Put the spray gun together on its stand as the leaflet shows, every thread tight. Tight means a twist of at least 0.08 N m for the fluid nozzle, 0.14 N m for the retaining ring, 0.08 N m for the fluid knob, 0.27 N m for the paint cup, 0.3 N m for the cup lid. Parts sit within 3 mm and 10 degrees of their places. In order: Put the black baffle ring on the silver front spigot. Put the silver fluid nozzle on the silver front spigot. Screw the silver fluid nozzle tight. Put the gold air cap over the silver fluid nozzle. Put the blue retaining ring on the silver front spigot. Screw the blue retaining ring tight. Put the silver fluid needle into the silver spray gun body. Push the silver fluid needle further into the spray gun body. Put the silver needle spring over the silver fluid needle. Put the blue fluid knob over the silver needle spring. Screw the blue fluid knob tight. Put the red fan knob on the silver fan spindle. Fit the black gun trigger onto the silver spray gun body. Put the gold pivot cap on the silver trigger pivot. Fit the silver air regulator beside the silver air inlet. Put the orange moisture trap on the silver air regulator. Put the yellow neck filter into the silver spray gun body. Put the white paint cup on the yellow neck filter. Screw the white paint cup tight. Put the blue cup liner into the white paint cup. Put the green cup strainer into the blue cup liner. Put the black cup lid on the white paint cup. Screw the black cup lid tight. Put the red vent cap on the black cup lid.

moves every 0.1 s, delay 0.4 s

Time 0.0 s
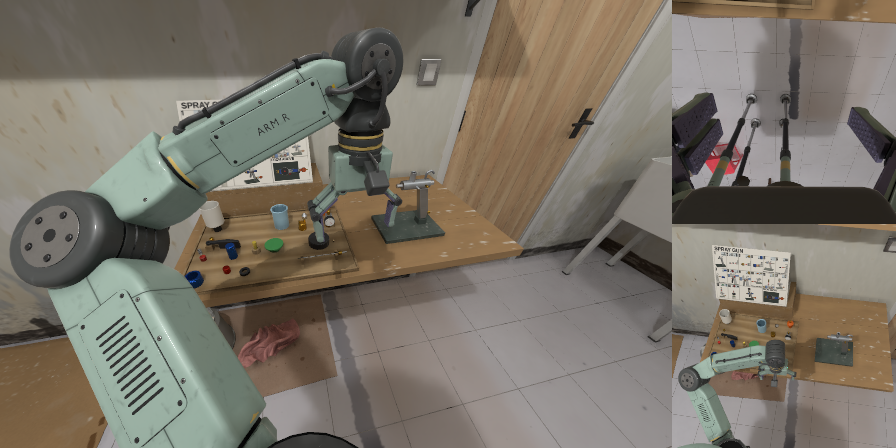C536 R508564333500600500597500523120e434542298 E486536

hold
R500497500
R500491500e500491500
R500482500e500482500
R500475500e500476500
R500474500e501476500
R500475500e501476500
R500480500e499479500
R500488500e498484500
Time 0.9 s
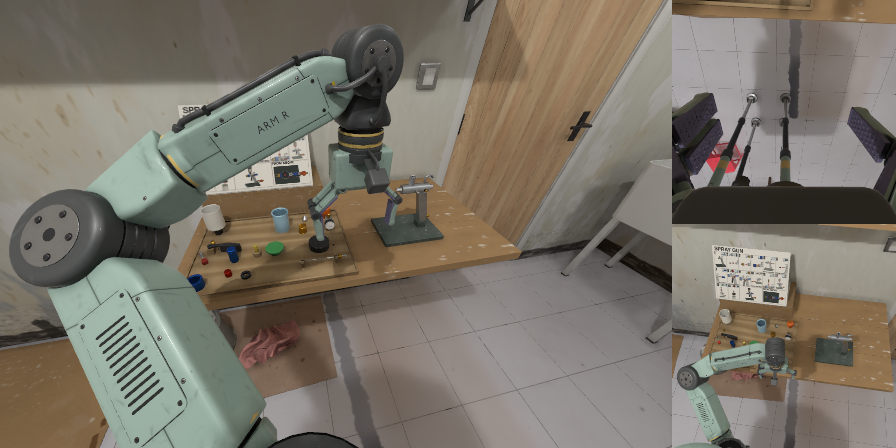C536 R508563333500600500597500523120e434543298 E486536

hold
hold
hold
hold
hold
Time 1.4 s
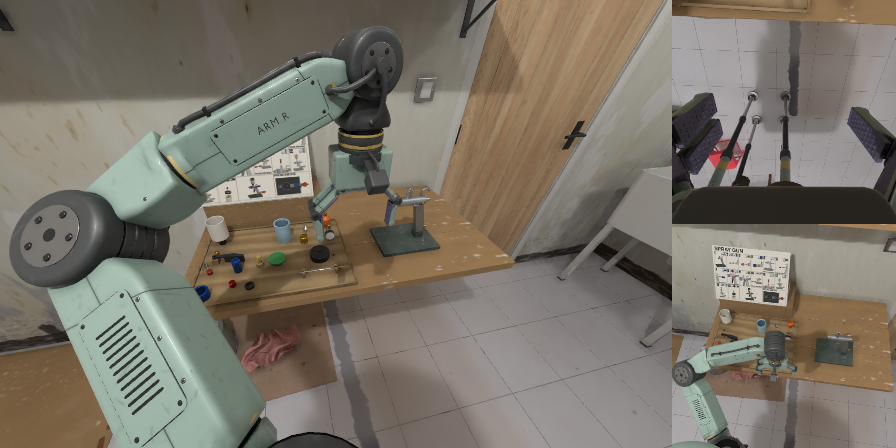C536 R508564333500600500597500523120e434542298 E486536

E508504
E530513
E556524
E572531
E566528
hold
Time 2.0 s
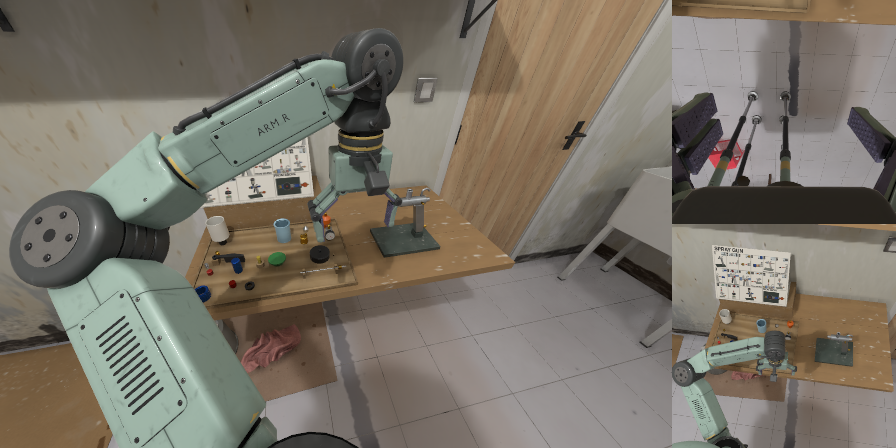C536 R508564333500600500597500523120e434542298 E486536

hold
hold
hold
hold
hold
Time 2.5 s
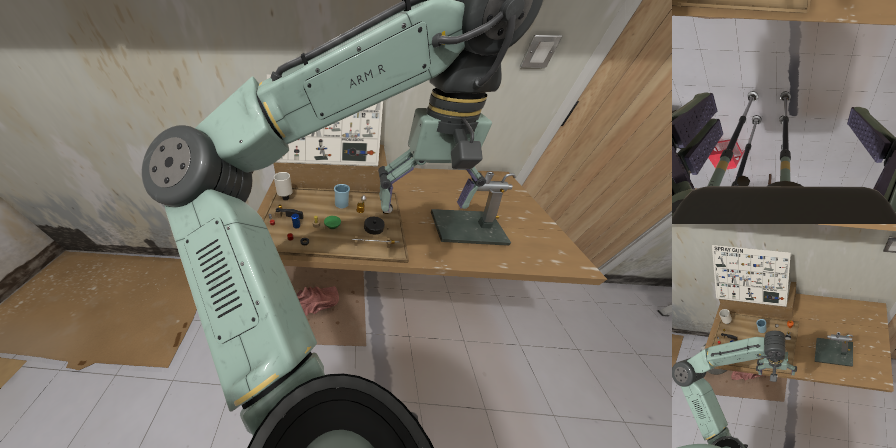C543 R536561327500600500600500495120e456539314 E502543

hold
R500499500
R502497504501499499500
R504493511502498497500
R508488521504496495500e505503505
R510482530505493492500e508505507
R511476539507491490500e510505508
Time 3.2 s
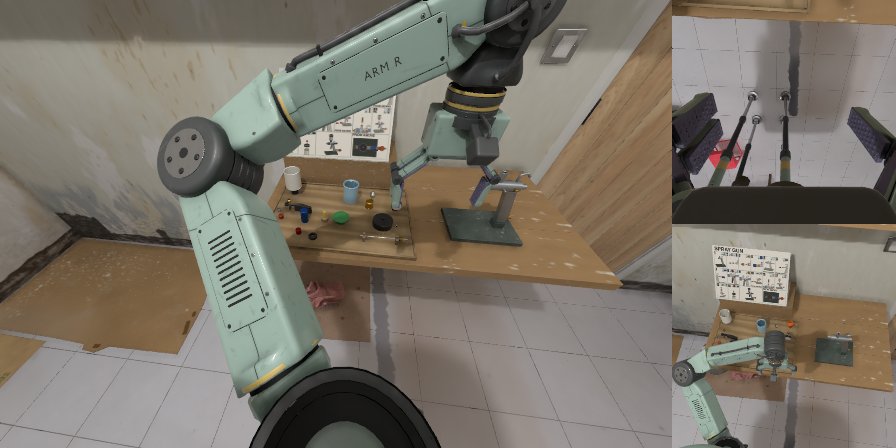C544 R541561326500600500600500491120e460539316 E505544

R510471548508489488500e511505508
R508468555509486487500e512506509
R505467562509484486500e514507510
R499468568508481486500e517508511
R492471573507479487500e518508511
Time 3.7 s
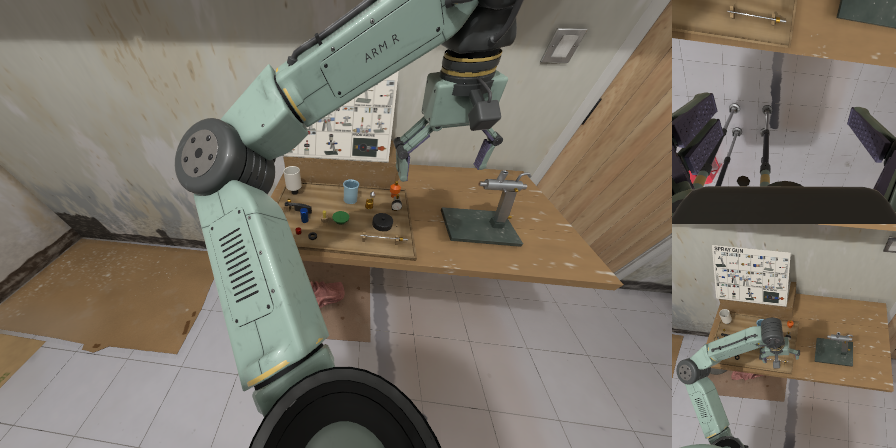C544 R545552340512599509599488502120e463540318 E505544

R485478573506478488500e519509511
R479486573504476489500e520510511
R473497571502475491500e519510510
R469508567499476493500e519510509
R466519562497476495500e520511509
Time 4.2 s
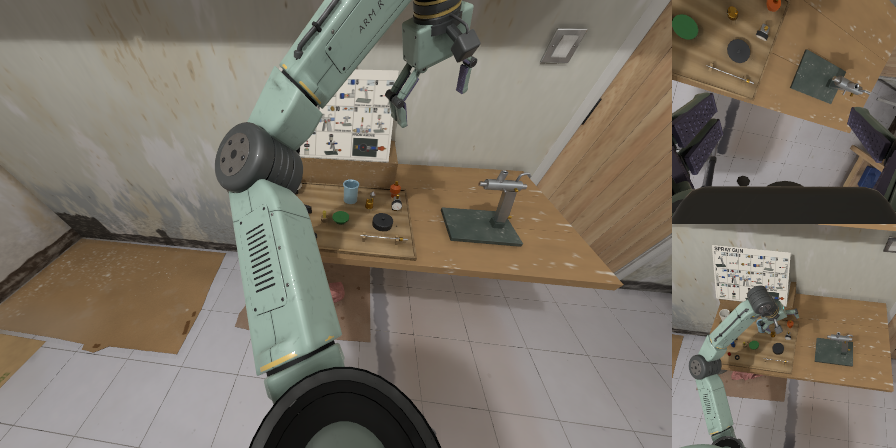C544 R545536374529592527588464529120e472543324 E505544

R467529552495477498500e520511508
R467537545494478501500e519512506
R469541536493481502500e517510505
R472543528492483503500e517509504
R477542519492485504500e514508504
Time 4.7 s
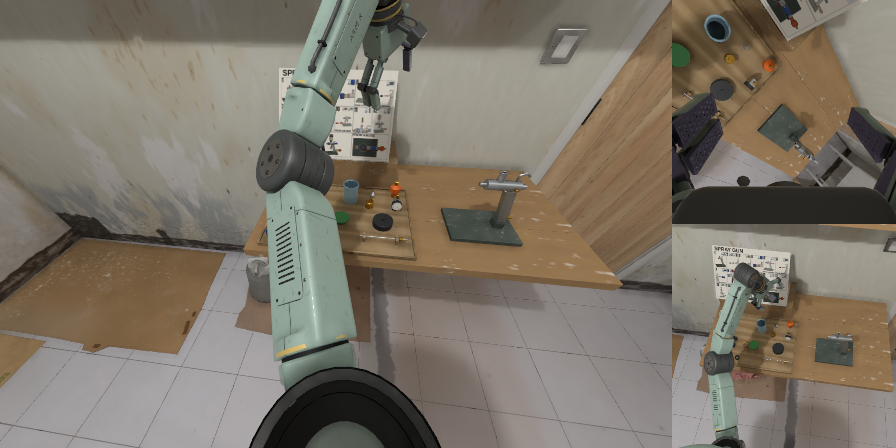C544 R530539408527589536564455563120e483547329 E505544

R481538513493488505500e512507503
R485532508494491504500e510507503
R489524505496494503500
R493516502497496503500
R497507501
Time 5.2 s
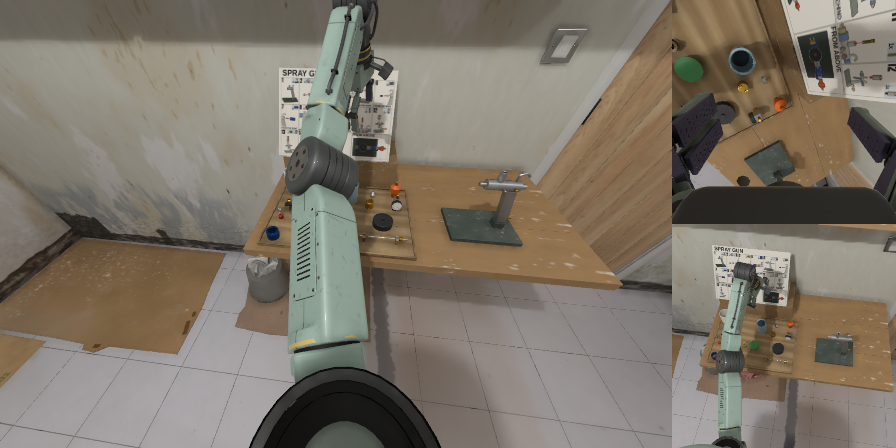C544 R516560423514595528543469585120e493551332 E505544

R500501500
hold
hold
hold
R500499500
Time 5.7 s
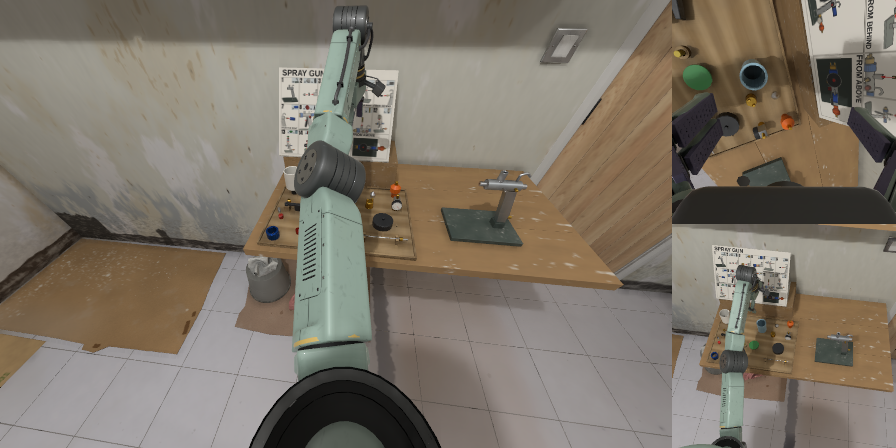C544 R512569425507597523537476590120e496553332 E505544

R499497501
R499495502501499500500
R498492502502499500500e502501499
R497490503503499500500e501503500
R496489503504498499500e500500501
R495488503504498500500e502498499
R493486503504497500500e504497499
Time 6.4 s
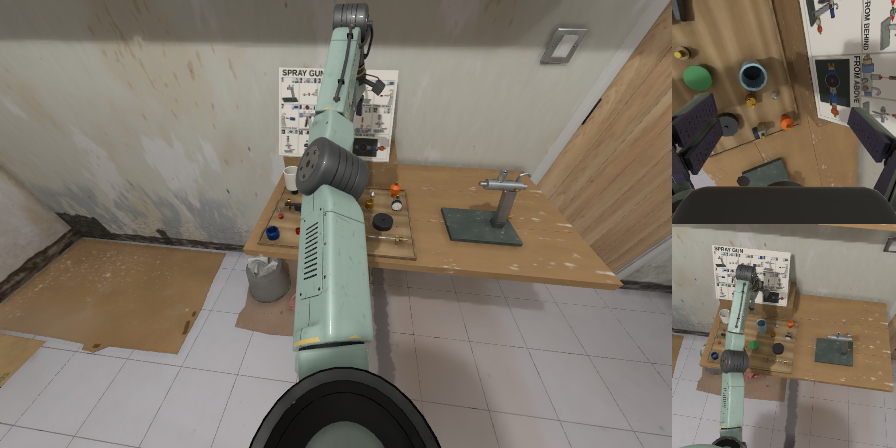C544 R512568425507597523537476590120e497551332 E505544

R493485503504497500500e504496499
R491486503504496500500e504497499
R489488503504496500500e504498500
R489490502503496499500e504498501
R487492502502495499500e504497500
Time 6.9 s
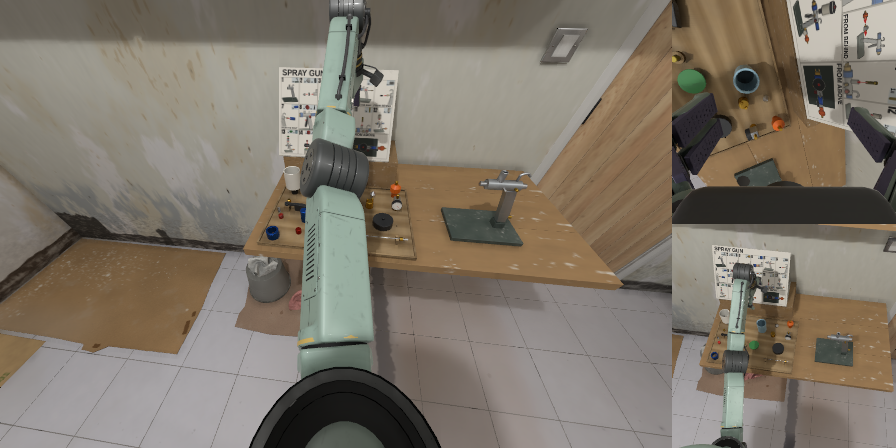C544 R510562427507595530534470589120e498551332 E505544

R486494501501495499500e505497499
R486498500500495500500e506498499
R486503498499494500500e506500500
R488507497498495500500e507500501
R488510497496495500500e505499499
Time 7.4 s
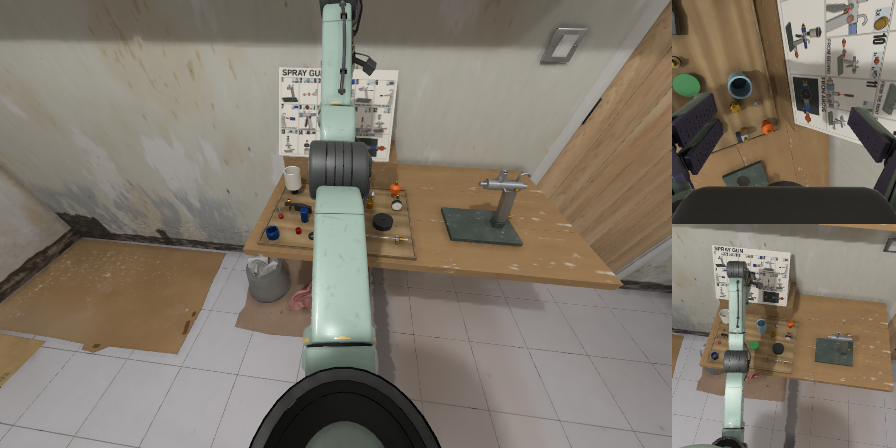C544 R504556428506593536526464590120e500550331 E505544

R490513496495496500500e506499500
R492517495494496500500e506501500
R495521494493497500500e507502499
R497522493492498501500e506502499
R499522492492499501500e507502499
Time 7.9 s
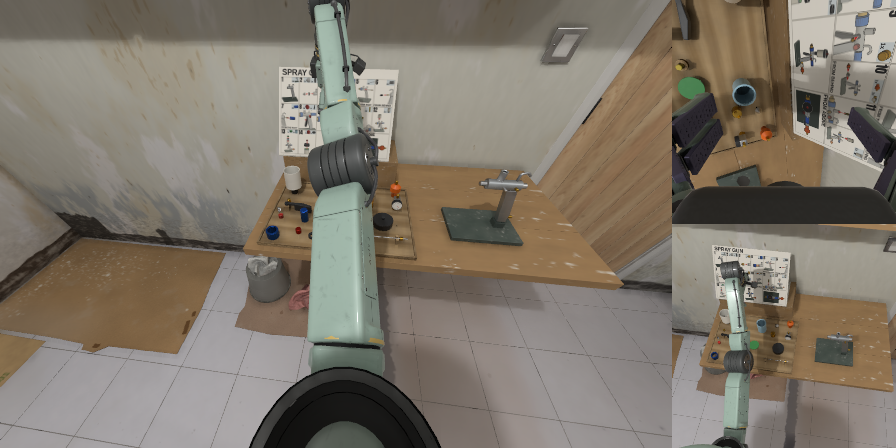C544 R497558427505594533518466592120e502549331 E505544

R501523492492499501500e507502500
R503523491492500501500e507503501
R504521491492501502500e507503500
R506520491492502502500e506502500
R507518492493502502500e505501500
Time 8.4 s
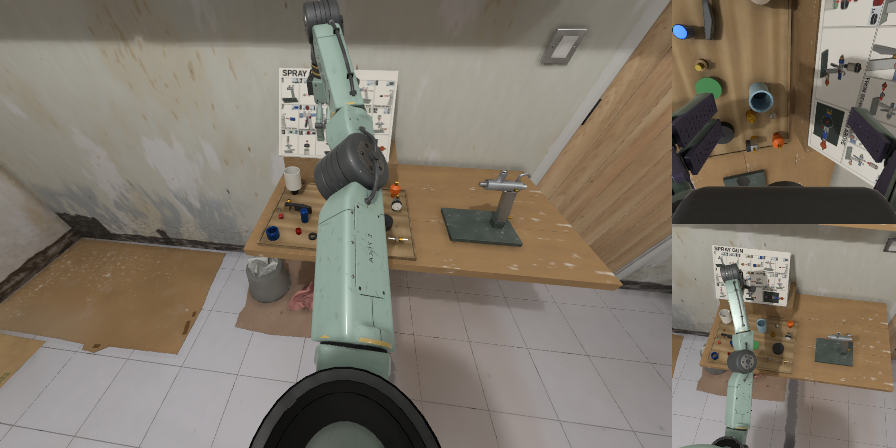C544 R494569424504598522513478597120e506550331 E505544

R506516492494502502500e506502501
R506514493494502501500e504502499
R505512494495502501500e503501500
R504510495496501501500e503501500
R504507497497501501500
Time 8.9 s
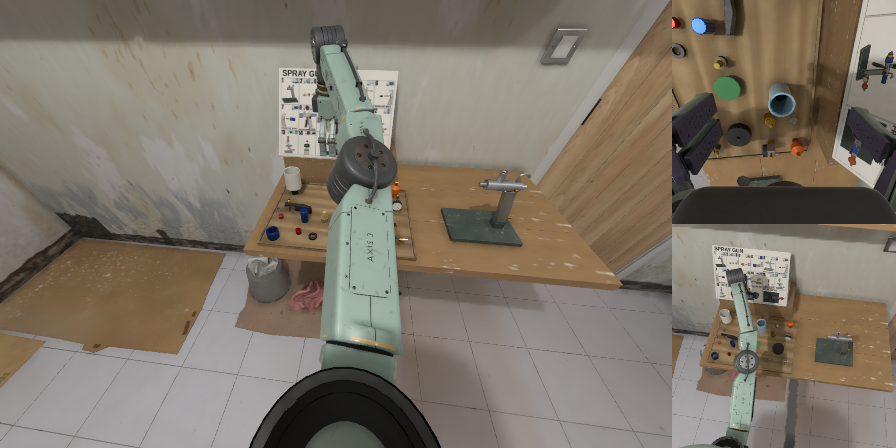C544 R496579420502600509516490598120e509552332 E505544

R503504498
hold
hold
hold
R502498492500500500460
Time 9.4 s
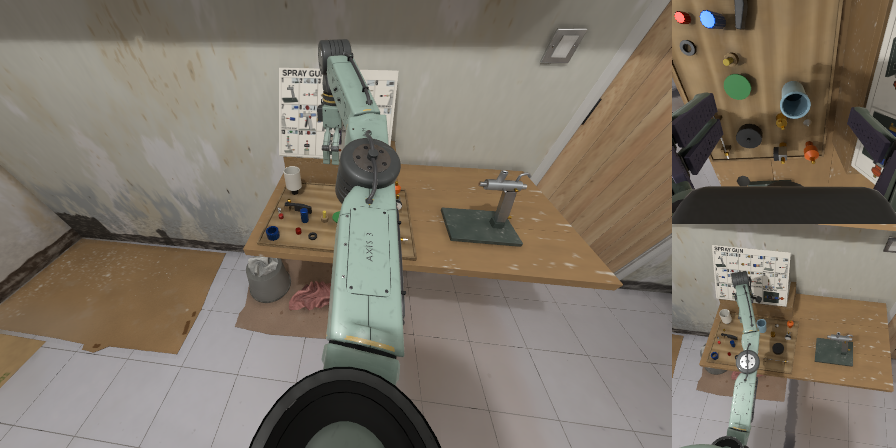C544 R499585417500600500519500598120e511552332 E505544

R504496482500500500460
R508500470500500500460e559503486
R509504463500500500460e561503480
R510510455499499500460e561500474
R510513450499496501460e557499470
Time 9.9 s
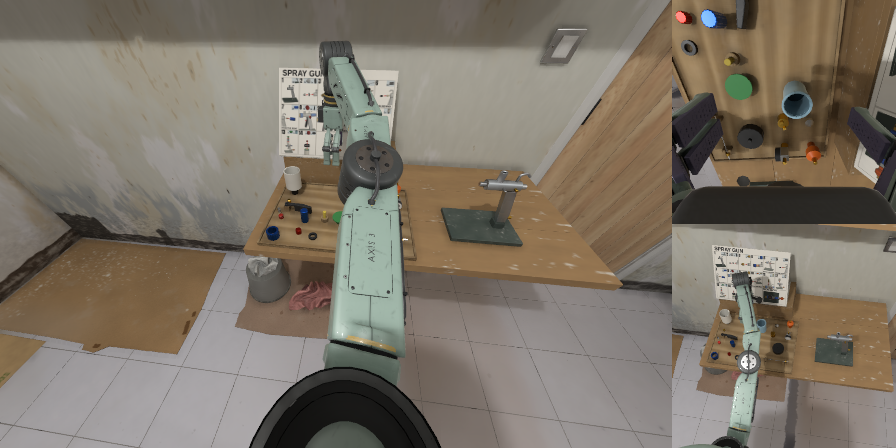C544 R499586416500600500519500598120e515553331 E505544

R512516446499492501460e554496466
R511518448498488501465e546499466
R510519449498486501500e541504467
R510521449498485501500
R510521448499485501500
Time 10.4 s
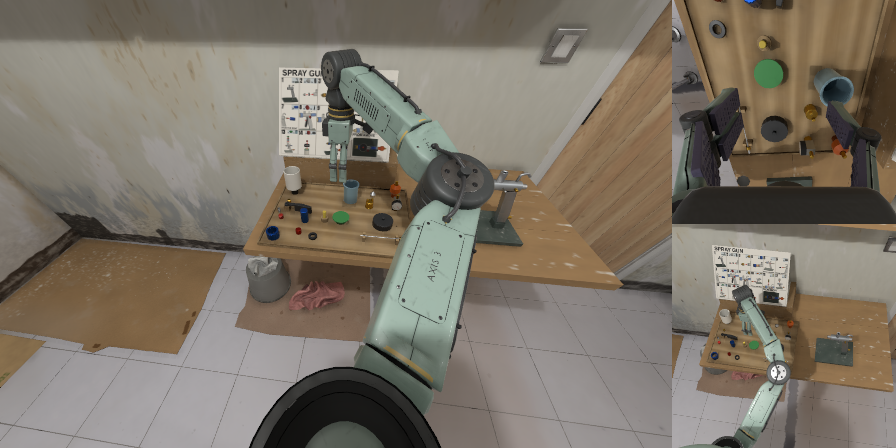C544 R504589396501600501517499599081e546553320 E505544

R510523449499485500500
R509524451499486500500e528515468
R509525451498486500500e526515467
R509525452498489500500e523516468
R508524458e520516470
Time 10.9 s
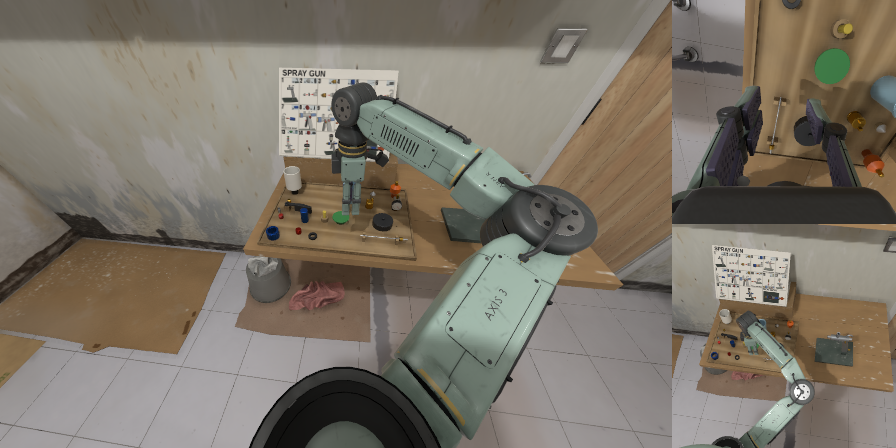C544 R509599369500600501493499600046e567557302 E505544

R506523467499498501500e515514475
R504519477
R502512488
hold
R500501499
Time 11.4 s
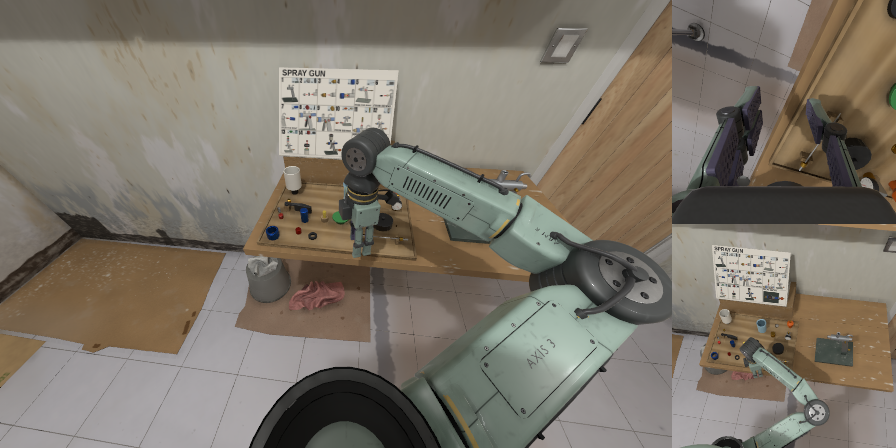C544 R513611345500600501473500596046e580565286 E505544

hold
hold
B501502499
B502506497
B504511495
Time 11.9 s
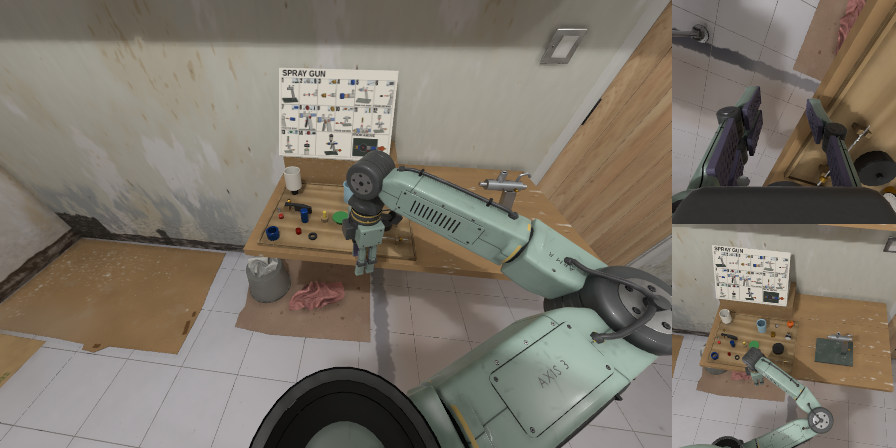C544 R514617338499600500473500596046e583569281 E505544

B507517493
B509522491
B511527488
B513532486
B514535485
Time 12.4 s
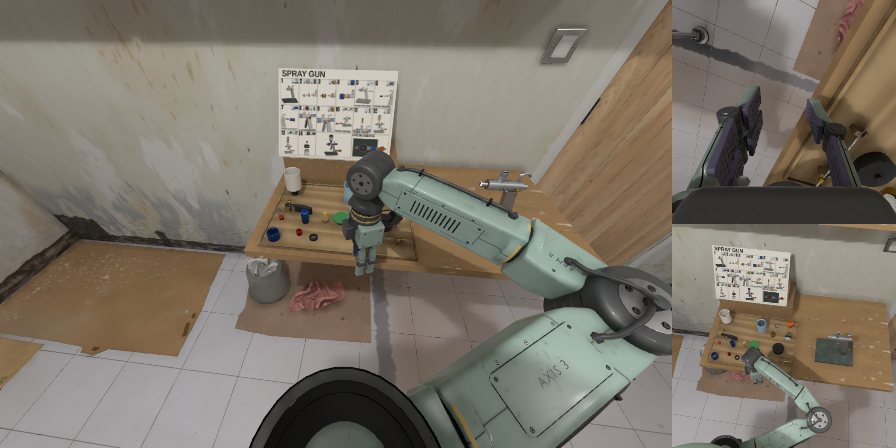C544 R514617338499600500473500596046e583569281 E505544

B516538484
B517540483
B518543481
B518544480
B518545480
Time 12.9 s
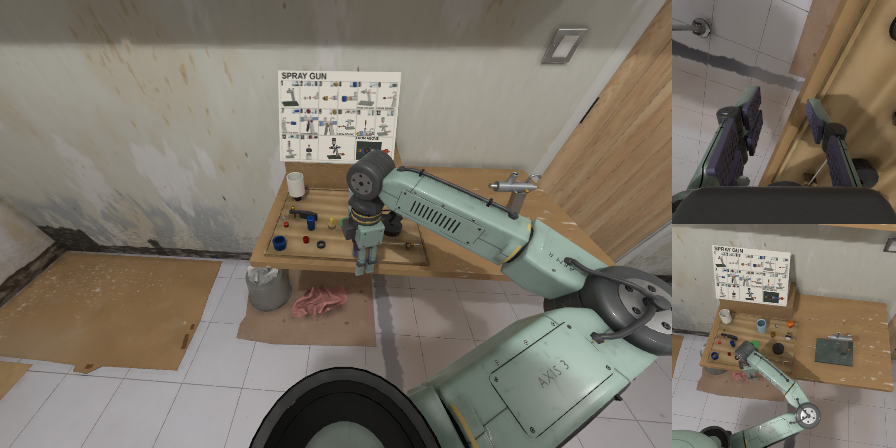C544 R515617338499600500473500596046e584569280 E505544

B518544481
B518543482
B517541482
B516539482
B515536484
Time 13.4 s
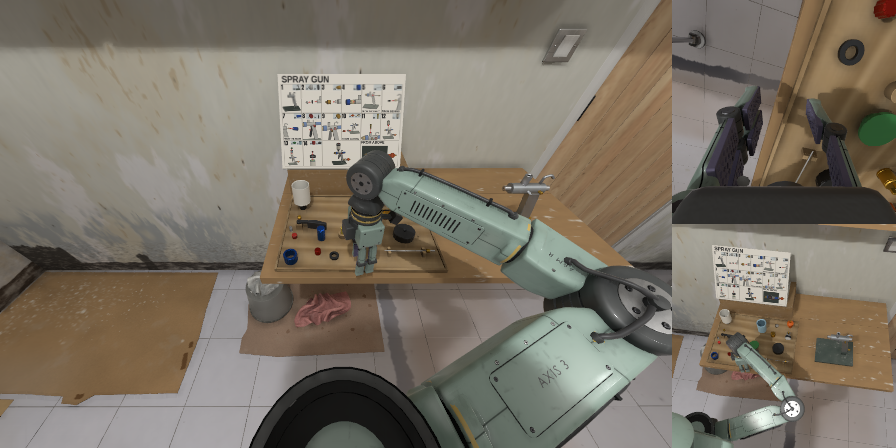C544 R514617338499600500473500596046e585569280 E505544

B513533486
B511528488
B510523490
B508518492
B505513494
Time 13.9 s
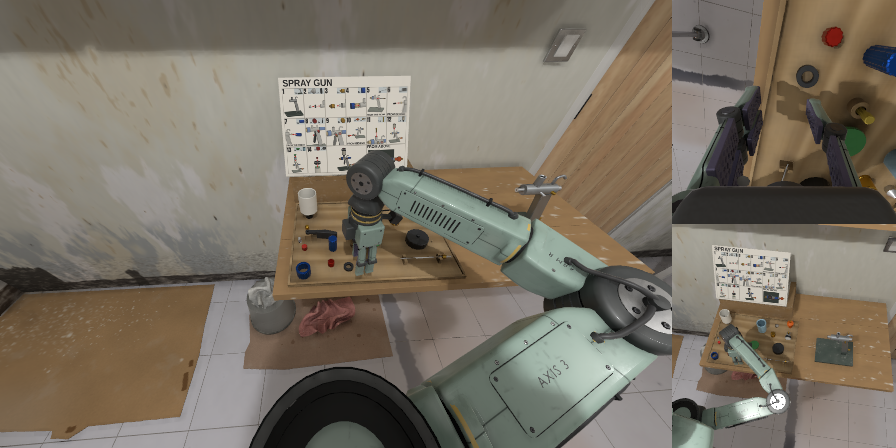C544 R515617338500600500473500596046e584569280 E505544

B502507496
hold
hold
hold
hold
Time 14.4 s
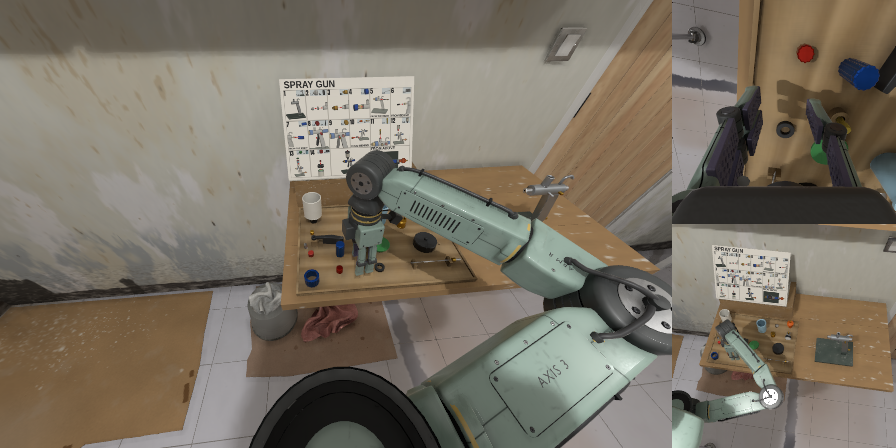C544 R515617338500600500473500596046e583569280 E505544

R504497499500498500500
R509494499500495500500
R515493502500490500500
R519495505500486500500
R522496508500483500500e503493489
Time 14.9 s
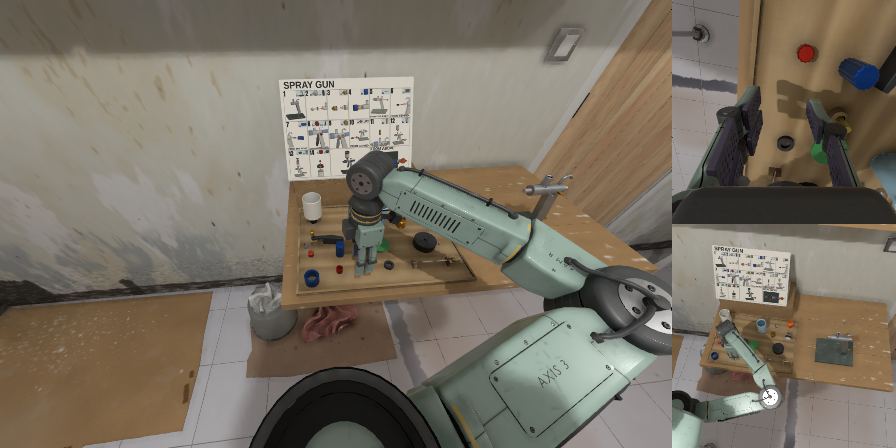C544 R515617338500600500473500596046e583569281 E505544

R523496509500483500500e503485487
R523496509500482499500e502491491
R523498509500482499500e502500494
R522502510500483500500e503506494
R520505509500485500500e502506496
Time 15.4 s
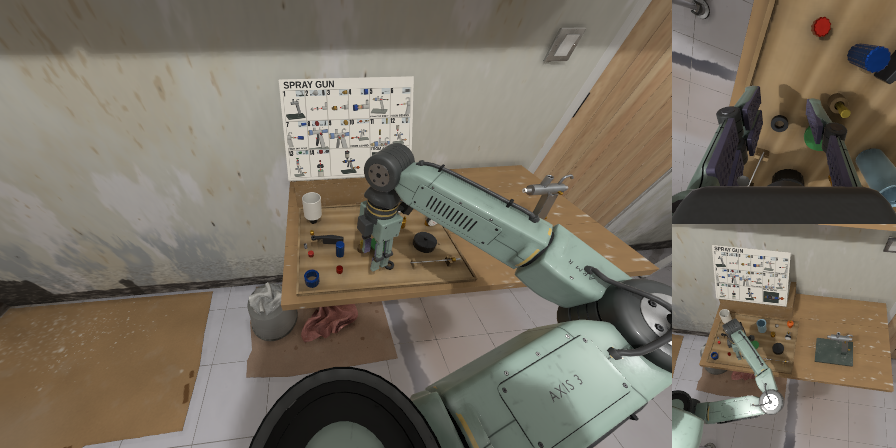C544 R522614340499600500455500589046e585569276 E505544

R515510506501489500500
R509513504501493499500
R503510501
hold
R500500500500500500500
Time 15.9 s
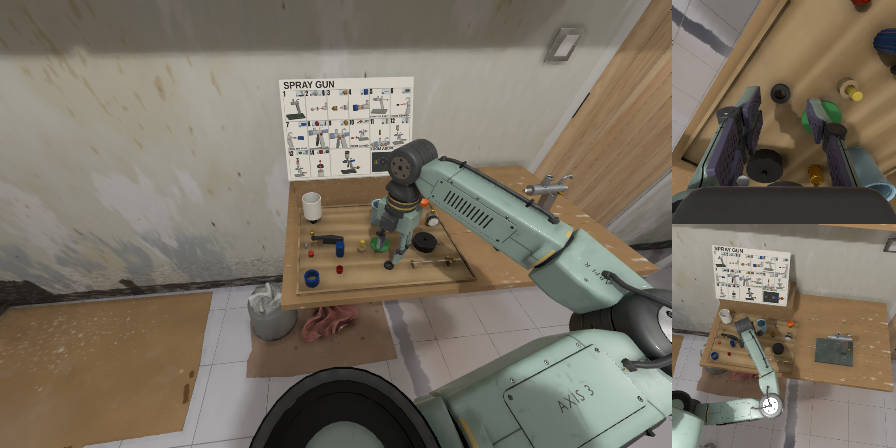C544 R535615345500600499428500570046e586568273 E505544

hold
hold
R500507499
R500514499
R500520499
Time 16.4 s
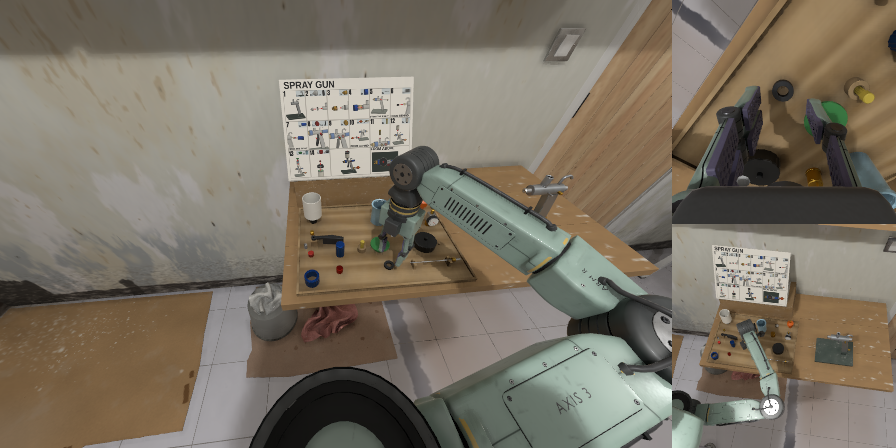C544 R536618346500600500425500566046e586571272 E505544

R500522500
R500518500
R500514500e501504498
R500507500
hold
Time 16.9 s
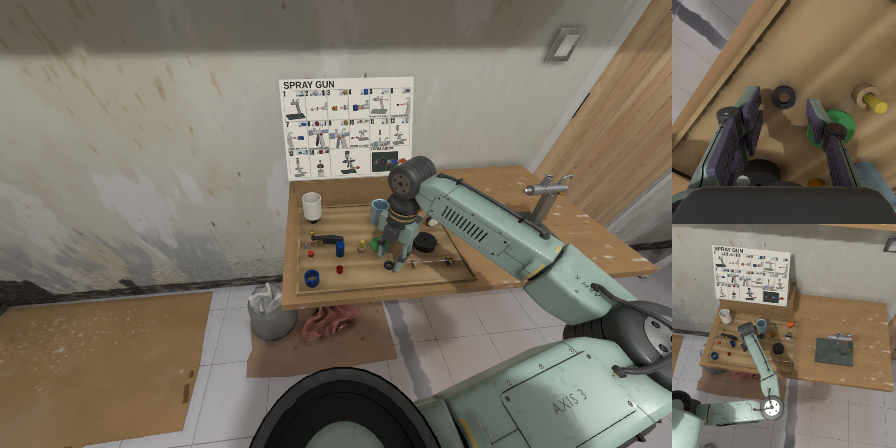C544 R536624345500600500425500566046e587574271 E505544

hold
R500500500500500501460
R500500500500500501460
R500500500500500500460
R500500500500500499460
hold
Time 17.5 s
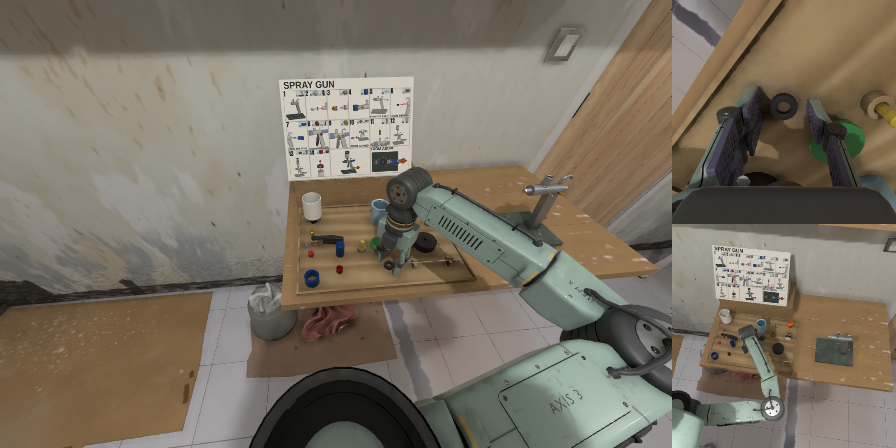C544 R536629345500600500425500567046e587576271 E505544

hold
hold
hold
R500499500
R500494500
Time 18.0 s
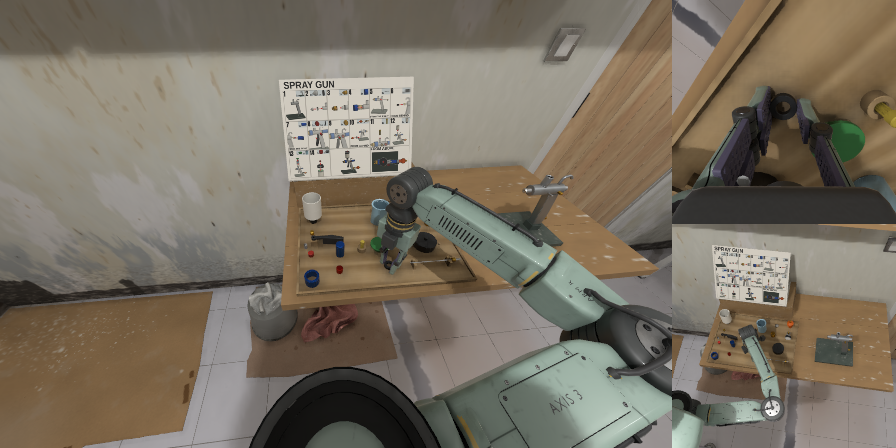C544 R536629345500600500425500567026e587576271 E505544

R501489500
R508486503500500499500
R518484507500500497500
R529485511501500492500
R537486513502500486500e497477502
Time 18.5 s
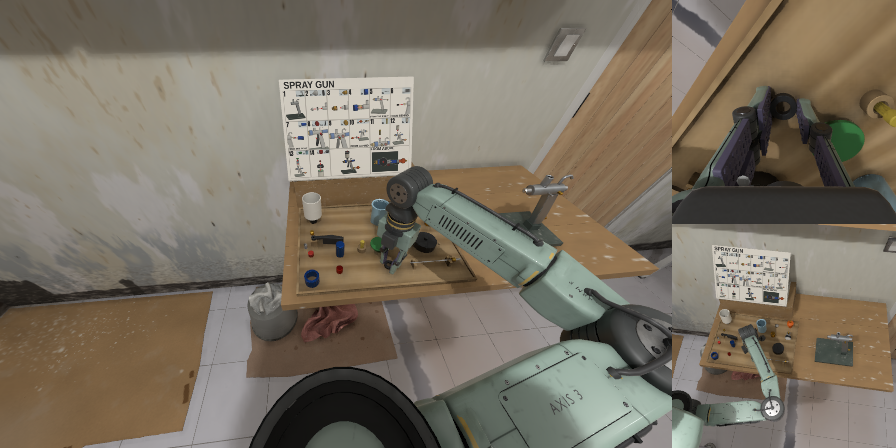C544 R536628345500600500425500567026e587576271 E505544

R538488514502501482500e495474506
R535489513502501480500e494476508
R533490512502500479500e494477507
R533491512503500479500
R532490512503500479500
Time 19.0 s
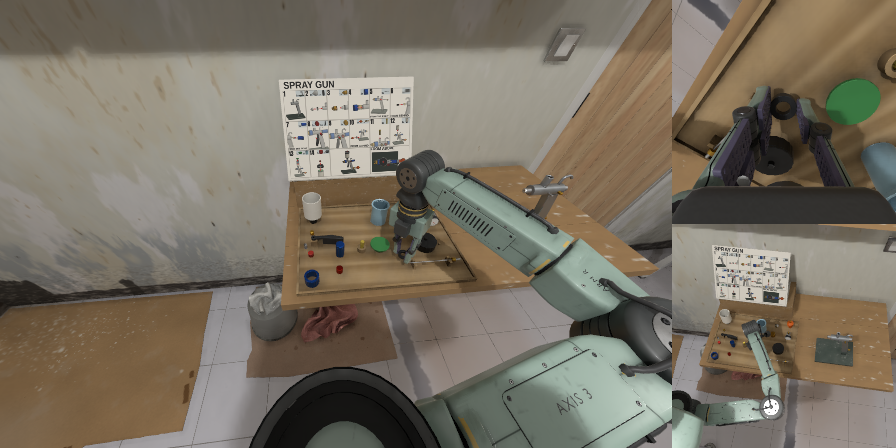C544 R545621349508600501426505567026e586569271 E505544

R532490513502500479500
R532490513502500479500
R531490513503500480500
R531490512503500480500
R531489512502500480500e491486510
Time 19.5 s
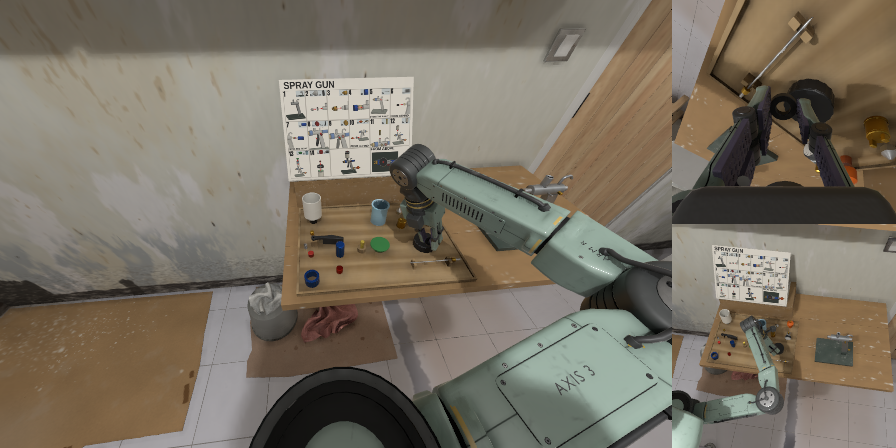C544 R563616355541591504432528568026e583558275 E505544

R530489513502499479500
R530488513503499480500
R531488513503500479500
R530488512502500480500
R529488512502500480500
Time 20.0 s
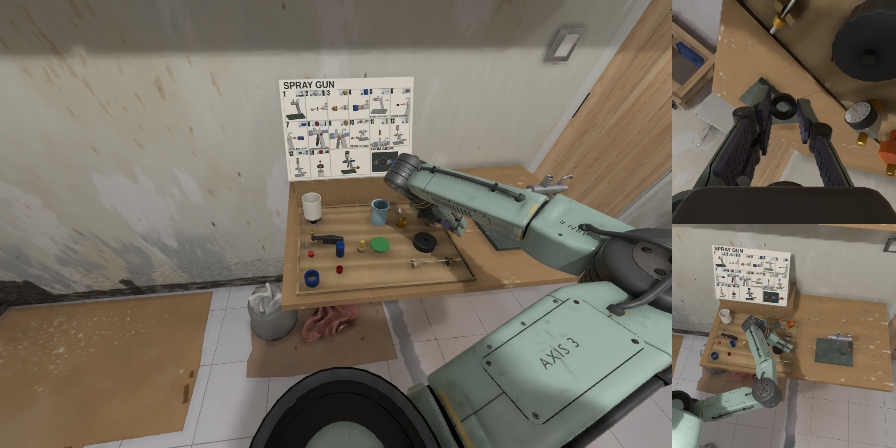C544 R581610362573568507448550569026e579551280 E505544

R529487513502500480500
R530487513503499479500
R530486514503499480500
R534485514502499482500
R536485515501500484500
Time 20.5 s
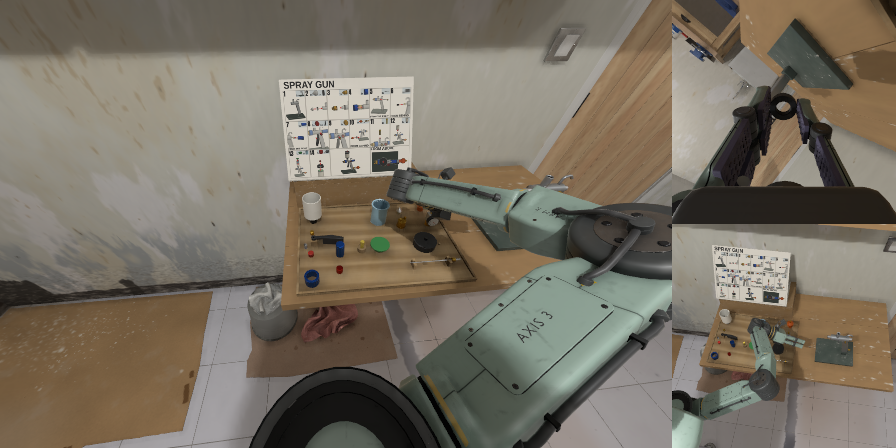C544 R595604368591541509466562571026e575549286 E505544

R532488512501500489500
R524493508501499495500e505511498
R514497503e507509494
hold
hold
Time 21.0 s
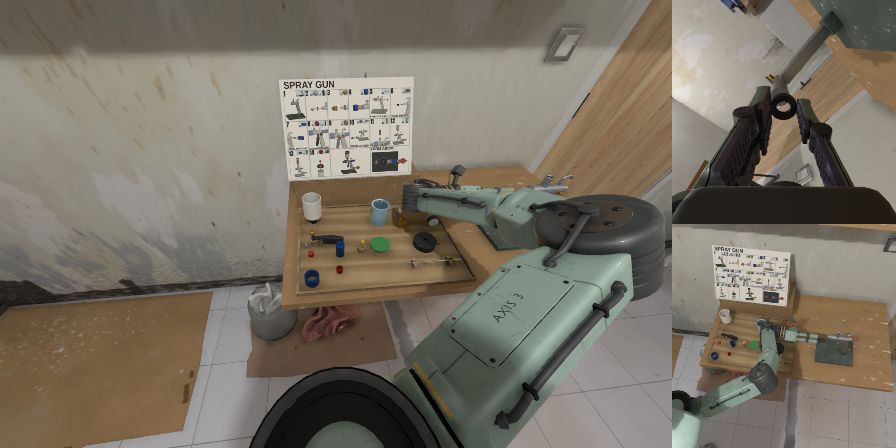C544 R612596375599507509488567573026e573551292 E505544

hold
R503500501
R507500501
R509500501
R509501501
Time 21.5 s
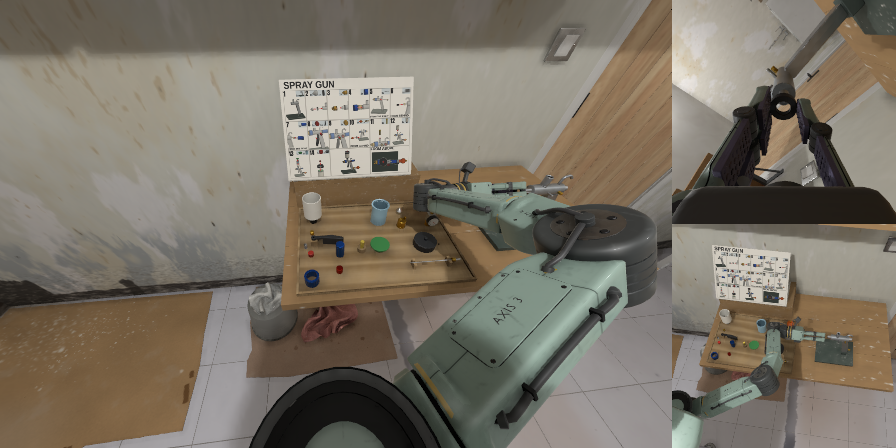C544 R621594378599500510492567574026e574554292 E505544

R510501501
R511500501500500499500
R511500501
R509501501
R508500500
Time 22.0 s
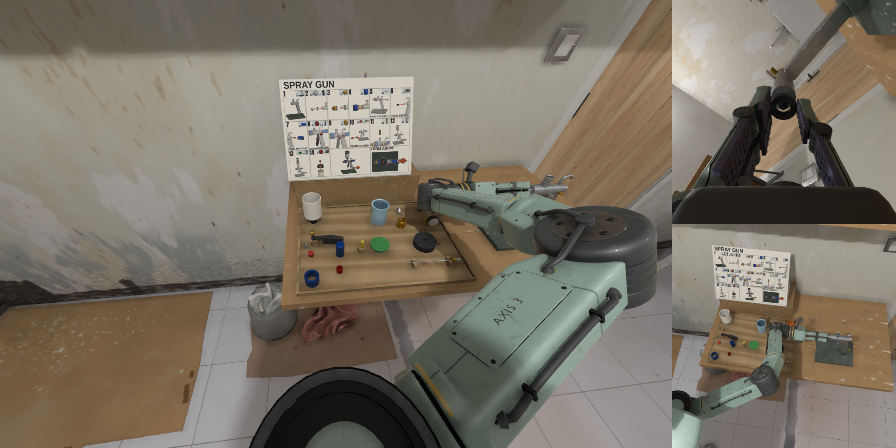C544 R624594378600500510493567574026e574554291 E505544

R507500500
hold
R506501501
hold
hold
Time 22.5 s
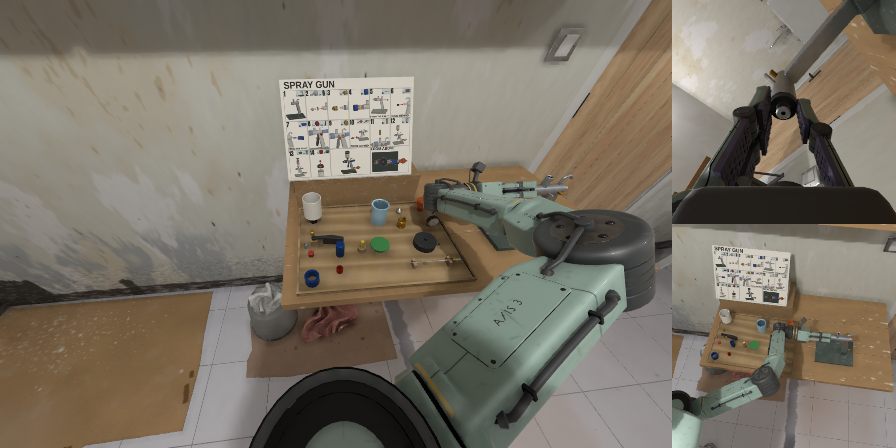C544 R628594379600499510493567574026e575555291 E505544

R505501501
R503501500
R501501500
R499501500
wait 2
R499501500500500500514
R499501500500500500513
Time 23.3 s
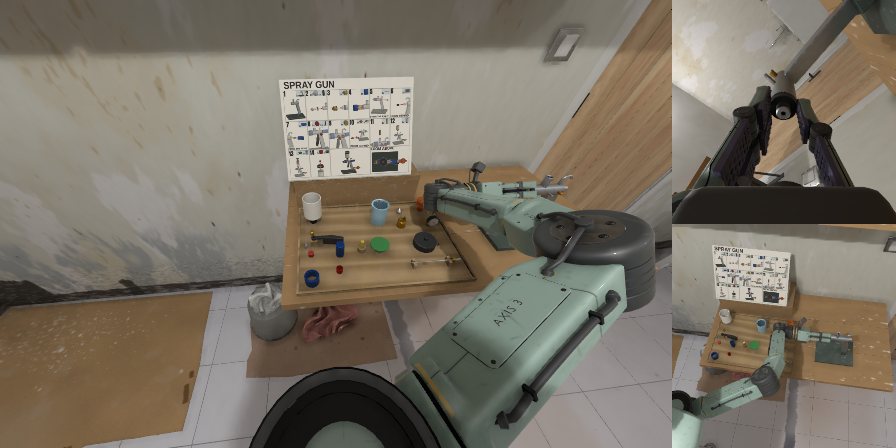C544 R628594379600499510493567574026e575555291 E505544

R499500500
hold
hold
R496500499
R491500499
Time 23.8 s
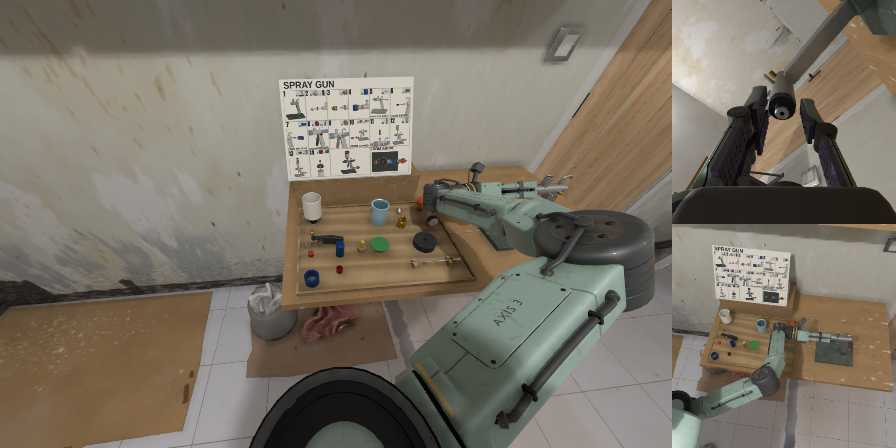C544 R628594379600499510493567574037e575556291 E505544

R483500501500500502500
R477501503499500504500
R470502506498500509500
R467504508497500514500
R469504509497500517500
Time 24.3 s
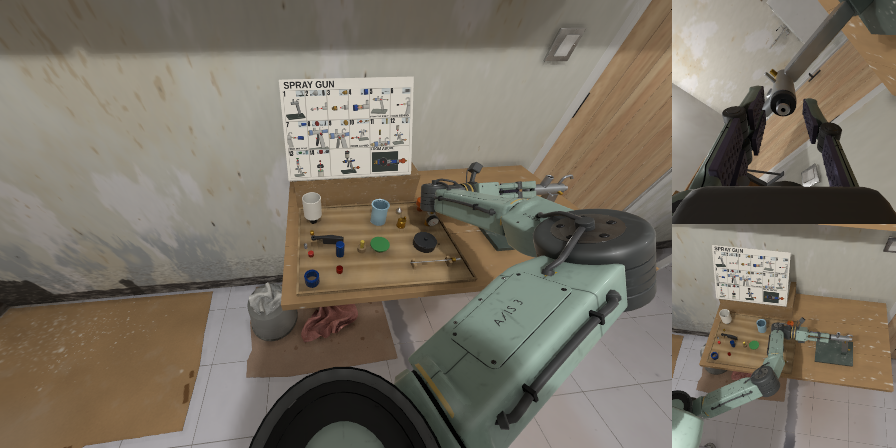C544 R625594378600500510493567574039e575555291 E505544

R472505509496500519500
R474506509496500519500e495494504
R474506509496499520500e496497505
R474506509496499520500e497501505
R474507509496499520500e497503506
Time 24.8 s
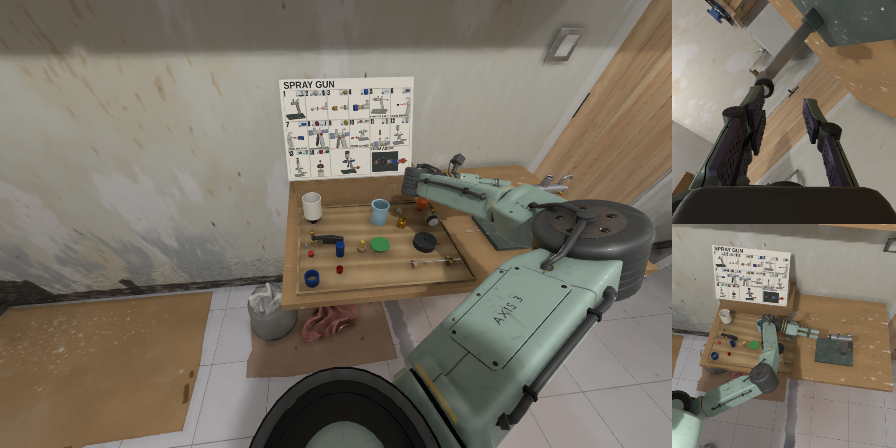C544 R610595382597522510478567571039e573553293 E505544

R473508510496499520500
R474508509497499519500
R475509509497499519500
R475509509497499519500
R474509509497499520500
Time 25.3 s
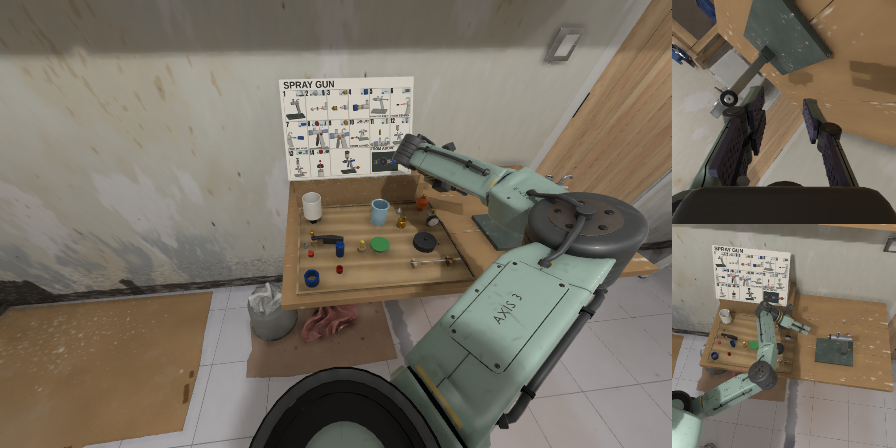C544 R596599387583555508454560566039e571553295 E505544

R475509509497499519500
R475509510497498519500
R474510510497498520500
R475510509497498519500
R475511510497498520500e492509511
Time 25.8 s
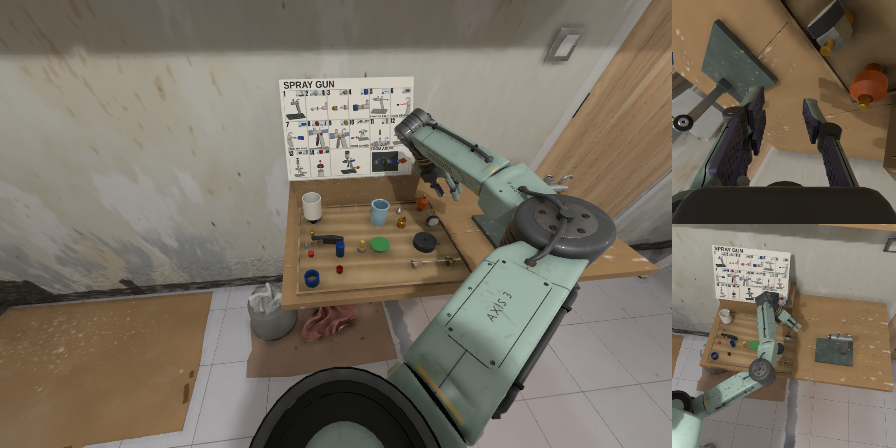C544 R583603391559580506435543562039e569557300 E505544

R475511510498498520500
R475511510498498519500
R472514511498498518500
R471516511498499516500
R475517510499499511500
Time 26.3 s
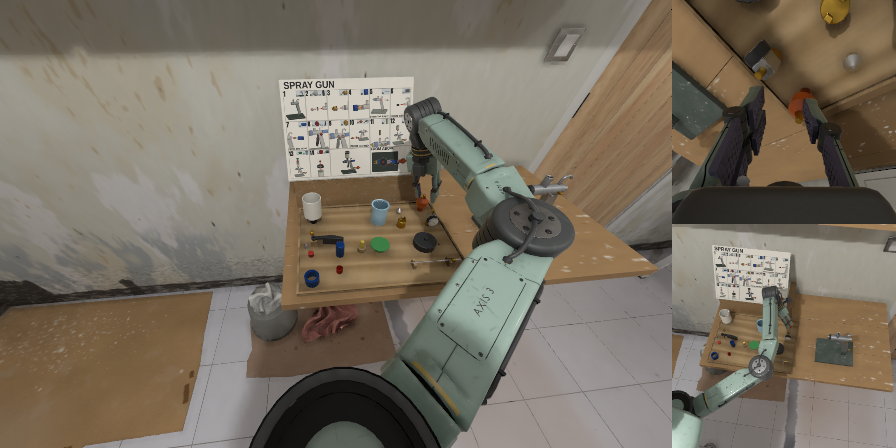C544 R571608396531595503422524558039e565563306 E505544

R483515507500500505500
R491510504500500502500
hold
hold
hold
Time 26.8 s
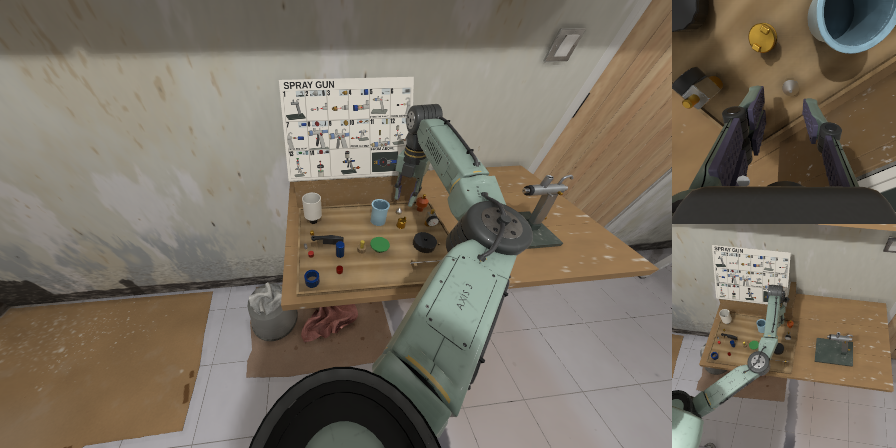C544 R556616402501600500417501556039e560570313 E505544

hold
R501507499
R501515499
R501521499e504508496
R501522499501500500500
R501518499
R501513500
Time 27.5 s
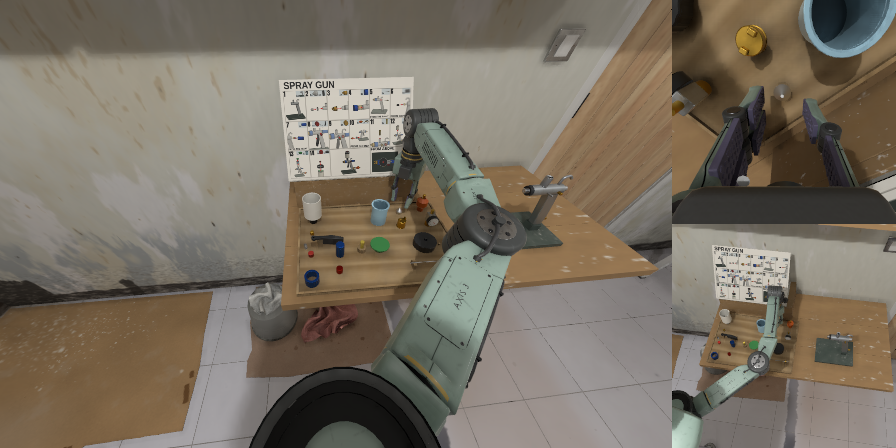C544 R555619402500600500417500556039e560572314 E505544

R500507500
R500503500
hold
hold
R500500500500500500461
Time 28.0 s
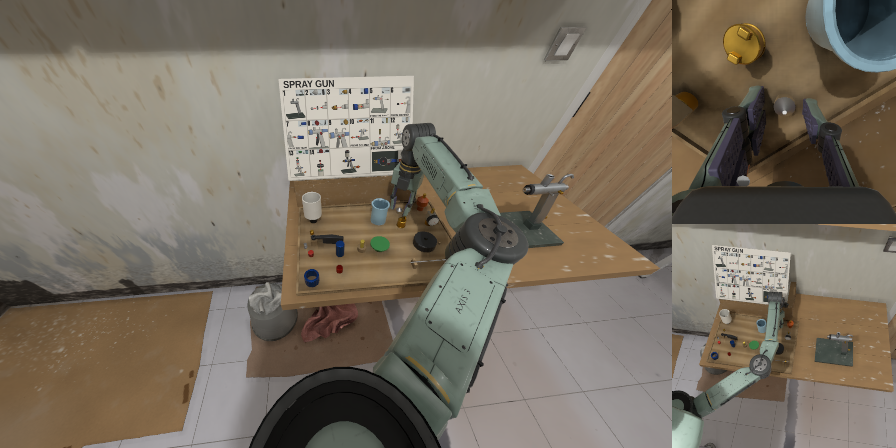C544 R555627402500600500417500556039e561576312 E505544

hold
hold
hold
hold
hold
hold
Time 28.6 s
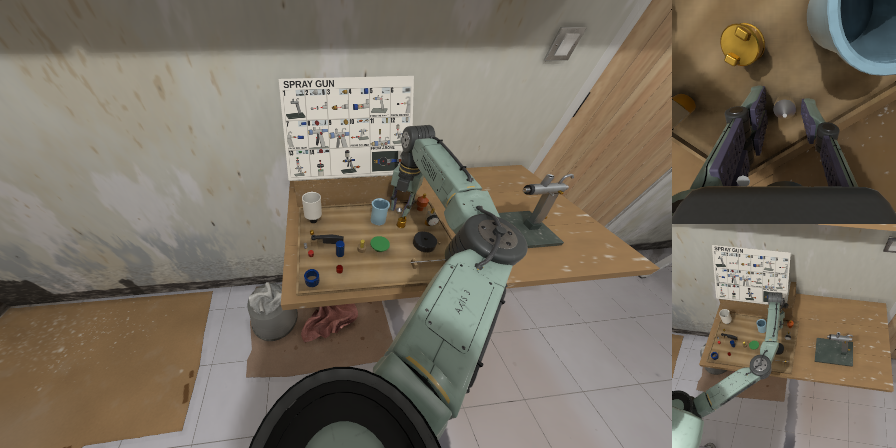C544 R555628402500600500417500556035e561576312 E505544

hold
R500497500
R500491500
R500483500500500499500
R500477501500500498500
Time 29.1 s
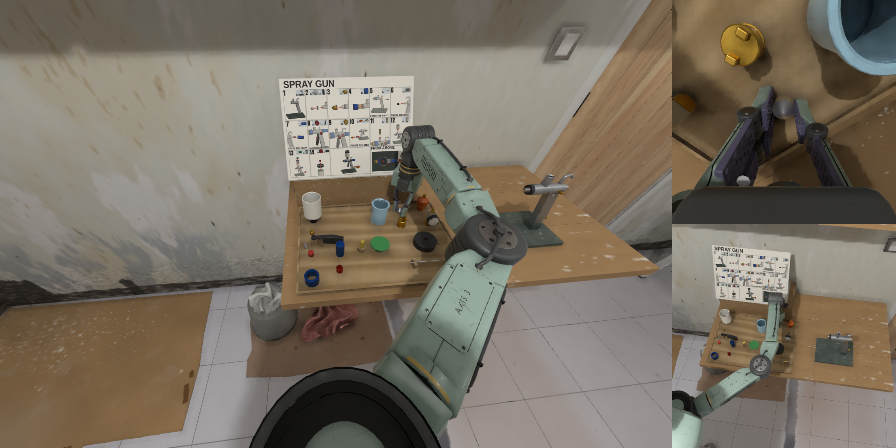C544 R555628402500600500417500556020e561576312 E505544

R500471502500499494500
R500464505501499488500e490474506
R506465505502500483500e491472504
R517476504502500481500e494479501
R527489500502499481500e501488498
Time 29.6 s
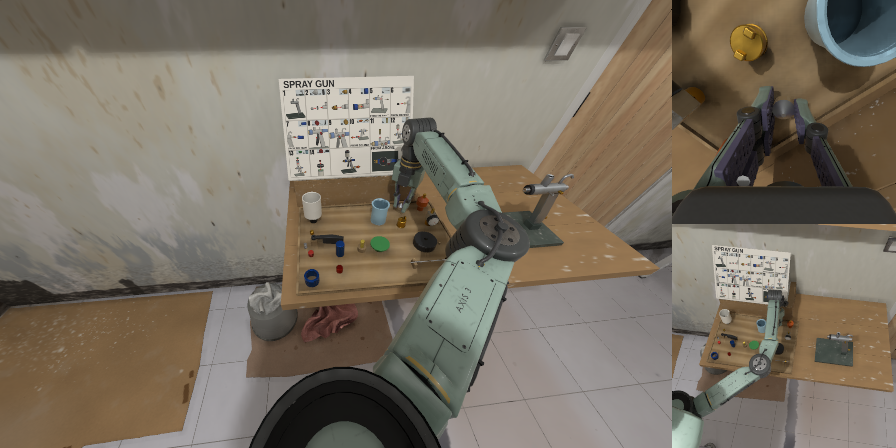C544 R555624402501600500417500556020e561573313 E505544

R530497496501499481500e506491492
R531498492502500480500
R531497490502500480500
R532497488502499480500
R530496488501499481500
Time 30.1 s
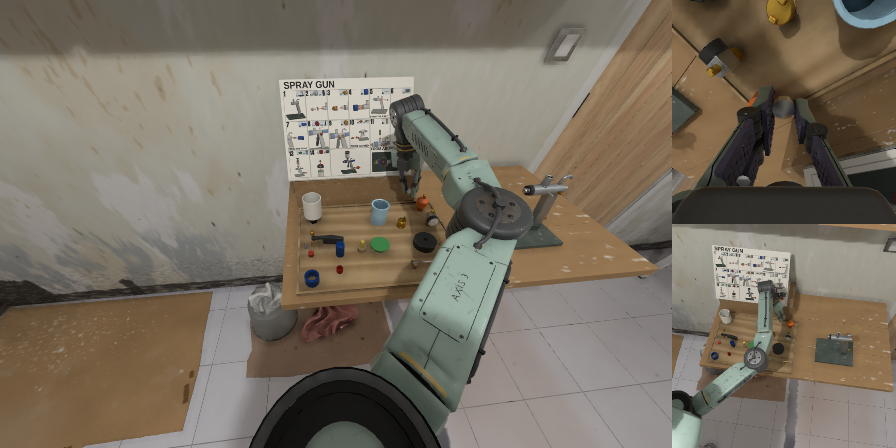C544 R561609404529596503420522555020e558563314 E505544

R529495488501500481500
R529494488502500480500
R529493487502500480500e507490489
R529492487501500480500e505489490
R528492487501500480500
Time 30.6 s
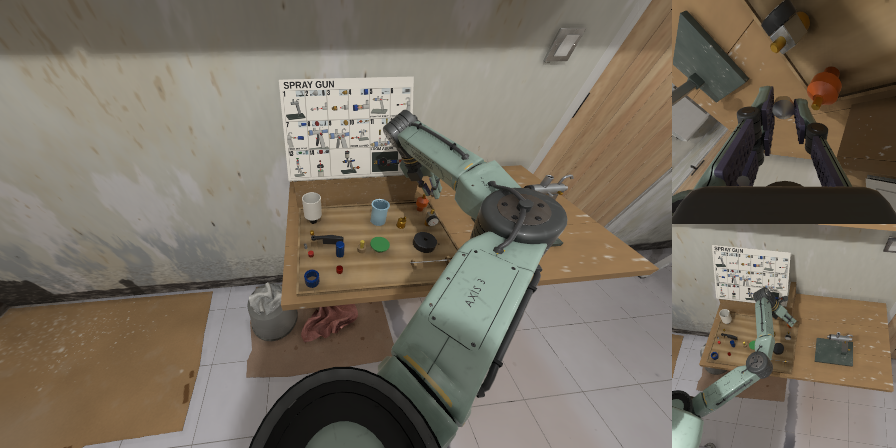C544 R576608399558581506430545555020e564559307 E505544

R528492487502500481500
R528491487502500481500
R528490486501500480500
R528490486501500480500
R527490486501500480500
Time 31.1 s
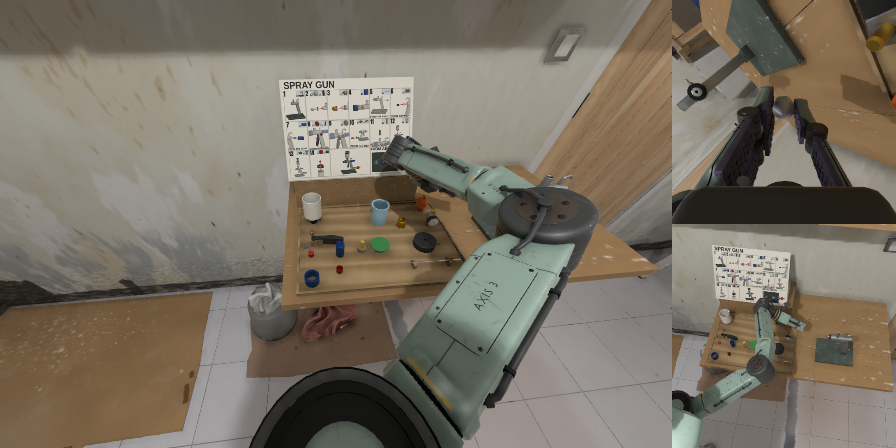C544 R591605393583556508450566557020e567555302 E505544

R529488485502500481500
R533487484501500482500
R533487485501500487500
R526490488501500493500e510502486
R517494492500500497500e509505489
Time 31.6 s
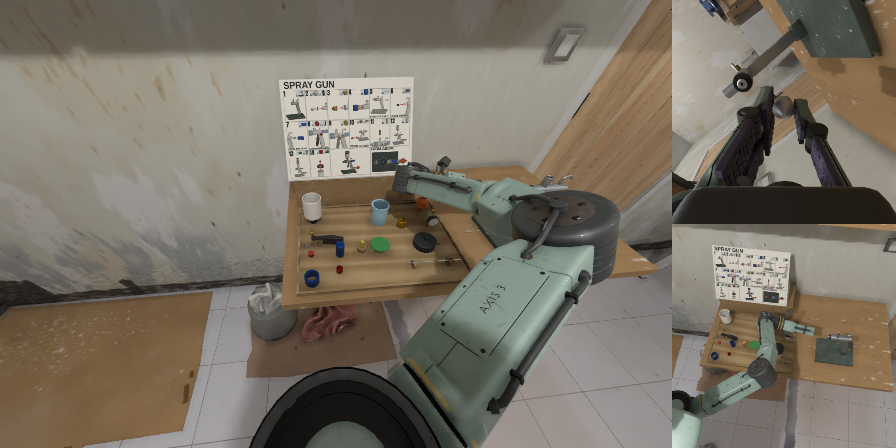C544 R607599385597520510478578558020e570554298 E505544

Re505505495
R502499500
hold
hold
hold
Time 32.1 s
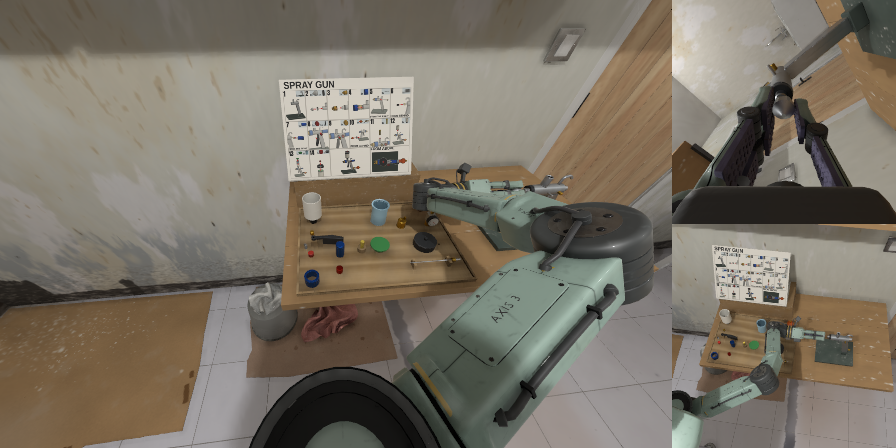C544 R621594378600501510494580560020e574554292 E505544

R502500500
R506500500
R508500500
R507500500
R506500501
R507500500502500500500
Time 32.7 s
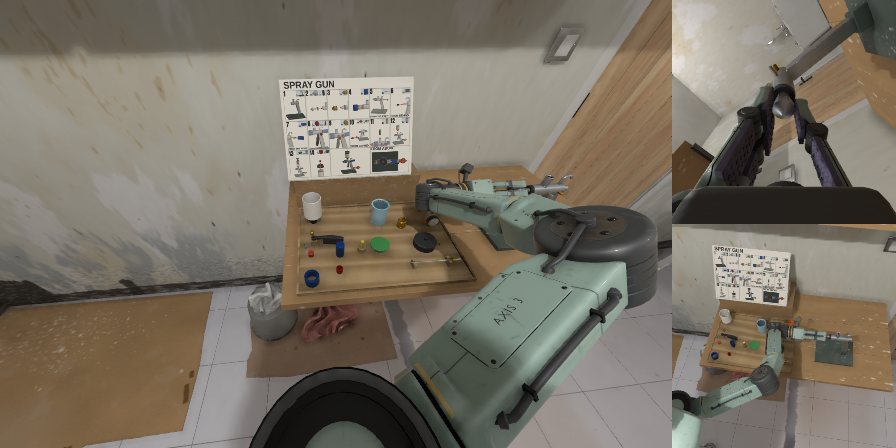C544 R622593378599500510494580559020e574554291 E505544

R504500500511500501500
R503500500522500502500
R502500500537500503500
R503500500549500505500
R503500500557500506500
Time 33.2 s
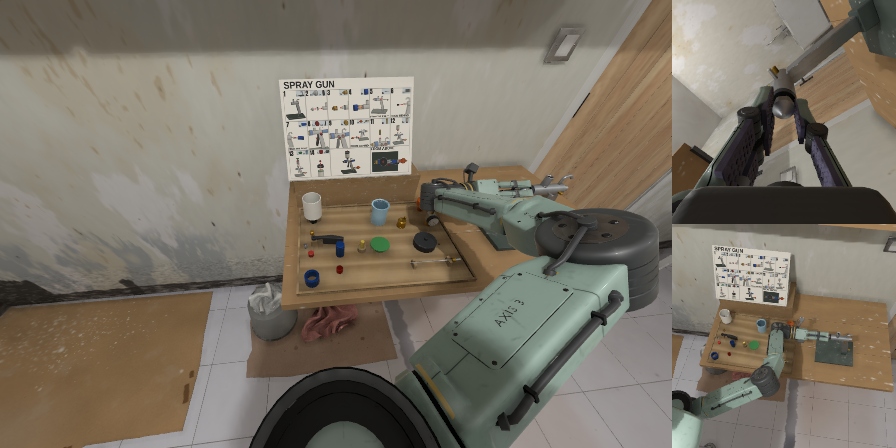C544 R625593378599500510494579561020e575555291 E505544

R503500500557500506500e509530493
R503500500558500506500
R503500500558500506500
R503500500557500506500e505531494
R503500500557500506500
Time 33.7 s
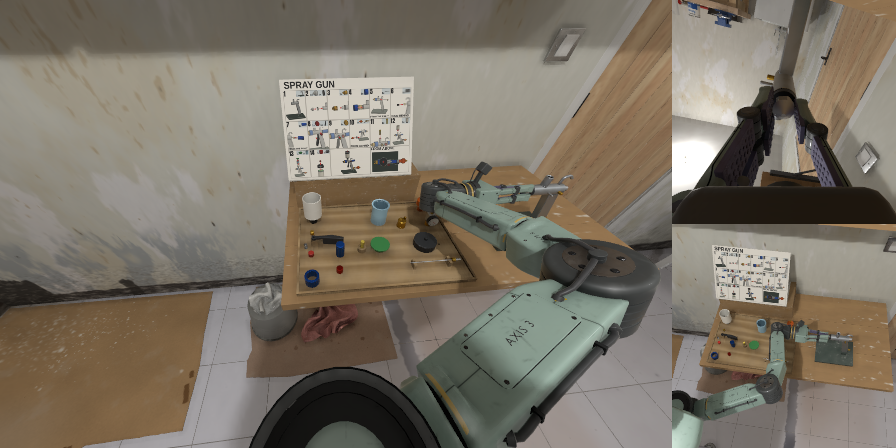C544 R625593378599500510490523597020e579565288 E505544

R503500500558500506500
R503500500558499506500
R503500500558499506500e497534497
R503500500557500506500
R503500500558500506500e493532499
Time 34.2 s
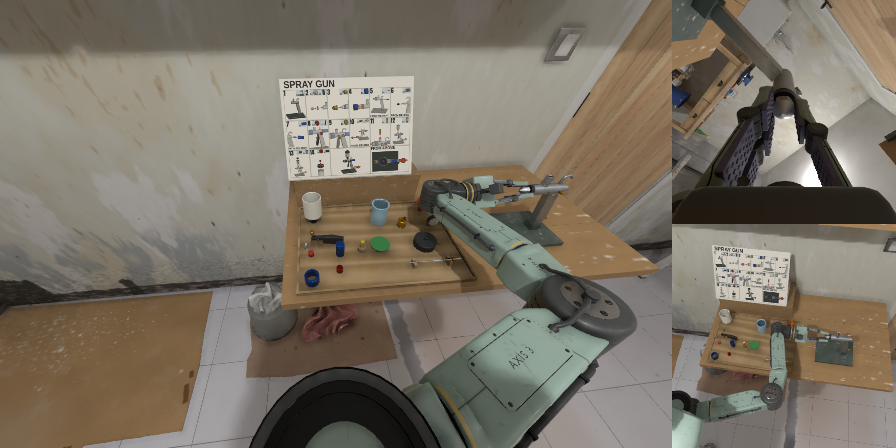C544 R626593378600499509494422562020e582581284 E505544

R502500500558500506500
R502500500558499506500e490531501
R502500500557499506500
R502500500557500506500e488527503
R501500500558500506500
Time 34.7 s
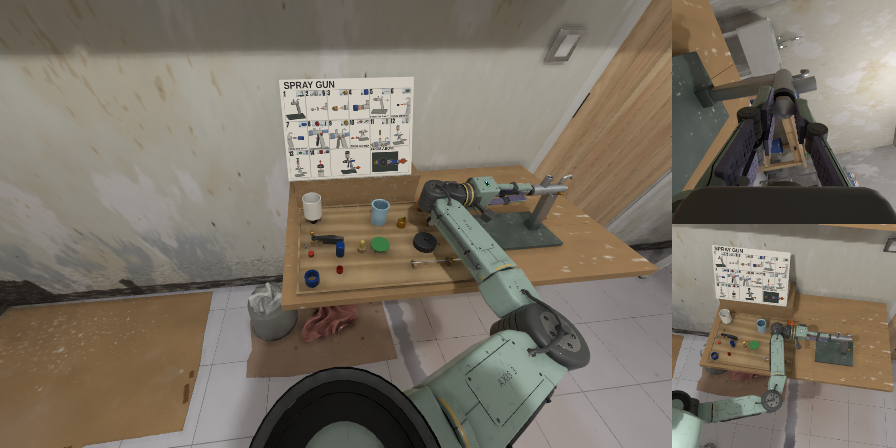C544 R626594378600500510503406465020e580599283 E505544

R501500500558500506500e485525504
R501500500557500506500
R501499500556499506500e485521505
R501499500557499506500
R501499500558500506500e485517505
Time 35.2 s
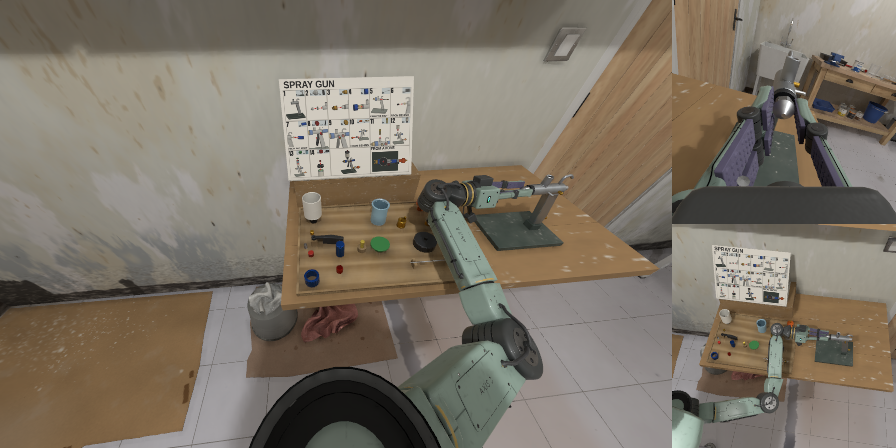C544 R625593378600500510509482402020e574614285 E505544

R501499500557500505500
R500499500557500505500e486514505
R501499500554500505500
R501499500544500504500
R501499499532500503500
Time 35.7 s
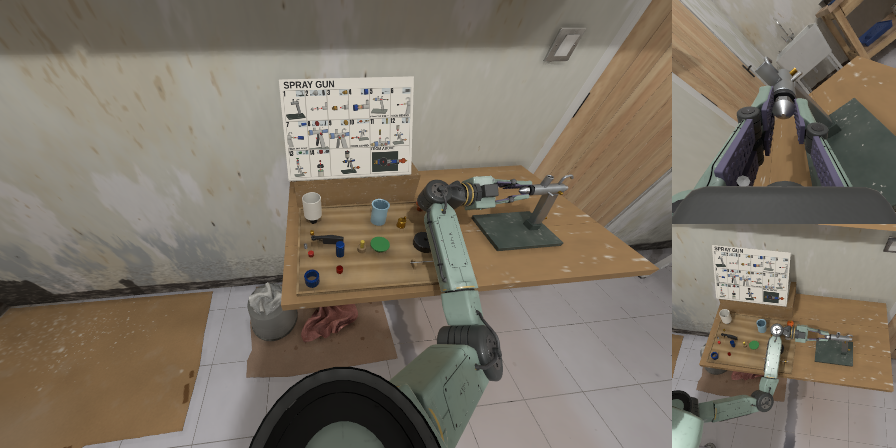C544 R626594378600500510506575434020e565626287 E505544

R501499499517500502500
hold
hold
R501499499500500500515
R501499499499500500509e503497498
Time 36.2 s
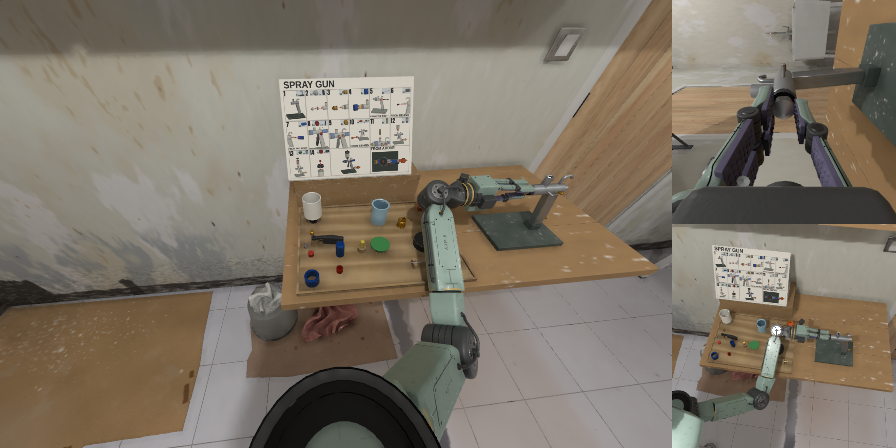C544 R626593378600500510499600506020e558632290 E505544

R500500500
R499501501
R499502501497500500500
R500500501484500498500
R500500500468500496500
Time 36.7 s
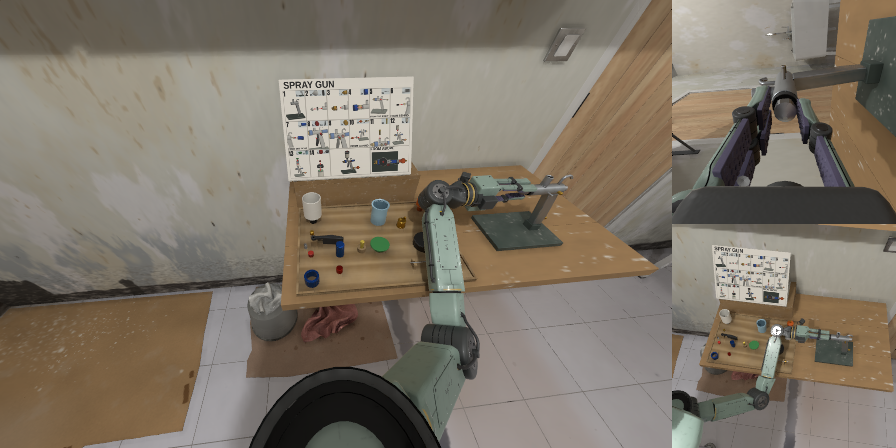C544 R626593378600500510499600508029e558632290 E505544

R500500500454500495500e513490495
R500500500447500495500
R500499500444500494500e517484494
R500500500442500494500
R500500499443500494500e517481494
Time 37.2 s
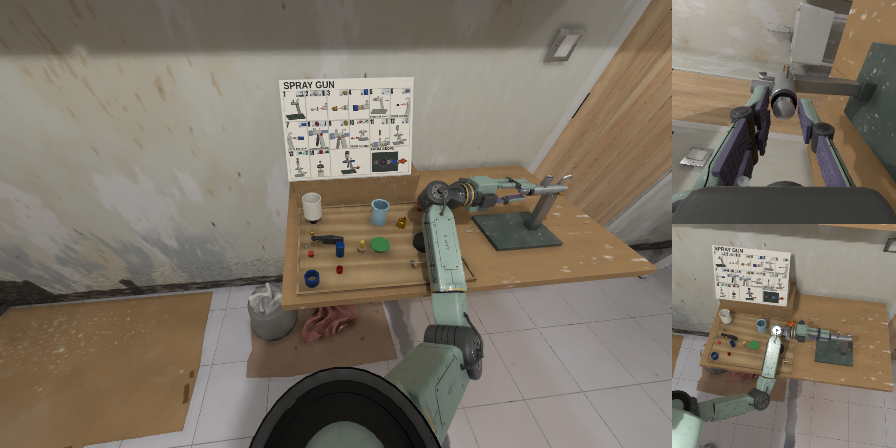C544 R626594378600500510503597477029e560631290 E505544

R500500500444501495500
R500499500443501494500e516477495
R500500500444500495500
R501500500443500495500e515475496
R500500500443500495500
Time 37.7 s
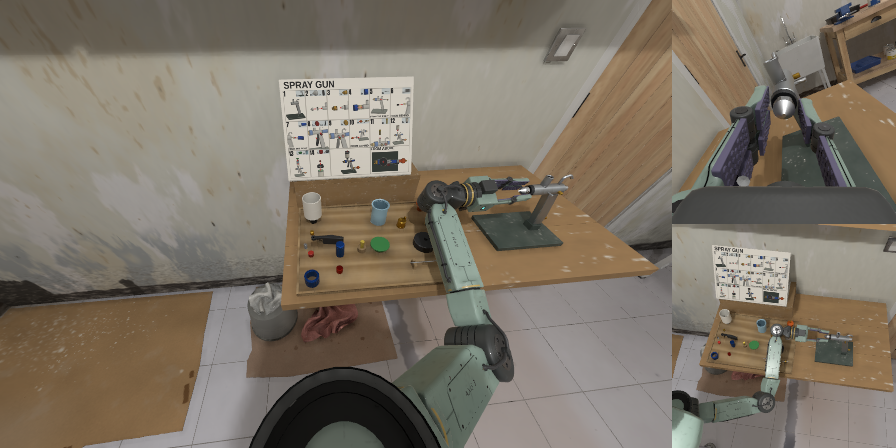C544 R625594378599499510510541409029e568623286 E505544

R500500500443500494500e514471497
R500500500443500494500
R501499500444501494500e511467498
R500500500443501495500
R500500500444500495500
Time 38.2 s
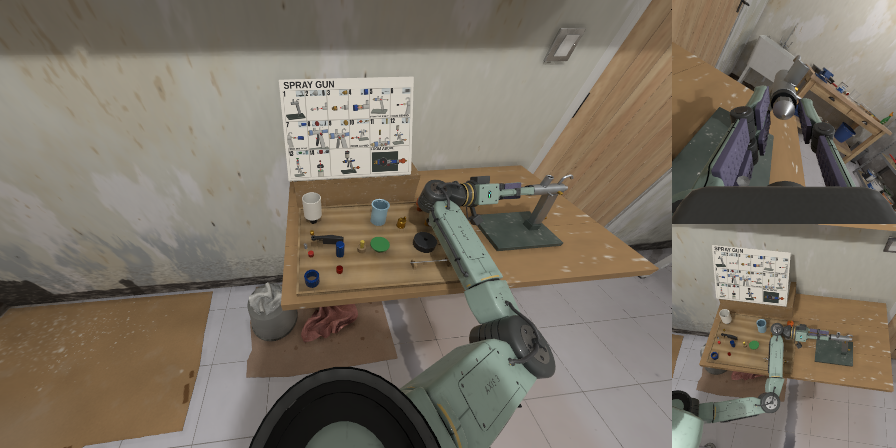C544 R625594378599500510507434425029e576611284 E505544

R500500500443500495500e506465501
R500499500443500495500
R500499500443501494500
R500501500443500495500
R500500501444500495500e498465504
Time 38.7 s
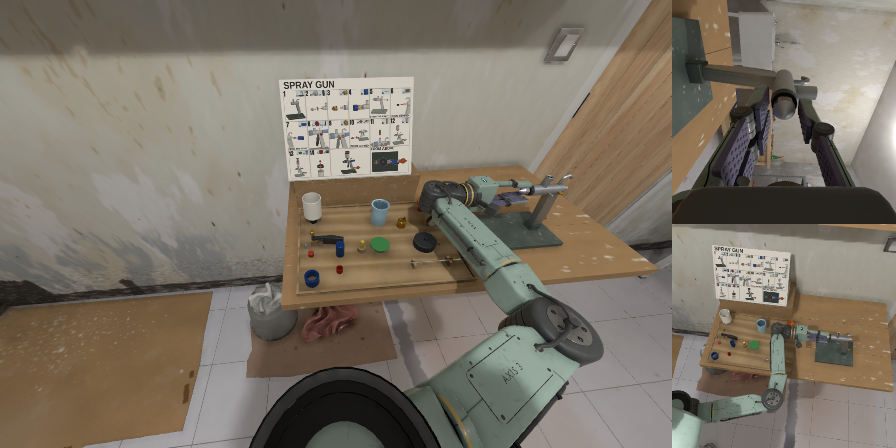C544 R626594378599499510498401516029e581595283 E505544

R499499501444500495500
R499499500443500494500
R500501500443501495500
R500500500444501495500e490468509
R500500501444500495500
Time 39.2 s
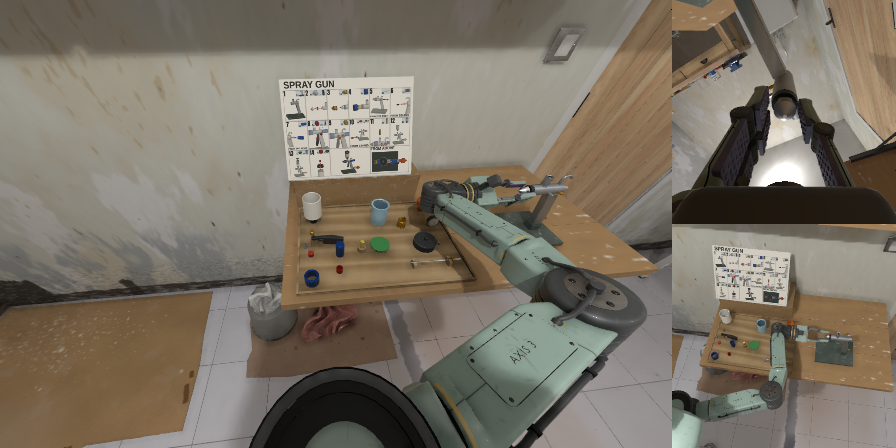C544 R626593378599499510490464593029e582577285 E505544

R500500500444500495500
R500500500450500495500
R500499500459500496500
R499500500475500498500e496493503
hold
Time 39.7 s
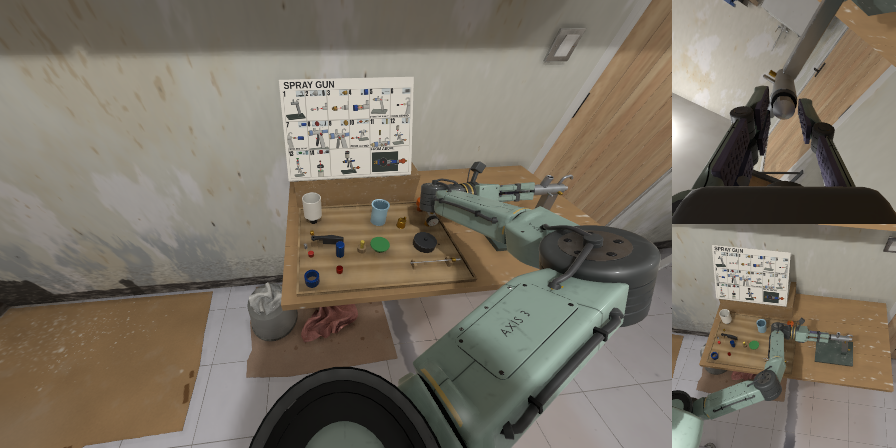C544 R626594378599499510492562578029e577560289 E505544

R500501500
R501499500500500500500
R500499500
hold
R500500500500500500471
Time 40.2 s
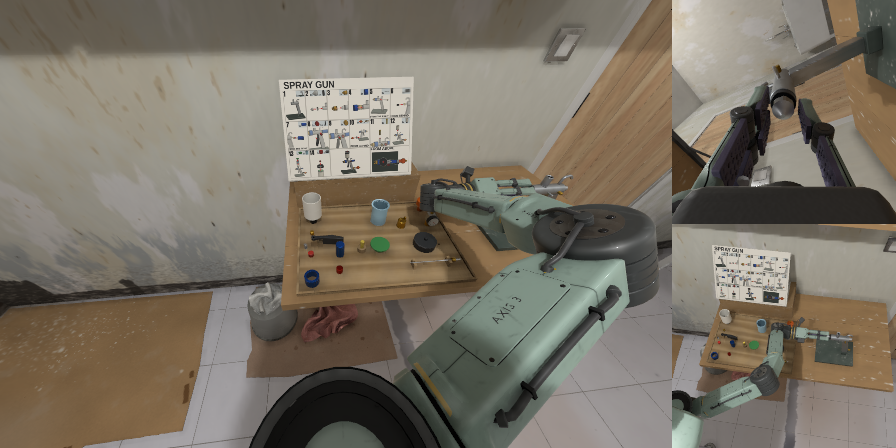C544 R625594378599500510496592540029e574554291 E505544

R500500500
hold
hold
hold
hold
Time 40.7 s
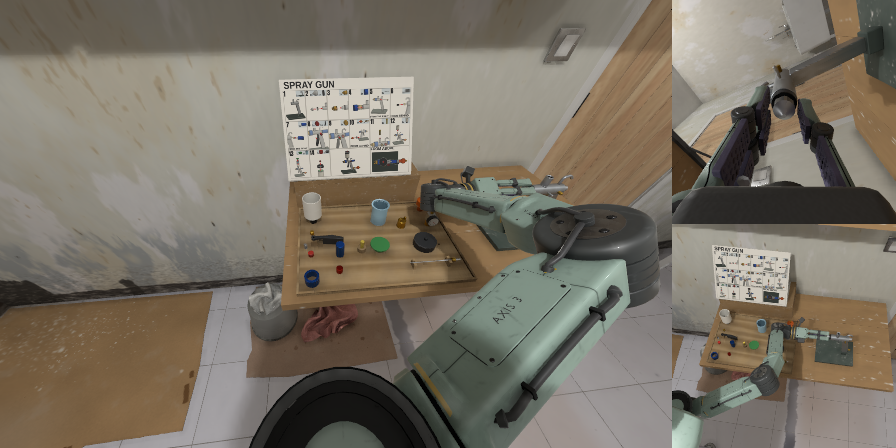C544 R626593378599500510496592539025e574553291 E505544

R500500500502500500500
R500500500513500501500
R500500500526500503500
R500500500540500504500
R500500500550500505500
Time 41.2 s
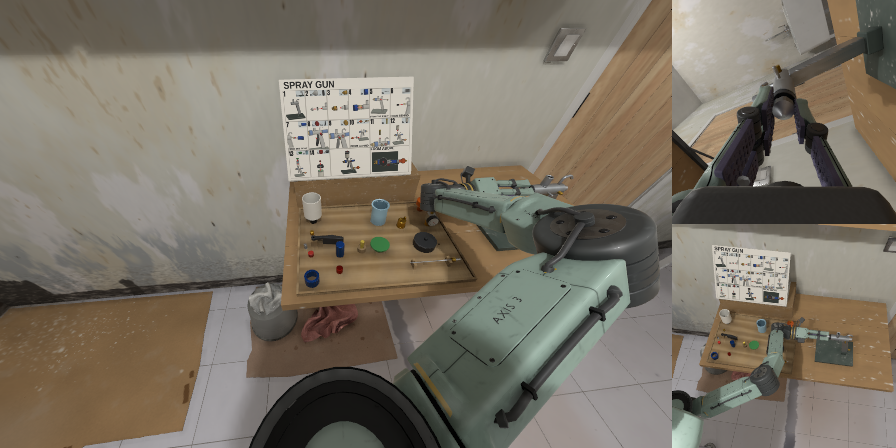C544 R626594378599500510496592540020e574554291 E505544

R500500500555500506500
R500500500557500506500
R500500500557500506500e508530492
R500500500556500506500
R500500500557500506500
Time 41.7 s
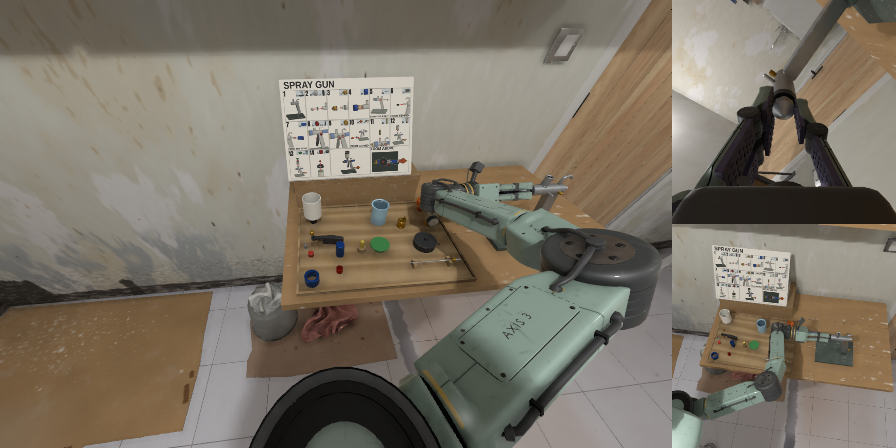C544 R626594378599500510491550586020e578561289 E505544

R500500499557500506500e503534494
R500500499558500506500
R500500500558500506500e499533496
R500500500556499506500
R500500500556499506500
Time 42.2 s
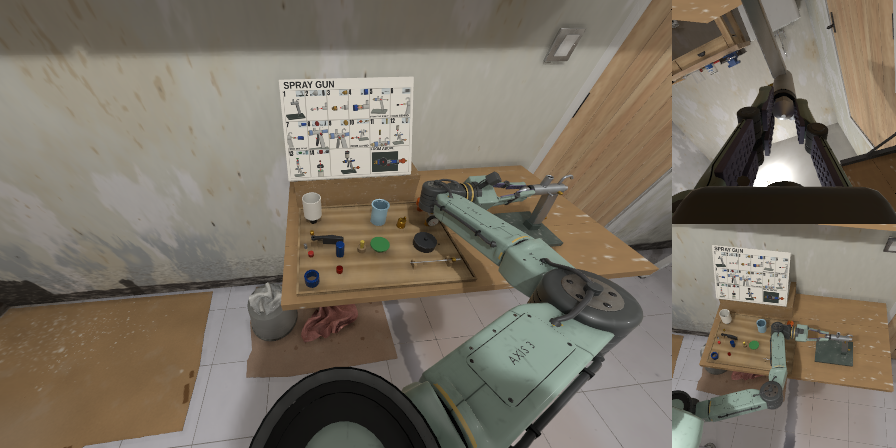C544 R626594378600500510491452587020e582578285 E505544

R500500500556500506500e494531498
R500500500557500506500
R500500500557500506500
R500500500558500506500e488531502
R500500500557500506500
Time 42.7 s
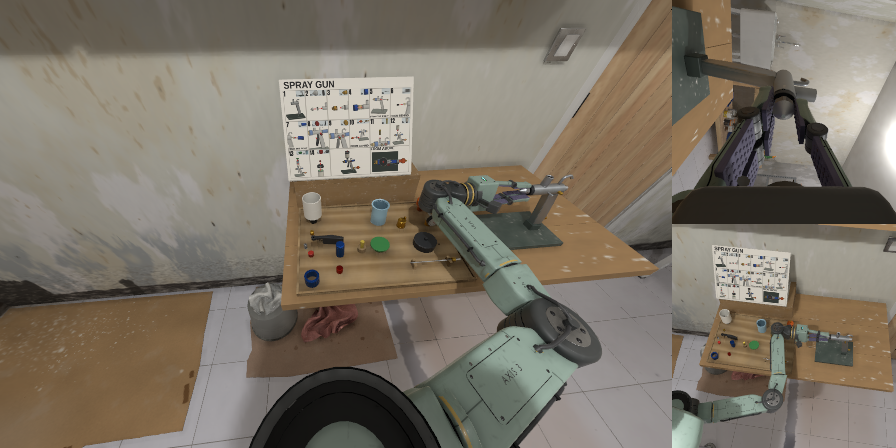C544 R626593378599500510499400504020e581595283 E505544

R500500500557500506500e487526503
R500500500556500506500
R500500500557499506500e486523504
R500500500557499506500
R500500500556500506500e485519505
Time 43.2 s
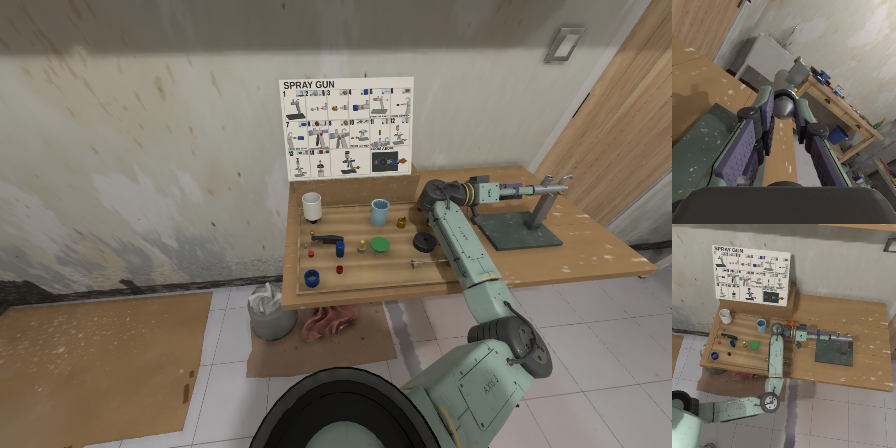C544 R626594378600500509508445417020e575611284 E505544

R500500500557500506500
R500500500558500506500e485516505
R500500500558500506500
R500500500556500505500
R500499500545500504500e489510504
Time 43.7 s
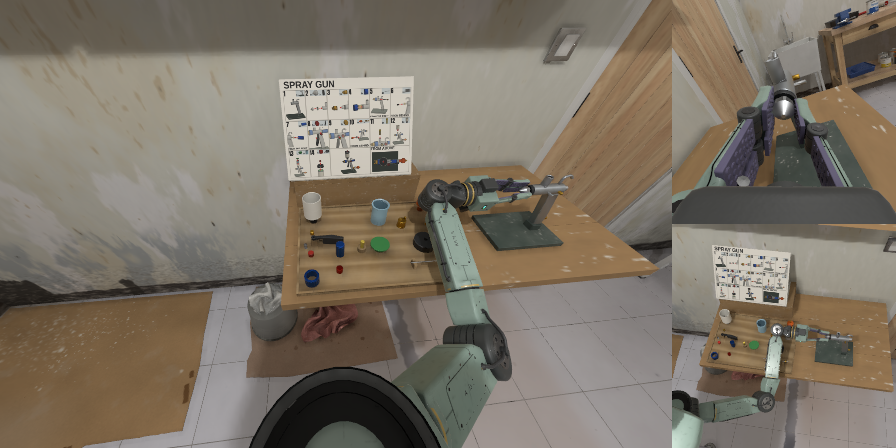C544 R626593378600500509509543410020e567623287 E505544

R500499500534500503500
R500499500520500502500
hold
hold
hold
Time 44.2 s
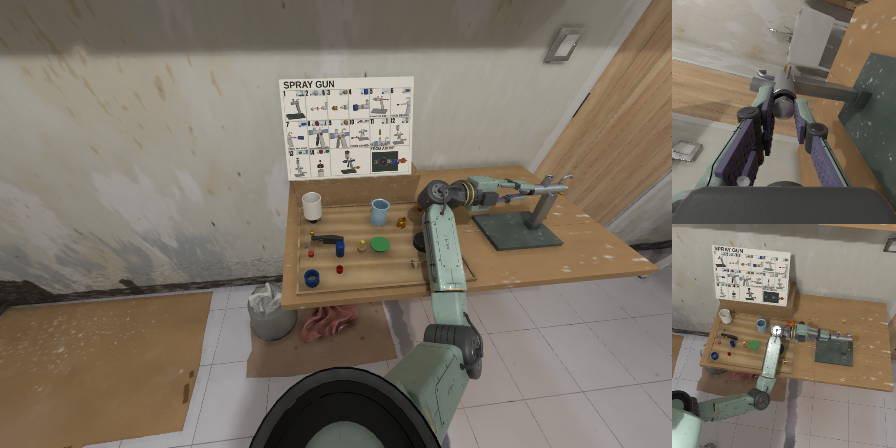C544 R626594378600500510502597475020e560631290 E505544

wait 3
R500498499
hold
hold
R500498499500500499514
R500498499500500499509
hold
R500500500
R500502501491500500500
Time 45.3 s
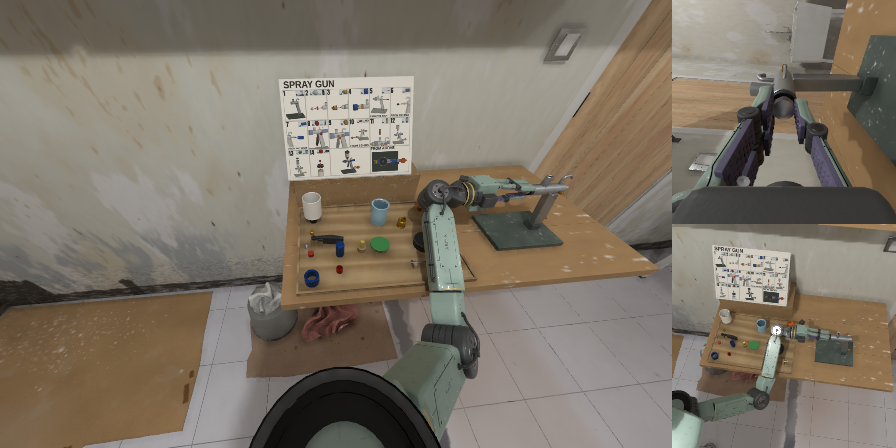C544 R626593378600500510500600492020e558631290 E505544

R500502501476500498500e507494497
R500500500461500496500
R501500499450500495500e514488494
R500500500445500495500
R501500500442500494500e517483494
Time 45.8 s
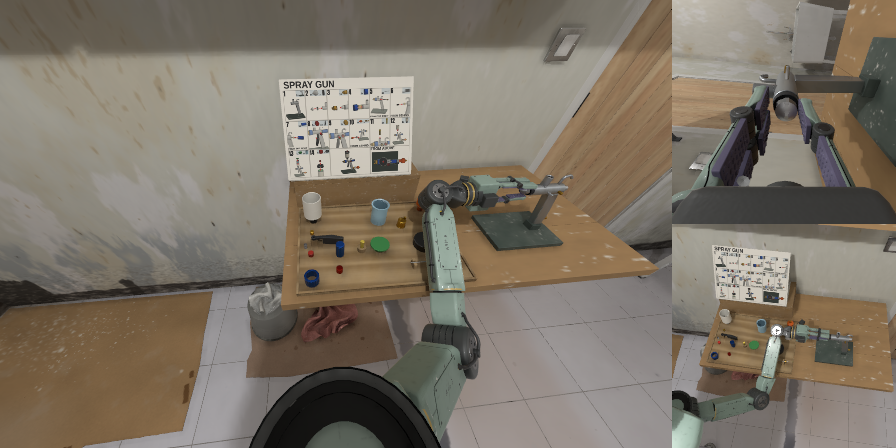C544 R626593378600500510501599488029e559631290 E505544

R500500500442500494500
R500500500444500494500e517480494
R500500500444500495500
R500500500443501494500
R500500500443500494500e515475496
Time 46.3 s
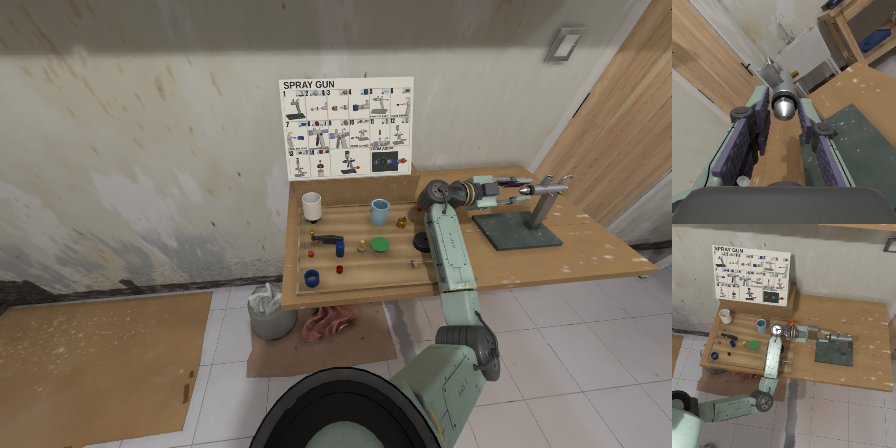C544 R626593378599500510509554417029e566625287 E505544

R500500501444500495500
R501499499444501495500
R500500500444500495500e513470498
R500500500442500494500
R500499500442500494500
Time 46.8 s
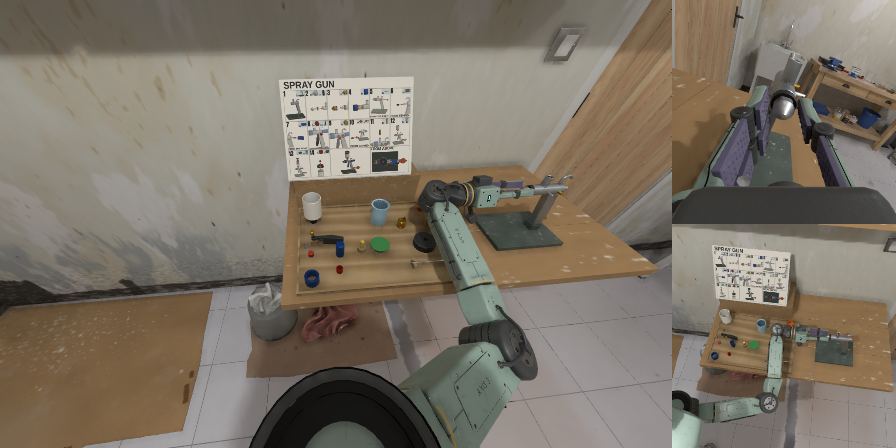C544 R626594378599499510509456411029e574614284 E505544

R500500500443500495500e508467500
R500500500443500495500
R500500500444500494500
R500500500443501494500e502464505
R500500501444501495500
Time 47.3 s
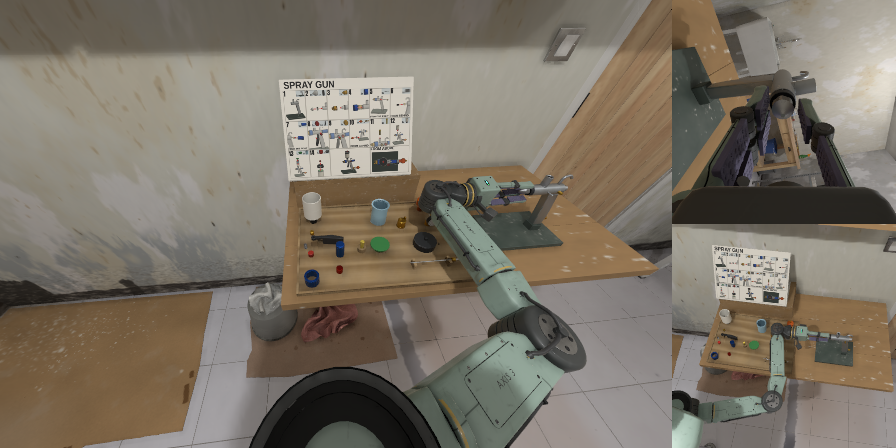C544 R626593378599499510501402480029e580599283 E505544

R500499500443500495500
R500500500442500495500
R500500500442500495500
R500500501443500495500e492466510
R500500500443500494500
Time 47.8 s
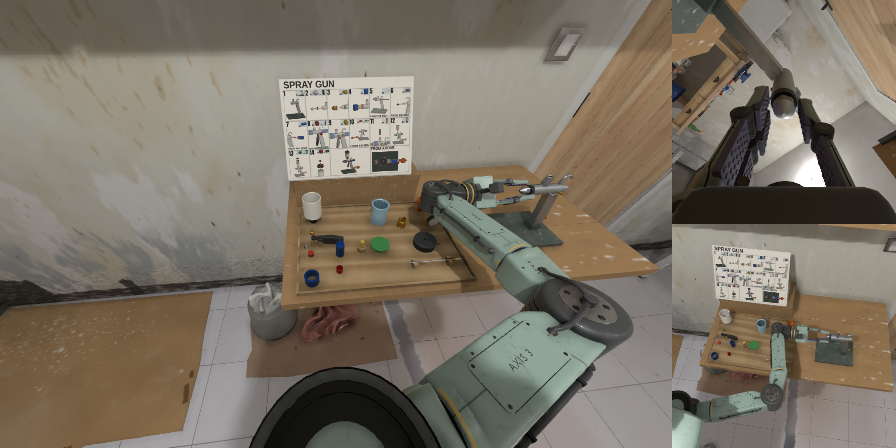C544 R626593378600499510492440580029e582581284 E505544

R500499500443500494500
R500500500443501495500
R499500500448501495500
R499500500453500496500
R500500500466500497500
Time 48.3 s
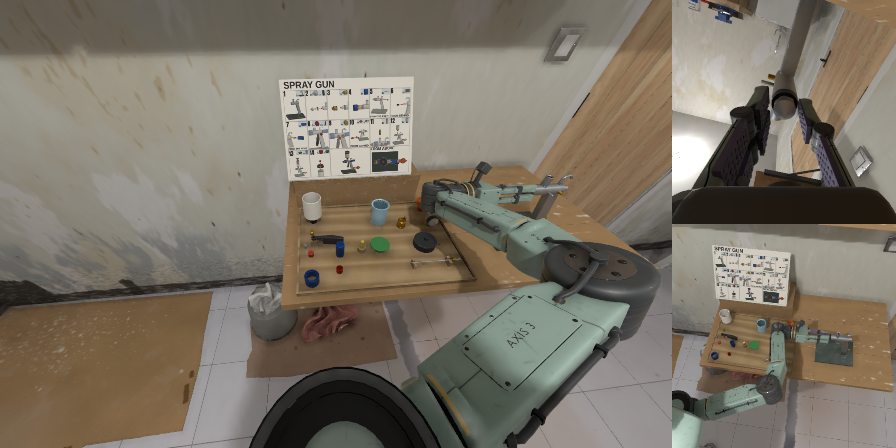C544 R626593378599499510491529595029e579564287 E505544

R500500500484500499500
Re501502500
hold
hold
hold
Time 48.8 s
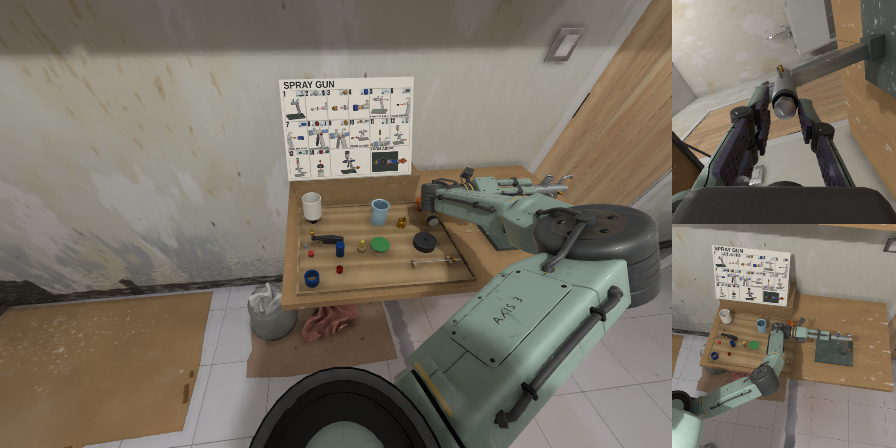C544 R626593378599499510498596529029e574553291 E505544

R500500500500500500471
hold
hold
hold
hold
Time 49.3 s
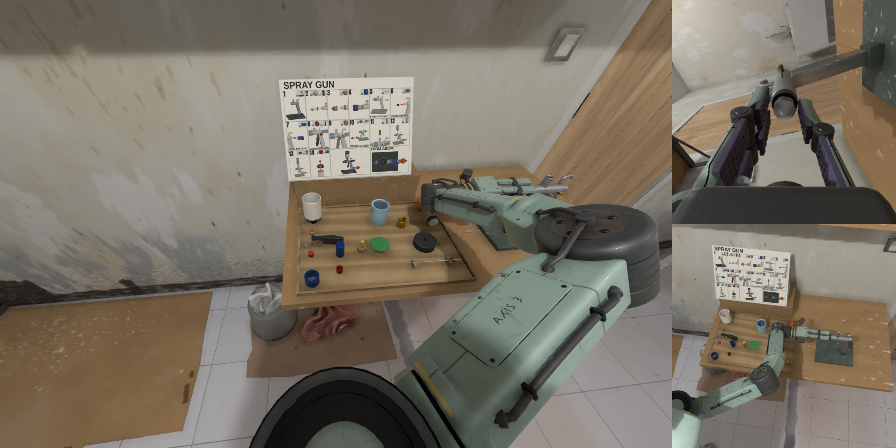C544 R626593378599500510498597526029e574553291 E505544

hold
R500499500507500500500
R500499500519500502500
R500499500533500503500
R500499500546500504500
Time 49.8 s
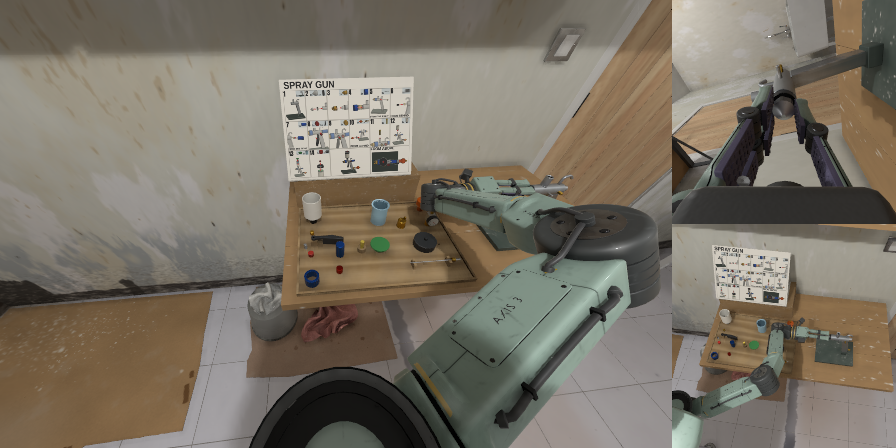C544 R626594378599500510497597525020e574553291 E505544

R500499500554500506500
R500499500556500506500
R500499500558500506500
R500498500557500505500e507529492
R500498500556500506500
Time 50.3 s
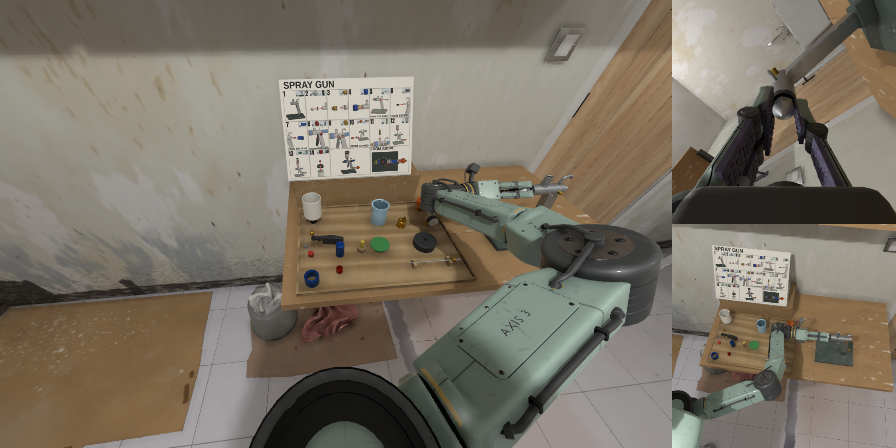C544 R626594378599500510494577564020e577560289 E505544

R500498499556500506500
R500499499557500505500
R500499499557501505500e499532498
R500499499556500506500
R500499499556500506500
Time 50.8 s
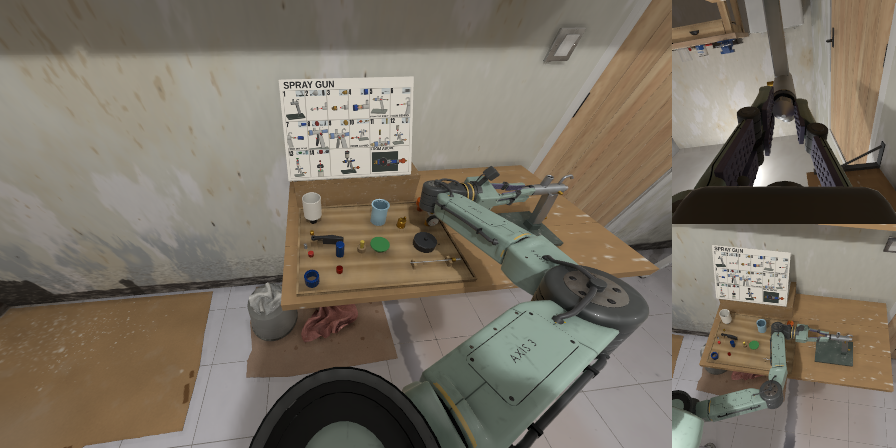C544 R626594378599501510490474596020e581576285 E505544

R500499499557500506500
R500499499558501506500e492533501
R500499499557500506500
R500499499557500506500e490528502
R500499500556500506500
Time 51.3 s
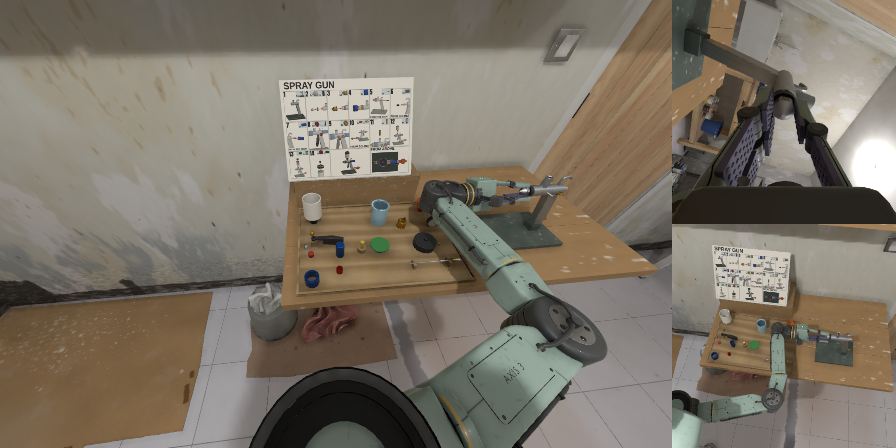C544 R626594378599500510497404528020e581594283 E505544

R500499500557500506500
R500499500556500506500e487525504
R500499500556500506500
R500499500556500506500e486521505
R501499500557500506500
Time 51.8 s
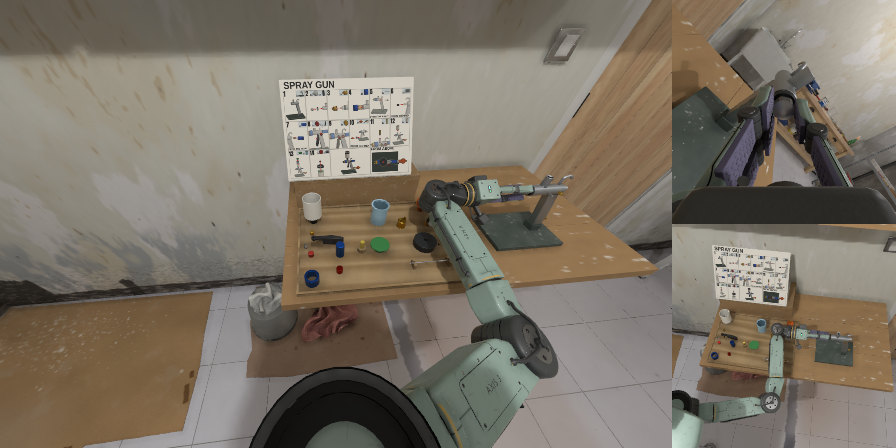C544 R626594378599500510507427432020e576610284 E505544

R501499500557500505500e485518505
R500499500557500505500
R500499500556500505500e485515505
R500499500558499506500
R501499500552499505500
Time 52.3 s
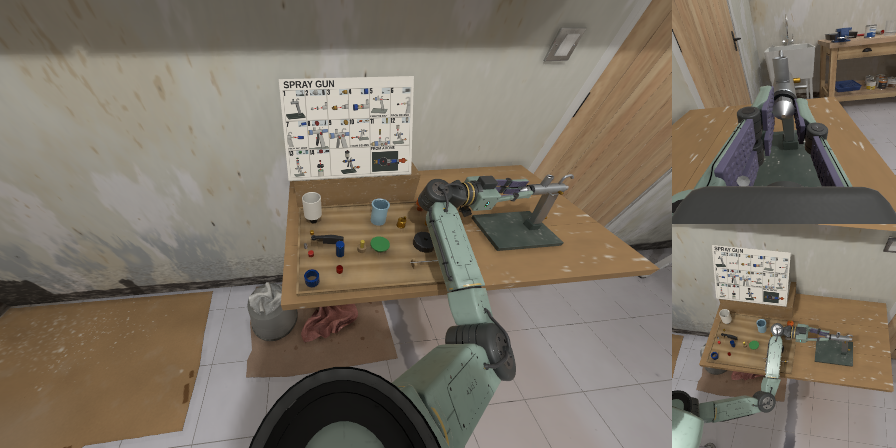C544 R626593378600500510510510401020e568622286 E505544

R501499500542500504500e490508504
R500499500527500502500
R500499500513500501500
hold
hold
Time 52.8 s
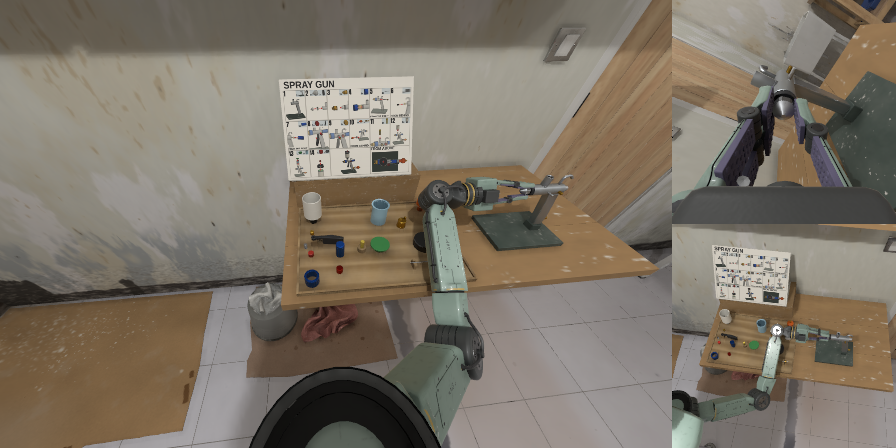C544 R626594378600500510504593462020e560630290 E505544

R501499500500500499514
R501499500500500499509
hold
hold
R499501500497500500500
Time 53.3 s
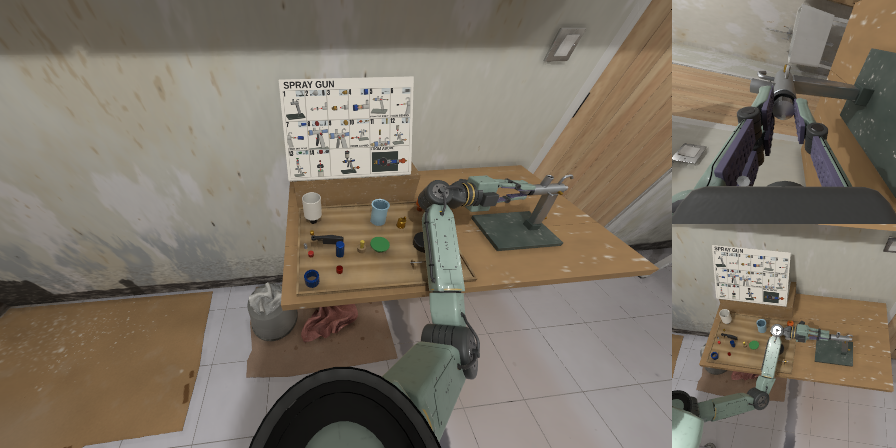C544 R626594378600500510502598479020e558632290 E505544

R499501500483500499500
R500500500467500497500e510492496
R500500500454500495500
R500499500447500494500e515486494
R500500500444500494500
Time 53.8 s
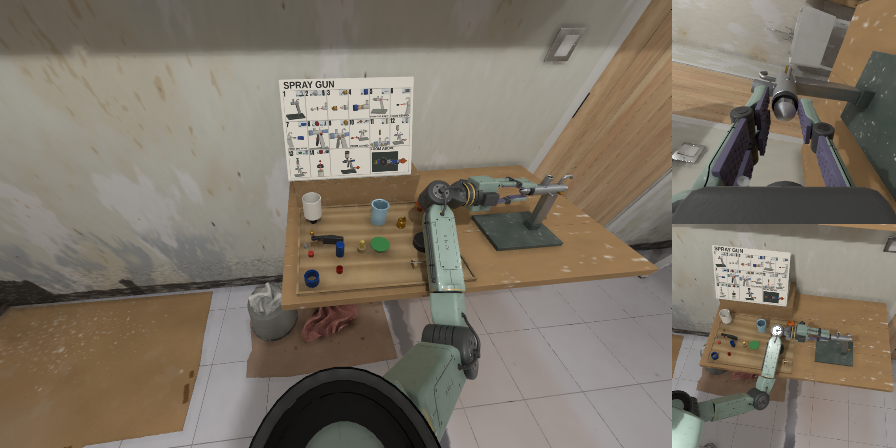C544 R626593378600500510503597476029e559631290 E505544

R501499500444501494500e516483495
R500500500443501495500
R500500500443500495500e517479495
R500500500443500495500
R501500500444500494500e516476495
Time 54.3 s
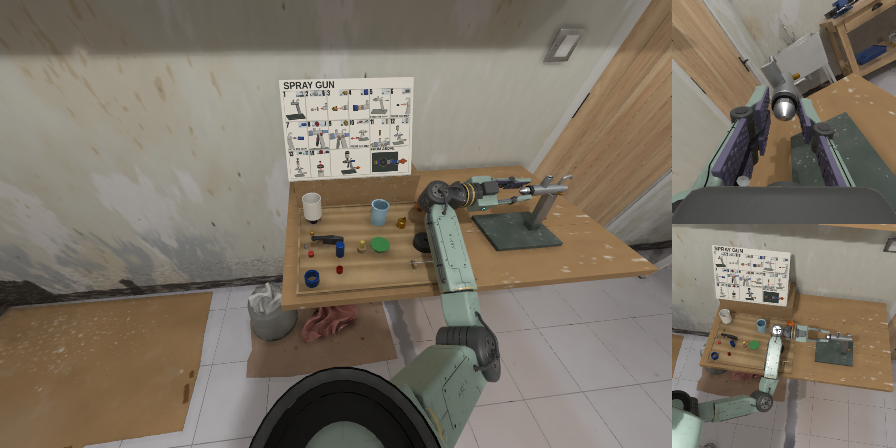C544 R626593378599499510509552415029e565626287 E505544

R500500500443500494500
R500500500443500494500
R500500500443501495500e512472498
R500500500444501495500
R500499500443500495500e512466498
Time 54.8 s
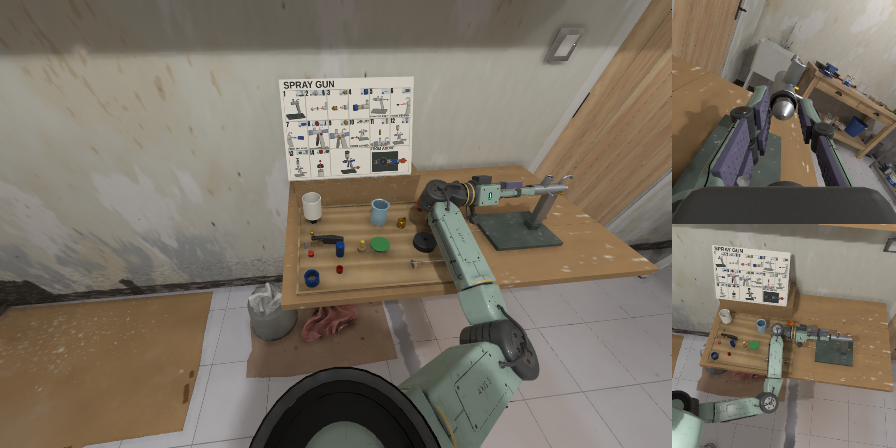C544 R626593378599499510508444417029e573616285 E505544

R500500501443500495500
R500499500443500494500
R500500500442500494500e506465500
R500500500443500495500
R501499500445501495500
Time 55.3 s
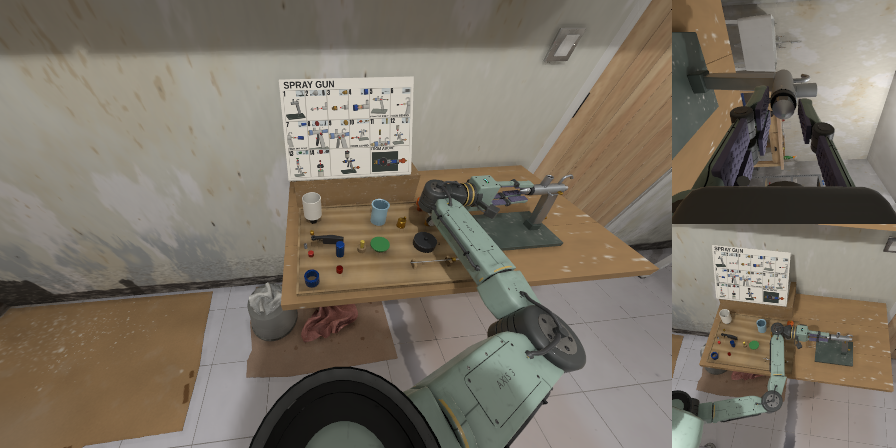C544 R626593378599500510499400504029e579601283 E505544

R500500500443500495500
R500500500443500495500e498463504
R499500500444500495500
R500499501444500494500
R500500501443500494500
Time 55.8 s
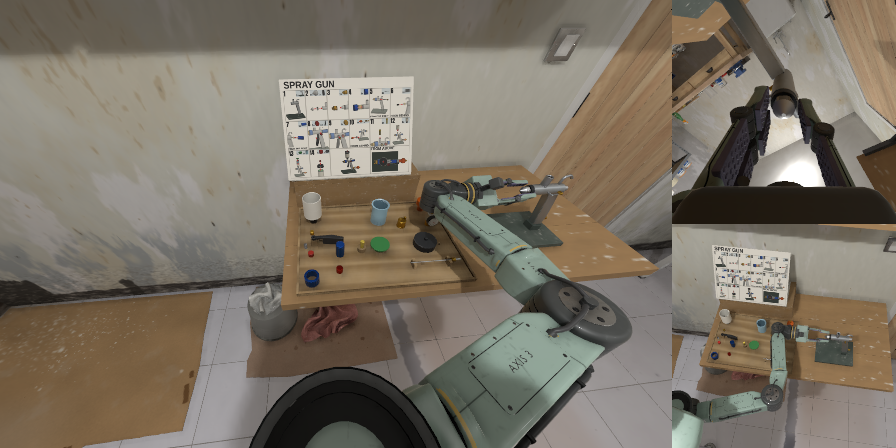C544 R626593378600499510491453588029e582584284 E505544

R500500500442501494500
R499500500443501495500
R500500500445501495500
R500500500450500496500e488474509
R500500500459500497500
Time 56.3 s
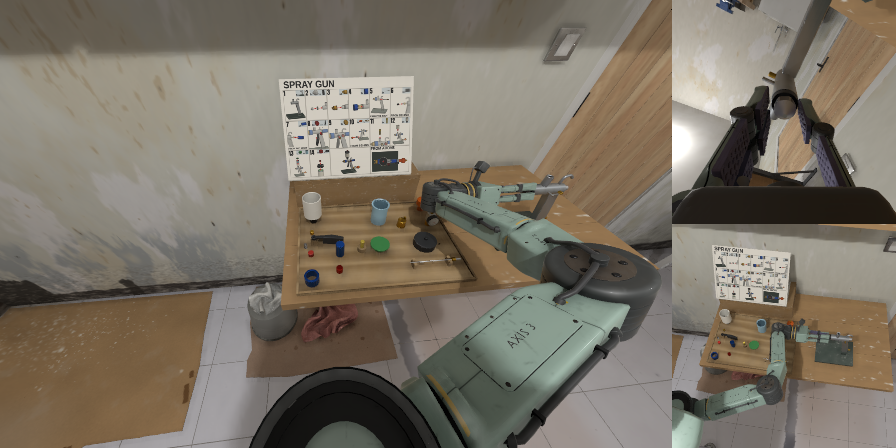C544 R626593378599499510492552585029e580566287 E505544

R499499500475500498500
hold
R500501500498500500500
hold
hold
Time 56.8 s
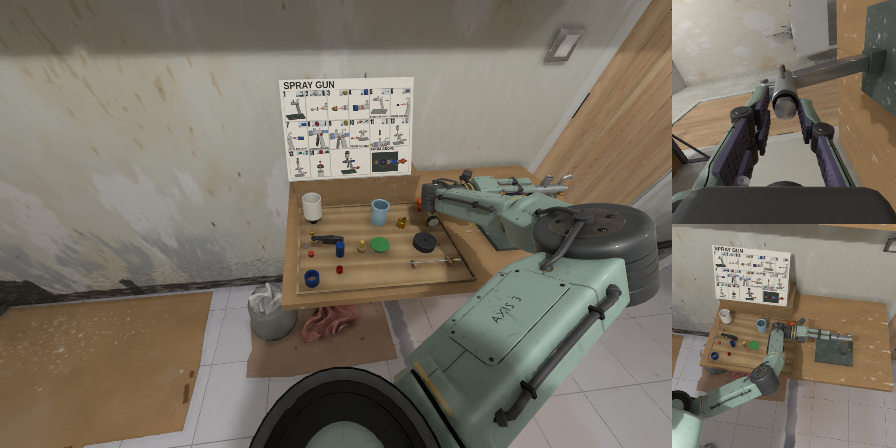C544 R626593378600499510499599515029e574553292 E505544

hold
hold
hold
R500501500
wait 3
R500500500500500500471
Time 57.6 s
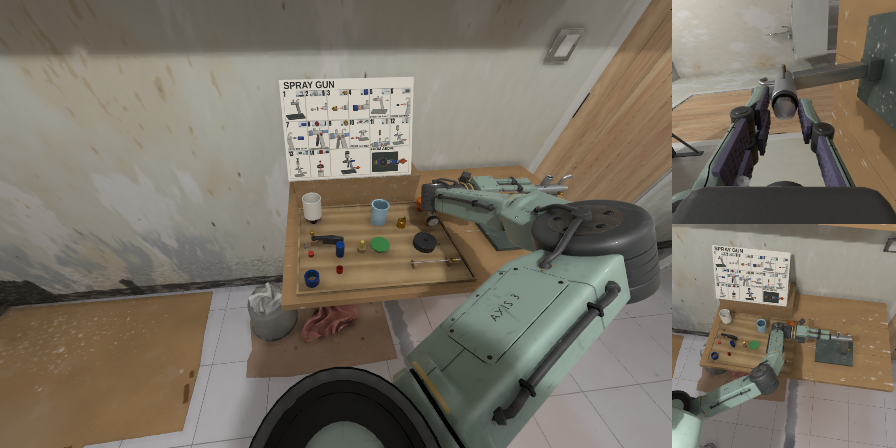C544 R626593378600500510499599511029e573552292 E505544

hold
hold
hold
hold
hold
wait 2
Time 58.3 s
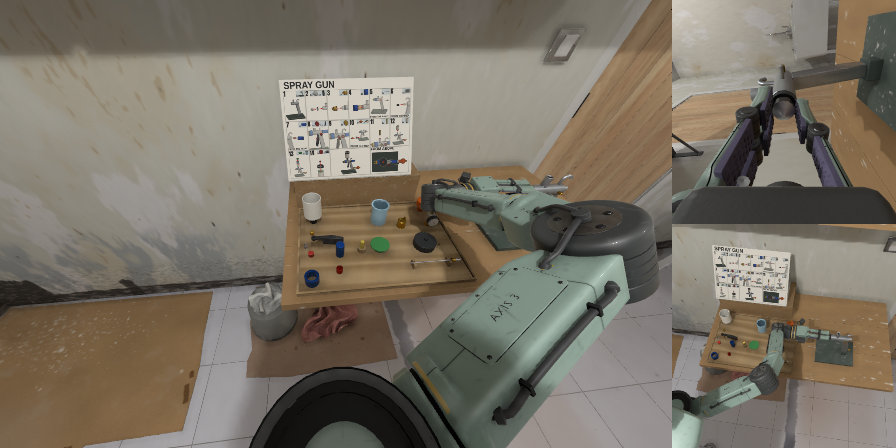C544 R626594378600500510499599511022e573553292 E505544

R500500500509500501500
R500500500524500503500
R500500500538500504500
R500500500548500505500
R500499500555500506500
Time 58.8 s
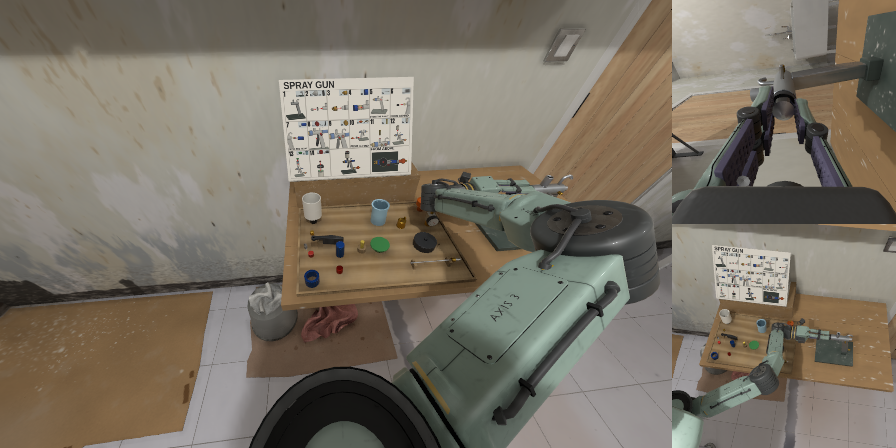C544 R626594378600500510499599512020e573553292 E505544

R500499500557500506500
R500499500557500506500e508527494
R500499500556500505500
R500499500557500505500
R500499500557500506500
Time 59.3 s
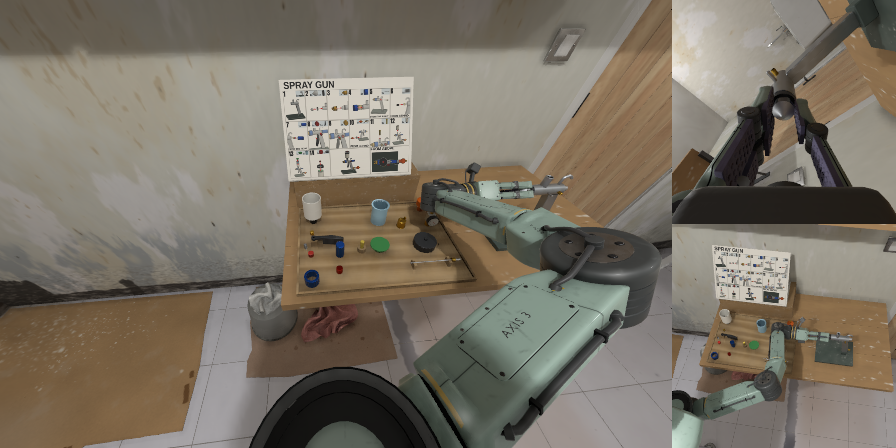C544 R626594378600500510494576565020e578562288 E505544

R500500499553500505500
R500500499547500505500
R500500500532500503500e500518497
R500501500516500502500
hold
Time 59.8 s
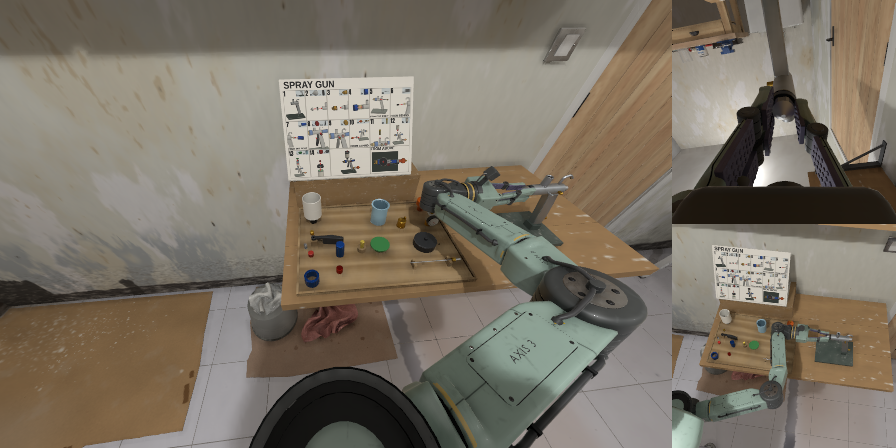C544 R626593378599500510490483598020e582578285 E505544

hold
R500500499500501500525
hold
hold
R500500499500500500500
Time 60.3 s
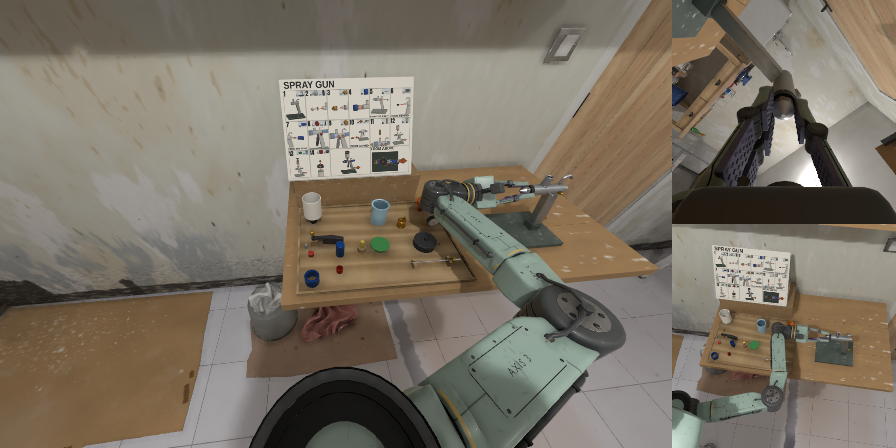C544 R626593378599500510493431572020e582586283 E505544

hold
hold
hold
hold
hold
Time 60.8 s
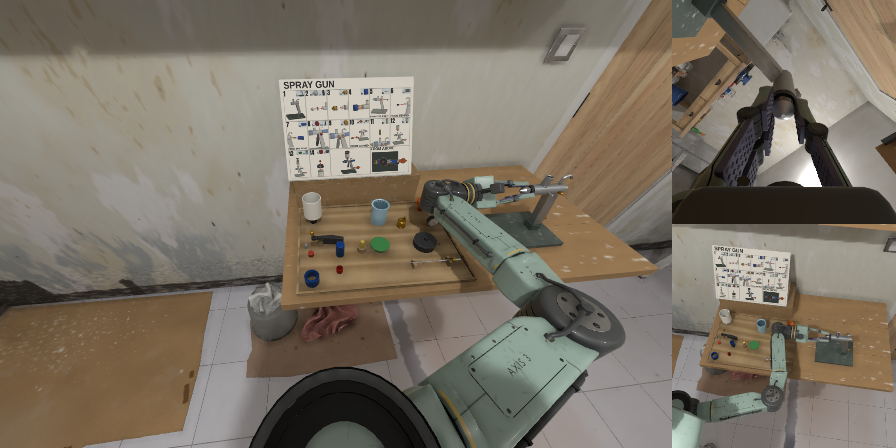C544 R626593378599500510493431572022e582586283 E505544

hold
R498500500
R489500499
R478501499
R469502501498500503500
R467504505495500507500
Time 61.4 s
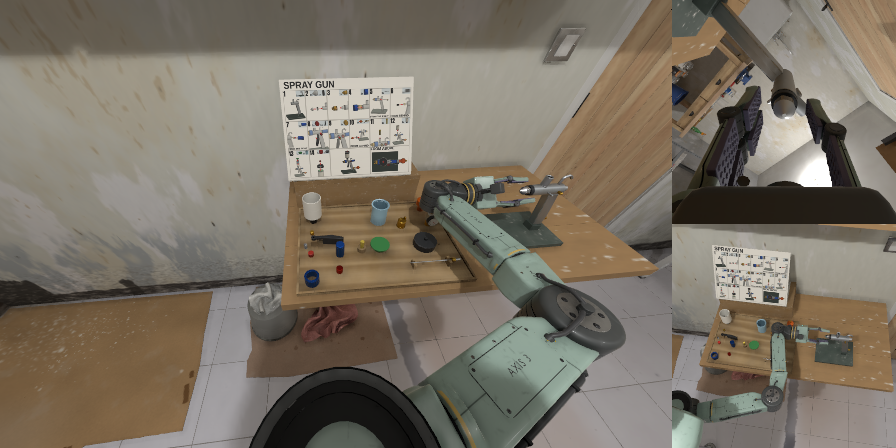C544 R626593378600500510493431572045e582587283 E505544

R470506508491500511500e493496514
R475507510488499513500e493493514
R479507510487498514500
R481507510488498515500
R483507510488497515500
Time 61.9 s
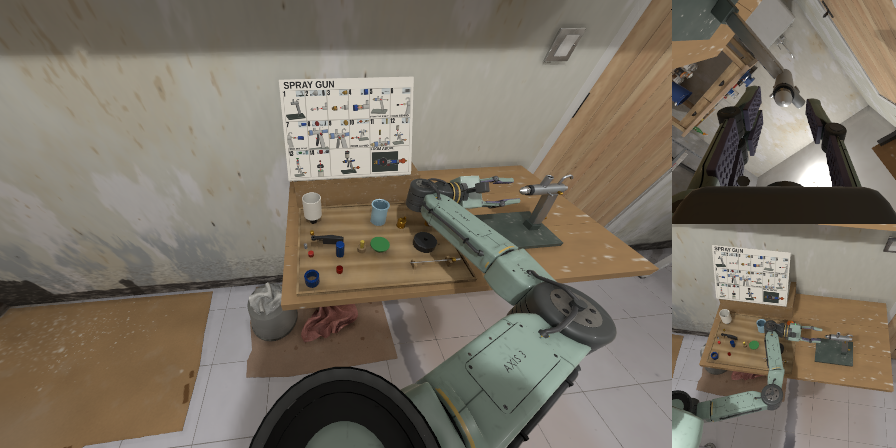C544 R615594378599504510495433574045e581587286 E505544

R483508511488497516500
R482508510488496516500
R482508510489495515500
R483507509489494515500
R482507509489494515500
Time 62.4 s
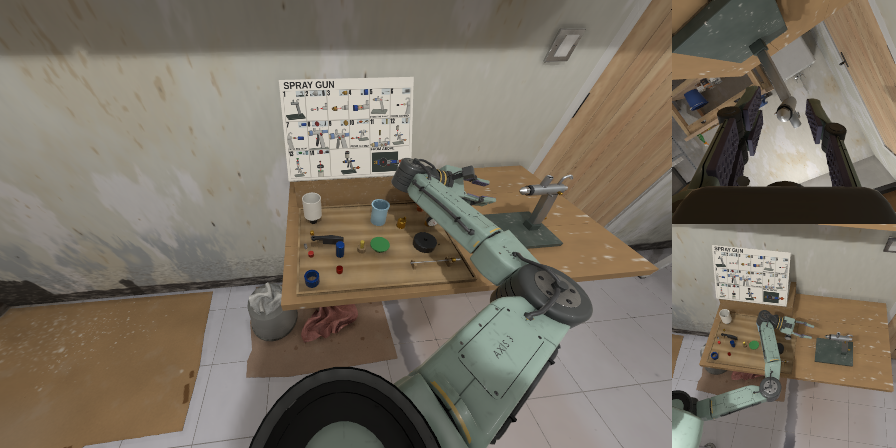C544 R604598384595531510507451587045e577585293 E505544

R482507508489494515500
R481508508490493515500
R481508507491492515500e496487506
R481508507491492515500
R480506505491492516500e497475503
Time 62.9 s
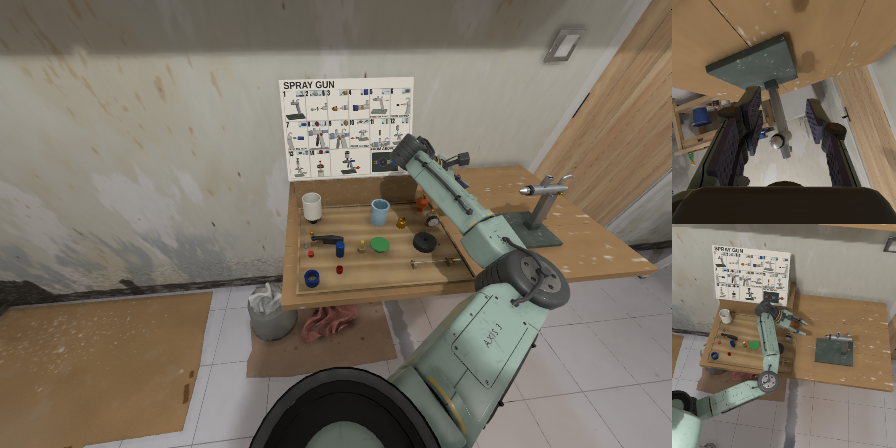C544 R595602388583556508510471595045e573583300 E505544

R479507504492491516500e498474502
R480505503493491515500e498476501
R479507502493490516500e498486501
R479506501493490516500e498487500
R479506499494490516500e499493500
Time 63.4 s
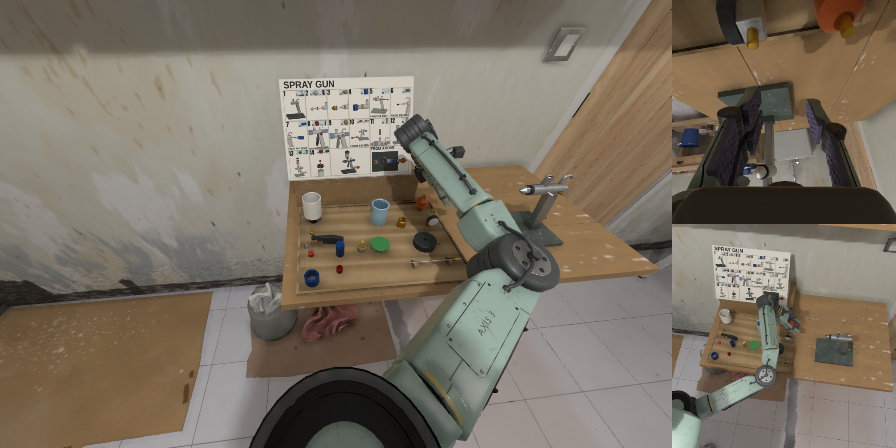C544 R584606392561579506501492600045e569577304 E505544

R479505499495490516500
R479505497495489517500
R479506495496489517500
R478505494496489516500e503503496
R474506490497490515500e505498495
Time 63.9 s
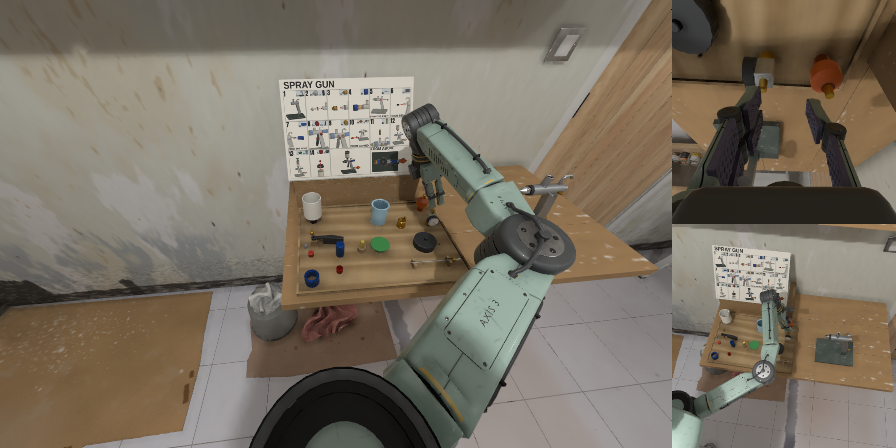C544 R573609393537593503485502599045e568569304 E505544

R472506488498491513500e507502492
R475508487499494509500
R482508488
R490505493
R496501497499500501500
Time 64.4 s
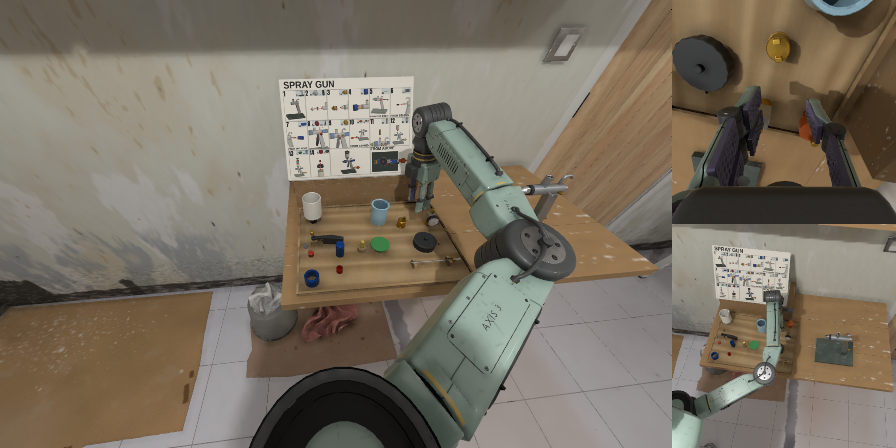C544 R561612390508600501465502594045e570571303 E505544

hold
hold
R501509500500498500500
R501517500500496500500
R501524500500496500500
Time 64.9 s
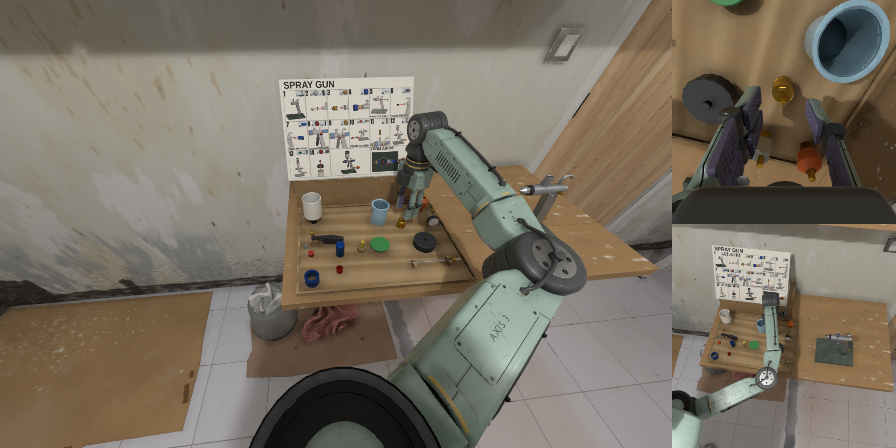C544 R553615386500600500460500592045e572574300 E505544

R500525500500497500500
R500522499
R500515500e501504499
R500507500
hold
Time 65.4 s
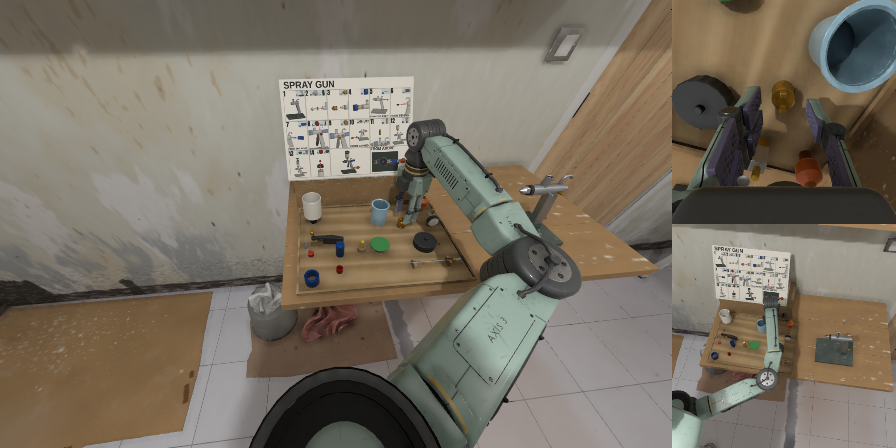C544 R553619386500600500457500590045e573577300 E505544

hold
hold
R500500500500500500460
R500500500500500500460
R500500500500500500460
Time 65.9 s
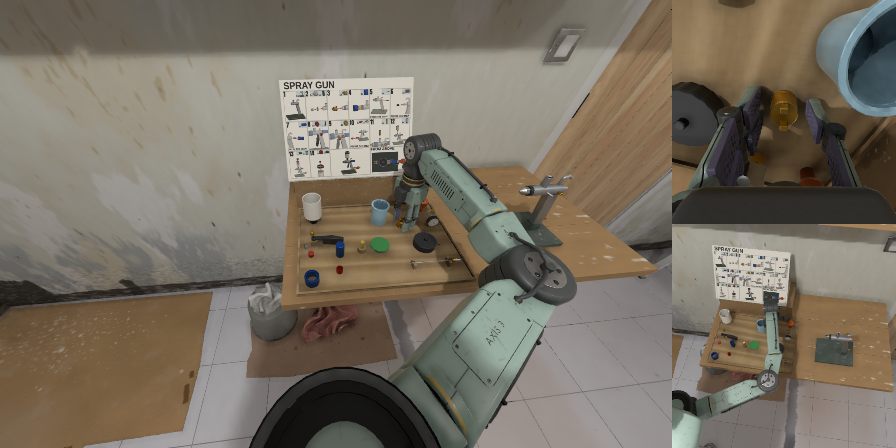C544 R553628386500600500455500589045e573581299 E505544

R500500500500500500462
hold
hold
hold
hold
R500497500
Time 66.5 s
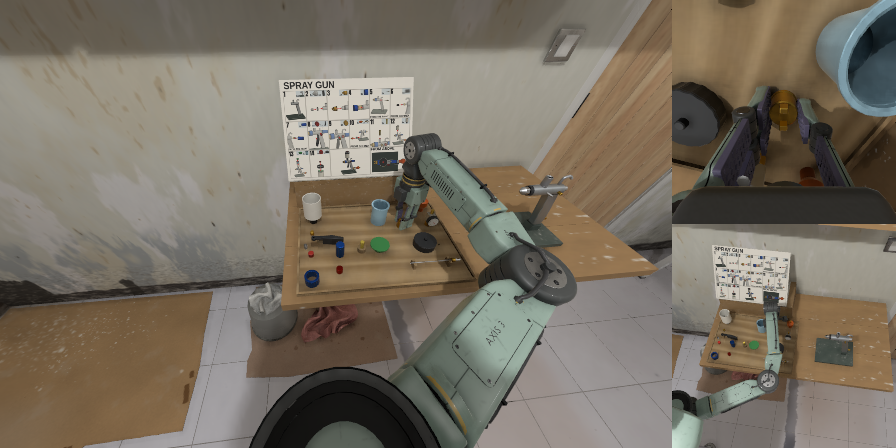C544 R553628386500600500455500589026e573581299 E505544

R500491500
R503485499500499499500
R508482495500498497500
R515482492501496494500
R520484490501492490500
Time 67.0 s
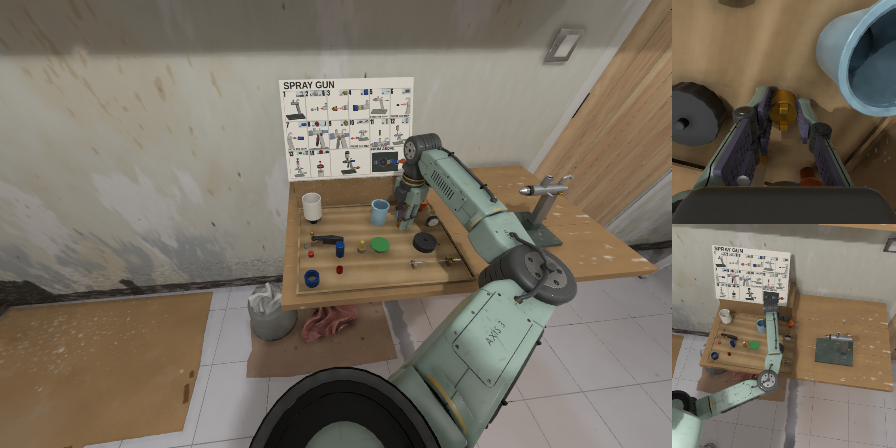C544 R553627386500600500455500589025e573580299 E505544

R521486490500490487500
R519489492499489485500
R519491493499489484500e503479492
R518491494499489485500e501471493
R518491494498489485500e500470492
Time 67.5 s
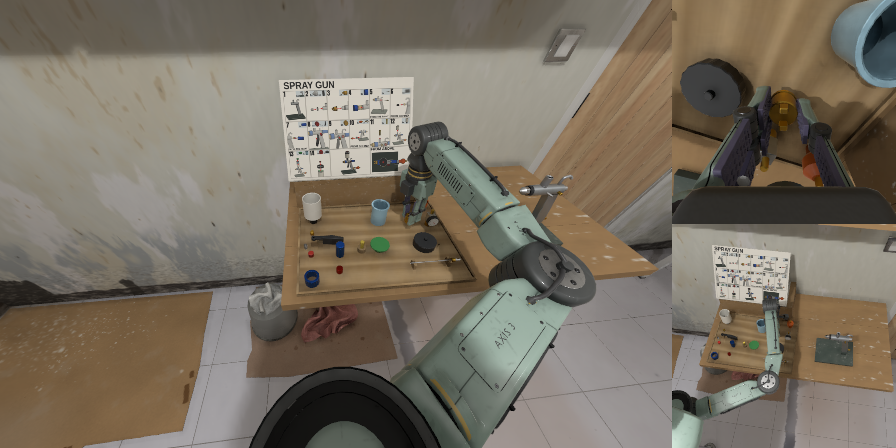C544 R559619383508600501450503586025e575575296 E505544

R518491495497489485500
R519492495497489484500
R519491496496489484500
R518491496496490484500
R518492496495491484500
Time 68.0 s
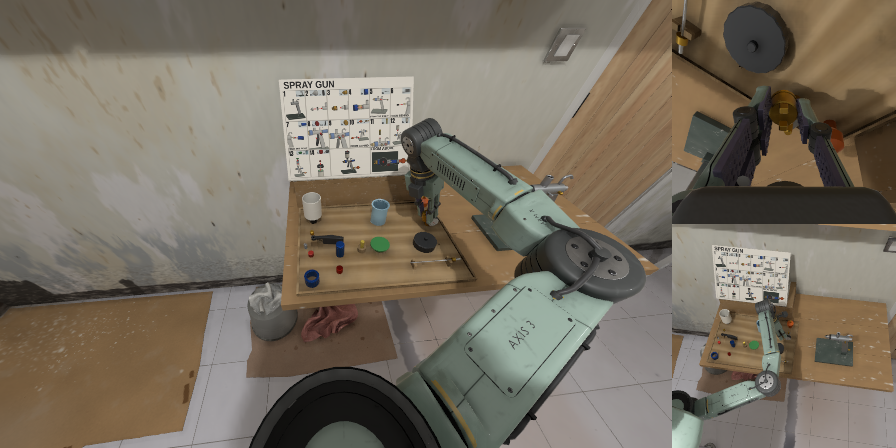C544 R568614379534594503437520575025e576563292 E505544

R519492496495491484500
R518492497494491485500
R519491498493491484500
R519491498493492484500
R519491498493493484500
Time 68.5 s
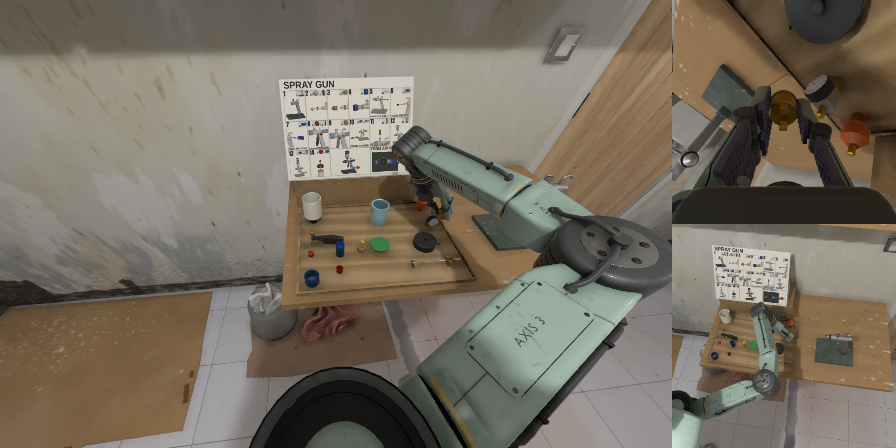C544 R578610377559581506433545560025e576556290 E505544

R518492498493493484500
R518492499492493484500
R519492500492494484500
R519492500492495484500
R518491500491495483500
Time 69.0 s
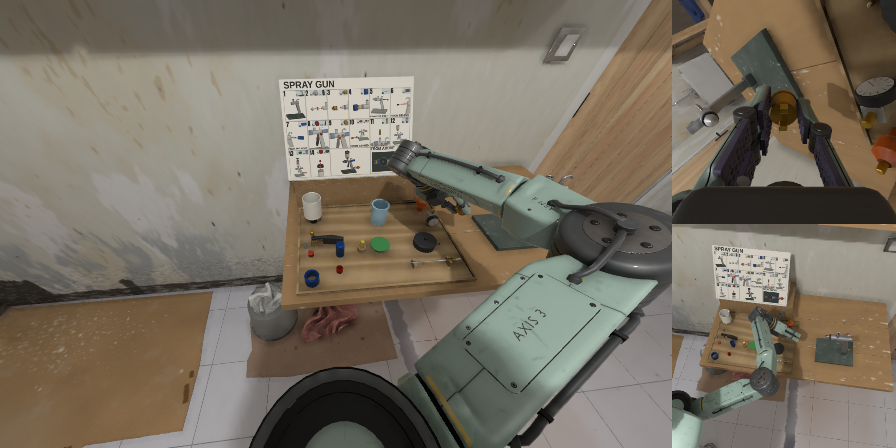C544 R587606376576564507440566545025e575551289 E505544

R518492500491495483500
R518491501491496484500
R519492501490497484500
R518492502490498484500
R521491502490498484500
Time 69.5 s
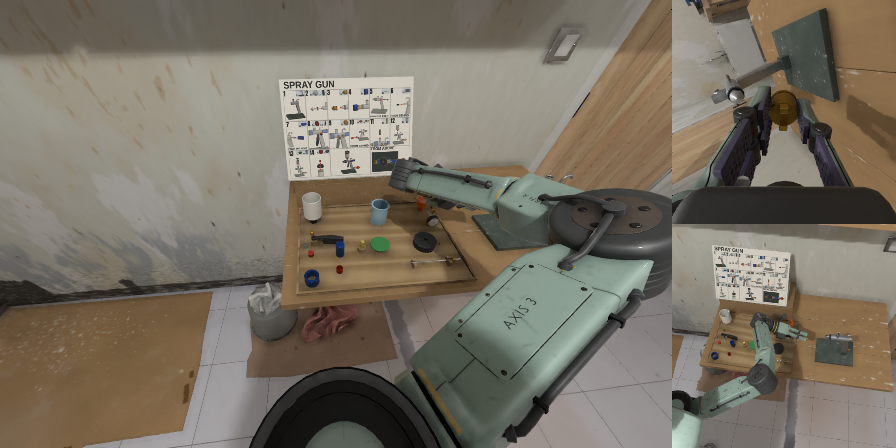C544 R598601375592538509461588526025e572547290 E505544

R523490503491498485500
R525491503493499488500e502507502
R523493504496500492500
R517496503
hold
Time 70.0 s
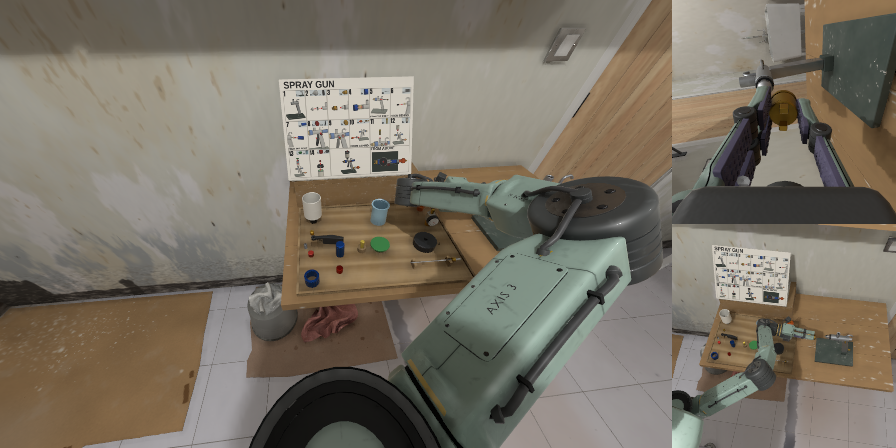C544 R608597376599512510487599507025e569546294 E505544

R501499500
hold
hold
R504500500499500500500
R508500500e505506497
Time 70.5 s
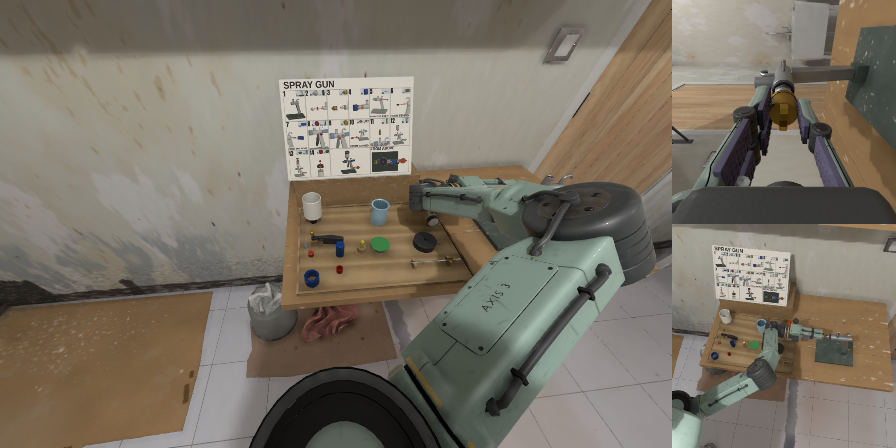C544 R618594377600500510500600500025e570548294 E505544

R512500501e507510496
R512500501e507509495
R512500501
R511499501
R511500501
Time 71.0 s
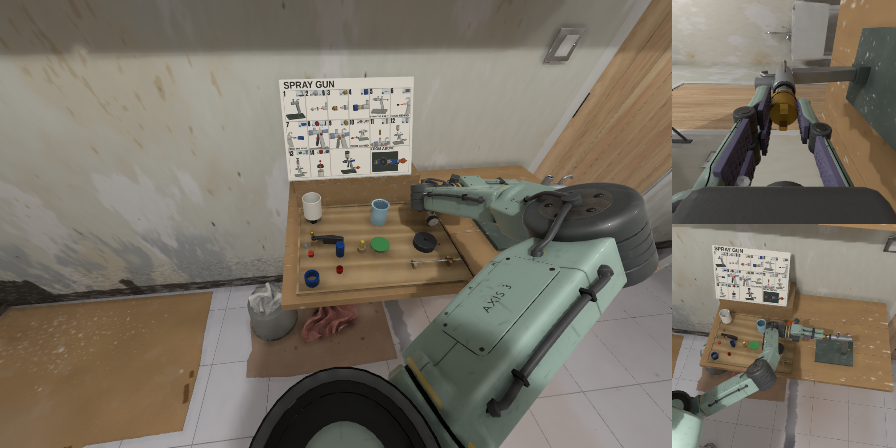C544 R619593378600500510500600499025e571549294 E505544

R509500501
hold
hold
R505499501
R503499500
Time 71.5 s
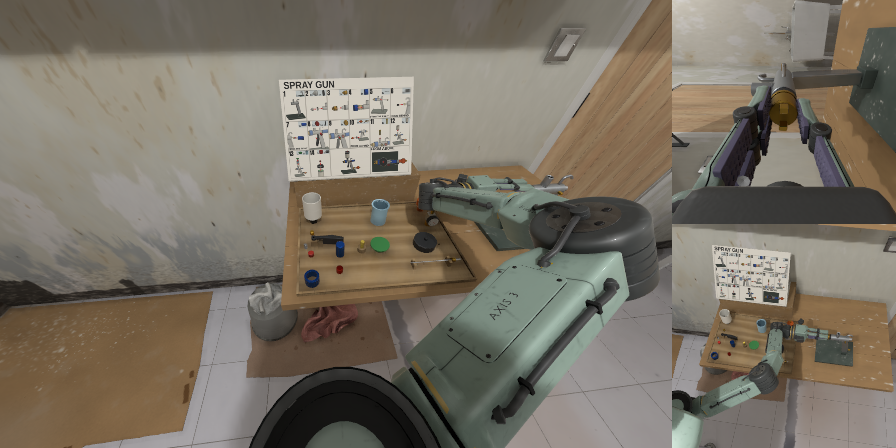C544 R624593378600500510500600499025e573552292 E505544

R501499500
R500499500
R500499500
hold
hold
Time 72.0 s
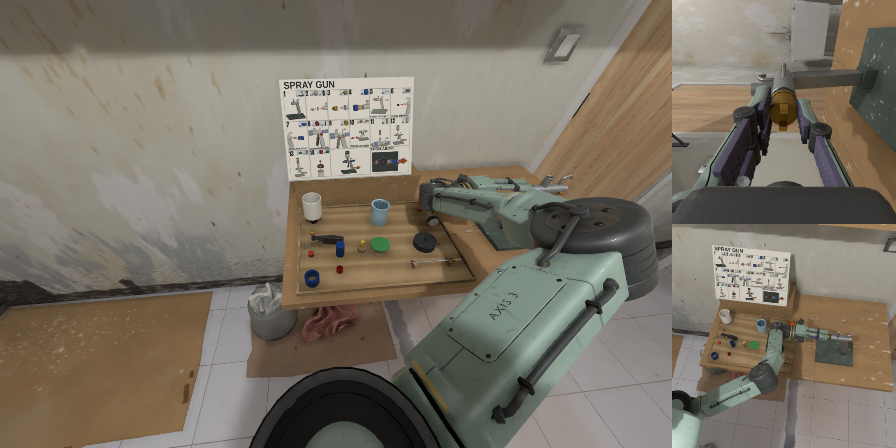C544 R625594378600500510500600499025e573552292 E505544

R500500500500500500532
hold
hold
hold
hold
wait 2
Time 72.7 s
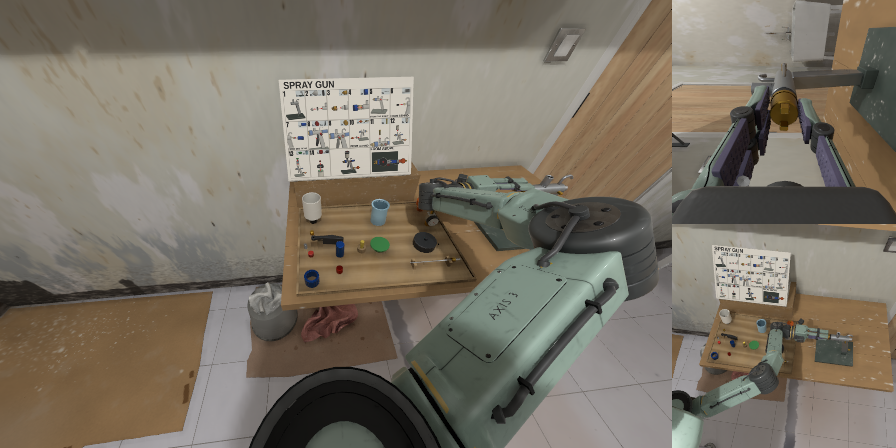C544 R624593378600500510500600499032e573552292 E505544

hold
R496500499
R491500499
R485499498
R481499498
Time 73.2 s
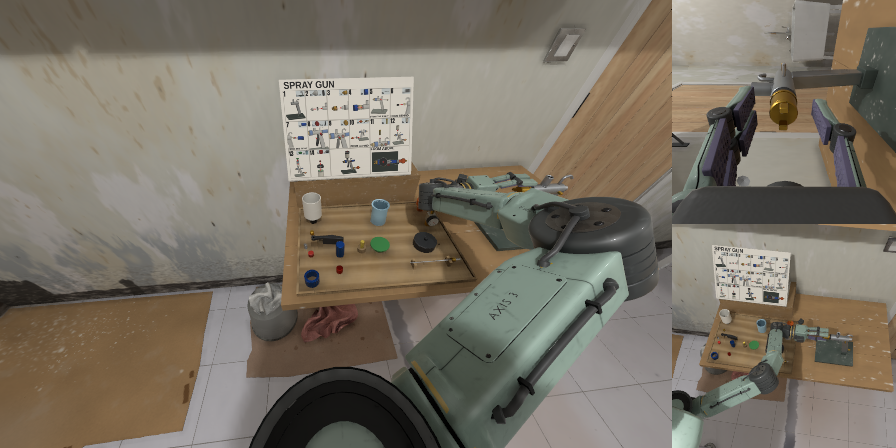C544 R624594378600500510500600499057e573552292 E505544

R476501498
R472503499
R465506499498500503500
R456508498496500506500
R449510496494500510500
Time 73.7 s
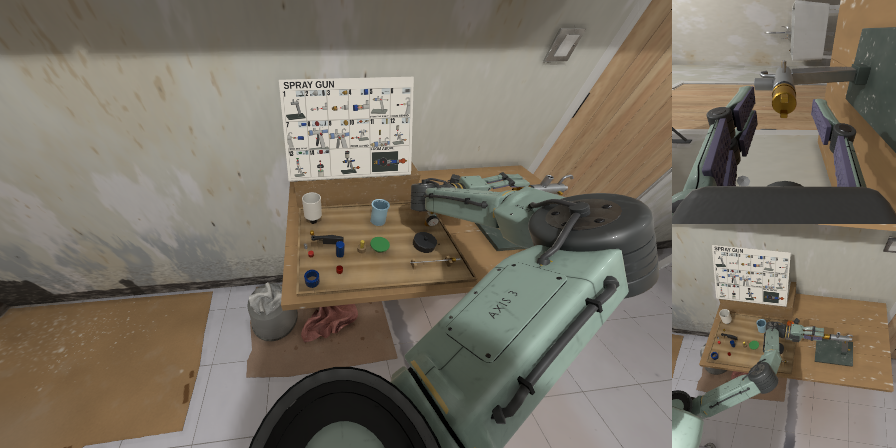C544 R618593377600500510500600499057e572551293 E505544

R449510495493500514500
R451510494491500516500
R452510493490499517500
R454510493491498518500e495494503
R454510492491498519500e491486503
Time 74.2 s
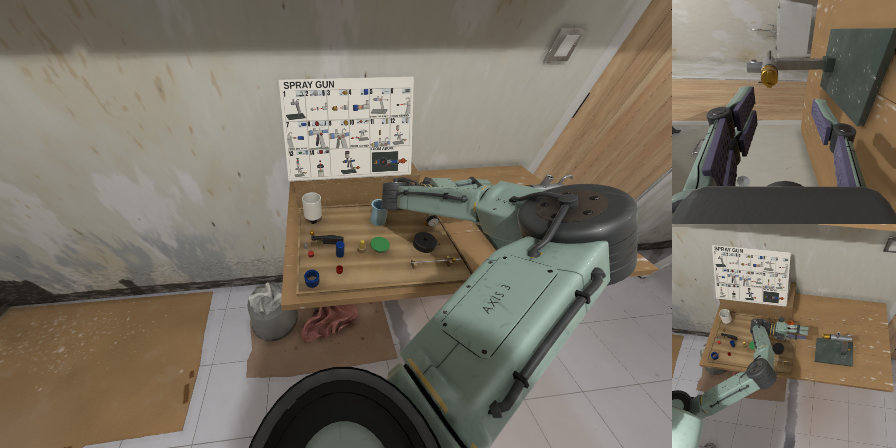C544 R596597376599512510489599493057e570550296 E505544

R455509491491498518500e492488503
R454509490491497518500e496496503
R453510489491496518500
R454509489492496518500
R455508488492496518500e500504502
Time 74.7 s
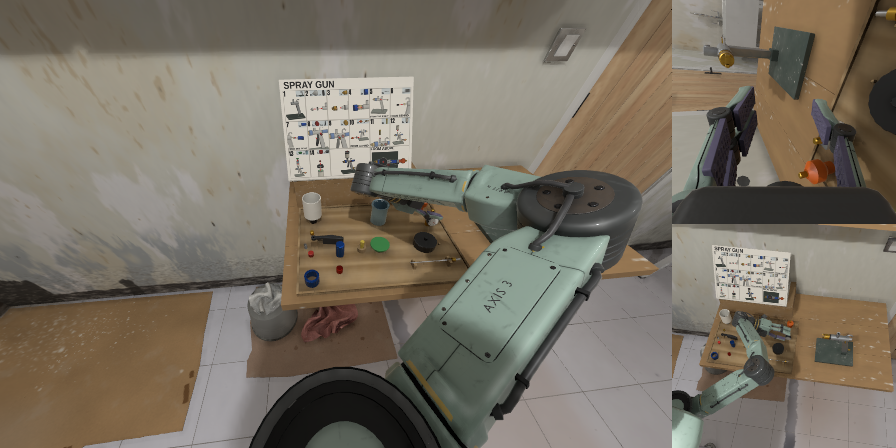C544 R572602372590542509461589477057e567547298 E505544

R455508487492495518500e496493500
R454508486492495519500e497493499
R454507485493495518500e501502500
R454508484493494519500e504510501
R456508483494494518500e506512500
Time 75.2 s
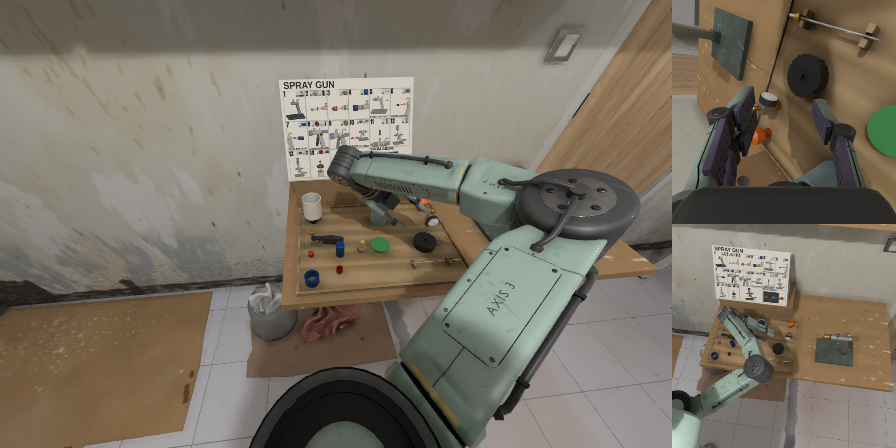C544 R548607366572569507438568462057e566547299 E505544

R456507482494494519500e507514500
R457506481495493519500e507516500
R457506480495493519500e507518500
R457506479496493518500e508520500
R456505477496493518500e507521501
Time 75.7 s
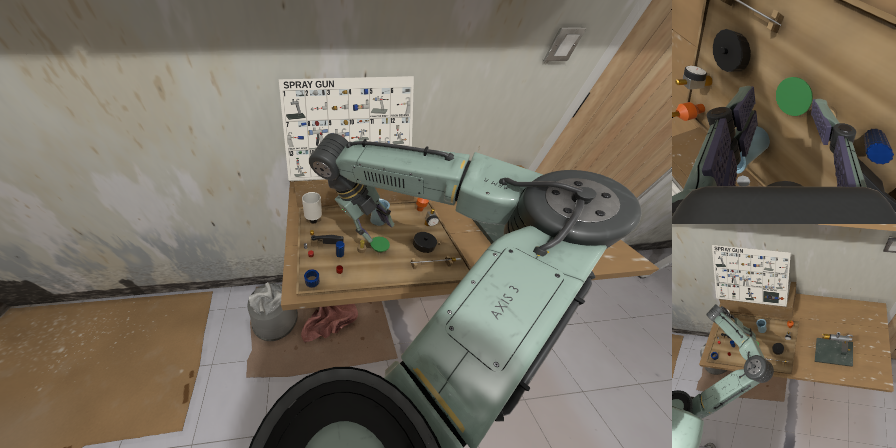C544 R524610358546589505426542448057e566548299 E505544

R454505473496493518500e507522501
R456505471497494516500e502518503
R457506470498496512500e499513506
R466506474499498508500e495509508
R475506479e495506508
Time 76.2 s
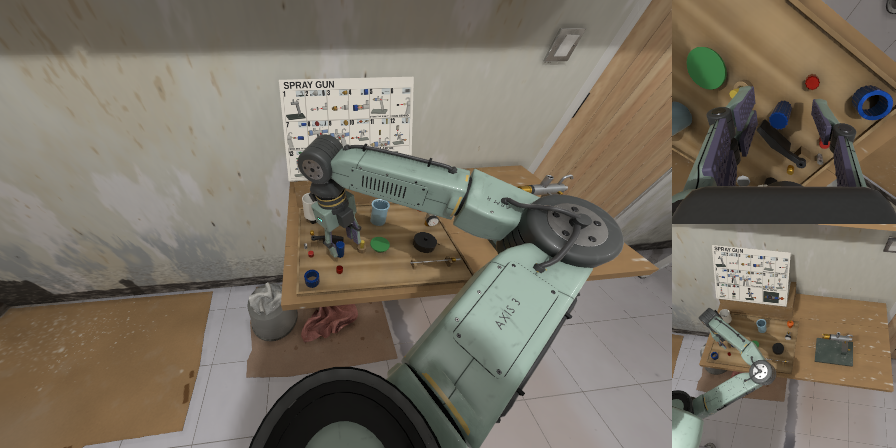C544 R502613347516599502425513436057e569557299 E505544

R486505487499499502500e497503505
hold
R498501499
hold
hold
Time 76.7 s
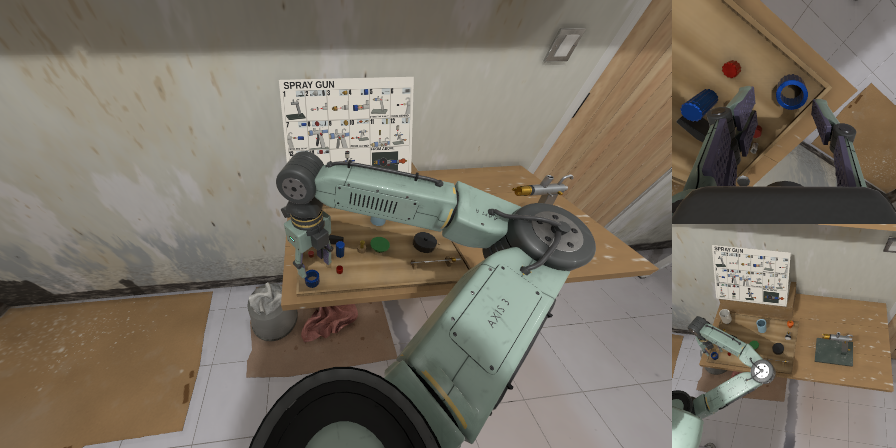C544 R484616334501600501427501431057e569563302 E505544

R500507499500501501500
R500515499
R500521499
R500522500
R499519500e500506501
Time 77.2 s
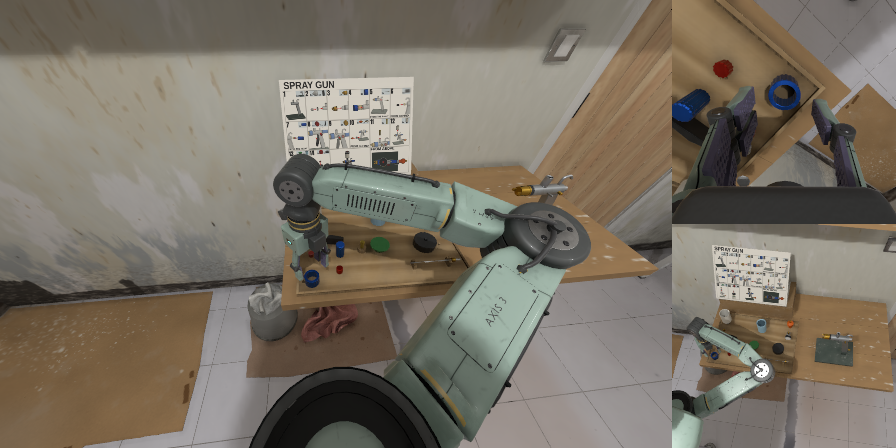C544 R483616333500600500428500431057e568563303 E505544

R499513500
R500506500
hold
hold
R500500500
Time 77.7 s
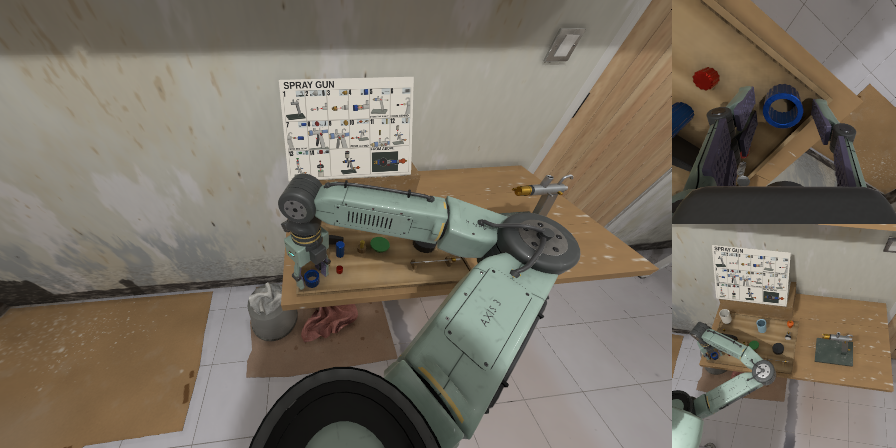C544 R483626333499600500427499431057e569568303 E505544

R500500500500500500460
R500500500500500500460
R500500500500500500460
R500500500500500500460
R500500500500500500460
R500500500500500500462
hold
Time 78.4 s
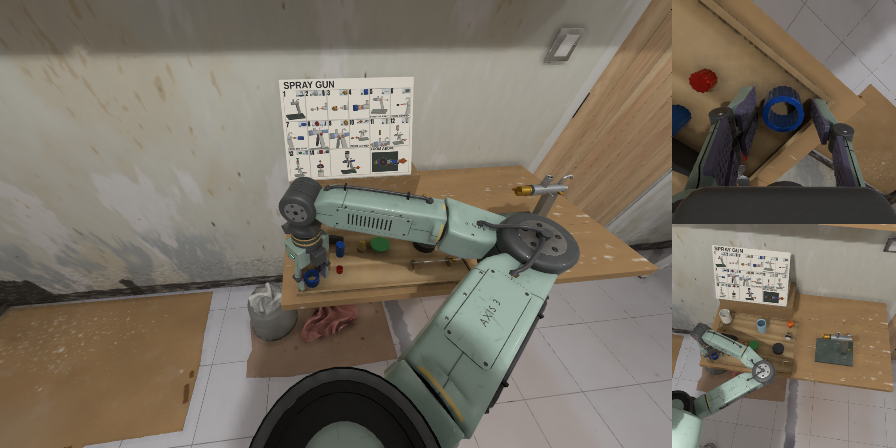C544 R483627333499600500427500431052e569568303 E505544

hold
R500499500
R500494500
R501489500
R508486504
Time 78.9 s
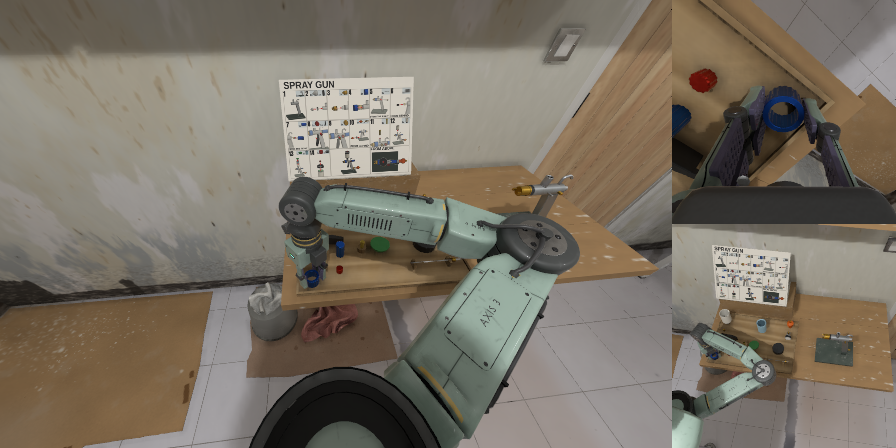C544 R483627333499600500427499431037e569568303 E505544

R518486508500501498500
R532486514500503495500
R542487518501506492500e509484483
R546489520502508488500e507479485
R545491518503510485500e500476491
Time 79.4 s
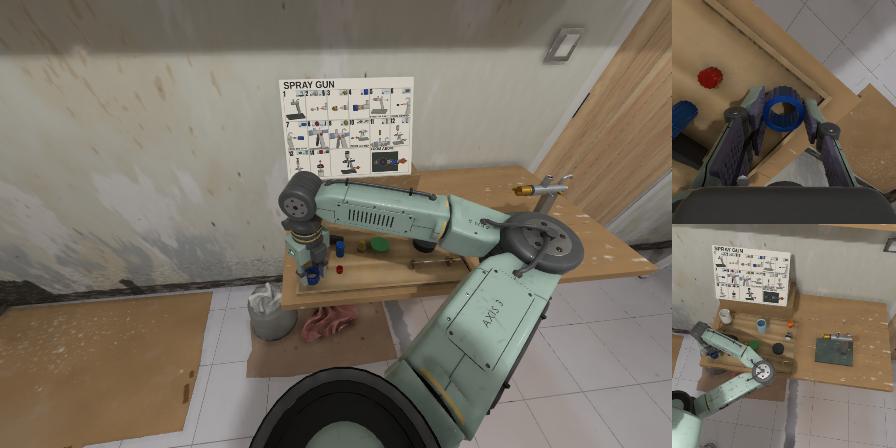C544 R484624333499600500427500431037e569567303 E505544

R542491517504510483500e497477495
R540492516505510483500e495478497
R540492516505511483500e495479497
R540492515506511483500e494480498
R539492515507510483500e494484499
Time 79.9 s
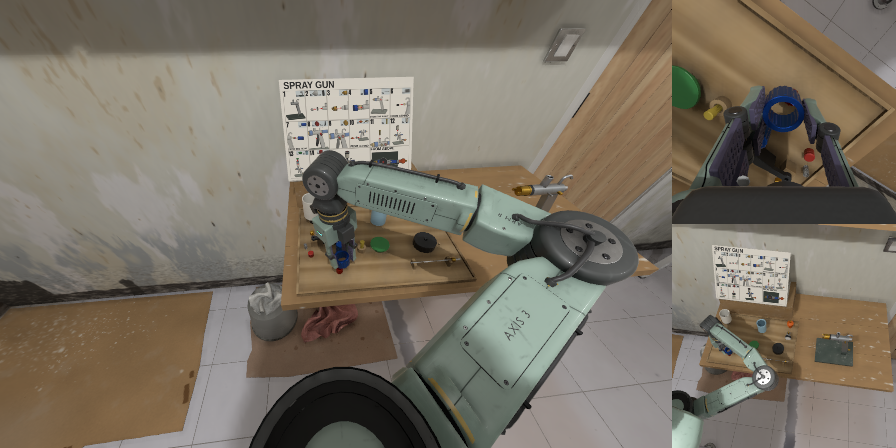C544 R505617342515599501421513440037e573559295 E505544

R540491515507510483500e494484499
R539492514507509484500e494485498
R540491515508509484500
R539491514509508484500
R539491514510508484500
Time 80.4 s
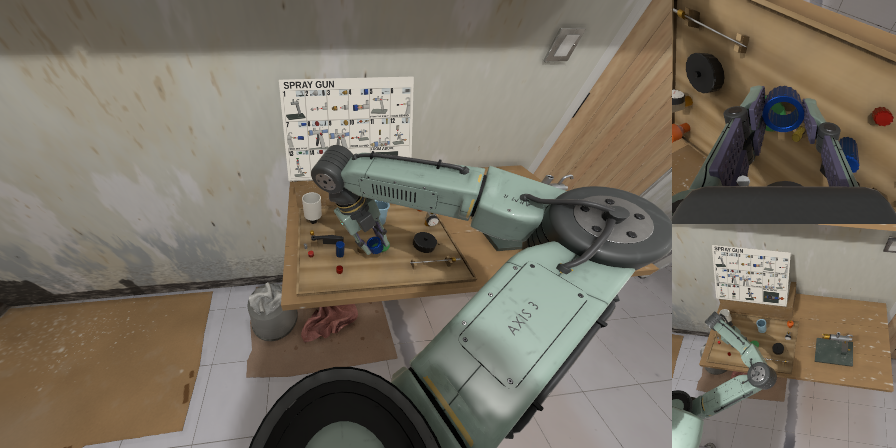C544 R524614349542591504419539456037e571549294 E505544

R539492514510508483500
R540491514510507483500e494492502
R539491514511506484500e494492502
R538491514511506484500
R538491513511505484500
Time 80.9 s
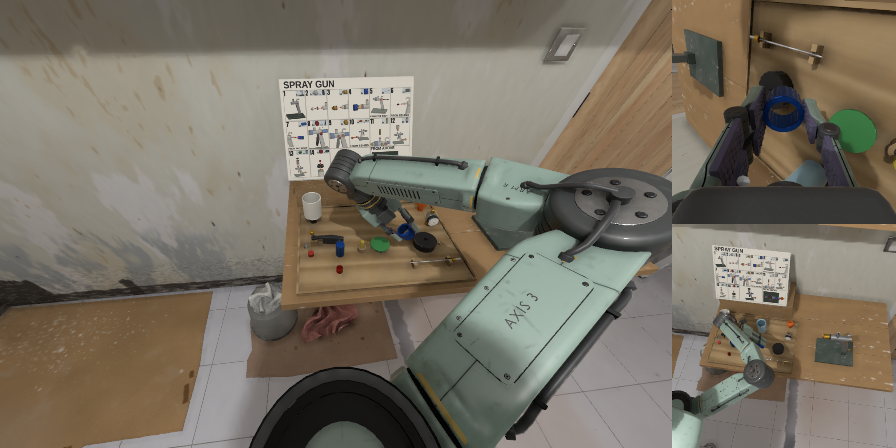C544 R546608357568573507430568478037e569543293 E505544

R539491513512505484500
R539491513512504484500
R539491513512503485500
R539491513512503485500
R539491513513502484500
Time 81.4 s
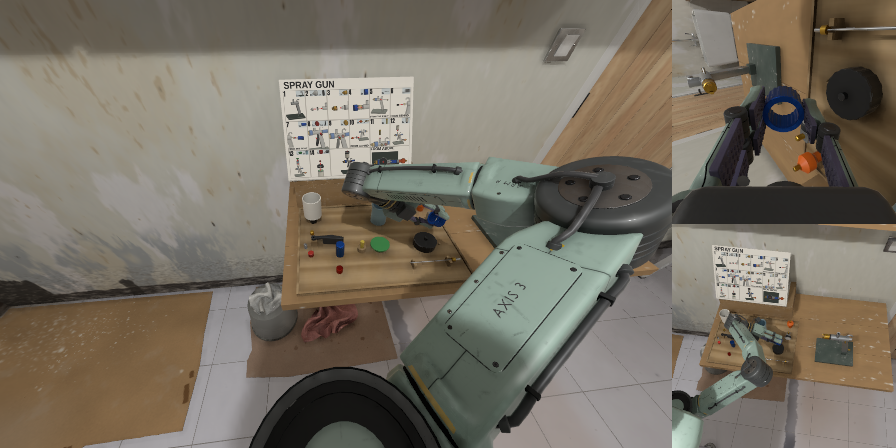C544 R567604364587549508451587500037e567540294 E505544

R541490514513501484500
R544490514512500485500
R547490513510500488500e509516498
R545492512507500491500e511516495
R538494509505500495500
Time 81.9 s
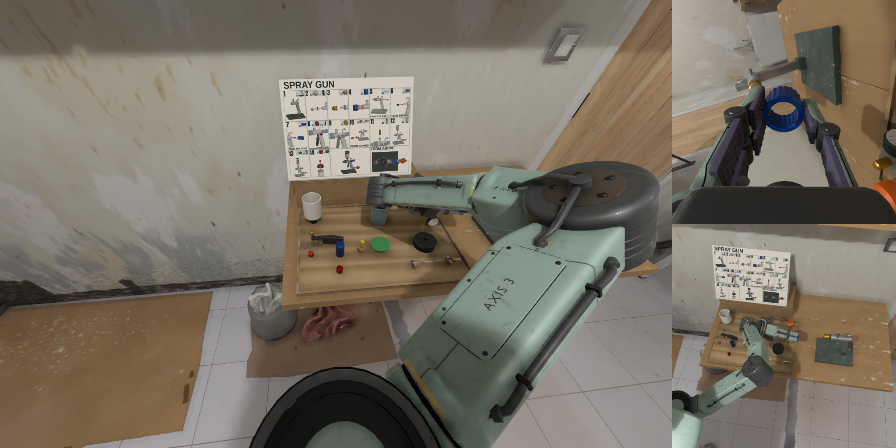C544 R588599370597521509477595523037e567543295 E505544

R527496507
R513499504
R505501501500499500500
R500501500
hold
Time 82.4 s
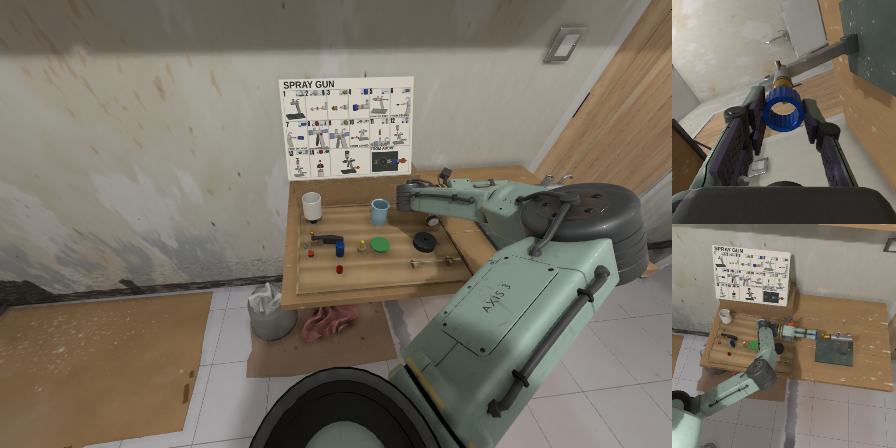C544 R610594376600501509496593537037e570549295 E505544

hold
R503500501
R507500501500499499500e505507497
R510500501e507509495
R512501500e507509495
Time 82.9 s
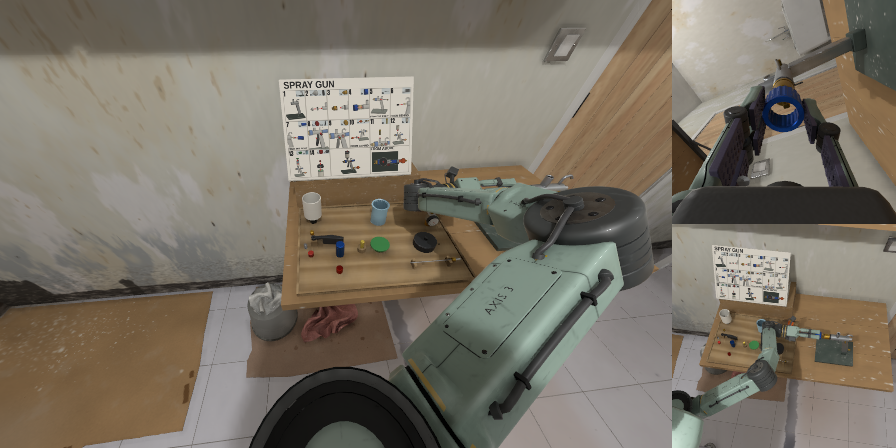C544 R614593377600500510496592538037e571549294 E505544

R515500501e505506496
R520500501
R522500502500500500500
R521500502
R517500502
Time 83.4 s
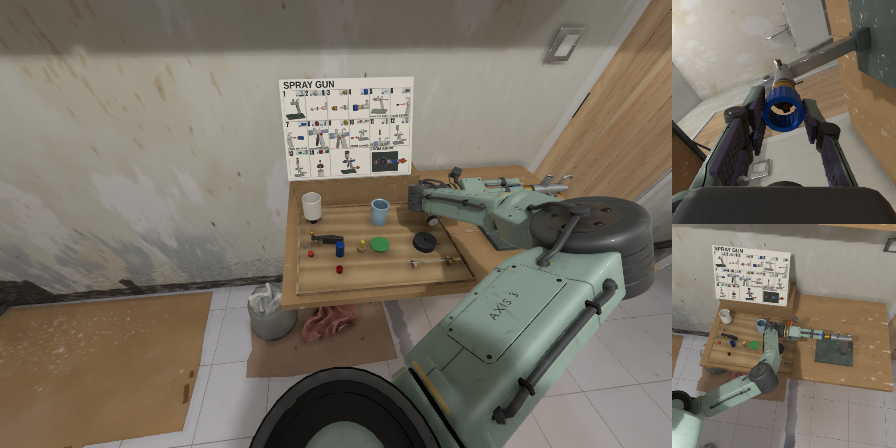C544 R618593378599500510496592538037e573552293 E505544

R511500502503500500500
R505499501516500502500
R502500501533499504500
R502500501547499505500
R502500501553499506500
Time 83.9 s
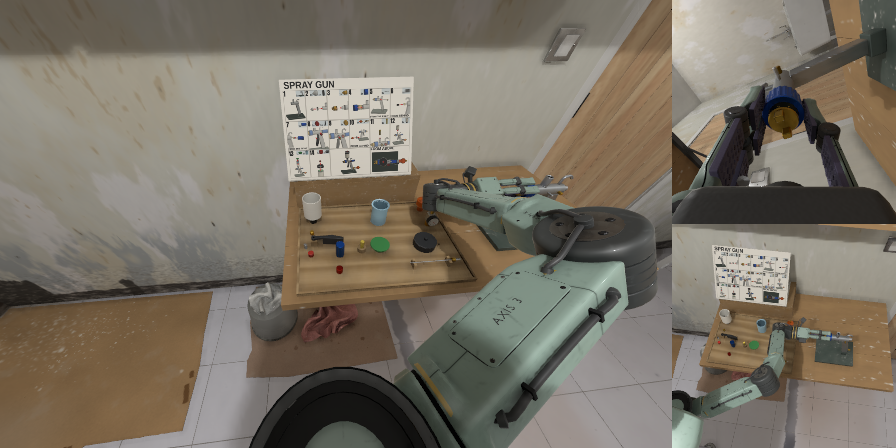C544 R628594378600500510497592538037e574555291 E505544

R502499501556499506500
R502499501557499506500e508526493
R502499501557499506500
R502499501559499506500
R502500501558499506500
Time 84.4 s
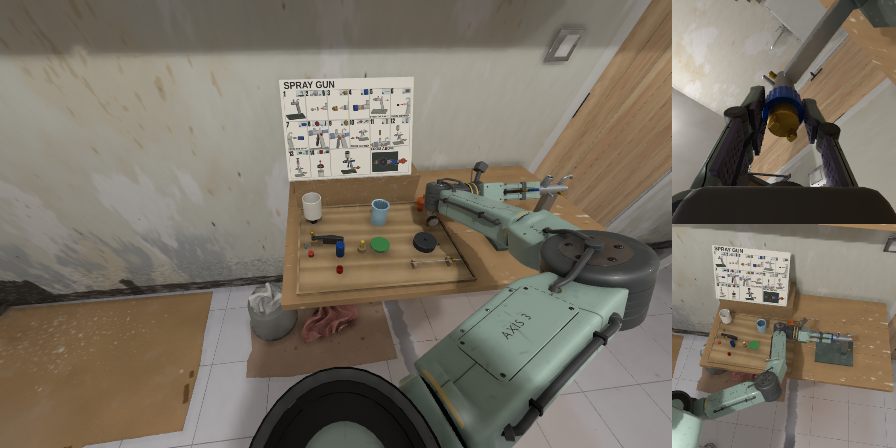C544 R629594379600500510492554584037e579563288 E505544

R502500501558499506500
R502500501557499506500e501531494
R502500501557499506500
R502500501558499506500
R502500501559499506500
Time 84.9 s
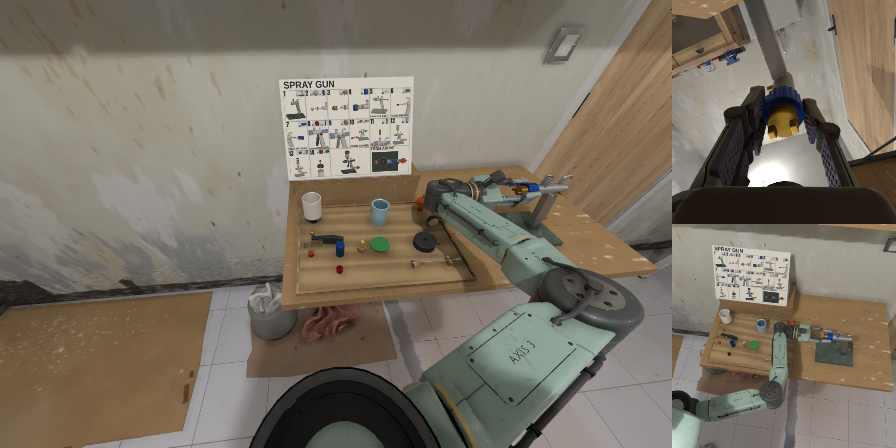C544 R629593379600500509491465593037e582579285 E505544

R502500501557499506500e494530498
R502500501557499505500
R501500501558499505500
R501500501558499506500e489529502
R501500501557499506500
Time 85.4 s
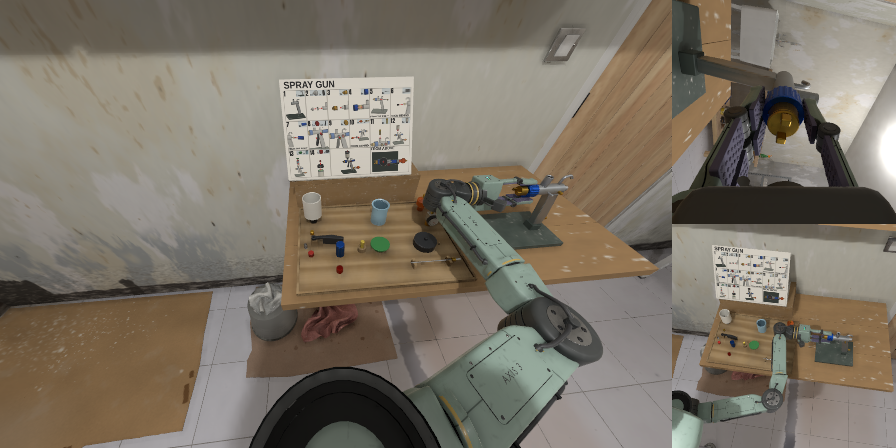C544 R629593378600500509499400508037e581597283 E505544

R501500501557499506500
R501499501558500506500e485524505
R500499501558500506500
R500499501558499506500e486519505
R500499501557499505500
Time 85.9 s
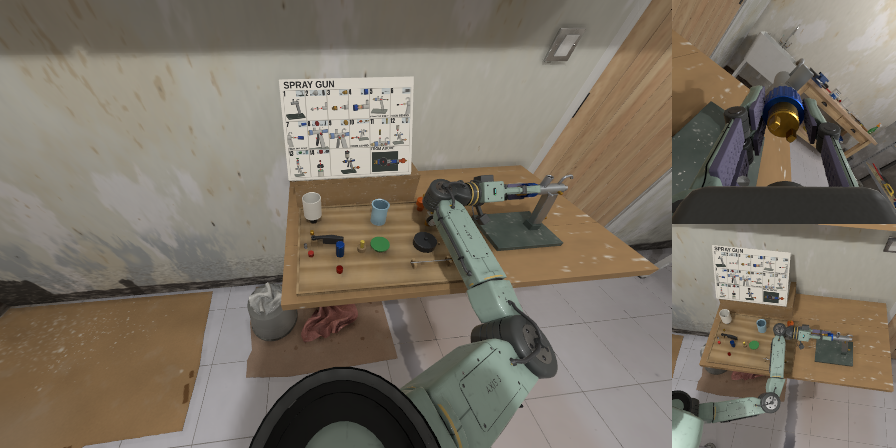C544 R629593378600500510508441420037e575612284 E505544

R500499501558499506500e485517506
R500499501558499506500
R500499501557500506500e485514506
R500499501556499505500
R500499500552499505500e488510505
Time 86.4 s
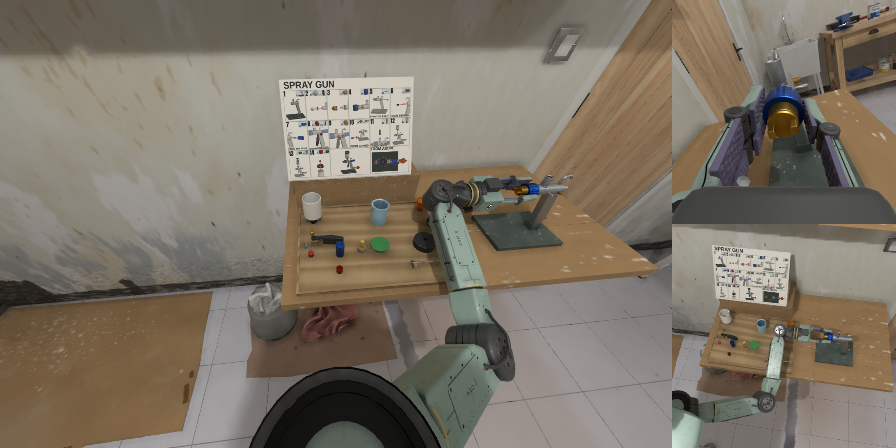C544 R629594378600500510509539408037e567623287 E505544

R500499500542500504500
R500499500525500502500
hold
R500499500502500500500
hold
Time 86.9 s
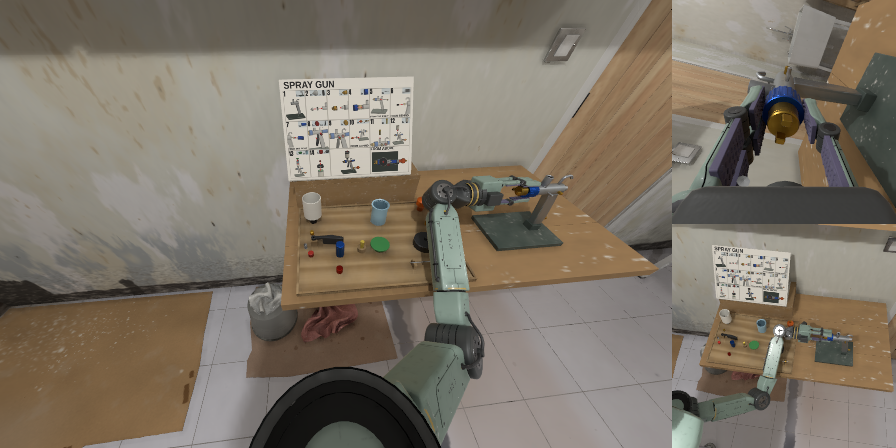C544 R629594378600500510502599484037e559630290 E505544

hold
R500499500500500500515
R500499500500500500510
hold
hold
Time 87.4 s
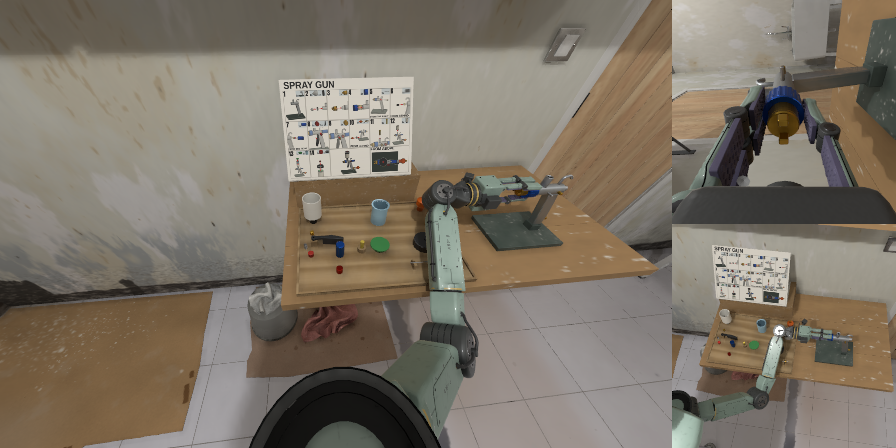C544 R629594378600500510499600506037e558632291 E505544

R500501500497500499500
R500501500483500498500
R500501500467500497500e510493495
R500500500455500495500
R500499500447500494500
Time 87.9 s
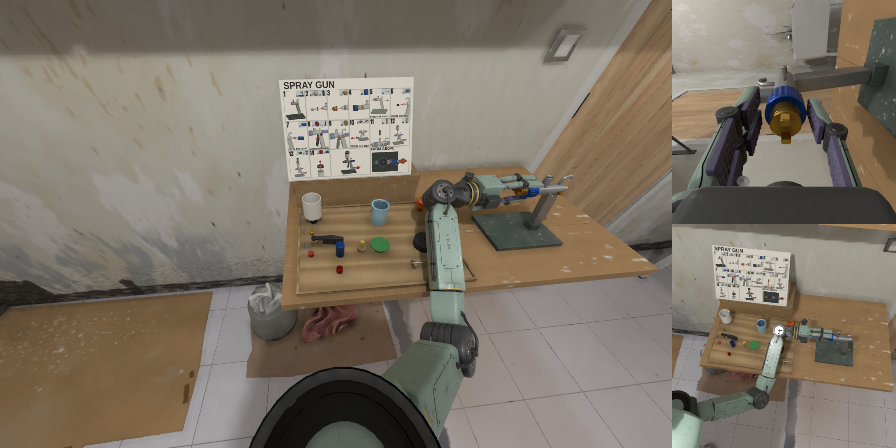C544 R629593379600500510499600506047e558631291 E505544

R500500500443500494500e515486494
R500500500443500494500
R501500500443501494500e517482494
R500500501443501495500
R501499500444501495500e516479495
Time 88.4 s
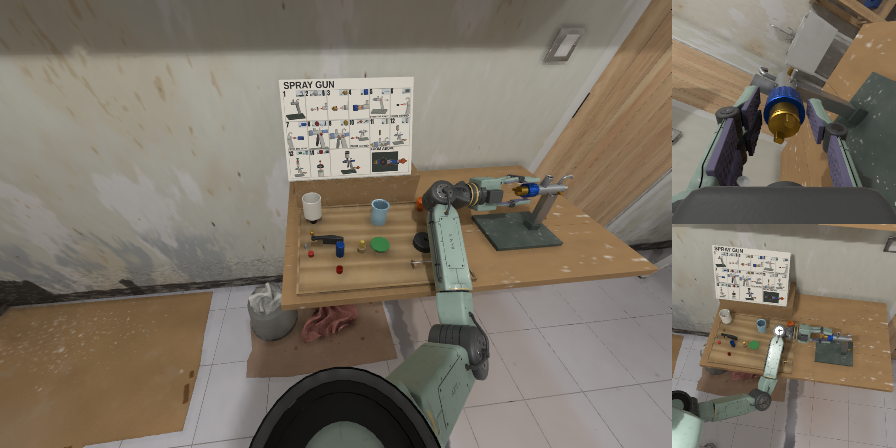C544 R629594379599499510506585448047e562628289 E505544

R500500500444500495500
R501500499443500494500e515477494
R500500500444500494500
R500499500443500494500e514472496
R499500501444500495500
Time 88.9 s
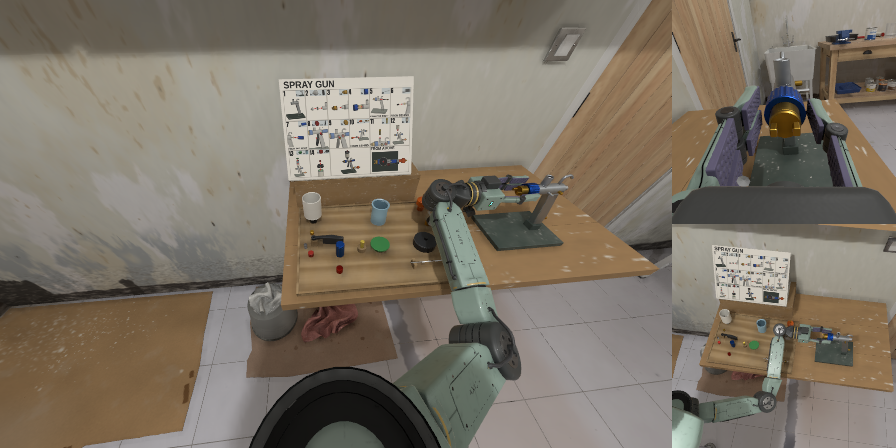C544 R629593379600500510510499400047e570619286 E505544

R500499500443500495500
R501500500443500494500e511468499
R500500500444500494500
R500500500443501494500
R500500500444501495500e504468503
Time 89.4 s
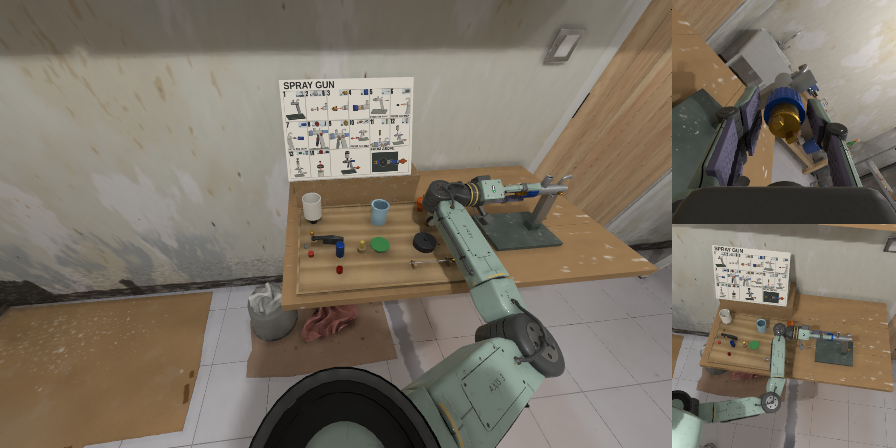C544 R629594379599499510505414449047e577607283 E505544

R501500500444501495500
R500499500444500495500
R500500500443500495500e500465504
R499500500443500494500
R500499500443500494500
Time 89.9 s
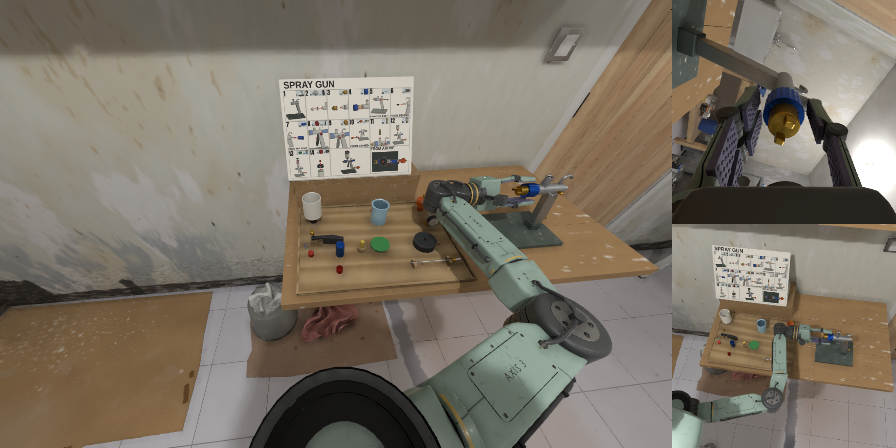C544 R629594379599499510494412548047e582590283 E505544

R500501501443500495500
R500500500445501495500e491468509
R500500500443501494500
R499499501444500495500
R500499500450500496500
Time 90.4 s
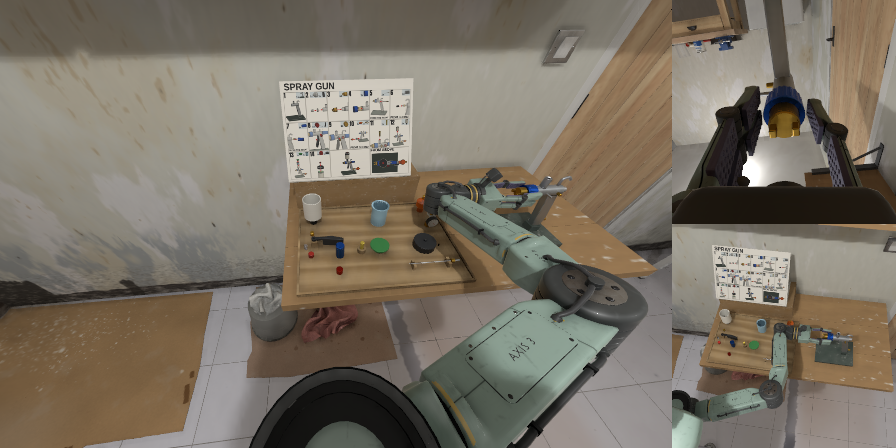C544 R629595379599499510490497599047e581574285 E505544

R500500500458500496500
R500500500475500498500
R500500500491500500500
hold
hold
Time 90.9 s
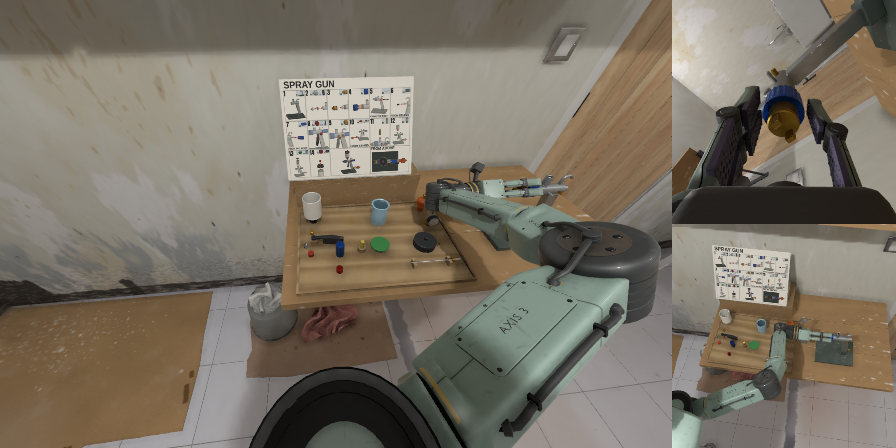C544 R629593379599499510495581558047e576558290 E505544

R500500500501500500460
R500500500500500500460
R500500500500500500460
R500500500500500500461
hold
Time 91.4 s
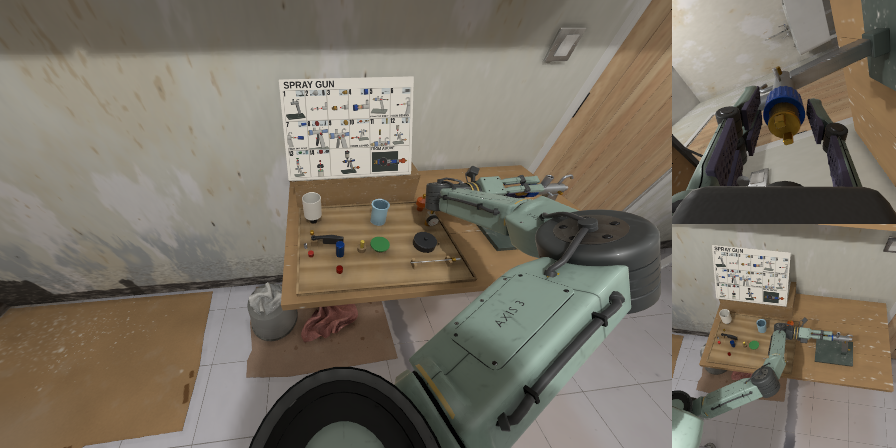C544 R629593378599500510496593538047e575555291 E505544

hold
R500500500502500500500
R500500500513500501500
R500500500526500503500
R500500500540500504500
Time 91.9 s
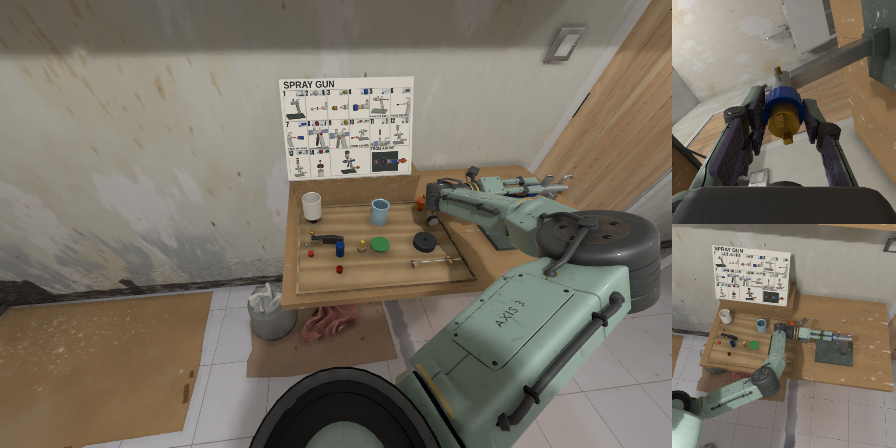C544 R629593378599500510496593538037e575555290 E505544

R500500500551500505500e509522494
R500500500556500506500
R500500500558500506500
R500500500556500506500
R500500501557500507500
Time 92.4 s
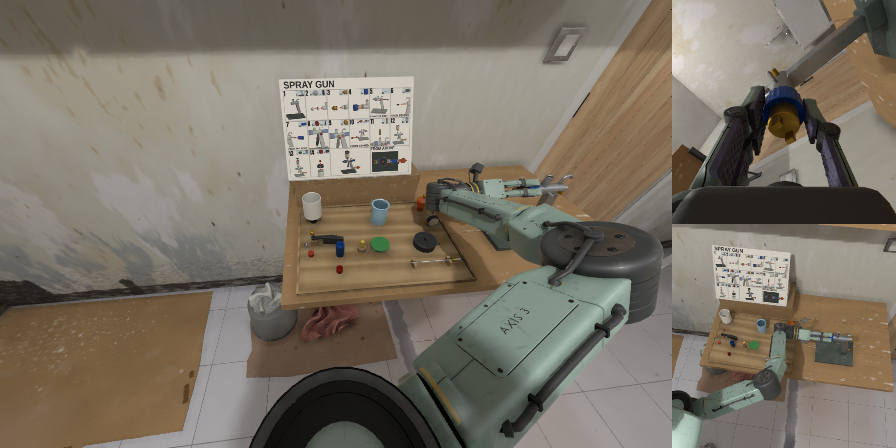C544 R629593378599500510494580560037e577560289 E505544

R500500501557500507500e505530495
R500500501557499506500
R500500501557500506500
R500500501556500506500
R500500501557499506500e497533497
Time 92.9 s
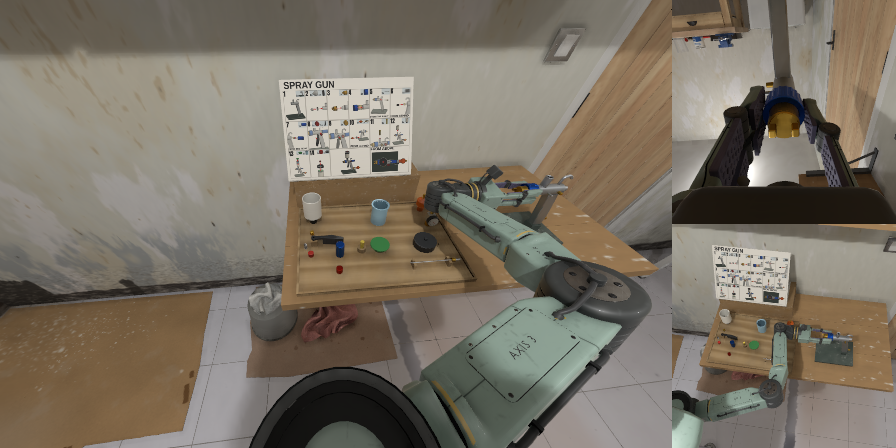C544 R629594378600500510490482598037e581575285 E505544

R500500501557499506500
R500500501557499506500
R500500501557499506500e492530501
R500499501557499506500
R500499501557499506500
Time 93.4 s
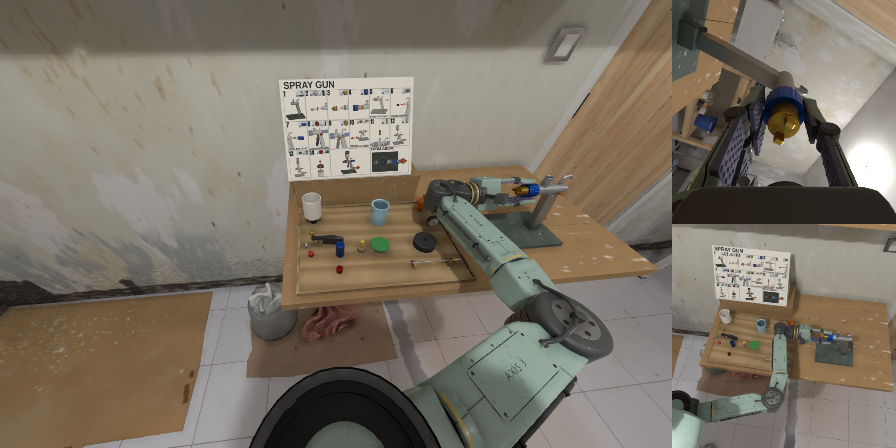C544 R629594378600500510496406534037e581593283 E505544

R500499501557499506500e488527503
R500499501556499506500
R500499501558499506500e487523504
R500499501557499506500
R500499501557499506500e486520505
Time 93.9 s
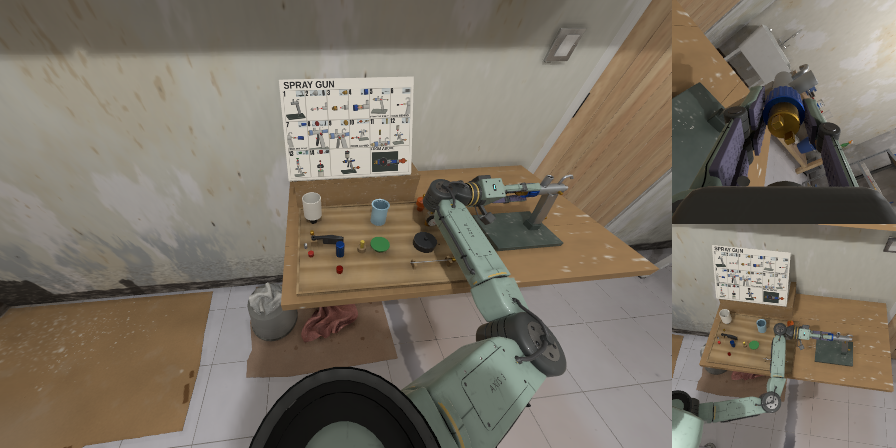C544 R629594378600500510506422437037e576609284 E505544

R500499501557499505500
R500499500557500505500e485517505
R500499500557500506500
R500499500556499505500e487513505
R500499500556500505500
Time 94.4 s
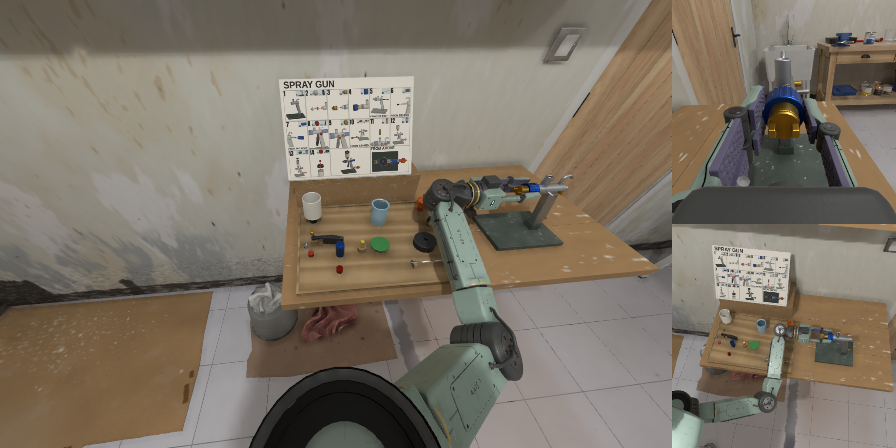C544 R629593378600500510510514401037e569621286 E505544

R500499500546500504500
R500499500535500503500
R500499500521500502500
hold
hold
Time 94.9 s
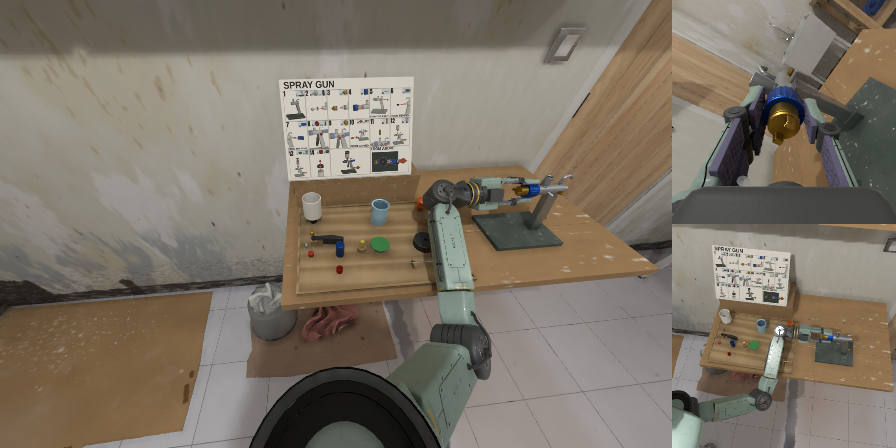C544 R629594378600500510504592460037e561629290 E505544

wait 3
R500498500
hold
hold
R500498500500500499515
R500498500500500499509
hold
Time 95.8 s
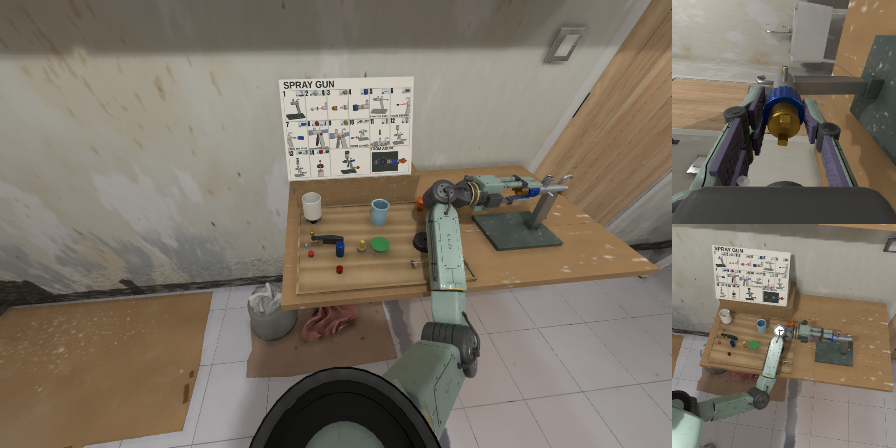C544 R629594378600500510501600492037e558631291 E505544

hold
R500502500491500500500e505497497
R500501500476500498500
R500500500461500496500
R500500500450500495500e513489494
R500501500444500494500
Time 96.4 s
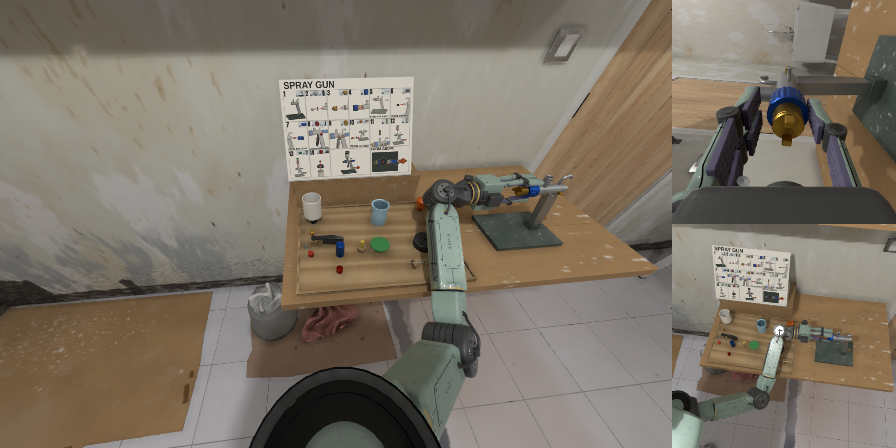C544 R629593379600499510502600493046e558631291 E505544

R501500500443500494500e516484493
R500501500444500494500
R500499500444501494500e516481494
R500500500443501494500
R501499500444500495500e515478495
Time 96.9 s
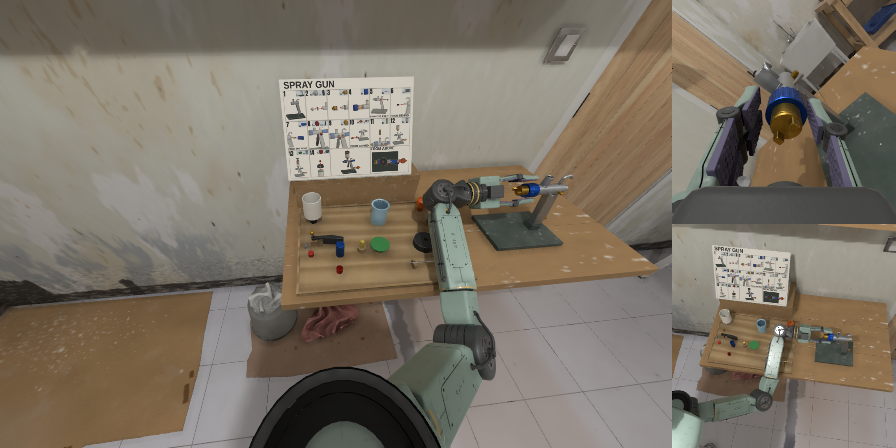C544 R629593379599499510508570429046e564626288 E505544

R501500500444500495500
R500499500443500494500e516472495
R500500500444501494500
R500499500443501494500
R500500500443500495500e511471498
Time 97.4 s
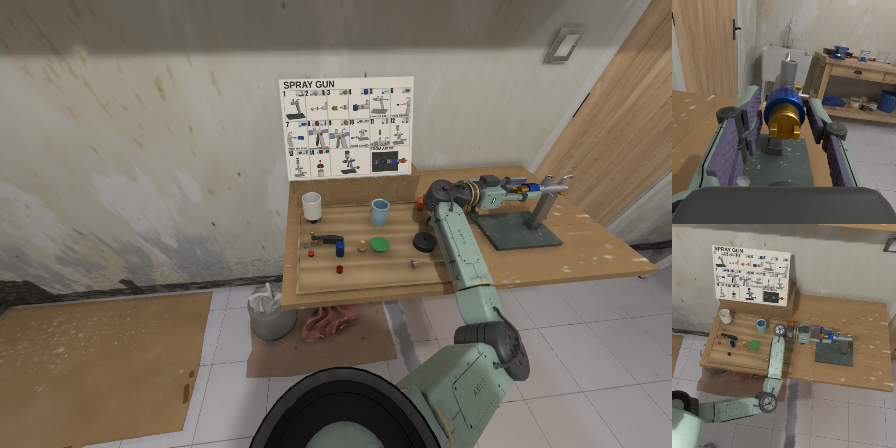C544 R629593379599499510510476403046e572617285 E505544

R500500500442500495500
R500500500444500494500
R500500500443500494500e507467500
R500500500442501494500
R500499500443501495500
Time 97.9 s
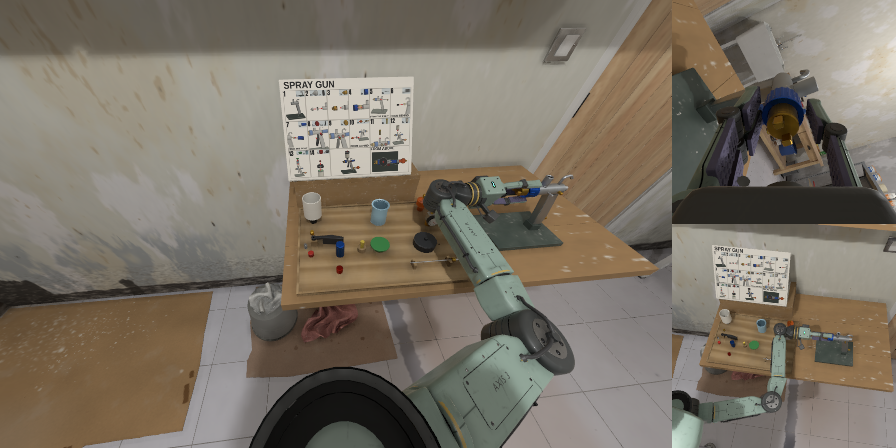C544 R629593379599499510502404471046e579603283 E505544

R500500500443501495500e501467503
R500500500443500495500
R500500500444500495500e497464506
R499500501444500495500
R499499501443500494500
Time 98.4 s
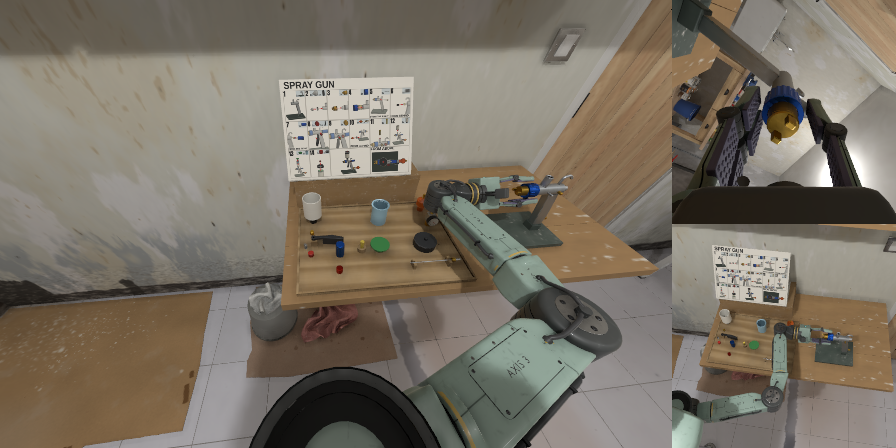C544 R629593379600499510493419559046e582586284 E505544

R500500500443500494500
R500500500444500495500
R500500500443501495500
R500500500447501495500
R500500500454500496500e489477509
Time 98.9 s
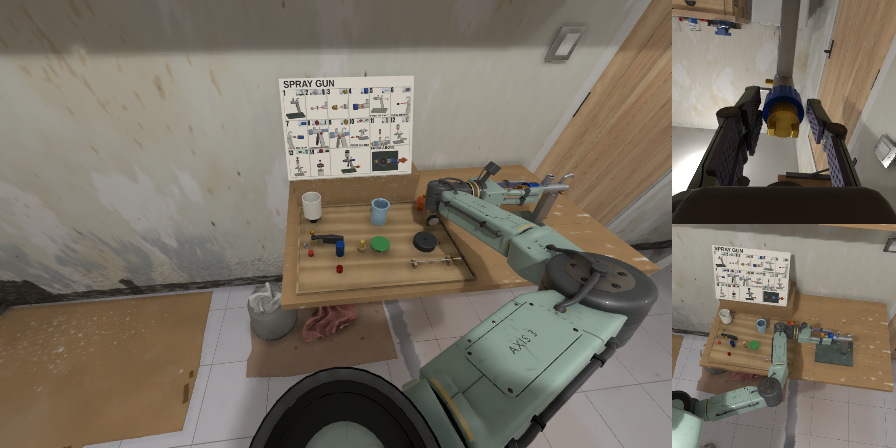C544 R629593379599499510490509599046e580568286 E505544

R500500500466500497500
R500499500484500499500
hold
R500500500500500500500
hold
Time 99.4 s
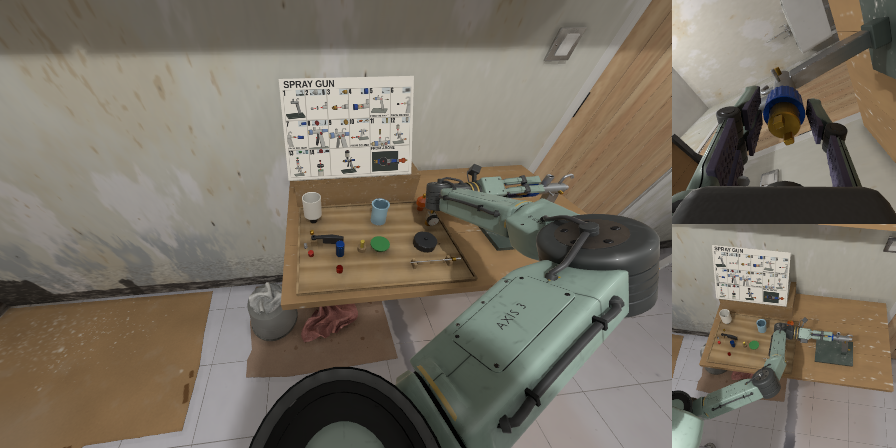C544 R629593378599499510497592539046e575555291 E505544

R499500500500500500460
R500500500500500500460
R500500500500500500460
hold
hold
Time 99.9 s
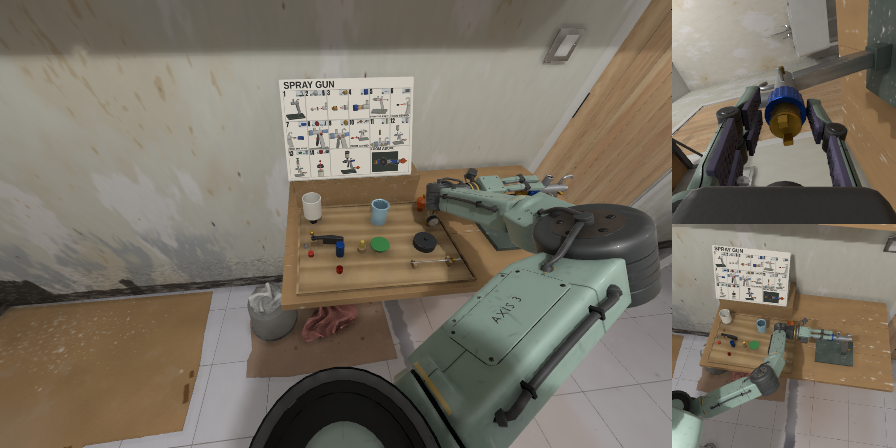C544 R629593378599500510498597525046e574553291 E505544

R500500500500500500460
R500499500500500500462
hold
hold
hold
R500499500509500501500
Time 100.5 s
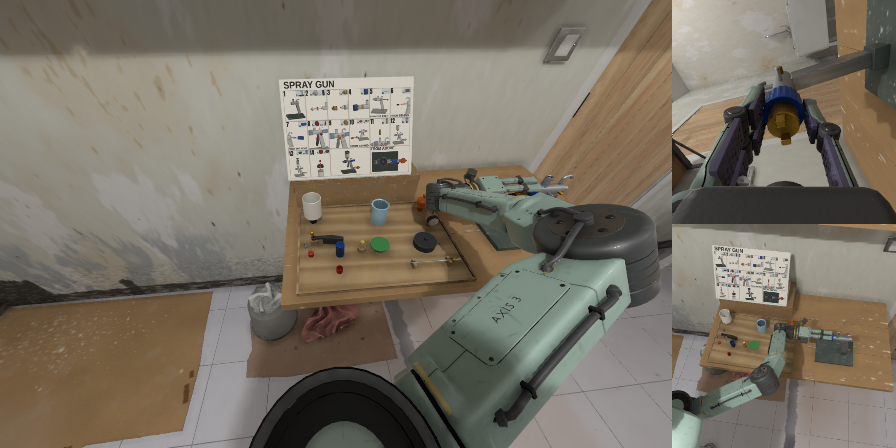C544 R629593378599500510498597525037e574553291 E505544

R500499500525500502500
R500499500541500504500
R500499500550500505500
R500499500555500506500
R500499500556500506500e509525492
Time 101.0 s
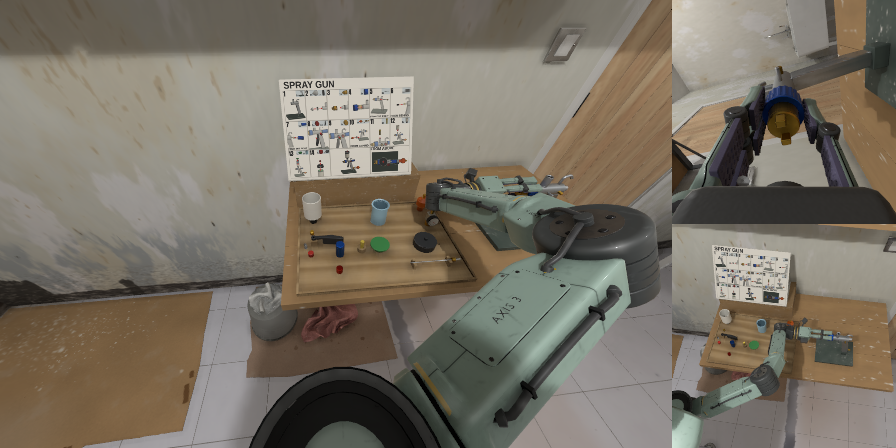C544 R629593379599500510497596529037e574554291 E505544

R500499500557500506500
R500499500556500506500
R500499500556500506500
R500499500557499506500
R500499500557499506500e502532496
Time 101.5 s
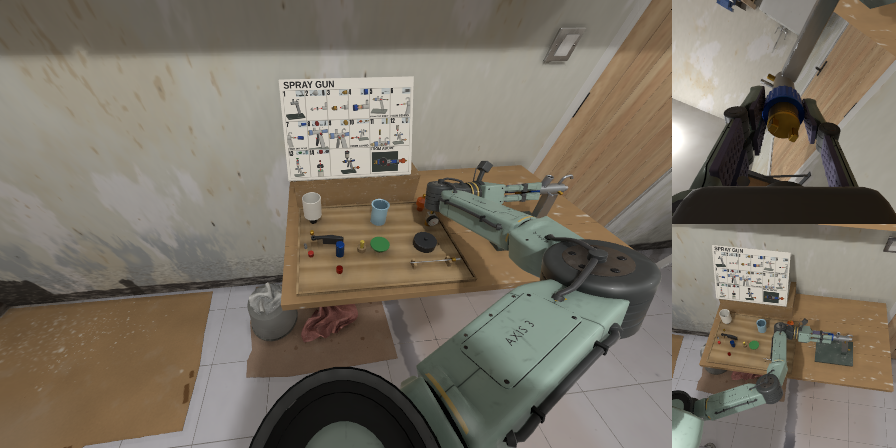C544 R629593379600500510491538592037e579566287 E505544

R500499500557500506500
R500499500557499506500
R500499500556499505500e497531498
R500499501557500506500
R500499501556500506500
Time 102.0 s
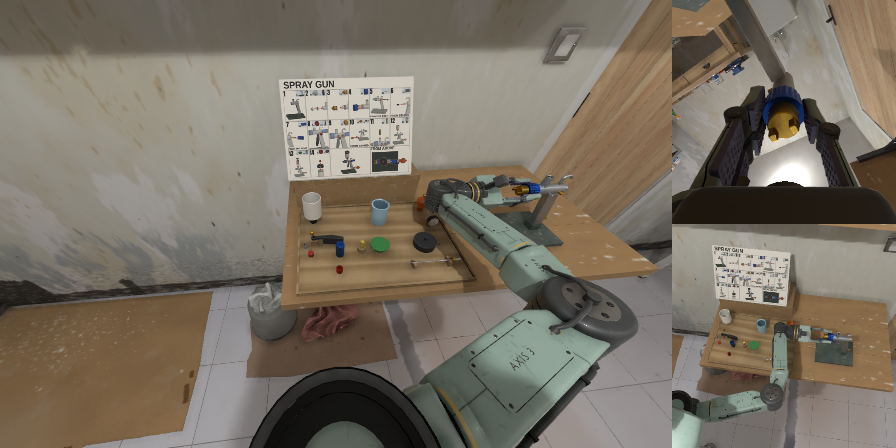C544 R629593378600500510492450586037e582583284 E505544

R500499501557500505500e491530501
R500499501557500505500
R500499501556499506500
R500499501558499506500e487527504
R500498501557500506500
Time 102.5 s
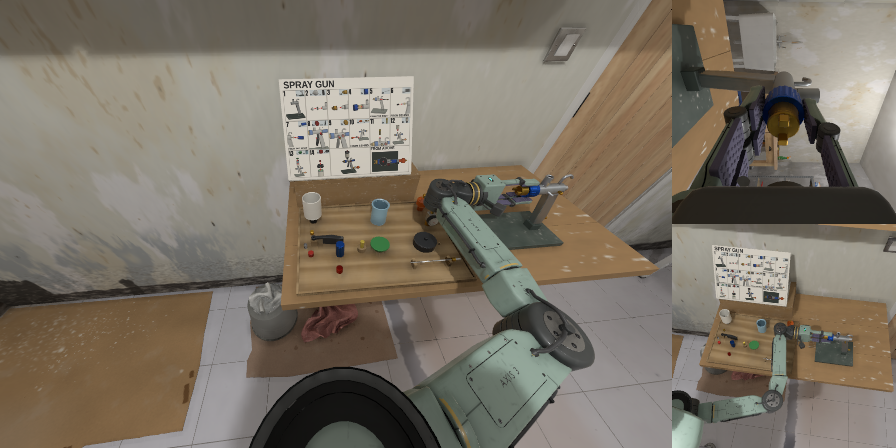C544 R629593378600500510501400491037e580600283 E505544

R500498501558499506500e486523505
R500498501556499505500
R500498501557500505500e486519506
R500498501557500505500
R500498501557499505500e486516506
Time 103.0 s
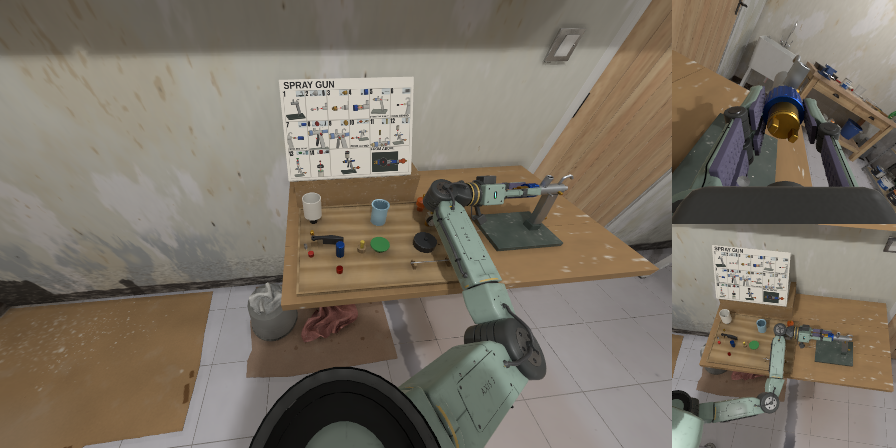C544 R629594378600500510508448415037e573615285 E505544

R500498500557500505500
R500498500557500505500e486512506
R500498500554500505500
R500498500547500504500
R500498500534500503500
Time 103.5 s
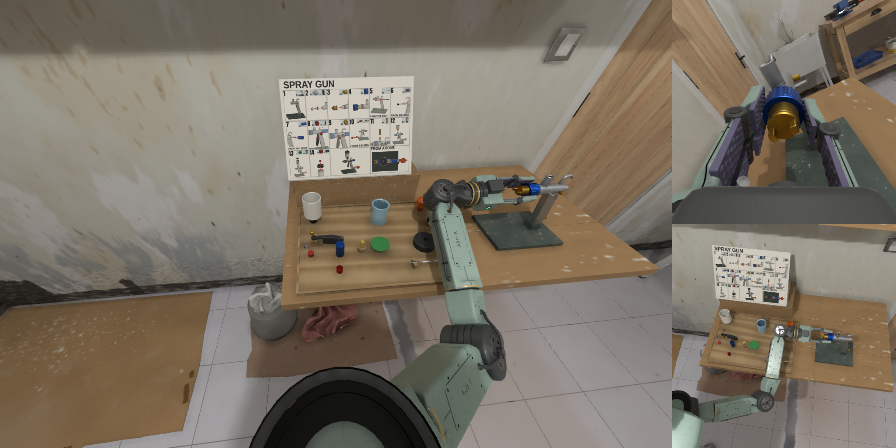C544 R629594378600500510508555417037e565625288 E505544

R500498500517500501500
R500498500505500500500
hold
hold
R500498500500500499514
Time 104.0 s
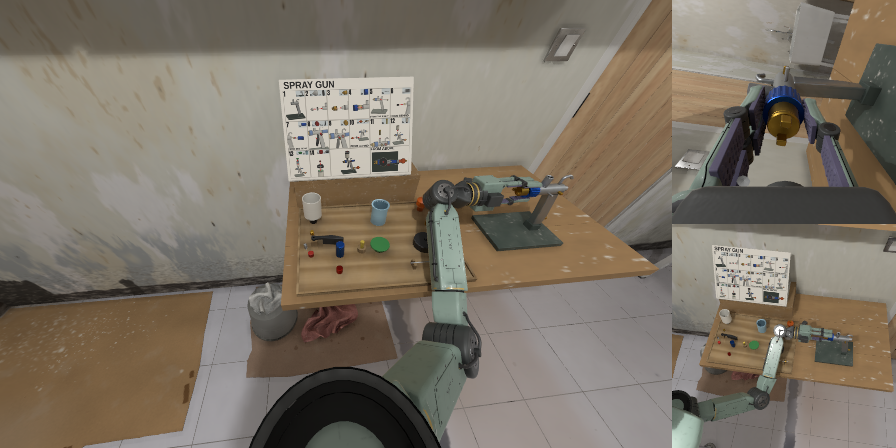C544 R629594378600500510501599488037e558631291 E505544

R500498500500500499510
hold
hold
hold
hold
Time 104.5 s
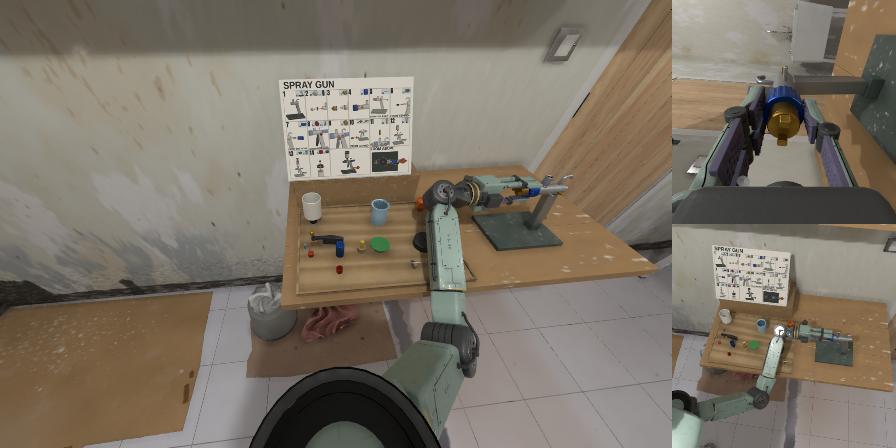C544 R629594379600500510501600493039e558631291 E505544

R500501500491500500500e505497497
R500501500475500498500
R500500500460500496500
R500500500450500495500e514489494
R500500500445500494500
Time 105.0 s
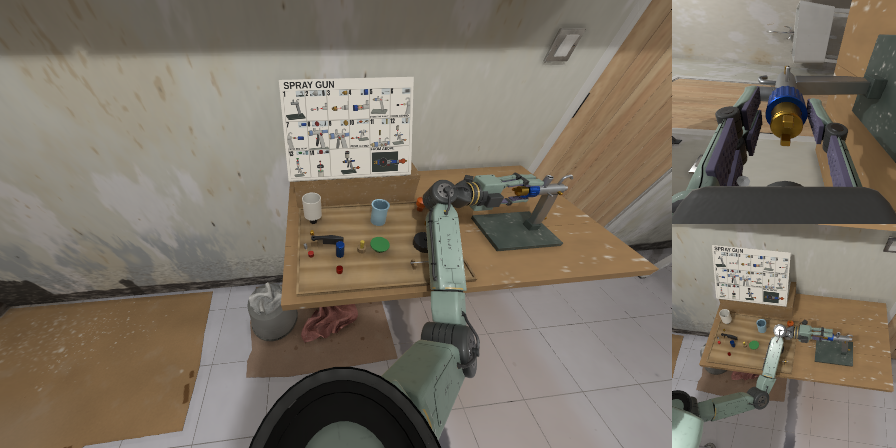C544 R629593379600499510501600492047e558631291 E505544

R501499500443500494500e516484493
R500500500442500494500
R501499499443501494500e516481494
R500500500444501495500
R500499500444500495500e516477495
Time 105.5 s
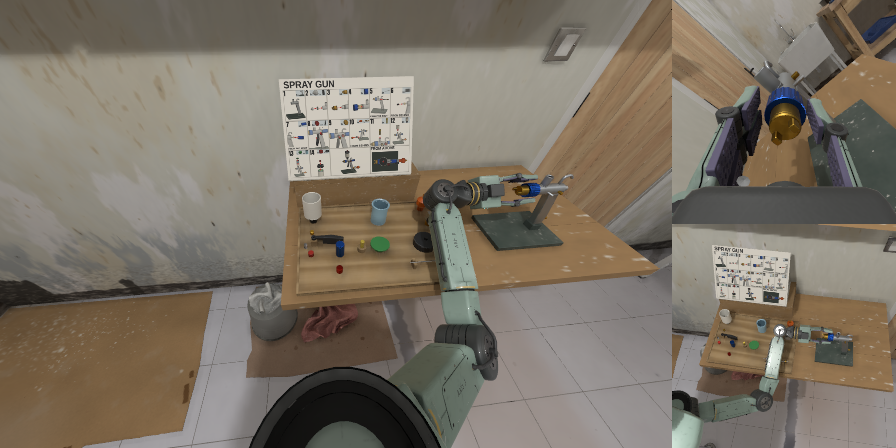C544 R629593379599499510508563423047e564626288 E505544

R500500500444500495500
R501500500444500494500
R500500501444500494500e513474496
R500500500444500494500
R500499500444500494500e512470497
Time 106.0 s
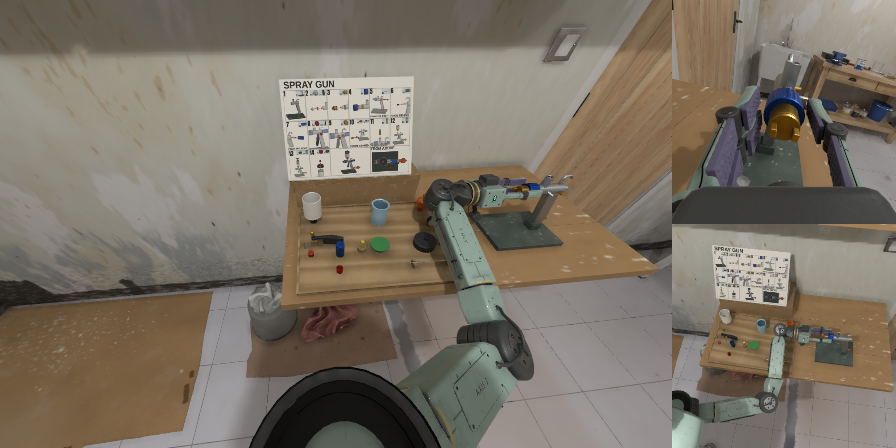C544 R629593378599500510509465407047e572617285 E505544

R500500500443501495500
R500500501444501495500e508467501
R500500500443500495500
R500499500443500494500
R500500500443500494500e504465501
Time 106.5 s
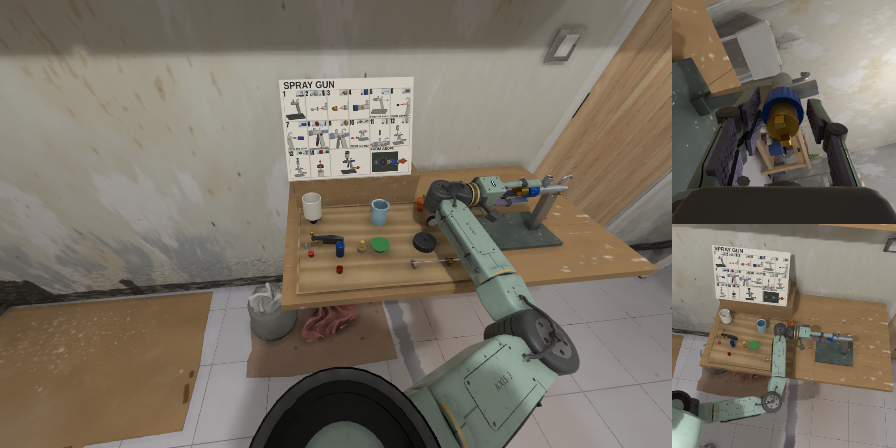C544 R629593379599499510501402481047e579603283 E505544

R500500500444500495500
R500499500443501495500
R500499500444501495500
R500500500443500494500
R500500500443500494500e494465506
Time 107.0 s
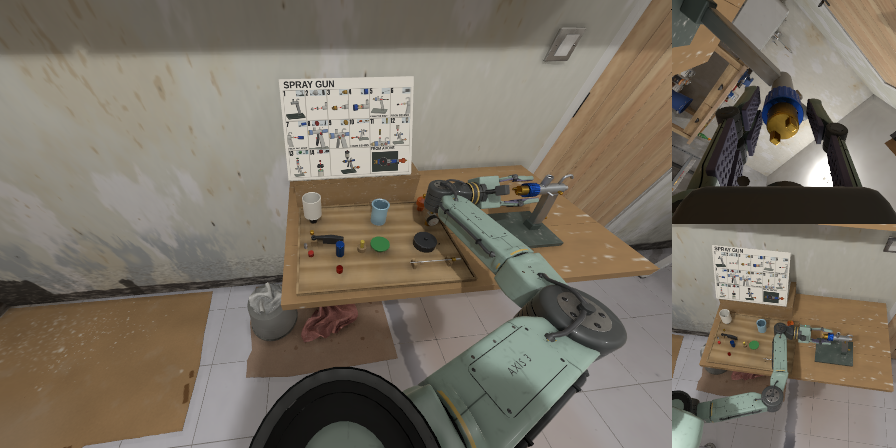C544 R629593379599499510492433574047e582586283 E505544

R500500500443500495500
R500500500444501495500
R499501501442500495500
R500500500447500495500
R500499500453500495500
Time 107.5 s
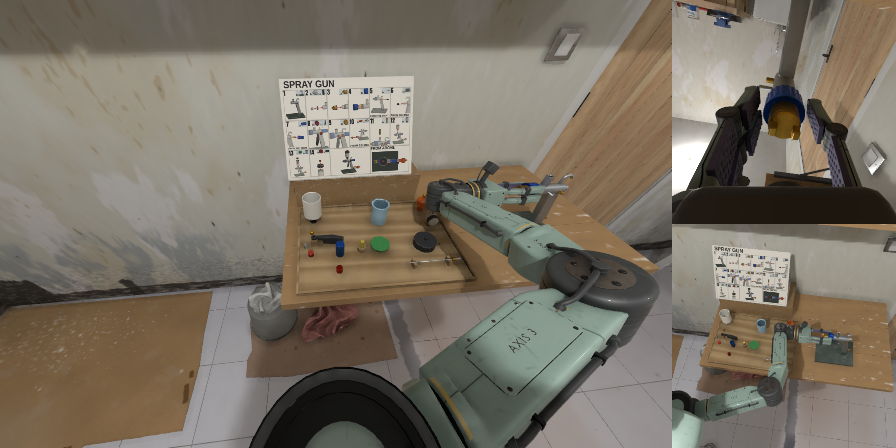C544 R630593378599499510491529595047e580569286 E505544

R500500500467501497500
R499500501484500499500
hold
R500500500500500500500
hold
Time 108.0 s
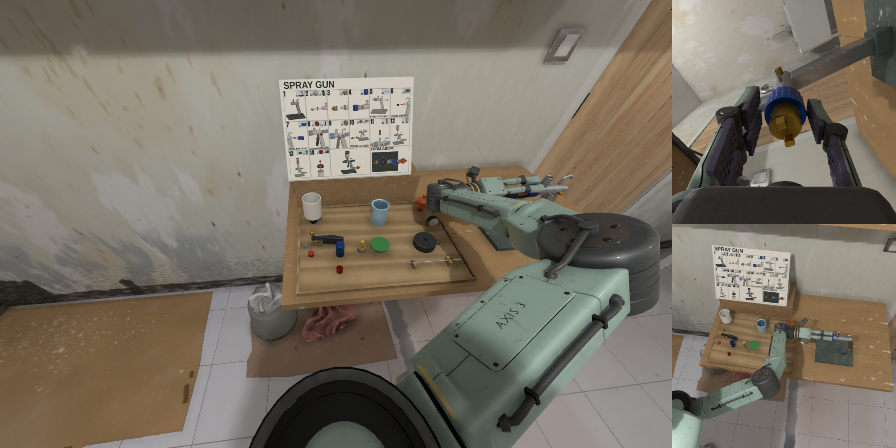C544 R630593378599499510498594533047e575556290 E505544

R500500500500500500460
R500500500500500500460
R500499500500500500460
R500500500500500500460
R500499500501500500490
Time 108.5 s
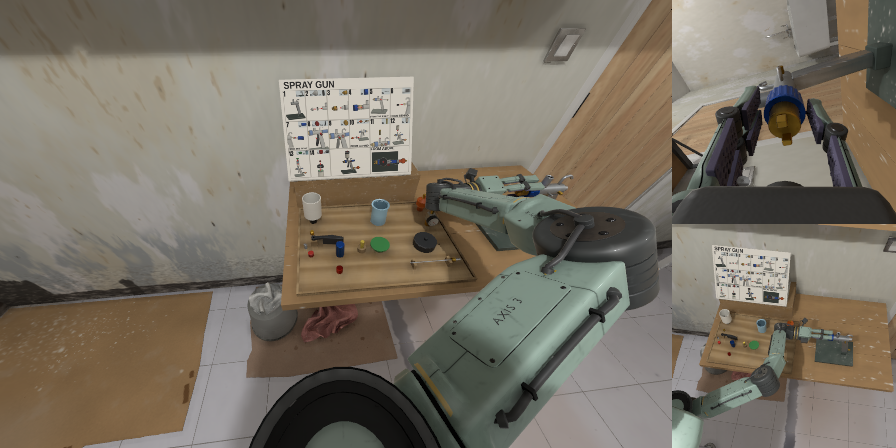C544 R629593379599499510498597525047e574554291 E505544

R500499500501500500490
R500499500500500500490
hold
R500499500509500501500
R500499500525500503500
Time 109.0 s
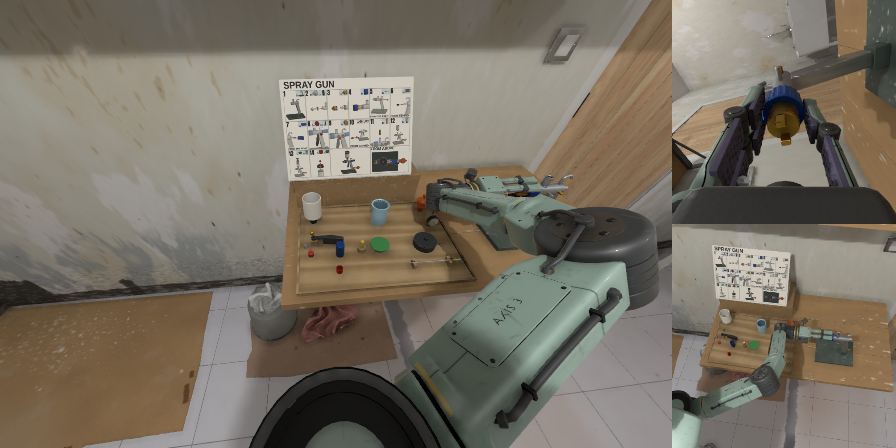C544 R629593379599500510498597525037e574554291 E505544

R500499500540500504500e507513494
R500499500550500505500
R500499500555500506500
R500499500557500506500
R500499500557500506500
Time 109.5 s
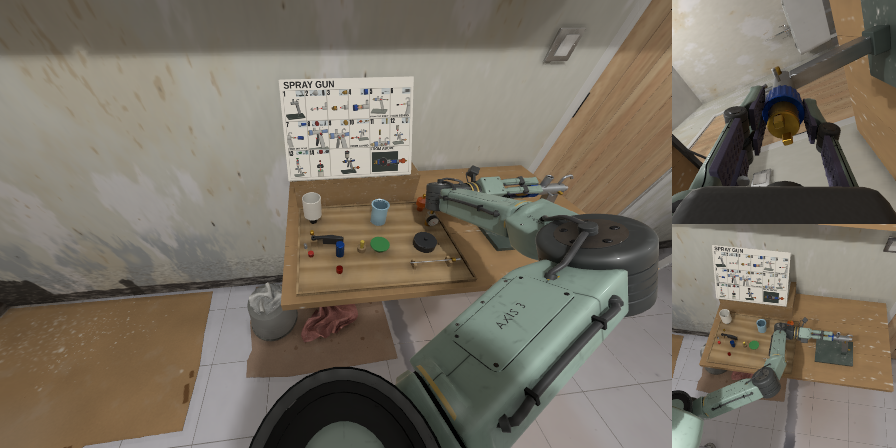C544 R629593379599500510496588547037e575556290 E505544

R500499500557499506500
R500499500554499506500
R500500500549500505500e504526495
R500501501536499503500
R500501501518500501500
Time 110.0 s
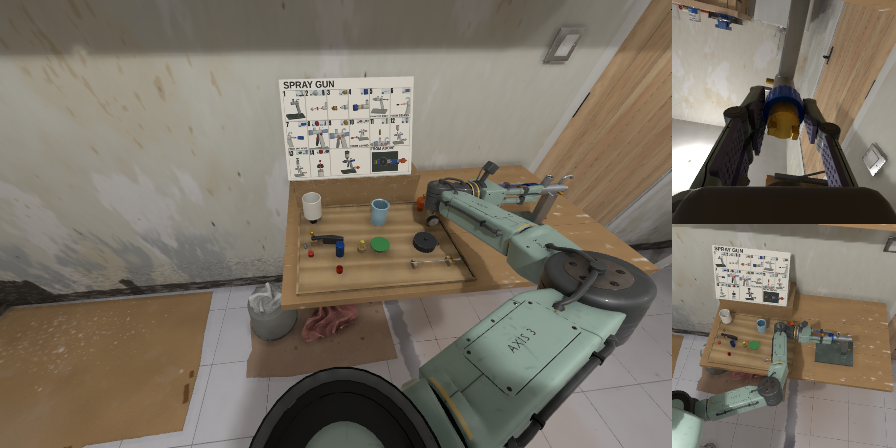C544 R629593379600500510491520598037e580569286 E505544

hold
hold
R500500500500500500515
R500500500500500500513
hold
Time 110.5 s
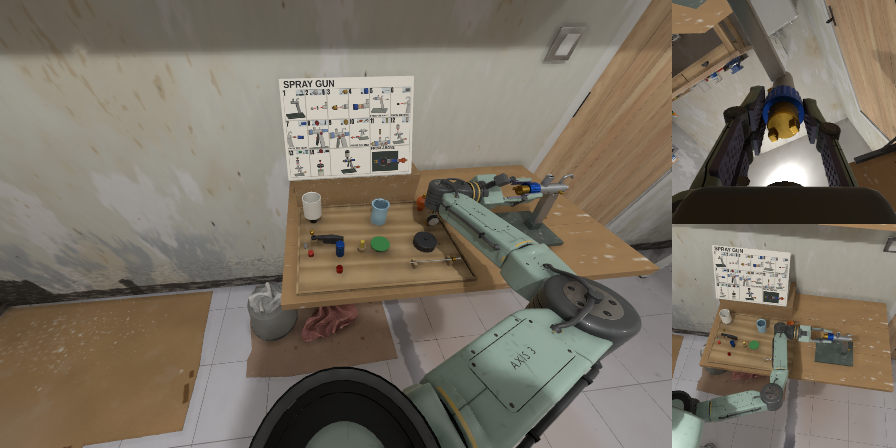C544 R630593378600500510491451587037e582580284 E505544

hold
hold
hold
R498500500
R489500499
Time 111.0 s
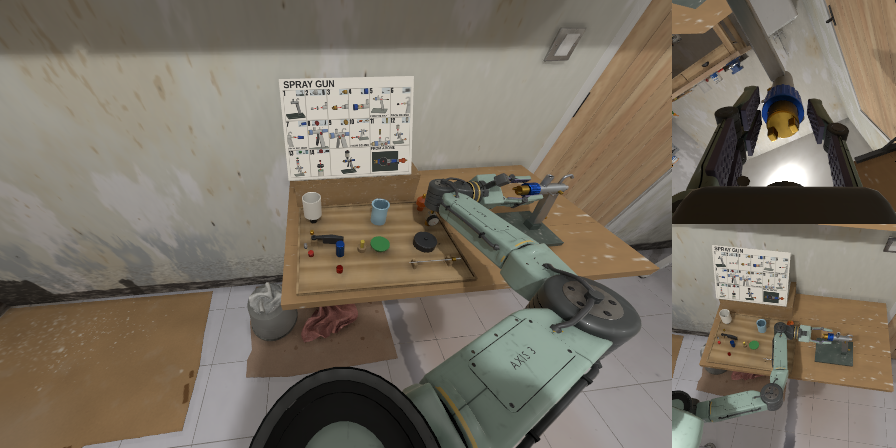C544 R630593378600500510491451587050e582580284 E505544

R478500498
R472502497498500504500
R469505497496500508500
R473507496495500513500
R477509496493499516500
R481510496492499518500
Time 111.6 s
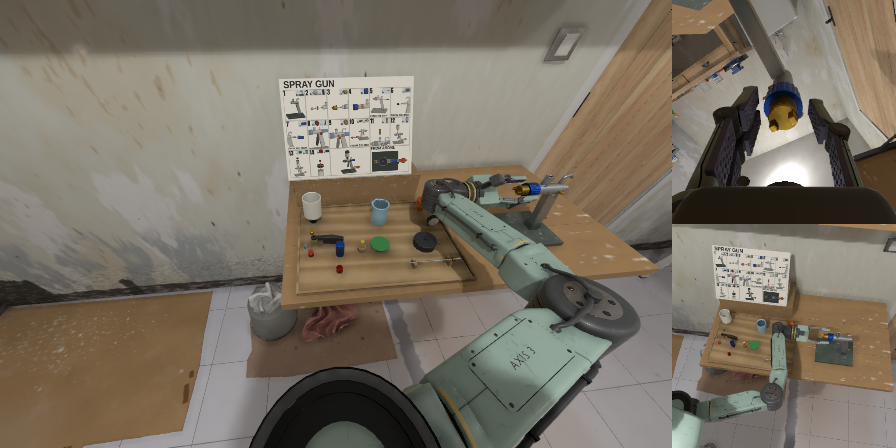C544 R625593378599500510491451587050e582580284 E505544

R483511496492499518500
R484512496493499518500
R485513495493498518500e500502500
R486514495493498518500e501503497
R487514494493497518500e501500498
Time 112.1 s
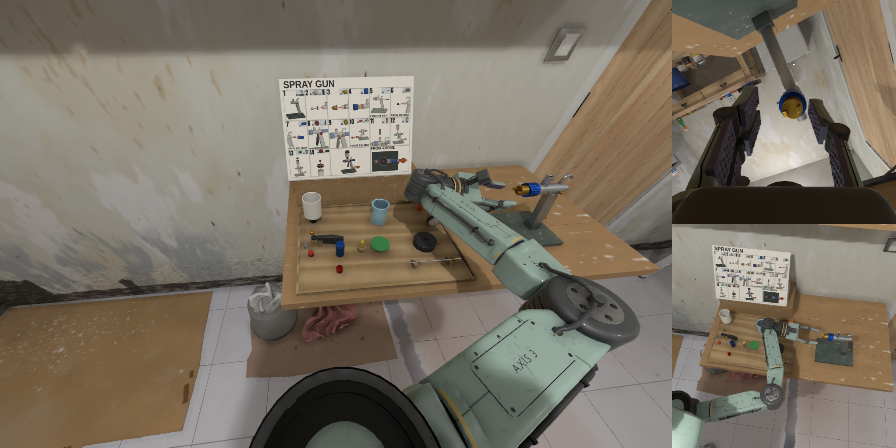C544 R612597376597523510500459591050e582581284 E505544

R487515494493497518500e502495496
R487514493493497518500e504485493
R487513492494496518500
R487513491494496518500e504481490
R486513491494495518500e504473488
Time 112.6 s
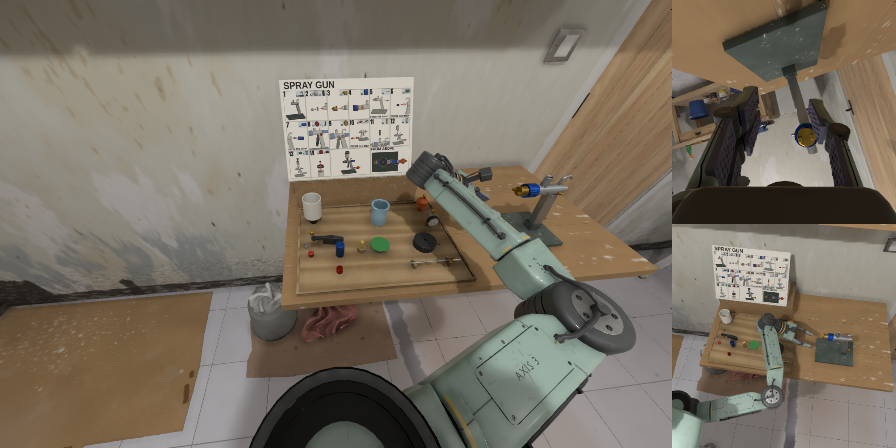C544 R604604374583554509508473596050e582583284 E505544

R487511490494496518500e503474489
R486512489495495519500e503484489
R486511489495495519500
R486508488495495519500
R486507488496495519500e504504490
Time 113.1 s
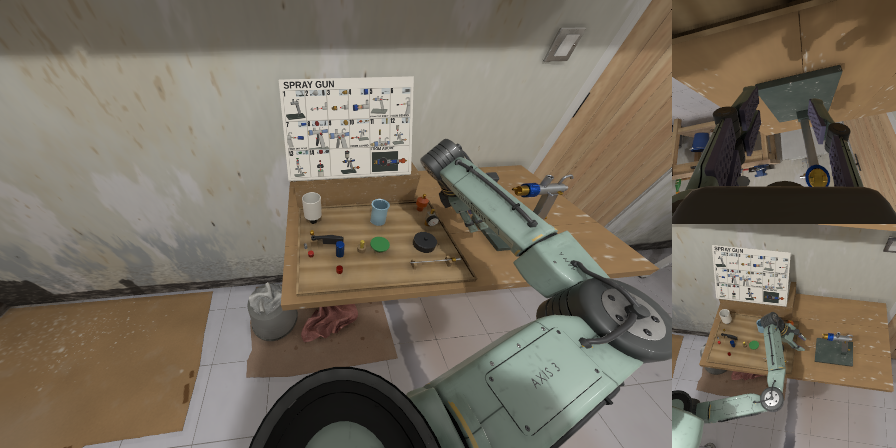C544 R597611369562578506507486599050e584574279 E505544

R486506487496495518500e504497487
R485505486496494519500e504501487
R482503484497494519500e504508489
R479500481498495518500e504502486
R473495476498496513500e504491480
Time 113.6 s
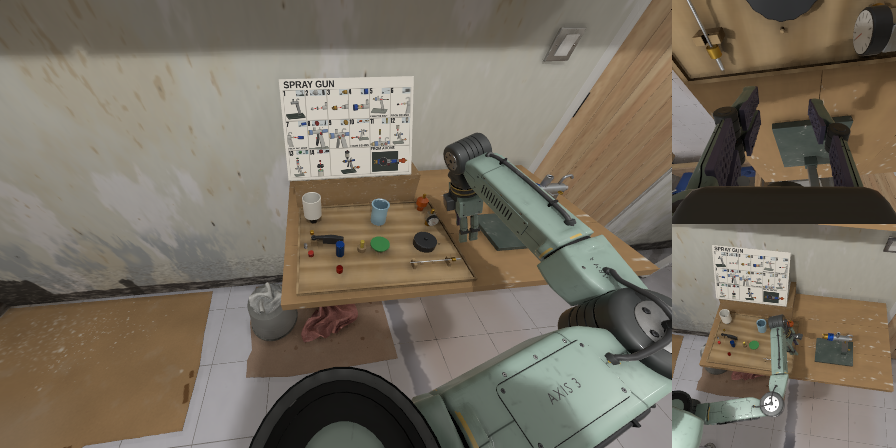C544 R589616364532595503501496600050e586572274 E505544

R470491472499498507500e504490479
R473492475
R480496482
R490499492
R497500498
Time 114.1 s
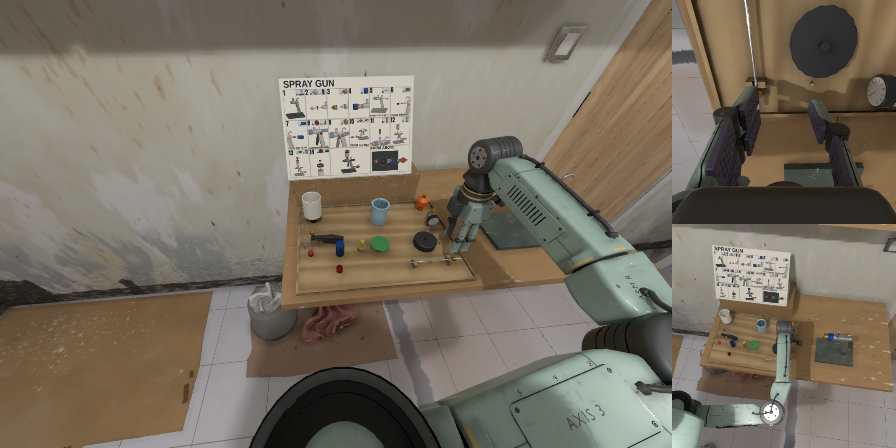C544 R580616356504600501493499600050e588570266 E505544

hold
hold
hold
hold
hold
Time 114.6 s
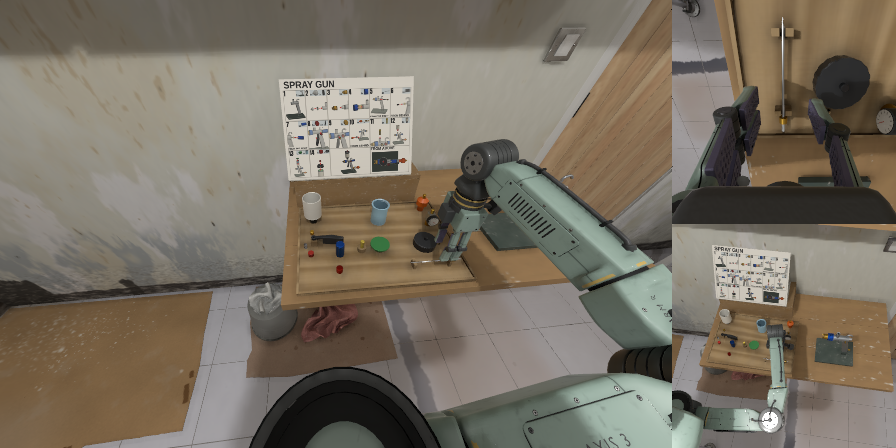C544 R570614347500600500492500600050e589570260 E505544

hold
R501509500499499500472
R502517500
R502524500
R501525500
R501521500e501510497
R500515500e502505499
R500508500e500501499
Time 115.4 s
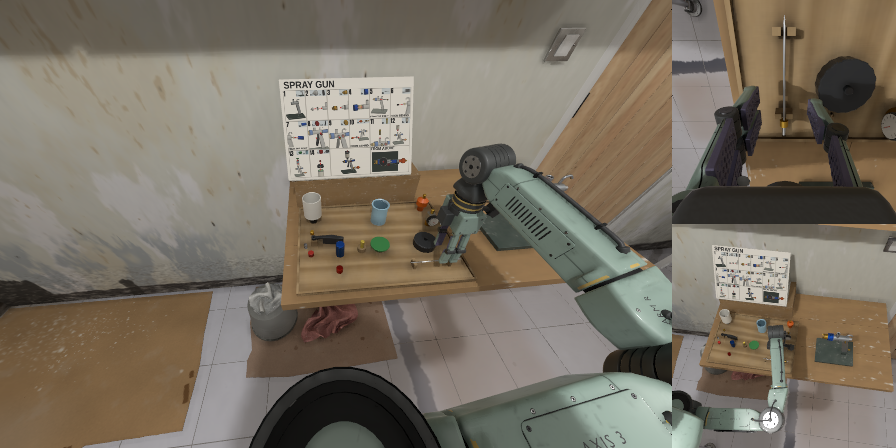C544 R570617347500600499491501600048e589572260 E505544

hold
hold
hold
hold
hold
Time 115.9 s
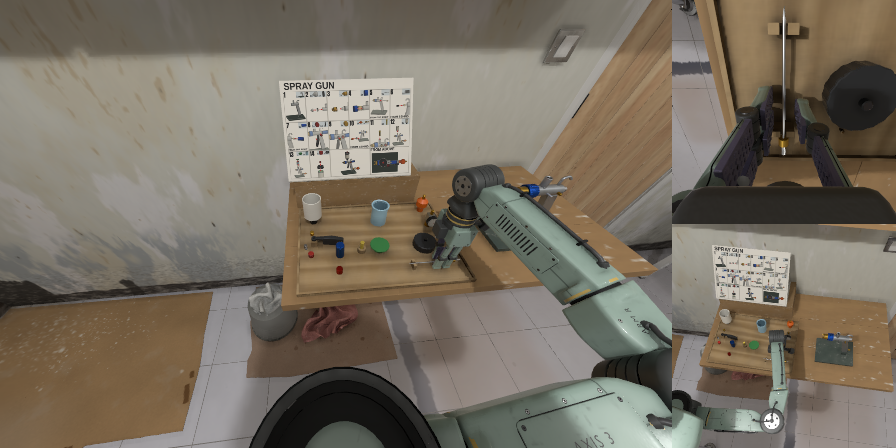C544 R571627347500600499491501600022e589577260 E505544

R500500500500500500478
hold
hold
hold
hold
hold
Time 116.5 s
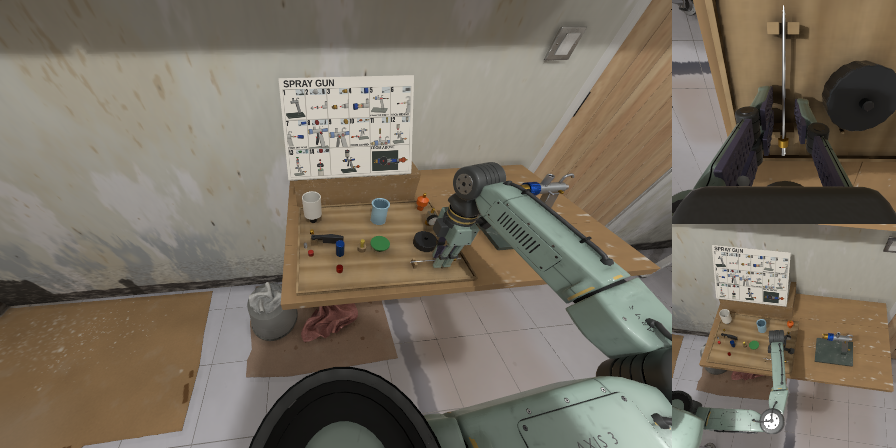C544 R571626347500600499491501600022e589575259 E505544

hold
hold
R500496500
R500489500
R500483500
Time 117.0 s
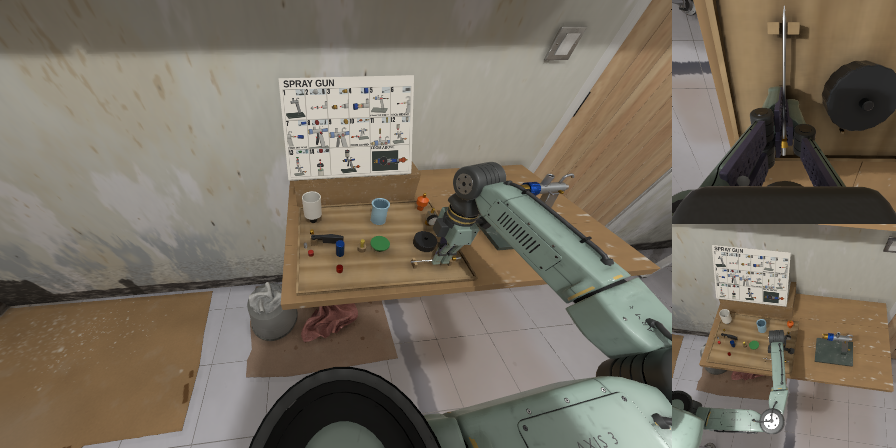C544 R571626347500600499491501600002e589575259 E505544

R500482499
R500485498
R500488498
R500492499
R500496499
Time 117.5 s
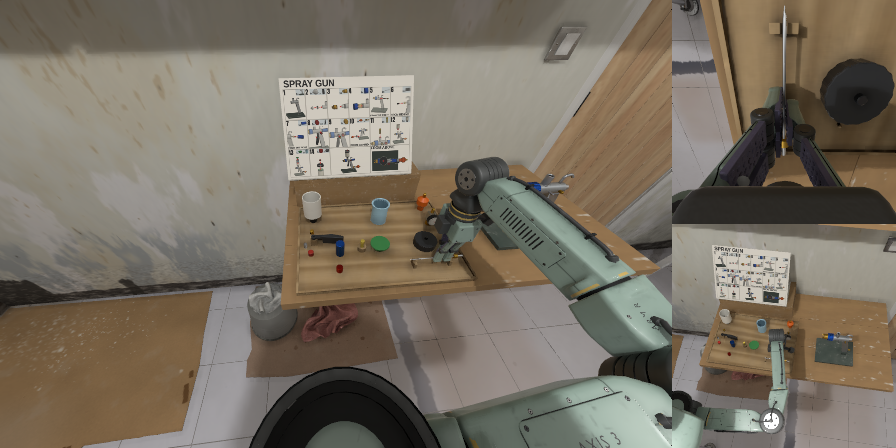C544 R571623347500600499491501600002e589574260 E505544

hold
hold
hold
B500499500
B501496500
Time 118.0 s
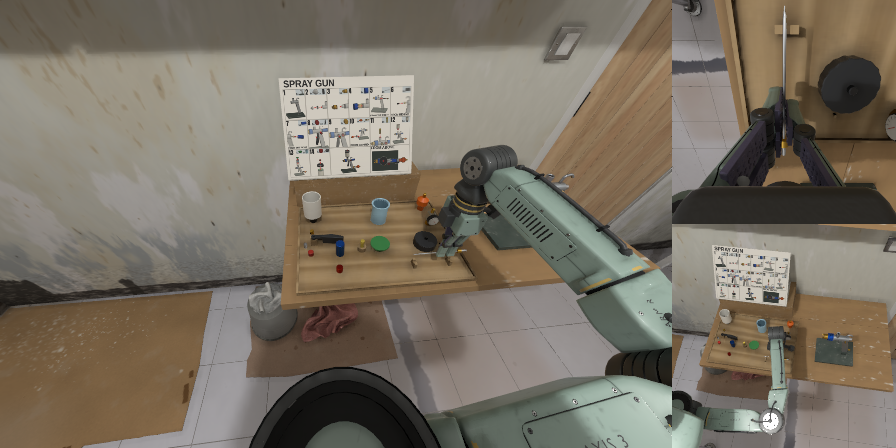C544 R571617346500600499491501600002e589571259 E505544

B501492500
B502487500
B503483500
B504479500
B505475500
B505471500
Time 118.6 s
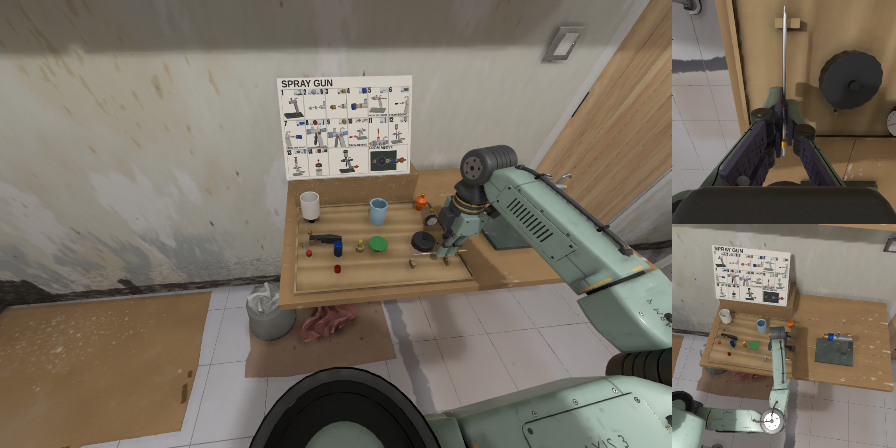C544 R571617346500600499491501600002e589571259 E505544

B506468500
B506465501
B507463501
B507460500
B508458500
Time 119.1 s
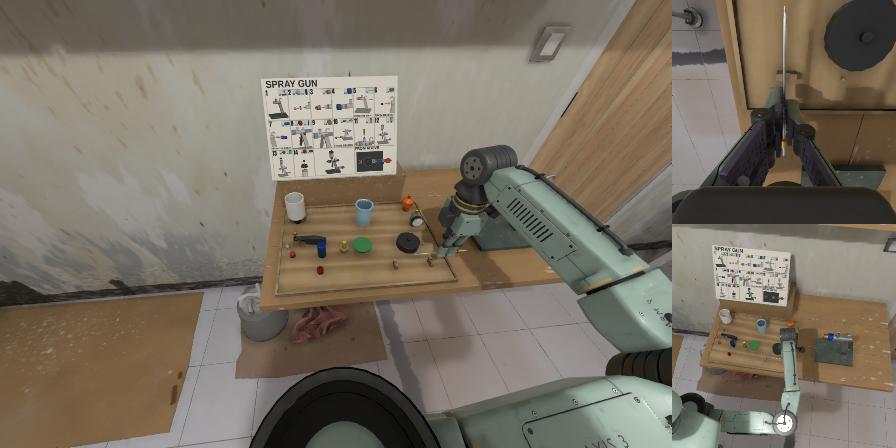C544 R571617346500600499491501600002e589571259 E505544

B508456500
B508456500
B508454500
B509454501
B509455501
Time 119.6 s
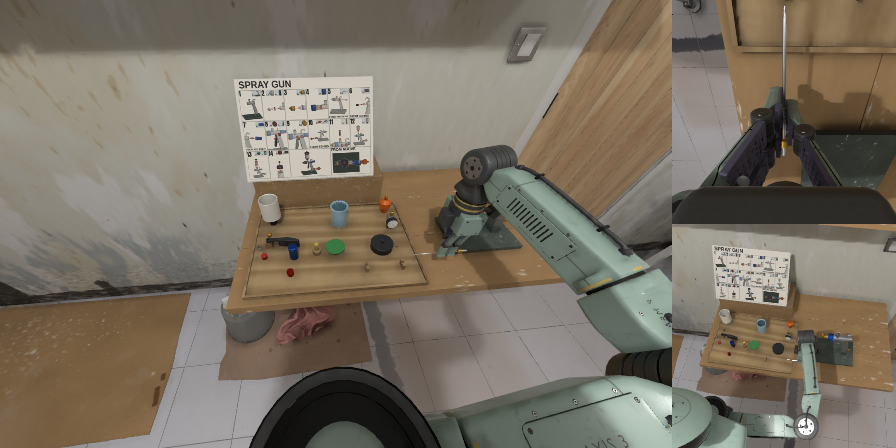C544 R571617346500600499491501600002e590571259 E505544

B508455500
B508456500
B508456500
B508458500
B507461500
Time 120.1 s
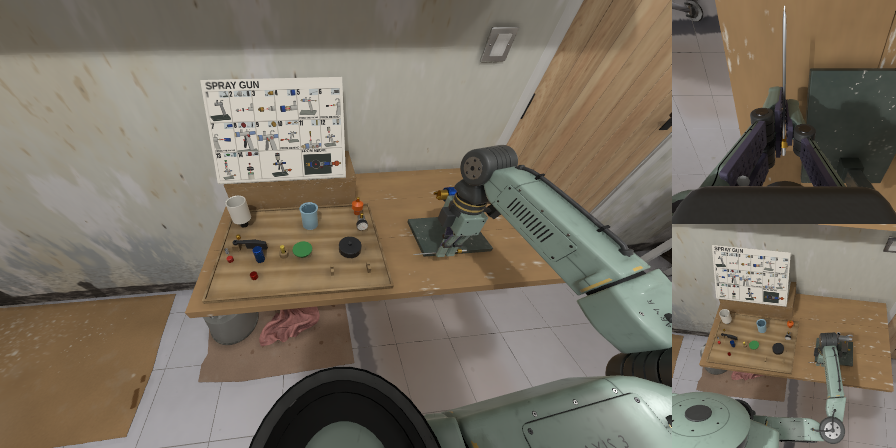C544 R571617346500600499491501600002e587571259 E505544

B506463501
B506467501
B506470500
B505473500
B504476500
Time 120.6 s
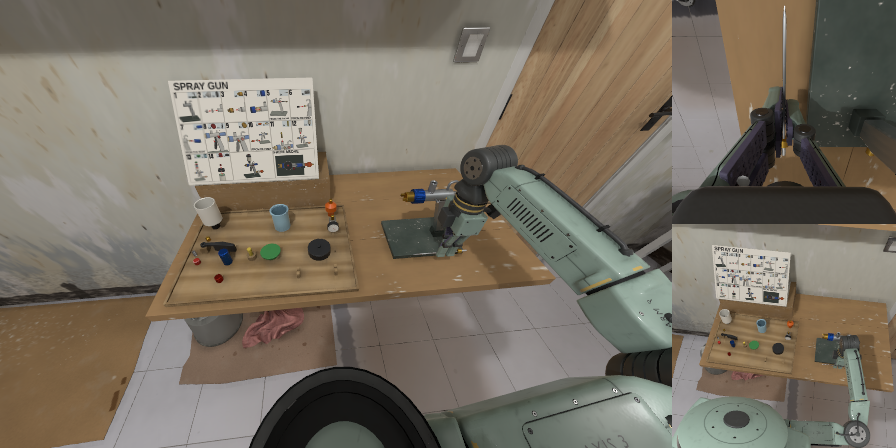C544 R571617346500600499491501600002e587571259 E505544

B503481500
B503485500
B502489500
B501493500
hold
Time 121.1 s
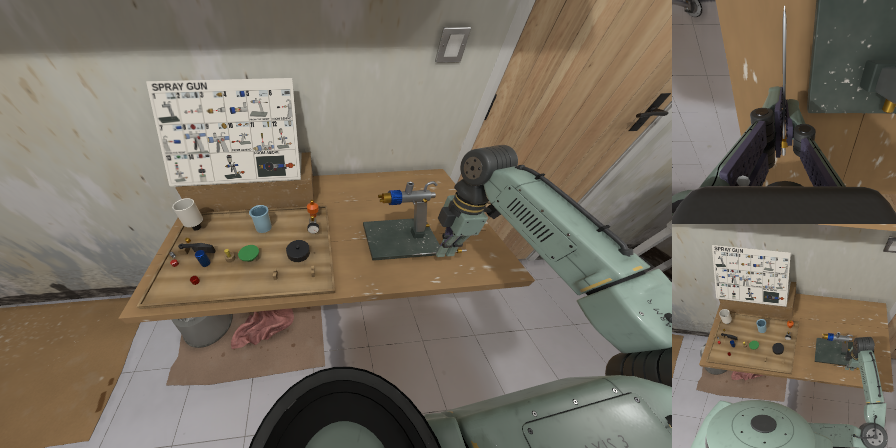C544 R571617346500600499491501600002e588571259 E505544

hold
hold
hold
R504494507
R508487515
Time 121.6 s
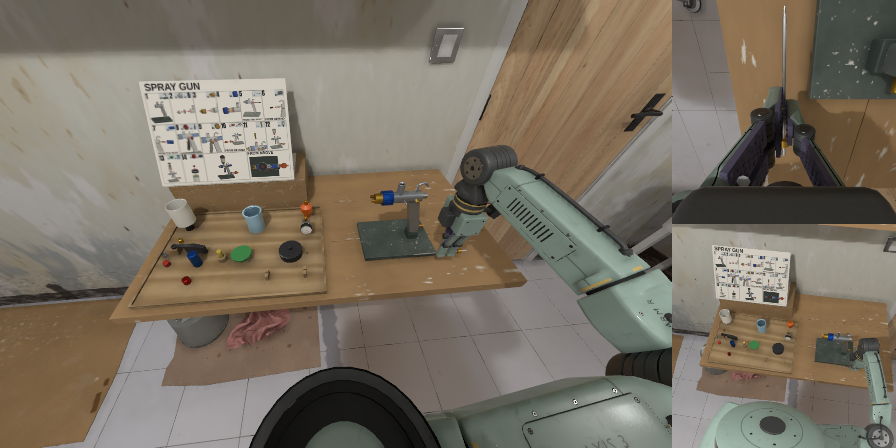C544 R571617346500600499491501600002e589571259 E505544

R512479524e494480520
R516473531e490469524
R517467535e487471530
R517465537e484478535
R515464536e482481536
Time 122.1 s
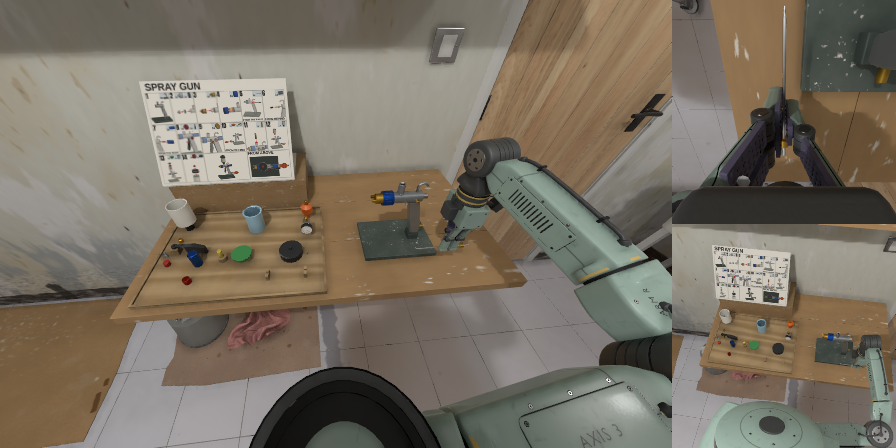C544 R572614349500600499491501600002e589570262 E505544

R512467532e481483533
R507473525
R502482517501500499500
R500491509
hold
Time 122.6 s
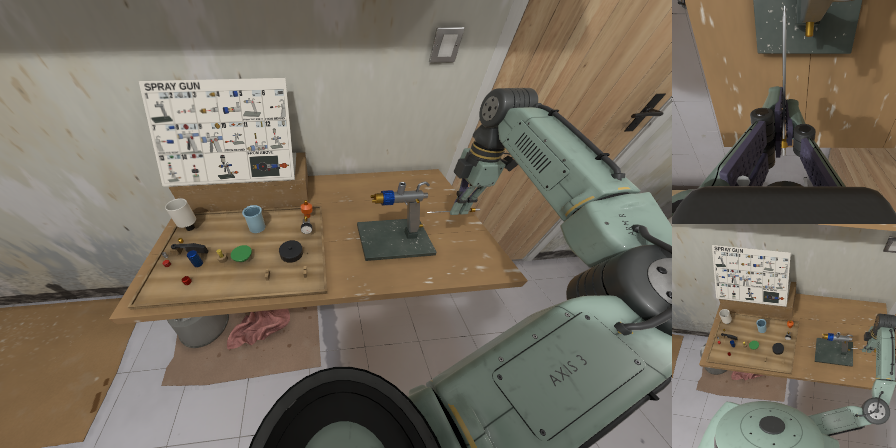C544 R581598366499600499491501600002e581557279 E505544

R500500500
hold
hold
hold
R497500499500499500500
R493500499
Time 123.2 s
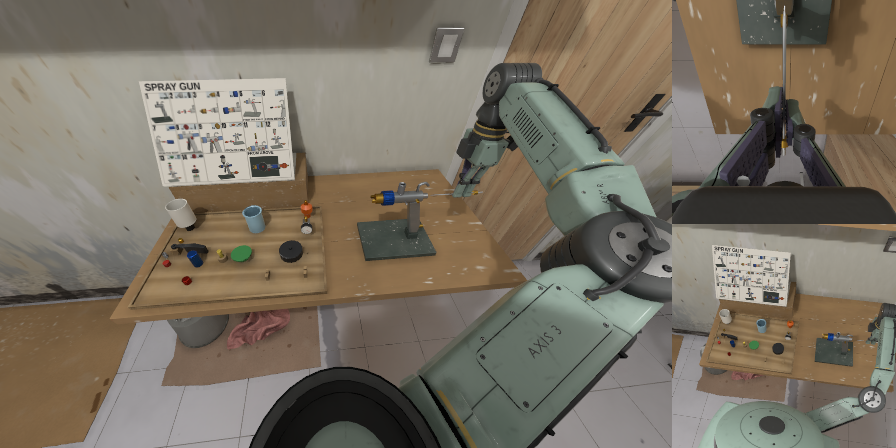C544 R583590374500600500491500600002e576553288 E505544

R491500499
R489500499
R486500498
R481500498
R478500497e500496499
R476500498
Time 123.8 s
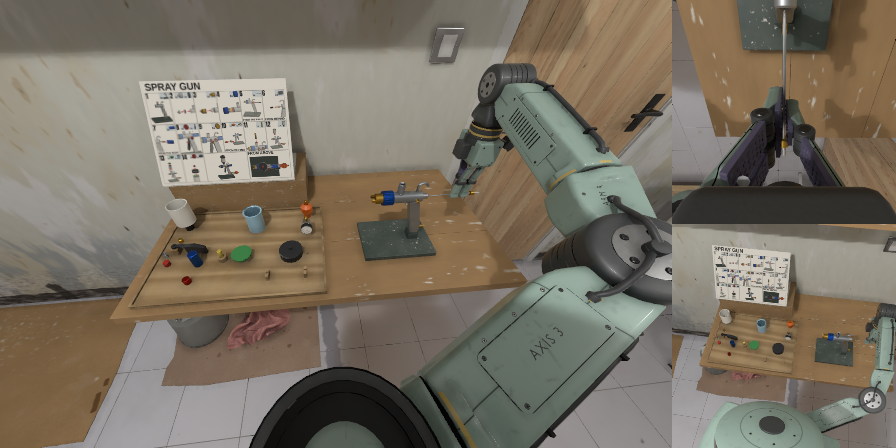C544 R580590374500600500490500600002e577553287 E505544

R480500498
R483500499
R490500499
hold
hold
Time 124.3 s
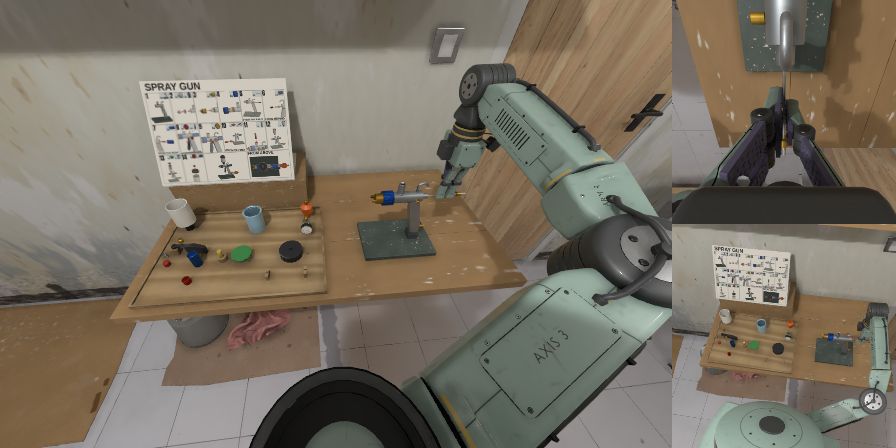C544 R569590373500600500490500600002e577553286 E505544

hold
R500500500500500500516
hold
hold
hold
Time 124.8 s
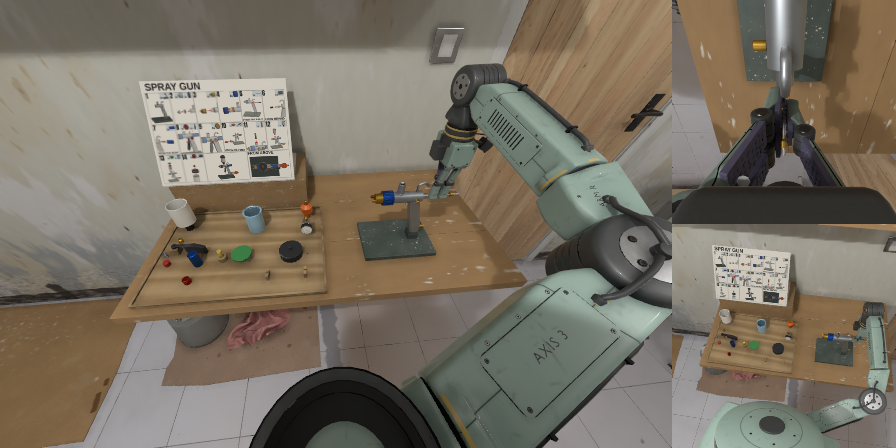C544 R566590372500600500490500600002e577553286 E505544

hold
hold
R505500500
R513500501
R525500502
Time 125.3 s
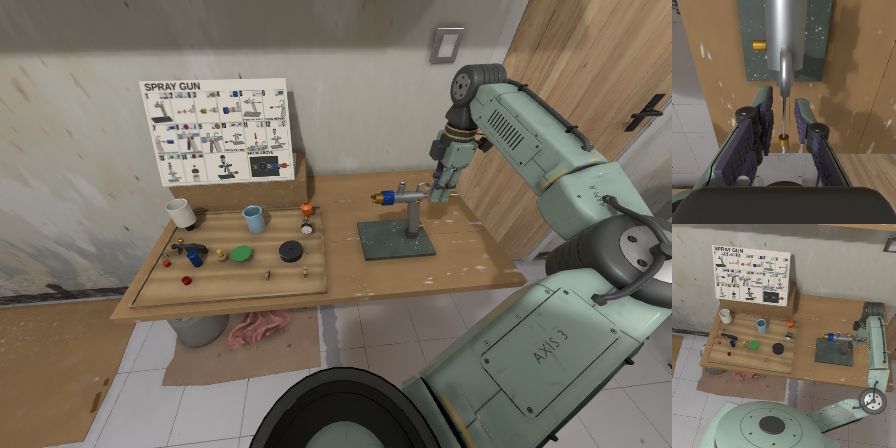C544 R566590372500600500490500600022e577553286 E505544

R535500504e499499502
R540500504e498499504
R540500504e497500506
R532502507e495501510
R518503513
R504504514
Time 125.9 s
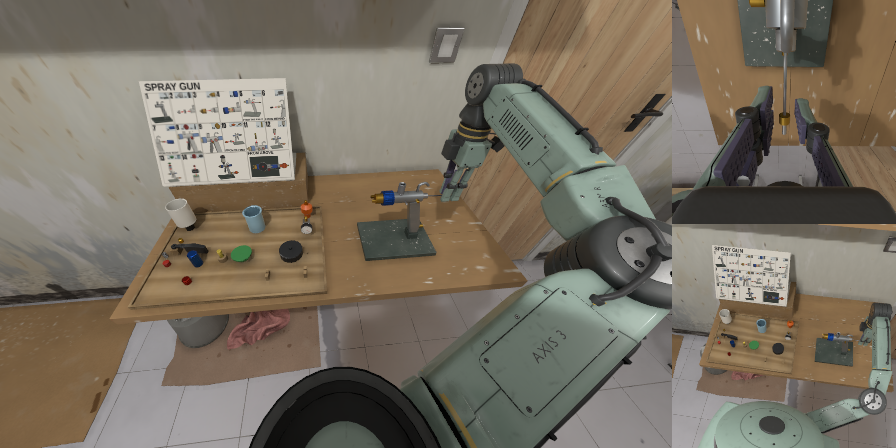C544 R575590373500600500490500600022e577554287 E505544

R494503509
R487501503
R481500500
R476500498
R471501498e502498495
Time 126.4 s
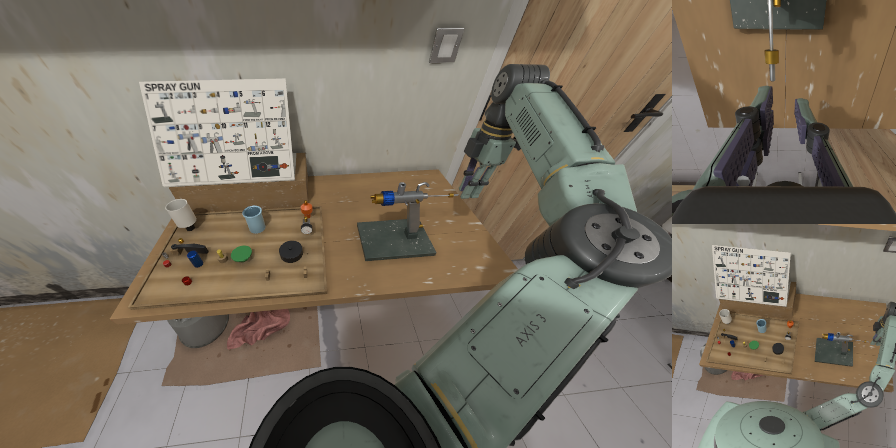C544 R588591378499600500490500600022e574554292 E505544

R470501498
R473502498
R480502499
R487501499
R492500499
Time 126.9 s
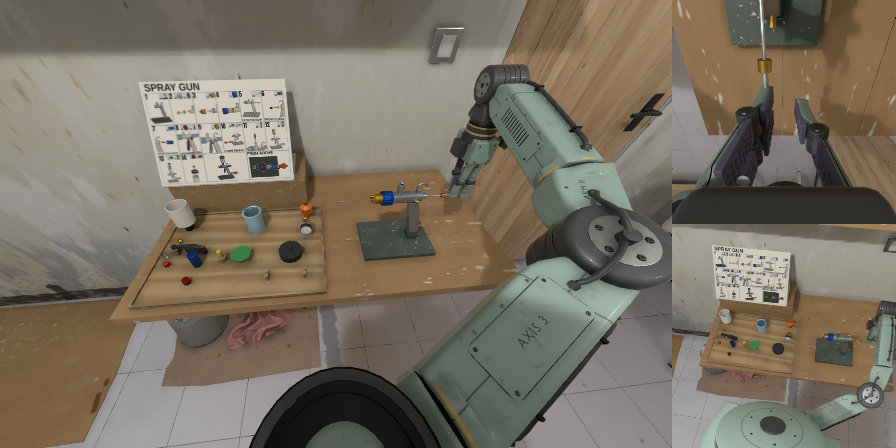C544 R581591378501600500490500600022e574554291 E505544

hold
R497500500
hold
hold
R504496500500500501504
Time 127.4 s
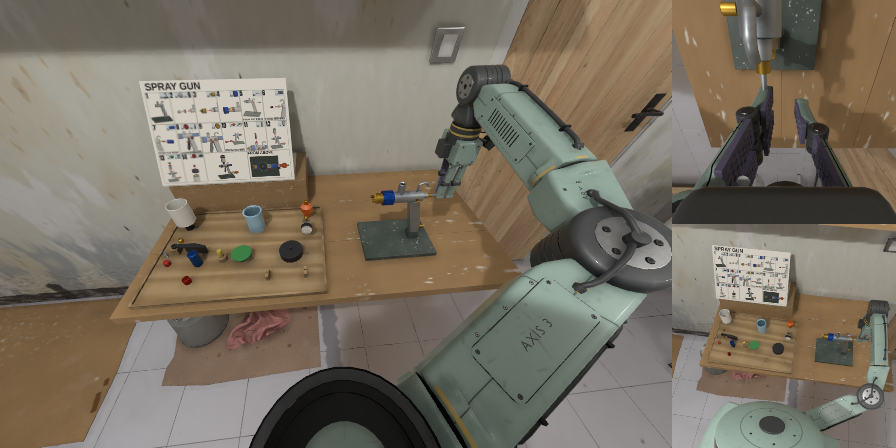C544 R571591377501600500491500600021e575554290 E505544

R511491501
R519484501500500500500
R519480500
R503473494e495483498
R481469488
R462472484500502500500
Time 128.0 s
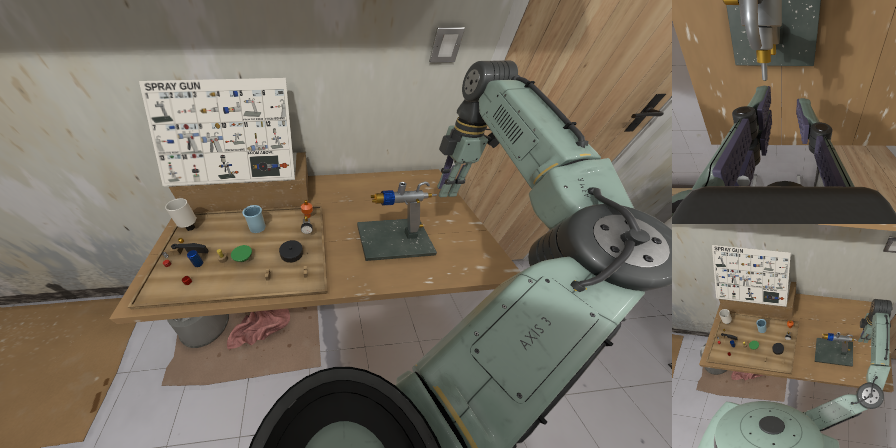C544 R573589378500600500490500600026e574553291 E505544

R452482485500504500500e501488491
R446490486499507500500e499489493
R445493486499510500500e497490496
R443495486500513501500e496491499
R444497487500515501500e495491501
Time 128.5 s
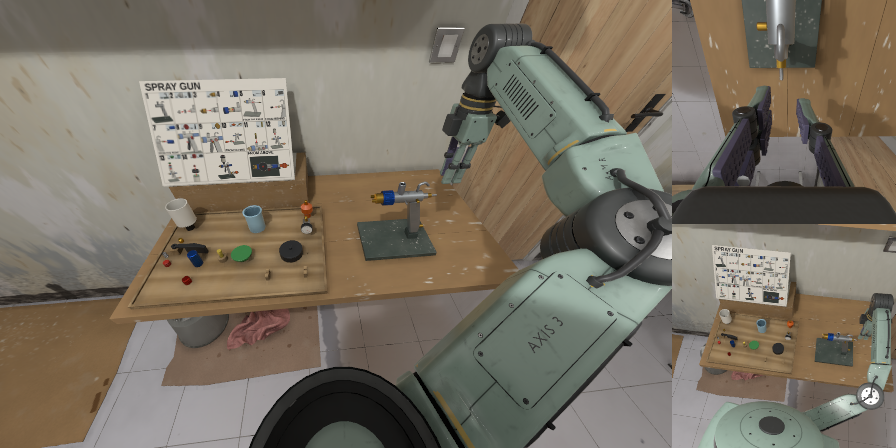C544 R570576374500600500491500600026e573546289 E505544

R443498488499518501500e492489504
R443500488499519501500e489488507
R443501489500519501500e487487508
R442502488500519501500
R443502489500519501500e487498518
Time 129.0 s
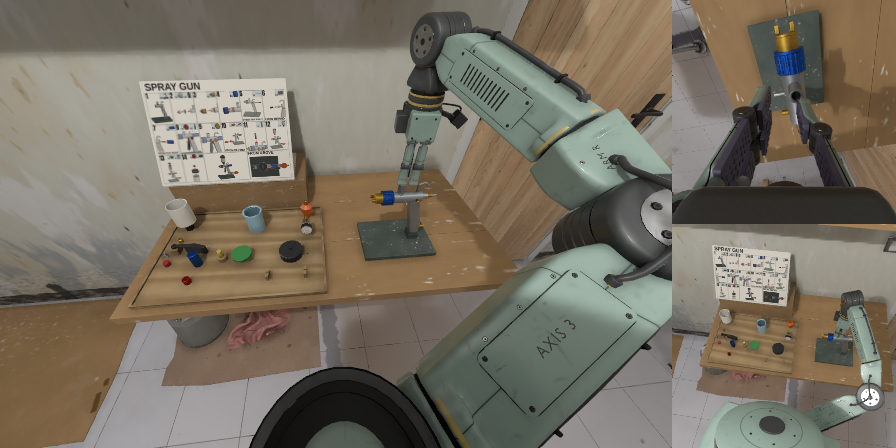C544 R538572366501600500513499599026e571541287 E505544

R443504489499518501500e485502522
R444505490499518501500e483506526
R443505490500519501500e480503526
R442505490500519501500e477506529
R443506490500519500500e473501526
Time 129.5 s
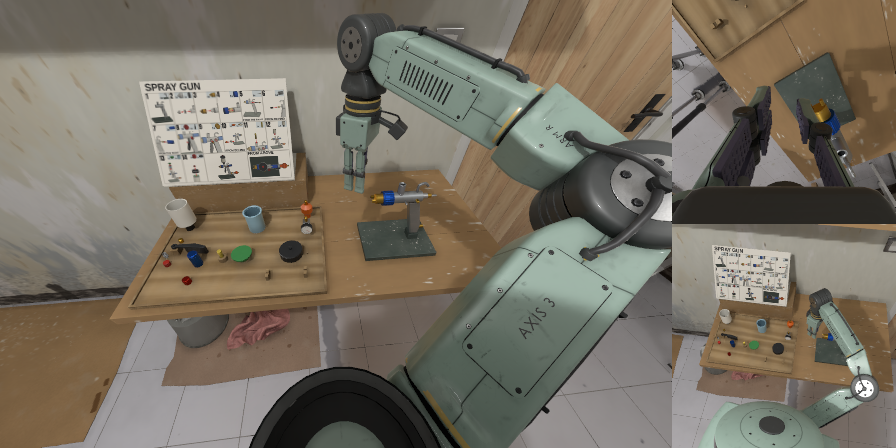C544 R511573361501600500543499590026e565535292 E505544

R443508490500519500500e470503527
R445508491500518501500e469503526
R444508491500518501500e466502525
R444509492500519501500e463505526
R445510492500519501500e461504523
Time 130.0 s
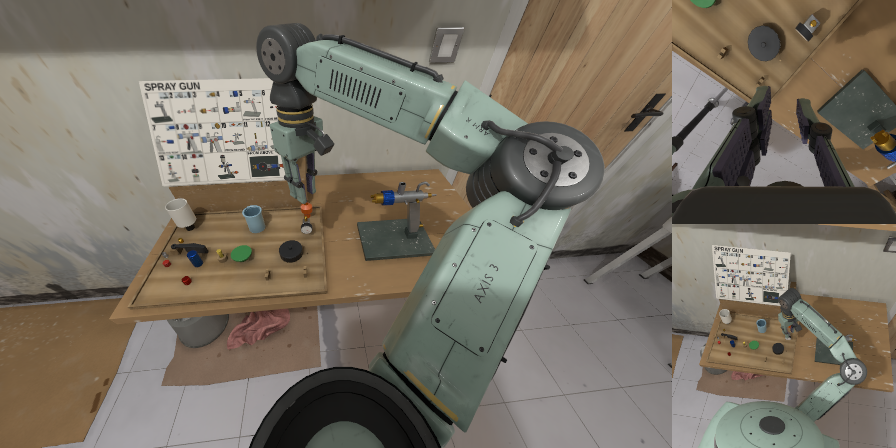C544 R479575355501600500573500569026e553537306 E505544

R444510491500519501500e458507523
R445511491501519500500e456509521
R444512492500519500500e454506517
R445513493500518501500e454500511
R445513493501518501500e453506511
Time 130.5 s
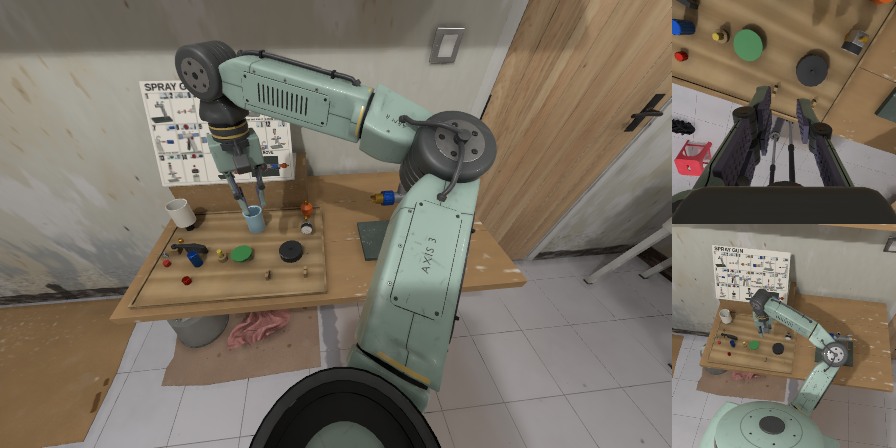C544 R452580351500600499590500544026e534538319 E505544

R446514493501518501500e452514511
R445516493500518501500e450514508
R445517493500517501500e450508502
R446518493501515500500e451506498
R446520494501512500500e450508495
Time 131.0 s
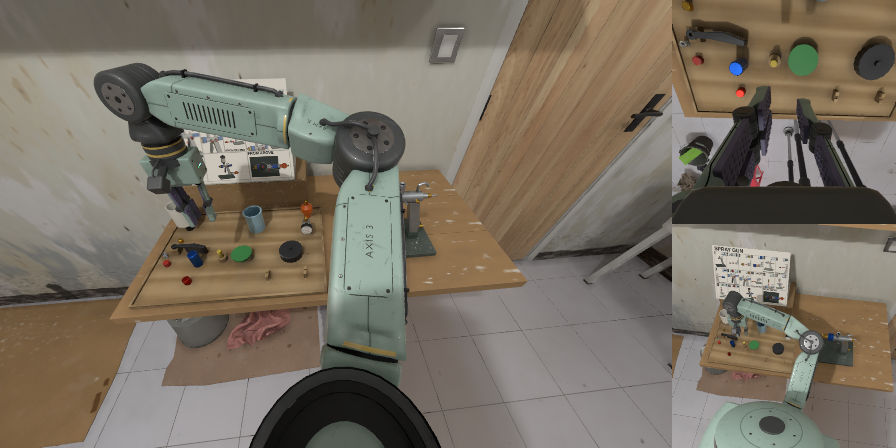C544 R421587346501600500600500508026e510541328 E505544

R447521495501509501500
R449523496501505501500
R450526495500503501500
R455529496e458517487
R461531497
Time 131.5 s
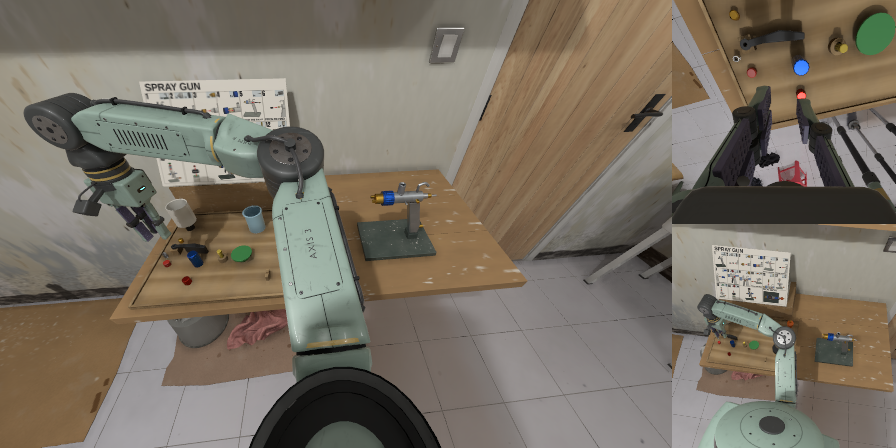C544 R395595343501600499599499483026e482547328 E505544

R474528499
R486523501
R495513502
hold
hold
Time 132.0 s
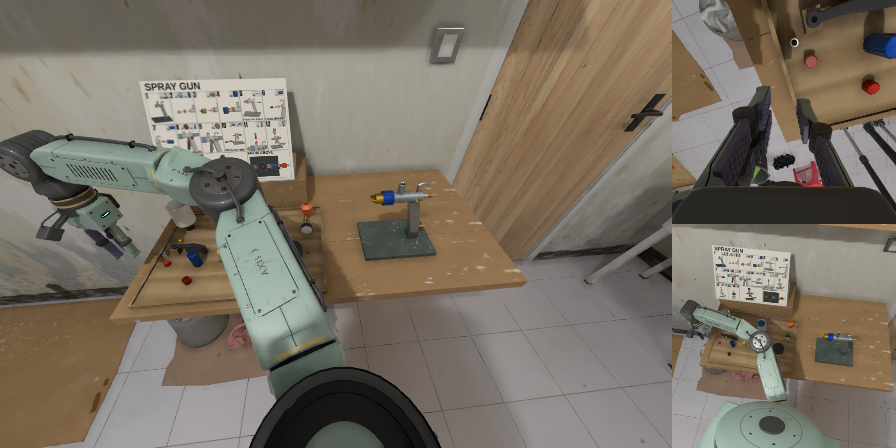C544 R369611340501600499597499477026e458556322 E505544

hold
B504498500
B514491500
B526482499
B532477499
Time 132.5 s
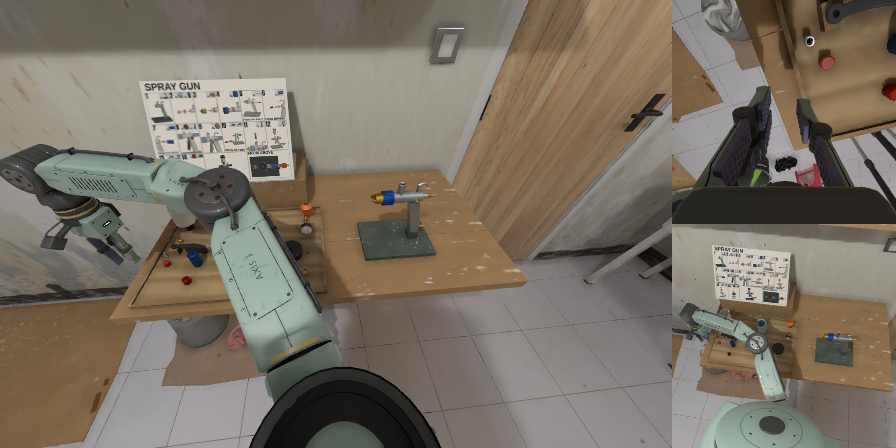C544 R367615340500600499597500478026e455559322 E505544

B529479499
B517488500
hold
hold
hold
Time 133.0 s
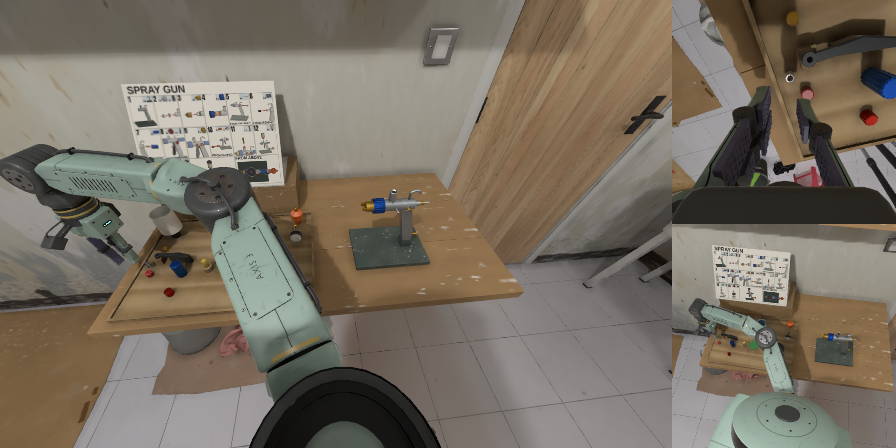C544 R367615341500600500597500478026e453559320 E505544

hold
hold
hold
R500507500
R500515501
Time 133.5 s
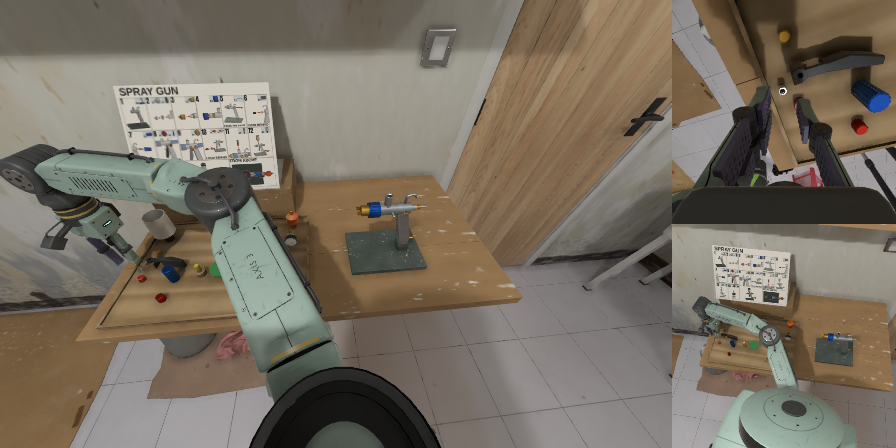C544 R367615340500600499598500478026e455559322 E505544

R500522501
R500523500
R500519500
R500514500
R500507500
hold
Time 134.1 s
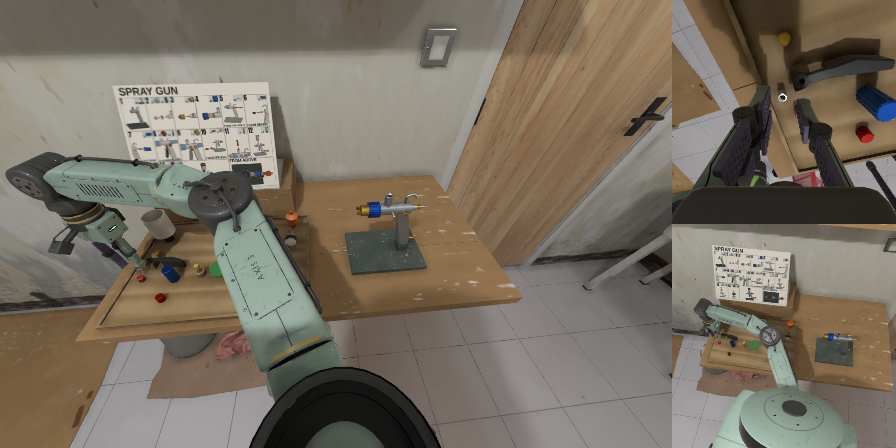C544 R367620341500600499598500478026e455562322 E505544

hold
R500500500500500500474
hold
hold
hold
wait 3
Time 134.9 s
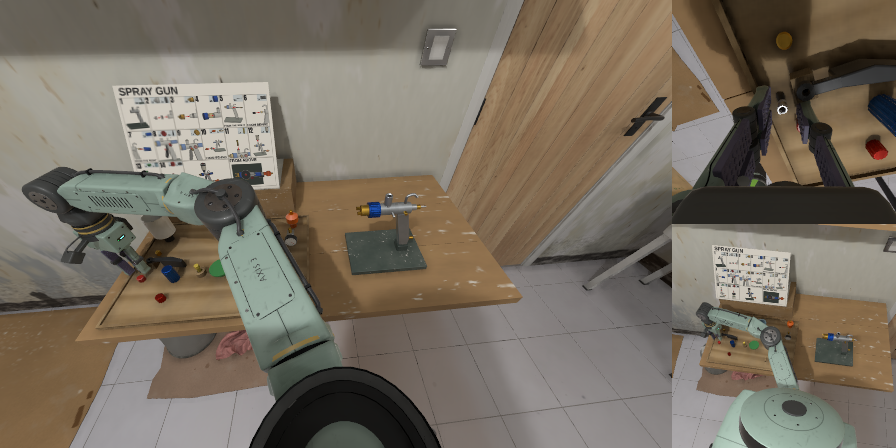C544 R367627341500600500598500478026e455566323 E505544

hold
hold
hold
R500498500
R500490500
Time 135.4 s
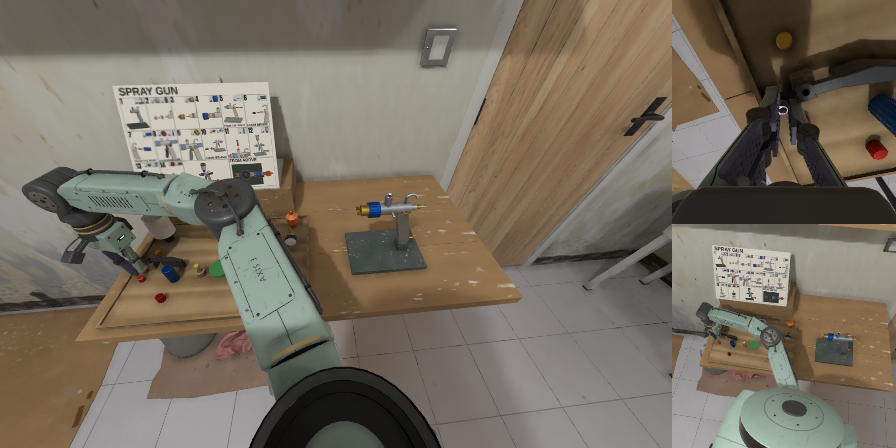C544 R367627341500600500598500478008e455566323 E505544

R501481500e501487498
R506474499
R514471498500499501500
R528471496500498502500
R539473494500497504500e550481517
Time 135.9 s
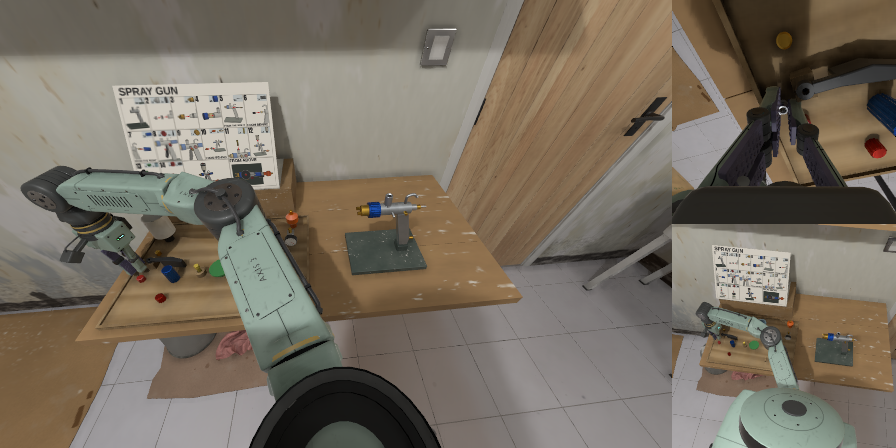C544 R367625341500600500597500478007e455565323 E505544

R547477494499495506500e561482517
R549480494498493508500
R550484496499491510500
R551486496499490512500
R547489497499490513500e572509503
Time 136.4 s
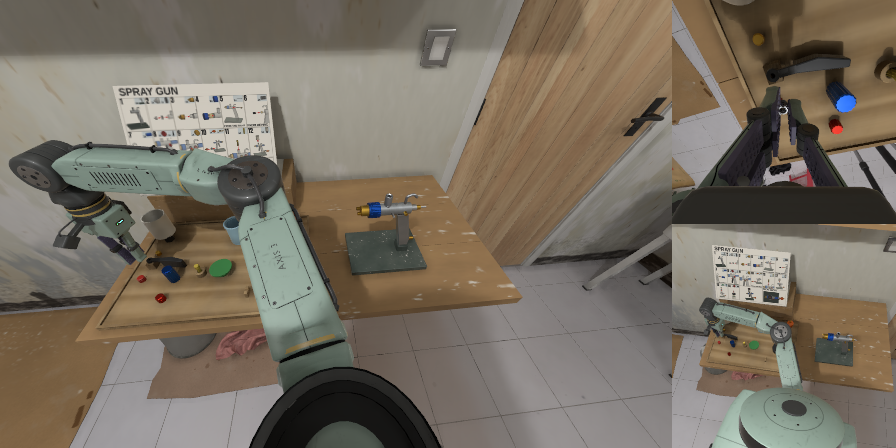C544 R375613339497600501598503480007e469556327 E505544

R542491498500490512500e566510498
R534493499500492510500
R524495500500494507500
R512498500
R504500500500499501500
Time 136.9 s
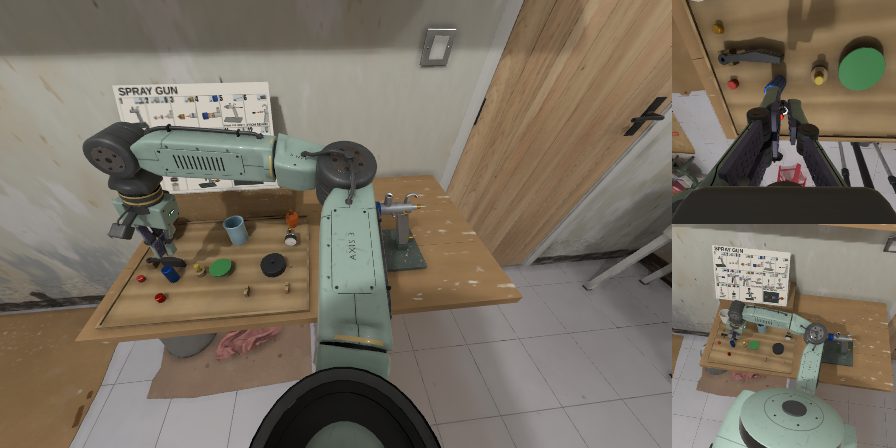C544 R402602337477597499597523495007e506554333 E505544

hold
hold
hold
B498495500
B496486500
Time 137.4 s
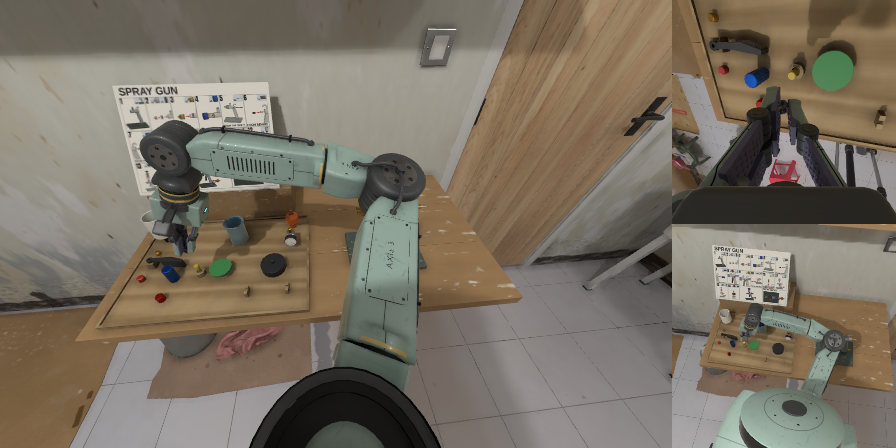C544 R413600336467594497594533504007e522559331 E505544

B493476500
B491469500
B490465500
B489464500
B490467500
B492473499
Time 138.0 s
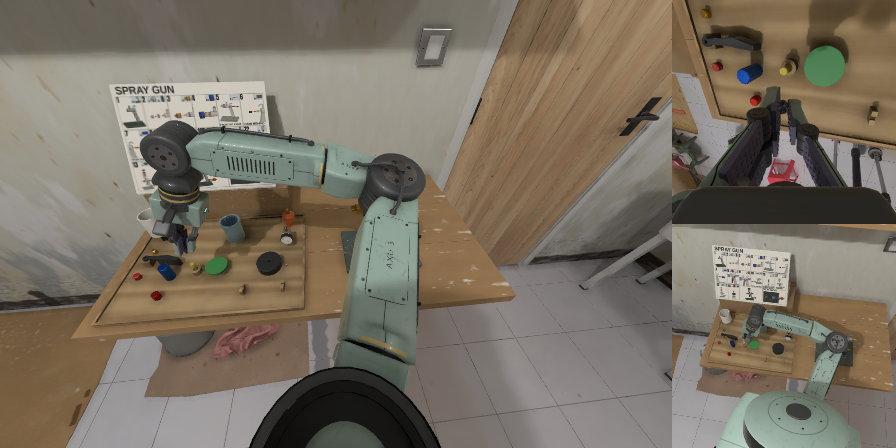C544 R413601336467594497594533504007e522559331 E505544

B495482500
hold
hold
hold
hold
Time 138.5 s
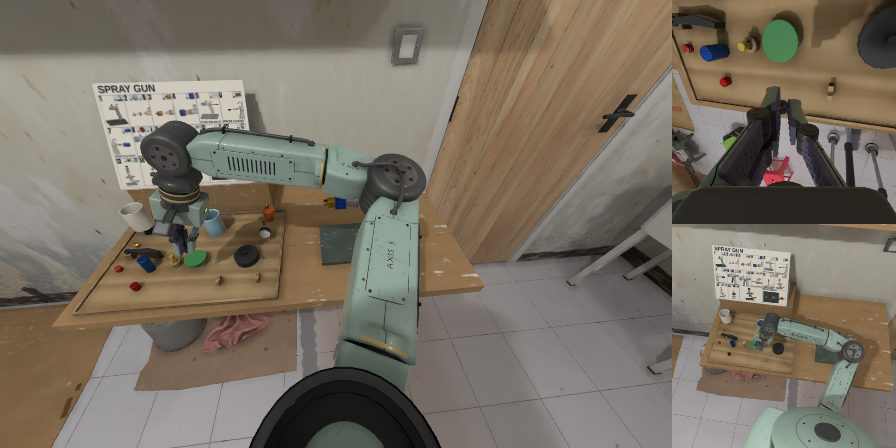C544 R413600336467594497594534504007e522559331 E505544

hold
hold
hold
R510498500501498503500
R521496500501496506500
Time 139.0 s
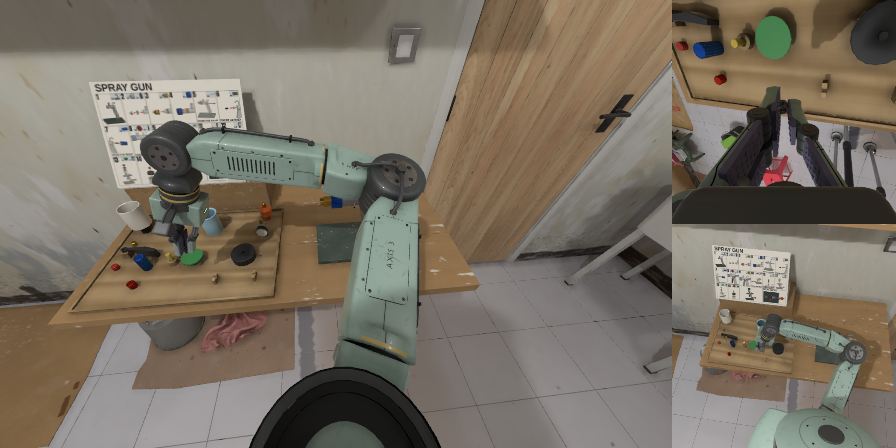C544 R413601336467594497594533504007e522559331 E505544

R533495501501493510500
R542494501502491512500e557528481
R549493502503490514500
R551493502504490515500
R552494504505490516500
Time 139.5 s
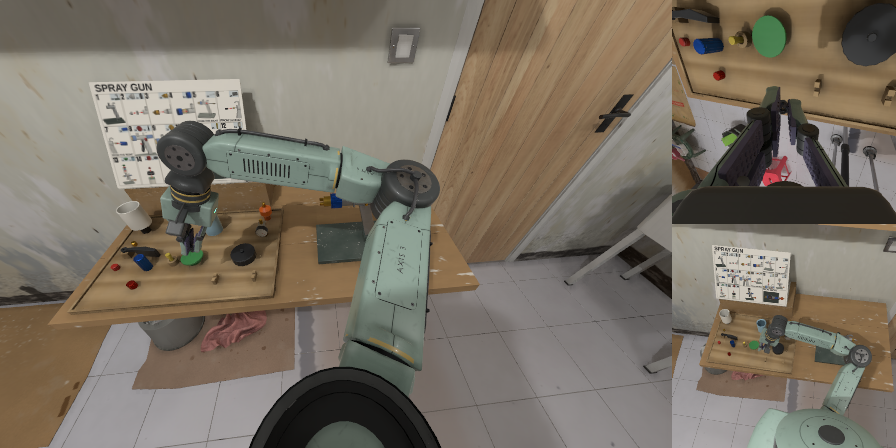C544 R417600336463593497593537507007e528561330 E505544

R553495505505490516500e547549458
R553495505506490515500
R553495506506490515500
R554496508507491516500
R553497509507492516500e513545461
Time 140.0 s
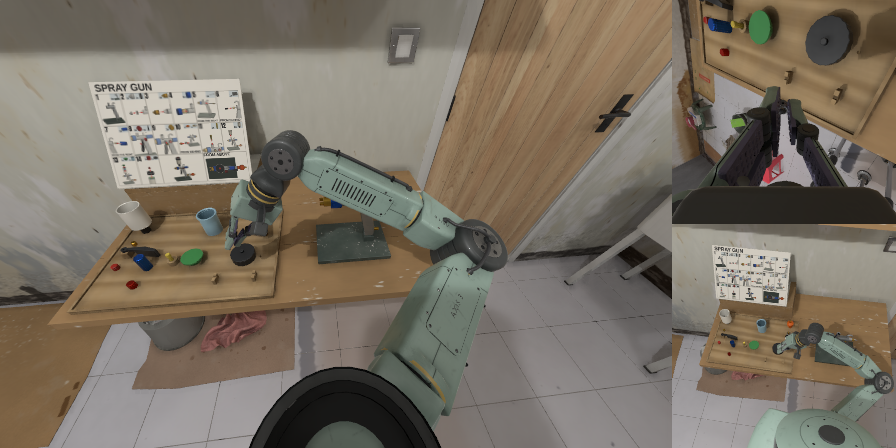C544 R445596337438579495575560527007e558582315 E505544

R553497510507492516500e508538465
R553497510508492516500e502535471
R553497512509493515500
R553498513509494515500
R551498514509494516500
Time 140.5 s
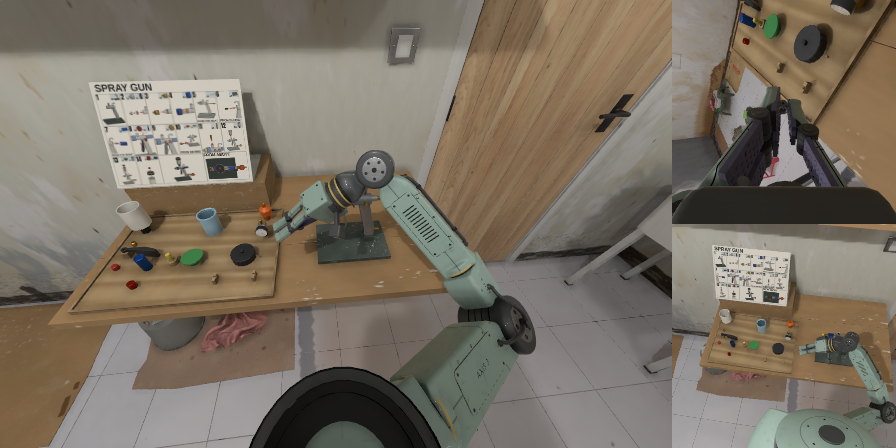C544 R469594340421561494553573544007e572607293 E505544

R551499515509495516500e493516492
R552499517509496516500e494510497
R552499518510496516500e495505502
R551501520510497516500e496501508
R550501522509498515500e497495513
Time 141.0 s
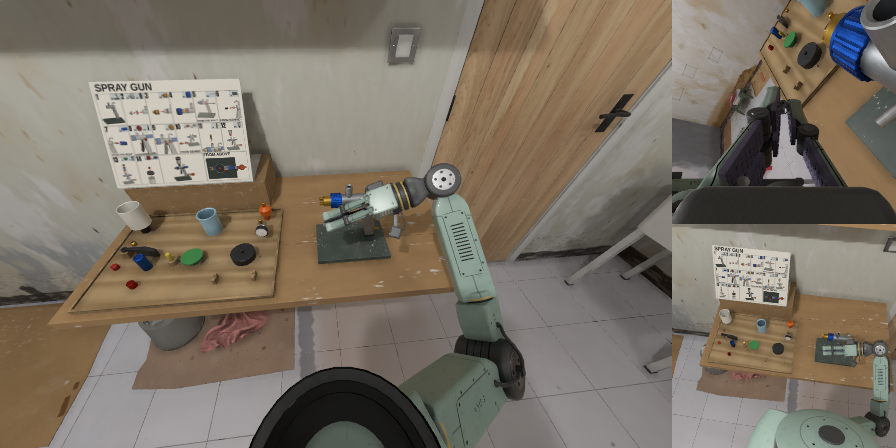C544 R500591347407535492522575562007e571623281 E505544

R551501525508498513500e499487518
R549501527506499510500
R543502531504500507500
R533503531503500504500e500465530
R512503524e499475521
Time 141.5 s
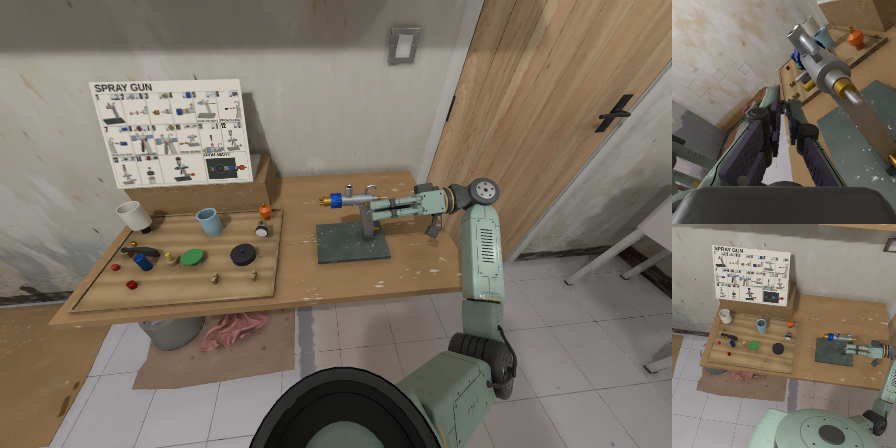C544 R527592357401509491499566575007e568626282 E505544

R493502513500500500500e498492509
R488501506500500500500
hold
R499500501
hold
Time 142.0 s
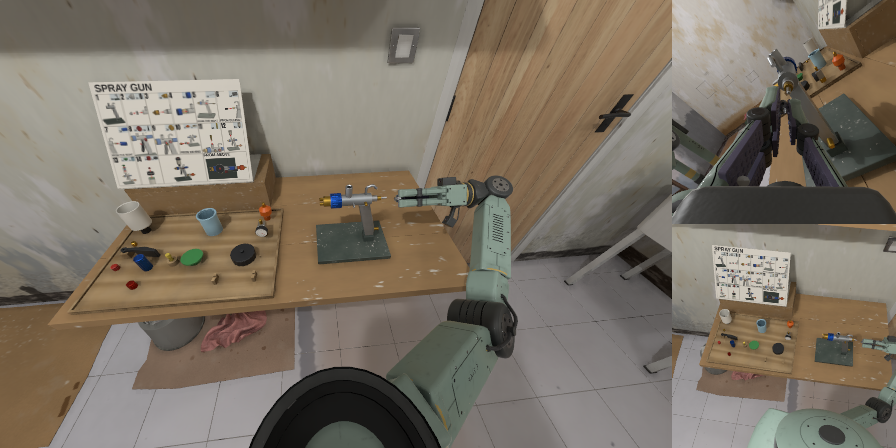C544 R543593369400500490492561579007e568612295 E505544

hold
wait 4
R495500500
R491499500
R489500500
R491500499
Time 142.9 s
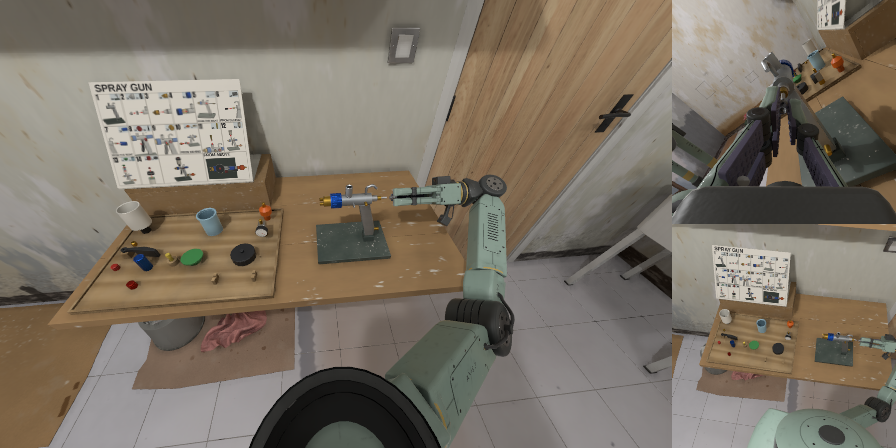C544 R541593371400500490492561579007e568613295 E505544

R492500499
R492500499
hold
R498500500
hold
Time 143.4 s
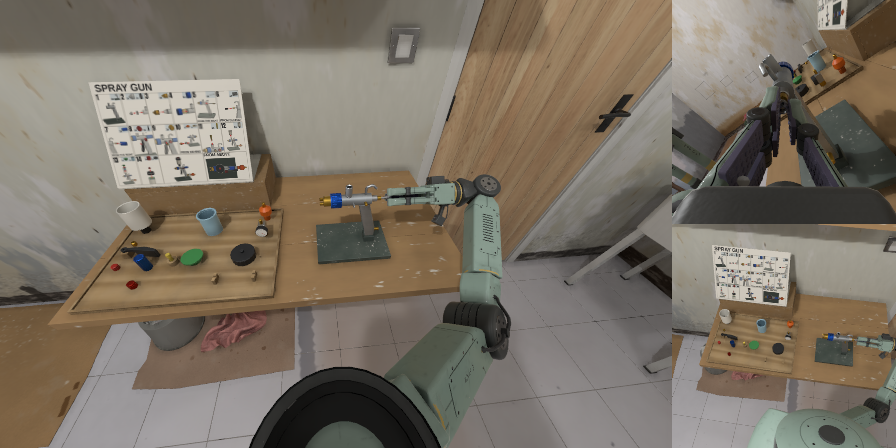C544 R536593371400500490492561579007e567615295 E505544

hold
R499500500500500500534
hold
hold
hold
hold
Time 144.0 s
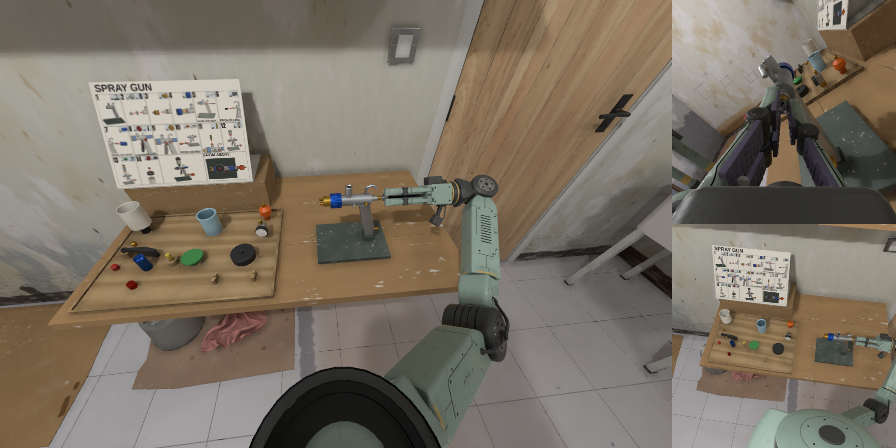C544 R535593370400500491492561579007e567616294 E505544

hold
hold
hold
R504500500
R513500501
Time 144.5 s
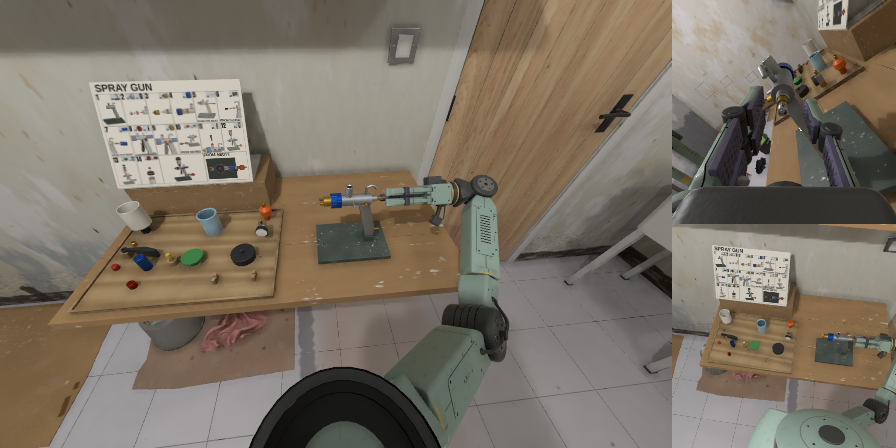C544 R534593370400500490492561579041e567616294 E505544

R522499503
R529498504e508473507
R525490503e513466503
R512476501e511473501
R490469498500500499500e507490496
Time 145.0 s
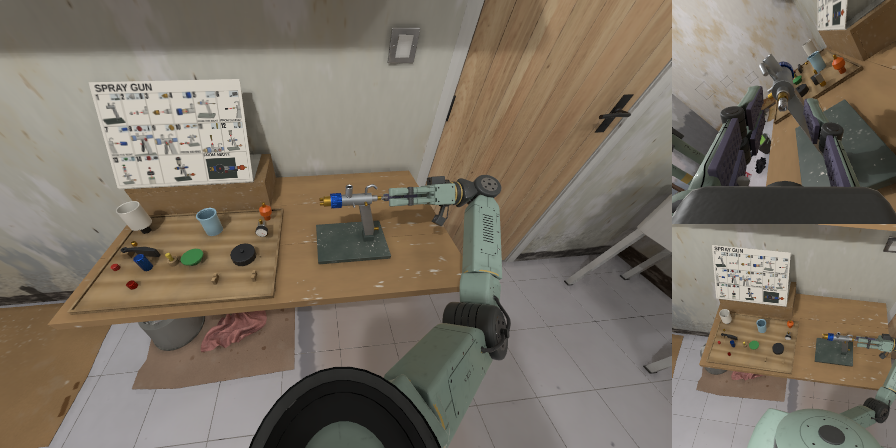C544 R538593371400500491492561579041e567615295 E505544

R466471496499500498500e505504491
R451477494497500495500e504509489
R446481493495500493500e504505491
R445483493494501490500e505498494
R445486493492501487500e505489498
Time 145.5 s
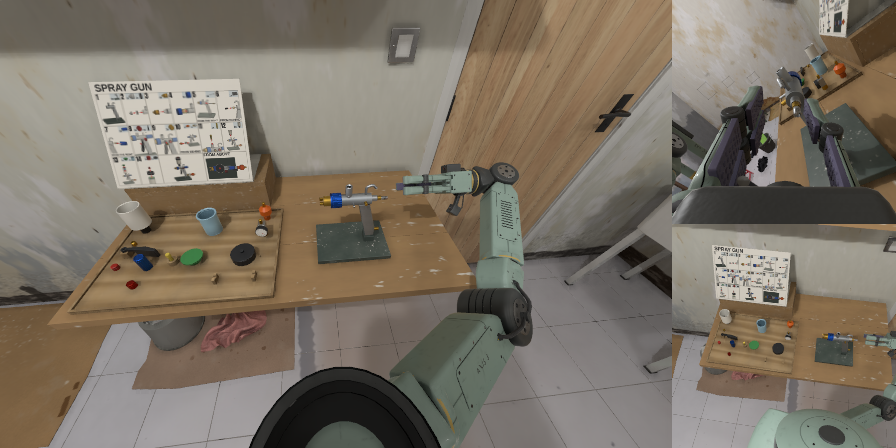C544 R542583371400501490493561579041e571604296 E505544

R445488492490502485500e505483501
R447490492490503484500e505476503
R447491492490504484500e503472507
R446492492490504483500e501467509
R447495492490505483500e498464512
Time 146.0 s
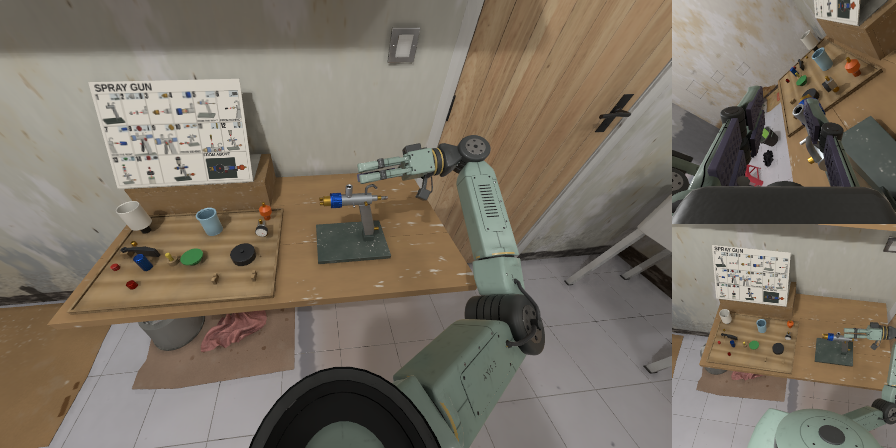C544 R514574368402517490505569572041e574603292 E505544

R446495492491506483500e495459514
R447496492491506483500
R446496492491507483500e485453519
R445498492492508483500e481451519
R446499492493508484500e476448518
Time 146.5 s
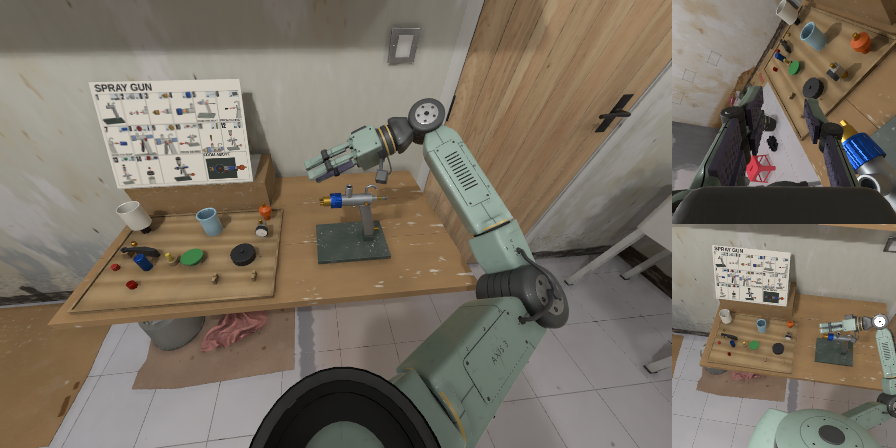C544 R487570364411544491532576557041e574588296 E505544

R447500492493508484500
R446501491493509483500
R446502491494510483500
R447503491495510484500e451474527
R447505491495510484500e446491532
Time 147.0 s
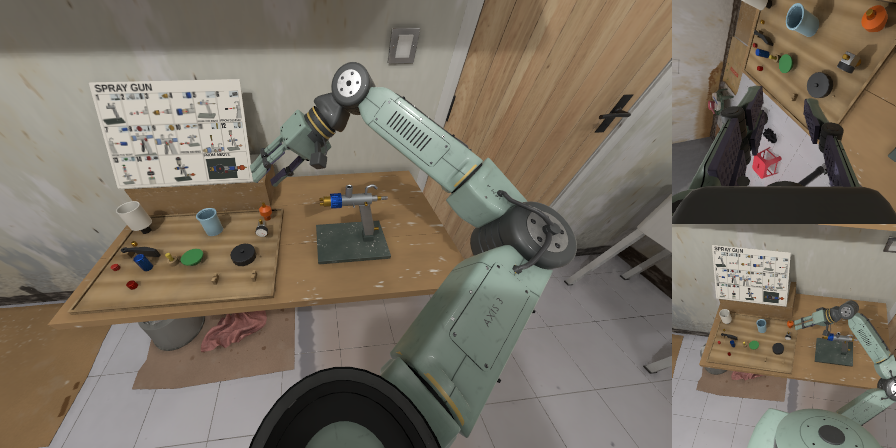C544 R459569360427568493560569541041e566564306 E505544

R448507492495511484500e439498533
R447508491496511484500e434494527
R447509490497511484500e431497522
R448512490498512484500e427502518
R449514491498512484500e426498510
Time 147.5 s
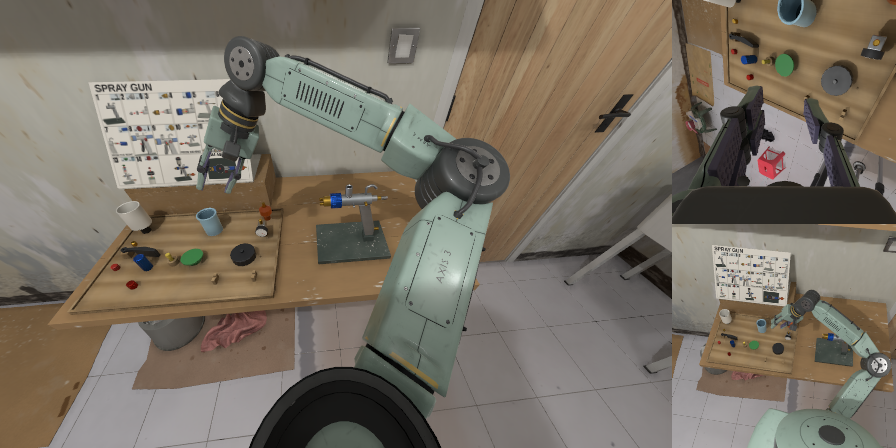C544 R431571355449586494583551521041e543547319 E505544

R450517491499512484500
R451519490500512484500
R450523490501511486500
R451527491501509488500
R454532491501507491500e438510485
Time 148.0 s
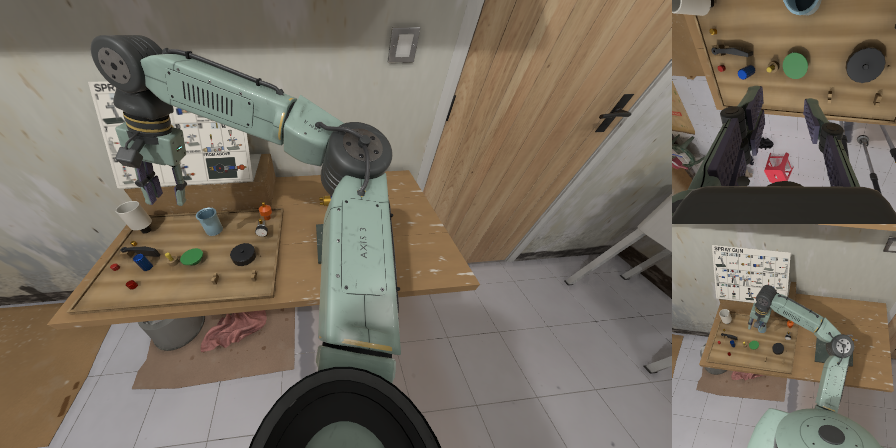C544 R404576351475597497597525500041e506546330 E505544

R457538491501505493500e447514484
R464542493501503496500
R472546495
R483542498
R491533499
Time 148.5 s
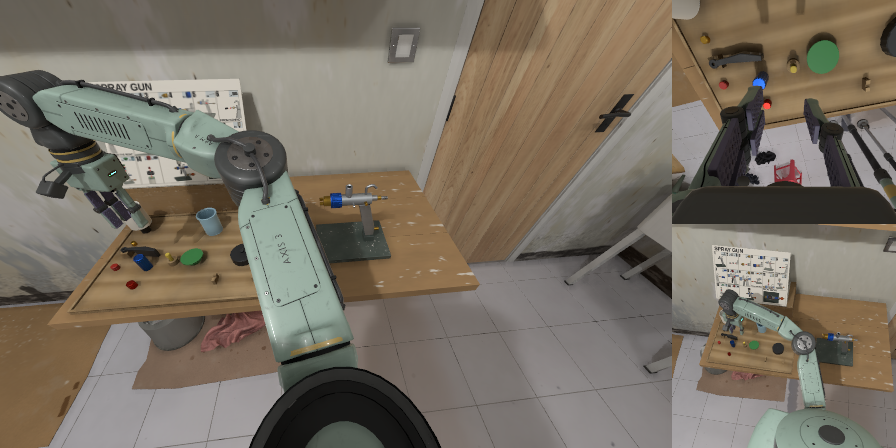C544 R379590346498600499599502483041e469546324 E505544

R497520500
R500510500
hold
hold
hold
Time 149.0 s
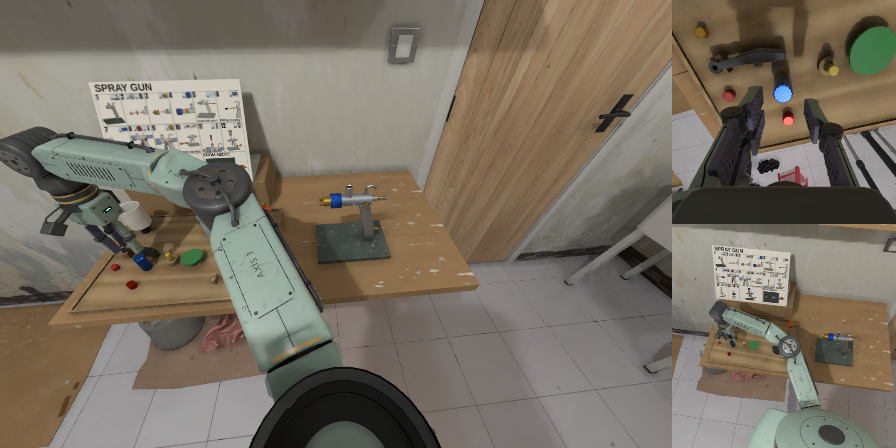C544 R369610344500600500598499481041e455557321 E505544

R499508500
R499516500e501503501
R500522500500501500500e502507503
R500522501e503509503
R500520500
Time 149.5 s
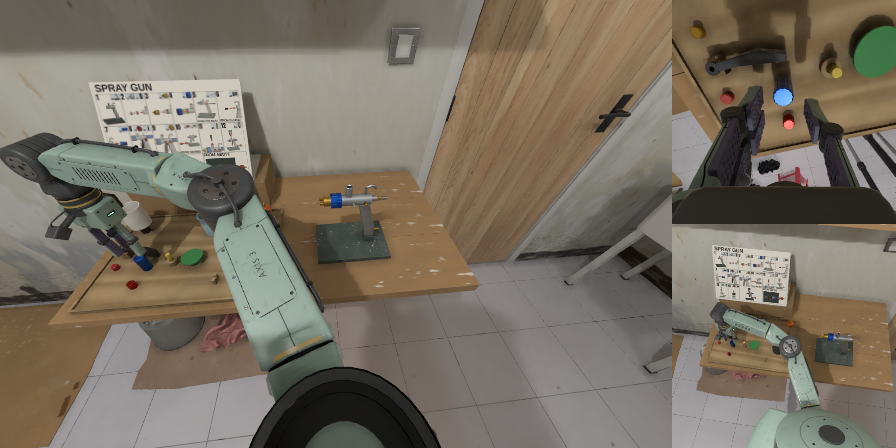C544 R369611344500600500598500482041e456558322 E505544

R500515500
R500507500
hold
hold
hold
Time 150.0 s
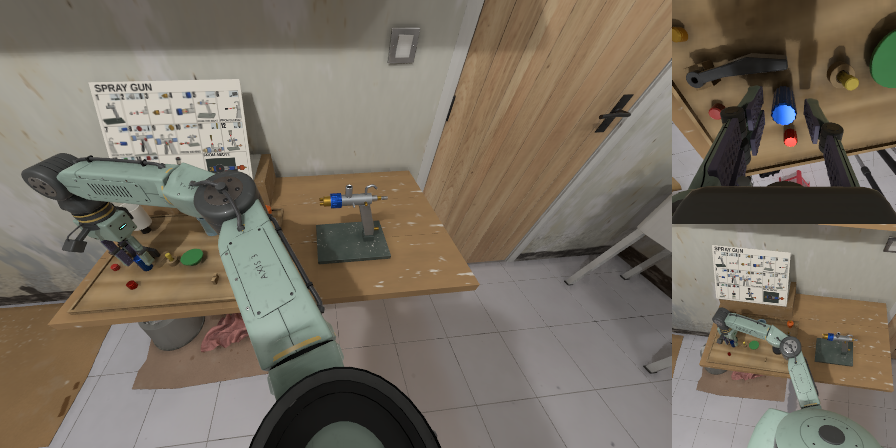C544 R369622344500600500598500481041e457562323 E505544

R500500499500500500460
hold
hold
hold
hold
hold
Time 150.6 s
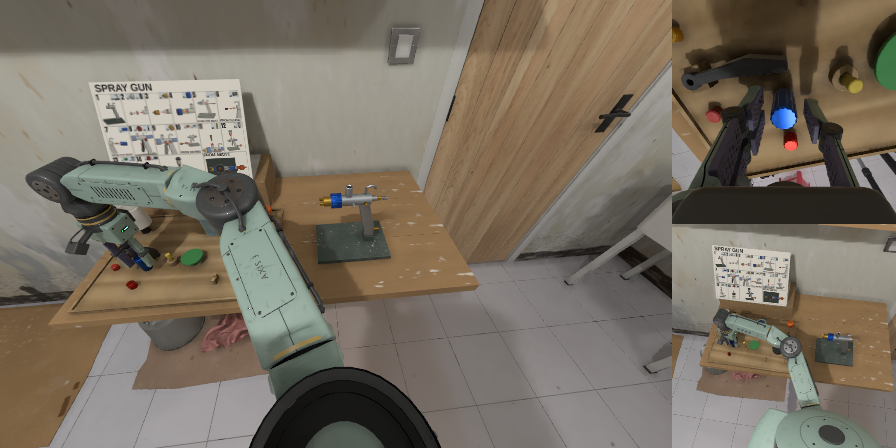C544 R369623344500600500598500481038e457563324 E505544

hold
hold
R500497500
R500491500
R501484500
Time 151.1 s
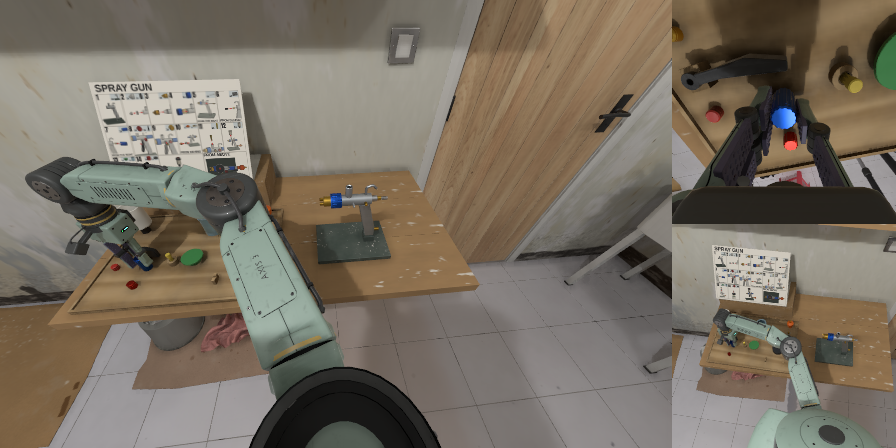C544 R369623344500600500598500481023e457563324 E505544

R502478499
R509471496500499501500
R519465491500498503500e528478508
R531464488500496505500e546475513
R540467486499495508500e559479516
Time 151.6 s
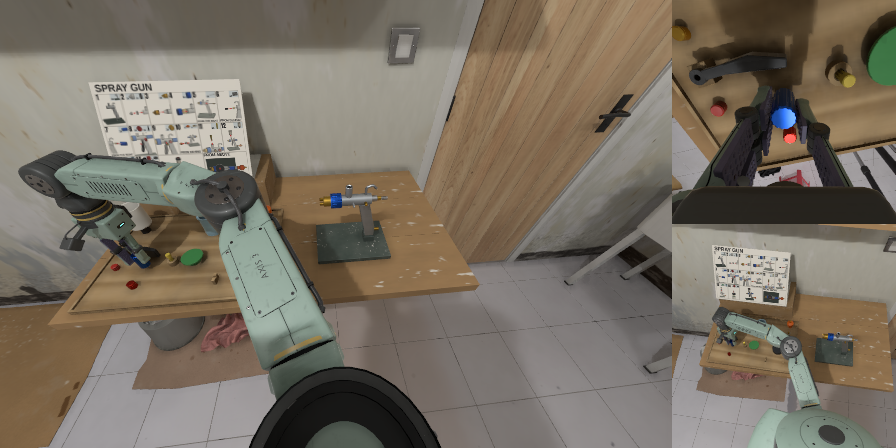C544 R369619344500600500598500481023e457562323 E505544

R547473487498493510500e570486516
R550478488498492512500
R552482489499491514500
R553485490500490515500
R554488492500490515500e581518498
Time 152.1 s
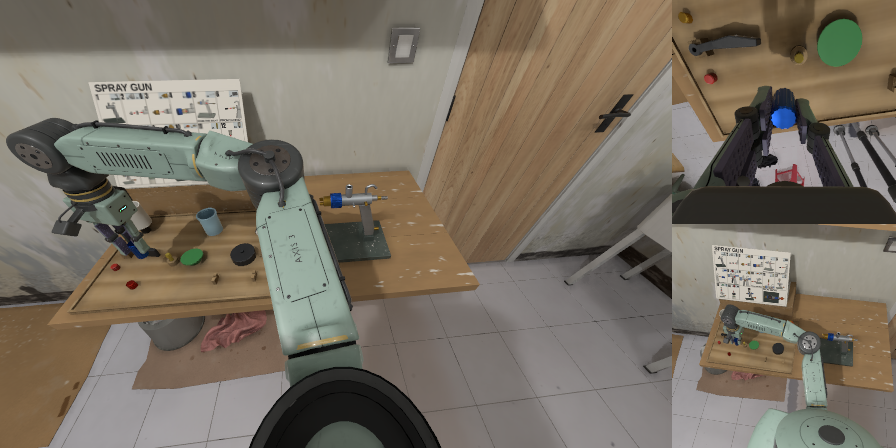C544 R380603339492600501599508486023e475551328 E505544

R554490494500490515500e579523491
R555492496501490516500e578531485
R555493498502490516500e576540479
R556494499503491516500e570547473
R556495501503491516500e563551467
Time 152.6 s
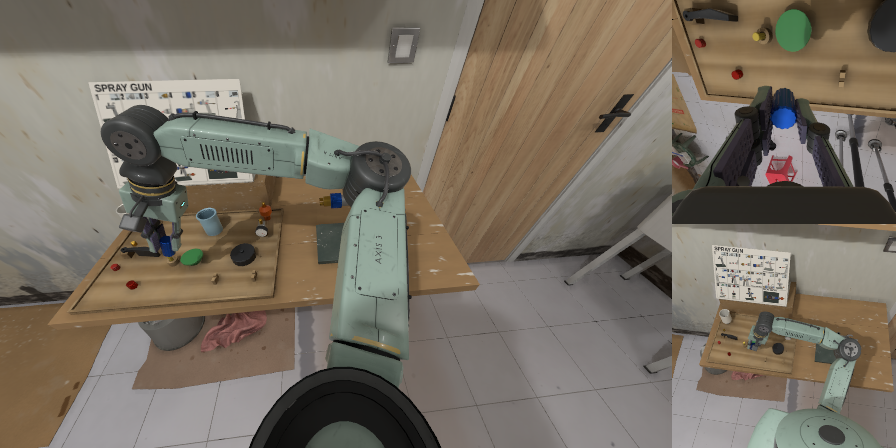C544 R407594333468595498595532502023e515554331 E505544

R556496503504491516500
R555497504504491516500
R555498505504492516500
R555498507505493516500e528555455
R556498509506493516500e521552455
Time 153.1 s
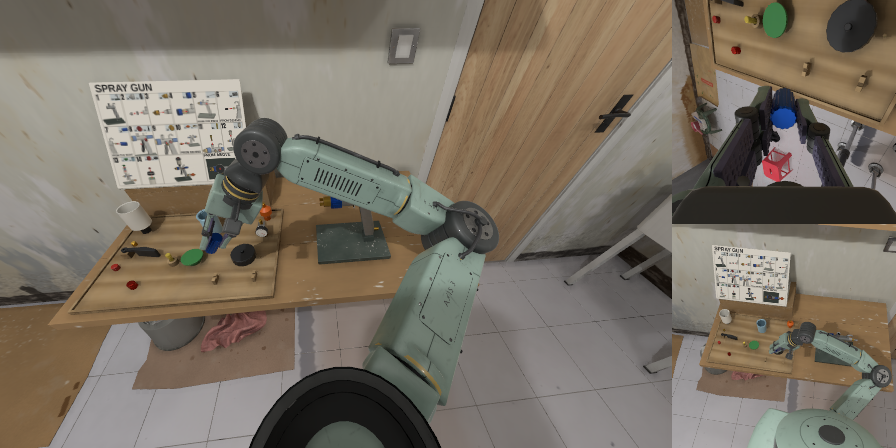C544 R438590332440580495578559520023e553574319 E505544

R555499511506493516500e511548460
R554499512506493516500e503545465
R554500513507494516500e498540470
R554501514507495516500e495534475
R554502516508496516500e494528481
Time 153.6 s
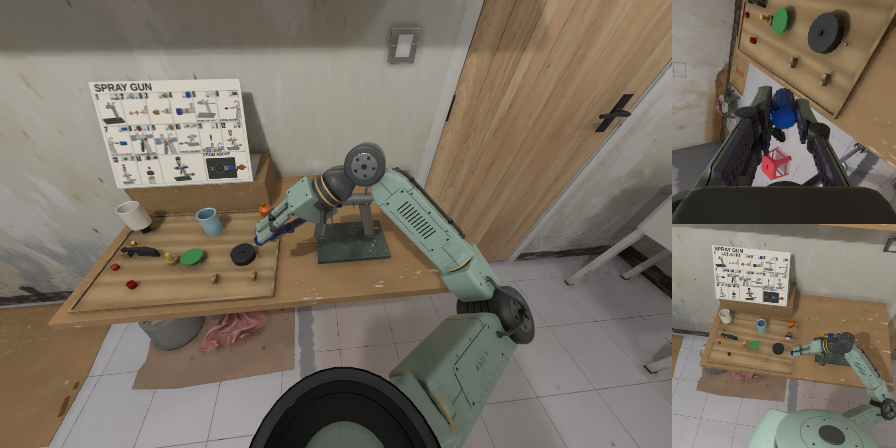C544 R467588335420560493554576536023e571604296 E505544

R554502518508496517500e493523487
R552501518508496516500e492517493
R552502520508497516500e493511498
R552502521508498516500e494506503
R553503523507498515500e496500508
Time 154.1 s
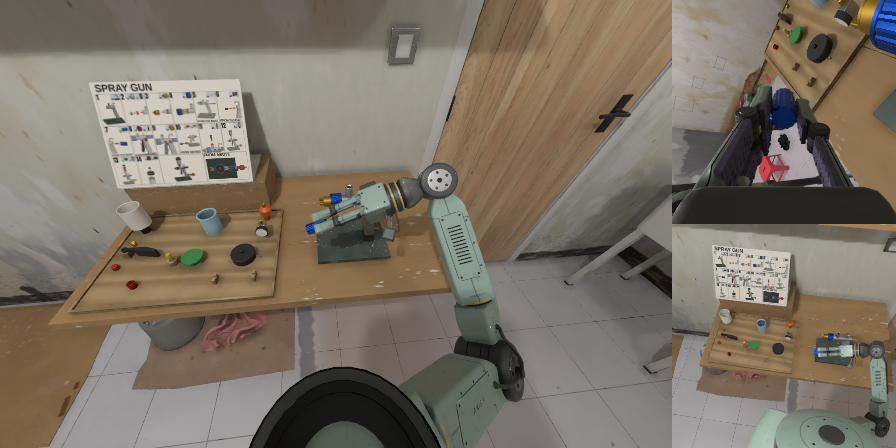C544 R492589341408538492530582549023e570623281 E505544

R551504525506499513500e499492513
R550504527505499511500e501484517
R548504529504500508500e503477522
R544505529503500505500e503471525
R535506528e504465524
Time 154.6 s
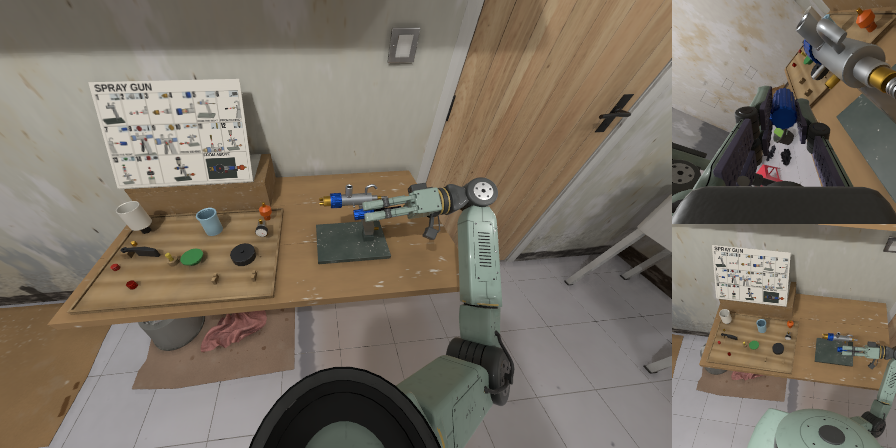C544 R522589352401510490502578563023e567628281 E505544

R525505526e509457518
R509504520500501500500e507469511
R497503514
R493503507
hold
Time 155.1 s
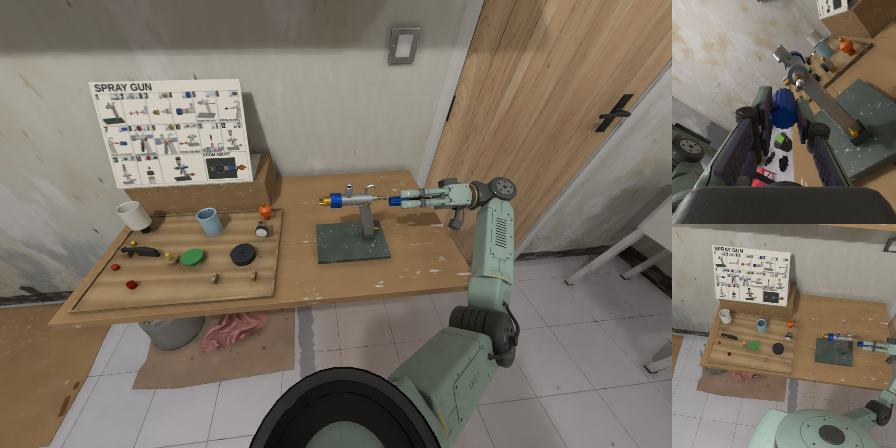C544 R543591365401500490493574567023e569615292 E505544

hold
R499500501
R496500500
R492499500
R490499499
R489500499
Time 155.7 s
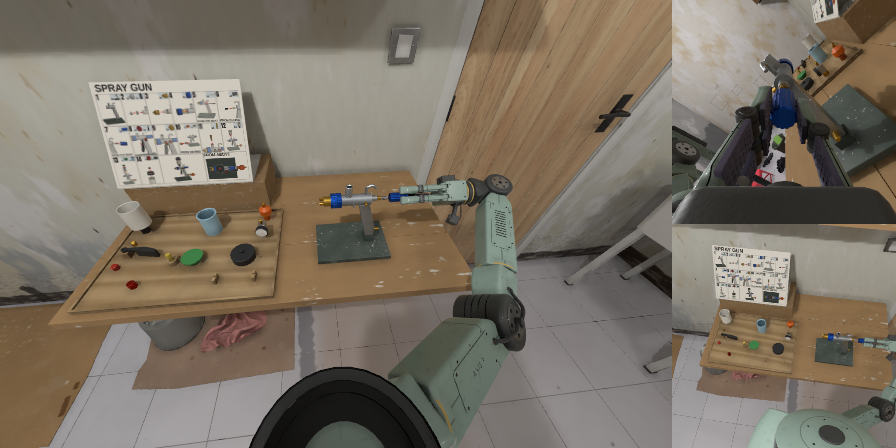C544 R545593371400500490493574567023e570608295 E505544

R485500498
R482500498
R483500498
R488500499497500500500e501504496
R494500500483500498500e505496496
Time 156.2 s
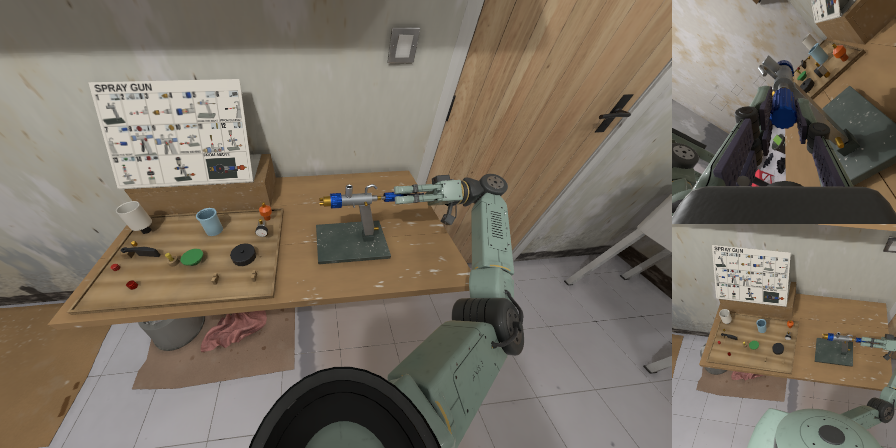C544 R541593371400500490494574567023e570610294 E505544

R497500500466500496500e507491496
R498500500452500495500
R498500500446500494500e510486494
R498500500443500494500
R497500500443500494500e505492497
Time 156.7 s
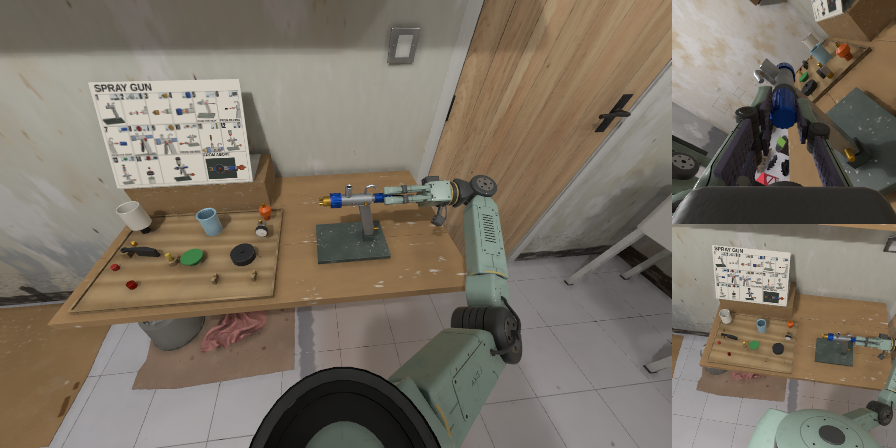C544 R534592370400500490494580560023e570613292 E505544

R497500500442500494500e502497499
R497500500443500494500e501499500
R497500500442500494500e500501500
R497500500443500494500e499502501
R497500500442500494500e499502501
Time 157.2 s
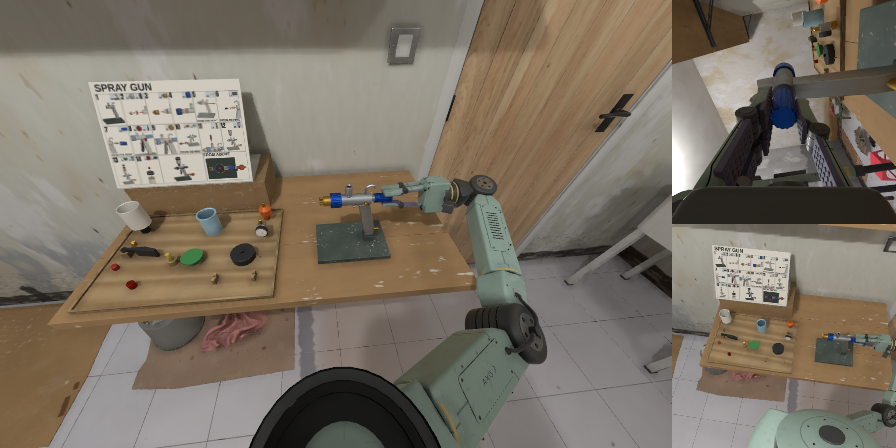C544 R534592370400500491502598481023e574607289 E505544

R498500500443500494500
R498500500442500494500e501498500
R498500500443500494500e499502502
R498500500443500494500
R499500500444500494500
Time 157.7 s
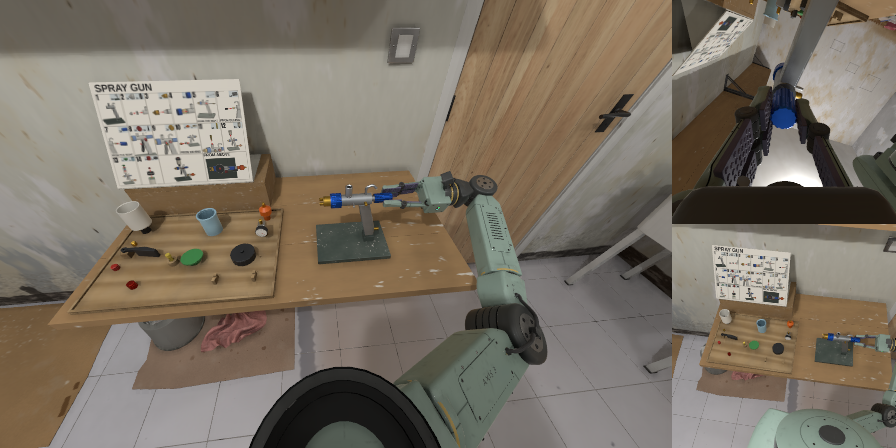C544 R534593370400500491509525403023e574607289 E505544

R499500501447500495500
R500500501455500496500
R500500501473500497500
hold
hold
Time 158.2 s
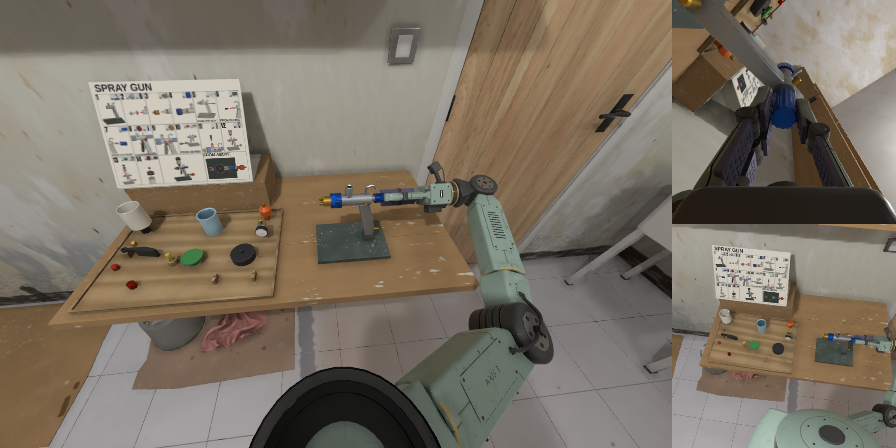C544 R534592370400500491507430429023e575605288 E505544

R500500501500500500500
R500500501500500500514
R500500501500500500509
hold
hold
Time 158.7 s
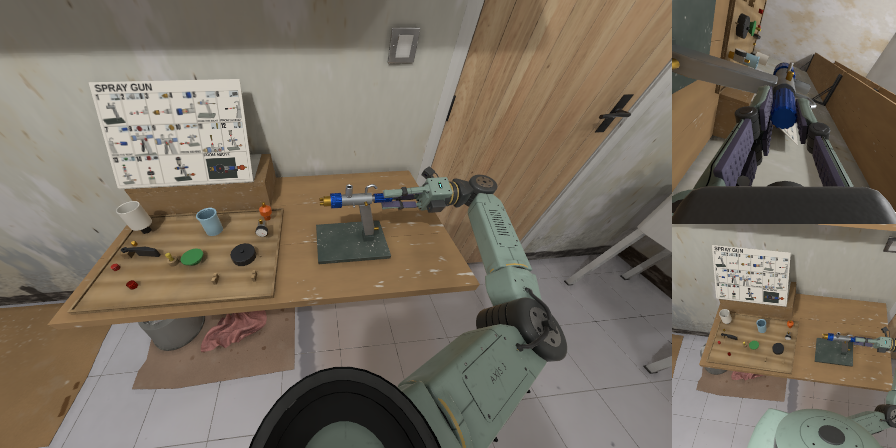C544 R534592370400500491503407465023e577602288 E505544

R500500499503500500500
R500500499517500502500
R500500500533500504500
R500500500546500505500e494513504
R500500500553500505500
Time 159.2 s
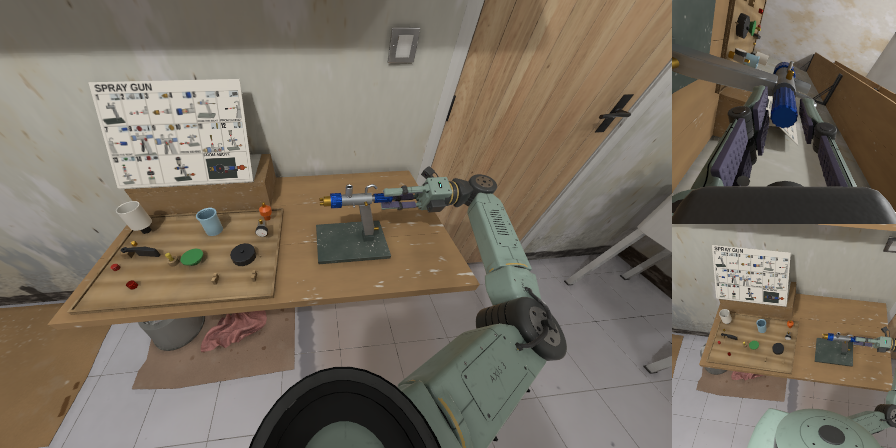C544 R534592370400500491503407465032e577602288 E505544

R500500500556500505500
R499501500556500506500
R500501500556500506500e491513506
R500500500556499506500
R500499500556500505500
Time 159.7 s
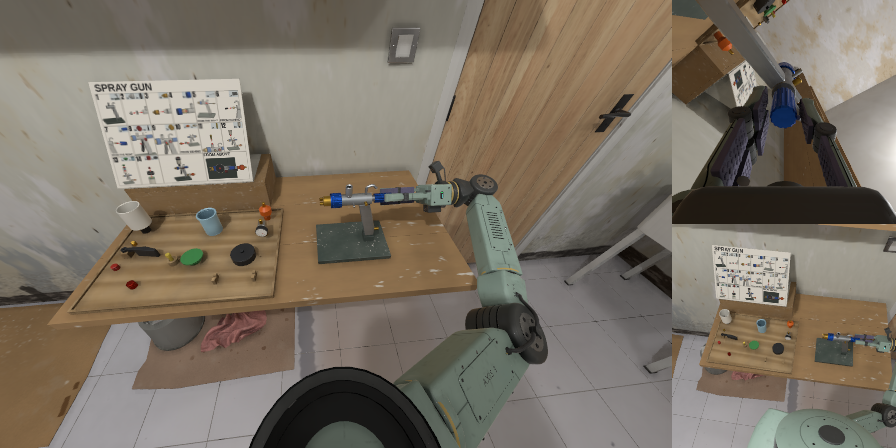C544 R534592370400500491508453412032e574607289 E505544

R500501500556500506500e490511506
R500500500558500506500
R500500500557500505500
R499500500556500505500e491508506
R500500501556500506500
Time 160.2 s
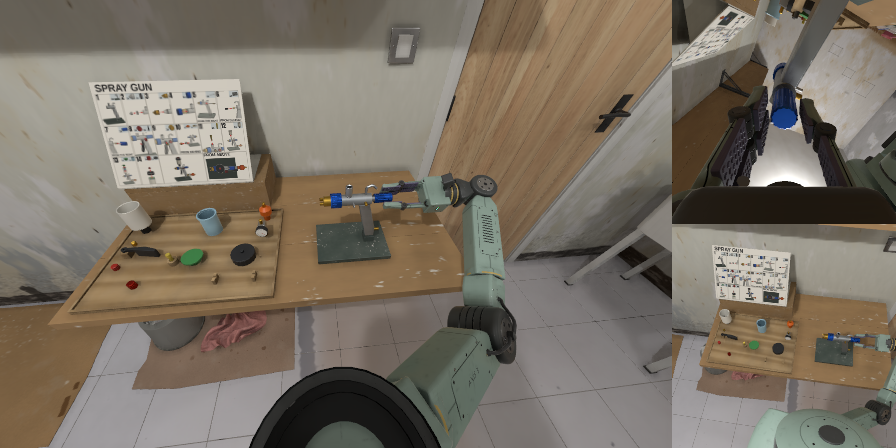C544 R534593370400500491508551414032e569615292 E505544

R500500500556499506500
R500500500557500506500e491506507
R499500500557500506500e496503503
R499500500556500505500e499501501
R500500501557500505500e501499500
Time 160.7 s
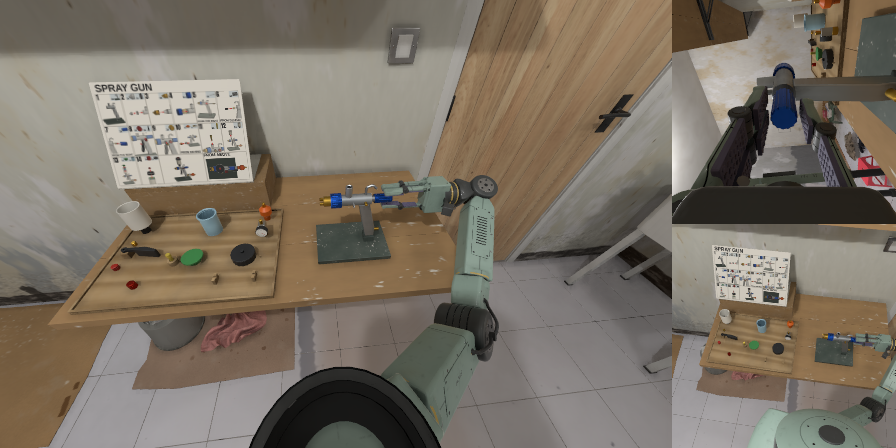C544 R534593370400500491500600500032e563620296 E505544

R500499501557500506500e500499501
R501499500556500506500e500499500
R500500500557500506500e499500500
R500500500558500506500e501500499
R500500500557500506500e500501500
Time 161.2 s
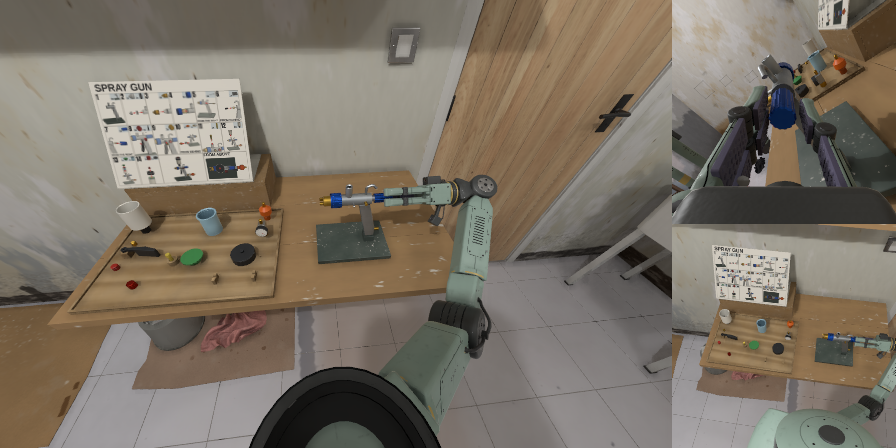C544 R534593370400500490492552585032e561621297 E505544

R500499500558500506500e500500500
R500500500557500506500e499500500
R500500500556500505500e500500499
R500500500556500505500e500500500
R500499499552500505500
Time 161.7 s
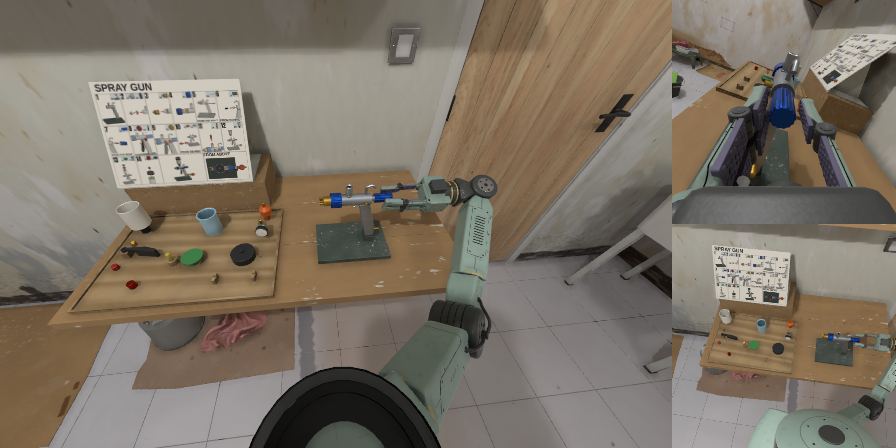C544 R534592370400500490492453588032e561621297 E505544

R500500499542500505500
R500501500526500503500
hold
hold
hold
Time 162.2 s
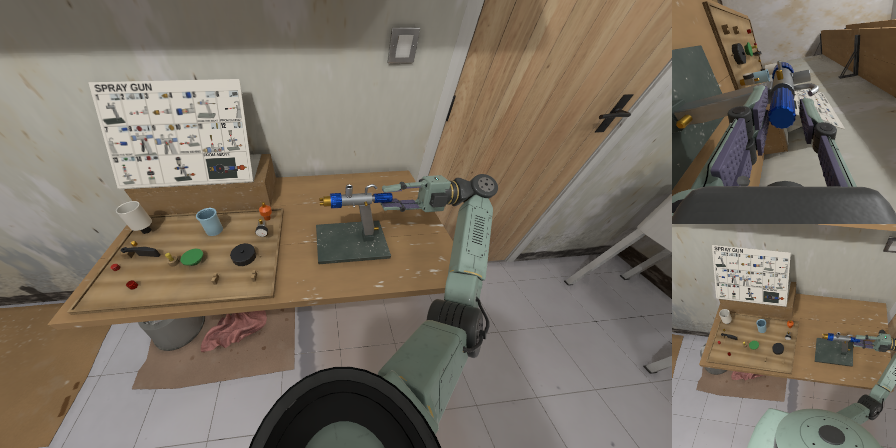C544 R534592370400500490499401512032e560621298 E505544

R500500500500500500468
hold
hold
hold
hold
hold
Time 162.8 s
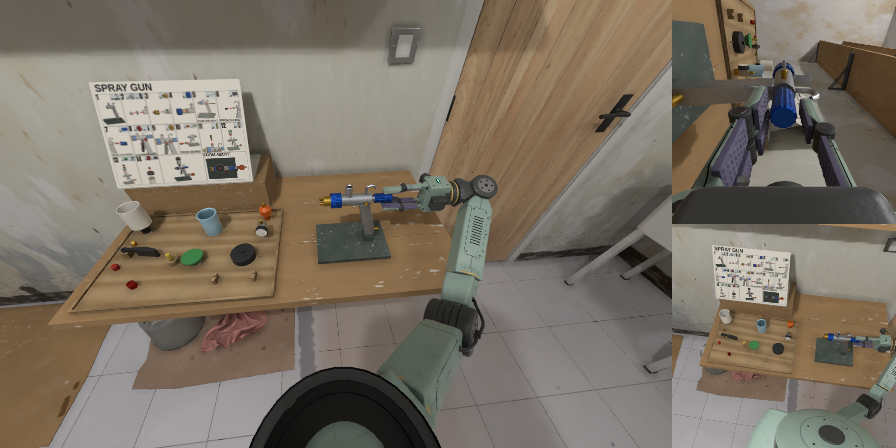C544 R534592370400500490500400497029e559622299 E505544

R500500500491500499500e505497497
R499500500475500497500
R499500500460500496500
R499500500450500495500
R500500500445500494500e511492494
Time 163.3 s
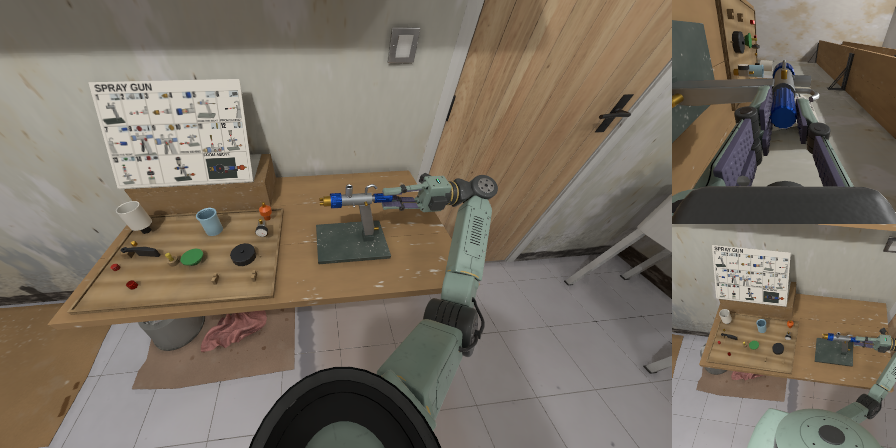C544 R534592370400500490500400497023e559622299 E505544

R500500500444500494500
R500500500444500494500
R500500501442499494500e511488495
R500500500443500494500
R500500500444500494500
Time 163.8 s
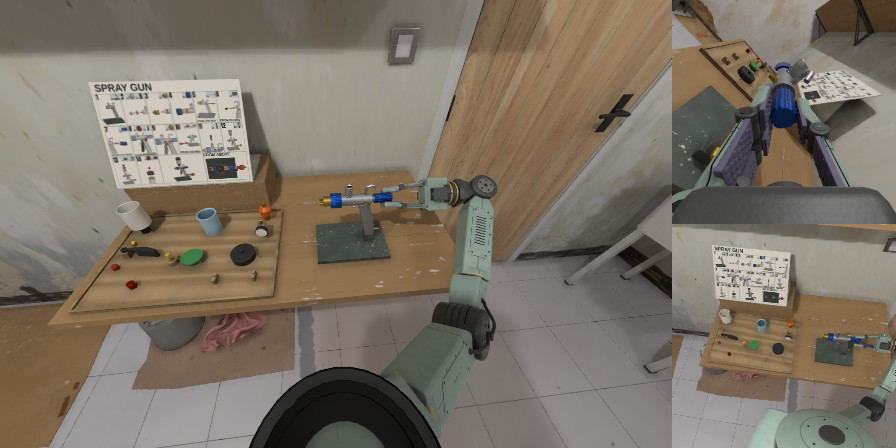C544 R534593370400500491494429570023e563620296 E505544

R500500501444499494500e510486496
R500500501443499494500
R500500501443500494500
R500500501442500494500e510485495
R500500501442500495500
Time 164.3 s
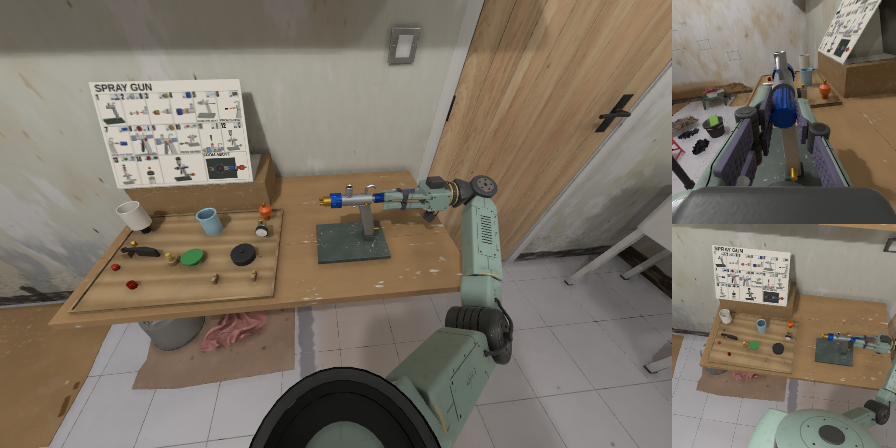C544 R534593370400500491491524597023e568616293 E505544

R500500501442500494500
R500500501443500494500e504492498
R500500501444501495500e501500499
R500500501443501494500
R500500501443501494500e501499499
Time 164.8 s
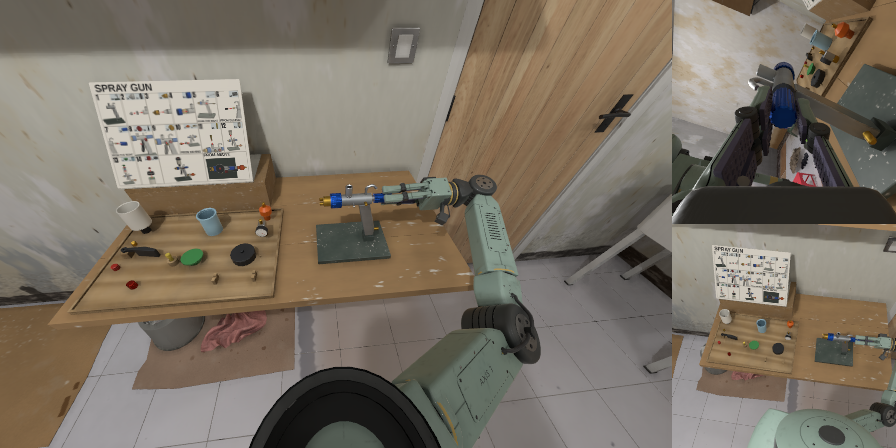C544 R534593370400500490497596529023e573609290 E505544

R500500501442501494500e500501499
R500500501442501494500e498505500
R500500501443501494500e499503500
R500500501443501494500e501500499
R500500501443501494500e501499499
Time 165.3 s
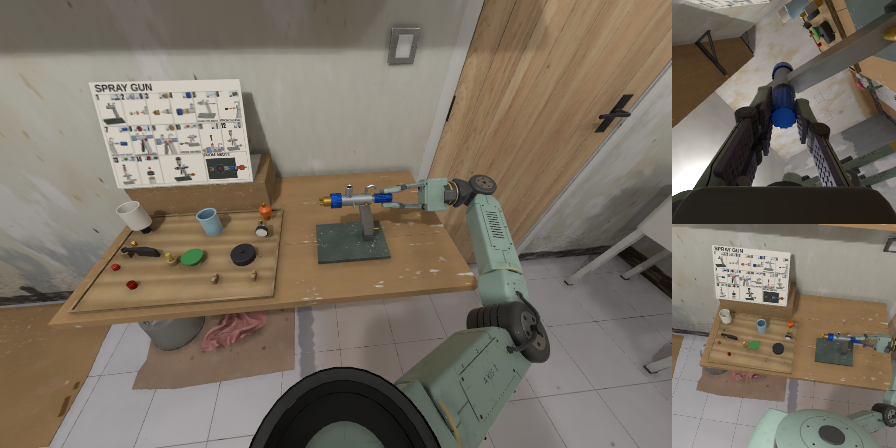C544 R534593370401500490507575434023e574606289 E505544

R500500501444500494500e500499499
R500500501443500494500e501498499
R500500501444500493500
R500500501447500494500
R500500501452500494500
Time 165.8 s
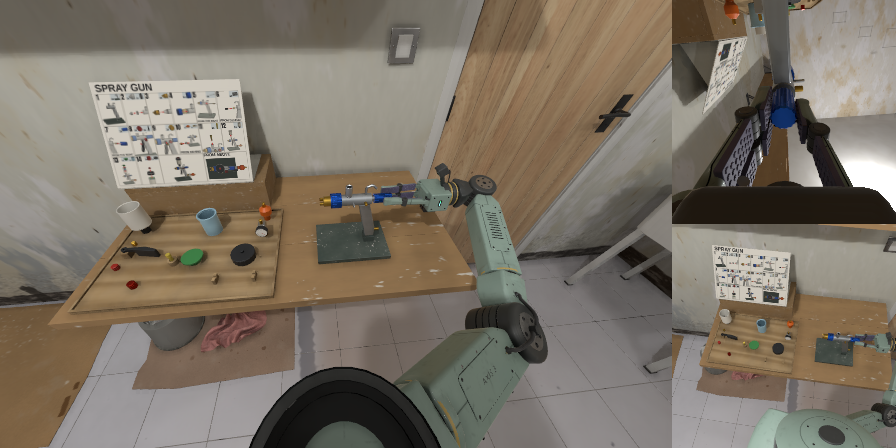C544 R534592370401500490510492401023e574607289 E505544

R500500500467500496500
R500500500483501498500
hold
hold
R500500500501500499515
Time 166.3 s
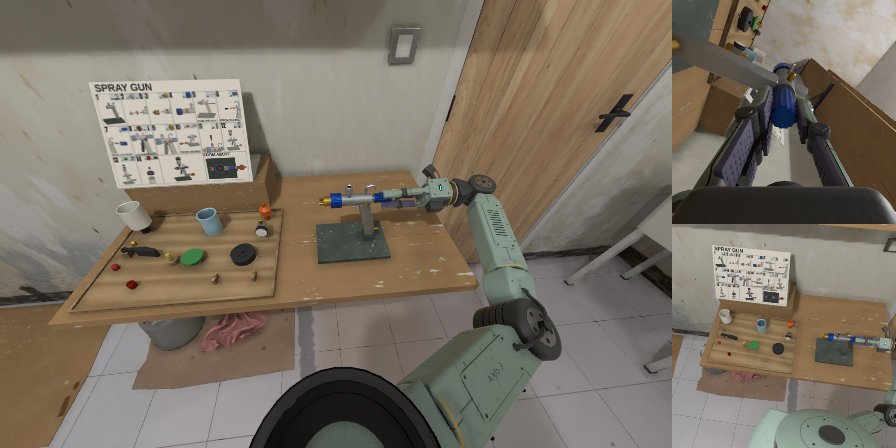C544 R534592370401500490505410457023e576603289 E505544

R500500500500500499509
hold
hold
R500500500503500500500
R500500500517500502500e499503501
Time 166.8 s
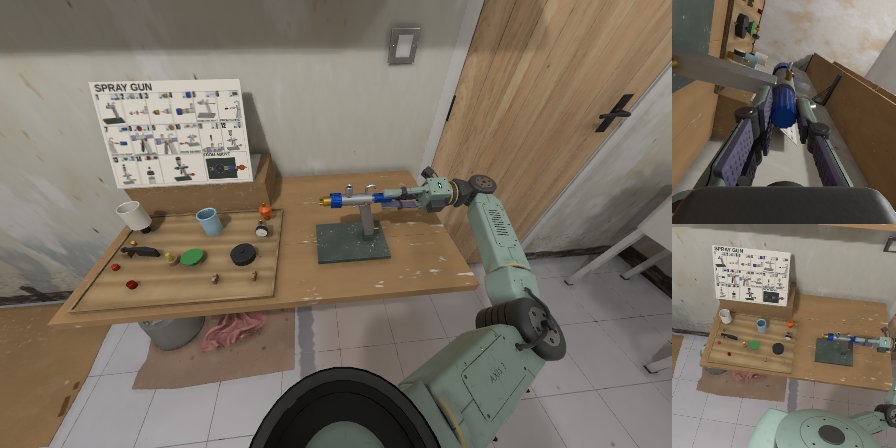C544 R534592370400500490504407464025e577602288 E505544

R500500500533500504500
R500500500546500505500
R500500500552500505500e492515504
R500500500555500506500
R500500500557500506500
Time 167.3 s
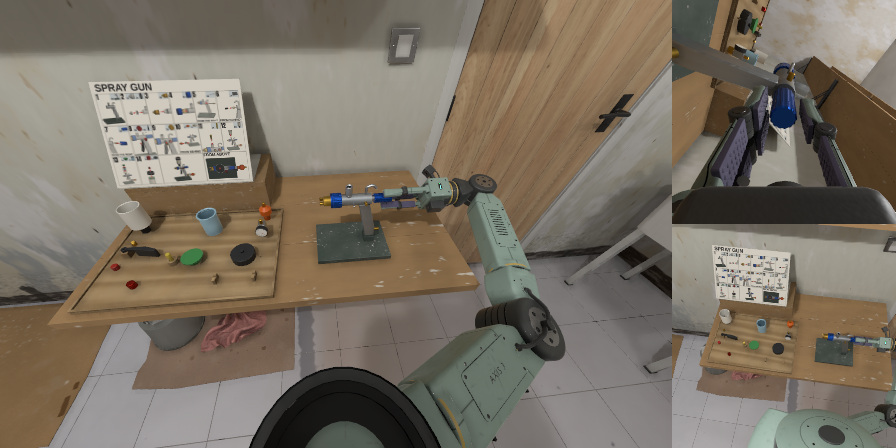C544 R534592370400500490505413450032e577602288 E505544

R499501500557500506500e490515505
R500501500558500506500
R500500500556500505500
R500500500557500506500e490511506
R499500500557500506500
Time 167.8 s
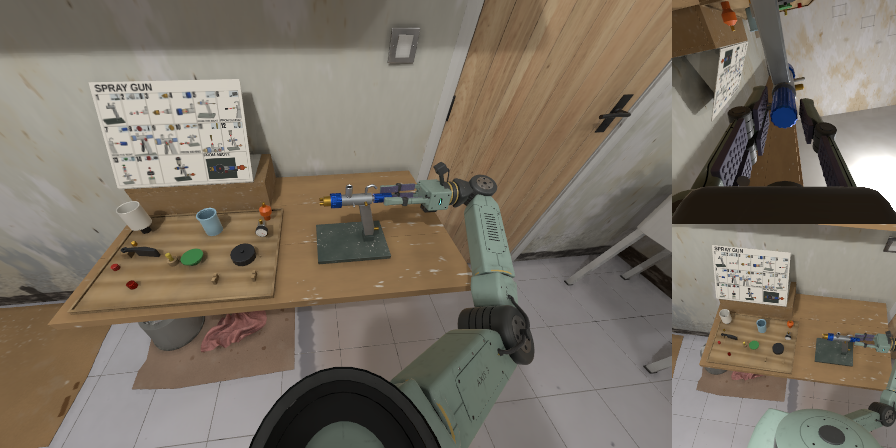C544 R534592370400500490509481402032e572610290 E505544

R500500500556500506500
R500500501557500505500e491508507
R500500501556500505500
R500500500557500506500
R500500500557499506500e490506506
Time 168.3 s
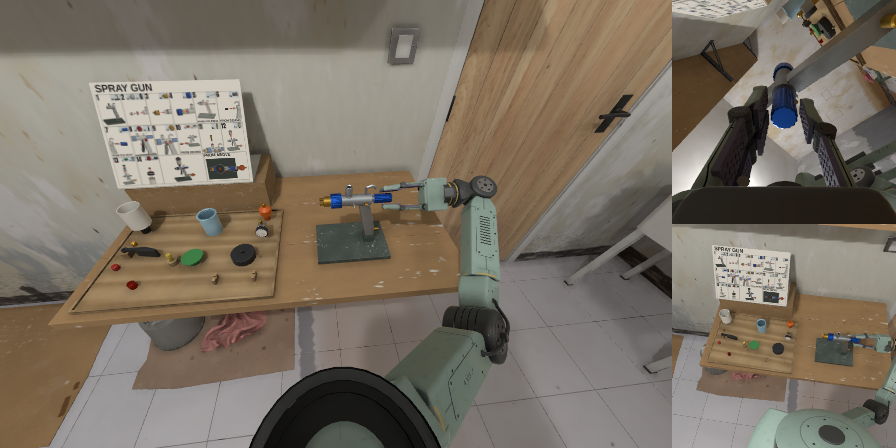C544 R534593370400500491505582442032e567617293 E505544

R500500500558500505500e494503505
R500500500557500505500e498500501
R500500500557500506500e499500501
R500500501557500506500e501499500
R500500500557500506500e500500501
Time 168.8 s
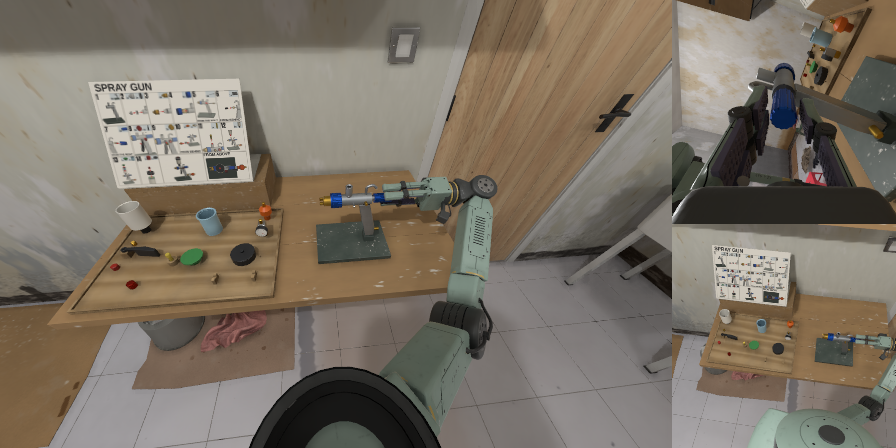C544 R534592370400500490496592539032e562621297 E505544

R500499500557500506500e501500500
R500499500557500506500e499500501
R500500500556500505500e501499500
R500500500557500506500e500500500
R500500500558500506500e501500499
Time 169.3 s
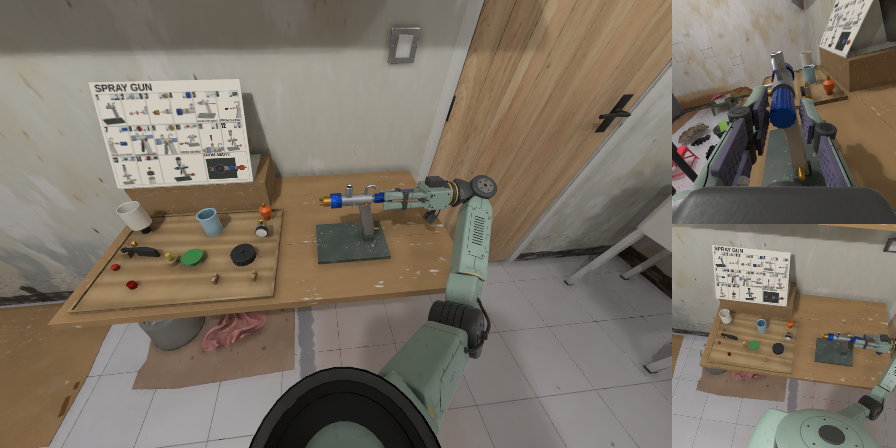C544 R534593370400500490491524597032e561621297 E505544

R500500500557500506500e499501500
R500499499556500505500e500500499
R500500500550500505500
R500500500542500504500e496502502
R499501500525500503500
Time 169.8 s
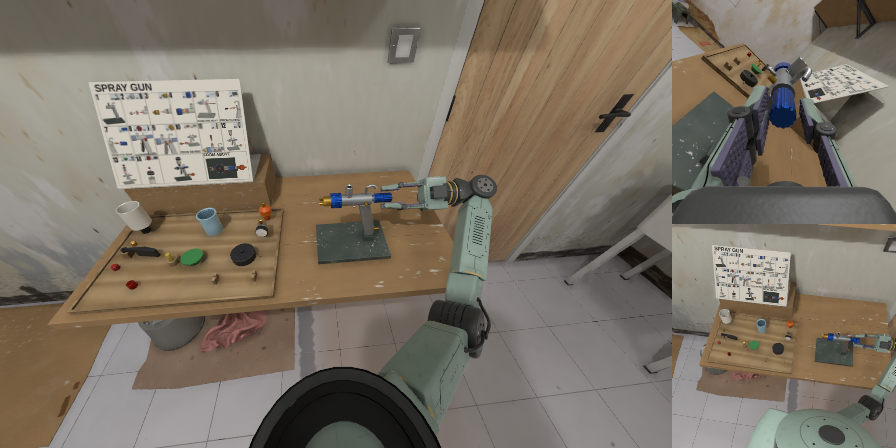C544 R534592370400500490494422562032e561621297 E505544

hold
R500500500
hold
R500500500500500500468
hold
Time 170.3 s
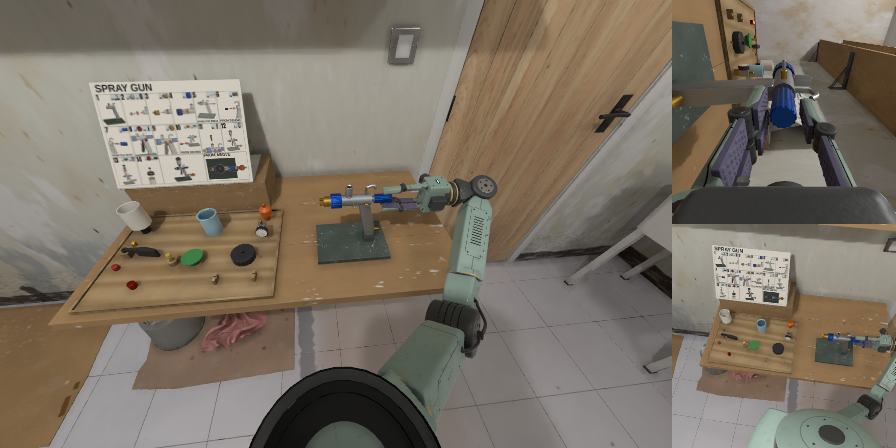C544 R534593370400500491500400496032e560622298 E505544

hold
hold
hold
hold
R500499500497500500500
R500499500483500498500
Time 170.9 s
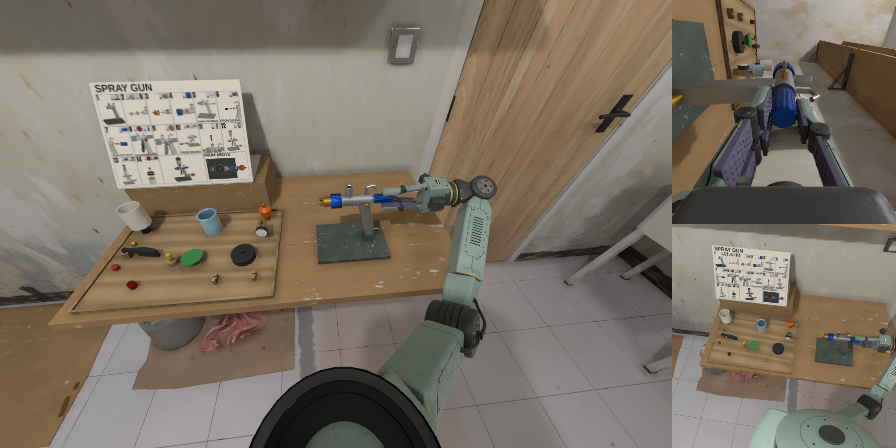C544 R534593370400500490500400496024e559622298 E505544

R500499500468500497500
R500499500454500495500e509494495
R500499500447500495500
R500499500444500495500e511492493
R500499500443500494500
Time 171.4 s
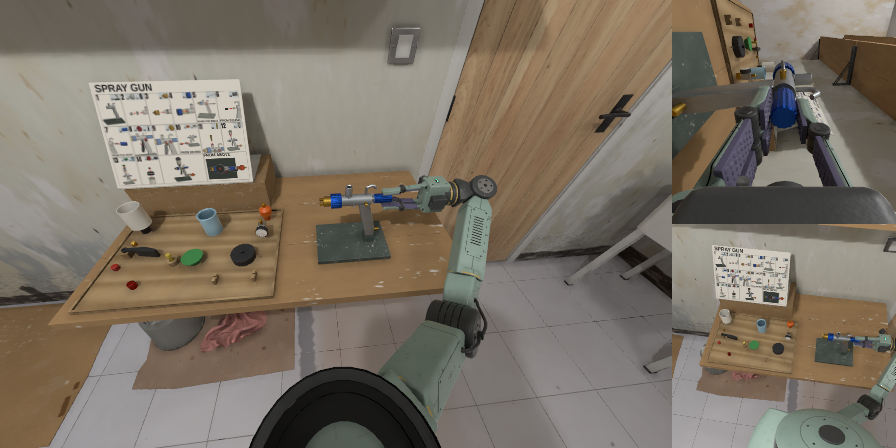C544 R534593370400500490499401512023e560622298 E505544

R500499500444500494500
R500499501443500494500e510490494
R500499501443500494500
R500499501443500494500e511487494
R500499501443501494500
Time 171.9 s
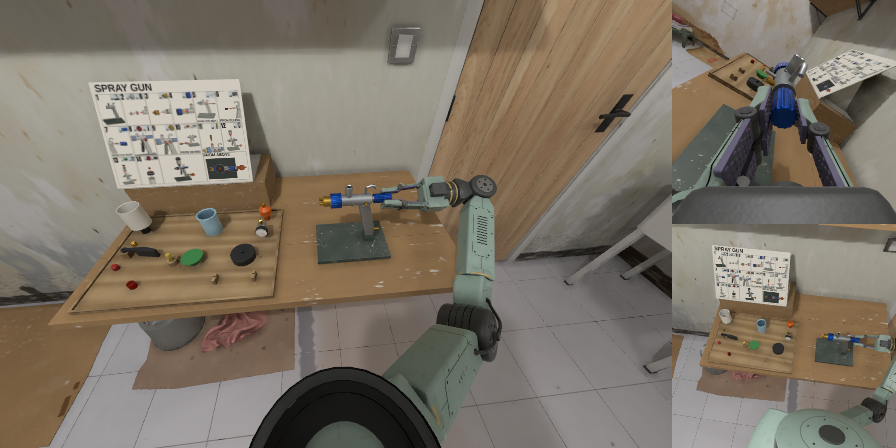C544 R534593370400500490491454588023e564619295 E505544

R500499501443501494500e511487493
R500500501444501494500
R500500501442501494500e511485494
R500500501443501494500
R500500501442501494500e506491497
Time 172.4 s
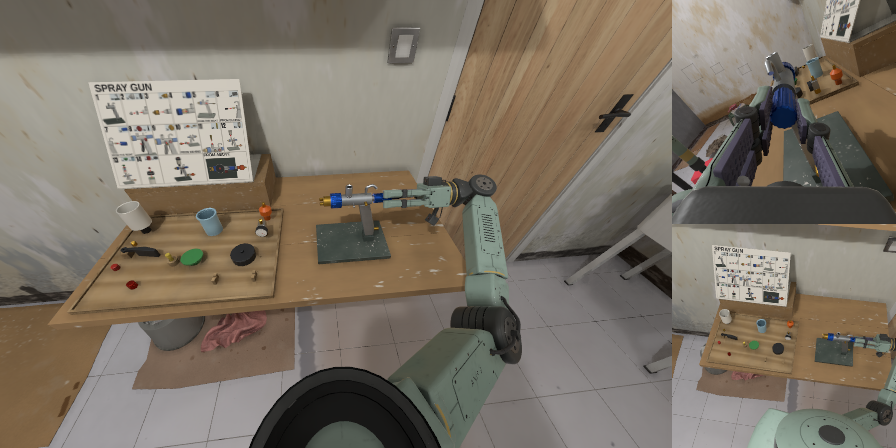C544 R534593370401500490492552585023e570613292 E505544

R500500501443500494500e501497500
R500500501443500494500e501497500
R500500501443500494500e500499500
R500500501443500493500e499501500
R500500501442500493500e498502501
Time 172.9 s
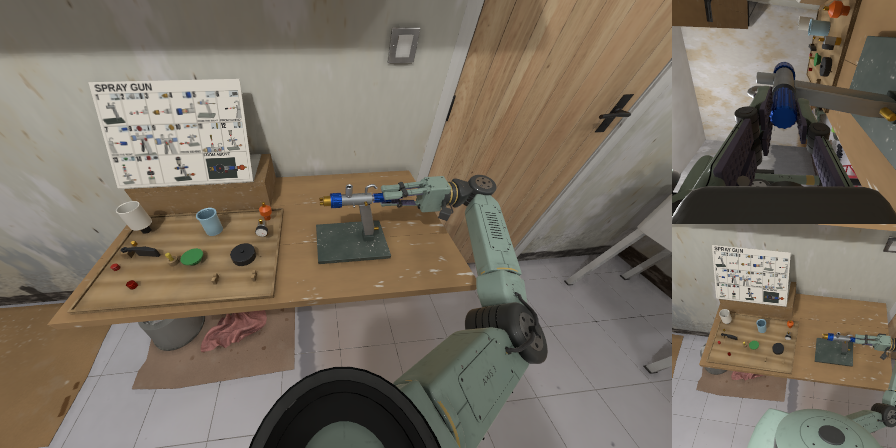C544 R534592370401500490500600499023e574607289 E505544

R500500501443500494500
R500500501444500494500e501497500
R500500501443500494500e499501501
R500500501443500494500e499501501
R500500500442500494500e500500501
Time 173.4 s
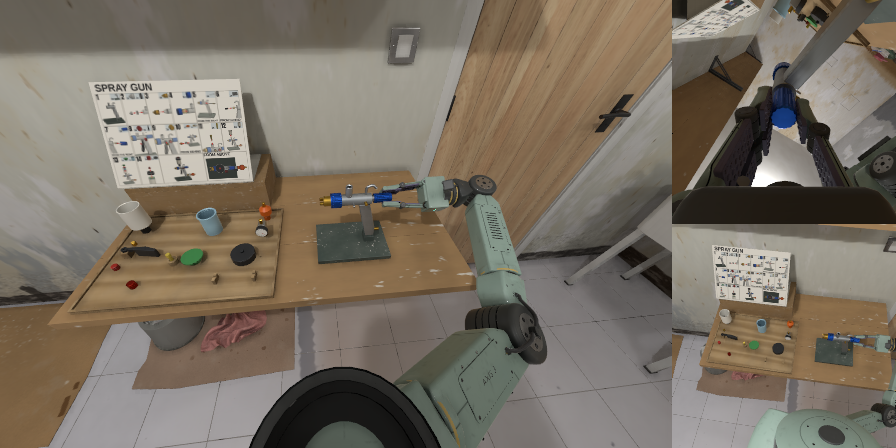C544 R534592370400500490508559420023e574607289 E505544

R500500500444500494500
R500500500444500494500
R500500500449500494500
R500500500458500495500e507483498
R500500500475500497500
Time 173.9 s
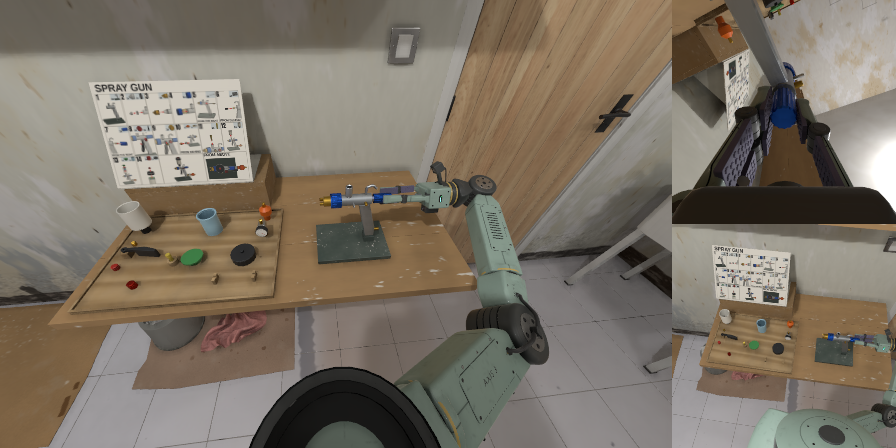C544 R534592370400500491508452412023e574607289 E505544

R500500500490500499500
hold
hold
R500500500500500500515
R500500500500500500508
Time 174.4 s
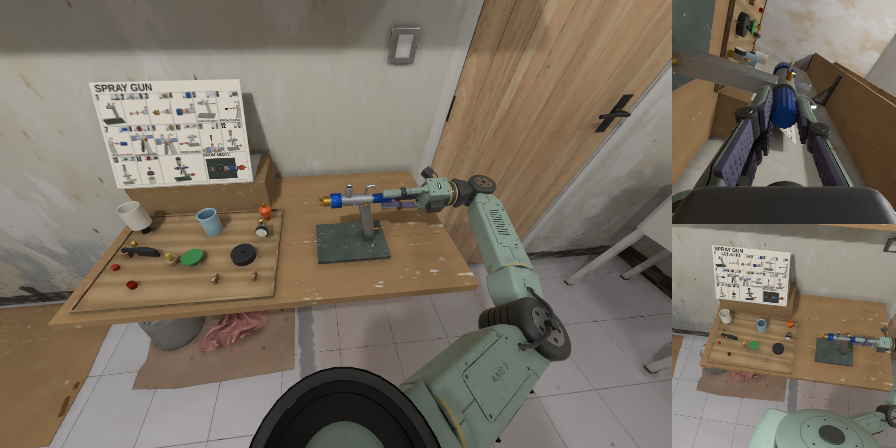C544 R534593370400500491503407464023e577601287 E505544

hold
hold
R500500500503500500500
R500500500517500502500
R500500500533499503500
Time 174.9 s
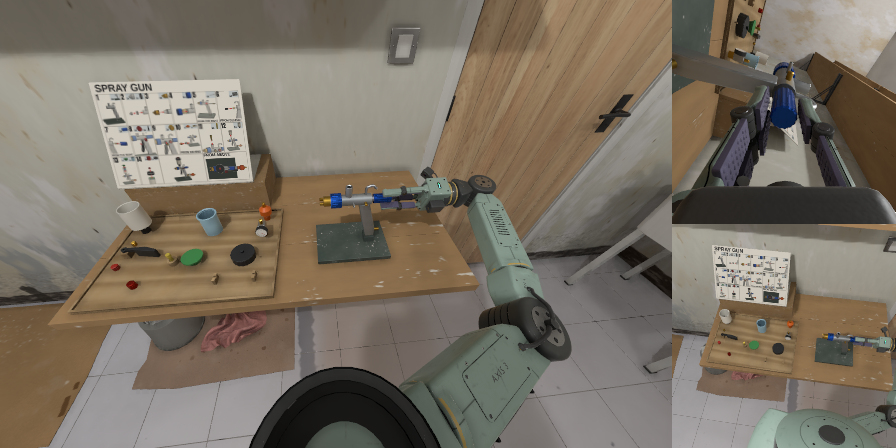C544 R534592370400500491503406465029e577601287 E505544

R500500500546500504500
R500500500553500505500e492516504
R500500500557500506500
R500500500557499506500e491514506
R500501500556499506500
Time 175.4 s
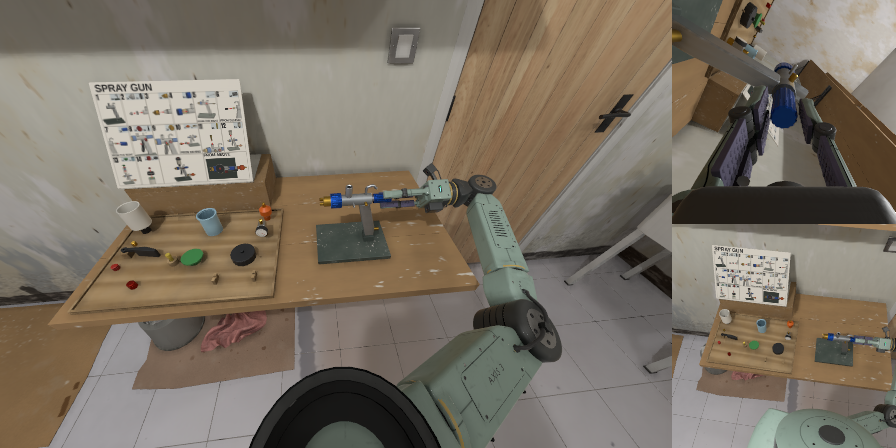C544 R534592370400501490506422438031e576603288 E505544

R500500500557500506500
R499500500556500506500e490512505
R500500500557500506500
R500500500556500506500
R500501500557500506500e490511506
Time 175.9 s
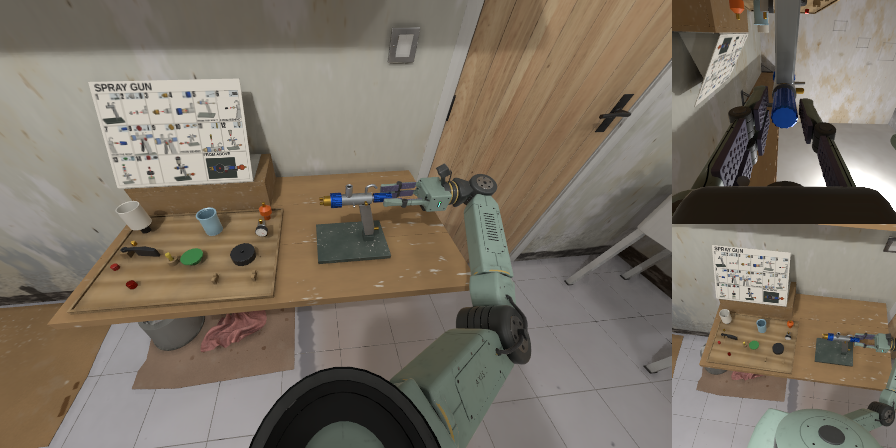C544 R534592370400500490510513401031e571611291 E505544

R499500500556500505500
R500499500556500505500
R500500500557499506500e490506507
R500501500556499506500
R500500501557500506500
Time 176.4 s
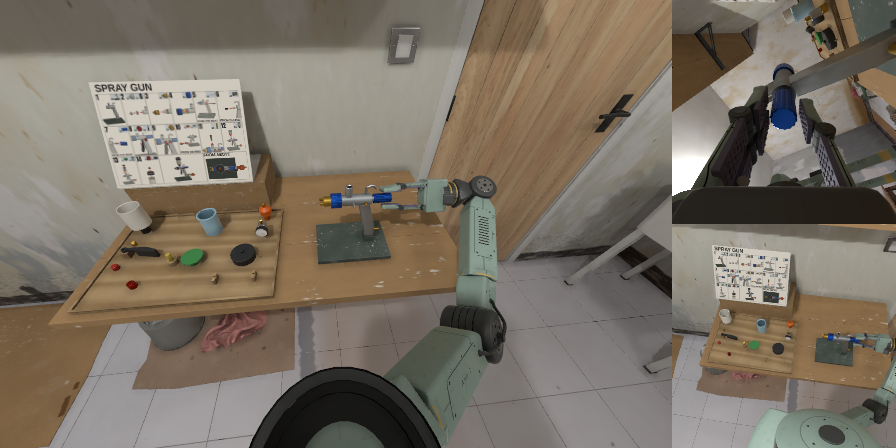C544 R534593370400500491504591460031e566618294 E505544

R500500500556500505500e497502502
R500500500557500506500e500500500
R500499500556500506500e502498498
R500499501556500506500
R500499500556500505500e501499499
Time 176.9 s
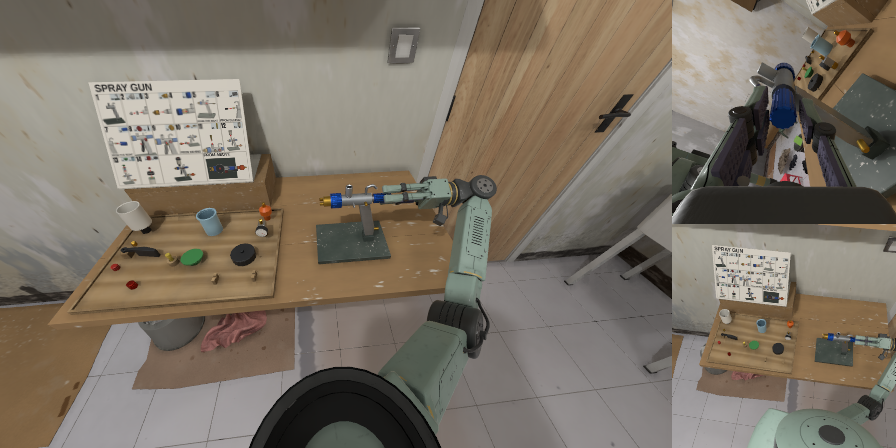C544 R534593370400500490494581558031e561621298 E505544

R500500500556500506500e501501499
R500500500558500506500e503499498
R500500500557500506500
R500499500556500506500e501499498
R500500500556500506500
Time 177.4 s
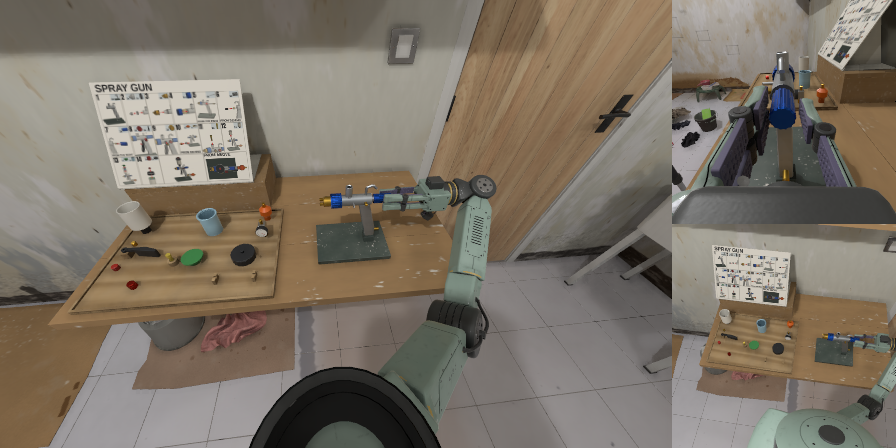C544 R534593370400500490490504599031e560621298 E505544

R500500500556500506500e496503502
R500501500551500505500
R500500500543500504500e496502502
R500499499526500503500
hold
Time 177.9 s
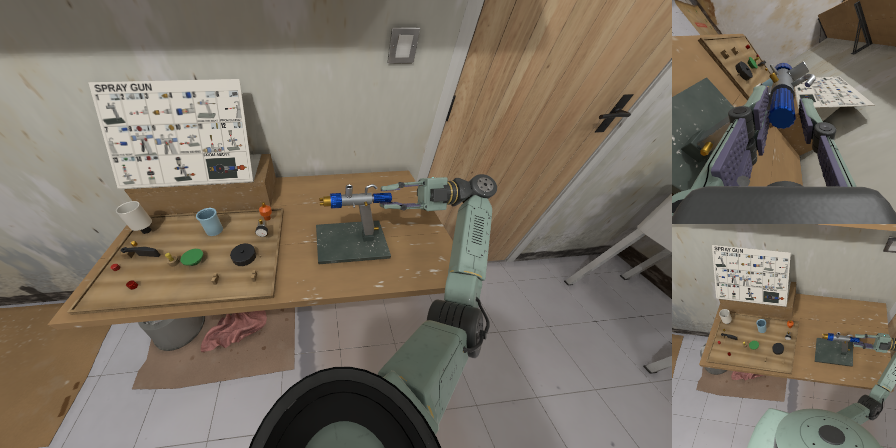C544 R534592370400500490496411545031e560621298 E505544

R500501500501500500500
hold
hold
R500499500500500500469
hold
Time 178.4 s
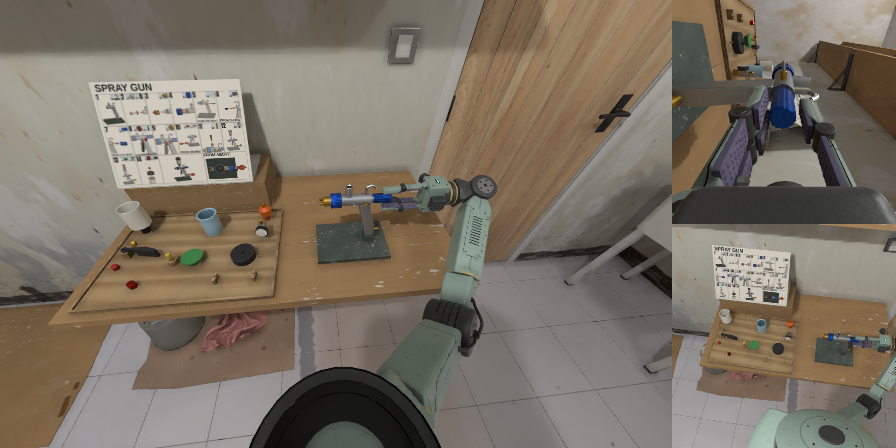C544 R534592370400500490500400497031e559623299 E505544

hold
hold
R500500500
hold
R500500500497500500500
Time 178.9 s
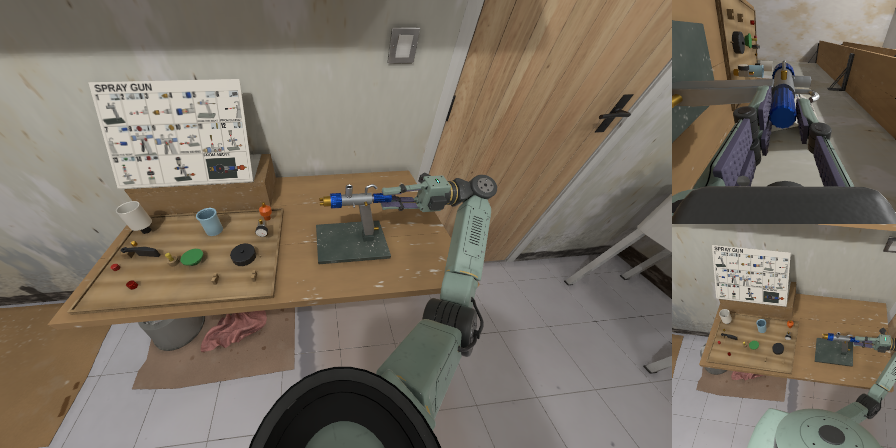C544 R534592370400500490500400497024e559623299 E505544

R500500500483500498500
R500500500467500496500
R500500500454500495500e509495494
R500500500448500494500
R500500500445500494500
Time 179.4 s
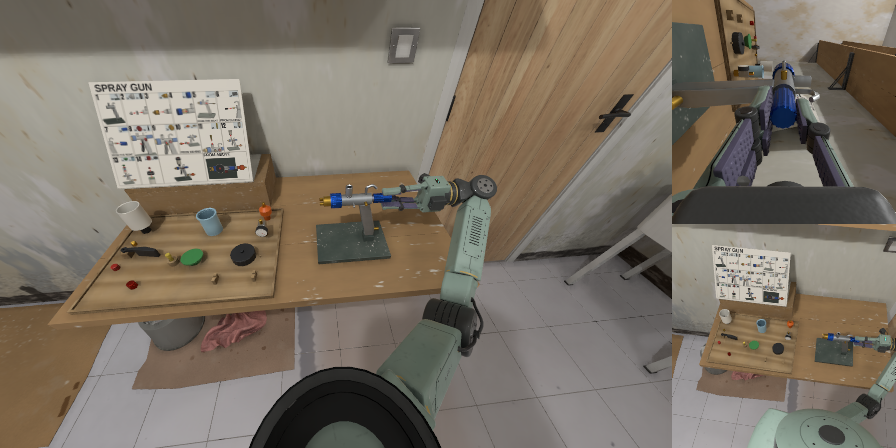C544 R534592370400500490500400500023e558623299 E505544

R500500500443500494500e510492493
R500500500443500494500
R500500500444500494500e511491493
R500500500443500494500
R500500500443500494500e512488495
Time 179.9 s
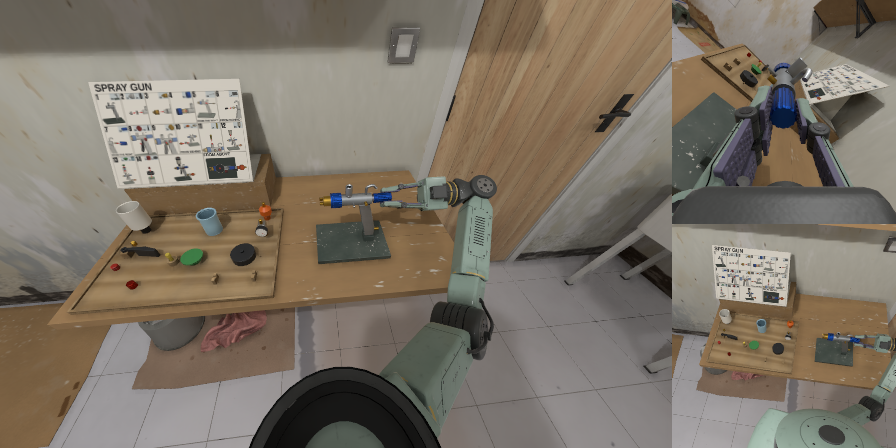C544 R534592370400500490493437577023e562621297 E505544

R500500501442500494500
R500500501443500494500
R500499501444500494500e510487495
R500499501443500494500
R500499501443500494500e511482495
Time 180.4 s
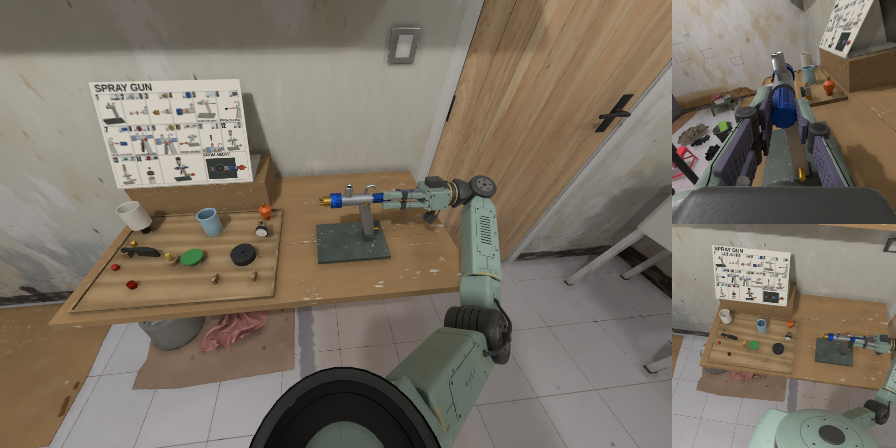C544 R533593370400500491491523597023e567616293 E505544

R500500501444500494500
R500500501443500494500e505490498
R500500501443500494500e502496500
R499500501442500494500e501498500
R499500501444500495500e500500500
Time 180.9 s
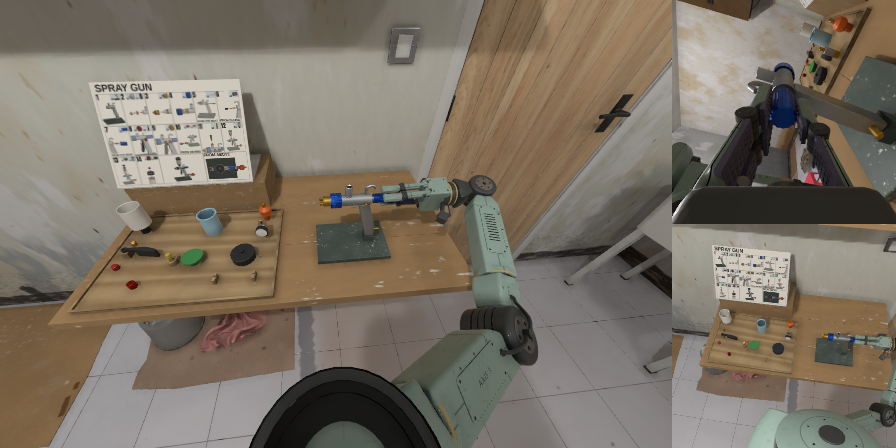C544 R533593370400500491498598519023e573610290 E505544

R500500501443500494500e498502501
R500500501442500494500
R500500501442500494500e500499500
R499500501443500494500e499501500
R499500501444501494500e498504500
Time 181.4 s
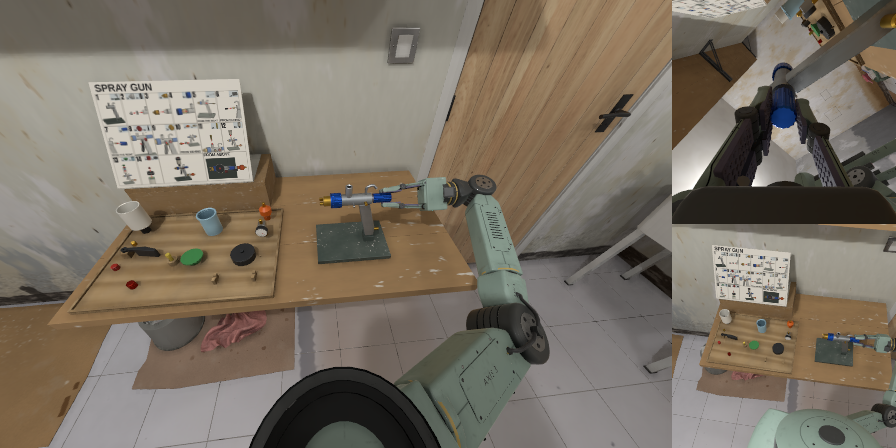C544 R533592370400500490507568427023e574607289 E505544

R499500501444501494500
R500500501444500494500
R500500501444500494500
R500500501450501495500
R500500500458501495500
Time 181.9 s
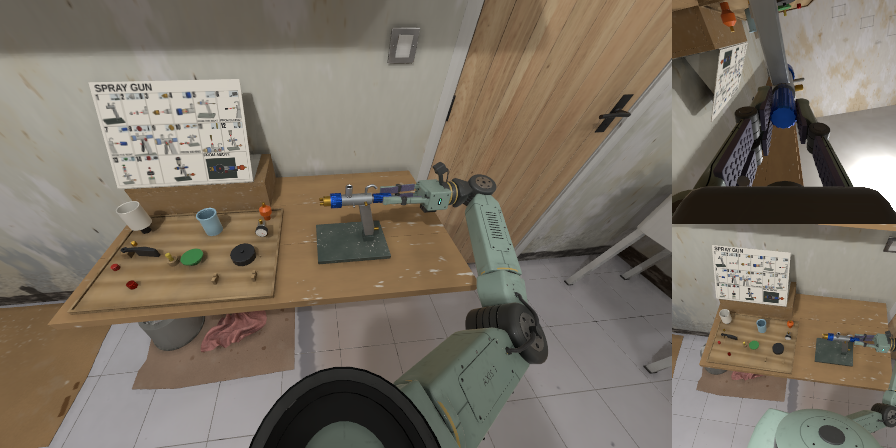C544 R533592370400500490510481402023e574607289 E505544

R500500500475500497500
hold
hold
hold
R500500500500500499515
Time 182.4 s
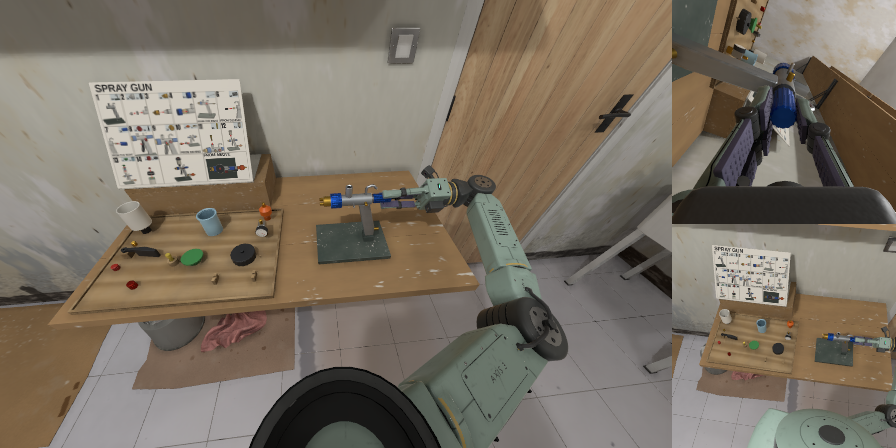C544 R533592370400500490504408461023e577601288 E505544

R500500500500500499509
hold
hold
hold
hold
R500500500508500501500
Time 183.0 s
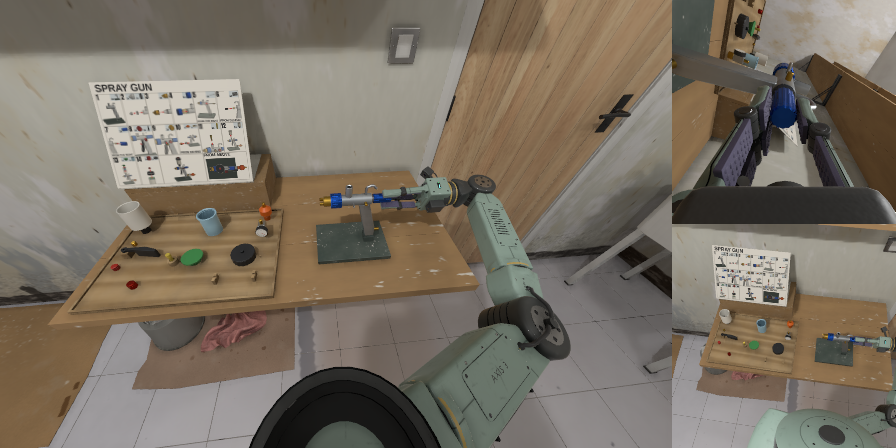C544 R533592370400500490503407464026e577601288 E505544

R500500500522500503500e498506500
R499500500537500504500
R499500500549500505500
R500500500554500506500e492517504
R500501500556500506500
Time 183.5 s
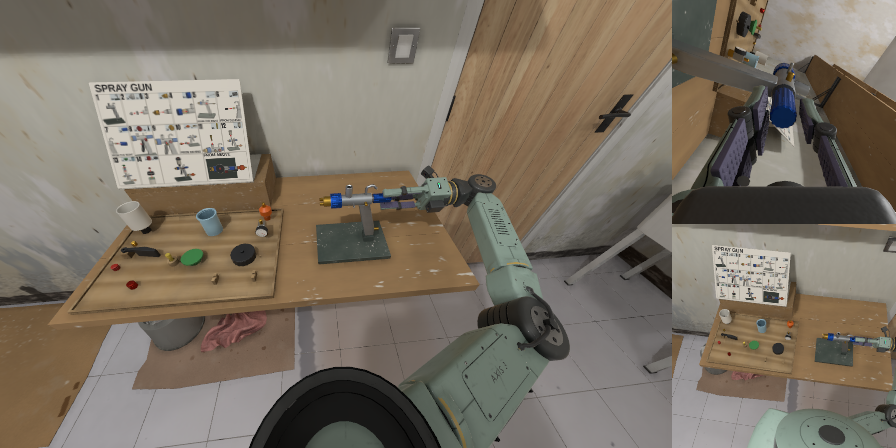C544 R533592370400500490503408461032e577601288 E505544

R500500500557500506500
R500500500557500505500e490514506
R500500500557500506500
R500500500556500506500
R500501500556500506500e491511506
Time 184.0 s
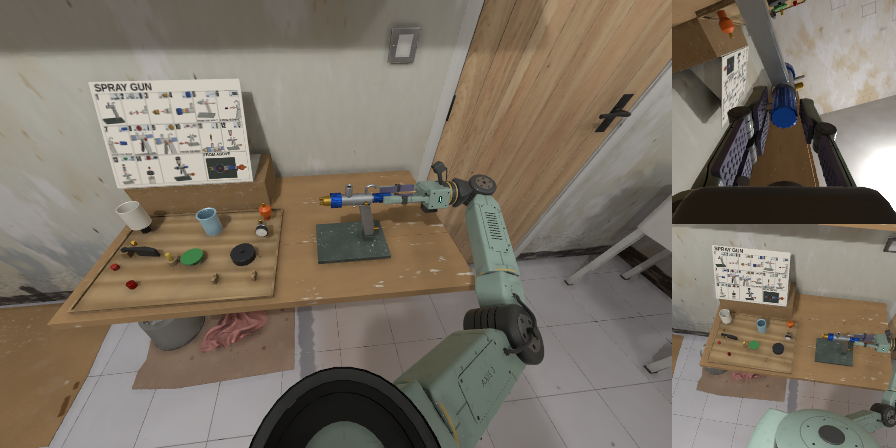C544 R533592370400500491509479403032e574608289 E505544

R500500500557500505500
R500500500557500505500
R499500501556499506500
R500500501557499506500e491506506
R500500500557500506500
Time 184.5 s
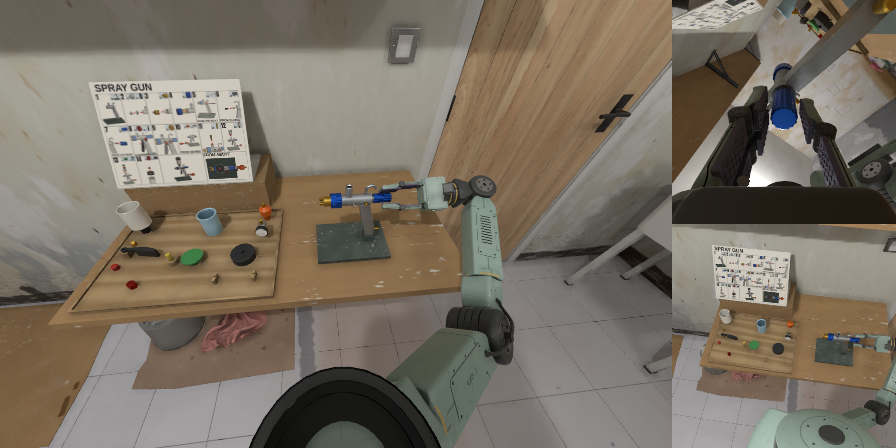C544 R533593370400500491507566425032e568616292 E505544

R500500499556500506500
R499500500557500506500
R500500501557500505500e497501503
R500500500557500505500e500499500
R500499500558500506500e502498499
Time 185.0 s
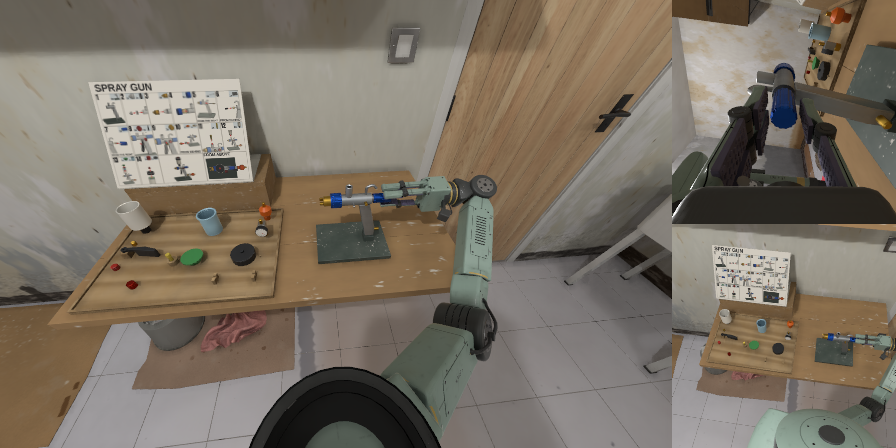C544 R534592370400500490498598517032e563620296 E505544

R500500500557500506500e499501501
R500500501556500506500e501499500
R500499500556500506500e500500500
R500499500552500505500e501499500
R500500500545500504500e501500499
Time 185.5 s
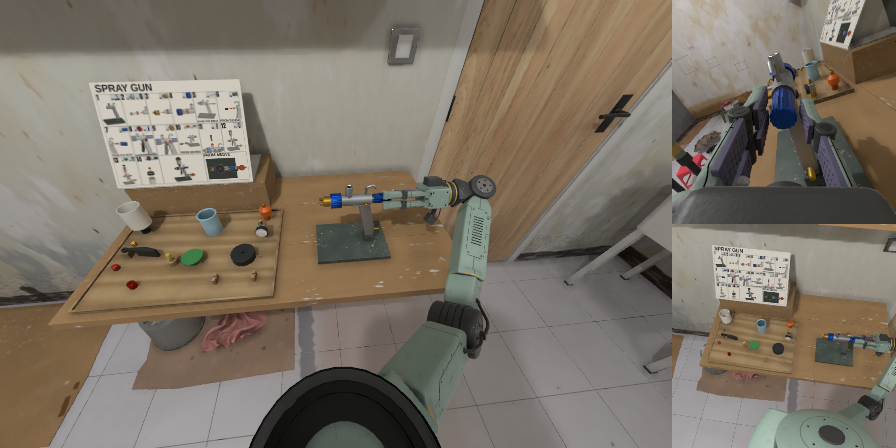C544 R533593370400500490491525596032e561622298 E505544

R500500500532500503500
R500500500516500502500
R500500500
hold
hold
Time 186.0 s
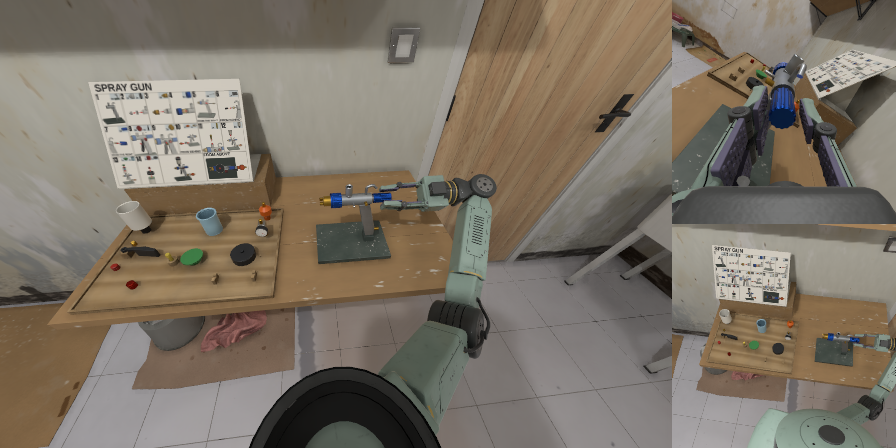C544 R533592370400500490492439579032e561621298 E505544

R500500500499500500468
hold
hold
hold
hold
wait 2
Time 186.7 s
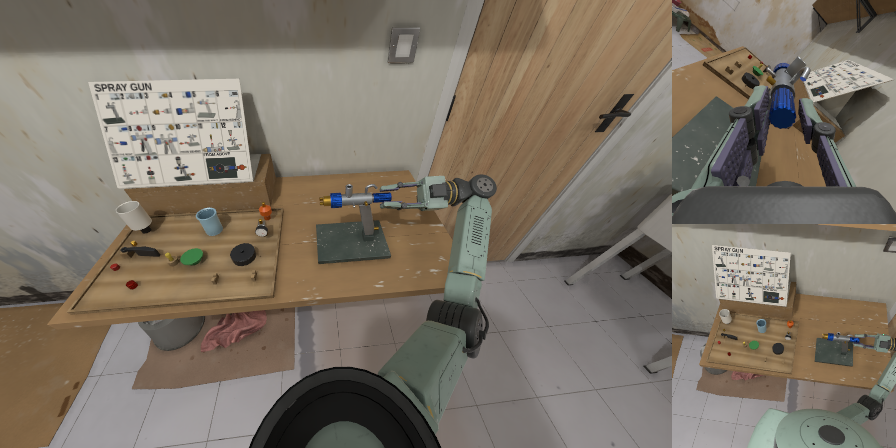C544 R533592370400500490493434574027e560622298 E505544

hold
R500500500495500499500
R500500500485500498500
R500500501471500497500e506495496
R500500501456500495500
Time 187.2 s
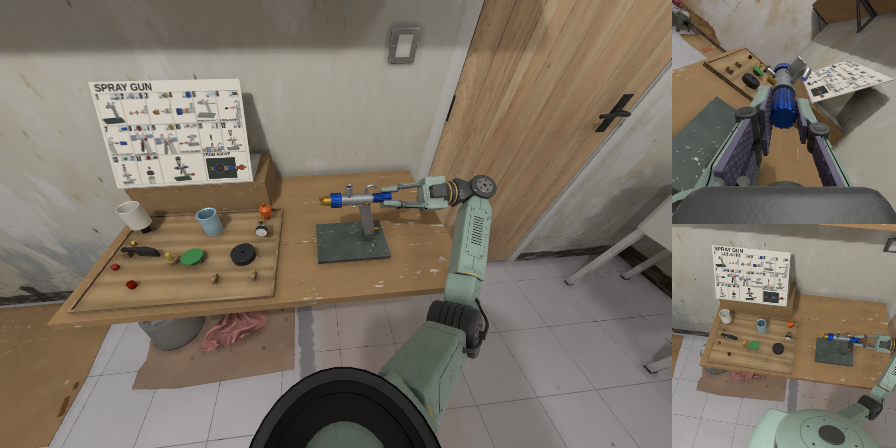C544 R533592370400500490493434574023e560622298 E505544

R500500500447500494500
R500500500445500494500e511491494
R500500500443500494500
R500500500443500494500
R500500501443500494500e511488495
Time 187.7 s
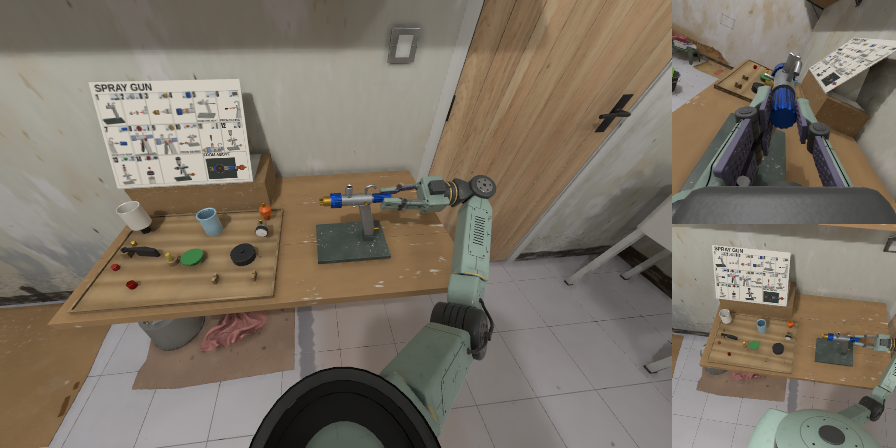C544 R533592370400500490491459591023e562621296 E505544

R500500500443500494500
R500500500442500494500
R500500500443500494500e511486494
R500499500443500494500
R500499501444500494500e511483495
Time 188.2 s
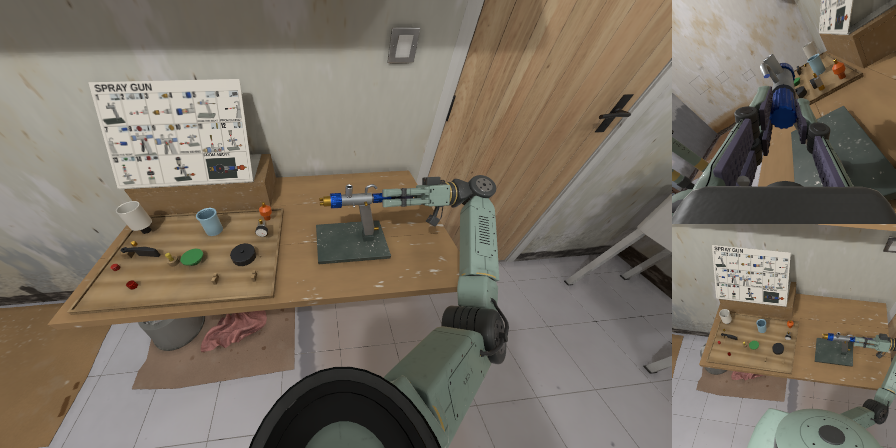C544 R533593370400500491493563578023e567616293 E505544

R500499501444500494500
R500499500443500494500e505491497
R500500500443500494500e501497499
R500500500443500494500
R500500501443501494500e501499499
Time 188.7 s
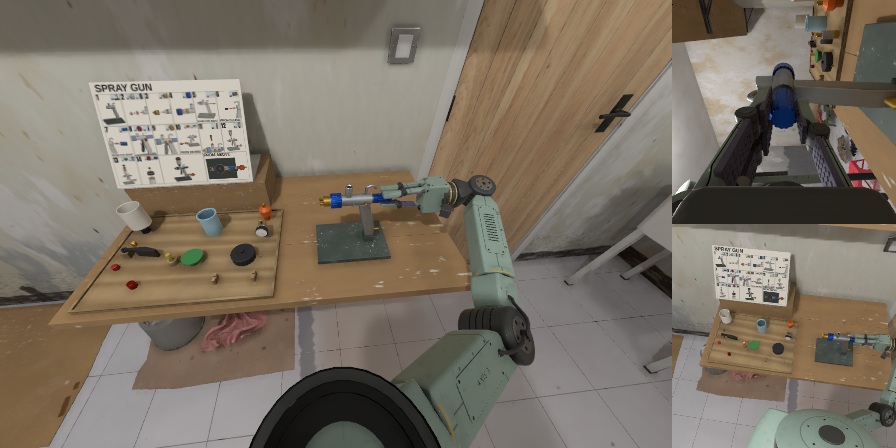C544 R533593370400500490502599487023e573610290 E505544

R500500501443501494500e499503500
R500500501444500494500e498503501
R500500501444500494500e499500500
R500500501450501495500e499502500
R500499500462501496500
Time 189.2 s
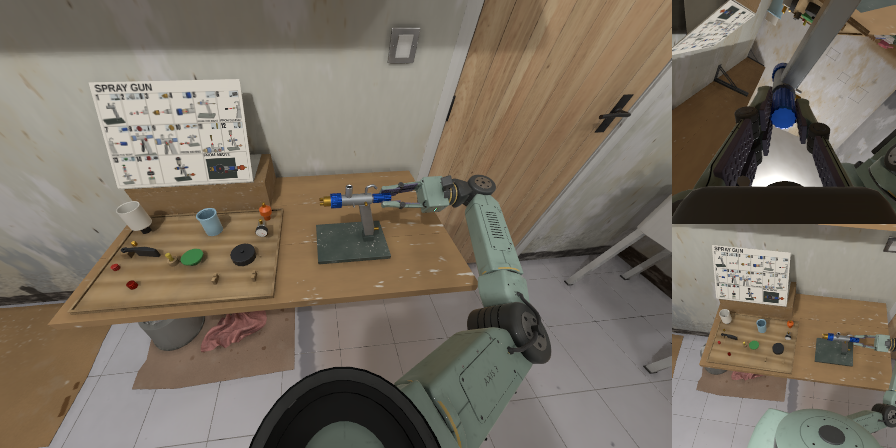C544 R533593370401500490509549413023e575607289 E505544

R500500501476500498500
hold
hold
R500500500499501499500
hold
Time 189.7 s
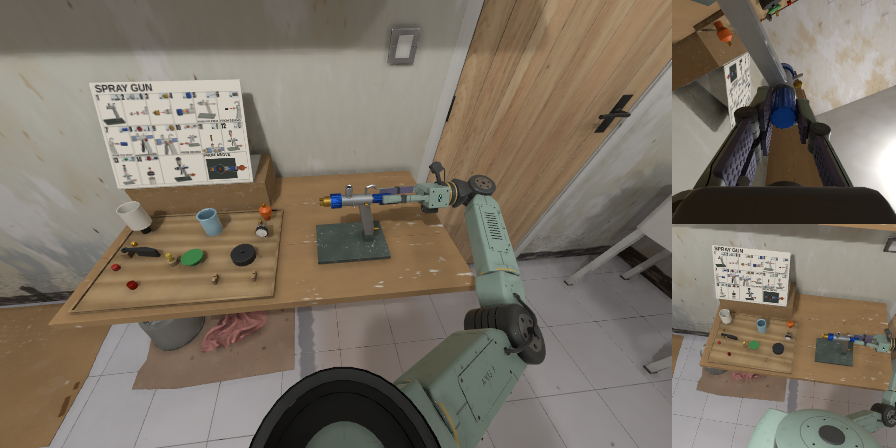C544 R533593370401500490509453412023e574607289 E505544

hold
R500500500499500500515
R500500500499500500513
hold
R500500500
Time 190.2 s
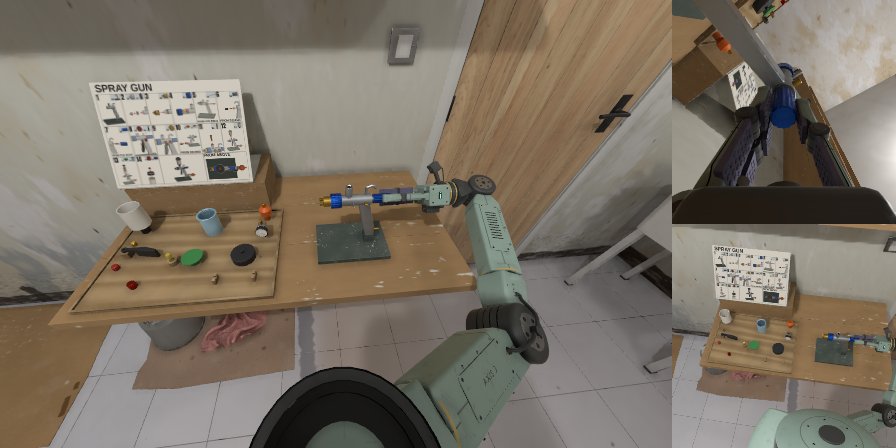C544 R533593370400500490508444417023e574607289 E505544

hold
hold
R503500501
R508500501
R514500501
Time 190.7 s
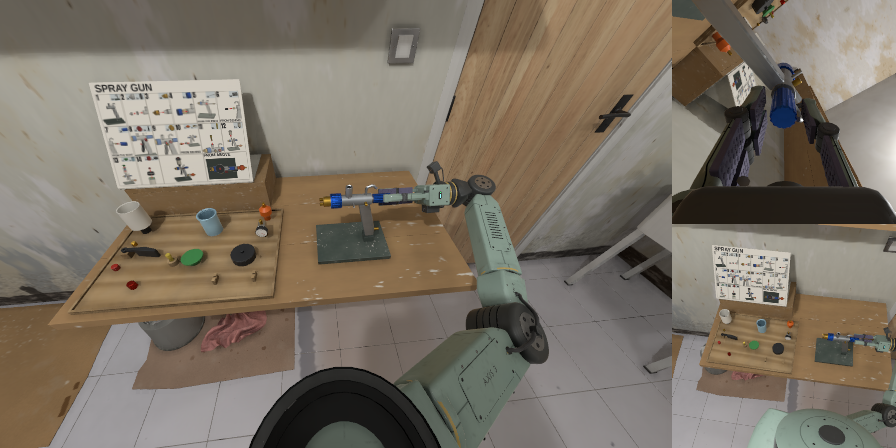C544 R533593370400500490508444418036e574607289 E505544

R517500502
R521499501
R525498500
R523495491502500497500
R513492477505500492500
R499490470507500487500
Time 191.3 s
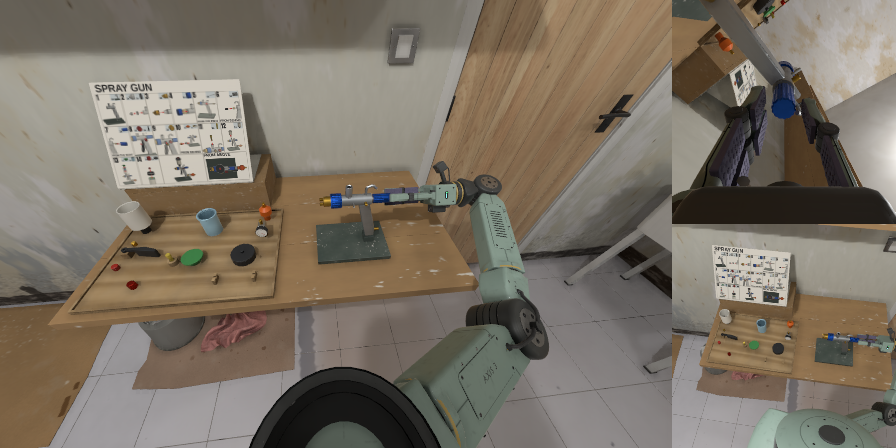C544 R538593370400500490508444418036e574605291 E505544

R488492472508499484500
R479495478509498483500e514490475
R476498481509498483500
R476499483509497483500
R475500485509497483500
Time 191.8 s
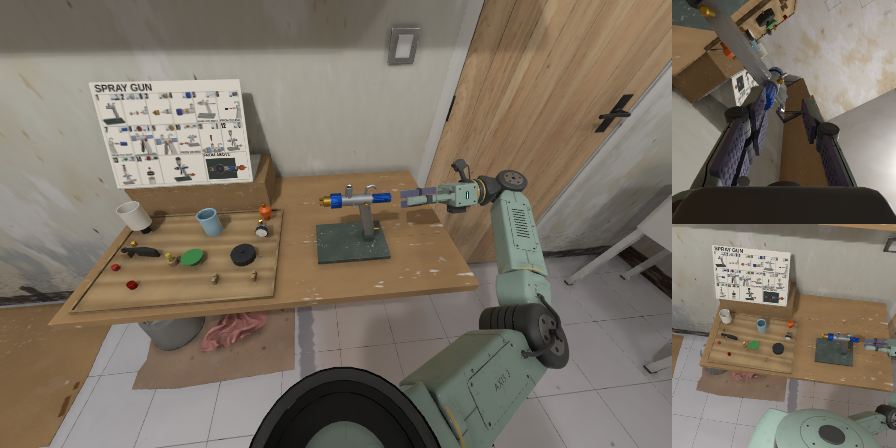C544 R546590363401510491503448415036e578602285 E505544

R474501487509497483500
R474501487509496483500
R474501487508496483500
R474502489508496483500
R473503489508495483500e502478502
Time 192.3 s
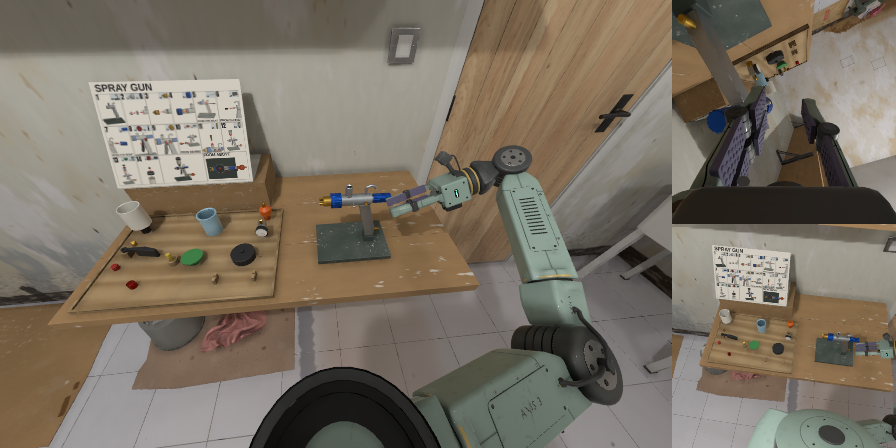C544 R534588353409541491492463407036e584596275 E505544

R473503490507494484500e501477504
R473504491506494483500
R474505492506494483500
R474505492506494483500
R473505492506494483500
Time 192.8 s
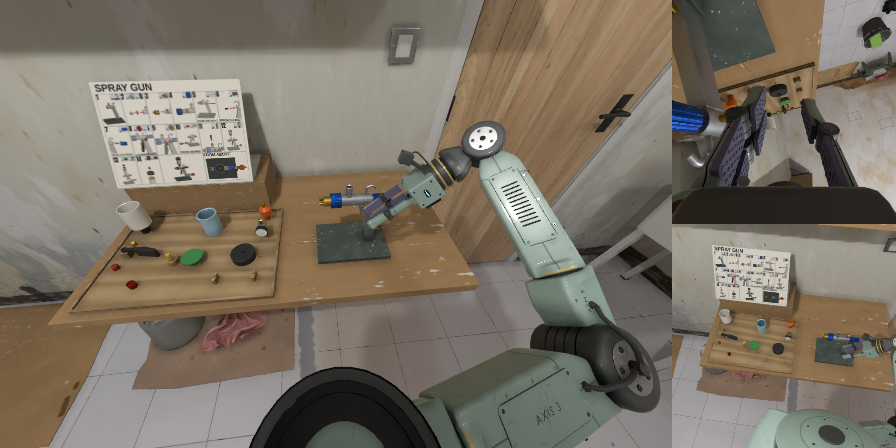C544 R521589347427568493491480402036e586588273 E505544

R472506493506493483500
R473507494505493484500
R474507494504493483500
R474508494504493483500
R472510495504493483500e477466527
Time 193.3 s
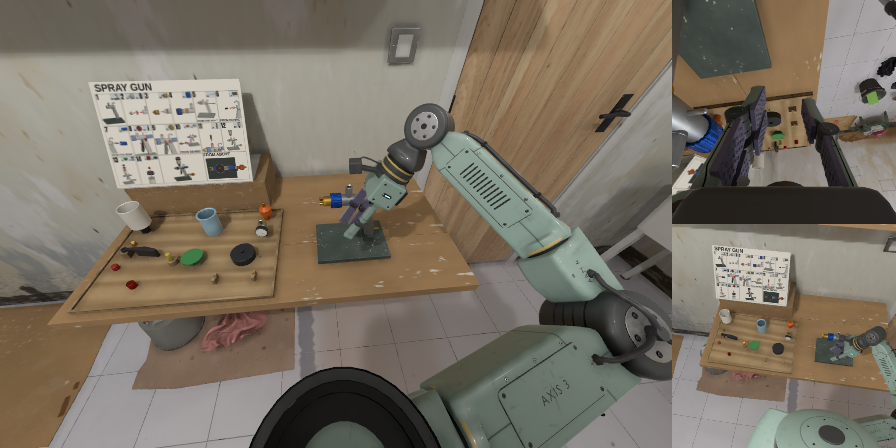C544 R508591343450586495497492400036e584574279 E505544

R469512495503493483500
R464516495502493485500
R458523495502495489500
R459529496501497493500
R464533497
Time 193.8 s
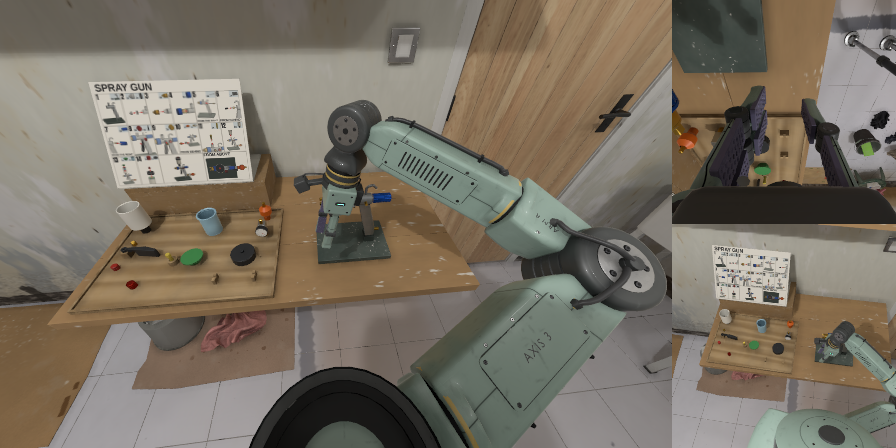C544 R492596340482598498509500400036e575559292 E505544

R474532498
R486527499
R495518500
hold
hold
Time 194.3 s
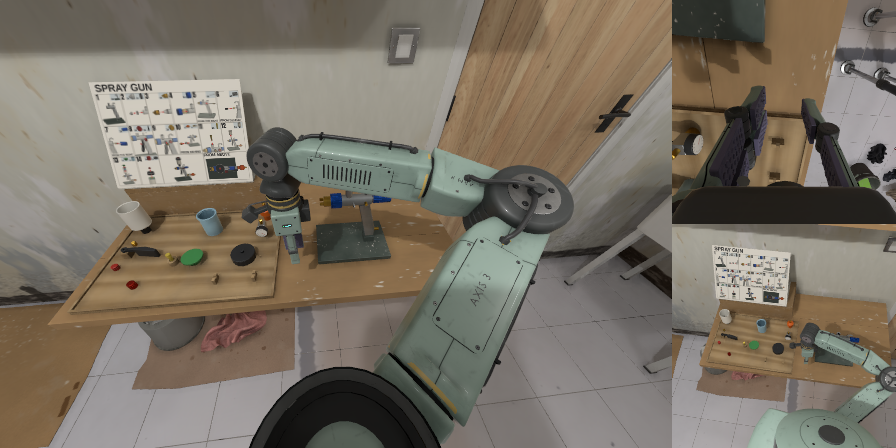C544 R473609338501600500517499402036e558552310 E505544

hold
hold
hold
B500502500
B499506500
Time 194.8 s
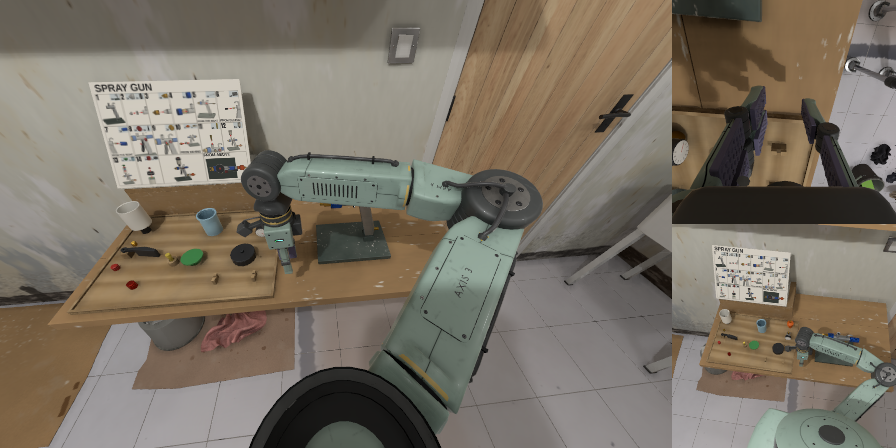C544 R469617337500600500517500401036e556556313 E505544

B498511500
B497515500
B497519500
B496523500
B495526500
B495530500
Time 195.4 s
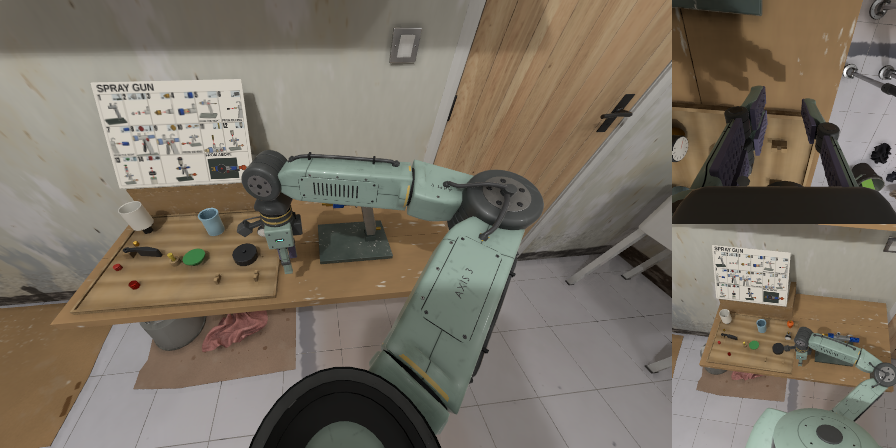C544 R469617337500600500517500401036e555556313 E505544

B494533500
B494536499
B493539499
B493541500
B492543500
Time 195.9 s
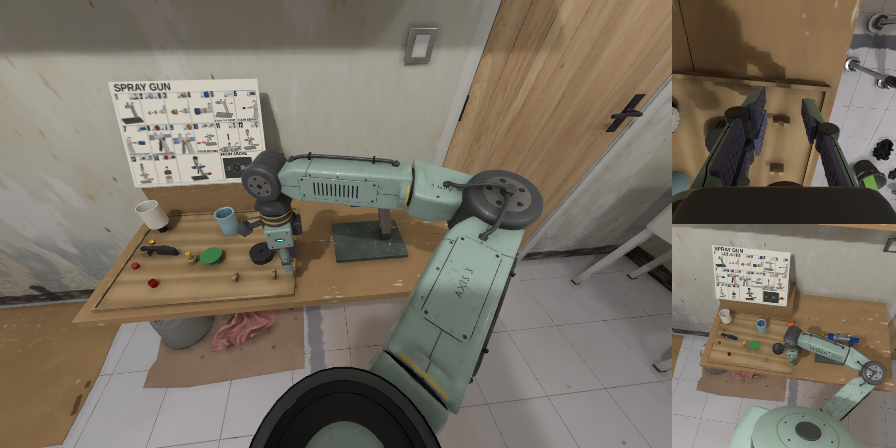C544 R469617338500600500517500401036e556556313 E505544

B492544500
B492546500
B492546500
B492545500
B492546499
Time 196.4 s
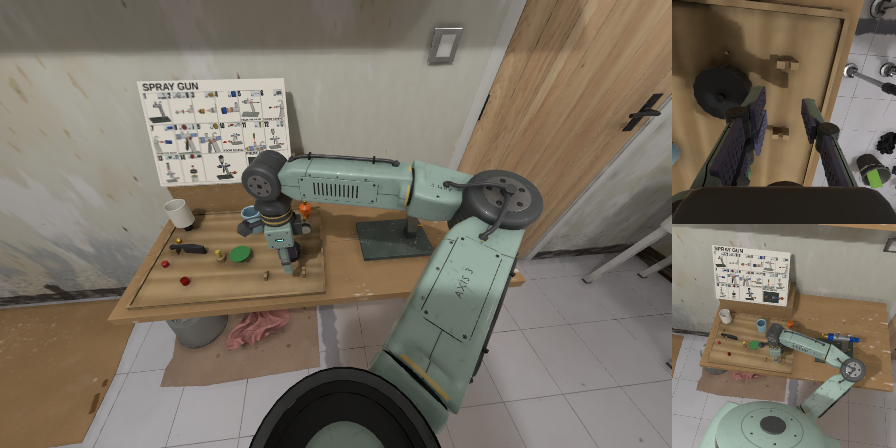C544 R469617337500600500517500401036e556556313 E505544

B492546499
B492544500
B492543500
B493541500
B493538500
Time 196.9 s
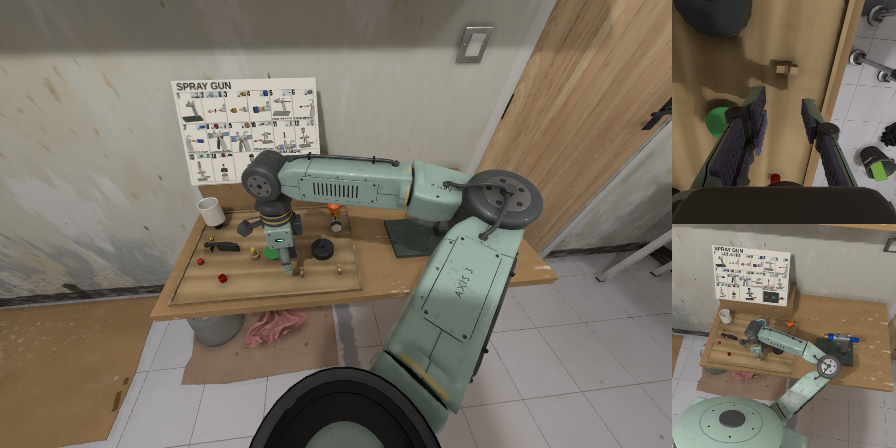C544 R469617338500600500517500401036e556556313 E505544

B494536500
B494533500
B495530500
B495526500
B496523499
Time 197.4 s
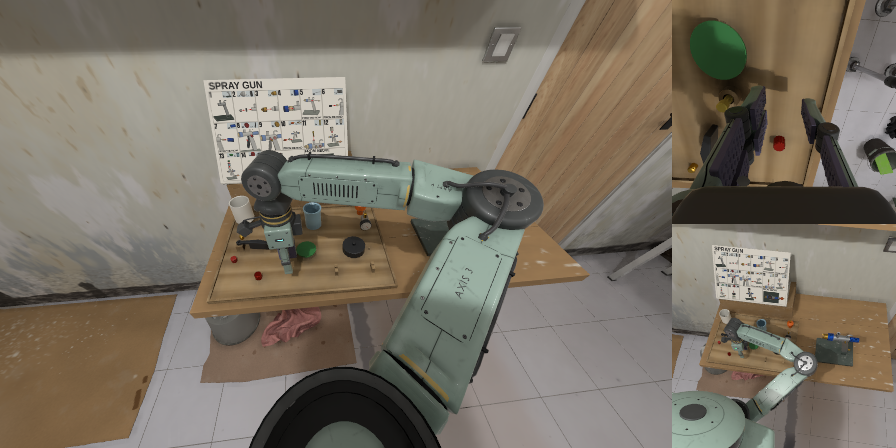C544 R469617337500600500517500401036e556556313 E505544

B497520499
B498515500
B498511500
B498506500
hold
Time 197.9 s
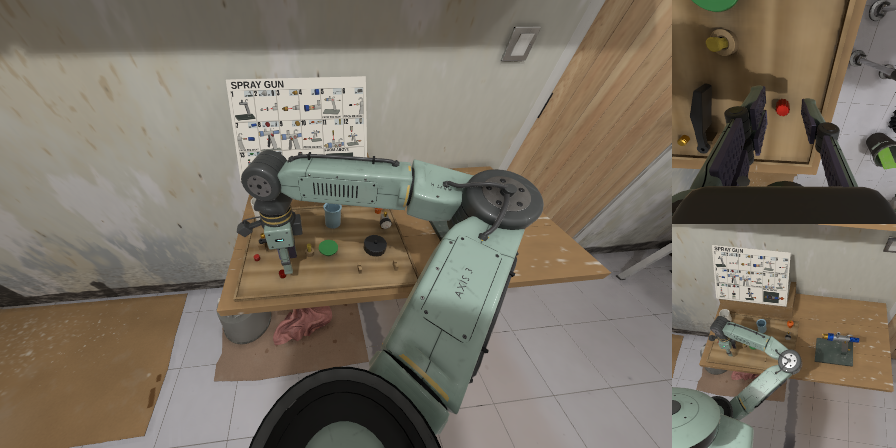C544 R469617337500600500517500401036e556556313 E505544

hold
hold
hold
hold
R501507500
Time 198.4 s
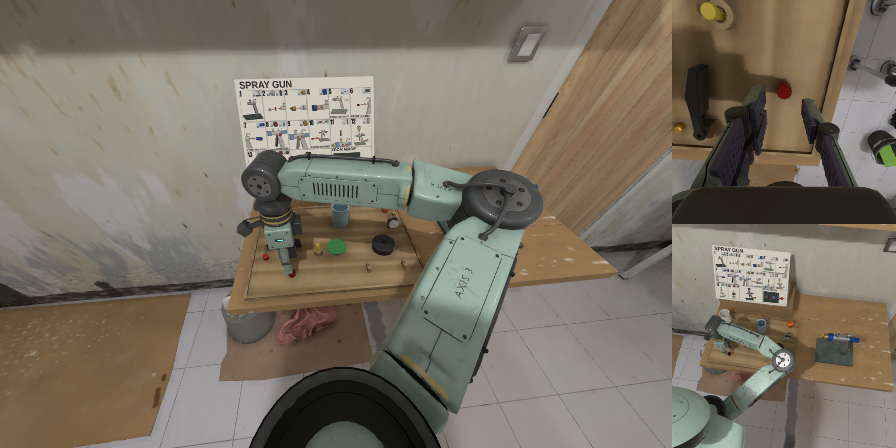C544 R469617338500600500517500401036e556556313 E505544

R502515500
R502521500
R501522500
R500519500
R500514500
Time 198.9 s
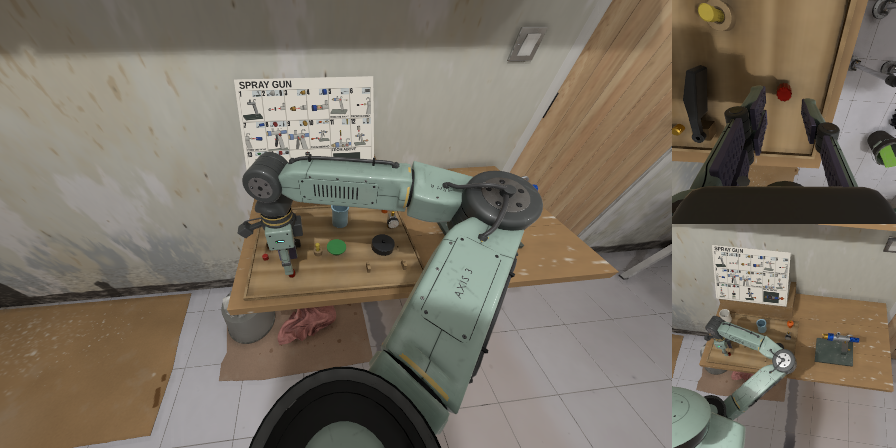C544 R469619337500600500517500401036e556556313 E505544

R500507500
hold
hold
hold
hold
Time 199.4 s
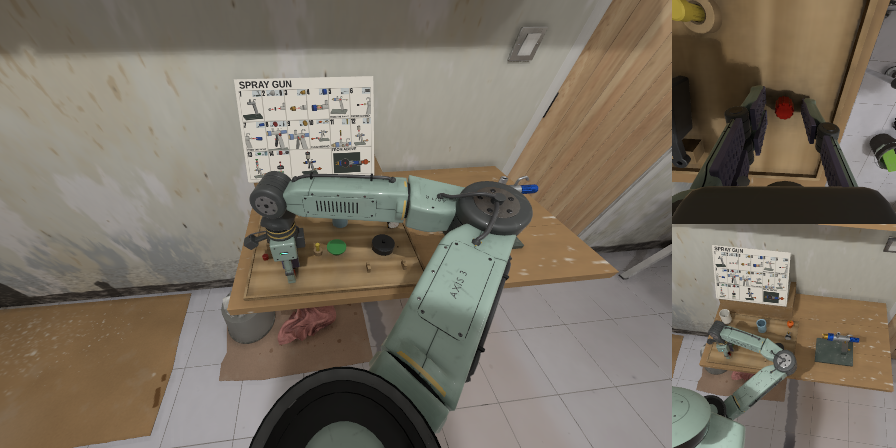C544 R469627338500600500517500401036e556561314 E505544

hold
R501500500
hold
hold
hold
R500500500500500500464
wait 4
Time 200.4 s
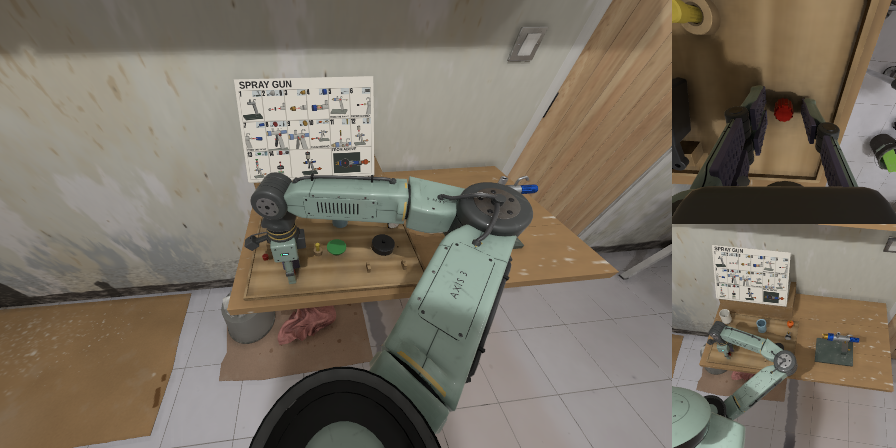C544 R470628337500600500517500401036e557562314 E505544

hold
hold
hold
R500497500
R500491500
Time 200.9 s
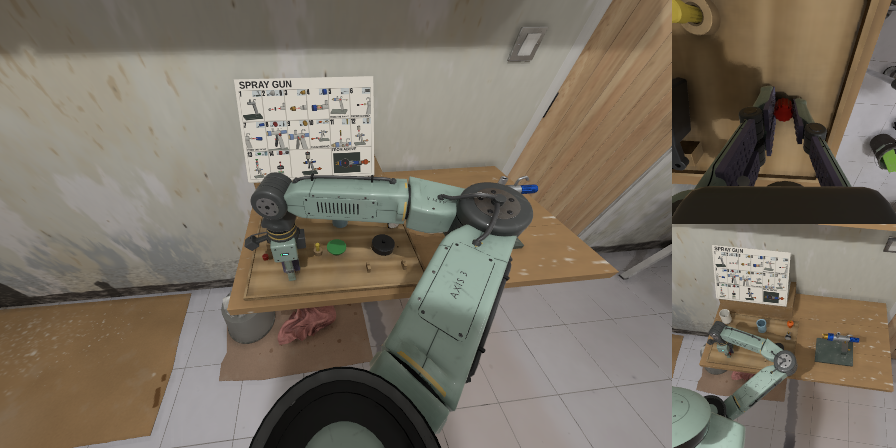C544 R470628337500600500517500401017e557562314 E505544

R505488501
R514488503501500500500e510493489
R526491507502500500500e520496481
R539493510504500501500e530498470
R548495512508500501500e537501460
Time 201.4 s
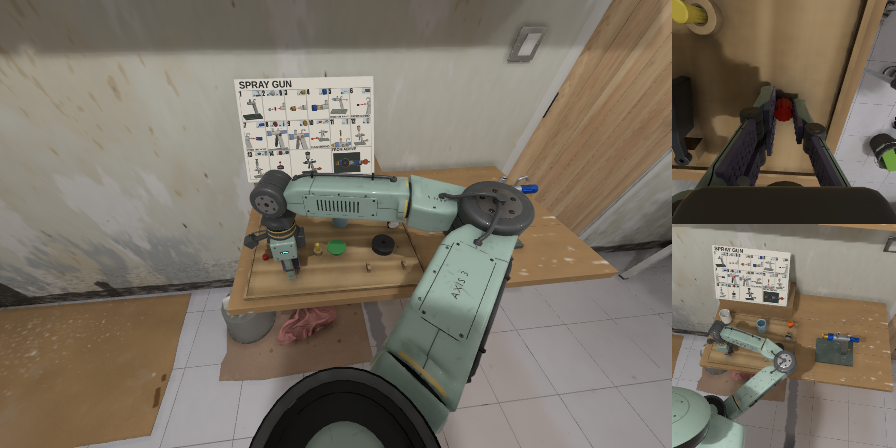C544 R470626337500600500517500401017e557561314 E505544

R553496513512501501500e540503451
R555496513515501501500e540508444
R553495512517501501500e536509440
R554495512519501502500e534516433
R554494511520501502500e528520430
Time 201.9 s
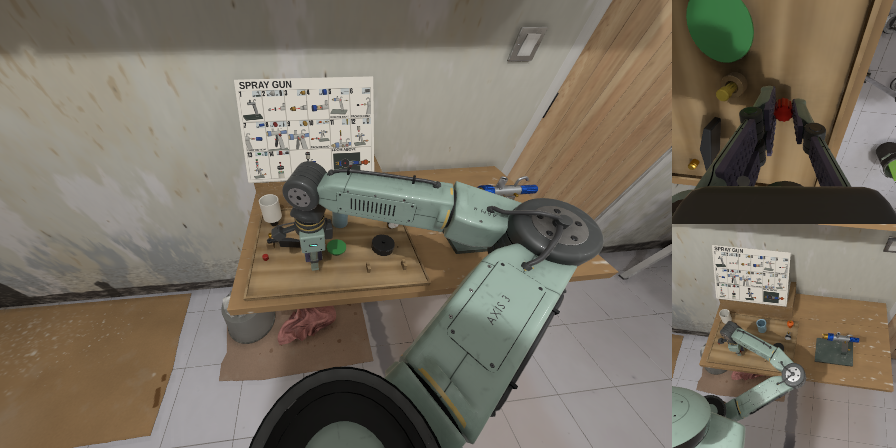C544 R488622342499600509517509402017e569560302 E505544

R555493511520501502500e522525428
R553493509519501502500e514527430
R554492509519502503500e508532430
R553491509519501503500e501537435
R554491509519501502500e495538440
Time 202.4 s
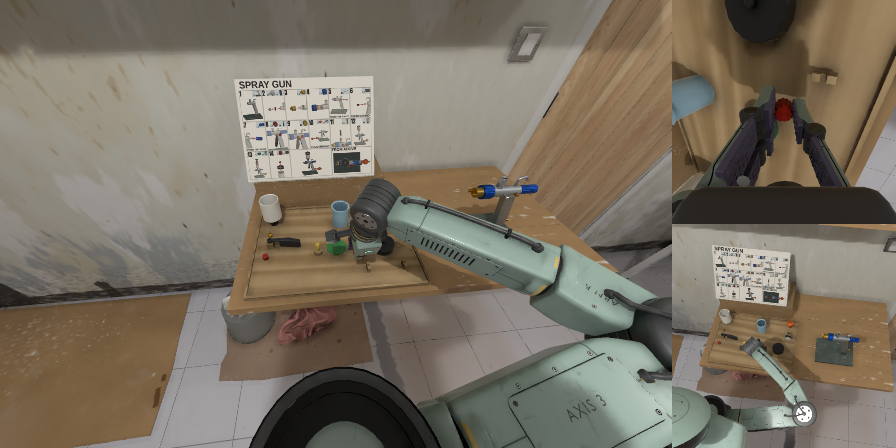C544 R516619348496592540514540410017e587567269 E505544

R554491508519501502500e490538446
R555489507520501503500e485537452
R553489507519501503500e485538458
R554487507519501503500e484534468
R554487507520501503500e483535476
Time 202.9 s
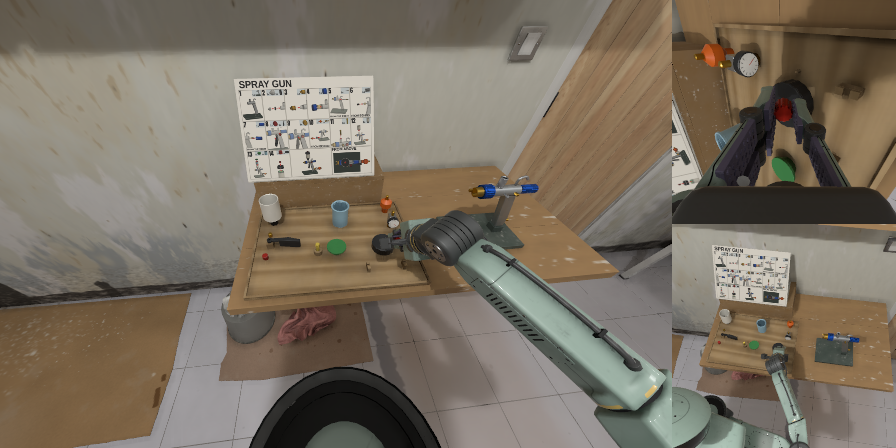C544 R541615352493575566511566426017e590583234 E505544

R554486506520501503500e484534484
R554486506520501503500e485535492
R553485506519501503500e487535502
R553484506519501503500e487539511
R552484506518501502500e489538521
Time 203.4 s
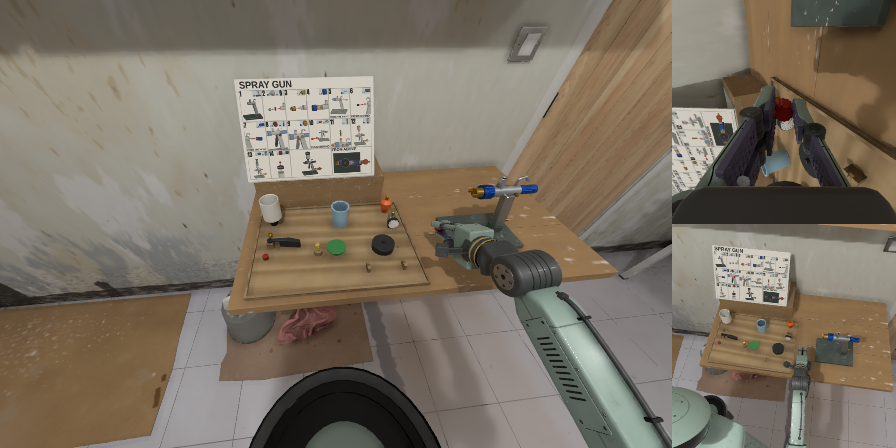C544 R572608356490544589505590456017e582602215 E505544

R553484507516501502500e492532528
R550483508513501502500e498519531
R547484508509501501500e504506530
R539486510506501500500e508497526
R527489511
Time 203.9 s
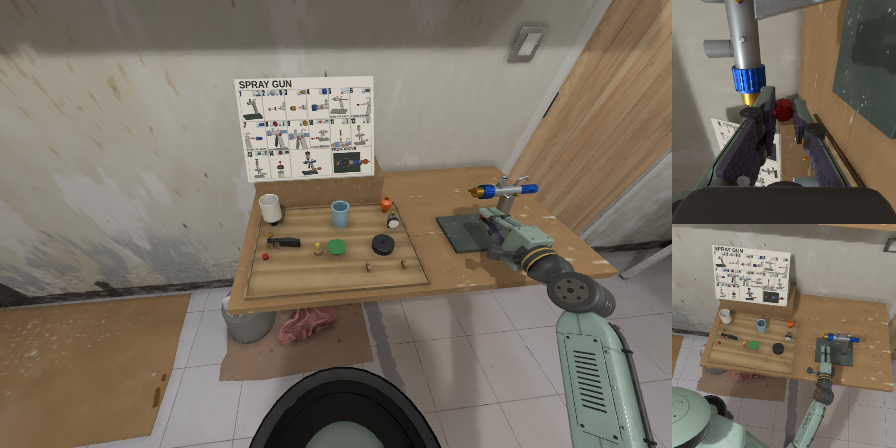C544 R600600359490513599500599487017e575621218 E505544

R513493510501500500500
R505496505
hold
R500500500500501500500
hold
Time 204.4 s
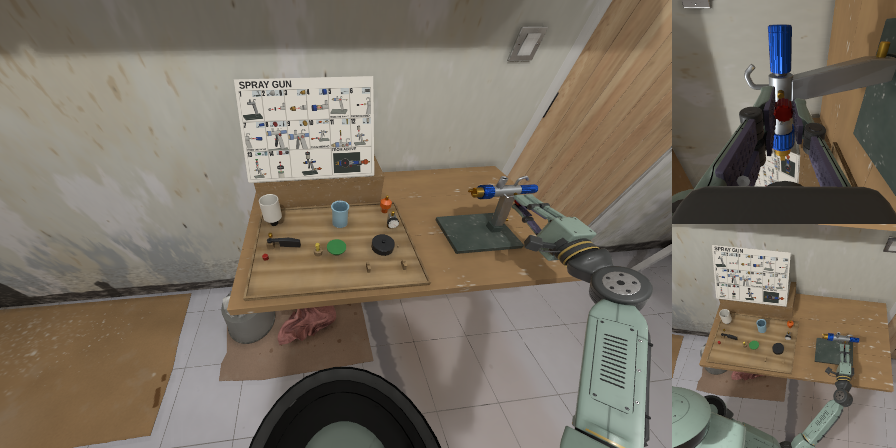C544 R619593363490500599499600500017e577624232 E505544

hold
R499501504
R498501508
R498501511
R499500510
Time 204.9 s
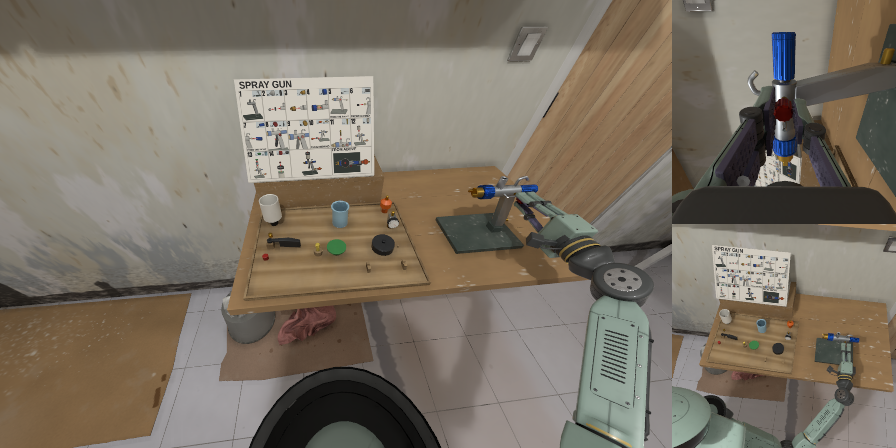C544 R621593365490500600498600500017e578623234 E505544

R499500509
R499500508
R499500506
R499500506500500500500
hold
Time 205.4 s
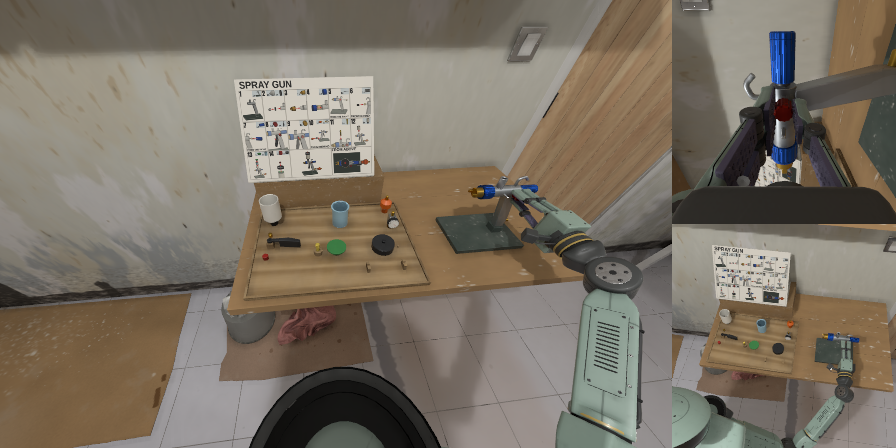C544 R620593369490500600498600500017e579623236 E505544

hold
R499500504
R500500503
R500500501
R500500500
hold
hold
R499500500500500500519
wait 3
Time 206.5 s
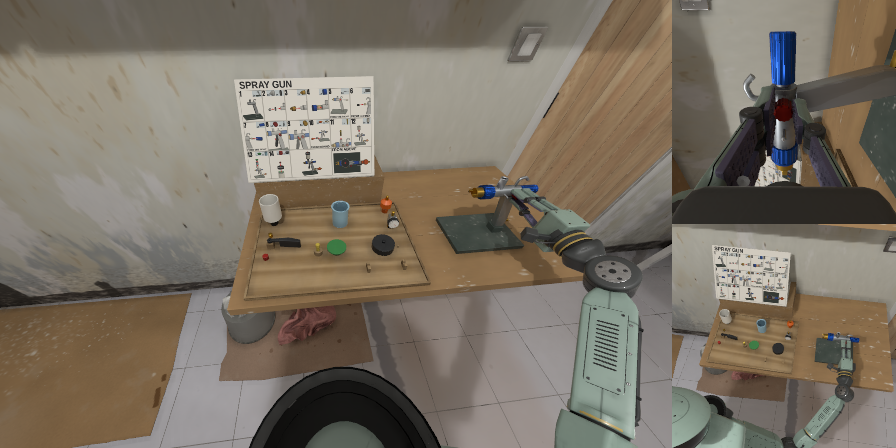C544 R620593369490500599498600500017e579623237 E505544

hold
hold
R501500495
R502500486
R496501481e496503483
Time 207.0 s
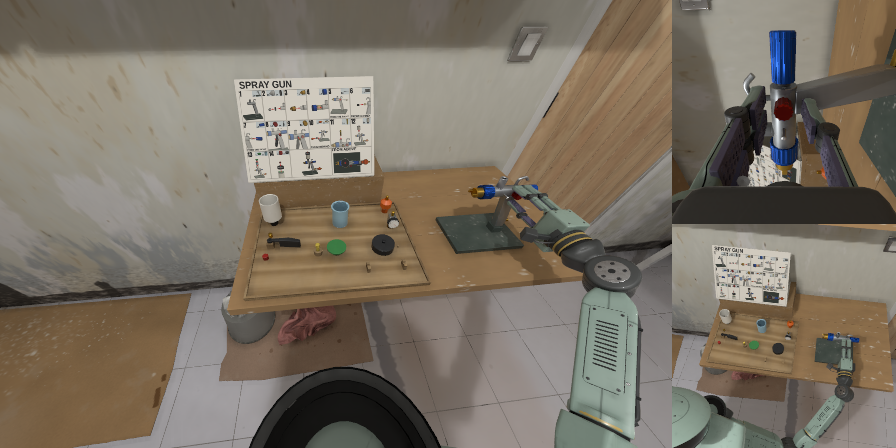C544 R620593369490500599498600500036e579623237 E505544

R484503482499500498500
R469504488498499494500
R458506494496499489500
R455506498494499485500e499492478
R459505500493498483500e505482480
R465504501492498482500
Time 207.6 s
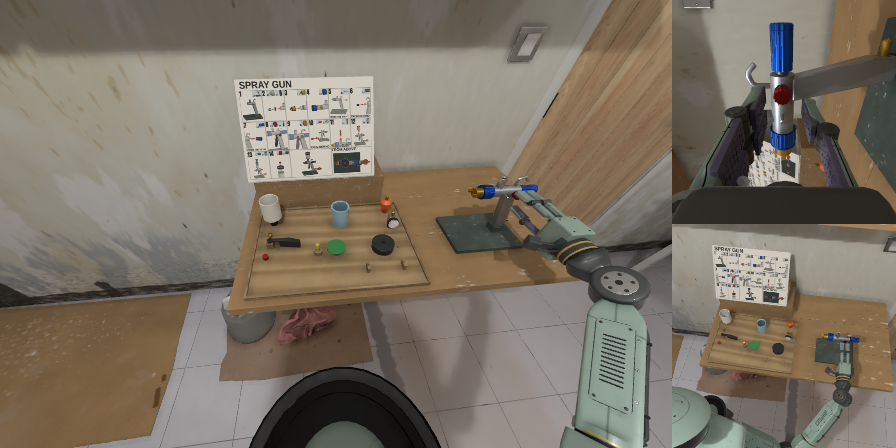C544 R617593362490501600499600499036e577624230 E505544

R469504502492497482500
R472504501492496482500
R473504501493496483500
R474503501493496483500
R474503502492495482500e510474499
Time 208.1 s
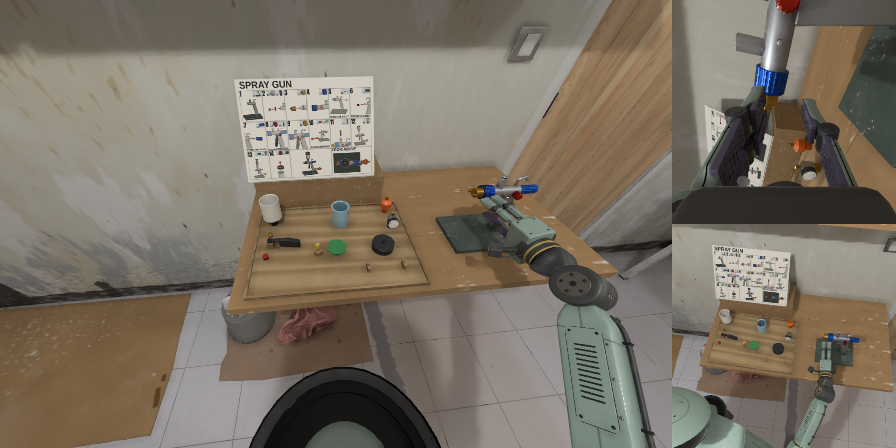C544 R597596361490513599525596489036e577620220 E505544

R474503502492494483500e511472502
R473504502492494483500e510473504
R474503501493493483500e509475506
R474502501493493483500
R474503501492492484500
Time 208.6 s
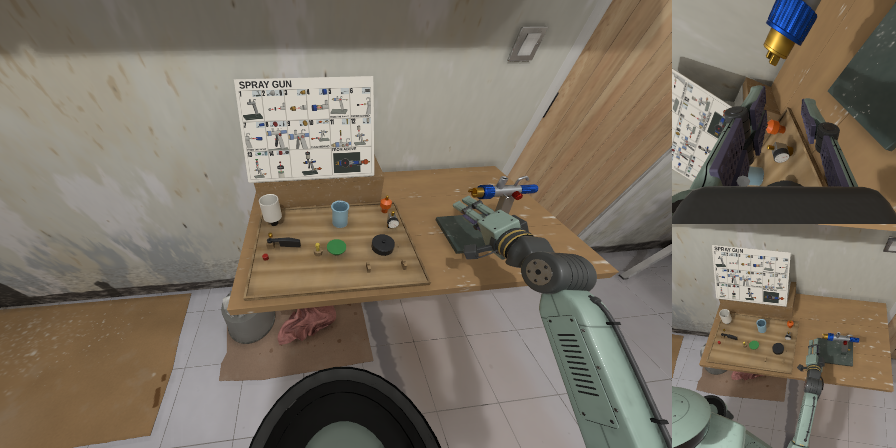C544 R583598362491530595555581480036e581609218 E505544

R474503501492492484500
R473503502492491484500
R473503502493491484500e507470516
R474503501493491485500
R474503501492490485500
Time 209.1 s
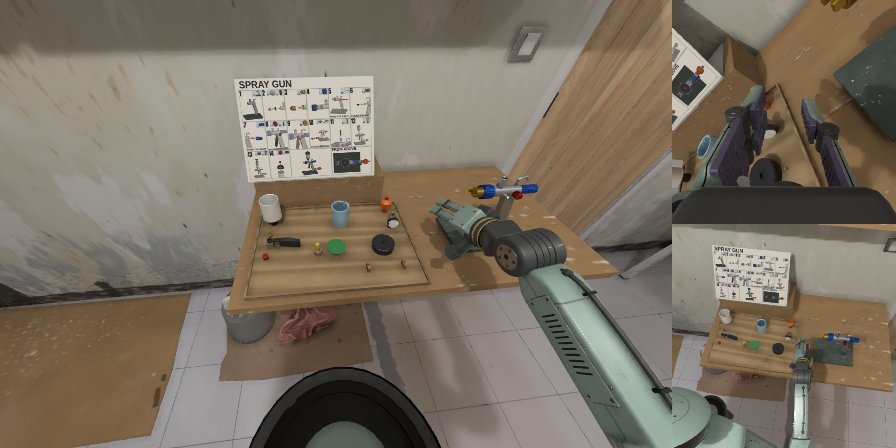C544 R569599363491545589579558479036e586595221 E505544

R474503501492489485500
R473503501492489486500
R473503501492489486500e502471523
R474502501493489487500e500470523
R474502501492488487500
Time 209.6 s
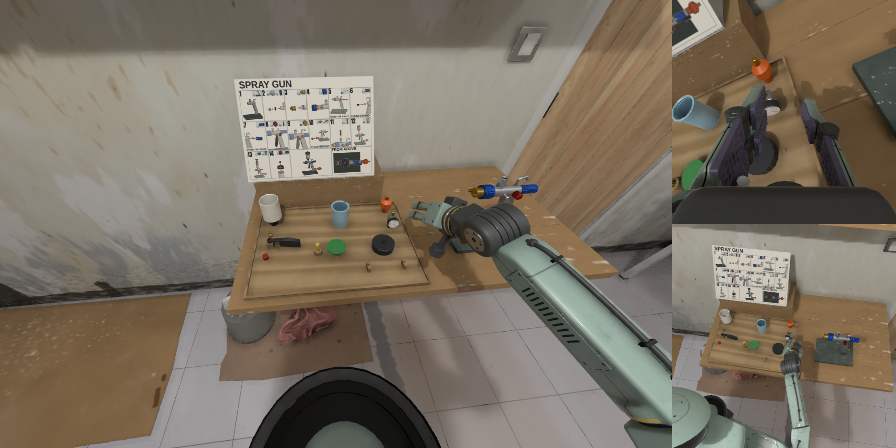C544 R556601363492559580594531487036e589581230 E505544

R474502501492487487500
R475503501492487488500
R475503501492487488500
R474502501492487489500e493478529
R474502501492486489500e491478529
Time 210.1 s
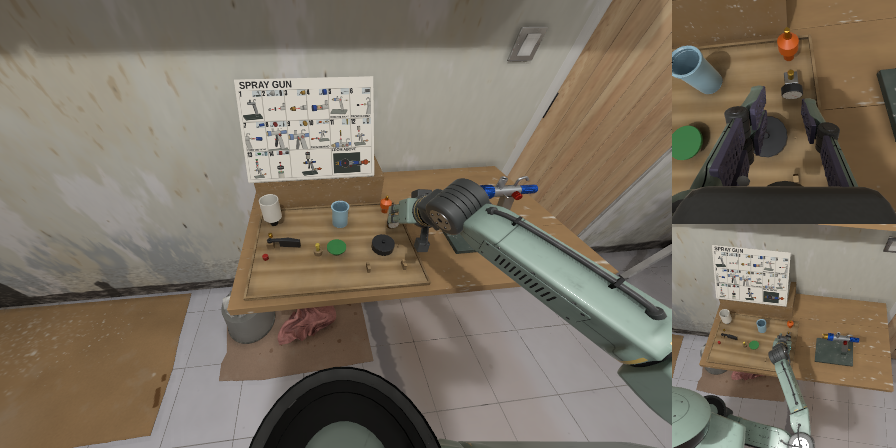C544 R541603364493572569600505505036e590566243 E505544

R474502500492486490500e490481529
R473502500492485490500e489483531
R474502500492485490500e488485531
R475503500492485491500e488491531
R474503501492485492500e490505535
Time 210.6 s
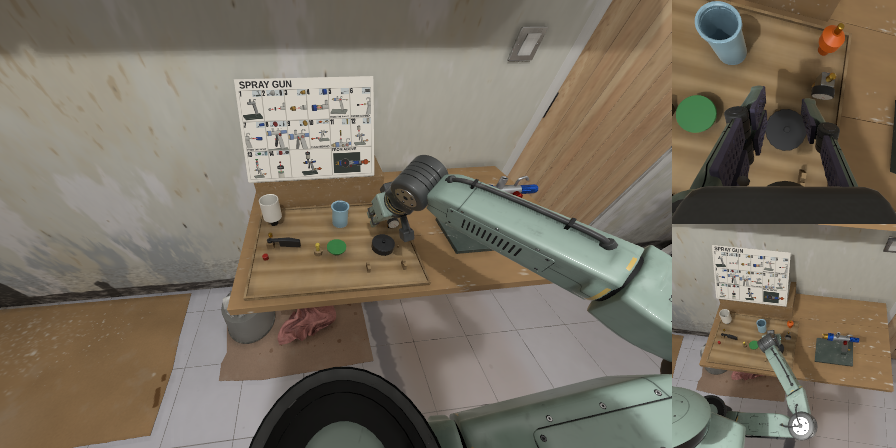C544 R528604364494582557595487529036e586555258 E505544

R473503500492484492500e489507536
R474502500492484492500
R474502500492484493500
R473502500491484493500
R474503500491484494500
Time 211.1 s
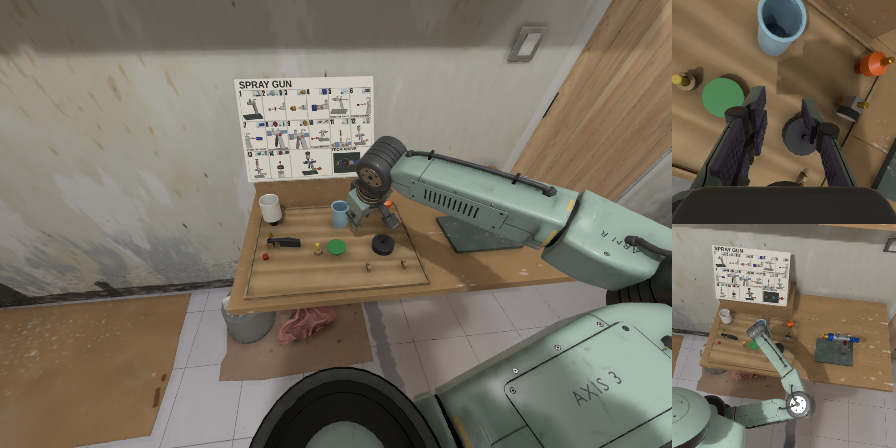C544 R514605365495590543580478556036e581550274 E505544

R474502500492484495500
R474502500492483495500e479497528
R474502499491483495500e478497527
R472502499491483496500e477501528
R469503499491483497500e475502528
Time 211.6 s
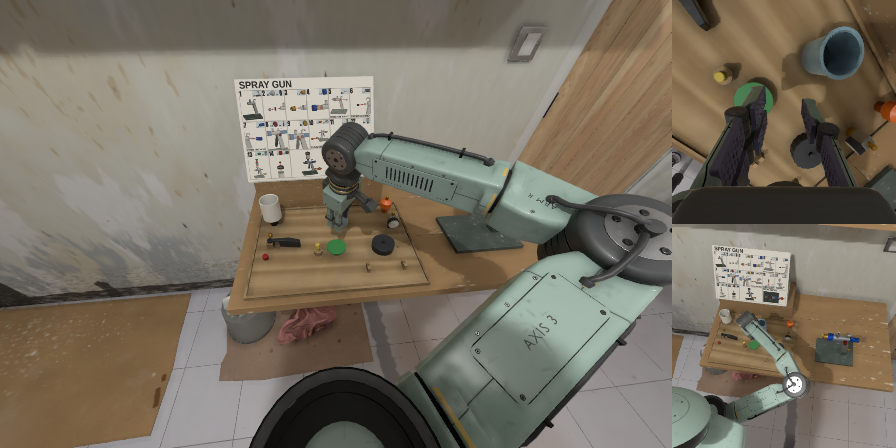C544 R501606365497596527557479579036e573549291 E505544

R465503500492483498500
R460504499492485498500
R455506499493487499500e464504530
R459507498495491499500
R469508498498495500500
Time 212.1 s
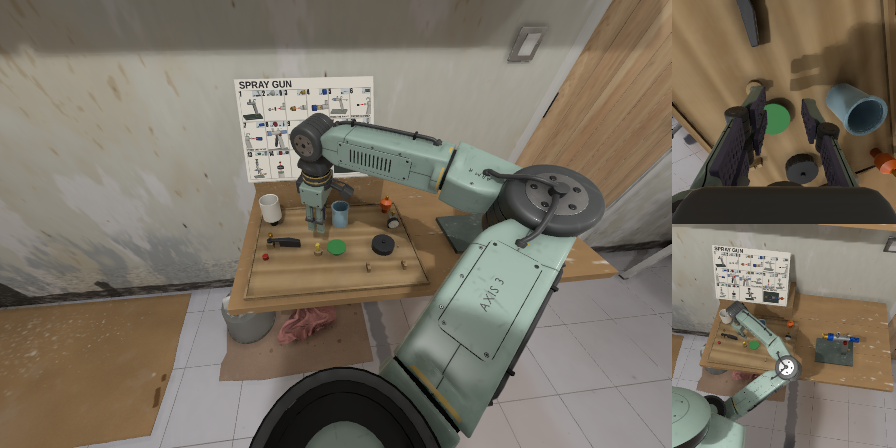C544 R486607364499599511528490595036e561549306 E505544

R482506499500498500500
R493504500
hold
hold
hold
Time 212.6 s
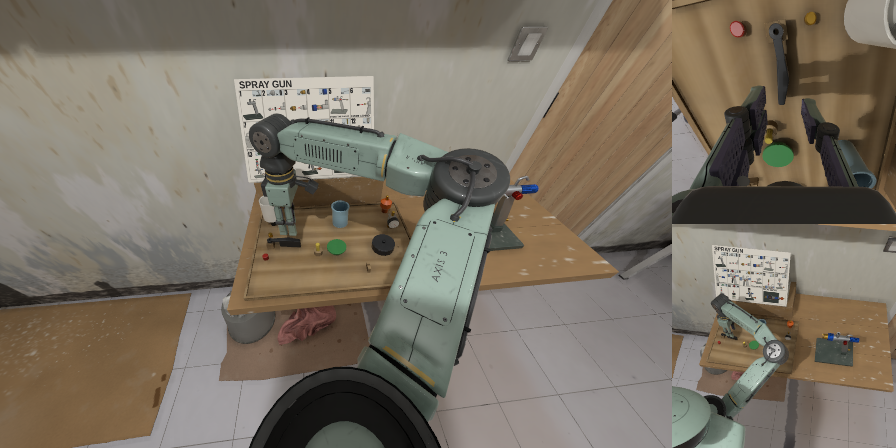C544 R467610364500600500509500600036e545551319 E505544

R500507500
R500516500
R500523501
R499525500500500501500e502510502
R500521500
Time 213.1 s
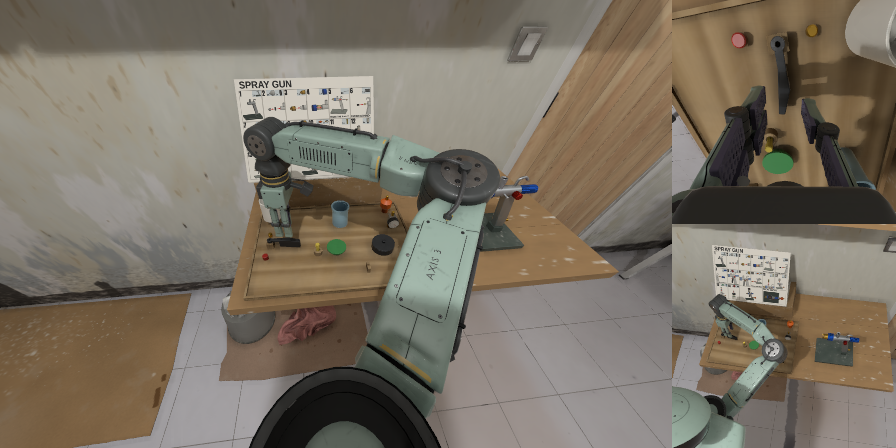C544 R464612364500600500508500600036e543552320 E505544

R500515500
R500507500
hold
R500500500
hold
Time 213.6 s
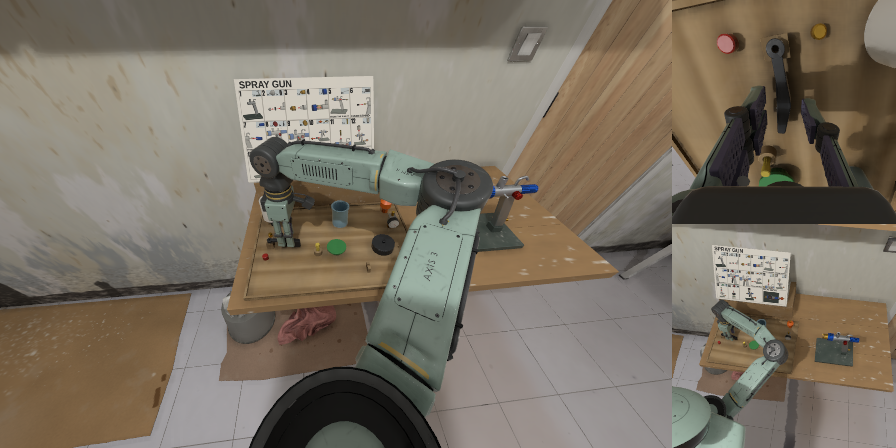C544 R464622364500600500508500600036e544556321 E505544

R500500500500500500464
hold
hold
hold
hold
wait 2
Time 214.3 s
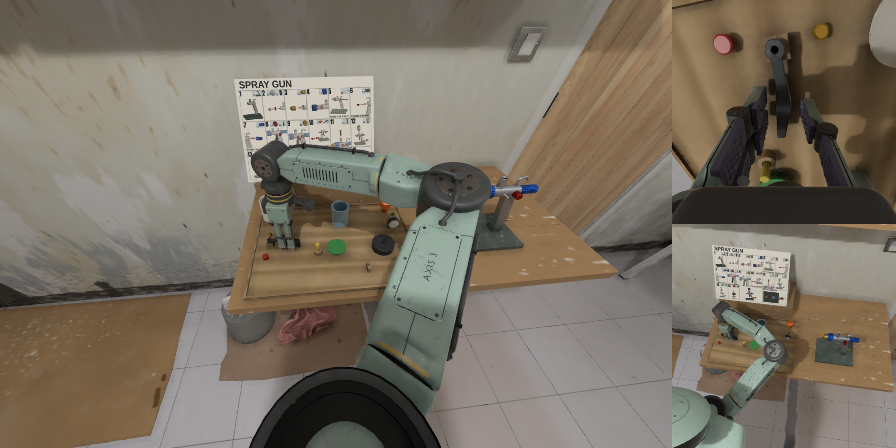C544 R464624364500600500508500600031e544557322 E505544

hold
R500499500
R500492500
R501485500
R509480500
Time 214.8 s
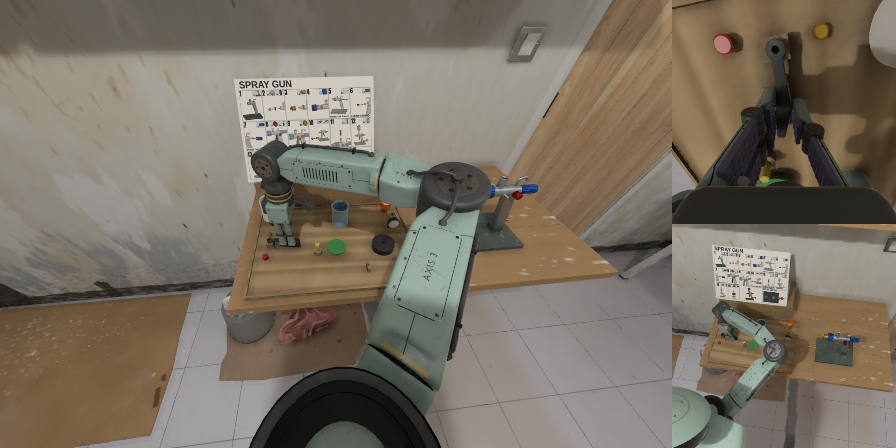C544 R464624364500600500508500600015e544557322 E505544

R520479500501502500500e515488487
R535482500504505501500e528487477
R546487500508508501500e538490468
R551491501511511502500e543493461
R547494500512513503500e540496459
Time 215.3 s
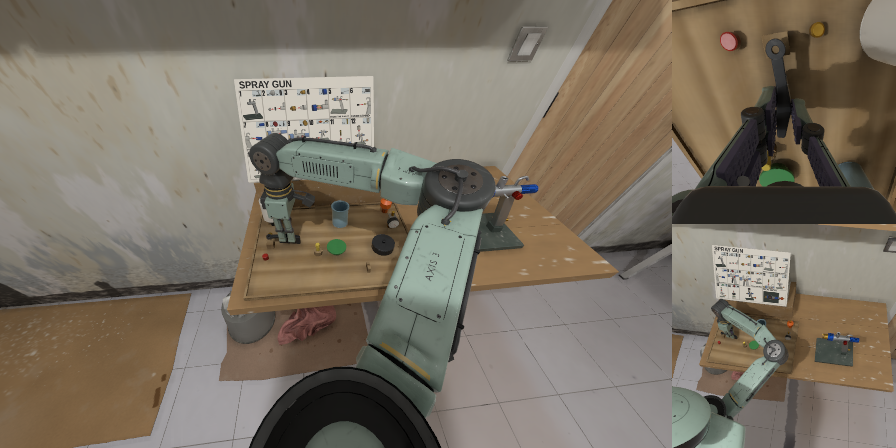C544 R465619364500600500508500600014e545555321 E505544

R543496500513514504500e537498458
R539497499513513504500e533502459
R539497500513513504500e531503457
R539498500513513505500e529508456
R539498500513514507500e528512453
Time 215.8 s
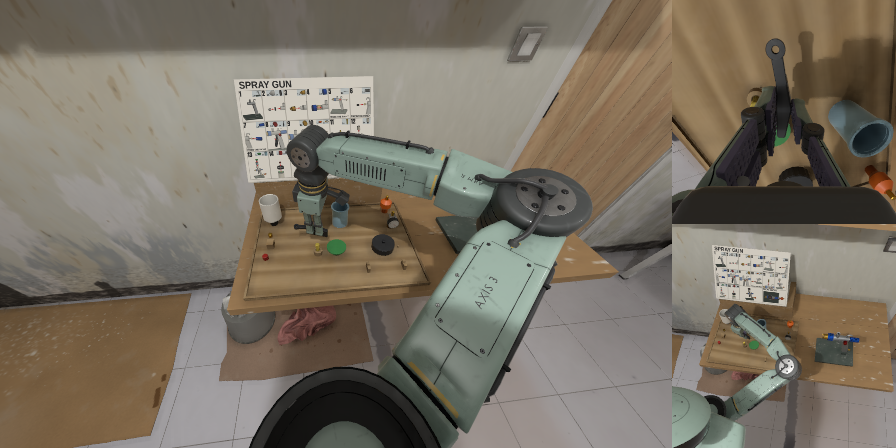C544 R485612364498599513521487597014e564551303 E505544

R539499499513513508500e525516452
R539499499514513508500e522518451
R539498500514512508500
R538498500513512509500
R539499499513511509500
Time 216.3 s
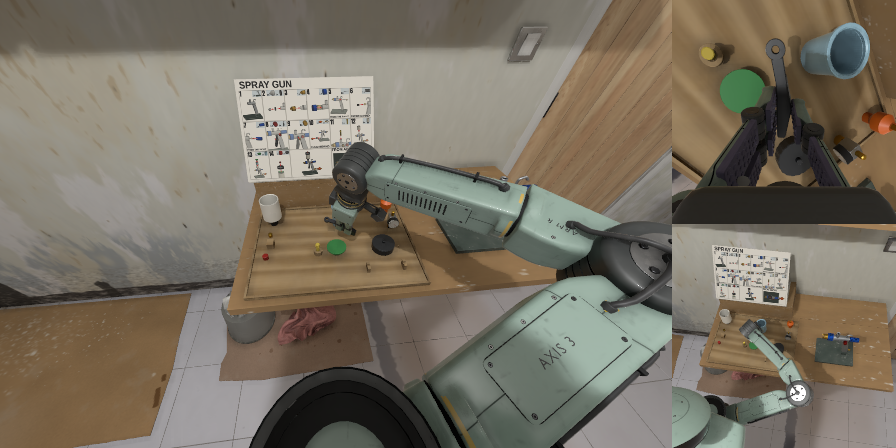C544 R508611364495592540548467581014e580554281 E505544

R539499499513511510500e509532451
R539499499513511511500e505534452
R539499499513510511500
R538499499513509511500
R539499499513509512500e494539458
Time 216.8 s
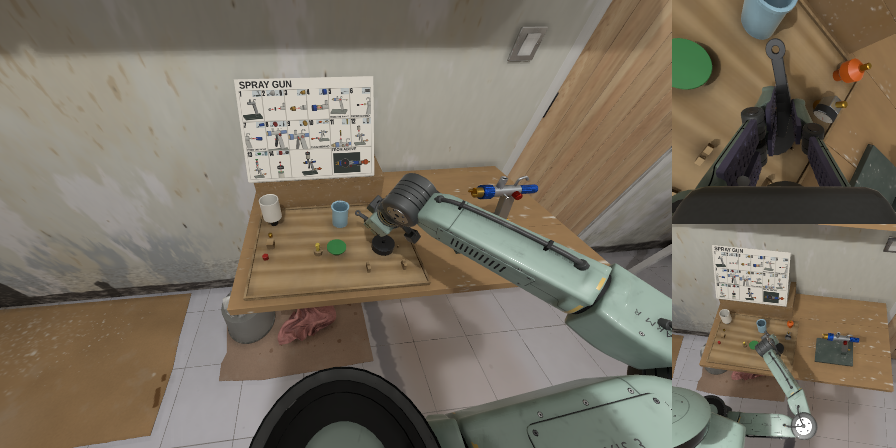C544 R528610363493578562569459559014e589567255 E505544

R539499498513509513500e490539462
R539499498513508513500e487539466
R539499498513507513500e486535469
R540498499513507514500
R539498499513506514500
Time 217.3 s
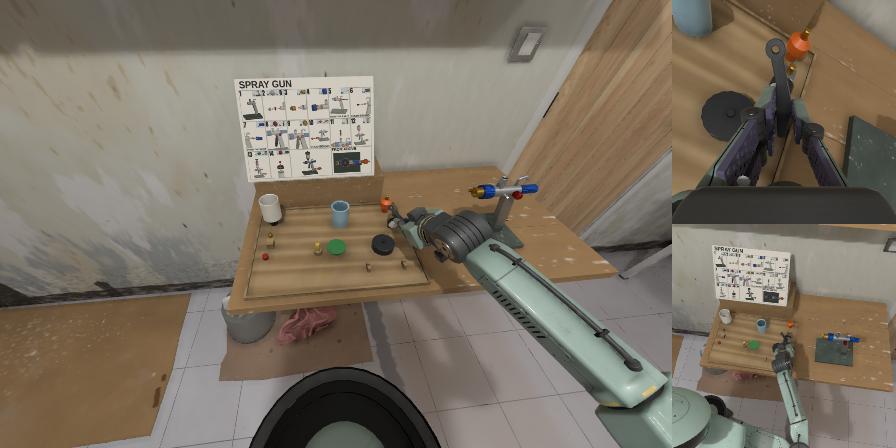C544 R548609363491560579586464536014e589586232 E505544

R538498499513505514500
R538499498513505515500
R540499498513504515500
R541498498512503515500
R544497499512503515500
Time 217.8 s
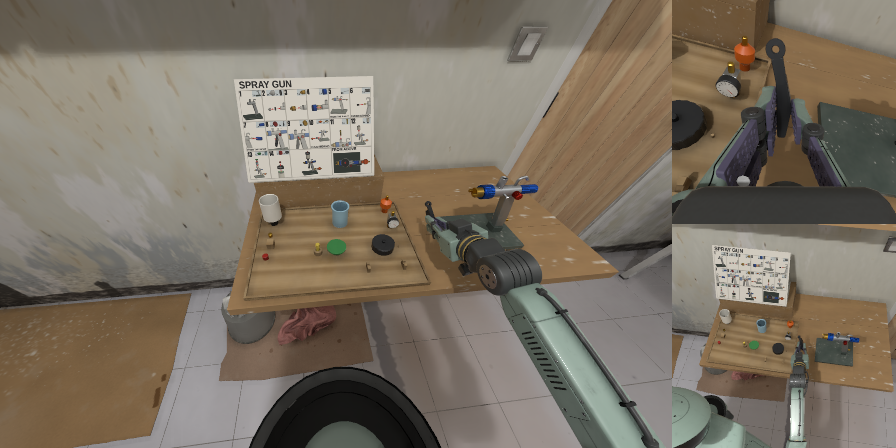C544 R567608362490540591596479519014e582604217 E505544

R548497499512502515500
R549498501510501512500e488533524
R548498502508501508500e496517524
R536498506504501504500
R525498508502501502500
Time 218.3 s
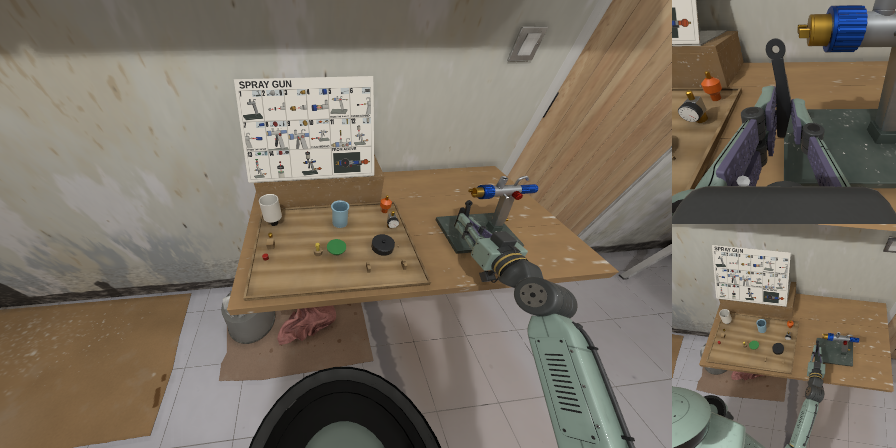C544 R590607361490513599599504510014e574621216 E505544

R511498507
hold
hold
hold
R499501504
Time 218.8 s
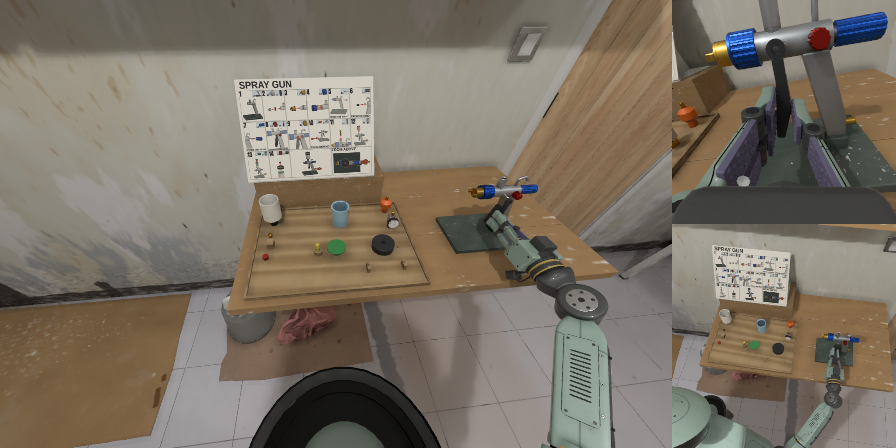C544 R611607363489500599598517510014e572630227 E505544

R499501508
R499501510
R499500510
R499500510
R499500510
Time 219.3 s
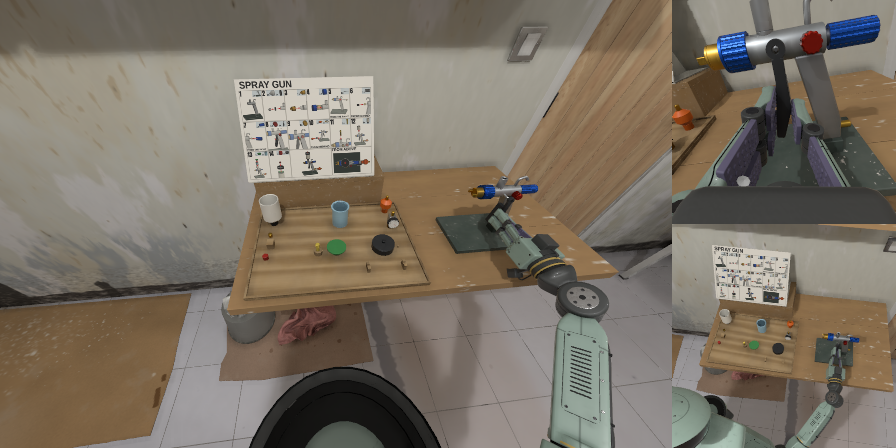C544 R612606364490500600598517510014e572630228 E505544

R499500509
R499500508
R499500508
hold
hold
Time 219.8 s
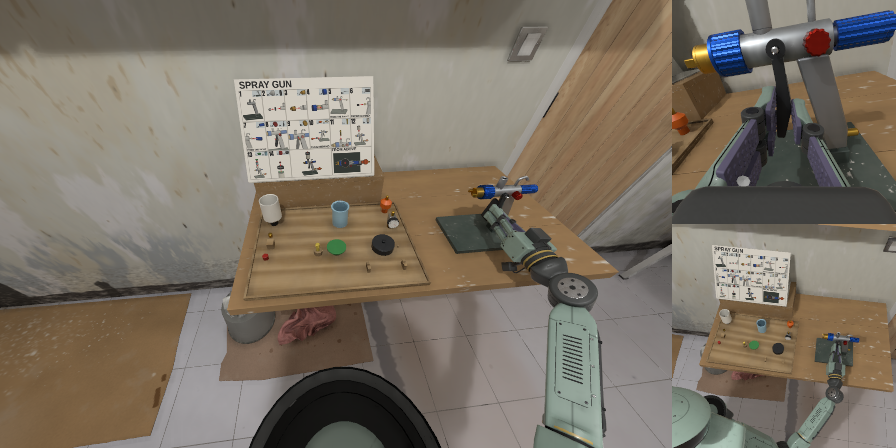C544 R611607369490500599598517510014e574630232 E505544

R500500506
R500500504
R500500501
R500500499e501498497
Re501498497
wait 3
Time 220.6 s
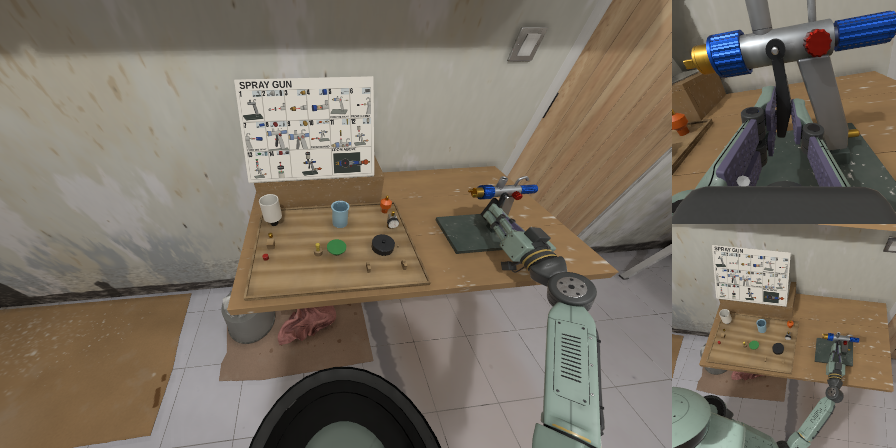C544 R611607369490500599598517510014e573630233 E505544

hold
R500500498
hold
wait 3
R501501495
R501500489
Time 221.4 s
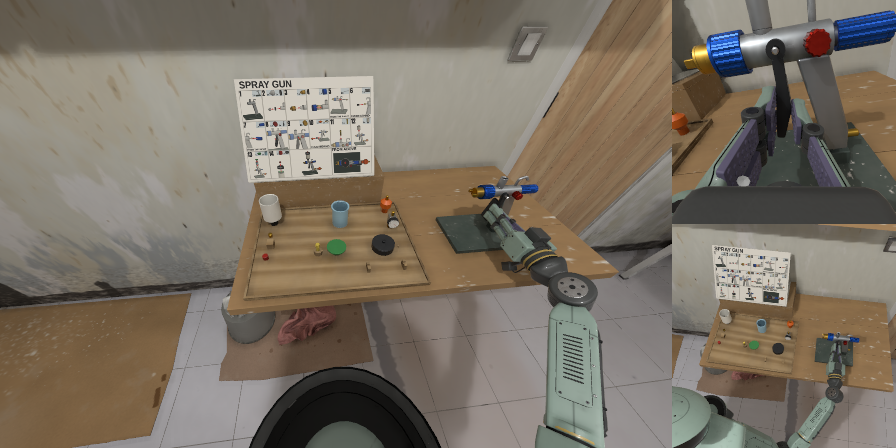C544 R611606369490500599598517510014e574629232 E505544

R502500486
R501500488
R501500493
hold
R500500500
hold
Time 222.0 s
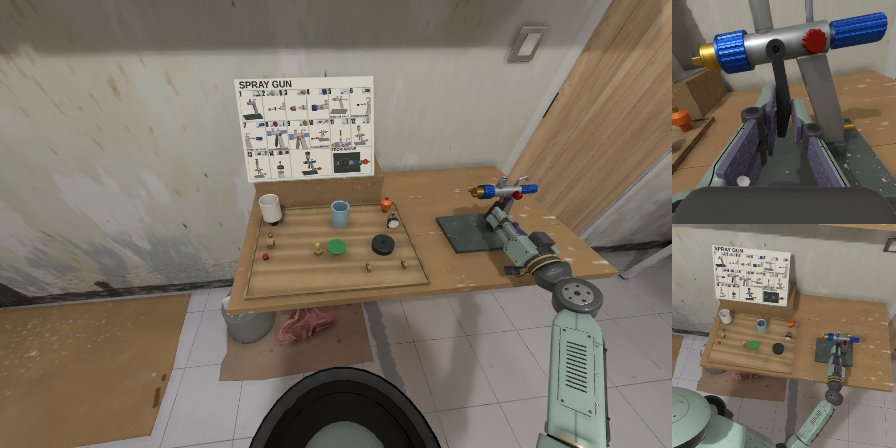C544 R612606365490500600598517510014e572630229 E505544

hold
hold
hold
R500500501
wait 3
R500499504
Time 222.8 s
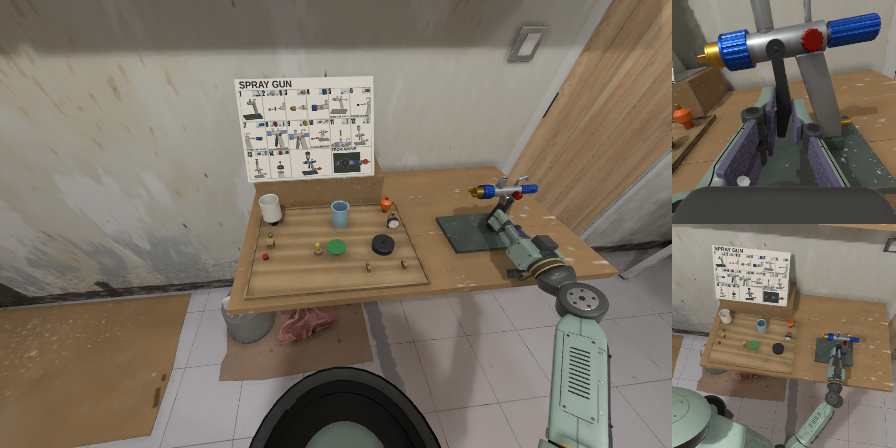C544 R612607363490500599598517510014e572631228 E505544

R500499508501500500500
R499499510e503497506
R499500510
R499500510
R499500510
R499500509
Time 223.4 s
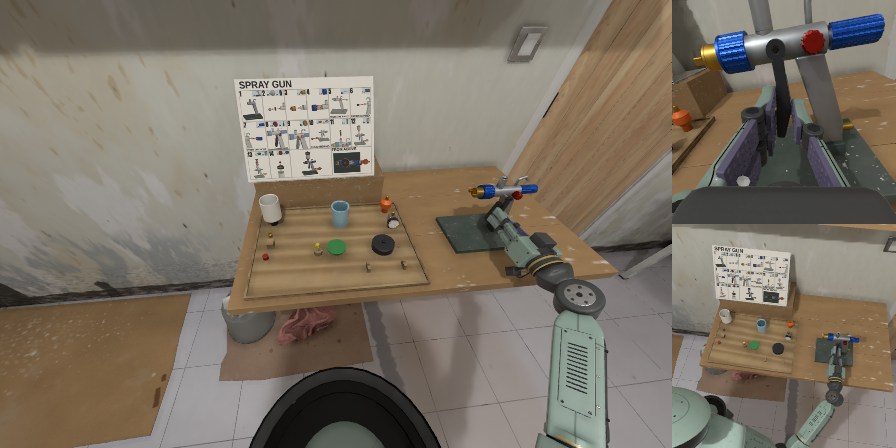C544 R612606365490499599598517510014e572631230 E505544

R499499508
R500499508
hold
hold
R500499505
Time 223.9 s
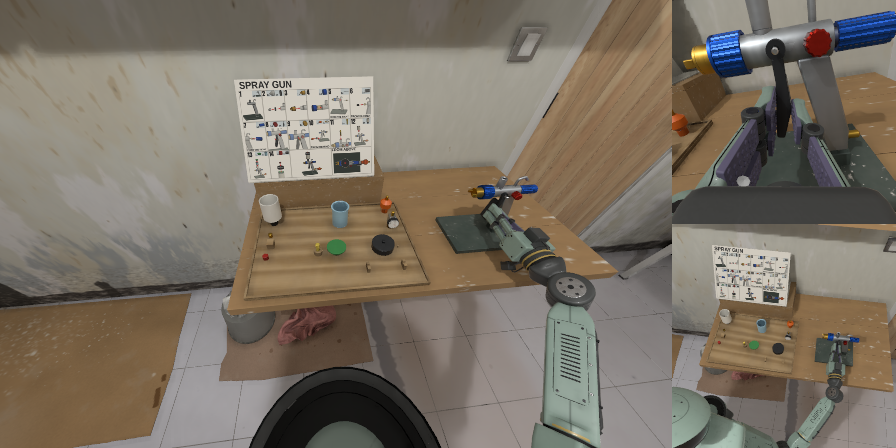C544 R611607369490499599598516510014e573630233 E505544

R500499504
R500499502
R501499500
hold
R500499500
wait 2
R501499500500500500514
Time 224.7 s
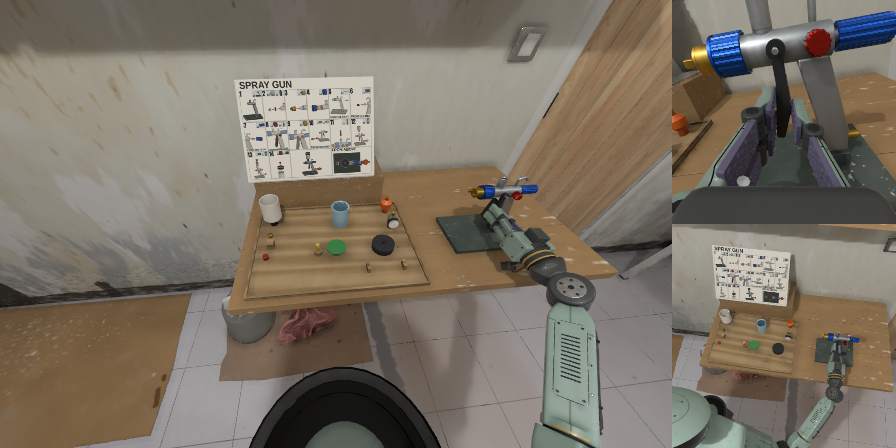C544 R611607369490499599598516510014e573630233 E505544

R501499500500500500510
R500500500
hold
R500501495
R502500485e497502488
R496500478e494503480
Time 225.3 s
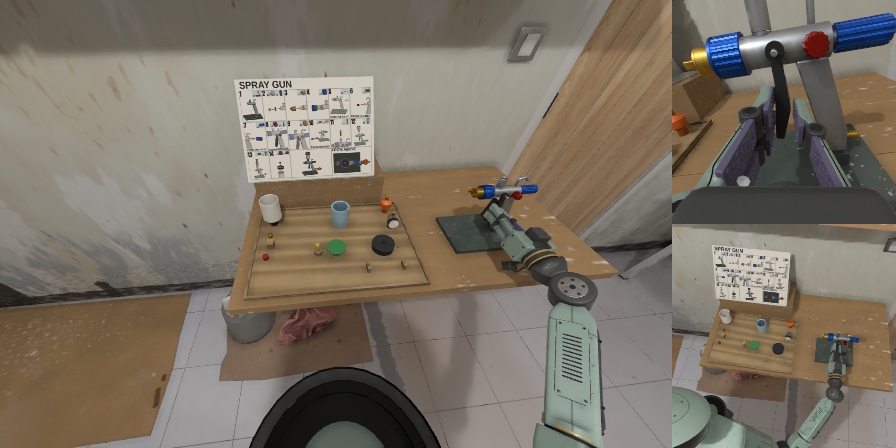C544 R612606369490500599598516510021e574630233 E505544

R486501476499500499500
R470502481497500499500
R456503487494500499500e496489467
R445503493490499498500e508468464
R441503496486499497500e520445468
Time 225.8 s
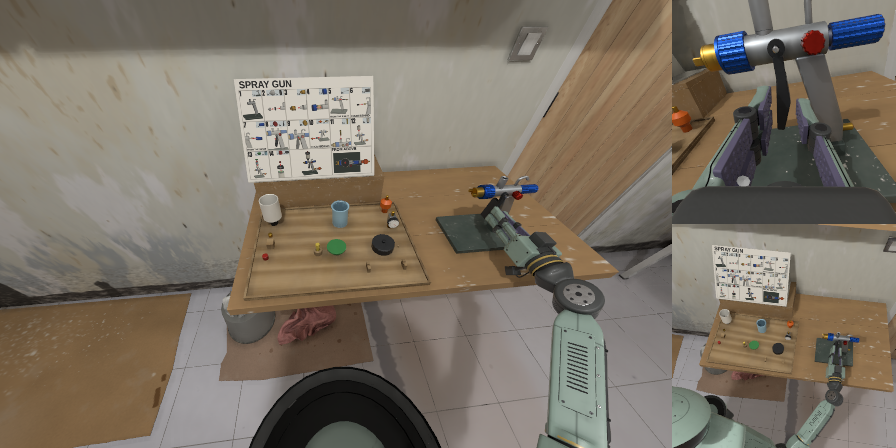C544 R611606364490500600598516510025e572630228 E505544

R441504498483499496500e526431480
R441505500481498496500e524438495
R440504502480498496500
R442504504480499497500
R443503504480500496500
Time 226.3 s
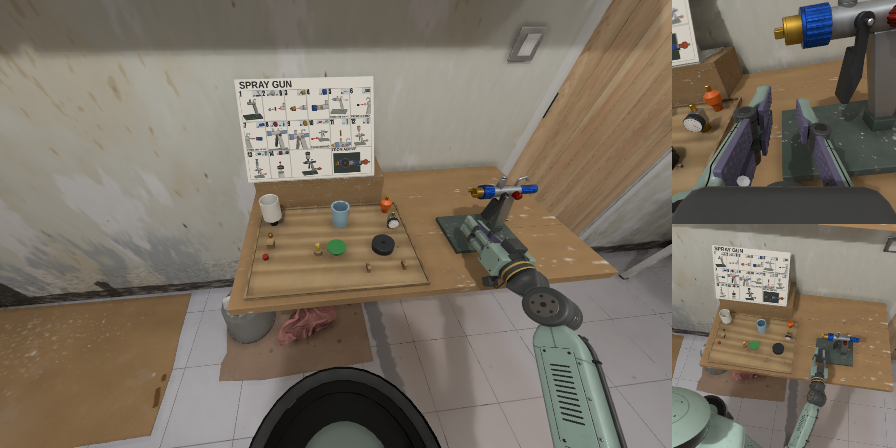C544 R588608358491513599599514507025e573619211 E505544

R443503504480499496500e521465546
R443502504480499496500e520458555
R443502505480499497500e515456565
R443503506481498497500e508456572
R442503506481498497500e499456577
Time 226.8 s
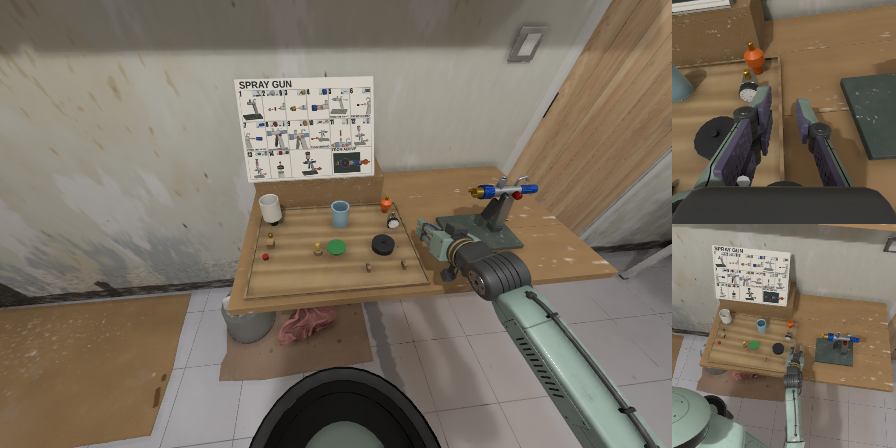C544 R558610359491547588599509505025e584598218 E505544

R443503506480498496500e491458579
R443502506480498497500e481461579
R442501507480498497500
R442502507480498497500
R443503507480498497500e459480571
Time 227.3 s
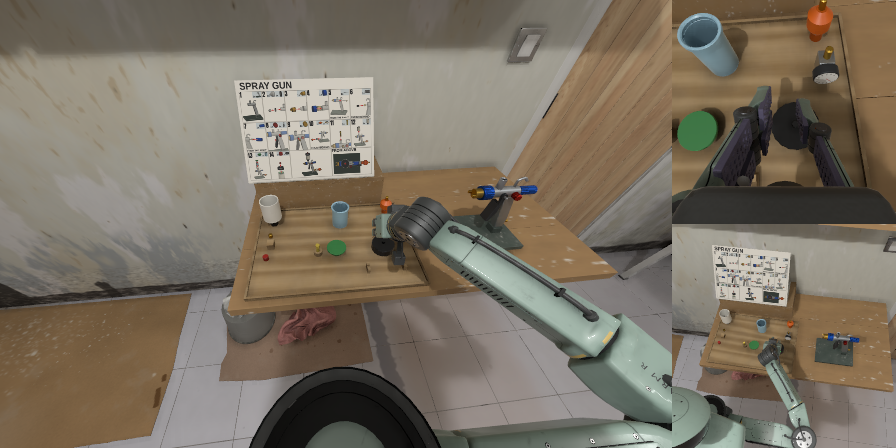C544 R528612362494575566600504505025e590576252 E505544

R443502507481497498500e453484565
R443502507481497498500e449490560
R443502507482498498500e445495555
R443503508484498498500e444499548
R442503509487498498500e443502542
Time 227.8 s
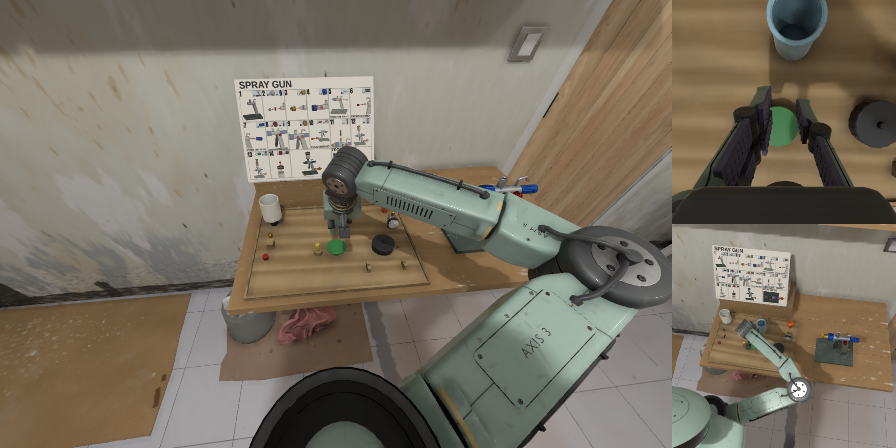C544 R498613365497594535600501507025e575559293 E505544

R444503509491499499500e446504534
R448504509495500500500e451504526
R456506508498500500500e459504519
R468507506
R482506504
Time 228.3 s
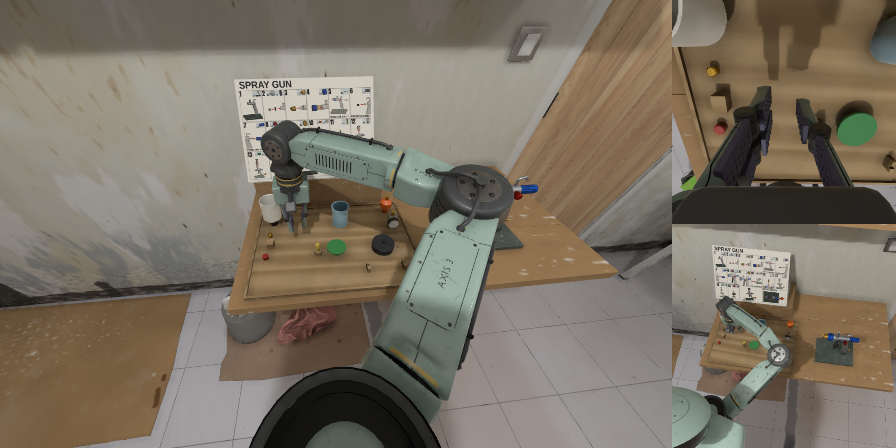C544 R469614369500600505599500511025e546557320 E505544

R493503502
hold
hold
R500507500500500501505
R500515500
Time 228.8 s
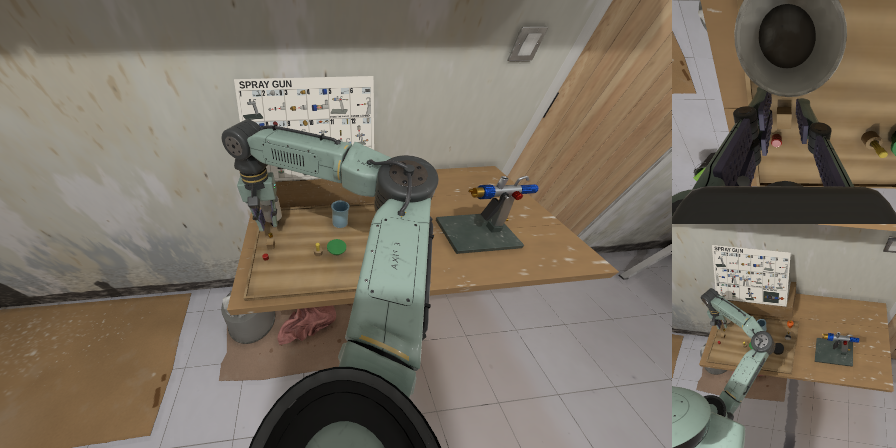C544 R449616373501600500599499511025e527559330 E505544

R500522500
R500522501
R500519500e501507501
R500514500
R500507500
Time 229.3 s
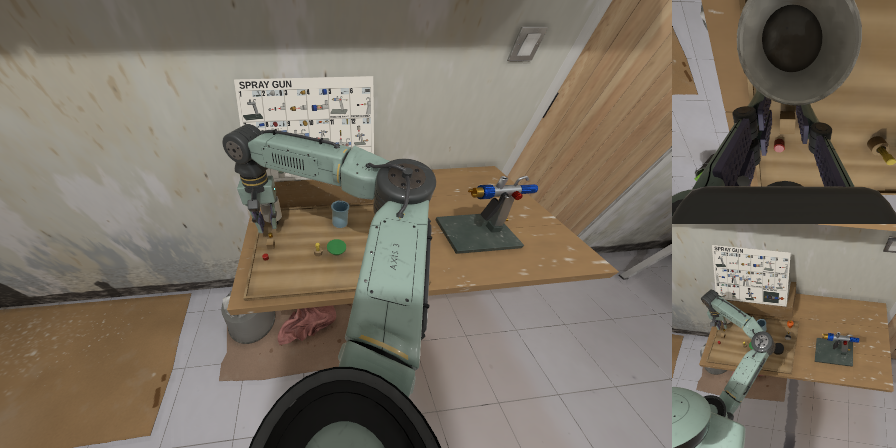C544 R448620373500600500599500511028e528561330 E505544

hold
hold
R500500500500499500470
hold
hold
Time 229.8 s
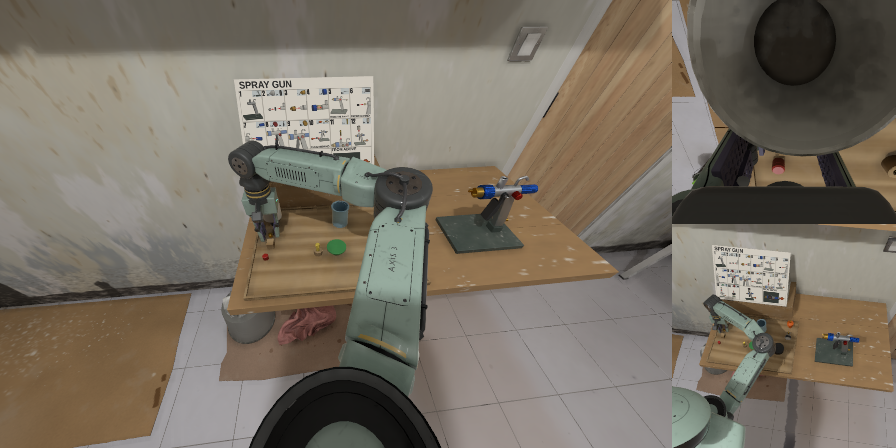C544 R448628373500600500599500511030e528565331 E505544

hold
hold
hold
hold
hold
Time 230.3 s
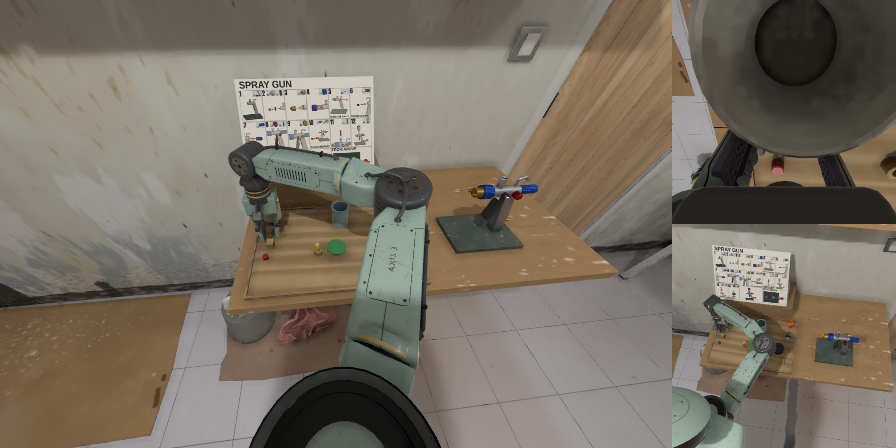C544 R448628373500600500599500512029e528565331 E505544

hold
hold
R500499500
R500494500
R501488500
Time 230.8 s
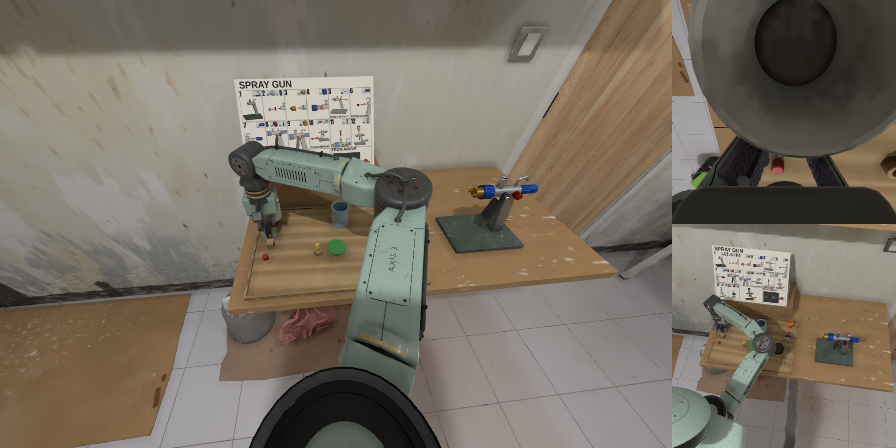C544 R448628373500600500599500512011e528565331 E505544

R508484498
R517483496501501500500
R531482492503502501500e531487485
R542483489505503501500e543485477
R550485488508504501500e551487470
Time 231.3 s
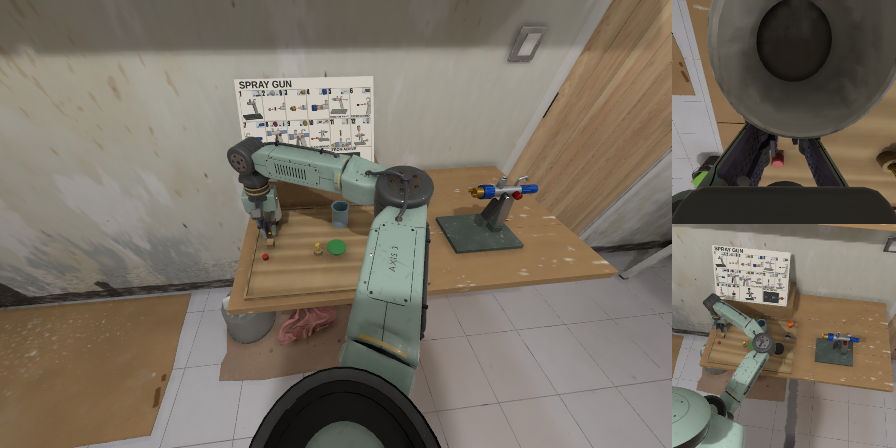C544 R448625373500600500599500512010e528564330 E505544

R553487488511506502500e554490463
R555488489514508502500e556492456
R554489490516508503500e554495450
R552490491517508504500e550499446
R552491491516508504500e547505442
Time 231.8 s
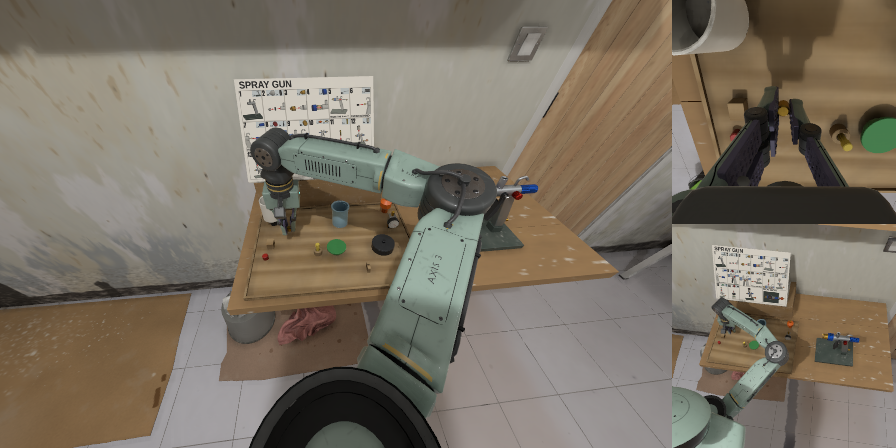C544 R468616368498599510600501507010e546558321 E505544

R554491492516508505500e543511437
R554491492516508505500e539517433
R555491492517508506500e534523428
R555491493518508506500e528529425
R553492494517507507500e520535425
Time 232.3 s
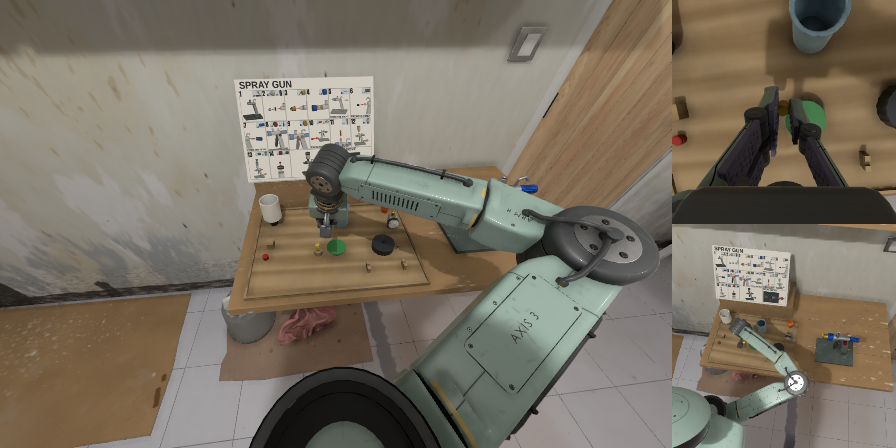C544 R496611363495592540599508494010e573556294 E505544

R555492495517507507500e512542426
R555492495517506508500
R555492495517506508500e496545431
R555492496517506508500e489543439
R554492496517505508500e484541446
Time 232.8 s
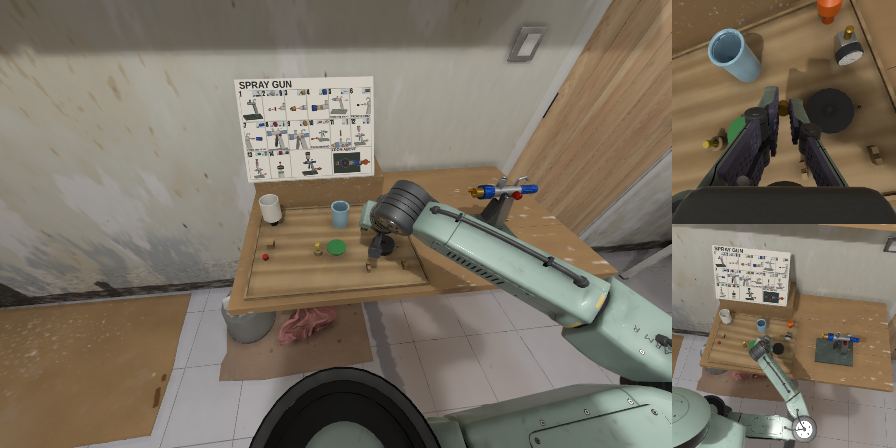C544 R524606359493574566596523485010e589569257 E505544

R556491497517504509500
R556491497517504510500
R556492498517504510500e480537473
R556492499517504510500e482534482
R556492500517503510500e484534493
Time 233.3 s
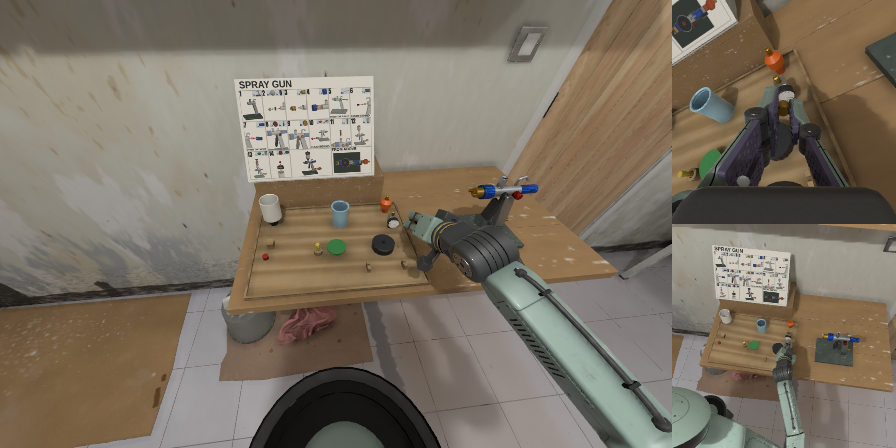C544 R553602356491549586590541486010e587592223 E505544

R555492501516502510500e485539504
R556492503515502509500e487540516
R555492505513501507500e491534525
R552492507509501505500e498521529
R547493510506501504500e504510529
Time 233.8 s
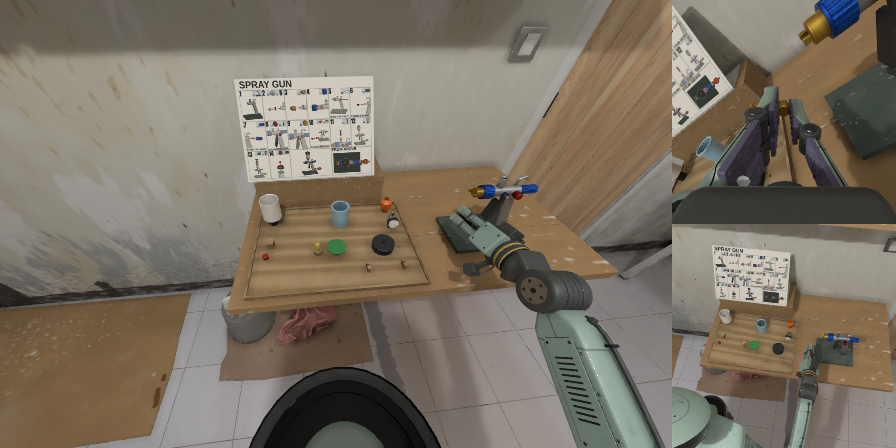C544 R579597356490523597581558495010e577611211 E505544

R535495513504501502500e507501524
R521497513
R510498509
hold
hold
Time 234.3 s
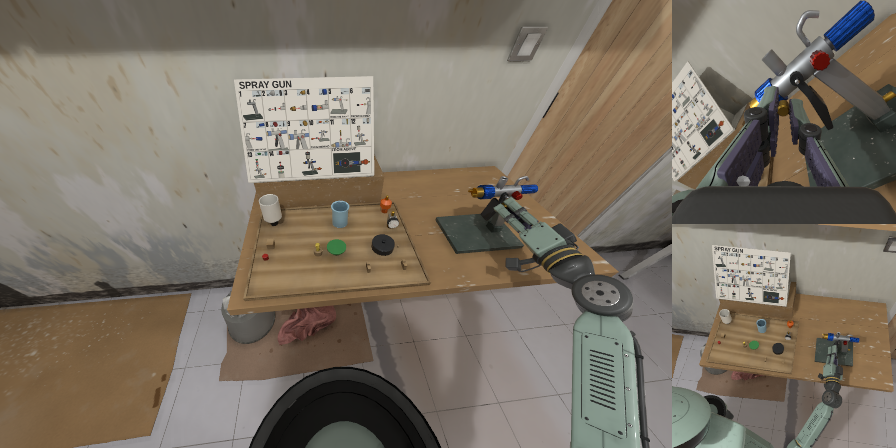C544 R607594359489502599573568507010e574625223 E505544

hold
R499499504
R499499507
R498499509
R499500509
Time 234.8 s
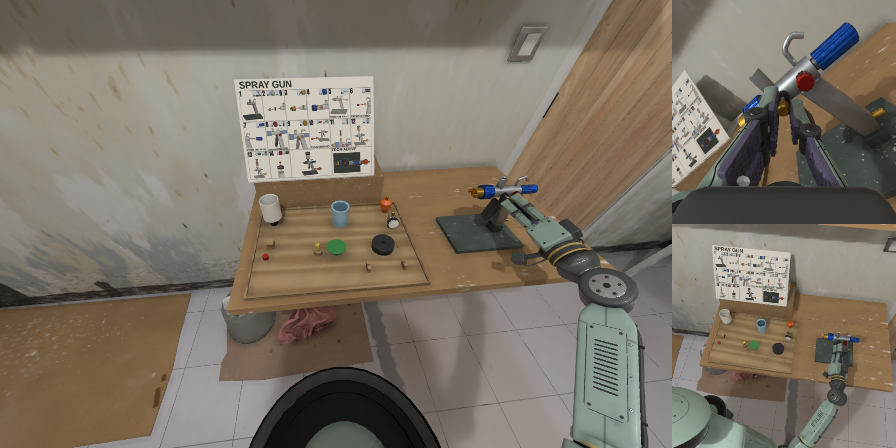C544 R613593362490500600573568507010e576624228 E505544

R499500509
R499500508
R499500506
hold
hold
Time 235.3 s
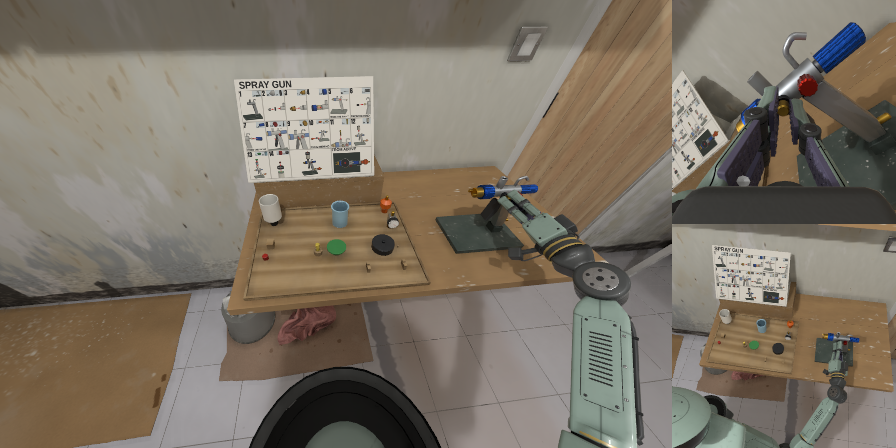C544 R612593365490500600573568507010e577624230 E505544

R499499504
R499499502
R499499501
R500499499500500500500
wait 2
R499499500500500500514
R499499500500500500510
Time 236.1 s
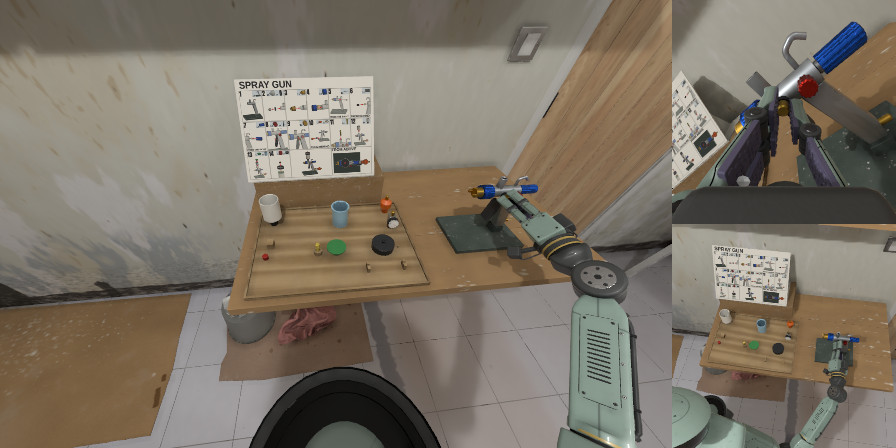C544 R612593366490500600573568507010e577624231 E505544

hold
hold
hold
hold
hold
hold
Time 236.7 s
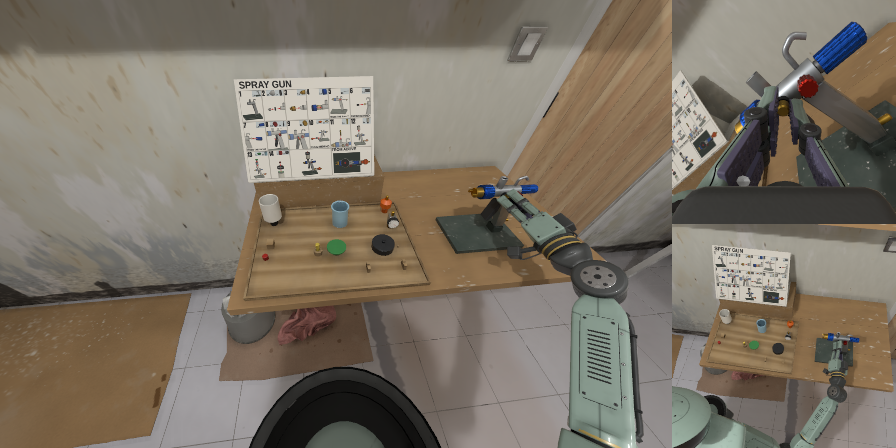C544 R612593366491501600573568506010e577623230 E505544

hold
Re498505503
Re495511507
R500501499e493514509
R501500494e493511503
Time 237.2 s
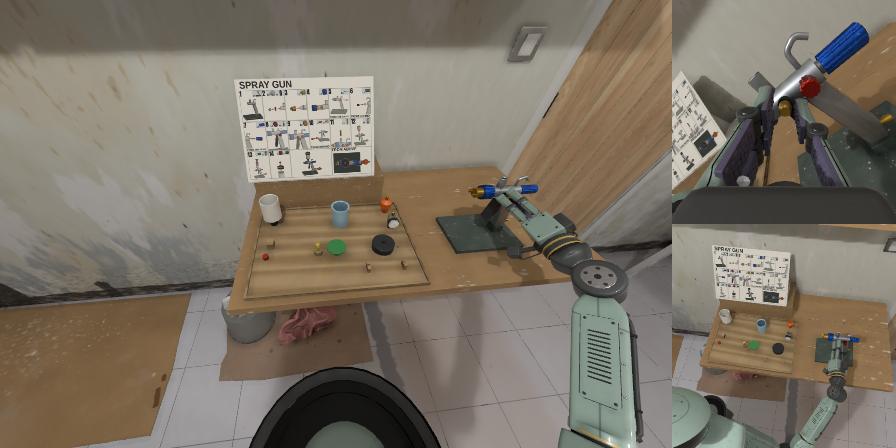C544 R612592366490501600573568507020e577623231 E505544

R502500487e494507495
R502499479e495504486
R500500474498501500500
R494500467494503501500
R486498461490506502500
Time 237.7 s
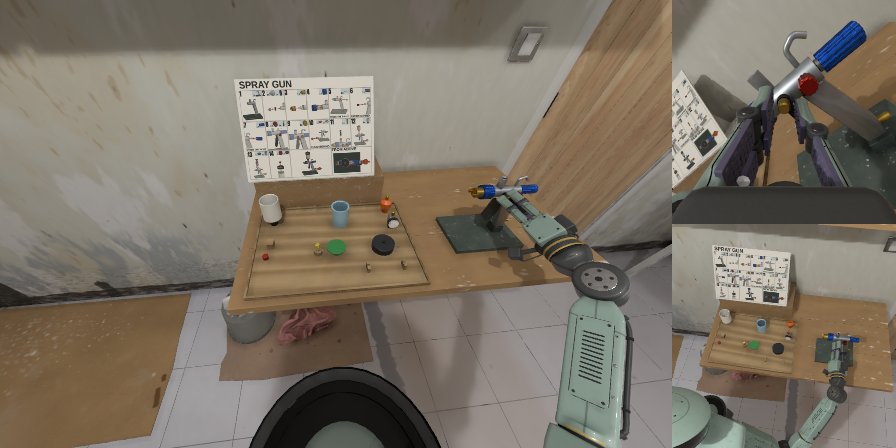C544 R612593364490501600573568507020e575628233 E505544

R477498467487508502500
R470499478484509502500e503466458
R466501490483509502500e509458470
R464502497483509502500e513457483
R463502503484510502500
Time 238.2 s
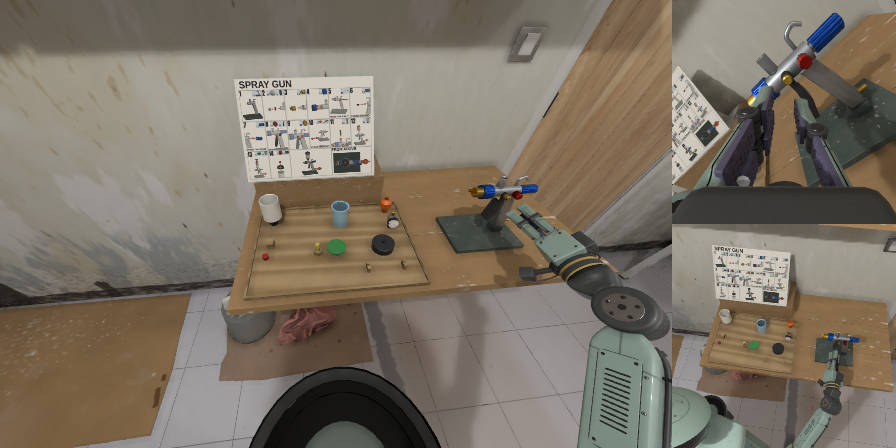C544 R609592348497510599572569495020e571628219 E505544

R464503507484510502500
R465503510484511502500
R466503512484511502500e525457533
R468504514484511502500e525455540
R468504515485511501500e521454551
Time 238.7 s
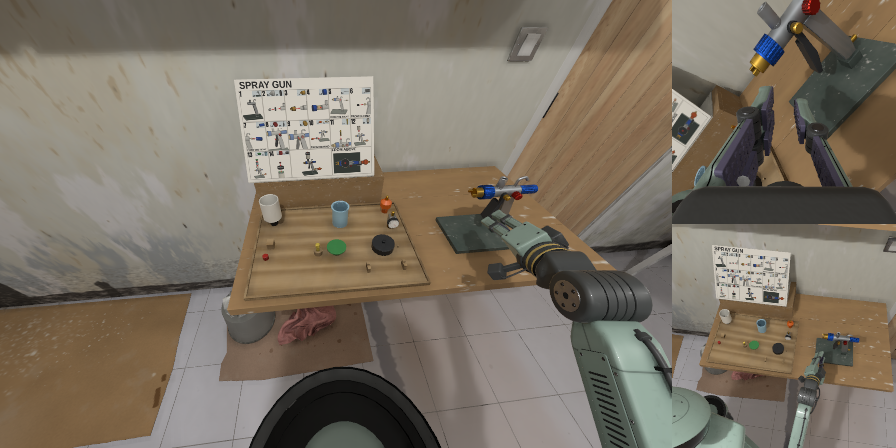C544 R591593345513538592566565463020e575610206 E505544

R468505516485512501500e517455559
R469505516485512501500
R470506517485512501500
R469506519485512501500e497452568
R470507519485512500500e489454569
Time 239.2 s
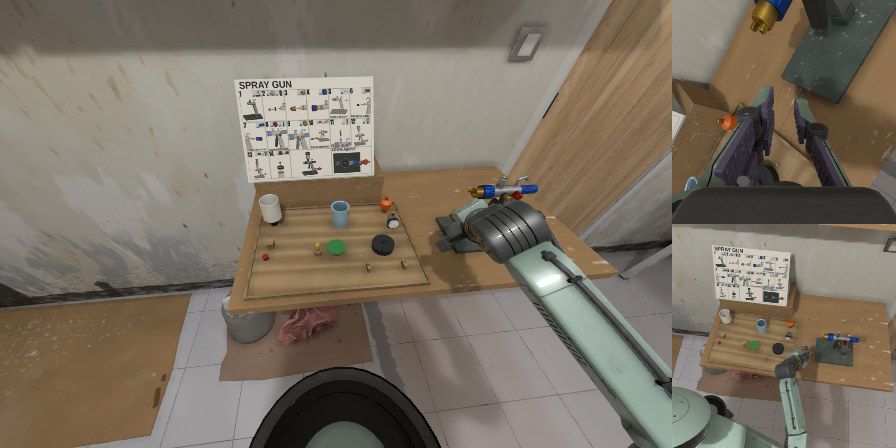C544 R574595352529562573554553434020e587589224 E505544

R472507518485512500500e484465566
R472508519485512500500e479477567
R472508520485512500500e473475563
R471509521486512500500e466471559
R471509523486512499500e463480558
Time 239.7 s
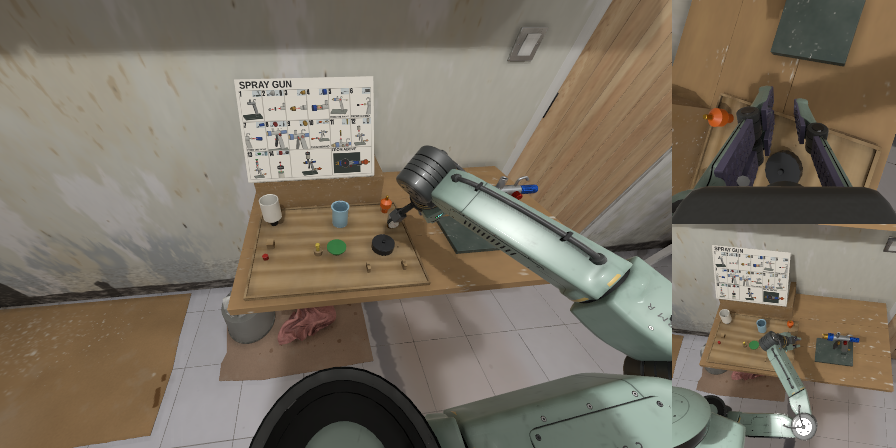C544 R558598361541578546537532413020e589565259 E505544

R471512525488510499500e462493555
R470515528490508499500e460492549
R477514523495505499500e468493534
R486511516498502500500
R494509509
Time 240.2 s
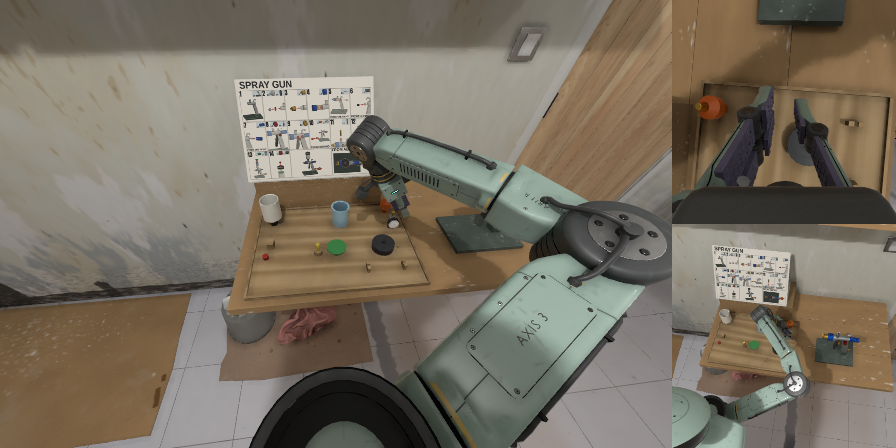C544 R544603372549586514516507402020e574553291 E505544

hold
R500500501501500500500
R500499500
hold
R500500500500500500534
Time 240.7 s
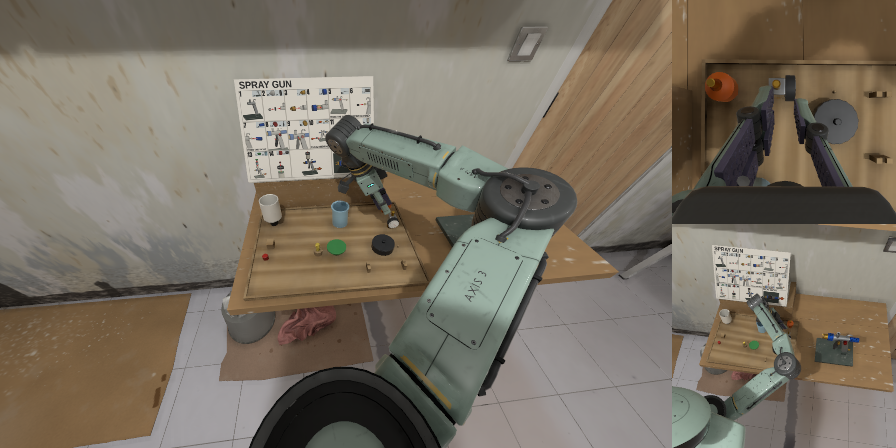C544 R535609381550587504509499400020e560552308 E505544

hold
hold
hold
hold
hold
hold
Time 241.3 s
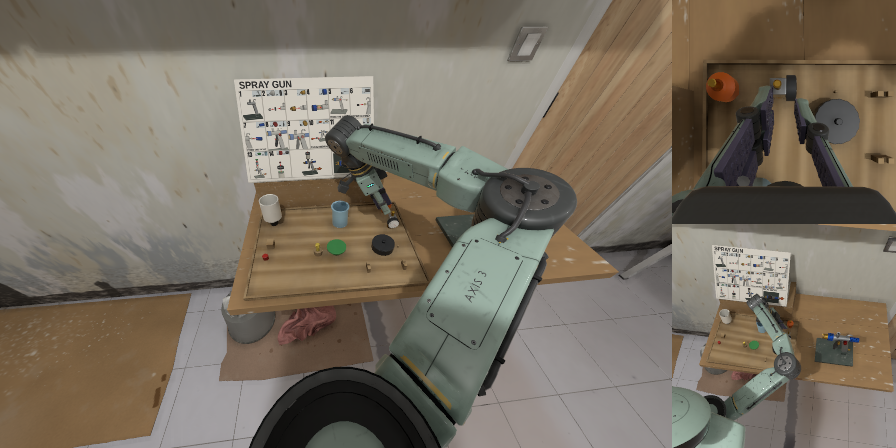C544 R535609381550587504509500400024e560552308 E505544

hold
R500501500
R503506500
R507513501
R511519502
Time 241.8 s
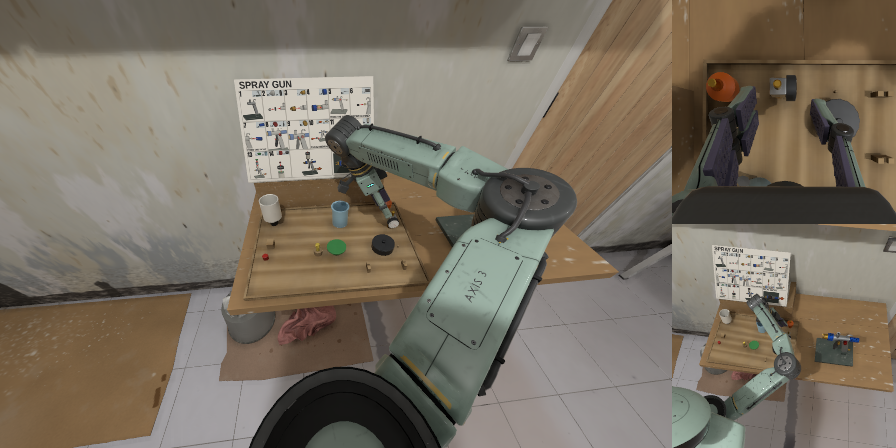C544 R535609381550587504509500400054e560552308 E505544

R513523502500499500500
R514524502e506508497
R513522502
R510516501
R507513500
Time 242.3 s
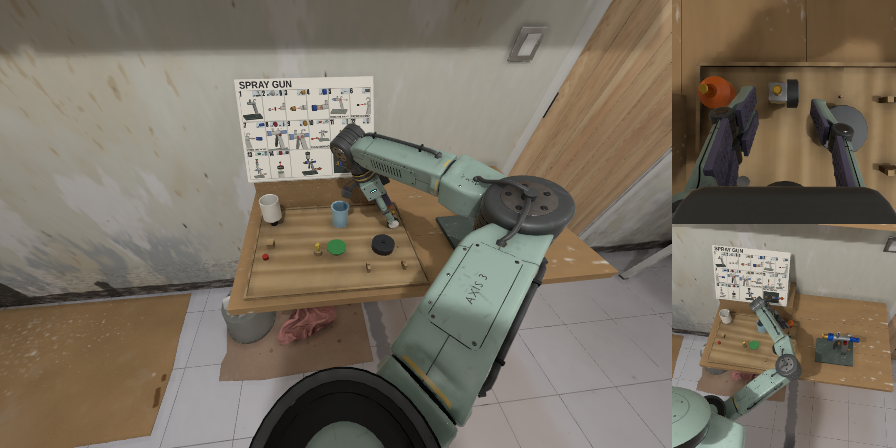C544 R538614382550587504509500400054e562555307 E505544

R503507500
hold
hold
R500500500500500500460
R500500500500500500460
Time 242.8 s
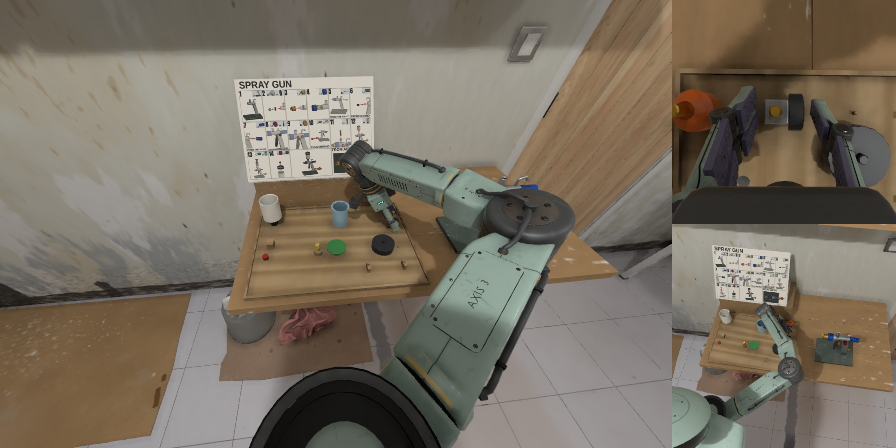C544 R543624382550587505510500400054e564559306 E505544

R500500500500500500460
R500500500500500500460
R500500500500500500461
hold
hold
hold
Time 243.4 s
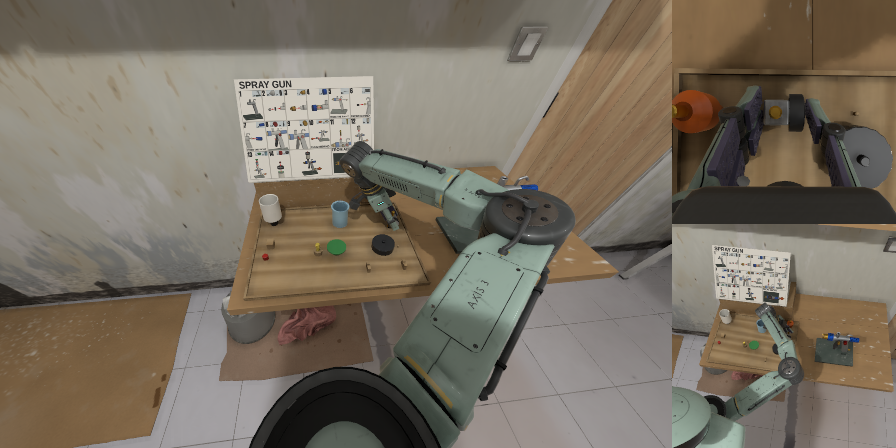C544 R543624382550587505510500400039e564559306 E505544

R500499500
R500490500
R501480500
R504477499
R507480498
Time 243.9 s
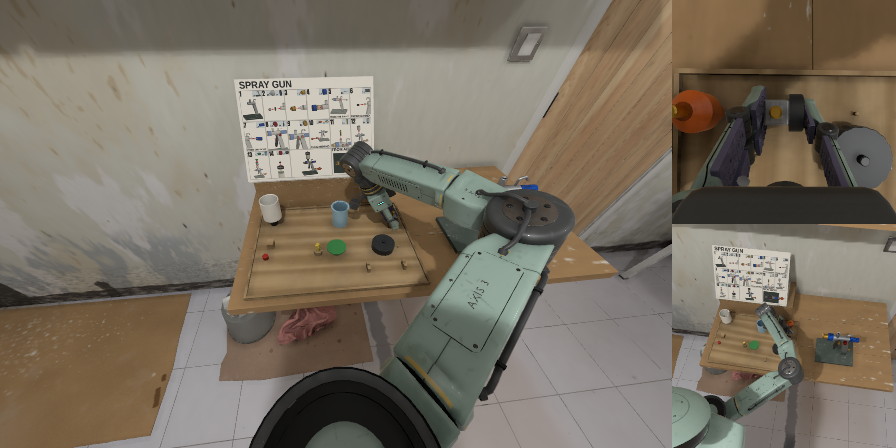C544 R543624382550587505510500400034e564559306 E505544

R509487497
R509492497e504494493
R507496498e502494495
hold
hold
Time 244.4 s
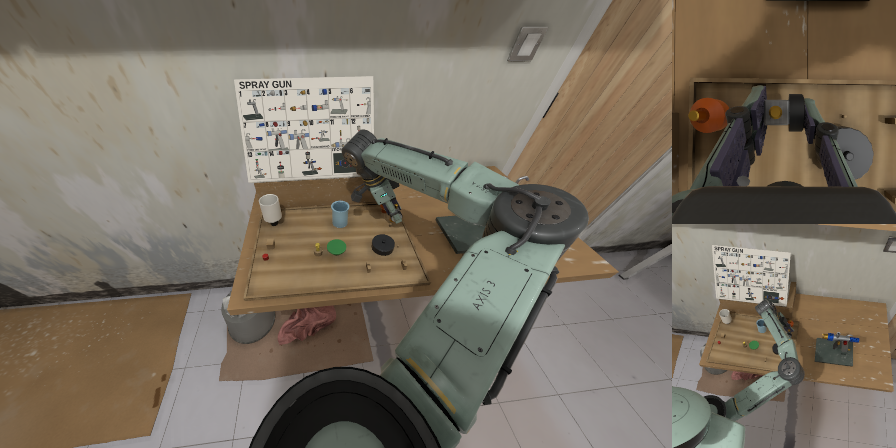C544 R545616382550587505510500400034e565556304 E505544

hold
hold
B501497500
B503493500
B506487500
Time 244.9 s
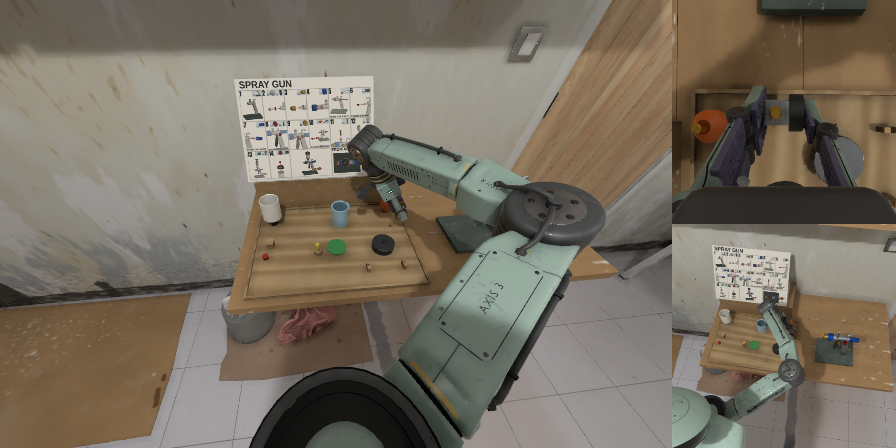C544 R548614381550587505510500400034e566554302 E505544

B509482500
B511477500
B513473500
B515468500
B517464500
B519461501
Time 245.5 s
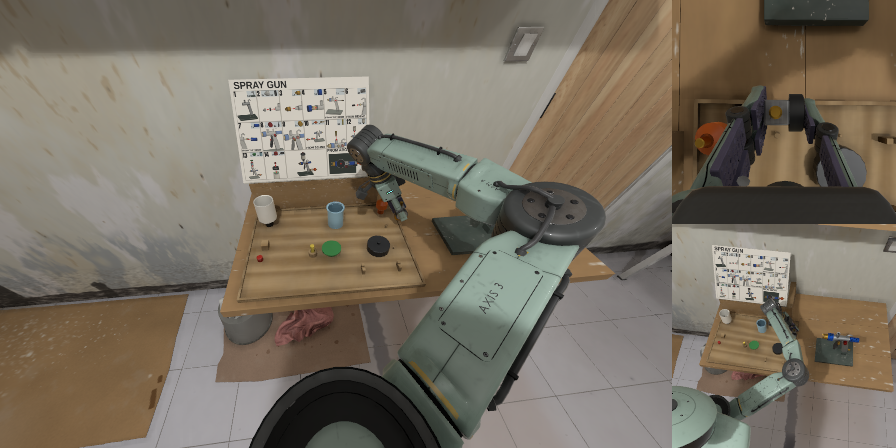C544 R548614381550587505510500400034e567554303 E505544

B520458501
B521457500
B521456500
R500500500 B522455500
B521456501
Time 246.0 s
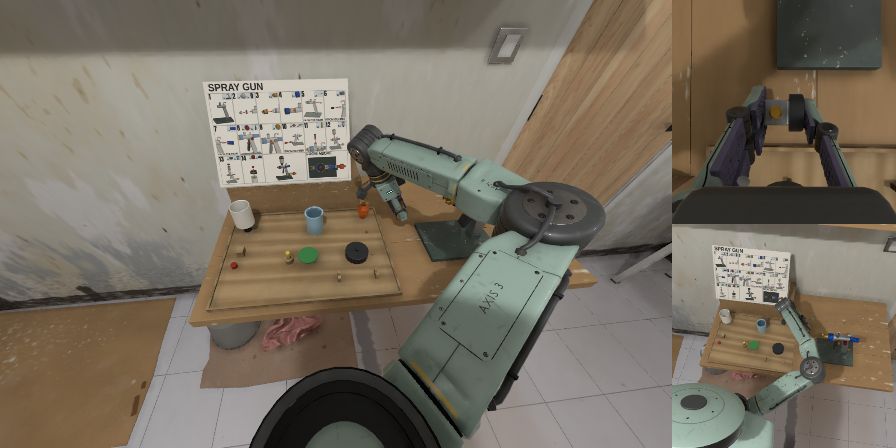C544 R548614381550587505510500400034e566554303 E505544

B520457500
B519459500
B519461500
B518464501
B516467501
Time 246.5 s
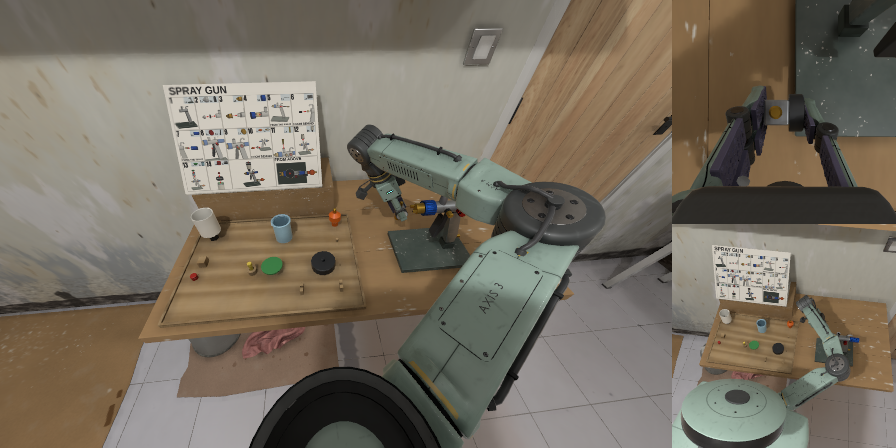C544 R548614381550587505510500400034e566554302 E505544

B513472500
B511476500
B509481500
B507486500
B504491500
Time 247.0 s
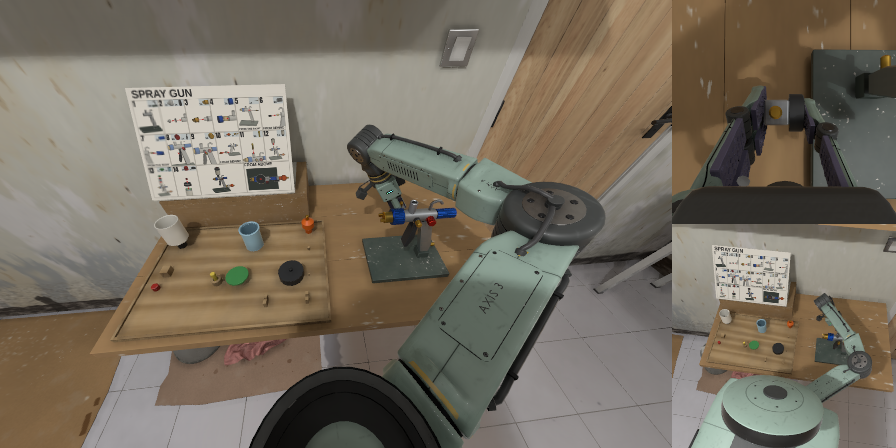C544 R548614381550587505510500400034e567554303 E505544

hold
hold
hold
hold
hold
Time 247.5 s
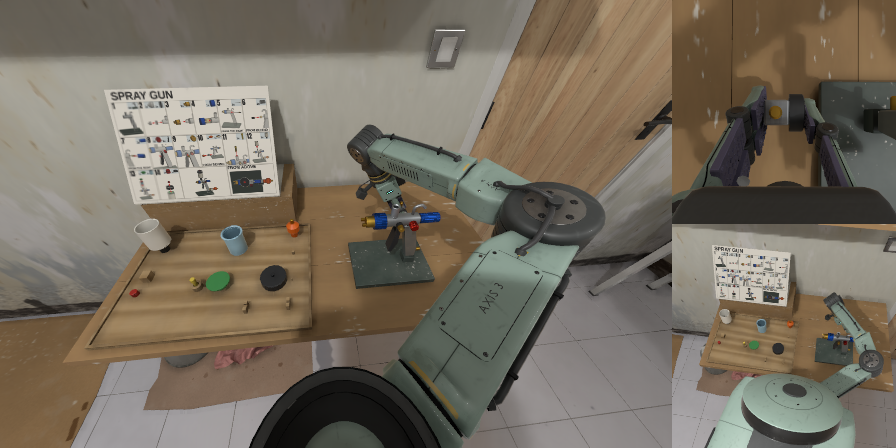C544 R548614381550587505510500400034e566554303 E505544

R507499497500500503500
R514499494499500506500
R518500492499500511500
R517501492499500515500
R516502492498500517500
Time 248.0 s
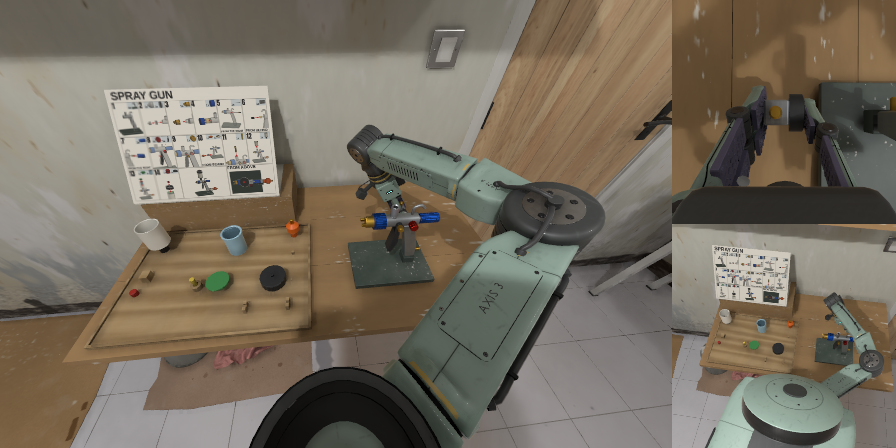C544 R548614381550587505510500400034e566554302 E505544

R514503493498500518500e515512482
R513503493498500519500
R513503491498500519500
R513504491498500519500
R513504491498500519500
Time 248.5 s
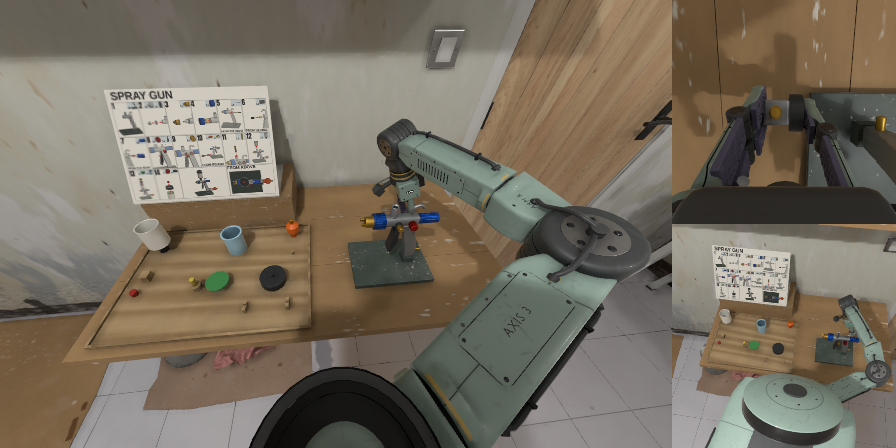C544 R555614378534594504510500400034e574558294 E505544

R512504490498500519500
R511504489498500519500
R511504489498500519500e506517489
R511504489498500519500e504515493
R510504488498500519500
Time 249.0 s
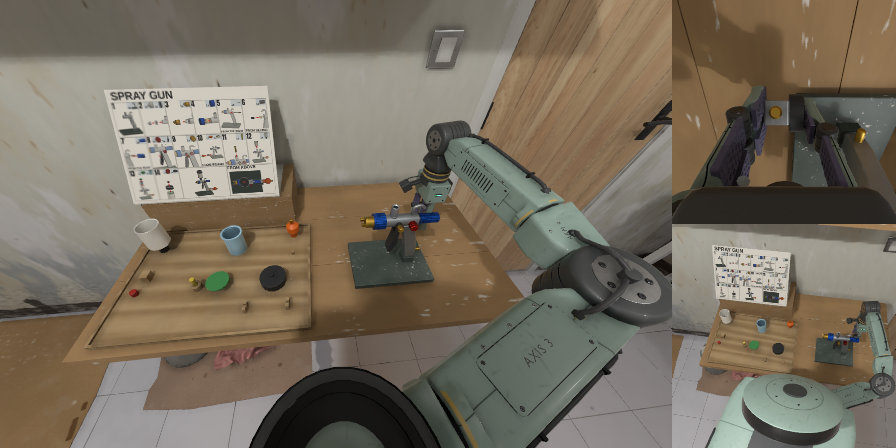C544 R561616374500600500510500401034e581567285 E505544

R509504488498500519500
R508503487498500519500
R507504486498500518500
R506504485498500518500e501511495
R505504485497500519500e500507495
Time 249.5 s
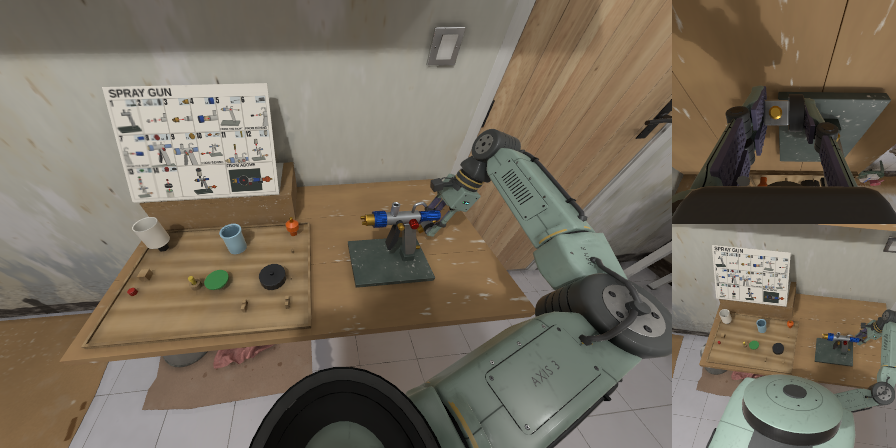C544 R568616367463593497510500401034e583575281 E505544

R503502484497500519500e500510496
R500503483498500519500e501518495
R498501482498500518500
R495500482498500516500
R490500484498500511500
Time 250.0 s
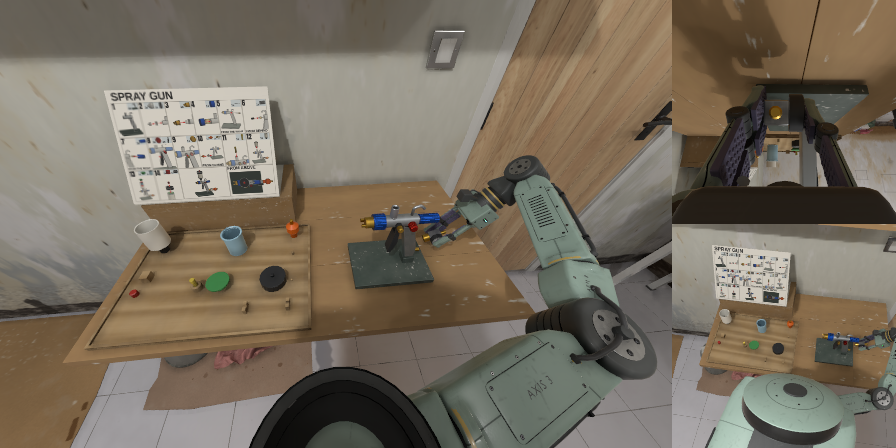C544 R571621360434575494510501400034e584585278 E505544

R487500488499500507500
R490499493500500504500
hold
R500500500
hold
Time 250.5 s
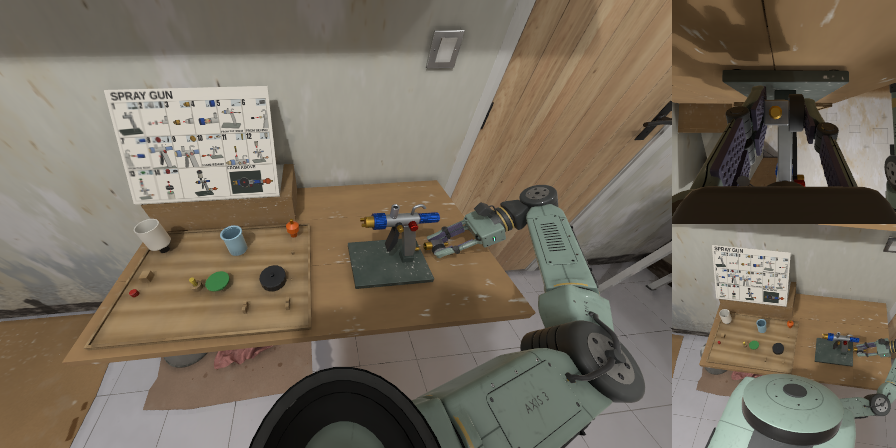C544 R569621351416553492509500400034e585594273 E505544

hold
hold
hold
R499500500
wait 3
R496500500500499500500
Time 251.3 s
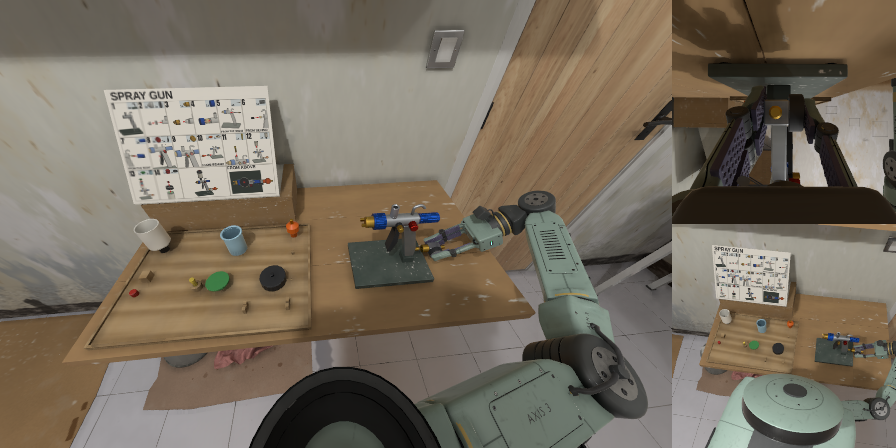C544 R567621349414550492509500400034e585596271 E505544

R493500500
R491500500
R492499499
R491500499
R492500499
R492500499
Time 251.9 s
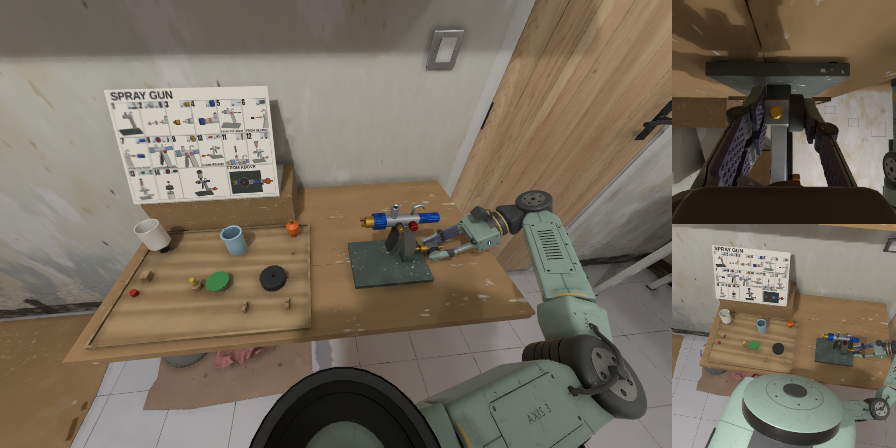C544 R565621349414550491510500401034e585596271 E505544

R493500499e502497496
Re501498498
R494500499
hold
hold
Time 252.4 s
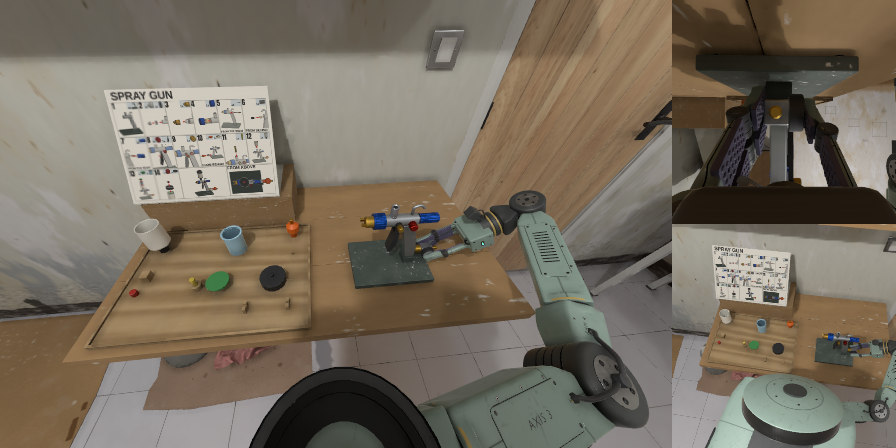C544 R561621349414550492510500400034e585598269 E505544

R496500500
R497500500
R499500500
R501500500
hold
hold
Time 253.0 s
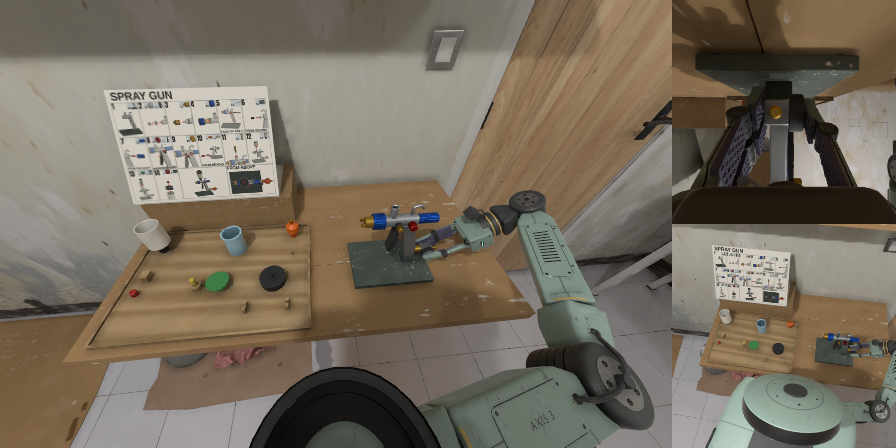C544 R561621349414550492509500400034e586597268 E505544

hold
hold
R501500500500499500522
hold
hold
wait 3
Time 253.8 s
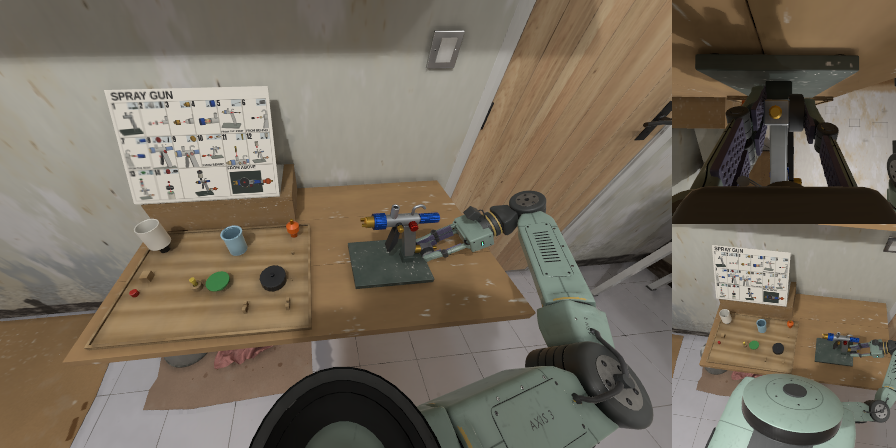C544 R561621349414550492510500400035e586597268 E505544

R503498501
R510495501
R517490502
R521488502
R522484505e499479515
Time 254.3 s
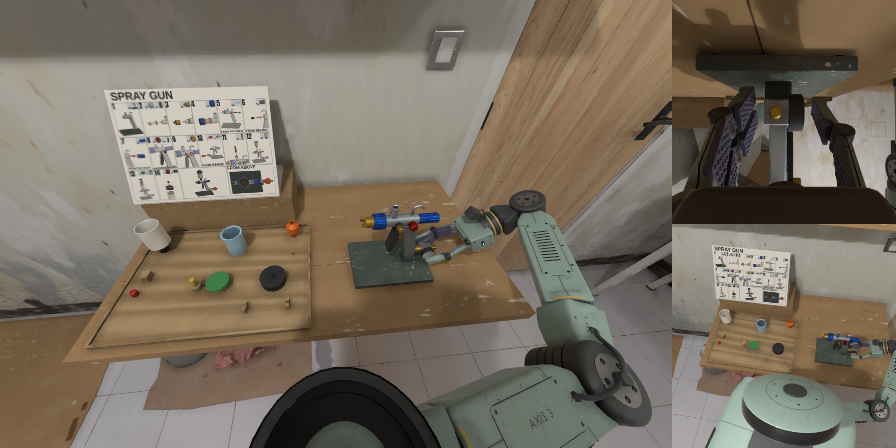C544 R561621349414550491510500401056e586597269 E505544

R523481508e498465518
R511477516501499499500e495460522
R489476526503496497500e491467527
R469481531505492494500e489479528
R461488528507488492500e488485524
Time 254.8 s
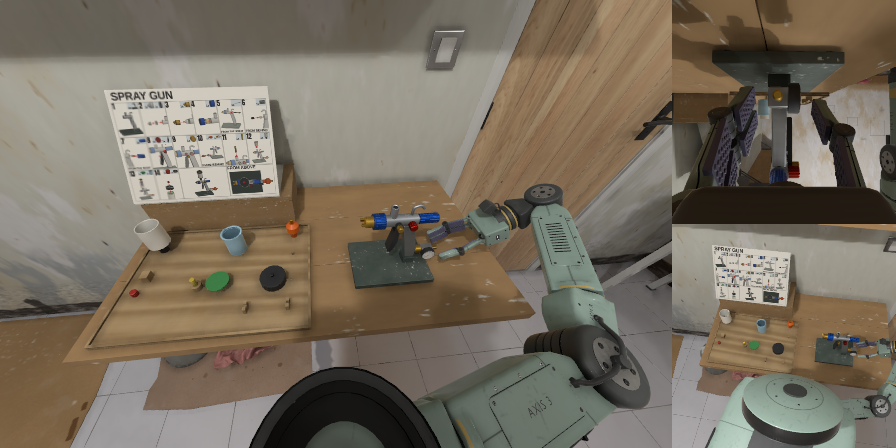C544 R570615350414550491510500401056e585591274 E505544

R462492522509486491500e489486519
R464495517509485491500e489488517
R464496516509484491500e488487519
R465497515508485492500
R464497515507484493500
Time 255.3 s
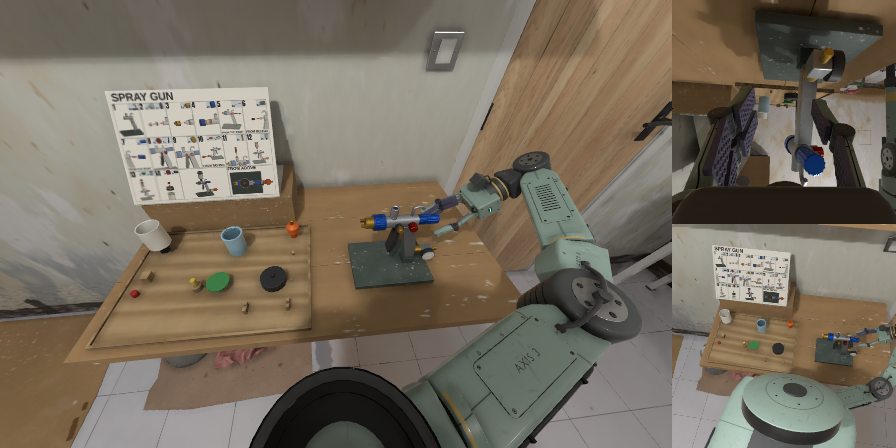C544 R563606362419557486521506402056e581577287 E505544

R464498514507483493500
R464497513506483493500
R463497512506483493500e479487523
R464498512505483493500
R463498512505482494500
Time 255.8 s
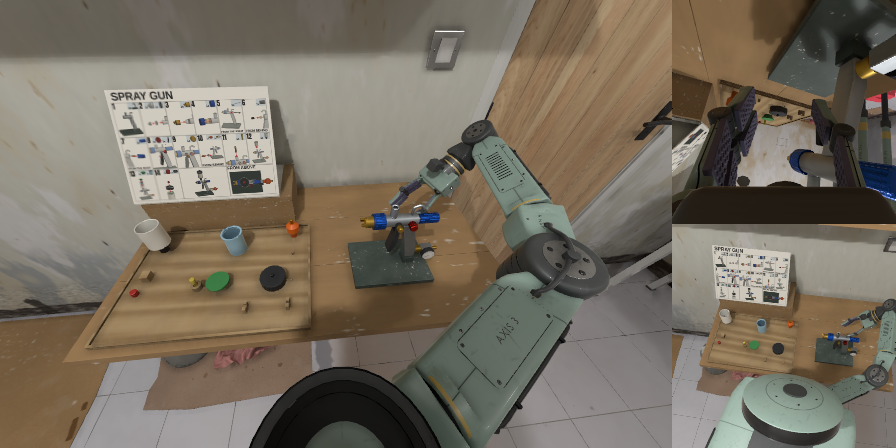C544 R545603371434571474549514414056e574571298 E505544

R463499512504481494500e469488526
R464499511504482494500e468482523
R462498510503481494500e464484523
R463499509502482495500e463489523
R462499509502481495500e460490523
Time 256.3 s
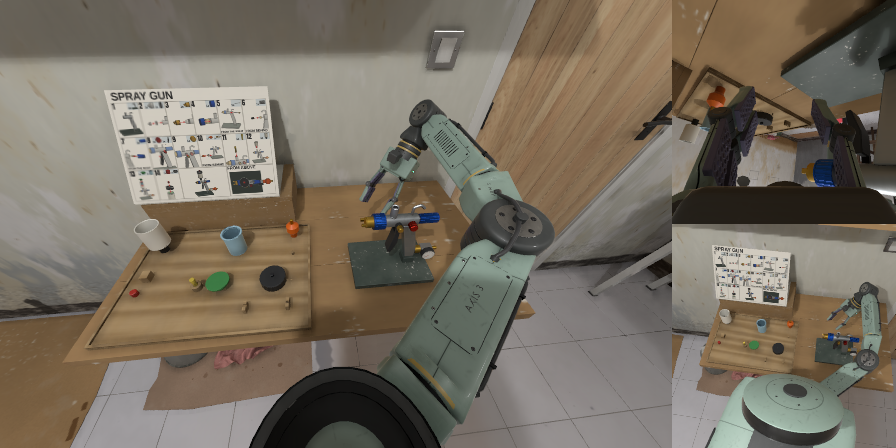C544 R525602377454581464575514436056e562566311 E505544

R462500509501481495500e456488519
R460500508500480495500e448483518
R460500507500481495500e444481516
R455500506500483496500e440482514
R450502505499486497500e437490510
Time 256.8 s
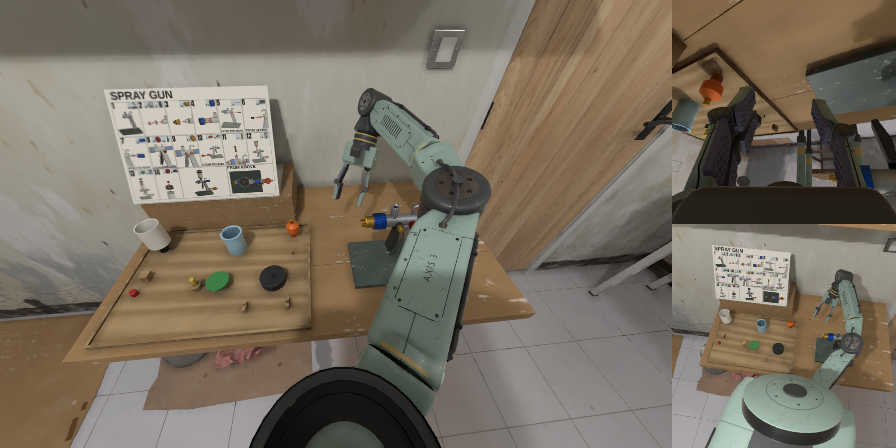C544 R508601382473586456592509462056e543559323 E505544

R447505503499491498500e444499507
R449509499500496499500
R461513495
R477516492
R489513492
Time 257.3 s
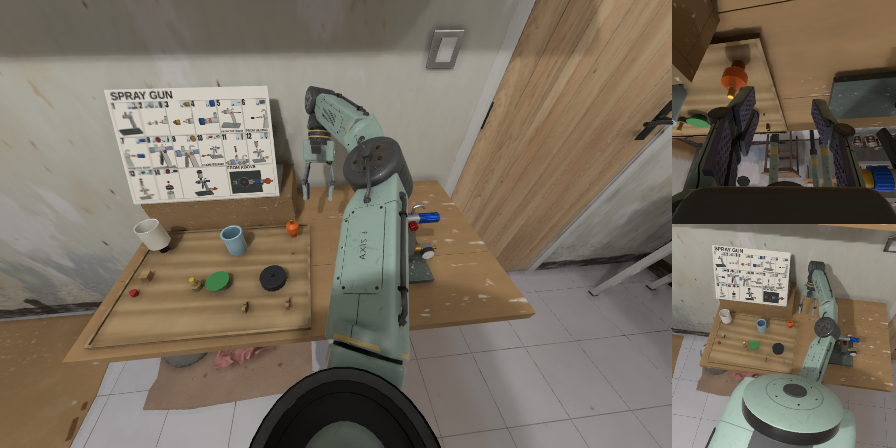C544 R486601386496587450600501494056e513551331 E505544

R496507496
hold
hold
R500507497
R500514493
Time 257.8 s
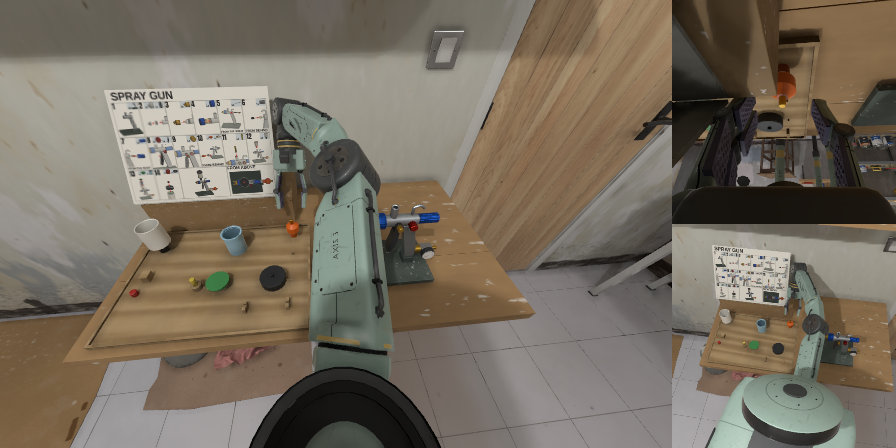C544 R466608384500586450600500500056e503553332 E505544

R501521489e519505500
R501524487
R501524486
R499501499
hold
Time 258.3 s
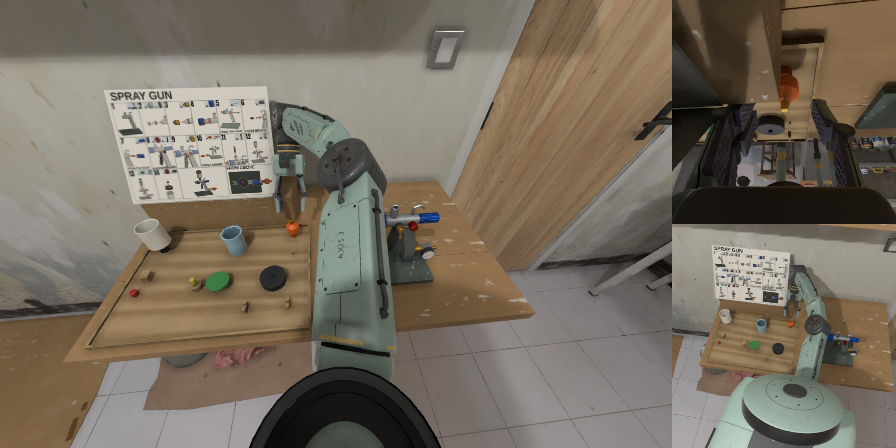C544 R466610383500587450600500500056e506553332 E505544

hold
hold
hold
R500494499
R500486499
R500479500
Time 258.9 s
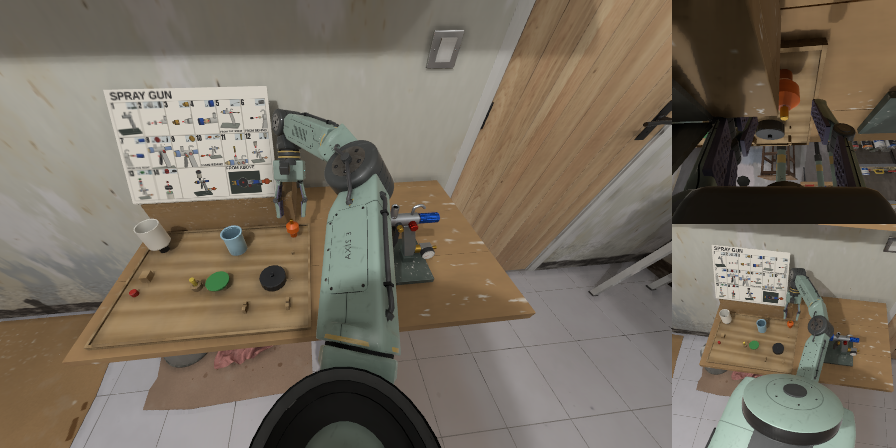C544 R466613381500587450600500500056e509554332 E505544

R500477500
R500479500501497501500
R499481500502493501500
R498485499503488501500
R498489498504484502500e496487496
R497493498504482502500
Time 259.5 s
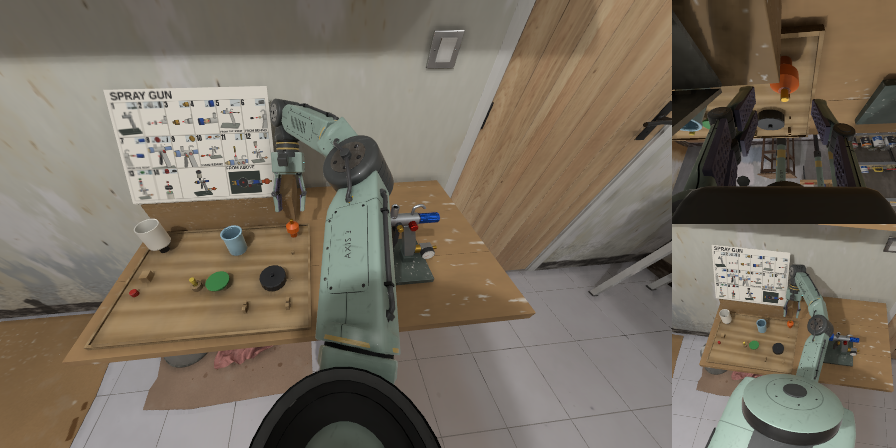C544 R466607381500587450600500500056e508551331 E505544

R497493498505482502500
R495495497504481501500
R496496497503481501500
R494498496503482501500
R494499496503482500500e498491496
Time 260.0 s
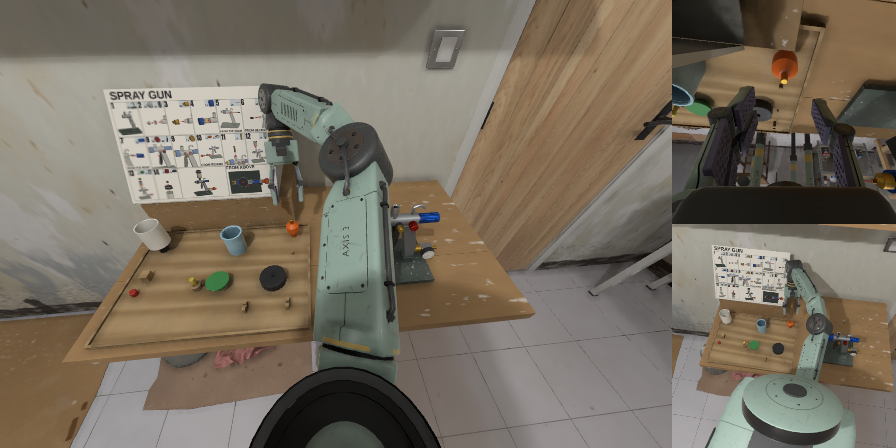C544 R465599380508589456598503522056e507545330 E505544

R494501496502482500500e496491496
R493502496502481499500
R494504496501481499500
R494504496501481499500
R495504497501481499500
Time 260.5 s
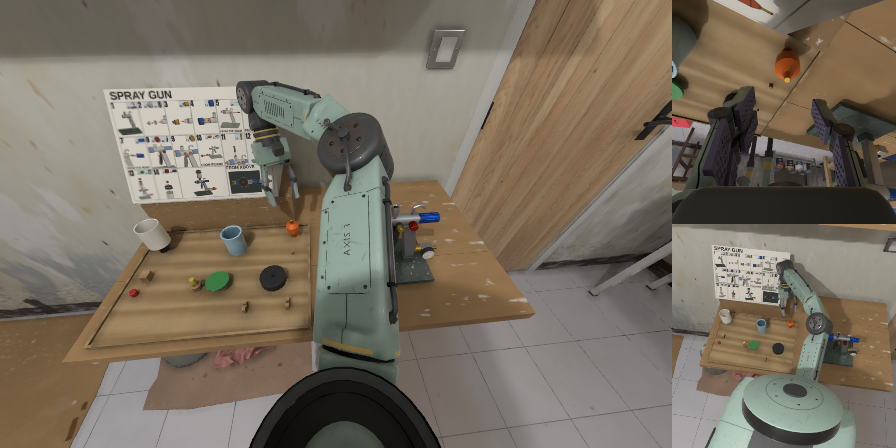C544 R462597378519592466585502553056e506541328 E505544

R495505497501481498500
R495506497500482498500e495496499
R495506497499482497500
R496506498499482497500
R497507498499481497500
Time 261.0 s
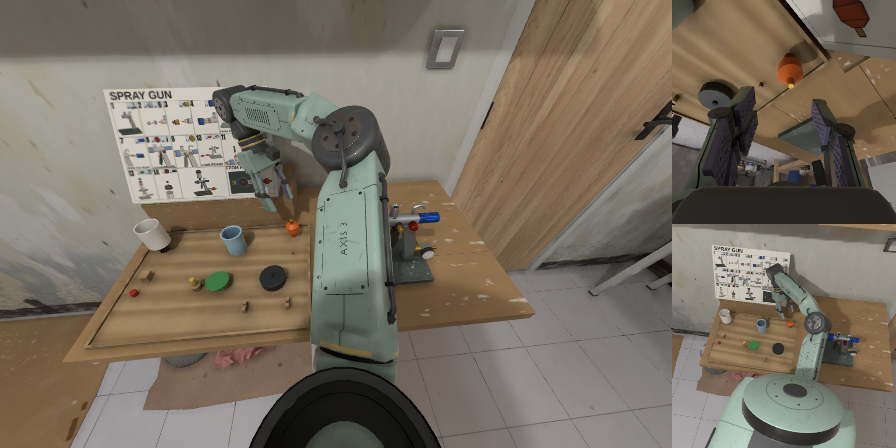C544 R460599376530592476564499577056e505539327 E505544

R498507498499481497500
R498507498498482496500e496498499
R498508498498484495500
R498509499498485496500
R500510499499488497500
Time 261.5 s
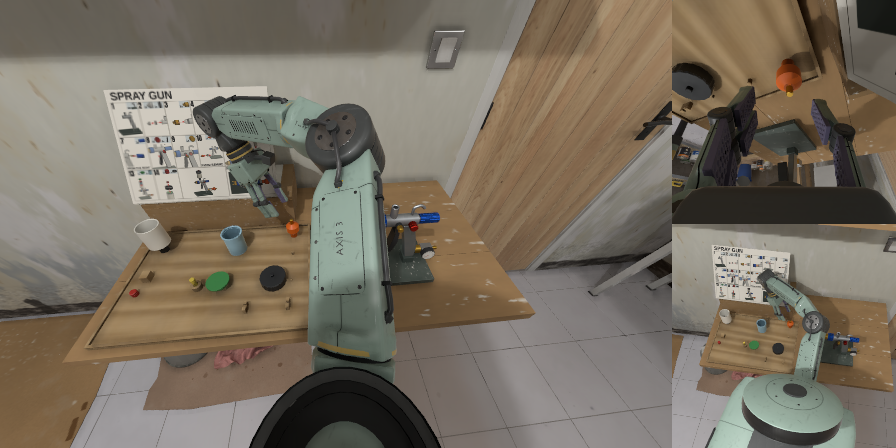C544 R457602375541590488532498595056e503539327 E505544

R503510500499492498500
R502507500
R501503500
hold
hold
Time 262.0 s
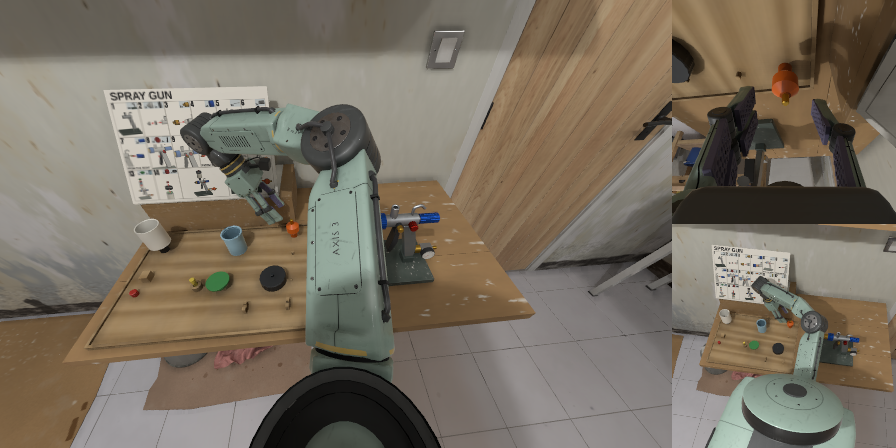C544 R456607374549587499504499600056e501539327 E505544

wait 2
R503506500
R507513501
R512520501e508505502
R514524500e509505502
R514524500
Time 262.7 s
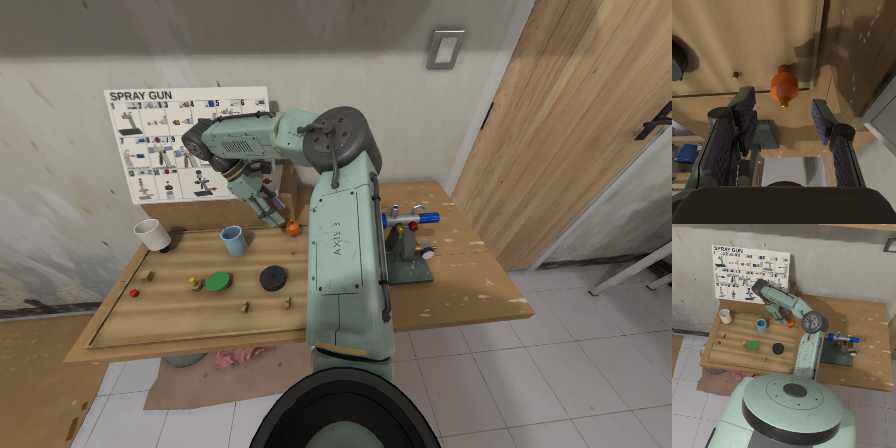C544 R457609374550587500501500600056e502540327 E505544

R511521500
R510516500
R507511500
R503506500
R501502500
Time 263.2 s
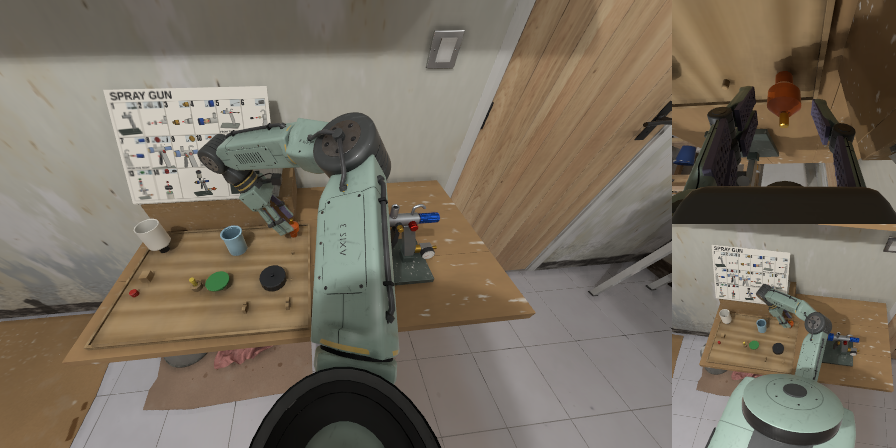C544 R462618374550587499501500600056e506542328 E505544

hold
hold
hold
R500500500500500500460
R500500500500500500460
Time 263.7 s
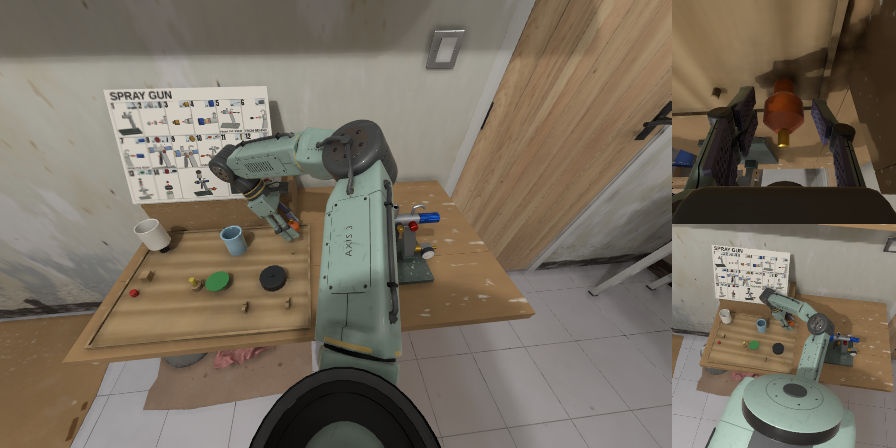C544 R466623374550587499501500600056e509545329 E505544

R500500500500500500460
R500500500500500500460
R500500500500500500460
R500500500500500500463
hold
hold
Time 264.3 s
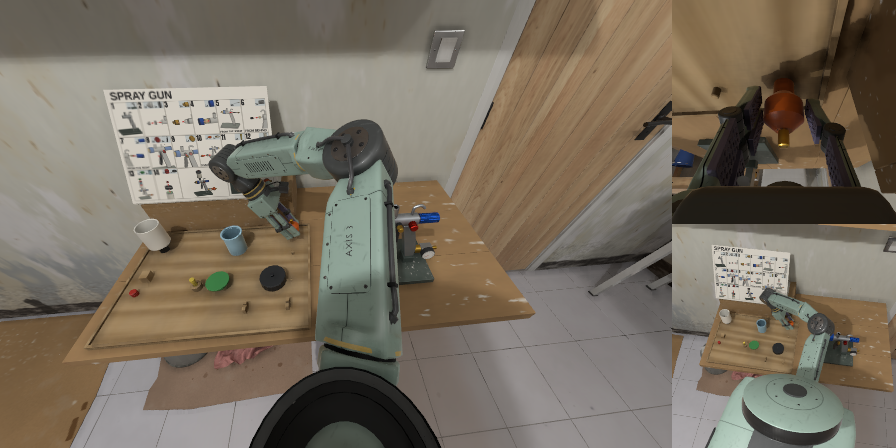C544 R466623374550587500501500600039e509544329 E505544

R500498500
R500489500
R501479501
R510474502500499501500e512492495
R521474505500499503500e525493493
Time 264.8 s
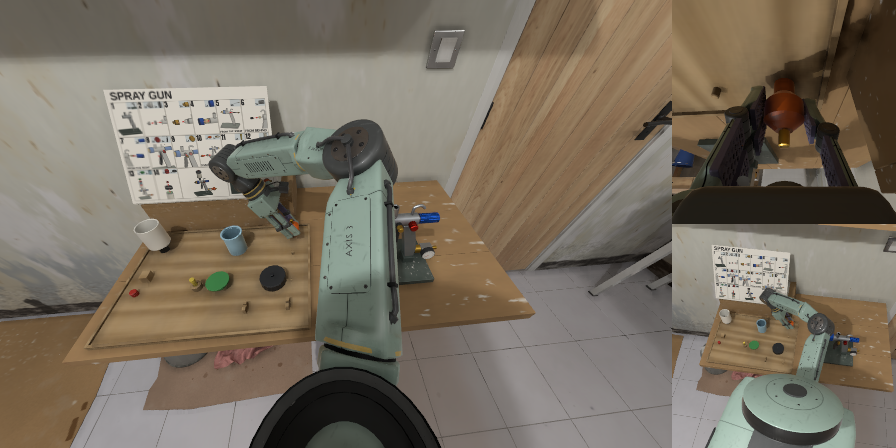C544 R466623374550587500501500600036e509544329 E505544

R537480508500499507500e545498490
R547486510500498512500e560504486
R550494508500497516500e567509481
R548497507500496518500e568519478
R546500506500496519500
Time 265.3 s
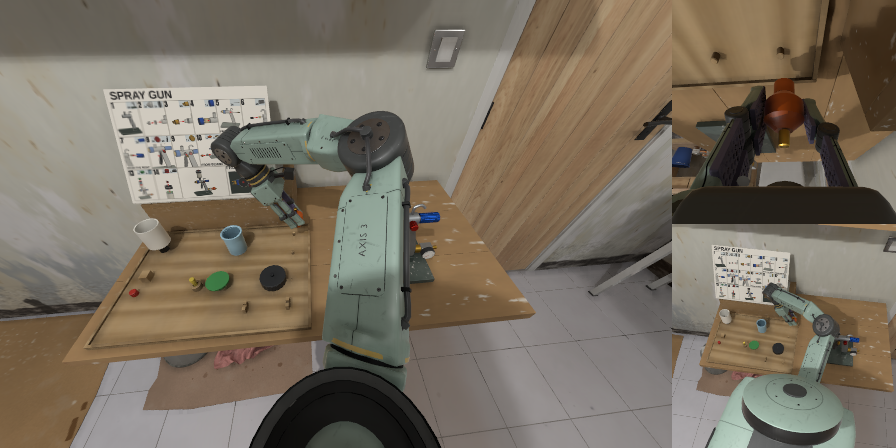C544 R471612376547588501500500600036e514541327 E505544

R546502505501496519500
R544502503501496519500
R545503502502495519500
R546504501502495520500e543526465
R545504500502495519500e537528466
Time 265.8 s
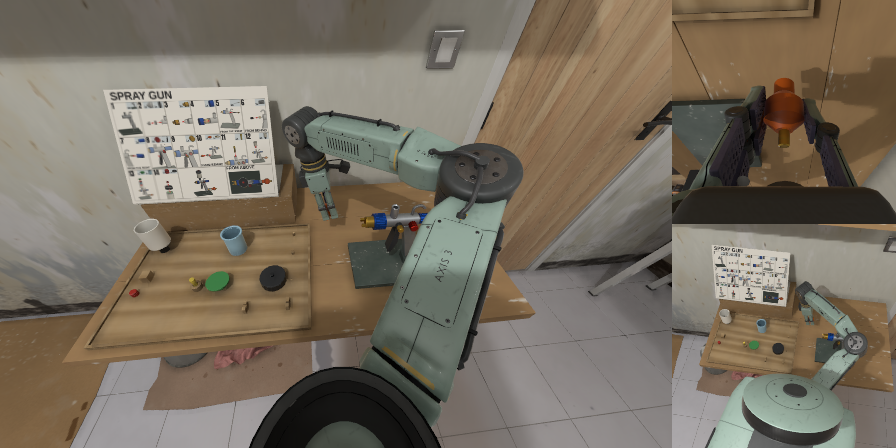C544 R496610380518598503494498600036e547547316 E505544

R544504499502496519500e531530468
R544505497502496519500e526533471
R546506496502496519500e522534472
R544505494503496519500e517532475
R544506493503496519500e514531477
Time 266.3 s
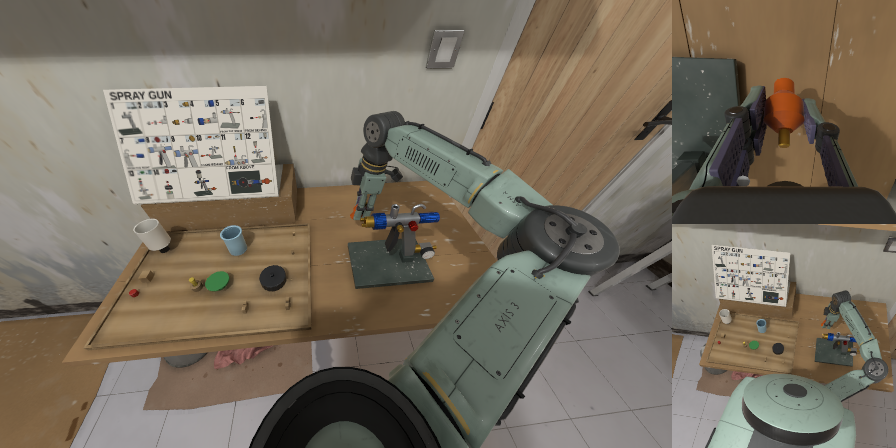C544 R520611380484598507487491599036e571561299 E505544

R543506491503496519500e509532482
R544506489504496519500e507525484
R542507488504496519500e504521486
R542506485504496519500e502520489
R540507483504497518500e501520494
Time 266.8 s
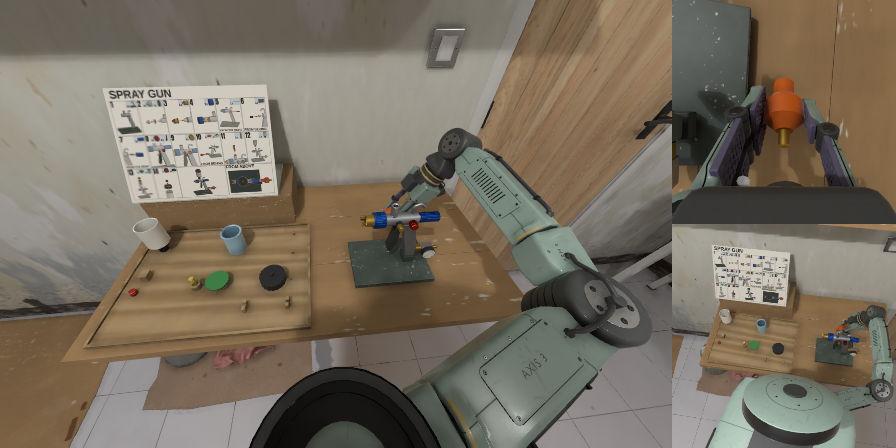C544 R543614377450586509485481597036e582577284 E505544

R542507479504497518500e499520496
R542506475504497518500e498516499
R538507469503497515500e500511495
R531508466502498510500
R517506470501499505500
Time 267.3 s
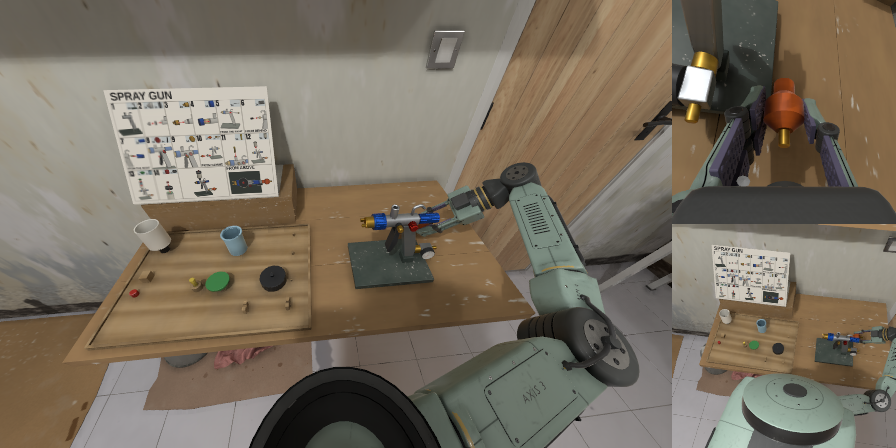C544 R563617370426566511487470594036e584590278 E505544

R503503478500499502500
R497501489
R498500496
R499500500
hold
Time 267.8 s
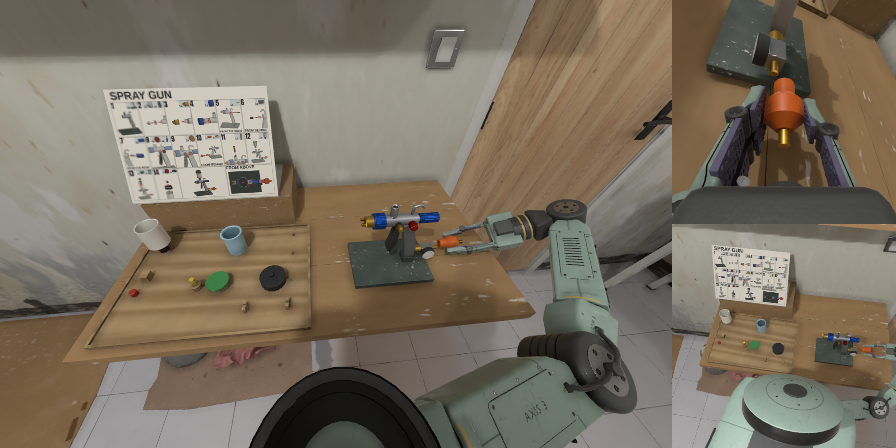C544 R580620355412547512492462592036e584597273 E505544

R499500500
R496500499
R493500499500501501500
R491500499
R491500499
R491500499
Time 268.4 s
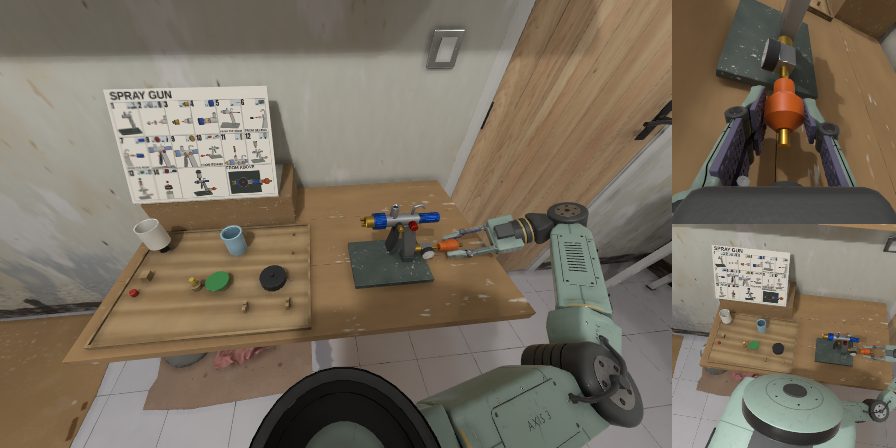C544 R579621352412546510491462592036e585598269 E505544

R492500499
R492500499
R492500499
Re501499497
hold
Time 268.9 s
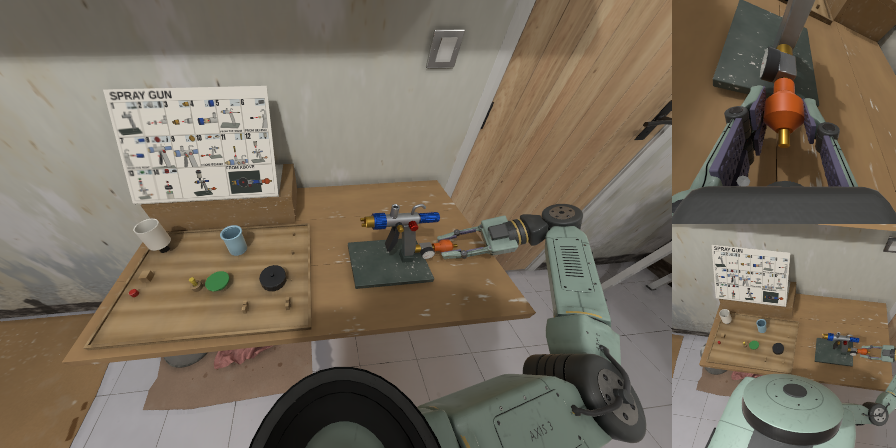C544 R575621352412546511492462592036e585601266 E505544

hold
hold
R495500500
R497500500
R499500500
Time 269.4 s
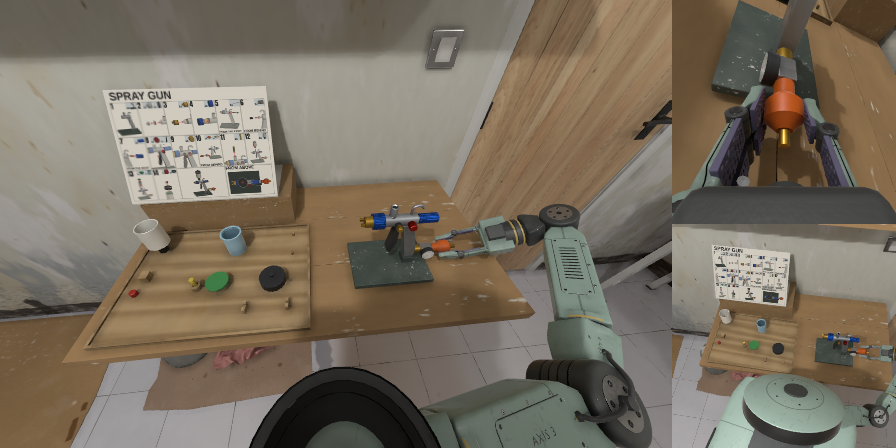C544 R573621351412546512492462592036e586601265 E505544

R501500500
hold
hold
hold
hold
R501500500
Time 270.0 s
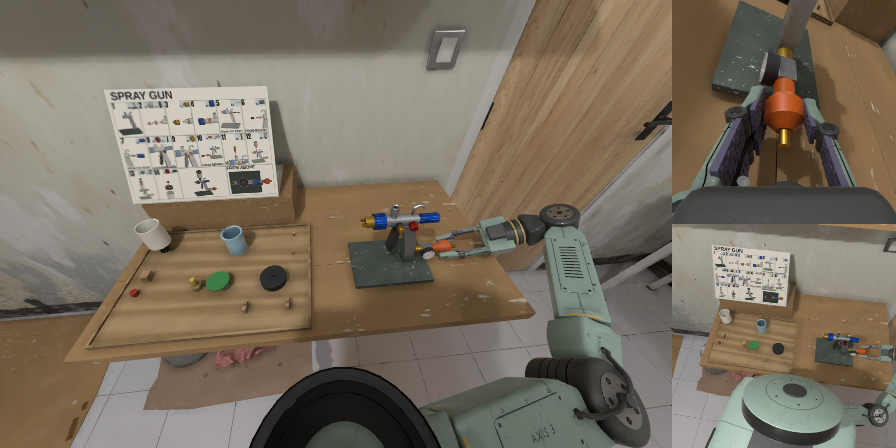C544 R574621352412546511492462592036e586601265 E505544

R502500500
hold
hold
R502500500500500500514
R502500500500500500512
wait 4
R504498499
R510495499
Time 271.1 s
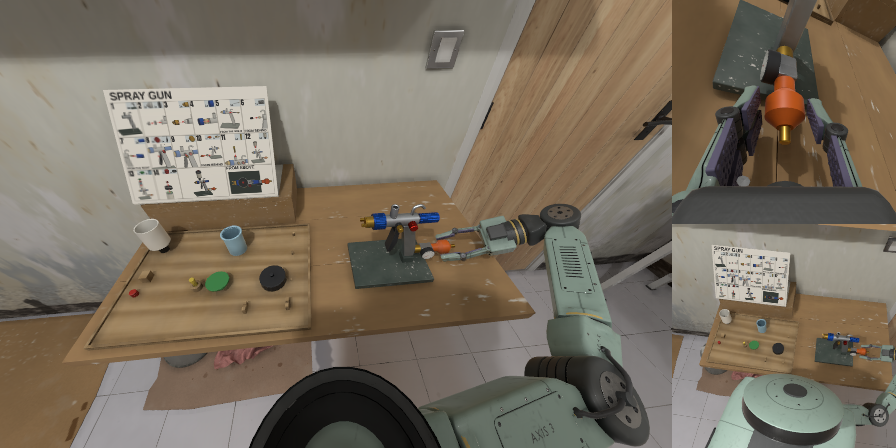C544 R574621352412546511492462592048e586601266 E505544

R517491498
R522488497
R520485493
R513481487e504487493
R498478479e507494475
R480477471e507505459
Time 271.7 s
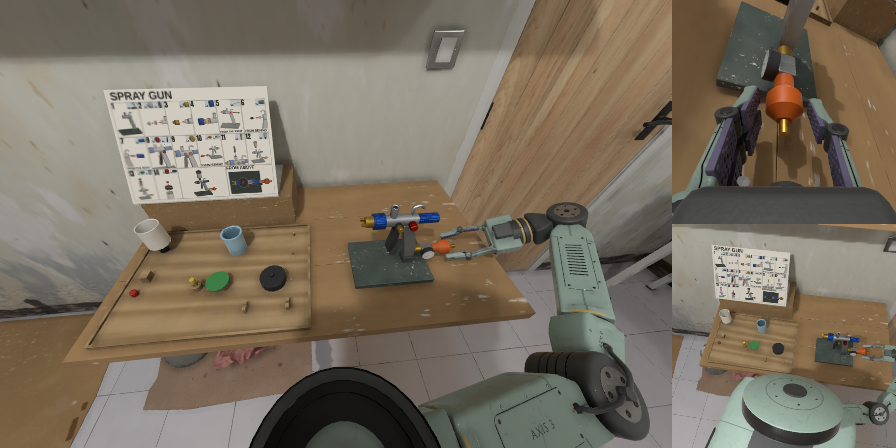C544 R578619351412546511492462592048e586599267 E505544

R464478468e505511452
R456481470e502512455
R452485473e499513460
R450487476e497513467
R448488478e496512471
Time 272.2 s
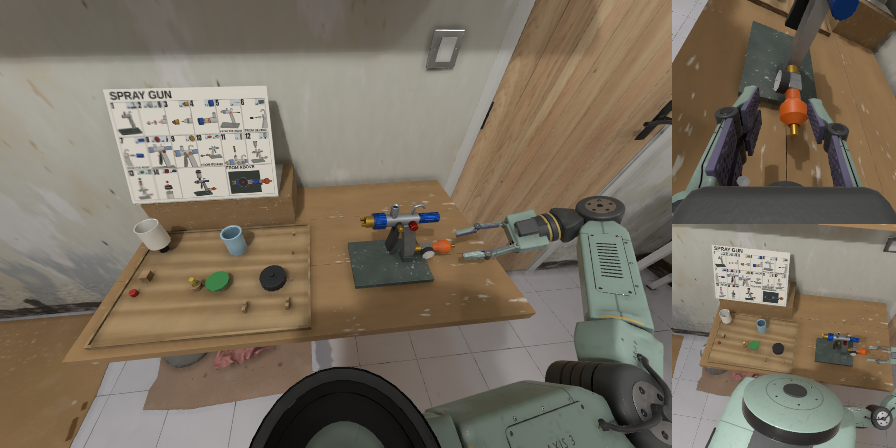C544 R580609343412546511492462592048e588595259 E505544

R448490480e496509477
R447492482e495510480
R445493484e495510484
R444493485e496508488
R444494487e497506493
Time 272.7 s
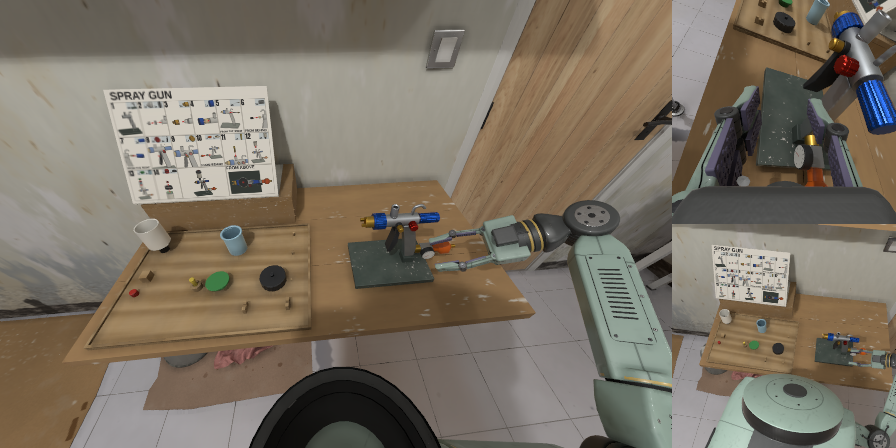C544 R555600329412547511492462592048e588601239 E505544

R443496489499500499500e500499496
R443497490497502496500e503490501
R444499491494503492500e507477509
R446499493492504488500e511461517
R447501495491505486500e511449527
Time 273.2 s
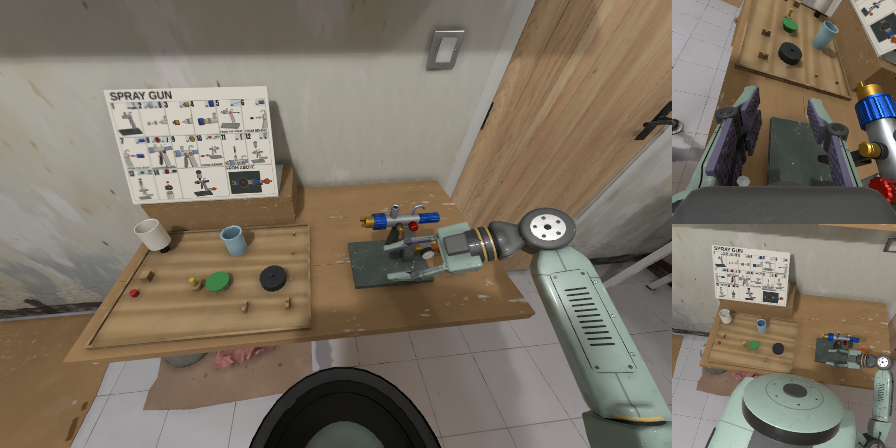C544 R527597321412547511491462592048e586605232 E505544

R447501496491506485500e508438536
R448502498491507485500e502431544
R448503499491508485500e493423551
R446503500492508484500e482417558
R447503501493508484500e469426566
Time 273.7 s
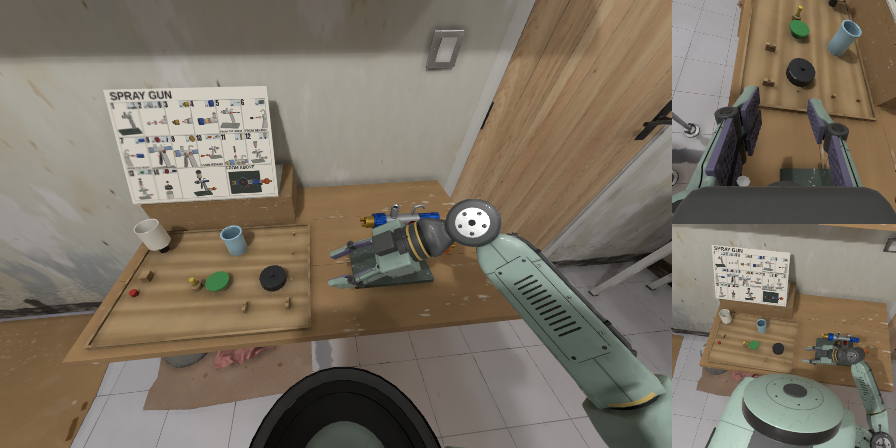C544 R498596317422562509491474596048e590589238 E505544

R448504502493508485500e460446574
R448504503493509485500e452463580
R447505504494509484500e441473583
R447506506495510484500e433482578
R448507507496510484500e427491571
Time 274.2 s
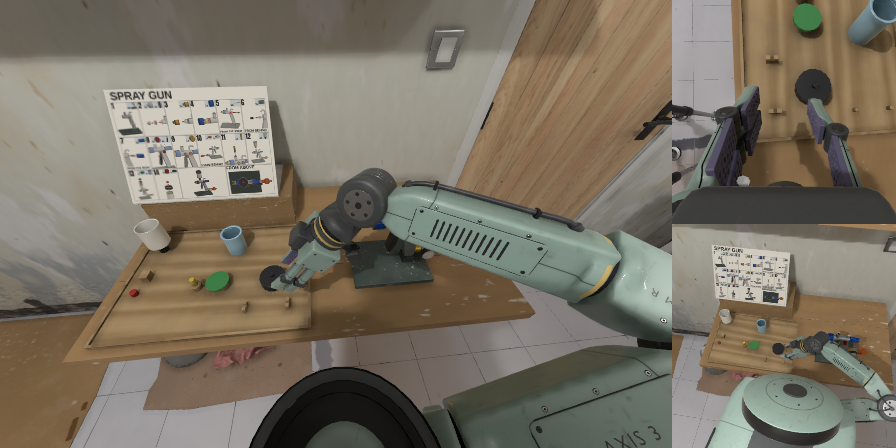C544 R472598317445583507499492600048e583550266 E505544

R448507508496510484500e421501565
R449508509497510484500e418511557
R449509510497510484500e416520548
R450510512498508486500e420529539
R451512513499506490500e428528527
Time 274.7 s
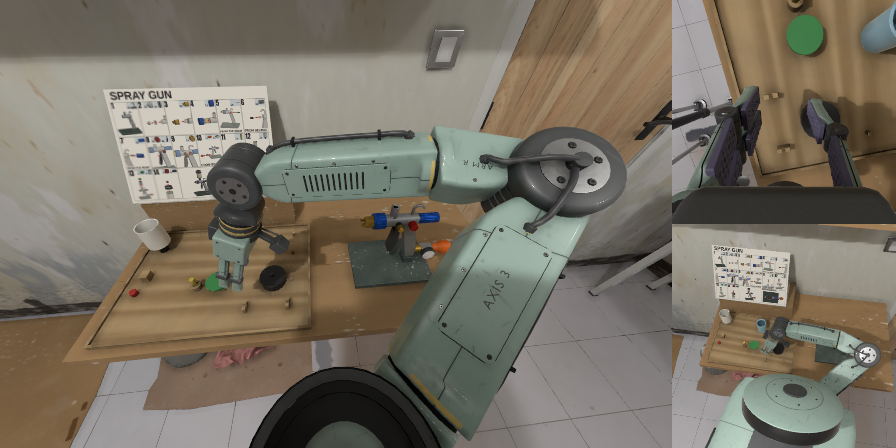C544 R445601319471596503515501599048e552537307 E505544

R460512511500504494500e447518514
R471511509e464510506
R483508506
R493504503501500500500
hold
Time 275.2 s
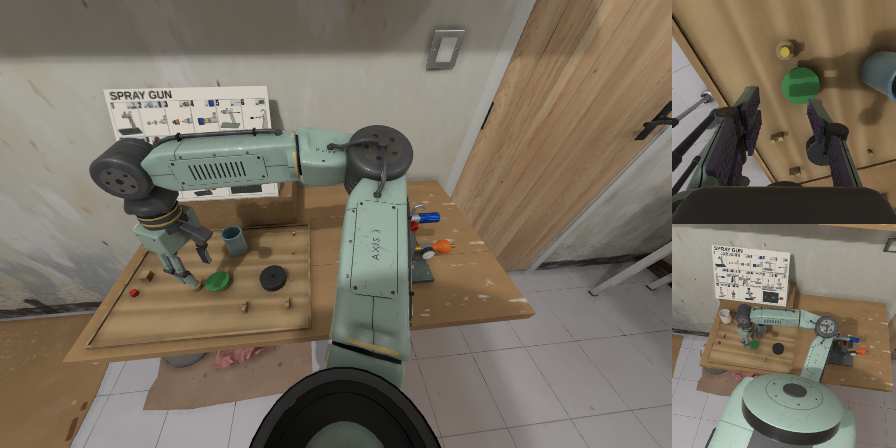C544 R419606325497600500530501595048e511547330 E505544

hold
hold
hold
hold
R499500501
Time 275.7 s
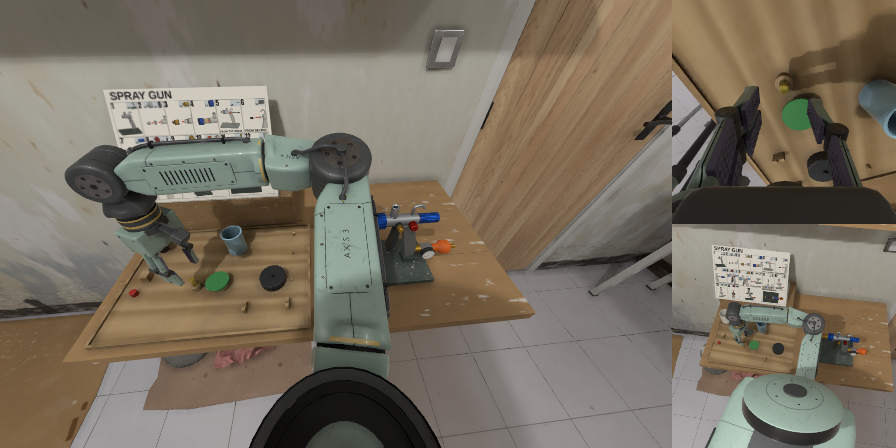C544 R411609328501600500532499595048e500550332 E505544

hold
hold
hold
R499507500499500501480
R499514501
R499520501
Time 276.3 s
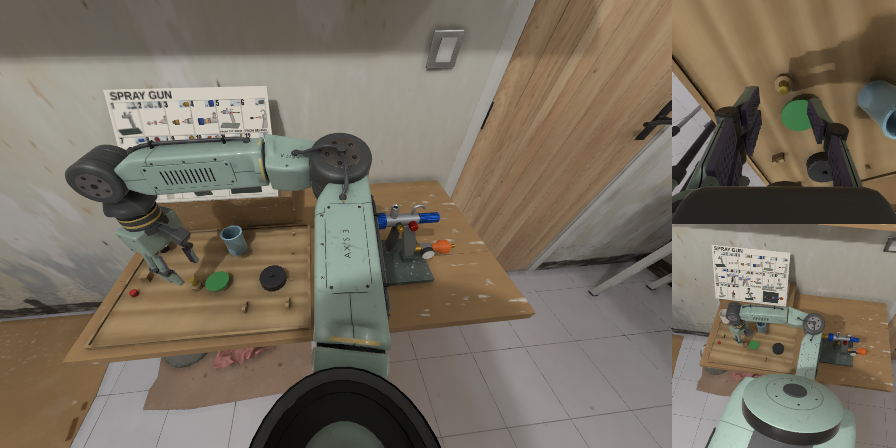C544 R410609328500600501532499595048e500550332 E505544

R499521500
R499519500e499507502
R500513500e500503501
R501507500
hold
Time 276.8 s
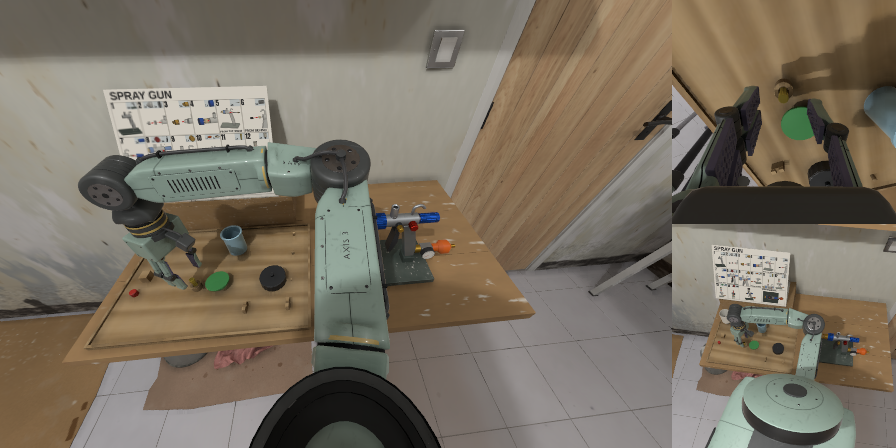C544 R410615328500600500532501595047e501553333 E505544

R500500500
hold
R500500500500500500472
hold
hold
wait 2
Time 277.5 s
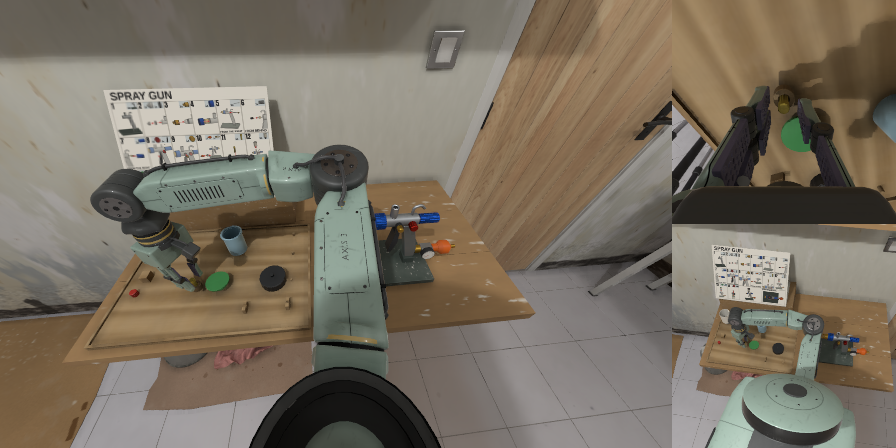C544 R410620328500600500532500595028e500556333 E505544

hold
hold
hold
R500499500
R500493500
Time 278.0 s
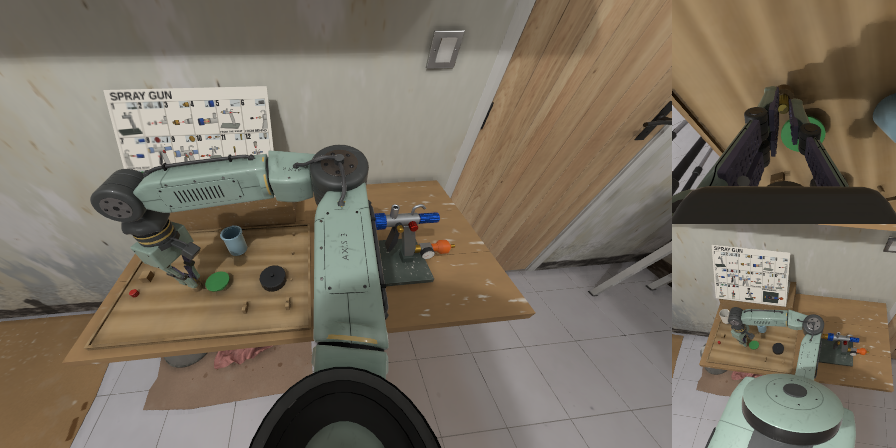C544 R410620328500600500532500595010e500556333 E505544

R500487500
R500481500
R501479501
R510481502e510488496
R522484503
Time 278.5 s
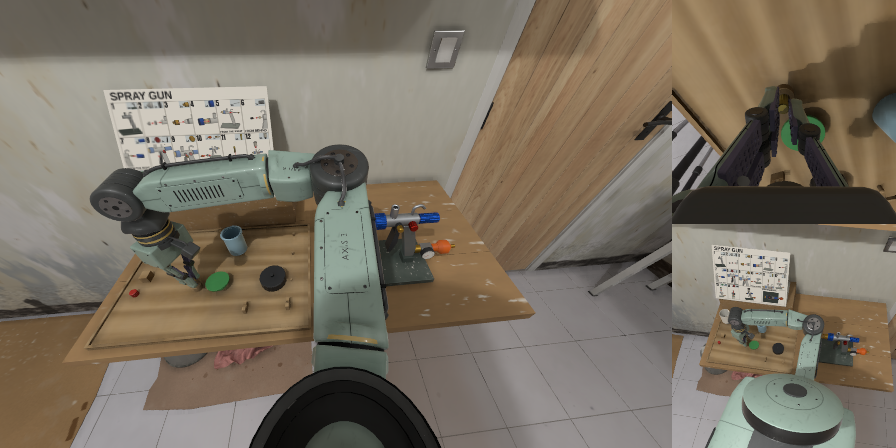C544 R410620328500600500532500595009e500555333 E505544

R535485505500501500500
R544484506499503500500
R549484507499506499500e547492489
R550484507500510499500e547490485
R551483508500513499500e547490482
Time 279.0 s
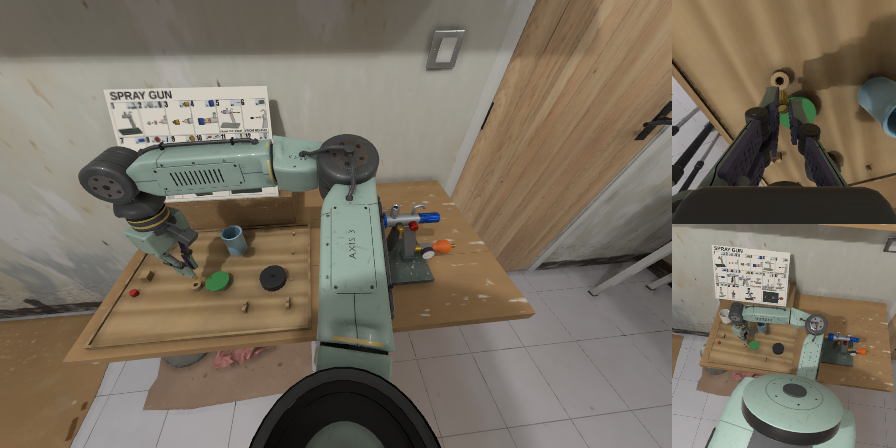C544 R414610329499600500532500595009e505550332 E505544

R551483508499515499500e545492480
R550484508499516499500e542493478
R551483508500517499500e543493474
R552482509500517499500e541494472
R551483508500517499500e538495471
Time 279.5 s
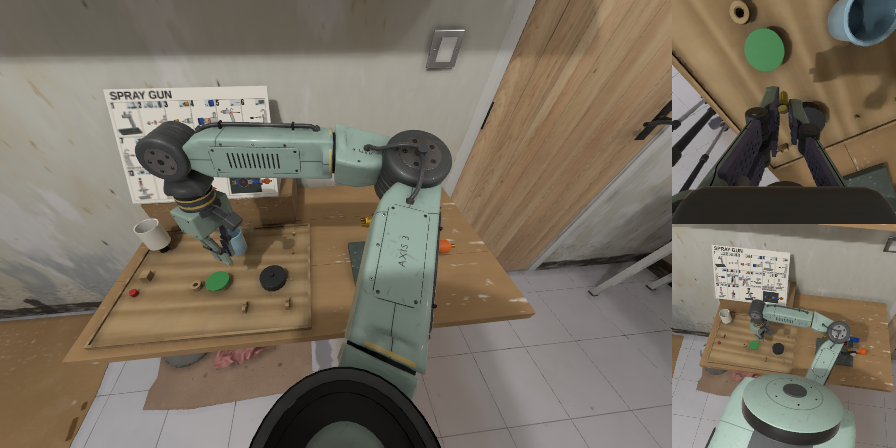C544 R439601332499600500545500590009e530547325 E505544

R551483509500517499500e535496470
R550482508500517499500e532496469
R549482509499517500500e528496469
R550482509499517500500e526496468
R551481509500516499500
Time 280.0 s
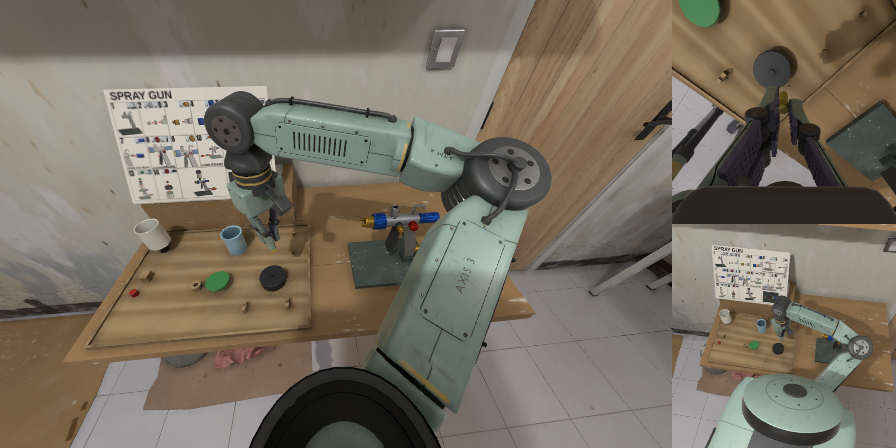C544 R463593336499600500567500575009e552544311 E505544

R550481509500516499500
R550481509500515499500
R549482509500513499500e514497474
R550481509500510499500e512496475
R548481509500506499500e510498480
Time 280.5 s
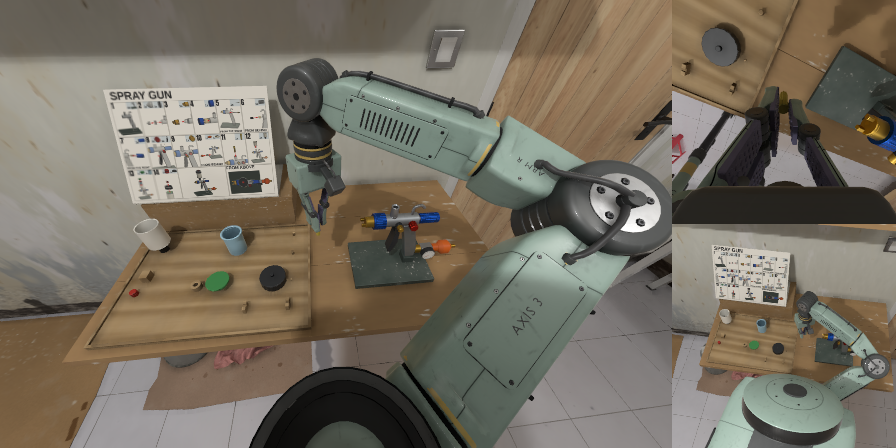C544 R492583341499600500587501549009e567542295 E505544

R546482509e508501485
R542485508e506501488
R532490507e504501492
R522495505
R511499503
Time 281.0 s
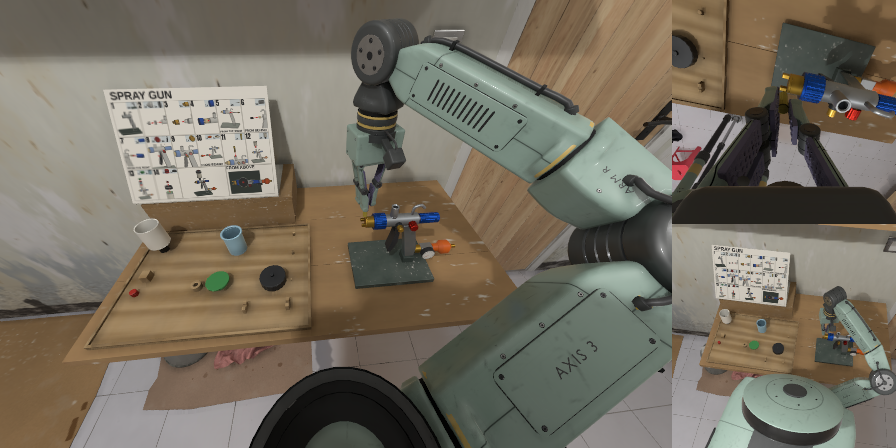C544 R518572345500600500595500530009e575542282 E505544

R504500501
hold
hold
R499503500499500501500
R498505501498500501500
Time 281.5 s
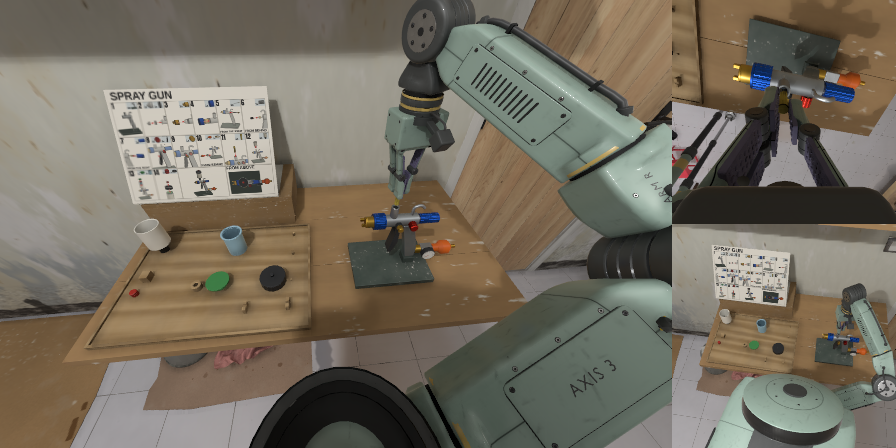C544 R533568348500600500596500530009e577543278 E505544

R498507501
R499507500499500500500
R500505500
hold
hold
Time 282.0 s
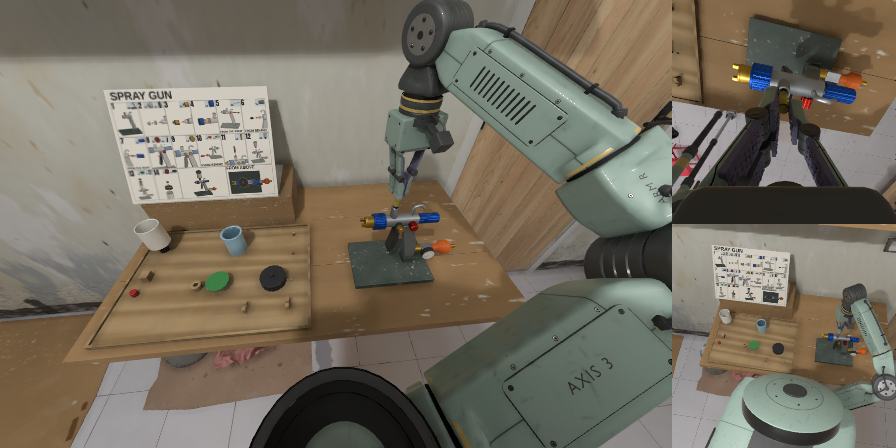C544 R533569348500600498596501530009e577544278 E505544

hold
R500504500
R500507500
R500509500
R500509500
R500509500
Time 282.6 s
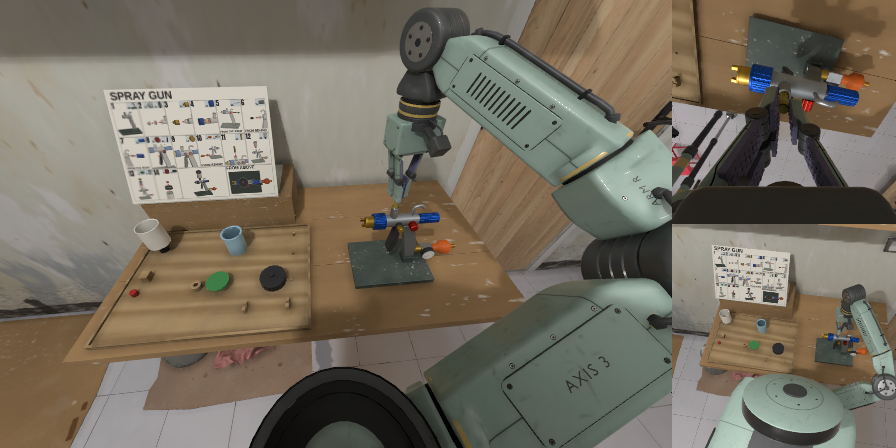C544 R533571348500600498596501530009e577544279 E505544

R500508500
hold
hold
R500502500500500500540
R500502500500500500540
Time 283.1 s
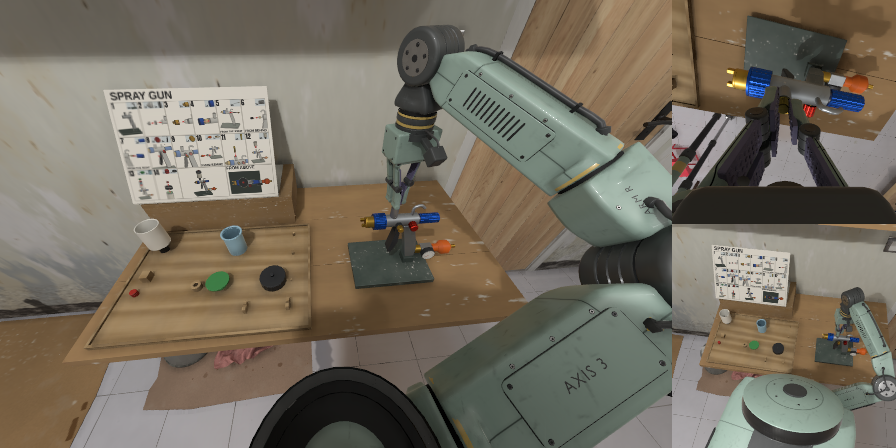C544 R532575348500600498596501530009e578547279 E505544

R500502500500500500540
R500500500500500500540
R500500500500500500540
R500500500500500500540
R500500500500500500539
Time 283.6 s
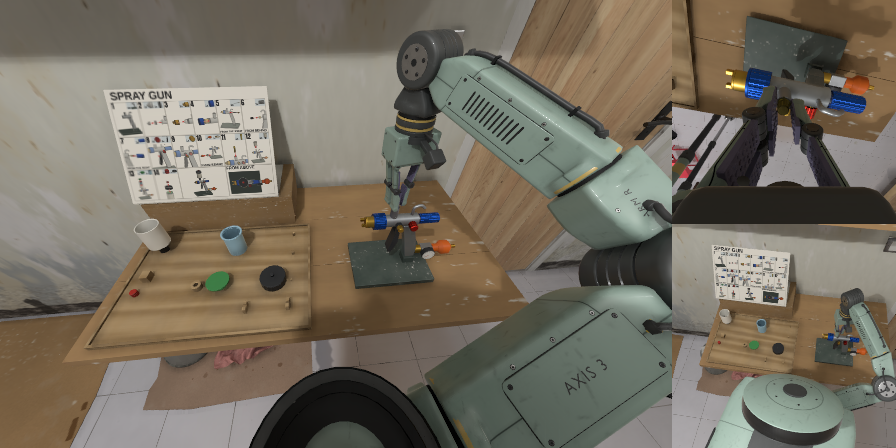C544 R532576348500600498596501529017e578548278 E505544

hold
hold
hold
hold
hold
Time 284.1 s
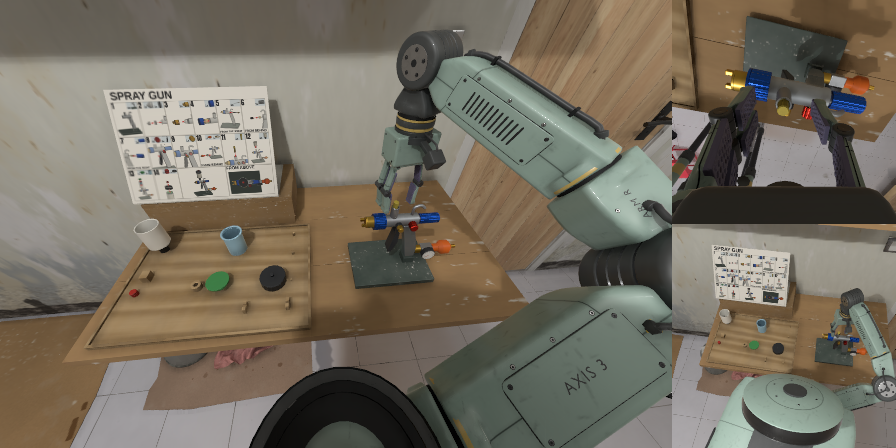C544 R532576348500600498596501529060e578548278 E505544

R500499500
R500495500e498494499
R498490500
R489491501
R478495502500499500500
R464500503500496500500e488493518
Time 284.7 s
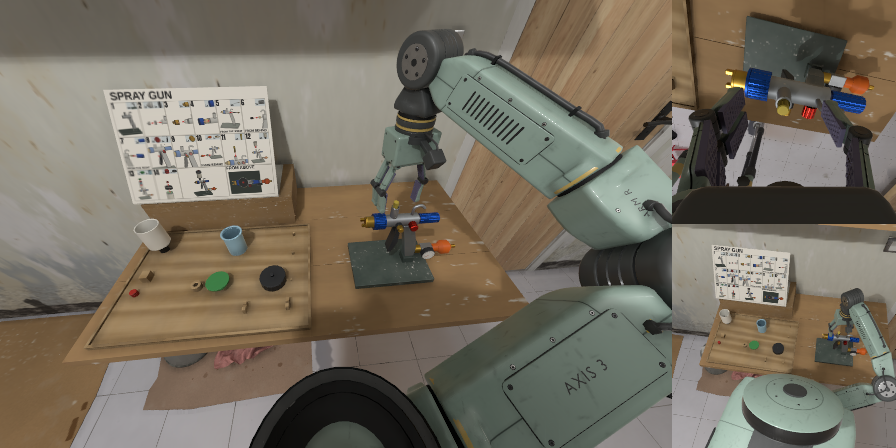C544 R532576348500600498596501529076e578548278 E505544

R453503503500493500500e485493523
R447505503500489500500e481495529
R444506503500485501500e478497532
R443506503500483501500e476498533
R443505503500481501500e473499534
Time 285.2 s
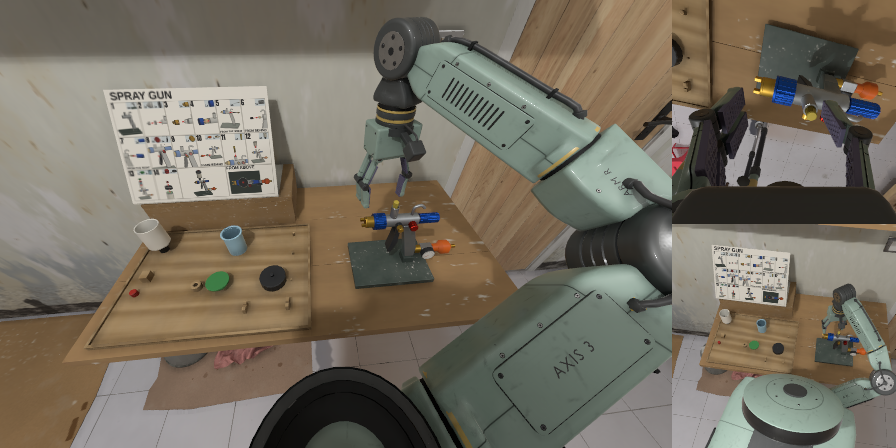C544 R521573349500600498594501533076e575544283 E505544

R443506504501480501500e470500534
R442507504501480501500e467501534
R443506504501480501500e464501533
R443505504500480501500e461501531
R442506504500480501500e458503530
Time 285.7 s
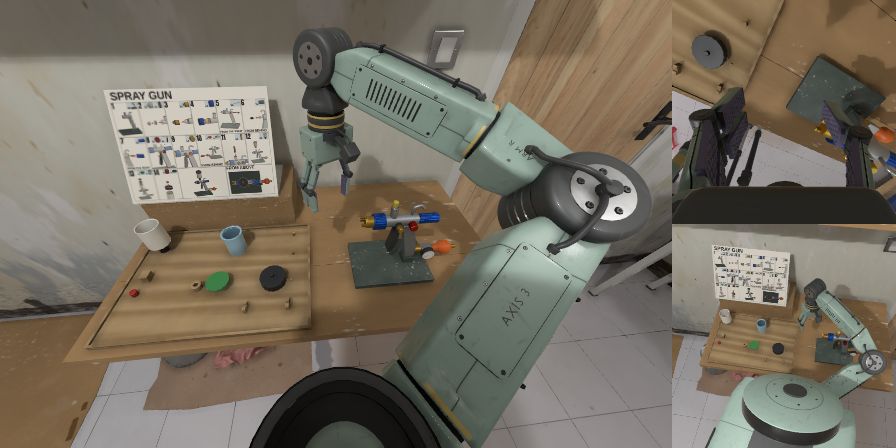C544 R492576351500600498581501559076e563542299 E505544

R443506504501480501500e456503527
R444507503501480501500e456504524
R442507503501480501500e452504522
R442507504501481501500e450505520
R444506504501481501500e450506516
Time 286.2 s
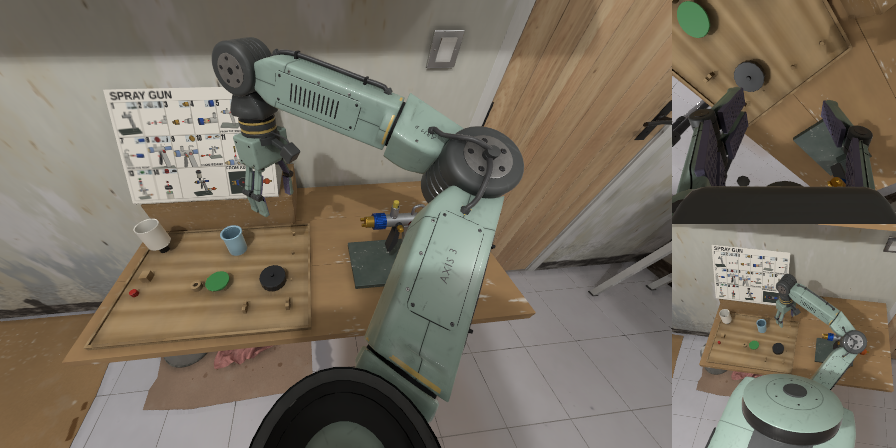C544 R465579353500600498558502582076e543542316 E505544

R442506504501480501500e447506513
R442508504501480500500e446507509
R442508504501480500500e444508506
R443508505501480501500e445508502
R444508505501482501500e445506497
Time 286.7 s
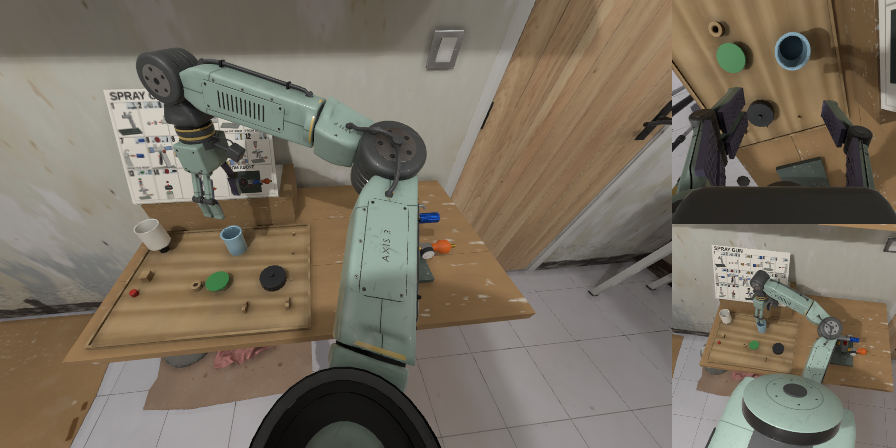C544 R435582355500600499526501597076e518544328 E505544

R444509504501485501500
R443511504501489501500
R444513505501493501500
R448516505
R455518504
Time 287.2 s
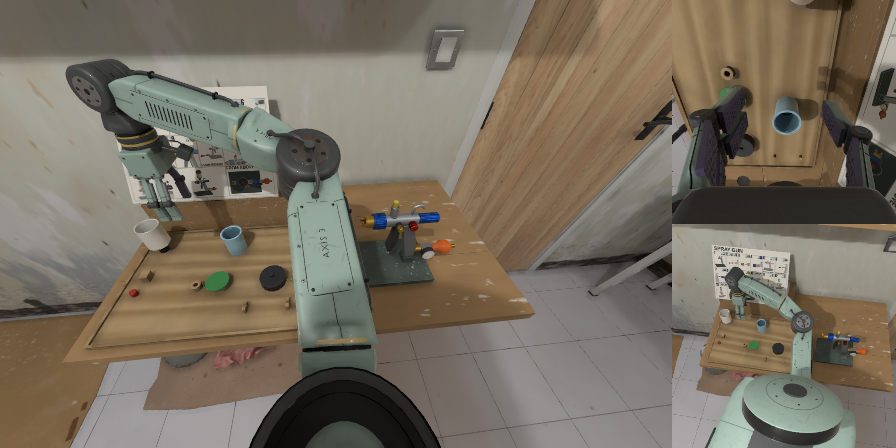C544 R402587357501600499488501599076e488548330 E505544

R468519504
R481518503
R493511503
hold
R500500501501500500500
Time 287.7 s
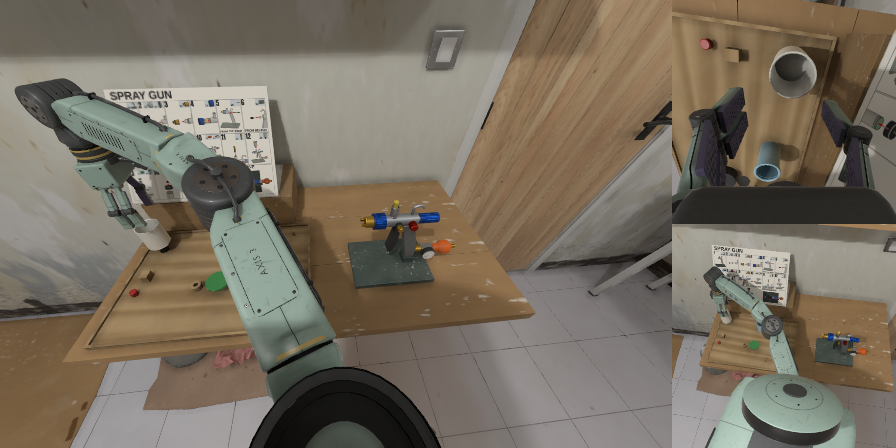C544 R376595358500600499479501598076e456554321 E505544

hold
hold
R500508502e504501502
R499516503500500501500e505503504
R499524502e506509507
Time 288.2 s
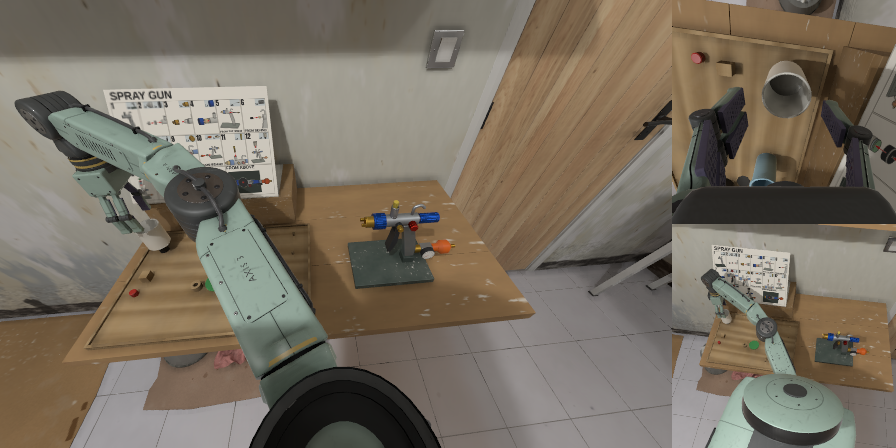C544 R372598359500600500479500598076e450557318 E505544

R500526501
R500521501
R500515501
R500508500
hold
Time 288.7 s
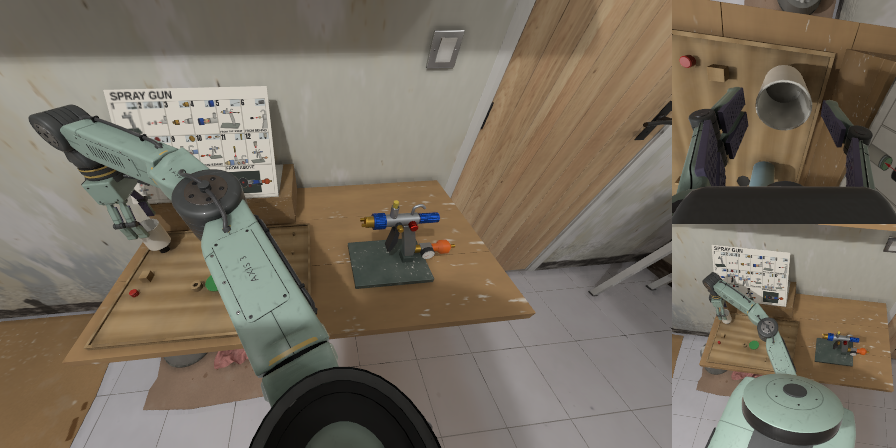C544 R372606360500600500479500598076e451559319 E505544

R500500500
hold
R500500500500500500460
R500500500500500500460
R500500500500500500460
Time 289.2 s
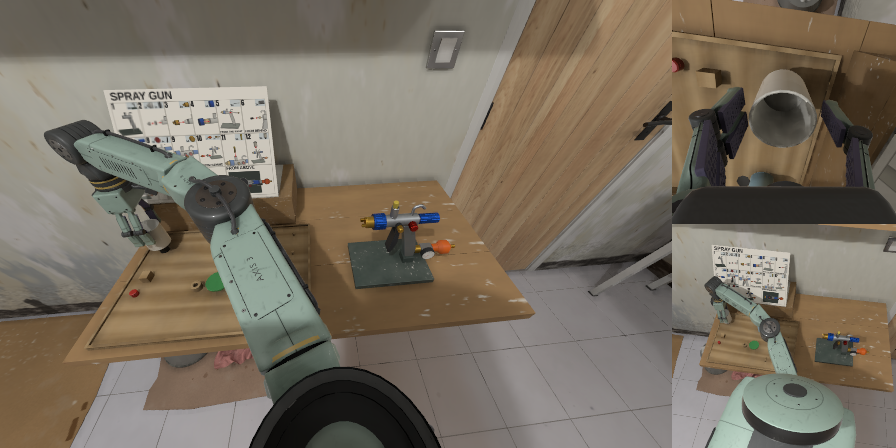C544 R372612360500600500479500598076e453563321 E505544

R500500500500500500460
R500500500500500500460
R500500500500500500460
R500500500500500500490
R500500500500500500490
R500499500500500500490
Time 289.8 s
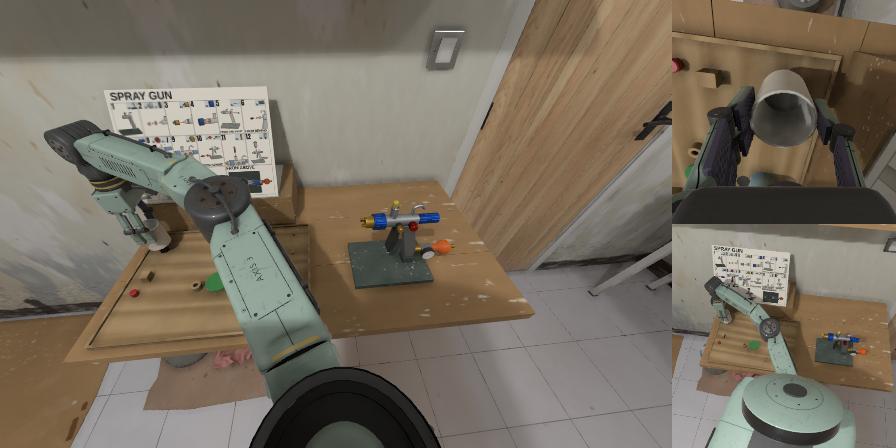C544 R372612360500600500479500598057e453563321 E505544

R500494500
R500488500
R500482500
R502480500
R511482500
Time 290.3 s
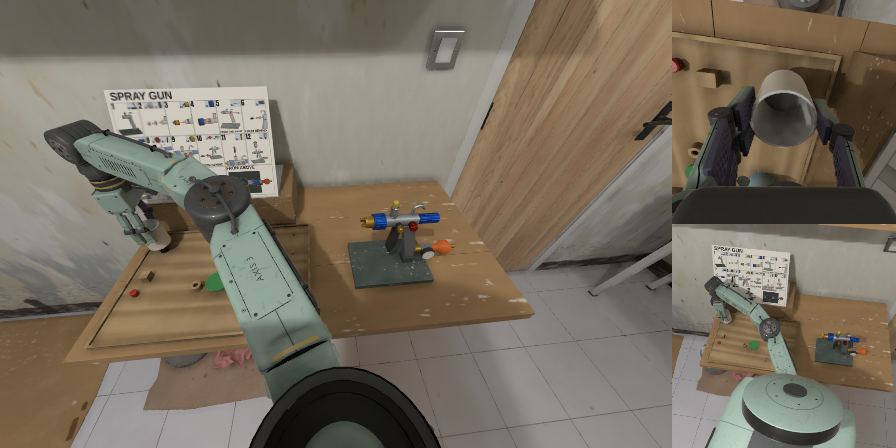C544 R372611360500600500479500598056e453563321 E505544

R523484501
R538485503500498500500e545487520
R547485503499496500500
R554485503499492499500
R556485503499489499500
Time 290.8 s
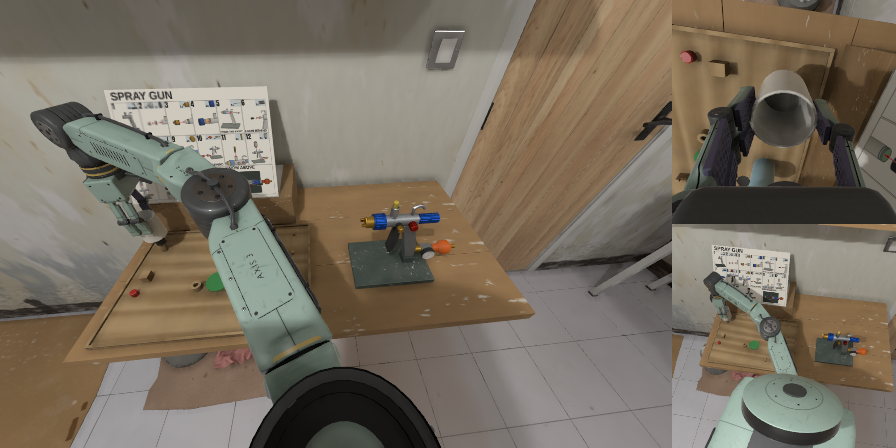C544 R375603360500600501479499598056e454559321 E505544

R556485504499485499500e554492510
R556484504499482500500e553491506
R555484504499481500500e552492502
R556484504499481499500
R555483503499481499500
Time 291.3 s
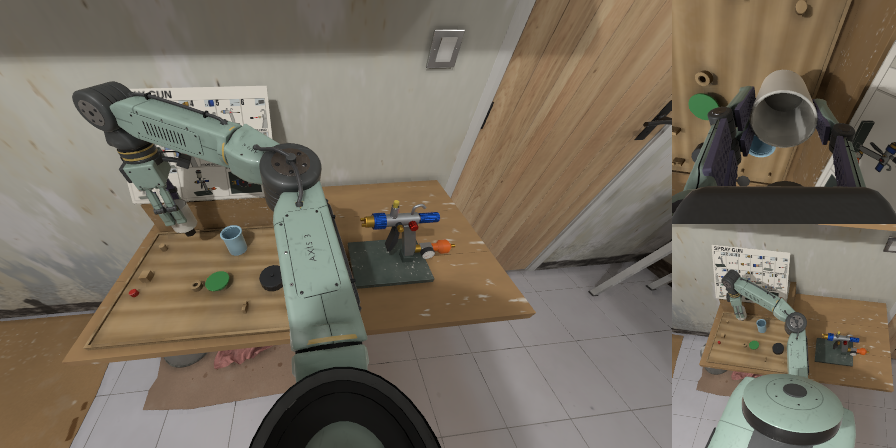C544 R400594362499600501466499594056e480554330 E505544

R555483503500481499500e545497495
R556482504500481499500e545496492
R556481504499480499500e543494489
R554481504499480499500e541486484
R554481504500481499500e540487482
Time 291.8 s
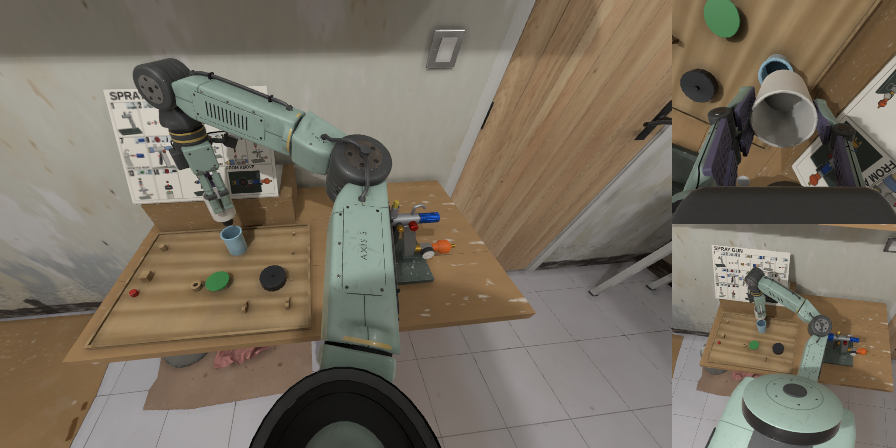C544 R429586363499600500437499578056e507551331 E505544

R551482503500482500500e535493484
R547483503499484500500e529499487
R535487502499487499500e520498490
R526490502500491499500e515494490
R513495501500495499500e507493493
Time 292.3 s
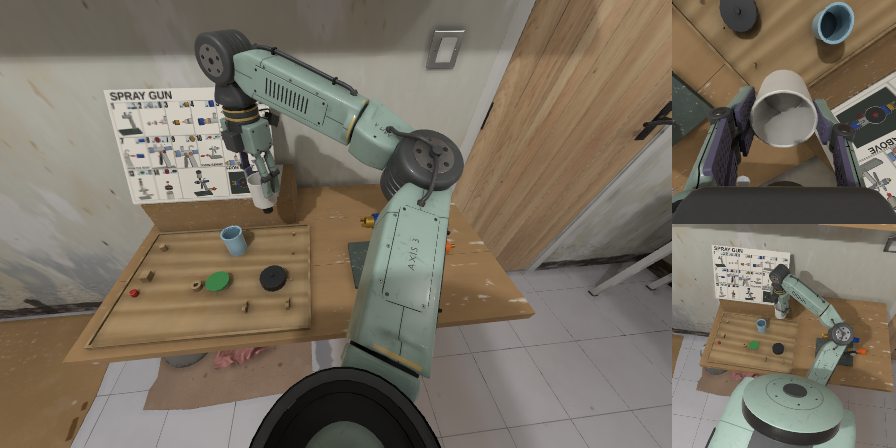C544 R457576365500600501414499552056e530546325 E505544

hold
hold
hold
B499500500
B490498500
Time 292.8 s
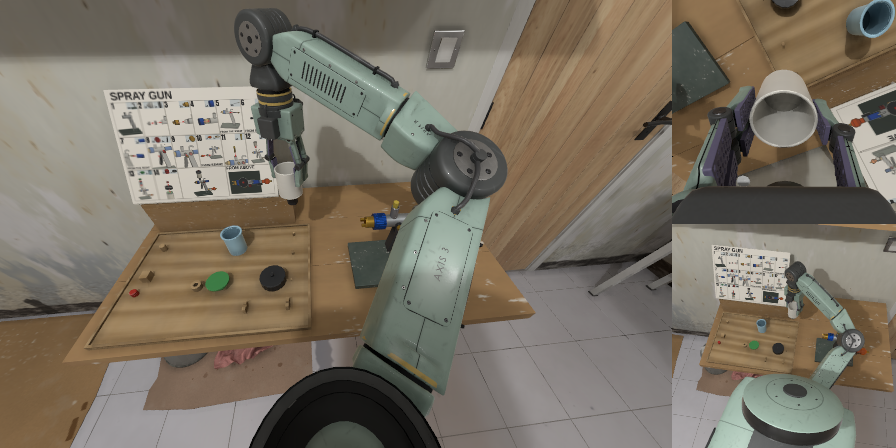C544 R471571366500600500407500536056e541544319 E505544

B476494500
B461491500
B454490500
B457491500
B470493500
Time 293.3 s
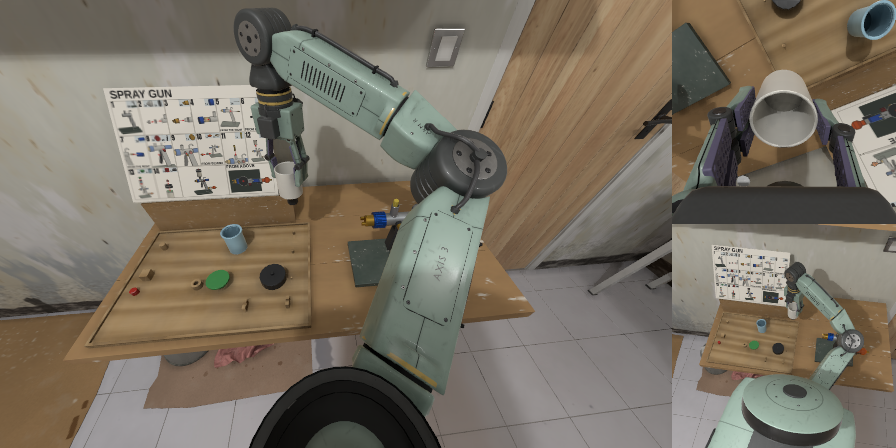C544 R471572366500600500407500536056e540544319 E505544

B488497500
hold
hold
R500500500
hold
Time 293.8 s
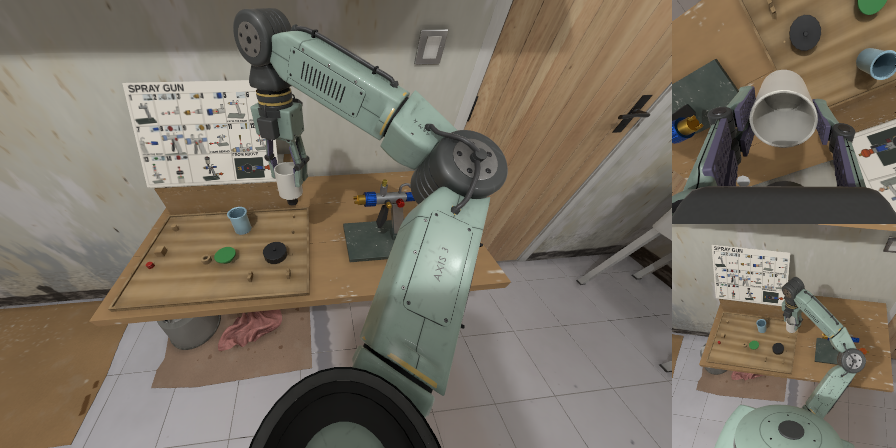C544 R471571366500600501407500536056e540544320 E505544

hold
hold
R509496501500497500500
R520492501500493500500
R533487502500489500500e518493486
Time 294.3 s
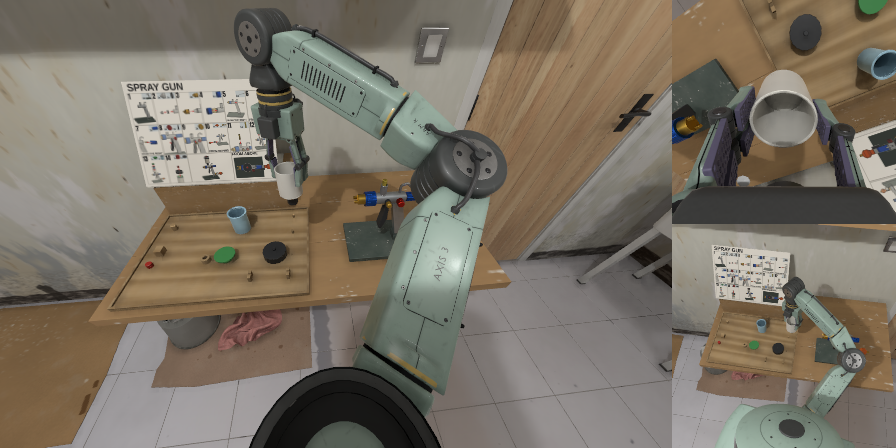C544 R471571366500600500407500536056e540544319 E505544

R541483503500485500500e521486479
R547480503500483500500e521490480
R551479503500482500500e520495482
R551479504499483499500e518492480
R552478504500483499500e515483477
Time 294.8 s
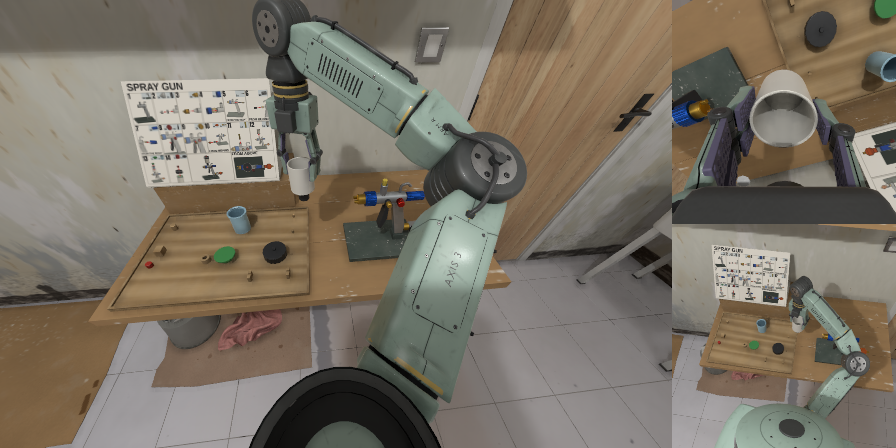C544 R479568366500600500404500527056e545544316 E505544

R551480503500486499500e513481475
R551481503500489500500e511481475
R549487503500493500500e509486479
R544493503500496500500e508493484
R532504502e509502492
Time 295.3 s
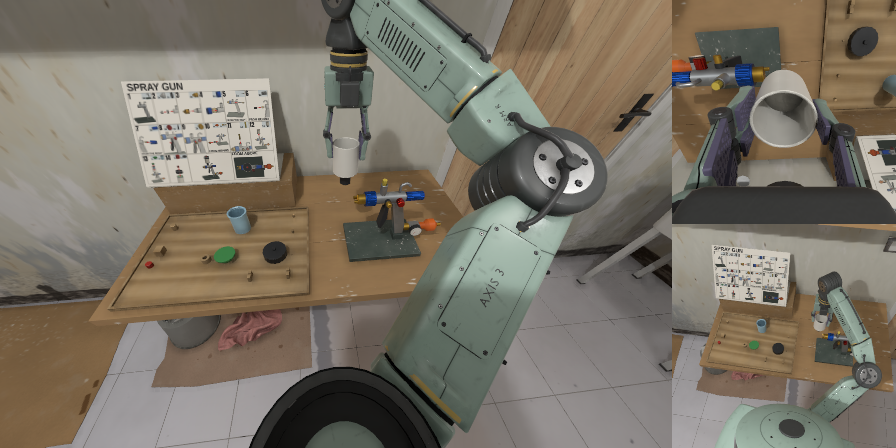C544 R508557368500600500400500494056e555538305 E505544

R516512502
R505511501
R502505500500500499500
hold
hold
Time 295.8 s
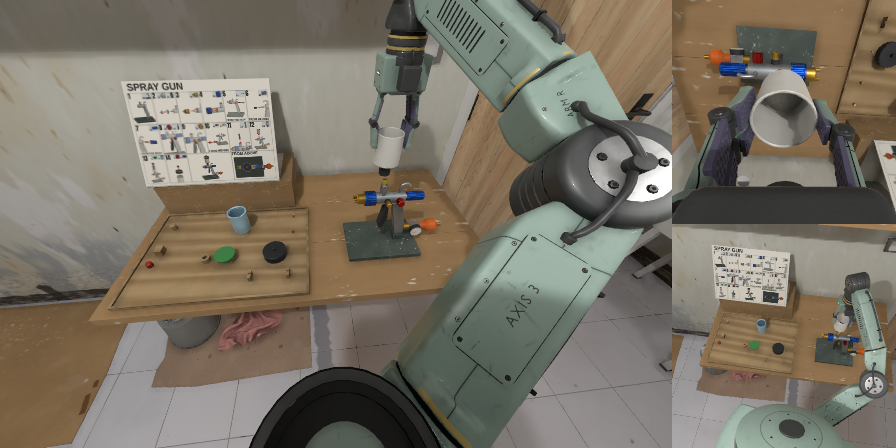C544 R529553369499600500401499485056e560533296 E505544

R499504500
R499508500
R500511500
R500512500
R500512500
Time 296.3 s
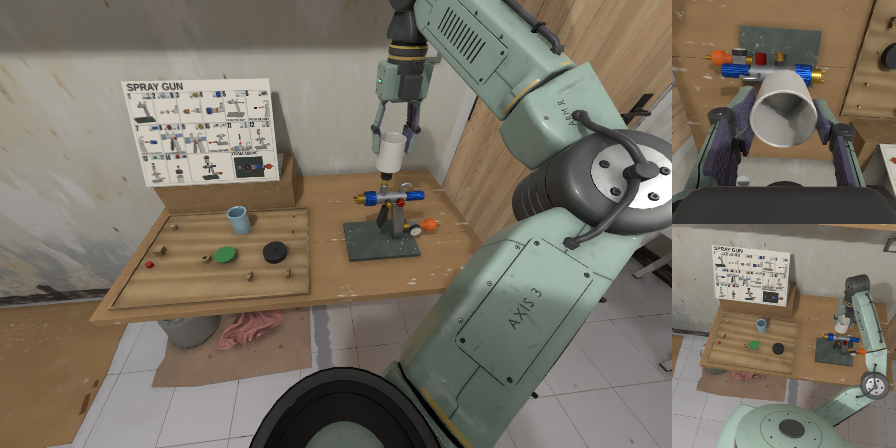C544 R530556369500600500401500485056e561535295 E505544

R500511500500502500500
R500506500500510500500e502499496
R500502500500521500500e500494495
R500502500500537500500e499491494
R500502500500549500500e497488492
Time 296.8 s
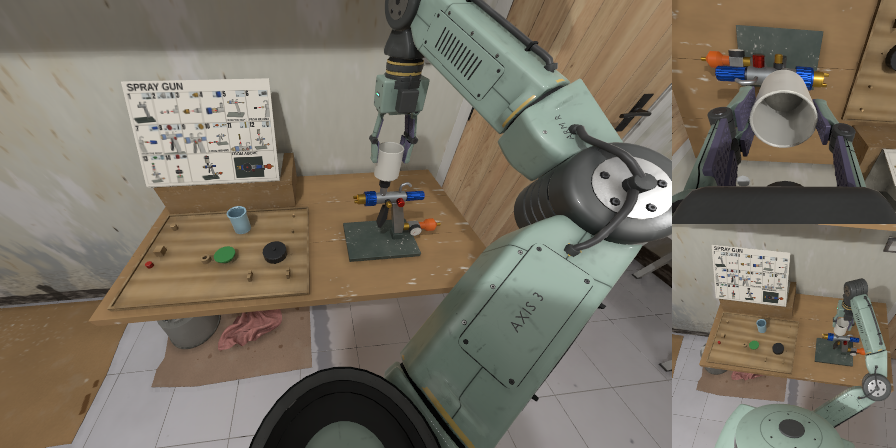C544 R529561369500600500401500485056e564538295 E505544

R500502500500557500500
R500502500500557500500
R500502500500557500500
R500502500500557500500e501500499
R500502500500559500500
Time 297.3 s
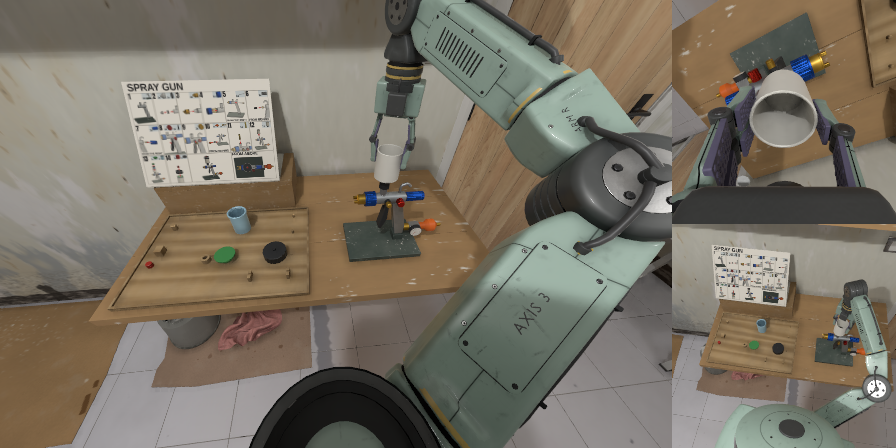C544 R530562370500600500406500533056e563534293 E505544

R500502500500557500500e502503501
R500502500500558500500
R500502500500557500500e502503501
R500502500500558500500
R500502500500557500500e501503500
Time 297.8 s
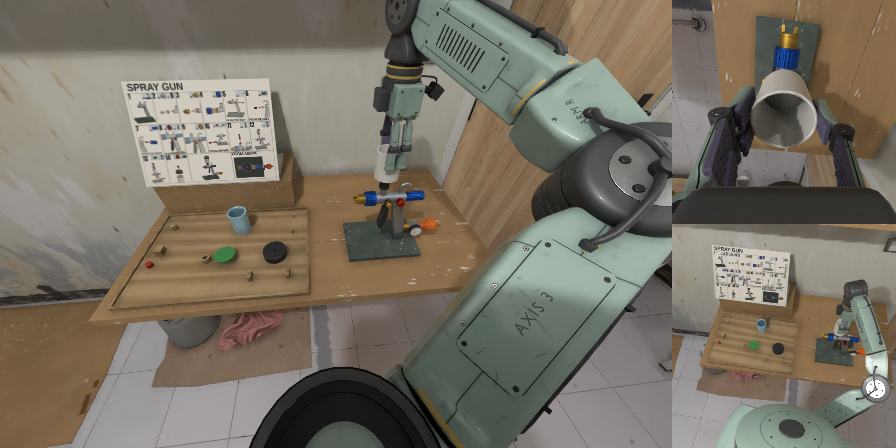C544 R530562370500600500490500599056e562532291 E505544

R500501500500557500500
R500501500500558500500e501503502
R499501500500558500500
R499501500500557500500e500498499
R500501500500557500500e501501500
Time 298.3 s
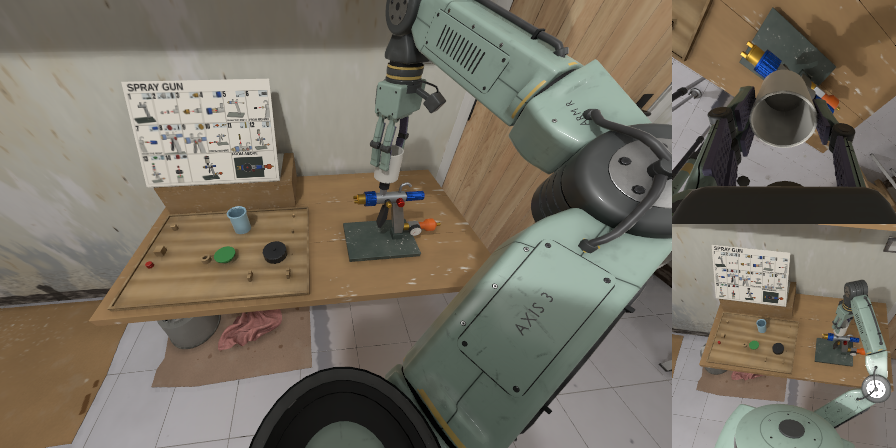C544 R530562370500600500579500561056e563532292 E505544

R500500500500557500500
R500500500500556500500e500501500
R499500500500558500500
R499499500500558500500e500502502
R499499500500557500500
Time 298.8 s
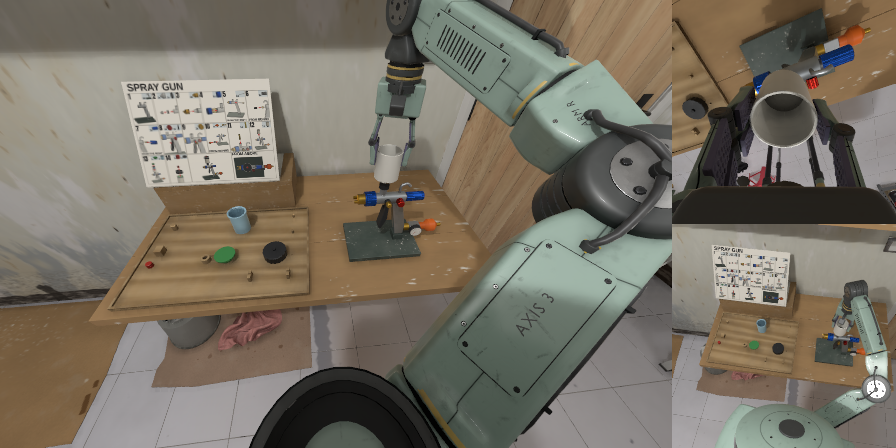C544 R530562369500600500593500463056e563532291 E505544

R500499500500557500500e501502502
R500499500500557500500
R500499500500558500500e500502502
R499499500500555500500
R499499500500545500500
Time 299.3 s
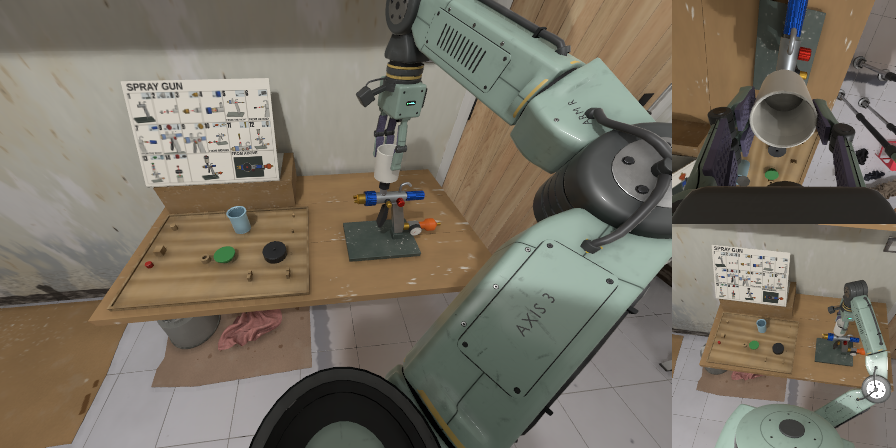C544 R529562369500600500517500402056e563532291 E505544

R500499500500532500500
R500499500500516500500
R500499500500506500500
hold
hold
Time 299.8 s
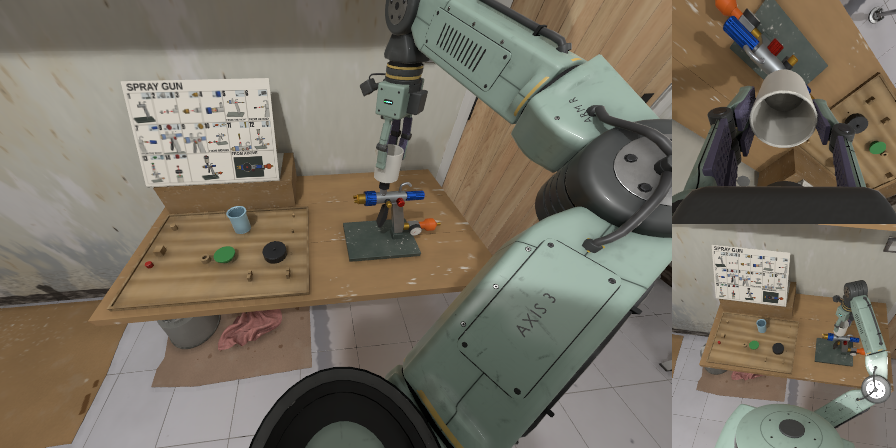C544 R529562369500600500432500426056e562531291 E505544

R500499500500500500515
R500499500500500500509
hold
hold
R500501500500498500500
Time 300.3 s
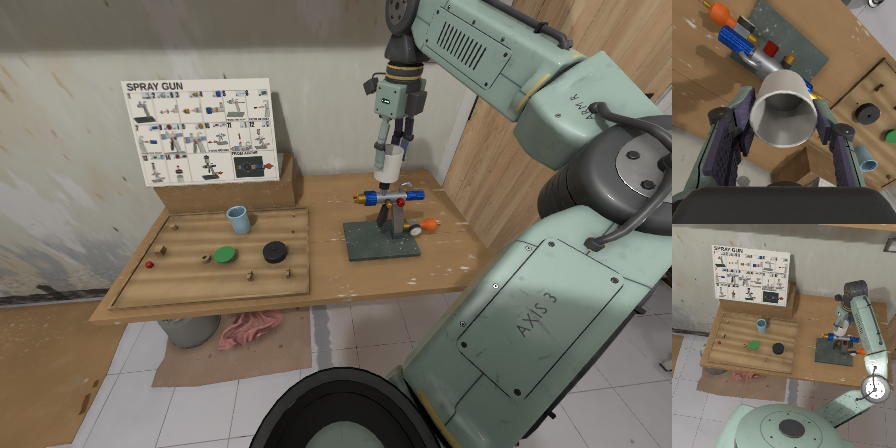C544 R530562369500600500426500433056e562530290 E505544

R500501500500487500500
R500500500500474500500e502506504
R500500500500459500500
R500500500500448500500e504513508
R500501500500444500500
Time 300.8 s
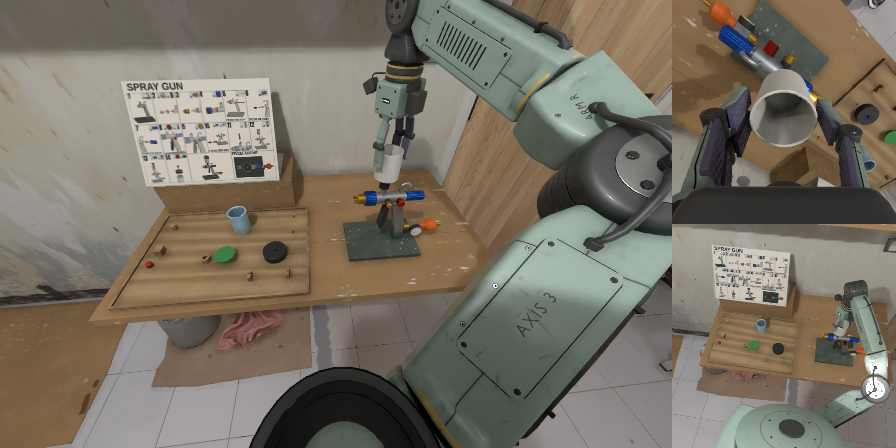C544 R530562369500600500427500431065e562530290 E505544

R500500500500444500500e503513508
R500500500500442500500
R500500500500442499500e501512508
R500501500500442499500
R500500500500444500500e501508505
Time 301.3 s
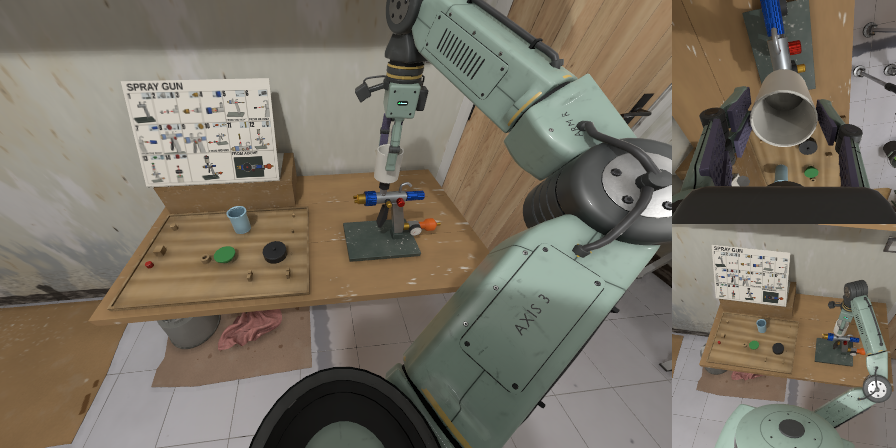C544 R530562369500600500491500400065e564536293 E505544

R500500500500444500500e500501502
R500500500500443500500e499498501
R500500500500442499500e499499500
R500500500500443500500e500500500
R500500500500442500500e500500500
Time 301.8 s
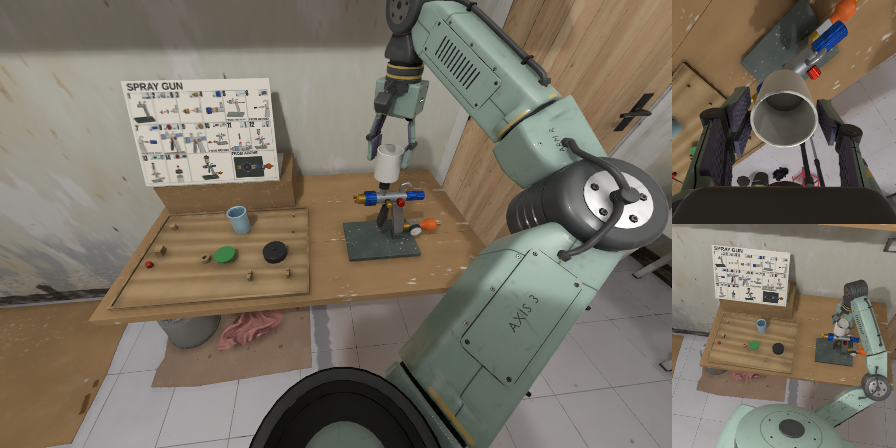C544 R530562369499600500586501450065e565542297 E505544

R500500500500443500500e500500500
R500500500500443500500e500499499
R500500500500443500500e500499500
R500500500500443500500e500500500
R500501500500443500500e500501500
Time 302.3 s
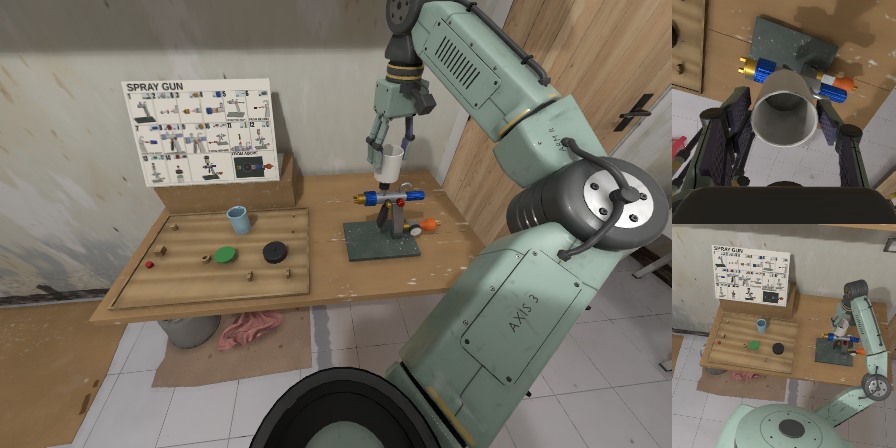C544 R530562369500600500588500548065e565542297 E505544

R500500500500443500500e500500500
R500500500501443500500e500500500
R500500500501444500500e500500500
R500500500500443500500e500500500
R500500500500442500500e500499500
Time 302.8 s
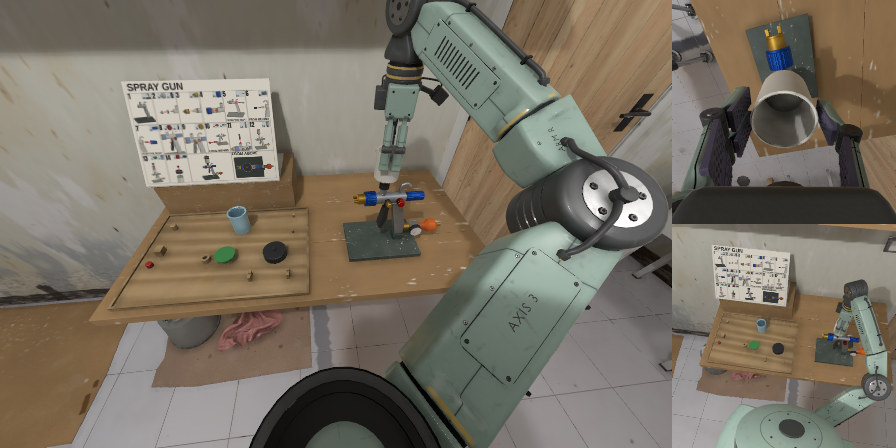C544 R530562369500600500514500599065e565542297 E505544

R500500500500443500500e500500500
R500500500500443500500e500500500
R500500500500444500500e500500500
R500501500500452500500e500500500
R500501500500463500500e500500500
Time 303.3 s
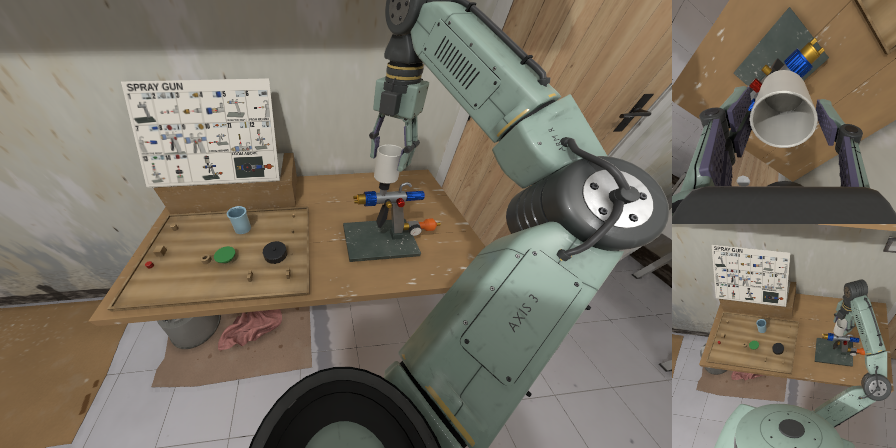C544 R530562369500600500416500554065e565542297 E505544

R500500500500479500500
hold
hold
hold
R500500500500500500460
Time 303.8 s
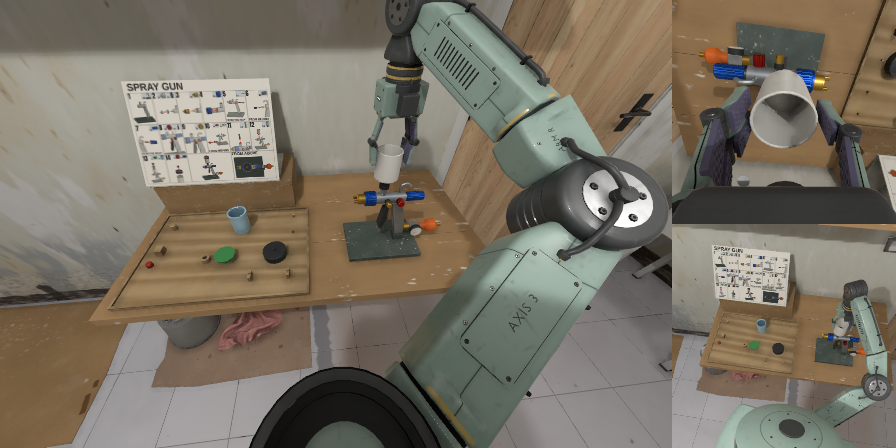C544 R530563369500600500403500475065e565542297 E505544

R500500500500500500460
R500500500500500500460
R500500500500500500460
R500500500500500500490
R500500500500500500490
R500500501500500500490
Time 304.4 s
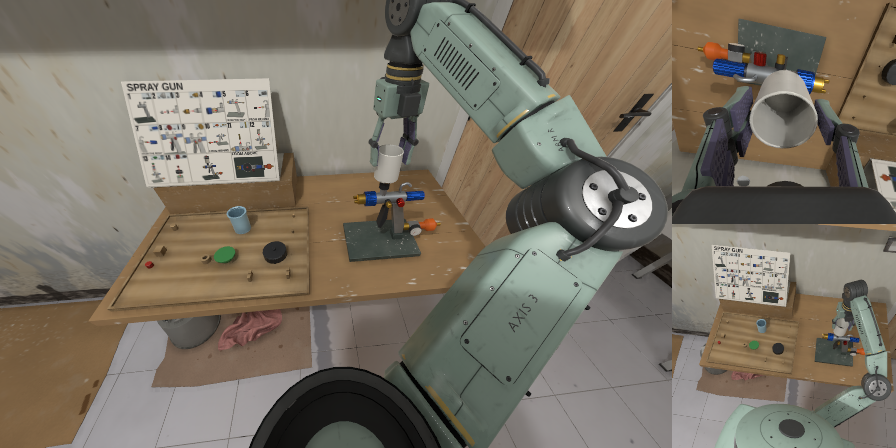C544 R530563369500600500404500473058e565542297 E505544

hold
R500500500500507500500
R500500500500519500500
R500500500500534500500e499491494
R500500500500547500500
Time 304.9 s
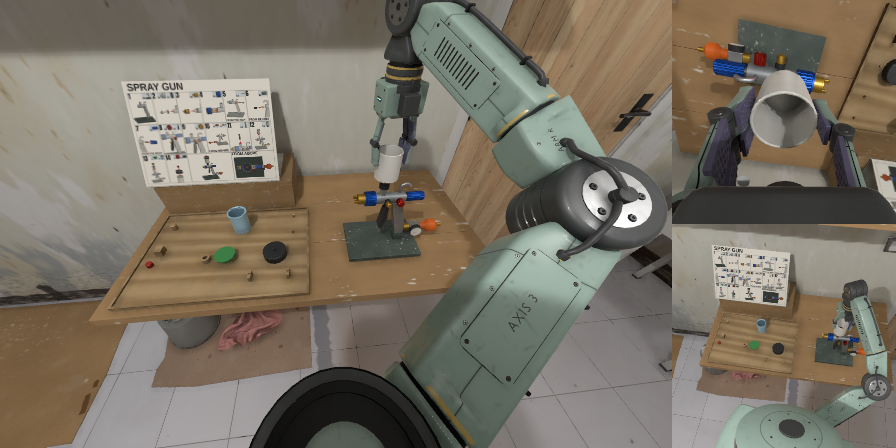C544 R530563369500600500404500473056e565542297 E505544

R500500501500555500500e498486492
R500500500500557500500
R500500500500557500500e497485491
R500500500500558500500
R500500500500558500500
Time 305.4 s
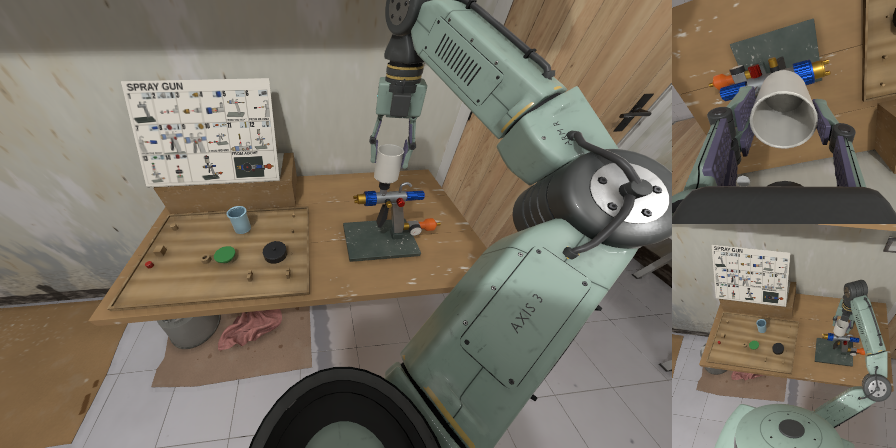C544 R530562369500600500404500527056e565539296 E505544

R500500500500557500500
R500500500500556500500e499498499
R500500500500557500500e500502501
R500500500500558500500e501502500
R500500500500557500500e501501500
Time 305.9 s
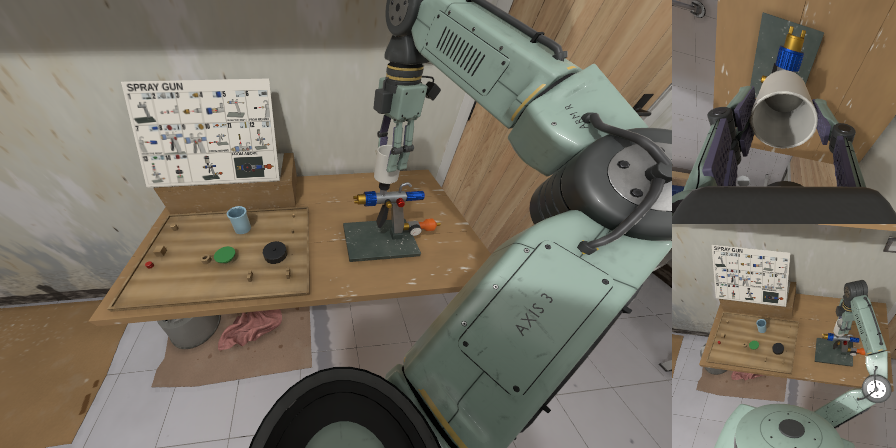C544 R529563369500600500474500596056e563533292 E505544

R500500500500557500500
R500500500500558500500e499499500
R500500500500557500500
R500500500500558500500e500502502
R500500500500557500500
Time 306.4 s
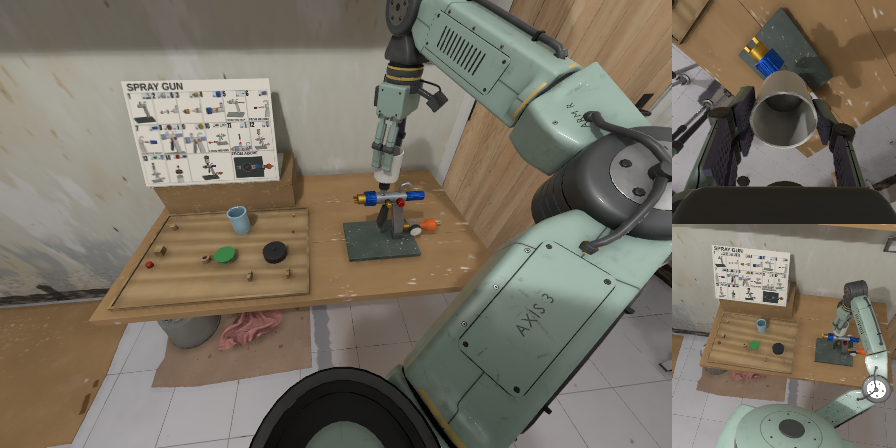C544 R530563370500600500569500572056e563533291 E505544

R500500500500558500500e501502502
R499500500500558500500
R499500500500557500500e501502502
R499500500500558500500
R499500500500557500500e500502501
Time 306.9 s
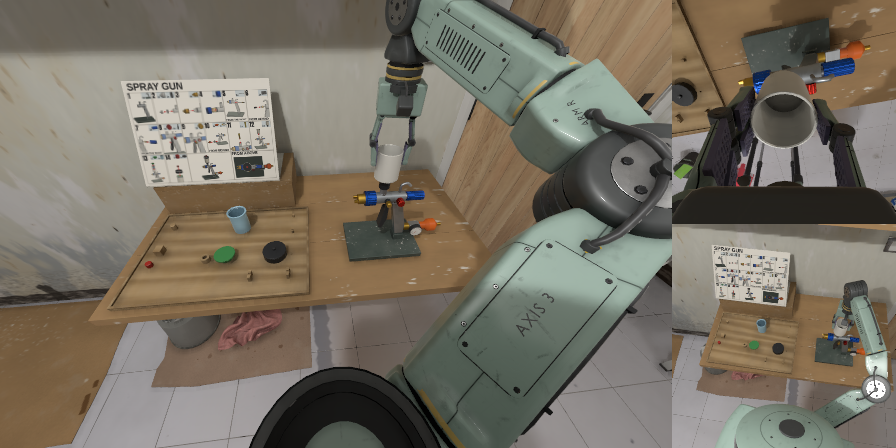C544 R530562370500600500598500479056e563532291 E505544

R499500500500558500500
R499500500500558501500e501503501
R499500500500556500500
R499500500500557500500
R499500500500553500500
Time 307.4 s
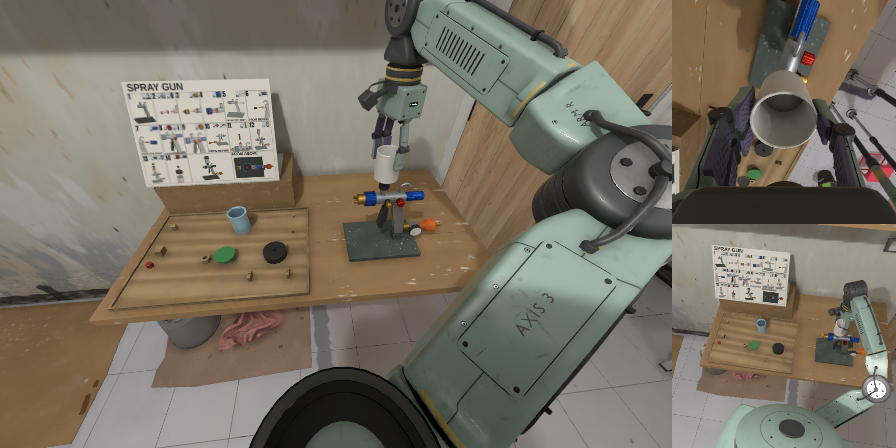C544 R530563370500600500542500409056e563532291 E505544

R499500500500543500500e499498499
R499500500500529500500
hold
R499500500500504500500
hold
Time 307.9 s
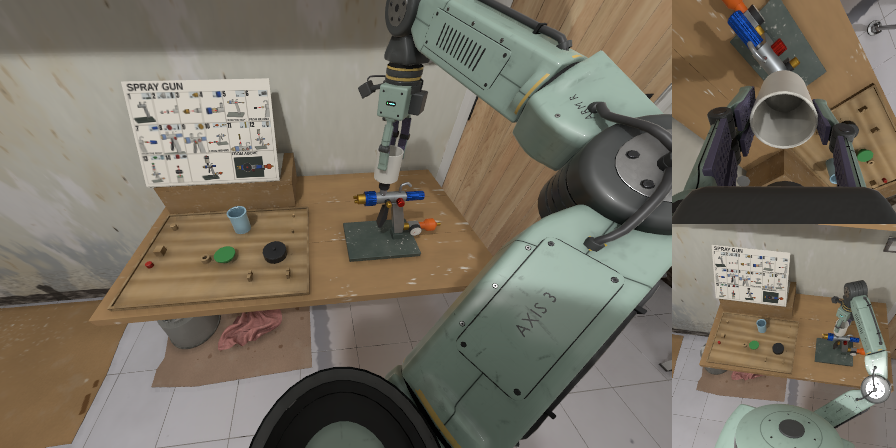C544 R530563369500600500439500421056e562530290 E505544

hold
R499500500500499500514
R499500500500499500509
R500500500
hold
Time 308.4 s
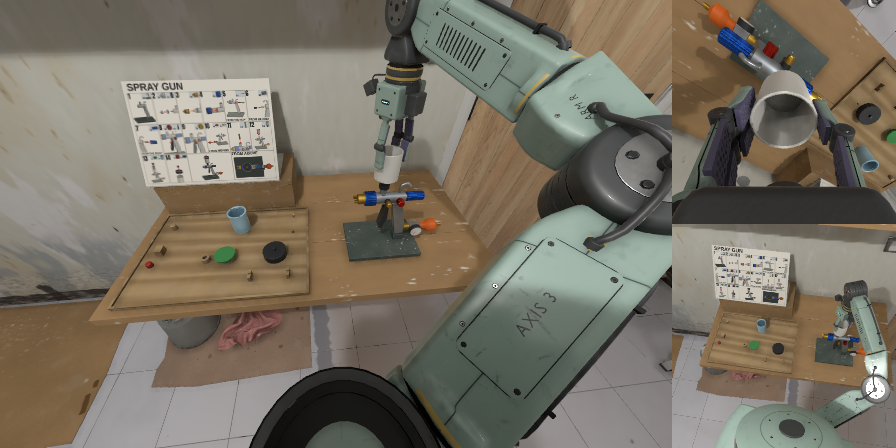C544 R530563369500600500425500434056e562530290 E505544

R501500500500493500500
R500500500500480500500
R500500501500466500500
R500500501500453500500
R500500500500446500500e504514507
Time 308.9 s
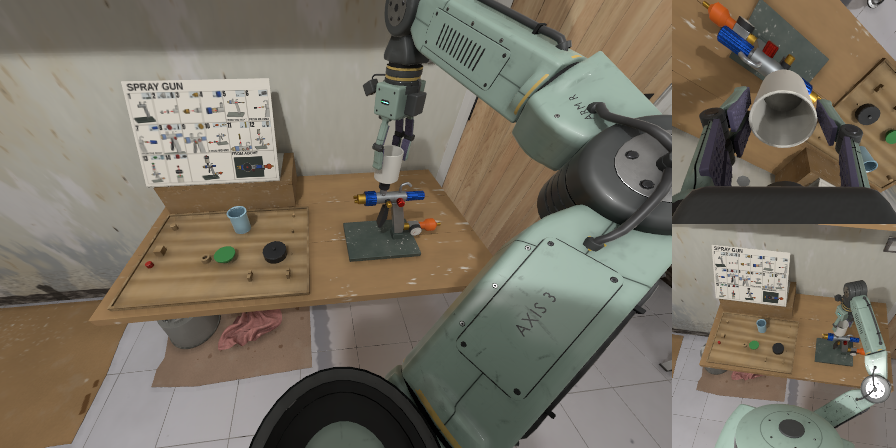C544 R529563369500600500426500433065e562530290 E505544

R500500500500444500500
R500500500500444500500e502511508
R500500500500444500500
R500500500500442500500
R500501500500443500500e501509506
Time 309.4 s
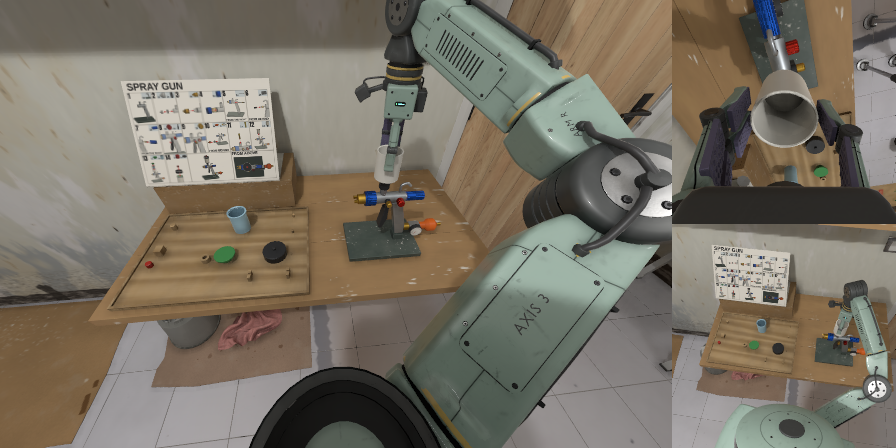C544 R530563370500600500482500402065e564536293 E505544

R500501500500443499500e500502502
R500500499500442499500e500499499
R500499500500443500500e499500500
R500500500500442500500e500500500
R500500500500443500500e500500500
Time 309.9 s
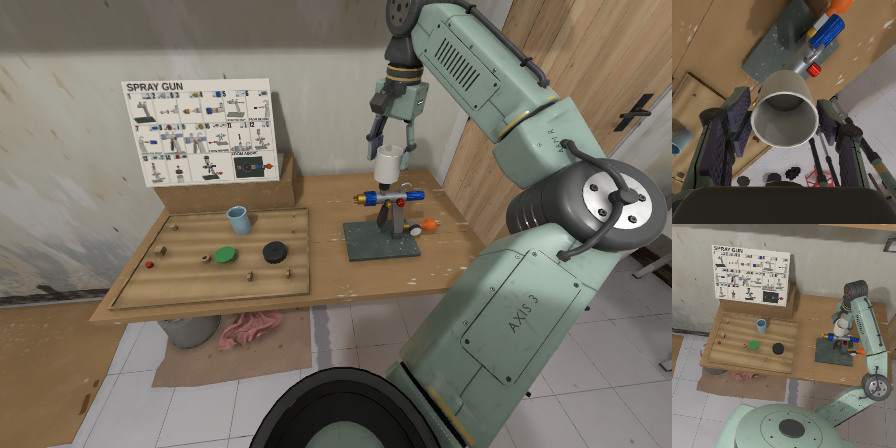C544 R530563370499600500581501441065e565543297 E505544

R500500500500442500500e500499500
R500500500500442500500e500500500
R500500500500443500500e500500500
R500500500500443500500e500500500
R500500500500443500500e500500500
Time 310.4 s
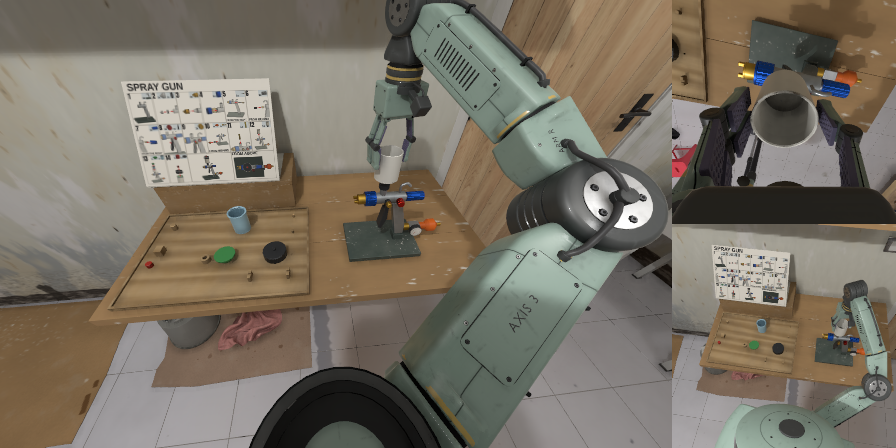C544 R530563369500600500592500539065e565542297 E505544

R500500500500443500500e500500500
R500500500500444500500e500500500
R500500500500444500500e500500500
R500500500501443500500e500500500
R500500500501442500500e501500498
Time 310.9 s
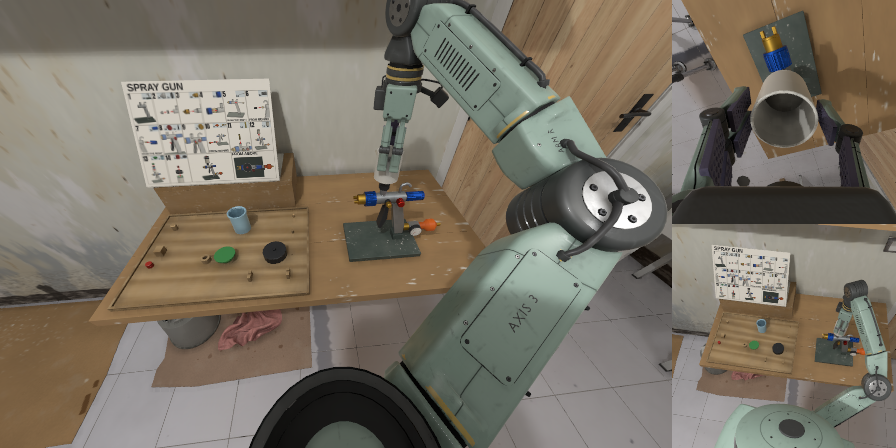C544 R530563369500600500513500599065e565542297 E505544

R500500500500442500500e499499501
R500500500500443500500e499499501
R500500501500443500500e500500500
R500500500500449500500e500500500
R500500500500457500500e500500500
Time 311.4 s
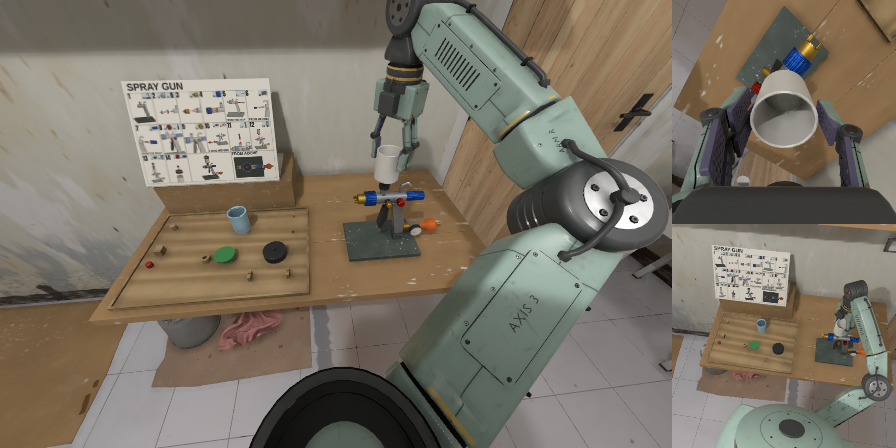C544 R530563369500600500422500563065e565542297 E505544

R500501500500472500500
R500500500500487500500
hold
hold
hold
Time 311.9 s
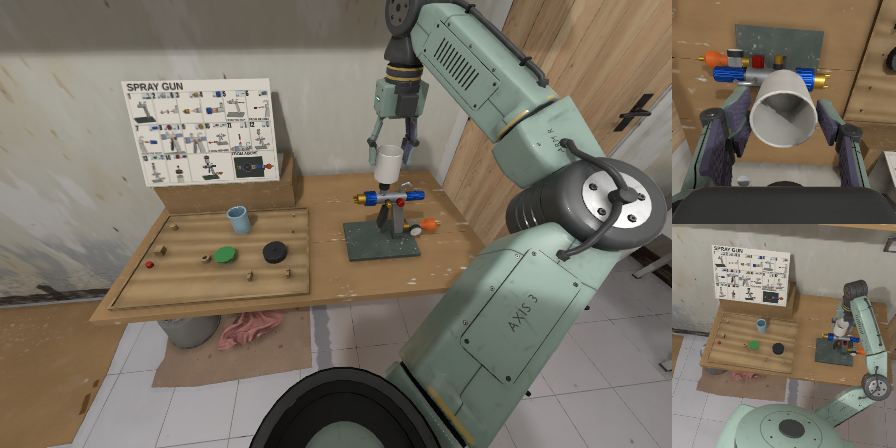C544 R530563370500600500402500479065e565542297 E505544

R500500500500500500460
R500500500500500500460
R500500500500500500460
R500500500500501500460
R500500500500500500490
R500500500500500500490
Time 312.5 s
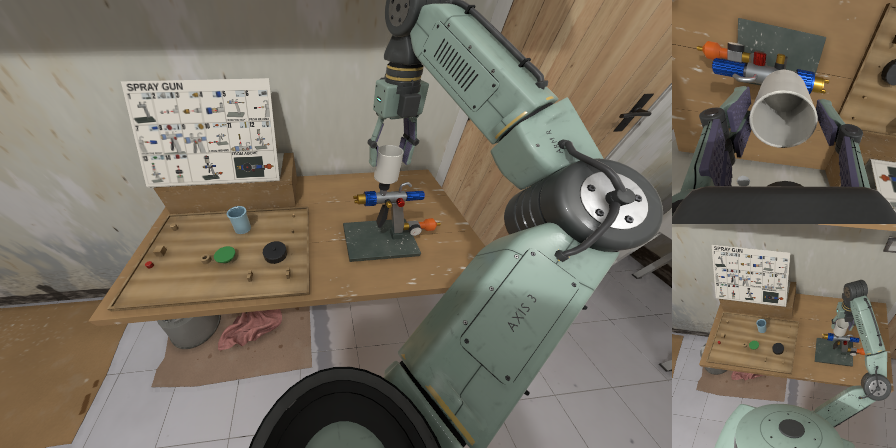C544 R529563369500600500404500472065e565543298 E505544

R500500500500507500490e500496497
R500500500500520500500
R500500500500534500500e499492495
R500500500500547500500
R500500500500554500500e498487492
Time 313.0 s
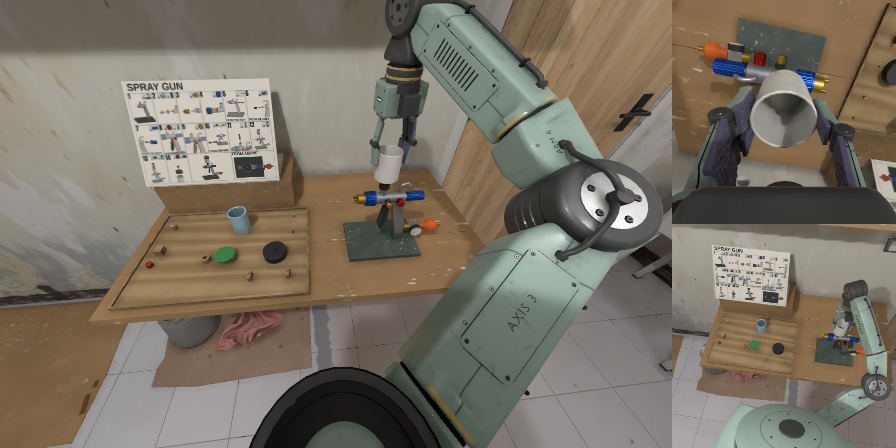C544 R530563369500600500404500473056e565543298 E505544

R500500500500557500500
R500500500500556500500e497485491
R500500500500558500500
R500500500500557500500
R500500500500558500500
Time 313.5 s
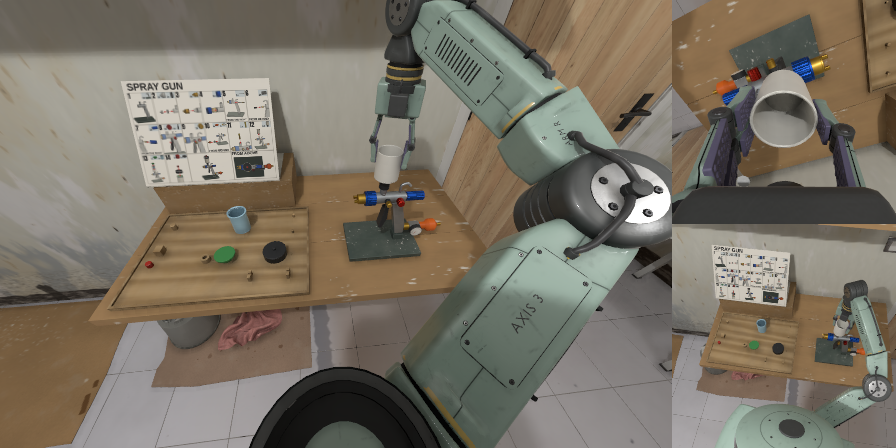C544 R530563370500600500407500537056e564538295 E505544

R500500500500558500500
R500500500500557500500e500501501
R500500500500557500500
R500500500500558500500e501503502
R499500500500557500500
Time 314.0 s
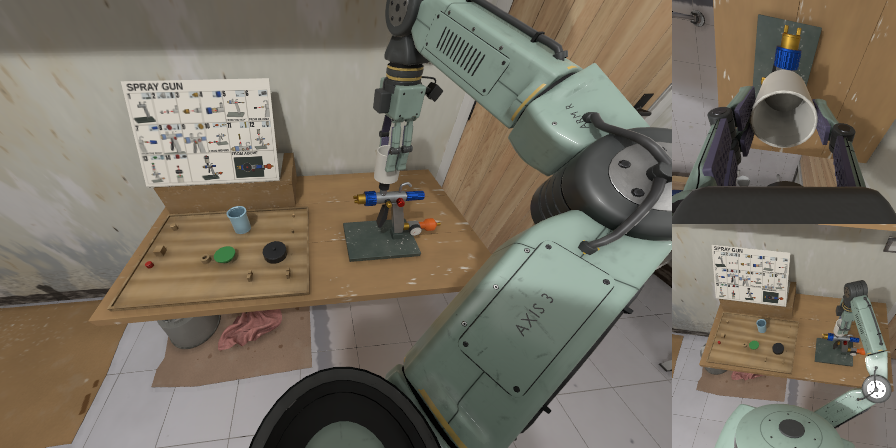C544 R530563370500600500484500599056e563532291 E505544

R499500500500557500500e501502501
R500500500500557500500
R500500500500557500500e501502501
R500500500500558500500
R499500500500557500500e501503501
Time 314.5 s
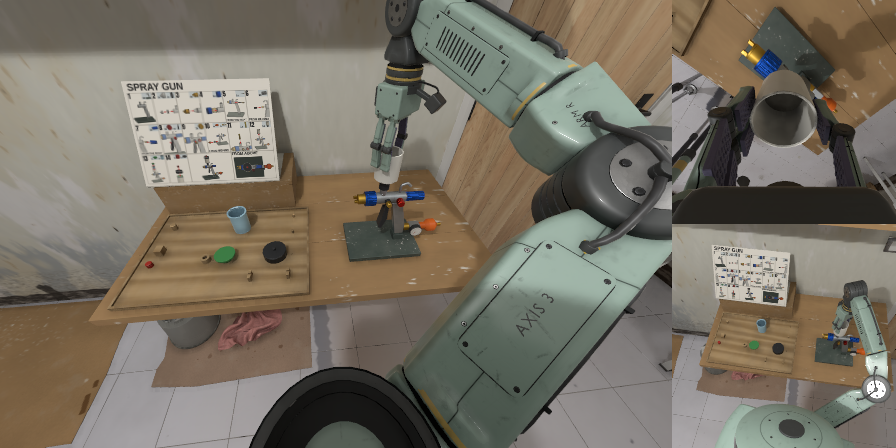C544 R530563370500600500576500565056e563532291 E505544

R499500500500557500500
R499500500500558500500e501503501
R500500500500557500500
R500500500500556500500e501502501
R499500500500557500500
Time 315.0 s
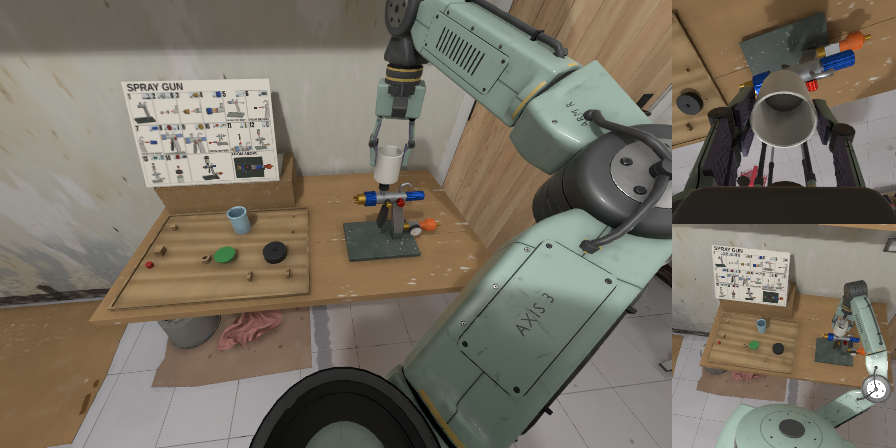C544 R530563369500600500598500479056e563532291 E505544

R499500500500557500500e500500500
R499500500500558500500
R500500500500558500500
R500500500500552500500
R500500500500543500500
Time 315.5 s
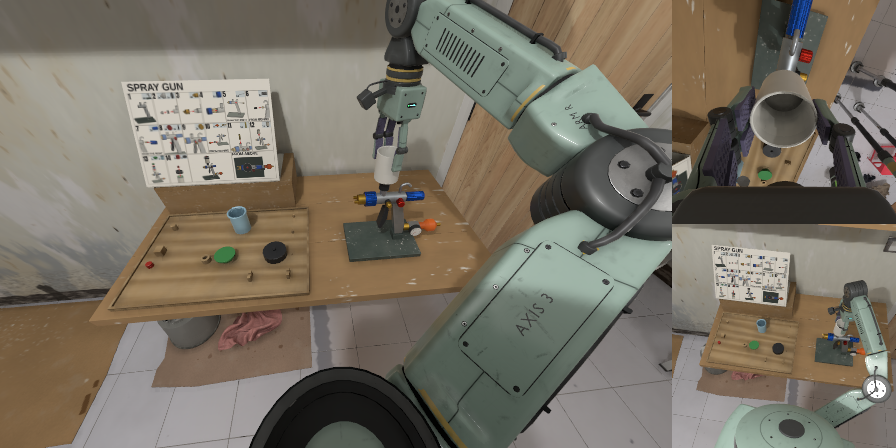C544 R530563369500600500532500405056e563533291 E505544

R500500500500528500500
R500500500500513500500
hold
hold
R500500500500500500514
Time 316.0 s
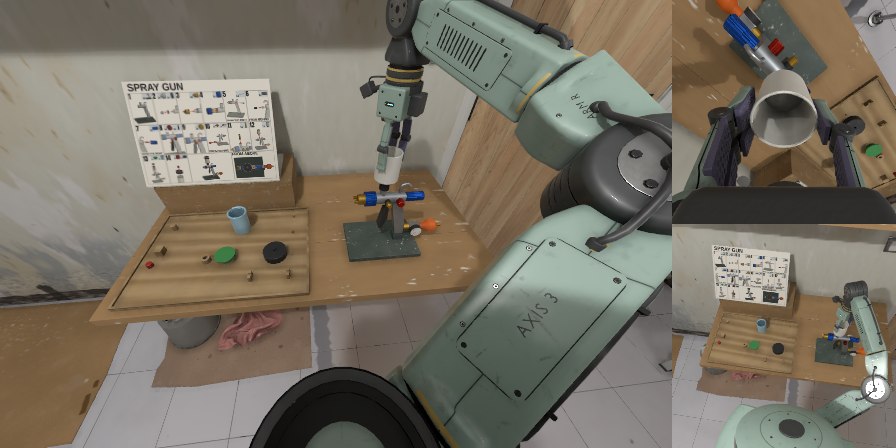C544 R530563369500600500439500421056e562529289 E505544

R500500500500500500509
hold
hold
R500500500500499500500
R500500500500490500500
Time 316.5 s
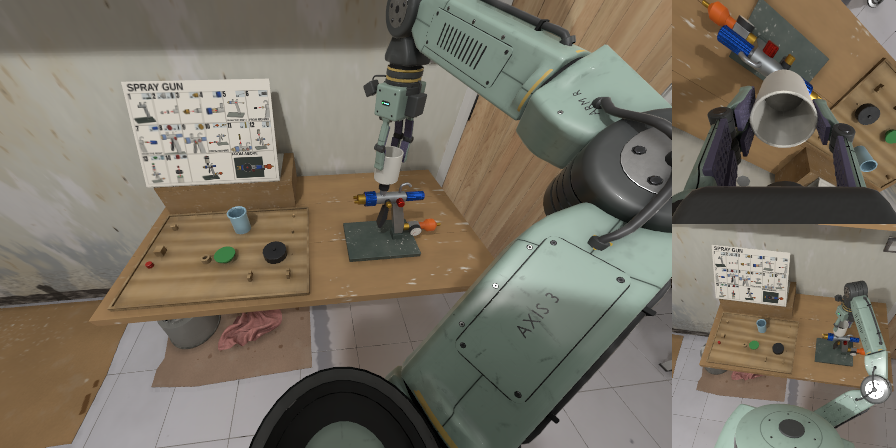C544 R530563369500600500426500433056e561528289 E505544

R500500500500479500500e501504503
R500500500500465500500
R499500500500453500500
R500501500500447500500e505514508
R500501501500446500500
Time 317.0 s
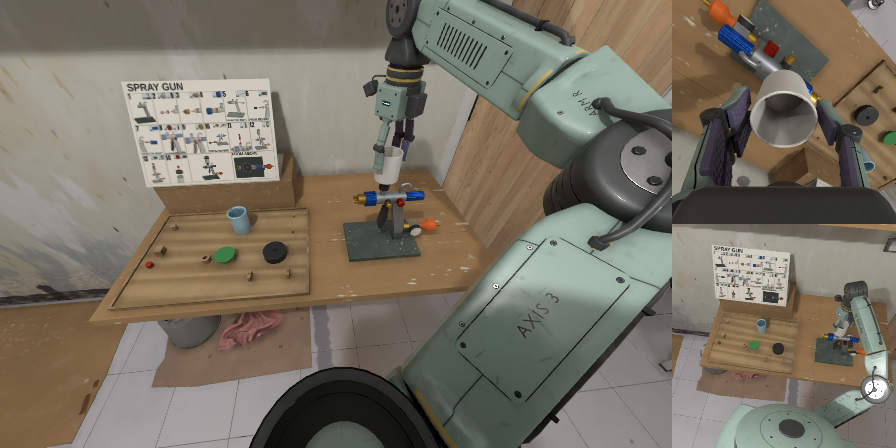C544 R530563369500600500430500429065e562529289 E505544

R500500500500445499500
R500500500500445500500e503513508
R500500500500446500500
R500500500500448500500e501511507
R500500500500457500500
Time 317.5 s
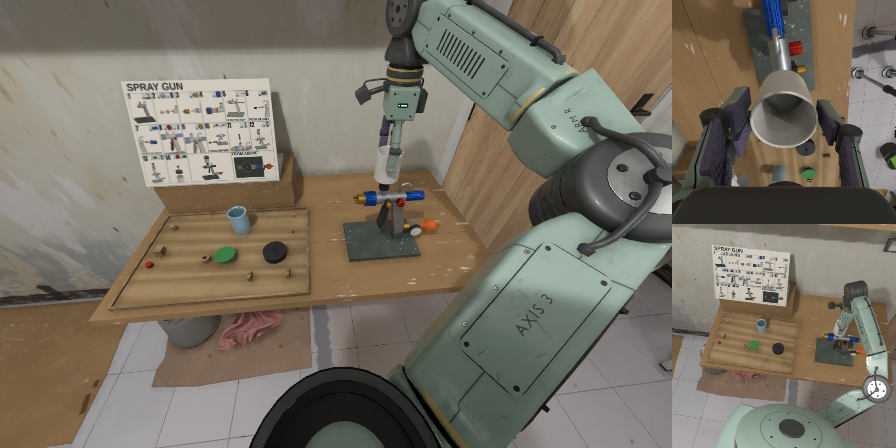C544 R530563370499600500503500400065e564535293 E505544

R500500500500470500500
R500500500500485499500
R500501500500495499500
hold
R500500500
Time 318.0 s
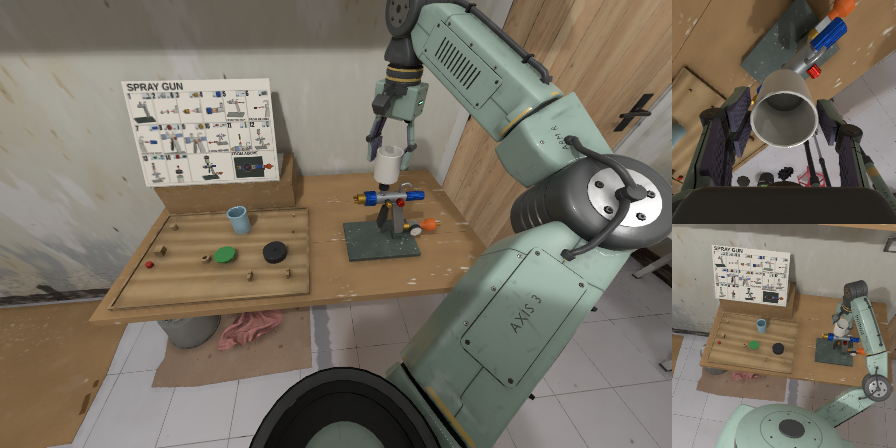C544 R530563369499600500582500442065e565541296 E505544

R500500500500500500460
R500500500500500500460
R500500500500500500460
R500500500500500500460
R499500500500500500490
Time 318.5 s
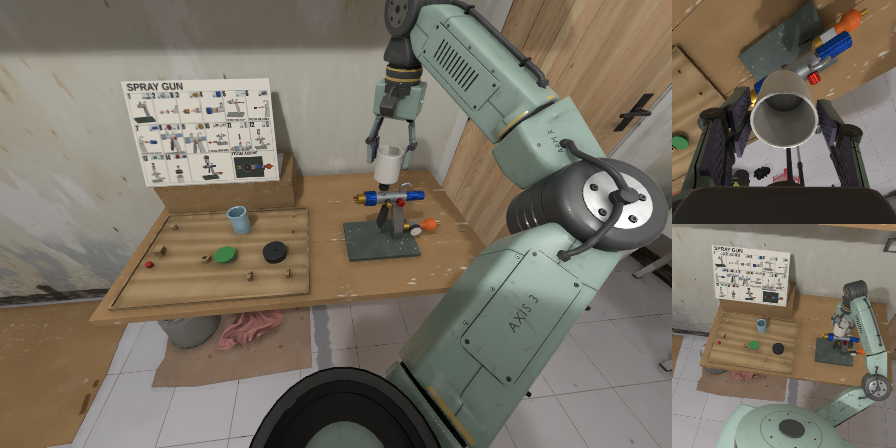C544 R530563369500600500589500454065e565542297 E505544

R499500500500500501490
R499500500500502501490
R499500500500514500500e500495497
R499500500500528500500
R499500500500543500500e499489493
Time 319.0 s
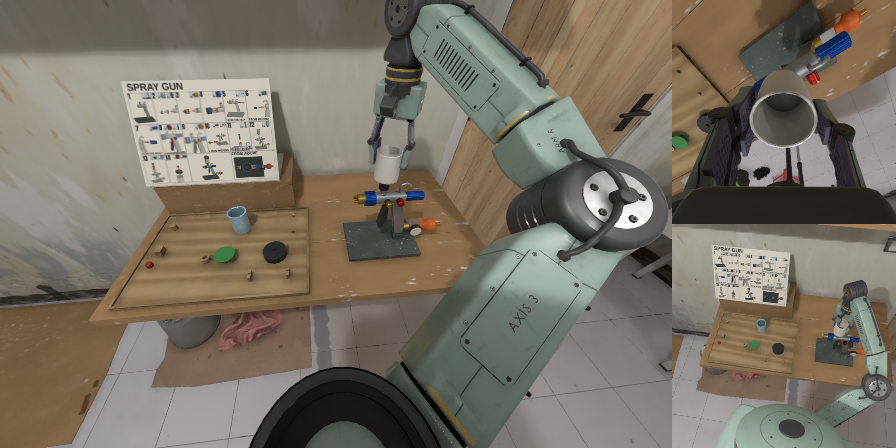C544 R530563369500600500589500454056e565542297 E505544

R499500500500552500500
R500500500500556500500e497486491
R500500500500555500500
R500500500500548500500
R499500501500537500500e497489494
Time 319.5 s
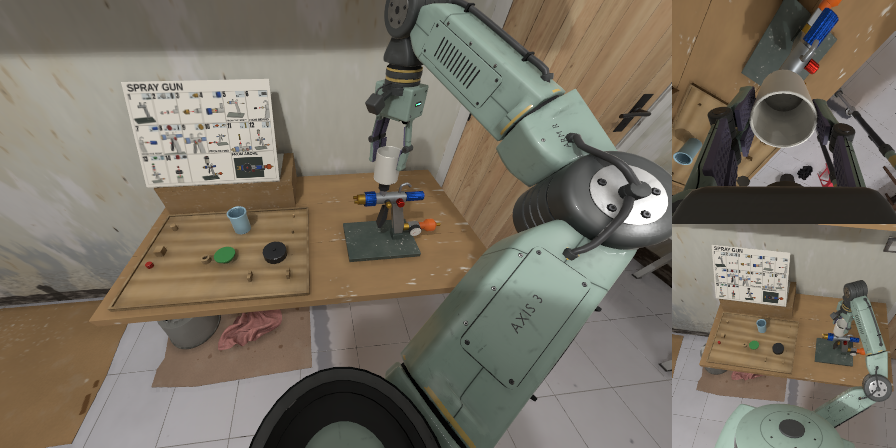C544 R530563369500600500566500425056e565540296 E505544

R500500500500522500500
R500500500500509500500
hold
hold
R500500500500504500500
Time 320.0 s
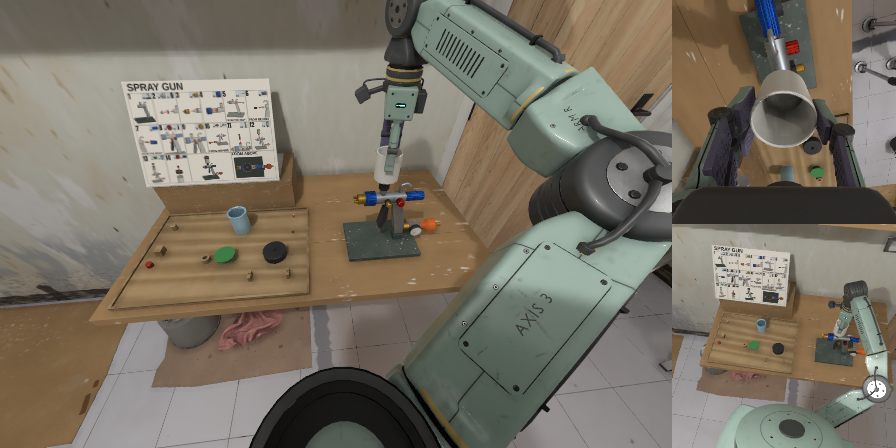C544 R530563369500600500485500401056e563534292 E505544

R500500500500507500500
R500500500500506500500
R500500500500504500500
hold
hold
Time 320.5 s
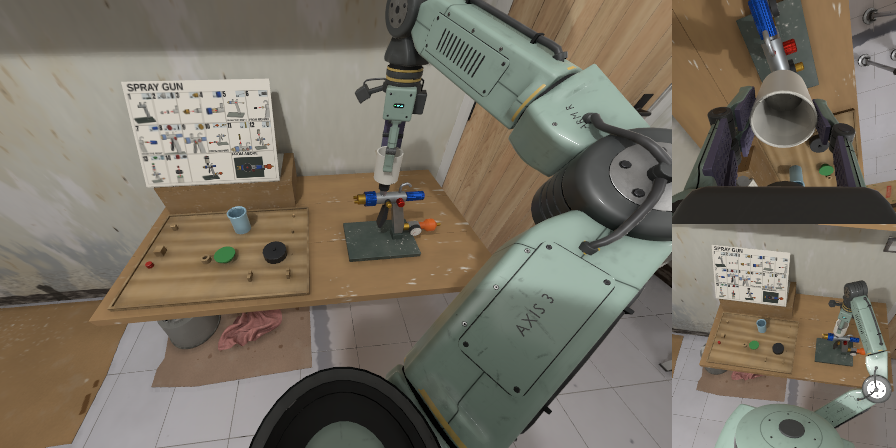C544 R530563369500600500476500403056e563533291 E505544

R500500500500505500500
R500500500500508500500
hold
hold
hold
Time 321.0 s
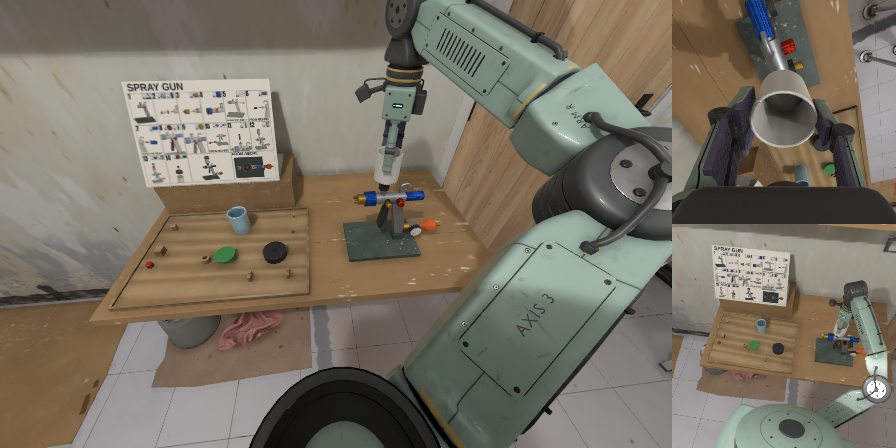C544 R530563369500600500472500404056e563533291 E505544

R500500500500502500519
hold
hold
hold
hold
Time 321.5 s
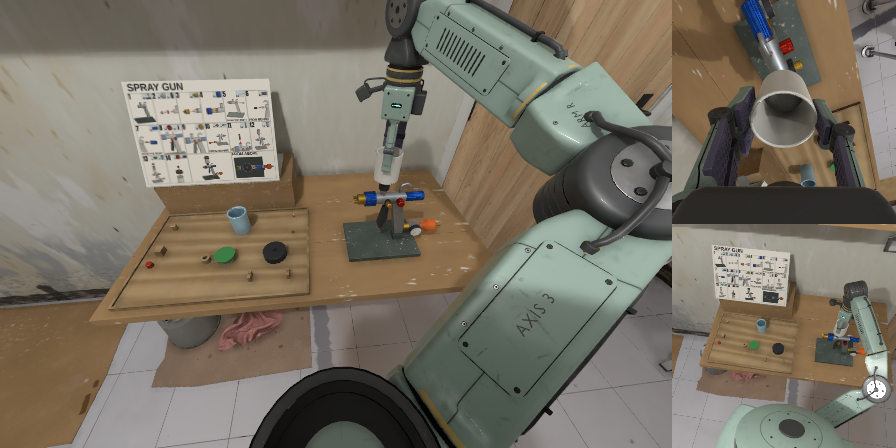C544 R530563369500600500467500405056e563532291 E505544

hold
R500497500
R500490500
R499483500
R499479500
R494486502
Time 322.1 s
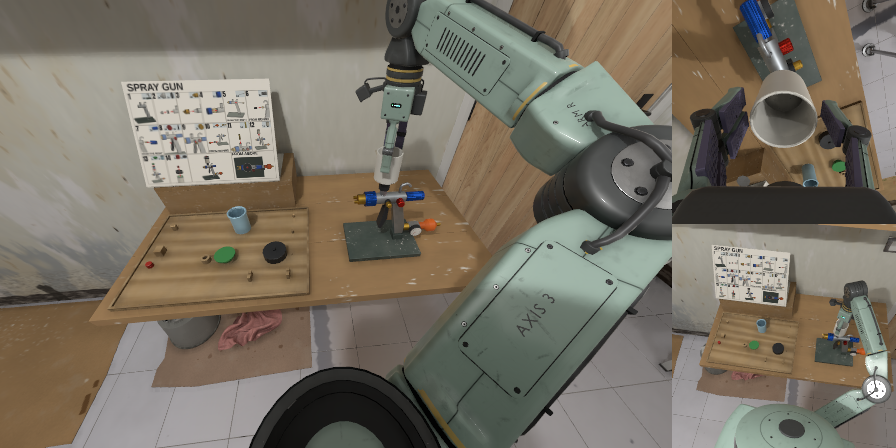C544 R530563369500600500466500406075e563532291 E505544

R484498505
R472511508500498499500e490499511
R462520510501495497500e488501514
R456524510502492496500e487509522
R453525510502490495500e486516528
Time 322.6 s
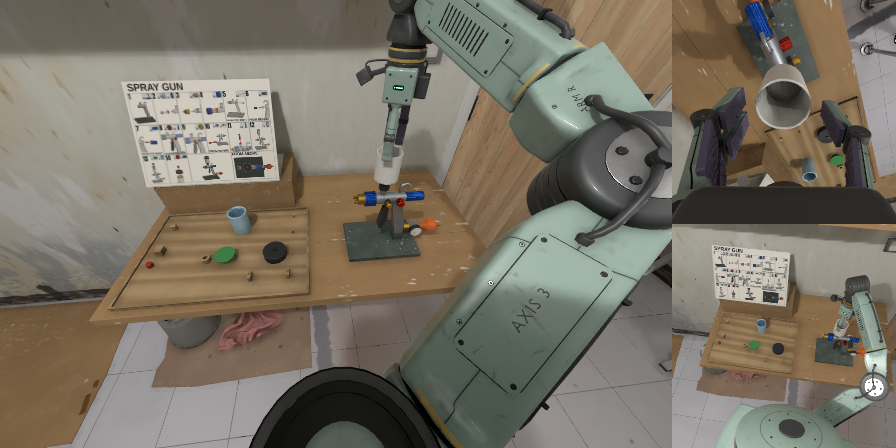C544 R529556370499600500466500406075e560530292 E505544

R452524509502488494500
R450524508502486493500
R451523507502486493500
R450522507501486493500e469503523
R450520506501487493500e466502522
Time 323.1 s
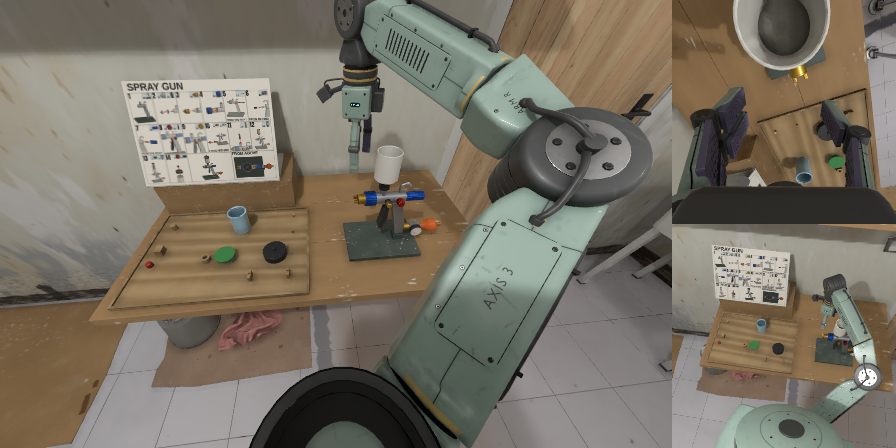C544 R510565374505600502475503403075e554533302 E505544

R449520505501487493500e462503522
R449519504501487493500e460505521
R449518503500487493500e458506519
R448517502500487493500e454506518
R448517502500487492500e451508516
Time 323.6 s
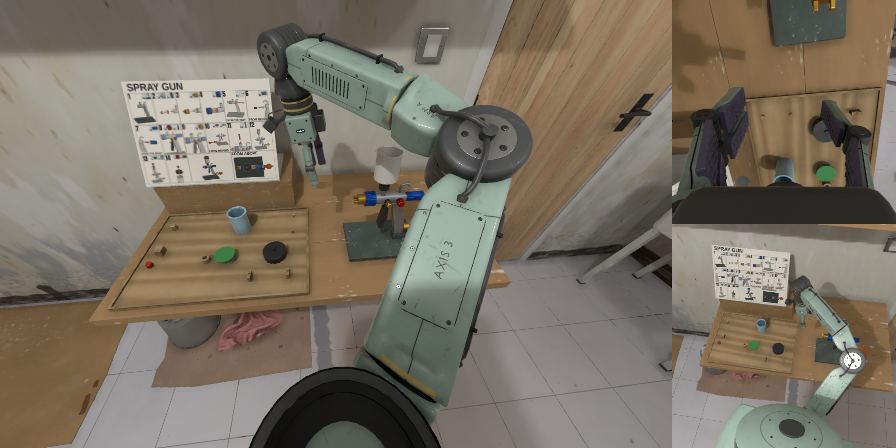C544 R486576378516599506498506400075e538535315 E505544

R449516501499488493500e450509513
R448515500499488493500e448510510
R448515499500491495500e448511507
R447515498500495497500e448512503
R450516498500497499500e450509499
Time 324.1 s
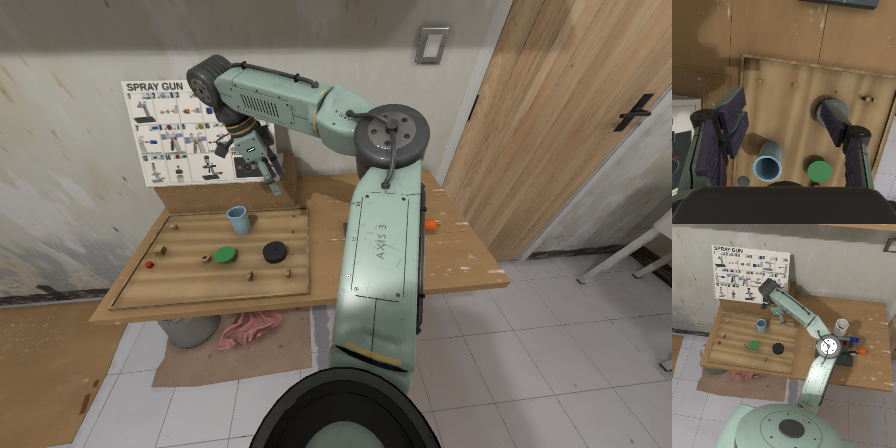C544 R457586380529595511524504403075e515539325 E505544

R453516497
R463516498
R476517499
R491514501
hold
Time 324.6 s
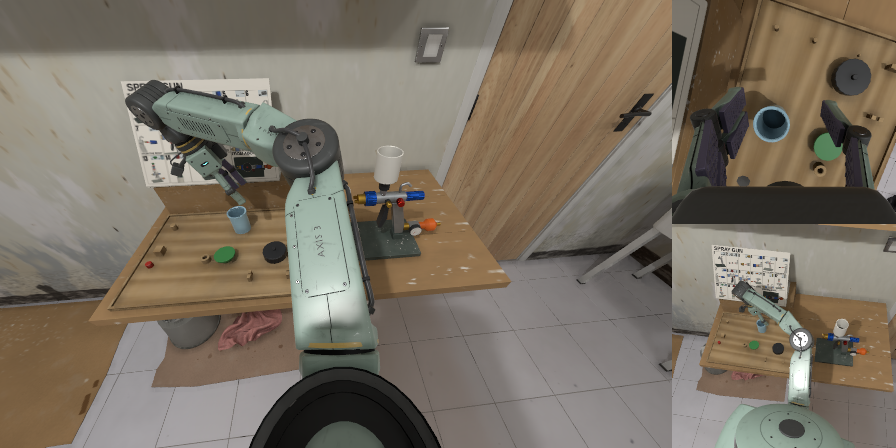C544 R432594380535593513537499407075e487544328 E505544

hold
hold
R500500500
R501504501
R503510502
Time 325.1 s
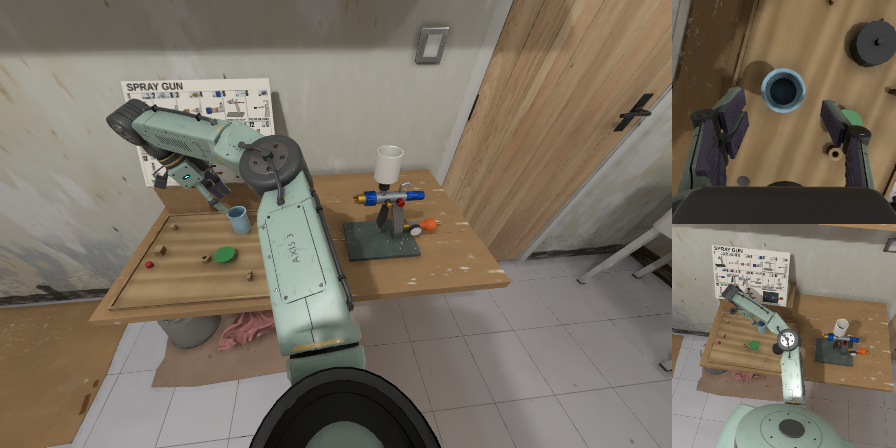C544 R418601379535593514538500407075e477550328 E505544

R506516503500501500500
R508520504
R507519503e508504503
R506516502
R504509501
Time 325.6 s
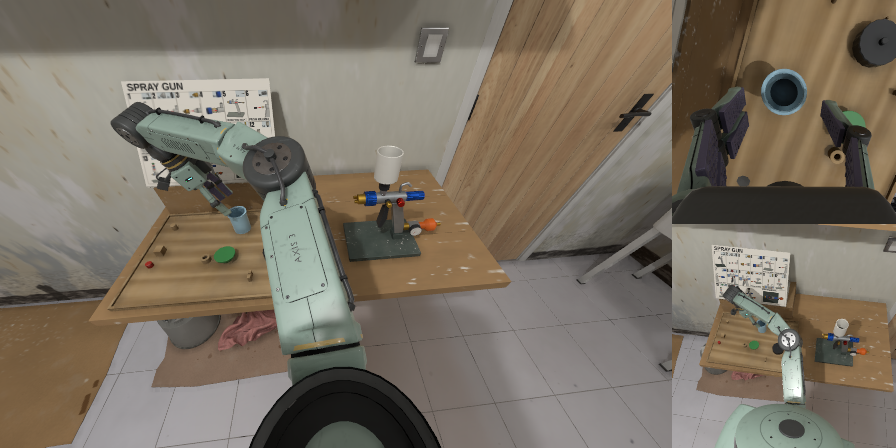C544 R419604380534593514538500407075e478550329 E505544

hold
hold
hold
R500500500500500500460
R500500500500500500460
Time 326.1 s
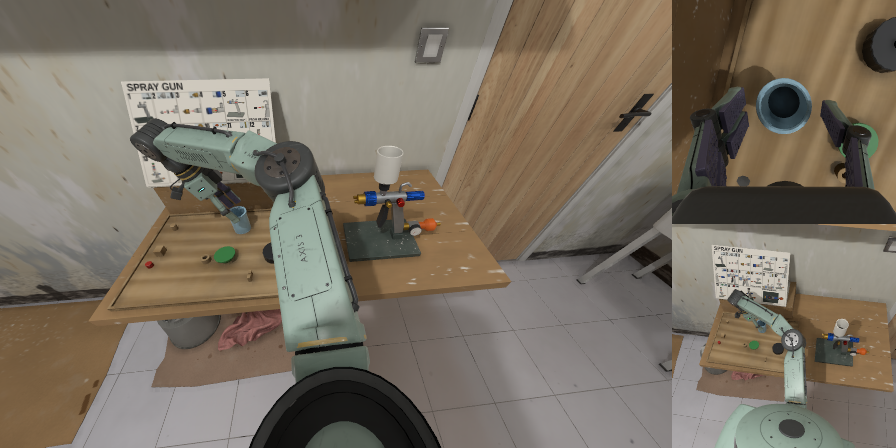C544 R422612381535593514537500407075e481553330 E505544

R500500500500500500460
R500500500500500500460
R500500500500500500460
R500500500500500500460
R500500500500500500490
R500500500500500500490
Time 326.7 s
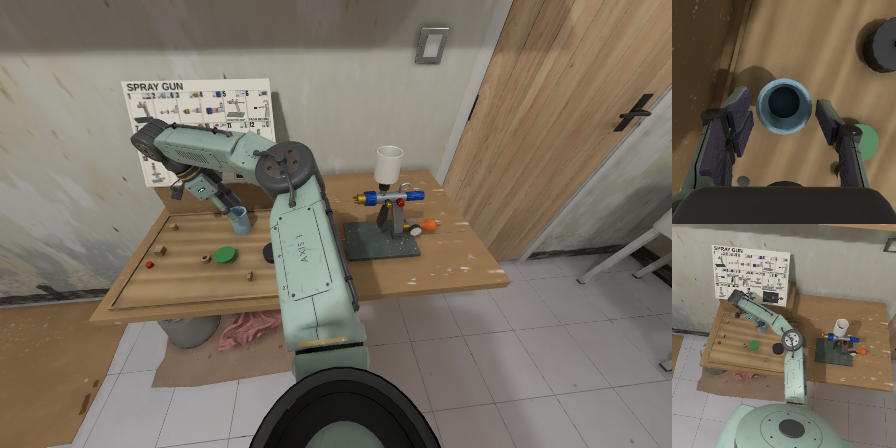C544 R422612381535593514537500407061e481553330 E505544

R500497500500500500490
R500492500
R501485500
R504478499500499500500
R512471498500497500500
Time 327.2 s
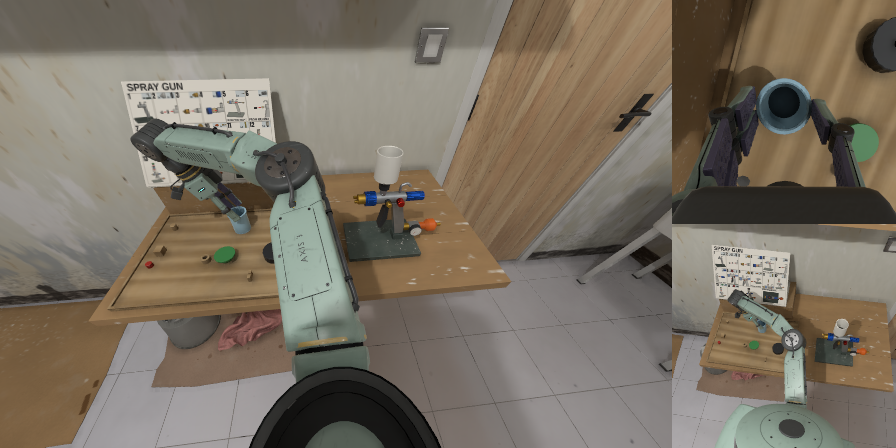C544 R422612381535593514537500407055e481553330 E505544

R522464496499495500500e525477496
R531461495498491501500e536473495
R536459494498487502500e545472492
R540462494498484502500e549476490
R542462494498482501500e551478487
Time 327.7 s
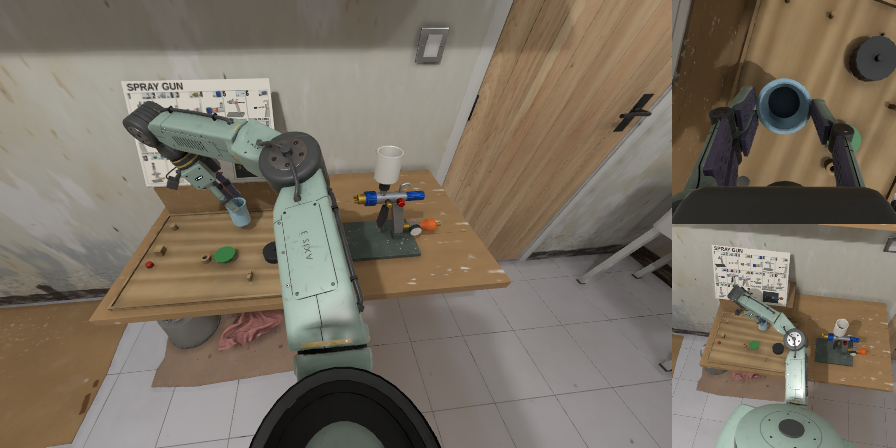C544 R426601380534593515540500408055e484549329 E505544

R543465493497481501500e550487489
R544465493498481501500e551495490
R546467495498482501500e549497487
R546468495499482501500e545493482
R547468494499481500500
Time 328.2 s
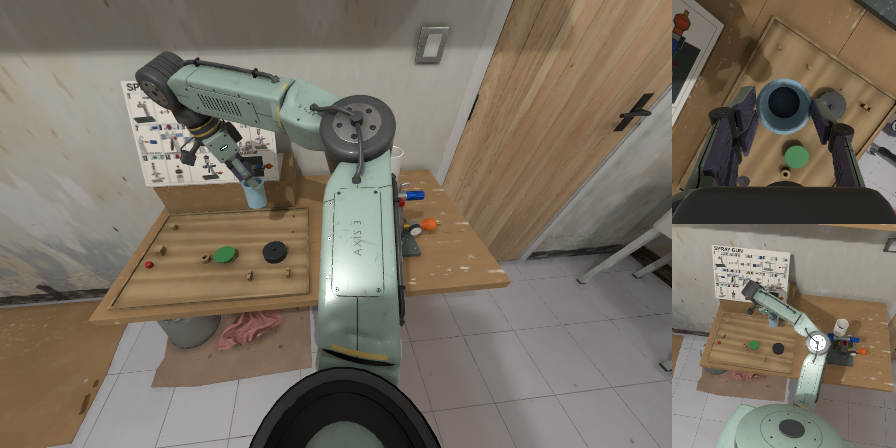C544 R445581377526594521563500422055e506536325 E505544

R546468494500481500500
R547469495500481500500
R547471495501481500500e538501477
R548471495501481499500e536501476
R548472495501482499500e532503477
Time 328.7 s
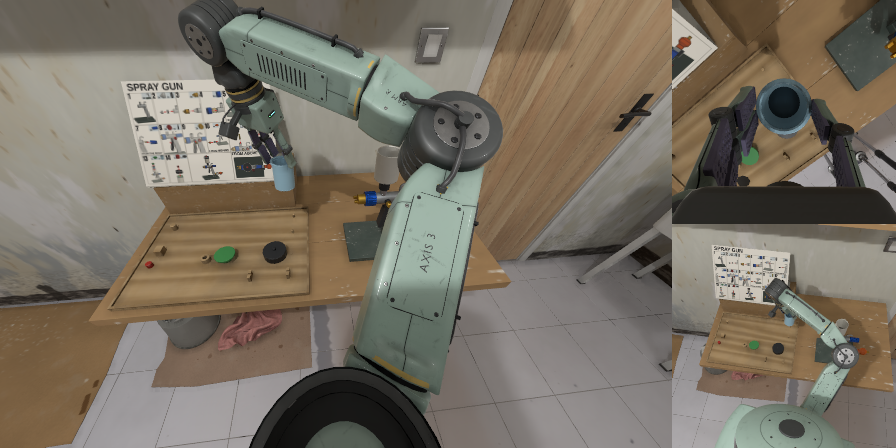C544 R469564374516595527585501448055e532532317 E505544

R548473496502482499500e529506479
R549474496502482499500e528503474
R549475496502485499500e524501474
R550476496502488499500e521502477
R550480496502491499500e518504481
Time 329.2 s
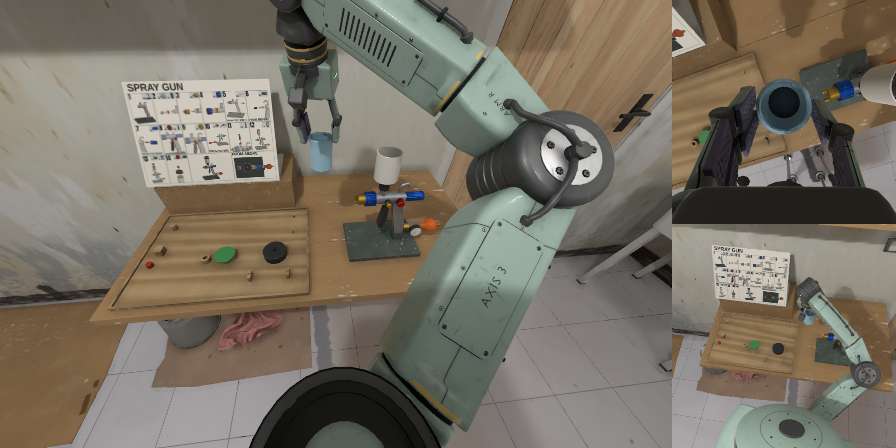C544 R493548371506594533598501480055e552533304 E505544

R549485497e515503483
R541494497
R527505498500500499500
R514509500
hold
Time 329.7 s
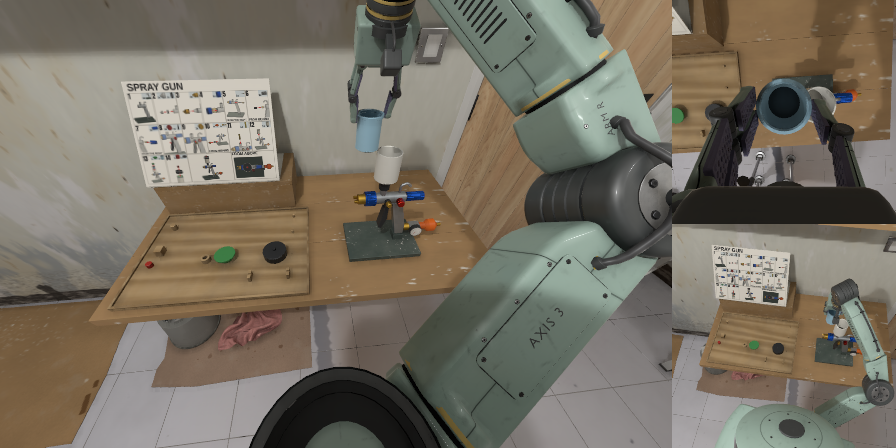C544 R519536369498593537600501503055e564535292 E505544

R501501500
hold
hold
R500504500
R500508499
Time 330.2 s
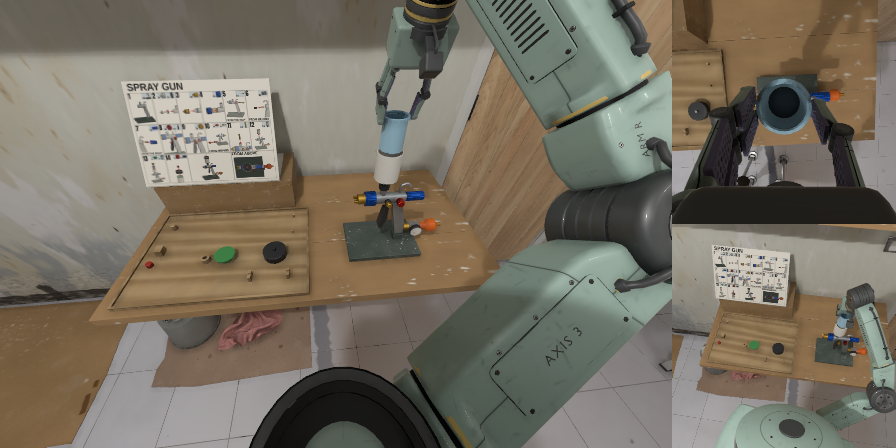C544 R529537368499593537600500503055e569539288 E505544

R501512500
R501514500
R500519500
R500524500e509513496
R500526500e509513494
R500525500e508508491
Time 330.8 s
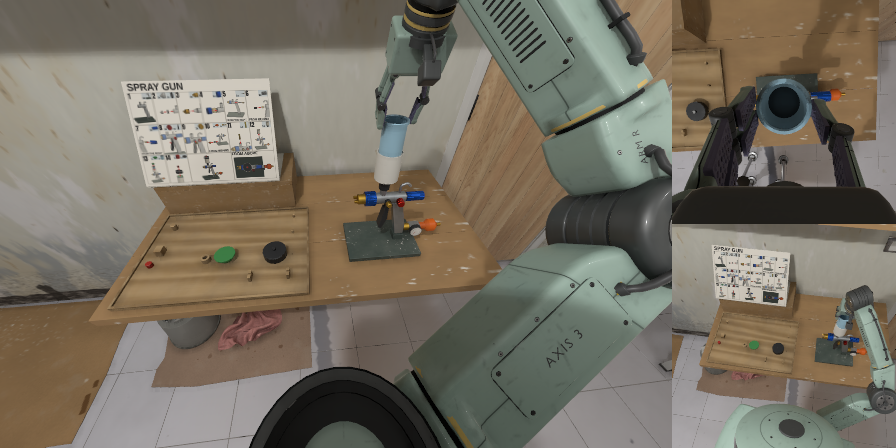C544 R530540368499593537600500503055e571540288 E505544

R500519500e506502490
R500513500e505499490
R500506499e502498495
Re501499498
hold
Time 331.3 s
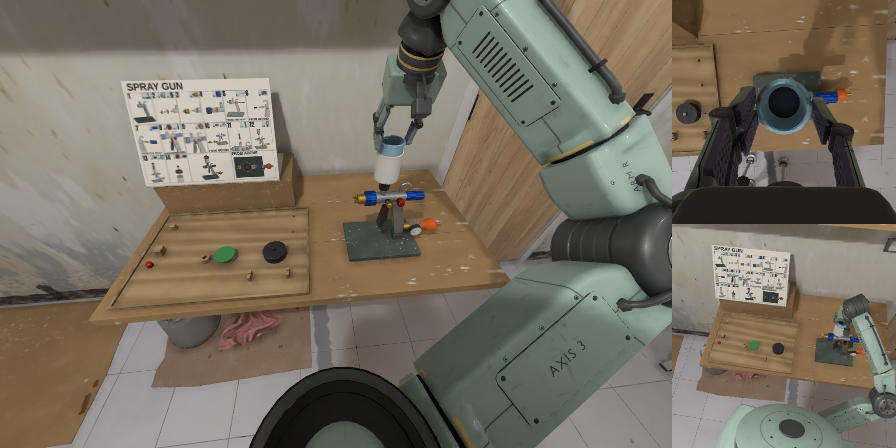C544 R530551368499593538600500503055e575546285 E505544

hold
R500500500500500500520
hold
hold
hold
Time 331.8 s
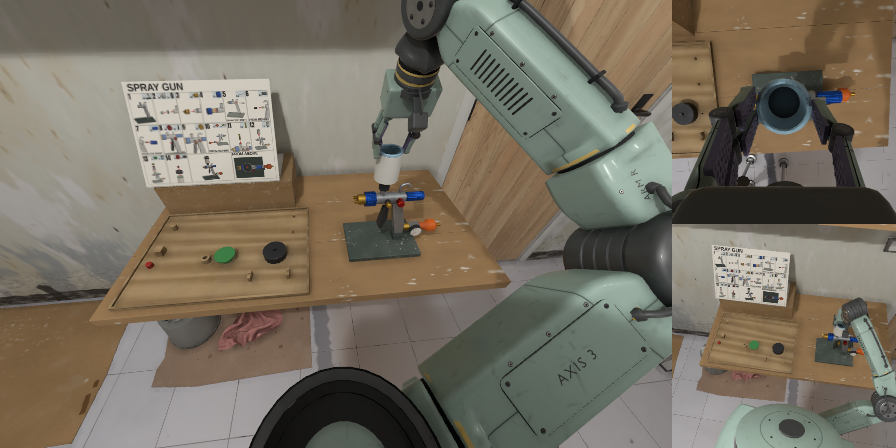C544 R530556368499593537600500503055e576546283 E505544

hold
hold
hold
R500497499
R499493497
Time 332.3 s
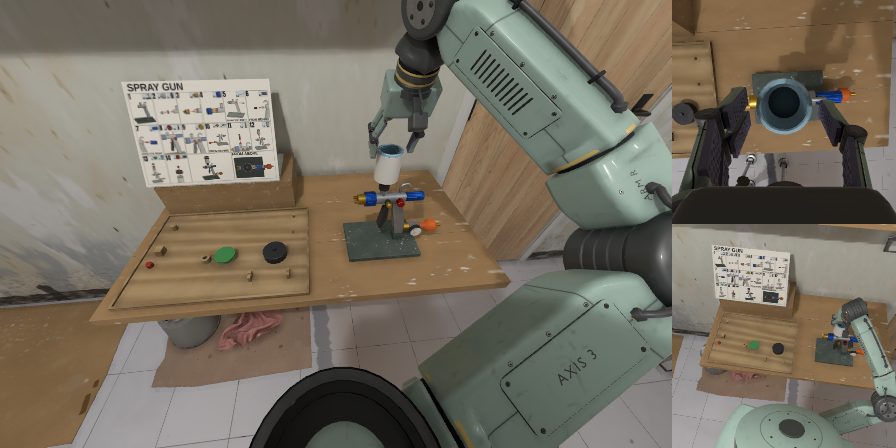C544 R530556368499593537600500503071e576546283 E505544

R495488495
R489487493500499500500
R475491492499496500500
R461497491498493499500e489490511
R452505492497490498500e487492516
R449511493497487498500e486497520
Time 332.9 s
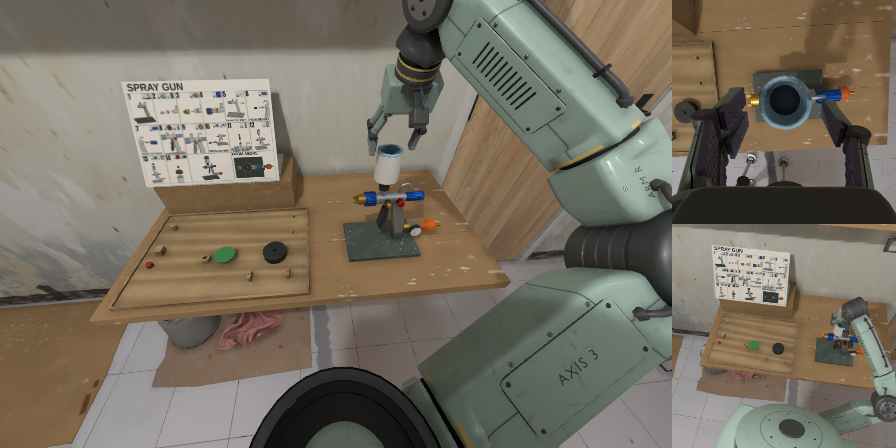C544 R529553367499593537600500503075e575545283 E505544

R450516494497485499500e486502523
R450520494497484499500e485504524
R450522494497484499500e485506525
R452524494497484499500e484507525
R452526494498483499500e483509525
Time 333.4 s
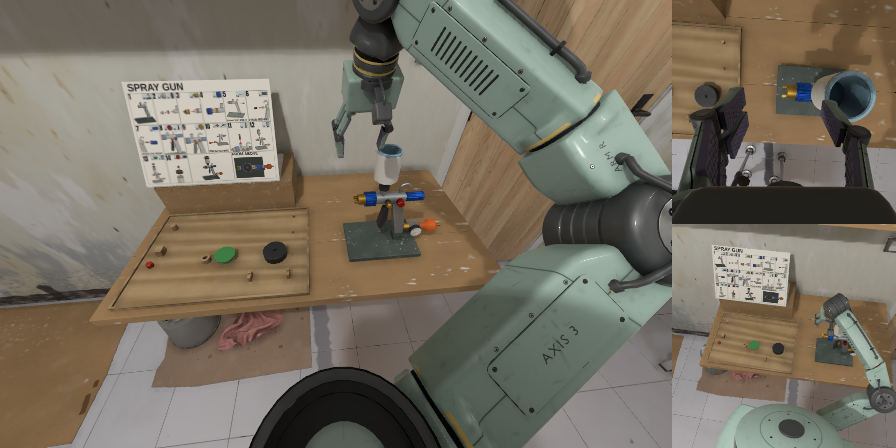C544 R509553363496594534598498517075e570541289 E505544

R454526494498483500500e482510524
R454527493498483500500e481511525
R455528493498484500500e480512525
R455530493498484500500e479513524
R456532493498483501500e479516523
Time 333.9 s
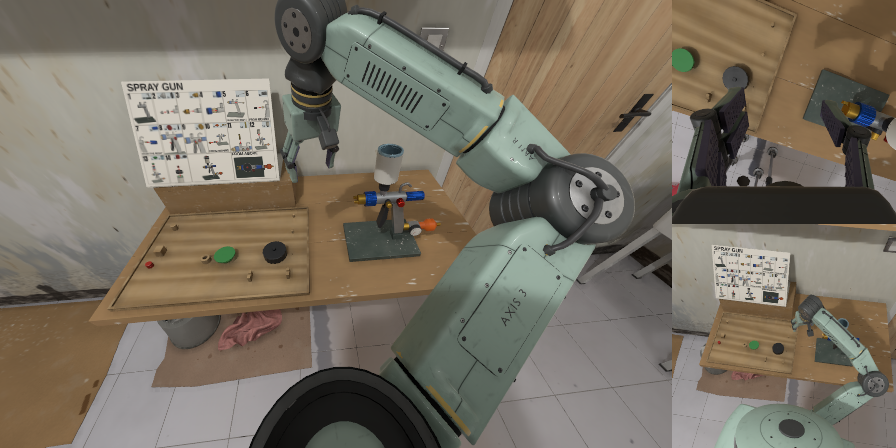C544 R483564360490596527589497545075e561543302 E505544

R456533493499483501500e478517522
R458533493499485501500e477517521
R458534492500488501500e476517520
R460534492500491501500e476515518
R461536492500494501500e474514517
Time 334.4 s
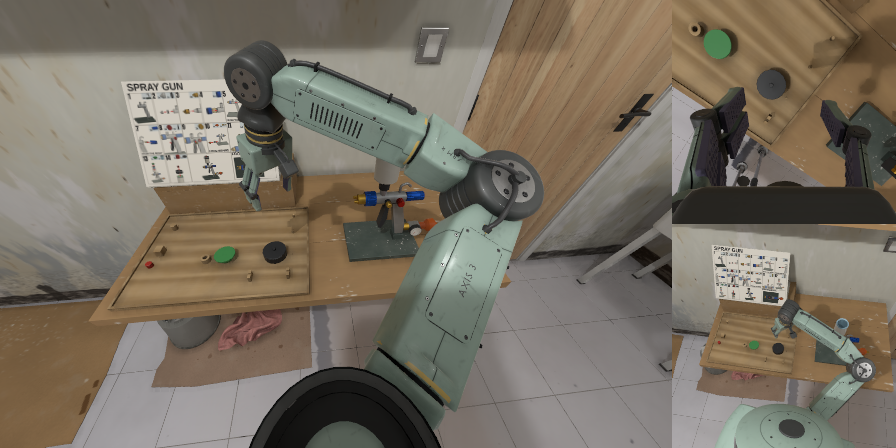C544 R460580356483597519572499569075e550550315 E505544

R463536493e475513515
R466535493e476513513
R470533493e477512511
R478527495
R486519497
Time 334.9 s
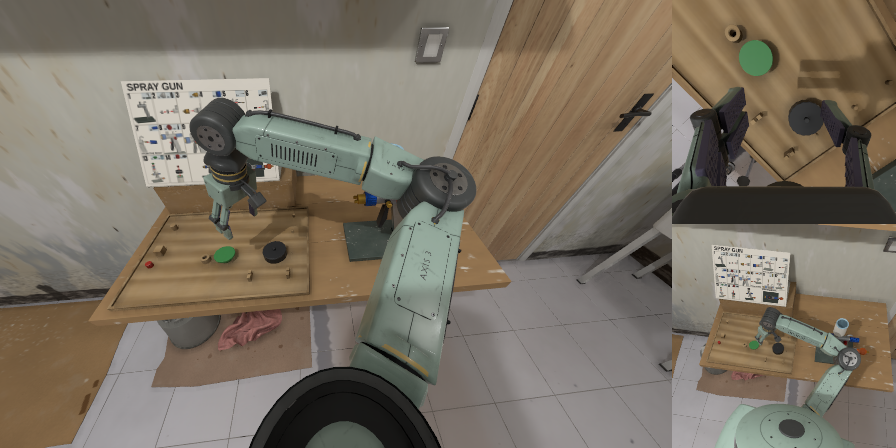C544 R438598352479597514556500583075e537557325 E505544

R493510499
hold
hold
hold
hold
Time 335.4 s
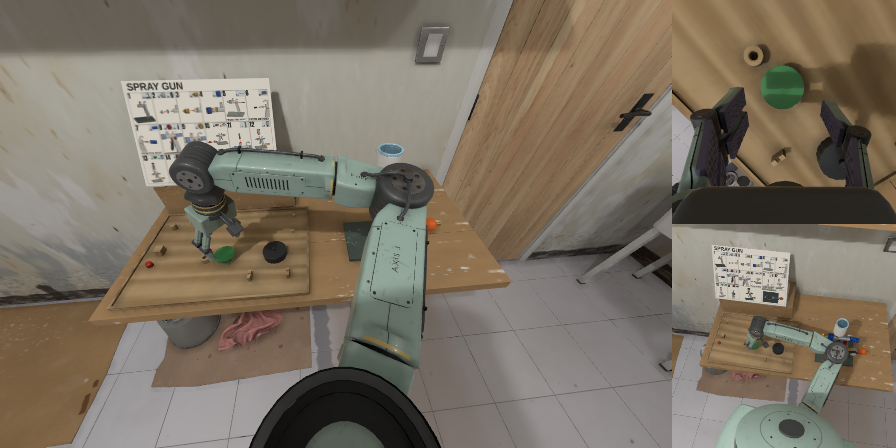C544 R424613349479597514556500583075e527563331 E505544

R499507502
R498514503
R496520504
R496521504
R496518503e496507502
R497512501e498502501
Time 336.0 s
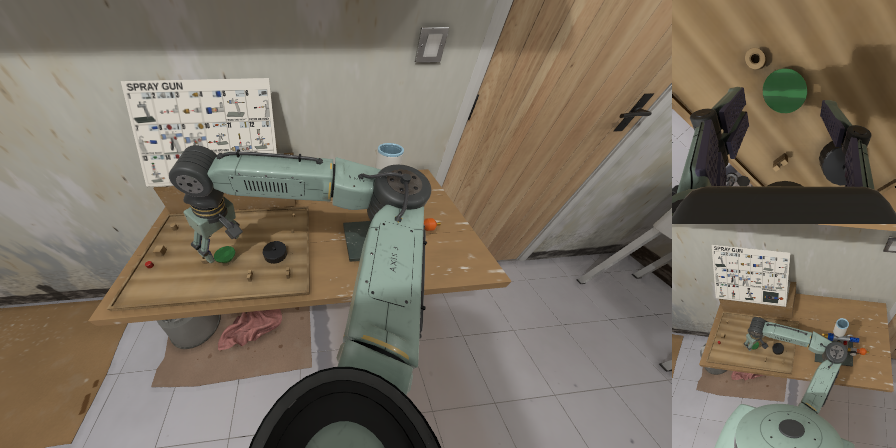C544 R423615349479597514556500583075e526564331 E505544

R499506500
R500502500
hold
hold
R500500500500500500460
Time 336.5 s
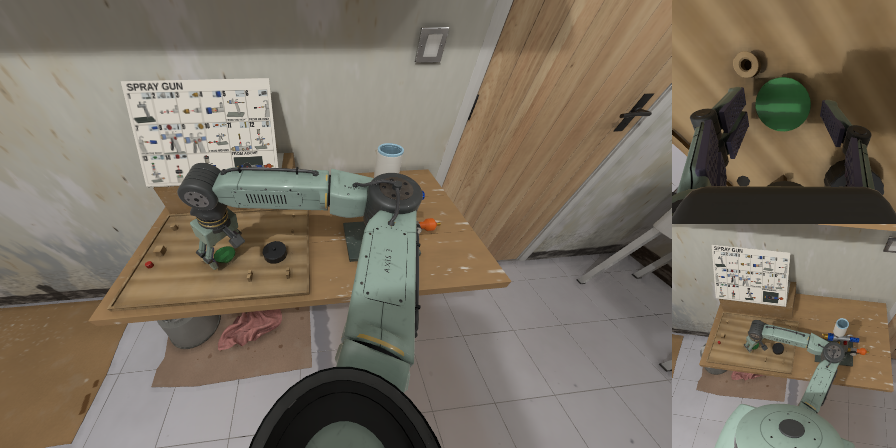C544 R422624351479597514556500583075e524569332 E505544

R500500500500500500460
R500500500500500500460
R500500500500500500460
R500500500500500500460
R500500500500500500460
R500500500500500500490
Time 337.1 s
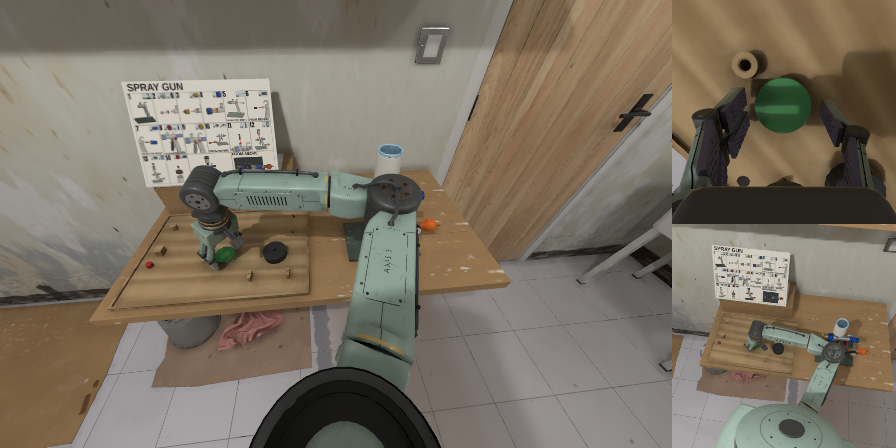C544 R422625351479597515556500583071e525569332 E505544

R500500500500500500490
R500499500500500500490
R500494500
R501488500
R505483501
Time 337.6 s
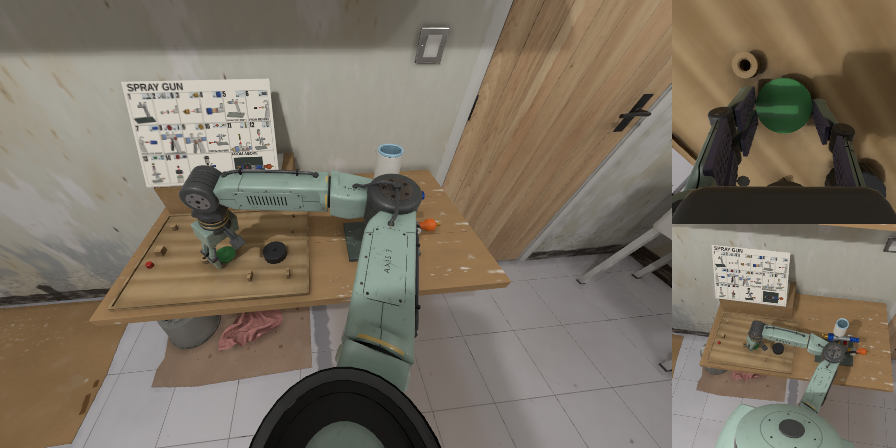C544 R422625351479597515556500583055e525569332 E505544

R512479502500501500500
R523473503499504500500
R532468505499507499500e525481488
R538465506499511499500
R541464506498515499500
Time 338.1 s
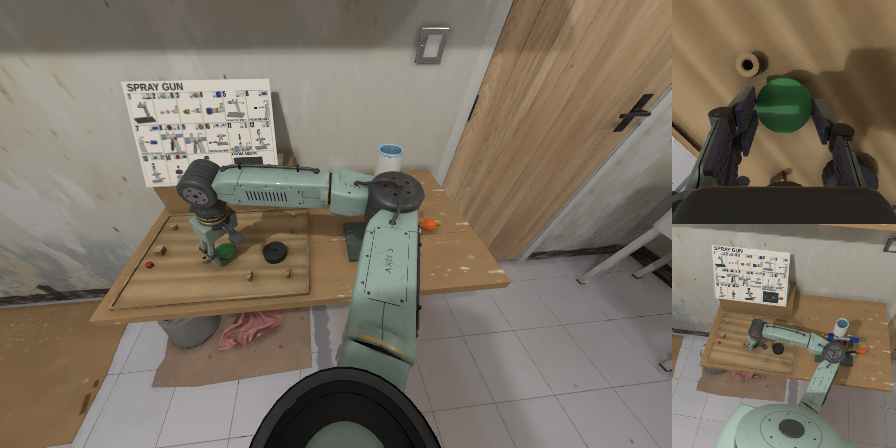C544 R423621351479597515556500583055e525567332 E505544

R543464506498517498500
R543465507498518498500e525479481
R544465507499518498500e524478479
R544466507499518499500e523479478
R545466507499518499500
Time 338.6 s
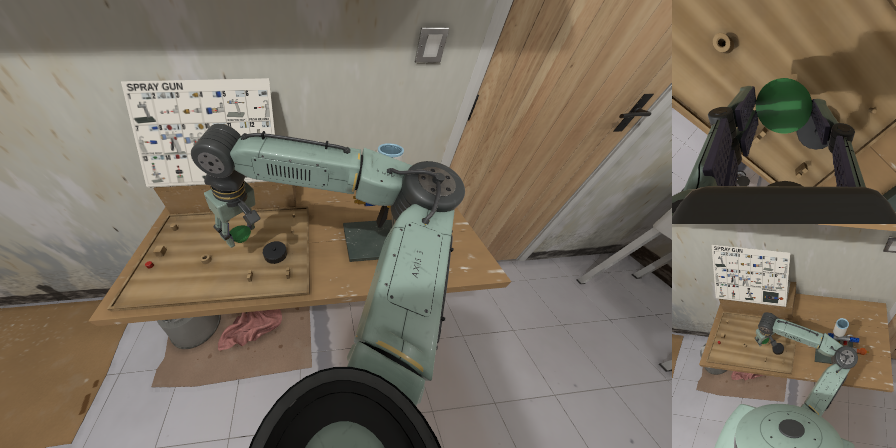C544 R439604354481597516568501573055e538559325 E505544

R545466508499519499500
R545467508500519499500
R545467508500519499500e516482477
R545468508500518499500e514482477
R544469507501518499500e513485478
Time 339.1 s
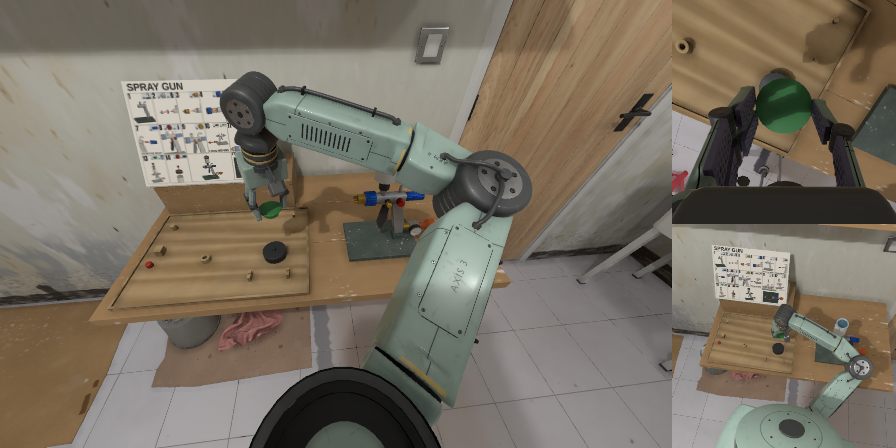C544 R459588357488597519586501551055e551549314 E505544

R546468508501518499500e512485477
R546469508501518499500e510485478
R546470508502518499500e508486479
R547471508502517499500e508487480
R548472509502515500500e507490482
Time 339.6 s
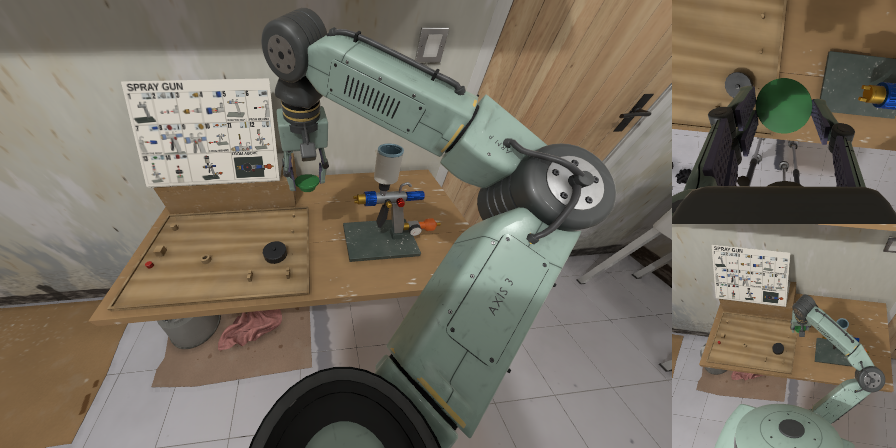C544 R485569361496597522599500517055e559541303 E505544

R547474509501511500500e506492485
R546479509501507499500e506496487
R543485508e506499490
R532497506e507504493
R520507504e507506495
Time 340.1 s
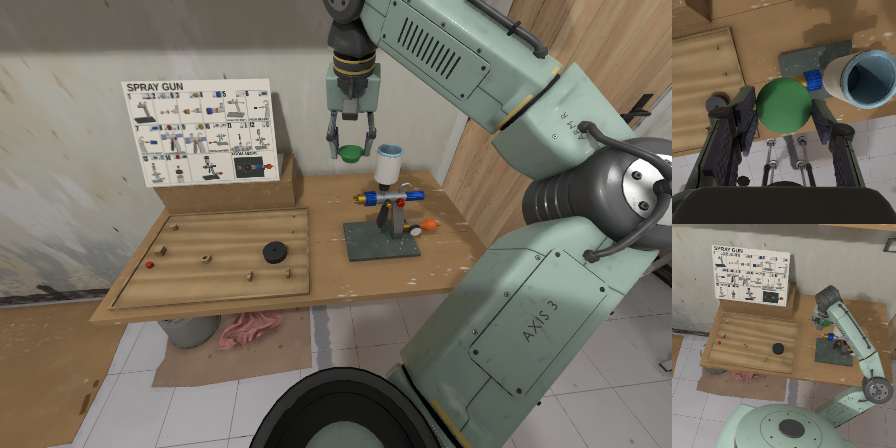C544 R507555364503597524599500488055e564535292 E505544

R509508502
R503503501500500500500
hold
R499500500
hold
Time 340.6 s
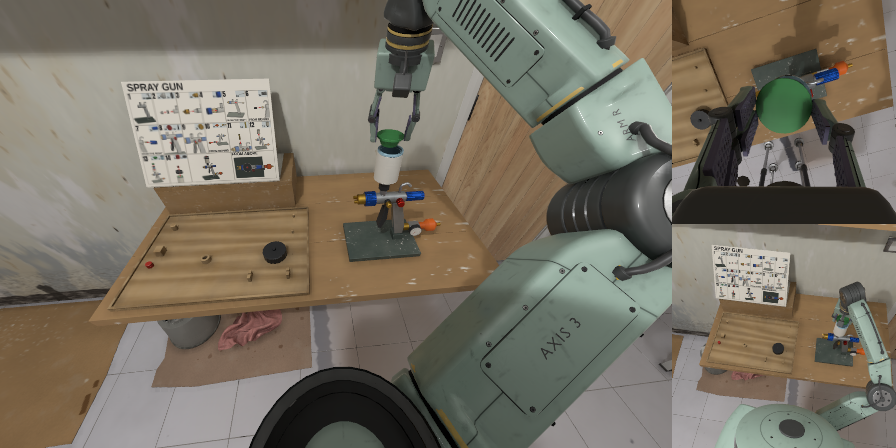C544 R528547368505597525598500480055e567535287 E505544

hold
R500504500
R500507500
R500510500
R500510500
R500509500
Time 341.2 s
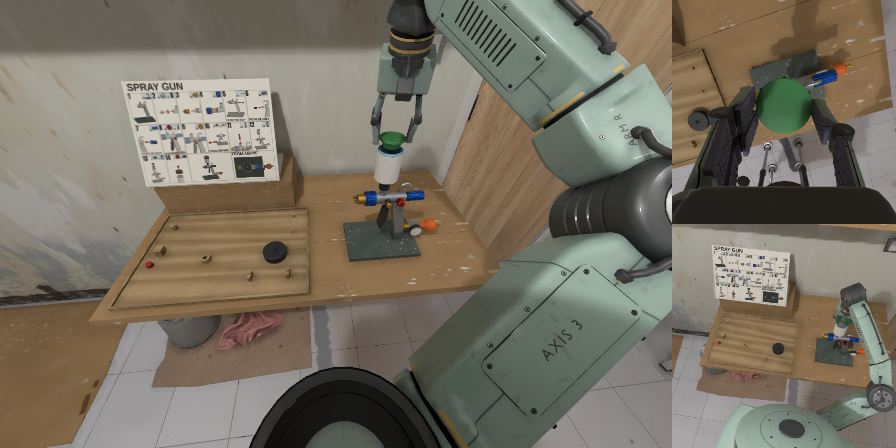C544 R529549368505597525598500480055e568535287 E505544

R500508500
hold
R500502500
hold
hold
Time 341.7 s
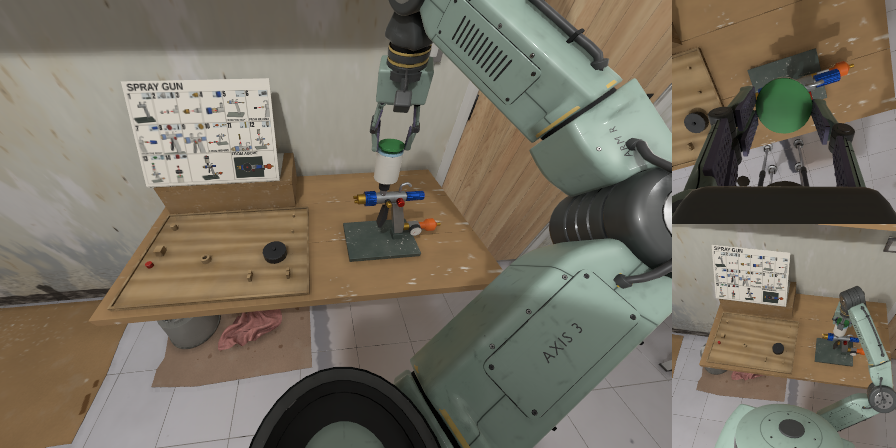C544 R529553368505597525598500480055e569538287 E505544

R500501500500500500530
hold
hold
hold
hold
hold
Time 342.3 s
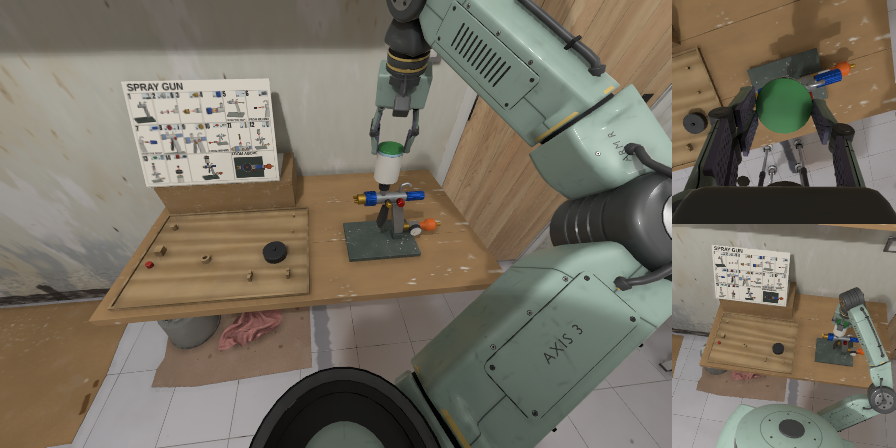C544 R529554368505597525598500480055e570539287 E505544

hold
hold
R500497500
R500494499
R498489497
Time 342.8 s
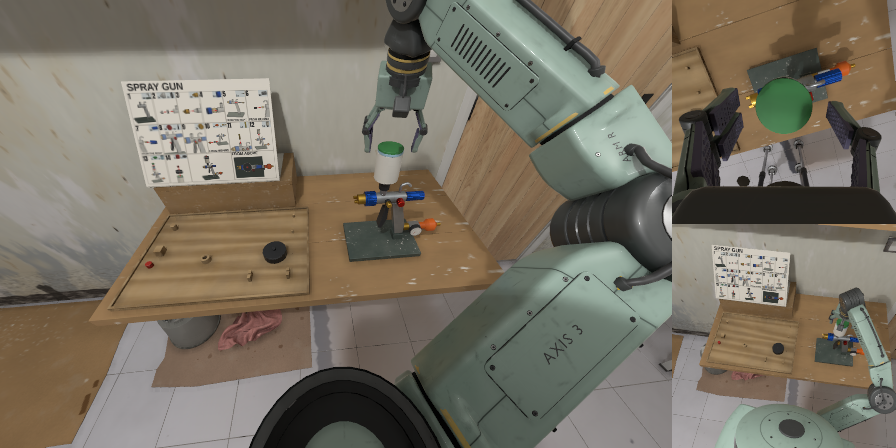C544 R529555368505597525598500480085e570539287 E505544

R495483494
R484483492e492487500
R468488490e489486503
R457500490e488490508
R451512491e488495512
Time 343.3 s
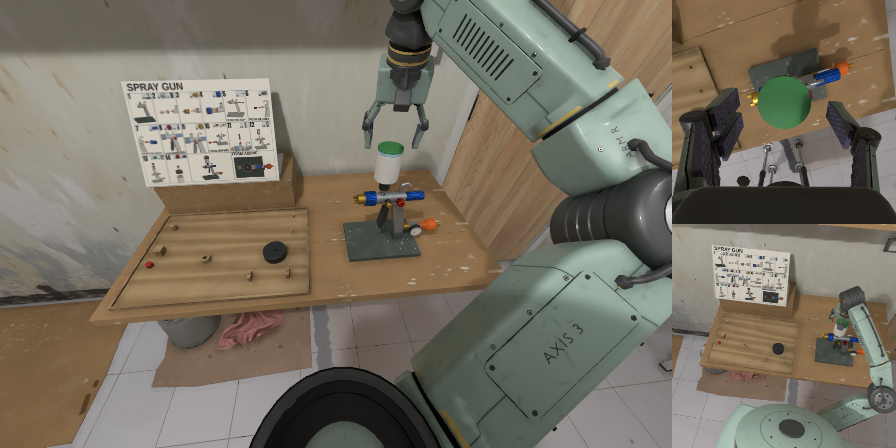C544 R529551367505597525598500480086e569538287 E505544

R451522493498496500500e489500516
R452528494497491499500e488504520
R454531494495487498500e487507523
R455534494494484498500e485510525
R457535494494483499500e485512526
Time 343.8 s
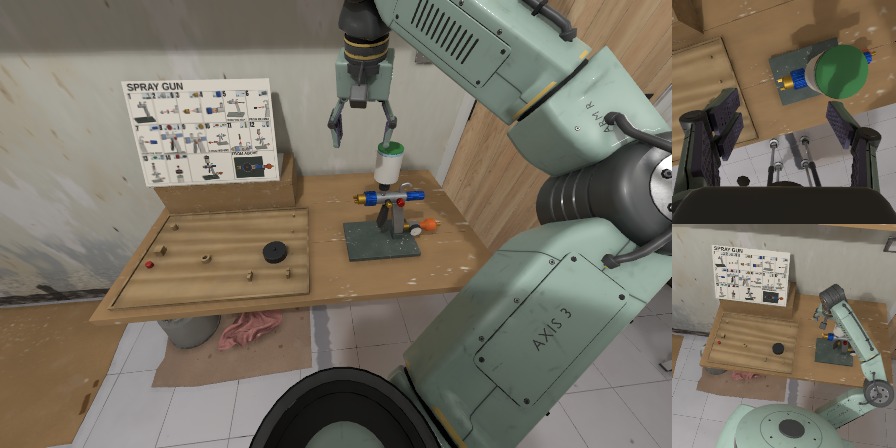C544 R510551363506597525598499480085e564532290 E505544

R459537494494482499500e484515527
R460538494494482499500e483516527
R461540494494482499500e482518526
R463542494494482499500e481520526
R465543495494482500500e482523525
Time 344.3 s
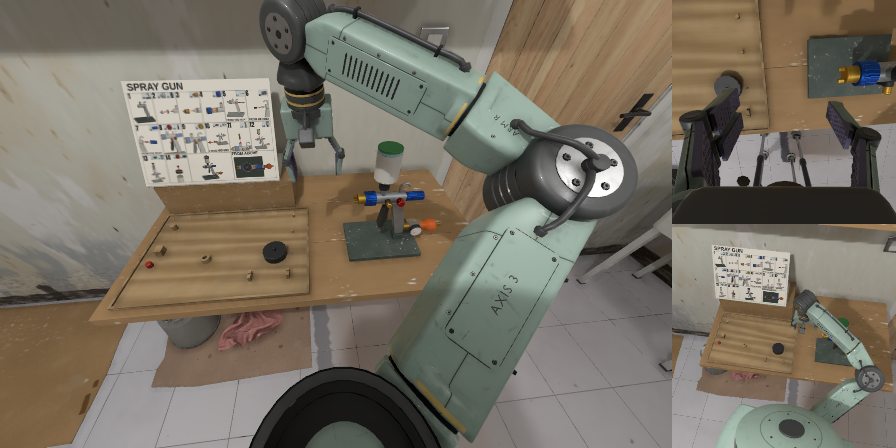C544 R486568360504598517600495506085e557536302 E505544

R467545495494482501500e482524523
R470546495494482501500
R474547495495484501500
R480545496496489501500
R486541497498493501500e492521510
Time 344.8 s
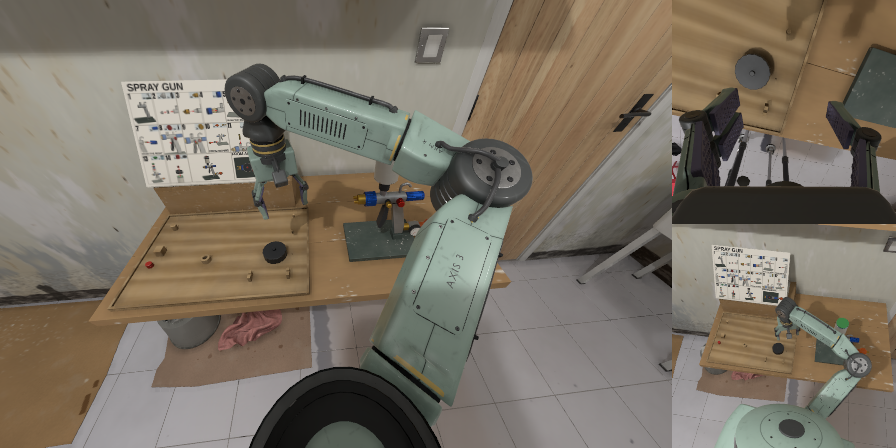C544 R466590357502600507592496539085e547546316 E505544

R493530499e497514505
R497519499e500508502
R499508500
R500502500500500500500
hold
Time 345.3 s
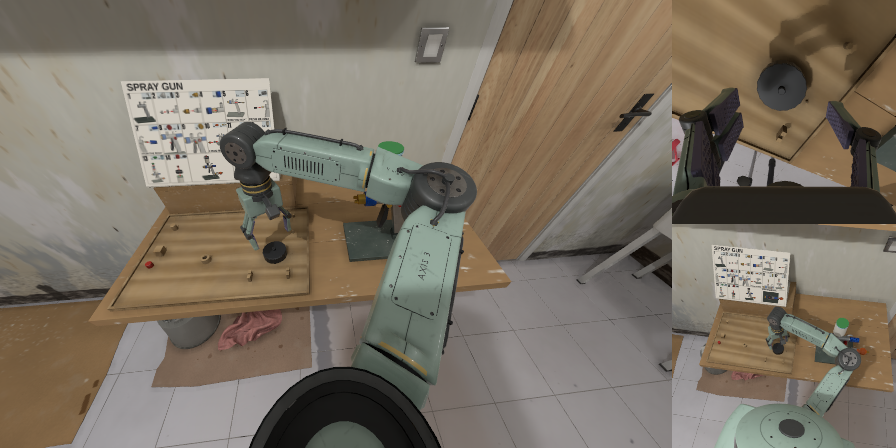C544 R455613355500600500582500558085e540559324 E505544

hold
R500507500
R501515500500499500500
R501522500
R500523500
R500520500
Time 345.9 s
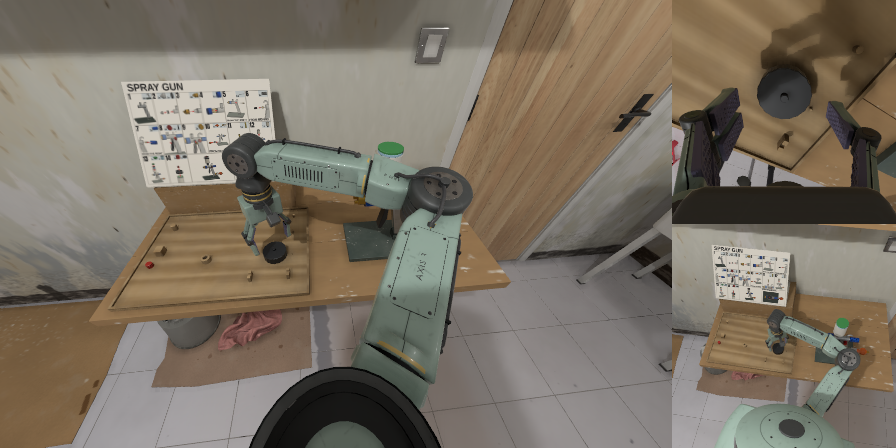C544 R455616355500600500582500558085e540561325 E505544

R500514500
R500507500e500501500
Re499498500
hold
R500500500
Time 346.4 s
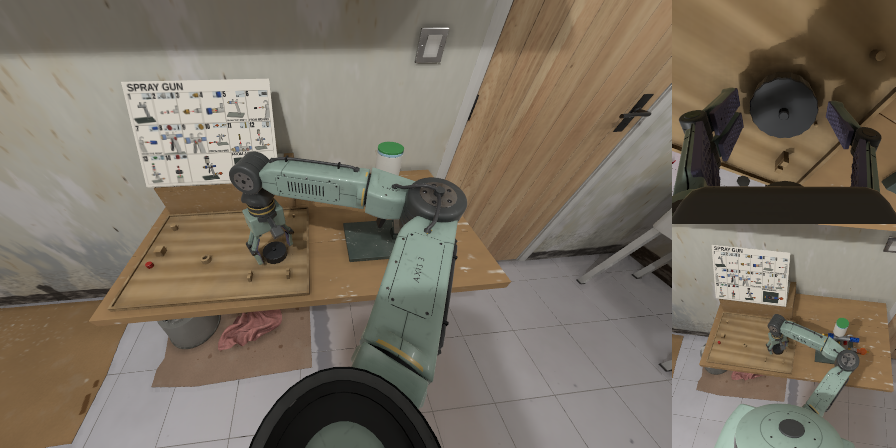C544 R455627355500600500581500559086e541567326 E505544

R500500500500500500460
R500500500500500500460
R500500500500500500460
R500500500500500500460
R500500500500500500460
R500500500500500500460
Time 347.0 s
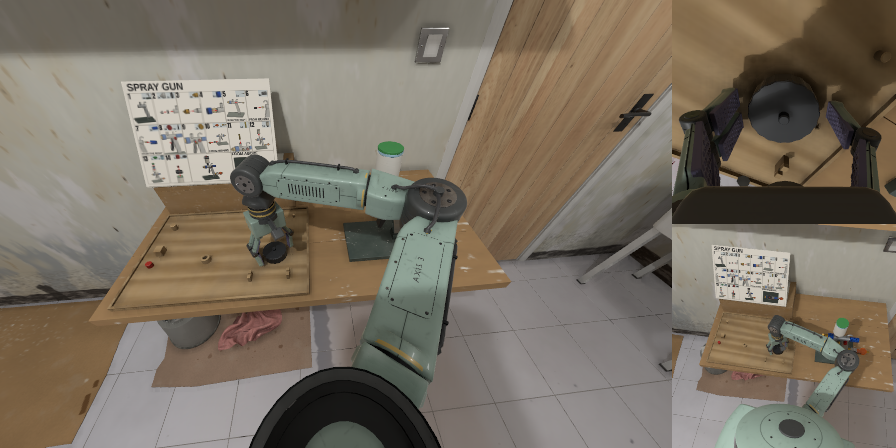C544 R455628355500600500581500559085e541567326 E505544

R500500500500500500490
R500500500500500500490
R500499500500500500490
R500494500
R500488500
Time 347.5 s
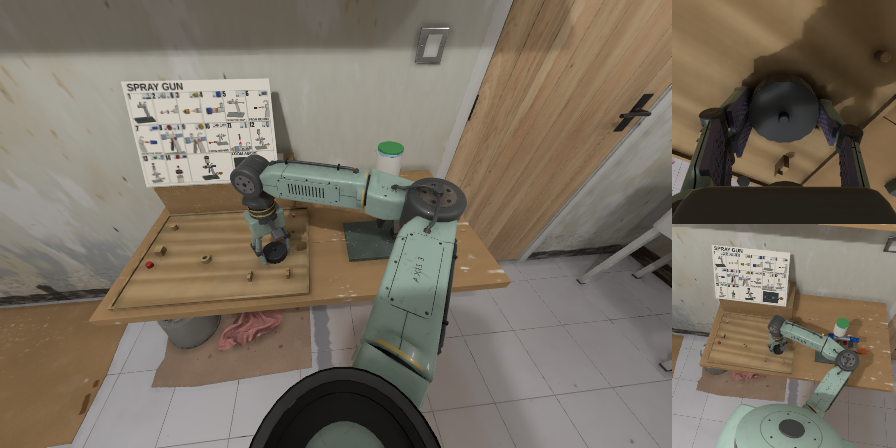C544 R455628355500600500581500559066e541567326 E505544

R501481499
R502475499500499500500
R505466497500496500500e503482495
R508457496500493500500e504478493
R513452495500488500500e507479491
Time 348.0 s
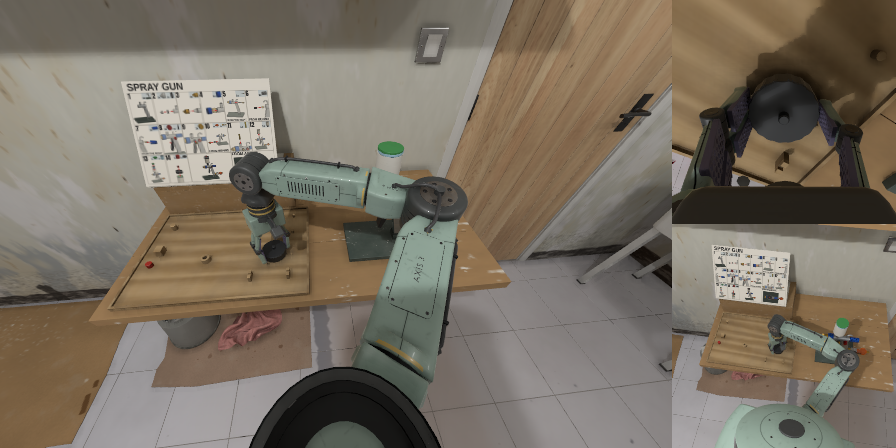C544 R455625355500600500581500559065e541566326 E505544

R517450496499484500500e508481490
R521451497499482500500e510483489
R524453499500482499500e510485489
R528454500500482499500e511484487
R530456501499481499500e513476481
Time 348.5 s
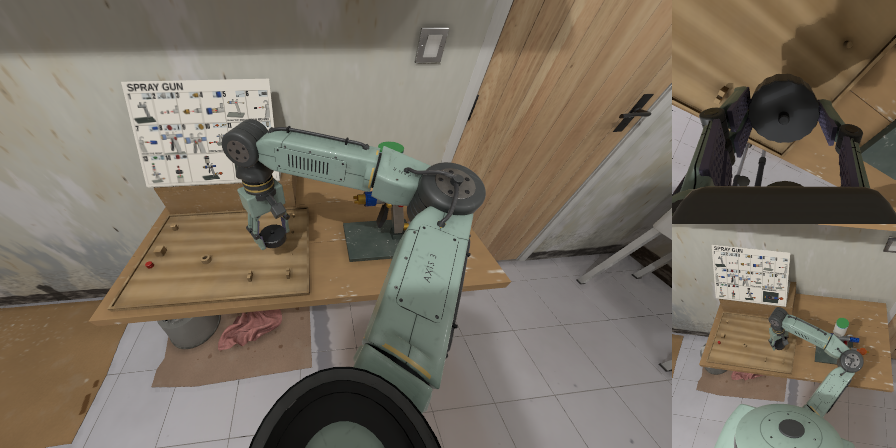C544 R459606353500600501575500567065e543557323 E505544

R533458504499481500500e513477480
R535459505500481500500e512485484
R538462507500481500500e512491486
R539466509500482499500e511484482
R541468510500482499500e510484482
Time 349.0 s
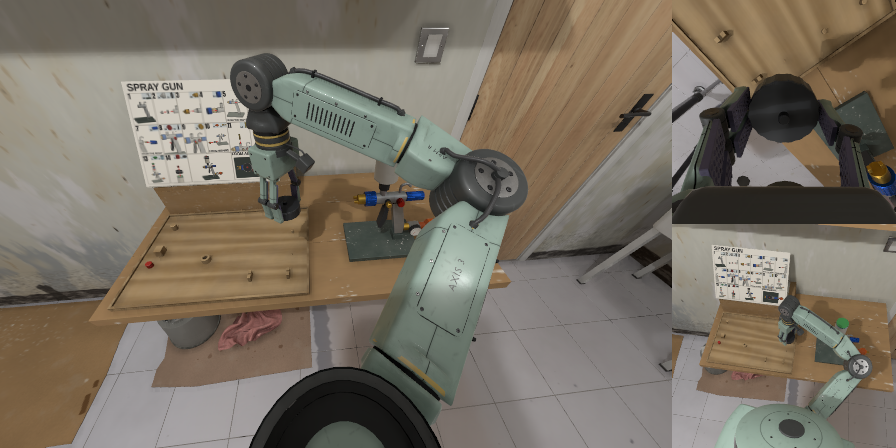C544 R472582352500600500549500587065e549548315 E505544

R542469511500481499500e509485482
R545472513500481500500e508482480
R546475515501481499500e505478477
R547479516501482499500e503479479
R547483517501484499500e501482483
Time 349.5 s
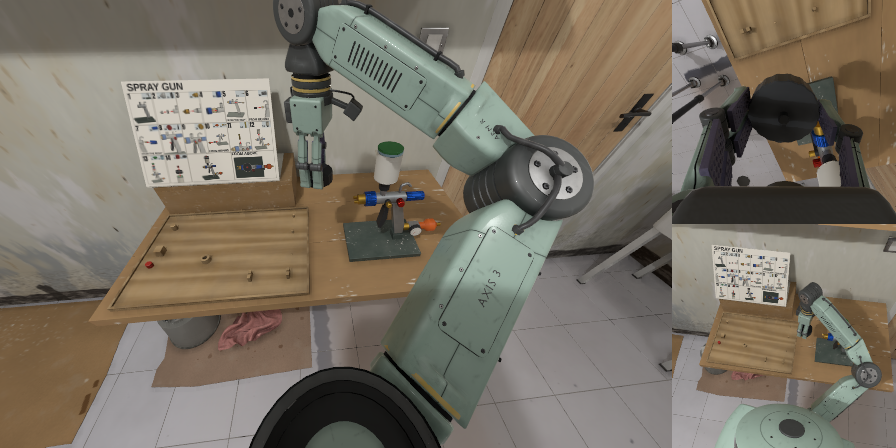C544 R491562356500600499517501599065e555540306 E505544

R545489518500488500500e500487488
R542495517500491500500e500493493
R531503513
R519508508501498499500
R509508505
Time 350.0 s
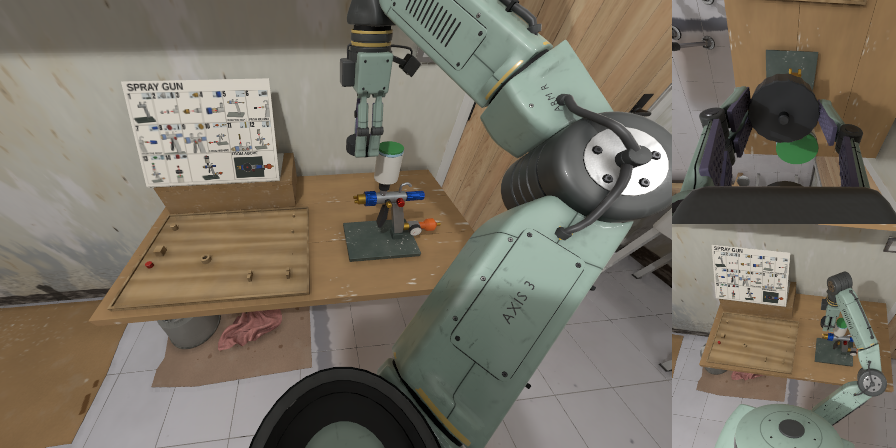C544 R513550363500600499487501599065e558531296 E505544

hold
hold
hold
R499503500
R499507500
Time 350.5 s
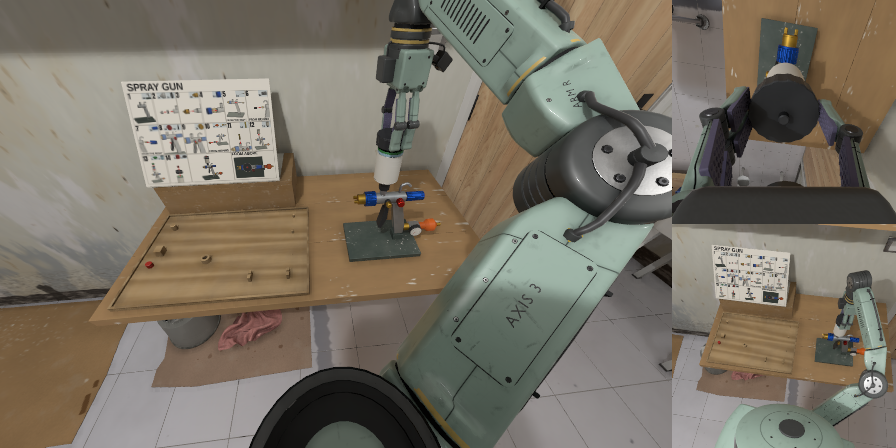C544 R530550369500600500476500597065e559531295 E505544

R500510500
R501509500
R500508500
R500508500500502500500
R500506500500514500500e501497496
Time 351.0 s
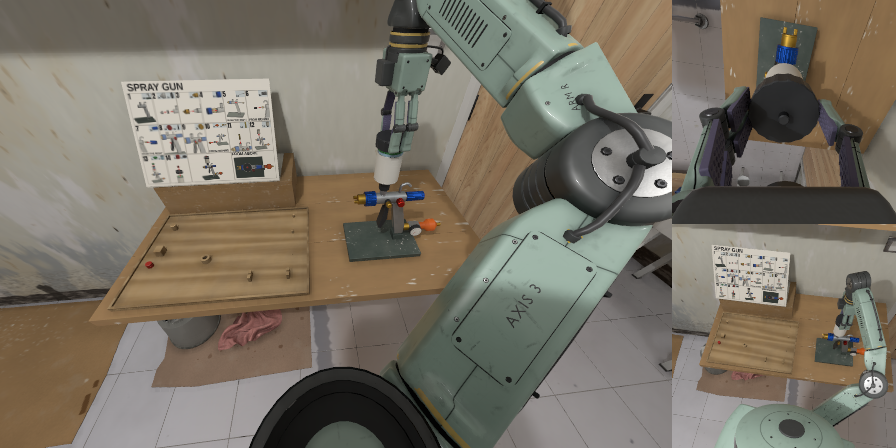C544 R529551369500600500476500597065e559531295 E505544

R499503500500529500500e499493493
R499503500500543500500
R500503500500552500500
R500503500500557500500e499496498
R500503500500559500500e501501499
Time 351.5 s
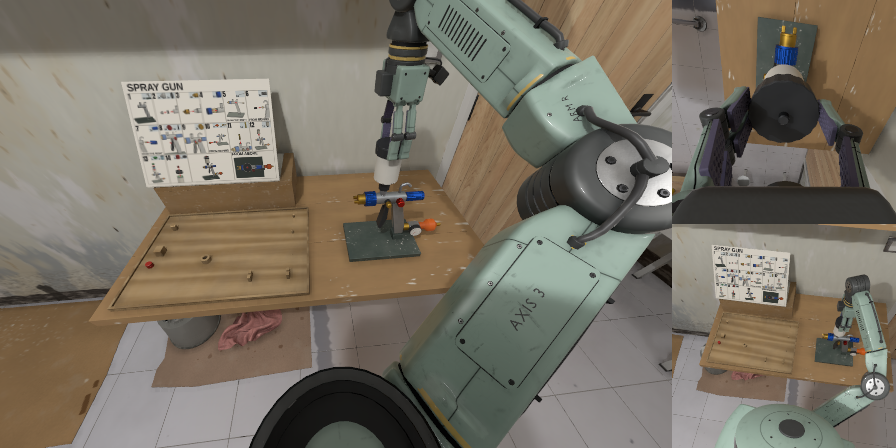C544 R530556370500600500483500599065e561532294 E505544

R500503500500558500500
R499503500500558500500e502502500
R499503500500558500500
R499503500500558500500e502503500
R500503500500559500500
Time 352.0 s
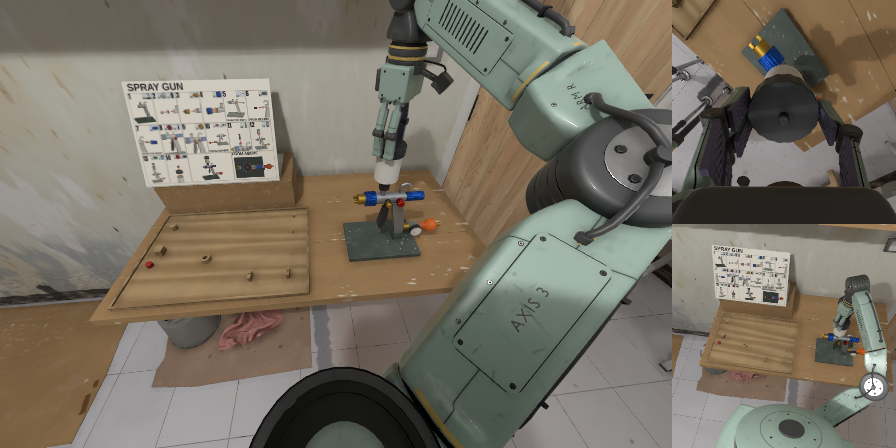C544 R530555370500600500567500574065e560530292 E505544

R500503500500558500500e502503500
R500503500500557500500
R499503500500557500500e502503501
R499503500500558500500
R499503500500558500500e502504501
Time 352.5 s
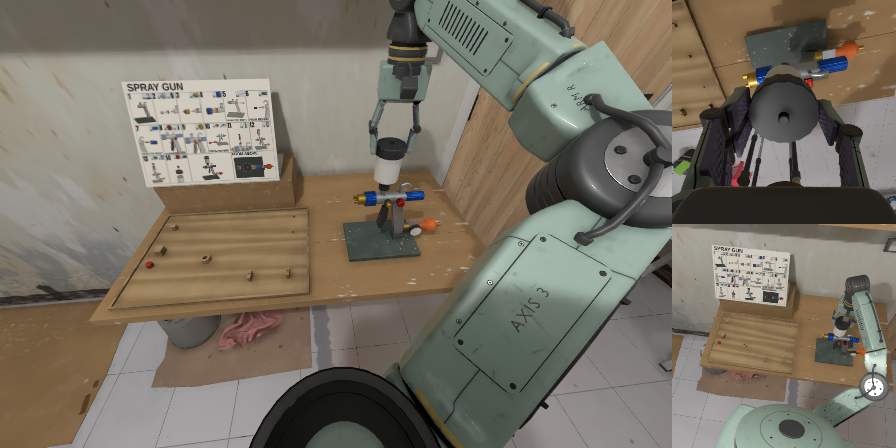C544 R530556370500600500598500480065e560529292 E505544

R499502500500558500500
R499502500500558501500e500499498
R499502500500557500500e501501499
R499501500500556500500
R499501500500549500500
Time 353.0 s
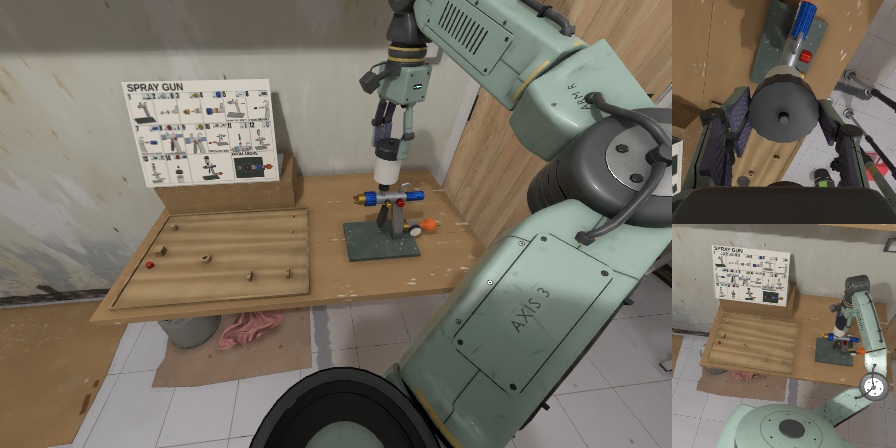C544 R530556370500600500534500406065e560530292 E505544

R499501500500540500500
R500501500500523500500
R499500500500509500500
hold
hold
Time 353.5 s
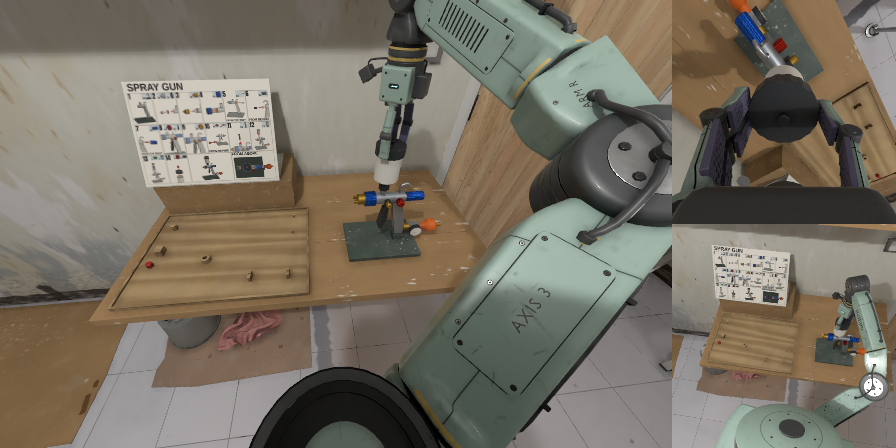C544 R530556369500600500447500415065e560528291 E505544

R500501500500499500514
R500501500500500500509
hold
hold
R500499500500498500500
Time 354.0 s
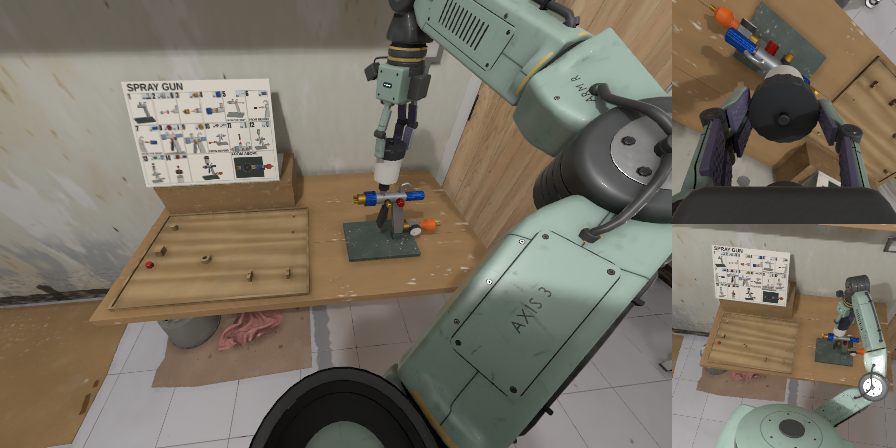C544 R530556369500600500425500434065e559527291 E505544

R500499500500487500500
R500500500500475500500
R500501500500461500500
R500501500500449500500e504513507
R500500500500443500500
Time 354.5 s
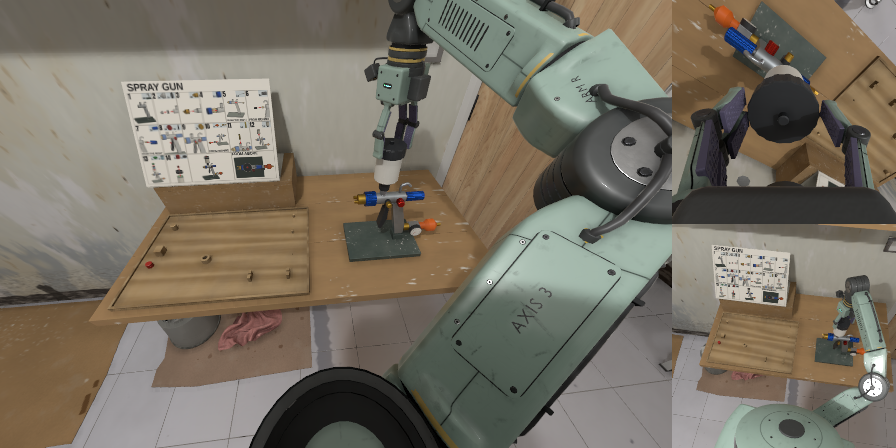C544 R530556369500600500426500433074e559527291 E505544

R500500500500442500500e503513508
R500500500500444500500
R500500500500443500500e502507504
R500500500500442500500e500502502
R500500500500444499500e499499500
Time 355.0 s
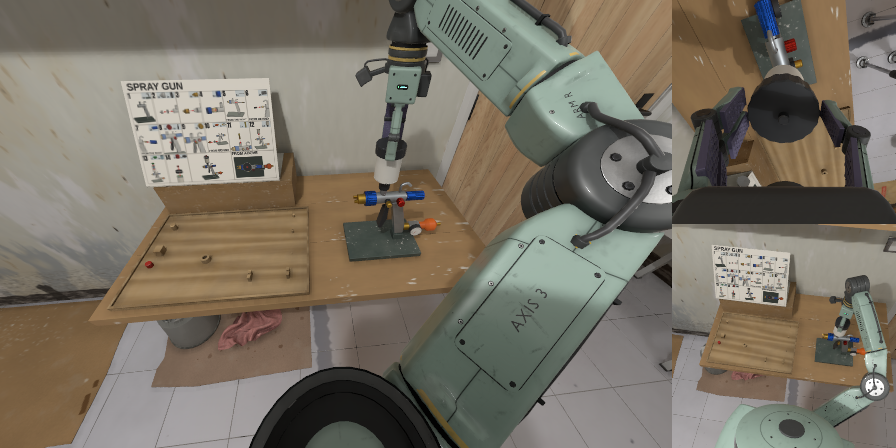C544 R530556369500600500490500400074e561533294 E505544

R500500500500444499500e499500501
R500500500500444500500e500499500
R500500500500444500500e500499500
R500500500500443500500e500500500
R500500500500442500500e500500500
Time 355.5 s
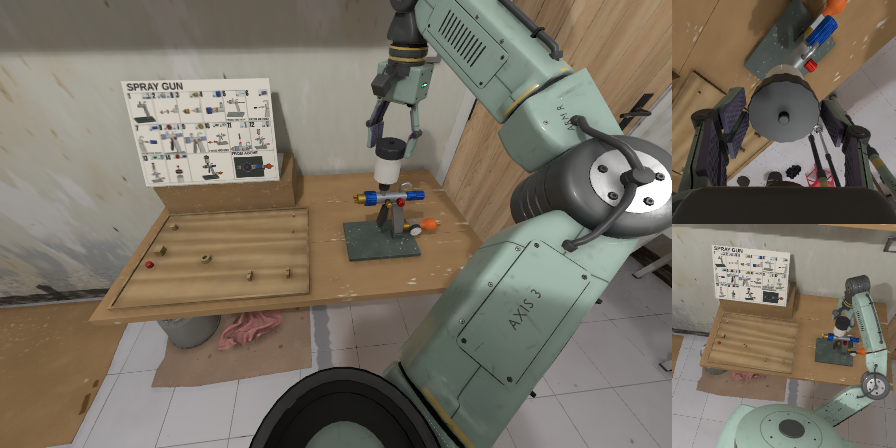C544 R530556369500600500580500440074e562536296 E505544

R500500500500442500500e500500500
R500500500500443500500e500500500
R500500500500443500500e500500500
R500500500500443500500e500499500
R500501500500443500500e500500500
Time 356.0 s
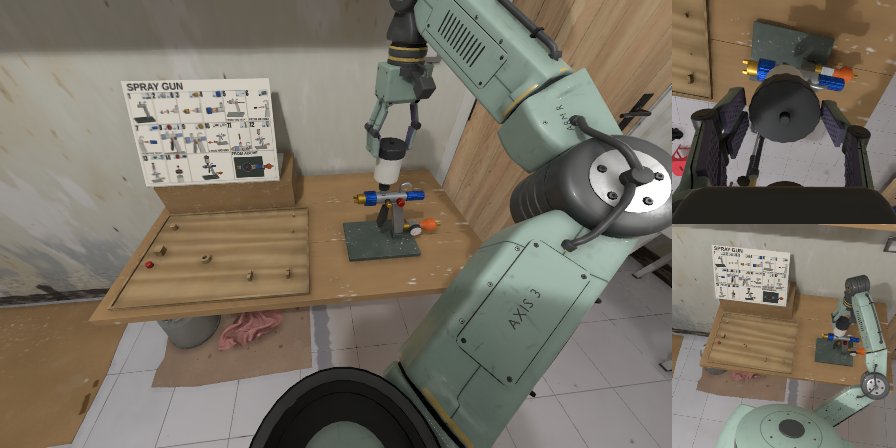C544 R529556369500600500593500537074e562536296 E505544

R500500500500442500500e500500500
R500500500500443500500e500500500
R500500500501443500500e500500500
R500501500501442500500e501500499
R500500500500443500500e500499500
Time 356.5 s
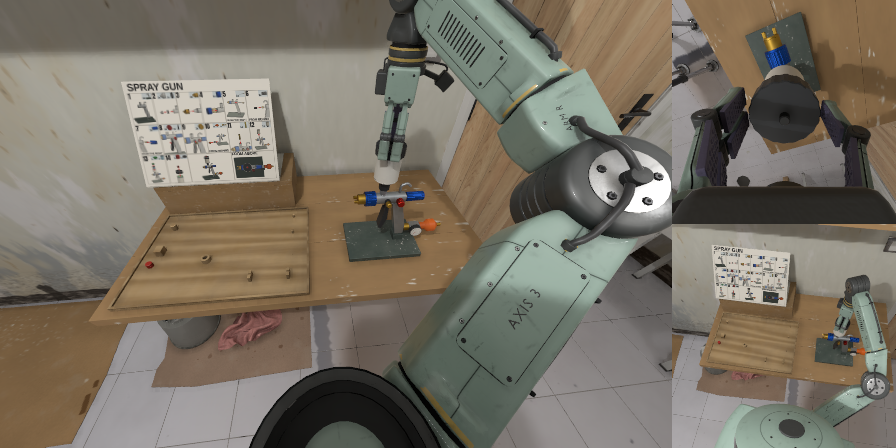C544 R529556369500600500516500599074e562536296 E505544

R500499500500444499500e499499501
R500500500500443500500e500501500
R500500500500445500500e500500500
R500500500500454500500e500499500
R500500500500465500500e500500500
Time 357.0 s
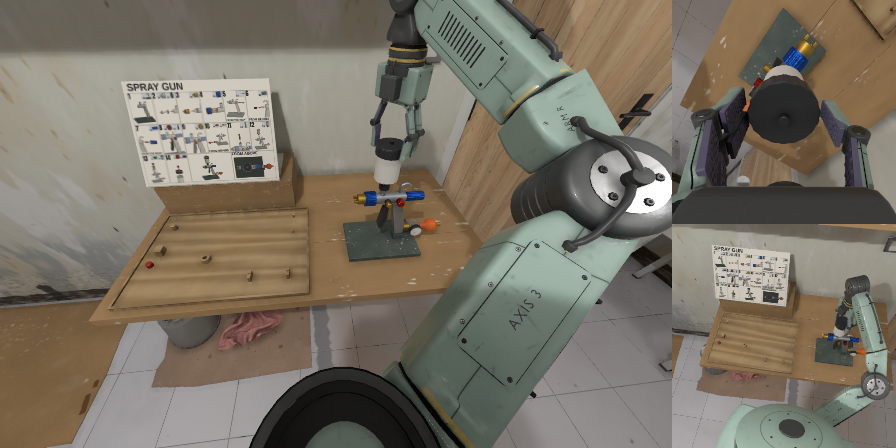C544 R530556369500600500423500564074e562536296 E505544

R500500500500481500500
hold
hold
hold
R500500500500500500460
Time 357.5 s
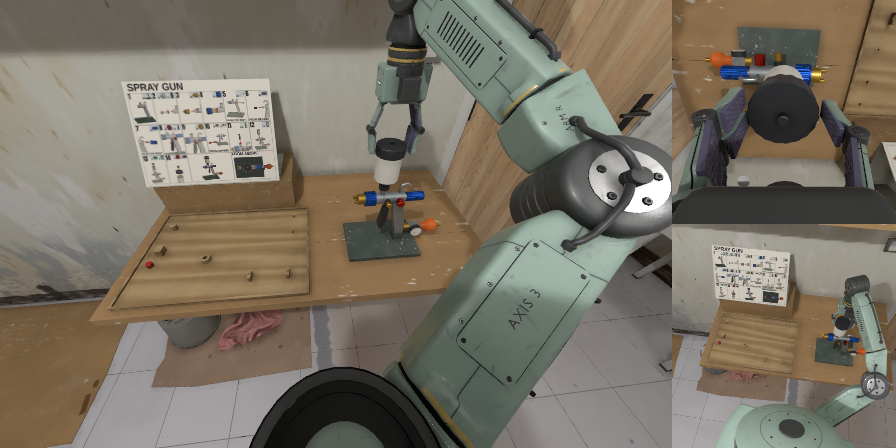C544 R529556369500600500401500487074e562536296 E505544

R500500500500500500460
R500500500500500500460
R500500500500500500460
R500500500500500500490
R500500500500500500490
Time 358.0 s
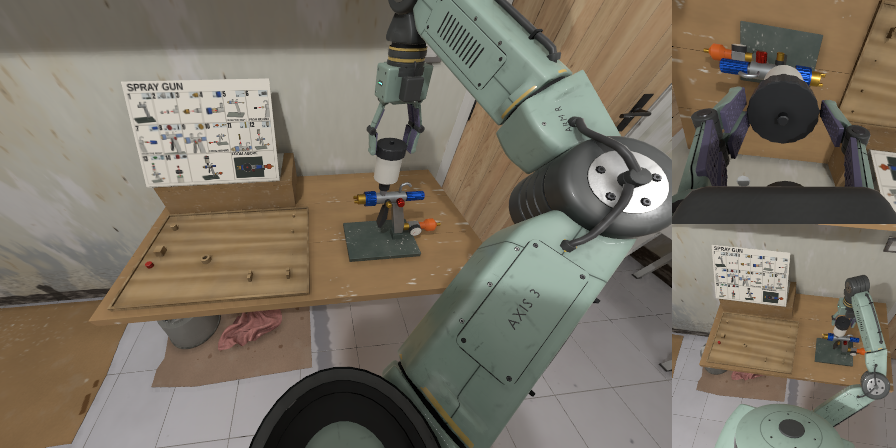C544 R529556369500600500403500476072e562536296 E505544

R500501500500507500490
R500501500500519500500e499495496
R500501500500533500500
R500501500500546500500e498489493
R500501500500554500500e497486491
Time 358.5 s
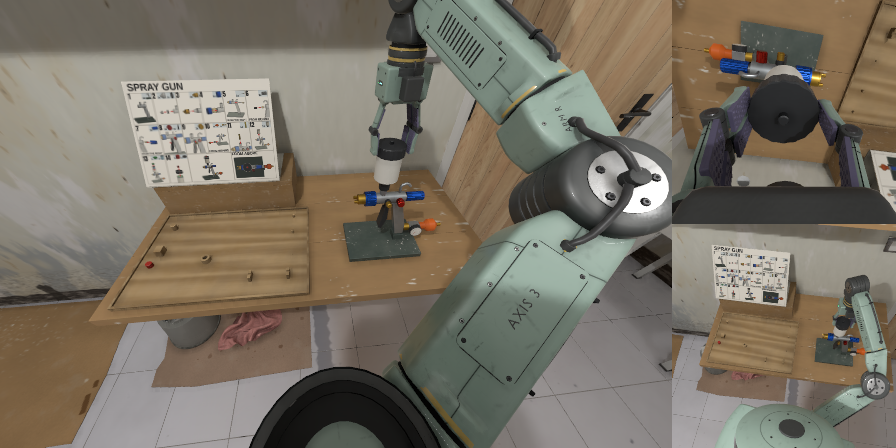C544 R530556369500600500403500477065e562536296 E505544

R500501500500557500500
R500501500500557500500
R500501500500558500500e499496497
R500501500500557500500e501502500
R500501500500556500500
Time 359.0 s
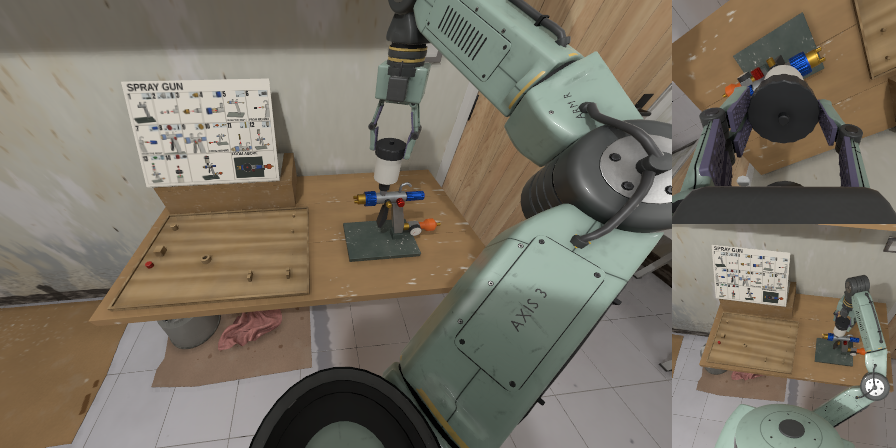C544 R530556369500600500408500539065e561532293 E505544

R500501500500556500500e500499499
R500501500500557500500e501500499
R500501500500557500500e501501500
R499501499500558500500e501501500
R499501499500557500500
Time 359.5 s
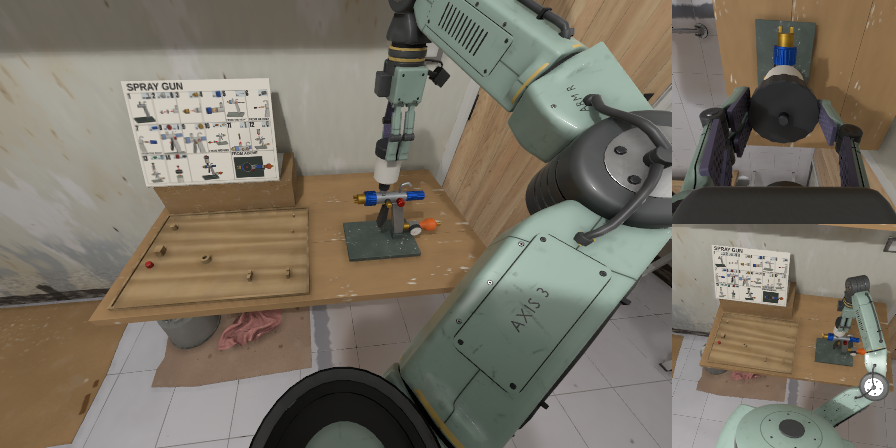C544 R530556370500600500496500600065e560530292 E505544

R499501500500556500500e501501500
R499501500500556500500e501502501
R499501500500556500500e501502501
R499501499500558500500e500500500
R499501500500557500500e500501500
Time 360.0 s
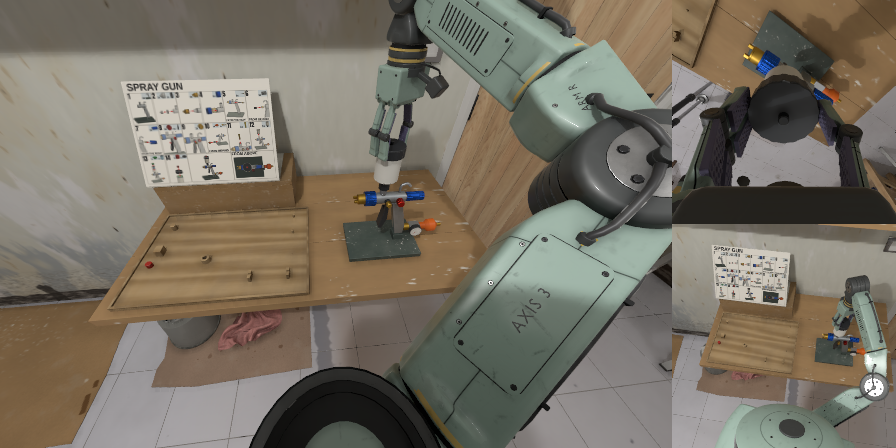C544 R530556370500600500578500563065e560529292 E505544

R499501500500558500500e500501500
R499501500500557500500e501501500
R499501500500556500500e501500500
R499501500500557500500e501501500
R499501500500558500500e500501500
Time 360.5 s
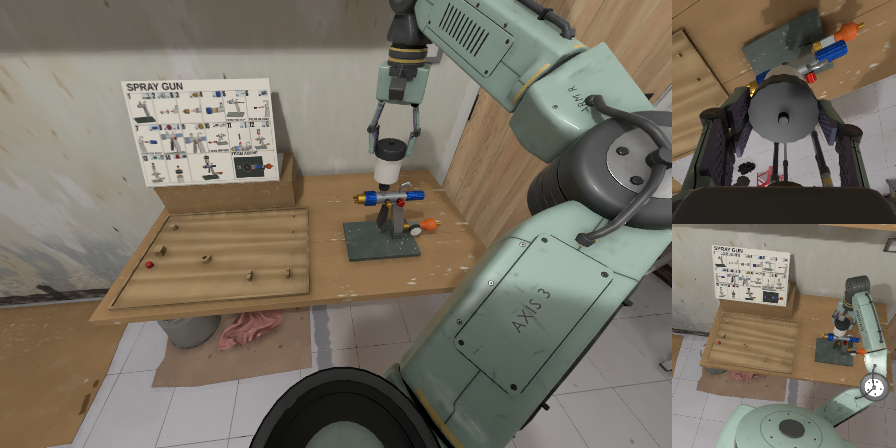C544 R530556370500600500590500457065e560530292 E505544

R499501500500557500500e500501501
R499501500500558500500
R499501500500557500500e499497499
R499501500500551500500
R499501500500540500500
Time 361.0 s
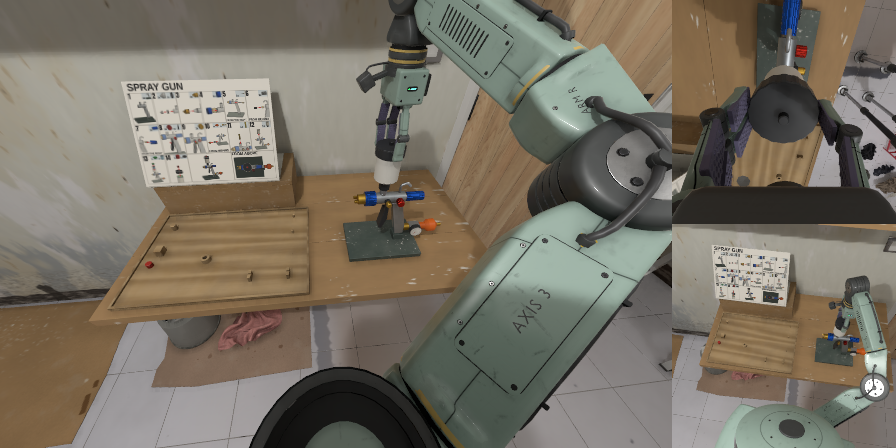C544 R530557369500600500509500400065e561530292 E505544

R499501500500527500500
R500501500500513500500
hold
hold
R499501500500499500514
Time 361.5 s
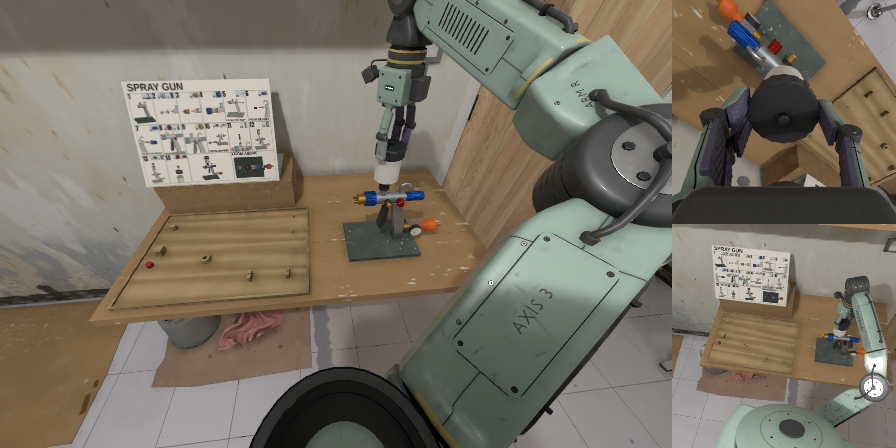C544 R530557369500600500433500425065e560528291 E505544

R499501500500499500509
hold
hold
R501499500500498500500
R501499500500486500500
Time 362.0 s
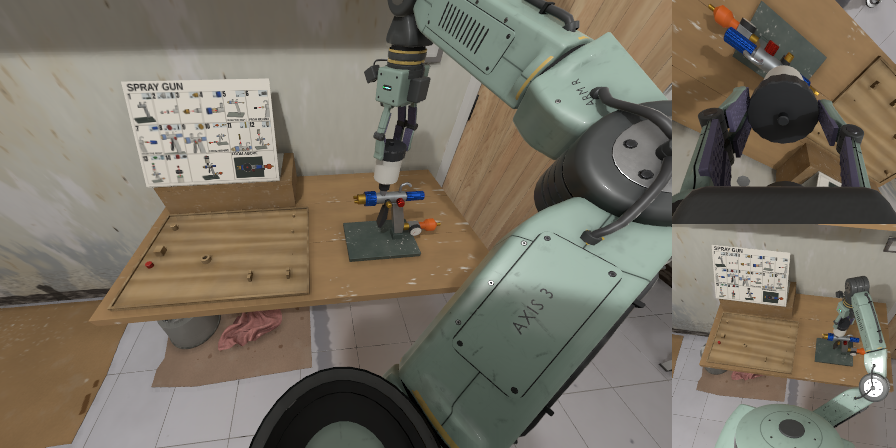C544 R529557369500600500425500434069e560527290 E505544

R500500500500471500500
R500501500500457500500
R500501500500448500500e504514509
R500500501500444500500
R500500500500443500500e502512509
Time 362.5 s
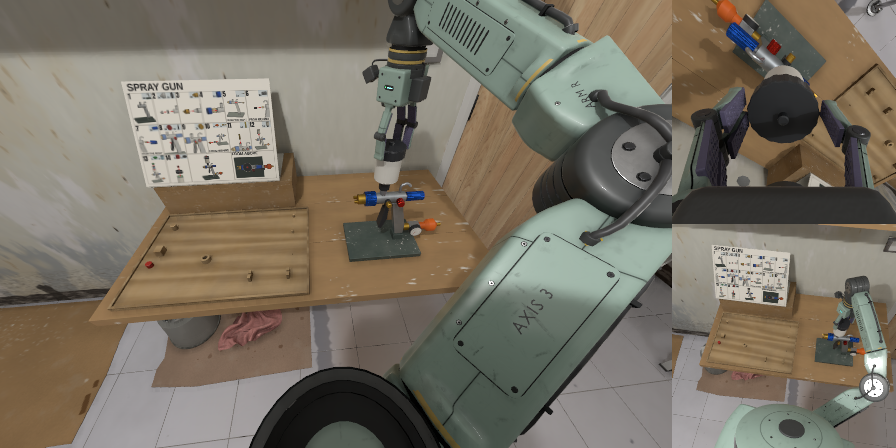C544 R530557369500600500435500424074e560528291 E505544

R500500500500443500500
R500500500500443499500e501505503
R500500500500444499500e500501501
R500500500500443499500e499498500
R500500500500442500500e500499499
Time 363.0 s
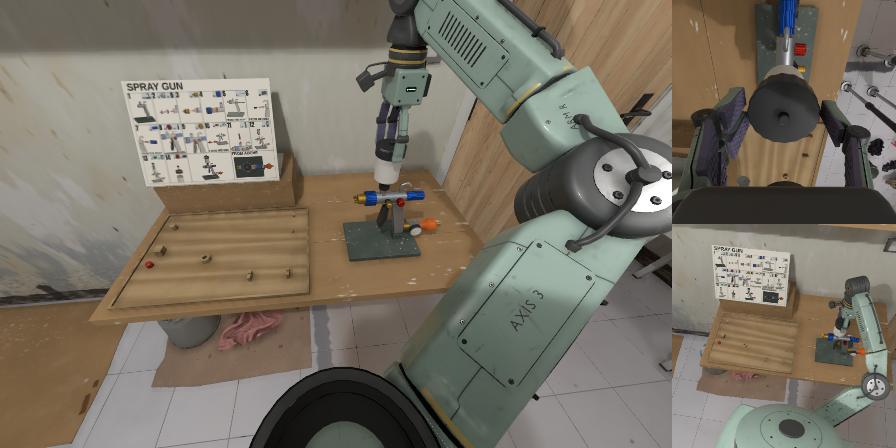C544 R530557369500600500525500403074e562535295 E505544

R500500500500442500500e499498501
R500500500500443500500e500500501
R500500500500445500500e500501501
R500500500500452500500e500500500
R500500500500462500500e499499500
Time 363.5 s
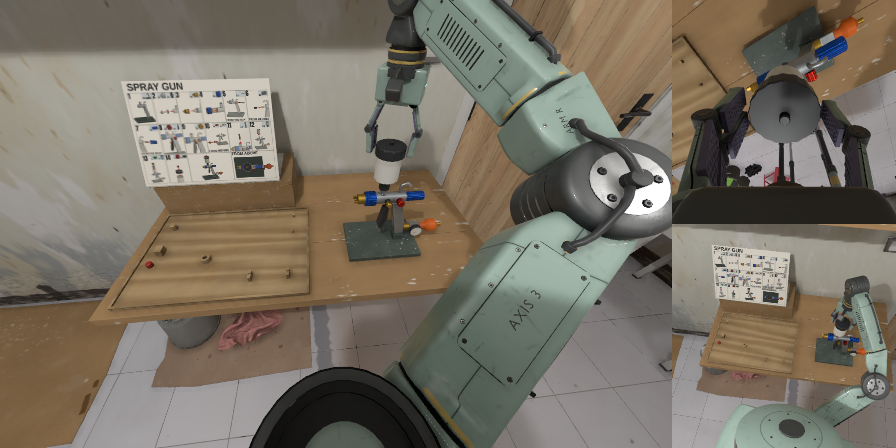C544 R529557369500600500592500461074e563537296 E505544

R500500500500478499500
R500500500500491499500
hold
hold
R500500500500501500460
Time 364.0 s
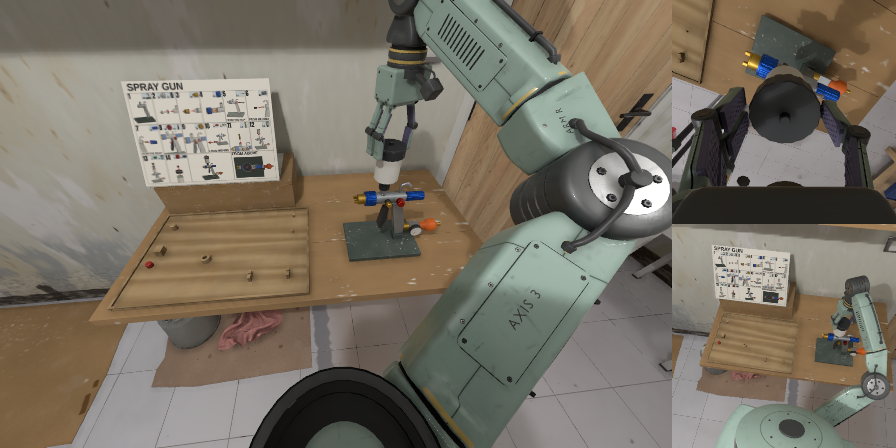C544 R529557369500600500586500552074e562537296 E505544

R500500500500501500460
R500500500500500500460
R500500500500500501460
R500501500500500501490
R499501500500500500490
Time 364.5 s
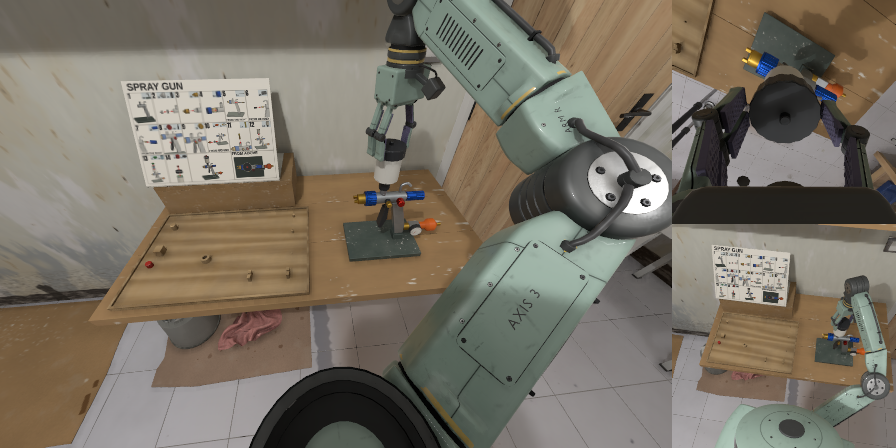C544 R529557369500600500584500554071e562537296 E505544

R499501500499502500490
R499501500499510500500
R500501499500521500500
R500501499500536501500e499491494
R499501500500549501500
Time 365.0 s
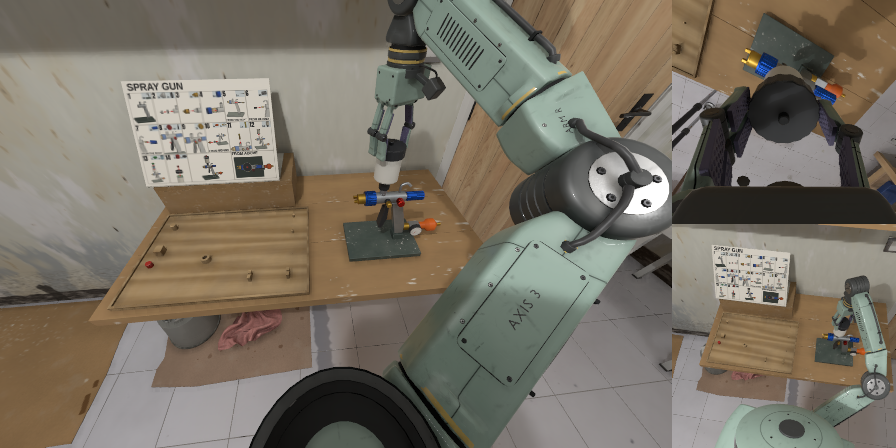C544 R530557370500600500584499554065e562537296 E505544

R499501500500555501500e497486492
R499501500500556501500
R499501500500557501500
R499501500500555501500e499497497
R499501500500556501500e501502500
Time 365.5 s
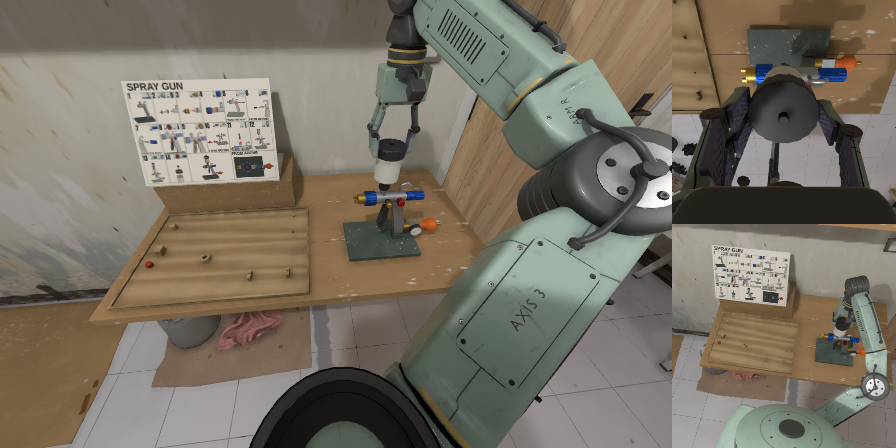C544 R530557370501600500600499499065e562534294 E505544

R499501500500556501500e502502500
R499501500501555500500
R499501500501554500500e501501499
R499501500501544500500
R499501500501531501500
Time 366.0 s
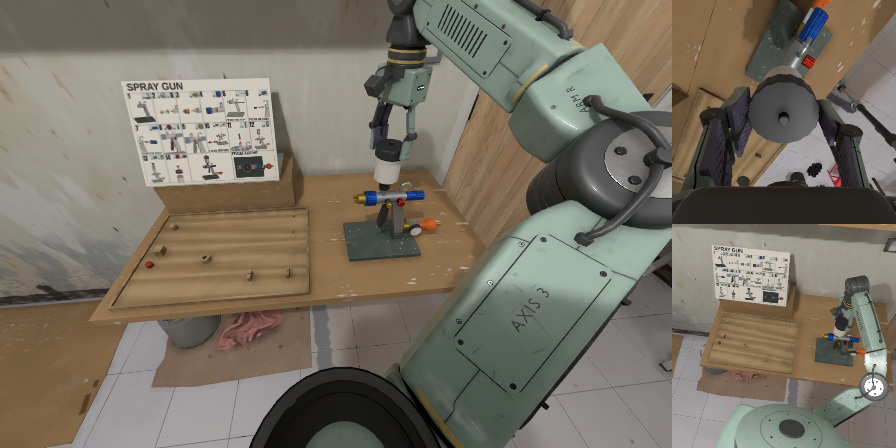C544 R530557370501600500560499420065e560530292 E505544

R499501500501516501500
hold
hold
R499501500501507500500e503504501
R499501500501514500500e504508504
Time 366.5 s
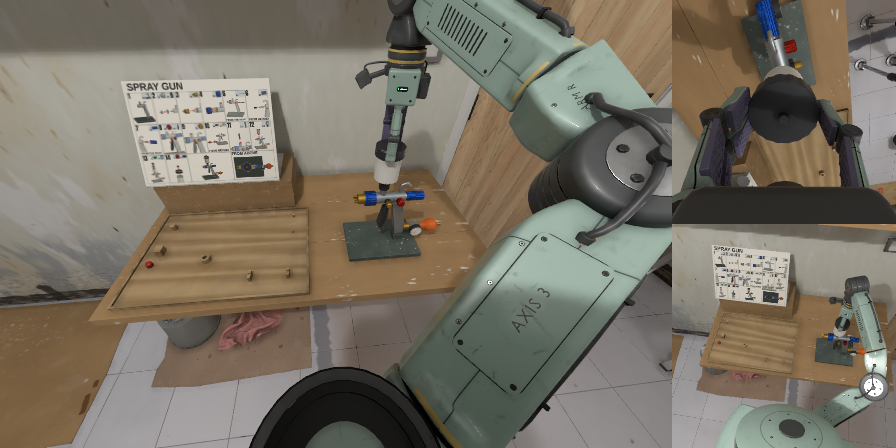C544 R530557369500600500479500402065e560529292 E505544

R499501500501511500500
hold
hold
R499501500501508500500
R499501500501514500500
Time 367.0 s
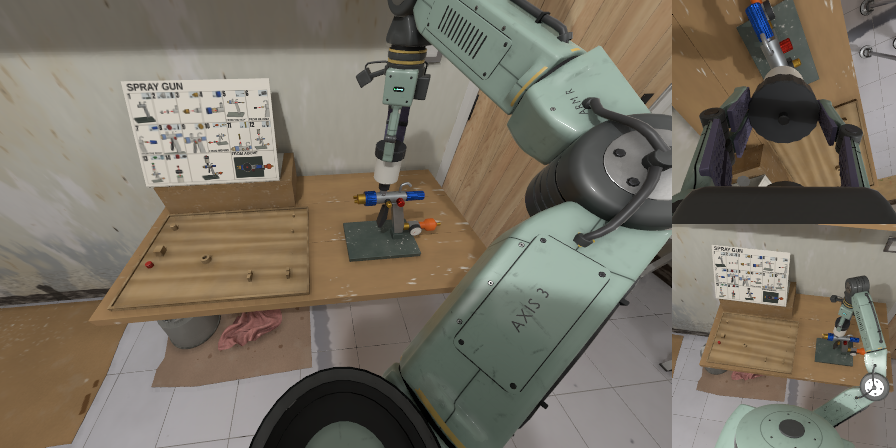C544 R530557369500600499467500406065e561530292 E505544

R499501500501511500500
hold
hold
R499501500501507500500
R499501500501512500500
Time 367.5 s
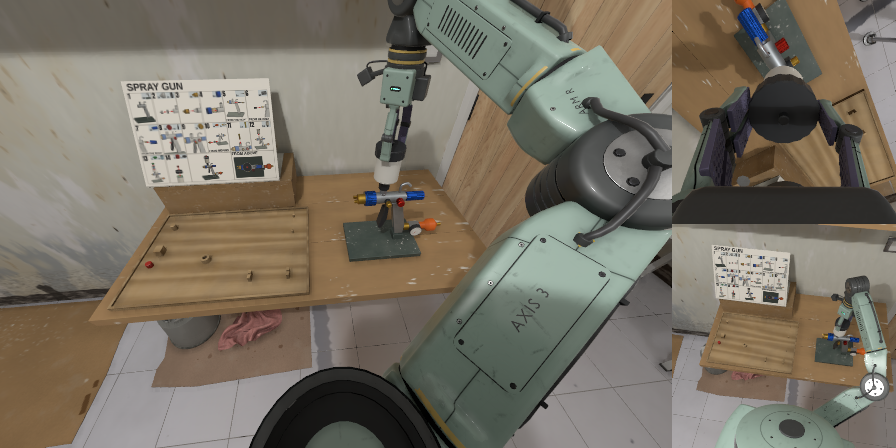C544 R530557369500600499453500412065e561530292 E505544

R499501500501510500500
hold
hold
R500500500500504500500
R500500500500507500500
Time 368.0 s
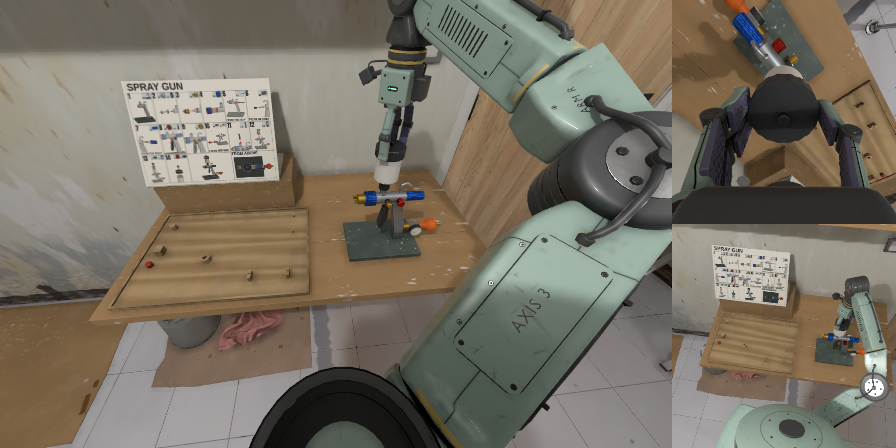C544 R530557369500600500443500418065e560530292 E505544

R500500500500506500500
hold
hold
R500500500500502500514
R500500500500502500512
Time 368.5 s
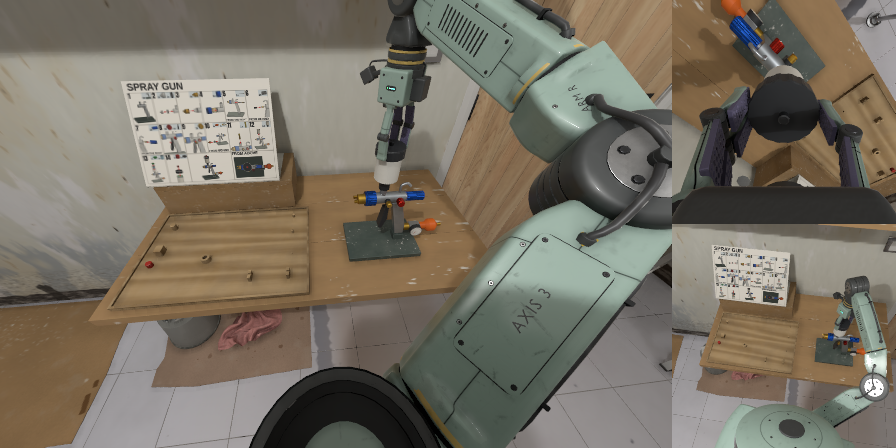C544 R529557369500600500439500421065e560529292 E505544

hold
hold
hold
R500495500
R500489500
R499483500
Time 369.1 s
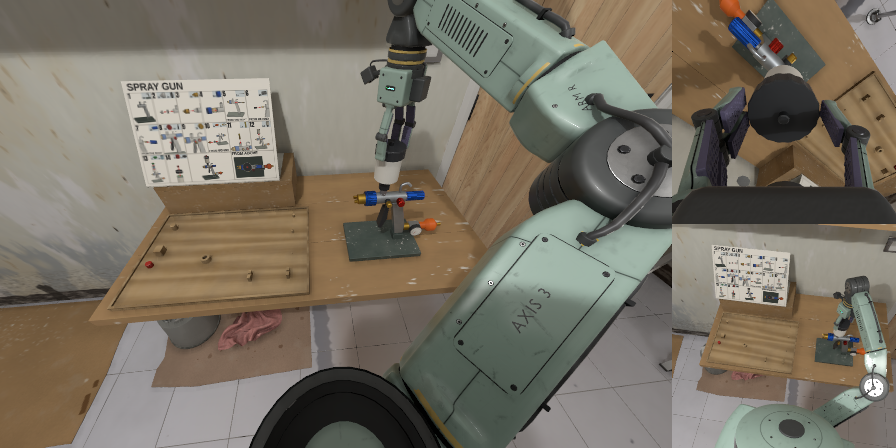C544 R529557370500600500437500423077e560529292 E505544

R498481499
R489485498
R477492497500498500500
R463499495500495500500
R454504493500492500500
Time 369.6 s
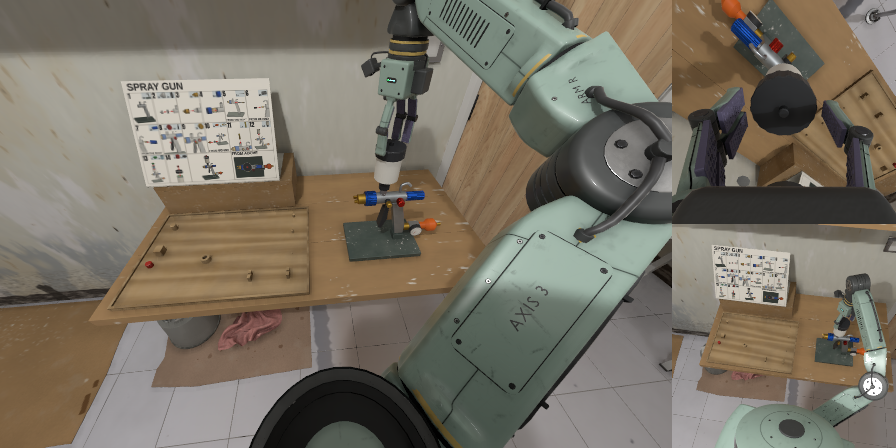C544 R529553370500600500436500423077e559528292 E505544

R448508492500488500500
R448510492500484500500
R452511493500482500500
R457510493500481500500
R458511493500481501500
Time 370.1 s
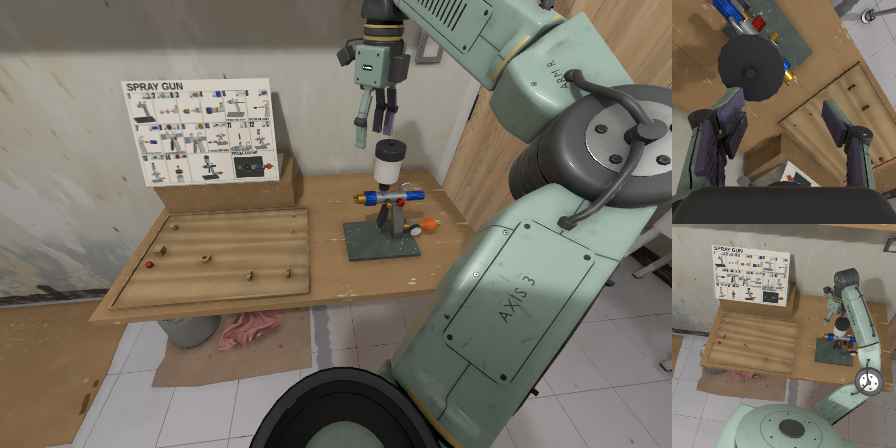C544 R516549367500600500441500419077e554526295 E505544

R459511494500481501500e486505516
R459512494499481501500e484504516
R460512494499480500500
R460512494500480500500
R460512494501481501500
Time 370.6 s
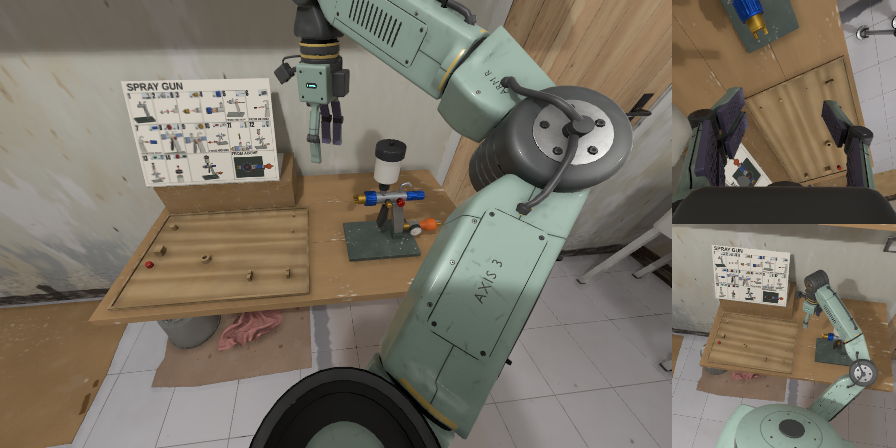C544 R491555364501600500470501405077e548528303 E505544

R460513493500481501500
R460514493500480500500e478506516
R461514494500481500500e476505515
R461513494500481501500e476507515
R461514494500481501500e475509515
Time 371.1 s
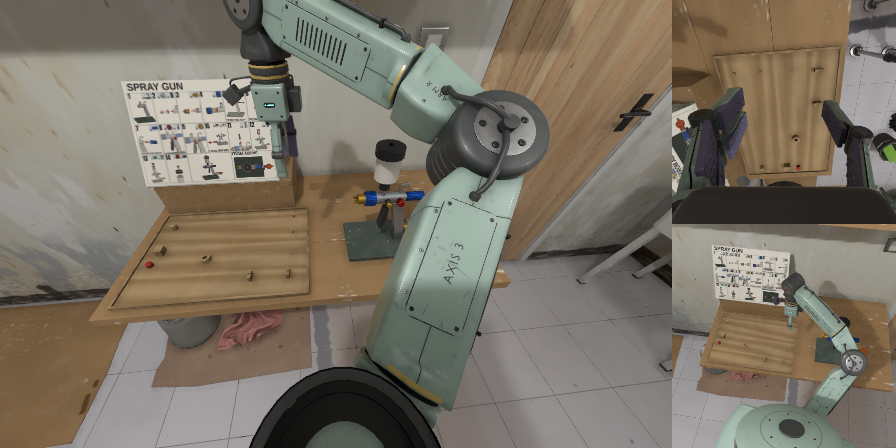C544 R472560361501600500501500400077e539531312 E505544

R461514494500481501500e473509514
R461515494500481500500e472509513
R461516494500481500500e471509512
R461516494500481500500
R462516494500481501500
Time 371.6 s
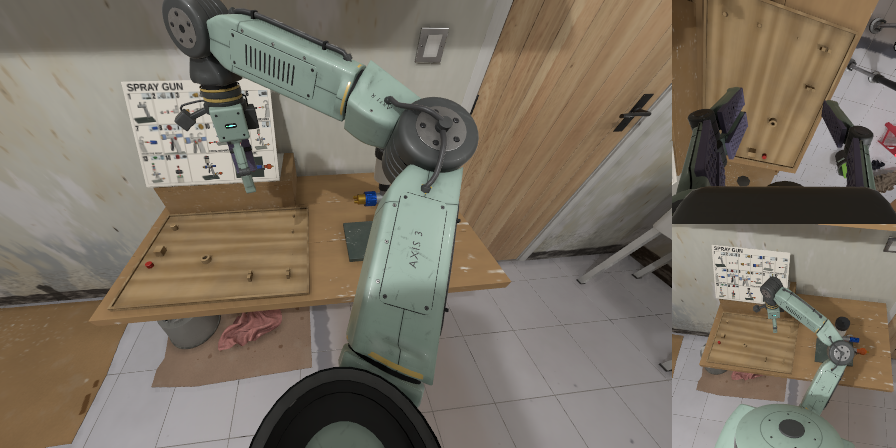C544 R451568358500600500536500407077e526535321 E505544

R461516494500481501500
R462517494501481501500
R463517494501481500500e470509505
R463518494500481500500e469508503
R462518494500481501500
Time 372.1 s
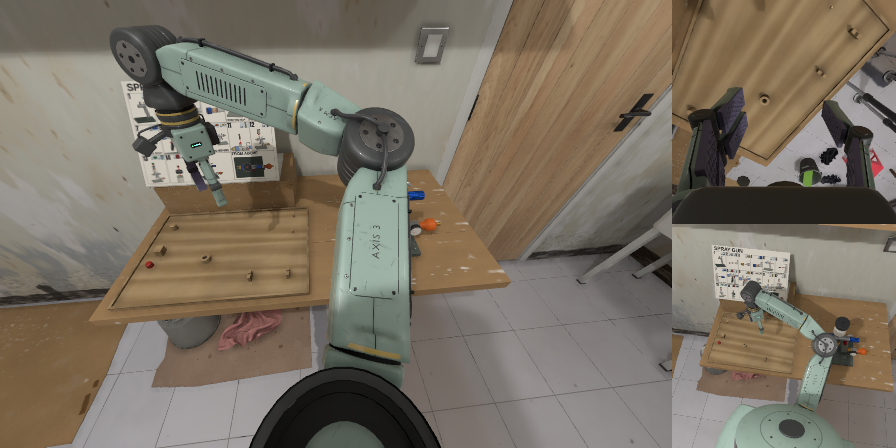C544 R429577354501600499568499427077e510540327 E505544

R462519494500481501500
R463519494501481501500
R464520493501481500500
R463521494500481500500
R462524494500481501500e465512495
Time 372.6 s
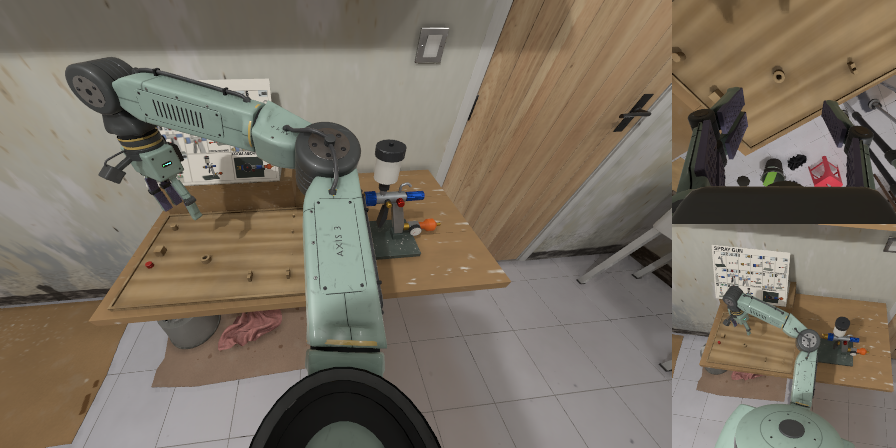C544 R411585352501600499587499451077e493546330 E505544

R459528493500482501500e465512492
R458531493501485501500
R460533493501489501500
R467534495501493501500
R478529496500496501500
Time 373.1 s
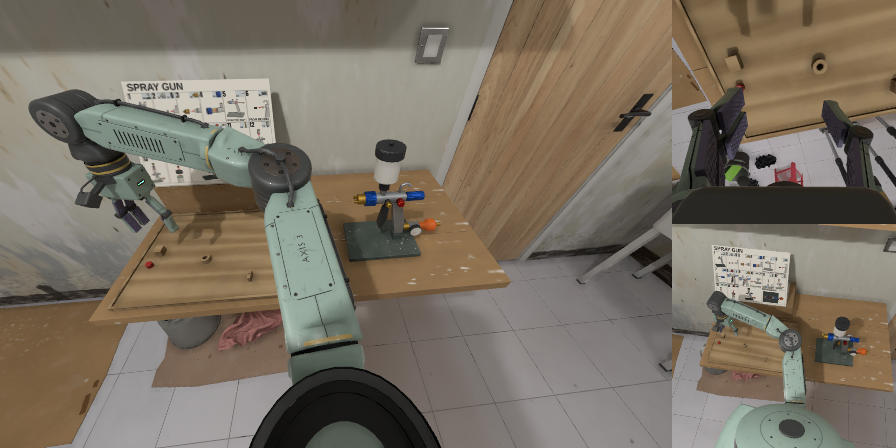C544 R389597348501600499599499488077e475554329 E505544

R488522498
R496513500
hold
R500500500
hold
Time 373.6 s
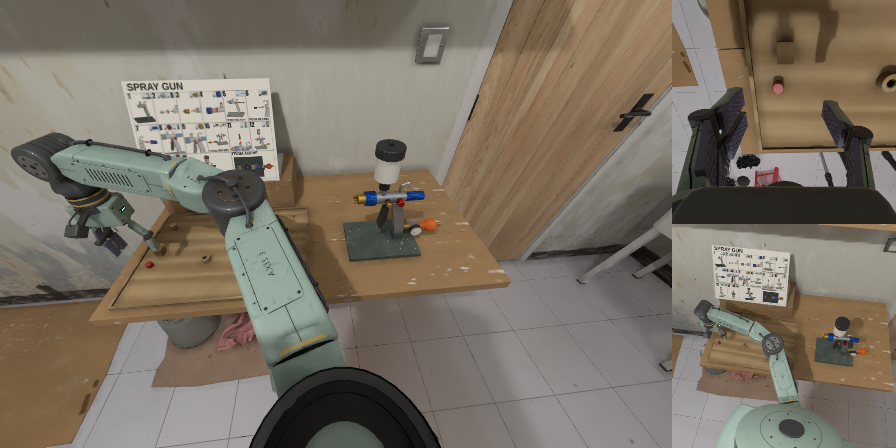C544 R371613345500600499600500507077e458563324 E505544

R500501500501500500460
R500507500501500500460
R500514501500500500460
R500520501500500500461e501507502
R500522501
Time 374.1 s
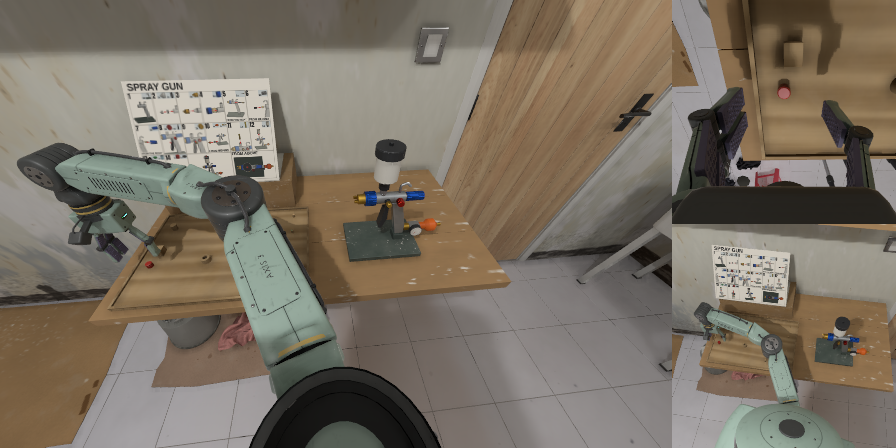C544 R370617345500600500600500507077e457565324 E505544

R500518500
R501514500
R500507500
hold
hold
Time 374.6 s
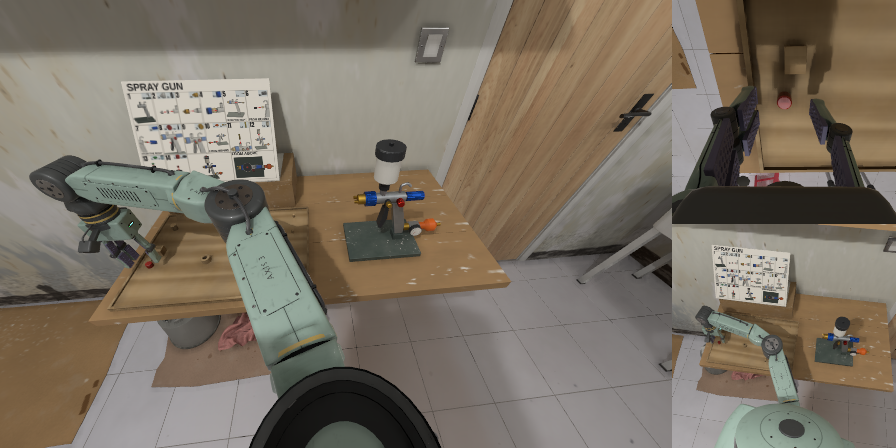C544 R370624345500600500600500507048e458568325 E505544

hold
R500499500500500500466
hold
R500500500
hold
hold
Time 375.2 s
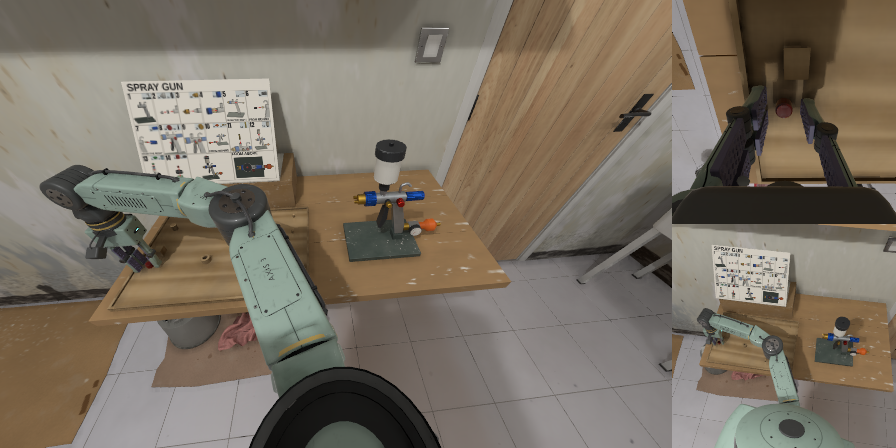C544 R370628345500600500600500507034e458570325 E505544

hold
hold
hold
R500497500
R500491500
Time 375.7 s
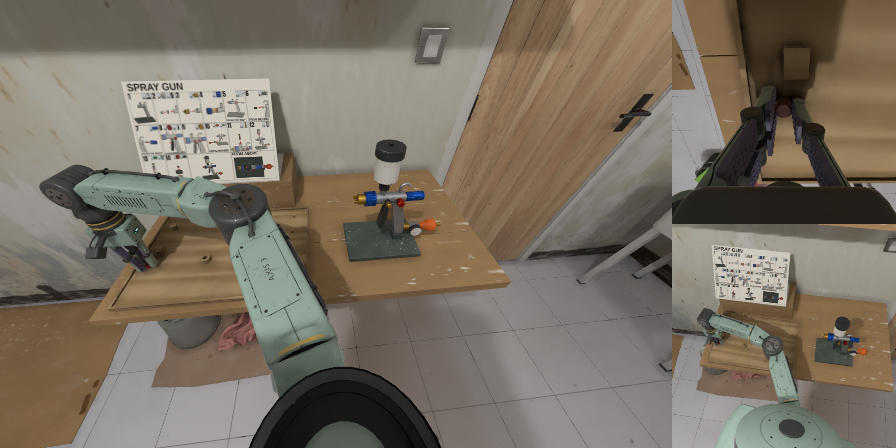C544 R370628345500600501600500507015e458570325 E505544

R504485501
R510482502
R520479503e520487508
R531476504e530483511
R541472507
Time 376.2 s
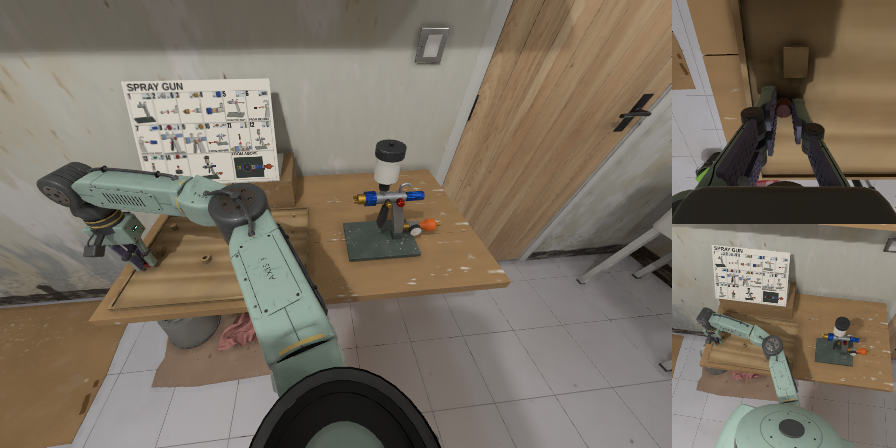C544 R370626345500600500600500507015e458569325 E505544

R546473507499501499500
R548472508499503499500
R548474507499505499500e545483506
R550474508499508499500
R549475507499511499500
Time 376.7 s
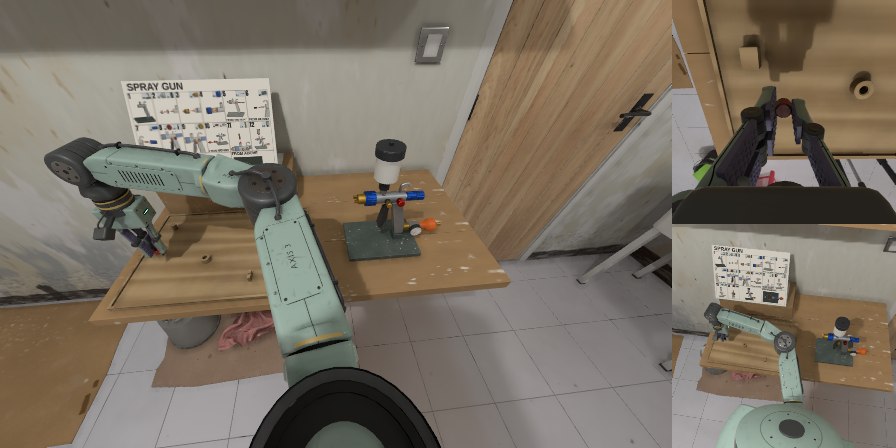C544 R384613347499600501600501507015e471562330 E505544

R549475508499514500500
R550475508499516500500e544486496
R550475508499516499500e542484493
R549475508500516499500e540485491
R550476508500516499500e540487489
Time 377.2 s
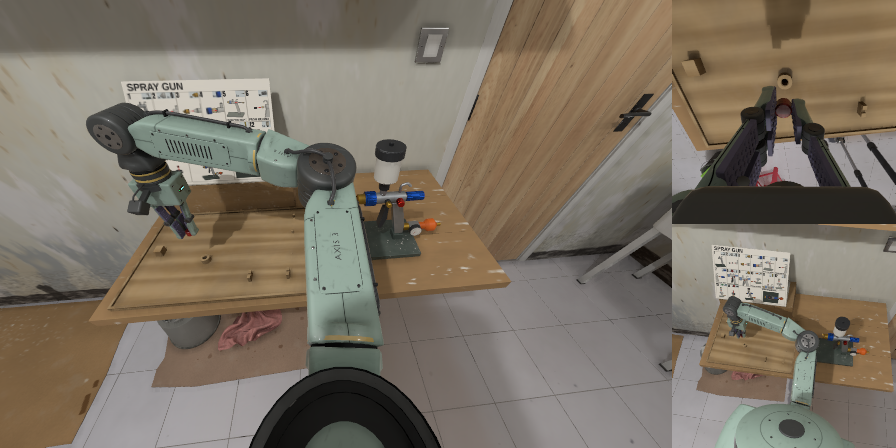C544 R407601351500600501600500496015e494555333 E505544

R549477508499516500500e539489488
R550476508499517500500e538489486
R550476508499517499500e536489484
R551477508500517499500e534489482
R550477508500516499500e532489481
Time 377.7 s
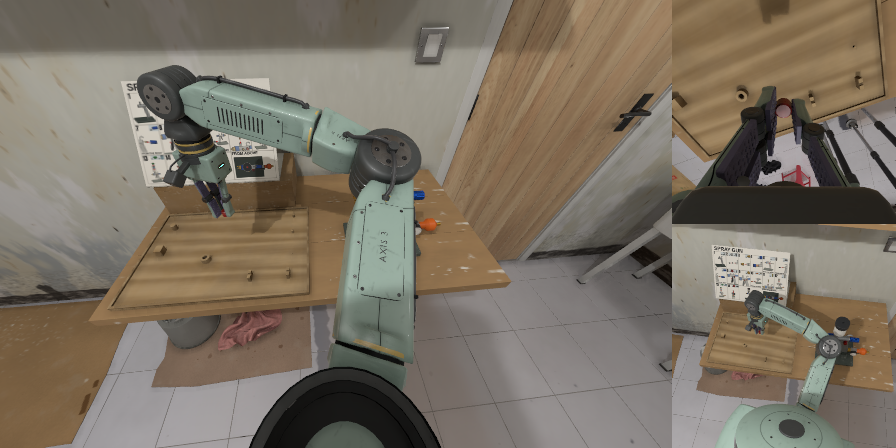C544 R435587355500600501594501466015e517548329 E505544

R550477508500516500500e530490481
R550477508499516500500e528491480
R549478508499516499500e524491480
R550478508500516499500e523491480
R549478508500516499500e521491480
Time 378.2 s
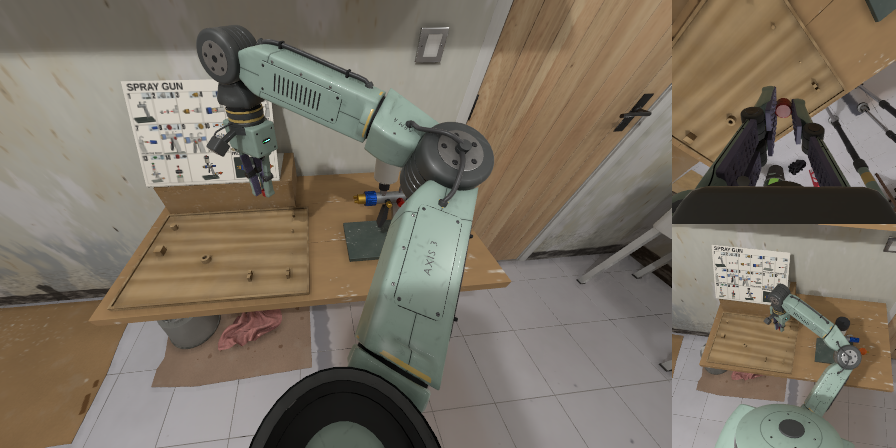C544 R459576358500600501581501442015e536542320 E505544

R550478508500516500500e518491481
R551478508500515500500e516492481
R551479508500513499500e514493483
R550480508500509499500e510492485
R549480508500506499500e508488483
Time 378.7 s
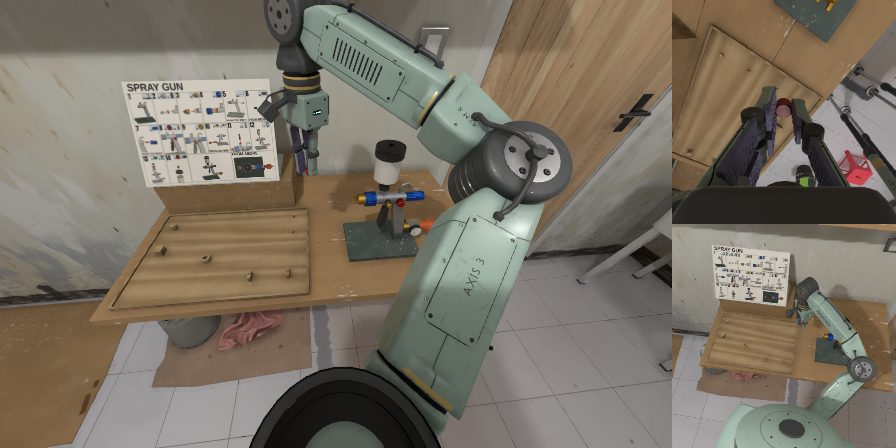C544 R487563363500600500559500419015e549538310 E505544

R549482508e505485481
R546484508500501499500e502484483
R539489507e501488487
R530495505e503494492
R519500503e503498495
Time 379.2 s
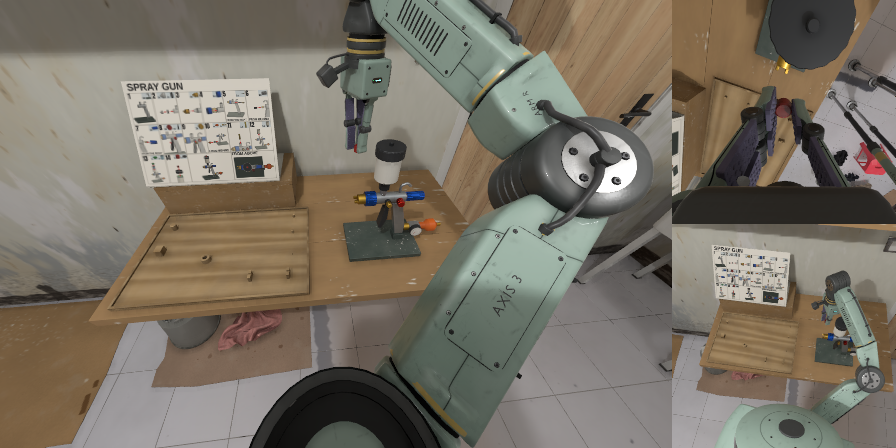C544 R514552367500600500543500410015e556534300 E505544

hold
hold
hold
hold
R500503501500500501500
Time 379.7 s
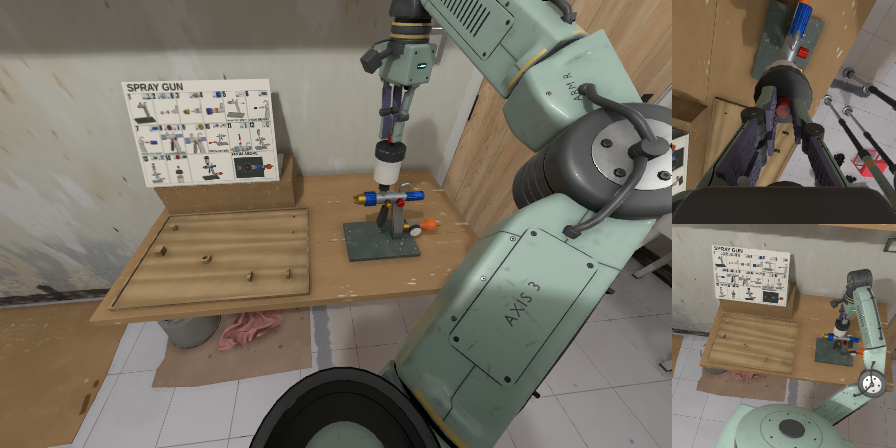C544 R529549369500600500543500410015e558529295 E505544

R501506501
R501508501
R500508500
R500508500
R500508500
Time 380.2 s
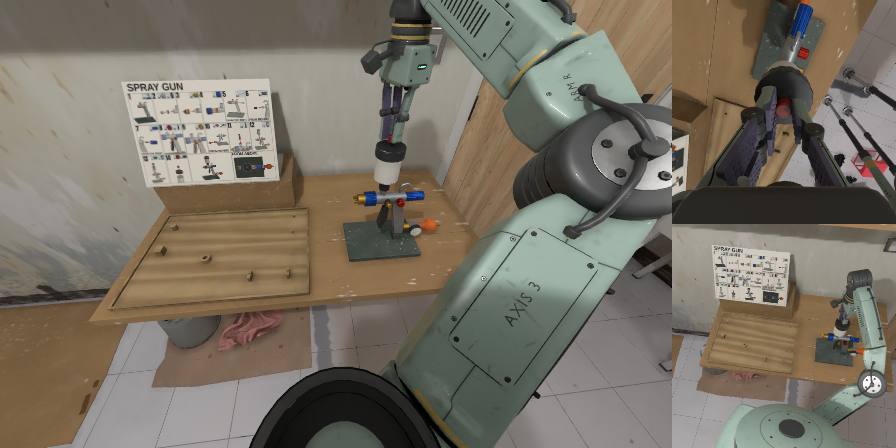C544 R530549370500600500543500410015e558529294 E505544

hold
R500508501
hold
hold
R500506501
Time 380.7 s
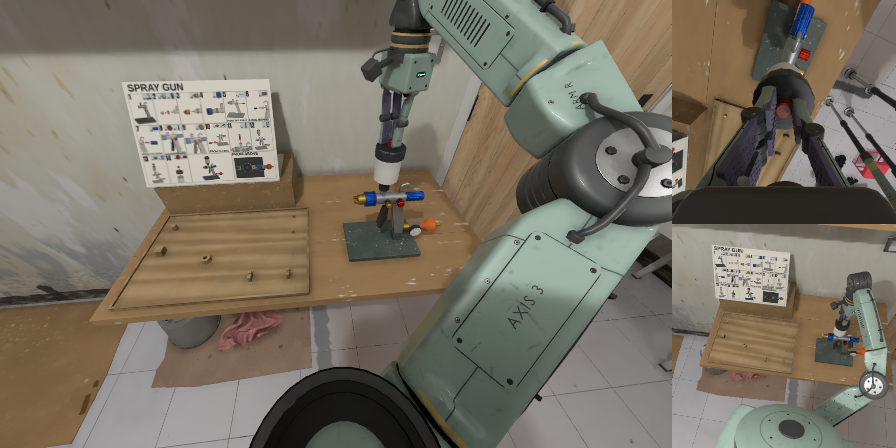C544 R530551370500600501543501410015e559531294 E505544

R500504501
R500502501
R500499501
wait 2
R500499500501500500540
R500499500501501500540
R500499500500501500540
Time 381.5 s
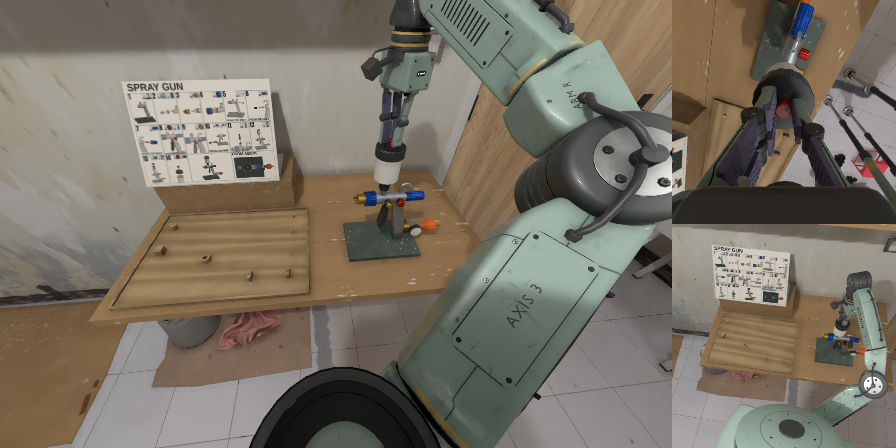C544 R530551370500600500543500410015e559531295 E505544

R500500500500500500540
R500500500500499500540
R500500500500500500540
R500500500500500500540
R500501500500500500533
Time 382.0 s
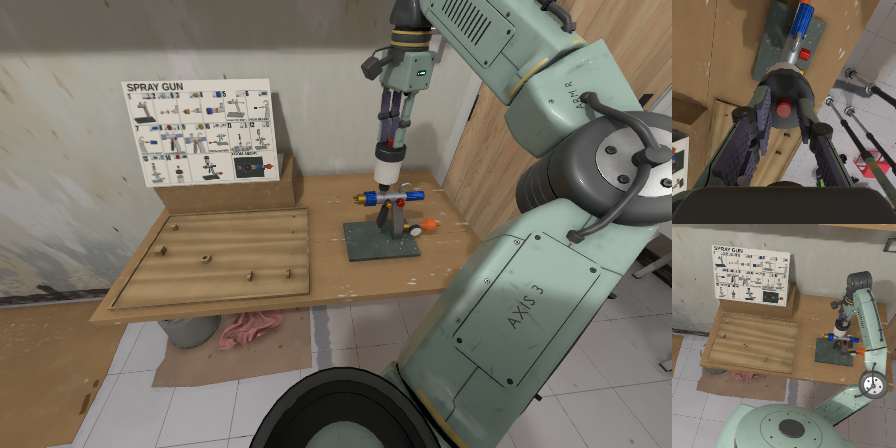C544 R530551369500600500542500409031e559530294 E505544

hold
hold
hold
hold
R500499500
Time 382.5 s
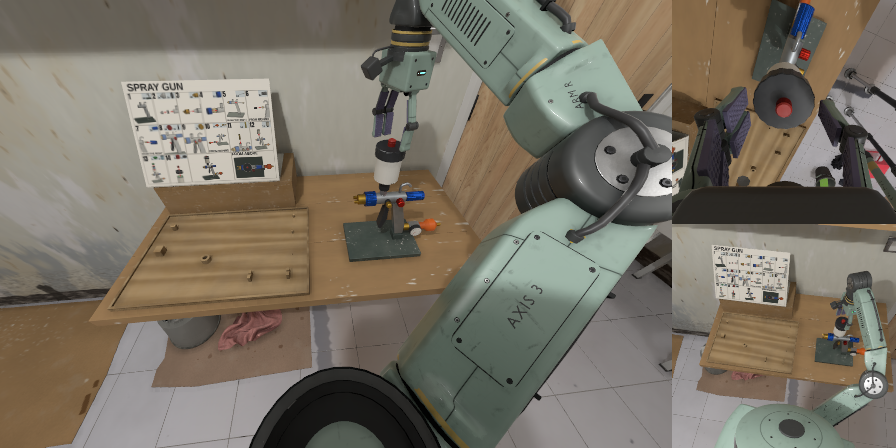C544 R530551369500600500543500410075e559530294 E505544

R500496500
R499494500
R494501496
R487512491
R478524486e510505491
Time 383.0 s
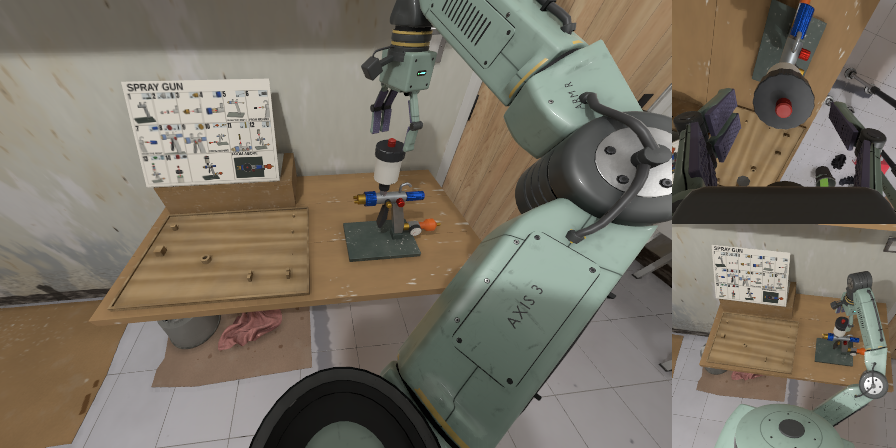C544 R530551369500600500543500410090e559531294 E505544

R470529481e511505491
R463522476e507502493
R458508473e500496496
R461487475e492490500
R466473479e488493509
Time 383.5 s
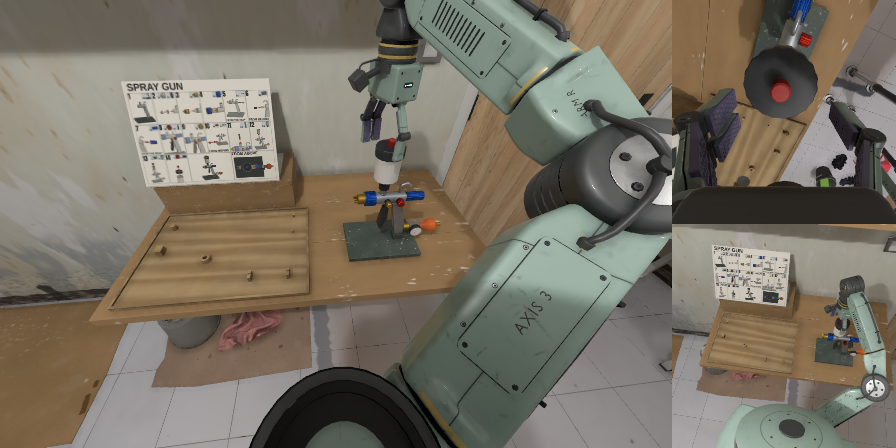C544 R524555366500600500543500410090e561531293 E505544

R474474484e489496510
R481485489
R489493493
hold
hold
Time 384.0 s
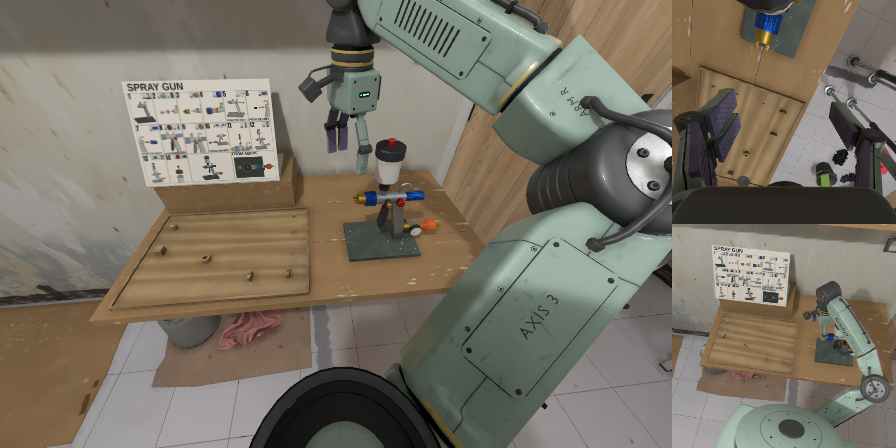C544 R504553353500600501543501410090e560529292 E505544

hold
hold
hold
hold
hold
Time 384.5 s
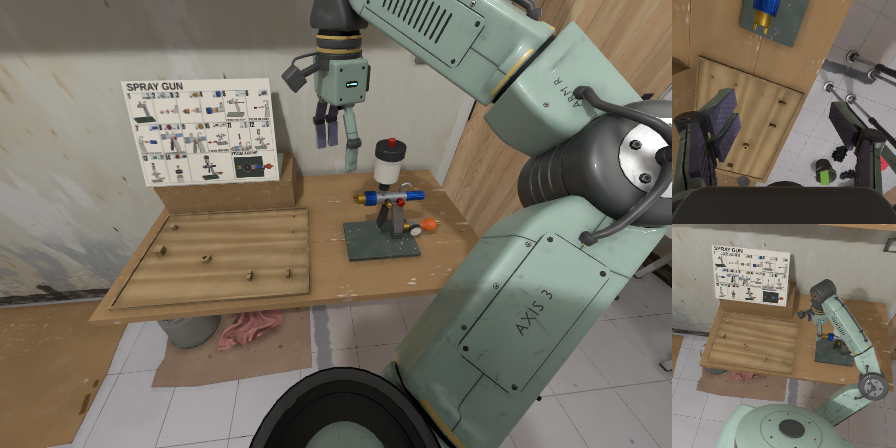C544 R500551351500600500543500410090e558528293 E505544

hold
hold
hold
hold
hold
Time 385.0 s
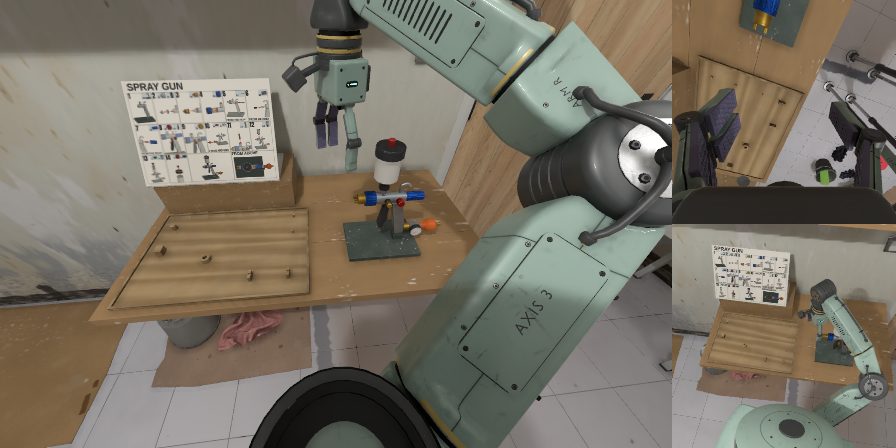C544 R500551351500600500543500410090e558528293 E505544

hold
hold
hold
hold
hold
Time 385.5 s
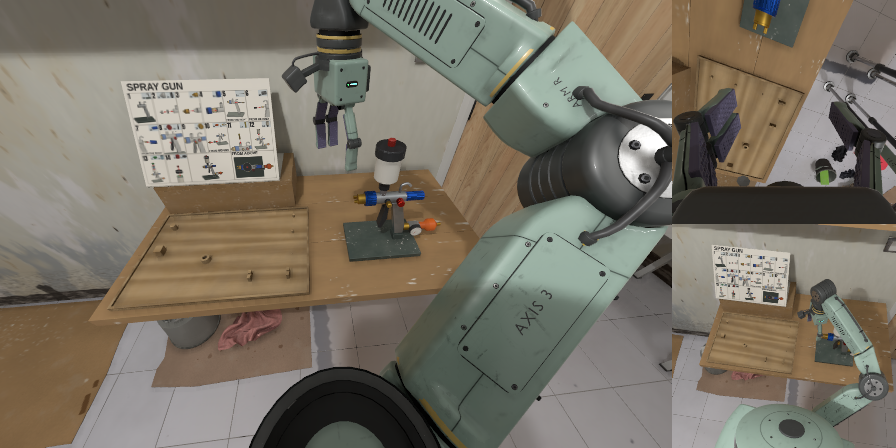C544 R500551351500600500543500410090e558528293 E505544

done
